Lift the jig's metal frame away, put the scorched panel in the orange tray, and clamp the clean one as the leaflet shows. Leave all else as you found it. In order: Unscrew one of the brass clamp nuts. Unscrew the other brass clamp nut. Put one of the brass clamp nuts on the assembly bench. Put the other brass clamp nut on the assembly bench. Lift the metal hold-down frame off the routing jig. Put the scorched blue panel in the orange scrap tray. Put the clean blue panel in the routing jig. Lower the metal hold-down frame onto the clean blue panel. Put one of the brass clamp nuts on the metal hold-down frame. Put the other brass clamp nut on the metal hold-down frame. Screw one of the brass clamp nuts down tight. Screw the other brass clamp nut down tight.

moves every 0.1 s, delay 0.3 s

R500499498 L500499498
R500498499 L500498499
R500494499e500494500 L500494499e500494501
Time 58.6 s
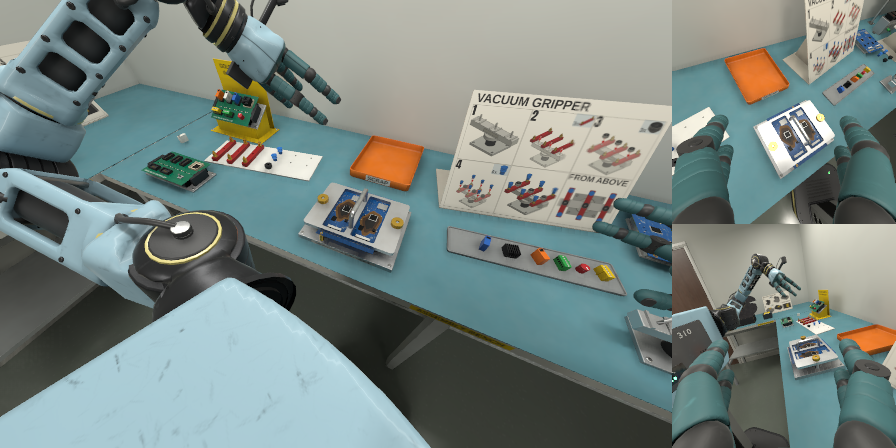C551 R586554282413507549549522584112t519434631i519566631m481566631r481434631e603587196 L488543353562573528555485418112t519566631i519434631m481434631r481566631e403544298 E550550

R499488499e500488500 L499488499e500488500
R499481498e500481500 L499481498e500481499
R499475498e500477501 L499475498e500477501
R500469498e501473502 L500469498e502473503
R500470499e501473502 L500469498e502474504
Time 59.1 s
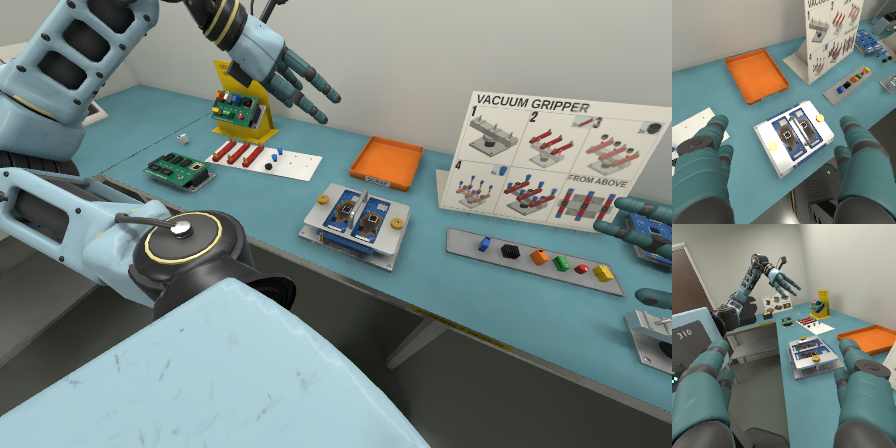C551 R586554282413507549549522584112t519434631i519566631m481566631r481434631e603587196 L488543353562573528555485418112t519566631i519434631m481434631r481566631e403544298 E550550

R500472499e500474501 L500472499e501475503
R500473499e500474501 L500472499e501474502
R500474498e500474500 L500473499e500474500
R499474498e500474500 L500473498e500474500
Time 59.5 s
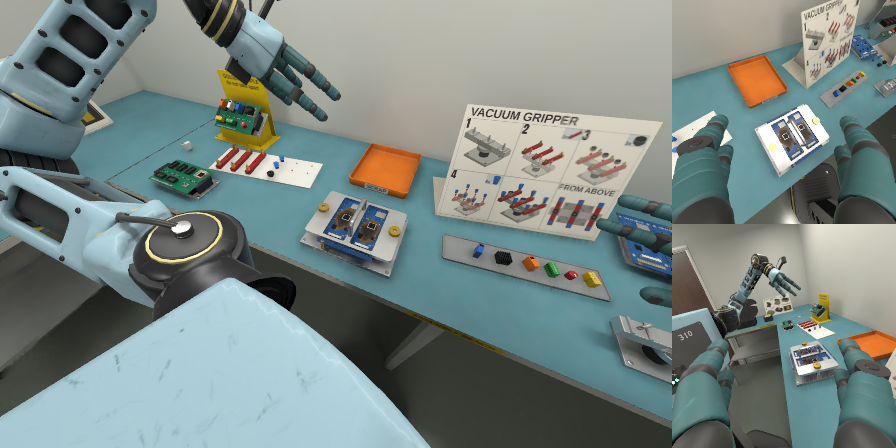C551 R586552282413507549549522584112t519434631i519566631m481566631r481434631e603585197 L488541353562573528555485418112t519566631i519434631m481434631r481566631e403543299 E550550

R500475498e500475500 L500475498e500474500
R500475498e500475500 L500475498e500475500
R500474498e500475501 L499474498e500475501
R499475498e500475500 L499474498e500475500
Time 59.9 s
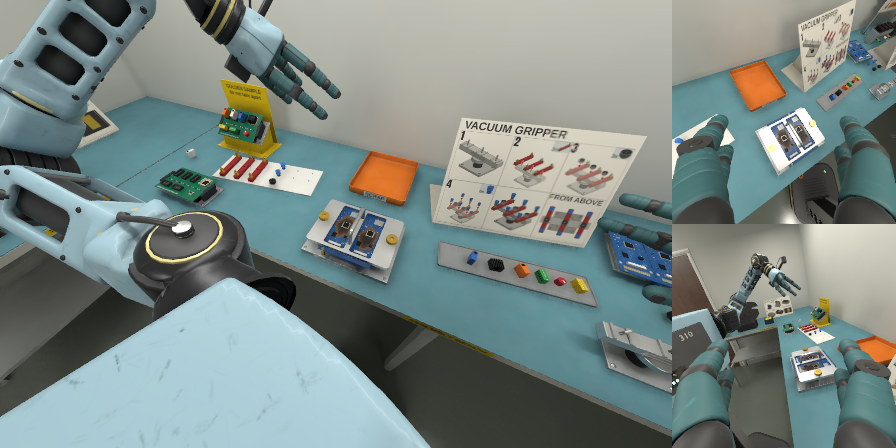C551 R586552282413507549549522584112t519434631i519566631m481566631r481434631e603585197 L488541353562573528555485418112t519566631i519434631m481434631r481566631e403543299 E550550

R499474499e500475501 L499474498e500475501
R499476499e500475500 L500475498e500475500
R500475499e500475501 L500475498e500475501
R500475498e500475500 L500475499e500475501
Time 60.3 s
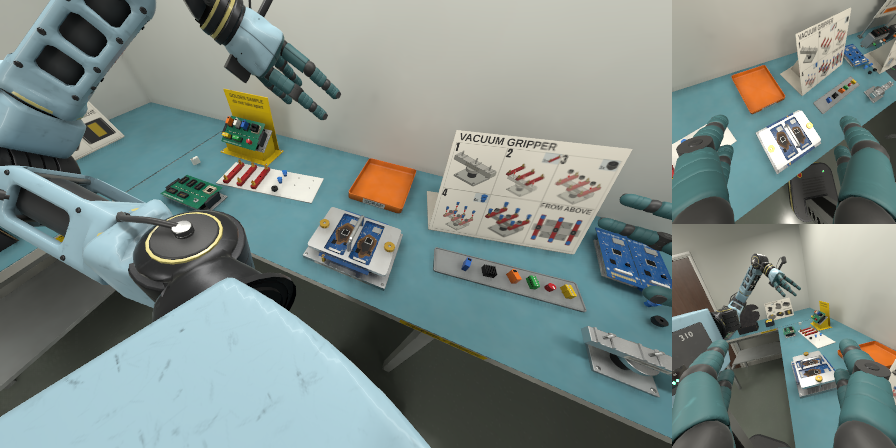C551 R586552282413507549549522584112t519434631i519566631m481566631r481434631e603585196 L488541353562573528555485418112t519566631i519434631m481434631r481566631e403543299 E550550

R500474498e500475500 L500474499e500475501
R500475498e500475500 L500475499e500475500
R500475498e500475500 L500475498e500475500
R500475498e500475501 L499475498e500475500
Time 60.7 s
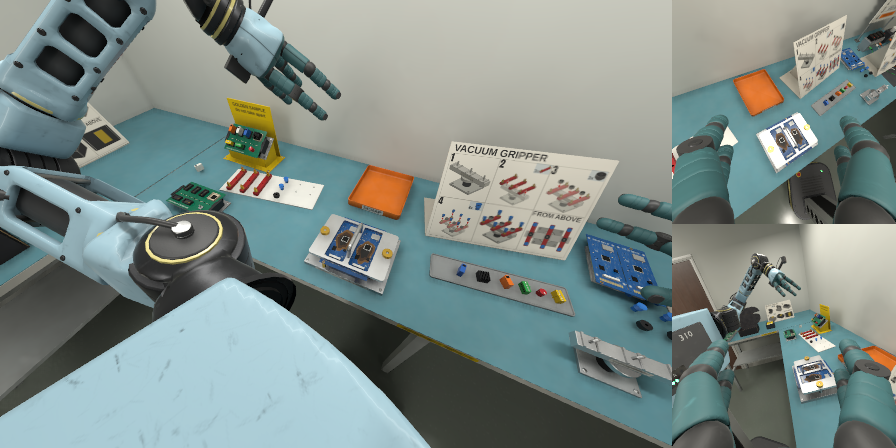C551 R586552282413507549549522584112t519434631i519566631m481566631r481434631e603585196 L488541353562573528555485418112t519566631i519434631m481434631r481566631e403543299 E550550

R500476498e499476500 L499476498e500475500
R499480498e498477499 L499479498e499476497
R499486499e499483499 L500486498e498481498
hold
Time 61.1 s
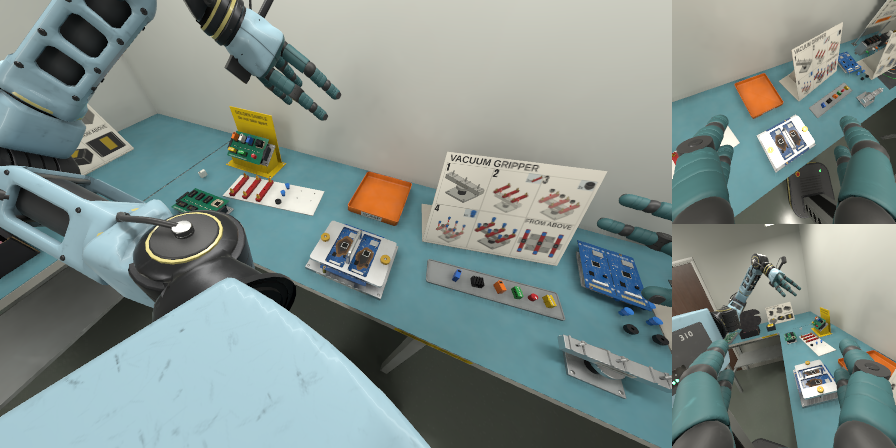C551 R586552282413507549549522584112t519434631i519566631m481566631r481434631e603585196 L488541353562573528555485418112t519566631i519434631m481434631r481566631e403543299 E550550

hold
R500499498
hold
R500499498
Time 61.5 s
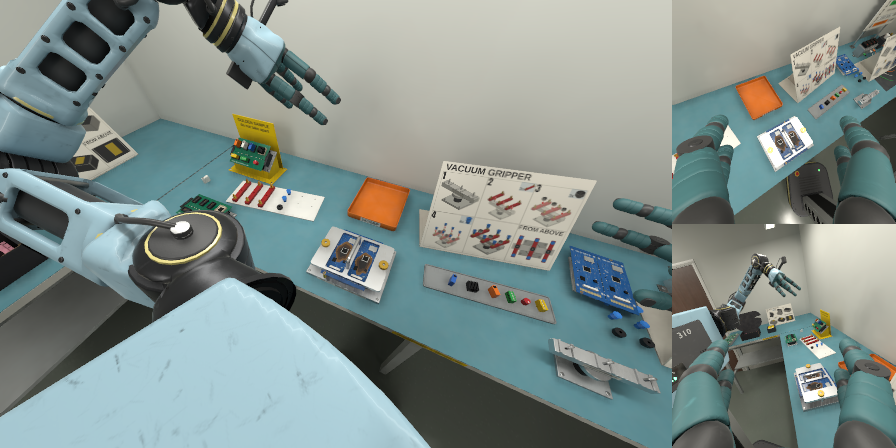C551 R586554282413507549549522584112t519434631i519566631m481566631r481434631e603587196 L488543353562573528555485418112t519566631i519434631m481434631r481566631e403544298 E550550

hold
hold
B500503505
B500510518
B499518535
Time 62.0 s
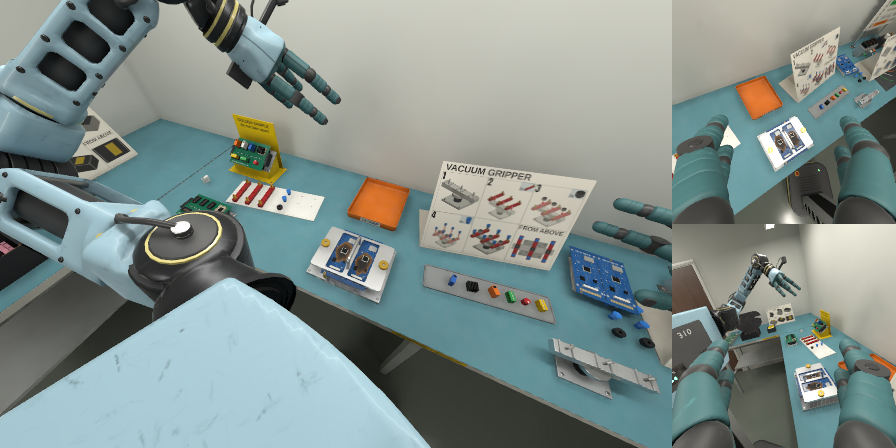C551 R586554282413507549549522584112t519434631i519566631m481566631r481434631e603587196 L488543353562573528555485418112t519566631i519434631m481434631r481566631e403544298 E550550

B498526550
B497533562
B497537570
B497539573
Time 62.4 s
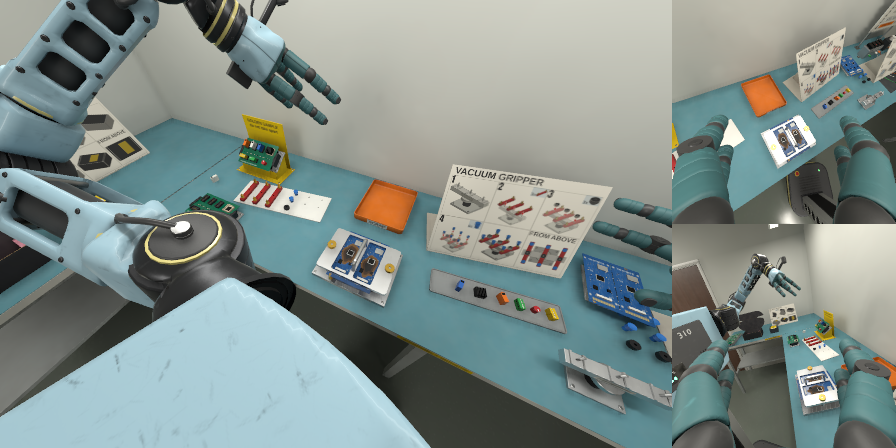C551 R586554282413506549549522584112t519434631i519566631m481566631r481434631e600587201 L488543353562573529555486418112t519566631i519434631m481434631r481566631e398544299 E550550

B497538572
B497535567
B497530557
B498523544
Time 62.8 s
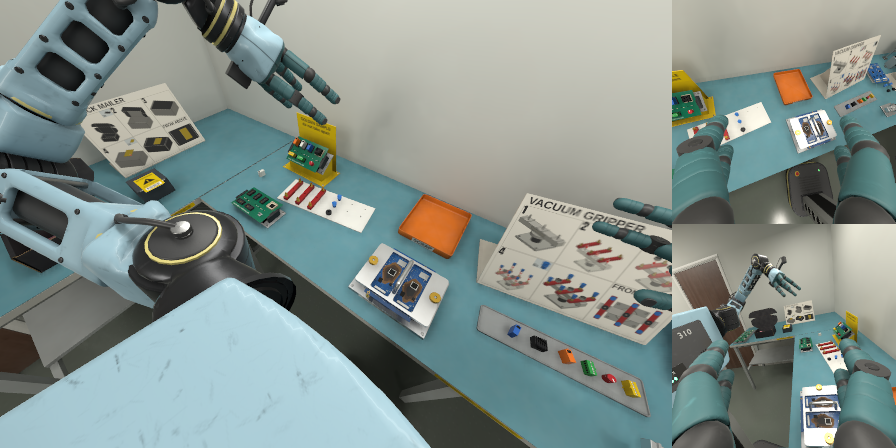C551 R586554282413507549549522584112t519434631i519566631m481566631r481434631e602587199 L488543352562573528555485418112t519566631i519434631m481434631r481566631e399544296 E550550

B499515528
hold
hold
hold
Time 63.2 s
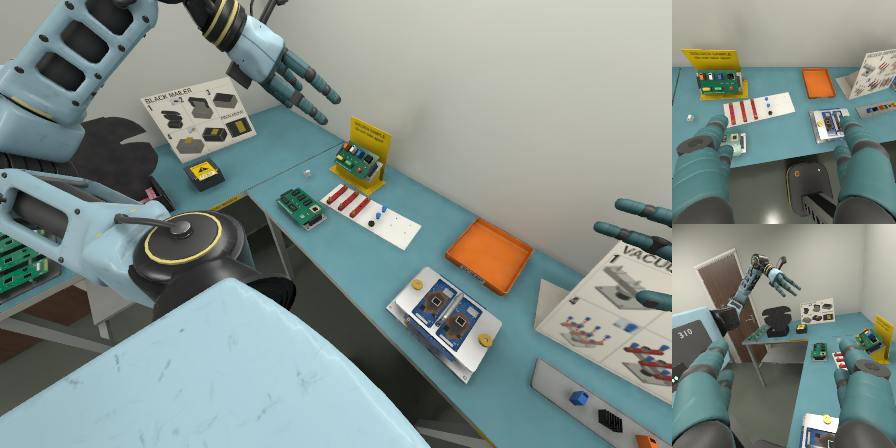C551 R586554282413507549549522584112t519434631i519566631m481566631r481434631e604587196 L488543352562573528555485418112t519566631i519434631m481434631r481566631e403544297 E550550

hold
hold
hold
hold
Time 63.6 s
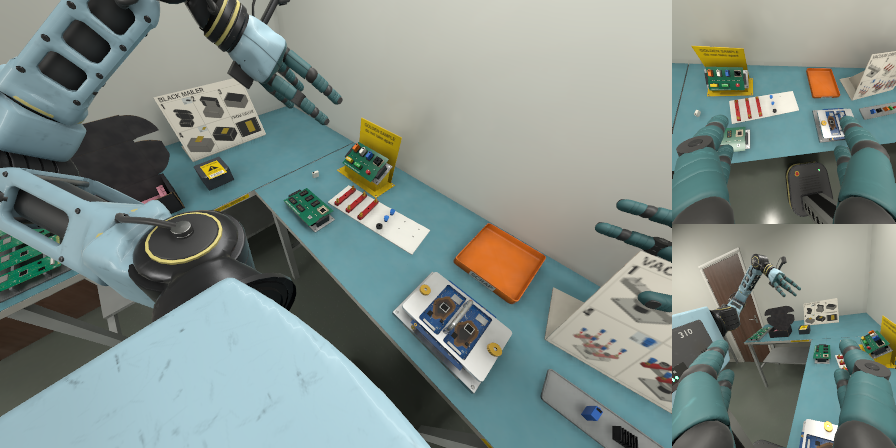C551 R586554282413507549549522584112t519434631i519566631m481566631r481434631e602587196 L488543352562573528555485418112t519566631i519434631m481434631r481566631e402544299 E550550

hold
hold
hold
hold
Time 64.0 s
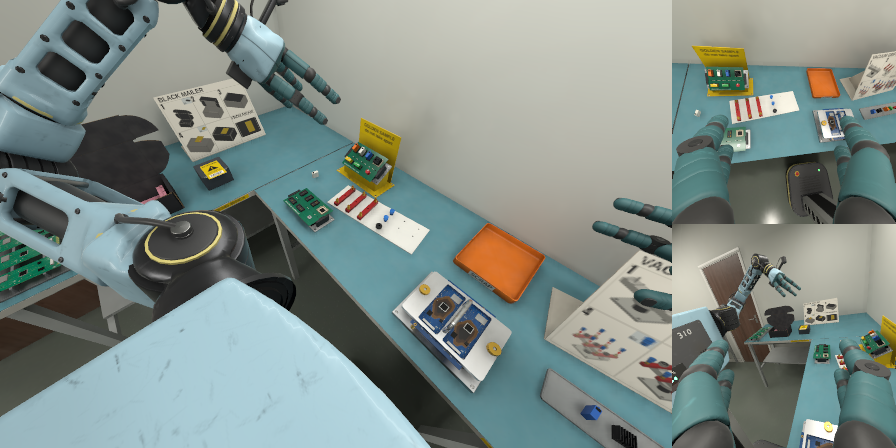C551 R586554282413507549549522584112t519434631i519566631m481566631r481434631e603587196 L488543353562573528555485418112t519566631i519434631m481434631r481566631e403544298 E550550

hold
hold
E491501
E467503
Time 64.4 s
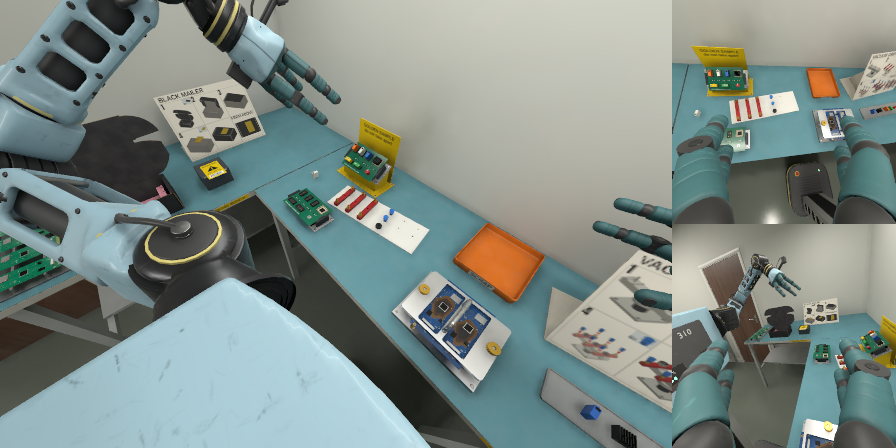C551 R586554282413507549549522584112t519434631i519566631m481566631r481434631e603587196 L488543353562573528555485418112t519566631i519434631m481434631r481566631e402544298 E550550

E433507
E399510
E375513
E367513
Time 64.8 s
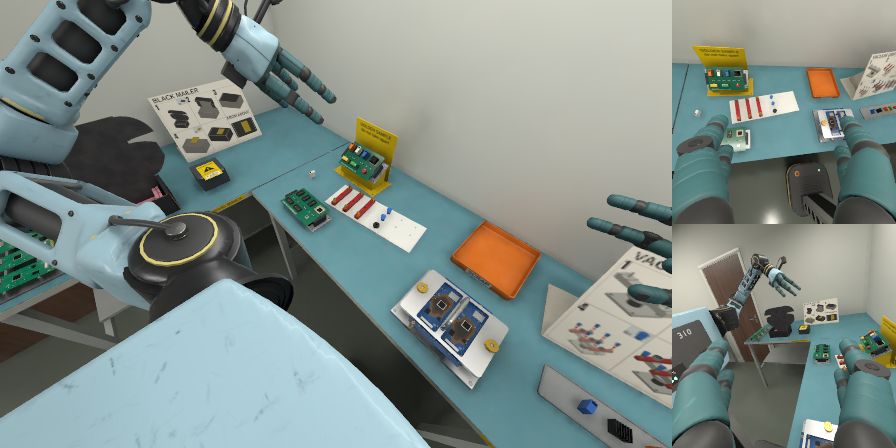C552 R582554288410507543543522587112t519434631i519566631m481566631r481434631e605587203 L480543352560573532560485422112t519566631i519434631m481434631r481566631e398544292 E546550

E374513
E397510
E432507
hold
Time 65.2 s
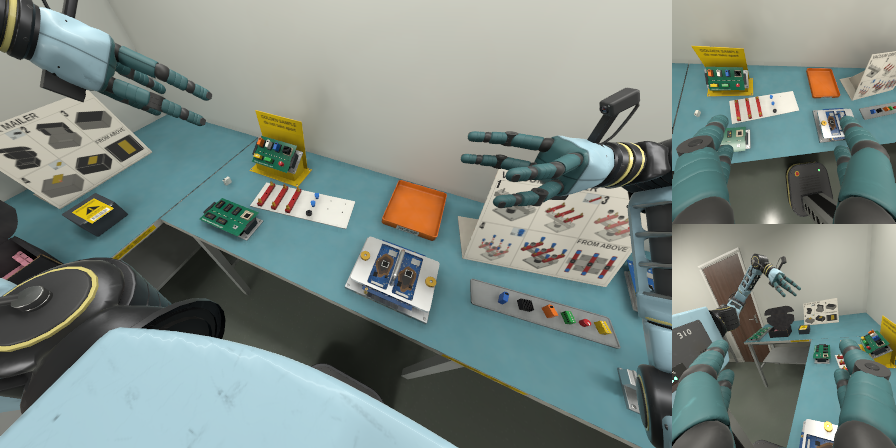C555 R544552319400507495496522598112t519434631i519566631m481566631r481434631e604586255 L423542327537573557590485460112t519566631i519434631m481434631r481566631e380543235 E517553

hold
hold
hold
hold
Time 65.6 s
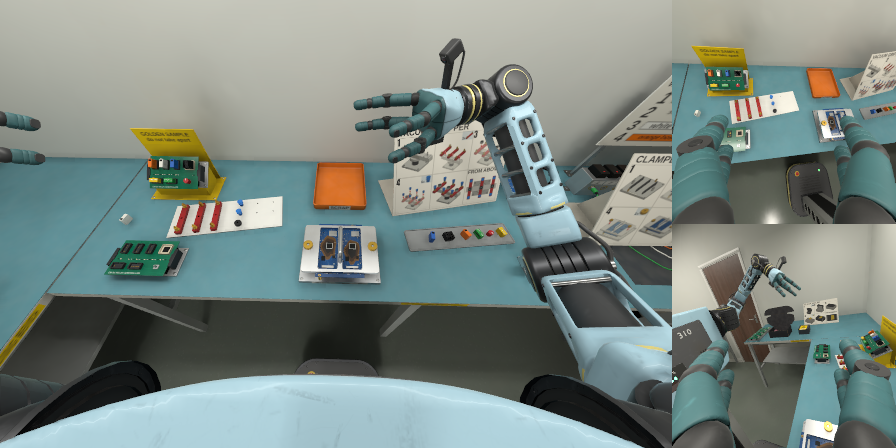C556 R515552328406507466468522592112t519434631i519566631m481566631r481434631e591585284 L398541300519573565598485488112t519566631i519434631m481434631r481566631e383542200 E500555

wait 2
E487496
E460489
E425480
E393471
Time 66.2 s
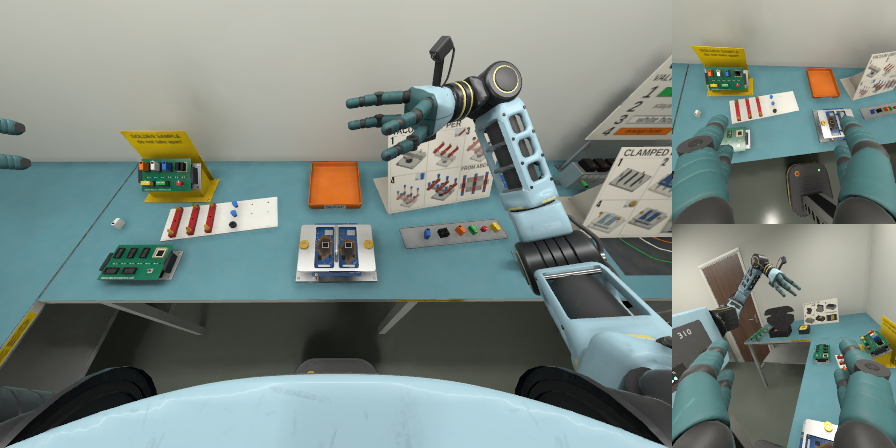C556 R514552328407507465467522592112t519434631i519566631m481566631r481434631e590585286 L397541298518573566598485489112t519566631i519434631m481434631r481566631e384542198 E499555

E373466
E369464
E382468
E410475
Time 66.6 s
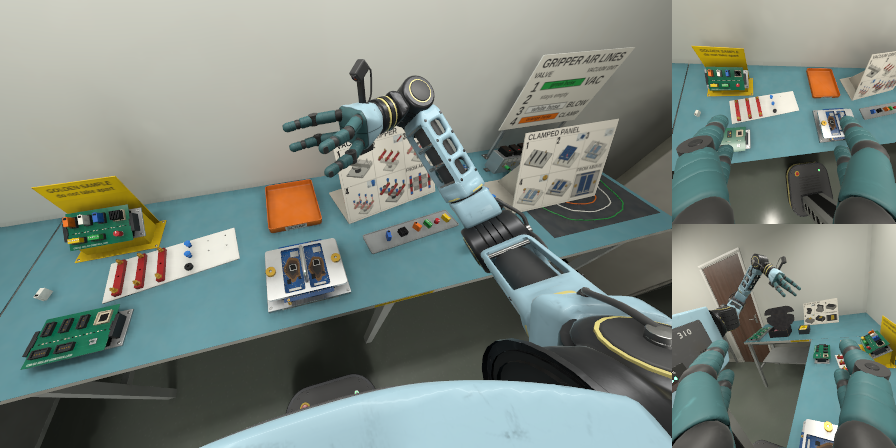C550 R477554325426507433436522574112t519434631i519566631m481566631r481434631e564587313 L378543254493573568595485526112t519566631i519434631m481434631r481566631e403545156 E478549

hold
hold
hold
hold
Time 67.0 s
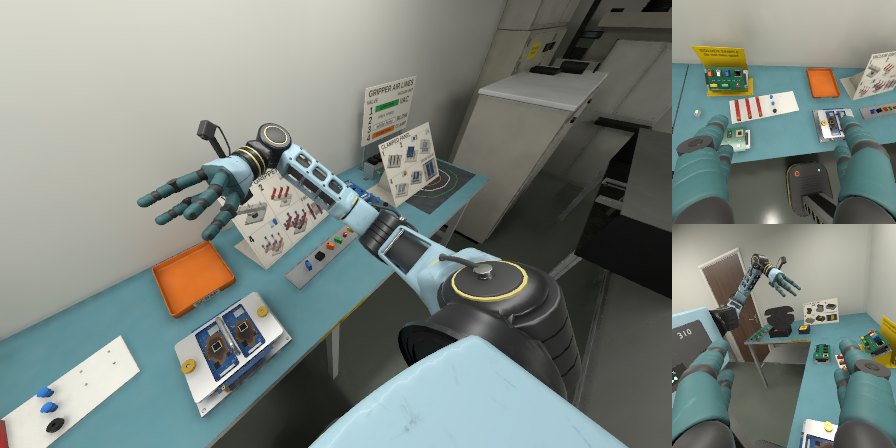C544 R438557304460507409411522540112t519434631i519566631m481566631r481434631e523590330 L378546200466573559576485563112t519566631i519434631m481434631r481566631e441547120 E454542

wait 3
E502500
E516500
E540500
E572500
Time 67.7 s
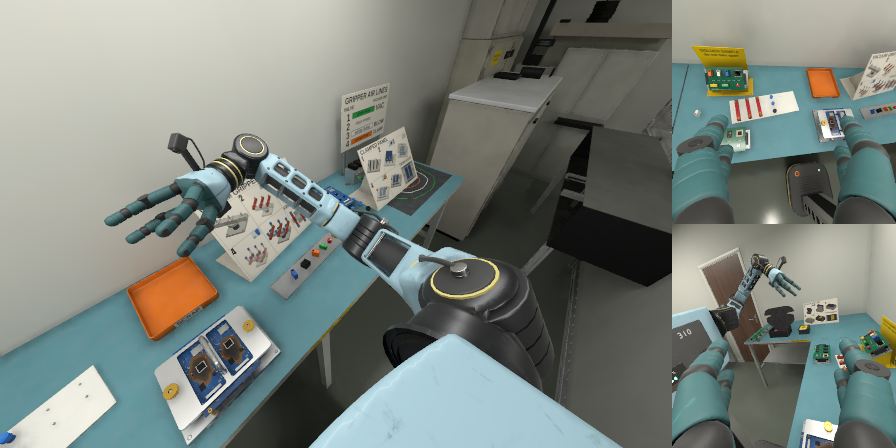C543 R436557302463507407410522538112t519434631i519566631m481566631r481434631e519590330 L379546196464573558574485565112t519566631i519434631m481434631r481566631e444548119 E452542

E603500
E630500
E650500
E664500
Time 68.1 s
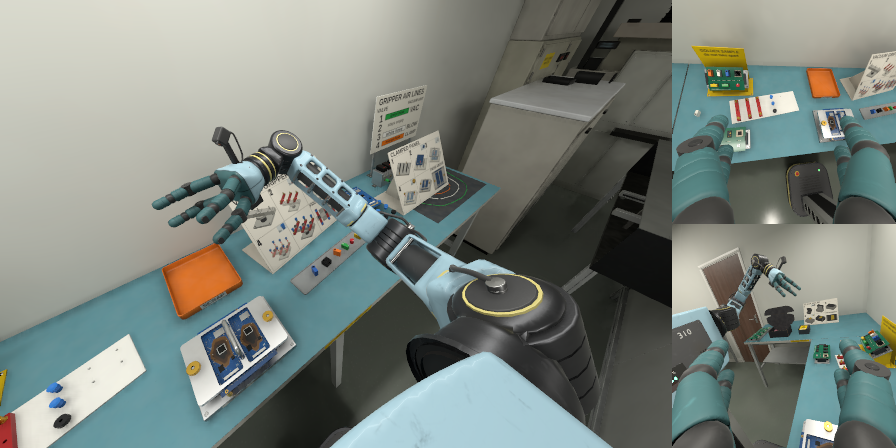C543 R456557316442507419421522558112t519434631i519566631m481566631r481434631e543590323 L375546226479573565588485546112t519566631i519434631m481434631r481566631e420548135 E466542

E669500
E667500
E656500
E638500
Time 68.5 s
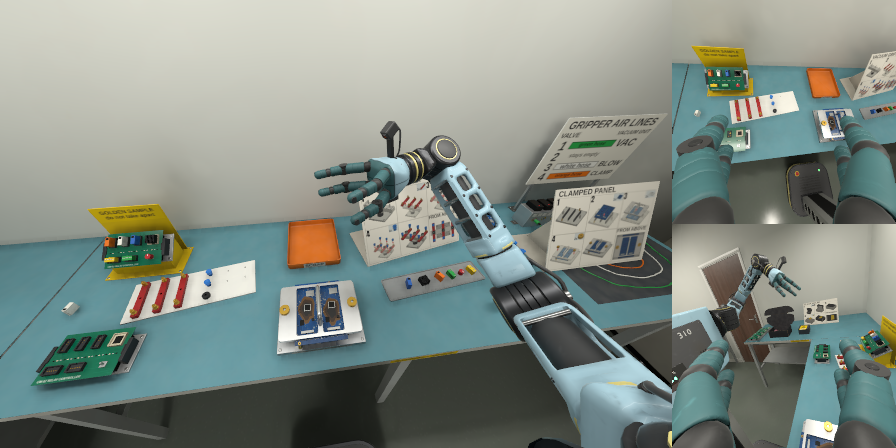C543 R520557325405507470473522594112t519434631i519566631m481566631r481434631e594590278 L401546302522573564597485483112t519566631i519434631m481434631r481566631e382548203 E503542

E613500
E582500
E549500
hold
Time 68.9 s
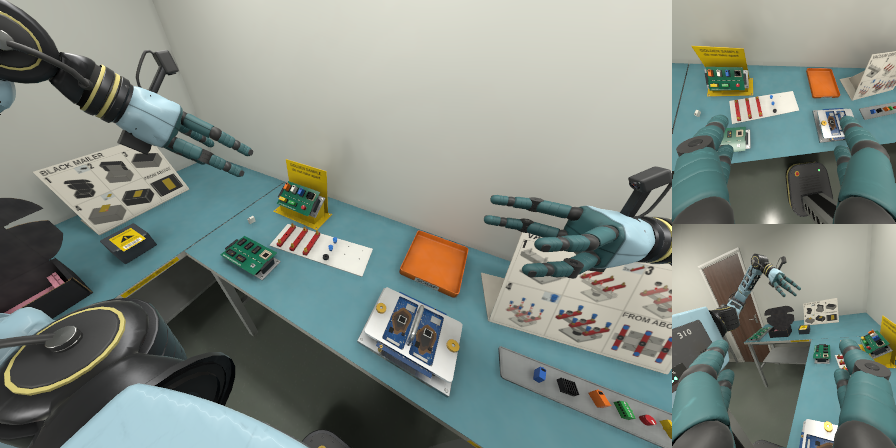C543 R574557296405507531531522592112t519434631i519566631m481566631r481434631e607590215 L464546346555573540570485430112t519566631i519434631m481434631r481566631e391548276 E538542

hold
hold
hold
hold
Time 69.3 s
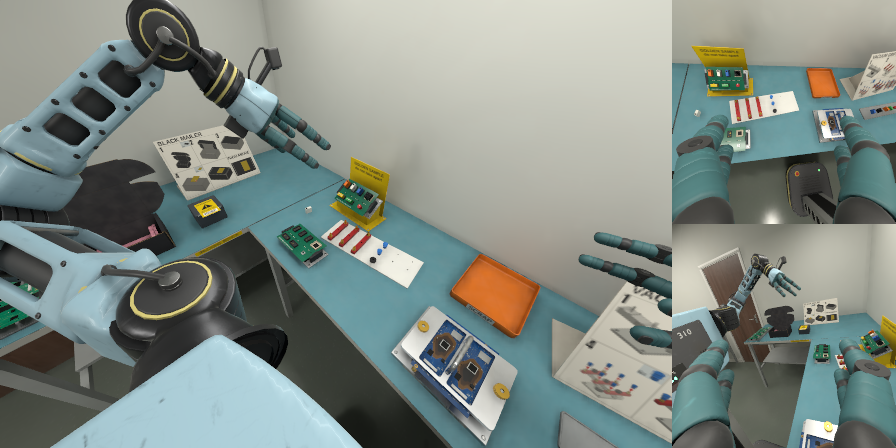C543 R584557283412507546546522586112t519434631i519566631m481566631r481434631e604590198 L484546351561573530558485420112t519566631i519434631m481434631r481566631e401548294 E548542

hold
E499500
E489500
E469500
E442500
E414500
E387500
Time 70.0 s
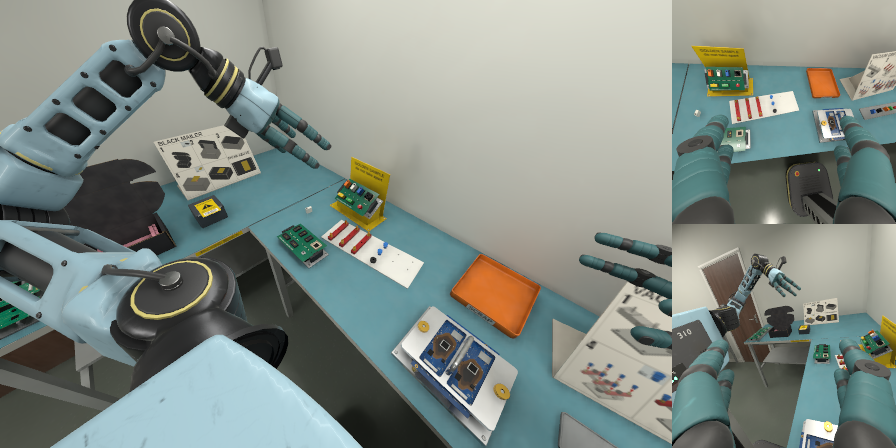C543 R583557285411507545545522587112t519434631i519566631m481566631r481434631e604590199 L482546350561573531559485421112t519566631i519434631m481434631r481566631e399548292 E547542

E364500
E345500
E331500
E322500
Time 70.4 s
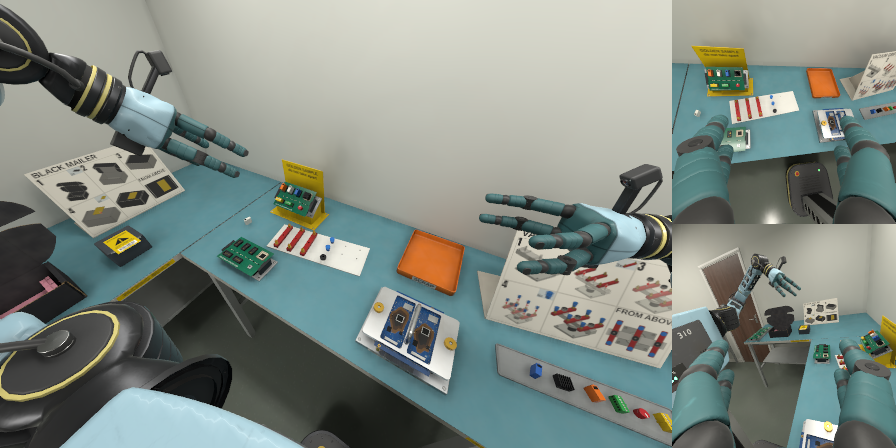C543 R551557314400507503504522598112t519434631i519566631m481566631r481434631e606590245 L432546331542573554587485453112t519566631i519434631m481434631r481566631e381548243 E522542

E319500
E322500
E332500
E347500
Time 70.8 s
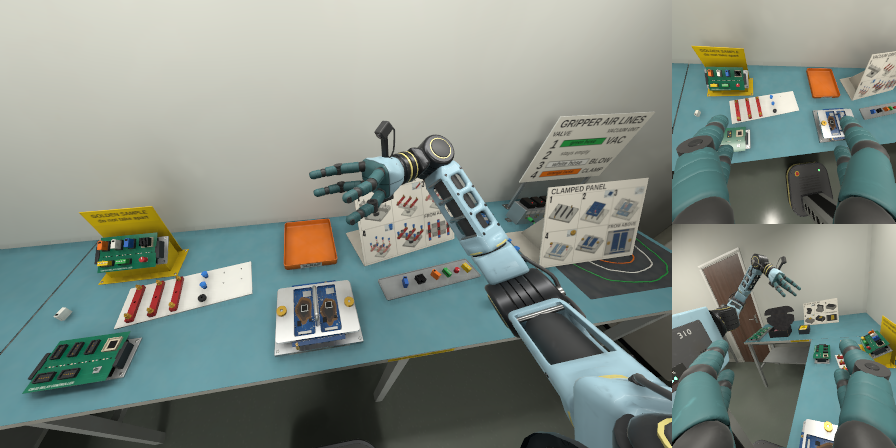C543 R481557324423507436439522576112t519434631i519566631m481566631r481434631e567590309 L380546258496573568596485522112t519566631i519434631m481434631r481566631e400548159 E481542

E367500
E390500
E418500
E448500
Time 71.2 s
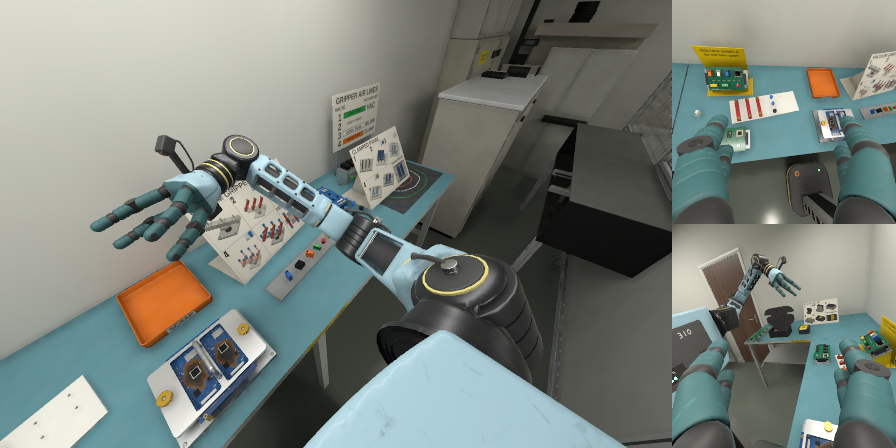C543 R424557290480507402405522521112t519434631i519566631m481566631r481434631e501590332 L386546175454573551562485577112t519566631i519434631m481434631r481566631e464548110 E442542

hold
hold
hold
hold
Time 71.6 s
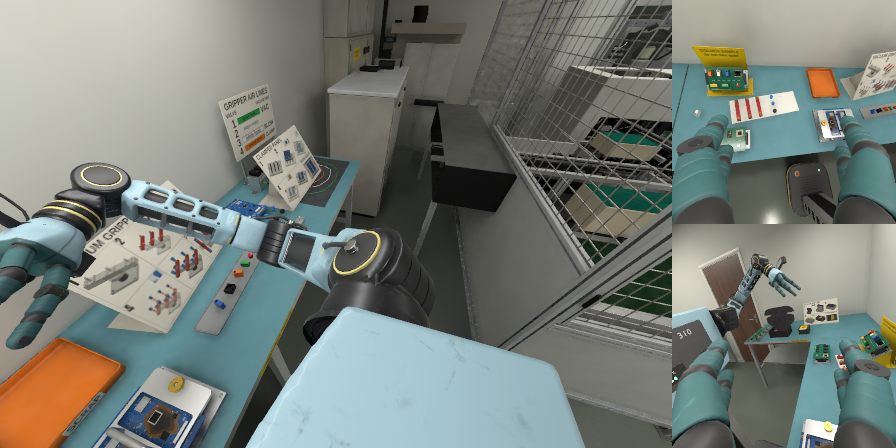C543 R409557266507507400403522495112t519434631i519566631m481566631r481434631e472590327 L404546146442573536538485591112t519566631i519434631m481434631r481566631e497548104 E426542

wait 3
E510502
E532506
E564511
E597517
E626522
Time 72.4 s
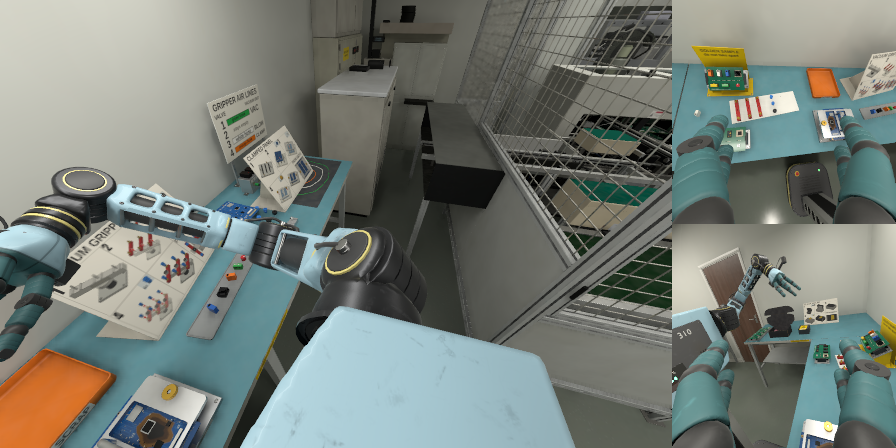C543 R409557266508507401403522494112t519434631i519566631m481566631r481434631e471590327 L405546145442573536538485591112t519566631i519434631m481434631r481566631e497548104 E426542

E646525
E657527
E656527
E645525
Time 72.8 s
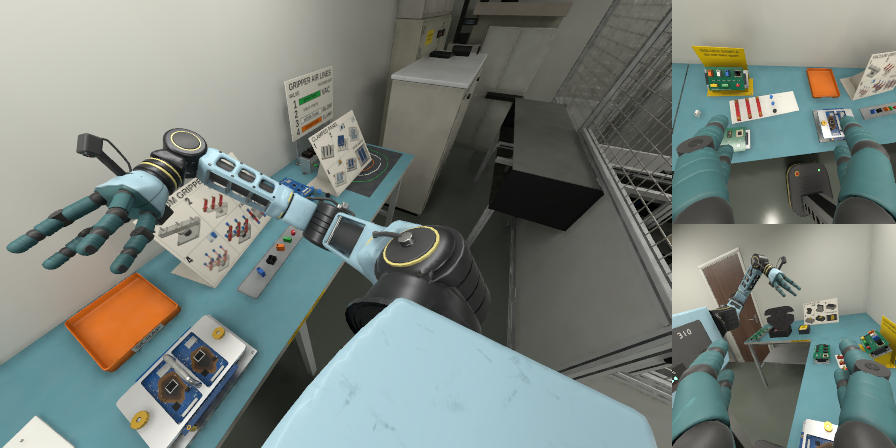C547 R432555299468507405408522532112t519434631i519566631m481566631r481434631e513589332 L381544190461573556570485569112t519566631i519434631m481434631r481566631e450546116 E449546

E622521
E591516
E555510
hold
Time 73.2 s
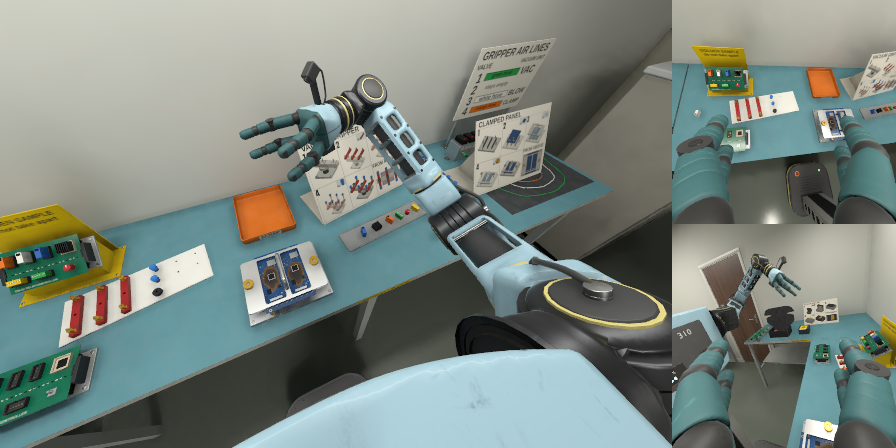C554 R489553328418507443445522581112t519434631i519566631m481566631r481434631e574586305 L383542270502573568598485514112t519566631i519434631m481434631r481566631e395543170 E485552

hold
hold
hold
hold
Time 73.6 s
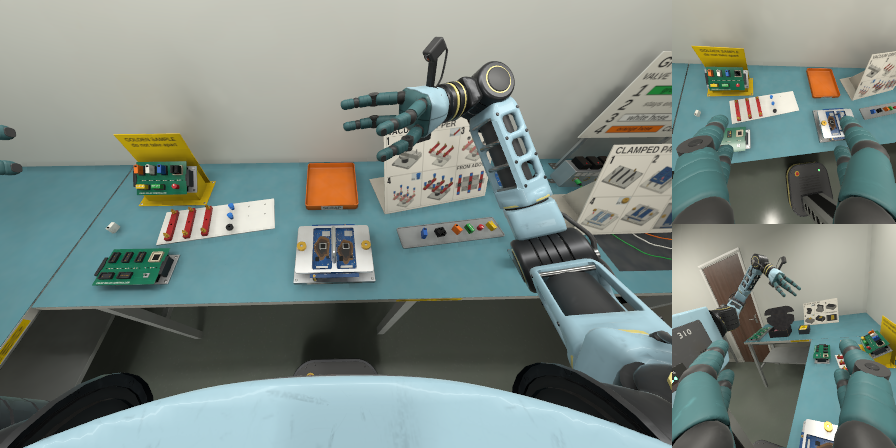C556 R514552328407507465467522592112t519434631i519566631m481566631r481434631e591585285 L397541299518573566598485489112t519566631i519434631m481434631r481566631e384542198 E500555

hold
R504510499499502493500t500506500i500494500m500494500r500506500 L508508502500503502500t500494500i500506500m500506500r500494500
R507521498497504486500t500512500i500488500m500488500r500512500 L516519506499506505500t500488500i500512500m500512500r500488500
R511534498495506479500t500511500i500489500m500489500r500511500 L527533512499511509500t500488500i500512500m500512500r500488500
R513541498494509474500t500511500i500489500m500489500r500511500 L536543516498515512500t500489500i500511500m500511500r500489500
R514545498493511472500t500511500i500489500m500489500r500511500 L542551520498518514500t500489500i500511500m500511500r500489500
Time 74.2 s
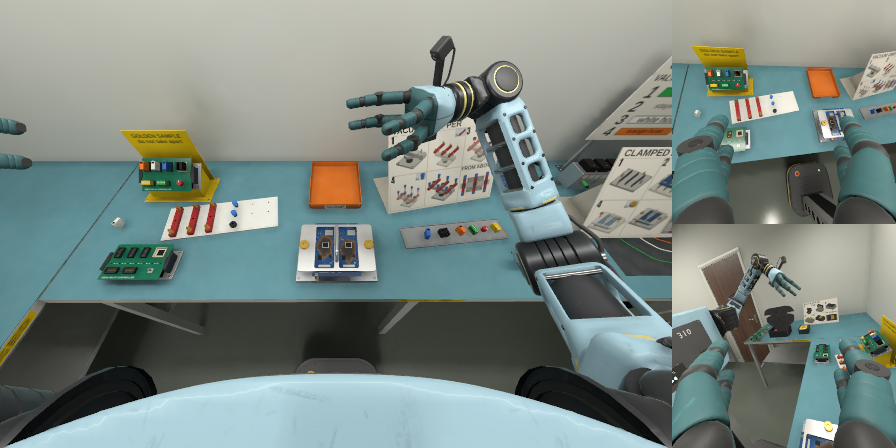C556 R515553328406510466469524592108t519438631i519563632m481563632r481437631e593585284 L398542300519573565598486487109t519562631i519437631m481437631r481563631e383542199 E500555

R514547498494513471500t500511500i500489500m500489500r500511500 L546556522498520514500t500489500i500511500m500511500r500489500
R513547498494515472500t500511500i500490500m500490500r500510500 L548558523498521514500t500489500i500511500m500511500r500489500
R512547498495516472500t500511500i500490500m500490500r500510500 L549559523498522514500t500489500i500511500m500511500r500489500
R512547498496518473500t500511500i500489500m500489500r500511500 L550559523498522513500t500489500i500511500m500511500r500489500
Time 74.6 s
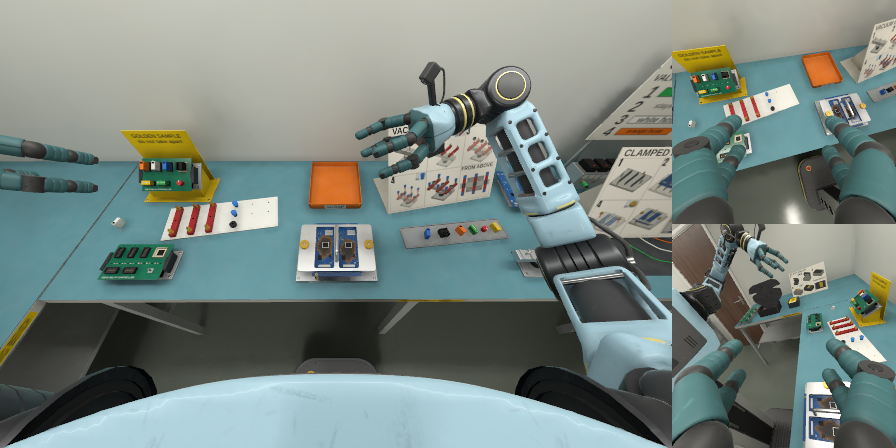C556 R519568328410535475488537592079t519453631i519548632m481548632r481452632e600582280 L410557306519578560596499471079t519547631i519451631m481451631r481549631e380542205 E500555

R513547498497519474500t500505499i500489499m500489499r500511499 L552559523498522513500t500495500i500511500m500511500r500489500
R513547497498521476500t500505499i500496499m500496499r500504499 L554558521499522512500t500495500i500505500m500505500r500495500
R513547497499522477500t500501500 L555558517499523512500t500499500i500501500m500501500r500499500
R512548497501523477500t500509499i500488498m500488498r500512498 L555558513499523511500t500491498i500511498m500511498r500489498
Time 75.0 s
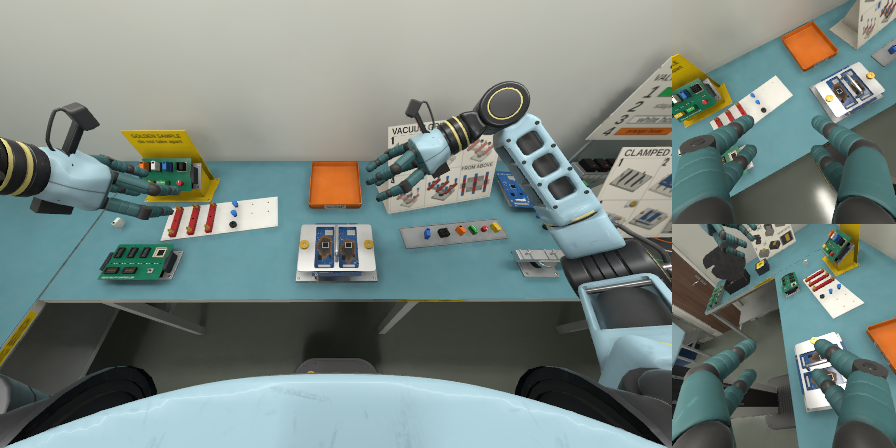C556 R522583328420559486515541590056t519465632i519538632m481538632r481462632e605581277 L424575313520582553586511450056t519535631i519463631m481463631r481537631e376542218 E500555

R512548497502524478500t500501500i500497500m500497500r500503500 L554558511499523511500t500499499i500502499m500502499r500498499
R510549498502525479500t500510498i500484497m500484497r500516497 L553558511499523510500t500501500e522545561
R509549498500527481500t500497501i500503501m500503501r500497501 L552558512499524511500e528541558
R505550500495531482500t500496501 L548558515497528514500e535539556
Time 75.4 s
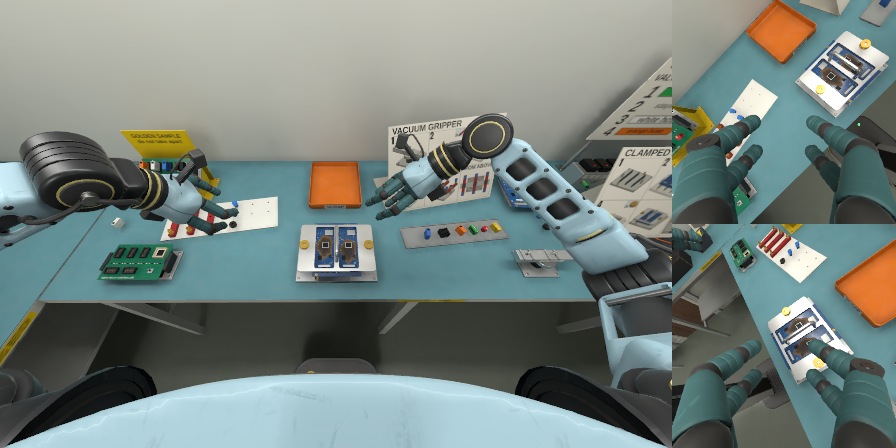C556 R527602328441581506552532579039t519473631i519528630m481528630r481472630e611579271 L444598321522587545565521427039t519527631i519472631m481472631r481528631e376557247 E500555

R502550501491534484500 L543557518496532518500
R497548504486537485500 L535554520494537521500
R492546505482538487500 L528549522492540524500
R488541506480539487500e455516528 L520544522490542524500
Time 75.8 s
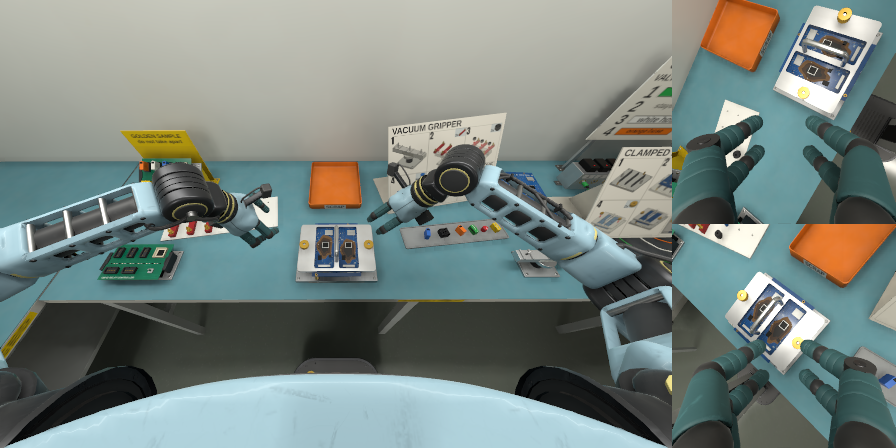C556 R530620329465592519580519557040t519471631i519528631m481528631r481472631e608583272 L461618326521591535537526411044t519530631i519470631m481470631r481530631e387571267 E500555

R486536507479538488500 L515538522488542524500
R486530506480534489500 L511532520487538521500
R487524505482529490500 L508525517488533517500
R492515502488519493500 L505516510491522511500
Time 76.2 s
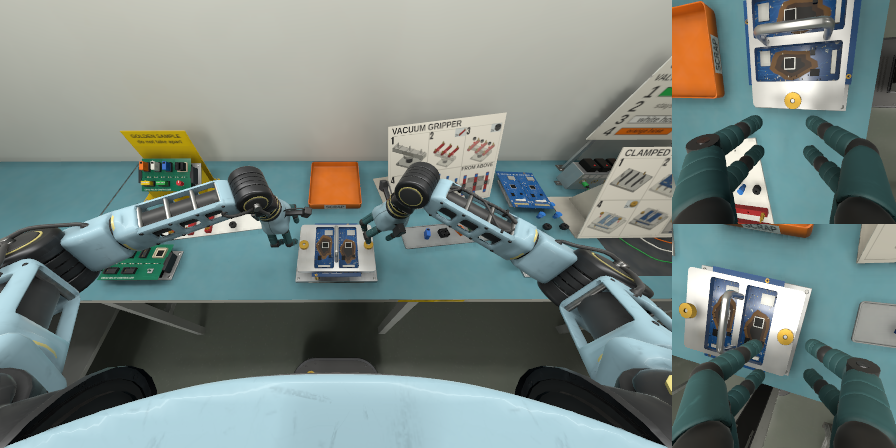C556 R529634330484598512597513519044t519470631i519530631m481530631r481470631e598588277 L469633332510597521493521403044t519530631i519470631m481470631r481530631e399576279 E500555

R496506500494510496500
hold
hold
hold
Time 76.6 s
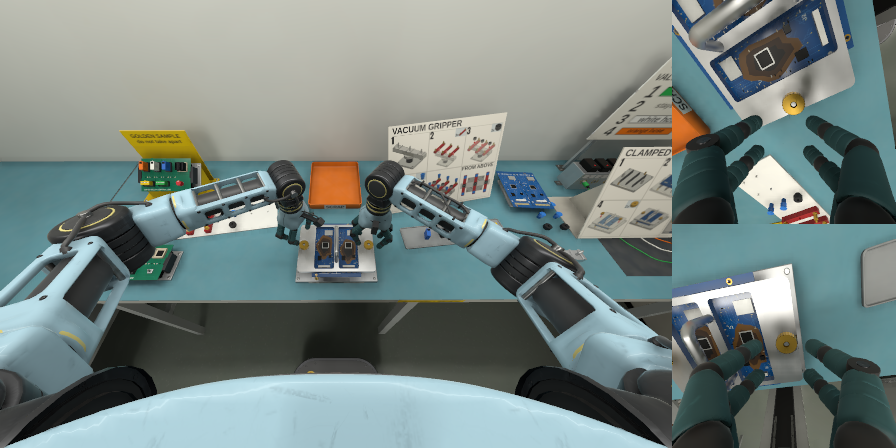C556 R525643332497600493598501482044t519470631i519530631m481530631r481470631e584591284 L472643337494600505452502412044t519530631i519470631m481470631r481530631e414577289 E500555

hold
R500504494t500503499i500495499m500495499r500505499 L502504493t500497500i500504500m500504500r500496500
R500509488t500510498i500486497m500486497r500514497 L503508486t500488497i500518496m500518496r500482496
R500514485t500505499i500493499m500493499r500507499 L504513482t500495499i500507499m500507499r500493499
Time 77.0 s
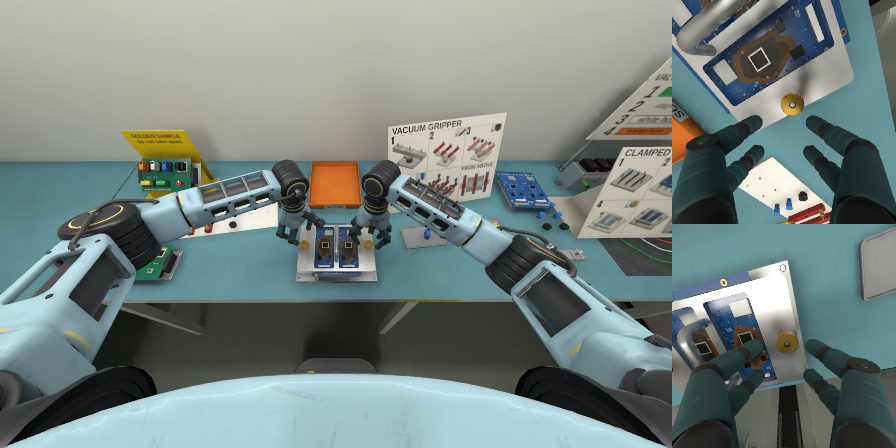C556 R525643332498600492598500479044t519470631i519530631m481530631r481470631e582591285 L472643338493600504450500414044t519530631i519470631m481470631r481530631e415577290 E500555

R500516486t500498501i500503501m500503501r500497501 L503515483t500502501i500497501m500497501r500503501
R500516491 L502516488
R500515496 L501515494
R500510498 L500511498
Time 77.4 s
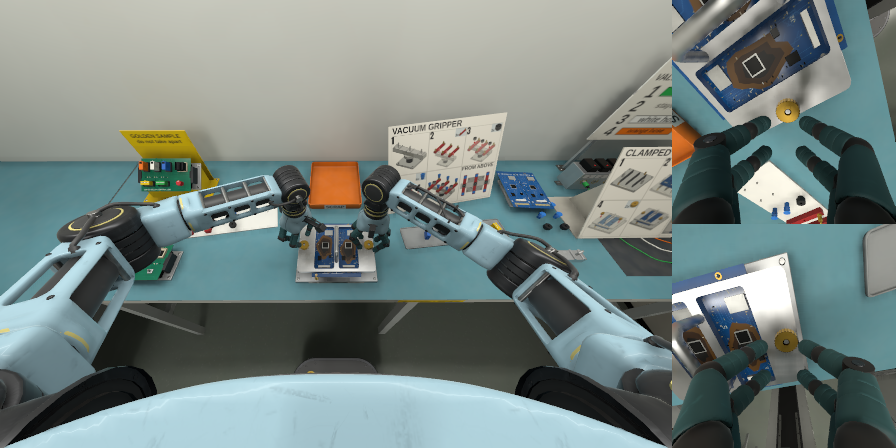C556 R525647328498600492598500479029t519476630i519521630m481521630r481479630e584593282 L473647334493600504450500414027t519523630i519480629m481480629r481520629e415579288 E500555

R500505499 L500506499
L500501499501500500500
hold
hold
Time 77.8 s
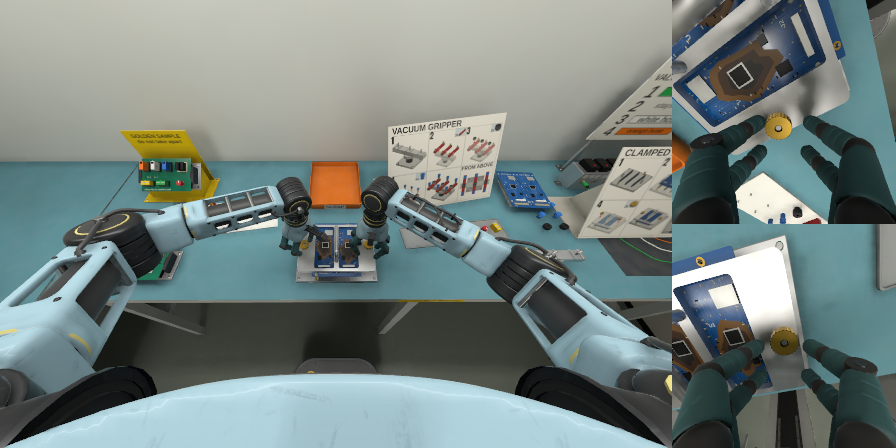C556 R525651327499600491598500479039t519472631i519528631m481528631r481472631e584594281 L473651332493600504450500414039t519528631i519473631m481473631r481527631e415580288 E500555

hold
hold
hold
L500499498
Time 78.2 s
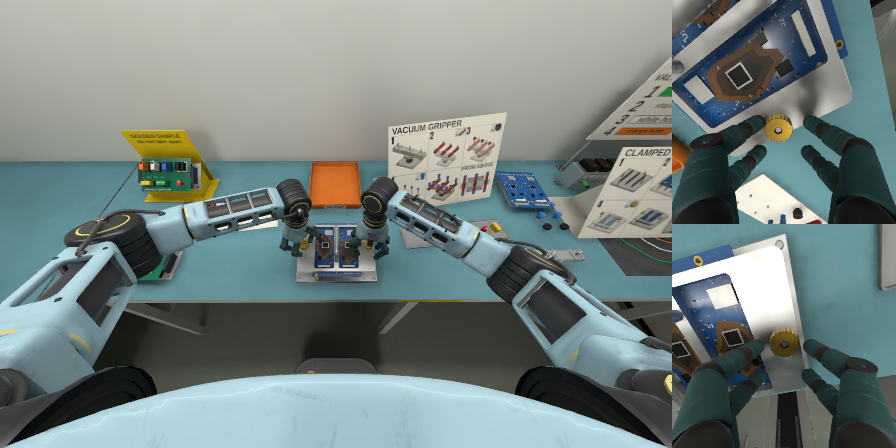C556 R525652327498600492598500479039t519472631i519528631m481528631r481472631e584594281 L473652332493600505450500414039t519528631i519472631m481473631r481527631e415580288 E500555

R500498498
hold
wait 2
R500500500 L499499501
R501501500501500501500 L498500504
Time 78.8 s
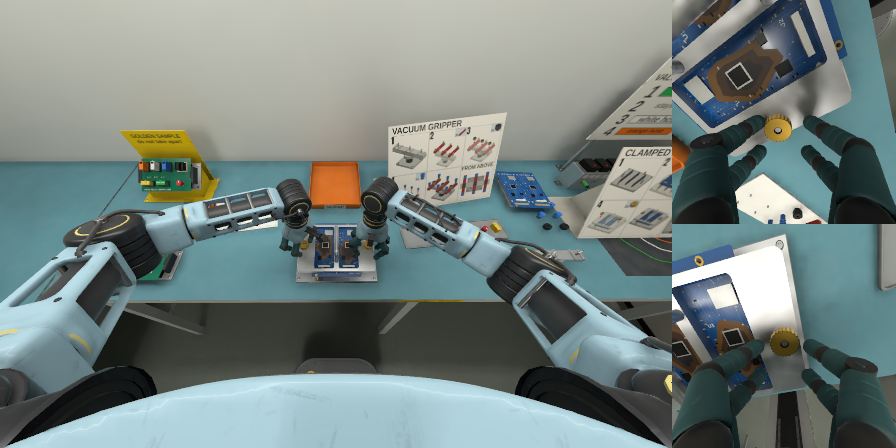C556 R525651327498600492598500479039t519472631i519528631m481528631r481472631e584594281 L473651332493600505450500414039t519528631i519472631m481473631r481527631e415580288 E500555

R501501500 L497500506
R501501500 L497500506
L498500503500500501500
hold
hold
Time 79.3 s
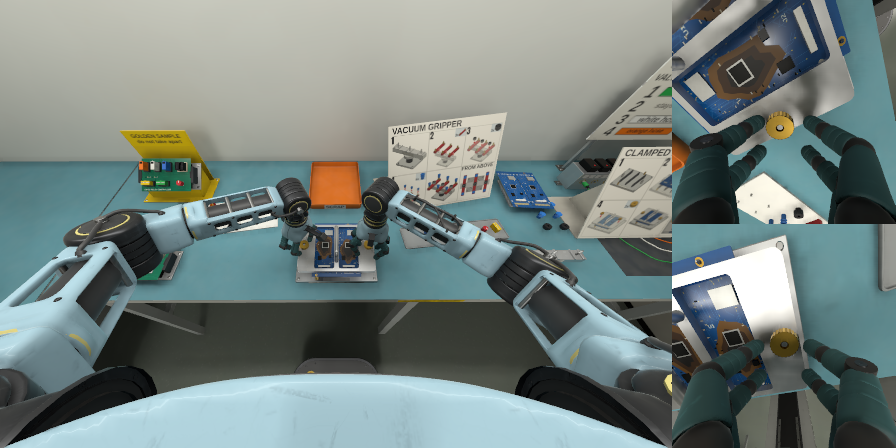C556 R525652327498600492598501479040t519472631i519528631m481528631r481472631e584594281 L473652333493600504450500414039t519528631i519472631m481473631r481527631e415580288 E500555

L500499499500500500500
hold
hold
hold
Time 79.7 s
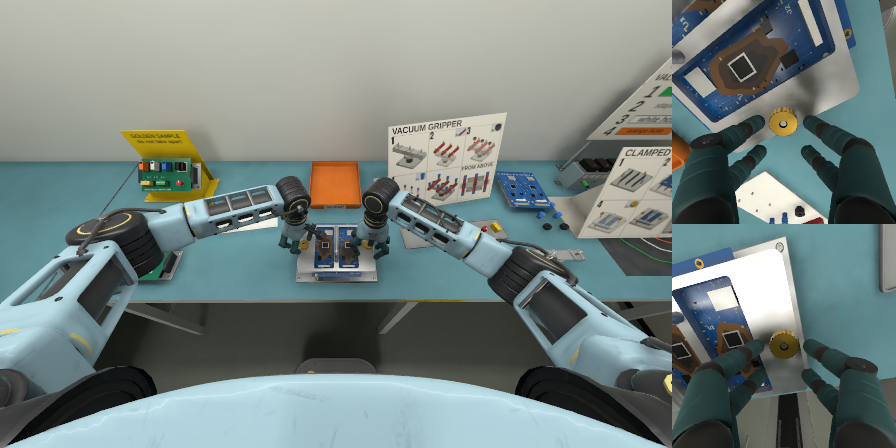C556 R525652328498600492598501479040t519472631i519528631m481528631r481472631e584594281 L472652334492600504450500414039t519528631i519472631m481473631r481527631e415580288 E500555

Rt500512500i500488500m500488500r500512500 L500500499t500488500i500512500m500512500r500488500
R500499499500499499500 L500500499500499500500
R501499499500497499500t500506500i500494500m500494500r500506500 L500500499500497500500t500494500i500508500m500508500r500492500
R501500499500495500500t500511495i500482493m500483493r500517493 L500500499500495500500t500489495i500517493m500515494r500485494
R502500499500491500500t500526486i500461477m500465478r500535478 L499500498500491500500t500474486i500538478m500533479r500467479
R503500499500485500500t500537475i500449457m500455460r500545460 L499500497500485500500t500463476i500550459m500544462r500456462
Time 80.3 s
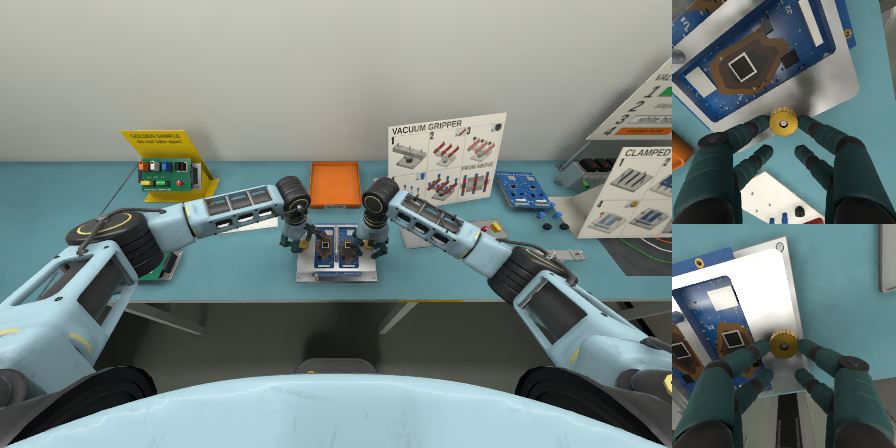C556 R525652328498600492598500480026t519480632i519521632m481518631r481482631e584594281 L472652334492600504451500413026t519521632i519478632m481482631r481518631e416580288 E500555

R505499499500472500500i500449456m500465468r500535468 L499499495500472500500t500465478i500548462m500532473r500468473
R507499499500459500500t500537476i500448454m500465468r500535468e503489507 L500499493500459500500i500549460m500531473r500469473
R509498501500446500500e504486509 L502498490500446500500t500465477i500550457m500533470r500467470
R509498503500438501500e504485510 L504498489500437500500
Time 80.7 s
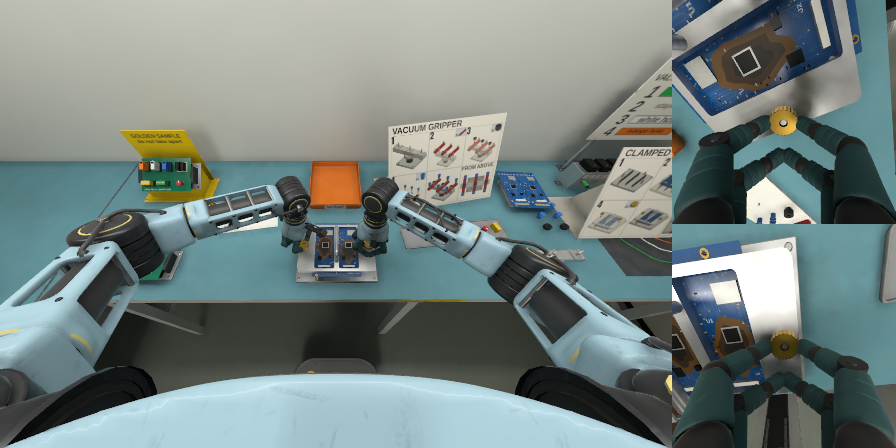C556 R526652327499600492600500492021t519482630i519520631m481505625r481495625e584594281 L472652334492600503461500408021t518518630i519480631m481495625r481505625e416580288 E500555

R509498505500433501500e503486509 L505498489500433500500
R507499506500431501500e503486508 L507498490500431500500
R506499508500431501500 L508498492501431500500
R503498509500431500500 L510498494501430500500
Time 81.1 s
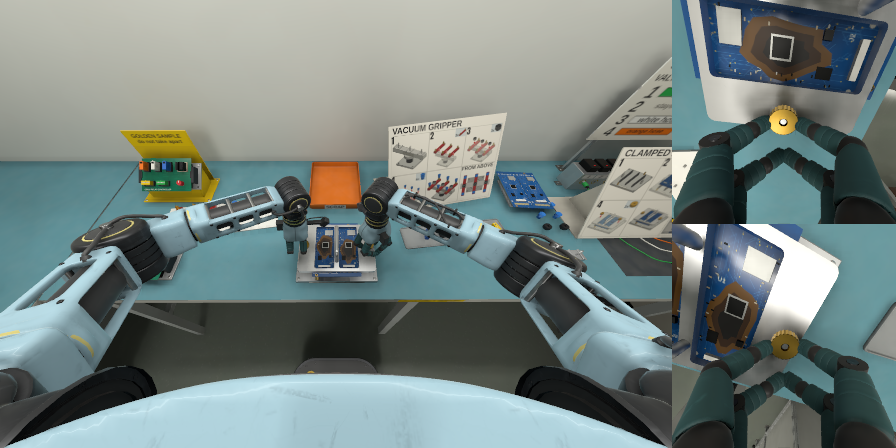C556 R529652329505600493580500560021t519482630i519520631m481505625r481496625e586589285 L472652330492600497532500405021t517518629i519481631m481495625r481505625e416584287 E500555

R501498509499431500500 L510498496501430499500
R499499509499431500500 L511498498500430499500e506515492
R496499509499431501500 L511498500500431499500e506516492
R494499508499431501500 L510498502501431500500t502466478
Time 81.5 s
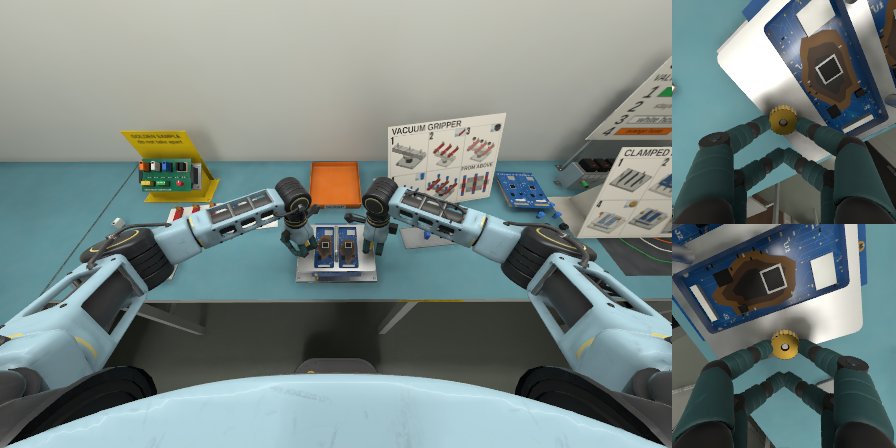C556 R531652331508600499522500598021t519482630i519520631m481505625r481496625e587586286 L474652328495600493586501449021t517518629i519480631m481495625r481505625e416587285 E500555

R492498507500431500500e500488507 L509498504501431500500
R491498505500431500500e500488506 L508498506501430500500
R489498503500431500500e499488506 L506498508501430500500
R488499501499430500500 L504498509501430500500
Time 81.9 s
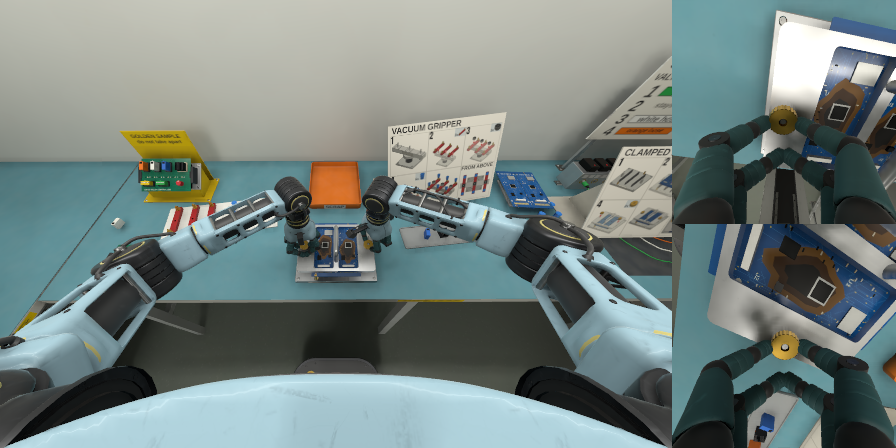C556 R530652336506600505436500577021t519482630i519520631m481505625r481496625e587581289 L478652327503600492593501536021t519518629i519480631m481495625r481505625e418593282 E500555

R488499498499430500500 L502498510501430500500
R488499496499431500500 L500498510501431500500
R488498494500431499500 L497498509501431500500e510514491
R489498492500431499500 L495498509501431501500
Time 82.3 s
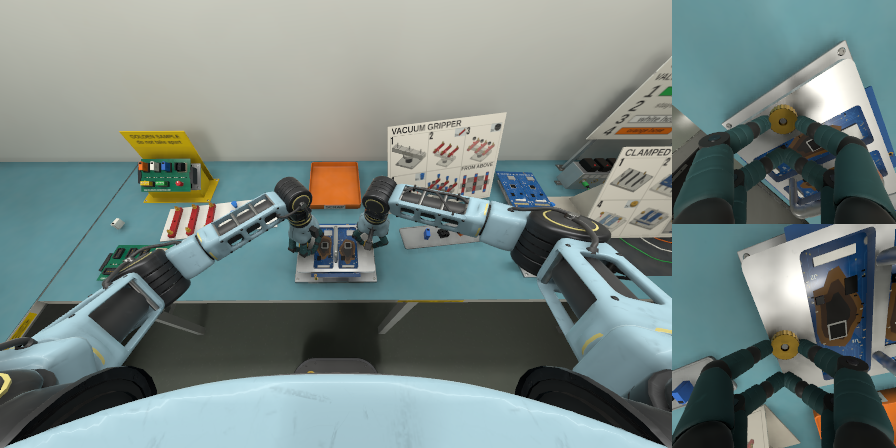C556 R526652337500600509400500506021t519482630i519520631m481505625r481496625e587578290 L481652330508600496537501593021t519518629i519480631m481495625r481505625e420597278 E500555

R491498489500431499500t500536477i500448452 L493498508501430501500
R493499488500431500500e498492504 L492498506501430501500e508508494
R495499487500431500500 L490498504501430501500e504504497
R497498486500431500500 L489498502500430501500e501500501
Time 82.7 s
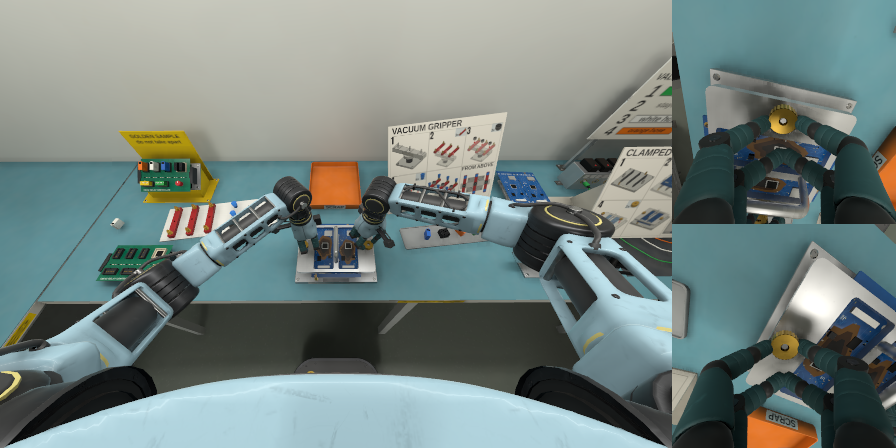C557 R523652335494600506427500432021t519482630i519520631m481505625r481496625e587576290 L481652333508600503459501591021t519518629i519480631m481495625r481505625e424601275 E500555

R499498486500431499500 L489498500500430500500e498497504
R501498486500435499500 L490498498500434500500t499466479i500550456e500498502
R502498489500454500500 L493498497500453500500
R502499493500475500500
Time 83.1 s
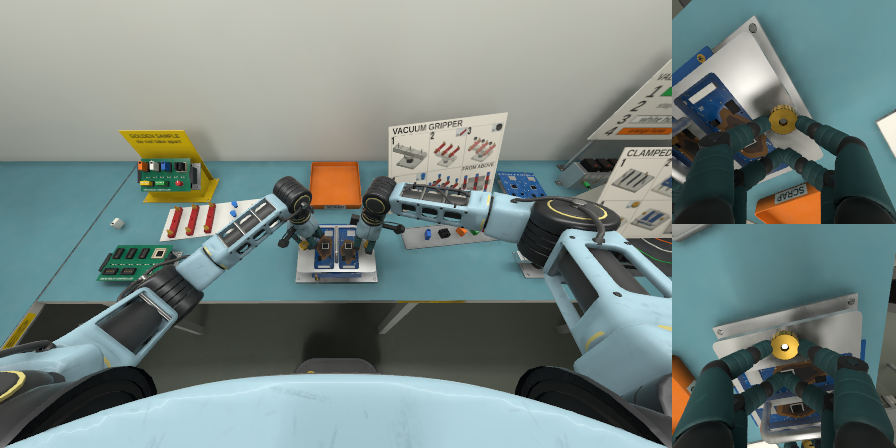C557 R521652332491600500499500400021t518482630i519520631m481505625r481496625e588573291 L478652336503600508405500533021t519518629i519481631m481495625r481505625e425602274 E500555

hold
L500498496500498501500
hold
hold
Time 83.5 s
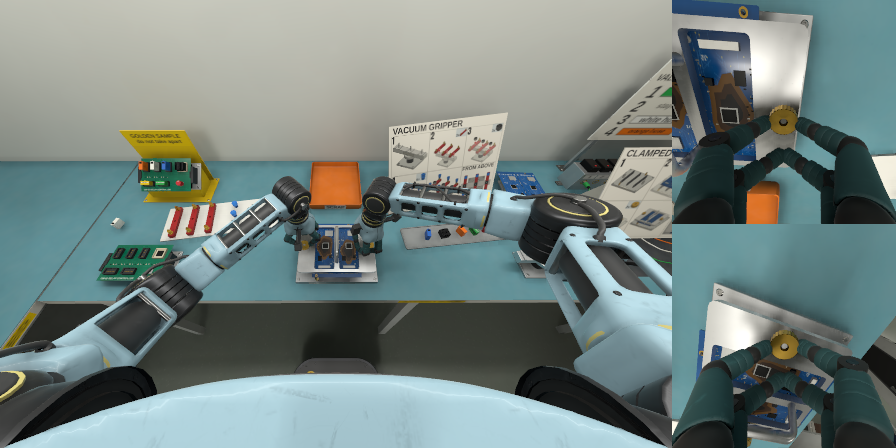C556 R522652330492600497539500408021t519482630i519519631m481505625r481496625e587572292 L476652336500600509400501492021t517518629i519481631m481495625r481505625e425602274 E500555

hold
R501498497501502500500t500520491i500467482m500479486r500521486 L501498496499501500500t501481492i499532483m500519487r500481487
R501498497501504500500t500501500i500501500m500499500r500499500 L502498496499503500500t501500500i500501500m500499500r500499500
R501499498500509500500t500498500i500502500m500502500r500498500 L502498497500508500500t500502500i500498500m500498500r500502500
R500499500500515500500t500497500i500504500m500504500r500497500 L503499497500514501500t500503500i500496500m500497500r500504500
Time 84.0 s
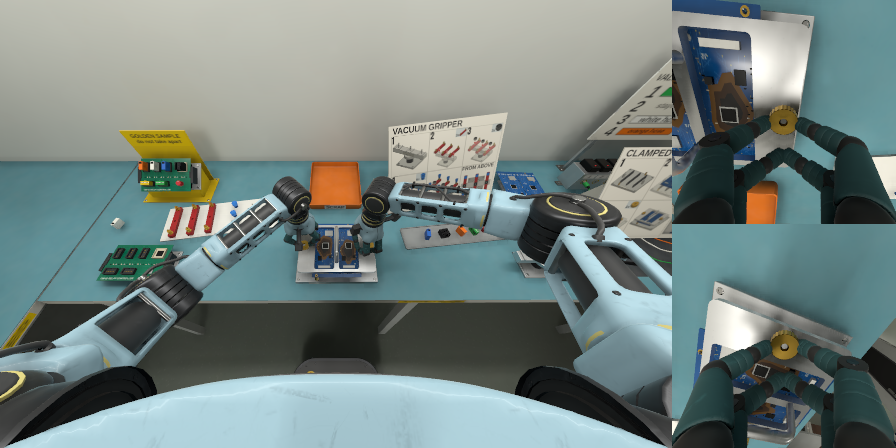C556 R522652330493600497539500408022t519482630i519520631m481505625r481495625e587572292 L476652336500600509400500492021t517518629i519480631m481495625r481505625e425602274 E500555

R500499502500527500500t500493500i500508500m500513502r500488502 L504499497500527500500t500507500i500493500m500488502r500513502
R500499505500540500500t500492500i500507500m500516504r500485504 L506499497500539500500t501509501i500492500m500485504r500516504
R501500507500553500500t500493500i500504500m500515504r500485504 L507499497500553500500i500496500m500485504r500515504
R501500509500562500500t500499501m500511503r500489503 L508500495500562500500t501501500m500489503r500511503
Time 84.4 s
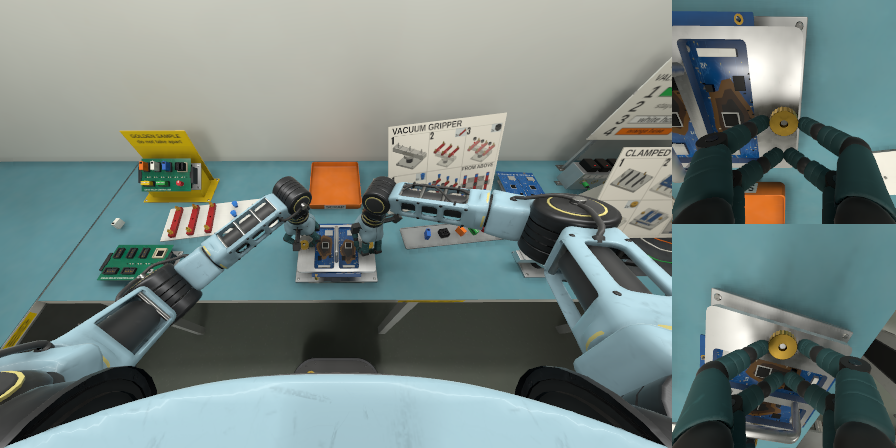C556 R522652331492600498529500404029t518477630i519523631m481508626r481492626e587573292 L476652336500600509400500502029t518522630i519477631m481492626r481508626e425602275 E500555

R503500508500567500500r500493502e499504499 L508499494500567500500t500499500m500493502
R504499508501569500500m500504501 L507499492500568500500r500504501
R507499506501569500500t500501500r500497501 L504499490500569500500
R508499505501569500500 L503499489500569500500m500498500
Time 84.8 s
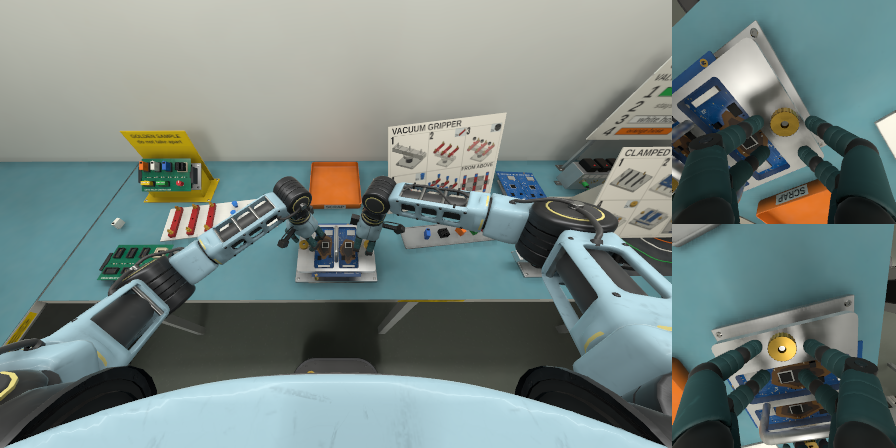C556 R522652334493600503459500409041t518471631i519528631m481525630r481475630e587575291 L479652335506600506426500568041t519529631i519472631m481475630r481525630e421598278 E500555

R510500503500569500500r500499500 L501499488500569500500
R510499502500569500500m500501500 L499499488499569500500m500499500
R510500499500570500500e498507498 L497499489499570500500
R510499497500570500500e498507498 L495499490499570500500
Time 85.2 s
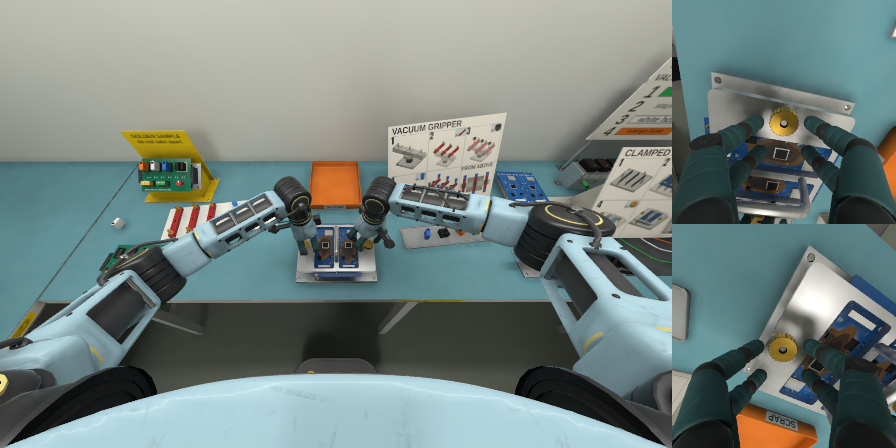C556 R525652336498600508405500468040t518472631i519528631m481527631r481472631e587577291 L481652332508600501499499600040t518528631i519472631m481472631r481527631e419593281 E500555

R509500495500570500500e499506498 L493500492500569500500
R509499493500569500500 L492500493500569499500
R507499491500569500500 L491499495500569499500
R506499490500569499500 L490499496500569500500
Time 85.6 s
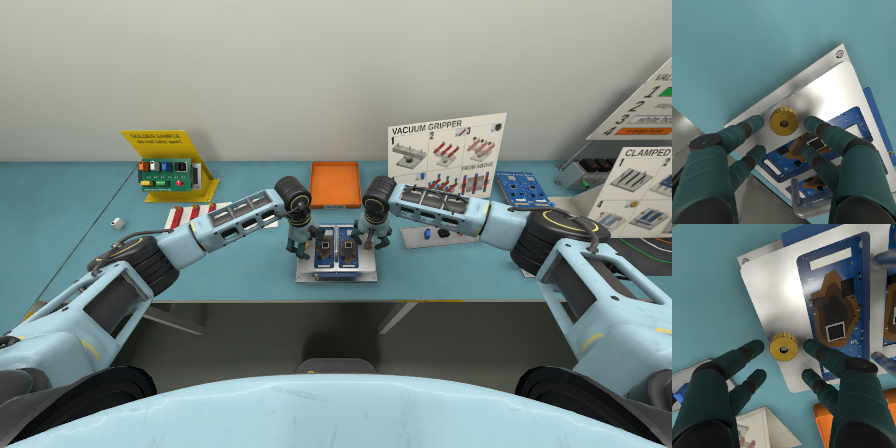C556 R528652336504600507412500547040t518472631i519528631m481528631r481472631e587579289 L479652329505600494572500569040t518528631i519472631m481472631r481527631e417589283 E500555

R503500489500569499500 L489499498500569500500
R502500489500569499500e497510495 L489499500500569500500
R499500489501569500500e497510495 L490499503500570500500
R498499489501569500500e497510495 L491499504500570500500
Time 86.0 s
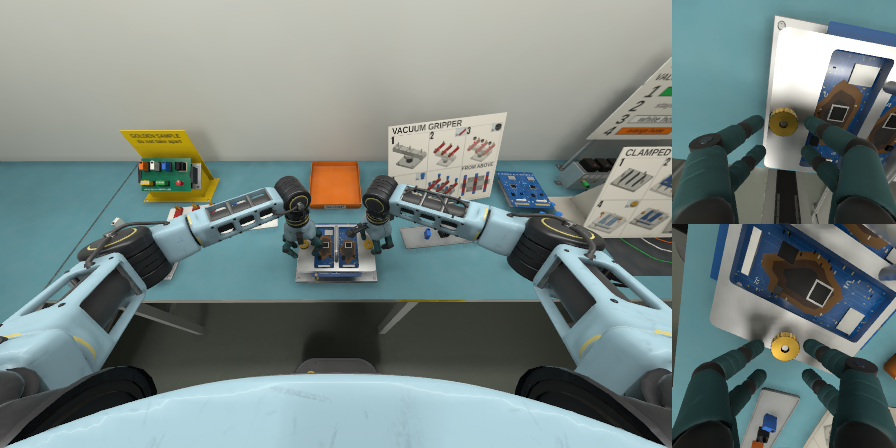C556 R530651333508600501474501597040t518472631i519528631m481528631r481472631e587583288 L476651327500600492600500495040t518528631i519472631m481472631r481527631e416585286 E500555

R495500489500569500500e496512494 L493499506500569500500
R494499491500570500500 L494499507500569500500
R492500492500570500500 L496500508500569500500
R491500494500570500500 L498499509500569501500
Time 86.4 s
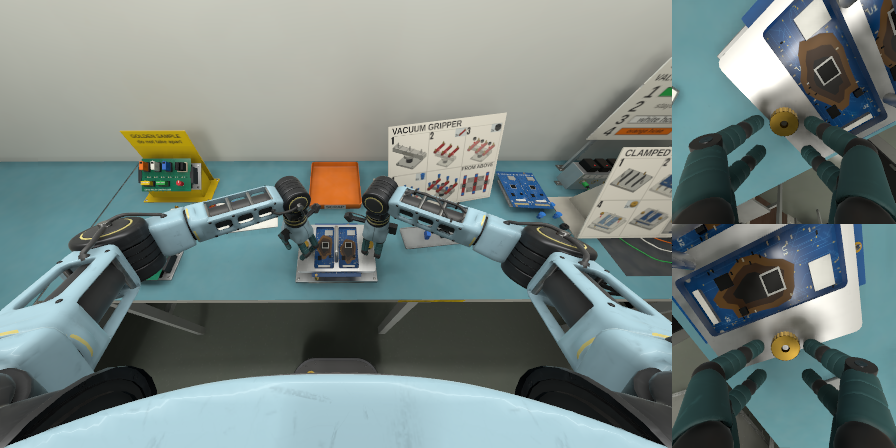C556 R530652330507600495552500585040t518472631i519528631m481528631r481472631e587587286 L473652329494600495564500424040t518528631i519472631m481472631r481527631e415581288 E500555

R490500495500569500500 L500499509500569500500e502492505
R491499498500565499500e494511494 L502499509500566500500e502494504
R493499498500546499500 L502499506500547500500
R497499499500525499500
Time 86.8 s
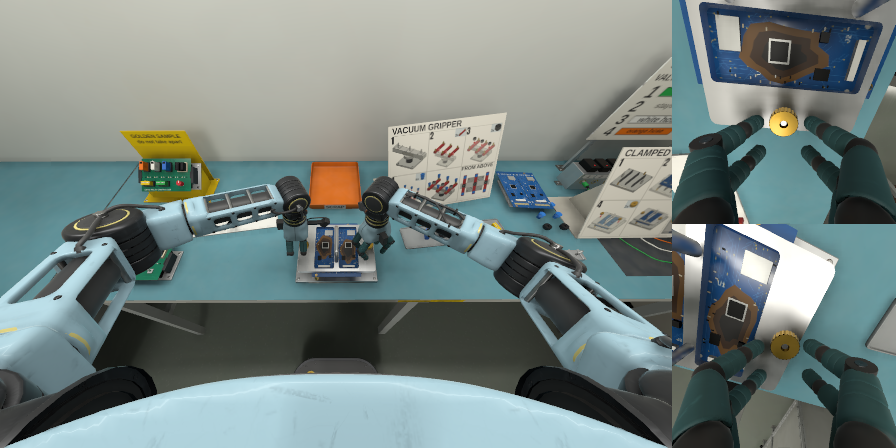C556 R527652328501600492598501519040t518472631i519528631m481528631r481472631e585592283 L472652332492600501489500401040t518528631i519472631m481472631r481527631e415577289 E500555

L500500500500508500500
L500500499
hold
hold
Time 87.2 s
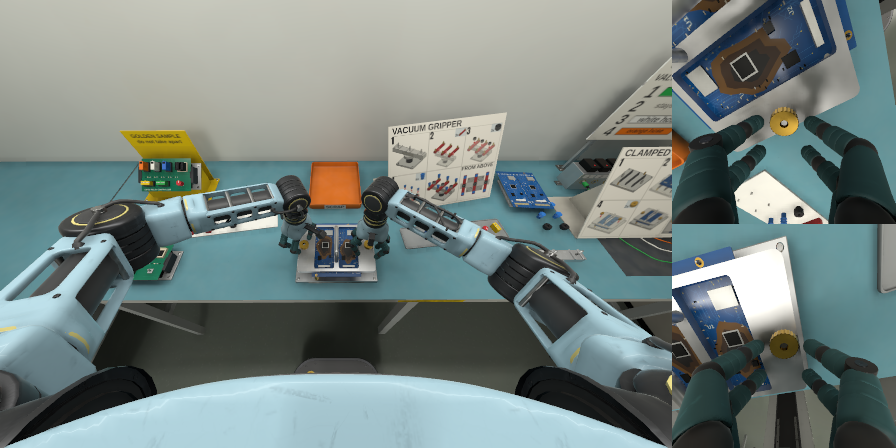C556 R525652328498600492598500478040t518472631i519528631m481528631r481472631e584594282 L472651334493600504450500414040t518528631i519472631m481472631r481527631e415576290 E500555

R500500499501499500500t500512500i500488500m500488500r500512500 Lt500489500i500512500m500511500r500489500
R500500499501498501500 L500499498500499500500
R500500499500497501500t500511500i500489500m500489500r500511500 L500499498500497500500t500489500i500512500m500511500r500489500
R501499498500495500500t500510496i500483494m500485495r500515494 L500499498500494500500t500490496i500516494m500515495r500486495
R502499498500491500500t500525487i500462477m500467480r500533479 L499500498500490500500t500476488i500538478m500533481r500467481
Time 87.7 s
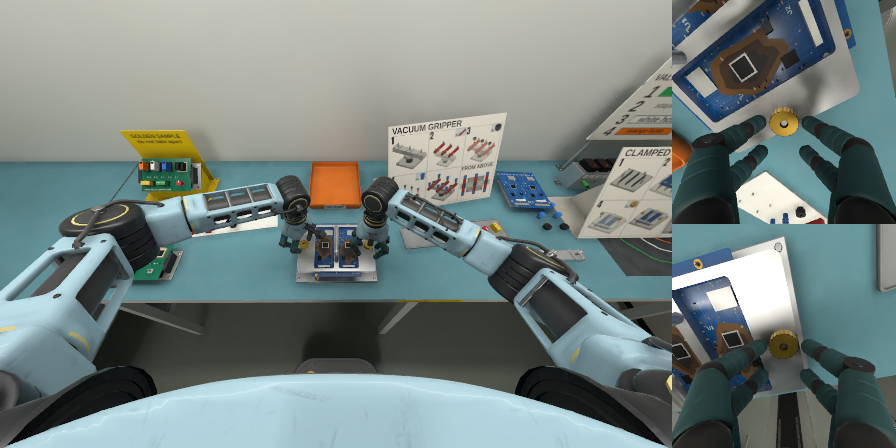C556 R525652328498600492598500479025t518480632i519521632m481520631r481480631e584594282 L472652334493600504450500414027t518521631i519478631m481479631r481520631e415576290 E500555

R503500498500484500500t500534478i500451461m500459466r500541466 L499500497500485500500t500465476i500551457m500543462r500457462
R505499499500472500500t500532481i500454465m500471476r500529476 L499499494501472500500t501464476i500551456m500534468r500466468
R506498500500459500500t500536478i500449459m500467472r500533472 L500498492501459500500t501462475i500552454m500535467r500465467
R508498501500446500500t500537476i500447454m500465468r500535468 L502498490500446500500t501463477m500535468
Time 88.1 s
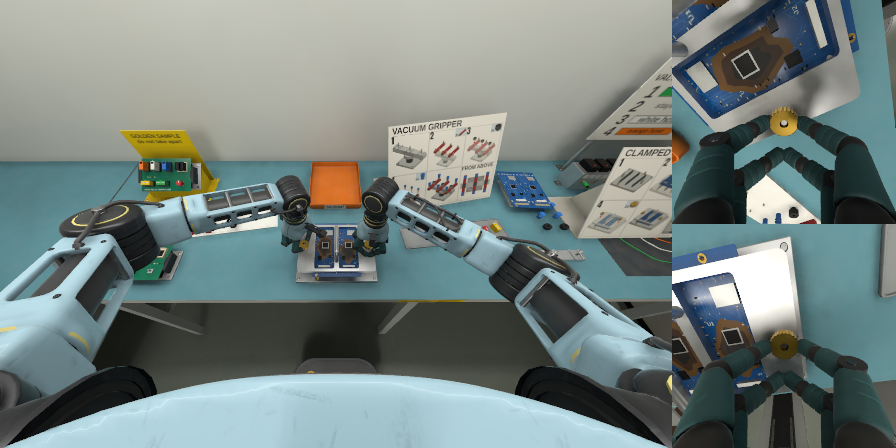C556 R526652327499600492599500489022t519482630i519520631m481505626r481495625e585593282 L472652334492600503459500409021t518519630i519481631m481495625r481505625e415577289 E500555

R509498502500438501500t500538475i500447453m500464467e504486509 L503498489500438500500
R509498505500433501500r500535467e504484510 L505498489500433500500
R507499506500431501500m500464466e504484509 L507498490500431500500
R505499508500431501500 L509498492500430499500
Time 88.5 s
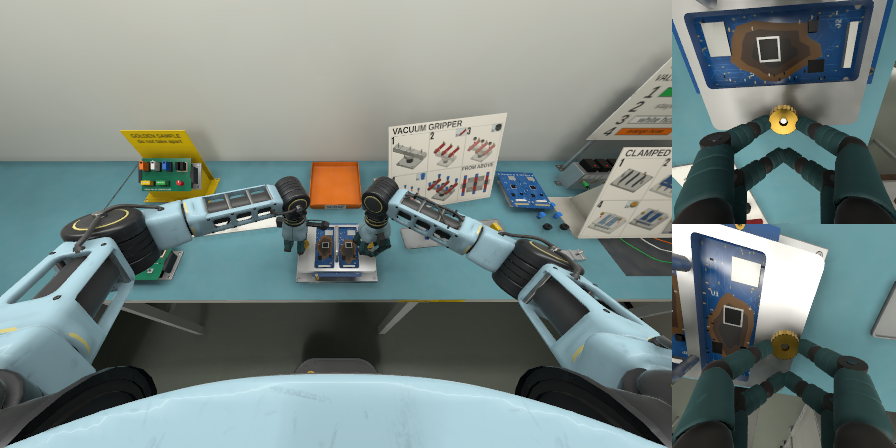C556 R528652328504600492590500543021t519482630i519520631m481505626r481496625e586590284 L471652331491600499513500401021t519518629i519481631m481495625r481504625e415579289 E500555

R503499509500431501500 L510498494500430499500
R501498509500431501500 L511498496500431499500
R499498509500430500500 L511498498500431500500
R496498509500430500500e500487507 L511498500501431500500
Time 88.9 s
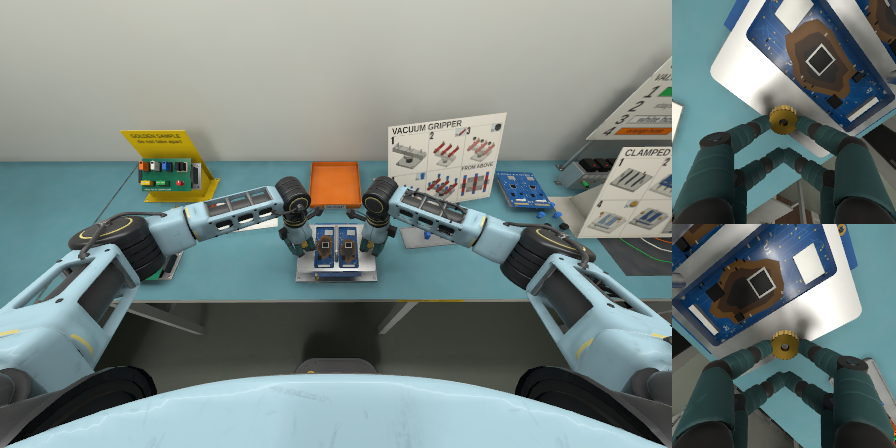C556 R531652330508600497541500591021t519482630i519520631m481505626r481496625e587586286 L473652328494600494574500433021t519518629i519481631m481495625r481504625e415582288 E500555

R494498508499430500500e499487507 L511498502501430500500
R492499507499431500500e499488507 L510498504501430499500e504514493
R491499505499431500500e499490506 L508498506501430499500
R489498503499431500500e499491505 L506498508501431500500
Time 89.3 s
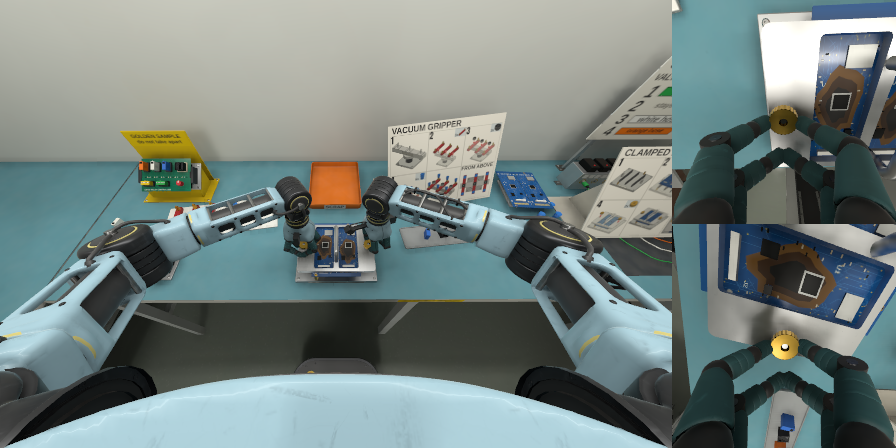C556 R530652335508600504453500588021t518482630i519520631m481505626r481496625e587582288 L477652327501600491599501517021t519518629i519481631m481495625r481504625e416586285 E500555

R488498501499430500500e499491504 L505498509501431500500
R488498498500430500500e499492504 L503498509501430500500
R488499496500430500500e499492504 L500498510501430500500
R489498494500431500500 L498498510501430500500
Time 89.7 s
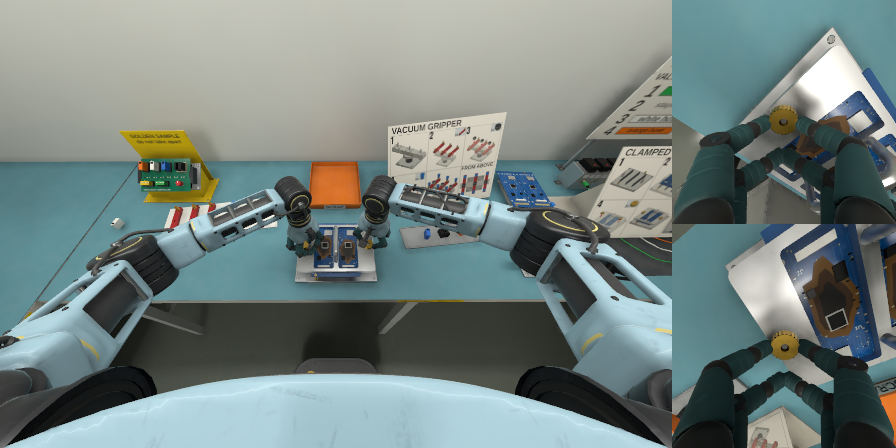C556 R527652337503600508404500527021t518482630i519520631m481505626r481496625e587578290 L480652329507600494556501583021t519518629i519481631m481495625r481504625e417591282 E500555

R489498492500431500500 L496498509501431501500
R491498490500431500500 L494498508501430501500
R492498488500431499500 L492498506501430501500
R495499487500431499500i500447451 L491498505501430501500
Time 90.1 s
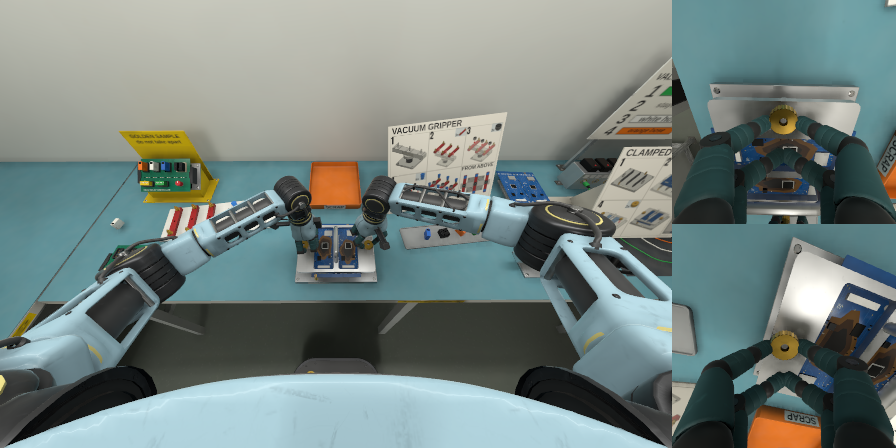C557 R524652336496600507414500448021t518482630i519520631m481505626r481496625e587576290 L481652332509600501478501598021t519518629i519481631m481495625r481504625e419594279 E500555

R497498486500431499500e497493504 L490498503501431500500
R499498486500431500500e498492504 L489498500500431500500e512514491
R501498487500435500500 L489498498500434501500
R502498490500454500500 L493498497500453501500
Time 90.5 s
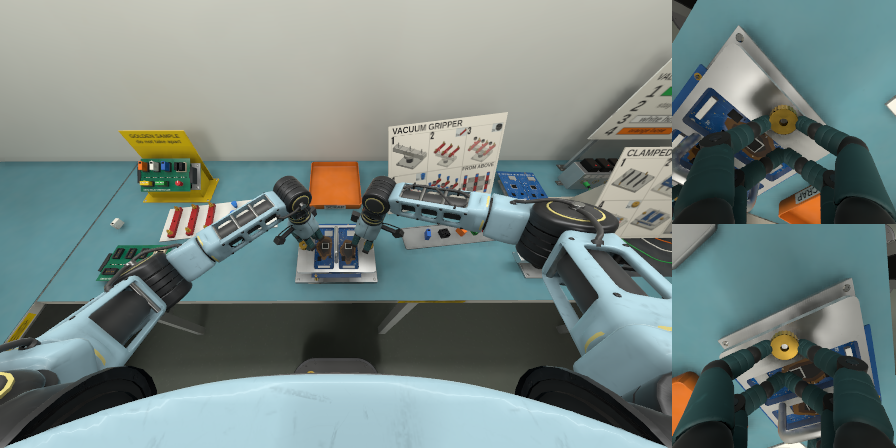C557 R522652332492600502479500402021t518482630i519519631m481505626r481496625e588574290 L479651335505600507414500551021t519518629i519481631m481495625r481504625e422598277 E500555

R502498493500475500500 L496498496500474501500
hold
hold
Lt500464478i501552453
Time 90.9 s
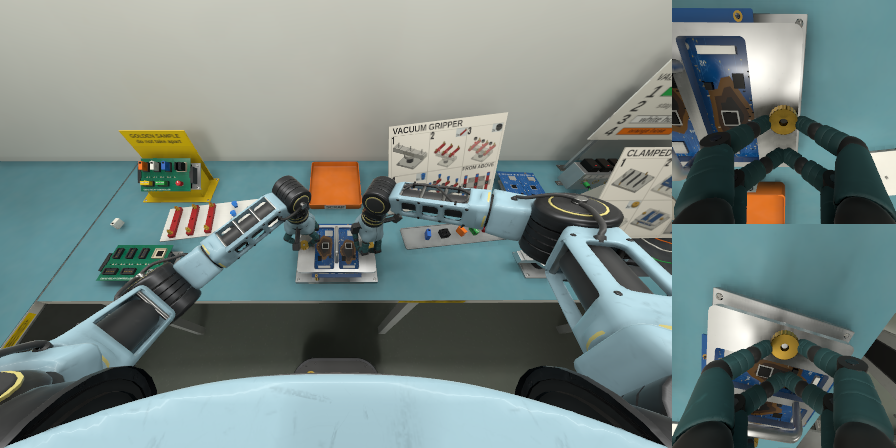C557 R522651330492600497537500407021t519482630i519520631m481505626r481496625e588572291 L476651336500600509400500494021t519518629i519481631m481495625r481504625e425602274 E500555

hold
Rt500521491i500466482m500479486r500521486 L501498496500501501500t500480491i501533482m500521486r500479486
R501499497501502500500t500501500i500501500m500499500r500499500 L501498496500502500500t501500500i500499500m500499500r500499500
R501499498501506500500t500498500i500502500m500502500r500498500 L502498496500506500500t500502500i500498500m500498500r500502500
R500499499500511500500t500497500i500504500m500504500r500497500 L502498497500510500500t500503500i500496500m500497500r500504500
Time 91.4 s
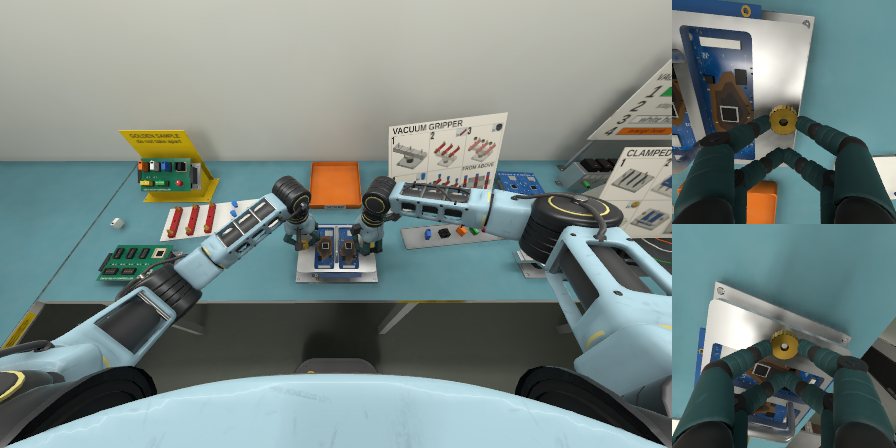C557 R522651330492600497539500408022t519482630i519520631m481505626r481496625e588572291 L476651336500600509400500491021t519518629i519481631m481495625r481505625e425602274 E500555

R500499501500521500500t500492500i500508500m500513502r500488502 L504499497500520500500t500507500i500494500m500488502r500513502
R500499504500533500500t500492500m500516504r500484504 L505499499500533500500t500509501i500494500m500485504r500516504
R500500507500547500500t500493500i500504500m500515504r500484504 L507500498500547500500t500506501i500496500m500485504r500515504
R500500509500558500500t500499500m500510502r500489503e498503500 L508500496500558500500t500501501m500489503r500511503
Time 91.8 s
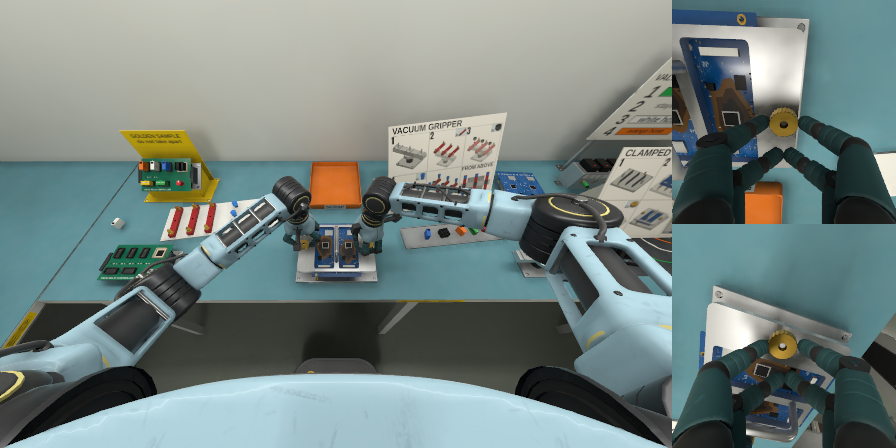C556 R522651331492600498529500404032t519476631i519524631m481511627r481490626e587573292 L476651336500600509400500502031t519523630i519476631m481490626r481510626e424601275 E500555

R502500508500565500500m500506501r500493502 L508499494500565500500r500507502
R504499508500568500500t500502500m500504501 L507499492500568500500m500496501
R506499506500569500500 L505499491500569500500
R507499506500569500500 L504499490500569500500
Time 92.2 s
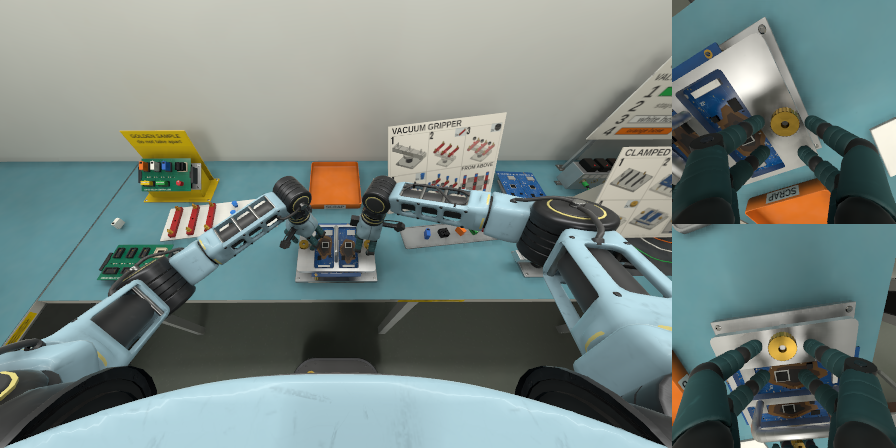C556 R522651334492600503468500405041t519471631i519528632m481525630r481475630e587574292 L479651335505600507420500560040t519528631i519472631m481475630r481525631e421598278 E500555

R509499504500570500500r500499500 L502499489500569500500m500499500r500501500
R510499503500570500500e499505498 L500499489500569500500
R510500500500570499500e498505498 L498499489500569500500
R510500498500569499500e498506498 L496499489500569500500
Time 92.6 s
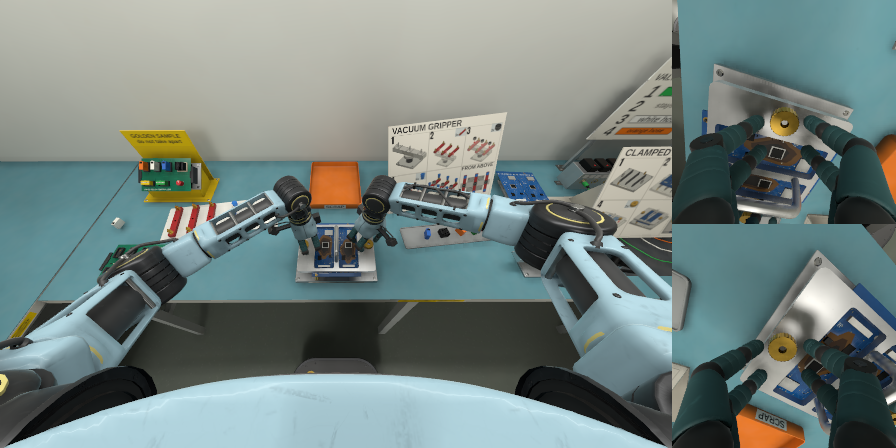C556 R524651336497600507409500458040t519472631i519528632m481527631r481473631e587576291 L481651332508600501489500599040t519528631i519472631m481473631r481527631e419594281 E500555

R510500496500569499500e498508497 L493499490499569500500
R509499494501569500500e499509497 L492499492499569500500
R508499492501569500500e499509496 L491499494500569500500
R506499491501569500500e498510496 L491500495500570500500
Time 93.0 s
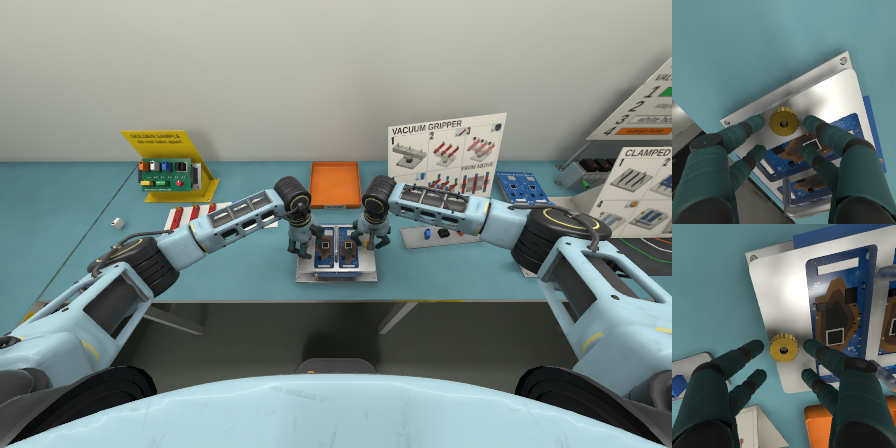C556 R528651336503600507407501538040t519472631i519528632m481528631r481472631e587578290 L480651329506600495564500576040t519528631i519472631m481472631r481528631e417590283 E500555

R505500490500569500500e497510496 L490499497500570500500
R503500489500569500500 L489499500500569500500
R501500488500570500500 L490499502499569500500
R498499489500570500500 L491499504499569500500
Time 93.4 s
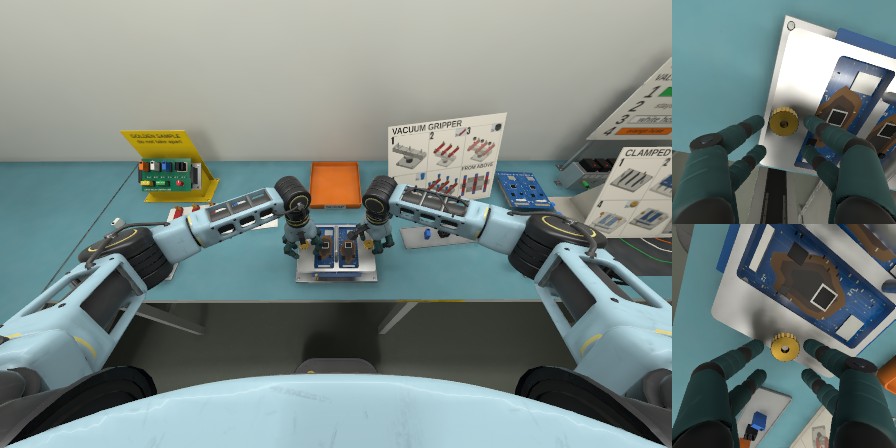C556 R530651334508600503464500593040t519472631i519528632m481528631r481472631e587582288 L477651327500600492600500505040t519528631i519472631m481472631r481528631e416585285 E500555

R496499489500569500500 L492499505500569500500
R494499490500569500500e496511495 L493499506500569500500
R493500491500569499500 L495499508500569500500
R492500493500569499500 L497499509500570500500
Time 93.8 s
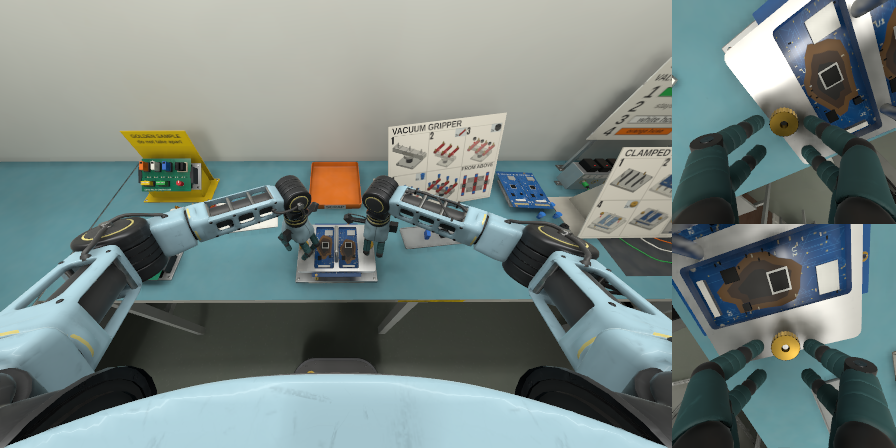C556 R530651331507600497534501594040t519472631i519528632m481528631r481472631e587585286 L474651328495600493579500438040t519528631i519472631m481472631r481528631e416582287 E500555

R491500495500569500500 L499500509500570500500
R490500497500569500500 L501499509500569500500
R491499498500557500500e495510495 L502499507500557500500
R495499498500536500500 L502499504500535500500
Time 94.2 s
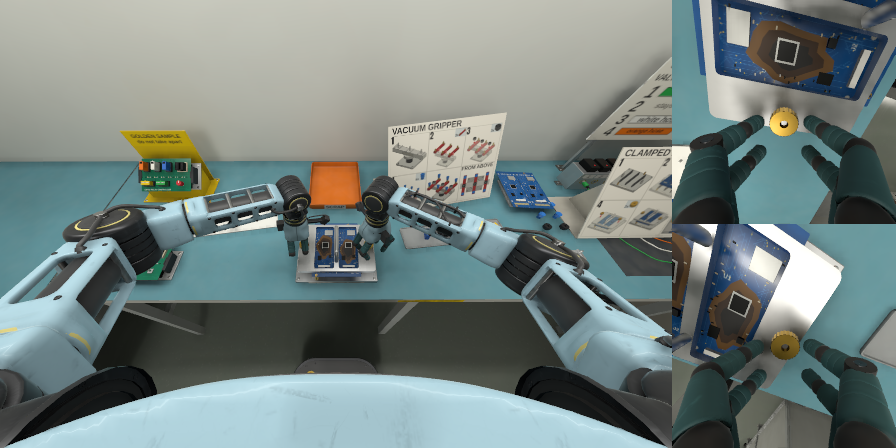C556 R528651328502600492595500530040t519472631i519528632m481528631r481472631e585590284 L472651332492600500499500400040t519528631i519472631m481472631r481528631e415578289 E500555

R498499499
L500499499500504500500
hold
hold
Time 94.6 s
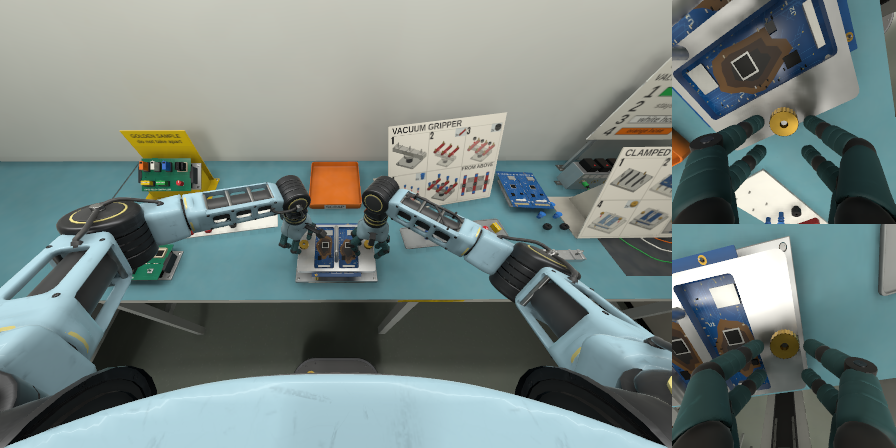C556 R525651328498600492598501479040t519472631i519528632m481528631r481472631e585593282 L472651334493600504450500413040t519528631i519472631m481472631r481528631e415575290 E500555

Rt500506500i500493500m500494500r500506500 L500500499500499500500t500494500i500506500m500506500r500494500
R501499499500498499500t500512500i500487500m500488500r500512500 L500500499500498500500t500488500i500512500m500512500r500488500
R501499499500497499500t500512500m500488500r500512500 L500500499500497500500t500488500i500512500m500512500r500488500
R501500499500495500500t500505498i500491497m500492497r500508498 L500499498500495500500t500496498i500508498m500507498r500493498
R501500499500491500500t500518492i500470485m500474486r500526487 L499499498500491500500t500482491i500529486m500525487r500474487
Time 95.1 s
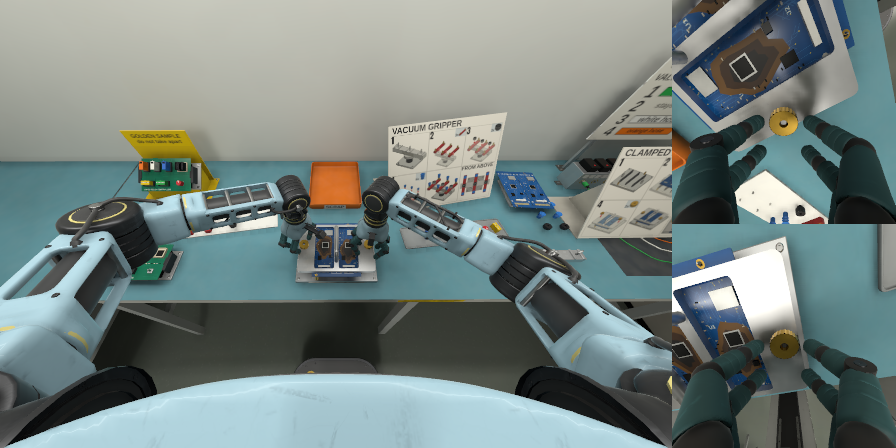C556 R525651328498600492598501479037t519473631i519527632m481527631r481473631e584593282 L472651334493600504450500414037t519526631i519473631m481473631r481527631e415575290 E500555

R503500499500485500500t500531482i500453466m500459469r500540470 L499500497500484500500t500468481i500546467m500540470r500460470
R504499499501472500500t500536477i500449456m500460464r500540464 L499499495500472500500t500463476i500551456m500540464r500460463
R506499499501459500500i500449456m500467470r500534469 L499498493500459500500t500464477i500550457m500533470r500467470e501509496
R508498501500446500500t500537476i500447453m500465468r500536467 L500498491500446500500t500463476i500552455m500535469r500465468
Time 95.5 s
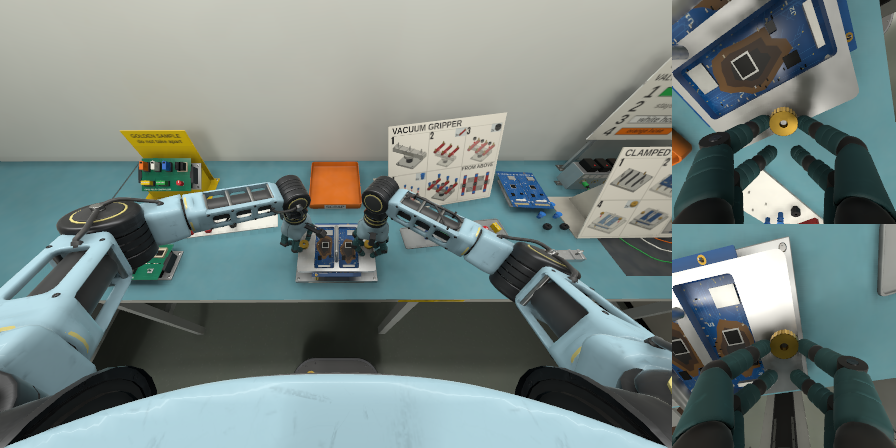C556 R525651328499600492599500484023t519481631i519520631m481510628r481489628e584593282 L472651334492600504454500411024t519520630i519479631m481489628r481511628e415576290 E500555

R509498502500437500500 L501498490500438500500
R508498504500433501500e503485509 L503498489500433500500
R507498506500431501500e504485509 L504498490500432500500
R505498507500431501500e502485509 L506498491500431500500
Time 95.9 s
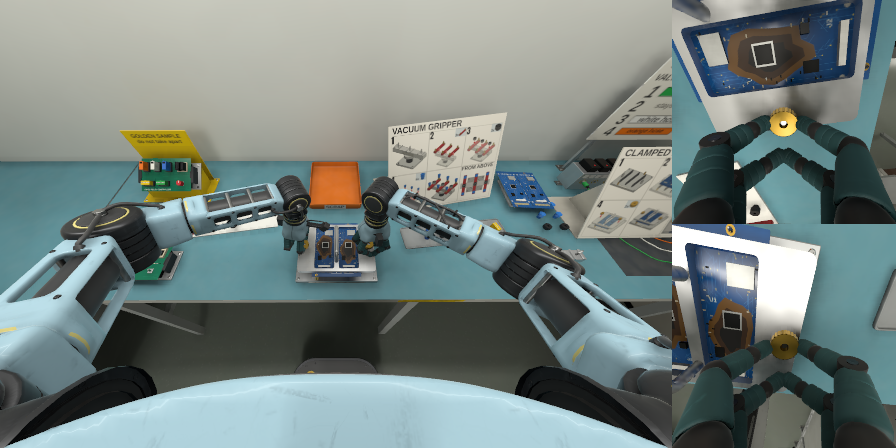C556 R527652328502600492597500526021t519482630i519520631m481504625r481495625e585591283 L472651332492600500495500400021t519518630i519480631m481495625r481504625e415578289 E500555

R503498508500431500500e501487508 L508498492500431500500
R501498509500431500500e500488507 L509498494500431500500
R499498509500431500500e500488507 L509499496501431500500
R496498508499431500500e499489507 L510498498501431500500
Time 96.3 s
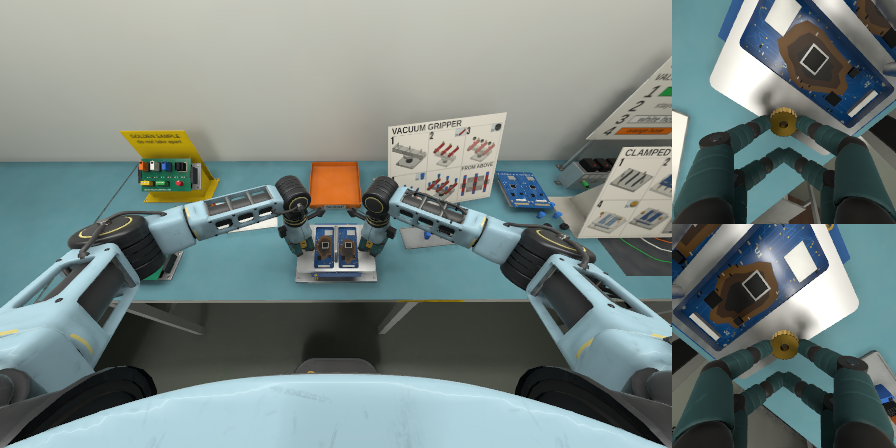C556 R530651330507600497540500592021t519482630i519520631m481504625r481495626e587585286 L473651328494600493574500433021t519518630i519480631m481496625r481505625e416583287 E500555

R494498507499431500500e499489506 L510498499501431500500
R492499506499431500500e499489506 L509498502500431499500
R491498505499431501500 L508498503501431499500
R490498503499431501500 L507498505501431500500
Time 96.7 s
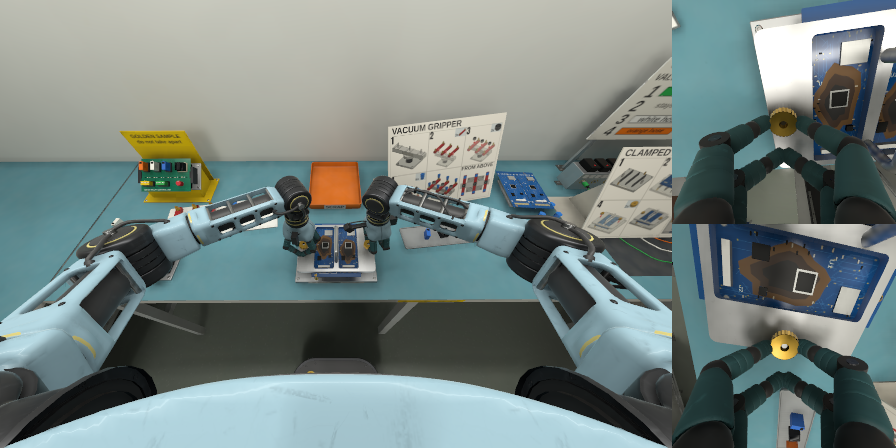C556 R530651334508600503462500592021t519482630i519520631m481504625r481495626e587581288 L476651327500600491600501508021t519518630i519480631m481496625r481505625e416587285 E500555

R489498501500431500500 L506498506501432500500
R488498498500431500500 L504498507500432500500
R488498496500431500500 L502498508501431500500
R489498494499431500500e498492504 L500498508501431500500
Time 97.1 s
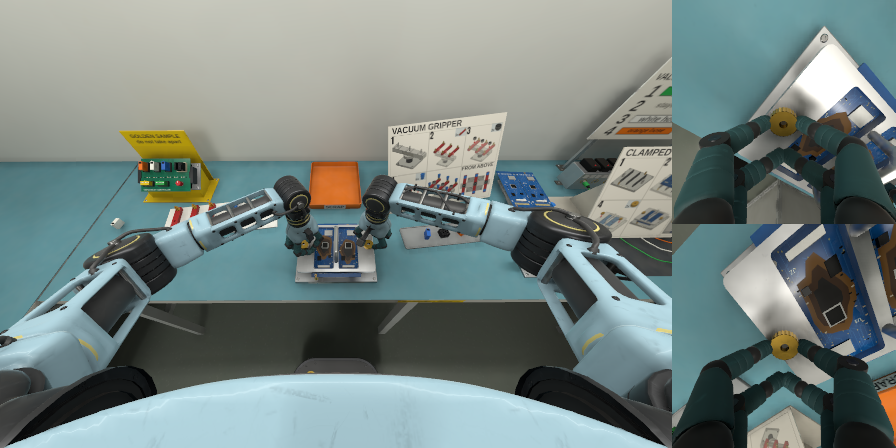C556 R528651336503600507407500536021t518482630i519520631m481504625r481495626e587578289 L480651329506600494563501578021t519518630i519480631m481496625r481505625e417590282 E500555

R490499492500431500500e497491505 L498498508501431500500
R491498490500431500500 L496498508501431500500
R493498488500431500500 L495498507500431500500
R495498487500431499500 L493498505500431501500e511514492
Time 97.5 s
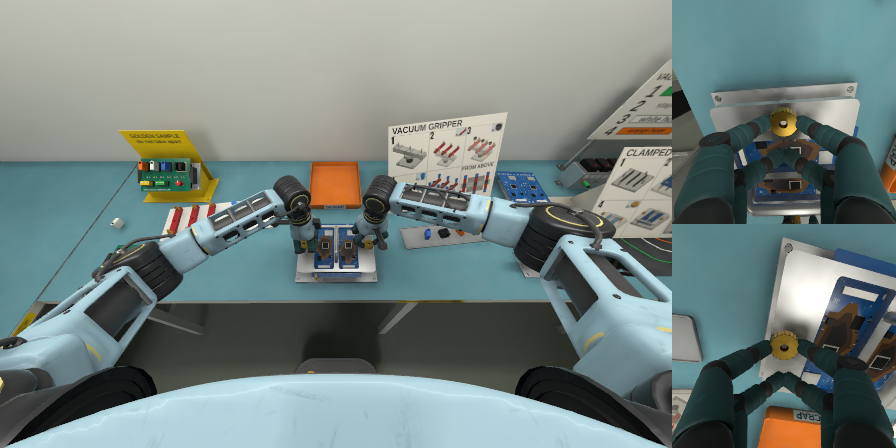C556 R524651336496600507410500457021t518482630i519519631m481504625r481495626e587575290 L481651332508600501487500599021t519518630i519480631m481496625r481505625e419594280 E500555

R497499487500431499500 L492498504500432501500
R499499486500431500500 L491498502501432501500t499463477i500552453
R501498487500435500500 L491498500501435501500
R502498490500454500500 L494498499501453500500
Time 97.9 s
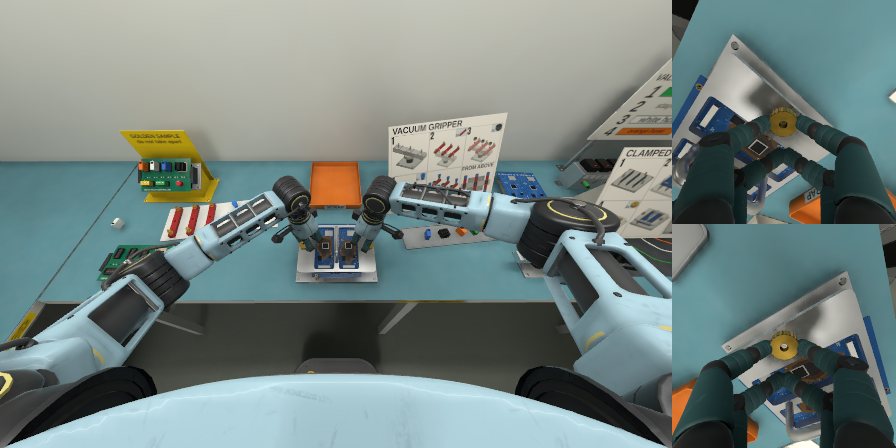C556 R522651333492600503469500405021t518482630i519519631m481504625r481495626e588573291 L479651335505600506419501559021t519518630i519480631m481496625r481505625e422598277 E500555

L497498499500475500500
hold
hold
R501499497500500500500
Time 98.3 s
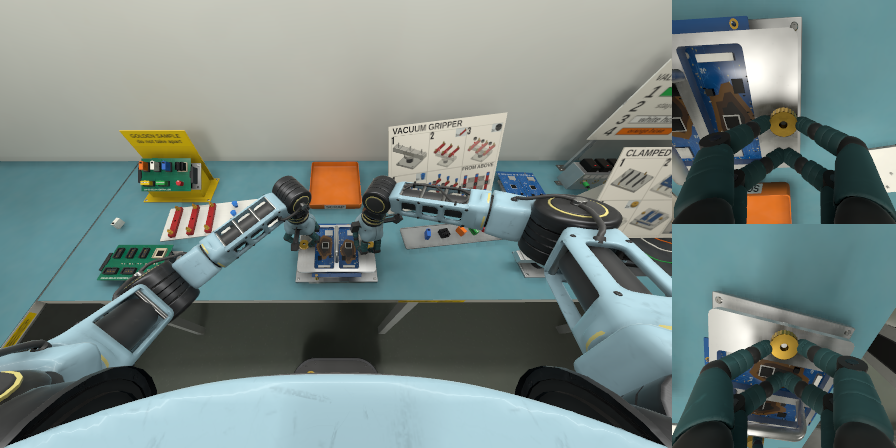C556 R522651330492600497536500407021t519482630i519519631m481504625r481495626e588573292 L476651336500600509400500495021t518518630i519480631m481496625r481505625e424602275 E500555

hold
hold
hold
R501499498500502500500t500521491i500466482m500479486r500521486 L501498499500501501500t500479491i500533482m500520486r500479486
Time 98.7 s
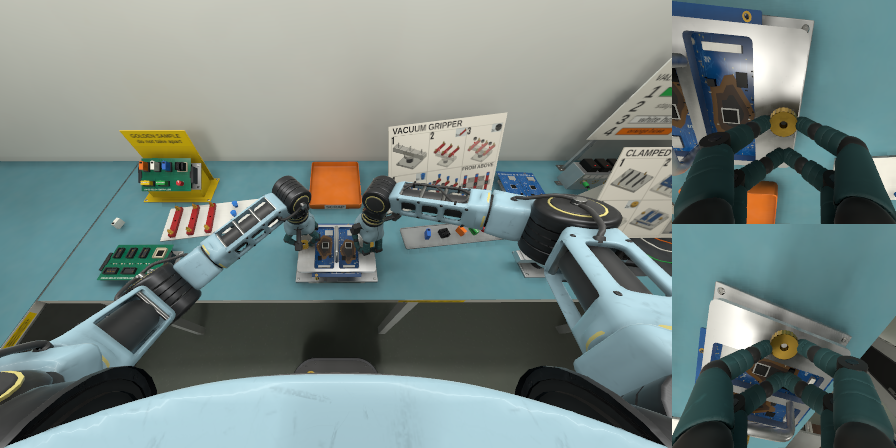C556 R522651330492600497540500408021t519482630i519519631m481504625r481495626e588573292 L476651336500600508400500491021t518518630i519480631m481496625r481505625e424602275 E500555

R501499498500504500500t500501500i500501500m500501500r500501500 L501498499500503501500t500501500i500501500m500499500r500499500
R501499499500509500500t500498500i500502500m500502500r500498500 L502498499500508500500t500502500i500498500m500498500r500502500
R500499500500515500500t500497500i500504500m500503500r500496500e499498501 L503499499500514500500t500503500i500496500m500497500r500504500
R500499502500527500500t500493500i500508500m500512502r500487502 L504499498500527500500t500507500i500493500m500488502r500513502
R499499504500540500500t500491500m500516504r500485503 L506500497500539500500t500509501m500484504r500516504
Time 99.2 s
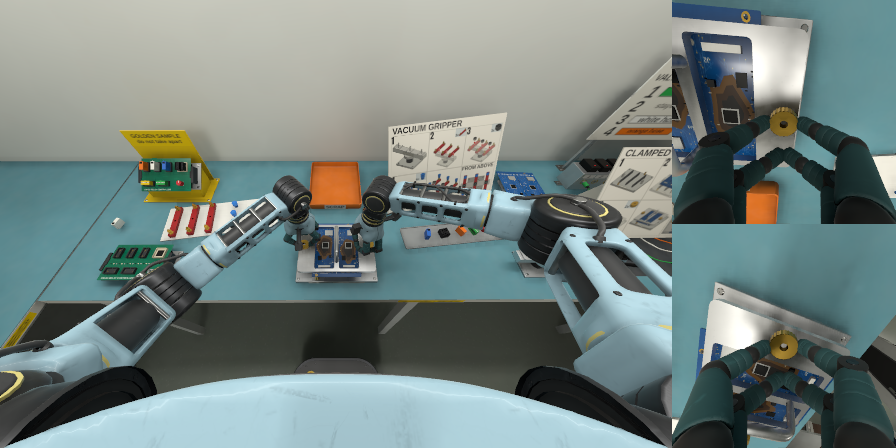C556 R522651330492600497537500407026t519479630i519521631m481506626r481493627e587573292 L476651336499600508400500495026t518521630i519479631m481493626r481506626e424601275 E500555

R500499507500553499500t500493500i500504499m500516504r500485503 L507500496500553500500t501506501m500485504r500515504
R501500508500562499500t500499501i500501500m500511503r500490503 L508499495500562500500t501501501m500489503r500511503
R503499509500567500500m500507502r500493502 L508499493500567500500m500493502
R505500507500569500500m500504501e500505498 L506499491500568500500r500504501
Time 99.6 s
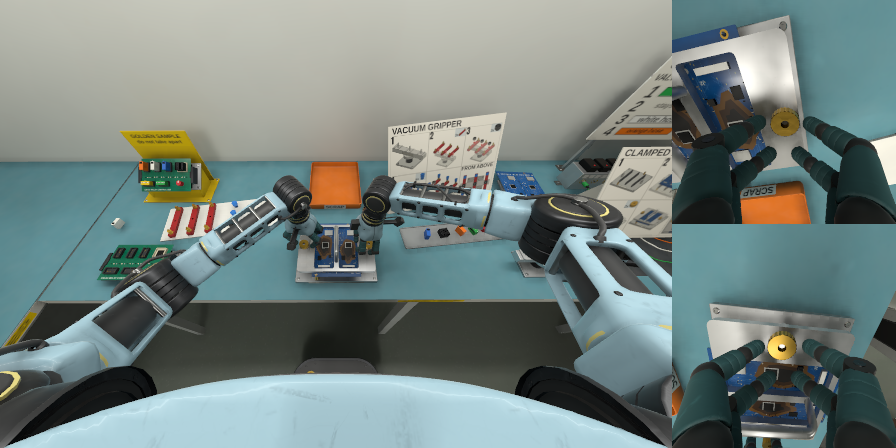C556 R522651332492600500497500400041t519470630i519528631m481520629r481479629e587573292 L478651336503600508406500534040t518529631i519473631m481479629r481521629e422599277 E500555

R507499507501569500500t500501500e500503499 L504499490500569500500
R509500505501569500500e499504499 L503499489500569500500
R509499503500569500500m500501500e499506498 L501499489499569500500m500499500
R510499501500570500500e499507497 L499499489499569499500
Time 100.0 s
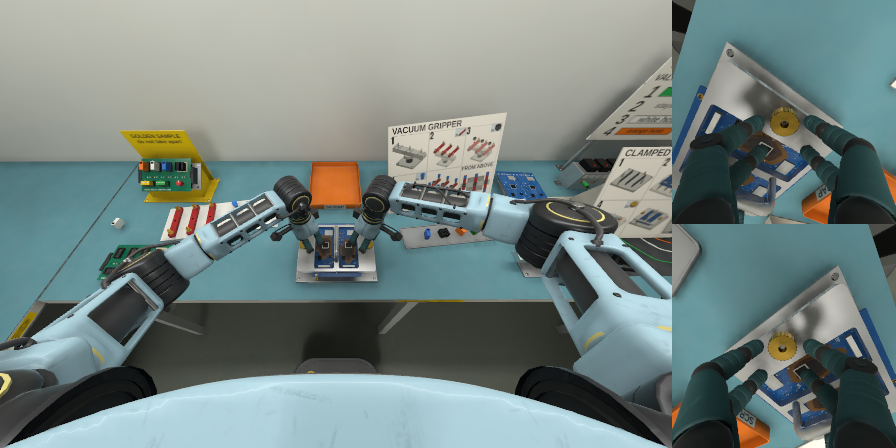C556 R523651335495600506426500433040t519472631i519528631m481527631r481473631e587575291 L480651334507600504459499591040t519528631i519472631m481473631r481527631e419595280 E500555

R510499499500570500500e499508497 L497499489499569499500
R510500497500570500500e499508497 L495499490500570500500
R509500495500569500500 L493499491500570500500
R509499493500569500500 L492500493500570500500
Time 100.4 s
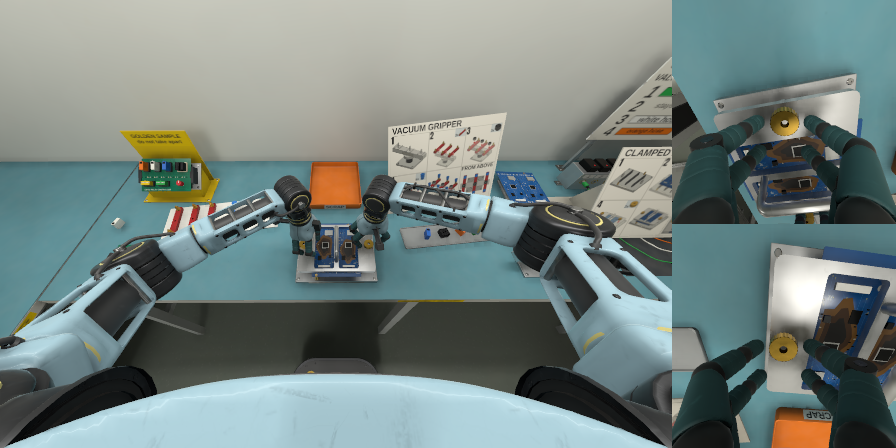C556 R526651337501600508400500508040t519472631i519528631m481527631r481473631e587577290 L480651330508600496538500592040t519528631i519472631m481472631r481527631e418591282 E500555

R508499491500569499500 L491500494500569500500
R506499490500569499500 L490499496500569500500
R503500490500569499500e497509496 L489499498500569500500
R501500489501569500500e498509496 L489499501500569500500
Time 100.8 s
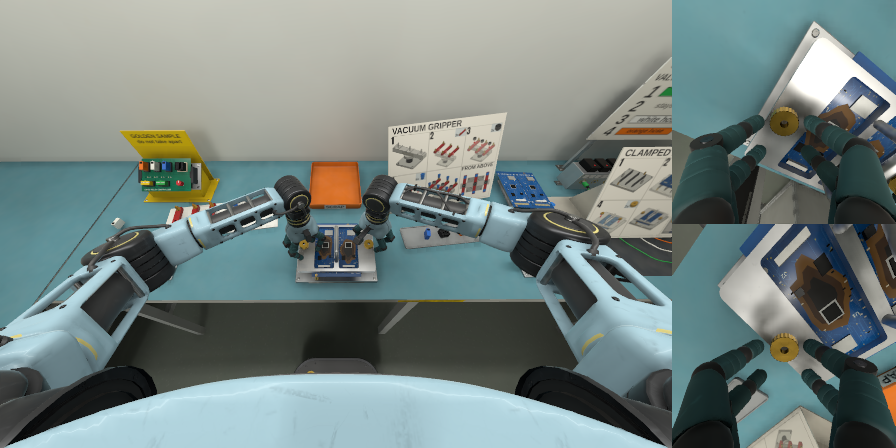C556 R530651335506600504437500578040t519472631i519528631m481528631r481472631e588580289 L478651328503600492594500535040t519528631i519472631m481472631r481527631e416587285 E500555

R499499489501570500500e498509496 L490499503500569500500
R498499488500570500500 L491499505500569500500
R496499490500569500500 L493499506499569500500
R494500490500569500500 L495499507500569500500
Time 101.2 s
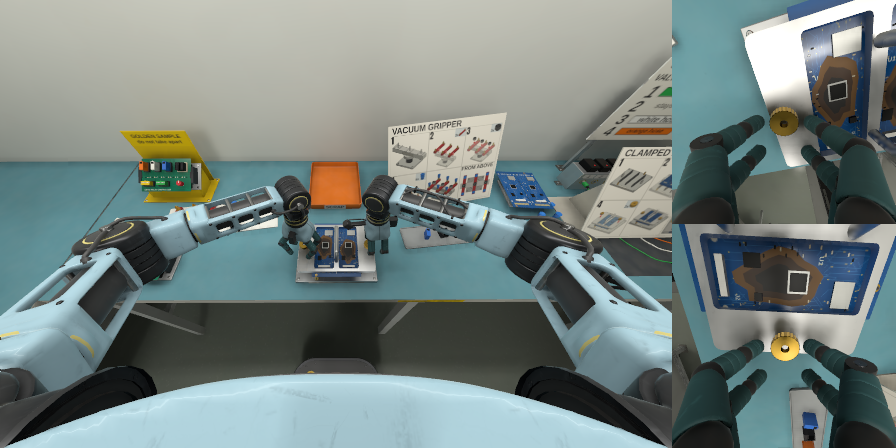C556 R531651331508600499514500599040t519472631i519528631m481528631r481473631e587584287 L474651328496600493590500456040t519528631i519472631m481472631r481527631e415583287 E500555

R492500492500569500500 L496499508500569500500
R491500494500569500500e495512494 L498499509500570500500
R490500496500569500500e494511495 L500499509500570500500
R490499498500566499500 L502500508500566500500
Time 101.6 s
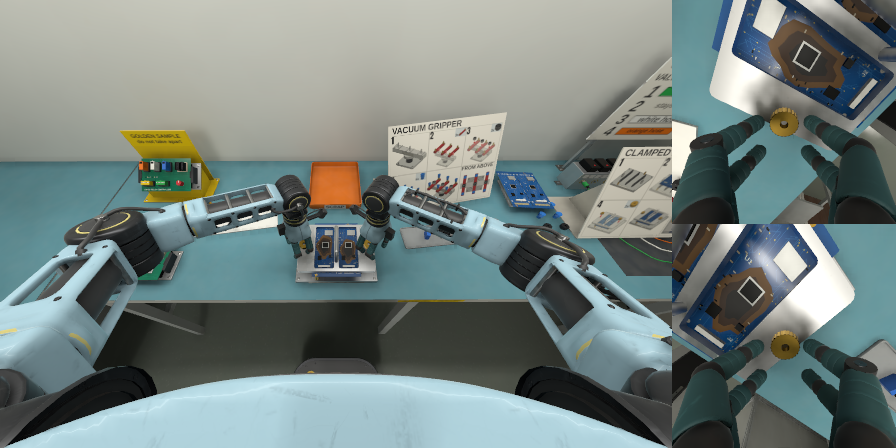C556 R529651328504600493582501557040t519472631i519528631m481528631r481473631e586588285 L472651330492600498529500404040t519528631i519472631m481472631r481527631e415579289 E500555

R493499498500547500500 L502499506500546500500
R496499499500525500500 L501499503500524500500
L500499500500508500500
hold
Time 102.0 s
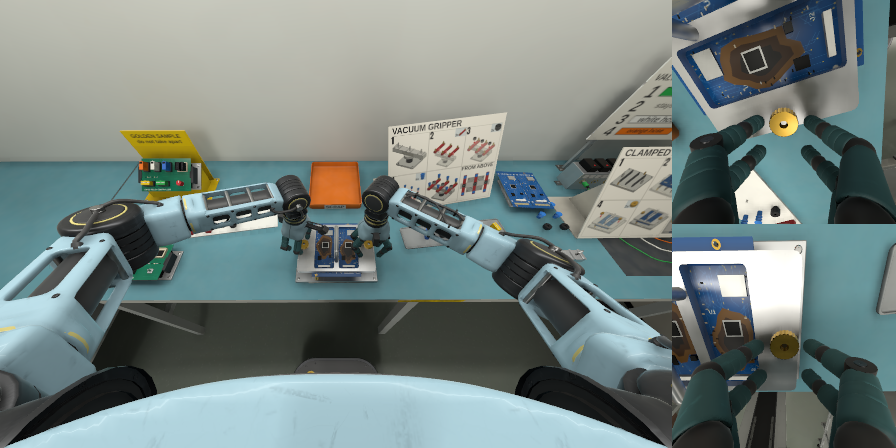C556 R526651328499600492600500492040t519472631i519528631m481528631r481473631e585591283 L472651334492600503461500408040t519528631i519472631m481472631r481527631e415576290 E500555

hold
hold
Rt500512500i500487500m500489500r500512500 Lt500488500i500512500m500512500r500488500
R501500499500499500500 L500499499500498500500t500487500
R501500499500497500500t500511500i500492500m500489500r500511500 L500499499500497500500t500492500i500511500m500511500r500489500
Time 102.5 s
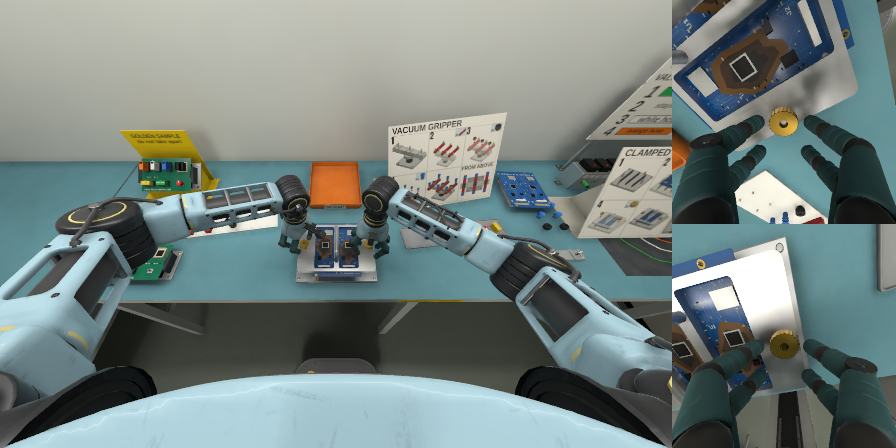C556 R525651328498600492598500479040t519472631i519528631m481528631r481473631e585593282 L472651334493600504449500414040t519528631i519472631m481472631r481527631e415575290 E500555

R501500498500495500500t500509496i500482493m500486495r500514494 L500499498500495500500t500489495i500518493m500516494r500484494
R502500498500490500500t500524487i500461477m500467481r500532480 L500500498500491500500t500474486i500538477m500533479r500466479
R503500499500484500500t500533478i500451460m500459466r500540466 L499500497500484500500t500465477i500549461m500541466r500459465
R504499499501472500500t500533479i500452461m500469473r500531473 L499499495500472500500t500467480i500547464m500530475r500469474
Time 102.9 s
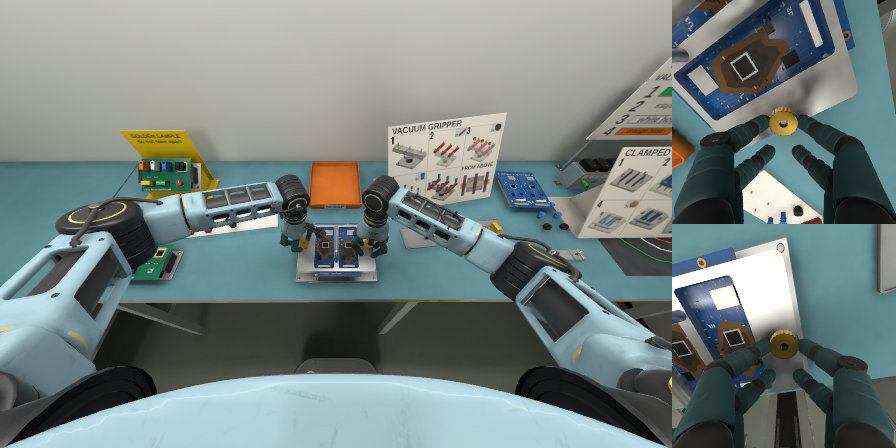C556 R525651328498600492598500481025t519480632i519522632m481516631r481484631e585593282 L472651334493600504451500413025t519520632i519479632m481484631r481516631e415575290 E500555

R506498499501459500500t500535478i500450458m500468471r500532472 L499498493500459500500t500465477i500549459m500532471r500467470
R508498501501446500500t500535478i500450456m500467470r500532471 L500498491500446500500t500464477i500550457m500533470r500466469e502511496
R509498503500438500500 L501498490500438500500t499464476i500550456m500534469r500466468
R508498505500433500500e503484509 L503498489500433500500
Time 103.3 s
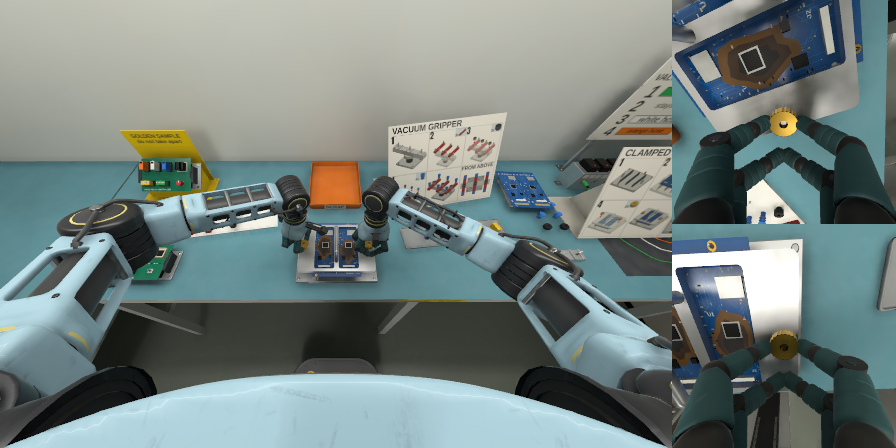C556 R527651327501600492600500510021t519482630i519519631m481505625r481496625e585591283 L472651333492600502479500402021t519518630i519481631m481495625r481504626e415576290 E500555

R507498506500432500500e503484509 L504498490500431500500t500464476
R505498507500431501500e503485509 L506498491500431500500
R503498508500431501500e502487508 L507498492500431500500
R501498509499431501500e501488507 L509498494500431500500
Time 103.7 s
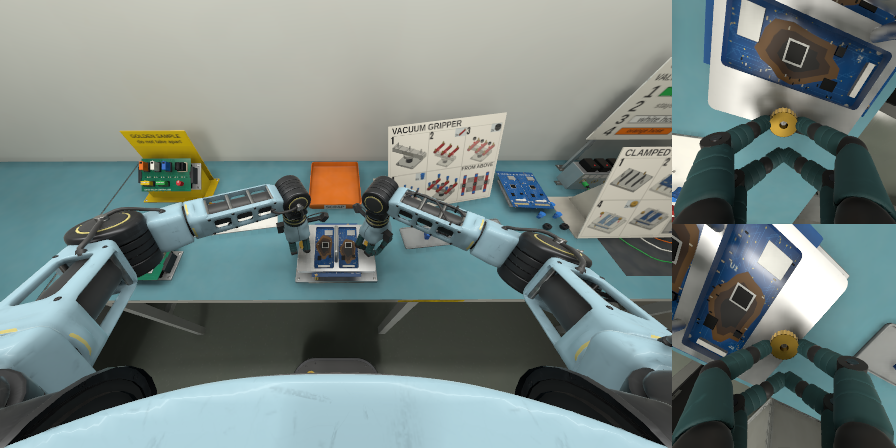C556 R530651329507600495566500575021t519482630i519519631m481505625r481496625e586587285 L472651329493600496551500414021t518518630i519481631m481495625r481504626e415581288 E500555

R499498509500431500500e499488507 L509498495500431500500
R496498508500431500500e499489506 L510498498500431500500
R494498507500431500500e499489506 L510498499501431499500
R492498506499431500500 L509498502501431499500
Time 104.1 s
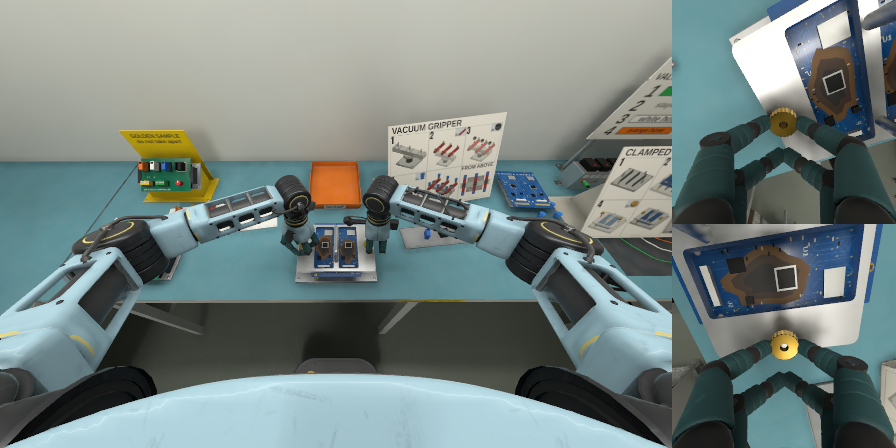C556 R531651333508600501491500600021t519482630i519519631m481505625r481496625e587582288 L475651327498600491598501478021t519518630i519480631m481495625r481504626e416584286 E500555

R491498504499431500500 L508498503501431499500
R490498502499431500500 L507498505500432500500
R489498500500431500500 L506498506500432500500
R489498498500431500500e498491505 L504498507501431500500
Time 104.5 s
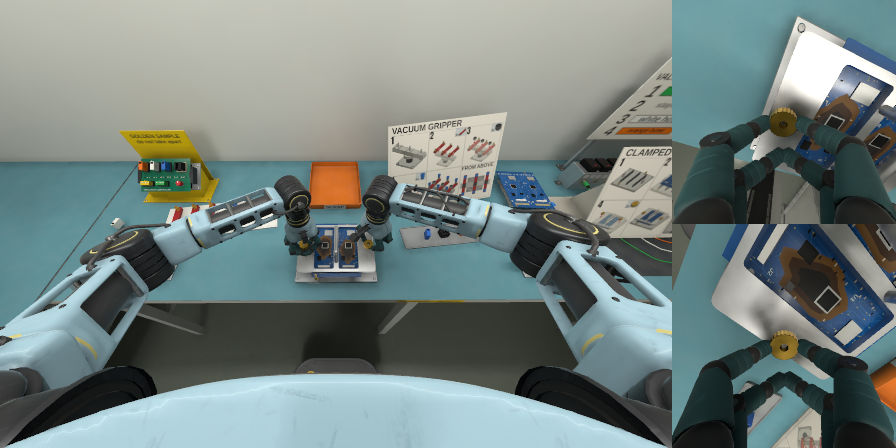C556 R529651336505600506422500562021t519482630i519519631m481505625r481496625e587579289 L479651328505600493583500556021t519518630i519480631m481495625r481504626e416588283 E500555

R489498496500431500500e498491505 L502498508501431500500
R489498494499431500500e498492504 L500498508501431500500t500465478i500551455
R490498492499431500500e497493504 L499498508501431500500
R492498490499431500500e497494504 L497498507501431500500
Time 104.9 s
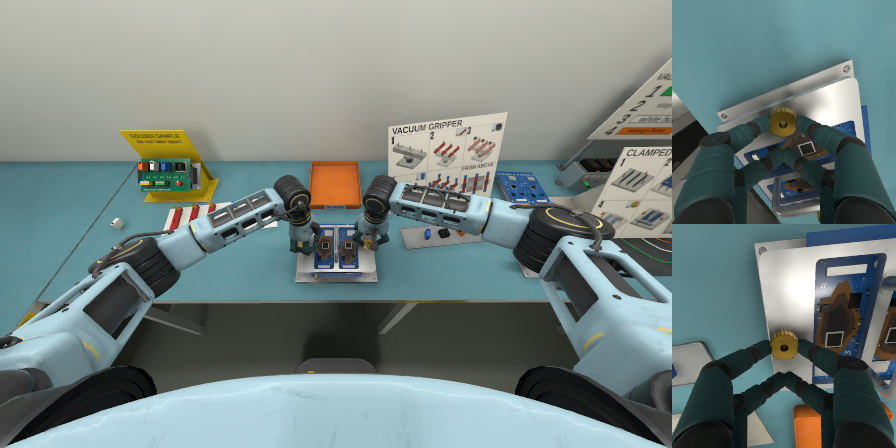C556 R526651336499600509401500486021t519482630i519519631m481505625r481496625e588576290 L481651331508600498517501599021t519518630i519480631m481495625r481504626e418592281 E500555

R493498488500431500500e498494503 L495498506501431500500
R495498487500431500500e498495503 L493498505500432501500
R497498487500431500500e498495503 L492498504500432501500
R500498486500431500500e498495503 L491498502500431501500
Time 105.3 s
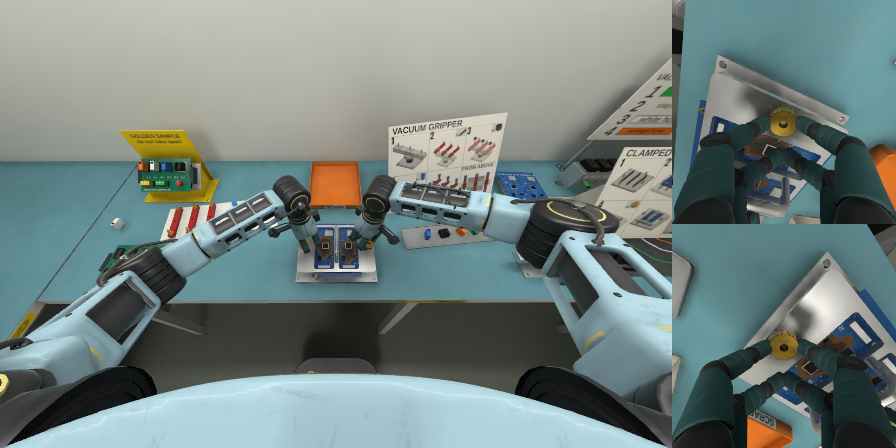C556 R523651335494600505434500425021t519481630i519519631m481505625r481496625e588574291 L480651334508600504449501586021t519518630i519481631m481495625r481504626e419595279 E500555

R502498487500435499500e497496503 L491498500501435501500
R502498490500454499500e498496502 L494498499501453501500
R502498494500476500500
R502498497500492500500
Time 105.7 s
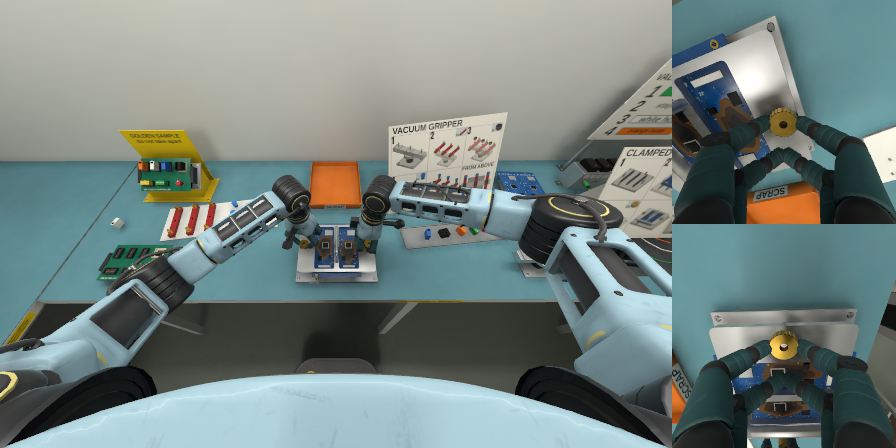C556 R522651331492600498519500402021t519481630i519519631m481505625r481496625e588572292 L477651336502600508401500513021t519518630i519480631m481495625r481504626e423600276 E500555

hold
R501498498 L501498498500500500500
hold
Rt500519492i500468483m500481487r500519488 Lt500480492i500532483m500520487r500480487
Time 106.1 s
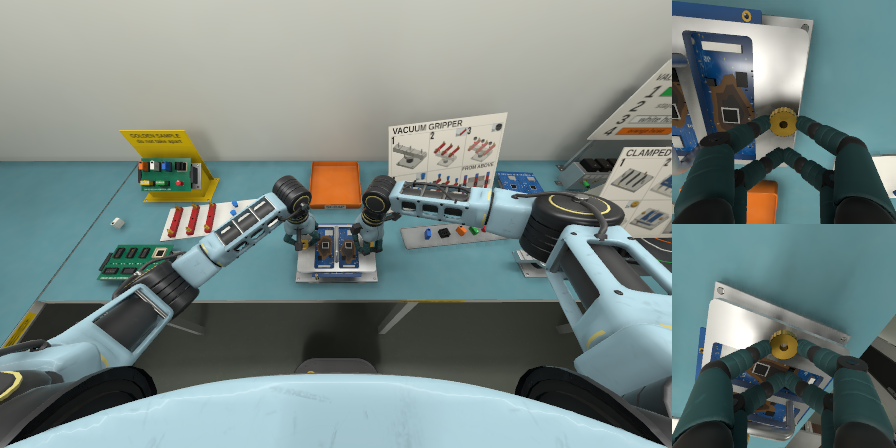C556 R522651330492600496540500408021t519481630i519519631m481505625r481496625e588572292 L476651336499600509400500492021t519518630i519481631m481495625r481504626e424601275 E500555

R501498498501502500500t500499500i500499500m500501500r500501500 L501498499500501500500t500501500i500500499m500499500r500499500
R501498499501506500500t500498500i500502500m500502500r500498500 L501498499500505500500t500502500i500498500m500498500r500502500
R500499500500511500500t500497500i500504500m500503500r500496500 L502499499500510500500t500503500i500496500m500497500r500504500
R500499502500521500500t500493500i500508499m500512502r500487502 L503499498500520501500t500507500i500492500m500488502r500514502
R499500504500533500500t500492500m500515503r500484504 L505499498500533501500t500509500m500485504r500516503
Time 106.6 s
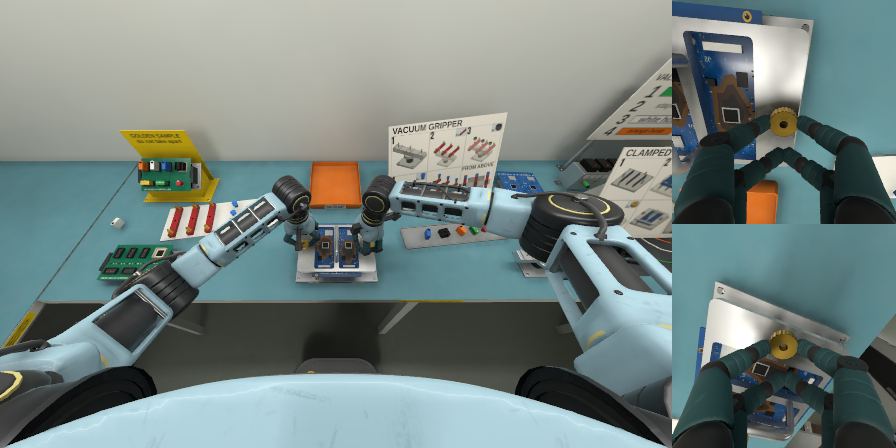C556 R522651330492600497539500408025t519479630i519520631m481507626r481495625e588572292 L476651336500600509400500492025t519520630i519479631m481493626r481506626e423601276 E500555

R500500506500547500500t500494501i500505500m500515504r500485505 L507499497500547500500t500506501i500496500m500485504r500515504
R501500507500558500500t500500501m500511503r500489503 L508500496500558500500t500501501m500489503r500510503
R503499508500565500500r500493502e499504499 L508500494500565500500r500507502
R504499508500568500500m500504501e499503499 L507499492500568500500m500496501e495490507
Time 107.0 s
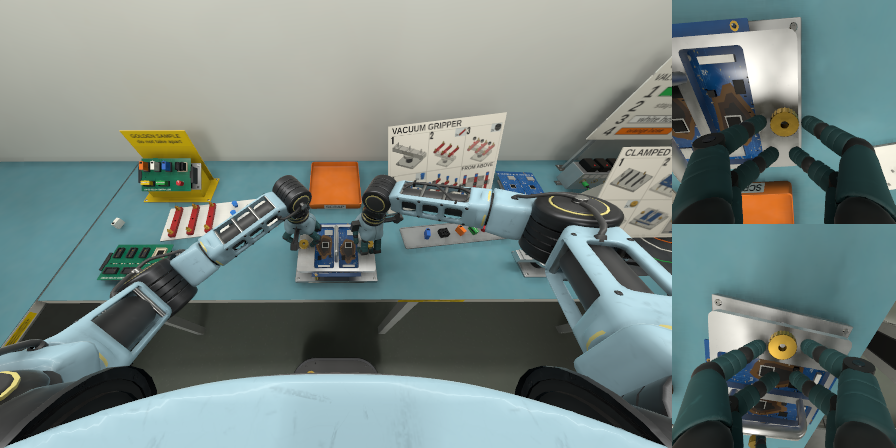C556 R522651332492600499512500401040t519471630i519527631m481519628r481482628e587573292 L477651336501600509402500519040t519529630i519472631m481482629r481519629e422599277 E500555

R506499507500569500500r500497501e498503500 L506499491500569500500
R507499506500569500500 L504499490499569500500
R509499504500569500500 L501499489500569500500m500499500r500501500
R510500502500569500500 L500499488500569500500
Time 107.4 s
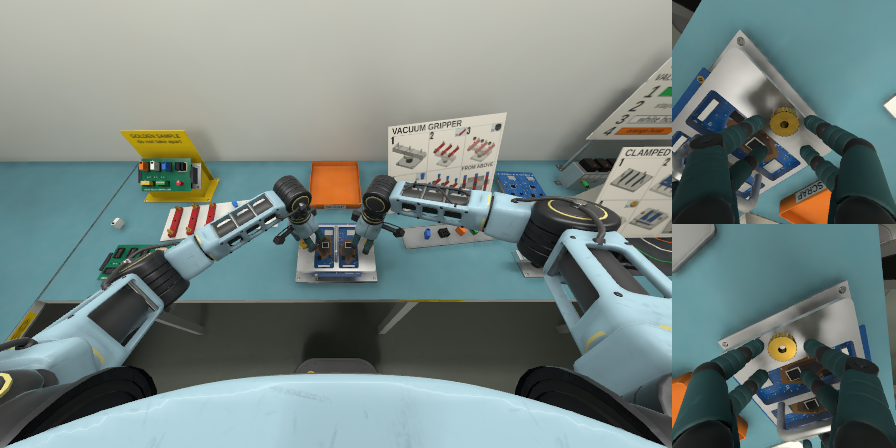C556 R523651335493600504441500419040t519472631i519528631m481527631r481473631e588574292 L480651334507600505441500581040t519528631i519472631m481473631r481527631e420595280 E500555

R510500500500569500500 L498499488500569500500
R510499498500570499500e498506498 L496499489500569500500
R510499496500570499500e498506498 L494499491499569500500
R509499494500570499500e498507498 L492499492499569500500
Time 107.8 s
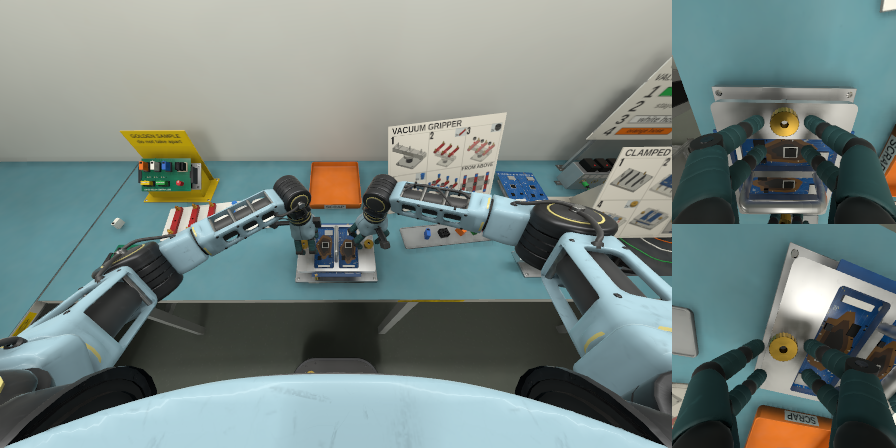C556 R526651336499600508401500487040t519472631i519528631m481528631r481472631e588577290 L481651331508600499519500598040t519528631i519472631m481472631r481528631e418591282 E500555

R508500493501569500500e499509497 L491499494500570500500
R506500491501569500500e499510496 L490499495500570500500
R505499490501569500500e498510496 L490499497500569500500
R503499488500569500500e497511495 L490499500500569500500
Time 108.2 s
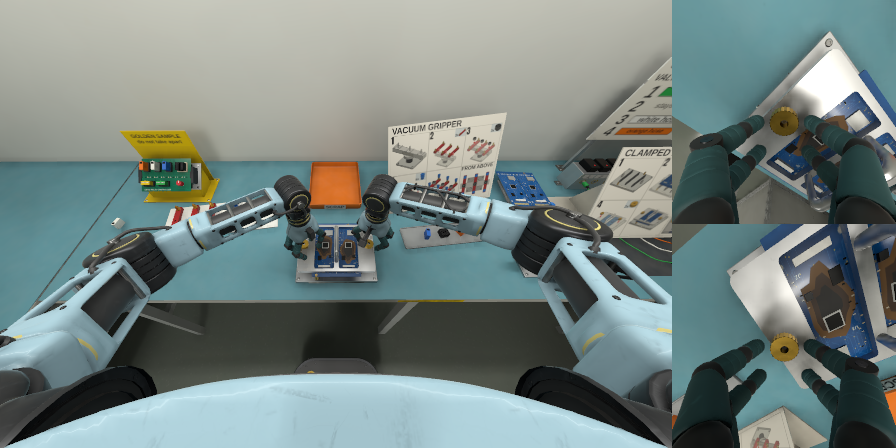C556 R529651335505600506423500564040t519472631i519528631m481528631r481472631e588579289 L479651328504600493584500554040t519528631i519472631m481472631r481528631e416587285 E500555

R501499488500569500500e497511495 L490500502500569500500
R498500489500569500500e496512495 L491500504500569500500
R496500490500569500500e496512495 L492499505500569500500
R494500490500570500500e495513495 L493499506499569500500
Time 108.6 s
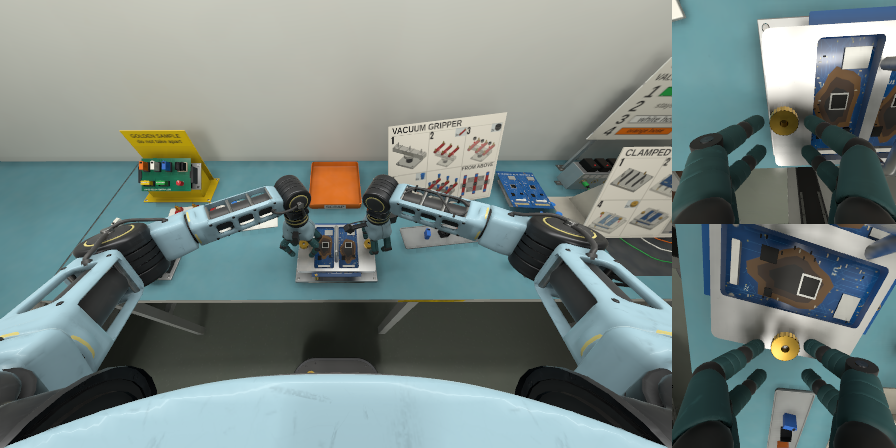C556 R531651332508600500494500600040t519472631i519528631m481528631r481472631e588583288 L475651327498600492597500475040t519528631i519472631m481472631r481528631e416583287 E500555

R493500491500570500500e495513494 L495499508500570500500
R492499492500569500500e495513494 L497499509500570500500
R491499495500569500500e494513494 L499499509500569500500
R490499497500569500500e494513493 L501499509500569500500
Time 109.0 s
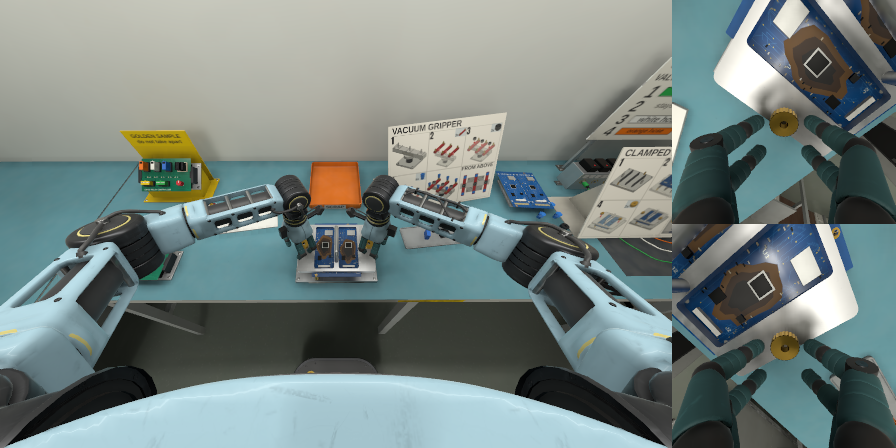C556 R529651329506600494569500573040t519472631i519528631m481528631r481472631e587587285 L472651330493600496548500412040t519528631i519472631m481472631r481528631e415579288 E500555

R492500498500557500500 L502499507500557500500
R495500499500535500500 L501499504500536500500
hold
R499500499500504499500
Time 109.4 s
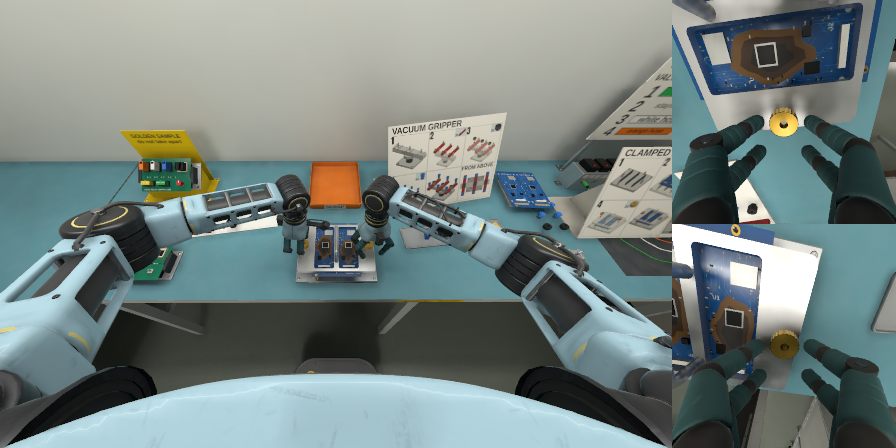C556 R526651328500600492600500500040t519472631i519528631m481528631r481472631e585591283 L472651333492600502469500405040t519528631i519472631m481472631r481528631e415576290 E500555

hold
hold
R500499498t500506500i500494500m500495500r500506500 L500500499500499500500t500493500i500506500m500506500r500494500
R500499498500499500500t500512500i500488500m500489500r500512500 L500500499500498500500t500487500i500512500m500512500r500488500
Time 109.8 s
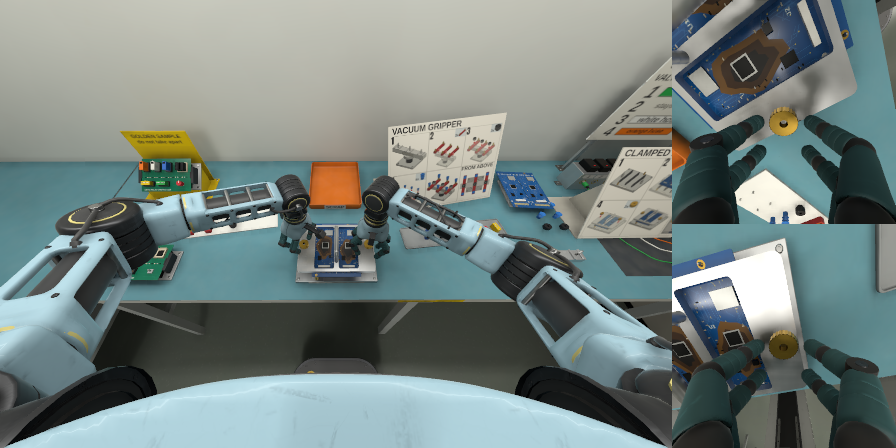C556 R525651328498600492598500479040t519472631i519528631m481528631r481472631e584592283 L472651334493600504449500414040t519528631i519472631m481472631r481528631e415575290 E500555

R501499498500497501500t500512500i500488500m500488500r500512500 L500500498500497500500t500488500i500512500m500512500r500488500
R501499499500495501500t500503499i500496499m500496499r500504499 L500499498501495500500t500497499i500505499m500504499r500496499
R502499499500490500500t500505497i500491496m500494497r500506497 L500499498501491500500t500494497i500509496m500506497r500494497
R503500499500484500500t500509496i500485494m500490496r500511495 L500499497500484501500t500491495i500516493m500511495r500489495
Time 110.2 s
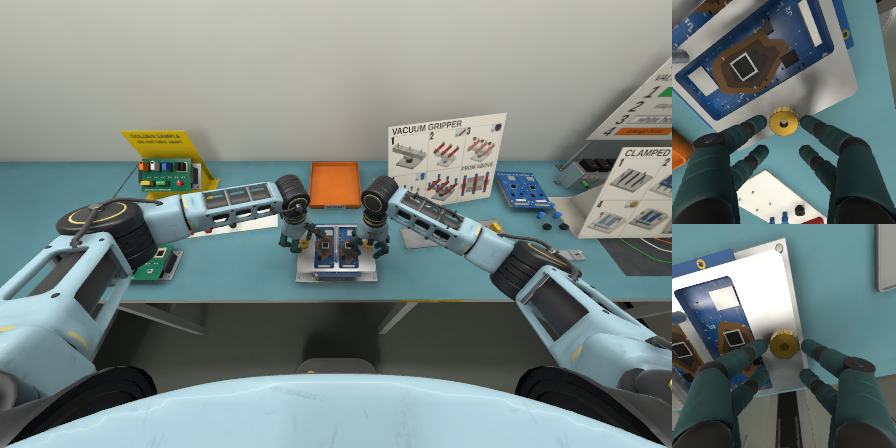C556 R525651327499600492598500479026t519480631i519522631m481521631r481479631e585592283 L472651334493600504451500413026t519520632i519478631m481479631r481521631e415576290 E500555

R505499499501472500500t500510496i500484494m500489496r500512495 L499499495500472500500t500490496
R507499499501459500500t500511496i500483494m500491496r500510496 L499499493500459500500t500488496i500517494m500509497r500490497
R508499501501446500500t500510497i500485495m500497499r500503499 L500498490500446500500r500495498
R509498503500438500500i500484495m500498500r500502500e503486509 L501498489500438500500
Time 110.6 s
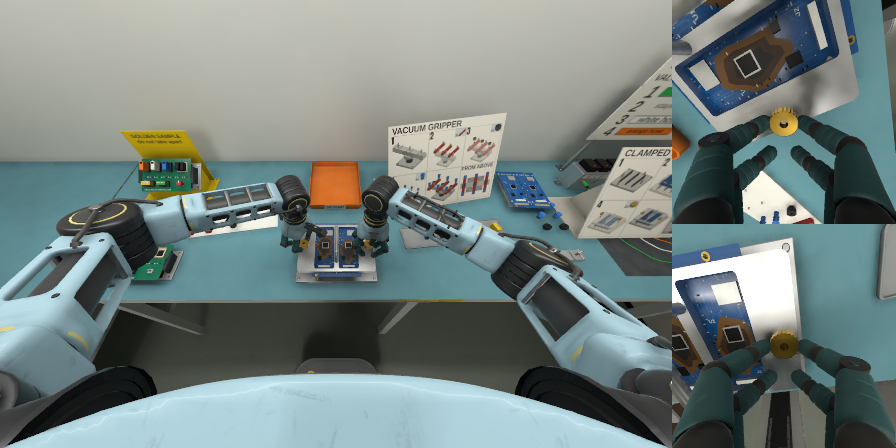C556 R526651327499600491600500493024t519481631i519521631m481512628r481489628e585591283 L472651334492600503462500408024t519520631i519480631m481489628r481511628e415576290 E500555

R508498505500433500500t500511497i500483494m500497499e503484510 L503498489500433500500
R507498506500432500500i500482494m500497499 L504498490500432500500
R505498507500431500500 L506498491500431500500
R504498508500431500500 L508498492500431500500
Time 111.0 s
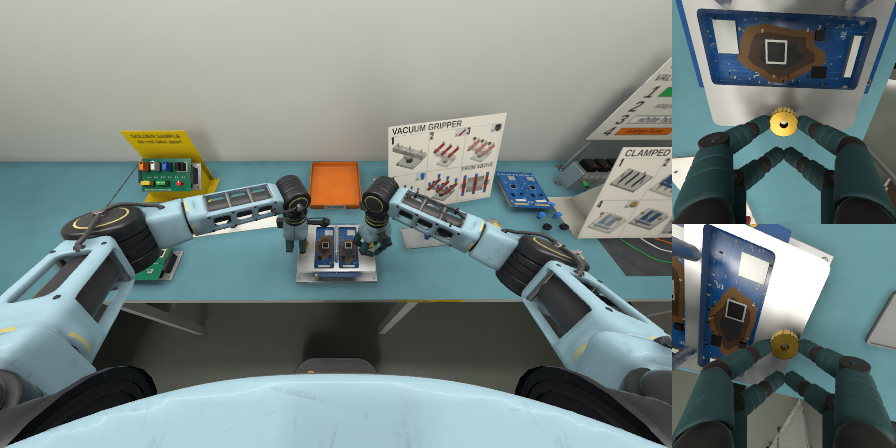C556 R529651328504600493585500552024t519481630i519521631m481508627r481494627e587587285 L472651331491600498523500403023t519519631i519480631m481493627r481507627e415579289 E500555

R501498509500431500500 L509498494500431500500
R499498509500431500500e500487507 L509498495501431500500e502514493
R497498509500431500500e499487508 L510498497501431500500
R495498508499431500500e499487507 L510498499501431500500
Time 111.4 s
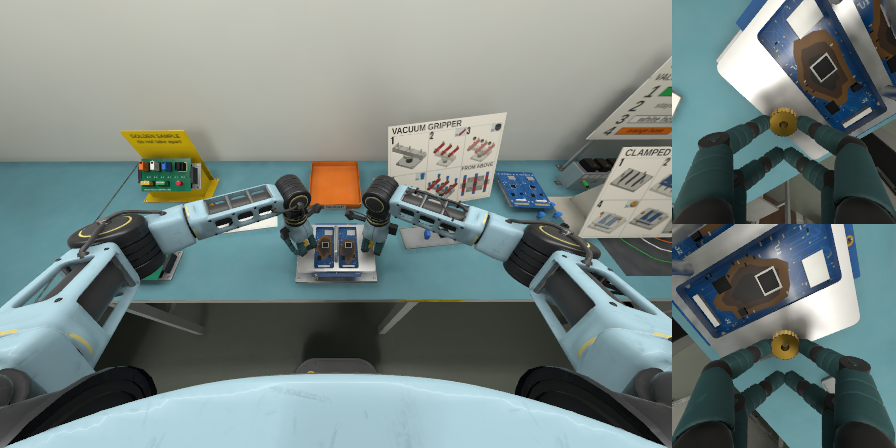C556 R531651331508600498521500598023t519481631i519521631m481507627r481494627e587583287 L474651328496600492586500450023t519519631i519479631m481493627r481507626e416582287 E500555

R493498507499431500500e499489506 L509498502500431500500
R491498505500431500500e499490505 L508498503500431500500
R490498503500431501500 L507498505501431500500
R489498501500431501500 L506498506501432500500
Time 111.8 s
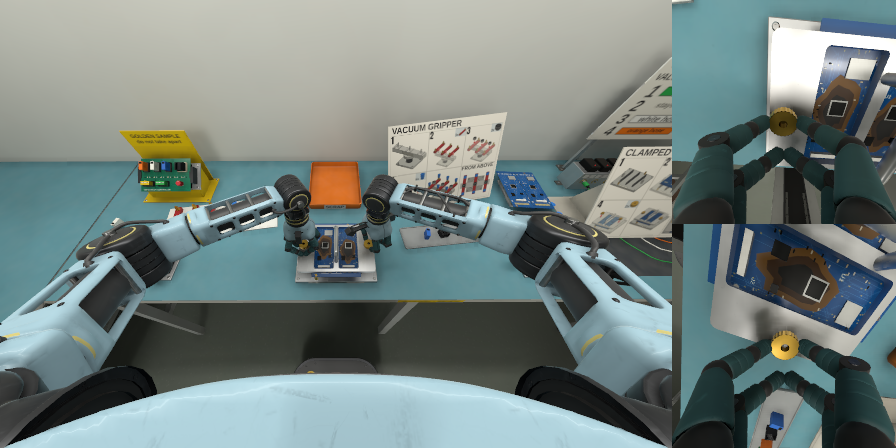C556 R530651334507600504444500583023t519481631i519521631m481507627r481494627e587579289 L477650327502600492596500528023t519519631i519479631m481493627r481507626e416587284 E500555

R489498499500431500500 L504498507501432500500
R488498497500431500500 L503498508500431500500
R489498495500431500500 L501498508500431500500
R490498493500431500500e498492504 L499498508500431500500
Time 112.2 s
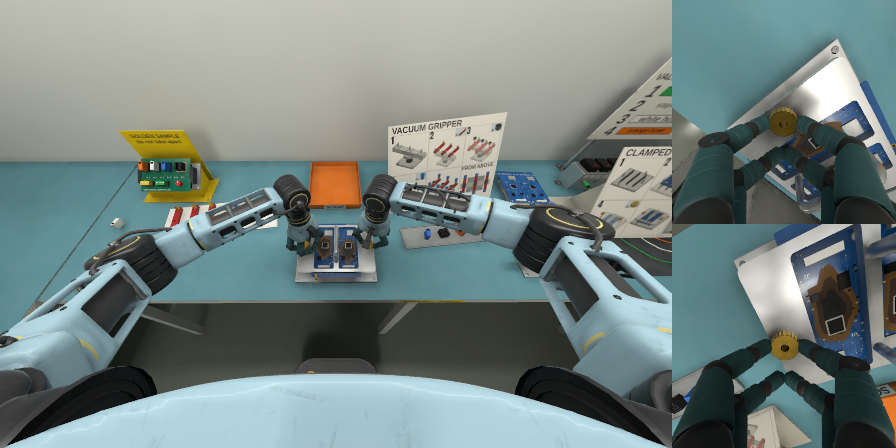C556 R527650336501600508401500516023t519481631i519521631m481507627r481494627e588576290 L480650329508600496546500589023t519519631i519479631m481493627r481507626e417591282 E500555

R491498491500432500500e498491504 L497498507501431500500
R493498489499432500500e498492504 L495498506501431501500
R495498488499431500500e498494503 L493498505500431501500
R496498488499431500500e498495503 L492499504500431500500
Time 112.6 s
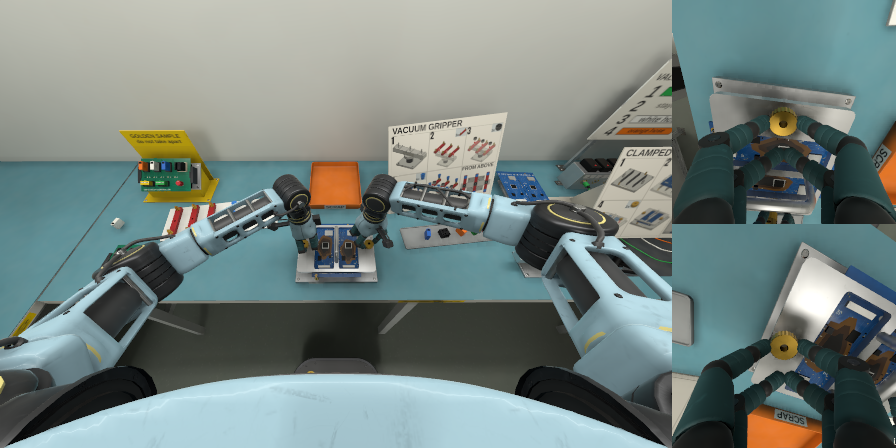C556 R524650336496600507415500448023t519481631i519520631m481507627r481494627e588575290 L481650333509600501477501597023t519519631i519479631m481493627r481507626e419593280 E500555

R499499487500431500500e498495503 L491499503500431500500
R500499488500435500500 L491499501500435500500
R501498491500454500500 L493498499500454500500
R501497494 L497497499
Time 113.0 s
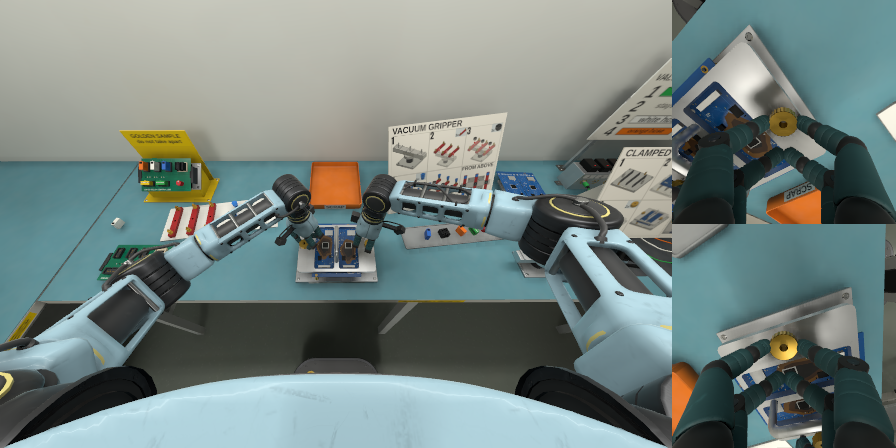C556 R522650333492600501489500401023t519480631i519520631m481507627r481494627e588572292 L478650336504600508409500541023t519519631i519479631m481493627r481507626e421598277 E500555

R501494497500492500500 L499495499
R500492498 L500492499500498501500
R500489498 L500489498
R500488498t499510497i501486495m500500501r500500499 L500488498i500518493
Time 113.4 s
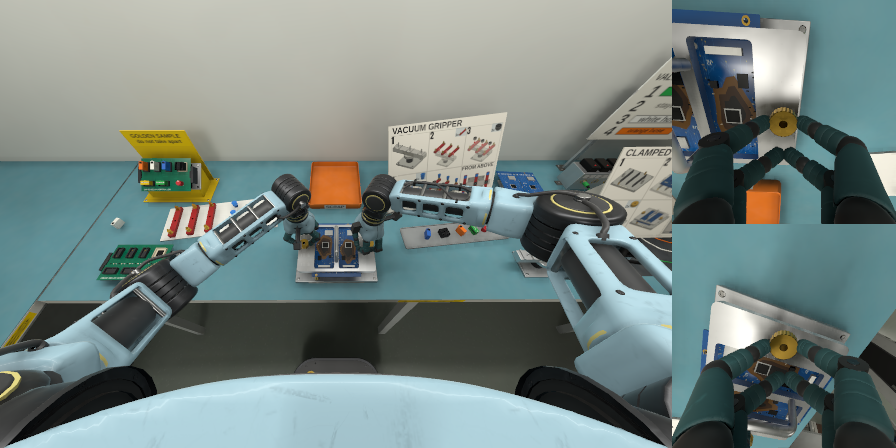C556 R522650330493600497539500408023t519480631i519520631m481507627r481494627e588571292 L476650336500600508400501492023t519519631i519479631m481493627r481507626e423600276 E500555

R500491499t499506498i501491497m500505502r500496501 L500491499
Ri501493498m500506502r500494502
R500498500t500506498i501492498m500504501r500496502 L500498499
Rt500507498i501489497m500501500r500499501
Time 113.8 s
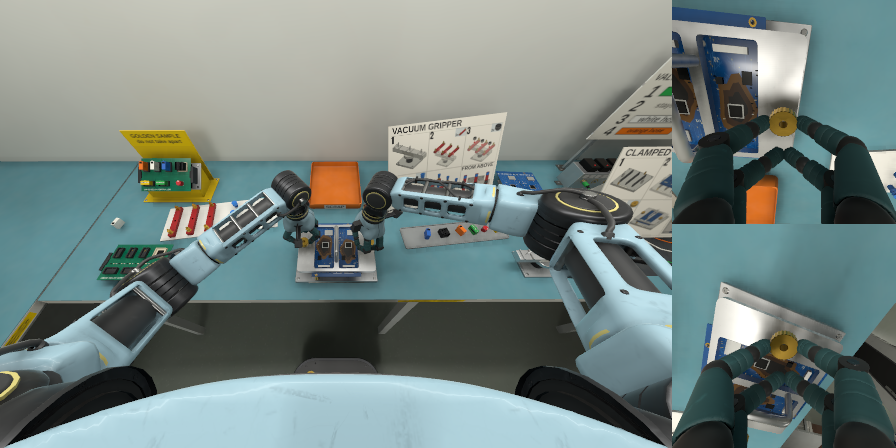C556 R522646330493600497539501408024t519480631i519520631m481508627r481493627e588570293 L476646336499600508400500491023t519519631i519479631m481493627r481507626e423599277 E500555

Rt500508498i500487496m500497499r500503499
R500499498t500509497i500485495m500495498r500505498
Rt500510497i500484494m500495498r500505498
R502499498500501500500t500511497i500482494m500495498r500505498 L498499499
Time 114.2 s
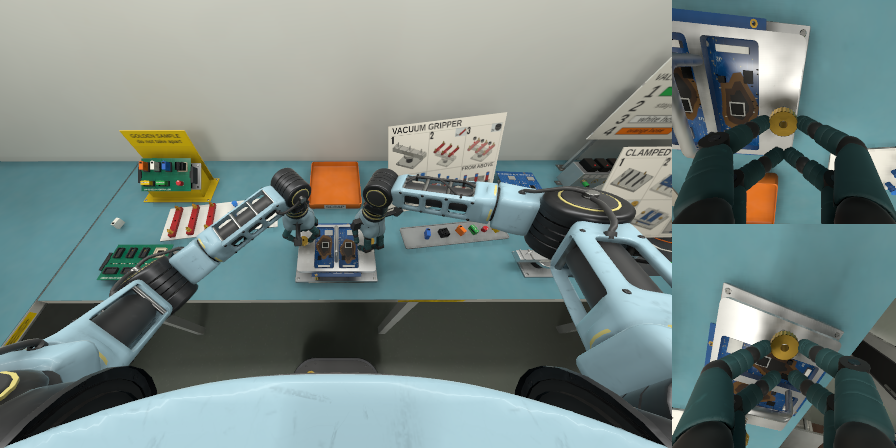C556 R522646330493600497539500408024t518481631i519521631m481512628r481489629e588569293 L476646336499600508400500491023t519519631i519479631m481493627r481507626e423599277 E500555

R510499495500502500500 L489499498500501500500
R521500490500505500500 L477500497
R535500483500508500500t500511496 L461501494500502500500
R547501478500510500500 L449501493500502500500
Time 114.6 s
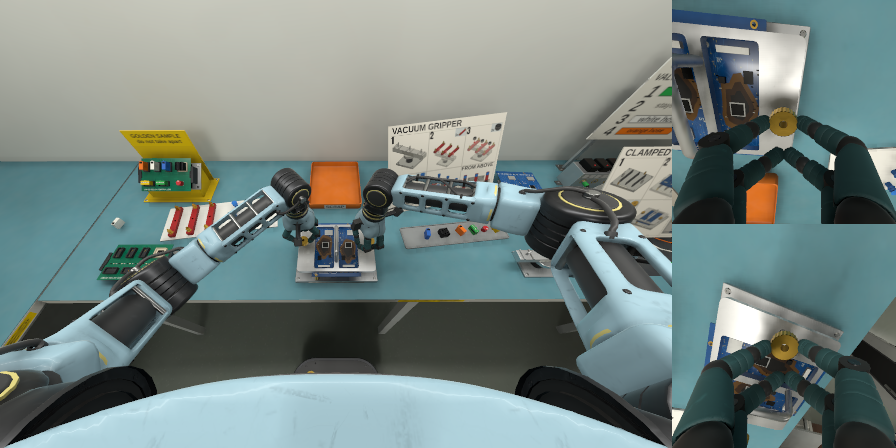C556 R522646330493600497539500408023t518481631i519521631m481507627r481494627e589569292 L476646336499600508400500491023t519519631i519479631m481493627r481507626e422599277 E500555

R554504476499511500500 L441504492500502500500
R553509476499511500500e539494469 L441508493500502500500
R541523482499509500500 L453522494500502500500e476499478
R527535488499506500500 L469535497
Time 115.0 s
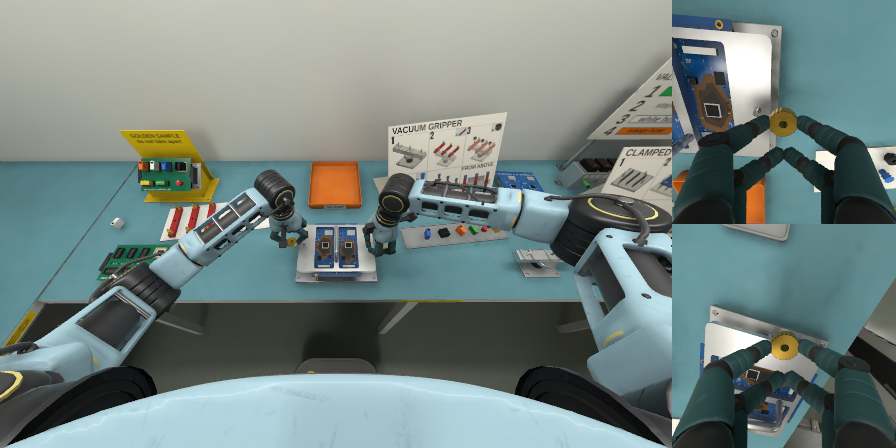C556 R534646325492600498530501405023t518481631i519521631m481507627r481494627e602568284 L462646335499600508400500493023t519519631i519479631m481493627r481507626e411598271 E500555

R513540494 L485541498
R506536497 L494537499
R501528498 L499528499
R500519498 L500519498
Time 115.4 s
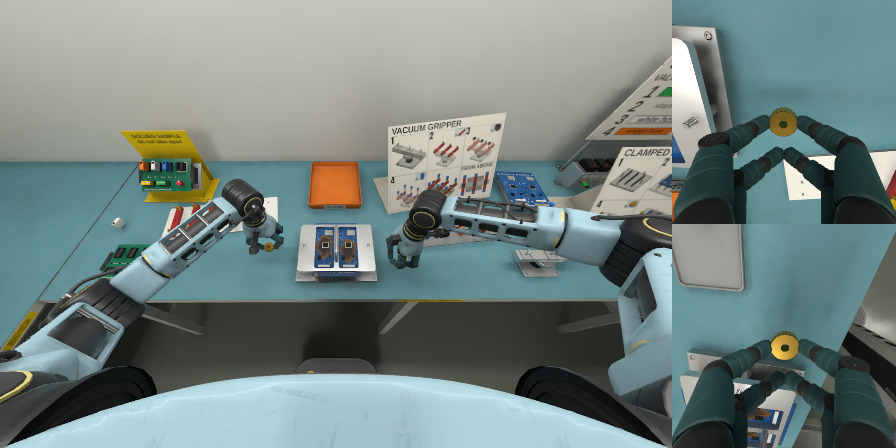C556 R548655320491600498520500402023t518481631i519521631m481507627r481494627e608570279 L448655334500600509400500495023t519519631i519479631m481493627r481507626e405599265 E500555

R500510499 L500510498
L500504498
hold
Lt500490497i499519493
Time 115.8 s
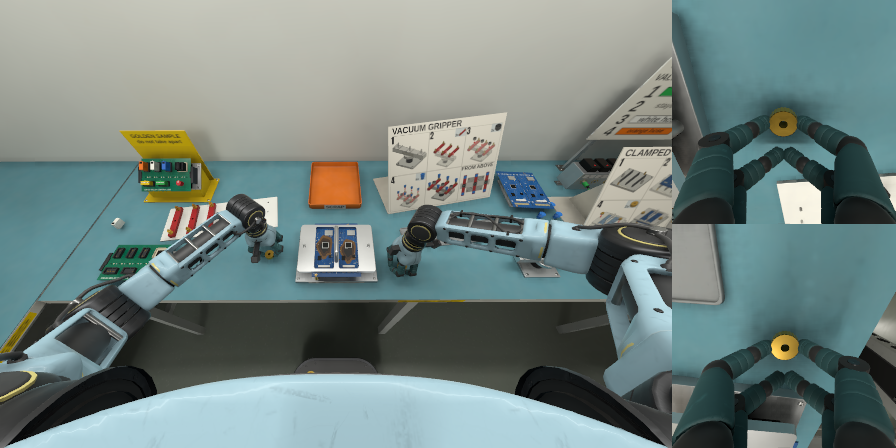C556 R548664319492600497520499402023t518481631i519521631m481507627r481494627e607573279 L447664333500600508400500495023t519519631i519479631m481493627r481507626e406600264 E500555

hold
hold
Rt500505498i499491497m500499499r500501499 Lt500495499i500510497m500501500r500499500
Rt500499500i500499500m500501500r500501500 Lt500499500i500499500m500501500r500501500
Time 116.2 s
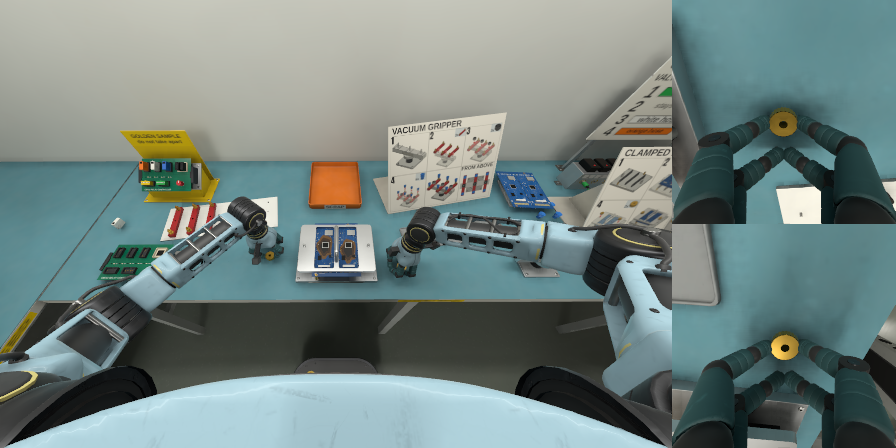C556 R548665320492600498520500402024t518481631i519521631m481507627r481494627e606574279 L447665333500600509400500495024t519519631i519479631m481493627r481507627e406601264 E500555

Rt500498500i500502500m500502500r500498500 Lt500502500i500498500m500498500r500502500
Rt500496500i500504500m500504501r500496501 Lt500504500i500496500m500496500r500504500
Rt500490500i500510500m500514502r500485502 Lt500506500i500495500m500489502r500510502
Rm500516503r500483503 Lt500504500m500487503r500513503
Rt500495500i500504500m500514503r500484503 Li500499500m500488503r500512503
Rm500509502r500490502 Lm500491502r500509502
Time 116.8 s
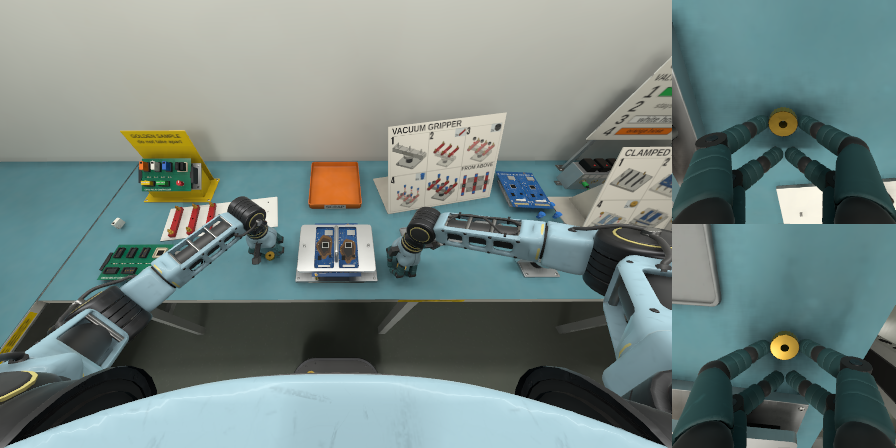C556 R548665320492600498520500402034t518475631i519526631m481513628r481489628e606574279 L447665333500600509400500495032t519524631i519475631m481489627r481511627e406601264 E500555

Rt500501500m500506501r500494501
Ri500499500 Lm500496501r500503501
Lr500502501
hold
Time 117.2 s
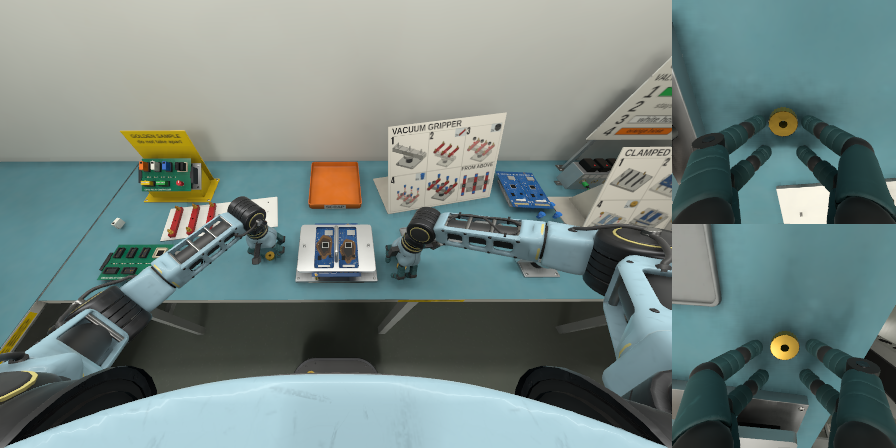C556 R548665320492600498520500402043t518470631i519530631m481527631r481473631e606574279 L447665333500600509400500495035t519526631i519474631m481477630r481523630e406601264 E500555

R500493499r500499500 L500493499
R500482499 L500482499
R497467498502501500500 L503466499500500498500
R493454496503501500500 L508453498499501495500
R483451492509502499500 L517448498499501488500
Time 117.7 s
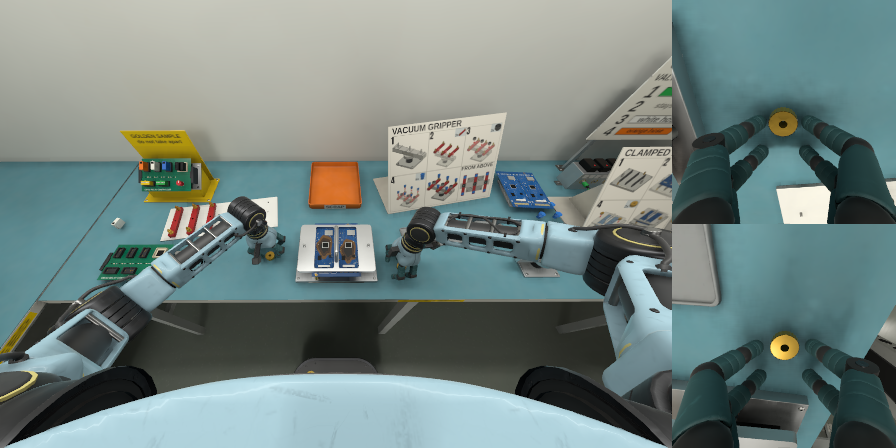C556 R548664320492600498520500402042t518471631i519530631m481528631r481472631e606574279 L447664333500600509400500495035t519526631i519474631m481475631r481525631e406601264 E500555

R469456487515504498500 L529452498498502479500
R454469481523506498500 L539461498497503472500
R444483478528508498500e477511519 L545470498497503467500
R437493475531508499500 L548477497497503466500
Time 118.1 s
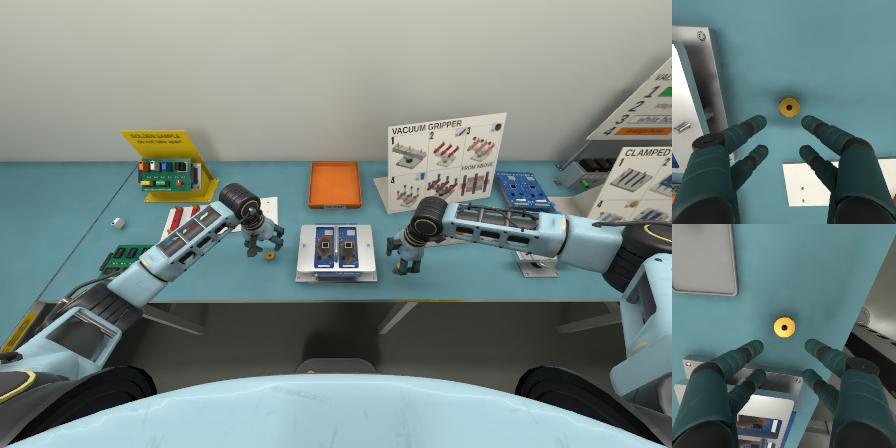C556 R546651319492600502519504402042t518471631i519530631m481528631r481471631e610569277 L449651333505600508400505496035t519526631i519474631m481475631r481526631e404598265 E500555

R435497475533508500500 L549480497497503465500
R434499475534508502500 L550484497498503465500
R435500476534508503500 L552488498498502466500
R443508479533506503500 L552497498499502472500
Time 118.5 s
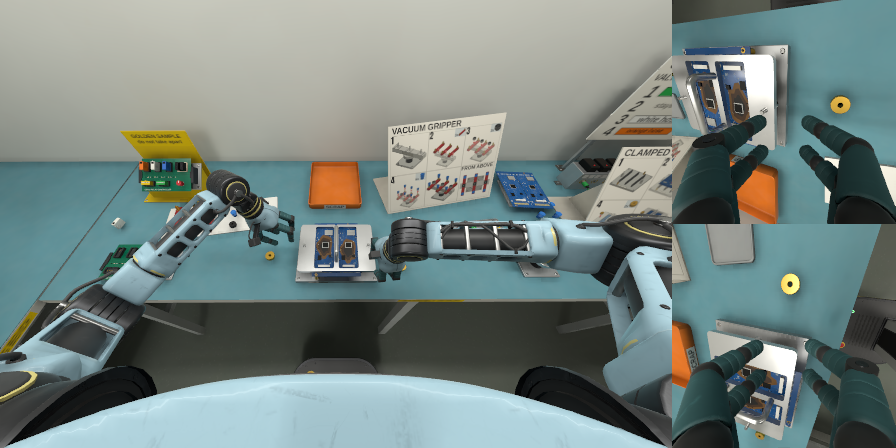C556 R527643312497593536511536407042t518471631i519530632m481529631r481471631e600574285 L466639333543590504410543498035t519526631i519474631m481475631r481525631e406601264 E500555

R455521485530505502500 L550508498499501480500
R471531492526503502500 L543516498500501488500
R485534498519501501500 L536520498
R496527500512499501500 L525517498
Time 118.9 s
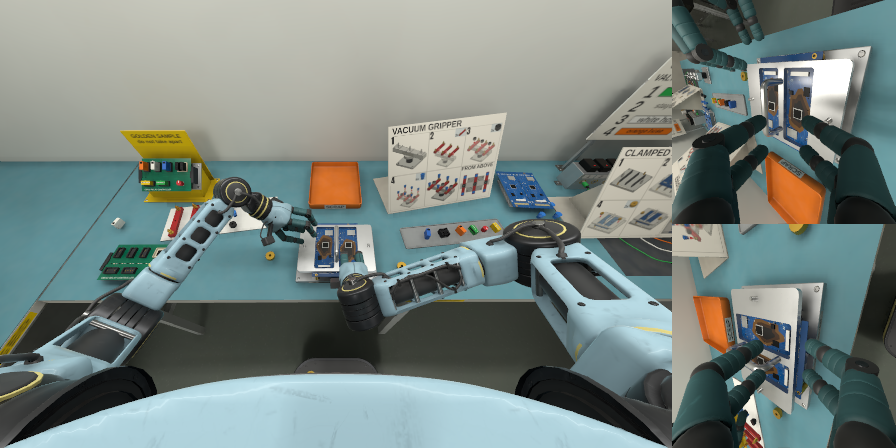C556 R507644306500573568502568427042t518471631i519530632m481529631r481471631e576589289 L484635332572570500430572500035t519526631i519474631m481475631r481525631e414606263 E500555

R500516500506499500500 L514510498
L506504498
hold
hold
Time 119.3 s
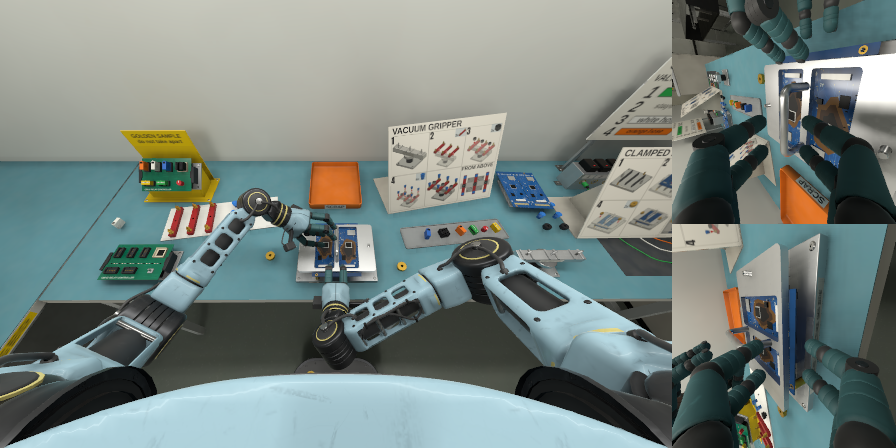C556 R501654305500557582500582443042t518471631i519530632m481529631r481471631e567596285 L496641332577564500436577500035t519526631i519474631m481475631r481525631e420609263 E500555

hold
R501500500
hold
Rt500513501i500499500r500507502
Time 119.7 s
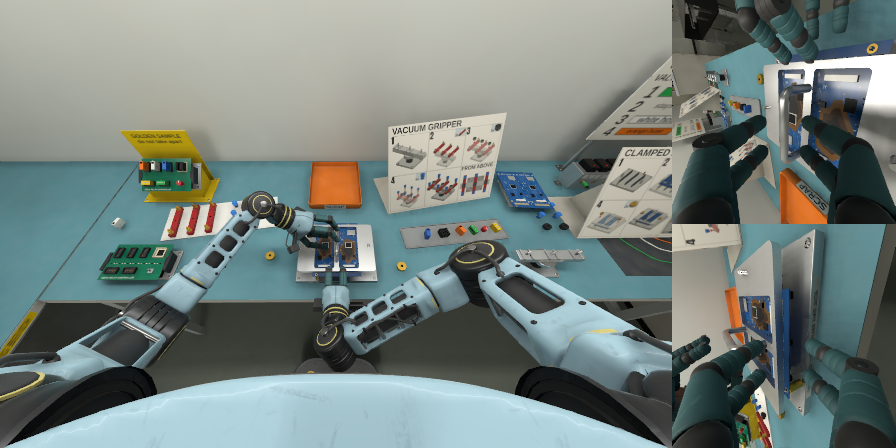C556 R501655306500556583500583444042t518471631i519530632m481529631r481471631e567596285 L496642332577564500436577500035t519526631i519474631m481475631r481525631e420609263 E500555

Rt500518498r500514497
Rt500521495r500514497
Rt500521492r500514496
Rt500518492r500513495
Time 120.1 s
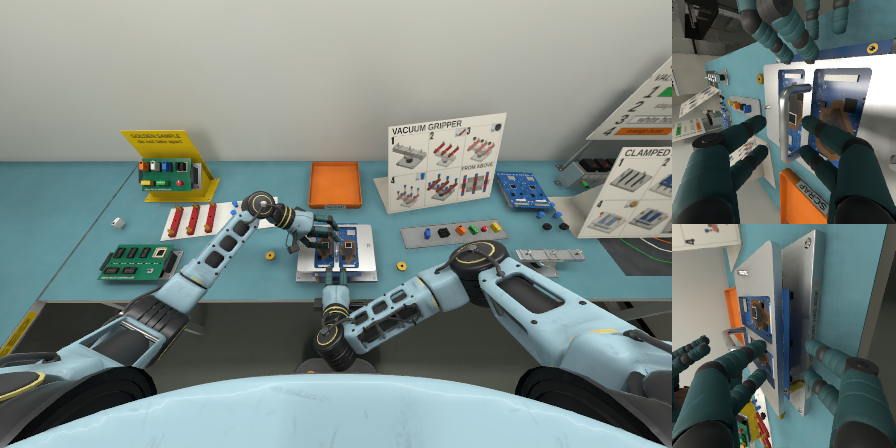C556 R501655306500556583500583444035t518478632i519529632m481529631r481474632e567596285 L496642332577564500436577500035t519526631i519474631m481475631r481525631e420609263 E500555

Rt500516493r500513494
Rr500513494
Rr500512493
Rr500512492
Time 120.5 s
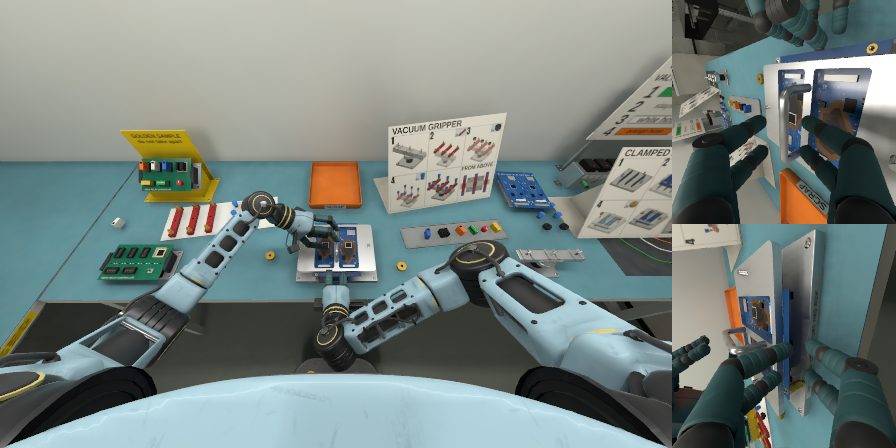C556 R501655306500556583500583444007t518506622i519529632m481529631r481493625e567596285 L496642332577564500436577500035t519526631i519474631m481475631r481525631e420609263 E500555

Rr500511492
Rr500509493
Rr500506494
Rr500503496
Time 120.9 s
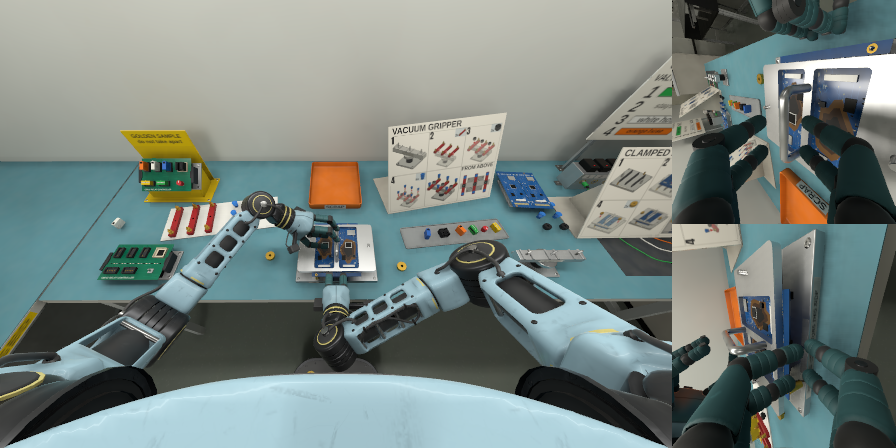C556 R501655306500556583500583444002t518511620i519529632m481529631r481508617e567596285 L496642332577564500436577500035t519526631i519474631m481475631r481525631e420609263 E500555

hold
L501500499t500495500i500505500m500505500r500495500
L505503500
L510506500t500495500i500505500r500495500
L513509500500500501500t500495500i500505500m500505500r500495500
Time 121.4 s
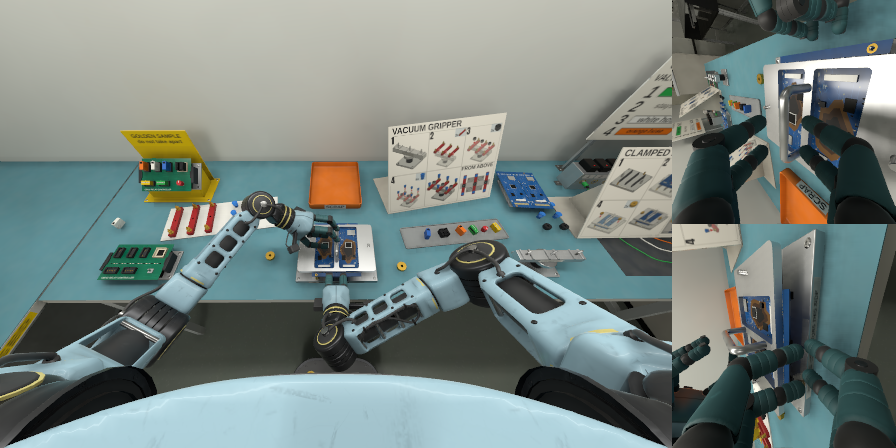C556 R501655306500556583500583444002t518511620i519529632m481529631r481513611e567596285 L496642332577564500436577500035t519526631i519474631m481475631r481525631e420609263 E500555

L513509500t500495500i500505500r500495500
L509506500t500495500i500505500m500505500r500495500
Lt500495500i500505500m500505500r500495500
L502500499t500495500i500505500m500505500r500495500
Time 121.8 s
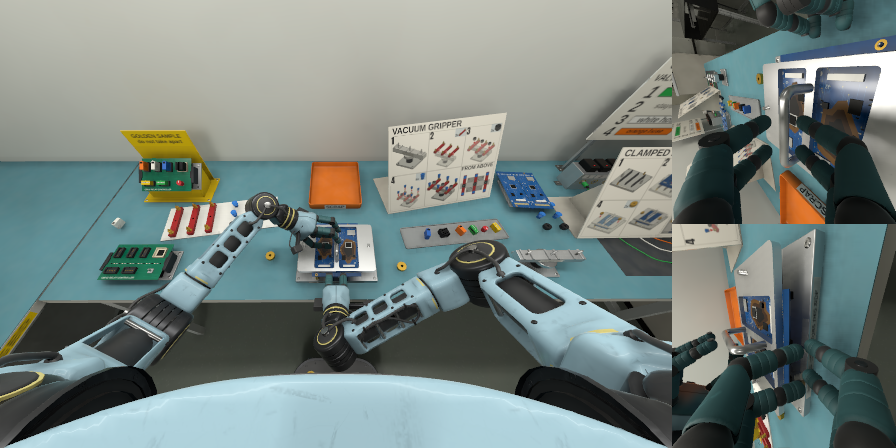C556 R501655306500556583500583444002t518511620i519529632m481529631r481513611e567596285 L499644332577564500436577500022t519519631i519481631m481481631r481519631e423609264 E500555

Lt500495500i500505500m500505500r500495500
Lt500501500i500505500m500505500r500500499
Lt500501500i500503500m500505500r500501500
Lt500496499i500504499m500503499r500495499
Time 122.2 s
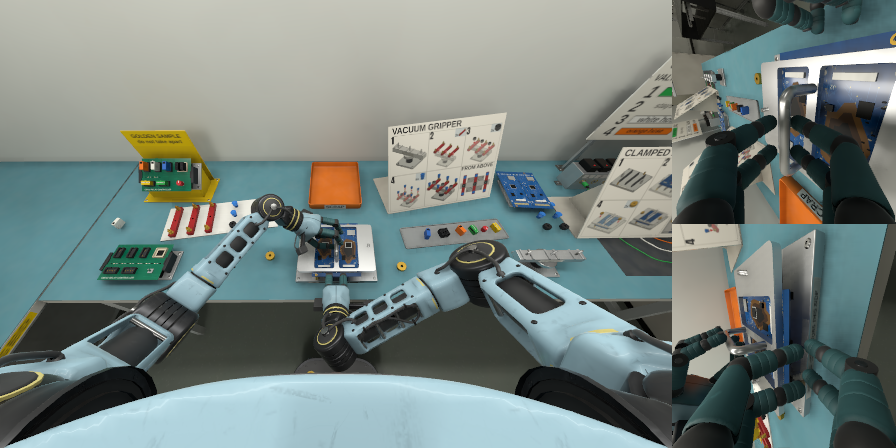C556 R501655306500556583500583444002t518511620i519529632m481529631r481513611e567596285 L501645333576565500435576500010t519513631i519486631m481486631r481514631e423609264 E500555

Lt500490496i500510495m500508496r500486495
Lt500485494i500517492m500515493r500479491
Lt500486493i500519490m500517491r500479490
Lt500487494
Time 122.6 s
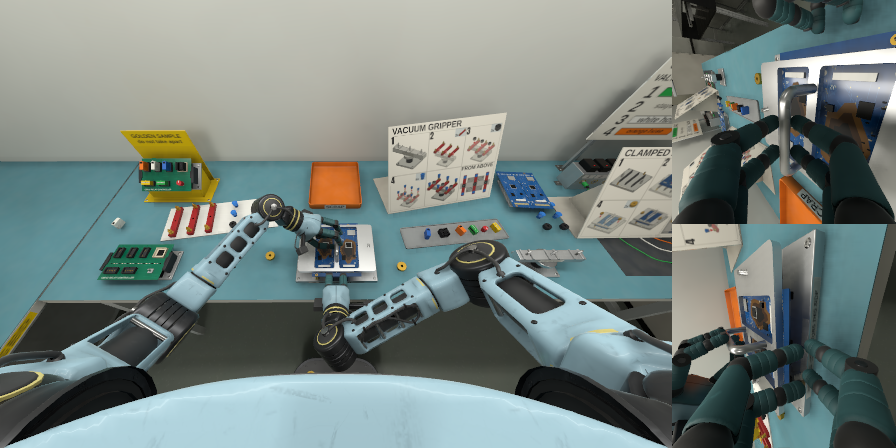C556 R501655306500556583500583444002t518511620i519529632m481529631r481513611e567596285 L501645333576565500435576500008t519513632i519489632m481489631r481514631e423609264 E500555

hold
L500497499i500518491
L500496499
L500494499
L500492499
L500491498
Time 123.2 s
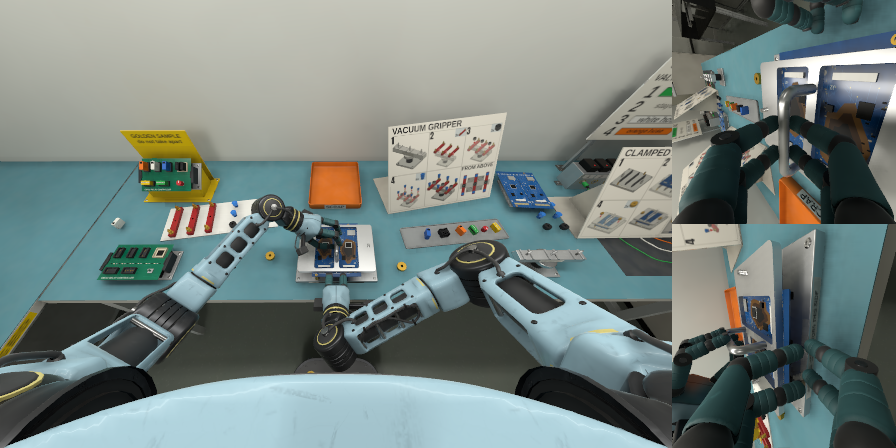C556 R501655306500556583500583444002t518511620i519529632m481529631r481513611e567596285 L501645332576565500435576500005t519511631i519489631m481490630r481512631e423609264 E500555

L500490498
L500491499
hold
hold
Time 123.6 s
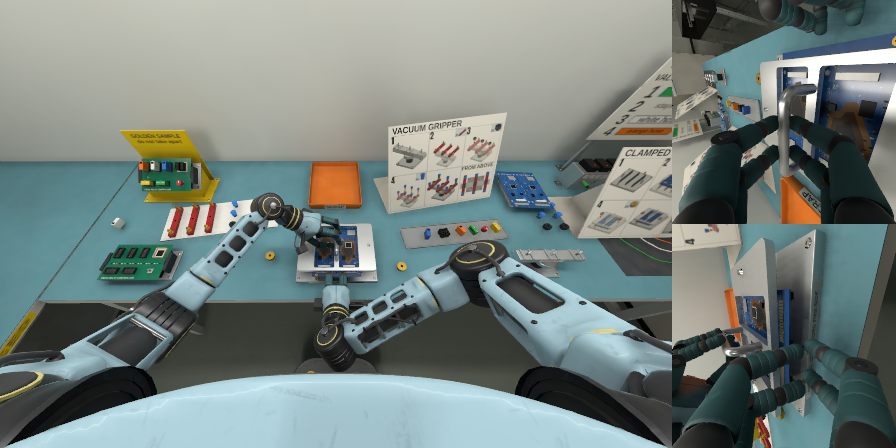C556 R501655305500556583500583444002t518511620i519529632m481529631r481513611e567596285 L501643332576565500435576500005t519511631i519489631m481490630r481512631e423609264 E500555

hold
hold
L500492498
L500485498
L498478498e499499502
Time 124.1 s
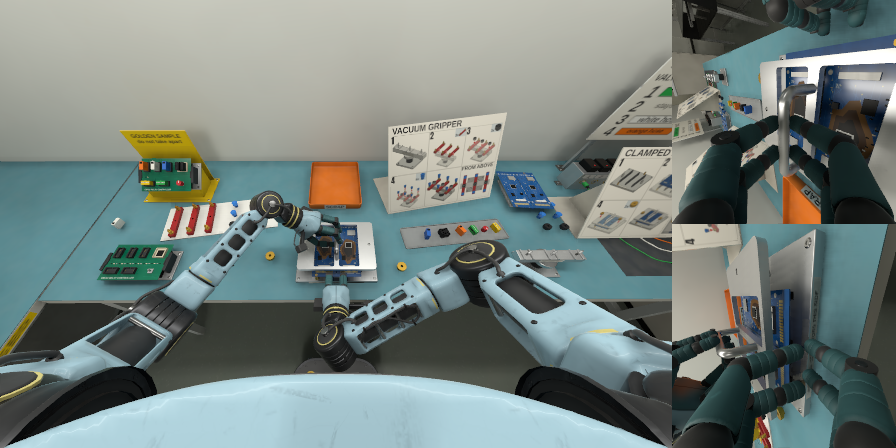C556 R501655305500556583500583444002t518511620i519529632m481529631r481513611e567596285 L501642332576565500435576500005t519511631i519489631m481490630r481512631e423609265 E500555

L495473498
L485466496
L474459495
L463455493
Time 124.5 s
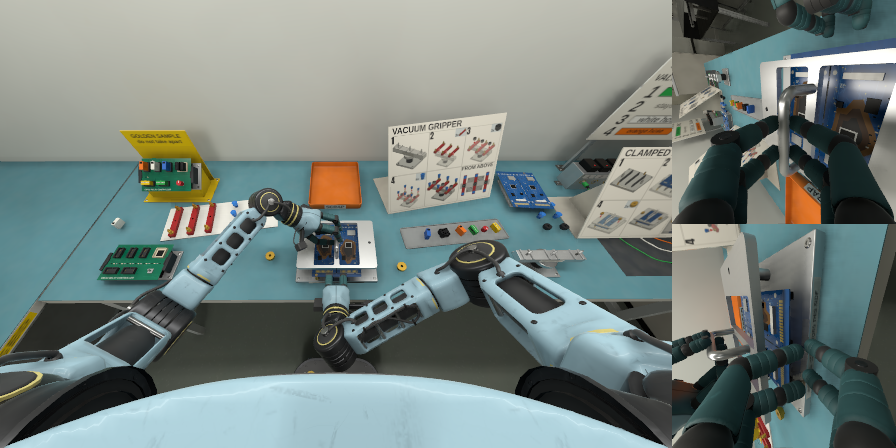C556 R501655305500556583500583444002t518511620i519529632m481529631r481513611e567596285 L501638332576565500435576500005t519511631i519489631m481490630r481512631e422608265 E500555

L457454491
L452458487
L448465483
L444475478
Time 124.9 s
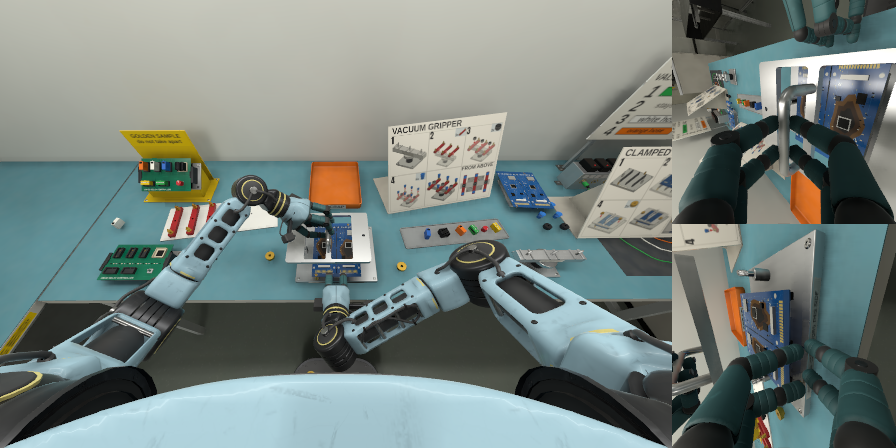C556 R501655305500556583500583444002t518511620i519529632m481529631r481513611e567596285 L492624331576565501435576500005t519511631i519489631m481490630r481512631e414605264 E500555

L442485475e466489469
L441492473e468489465
R501499499 L441496472e471488462
R501500505502500500500 L441497471e472486461
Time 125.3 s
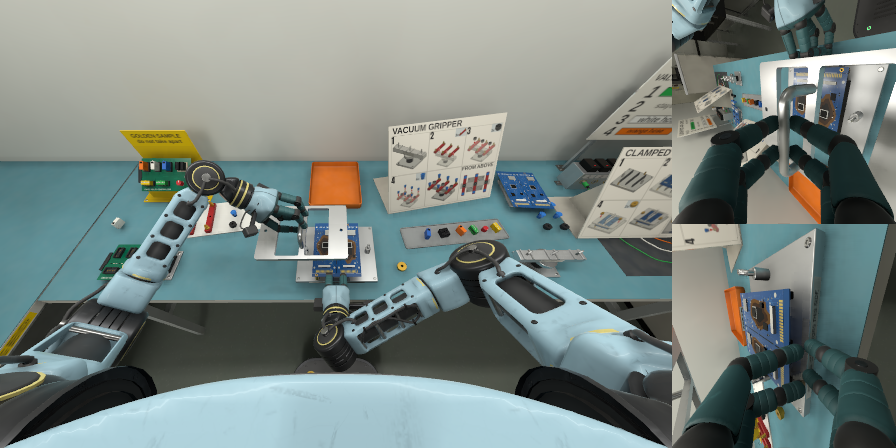C556 R501655305500556583500583444002t518511620i519529632m481529631r481513611e567596285 L474614325576565501435576500005t519511631i519490631m481490630r481512631e401601256 E500555

R502500511504500500500 L441498471
R502500516505500500500 L442498472
R502500517506500500500 L445498473
R502500517506500500500 L455498478
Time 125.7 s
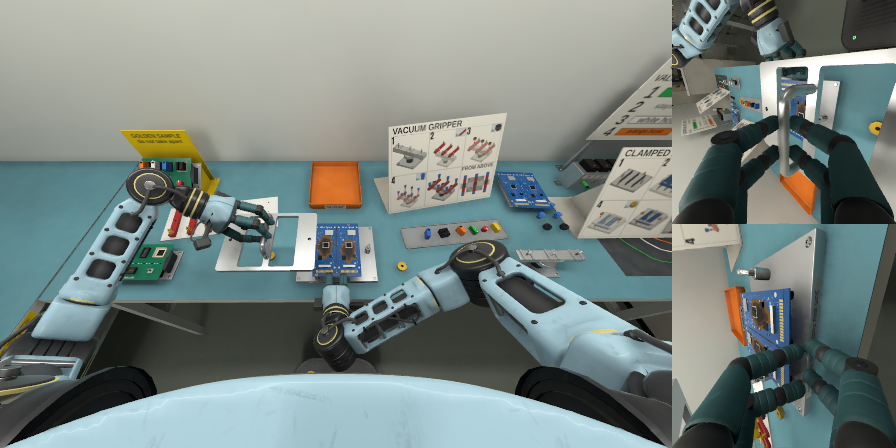C556 R501655307500555584500584445002t518511620i519529632m481529631r481513611e568595285 L454612316577564501436577500005t519511631i519490631m481490630r481512631e392597243 E500555

R502500516506500500500 L466498482
R502499511 L481498489
L491498494
hold
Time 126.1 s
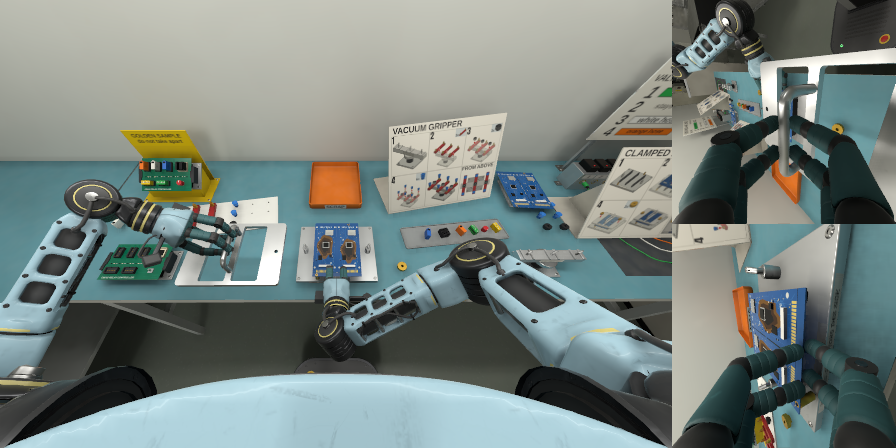C556 R502655313500549587500587451002t518511620i519529632m481529631r481513611e567595286 L436612308577564501436577500005t519511631i519490631m481490630r481512631e388592232 E500555

hold
hold
hold
hold
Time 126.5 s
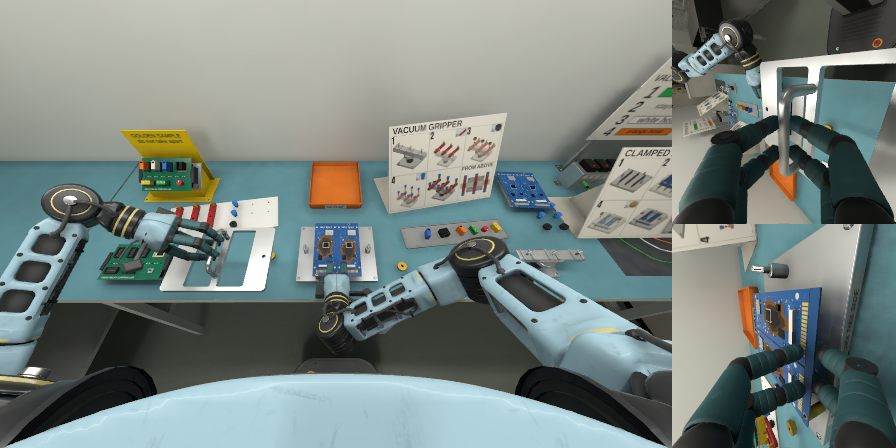C556 R502655315500547588500588453002t518511620i519529632m481529631r481513611e567594286 L432612306576564500436576500005t519511631i519490631m481490630r481512631e387592231 E500555

R501500498 L502498498
hold
R502500498
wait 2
Ri500492501m500493502
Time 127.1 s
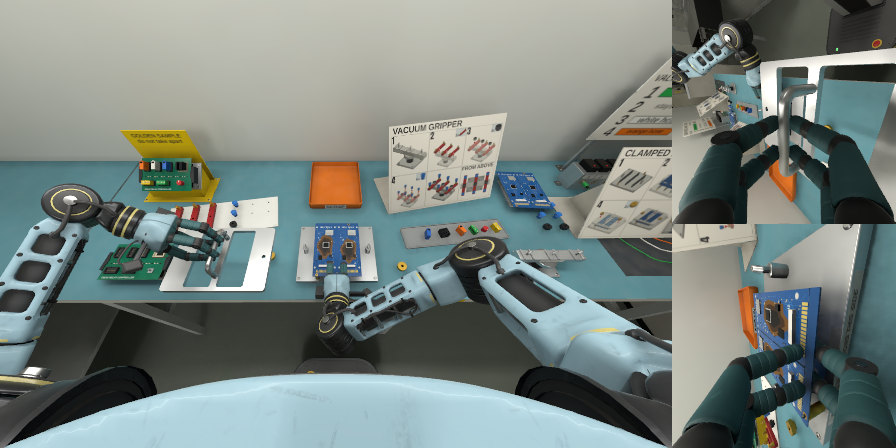C556 R502655315500547588500588453002t518511620i519529632m481529631r481513611e567594286 L433612306576565500435576500005t519511631i519490631m481490630r481512631e387592231 E500555

Ri500486497m500486497
Ri500486497m500486497
Ri500486496m500486496
Rt501501499i500486495m500486495
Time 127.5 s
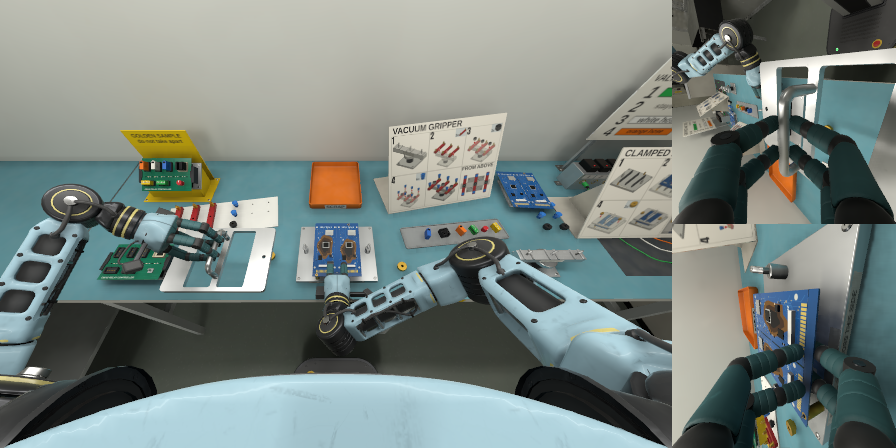C556 R502655315500547588500588453000t518511620i519523632m481523631r481513611e567594286 L433612306576565500435576500005t519511631i519490631m481490630r481512631e387592231 E500555

Rr500501499
Rt501503498r500502498
Rt501504498r500503499
Rt501506497r500505498
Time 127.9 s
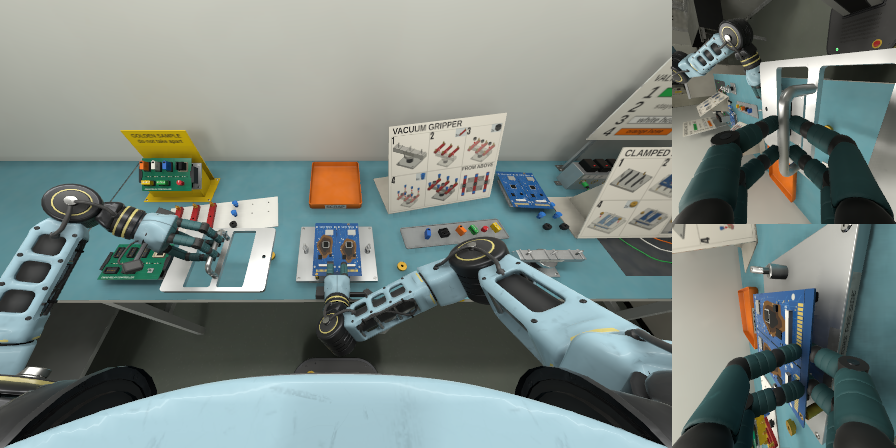C556 R502655315500547588500588453000t519509620i519519630m481519630r481512611e567595286 L433612306576565500435576500005t519511631i519490631m481490630r481512631e387592231 E500555

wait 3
Lt500488495
hold
hold
R501497500502500500500
R501493499505500500500e496498502
R501490499507500501500e495497502
R501486498507500501500t499500499r500500499 Le502503501
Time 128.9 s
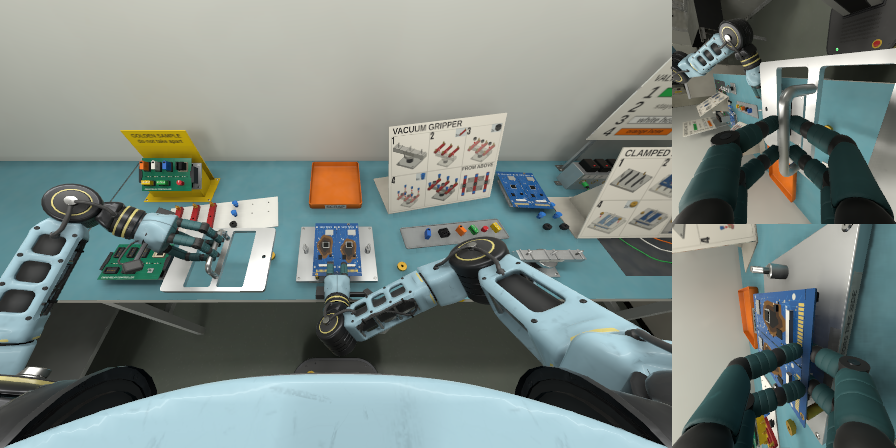C556 R502655315500547588501588453000t519510620i519520631m481520630r481513611e567595286 L433612306576565500435576500005t519511631i519490631m481490630r481512631e387592231 E500555

R502479494
R502470489503501500500t498501498r500501498
R503461486t498503498r500503498
R505455485t499505497r500504497
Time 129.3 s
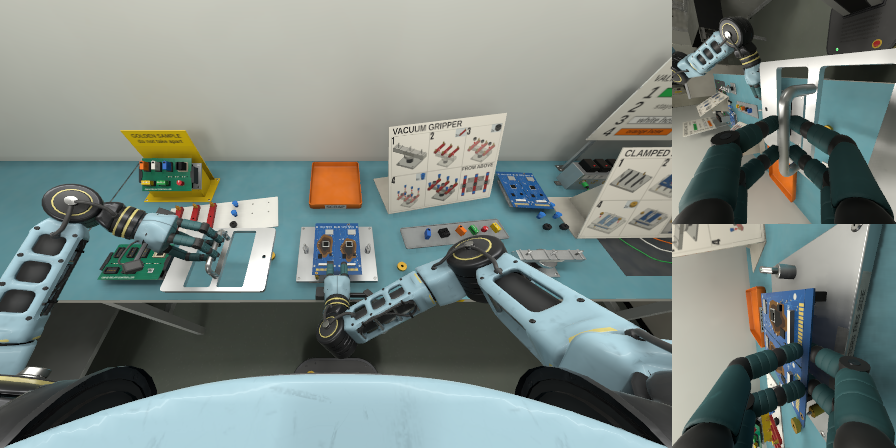C556 R502652315500541591500591459000t519510620i519520631m481520630r481512612e567594287 L433612306576565500435576500005t519511631i519490631m481490630r481512631e388592231 E500555

R509451488501500500500t500506497r500506497
R512449490
R513455494
R511464496502500500500
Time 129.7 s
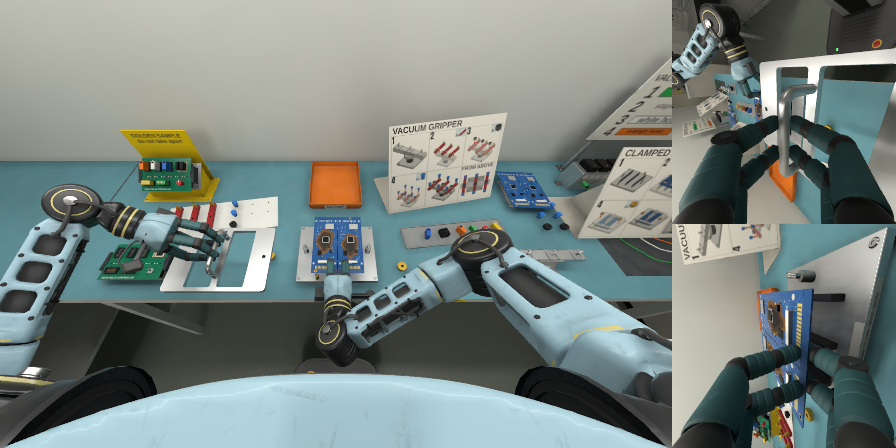C556 R503639311500540592500592460000t517509620i519519630m481519630r481512611e569590290 L433612306576565500435576500005t519511631i519490631m481490630r481512631e388593231 E500555

R508478497
hold
R502496498501500500500
hold
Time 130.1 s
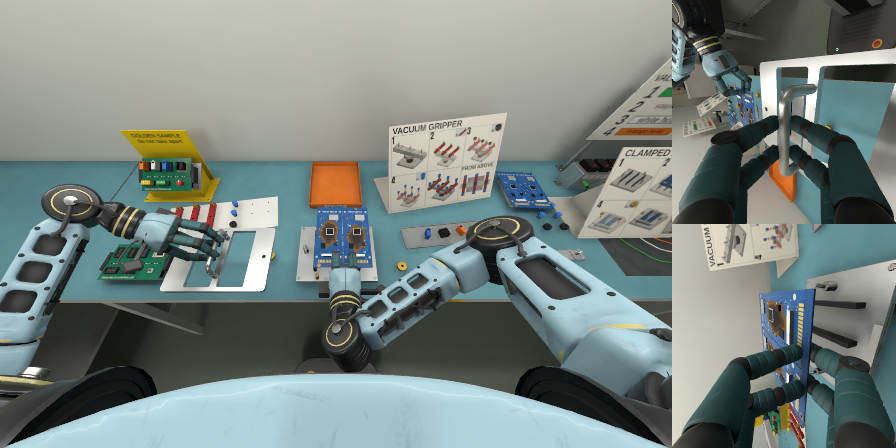C556 R506624309499540592500592460000t518510620i519520630m481520630r481513611e573584292 L433612306576565500435576500005t519511631i519490631m481490630r481512631e388593231 E500555

hold
hold
B502503500
B509513500
B519527501
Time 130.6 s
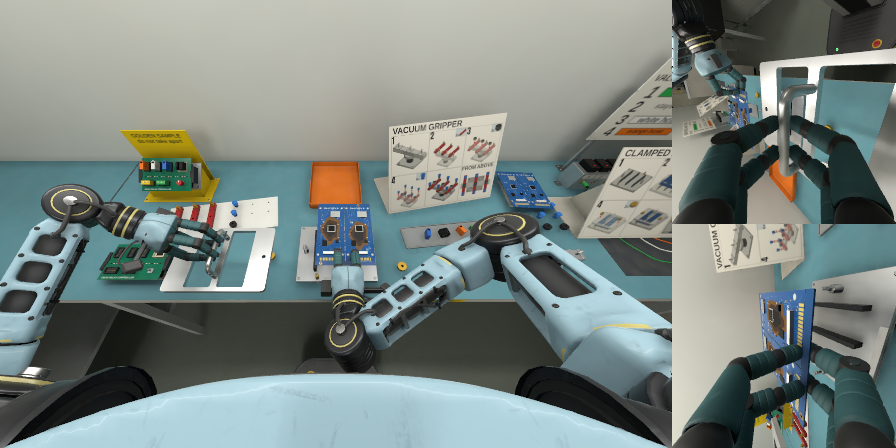C556 R507623309499539592500592461000t518510620i519520630m481520630r481513611e574584292 L433612306576565500435576500005t519511631i519490631m481490630r481512631e388592231 E500555

B527538501
B530543501
B529541501
B523534501
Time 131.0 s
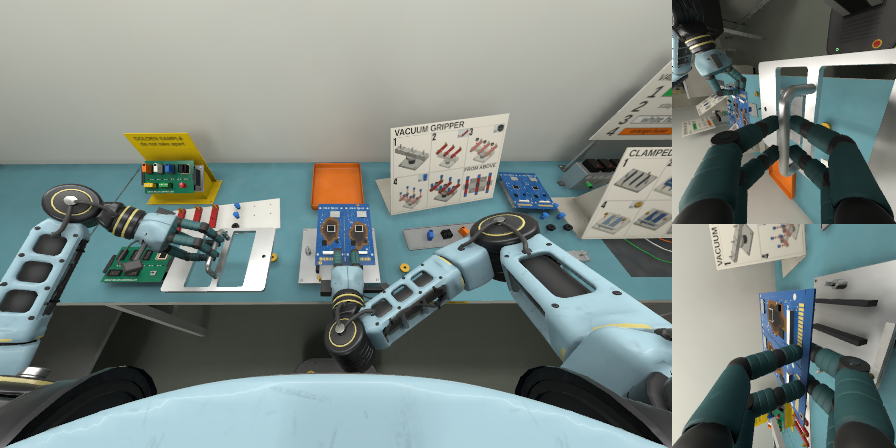C556 R506623310499539592500592461000t518510620i519520630m481520630r481513612e568584296 L432611307576565500435576500005t519511631i519490631m481490630r481512631e383593235 E500555

B514521500
hold
hold
hold
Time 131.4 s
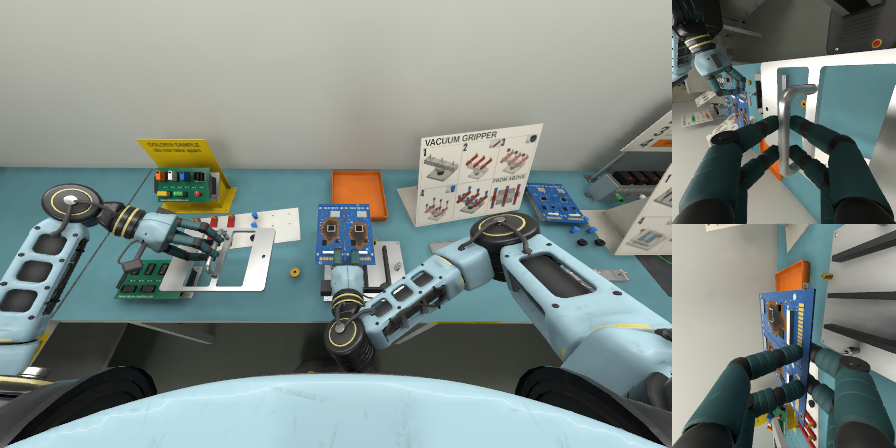C557 R508623308500540592501592460000t518510620i519520630m481520630r481513611e576584290 L434613305577564500436577500005t519511631i519490631m481490630r481512631e390592229 E500555

hold
hold
hold
hold
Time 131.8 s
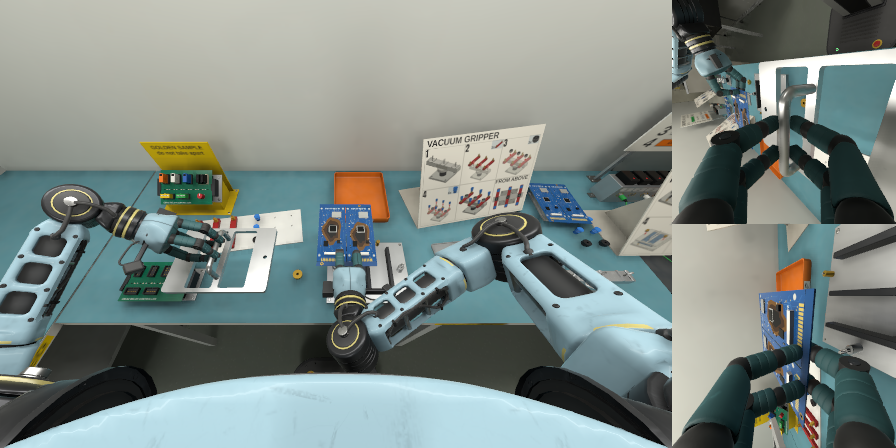C556 R507623309499539592500592461000t518510620i519520630m481520630r481513611e572584293 L433612306576565500435576500005t519511631i519490631m481490630r481512631e386593232 E500555

hold
hold
hold
hold
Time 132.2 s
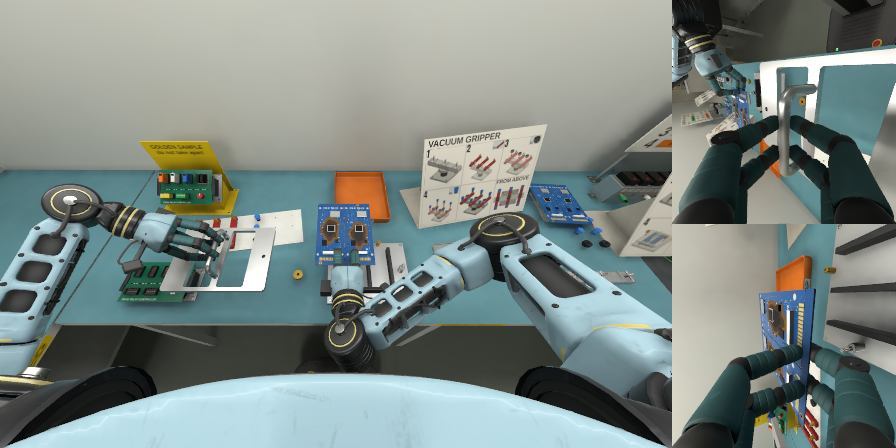C556 R507623308500539592500592461000t518510620i519520630m481520630r481513611e574584292 L433612306577564500436577500005t519511631i519490631m481490630r481512631e388592231 E500555

hold
R501499486e509526481
R506499473e519547462
R524500464e534547453
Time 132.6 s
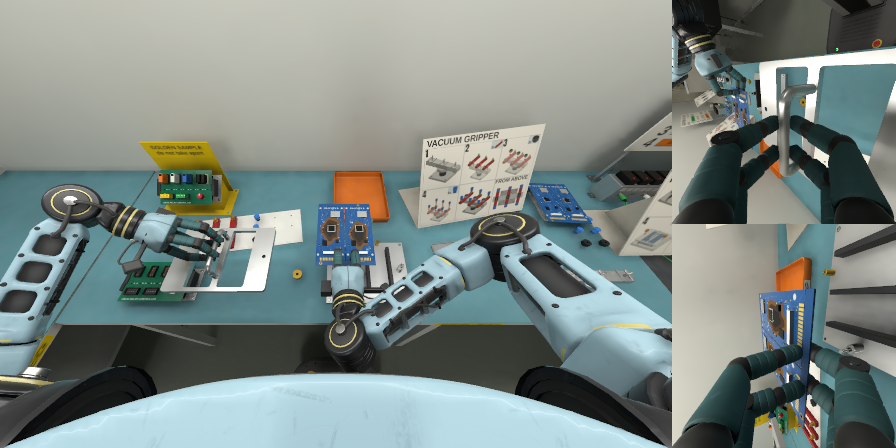C556 R507623309499539592500592461000t518510620i519520630m481520630r481513611e573584292 L433612306576565500435576500005t519511631i519490631m481490630r481512631e388592231 E500555

R543500468e549527456
R552499493500500500500e563504461
R550499522499500500500e565485469
R535499551498500500500
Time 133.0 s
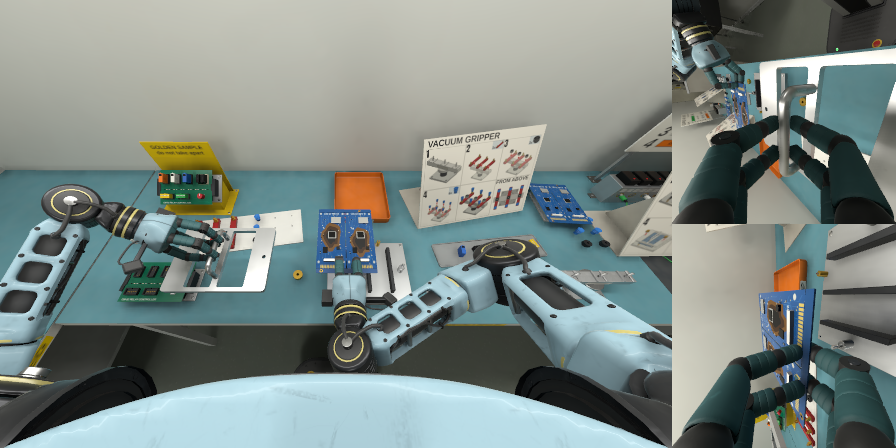C556 R511623301499540592500592460000t518510620i519520630m481520630r481513611e583597279 L433612306576564500436576500005t519511631i519490631m481490630r481512631e388593231 E500555

R518499567497500500500
R506499575496500500500
R501498578495500500500
R501497578495500500500 Lr500479489
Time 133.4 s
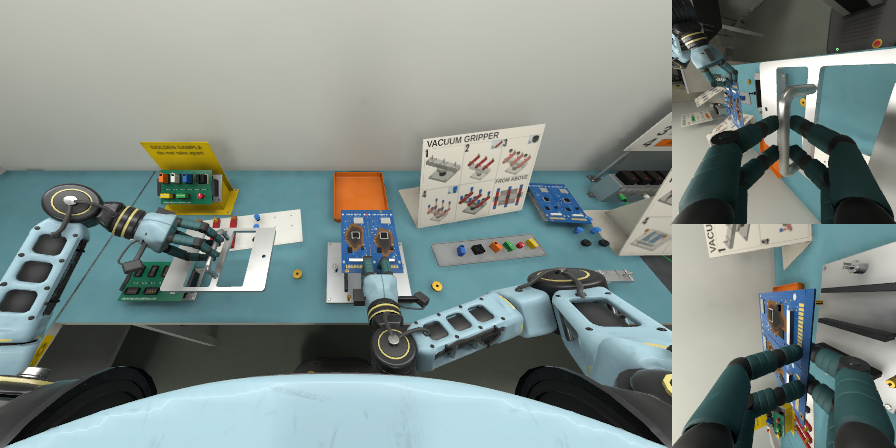C556 R525623309499542591500591458000t518510620i519520630m481520630r481513612e600591273 L432612307576565500435576500005t519511631i519490631m481490630r481512631e387593232 E500555

R501497577495500501500
R502500576496499501500
R501504575496499501500
R501513571496499500500
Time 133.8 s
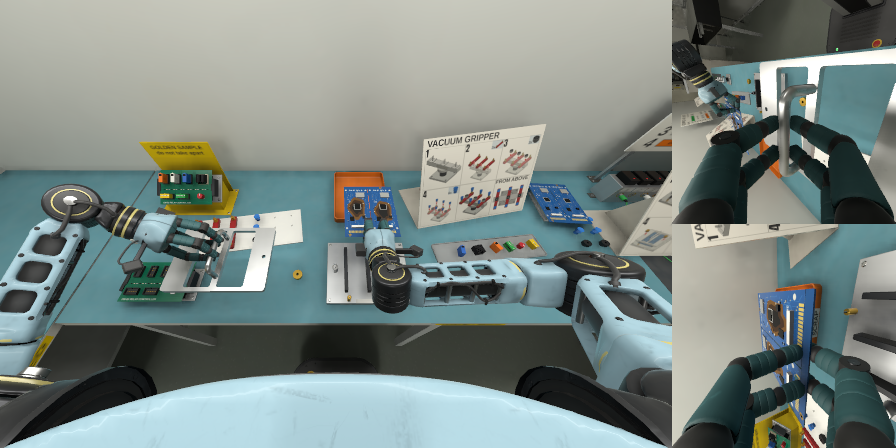C556 R525623336500547588501588453000t518511620i519520630m481520630r481513612e600585279 L433612306576565500435576500005t519511631i519490631m481490630r481512631e388592231 E500555

R501523565496500500500
R501535555496500500500
R501541545497500501500
R501539531498499501500
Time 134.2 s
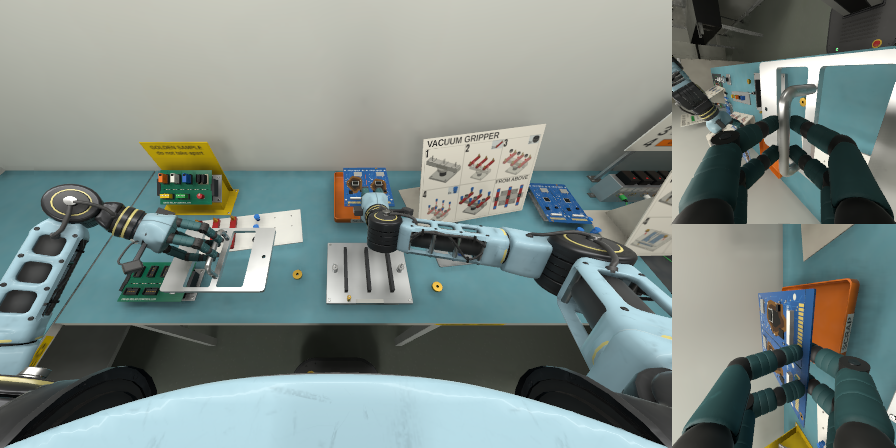C556 R525626361500552586501586448000t518511620i519520630m481520630r481513612e593583285 L432612306576565500435576500005t519511631i519490631m481490630r481512631e388592231 E500555

R501532520
R501520510
hold
R500502499500500500500
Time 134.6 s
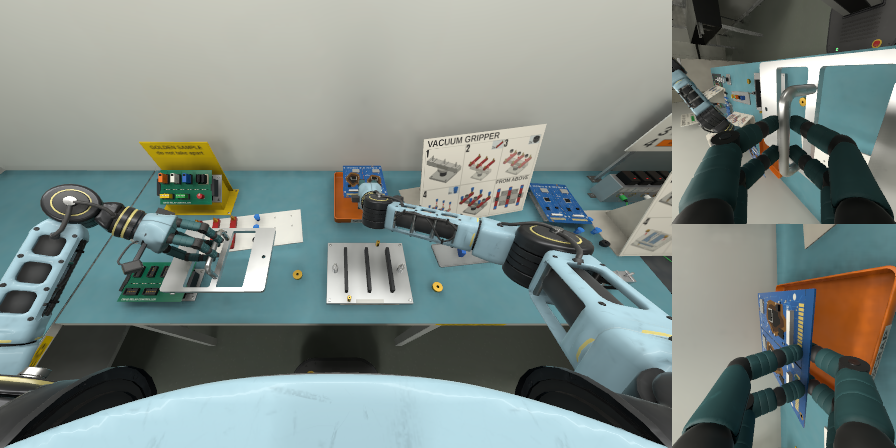C556 R526640376500555584501584445000t518511620i519520630m481520630r481513612e584586287 L433612306576565500435576500005t519511631i519490631m481490630r481512631e388592231 E500555

hold
hold
hold
R500503499498500500500
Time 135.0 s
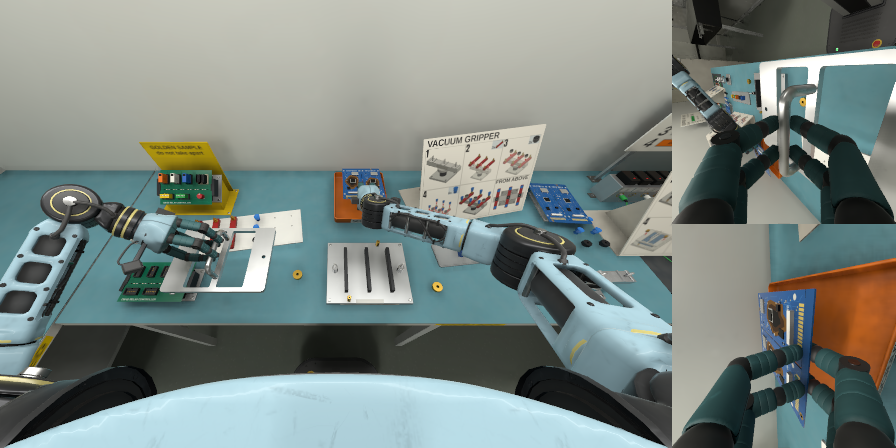C556 R525643378499555583501583445000t518511620i519520630m481520630r481513612e582587287 L433612306576565500435576500005t519511631i519490631m481490630r481512631e388593231 E500555

R499508500497500500500
R499511500495500500500
R499511500495500501500
R499510501495500501500
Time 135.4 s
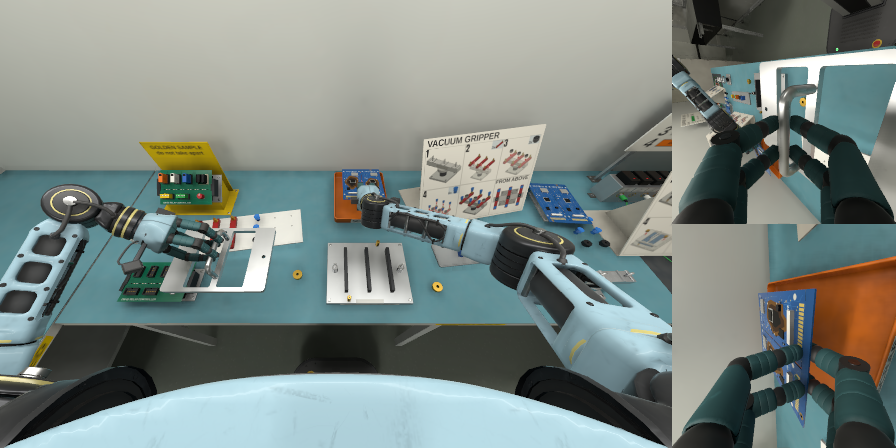C556 R525644378500556583501583444000t518511620i519520630m481520630r481513612e582587288 L433612306576565500435576500005t519511631i519490631m481490630r481512631e388592231 E500555

R500509502495500500500
R501508503495500500500
R501506503495500500500
R501504502
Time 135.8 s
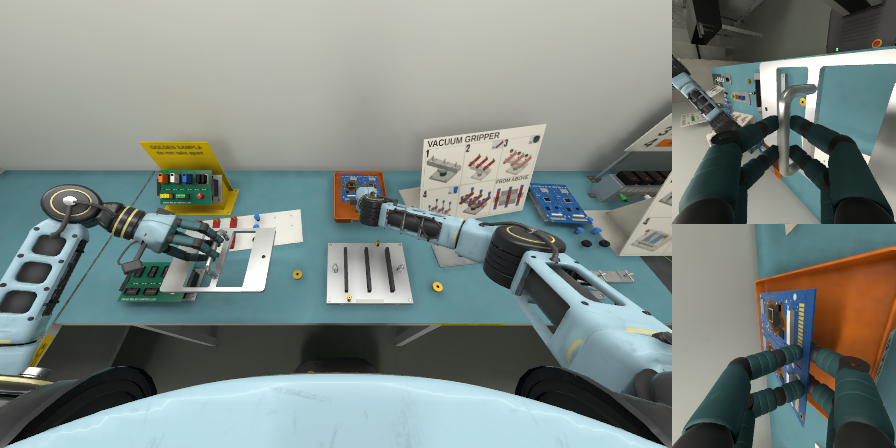C556 R524649379499562579500579438000t518511620i519520630m481520630r481513612e579587289 L433612306576565500435576500005t519511631i519490631m481490630r481512631e388592231 E500555

hold
hold
hold
hold
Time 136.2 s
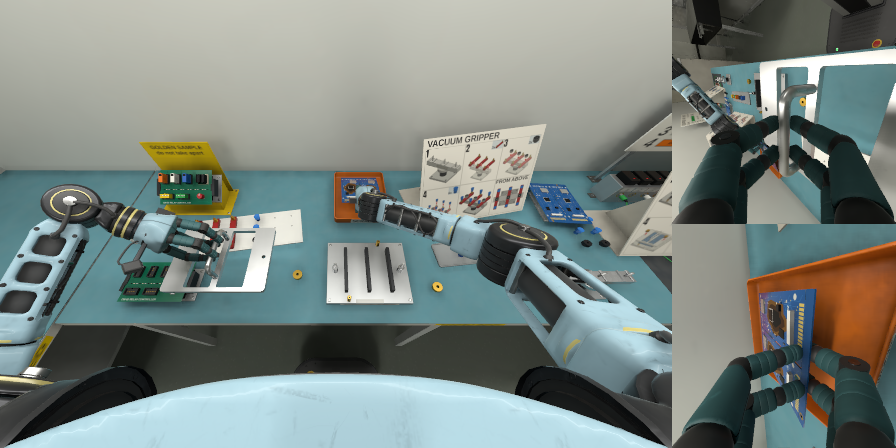C556 R524651381499565576501576435000t518511620i519520630m481520630r481513612e577587289 L433612306576565500435576500005t519511631i519490631m481490630r481512631e388592231 E500555

hold
Rt502500500i500511501m500511501r500501499
Rt503500499i500515502m500515502r500501498
Ri500515502m500515502r500501498
Rt501500500i500515501m500515501r500500499
Rt499500501i500515500m500515500r500500501
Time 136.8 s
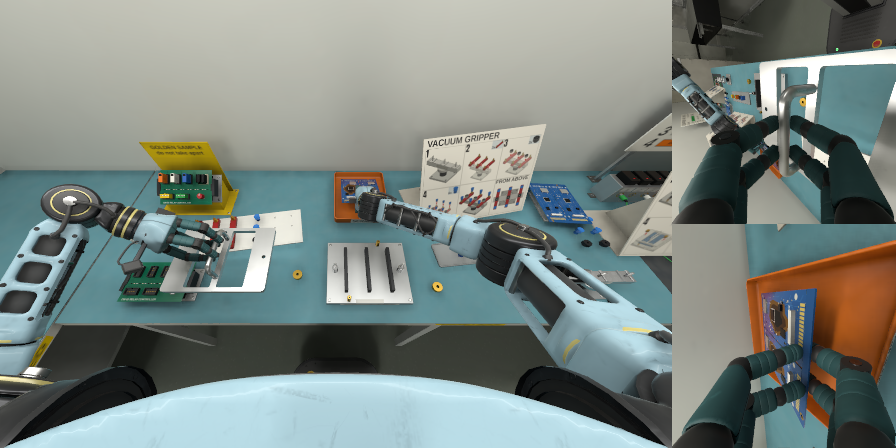C556 R524651381499565576501576435000t519511620i519527632m481527631r481514611e577587289 L433612306576565500435576500005t519511631i519490631m481490630r481512631e388592231 E500555

R501499499499500500500i500512499m500514499r500499501
Ri500509500m500511500
R501499499t499500500i500506500m500508500
Ri500505500m500506500
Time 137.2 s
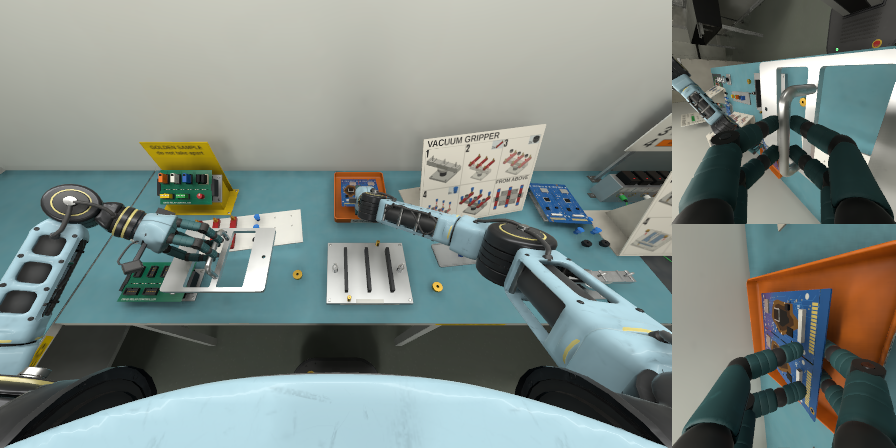C556 R524651381499565576501576435018t520511620i519545632m481545632r481514610e577587289 L433612306576565500435576500005t519511631i519490631m481490630r481512631e388593231 E500555

Ri500504500m500506499
Ri500503501m500506500
Ri500502501
Ri500501501m500504500
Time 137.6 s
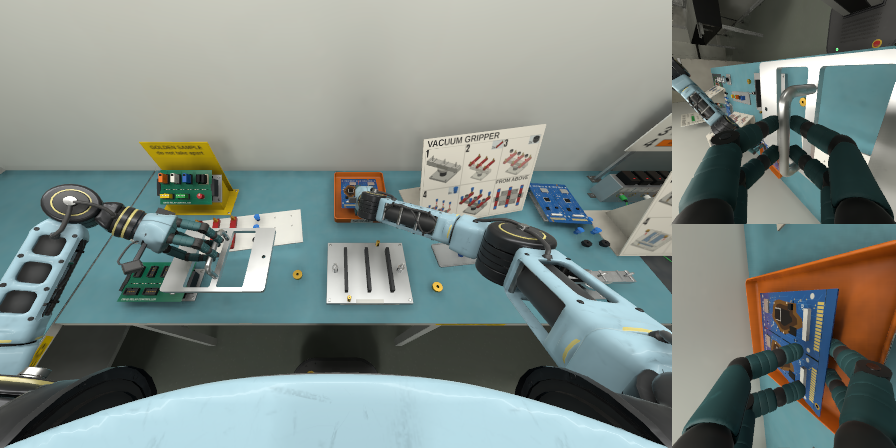C556 R524651381499566575501575434025t519511620i519552632m481554632r481513611e576587290 L433612306576565500435576500005t519511631i519490631m481490630r481512631e388592231 E500555

Ri500502500m500505499
Ri500504500m500505499
Ri500505499
Ri500506499m500503500
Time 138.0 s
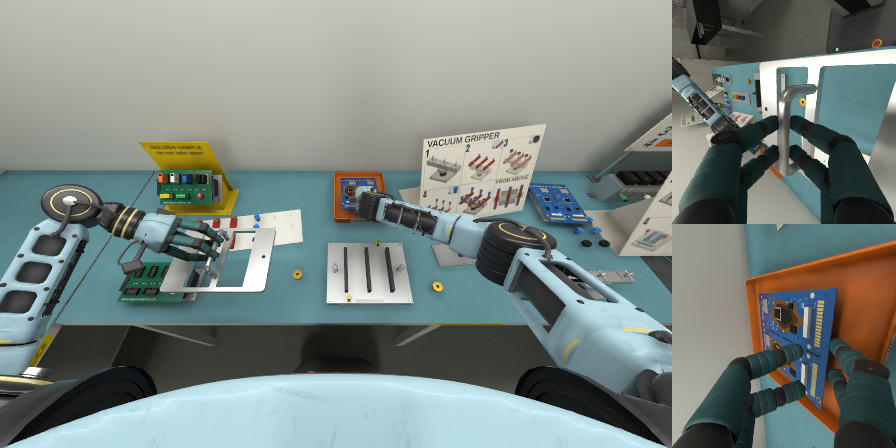C556 R524651381499566575501575434029t519511620i519556633m481560632r481513611e576587290 L433612306576565500435576500005t519511631i519490631m481490630r481512631e388593231 E500555

R501498496i500506499
R502496491i500505499m500502500
R502491486i500504499m500502500e512495499
R502484483
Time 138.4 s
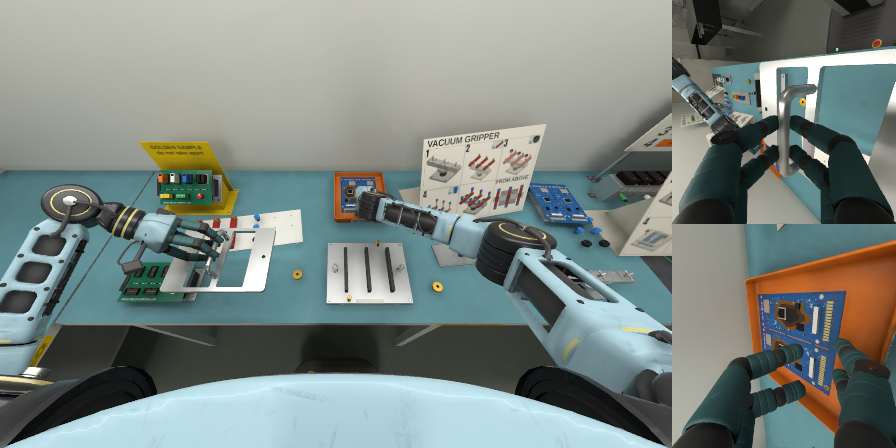C556 R524651381499566575501575434035t519511620i519562632m481564631r481513611e577587290 L433612306576565500435576500005t519511631i519490631m481490630r481512631e388593231 E500555

R502474481
R501463478
R501453471
R501446462
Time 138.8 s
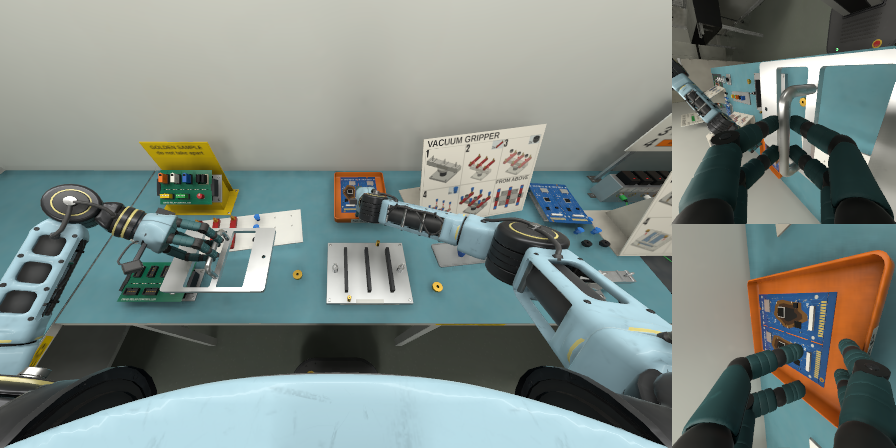C556 R524646376499566575501575434038t519511620i519565631m481566631r481513611e582585289 L433612306576564500436576500005t519511631i519490631m481490630r481512631e388593231 E500555

R501449452501500500500
R501458443
R501471438
R501484436
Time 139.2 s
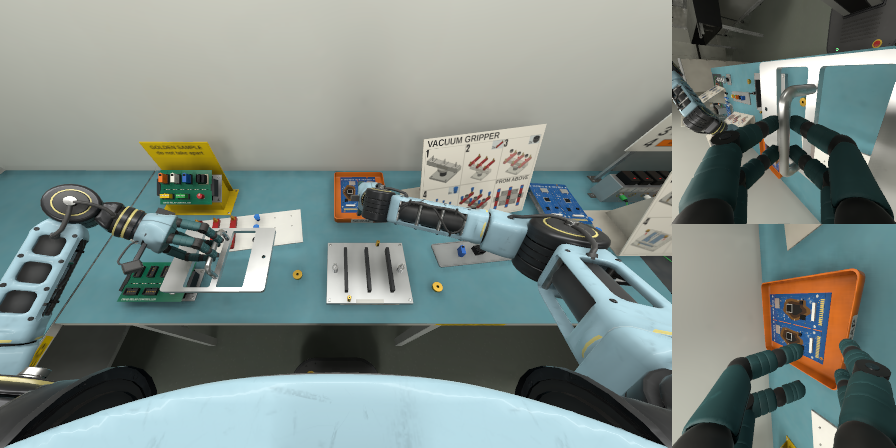C556 R524630364499565576501576435039t519511620i519566631m481566631r481513611e592579287 L433612306576564500436576500005t519511631i519490631m481490630r481512631e388593231 E500555

R502493442501501500500 Lt500489496
R502498452
R501500466
R501500481
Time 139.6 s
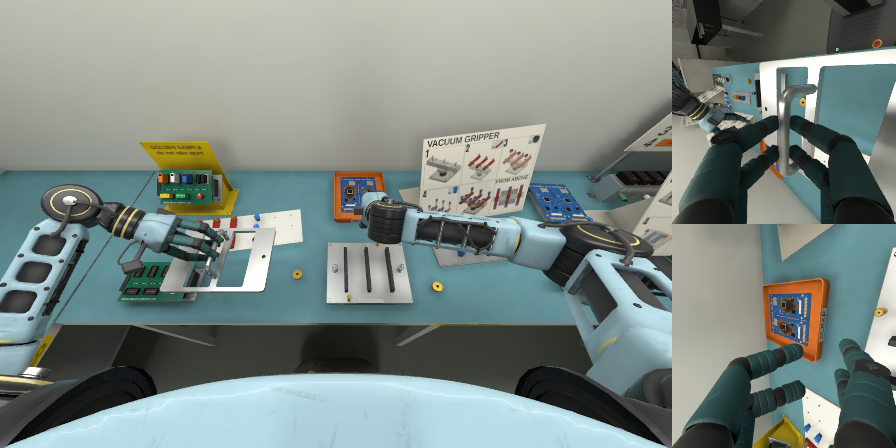C556 R524622344499564576501576436039t519511620i519566631m481566631r481513611e599579283 L432612306576564500436576500006t519512631i519490631m481490630r481512631e388593231 E500555

hold
hold
hold
hold
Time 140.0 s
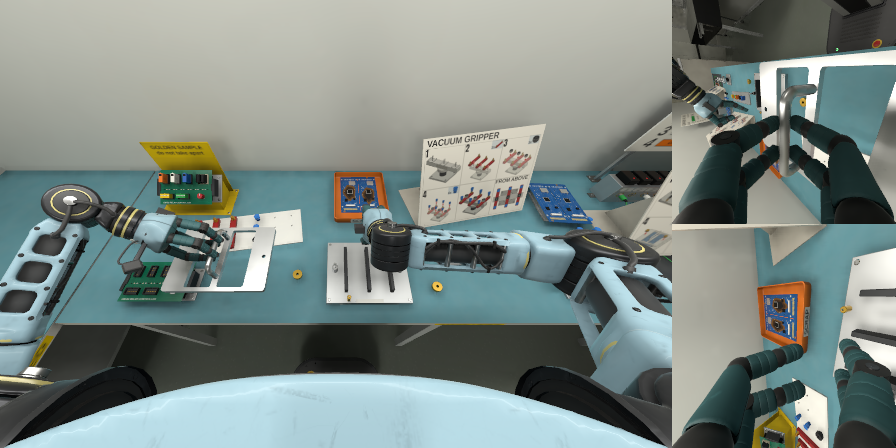C556 R525622336500564577500577436039t519511620i519566631m481566631r481513611e600580281 L432612306576565500435576500006t519512631i519490631m481490630r481512631e388592231 E500555

B499495500
B499488500
B498478500
B497469500
B495460500
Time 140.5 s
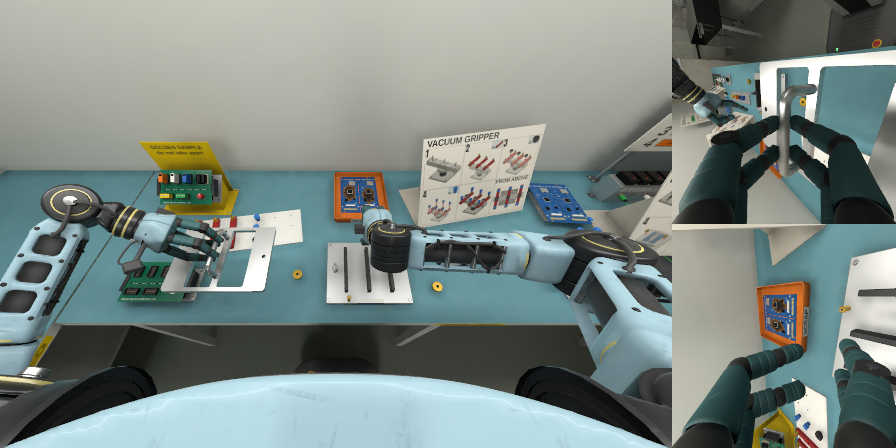C556 R525622335500564577500577436039t519511620i519566631m481566631r481513611e602580281 L433612306577564500436577500006t519512631i519490631m481490630r481512631e390592231 E500555

B495453500
B494446500
B493440500
B493435500
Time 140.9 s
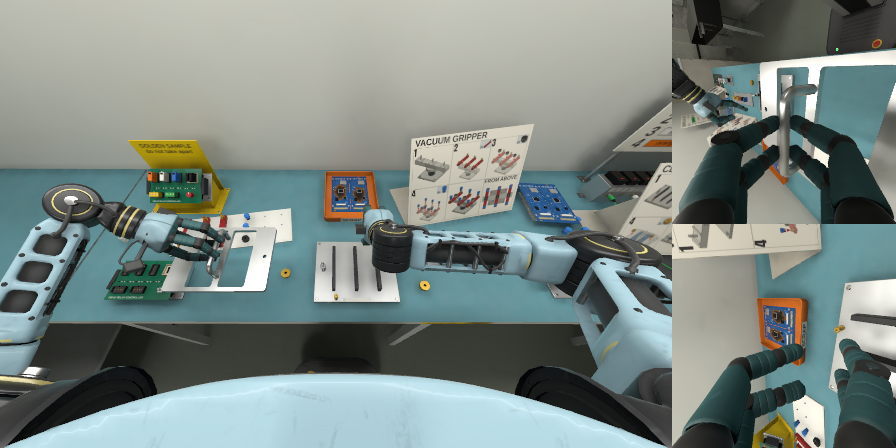C556 R526623335500564577500577436039t519511620i519566631m481566631r481513611e602580281 L433612306576565500435576500006t519512631i519490631m481490630r481512631e389592231 E500555

B493431500
B492429500
Lt500487495i500517492 B492428500
B492428500
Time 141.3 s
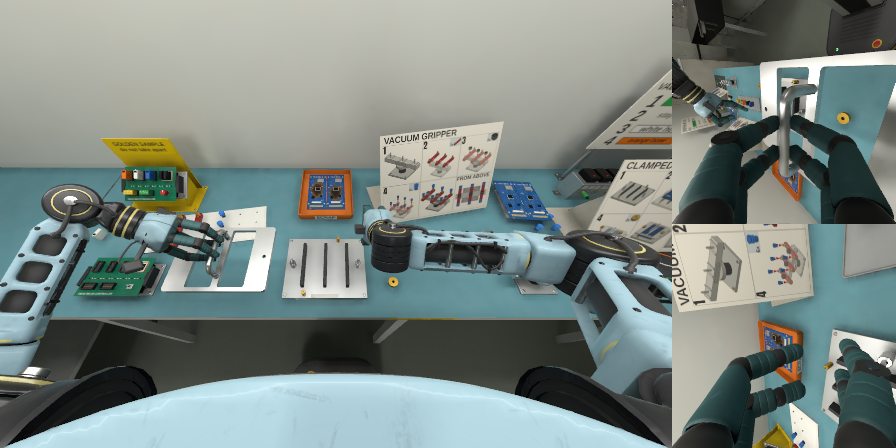C556 R525622336500564577500577436039t519511620i519566631m481566631r481513611e605580281 L433612306576564500436576500006t519512631i519490631m481490630r481512631e392593231 E500555

B492430500
B492432500
B493436500
B494441500
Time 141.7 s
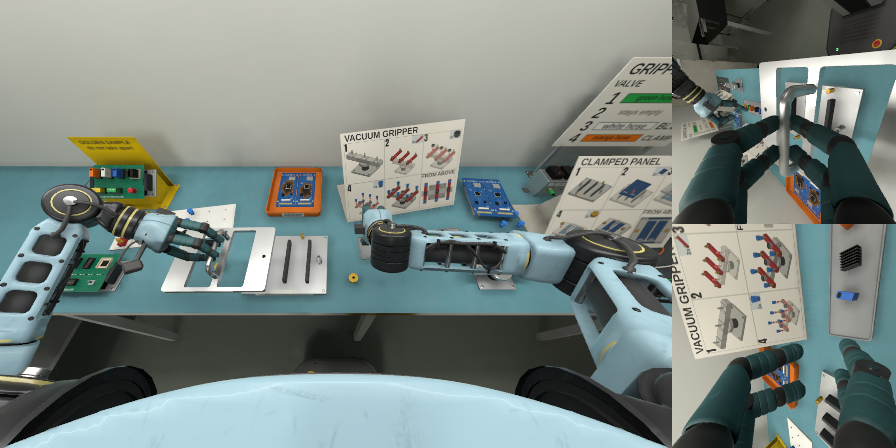C556 R524623336500564577500577436039t519511620i519566631m481566631r481513611e603580281 L432612306576565500435576500006t519512631i519490631m481490630r481512631e391593231 E500555

B495447500
B495454500
B496462500
B497471500
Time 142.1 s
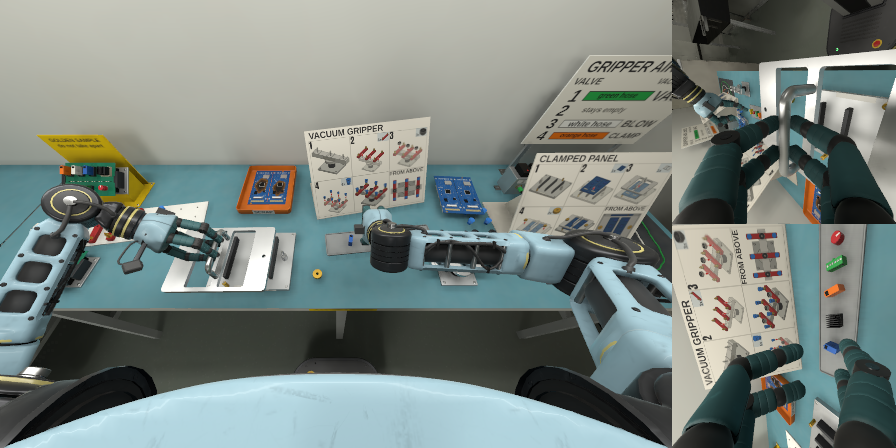C556 R524623336499564577500577436039t519511620i519566631m481566631r481513611e602580281 L432612306576565500435576500006t519512631i519490631m481490630r481512631e389593231 E500555

B498479500
B498489500
hold
hold
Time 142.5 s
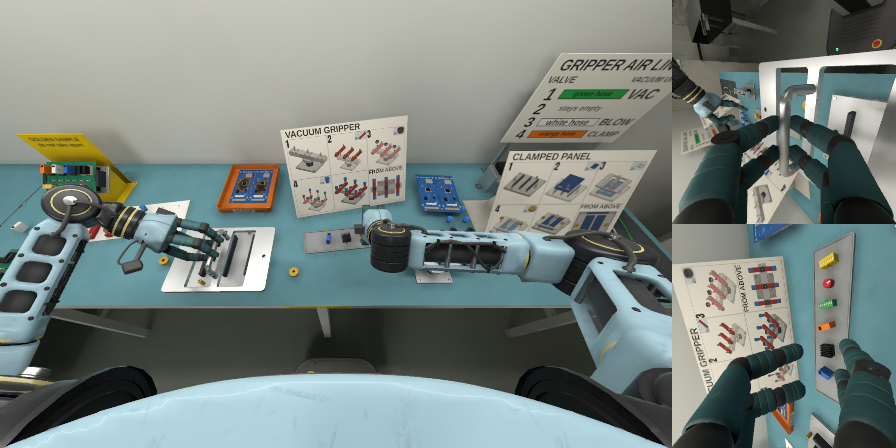C556 R524623336499564577500577436039t519511620i519566631m481566631r481513611e599580282 L432612306576565500435576500006t519512631i519490631m481490630r481512631e386593231 E500555

hold
hold
hold
hold
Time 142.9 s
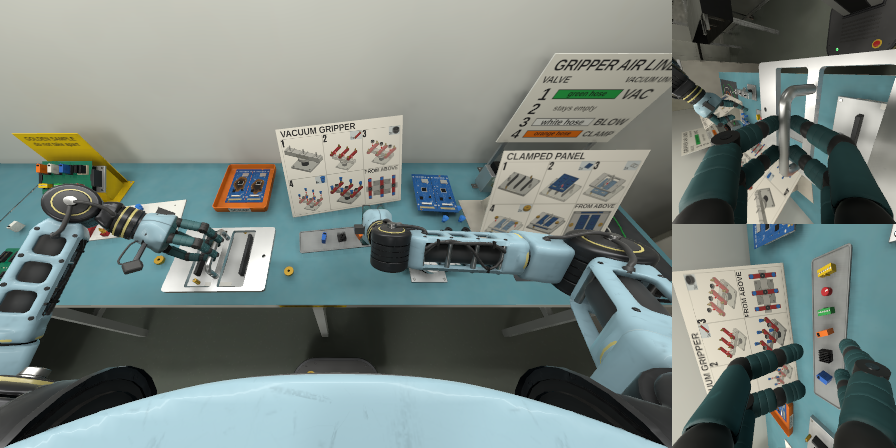C556 R525623336500564577500577436039t519511620i519566631m481566631r481513611e600580282 L432612306576565500435576500006t519512631i519490631m481490630r481512631e388592231 E500555

R498499493
R492499485
R490499469
R495500457
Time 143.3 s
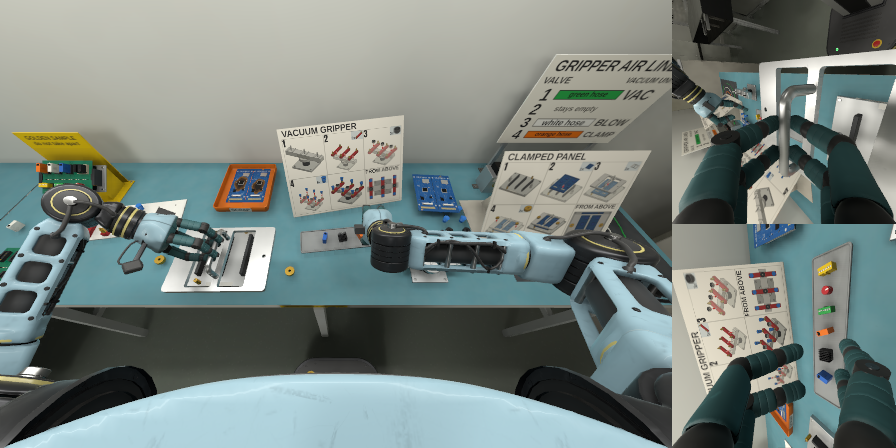C556 R524623336500564577500577436039t519511620i519566631m481566631r481513611e600580281 L432612306576565500435576500006t519512631i519490631m481490630r481512631e387592231 E500555

R515500456
R539500466
R563500491500501500500
R577500514499502500500
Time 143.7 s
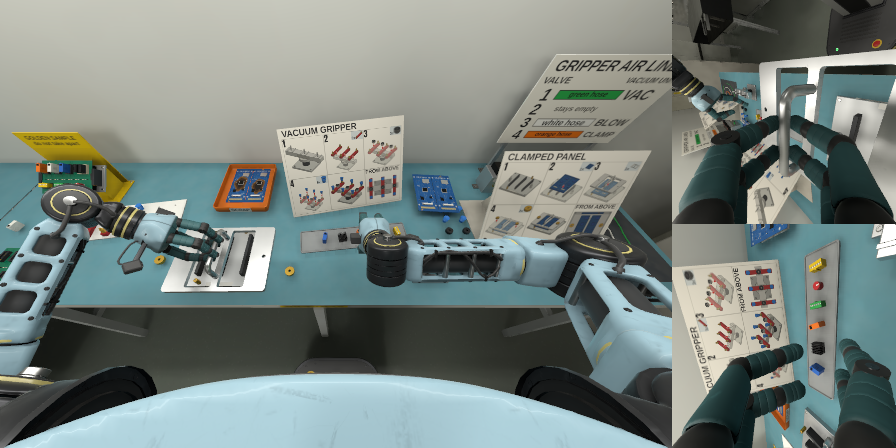C556 R522622327500564577500577436039t519511620i519566631m481566631r481513611e599583281 L433612306576564500436576500006t519512631i519490631m481490630r481512631e388592231 E500555

R583500529499504500500
R581499534498507500500
R570498535497511501500
R558498537497514501500
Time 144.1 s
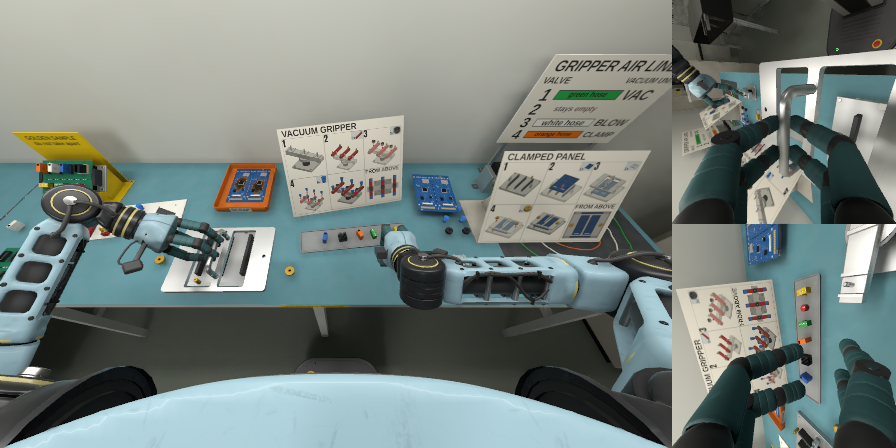C556 R542623324500565576500576435039t519511620i519566631m481566631r481513611e618573265 L432612306576565500435576500006t519512631i519490631m481490630r481512631e387593231 E500555

R547499541497517501500
R541500546497518501500
R537505550497518500500
R534512551498518500500e483508530
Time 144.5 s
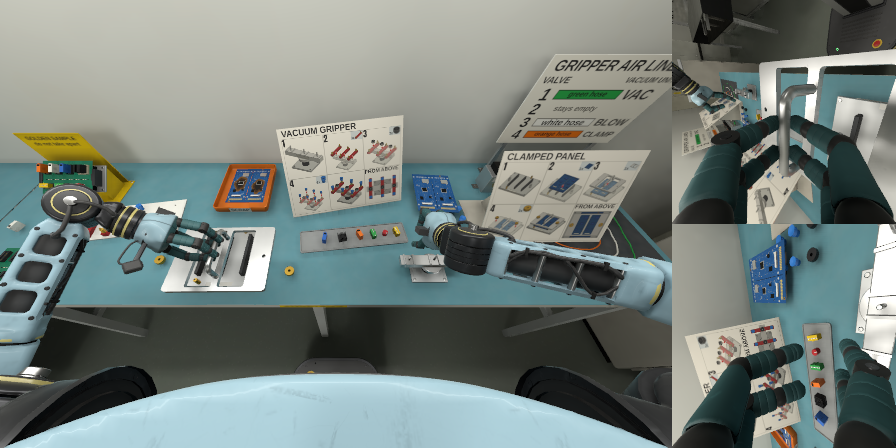C556 R565623337509567574491574434039t519511620i519566631m481566631r481513611e623566258 L432612306576565500435576500006t519512631i519490631m481490630r481512631e387593231 E500555

R530523548499516500500e479511532
R526534544500514500500
R521544536500512499500
R517549528501509499500
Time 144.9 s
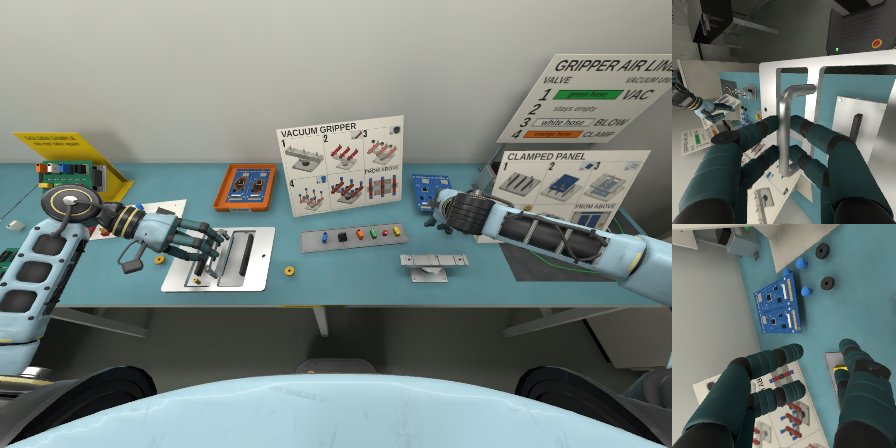C556 R578625354523570568476572434039t519511620i519566631m481566631r481513611e618568267 L432612306576565500435576500006t519512631i519490631m481490630r481512631e387592231 E500555

R512545519501507499500
R508535513501504499500
R504521506
R501510501
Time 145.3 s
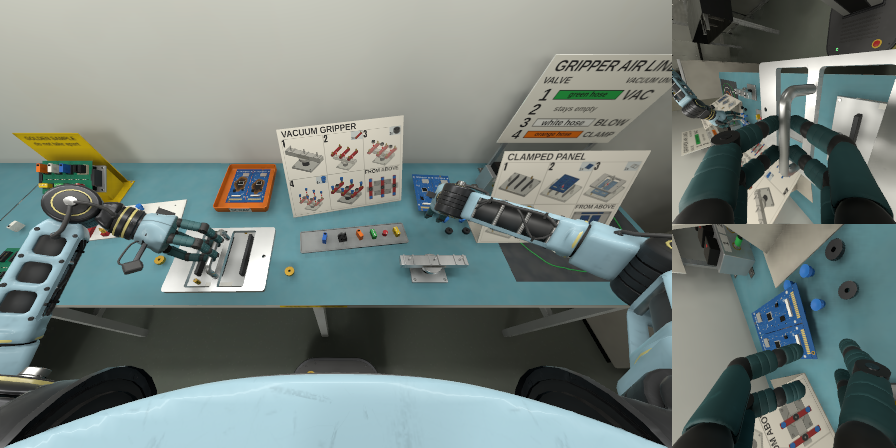C556 R586640366533570564468572438039t519511620i519566631m481566631r481513611e610575274 L432612306576565500435576500006t519512631i519490631m481490630r481512631e387592231 E500555

hold
hold
hold
hold
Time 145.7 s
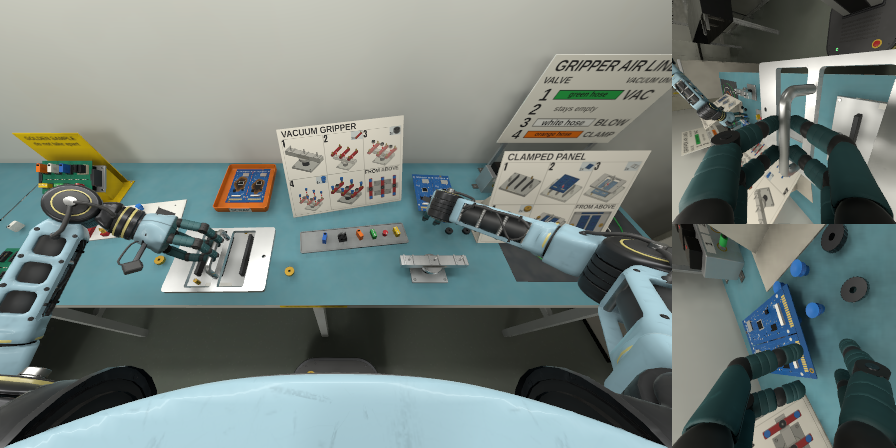C556 R587647369535569563466572439039t519511620i519566631m481566631r481513611e607577276 L432612306576565500435576500006t519512631i519490631m481490630r481512631e387593231 E500555

hold
hold
R499499499
hold
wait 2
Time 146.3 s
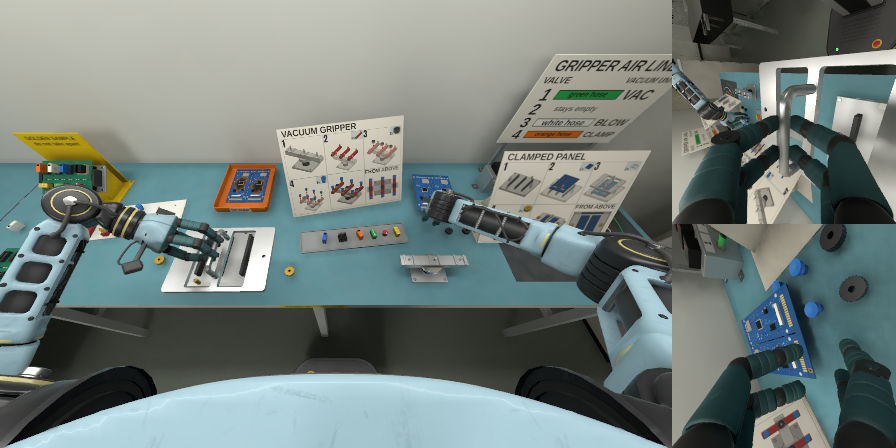C556 R587647369535569563467572439039t519511620i519566631m481566631r481513611e607578276 L432612306576565500435576500006t519512631i519490631m481490630r481512631e387593231 E500555

Rt500493505i500500499m500500499
Ri500495501m500494501
Ri500489503m500489503
Ri500488503m500488503
Ri500490502m500490502
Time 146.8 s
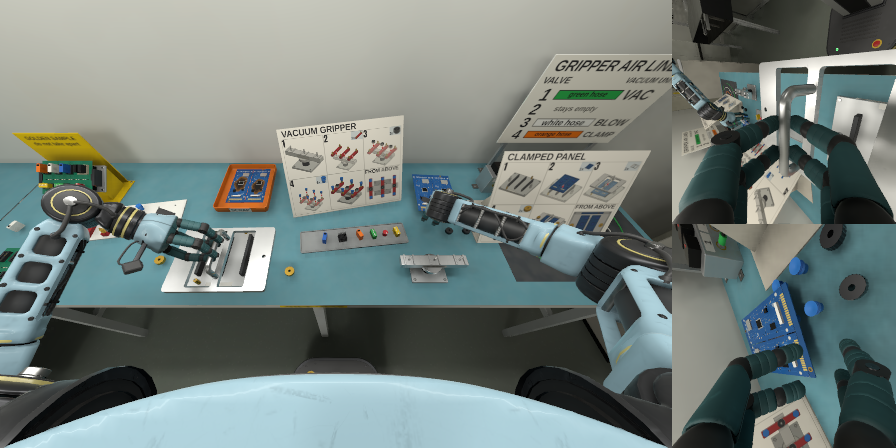C556 R587647369535569563467572439040t519509621i519566631m481566631r481513611e607578276 L432612306576565500435576500006t519512631i519490631m481490630r481512631e387593231 E500555

Ri500493501m500492501
Ri500494500m500493500
Ri500494500m500494500
Ri500495500m500494500
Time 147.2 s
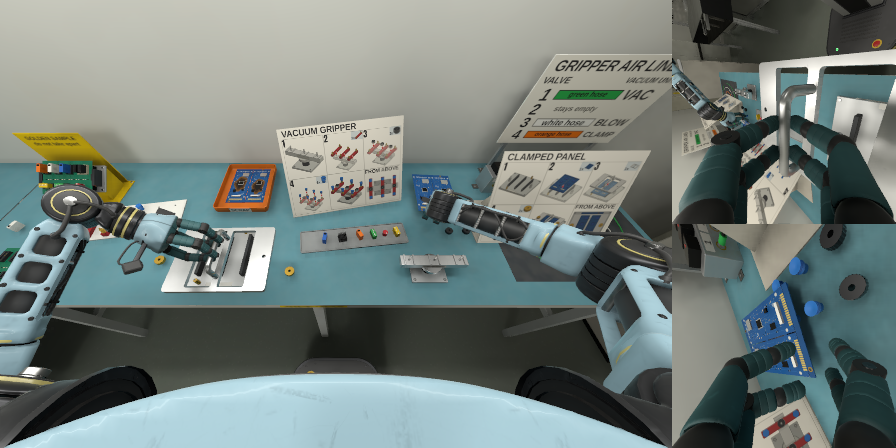C556 R587647369535569563467572439033t519504625i519553634m481553634r481513611e607578276 L432612306576565500435576500006t519512631i519490631m481490630r481512631e387593231 E500555

Ri500495499m500494499
Ri500495499m500495499
Ri500495499m500495499
Ri500494499m500495499
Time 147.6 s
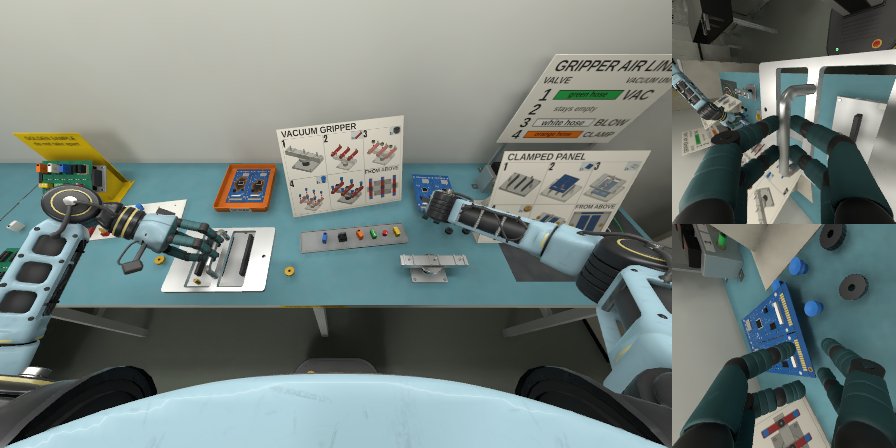C556 R587647369535569563467572439026t519504625i519546634m481545634r481513611e607578276 L432612306576565500435576500006t519512631i519490631m481490630r481512631e387593231 E500555

Ri500494499m500495499
R500506499i500494499m500495499
R500516501501500500500i500495499m500495499
R500525503503500499500
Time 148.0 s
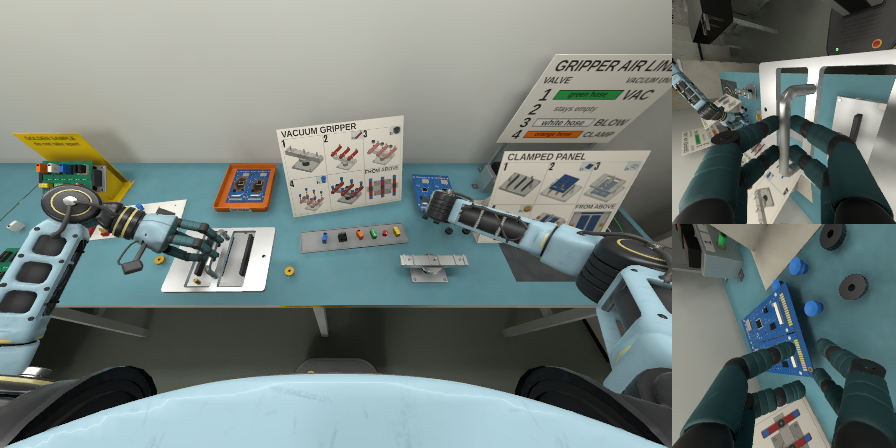C556 R587647369535569563467572439019t519504625i519539633m481539632r481513611e607578276 L432612306576565500435576500006t519512631i519490631m481490630r481512631e387593231 E500555

R501528506505500497500i500498499
R502523508507500496500
R505514510509500495500
R507505511510500495500
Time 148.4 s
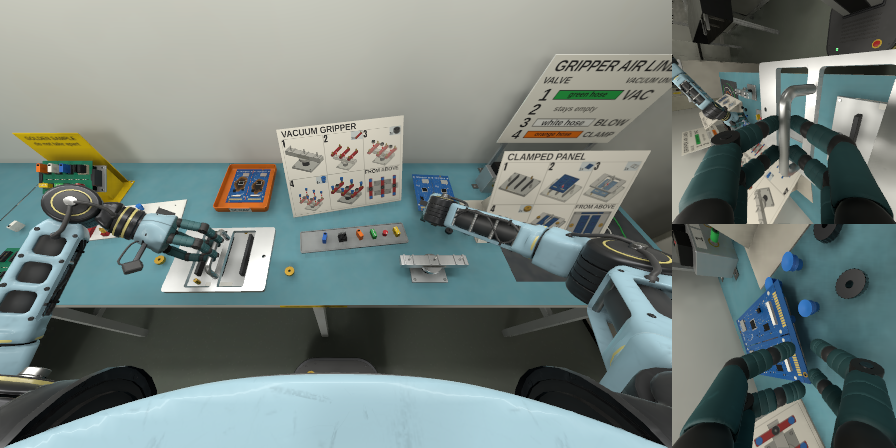C556 R587654371536567565467574441015t519504625i519535632m481535632r481513611e604581277 L432612306576565500435576500006t519512631i519490631m481490630r481512631e387593231 E500555

R508500512511500494500
R508499512511500494500
R509499512511500494500
R507499510509500495500
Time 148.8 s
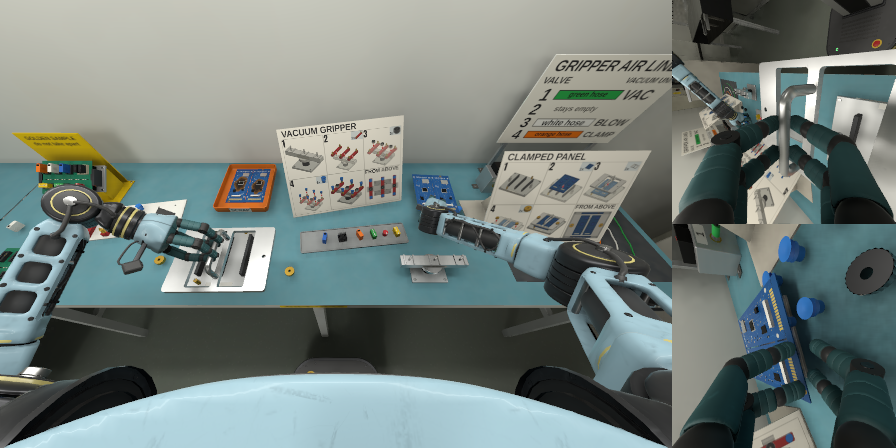C556 R588658375539558572472582449014t519504625i519534631m481534631r481513611e599585279 L432612306576565500435576500006t519512631i519490631m481490630r481512631e387593231 E500555

hold
Rm500500499
R501499499501500500500
hold
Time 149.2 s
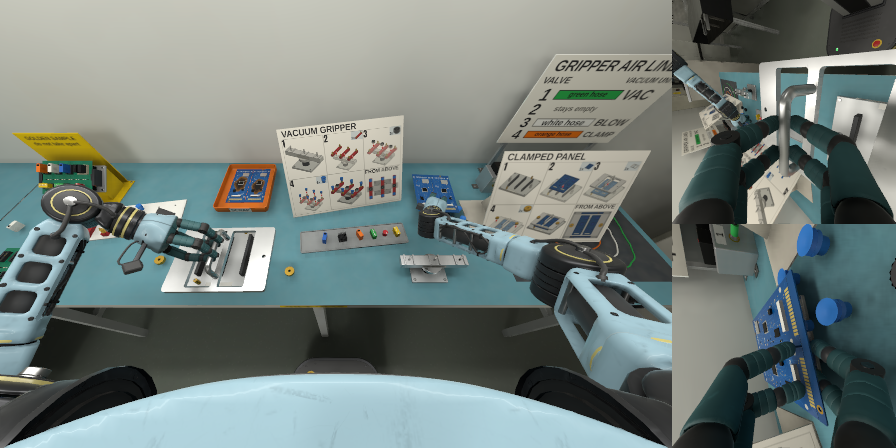C556 R591657379543548577477588458014t519504625i519534631m481534631r481513611e596588280 L432612306576565500435576500006t519512631i519490631m481490630r481512631e387593231 E500555

Rm500499499
Rm500499500
hold
Rt500507495i500493500m500499501
Ri500493502m500492501
Ri500486497m500487498
Ri500486497m500487497 Lt500487494i500516493m500516493
Ri500486496
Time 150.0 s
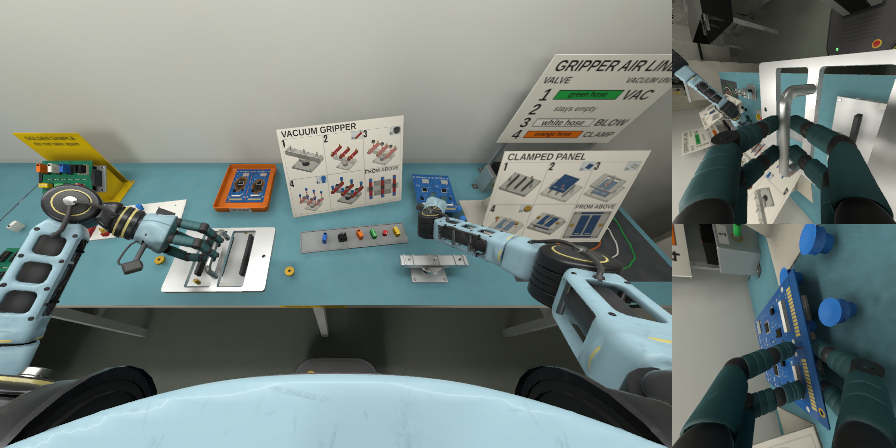C556 R591657379543547577477588459011t519505624i519533631m481534631r481513611e596588280 L432612306576565500435576500006t519512631i519490631m481490630r481512631e387593231 E500555

Ri500486496m500494499
Rt500501498i500486495
Rt500503497
Rt500505496r500501500
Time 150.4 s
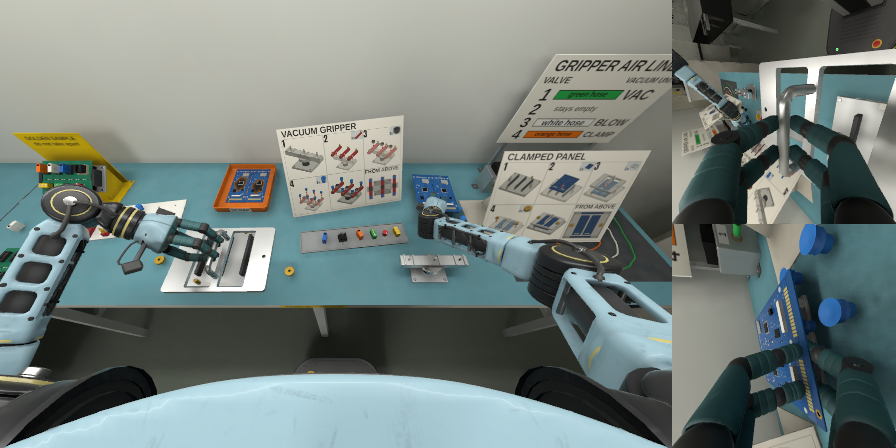C556 R591657379543547577477588459000t519510620i519521630m481523629r481513611e596588280 L432612306576565500435576500006t519511631i519489631m481490630r481512631e387593231 E500555

Rt500506496
Rt500508495r500502500
Li500517492m500516492
hold
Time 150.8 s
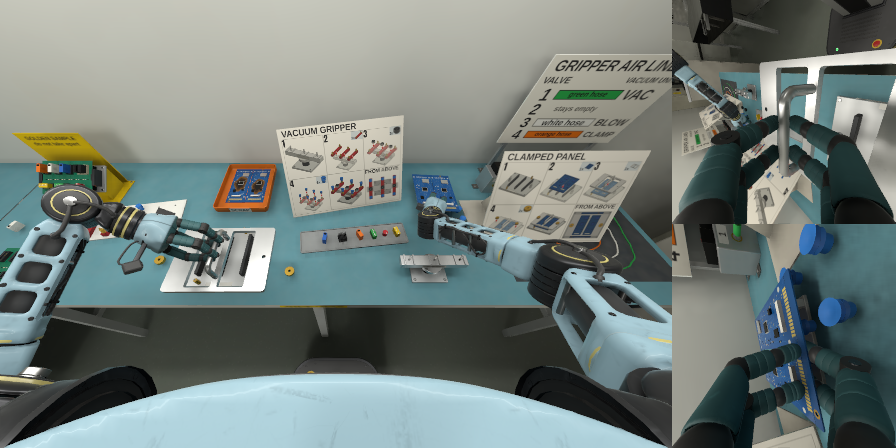C556 R591657379542547577477588459000t519509620i519519630m481521629r481513611e596588280 L432612306576565500435576500006t519511631i519489631m481490631r481512631e387593231 E500555

hold
R500496499503500499500
R500492498505500498500
R500486496506500497500
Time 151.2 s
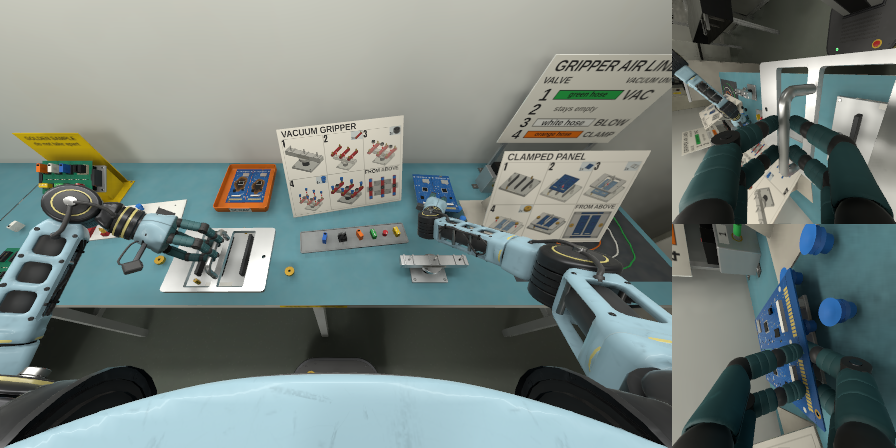C556 R591657379542547577477588459000t519510620i519520630m481522630r481514611e596588280 L432612306576565500435576500006t519511631i519489631m481490630r481512631e387593231 E500555

R500480494506500497500
R499471489
R498462484
R495453476e530478488
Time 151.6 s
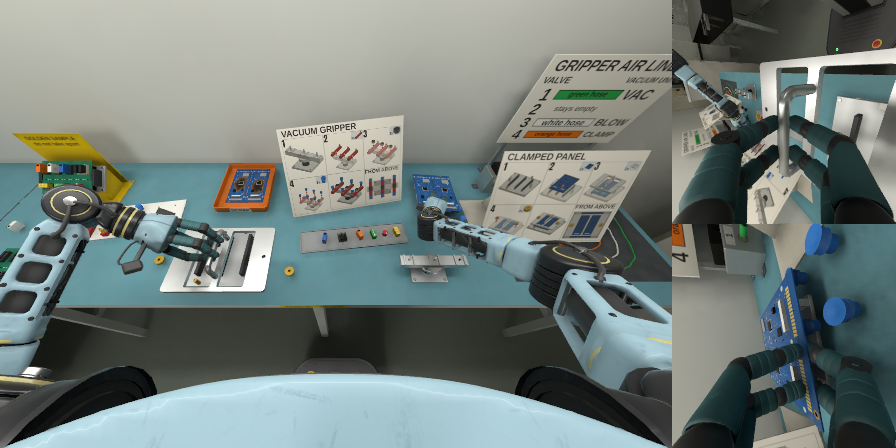C556 R590654378543542580480591463000t519511620i519521630m481523630r481514611e597587278 L432612306576565500435576500006t519511631i519489631m481490630r481512631e387593231 E500555

R490447469e530475487
R483445461
R478447454
R472459445
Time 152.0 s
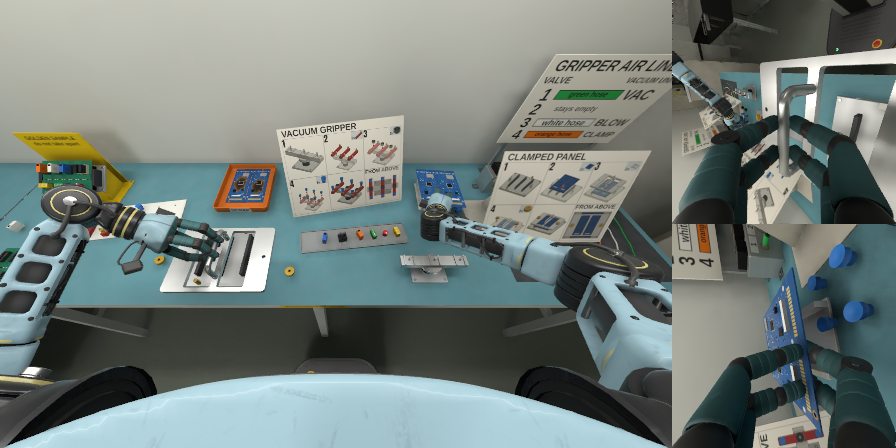C556 R589641373544540581481592465000t519511620i519521630m481523630r481514611e607581274 L432612306576565500435576500006t519511631i519489631m481490630r481512631e387593231 E500555

R468471439
R465485434
R464493432
R463498432
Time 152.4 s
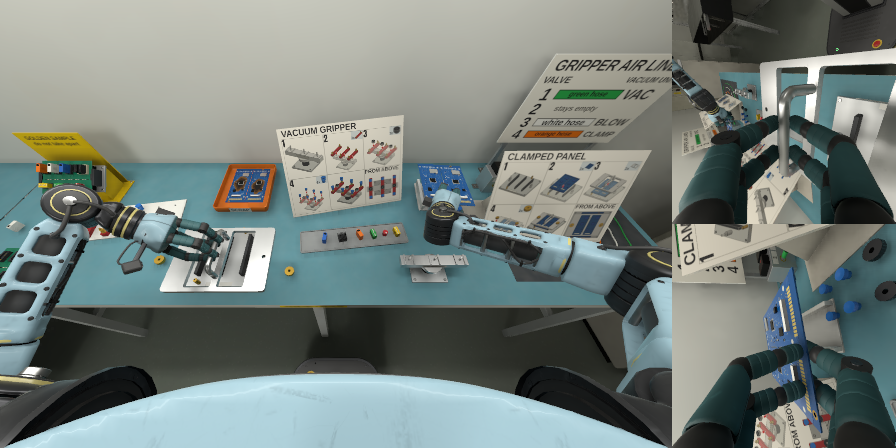C556 R583626360543540581481592465000t519511620i519521630m481523630r481514611e614576270 L432612306576565500435576500006t519511631i519489631m481490630r481512631e387592231 E500555

R461500433
R456500439e478526511
R450500446501500499500e469534514
R443500458501499500500e458557495
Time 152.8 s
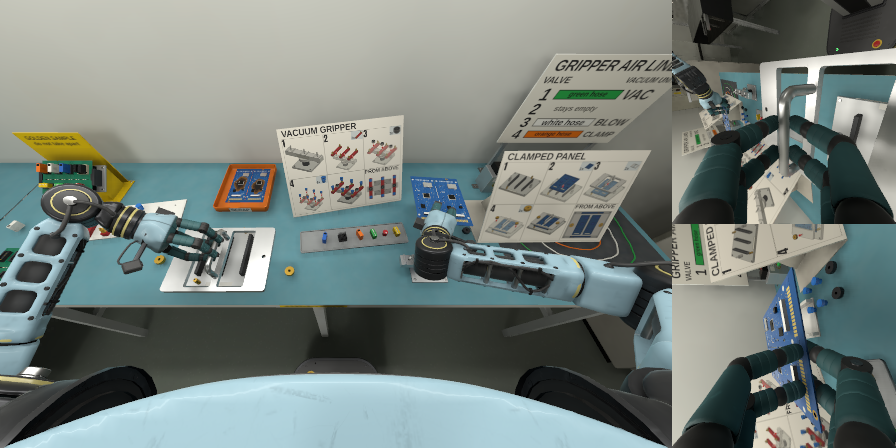C556 R569622335543540581481592465000t519511620i519521630m481523630r481514611e614580266 L432612306576565500435576500006t519511631i519489631m481490630r481512631e387592231 E500555

R440501467501498500500e449573473
R440501476500499500500t500499500r500499499e442573463
R441500481e438558468
R439500486501498500500r500499498e436542478
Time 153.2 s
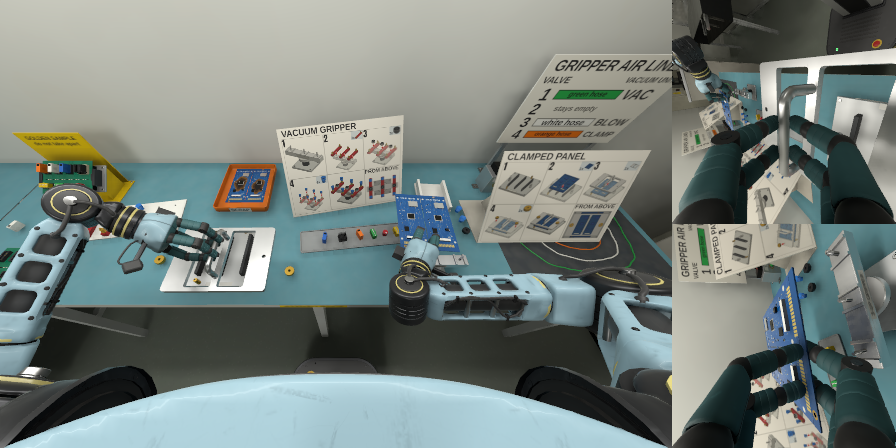C556 R551622318542539582481592465000t519511620i519521630m481523630r481514611e602596266 L432612306576565500435576500006t519511631i519489631m481490630r481512631e387592231 E500555

R438500489501497500500t500503499e436532481
R438500491501496500500t500506497m500495499r500502498e436526478
R440499491t500508495r500504497e437520473
R449499491501497500500e445514473
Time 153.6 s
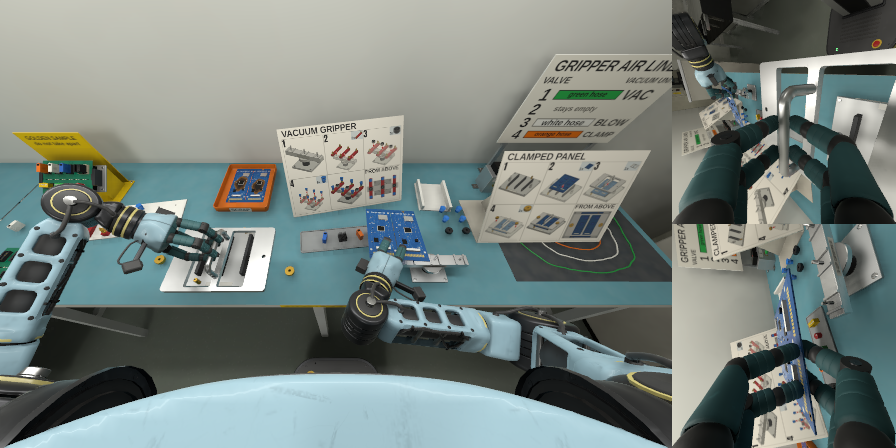C556 R533623312542540582482592465000t519508621i519520629m481523630r481512611e586611259 L432612306576565500435576500006t519511631i519489631m481490630r481512631e388592231 E500555

R460499492e458508477
R477499495e475504486
R490500497
R498500499
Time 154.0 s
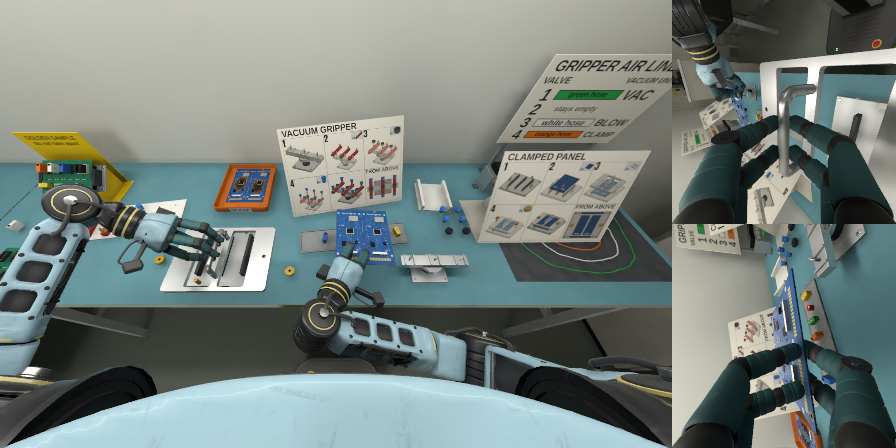C556 R512623309540539583483592465000t519510620i519520630m481522630r481513610e562619248 L433612306576565500435576500006t519511631i519489631m481490630r481512631e388593231 E500555

hold
hold
hold
B500502500
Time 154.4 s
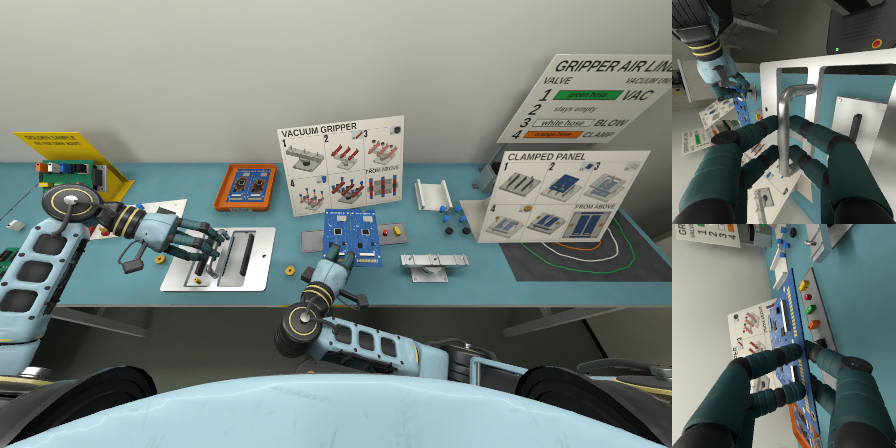C556 R507623309539539584483592465000t519510620i519520630m481522630r481513610e559619247 L433612306576565500435576500006t519511631i519489631m481490630r481512631e388592231 E500555

B500507500
B499516500
B499524500
B499533500
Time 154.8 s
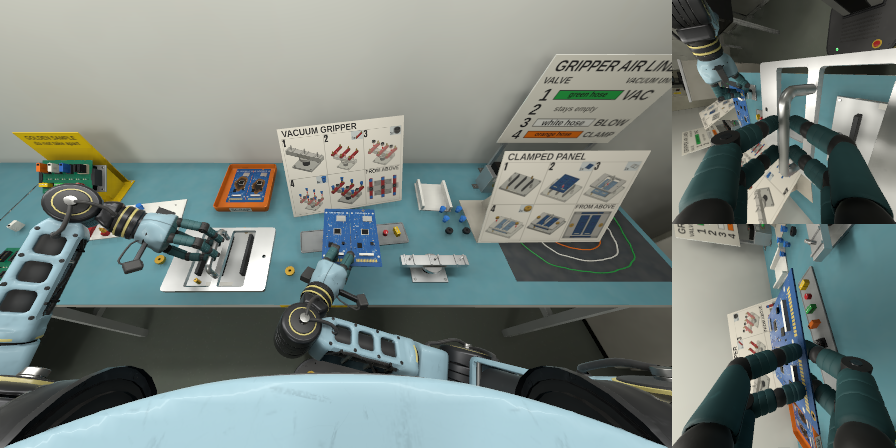C556 R507623309538539584483592465000t519510620i519520630m481522630r481513610e558619247 L433612306576565500435576500006t519511631i519489631m481490630r481512631e387593231 E500555

B498540500
B498546500
B498551500
R501499498 B498556500
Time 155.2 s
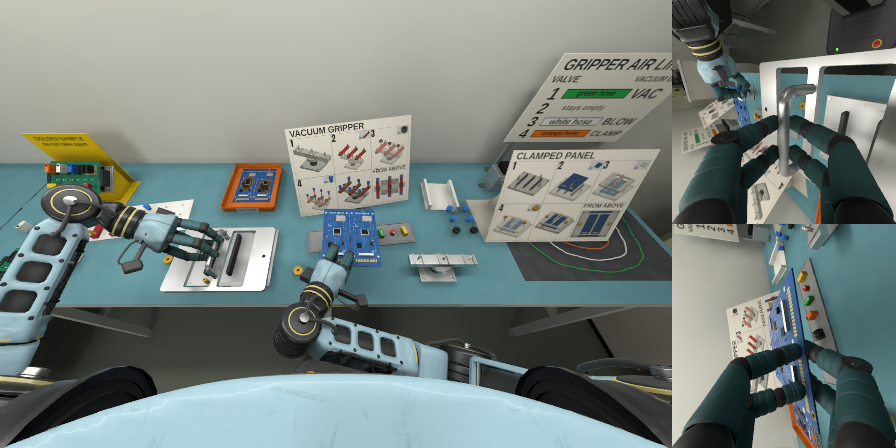C556 R506623309538539584483592465000t519510620i519520630m481522630r481513610e557619247 L432612306576565500435576500006t519511631i519489631m481490630r481512631e387593231 E500555

B497559500
B497561500
B497562500
B497561500
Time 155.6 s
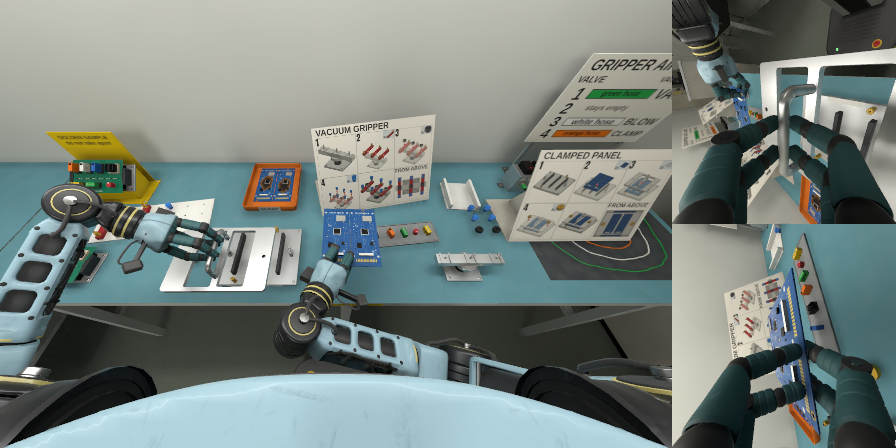C556 R507623309538539584483592465000t519510620i519520630m481522630r481513610e555619246 L432612306576565500435576500006t519511631i519489631m481490630r481512631e384592231 E500555

B497559500
B498557500
B498553500
B498547500
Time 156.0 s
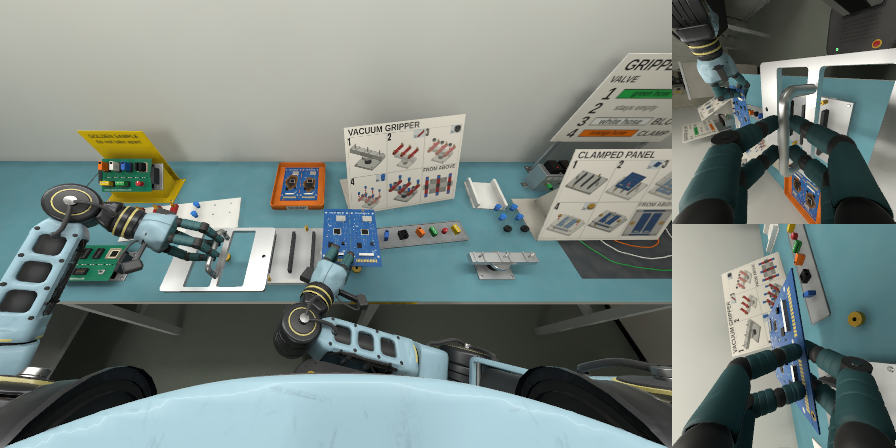C556 R507623309538539584484592465000t519510620i519520630m481522630r481513610e556619247 L433612306576564500436576500006t519511631i519489631m481490630r481512631e385592231 E500555

B498541500
B499534500
B499526500
B499518500
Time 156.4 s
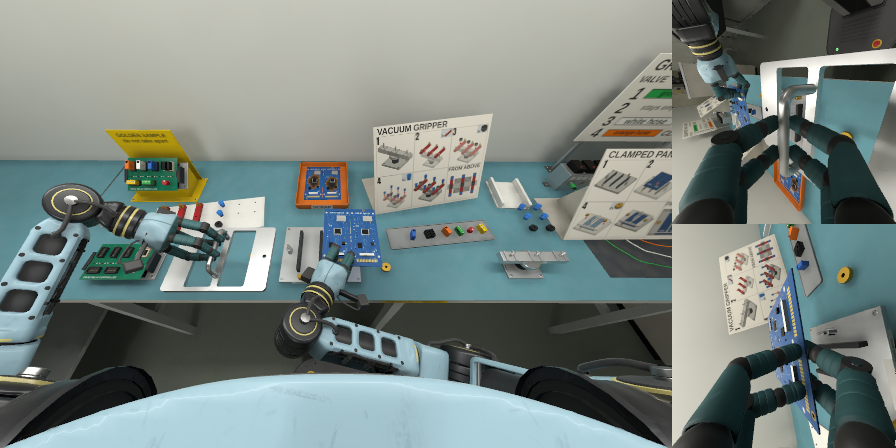C556 R508623309538539584484592465000t519510620i519520630m481523630r481513610e558619246 L433612306576564500436576500006t519511631i519489631m481490630r481512631e387592231 E500555

Li500518491 B499510500
hold
hold
hold
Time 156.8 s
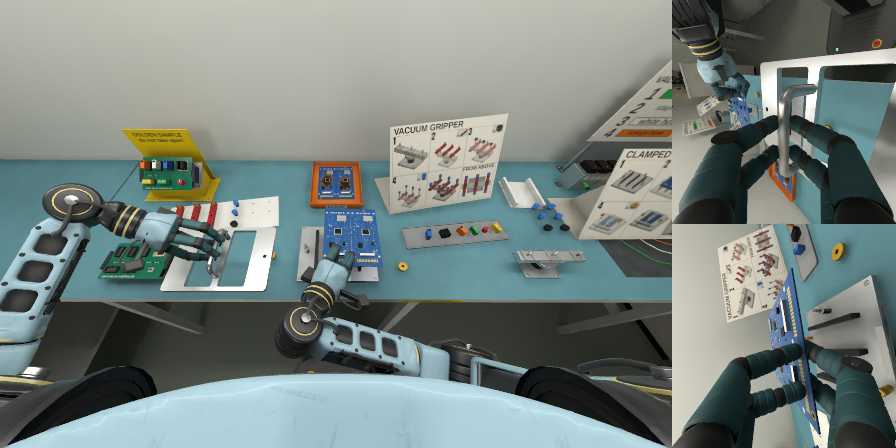C556 R508623309538539584483592465000t519510620i519520630m481523630r481513610e560619246 L434612306576564500436576500006t519511631i519489631m481490630r481512631e389592232 E500555

hold
hold
R497509501501500500500e497501493
R496520504503500500500e494502486
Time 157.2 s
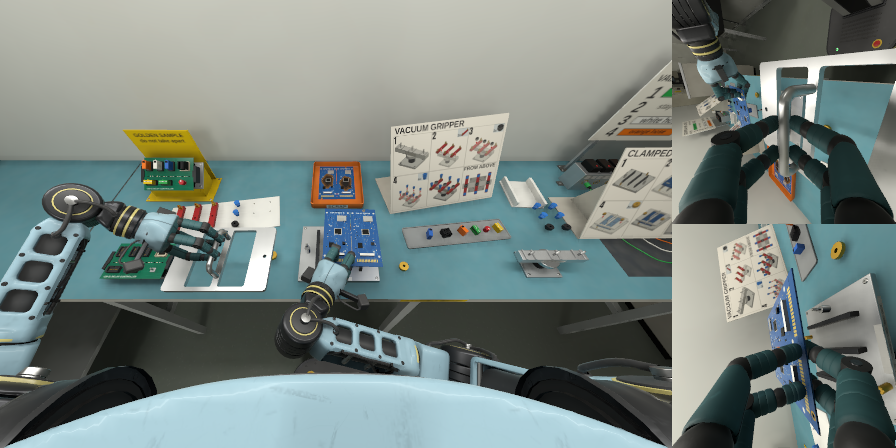C556 R507623309538539584483592465000t519510620i519520630m481522630r481513610e558619247 L433612306576565500435576500005t519511631i519489631m481490630r481512631e387593231 E500555

R493533507504500499500e489503480
R490542509505499499500e487502484
R488548510505499499500
R487549510505499499500
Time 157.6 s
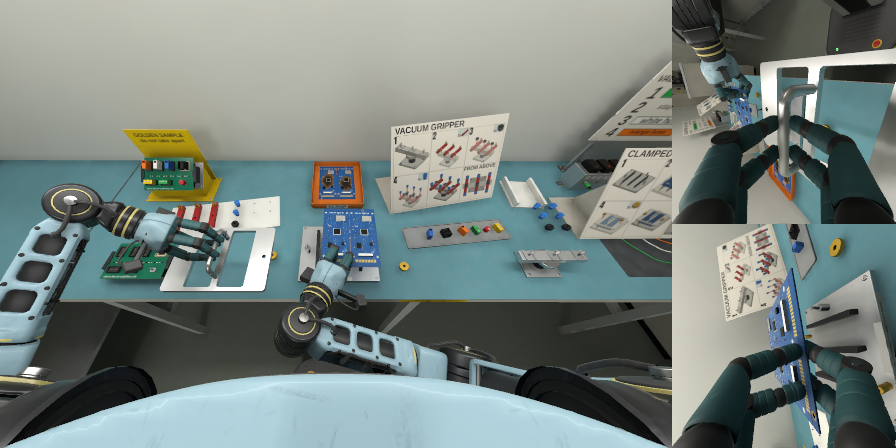C556 R506627310539538584483593466000t519510620i519520630m481522630r481513610e557620243 L433612306576565500435576500005t519511631i519489631m481490630r481512631e388593231 E500555

R489542509505499499500
R492532507
R496519503502499501500
hold
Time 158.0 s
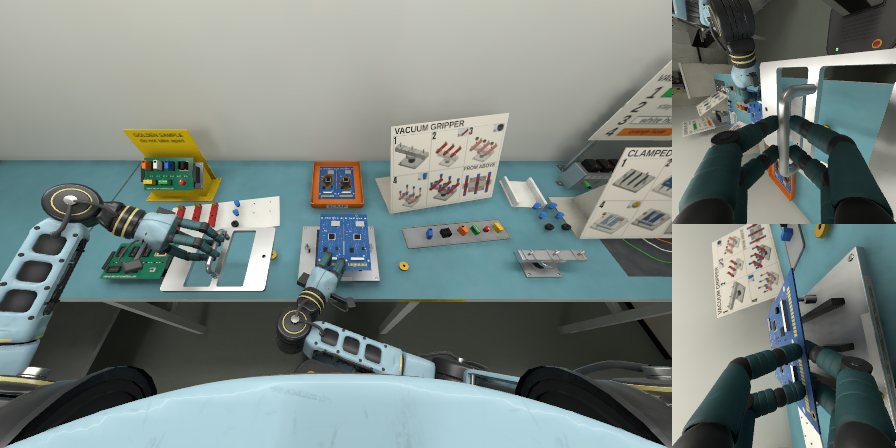C556 R502642314540531586485595472000t519510620i519521630m481522630r481513610e552619242 L433612306576565500435576500005t519511631i519489631m481490630r481512631e388592232 E500555

hold
R501499499500499500500
R501499499
hold
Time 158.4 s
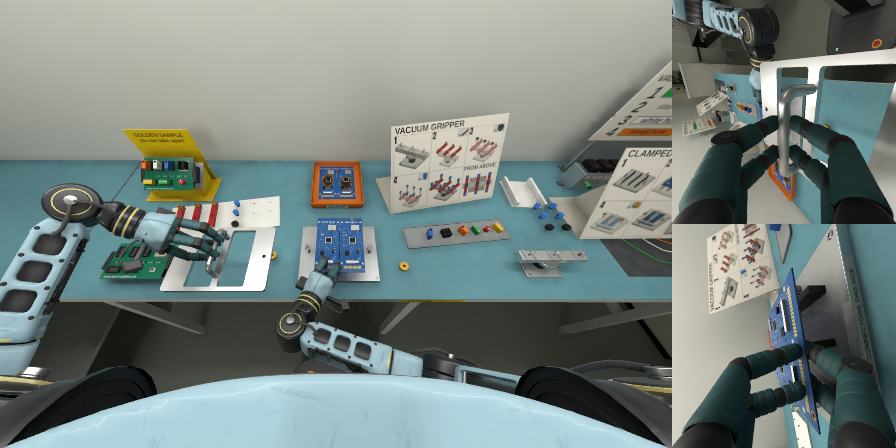C556 R500649316539529587485596475000t519510620i519521630m481522630r481513610e550619242 L433612306576565500435576500005t519511631i519489631m481490630r481512631e388592231 E500555

R503500496500498500500
R507501491499496501500
R511503485499493501500
R513504482499492501500
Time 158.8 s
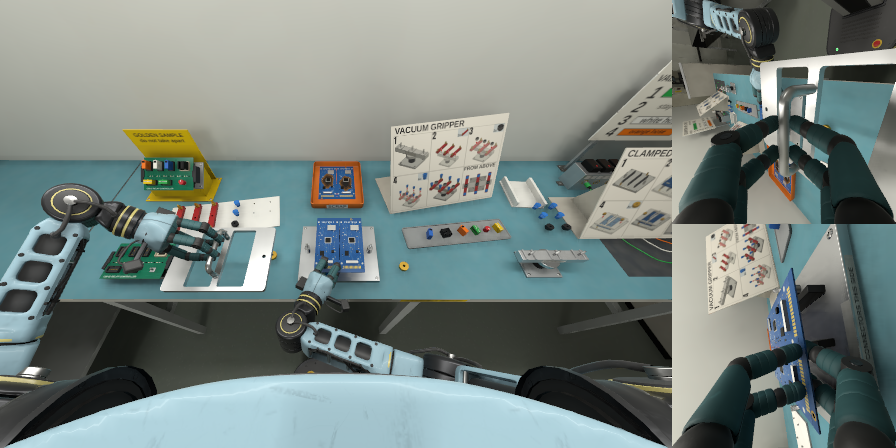C556 R500649316539529587486596474000t519510620i519521630m481522630r481513610e550619242 L433612306576565500435576500005t519511631i519489631m481490630r481512631e388592231 E500555

R514505482499491500500
R513505484499492500500
R510507487500494500500
R506508492500496500500
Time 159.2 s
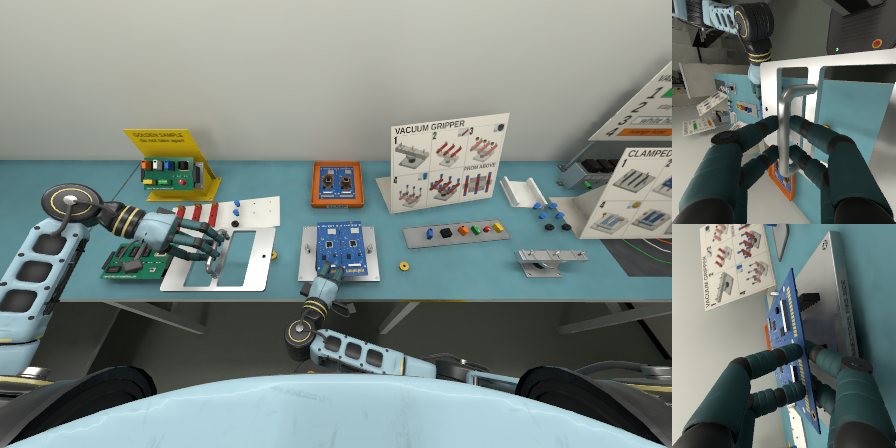C556 R502650312532531589487595472000t519510620i519521630m481522630r481513610e557620240 L433612306576564500436576500005t519511631i519489631m481490630r481512631e388592231 E500555

R503509496
R502508498
R501506498
hold
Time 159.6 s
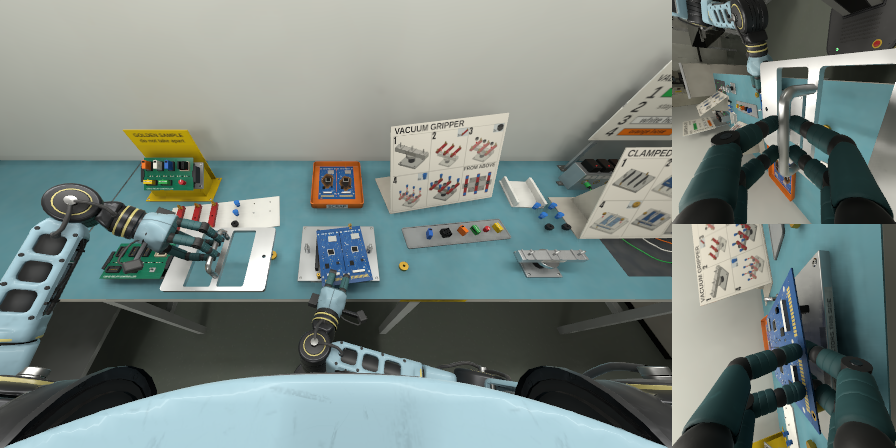C556 R505652308525532591489595470000t519510620i519521630m481522630r481513610e564620238 L433612306576565500435576500005t519511631i519489631m481490630r481512631e388592232 E500555

hold
hold
hold
hold
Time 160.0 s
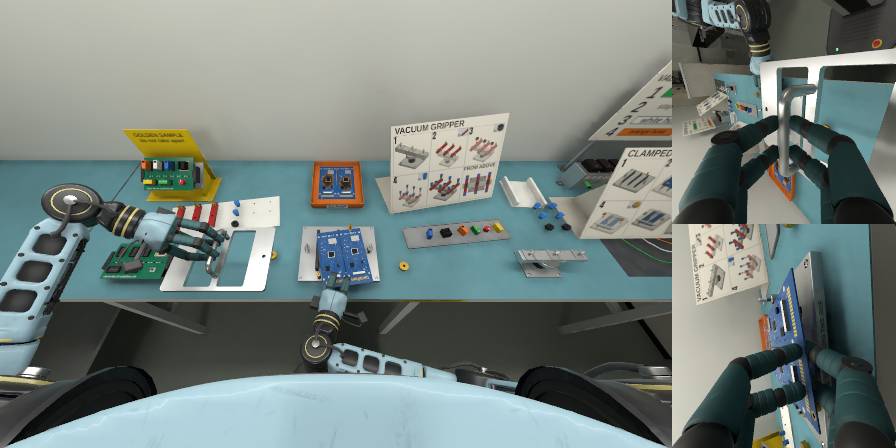C556 R505655308525532591489595469000t519510620i519521630m481522630r481513610e564620237 L433612306576565500435576500005t519511631i519489631m481490630r481512631e388592232 E500555

hold
R502499499
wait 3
Rt500494505i500508500m500509500r500499500
Rt500488508i500510500m500511500r500499500
Rt500483510i500510500m500511500r500500501
R501500499t500494503i500511500m500509500r500501500
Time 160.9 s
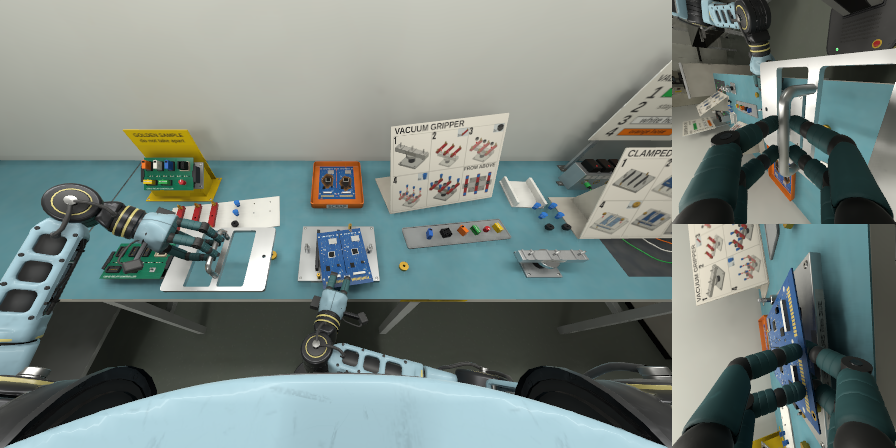C556 R506655308525532591489595469000t519510621i519522630m481524630r481513609e564620237 L433612306576565500435576500005t519511631i519489631m481490630r481512631e388592232 E500555

Rt500503498m500504501r500500501
Rt500507496i500503501m500501501
hold
Rm500499500
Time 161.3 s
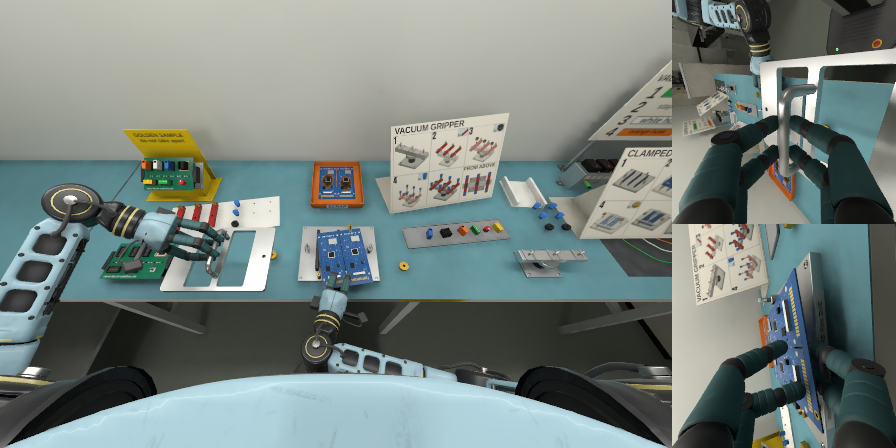C556 R506655308525532591489595470019t519499628i519534630m481535630r481513610e564620237 L433612306576565500435576500005t519511631i519489631m481490630r481512631e388592232 E500555

Rt500501499m500499500
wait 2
R500497494493501501500
R499496491487501502500
R501496490486496502500
R505497493489491501500
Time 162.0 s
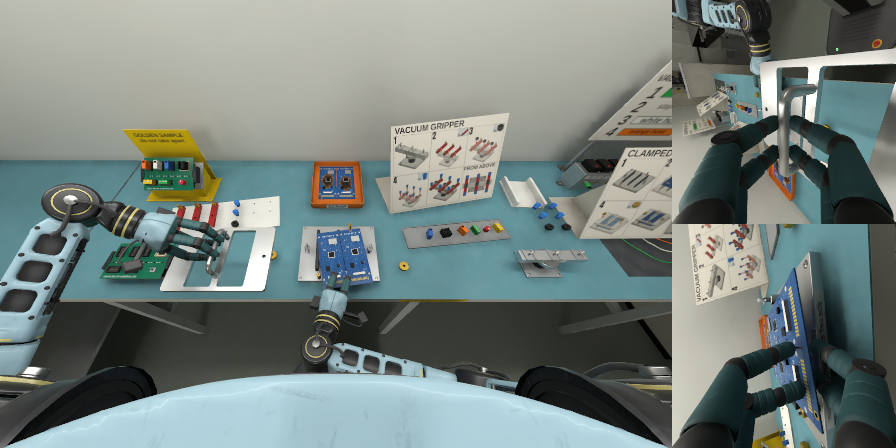C556 R506655308525532591489595469014t519504625i519535631m481534631r481513610e564620237 L433612306576565500435576500005t519511631i519489631m481490630r481512631e388592232 E500555

R508498497494486500500
R510499499496483500500
R510499499499482500500
R510500499500482500500 Lt500488495m500517492
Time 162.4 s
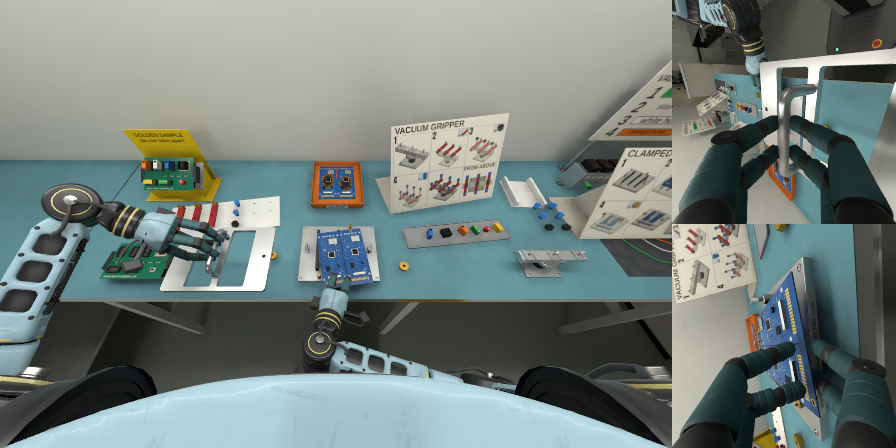C556 R506654305519546587490589455014t519504625i519534631m481534631r481513610e570620236 L433612307576564500436576500005t519511631i519489631m481490630r481512631e388592232 E500555

R509500500501482501500
R508500503501483500500
R505500507501487500500
R503501510501492500500
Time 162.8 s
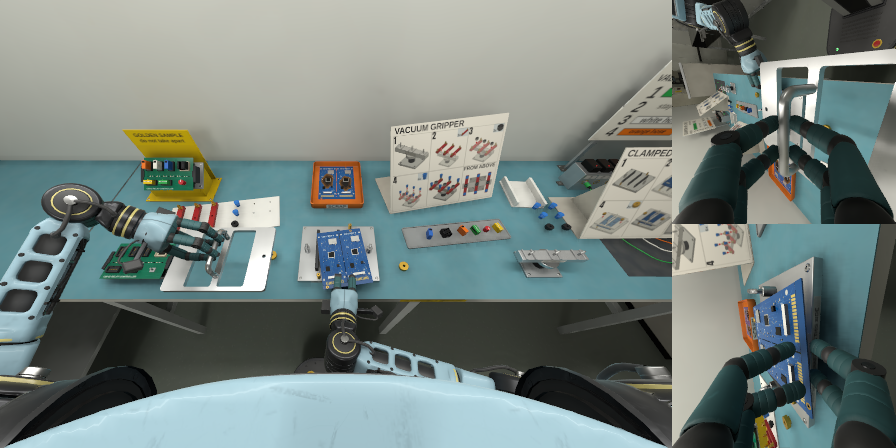C556 R508654305503548588499588452014t519504625i519534631m481534631r481513610e579618236 L433612306576565500435576500005t519511631i519489631m481490630r481512631e388592232 E500555

R501501508501496501500
hold
hold
R501499499
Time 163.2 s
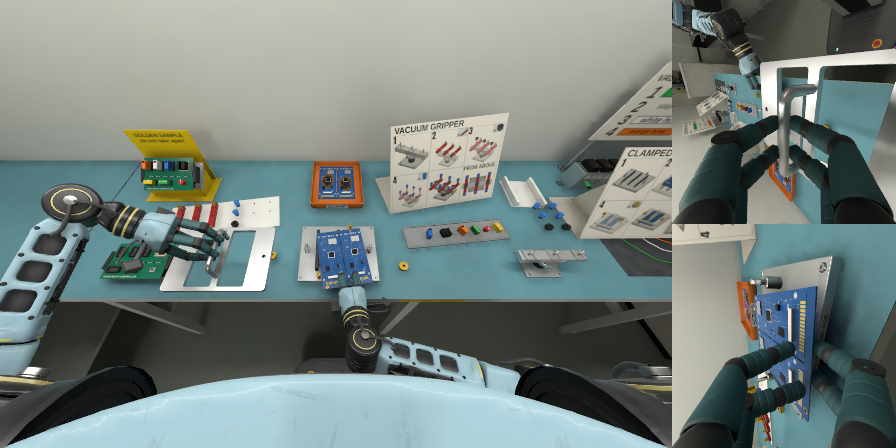C556 R509654308488547587507588453014t519504625i519534631m481534631r481513610e588615240 L432612306576565500435576500005t519511631i519489631m481490630r481512631e387592232 E500555

hold
hold
Rt500507495i500491501m500491501
Ri500488499m500488499
Ri500486497m500486497
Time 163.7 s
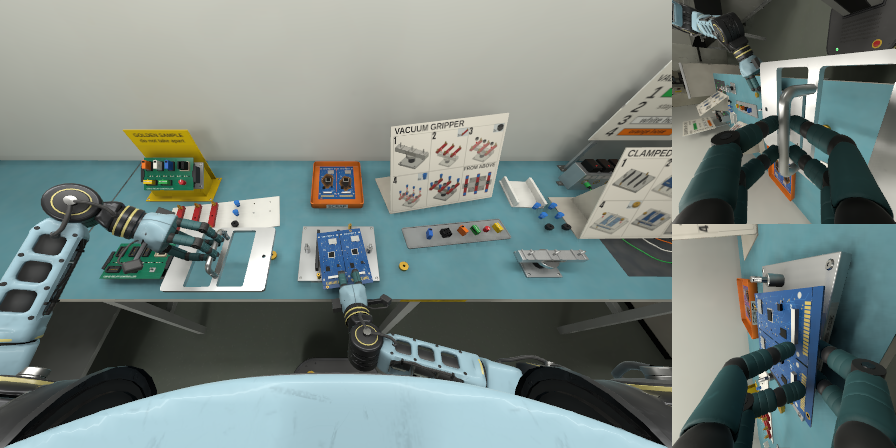C556 R509654309487547587506588454014t519504625i519534631m481534631r481513610e588614240 L433612306576565500435576500005t519511631i519489631m481490630r481512631e388592232 E500555

Ri500486497m500486497
Ri500486496m500486496
Ri500486495m500486495
Rt500503498i500487495m500486495r500501500
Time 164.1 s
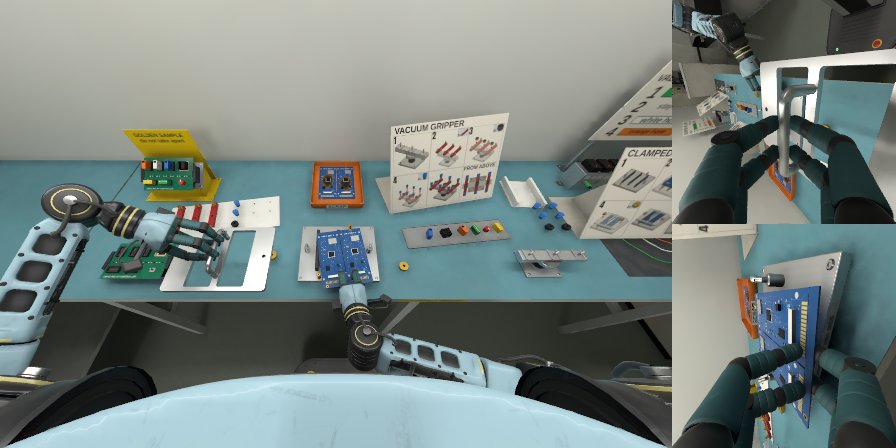C556 R509654309487547587506588454000t519510620i519522629m481521630r481513610e589614240 L433612306576565500435576500005t519511631i519489631m481490630r481512631e388592232 E500555

Rt500505497i500487495r500503500
Rt500506496r500504500
Rt500508495r500505500
Rt500509494r500505499
hold
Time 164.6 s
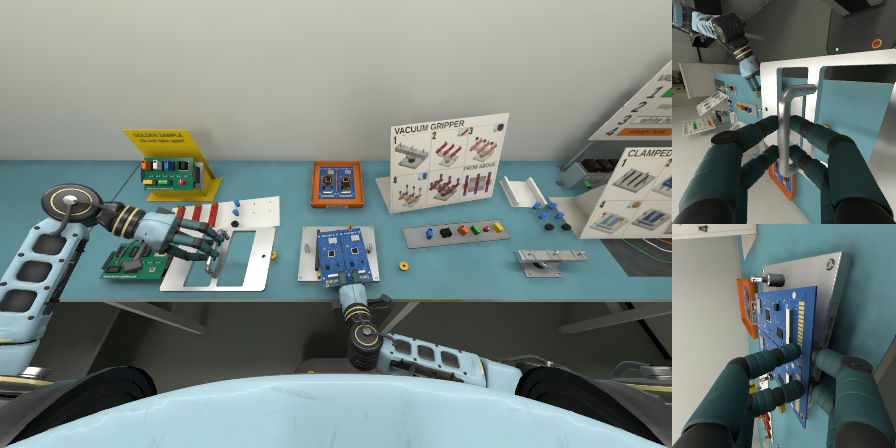C556 R509654309487547587507588454000t519509621i519520629m481520630r481512611e588614240 L433612306576565500435576500005t519511631i519489631m481490630r481512631e388592232 E500555

hold
R501497499503500500500
R501494499505500500500
R499492500507501501500
R497491503507503501500
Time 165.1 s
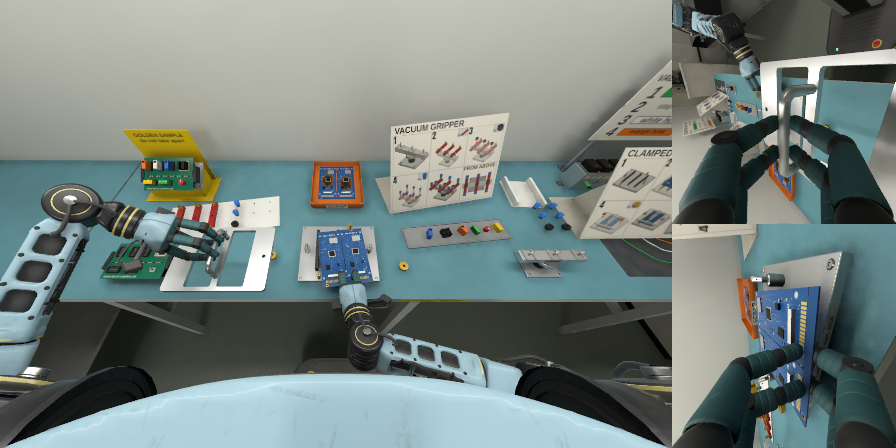C556 R509654309487547588506588454000t519511620i519521629m481521630r481514612e589614240 L433612306576565500435576500005t519511631i519489631m481490630r481512631e388592232 E500555

R492492508505506501500
R489494513503509500500
R486496516502510500500
R487497515501510500500
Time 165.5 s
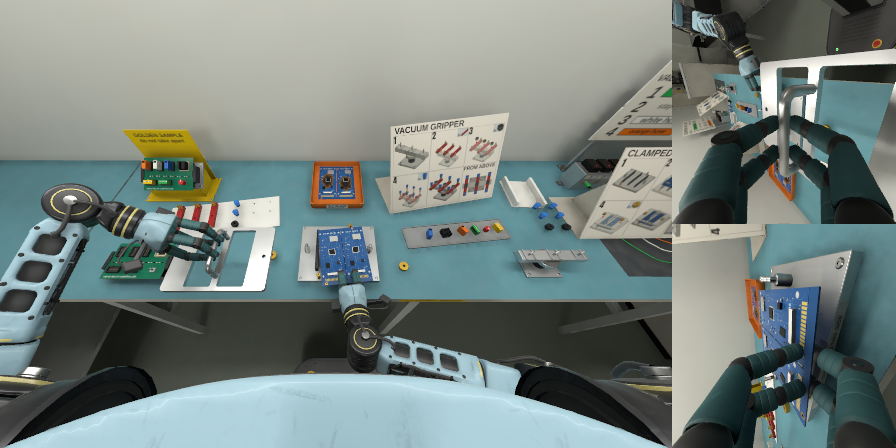C556 R508652309489540591505592460000t519511620i519521629m481521630r481514612e586615240 L433612306576565500435576500005t519511631i519489631m481490630r481512631e388592232 E500555

R491497510
hold
hold
hold
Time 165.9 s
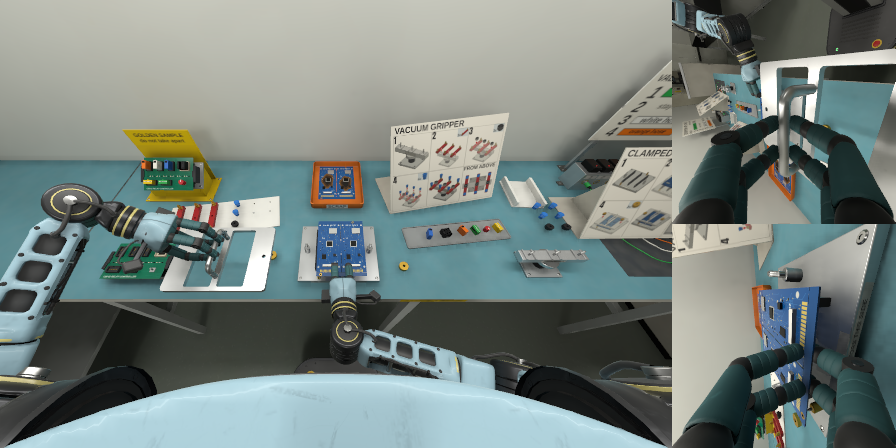C556 R504651314498538592501592462000t519511620i519521629m481521630r481514612e578618241 L433612306576565500435576500005t519511631i519489631m481490630r481512631e388592231 E500555

R501499498501500501500
hold
hold
hold
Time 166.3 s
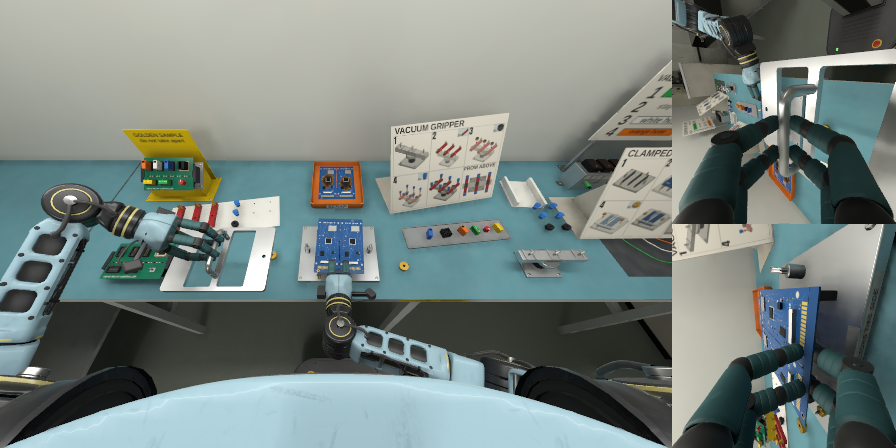C556 R503650316500539592500592461000t519511620i519521629m481521630r481514612e575618242 L433612306576565500435576500005t519511631i519489631m481490630r481512631e388592231 E500555

hold
R502503499499498500500
R501506499497497500500
R501505499497497500500
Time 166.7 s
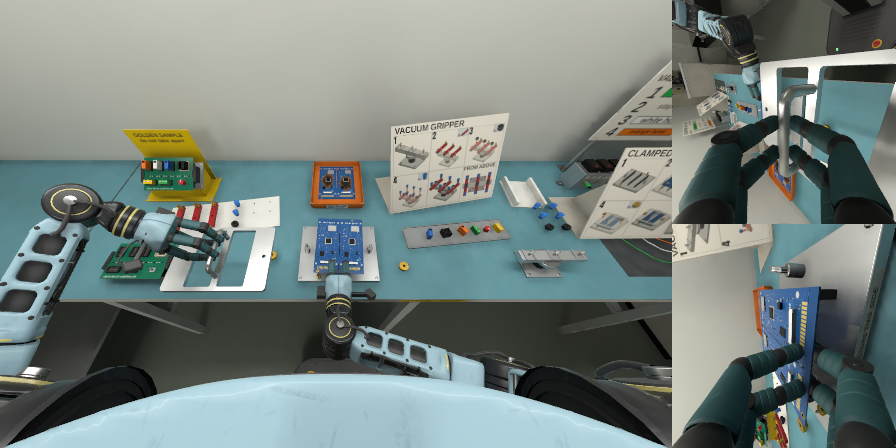C556 R503650316500538592499592462000t519511620i519521629m481521630r481514612e575618241 L433612306576565500435576500005t519511631i519489631m481490630r481512631e388592231 E500555

hold
hold
hold
hold
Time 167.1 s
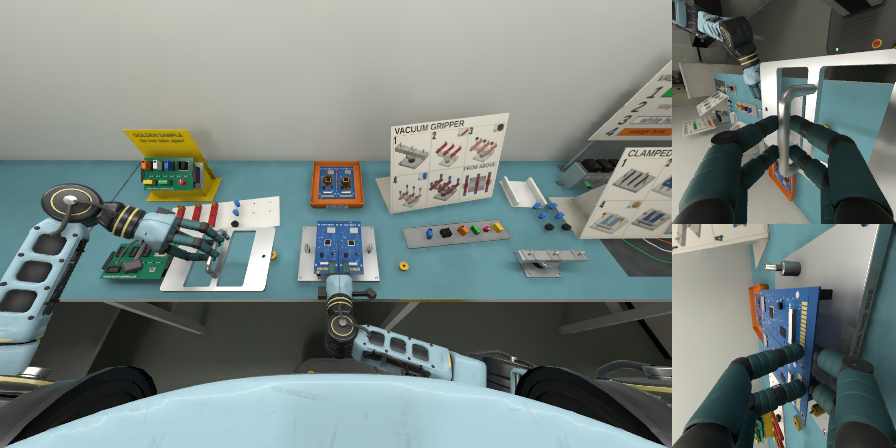C556 R503652316498541591501591459000t519511620i519521629m481521630r481514612e576618242 L433612306576565500435576500005t519511631i519489631m481490630r481512631e388592231 E500555

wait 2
R502501498
R502503498
R501504498
R501504499
R501504499
R501504499
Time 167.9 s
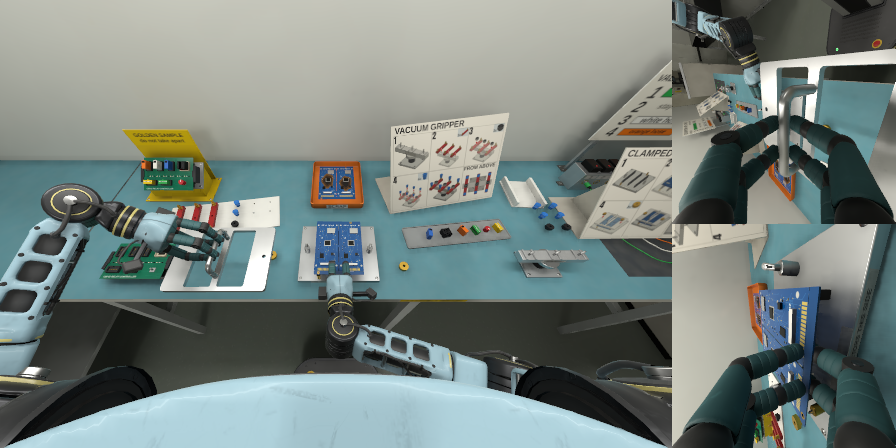C556 R503653315497541591501591459000t519511620i519521629m481521630r481514612e577618242 L433612306576565500435576500005t519511631i519489631m481490630r481512631e388592231 E500555

hold
hold
hold
hold
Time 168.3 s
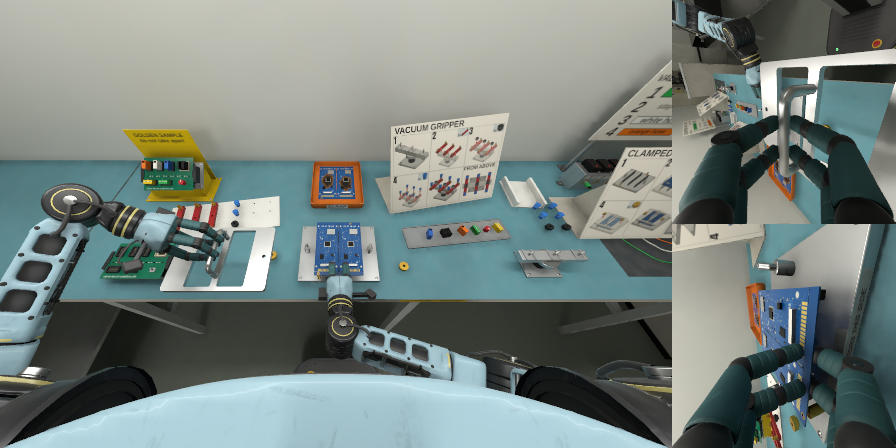C556 R503654315497541591501591459000t519511620i519521629m481521630r481514612e576618242 L433612306576565500435576500005t519511631i519489631m481490630r481512631e388592231 E500555

hold
Rt500499500i500509500m500509500r500500499
Rt500498499r500500499
Ri500509499m500509499r500500501
Ri500506500m500509499r500500501
Rt500500501i500501501m500502501
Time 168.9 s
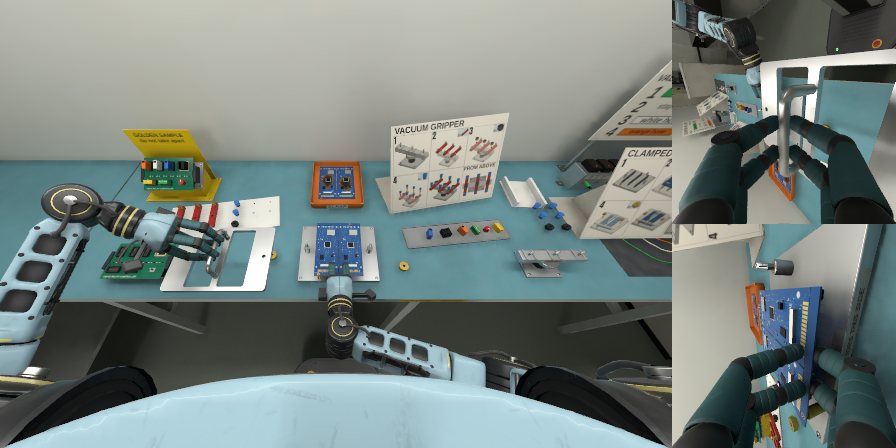C556 R503655315497541591501591459000t519511620i519527629m481526630r481514611e576618242 L433612306576565500435576500005t519511631i519489631m481490630r481512631e388592231 E500555

R502500499t500501501i500498502m500498501 Lm500517491r500480490
Rm500496501
hold
hold
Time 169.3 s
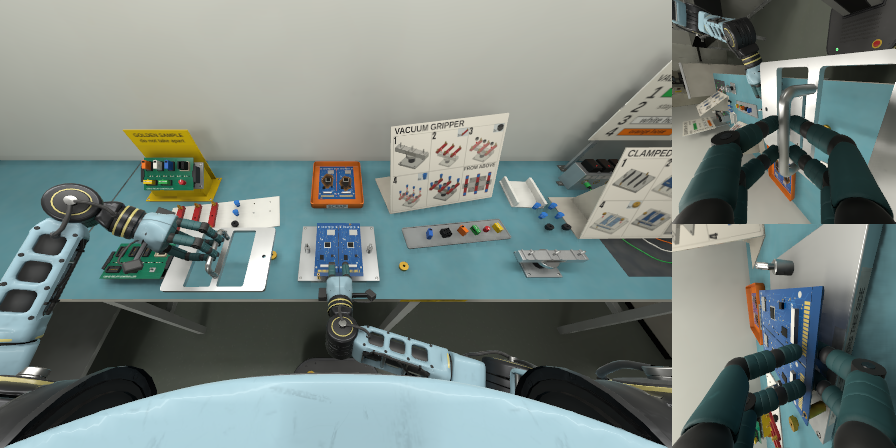C556 R503655315497541591501591459004t519510620i519531630m481532630r481514612e576618242 L433612306576565500435576500005t519511631i519489631m481490630r481512631e388592232 E500555

hold
R501498492
R501497485
R502497475
R505495471498499499500 L503498499
R516485475492499499500 L512500503
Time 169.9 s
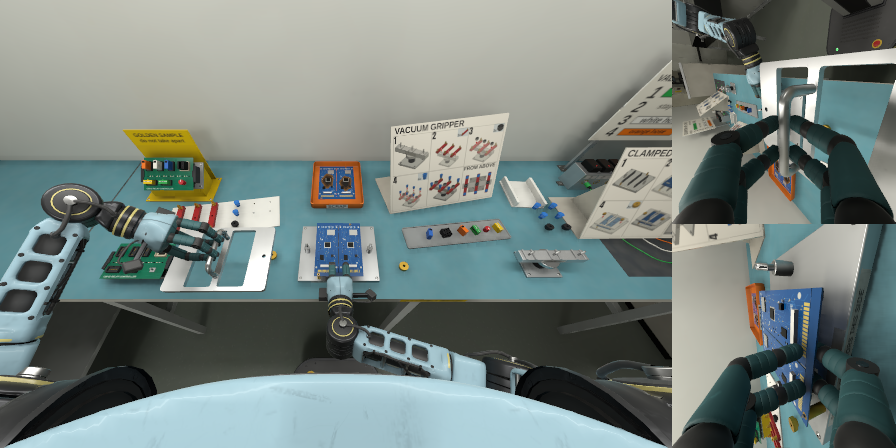C556 R503654314497541591501591459002t519511620i519529631m481529631r481514612e577618241 L433612306576565500435576500005t519511631i519490631m481490630r481512631e388592231 E500555

R529473484484498498500 L524502509
R541463494477497497500e538485503 L540505517
R547461501473496496500e539482512 L552507524
R548468508470495496500e535481519 L559508527500500501500
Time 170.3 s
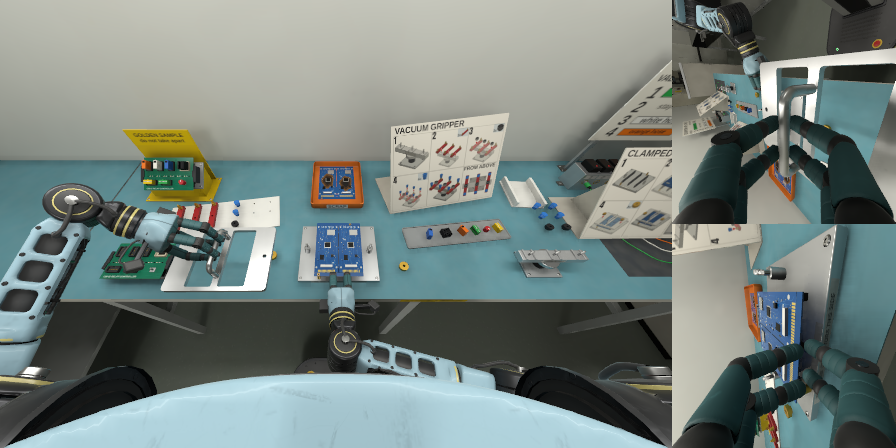C556 R506652306497546589502589454002t519511620i519529631m481529631r481514612e583617237 L435612307576565500435576500005t519511631i519490631m481490630r481512631e388593233 E500555

R547479512469494496500 L561508528e525518539
R545491516468493497500 L562508528
R543500518467493497500 L562508527500499500500
R543505520467493498500 L562510525
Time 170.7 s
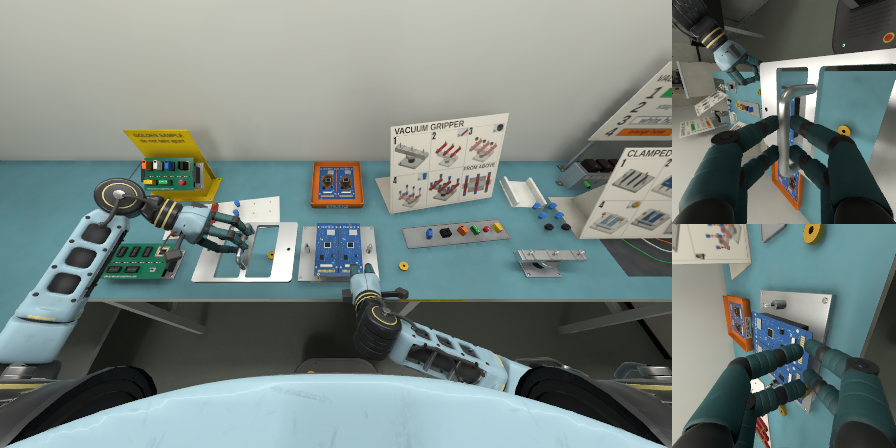C556 R521641306496571570508570429002t519511620i519529631m481529631r481514612e595611241 L451616315576565499435576500005t519511631i519490631m481490630r481512631e393597245 E500555

R543508522467493499500 L560512523
R543511522467493500500e503488528 L557516519
R540516521468493501500 L554519514
R532525516475494501500 L550522509
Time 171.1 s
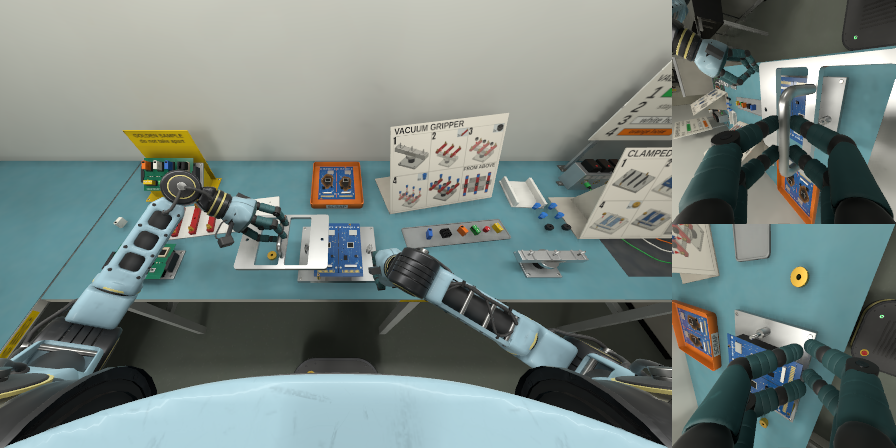C556 R535642312494592538517538409002t519511620i519529631m481529631r481514612e601604250 L472620325576565499435576499005t519511631i519490631m481490630r481512631e404602258 E500555

R522533511483496501500 L546523506
R512535505491498500500 L543524504
R505531501 L539523502
R501520499 L528519500
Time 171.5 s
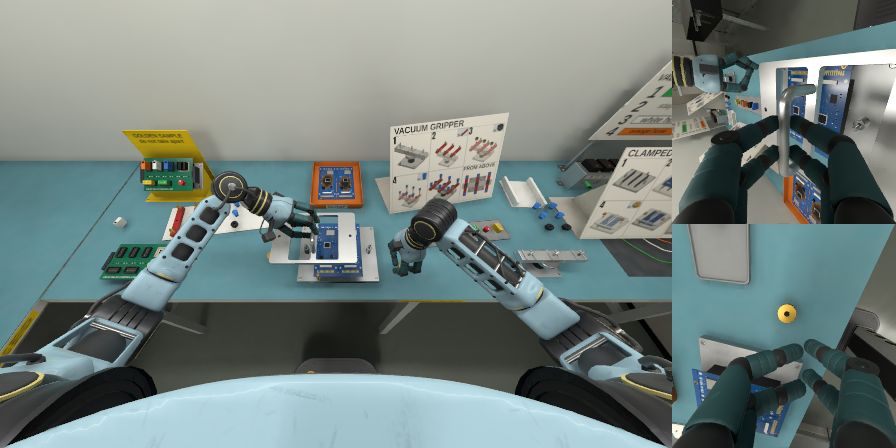C556 R547649318492600503524505403002t519511620i519529631m481529631r481514612e600602257 L489628330576565499435576499005t519511631i519490631m481490630r481512631e415606264 E500555

L517514500
L507507499
hold
hold
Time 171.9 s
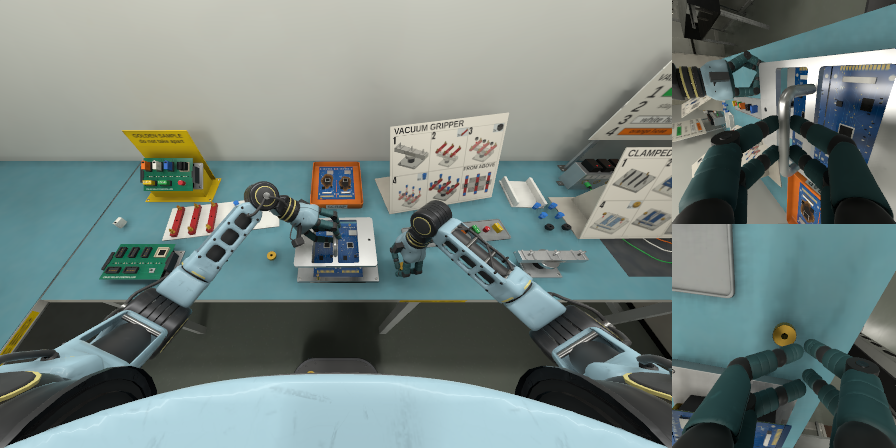C556 R549659319492600497526500403002t519511620i519529631m481529631r481514612e598603257 L502636331576565499435576499005t519511631i519490631m481490630r481512631e422608266 E500555

hold
hold
hold
hold
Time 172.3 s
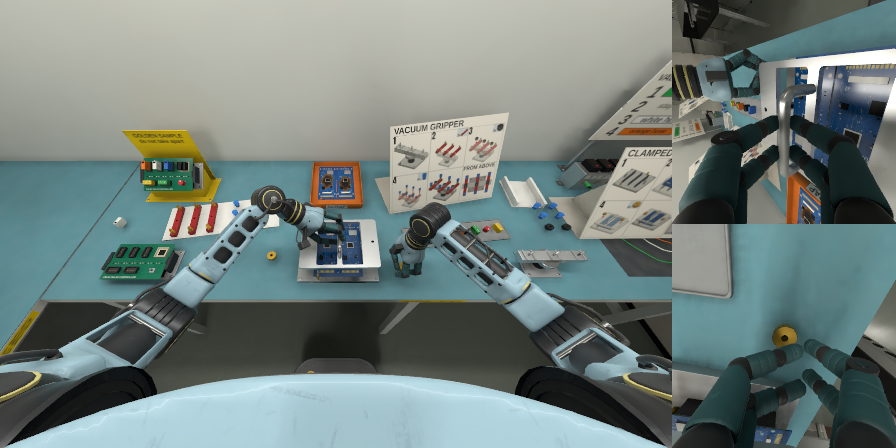C556 R550659319492600498525500403002t519511620i519529631m481529631r481514612e598603257 L503637332576565499435576499005t519511631i519490631m481490630r481512631e422608266 E500555

hold
hold
R498499498 L498498499
hold
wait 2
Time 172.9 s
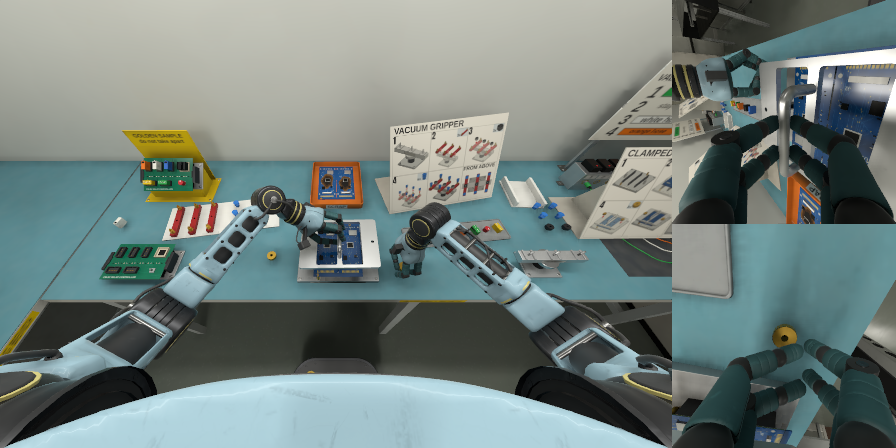C556 R549659319492600498525500403002t519511620i519529631m481529631r481514612e598603257 L503637332576565499435576499005t519511631i519490631m481490630r481512631e422608266 E500555

hold
L497498500500500501500
L496499501
hold
L498499500500501501500
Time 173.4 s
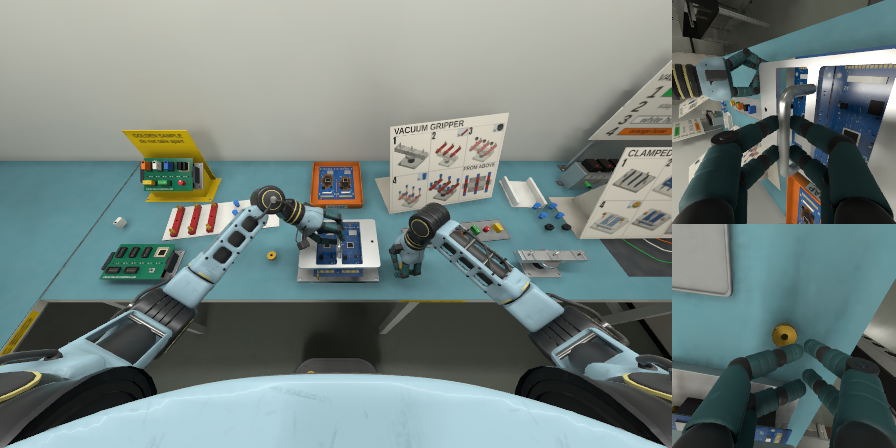C556 R549659319492600498525500403002t519511620i519529631m481529631r481514612e598603257 L503637332576565499435576499005t519511631i519490631m481490630r481512631e422608266 E500555

hold
L499497498
Le503502499
hold
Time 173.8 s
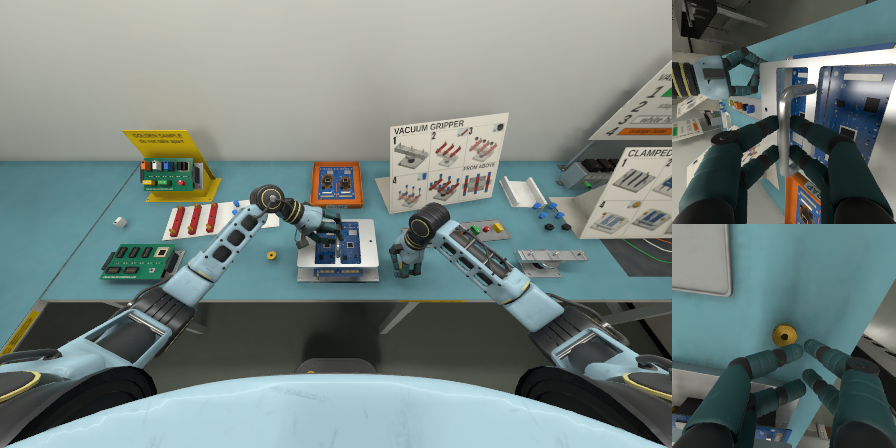C556 R549659319492600498525500403002t519511620i519529631m481529631r481514612e598603257 L502638332575566499434575499005t519511631i519490631m481490630r481512631e422607267 E500555

hold
hold
hold
L500500499500499500500
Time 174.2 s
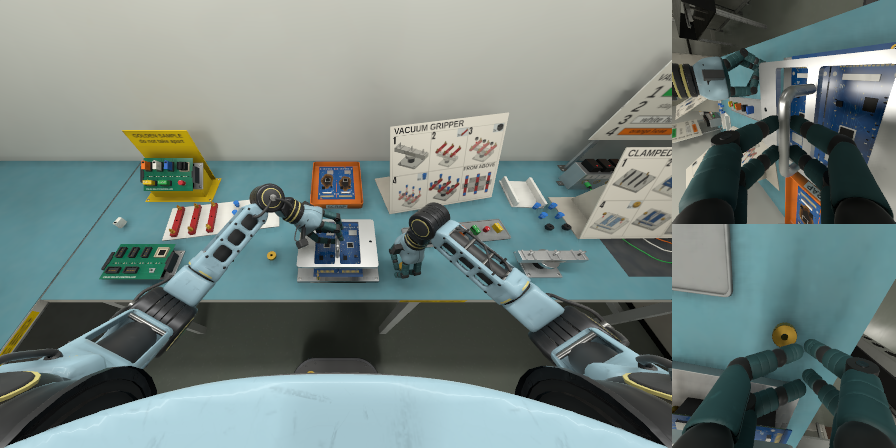C556 R549659319492600498525500403002t519511620i519529631m481529631r481514612e598603257 L502637332575567499433575499005t519511631i519490631m481490630r481512631e423608266 E500555

L500501498
L500502498
L500502498
L500503499
L500503499
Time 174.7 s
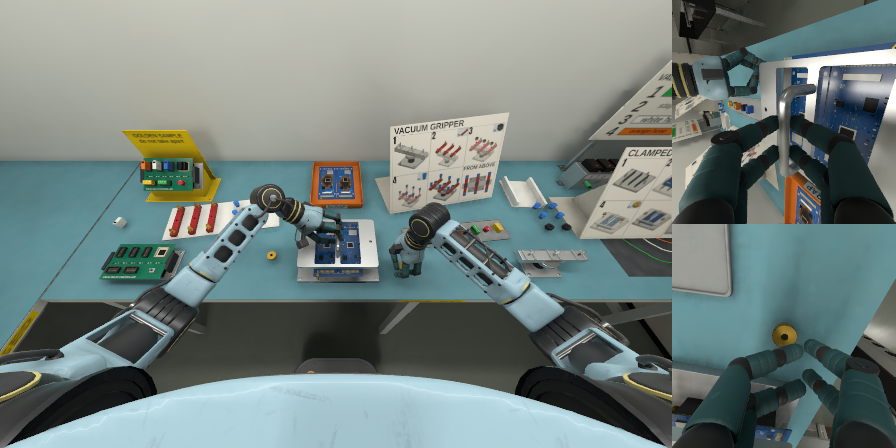C556 R549659319492600498525500403002t519511620i519529631m481529631r481514612e598603257 L502638332575567499433575499005t519511631i519490631m481490630r481512631e423608266 E500555

hold
hold
hold
hold
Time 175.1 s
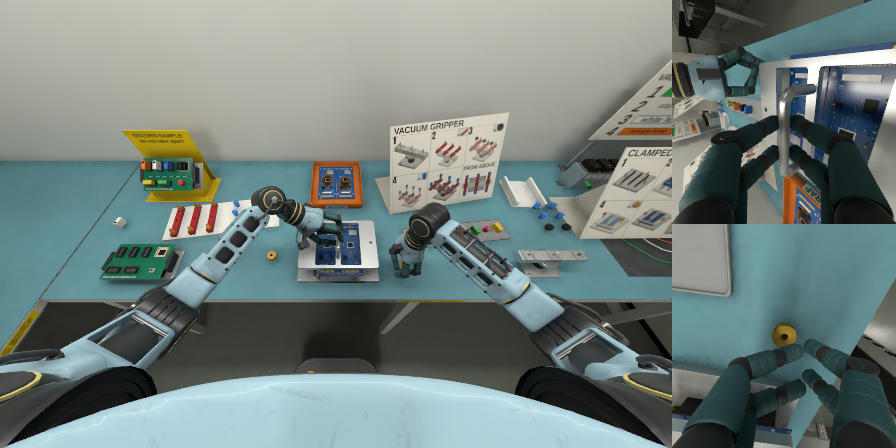C556 R549659319492600498525500403002t519511620i519529631m481529631r481514612e598603257 L502639332575567499433575499005t519511631i519490631m481490630r481512631e423608266 E500555

hold
L499498498
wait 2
L499500498499500499500
L498503499
L498505499
L498505499
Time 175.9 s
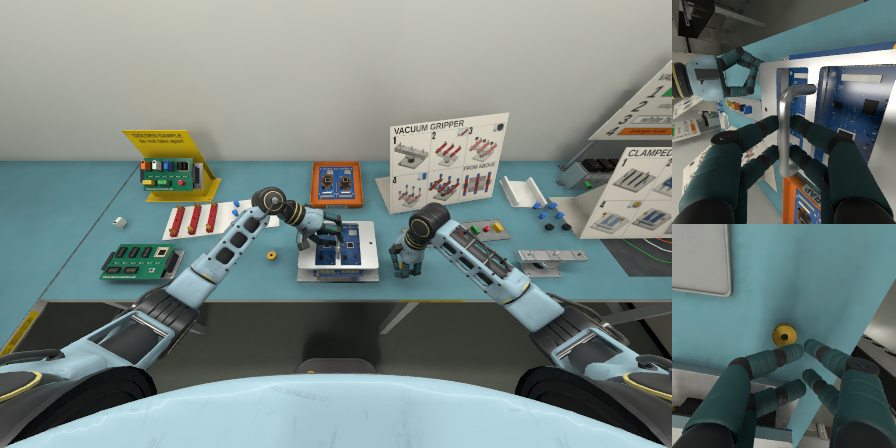C556 R549659319492600498525500403002t519511620i519529631m481529631r481514612e598603257 L502640332575567499433575499005t519511631i519490631m481490630r481512631e423608265 E500555

L499504499
L500502499
L500501499
L501499499
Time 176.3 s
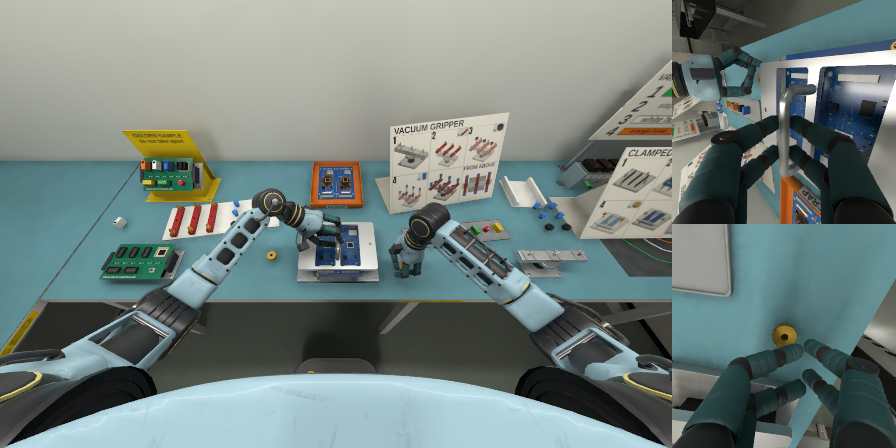C556 R549659319492600498525500403002t519511620i519529631m481529631r481514612e598603257 L502642332575566498434575498005t519511631i519490631m481490630r481512631e424609265 E500555

L500499498
L500498497
hold
L499498497
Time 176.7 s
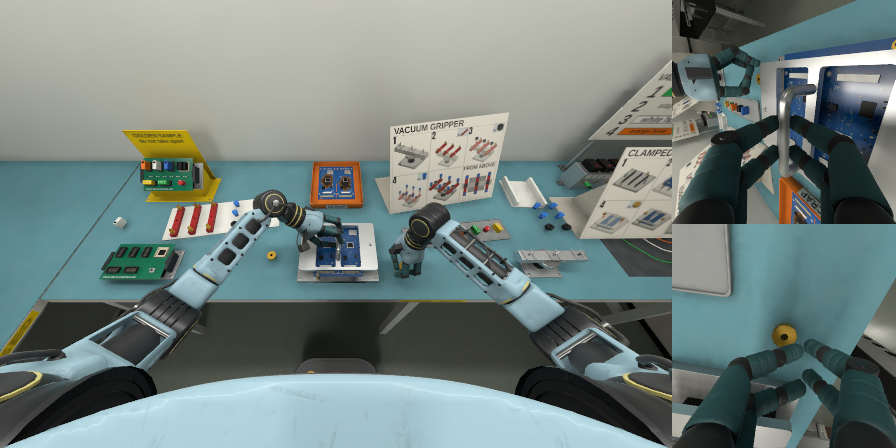C556 R549659319492600498525500403002t519511620i519529631m481529631r481514612e598603257 L502643332575566499434575498005t519511631i519490631m481490630r481512631e424609265 E500555

L498499497
L497499497
hold
L497498499
hold
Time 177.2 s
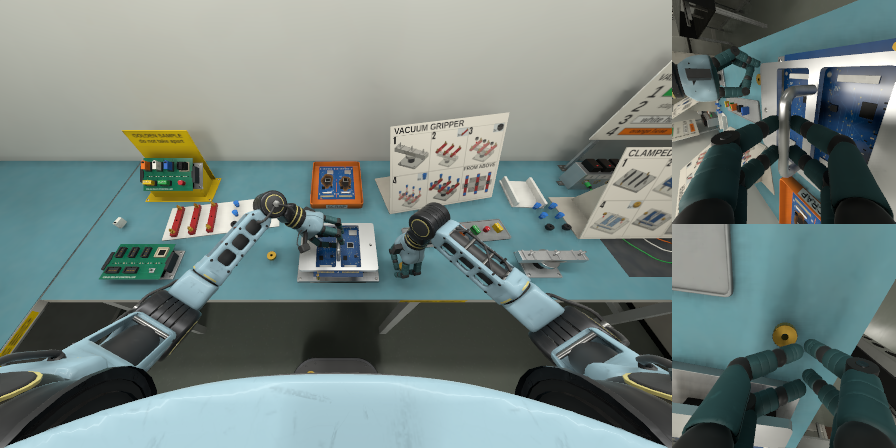C556 R549659319492600498525500403002t519511620i519529631m481529631r481514612e598603257 L502643332575566499434575498006t519512631i519490631m481490630r481511631e424609265 E500555

L498498500
L499498500
L500499500
L500499499
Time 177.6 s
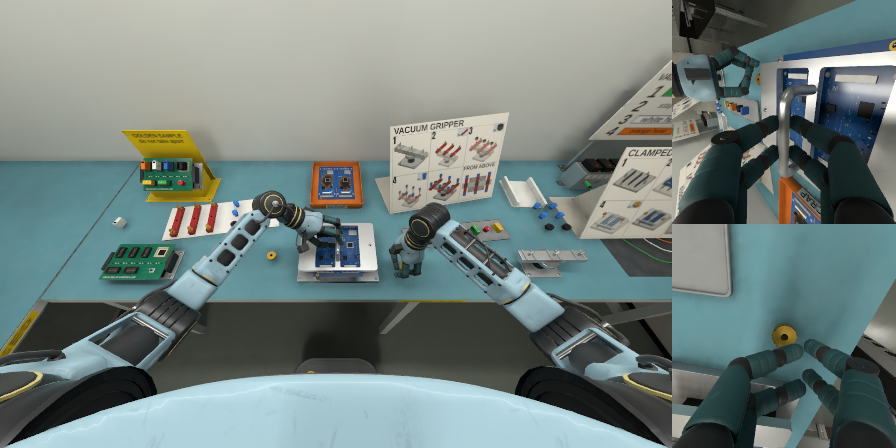C556 R549659319492600498525500403002t519511620i519529631m481529631r481514612e598603257 L502643332575566499434575498006t519512631i519490631m481490630r481512631e423609265 E500555

L500499498
L499500497
hold
L499500498
hold
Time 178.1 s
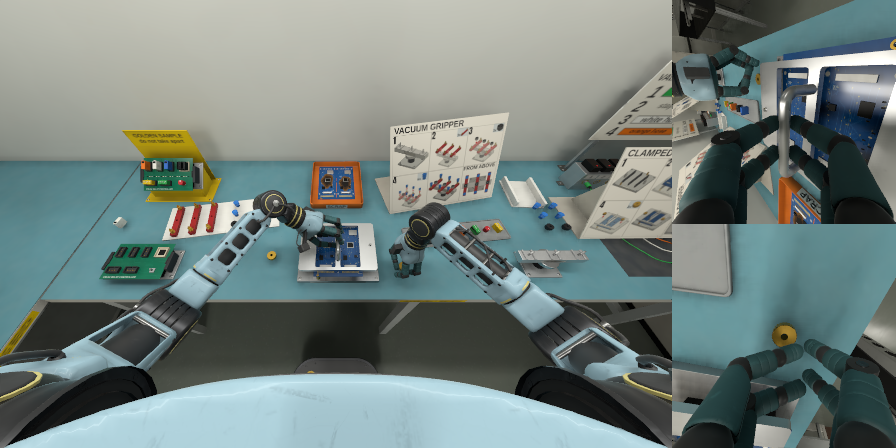C556 R549659319492600498525500403002t519511620i519529631m481529631r481514612e598603257 L502643332575566499434575498005t519512631i519490631m481490630r481512631e424609265 E500555

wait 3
L499497498
L500495498
hold
hold
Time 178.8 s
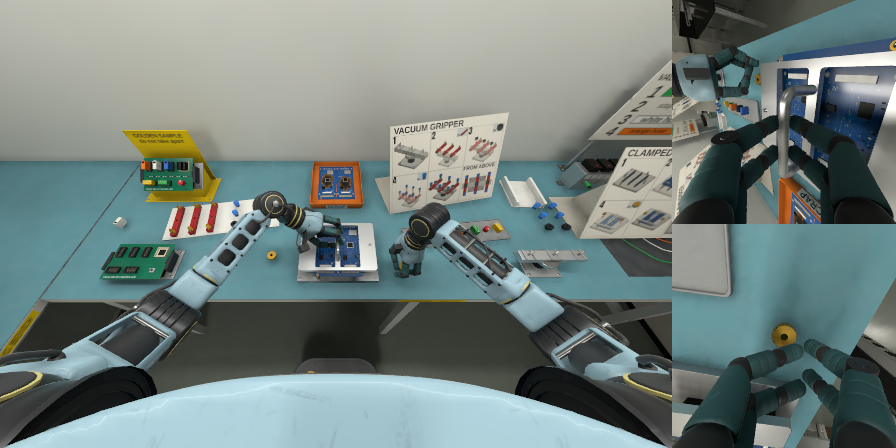C556 R549659319492600498525500403002t519511620i519529631m481529631r481514612e598603258 L502643332575566499434575498005t519511631i519490631m481489630r481511631e424609265 E500555

L500497499
hold
L501498498
L500498497
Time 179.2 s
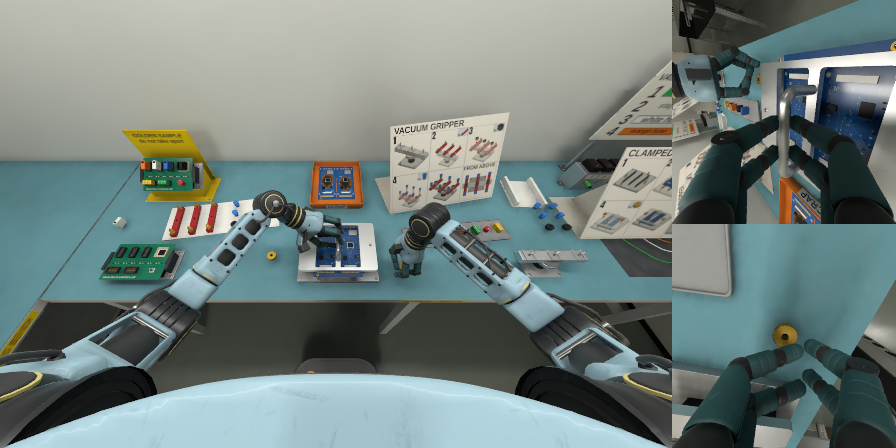C556 R549659319492600498525500403002t519511620i519529631m481529631r481514612e598603257 L502643332575566499434575498005t519512631i519490631m481489630r481511631e424609265 E500555

L500498496
L499498496
L498498496
L497498497
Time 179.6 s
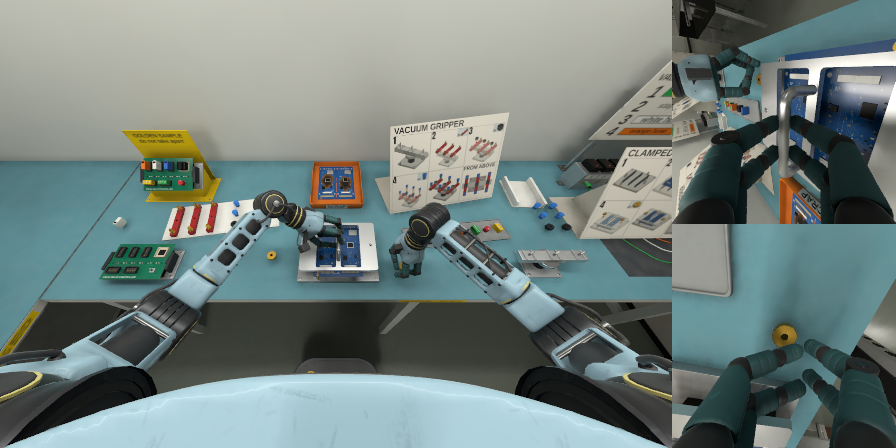C556 R549659319492600498525500403002t519511620i519529631m481529631r481514612e598603257 L502643332575566499434575498006t519512631i519490631m481489630r481511631e424609265 E500555

Lt500487494m500517492r500482491
L497498499
hold
L498498500
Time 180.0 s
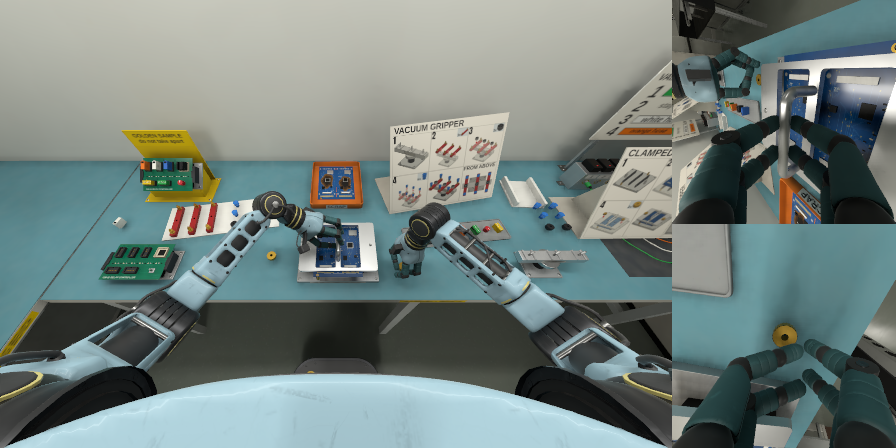C556 R549659319492600498525500403002t519511620i519529631m481529631r481514612e598603257 L502643331575566499434575498006t519512631i519490631m481489630r481511631e423609264 E500555

L499498500
L500499500
L500499499
L500500497
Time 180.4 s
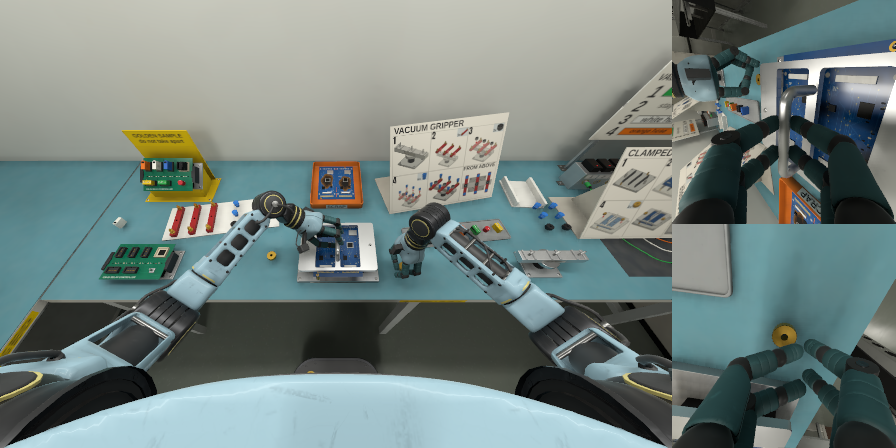C556 R549659319492600498525500403002t519511620i519529631m481529631r481514612e598603257 L502643332575566499434575498006t518512631i519490631m481489630r481511631e423609265 E500555

L500500497
L499500497
L499500498
hold
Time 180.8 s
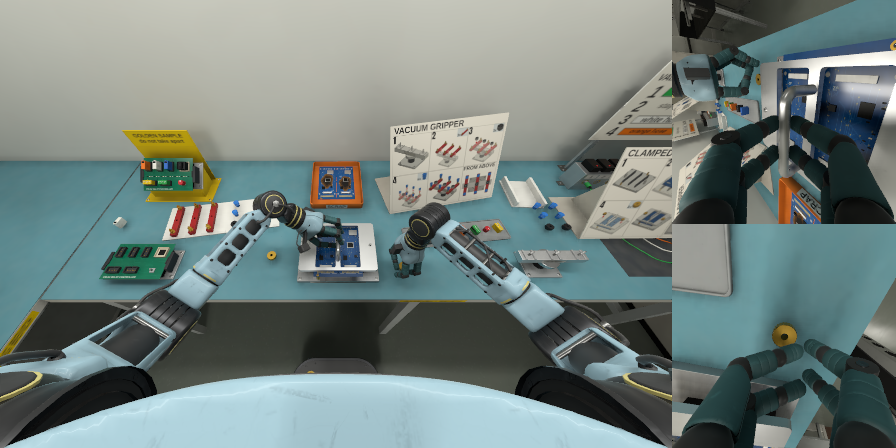C556 R549659319492600498525500403002t519511620i519529631m481529631r481514612e598603257 L502643332575566499434575498005t519512631i519490631m481490630r481511631e424609265 E500555

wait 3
L499497498
L500495497
L500495498
hold
L500497498
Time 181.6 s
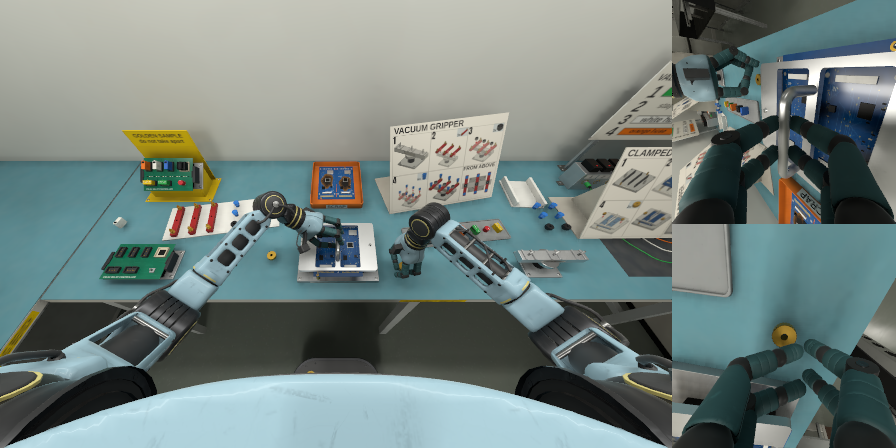C556 R549659319492600498525500403002t519511620i519529631m481529631r481514612e598603258 L502643332575566499434575498005t519512631i519490631m481489630r481511630e424609265 E500555

L501497498
L501498498
L501498497
L500498496
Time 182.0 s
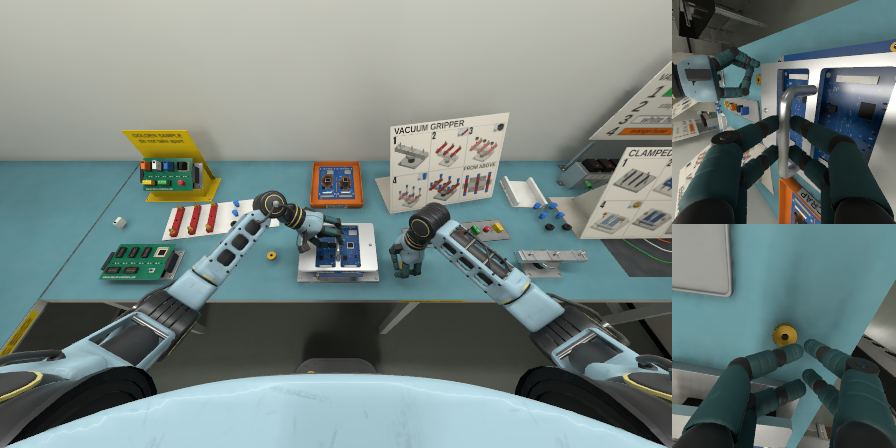C556 R549659319492600498525500403002t519511620i519529631m481529631r481514612e598603257 L502643332575566499434575498006t518512631i519490631m481489630r481511630e424609265 E500555

L499498496
L498498496
L497498496
L497499497
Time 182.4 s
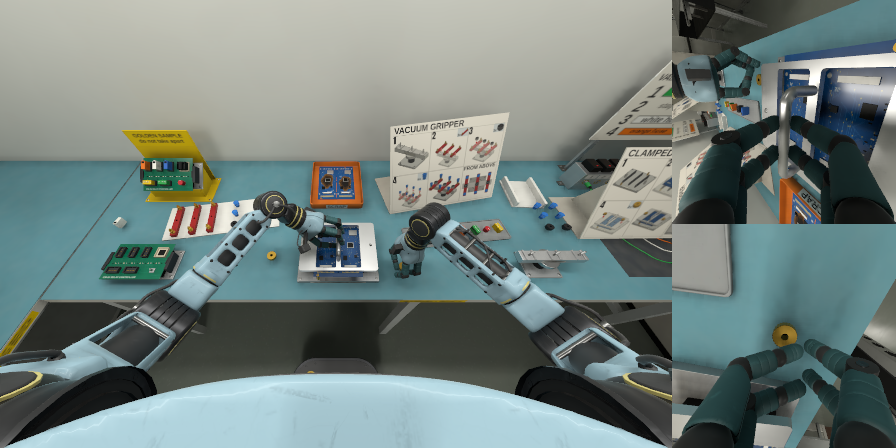C556 R549659319492600498525500403002t519511620i519529631m481529631r481514612e598603257 L502643331575566499434575498006t518512631i519490631m481489630r481511630e424609264 E500555

L497499498
L498498499
L499498500
hold
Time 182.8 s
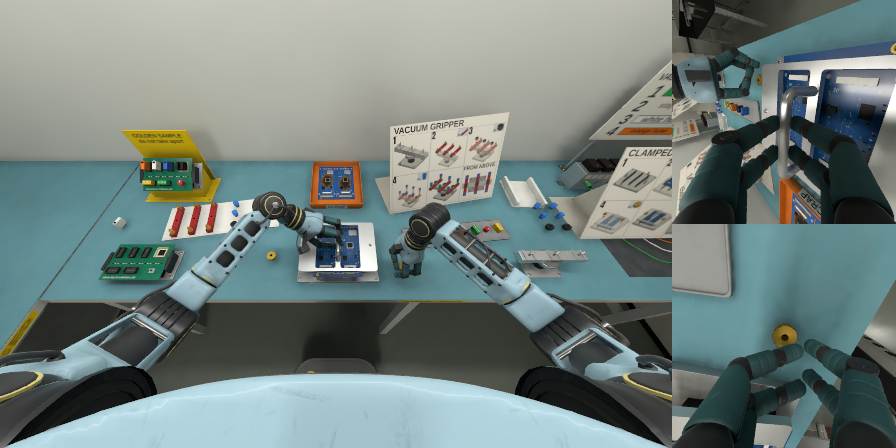C556 R549659319492600498525500403002t519511620i519529631m481529631r481514612e598603257 L502643331575566499434575499006t518512631i519490631m481489630r481511630e423609264 E500555

L500498500
L500499499
L500499498
L499500497
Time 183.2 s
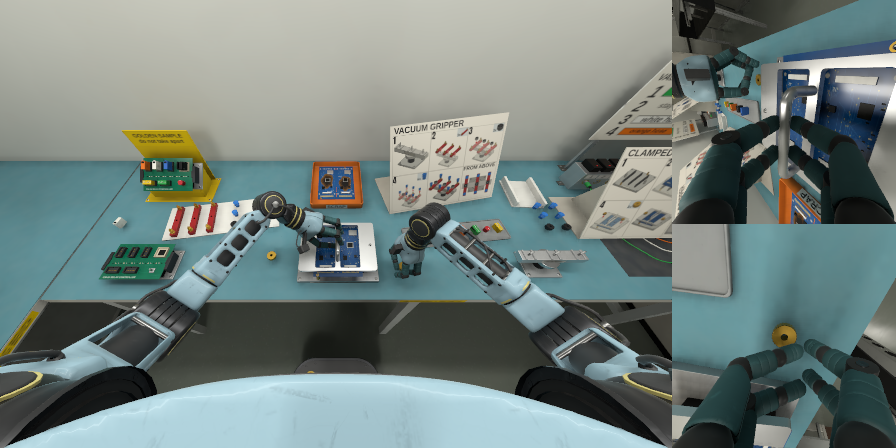C556 R549659319492600498525500403002t519511620i519529631m481529631r481514612e598603257 L502643332575566499434575498005t518512631i519490631m481489630r481511630e423609265 E500555

L499500497
hold
hold
hold
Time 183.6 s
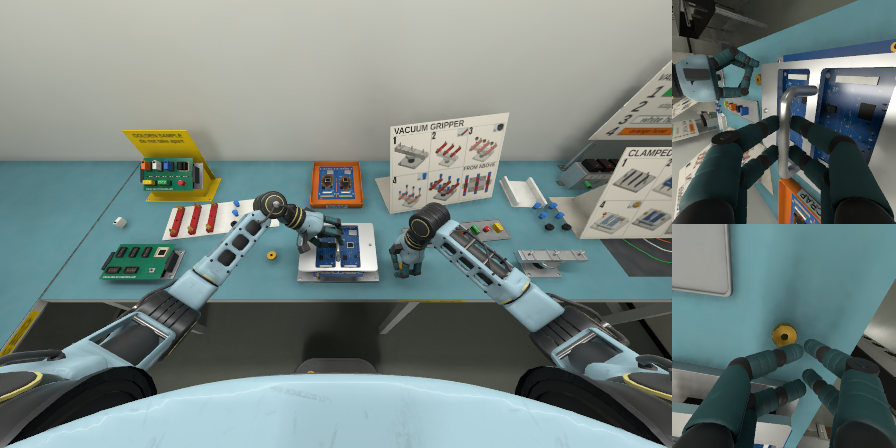C556 R549659319492600498525500403002t519511620i519529631m481529631r481514612e598603257 L502644332575566499434575498005t518512631i519490631m481489630r481511630e424609265 E500555

hold
hold
L499499498
L499501498t500486494r500483492
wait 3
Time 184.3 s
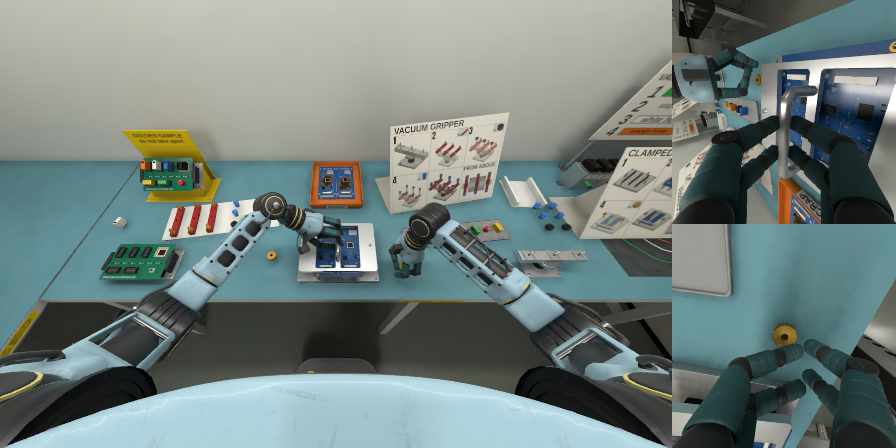C556 R549659319492600498525500403002t519511620i519529631m481529631r481514612e598603257 L502644332575566499434575498005t518512631i519490631m481489630r481511630e424609265 E500555

hold
Rt500469511i500499500m500499501r500459519 L500499498t500493497i500509496m500509496r500491496
Rt500462511i500503500m500504500r500454519 Lt501500500i500499500m500501500r500501500
Rt500464507 Lt500502500i500498500m500498500r500502500
Rm500503500 Lt500504500i500496500m500496500r500503500
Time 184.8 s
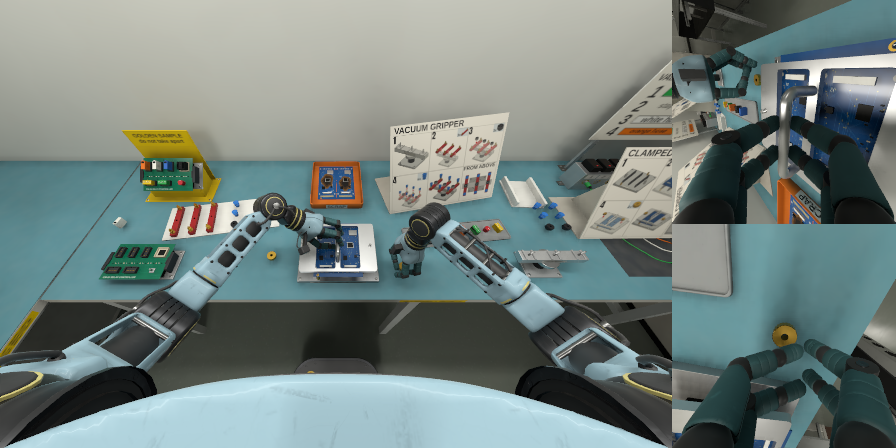C556 R549659319492600498525500403009t519504624i519529631m481528631r481507618e598603257 L502645332575566499434575498006t518512631i519490631m481489630r481511630e424609265 E500555

Ri500502500 Lt500509499i500488500m500489500r500509499
Lt500520499i500480500m500481500r500520499
Lt500516499r500517499
Lt500508500m500489500r500510500
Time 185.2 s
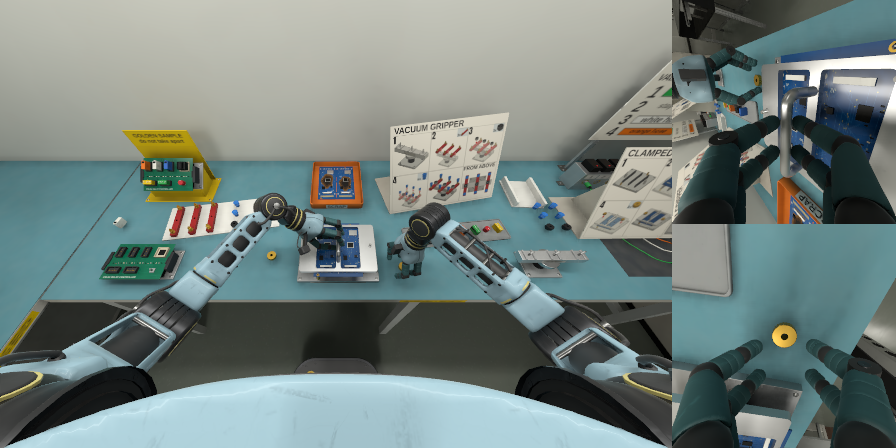C556 R549659319492600498525500403046t519469631i519531631m481532631r481469631e598603258 L502645332575566499434575498017t518518631i519485631m481485630r481517631e424609265 E500555

Lr500502500
hold
Lt500499500
hold
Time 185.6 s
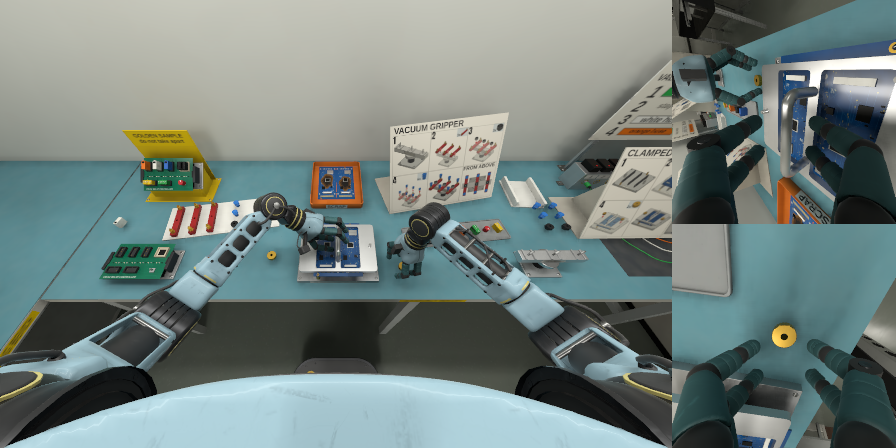C556 R549659319492600498525500403047t519468631i519532631m481532631r481468631e598603258 L502645332575566499434575498048t519533631i519468631m481469631r481532631e424609265 E500555

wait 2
L495496499
L488489499
L478482499
L470477500500500502500
L462478501501500507500
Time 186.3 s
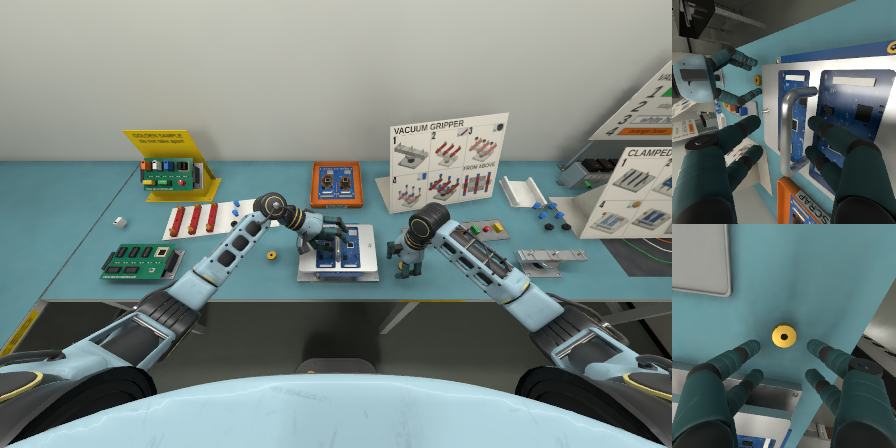C556 R549659319492600498525500403047t519468631i519532631m481532631r481468631e598603258 L501644332575566499434575498048t519532631i519468631m481468631r481532631e424609265 E500555

L455483501502500514500
L450491501502499521500
L447499501502499527500
L446503502503499530500e481483507
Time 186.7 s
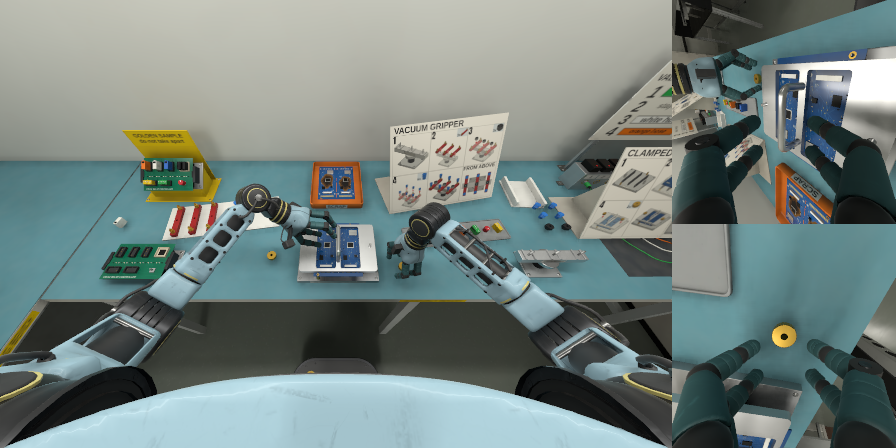C556 R549659319492600498525500403047t519468631i519532631m481532631r481468631e598603258 L489637332570571500429570499048t519532631i519468631m481468631r481532631e415606265 E500555

L447505502503499532500
L447506501503498533500
L447509501504498533500
L450515501504498531500
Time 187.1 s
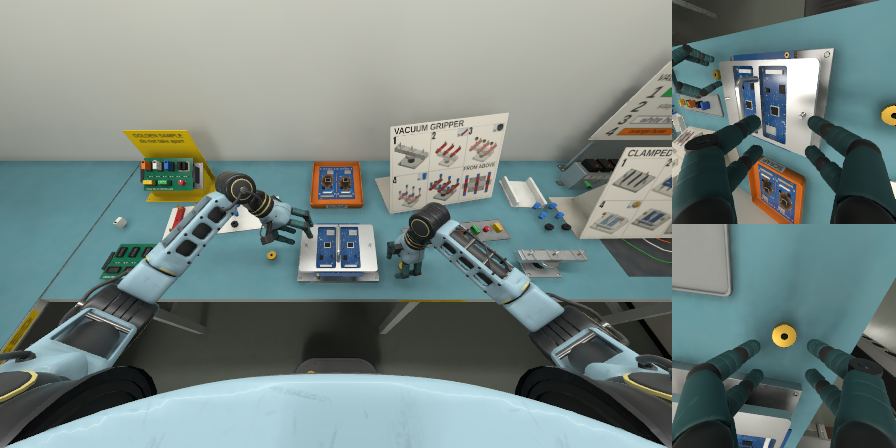C556 R549659319492600498525500403047t519468631i519532631m481532631r481468631e598603258 L471637333544590503410544500048t519532631i519468631m481468631r481532631e407600266 E500555

L458524501503499526500
L470533500502499519500
L482539500501499512500
L491539500
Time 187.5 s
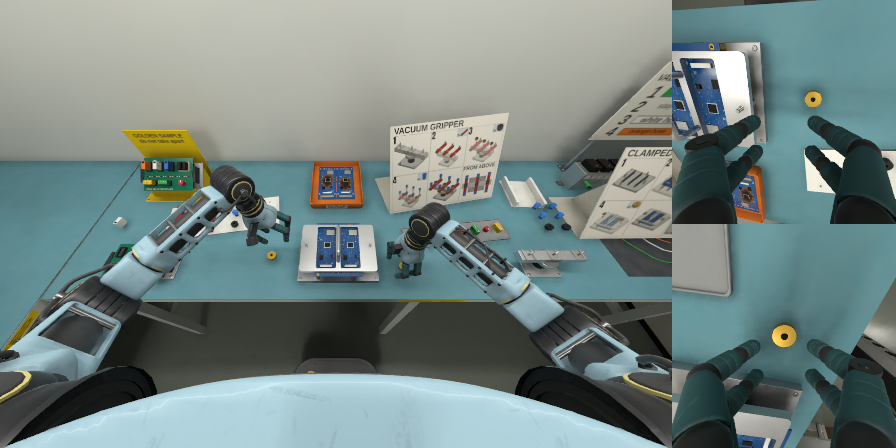C556 R549659319492600498525500403047t519468631i519532631m481532631r481468631e598603258 L453642333510599508401511498048t519532631i519468631m481468631r481532631e403596267 E500555

L497536499
L499526498
L500515498
hold
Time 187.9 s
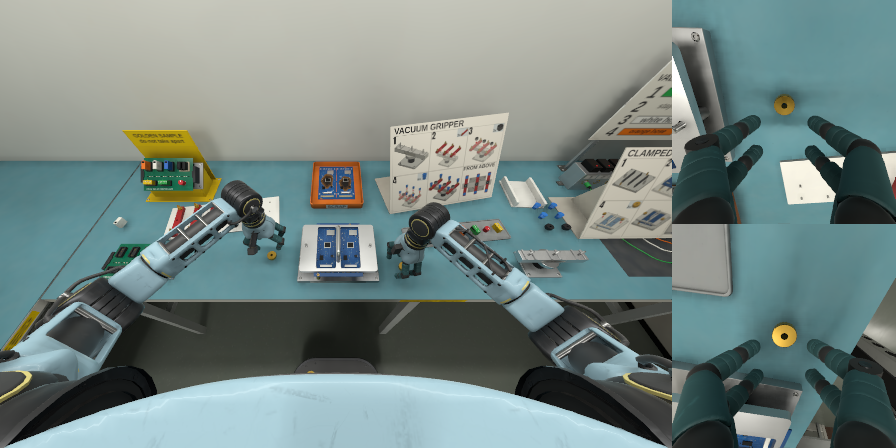C556 R549659319492600498525500403047t519468631i519532631m481532631r481468631e598603258 L448655334500600508400500498048t519532631i519468631m481468631r481532631e405598266 E500555

hold
hold
L500499499
R500500499t500506500i500494500m500494500r500506500 L500500499t500494500i500506500m500506500r500494500
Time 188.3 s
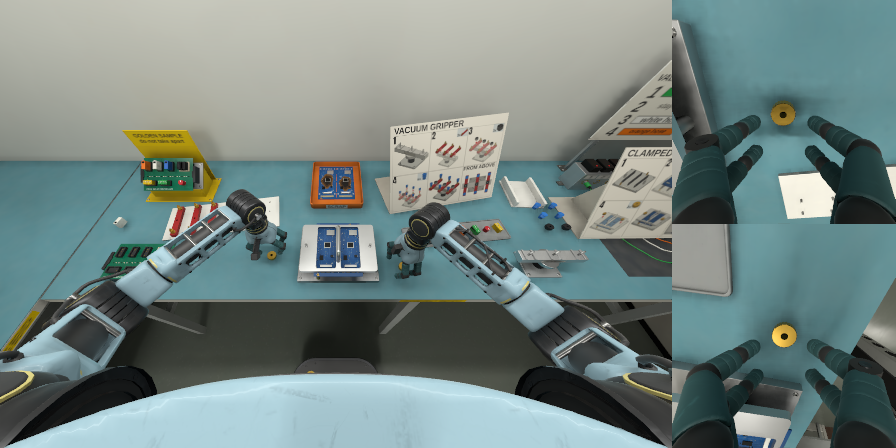C556 R549659319492600498525500403047t519468631i519532631m481532631r481468631e598603258 L448659334500600508400500498048t519532631i519468631m481468631r481532631e405599266 E500555

R501505499t500512500i500488500m500488500r500512500 L501505499t500488500i500512500m500512500r500488500
R502511499500500501500t500512500i500488500m500488500r500512500 L501510499t500488500i500512500
R502515499t500512500i500488500m500488500r500512500 L502514499t500488500i500512500m500511500r500489500
R501515499t500502500i500496499m500495499r500505499 L501514499t500498500i500503500m500503500r500498500
R500510499t500505498i500491497m500491497r500510497 L501510499t500495499i500508498m500508498r500492498
Lt500495498
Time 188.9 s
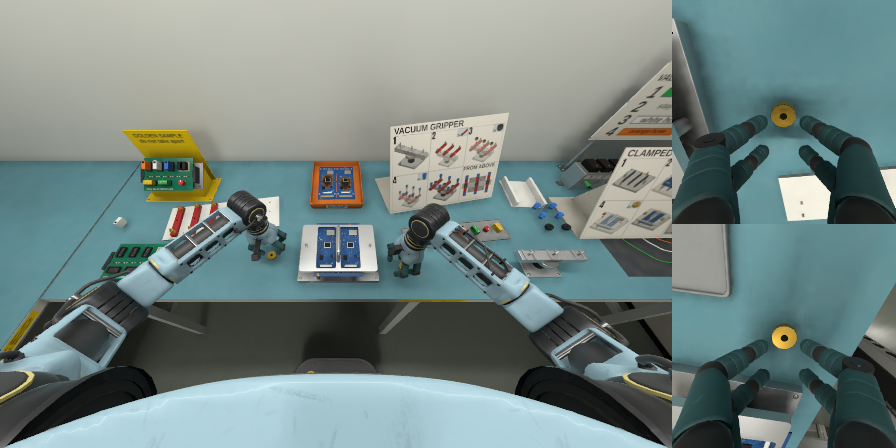C556 R549661319492600498526500403028t519478631i519523631m481523631r481477631e598604258 L448661334500600508400500498028t519522631i519477631m481477631r481523631e406599266 E500555

Rt500508498m500494498 Li500509497m500506498r500493498
Ri500489497m500496499r500504498 Lt500492497i500511496m500505498r500495498
Rt500508498i500487496m500496499r500504498 L500501499501500501500i500512496m500504498r500496498
Rt500509497i500485495m500496498r500504498 Lt500491498i500513496m500504499r500496499
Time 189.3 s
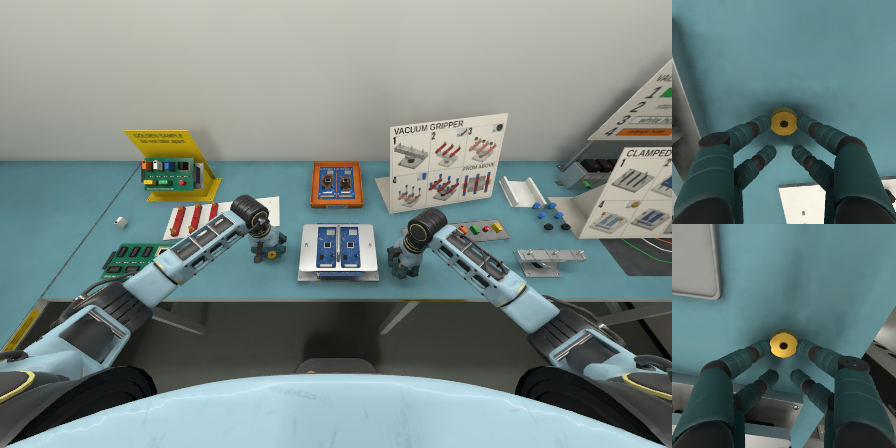C556 R550664320492600498525500403024t519480631i519520631m481513629r481488629e598604258 L449664334500600508400500498024t518520631i519479631m481485630r481515630e407600266 E500555

Ri500484495m500496498r500504498 Lt500490497i500515495m500504498r500496498
Rt500510497i500483494m500496498r500504498 Lt500489497i500516495m500504499r500496499
Li500517494m500504498r500496498
R500499500 L500499499
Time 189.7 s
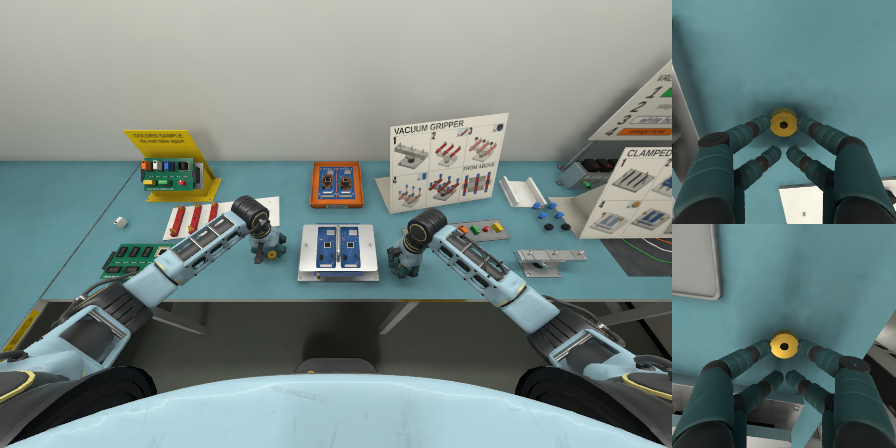C556 R550665319491600498525500403024t519481631i519521631m481508627r481493627e598604258 L449665334499600509400499498024t519520631i519480631m481491627r481509627e407600266 E500555

R500490500 L500489499
R500478500500499500500 L500477499
R500463500500498500500 L501462500
R497454500 L503454499
R487452504500497500500e500489520 L514452500
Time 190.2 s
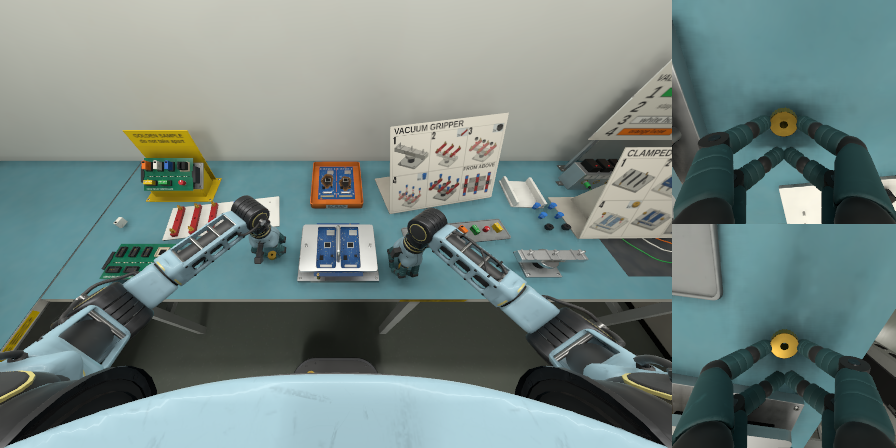C556 R549663319491600498525500403024t519481631i519520631m481507627r481494626e598604258 L449663334499600508400499498023t519519631i519480631m481493626r481507626e406599266 E500555

R475456510500496500500e493486531 L528456503
R461469517500494500500e481488540 L545470505
R452483522499494500500 L555484506
R448494524499494500500 L559494506
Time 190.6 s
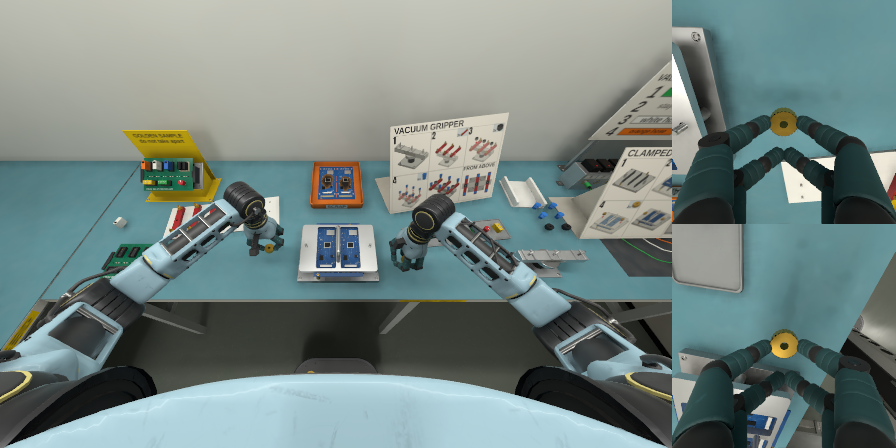C556 R547649320491600498528501404023t519481631i519520631m481507627r481494626e599600263 L451648334499600509400499498023t519519631i519480631m481493626r481507626e406597269 E500555

R449499522500495500500 L556499505
R462507515 L541506503
R477513507501498500500 L525513500
R490513502501499501500 L511512499
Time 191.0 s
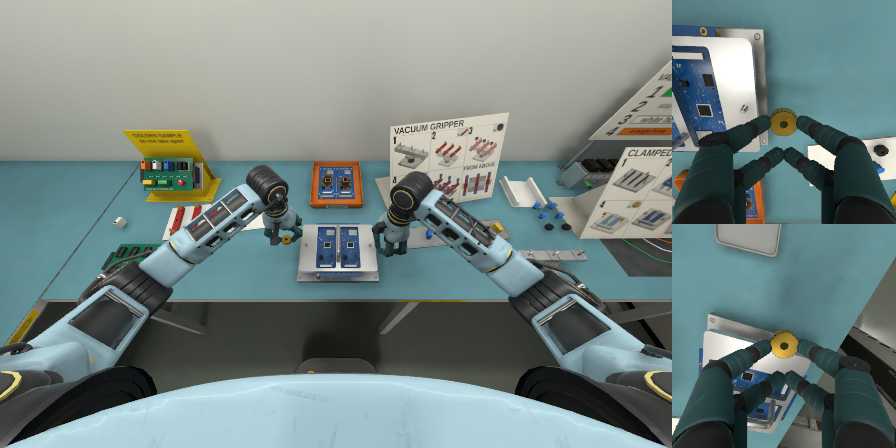C556 R531643327492600496535499406023t519481631i519520631m481507627r481494626e586598276 L469643336499600508400499498023t519519631i519480631m481493626r481507626e419598277 E500555

L504507499
R500502499 L501502499500499499500
hold
hold
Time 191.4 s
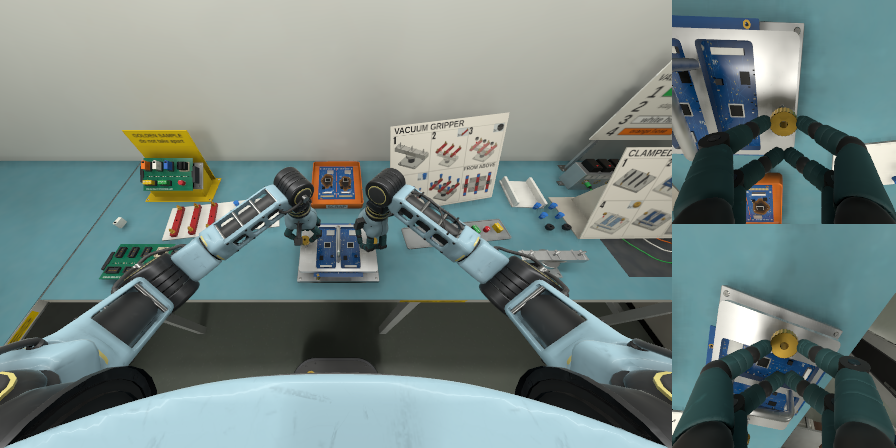C556 R523647331492600496537499407023t519481631i519520631m481507627r481494626e581599278 L478646337499600508400499498023t519519631i519480631m481493626r481507626e424599278 E500555

hold
hold
R500501498 L499500498
R499502498500500499500 L499502497
R499504498 L499504497
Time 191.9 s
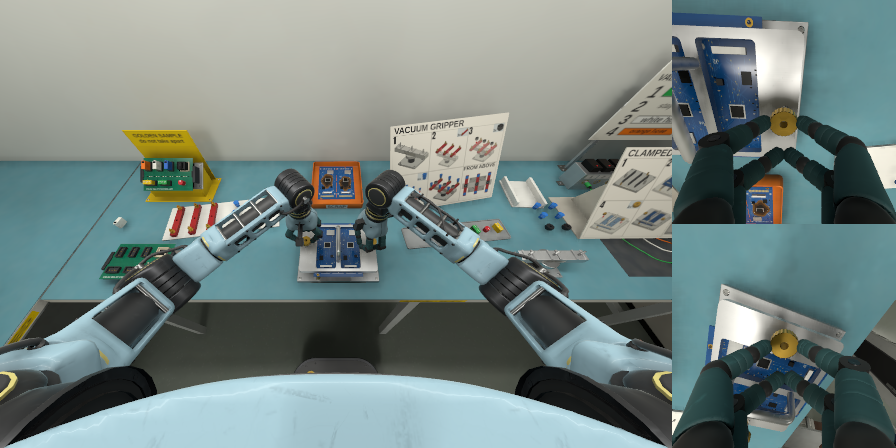C556 R523647331492600497537500407023t519481631i519520631m481507627r481494626e582599278 L478647337500600508400500497023t519519631i519480631m481493626r481507626e424599278 E500555

R499506498 L499506498
R500506499 L499506499
R500506499501501500500 L500506499500502500500
R501506500500508500500 L501505499500508500500
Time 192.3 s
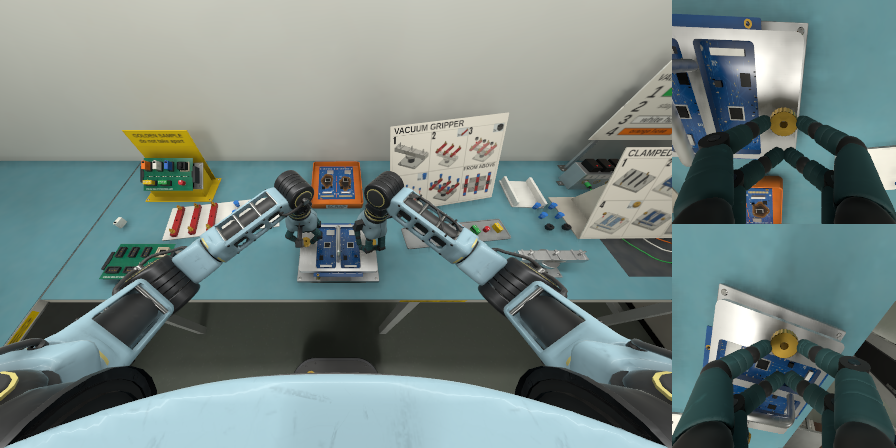C556 R523648330492600497537500407023t519481631i519520631m481507627r481494626e581599278 L478648337500600508400500497023t519519631i519480631m481493626r481507626e424599278 E500555

R500504501500518500500 L503503498500518500500
R500501504500537500500 L505501498501537500500
R500501507500555500500t500512496m500496498r500503499 L508500497501555500500
R502501509500568500500 L509500495500568500500
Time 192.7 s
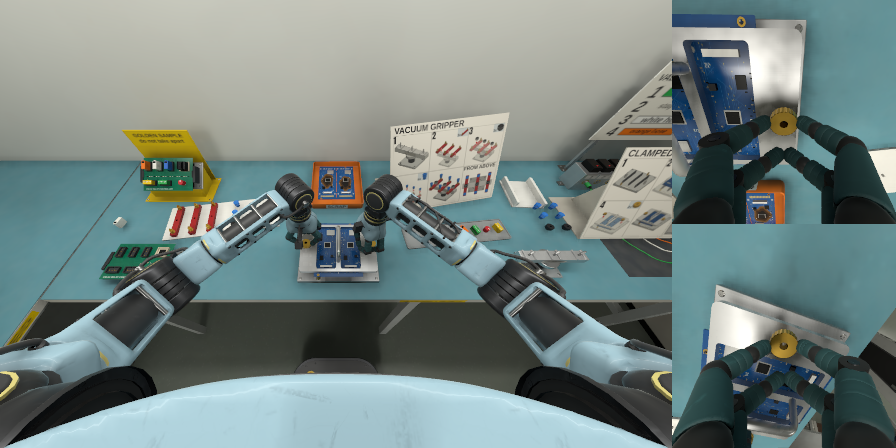C556 R523650331492600497530500405023t518480631i519520631m481507627r481494626e581600277 L478650336500600508400500505023t519519631i519480631m481493626r481507626e424599278 E500555

R504501509500573500500 L508500493500572500500
R506500508500574500500e483515488 L507500492500573500500
R508500506500575500500 L505500491500573500500
R510500504500575500500 L503500490500574500500
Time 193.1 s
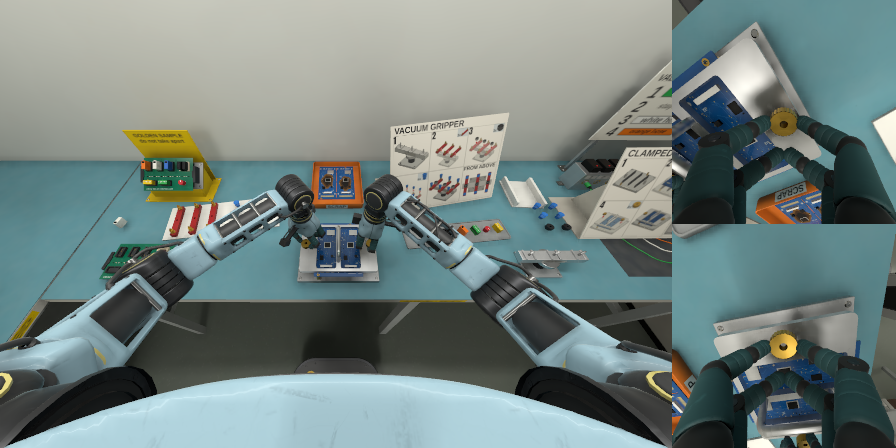C556 R523650334492600503462500408023t518480631i519520631m481507627r481494627e578603275 L481650335506600506427500569023t519519631i519480631m481493626r481507626e421595280 E500555

R511501502500575499500 L501500489500574500500
R512501500500574499500 L499500489500574499500
R512500498500574499500 L497500490500573500500
R511500495500574500500 L495500491499573500500
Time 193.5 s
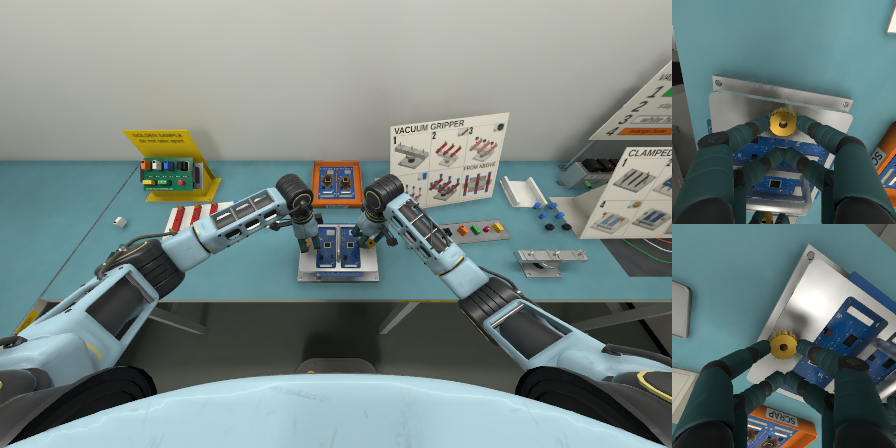C556 R526650337497600508405500469023t518480631i519520631m481507627r481494627e571608271 L482650332508600500505500600023t519519631i519479631m481493626r481507626e419591283 E500555

R510500493500575500500 L493500492500573500500
R509500491500575500500e470508487 L492500494500574500500
R507500489500574499500 L491500495500574500500
R505500488500574499500 L490500498500574500500e501491506
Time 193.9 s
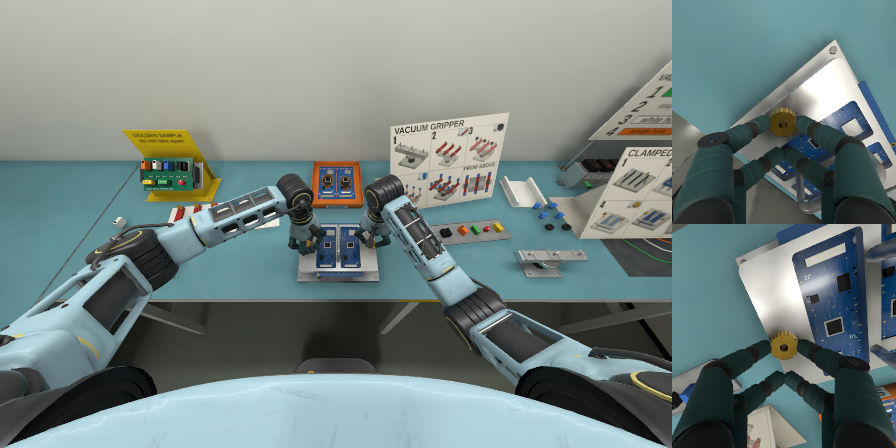C556 R530650336504600507415500552023t518481631i519520631m481507627r481494627e564611267 L481650329505600493579500562023t519519631i519479631m481493626r481507626e418587286 E500555

R503500487500574499500 L490500500499573500500e501492505
R500500487500574499500e471501491 L491499502499573500500
R498500487500574499500e481499495 L491500504500573500500
R495500488499574500500e489499498 L493500506500574500500
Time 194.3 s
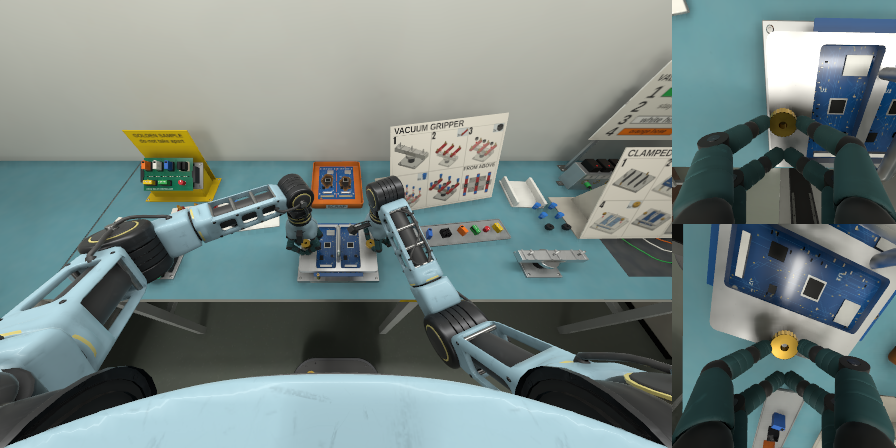C556 R532650333507600501484500599023t518481631i519521631m481507627r481494627e554613262 L477650328498600492598500480023t518519631i519479631m481493626r481507626e417583288 E500555

R494500489500574500500e495499500 L494500507500574500500
R492500491500574500500e497500500 L496500509500574500500
R491500493500574500500e499499501 L498500509500574500500
R490500495500574500500e500499502 L501500510500573500500
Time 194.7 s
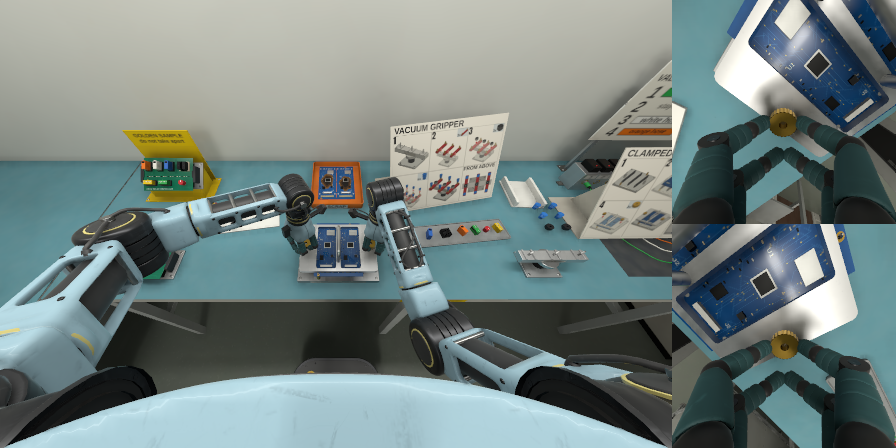C556 R531650329506600495565500576023t518481630i519521631m481507627r481494627e549614261 L474650330493600496548500412023t518519631i519479631m481493626r481507626e417579289 E500555

R490500497500569500500e500499502 L502500509500569500500
R493500498500549500500i499482494m500497499e500500501 L503500506500549500500
R497500499500526500500 L502500503500527500500
hold
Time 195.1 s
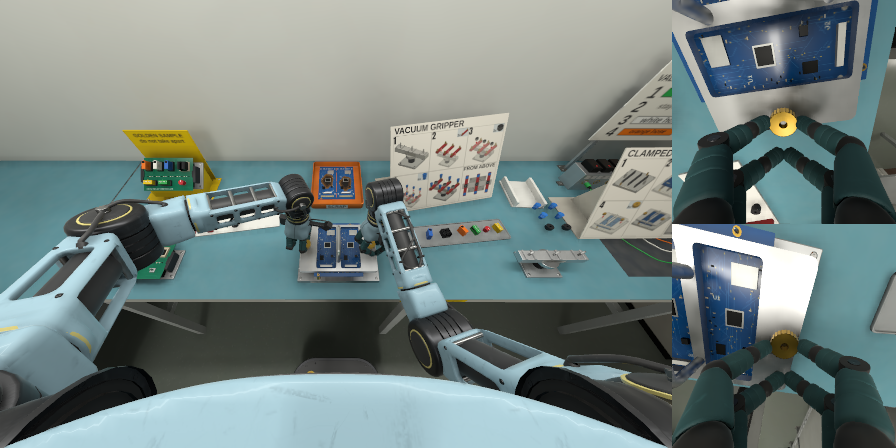C556 R528651328500600492600500500023t518481631i519521631m481507627r481494627e549614260 L474651334492600503466500406023t519519631i519479631m481493626r481507626e417576291 E500555

hold
hold
hold
Rt500505498i499491497m500498499r500502499 L500500499501498501500t500494499i500509498m500501500r500499500
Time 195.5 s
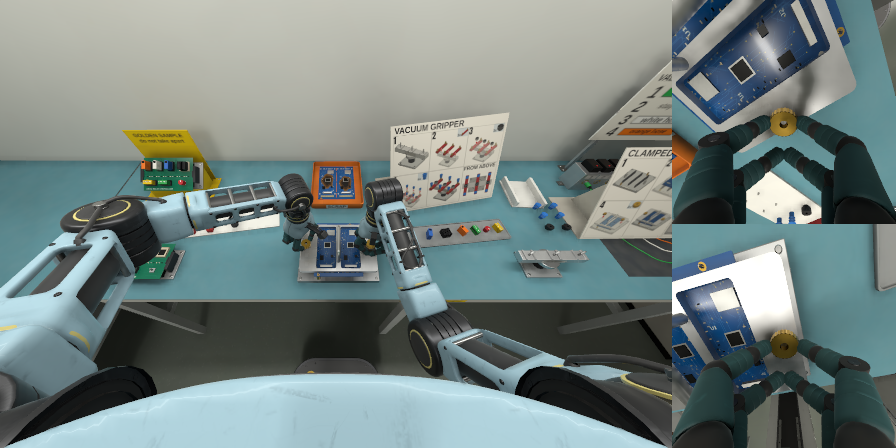C556 R527650328498600493597500477023t518481631i519520631m481507627r481494627e549614260 L474650335493600504444500417023t519519631i519480631m481493626r481507626e417575291 E500555

R501500499500497500500t500501500i500501500m500501500r500501500 L500500500501497501500t500499500i500499500m500501500r500500499
R502500499499492500500t500498500i500502500m500502500r500498500 L499500499501492500500t500502500i500498500m500498500r500502500
R503500499500485500500t500496500i500504500m500504500r500496500 L499500498500486500500t500504499i500496500m500496500r500504500
R505500499500473500500t500491500i500508500m500513502r500486502 L499500496500473500500t500508499i500491500m500487502r500513502
R507500499500461501500t500492500i500507500m500515503r500484503 L499500494500461500500t500508500i500494500m500484504r500515504
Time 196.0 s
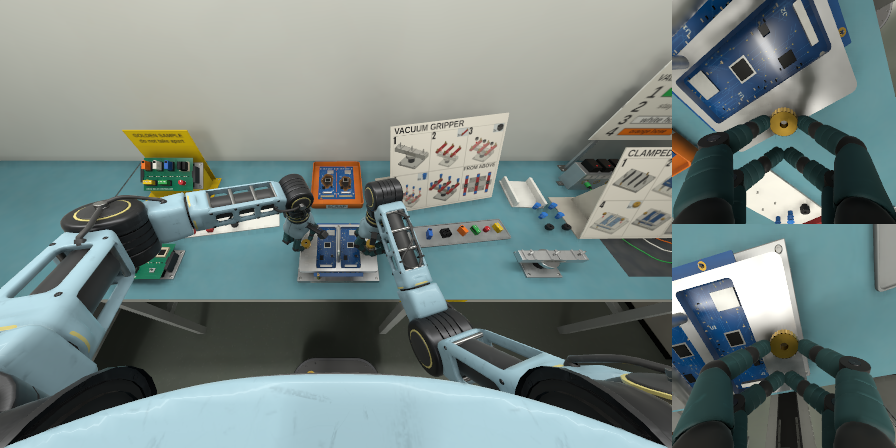C556 R527651328499600492598500480027t518479631i519522631m481508627r481493627e549614261 L474650335492600505447500415027t519521631i519478631m481493627r481508626e417575291 E500555

R509499500500448501500t500496500i500503500m500514503r500485503 L500499491500447500500t500504501i500497500m500486504r500514504
R510499502500439501500m500509502r500490502 L500499489500438500500m500490502r500509503
R509499504500433500500t500501500m500506501 L502499488500433500500t500499500m500494501r500506501
R508500506500431500500r500497501 L503500489500431500500
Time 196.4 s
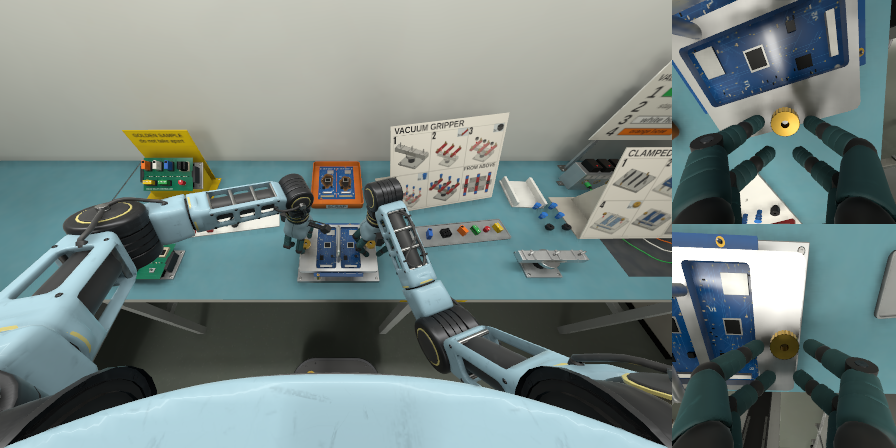C556 R529651328502600492598500520041t518471631i519529631m481522630r481479629e554613262 L473651333492600501485500401041t519529631i519472631m481478630r481522630e417577290 E500555

R507500507499431500500r500498501 L505500490500431500500
R506500508499431500500e530488516 L507500491500431500500
R504499508499431501500 L508500493500431500500m500499500
R502499509500431501500 L510499495500431500500
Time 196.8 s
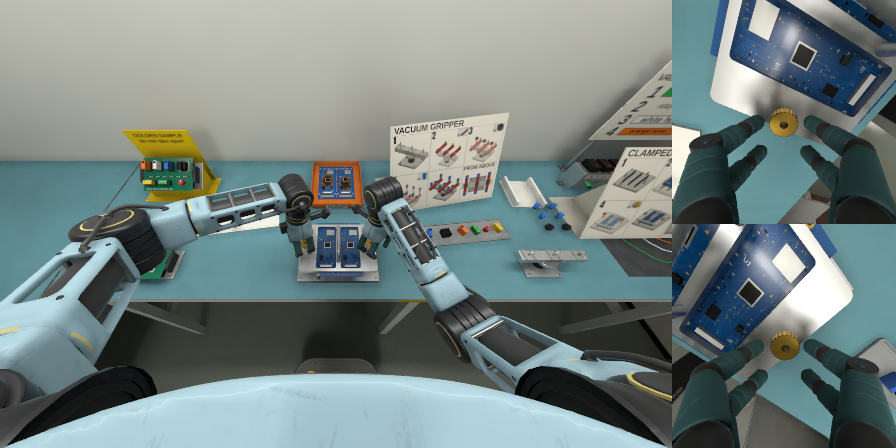C556 R531651330507600496554500584040t518472631i519528631m481527631r481473631e564611266 L474650330494600495560500420040t519528631i519472631m481473631r481527631e417580289 E500555

R499499509500431501500 L510499497500431500500
R497499509500431501500 L510499499500431500500
R495499507500431500500 L510500500500431500500
R493499506500431500500 L510500502500430500500
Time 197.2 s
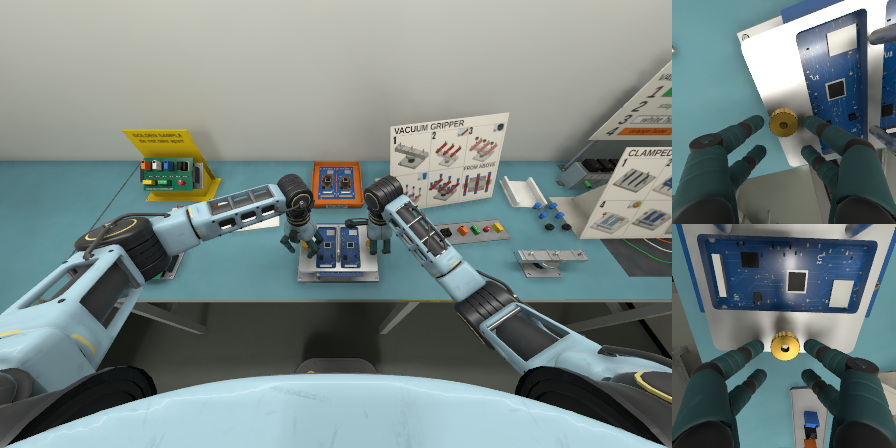C556 R532651333508600502475500597040t518472631i519528631m481528631r481472631e573607271 L477650328500600491599500489040t519528631i519472631m481472631r481527631e417583287 E500555

R492500505500431500500 L509500504500430500500
R491500503499431500500 L507500506500430500500e505514493
R491499501499431500500 L505499508500431500500
R490499499499431500500 L503500508500431500500
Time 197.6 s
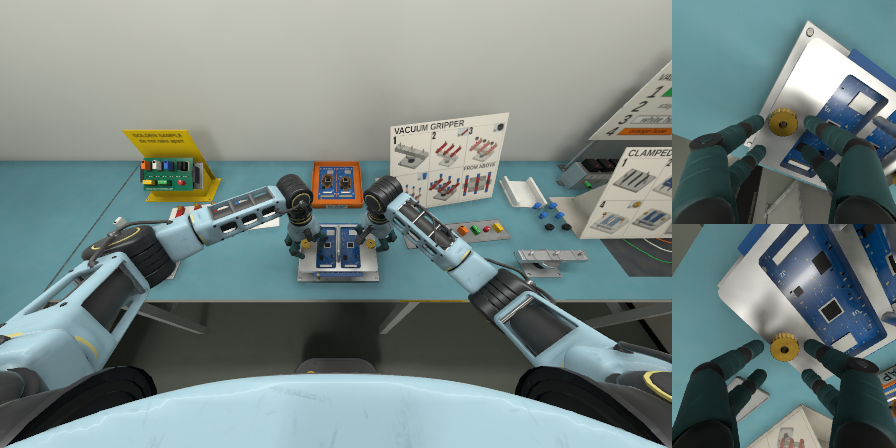C556 R530651336505600508412500548040t518472631i519528631m481528631r481472631e579602275 L481651329506600494576500565040t519528631i519472631m481472631r481528631e418587285 E500555

R490499497500431501500 L501499509500431500500
R491499495500431501500 L500500509500431500500
R492499493500431501500 L498499509500431500500
R493499492500431500500 L496500508500431500500
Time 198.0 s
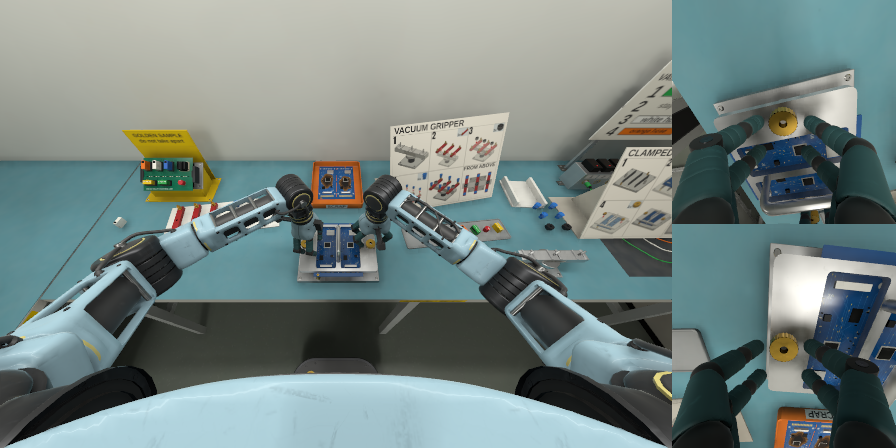C556 R526651336498600508405501469040t518472631i519528631m481528631r481472631e582598279 L482650332509600500504500600040t519528631i519472631m481472631r481528631e419591283 E500555

R495500490500430500500 L494499507500430500500
R496499489500430500500 L492500505500430500500
R499499489500431500500 L491500503500431501500
R500499489499435500500 L491500502501435501500e511513491
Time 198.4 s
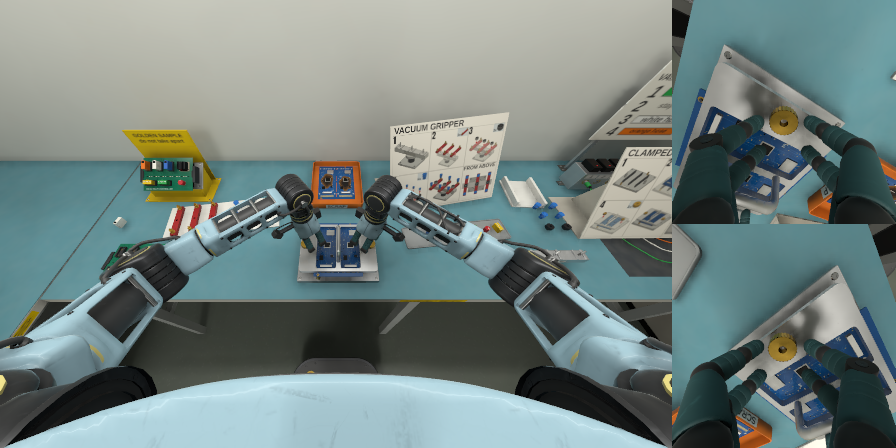C556 R523651334493600504457501410040t518472631i519528631m481528631r481472631e585594281 L481650336506600506430500572040t519528631i519472631m481472631r481528631e421595281 E500555

R501499492499454500500 L493500500501453501500
R501499495500475500500
L498499499500492500500
hold
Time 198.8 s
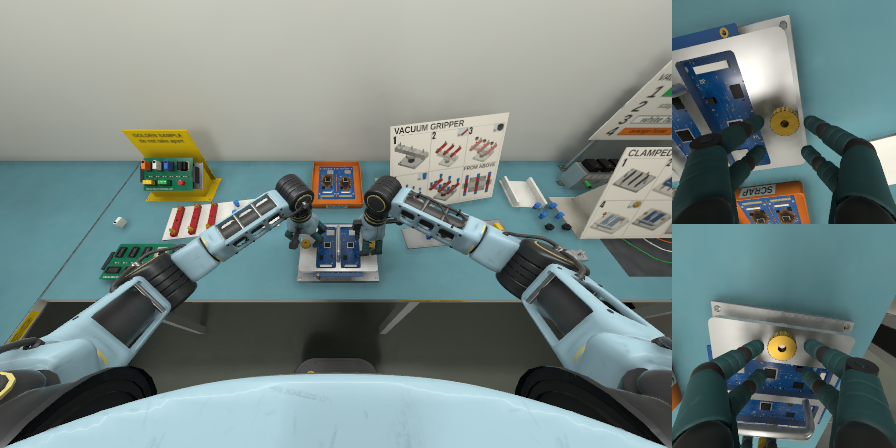C556 R523651331492600498524500403040t518472631i519528631m481528631r481472631e586591283 L478651337501600508401500511040t519528631i519472631m481472631r481528631e423598279 E500555

hold
hold
Rt500511500i500488500m500489500r500512500 Lt500488500i500512500m500511500r500489500
R500500499499501500500 L501500499500501500500
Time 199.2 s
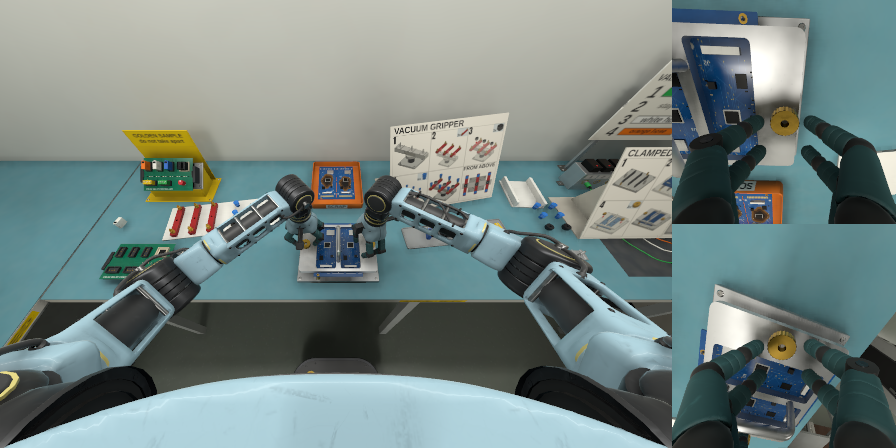C556 R523651330493600497537500407040t518472631i519528631m481528631r481472631e587590283 L478651337500600508400500497040t519528631i519472631m481472631r481528631e424600277 E500555

R499500500499503500500t500511500i500489500m500489500r500511500 L501500499500503500500t500489500i500511500m500511500r500489500
R500500500500505500500t500507497i500489496m500490496r500512495 L501499499500505500500t500490496i500515494m500514495r500487495
R500500500500510500500t500522489i500468482m500471484r500530482 L502499499500509500500t500475487i500536479m500532481r500468481
R500500500500516500500t500534479i500453462m500459466r500542464 L503500499501515500500t500464476i500549459m500542464r500458464
R500499503500528500500t500536477i500452458m500465468r500535468 L505499498501528500500m500532471r500468471
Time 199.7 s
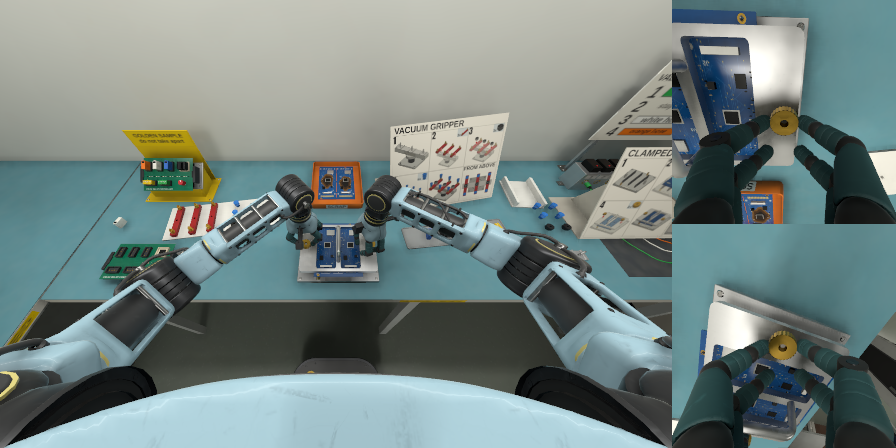C556 R523651331493600497536500407025t518479632i519520632m481518631r481483631e587590283 L478651337500600508400500498025t519520632i519479632m481482631r481518631e424600278 E500555

R500499505500541500500t500538476i500450456m500464468r500535468 L507499497500541500500t500461475i500551456m500535469r500465469
R501499506501554500500 L508498495500554500500i500551455
R502499507501563500500 L508499494500562500500m500535468
R504499507501567500500 L508499492500567500500
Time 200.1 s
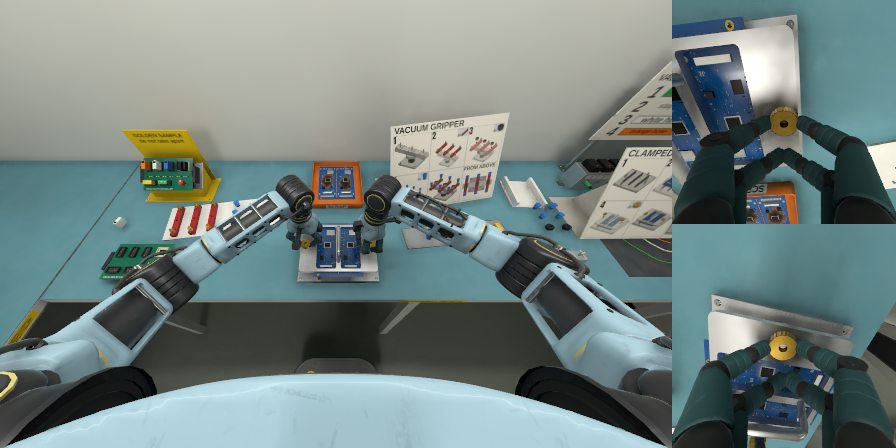C556 R523651331492600498514499401021t518481630i519518630m481506625r481496624e586591282 L479651337502600509402500521021t519519630i519481631m481495625r481505625e423598278 E500555

R506499507501569500500 L506499490500568500500
R508499505500569500500 L504499489500569500500
R509499504500569500500 L502498489500569500500
R510499502500569500500 L500498489500569500500
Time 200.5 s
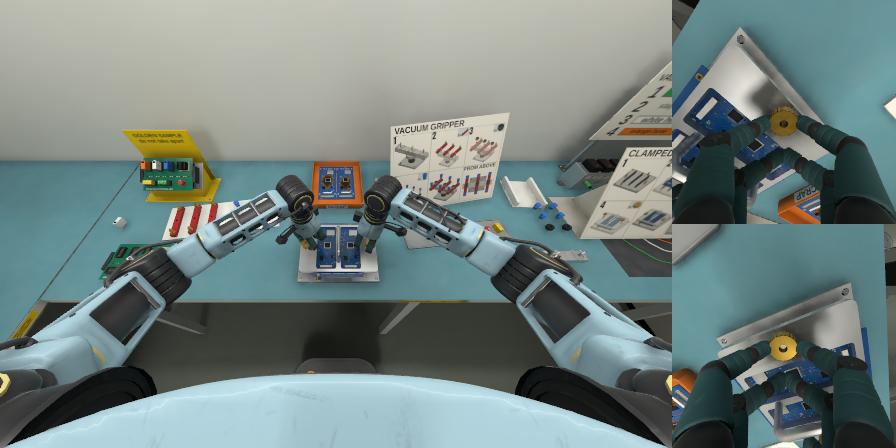C556 R524651335493600504445500416021t518481630i519518630m481506625r481497625e584595280 L482651335507600505441500580021t519518630i519481631m481495625r481504625e420594281 E500555

R511499500500569499500 L498499489500569500500
R511499497500569499500 L496499490500569500500
R510499495500569499500 L494499491500569500500
R510499493500569499500 L492499492500569500500
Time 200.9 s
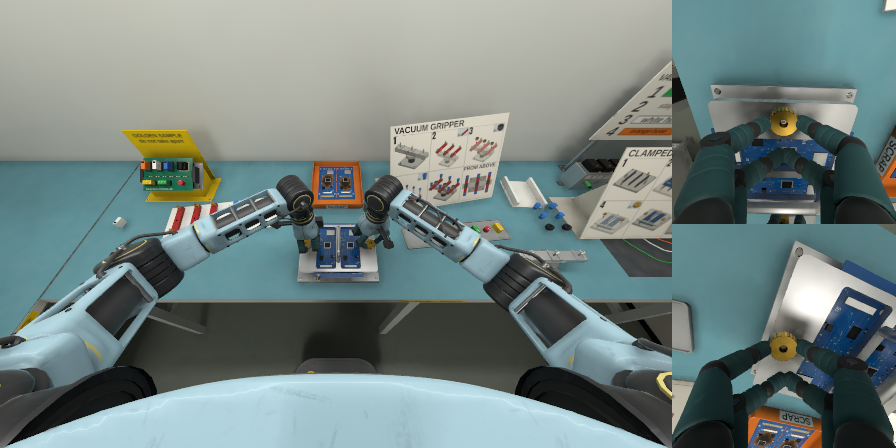C556 R527651337498600508402499482021t518481630i519518631m481506626r481497625e582599277 L482651331509600498517500598021t519518630i519481631m481495625r481504625e419590283 E500555

R509499492500569499500 L491499494501569500500
R507499490500569499500 L490499496501569500500
R505499489500569499500 L490499498500569500500
R503499488500569499500 L490498501500569500500
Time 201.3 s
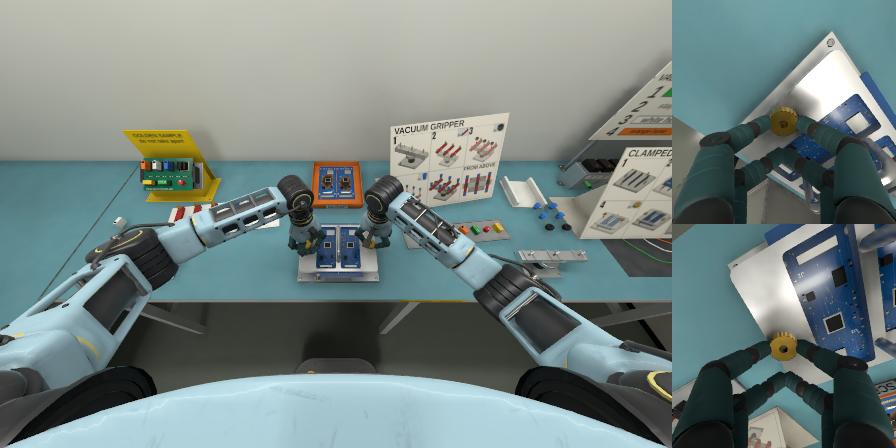C556 R530651336504600507419500559021t518481630i519519631m481506626r481497625e578603274 L480651328505600492583500555021t519518630i519481631m481495625r481504625e418586286 E500555

R501499487500569500500 L490498502500569500500e501492505
R499499487500568500500 L491499504500569499500i500552454r500465468
R497499488500568500500 L492499506500569499500
R495499489499568500500 L494499508500569500500
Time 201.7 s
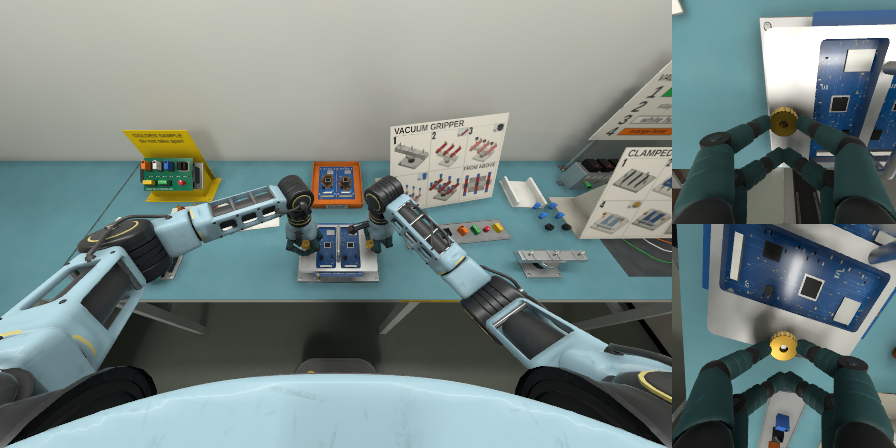C556 R532651334508600502478500597021t518481630i519519631m481506626r481497625e573607271 L477651327499600491599500488021t519518630i519481631m481495625r481504625e417583287 E500555

R493499490499569500500t501537477i499450455 L496499509500569500500
R492499491499569500500 L498499510501569500500
R490499493500569500500 L500498510500569500500
R490499496500569500500 L502499510500569500500
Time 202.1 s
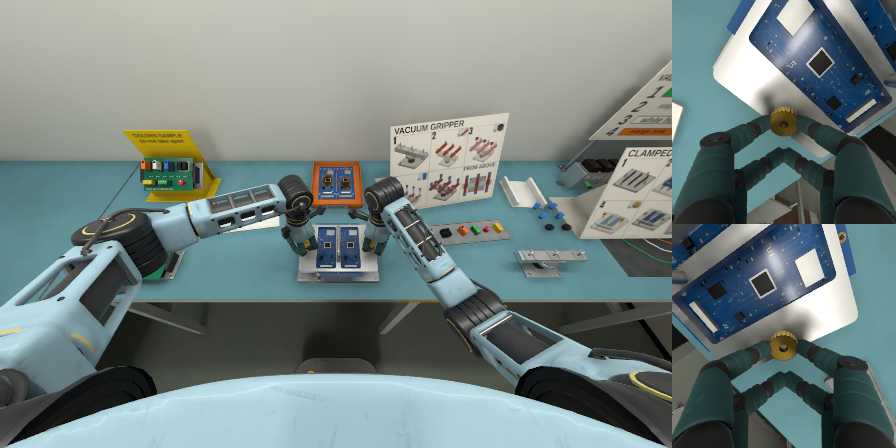C556 R531651330506600495563500578021t518481630i519518631m481506626r481497625e563612266 L474651330492600495551500414021t519518630i519481631m481495625r481504625e417579289 E500555

R490499497500565500500e470501492 L504499509500565500500
R493499498500546500500 L504499506500546500500
hold
R499499499500508500500 L502498500500508500500
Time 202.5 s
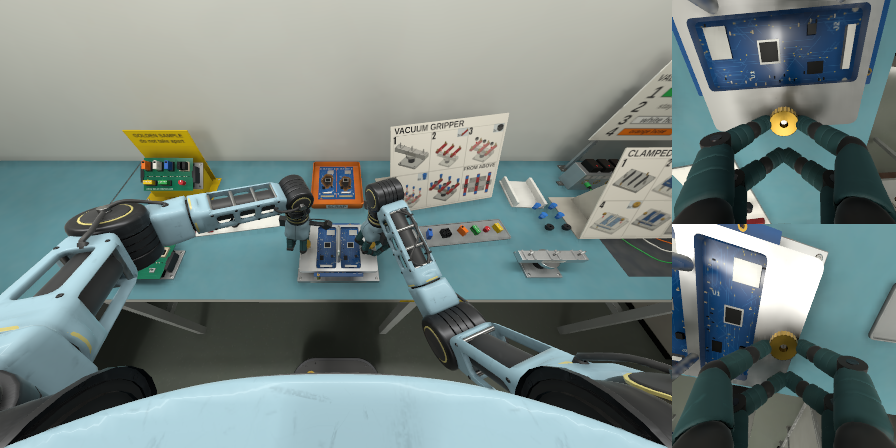C556 R528651328500600492600500508021t519481630i519518631m481506626r481497625e552614261 L473651333491600502473500404021t519518630i519481631m481495625r481504625e417576291 E500555

hold
hold
hold
hold
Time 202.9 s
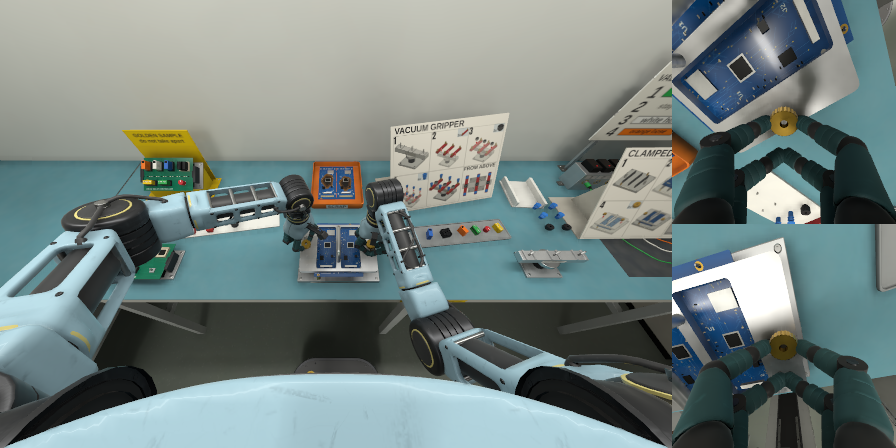C556 R527651328498600492597500477021t519481630i519518631m481506626r481497625e549613260 L474651335492600505445500417021t519518630i519481631m481495625r481504625e417575291 E500555

R500499498500499500500t500530484i500457469m500471477r500528477 L501499499500499500500t499469484i501544469m500529478r500471478
R501499498500497500500t500511496i500483493m500489494r500511494 L501499499500497500500t500489496i500518493m500511494r500489494
R501499498500492500500t500499500i500501500m500501500r500499500 L501499498500492500500t500501500i500499500m500499500r500501500
R503499498501486500500t500497500i500503500m500503500r500497500 L500499497500485500500t501503500i500497500m500497500r500503500
R505499499501473500500t500495500i500504500m500504500r500496500 L499499495500473500500t500504500i500495500m500496500r500504500
R507499499500461500500t499491501i500507500m500514503r500485503 L499499493500460500500t500508500i500491500m500486503r500515503
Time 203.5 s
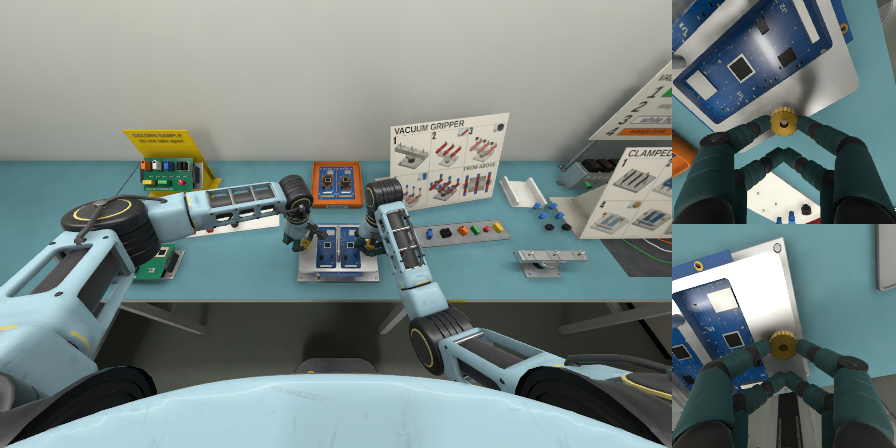C556 R527651328498600491598500479023t519480630i519520631m481506626r481496626e550613261 L474651335492600505446500416023t519520630i519481631m481494626r481505626e417575291 E500555

R509499501500447500500m500516504r500483504 L499500491500447500500t500509500i500494500m500484504r500517504
R509499502500438501500t499498501i500504500m500514504r500484504 L500500490500438500500t500503500m500485504r500515504
R509500504500433501500m500509502r500490503 L501500489500434500500m500490502r500509502
R508500505499432501500m500505501r500494502 L503499489500432500500m500494501r500505501
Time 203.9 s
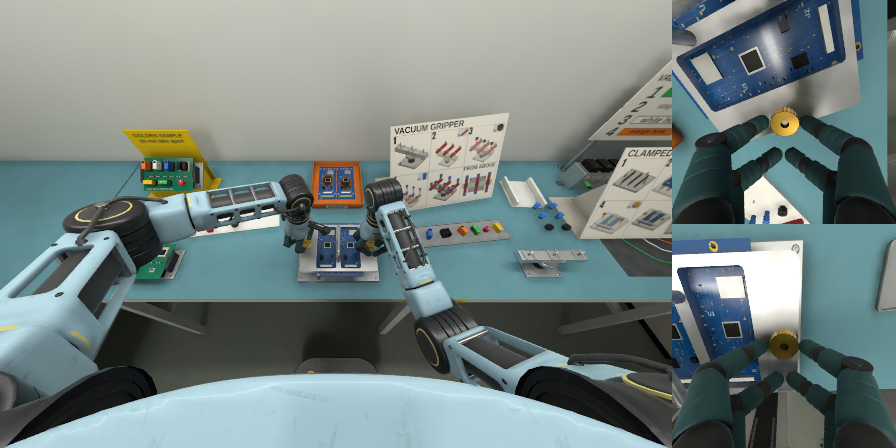C556 R528651328502600492599499512037t519473630i519526631m481515628r481486627e555613263 L473651333492600502477500403037t519527631i519474631m481486628r481514628e417576291 E500555

R507500507499431500500e531489517 L505499490500431500500r500503501
R506499508500431500500r500498500 L507499491500430500500r500502501
R504499509500431500500 L509499493500430500500
R502499509500431501500m500501500r500499500 L510500494500431500500r500501500
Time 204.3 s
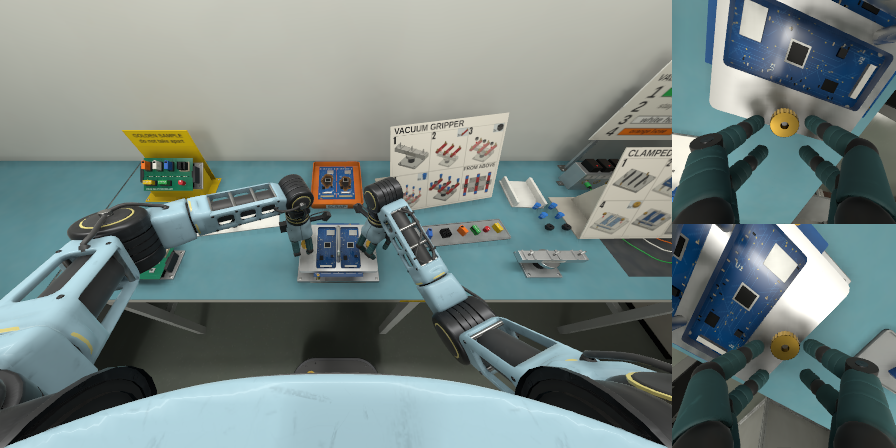C556 R531651329507600495562500578039t518472631i519528631m481526631r481474631e565611267 L474651330493600495552500414040t519529631i519472631m481473630r481526630e417579289 E500555

R499499509499431501500 L510500497500431500500
R497499508499431501500 L510500499500431500500e504514493
R495499508500431500500 L510499501500431500500
R493499507500431500500 L510499502500431500500
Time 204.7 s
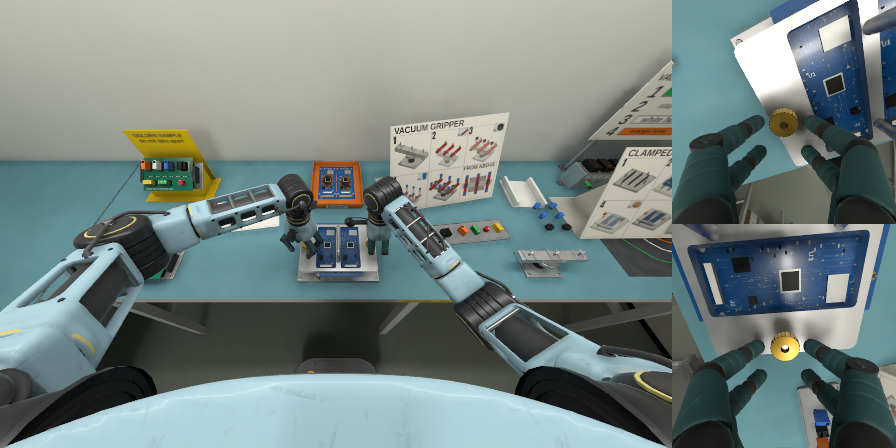C556 R532651333509600502485500599039t518472631i519528631m481527631r481472631e574607271 L477651328499600491598500479040t519529631i519472631m481473631r481528631e417583287 E500555

R492500505500431500500 L508499504500431501500
R491500503499431500500 L507500506500430500500
R490499501499431501500 L505500508500430500500
R490499499500431501500 L504500509500431500500
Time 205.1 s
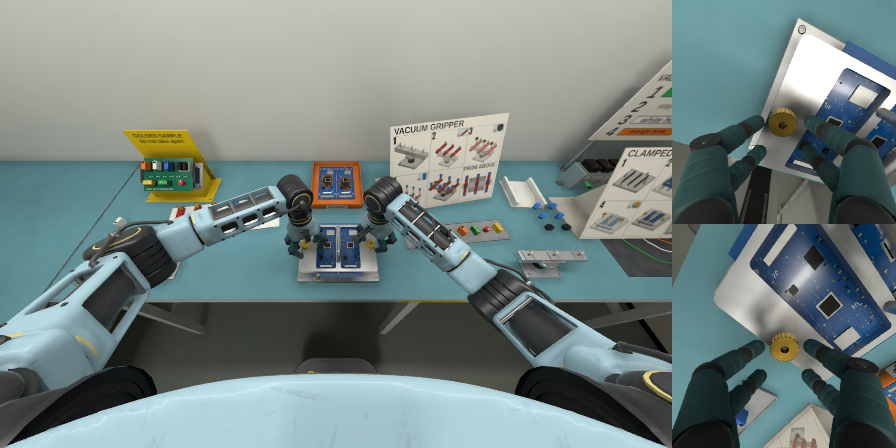C556 R530651336505600507418500557039t518472631i519528631m481528631r481472631e579602276 L480651329505600493582500557040t519529631i519472631m481472631r481528631e418588285 E500555

R490499497500431501500 L502499509500431500500
R491499495500431500500 L500499508500431500500
R492499493500431500500 L498499508501431500500
R494499492500431500500 L495500508500431500500
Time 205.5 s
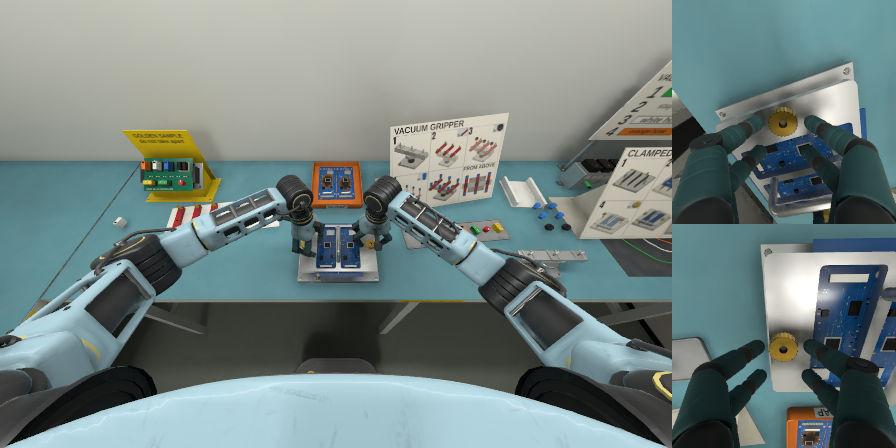C556 R527651336499600508402500479039t518472631i519528631m481528631r481472631e583598279 L482651332509600498514500599040t519529631i519472631m481472631r481528631e419591283 E500555

R495499490500431501500 L493500507500430500500
R497499489500431500500 L492500505500430500500e510514492
R498499489500430500500 L492499504500431501500e511515492
R500499489500434500500 L491499502500435501500
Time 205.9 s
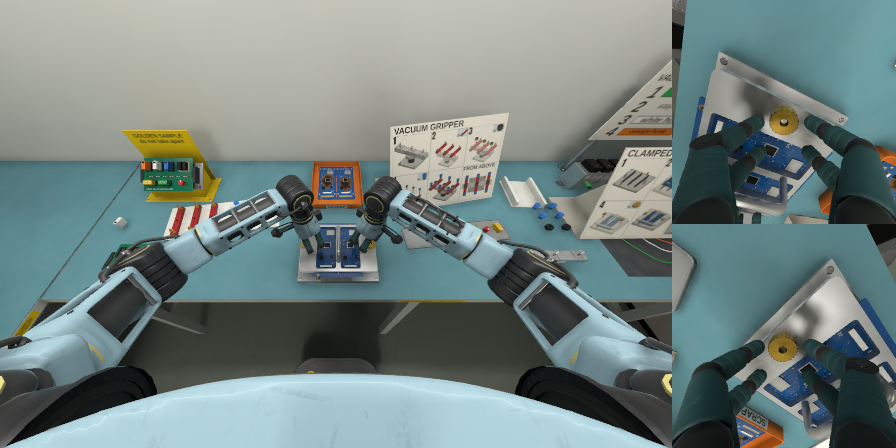C556 R524651334493600505448500415039t518472631i519528631m481528631r481472631e585594281 L481651335507600505438500578040t519529631i519472631m481472631r481528631e421595281 E500555

R501499492499453500500 L493500500500453500500
L496500499501475500500
hold
hold
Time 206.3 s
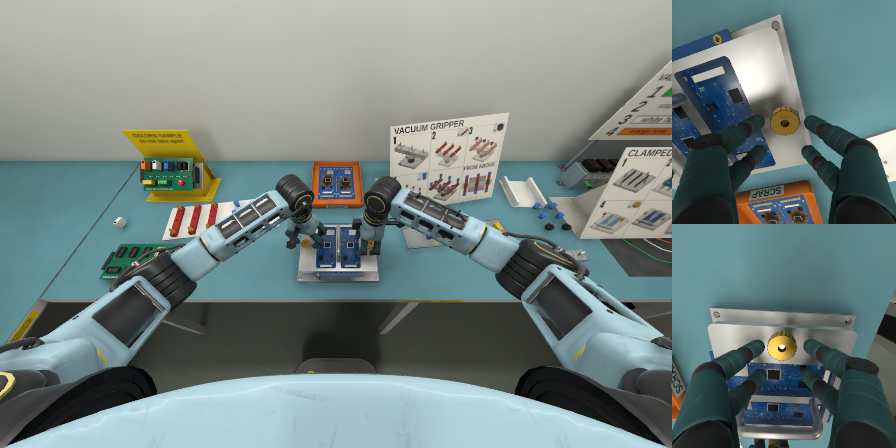C556 R523651331492600498525500403039t518472631i519528631m481528631r481472631e587590283 L478651337501600508401500511040t519528631i519472631m481472631r481528631e424599278 E500555

R500500499500500500500
hold
hold
Rt500512500i500488500m500489500r500512500 Lt500489500i500512500m500511500r500488500
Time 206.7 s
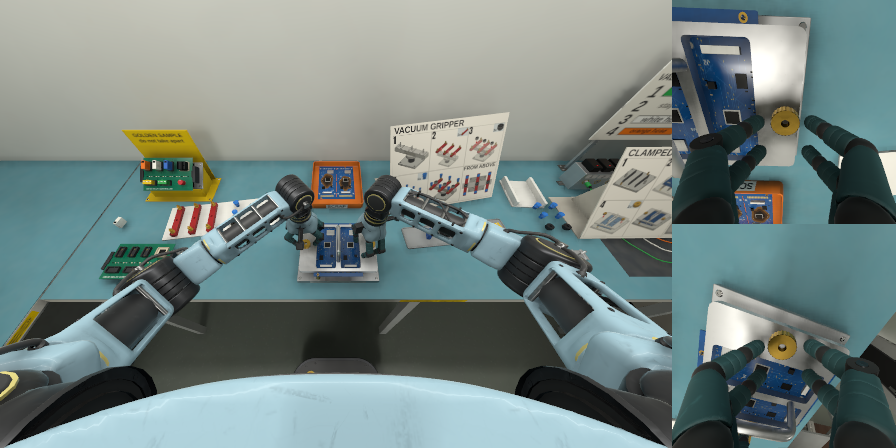C556 R523651330492600497537500407039t518472631i519528631m481528631r481472631e587589284 L478651337500600509400500497040t519528631i519472631m481472631r481528631e424600278 E500555

R500499499501501500500 L500499499500501500500
R500499499501503500500t500508500i500489500m500489500r500511500 L500499499500503500500t500489500i500511500m500511500r500489500
R500499499500505500500t500504498i500496498m500496499r500504498 L501499499500505500500t500493497i500512495m500511496r500488495
R500499499500509500500t500520491i500473486m500476488r500524487 L502499499500509500500t499479489i500534481m500530483r500470482
R500500501500515500500t500533481i500456469m500461471r500540470 L503500499500515500500t499466479i500548461m500542465r500458465
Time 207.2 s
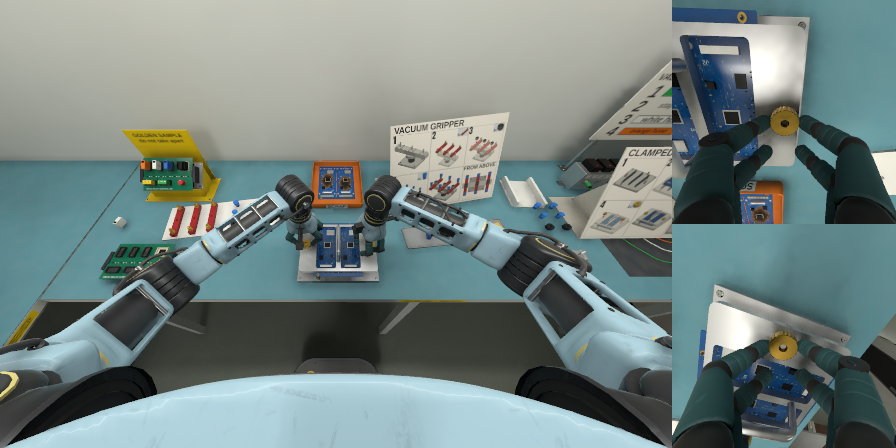C556 R523651331492600497536500407025t518479632i519521632m481518631r481483631e587590283 L478651337500600509400500498025t519521631i519479632m481482631r481518631e424599277 E500555

R500499503500528500500t500538475i500452459m500460464r500540464 L504499498500528500500t500464477i500549458m500535468r500465468
R500499504500542500500i500452459m500467470r500533470 L506498497500541500500t500462476i500551456m500535468r500465469
R501499506500555500500t501539474i500450456m500465468r500535468 L508498496500554500500t500463477
R502498507500563500500t501539475 L508498494500563500500i500551455
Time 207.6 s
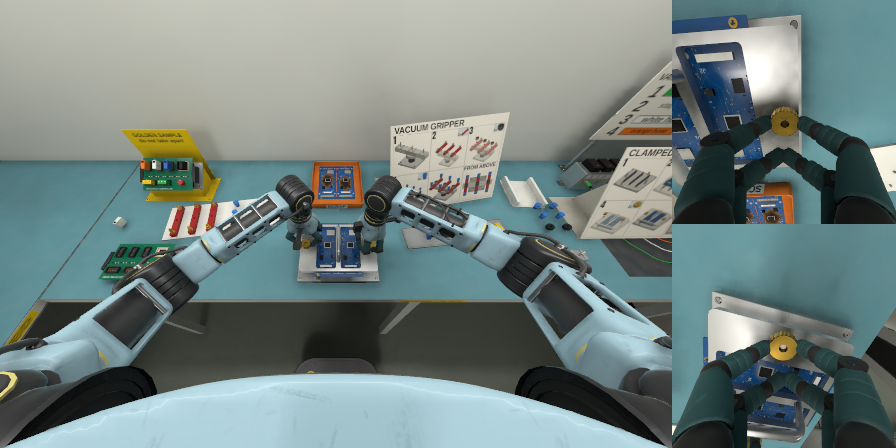C556 R523651331492600498520500402021t518481630i519519630m481505625r481496625e587590283 L479651337501600508401500515021t518519629i519482631m481495625r481504624e423599278 E500555

R504499507501567500500 L507498492500567500500
R506499506501569500500 L506498491500569500500
R508498505501570500500 L504498490501569500500
R509499503500570500500 L502498489501569500500
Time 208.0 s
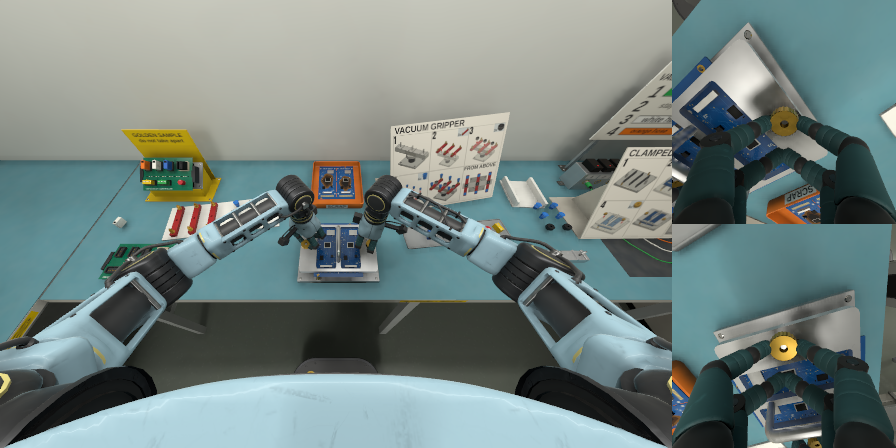C556 R524651334492600503454500411021t518481630i519519630m481505625r481496625e585593281 L481651335506600505433500574021t519519629i519481631m481495625r481504625e421595280 E500555

R510499501500570499500 L500498489501569500500
R510499499500569499500 L498498490500569500500
R510499497500569499500 L496498490500569500500
R510499495500569500500 L495498491500569500500
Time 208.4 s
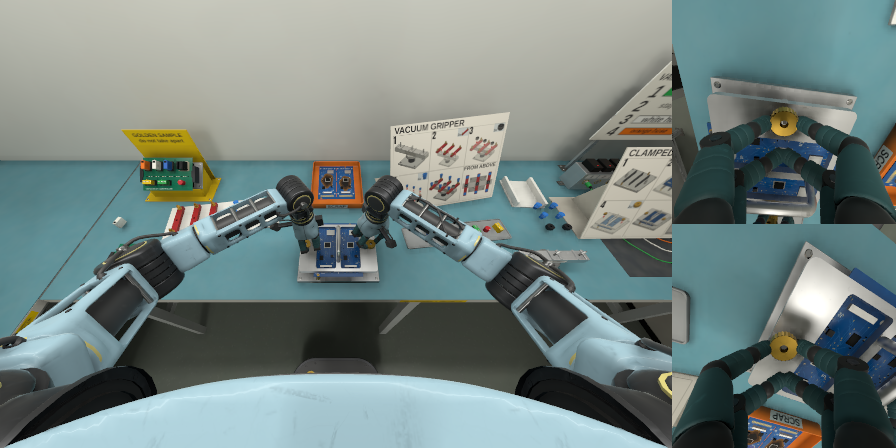C556 R526651337497600508404500472021t518481630i519519630m481505625r481496625e583598278 L482651331509600500507500600021t518519629i519481631m481495625r481504625e419591283 E500555

R510499493500570500500 L493499493501569500500
R508499491500570500500 L492498494501569500500
R507498490500570499500 L491498496500569500500
R505498489500569499500 L491498498500569500500
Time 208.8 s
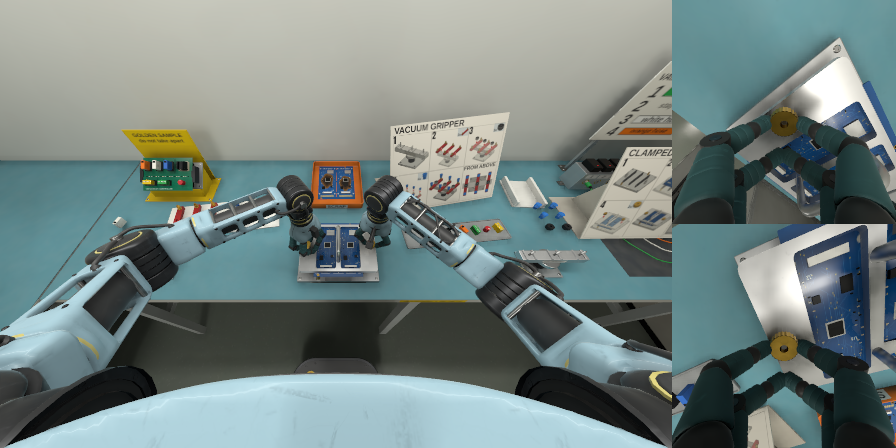C556 R530651336504600507413500550021t518481630i519519630m481505625r481496625e579602275 L481651328505600493577500564021t518519629i519481631m481495625r481504625e418587285 E500555

R503498488500569500500 L491498501500569500500
R501499488500569500500 L491498502500569499500
R499499488500569500500 L492498504500569499500
R497499488499569500500 L493498506500570499500
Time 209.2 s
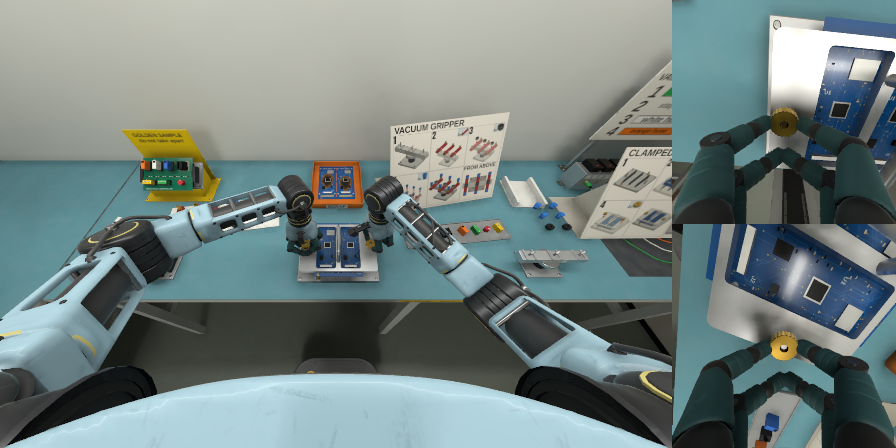C556 R532651333508600502477500597021t518481630i519519631m481505625r481496625e574607271 L477651327499600491599500488021t518519629i519481631m481495625r481504625e417583287 E500555

R495498489500569500500 L494499507500570499500
R493498490500570500500 L496499508500569500500
R492498492500570500500 L498498509500569500500
R491499494500570500500 L500498510500569500500
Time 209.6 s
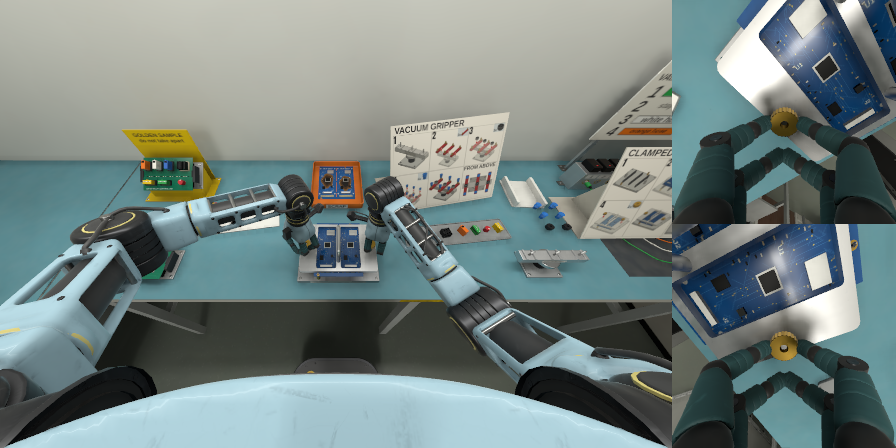C556 R532651330507600495554500584021t518481630i519519630m481505625r481496625e566611267 L474651329493600494560500420021t518519629i519482631m481495625r481504625e417579289 E500555

R490498496500569500500e470502490 L502498510500569499500
R490498497500565500500 L504499509500565499500
R493499498500546500500 L504499506500546500500
R497499498500525500500t500538476i500449455 L503498502500525500500
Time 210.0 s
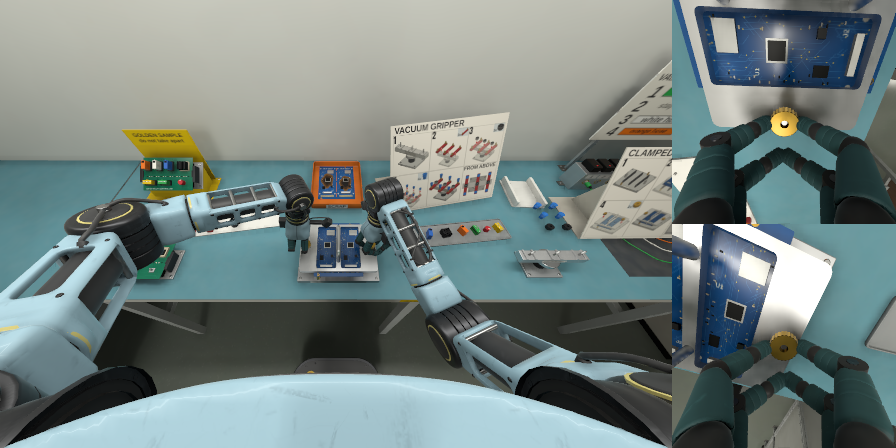C556 R529651328501600492598500518021t518481630i519519630m481505625r481496625e555613262 L473651333491600501483500401021t518519629i519482631m481495625r481504625e417575291 E500555

hold
hold
hold
R501498498501498500500t501531484i500457470m500471478r500528478 L501498499500498500500t500471485i499543470m500529478r500472478
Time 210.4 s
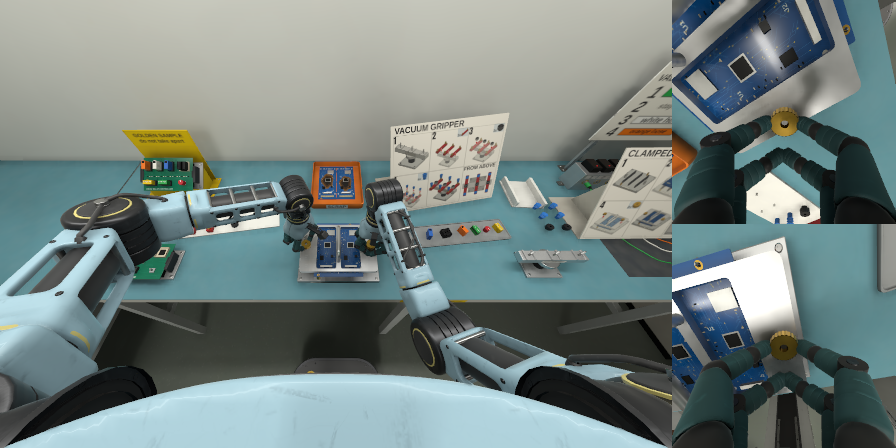C556 R527652328498600491597500477021t518481630i519519630m481505625r481496625e550613260 L474651335493600504445500417021t518519629i519482631m481495625r481504625e417574291 E500555

R501498498501496500500t500511496i500483493m500489494r500511494 L501498499500496500500t500489496i499517493m500511494r500489494
R502498498500492501500t500499500i500501500m500501500r500499500 L500498498500492500500t500501500i500499500m500499500r500501500
R503499498500486501500t499497500i500503500m500503500r500497500 L500499497500485500500t500503500i500497500m500497500r500503500e501506498
R505499498500473500500t500496500i500504500m500504500r500496500 L499499495500473500500t500504500i500495500m500496500r500504500
R506499499500460500500t500492500i500508500m500514503r500485503 L499499493500460500500t500508500i500492500m500486503r500515503
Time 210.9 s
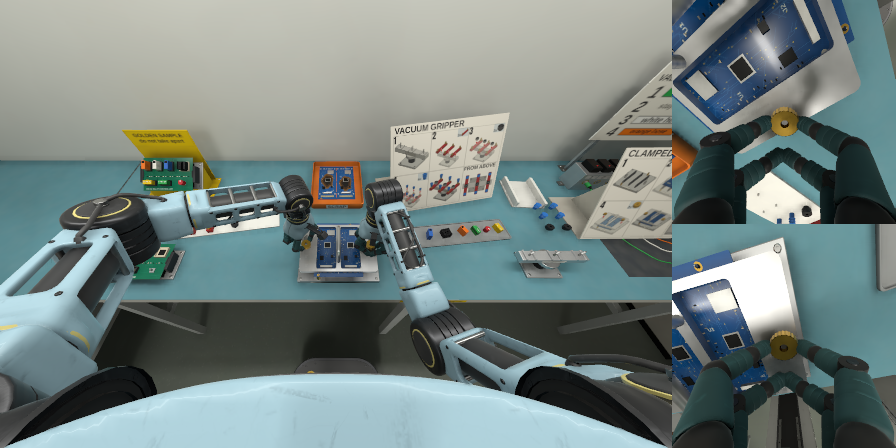C556 R527651328499600492598500479023t518480630i519520631m481506626r481495625e550614260 L474651335493600504446500416023t518521630i519481631m481494626r481505625e417574291 E500555

R508499501500447500500m500516504r500483504 L499500491500447500500t500509501m500484504r500517504
R510500503500439500500t500497500i500504500m500514503r500484504 L500500490500438500500t500503501i500496500m500486504r500516504
R510500504500433500500i500501500m500509502r500490503 L501500489500433501500t500499501m500491502r500510503
R509499505500432501500r500494502 L503499489500431501500m500495501
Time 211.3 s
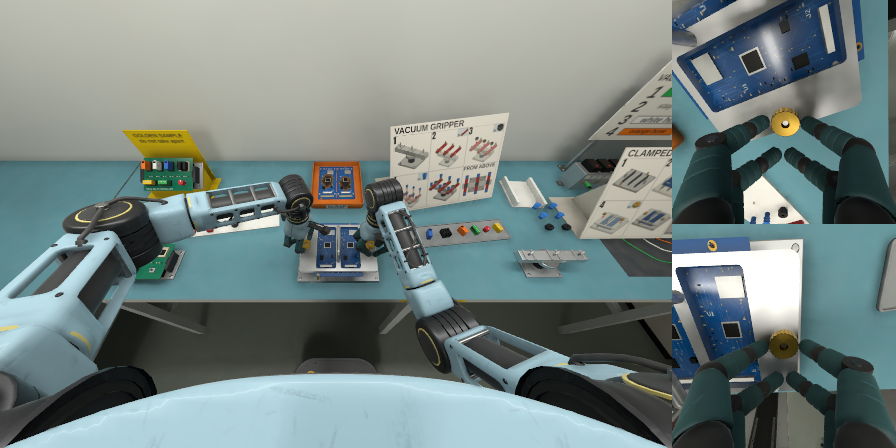C556 R528651328501600492599500512036t518473631i519526631m481515628r481486627e555613263 L474651334492600502477500403037t518528630i519475631m481485628r481514627e417577291 E500555

R507499506499431501500m500503501e531489516 L505499490500431500500m500497501r500503501
R506499508499431501500m500502501 L507499491500431500500
R504500509500431500500r500499500 L509499493500431500500
R501499510500431501500 L510500494500431500500m500499500r500501500
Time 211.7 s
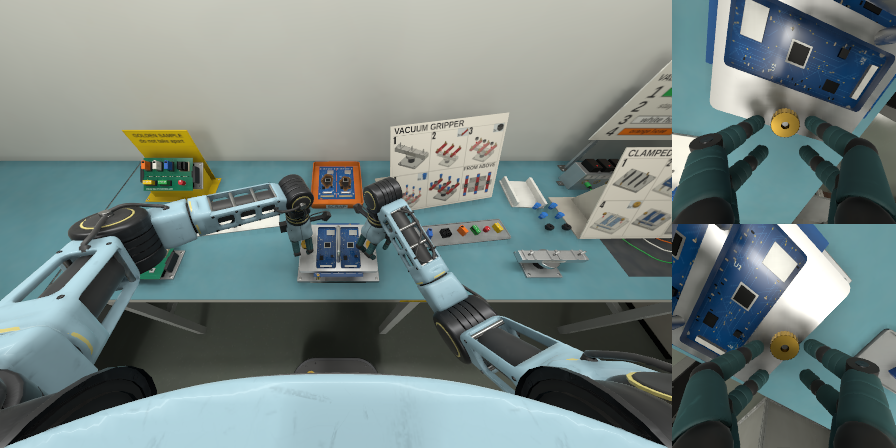C556 R531651329507600495562500578040t518472631i519528631m481526630r481474631e565611267 L474651330493600495552500415040t518529631i519472631m481474630r481526631e417580289 E500555

R499499509500431501500 L510500496500431500500
R497499508499431500500 L510500498500431500500
R495499507500431500500 L510499501500431500500
R493499507500431500500 L510499503500430500500
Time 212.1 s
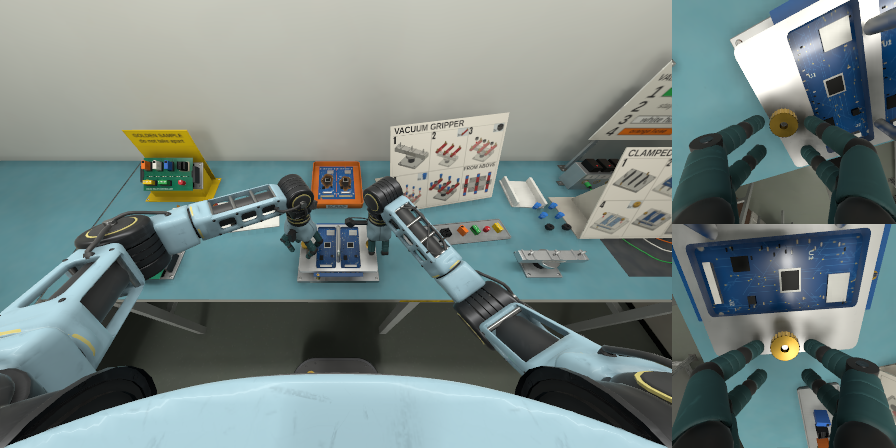C556 R532651332509600501496500600040t518472631i519528631m481528631r481473631e572608271 L477651328498600492595500470040t518528631i519472631m481472631r481527631e417582288 E500555

R492499505500431501500 L509499505500430500500
R491500504499431501500 L507500506500430500500
R491500501499431500500 L505500507500431500500e505514493
R490499499500431500500 L503500508500431500500
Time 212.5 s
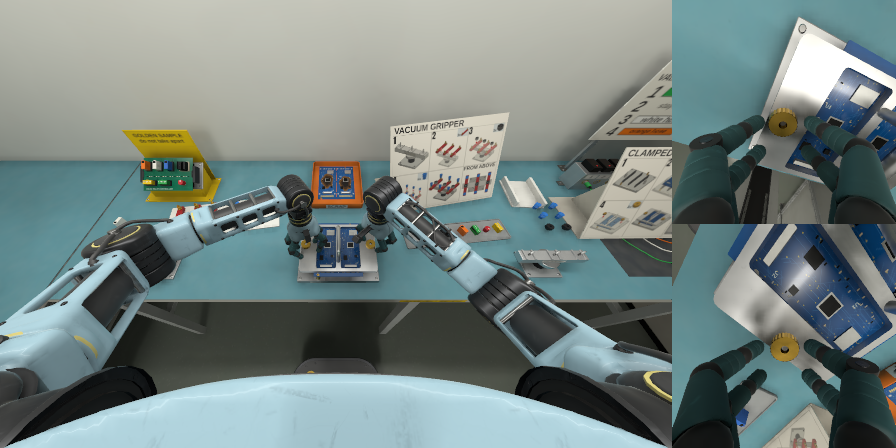C556 R530651336505600507418500557040t518472631i519528631m481528631r481472631e579602276 L480651329505600493582500557040t518528631i519472631m481472631r481528631e418587285 E500555

R490499497500431500500 L501499509500431500500
R490499495500431501500 L500499509501431500500
R492499493500431500500 L498499508500431501500
R494499492500430501500 L496500508500431501500
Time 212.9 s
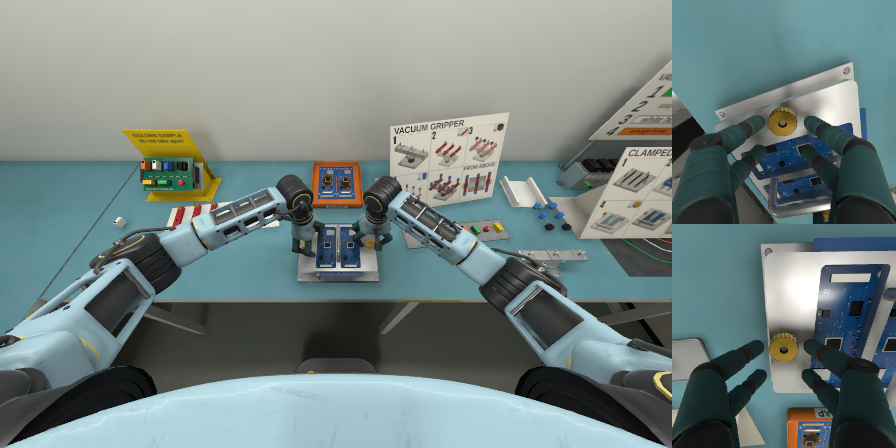C556 R527651336499600508402501479040t518472631i519528631m481528631r481472631e583597279 L482651332509600498514500599040t518528631i519472631m481472631r481528631e419591283 E500555

R495499490500430500500 L494500507500430500500
R497499489499431500500 L492500505501430500500
R498499489500431500500 L491499503501431500500
R500499489500435500500 L490499502500435500500
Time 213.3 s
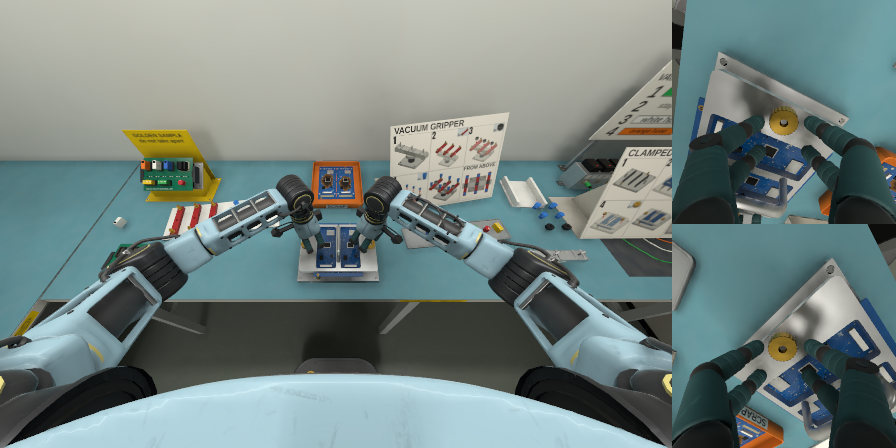C556 R524651335493600505448500414040t518472631i519528631m481528631r481472631e585593281 L481651335506600505438500578040t518528631i519472631m481472631r481528631e421595281 E500555

R501500492500453500500 L493500501500453500500
hold
hold
R500499499
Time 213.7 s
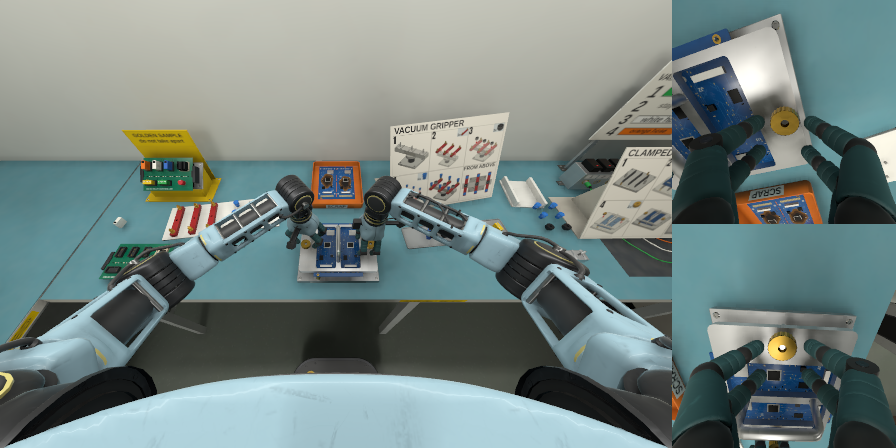C556 R523651331492600499524500403040t518472631i519528631m481528631r481472631e587590283 L478651337501600508401500510040t518528631i519472631m481472631r481528631e423598278 E500555

R500499499500500500500
hold
hold
R500499499t500511500i500489500m500488500r500512500 Lt500488500i500512500m500512500r500488500
R500499499500501500500 L500499499500501500500
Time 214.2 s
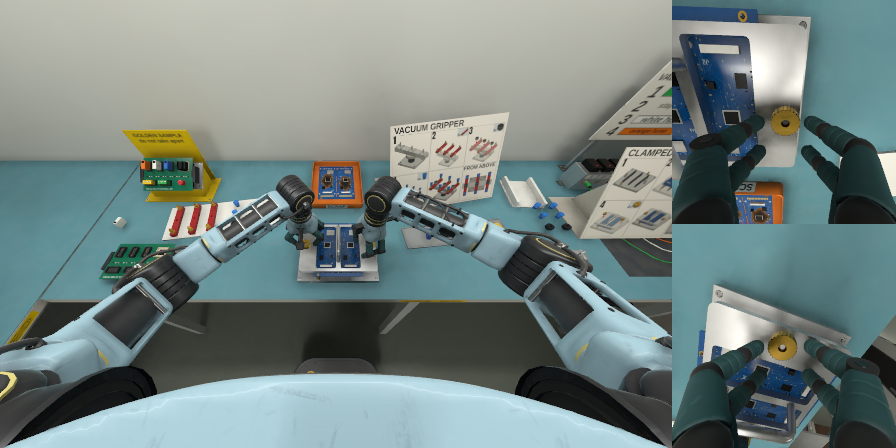C556 R523651330492600497537500407040t518472631i519528631m481528631r481472631e587589284 L478651337500600508400500497040t518528631i519472631m481472631r481528631e423599278 E500555

R500499499500503500500t500511500i500488500m500489500r500511500 L500499499500503500500t500489500i500511500m500511500r500489500
R500499499500505500500t500507497i500489496m500489495r500511496 L501499498500505500500t500490495i500515494m500515494r500486494
R500500499500509500500t500521489i500468482m500470482r500529482 L502499498500509500500t500475487i500536479m500533480r500467480
R499500500500515500500t501534479i500453463m500458465r500542465 L503499498500515500500t500465477i500549460m500542464r500458464
R499499503500528500500t501536477i500453460m500465468r500535468 L505498498500528500500t500465477i500548459m500533470r500467470
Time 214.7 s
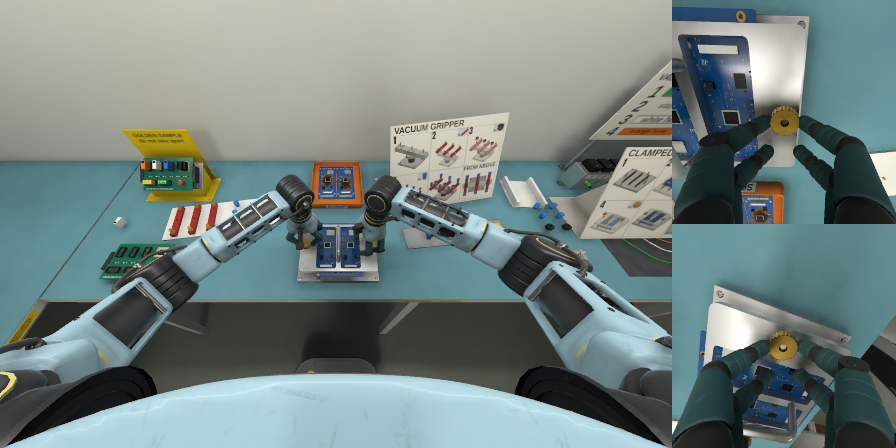C556 R524651331492600497535500406025t518479632i519520632m481516631r481484631e587589283 L478651337500600508400500499025t518520632i519479632m481484631r481516631e423598278 E500555

R500498505500542500500t500538476i500451457m500465468r500535468 L507498497500541500500t500466481i500547465m500530476r500470476
R501498506500555500500 L508498495500554500500t501468482i500545467m500528478r500471478
R503499507501562500500 L508498493500562500500t501465479i500549461m500532473r500468473
R504499507501567500500 L507498491500567500500t500462476i500551455m500535468r500465467
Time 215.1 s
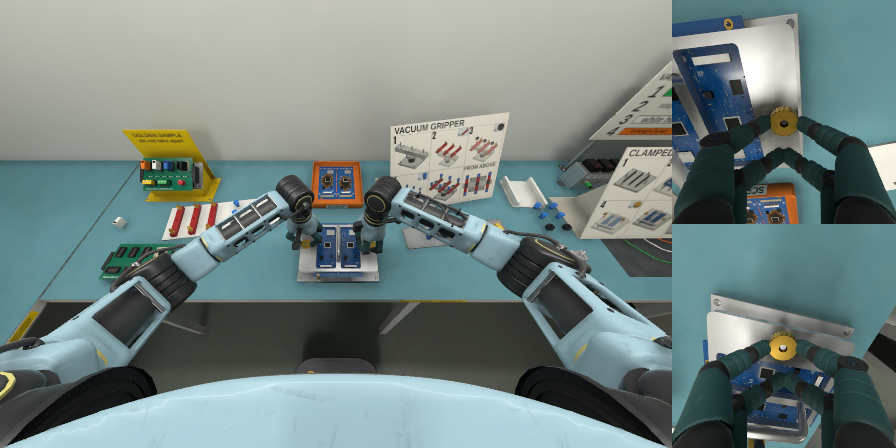C556 R523651331492600498514500401021t519481629i519518630m481504625r481495625e586591282 L479651337502600508402500521021t518519630i519481631m481495625r481505625e422597279 E500555

R506498506501568500500 L506498490500568500500
R508498505501569500500 L504498489500569500500
R509499504500569499500 L502498489500569500500
R510499502500569499500 L500498489501569500500
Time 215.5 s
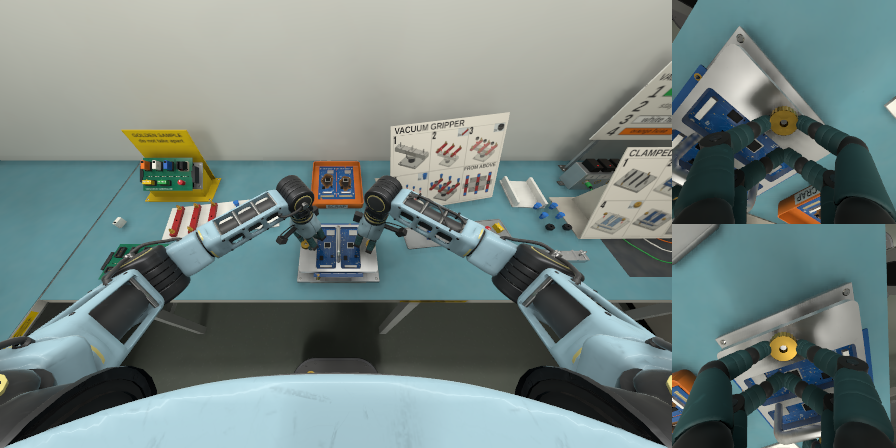C556 R524651334493600504445500416021t518481629i519518630m481504625r481495625e585594280 L482651335507600505441500580021t519519630i519481631m481495625r481504625e420593281 E500555

R510499500500569499500 L498498489501569500500
R511498497500569499500 L495498490501569500500e498491505
R510498496500569499500 L494498491500569500500
R510499493500569499500 L492498493500569500500
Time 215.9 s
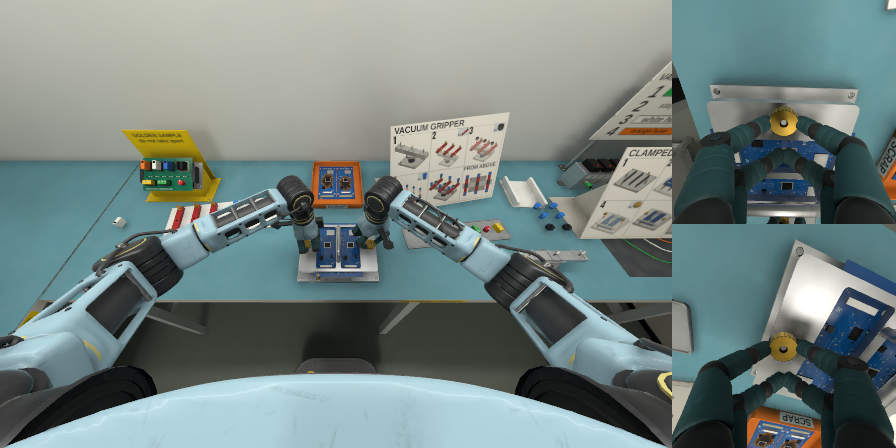C556 R527651337498600508402500482021t518481629i519518630m481504625r481495625e582598278 L483651331509600498517500598021t519518630i519481631m481495625r481504625e418589284 E500555

R509499491500569499500 L491498494501569500500
R507498490500569499500 L490498497501569500500
R505498489500568499500t501537478i500450456 L490498499501569500500
R503498488500568500500 L490498501500569500500
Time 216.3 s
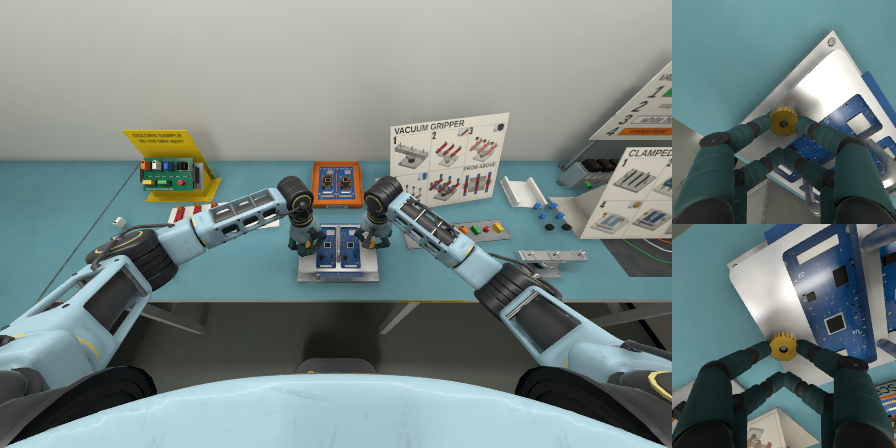C556 R530652336505600507419500559021t518481629i519519630m481504625r481495625e578603274 L480652328505600492583500555021t518518630i519481631m481495625r481504625e418586285 E500555

R502499487500568500500 L491498503500569500500
R499499487500569500500 L491498505500569500500
R497498488499569500500 L493498506501569499500
R495498489499569500500 L494498508501568499500t500463477i500551454
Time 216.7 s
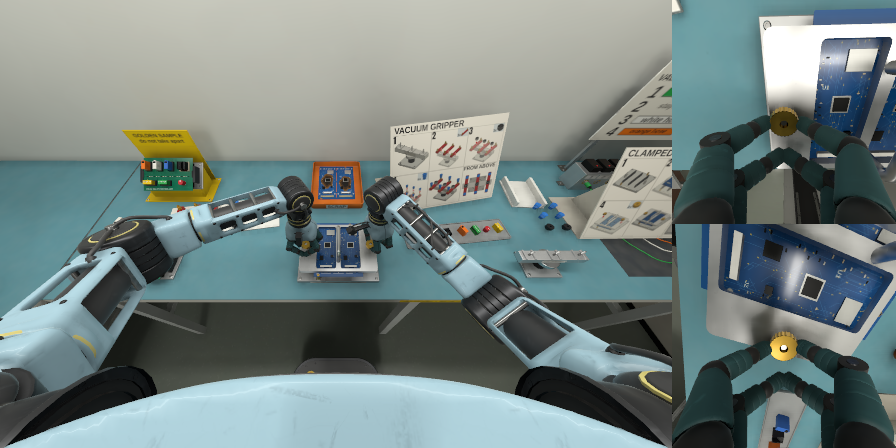C556 R532652333508600502477500597021t518481629i519519630m481504625r481495625e574607272 L477652327499600491599500488021t518518630i519481631m481495625r481504625e417583287 E500555

R493498490499568500500 L496498509500568499500
R492499492500568500500e472507490 L498498510500569500500
R491499493500568500500e471505490 L500498510500569500500
R490498495500569500500e470504490 L503498510500569500500
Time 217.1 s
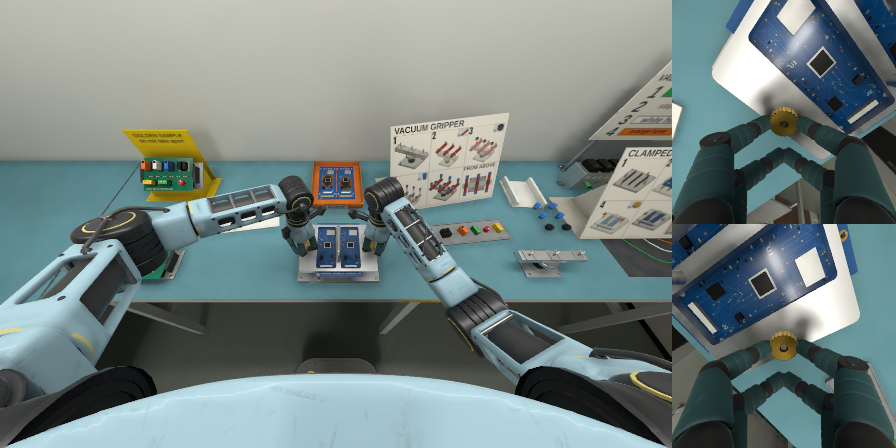C556 R532652329506600494563500577021t518481629i519519630m481504625r481495625e564612266 L474652330493600495551500414021t518519630i519481631m481495625r481504625e417578289 E500555

R490498497500565500500 L504498509500565500500
R493499498500546500500 L504498506500547500500
R496499498500524500500
hold
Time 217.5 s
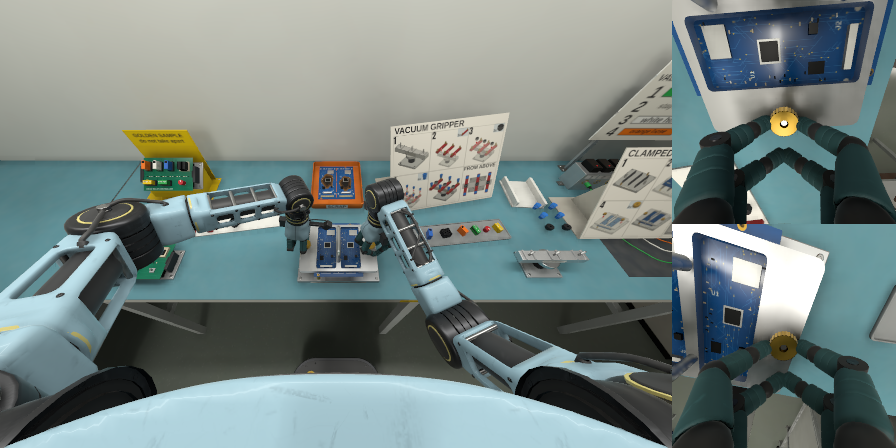C556 R528652328500600491600500508021t518481630i519518630m481504625r481495625e554614262 L473652333491600502473499404021t518519630i519481631m481495625r481504625e417575291 E500555

R500498498
hold
hold
Rt500521491i500468483m500480486r500521486 L501498499500499500500t500479491i500533482m500521486r500479486
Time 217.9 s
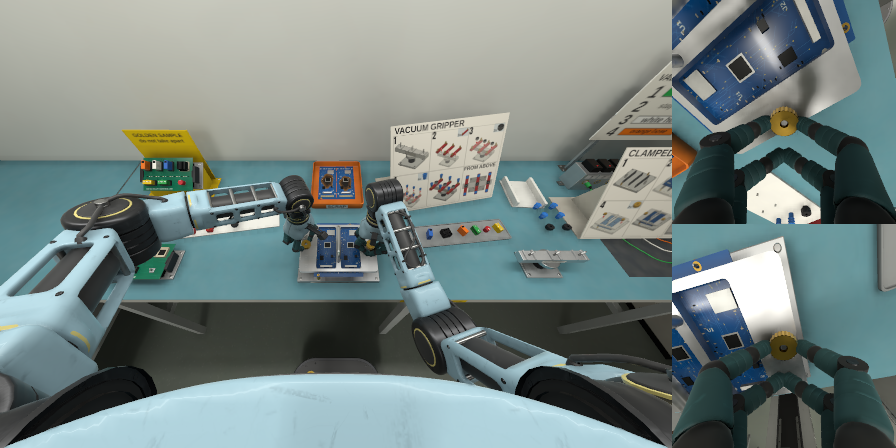C556 R527652328498600491597500477021t519481630i519518630m481504625r481495625e551614261 L474652335492600505445500417021t518519630i519481631m481495625r481504625e417574291 E500555

R501498498501497500500t500499500i500499500m500499500r500499500 L501498499500497500500t500499500i500499500m500501500r500501500
R501499498501492500500t500498500i500502500m500502500r500498500 L501498498500492500500t500502500i500498500m500498500r500502500
R502499498500485500500t500497500i500504500m500504500r500497500 L500498497500485500500t500503500i500496500m500496500r500503500
R504499499500472500500t500493500i500507500m500513502r500488502 L499499495500473500500t500507500i500493500m500487502r500512502
R507499500500460500500t500491501i500507500m500516504r500485504 L499499493500460500500t501509500i500493500m500484504r500515504
R509499501500447501500t500496501i500505500m500515504r500485504 L499500491500447500500t501505500i500495500m500485504r500515504
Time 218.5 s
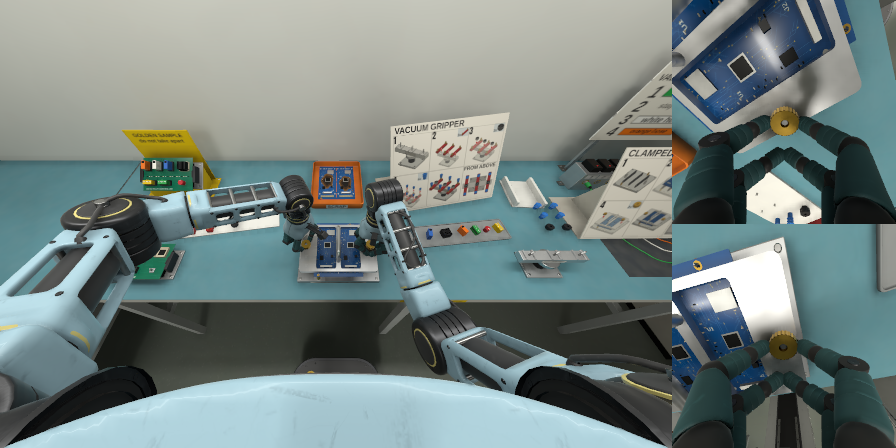C556 R527651327499600492598500482027t519478630i519521631m481507626r481492626e552614261 L474651335492600504449500414027t518522630i519479631m481493626r481507626e417574291 E500555

R510500502500439501500i500502500m500511503r500489503 L500500489500438500500t500500501i500498500m500489503r500511503
R509499503500433501500m500507502 L502500489500433500500r500507502
R508499505500431500500r500496501e531490516 L503499489500431500500m500496501
R507499507500431500500 L505499490500431500500
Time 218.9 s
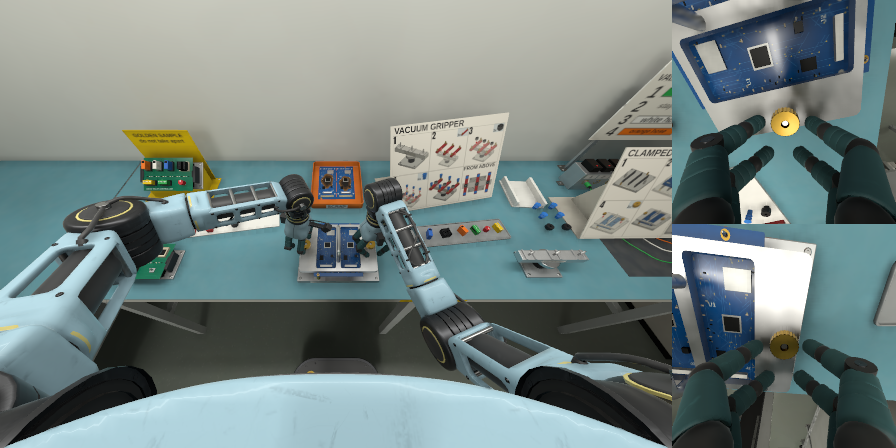C556 R529651328503600492596500529041t519471631i519528631m481522629r481478630e559613264 L473651333491600500495500400041t519529631i519472631m481478630r481522630e417576291 E500555

R506500508499431500500 L507499491500431500500r500502500e502514494
R504500509499431501500m500501500 L509500493500431500500
R502499509499431501500r500499500 L509500494500431500500m500499500
R499499509500431501500 L510500497500431500500
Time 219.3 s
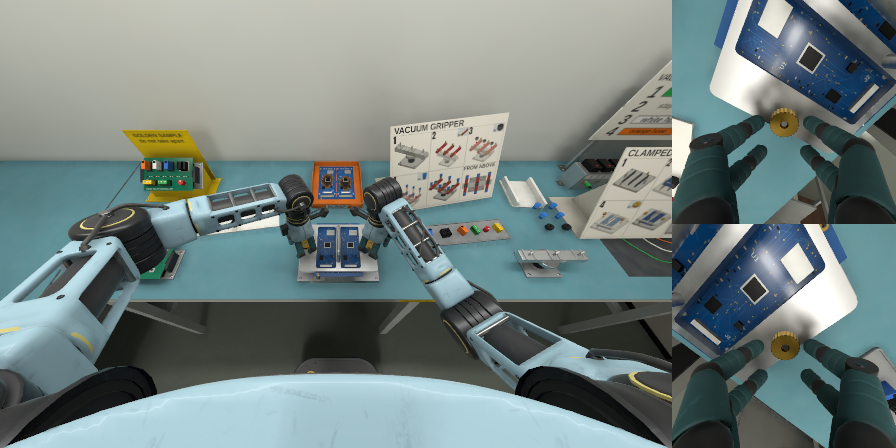C556 R532651330508600497545499589040t519472631i519528631m481527631r481473631e569610269 L474651329494600494568499427039t518528631i519472631m481473631r481527631e417580289 E500555

R497499508500431500500 L510499499500431500500
R495499507500431500500 L510500501500431500500
R493499507500431500500 L510500502500431500500
R492499506500431501500 L509500504500430501500
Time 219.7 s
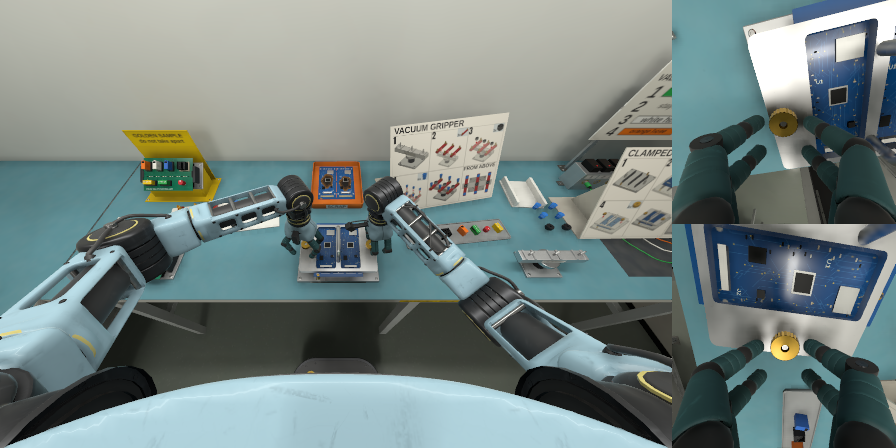C556 R532651333508600502475500597040t519472631i519528631m481528631r481472631e574606272 L477651328500600491599499490039t518528631i519472631m481472631r481528631e417584287 E500555

R491499504500431501500 L507499506500430500500
R491499501499431500500 L505499508500431500500
R490499498499431500500 L503499508500431500500
R490500497500431500500 L501499509500431500500
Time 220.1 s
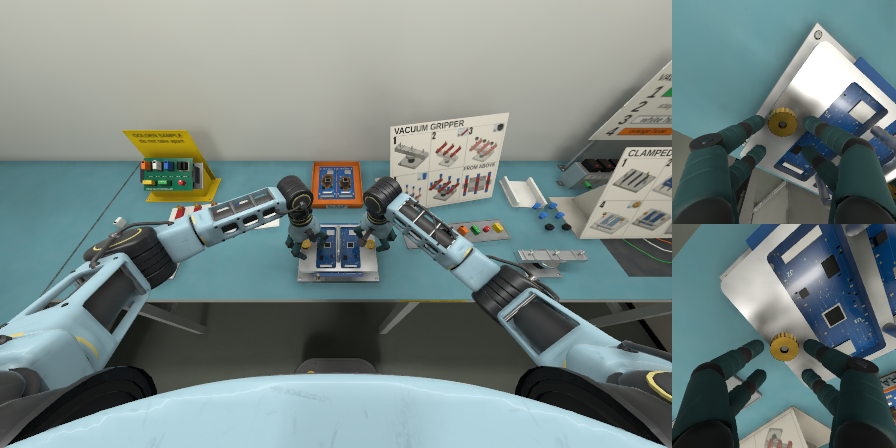C556 R530651336505600508412500548040t519472631i519528631m481528631r481472631e579602276 L481651329506600493576500565039t518528631i519472631m481472631r481528631e418587285 E500555

R490500495500431501500 L500500509500431500500e507513493
R492500493500431501500 L498500509500431500500e508514492
R493499491500431500500 L496500508500430501500
R495499490500431500500 L493499506500430501500
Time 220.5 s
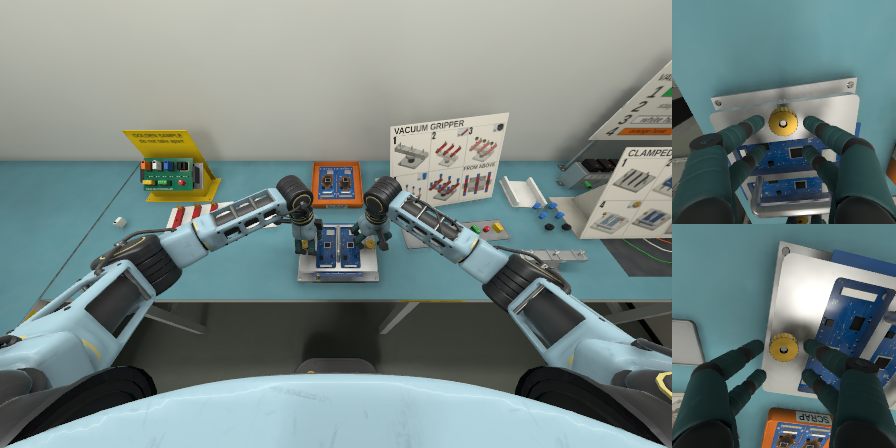C556 R526651336498600508405500469040t519472631i519528631m481528631r481472631e583597279 L482651332509600499504500600039t518528631i519472631m481472631r481528631e419590283 E500555

R497499489500431500500 L492500505501431501500
R499499489500430500500 L491499503501431500500
R500499490500434500500 L491500502501435500500
R501499492500453500500 L493499500500453500500
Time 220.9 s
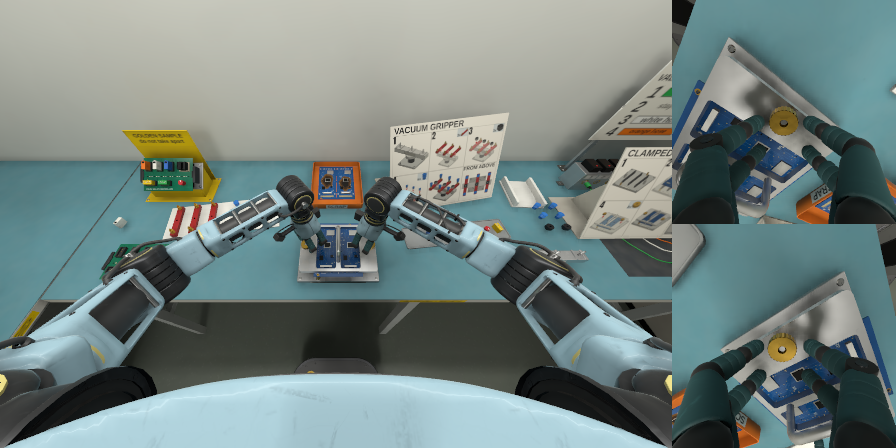C556 R523652334492600503466501406040t519472631i519528631m481528631r481472631e586592282 L481651336505600506423500564039t518528631i519472631m481472631r481528631e422596280 E500555

L497500500500475500500
hold
hold
R500499499500500500500 L500499499
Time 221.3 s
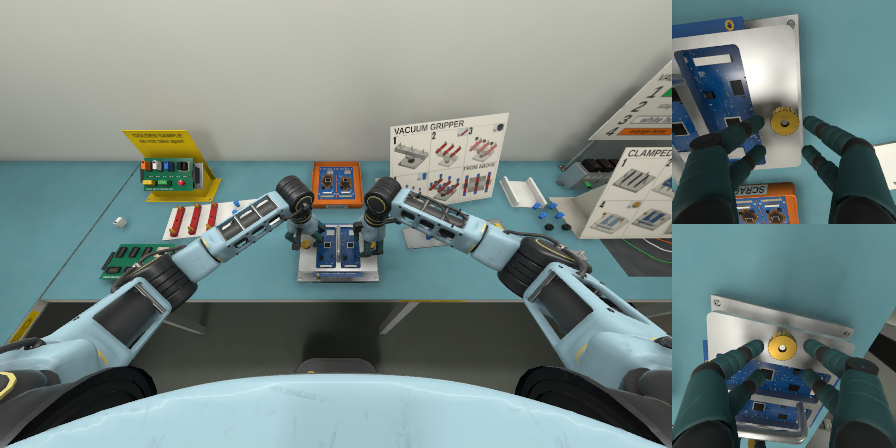C556 R523652331492600498534500406040t519472631i519528631m481528631r481472631e587589284 L478651337500600508400500501039t518528631i519472631m481472631r481528631e424599278 E500555

hold
Rt500512500i500488500m500489500r500511500 Lt500487500i500512500m500512500r500488500
L500499499500501500500
R499500500500502500500t500511500i500489500m500489500r500511500 L500499499500502500500t500494499i500511500m500511500r500489500
R499500499500504500500t500508497i500489496m500489496r500511496 L501499499500504500500t500491496i500510496m500509496r500491496
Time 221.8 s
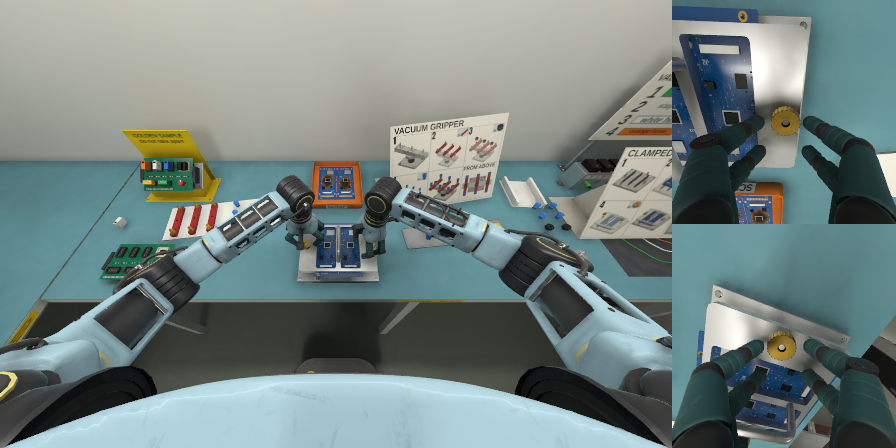C556 R524652330492600497537500407039t519472631i519528631m481527631r481472631e587589284 L478652337500600508400500497038t518527632i519472631m481472631r481528631e424599278 E500555

R500500499500507500500t500522488i500467481m500471483r500530483 L502499498501507500500t500476488i500532482m500528484r500471484
R500500500500511500500t500534478i500452462m500459466r500542466 L502499499501512500500t501464478i500547464m500541467r500459467
R499499502500521500500t500536476i500452458m500465468r500535468 L504499498500521500500t501462475i500549458m500536467r500464467
R500499504500535500500t500539476i500450456m500466469r500535469 L506499497500534500500m500533471r500468470
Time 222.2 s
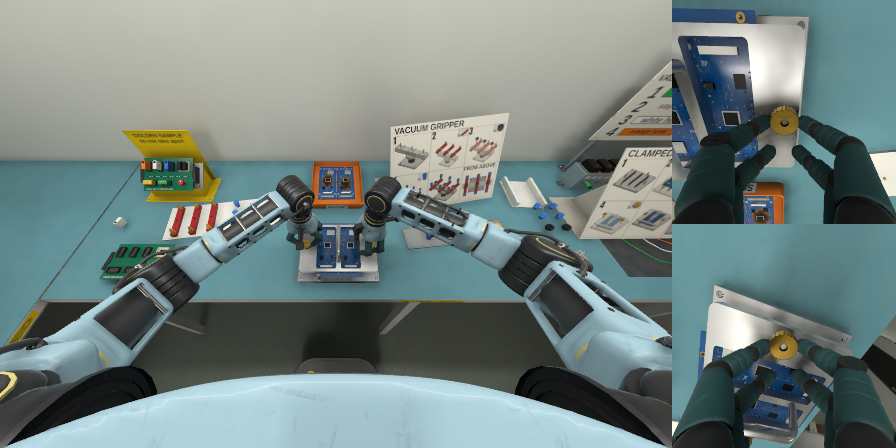C556 R523652331492600497535500406025t519479632i519520632m481515630r481485630e587589284 L478651337500600508400500499025t518521632i519480632m481485630r481515630e424599278 E500555

R500499505500549500500r500534469 L508499495500548500500t499464476r500468471
R502498507500559500500 L509498494500559500500i500549457
R503498507501565500500t500538477 L508498492500565500500
R505499507501568500500 L507498491500567500500
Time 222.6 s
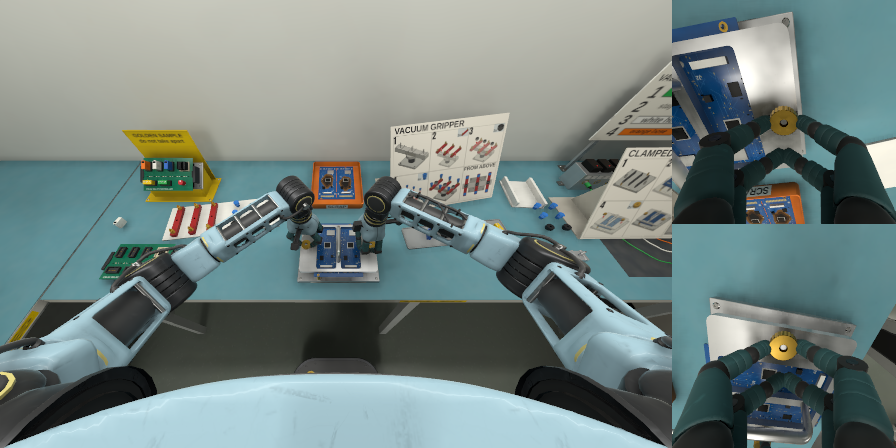C556 R523652332492600499507500400021t519481630i519518631m481505624r481496625e586591282 L479652337502600508404500528021t520518630i519481631m481495625r481504625e422597279 E500555

R507499506501569500500 L505498489500568500500
R509498504500569500500 L503498489500569500500
R510498502500569499500 L501498489500569500500
R510499501500569499500 L499498489500569500500
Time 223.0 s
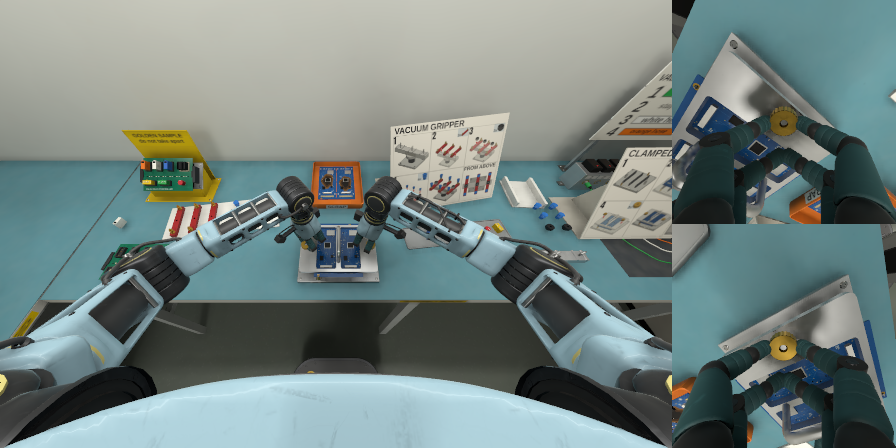C556 R524652335493600505437500423021t518481630i519518631m481505624r481496625e585595280 L482652334508600504449500586021t518518630i519481631m481495625r481505625e420593281 E500555

R511499498500569499500 L497498489501569500500
R511499496500569499500 L495498490501569500500
R510498494500568499500 L493498491501569500500
R509498492500568499500 L491498493501569500500
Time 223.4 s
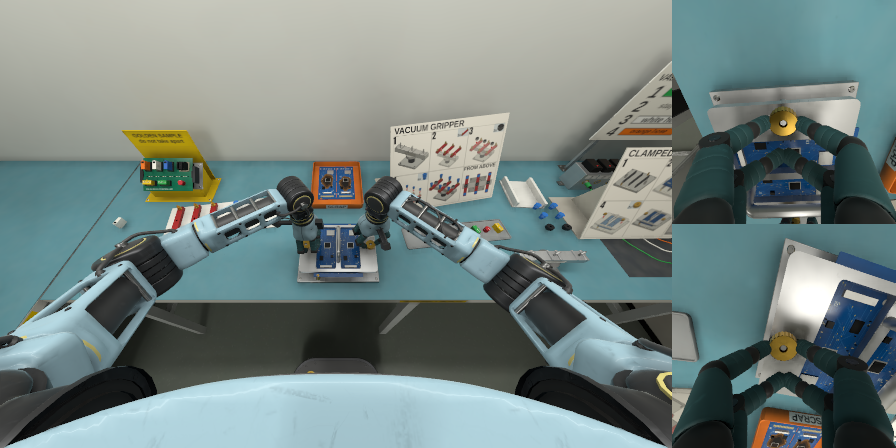C556 R527652336498600508402500482021t518481630i519518631m481505624r481496625e583598278 L482652331509600498517500599021t518518630i519480631m481495625r481505625e419590283 E500555

R508498491500569499500 L490498495500569500500t500465478
R506499489500569499500 L490498497500569500500
R504499488500569499500 L490498499500569500500
R502498488500568500500 L490498501501569500500
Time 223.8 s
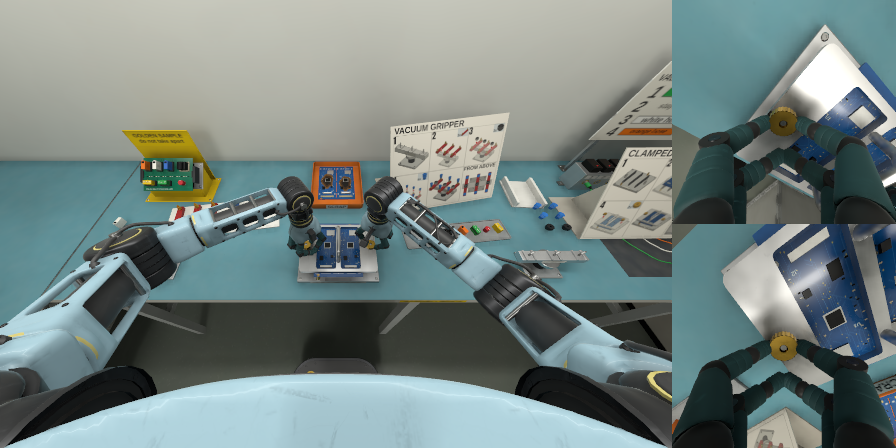C556 R530652336505600507419500559021t518481630i519519631m481505624r481496625e579602275 L480652328505600493583500555021t518518630i519480631m481495625r481505625e417586285 E500555

R500498487500568500500 L490498504501569499500
R498498488500569500500i500449455 L491498506501569499500
R496499488499569500500e476510490 L493498507500569499500
R494498489499569500500 L495498509500568500500
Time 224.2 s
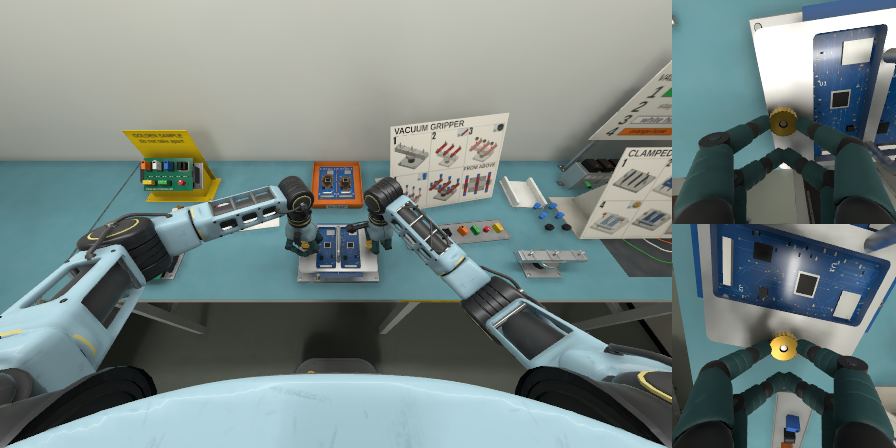C556 R532652333508600501487500599021t518481630i519519631m481505624r481496625e573607271 L477652327498600491597500478021t518518630i519480631m481495625r481505625e417582288 E500555

R492498491499568500500 L497498510500568500500
R491498493500568500500 L499498510500569500500
R490498494500568500500 L501498510500569499500
R489498496500569500500 L503498510500569499500
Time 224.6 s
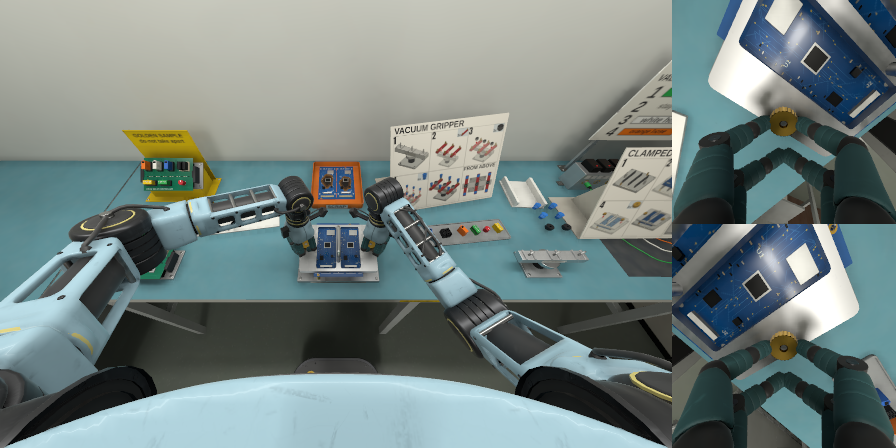C556 R531652329506600494571500571021t518481630i519519631m481505624r481496625e564612266 L474652330492600496542499409021t518518630i519481631m481495625r481505625e417578290 E500555

R491498498500557500500 L504498508500557499500
R494498498500535500500 L504498505501535500500
hold
L502498500500504500500
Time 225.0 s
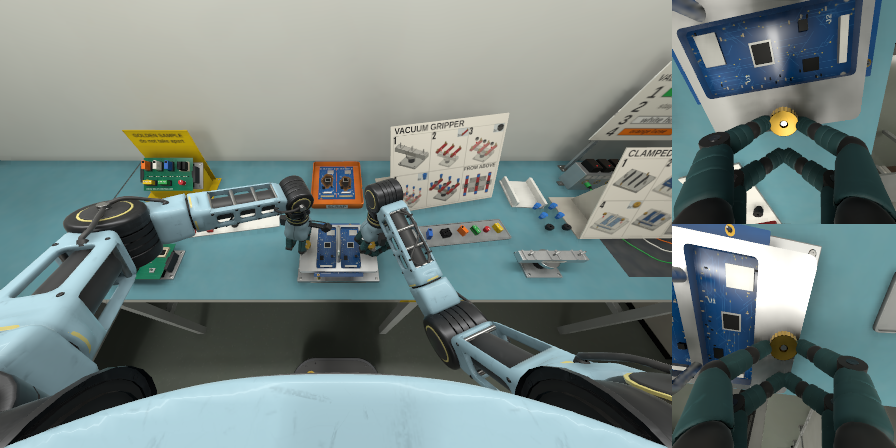C556 R528652328501600491600500508021t518481630i519518631m481505624r481496625e555613262 L473652333492600502473499404021t518518630i519481630m481495625r481505625e417575291 E500555

R500498498
hold
Rt500537478i500450454
Rt500530485i500457469m500472479r500528478 Lt500472486i500542471m500526480r500474480
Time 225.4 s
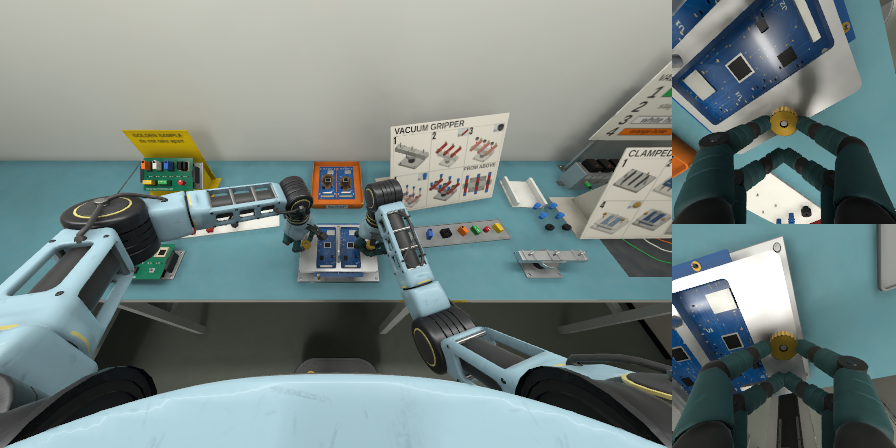C556 R527652328498600491597499477021t518481630i519518631m481505624r481496625e551613261 L474652335493600504445500417021t518519630i519481630m481495625r481505625e417574291 E500555

Rt500511496i500483493m500489494r500511494 Lt500490496i500517493m500510494r500490494
Rt500499500i500501500m500501500r500499500 Lt500501500i500499500m500499500r500501500
Rt500497500i500503500m500503500r500497500 Lt500503500i500497500m500497500r500503500
Rt500496500i500504500m500504500r500496500 Lt500504500i500495500m500496500r500504500
Rt500490501i500510500m500516504r500484504 Lt500510500i500489500m500484503r500516503
Rm500518505r500482505 Lt500510501i500492501m500482505r500518505
Rt500496500i500506500m500516504r500483504 Lt500504501m500484505r500517505
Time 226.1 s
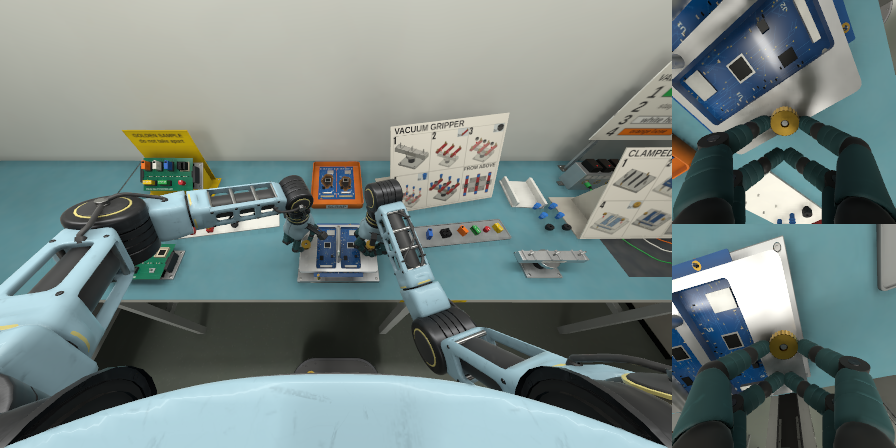C556 R527652328498600491597500477028t518478630i519522631m481508625r481493626e551614261 L474652335493600504445500417028t519522630i519478631m481492625r481508625e417574292 E500555

Ri500502500m500510502r500489502 Lm500490503
Rt500501500m500506501 Lm500494501r500506501
R500498499m500504501 L500497498m500496501
R500487501501500500500e510498508 L500488498r500502500
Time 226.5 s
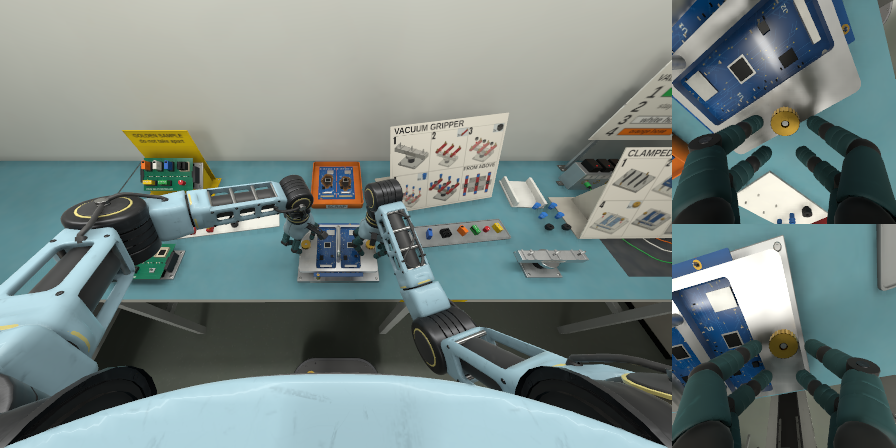C556 R527652328498600491597500477044t518470631i519530631m481525630r481475630e551614261 L474652335493600504445500417044t519531631i519470631m481475630r481525630e417574292 E500555

R500475501502500501500r500499500e545491523 L500476498501499500500
R507462499504496503500e562488525 L496463497503496497500e482489495
R516457496506491507500e567487519 L490455496505491492500
R527460494511484512500e568488502 L482459492508484485500
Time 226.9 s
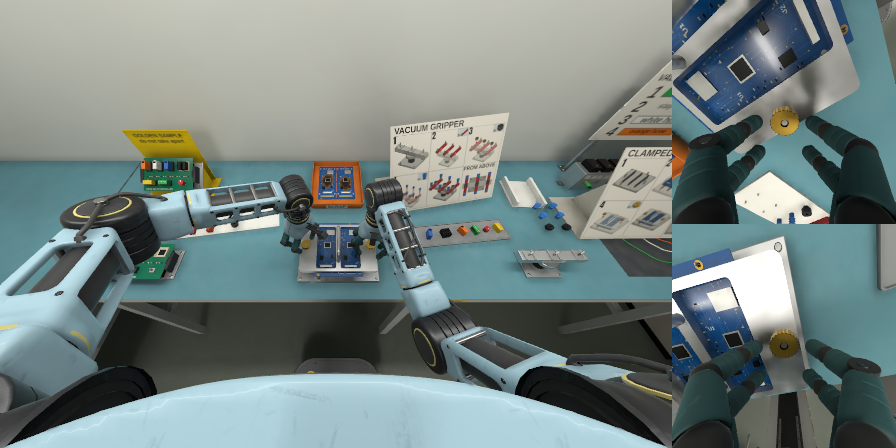C556 R526649328498600492597500478043t518470631i519530631m481529631r481471631e555613263 L474650335493600504445500417044t519530631i519470632m481471631r481529631e416573292 E500555

R532468494517478515500e574488487 L474467489510478479500
R536477494521474516500e573489471 L468476487510474475500
R537482495524473515500e565490460 L467481487509474473500
R539484496526474514500 L467484487508474471500
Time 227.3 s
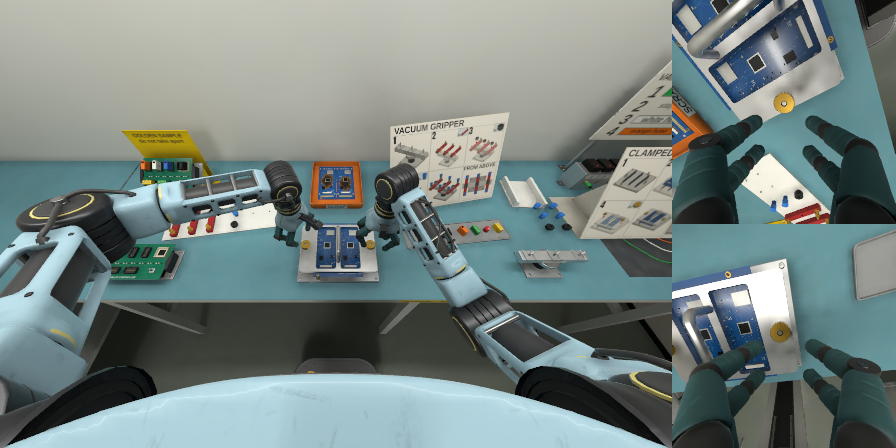C556 R531636328490600502599510489043t518470631i519530631m481530631r481471631e578609265 L470636333503599511456511411044t519530631i519470632m481470631r481529631e402569284 E500555

R539485496528475512500 L468486488506475470500
R536487497527477510500 L471488489504478472500
R530489497524481508500 L475489491503481475500
R520493499516488505500 L483493494502488483500
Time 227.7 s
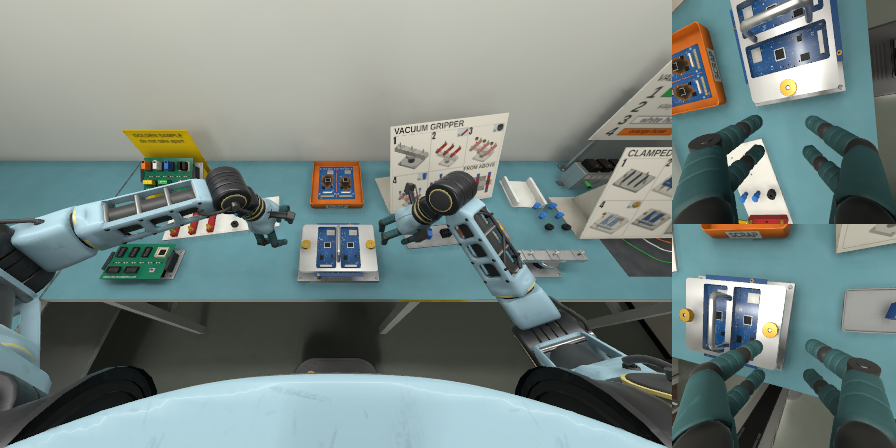C556 R544630327470592523594525524043t518470631i519530631m481530631r481471631e599606251 L460630330528592527491530405044t519530631i519470632m481470631r481529631e384566265 E500555

R511496500
L497499499
hold
hold
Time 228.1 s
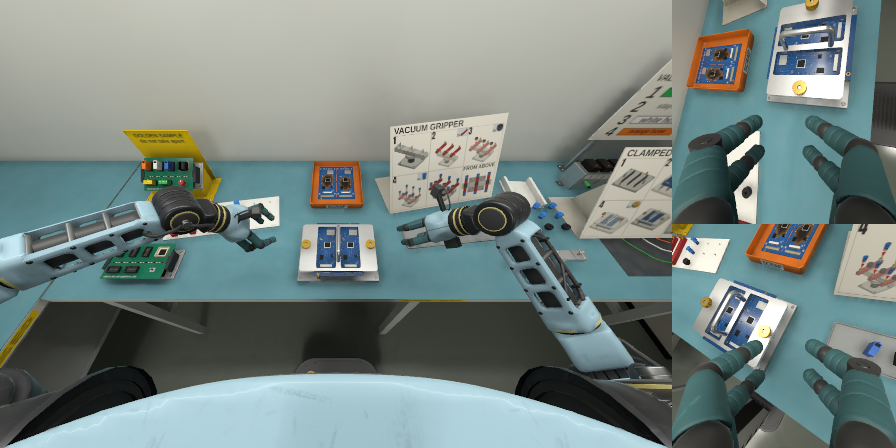C556 R552626327456582537584524548043t518470631i519530631m481530631r481471631e606603240 L453626328544582537517532407044t519530631i519470632m481470631r481529631e378563254 E500555

hold
hold
hold
R500500498 L501500498
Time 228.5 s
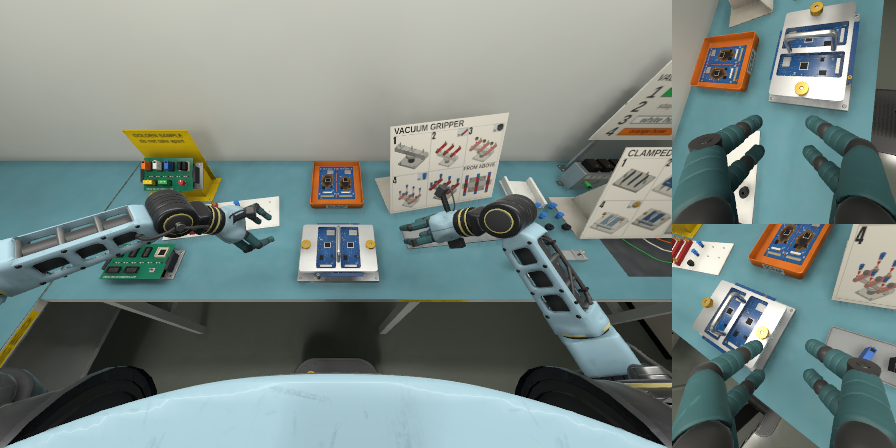C556 R553626328455581538584523550043t518470631i519530631m481530631r481471631e607602239 L452626328545581537519532407044t519530631i519470632m481470631r481529631e378562252 E500555

hold
hold
R501500498
hold
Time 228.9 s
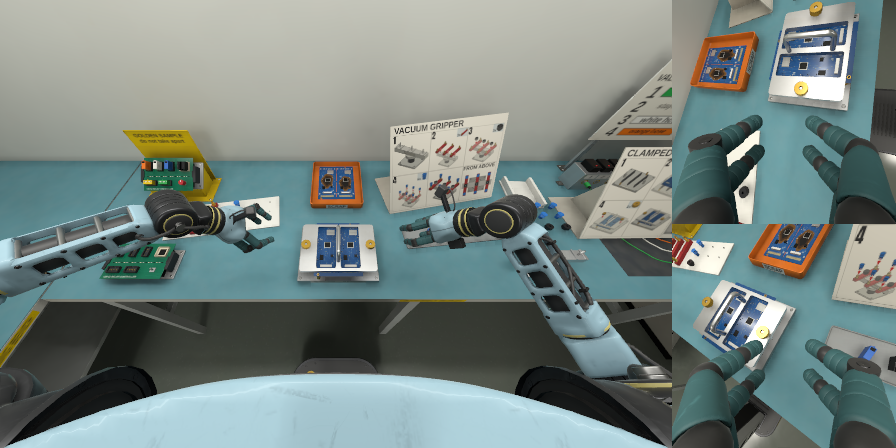C556 R553626327455581538584523550043t518470631i519530631m481530631r481471631e607603239 L453626328545581537519532407044t519530631i519470632m481470631r481529631e378562252 E500555

L500500499
hold
hold
hold
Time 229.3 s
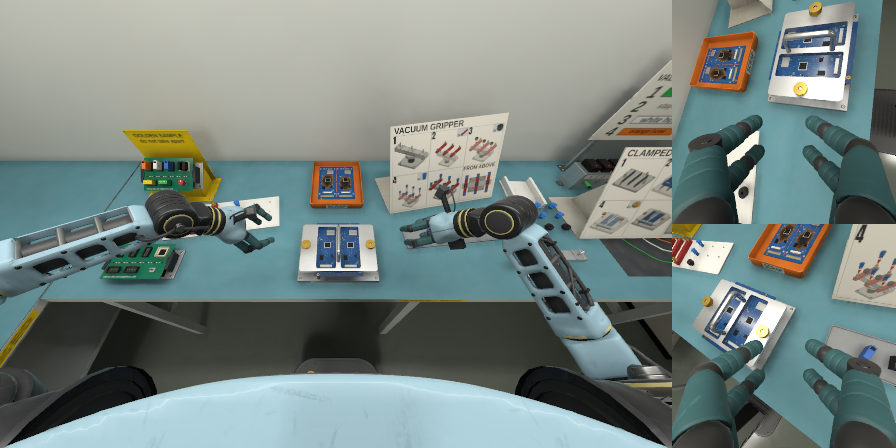C556 R553626327455581538584523550043t518470631i519530631m481530631r481471631e607602238 L453626327545581537519532407044t519530631i519470632m481470631r481529631e378562252 E500555

hold
hold
hold
hold
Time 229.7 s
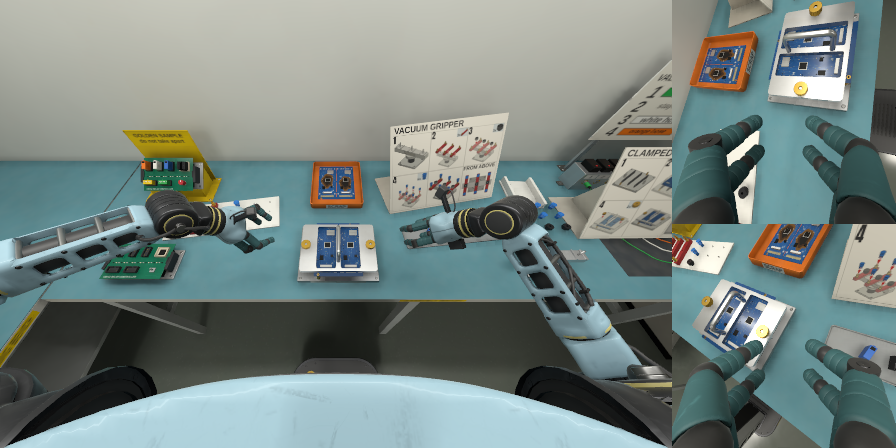C556 R553626327455581538584523550043t518470631i519530631m481530631r481471631e607602238 L453626328545581537519532407044t519530631i519470632m481470631r481529631e378562252 E500555

hold
hold
hold
hold
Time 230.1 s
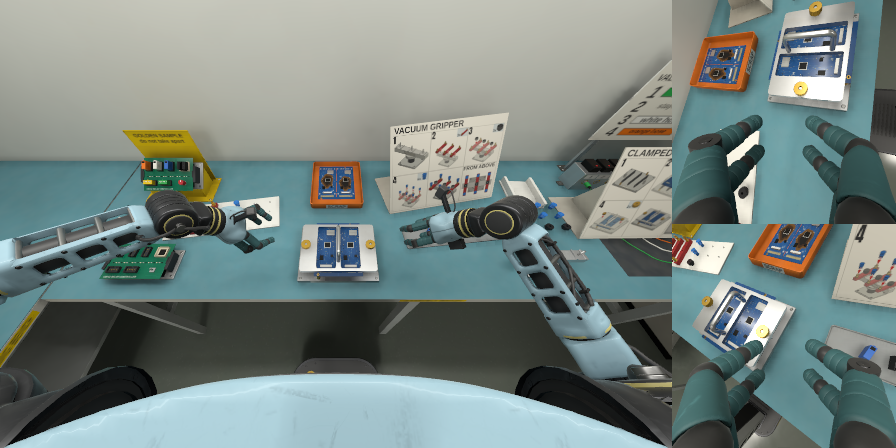C556 R553626327455581538584523550043t518470631i519530631m481530631r481471631e607602238 L453626328545581537519532407044t519530631i519470632m481470631r481529631e378562252 E500555

done
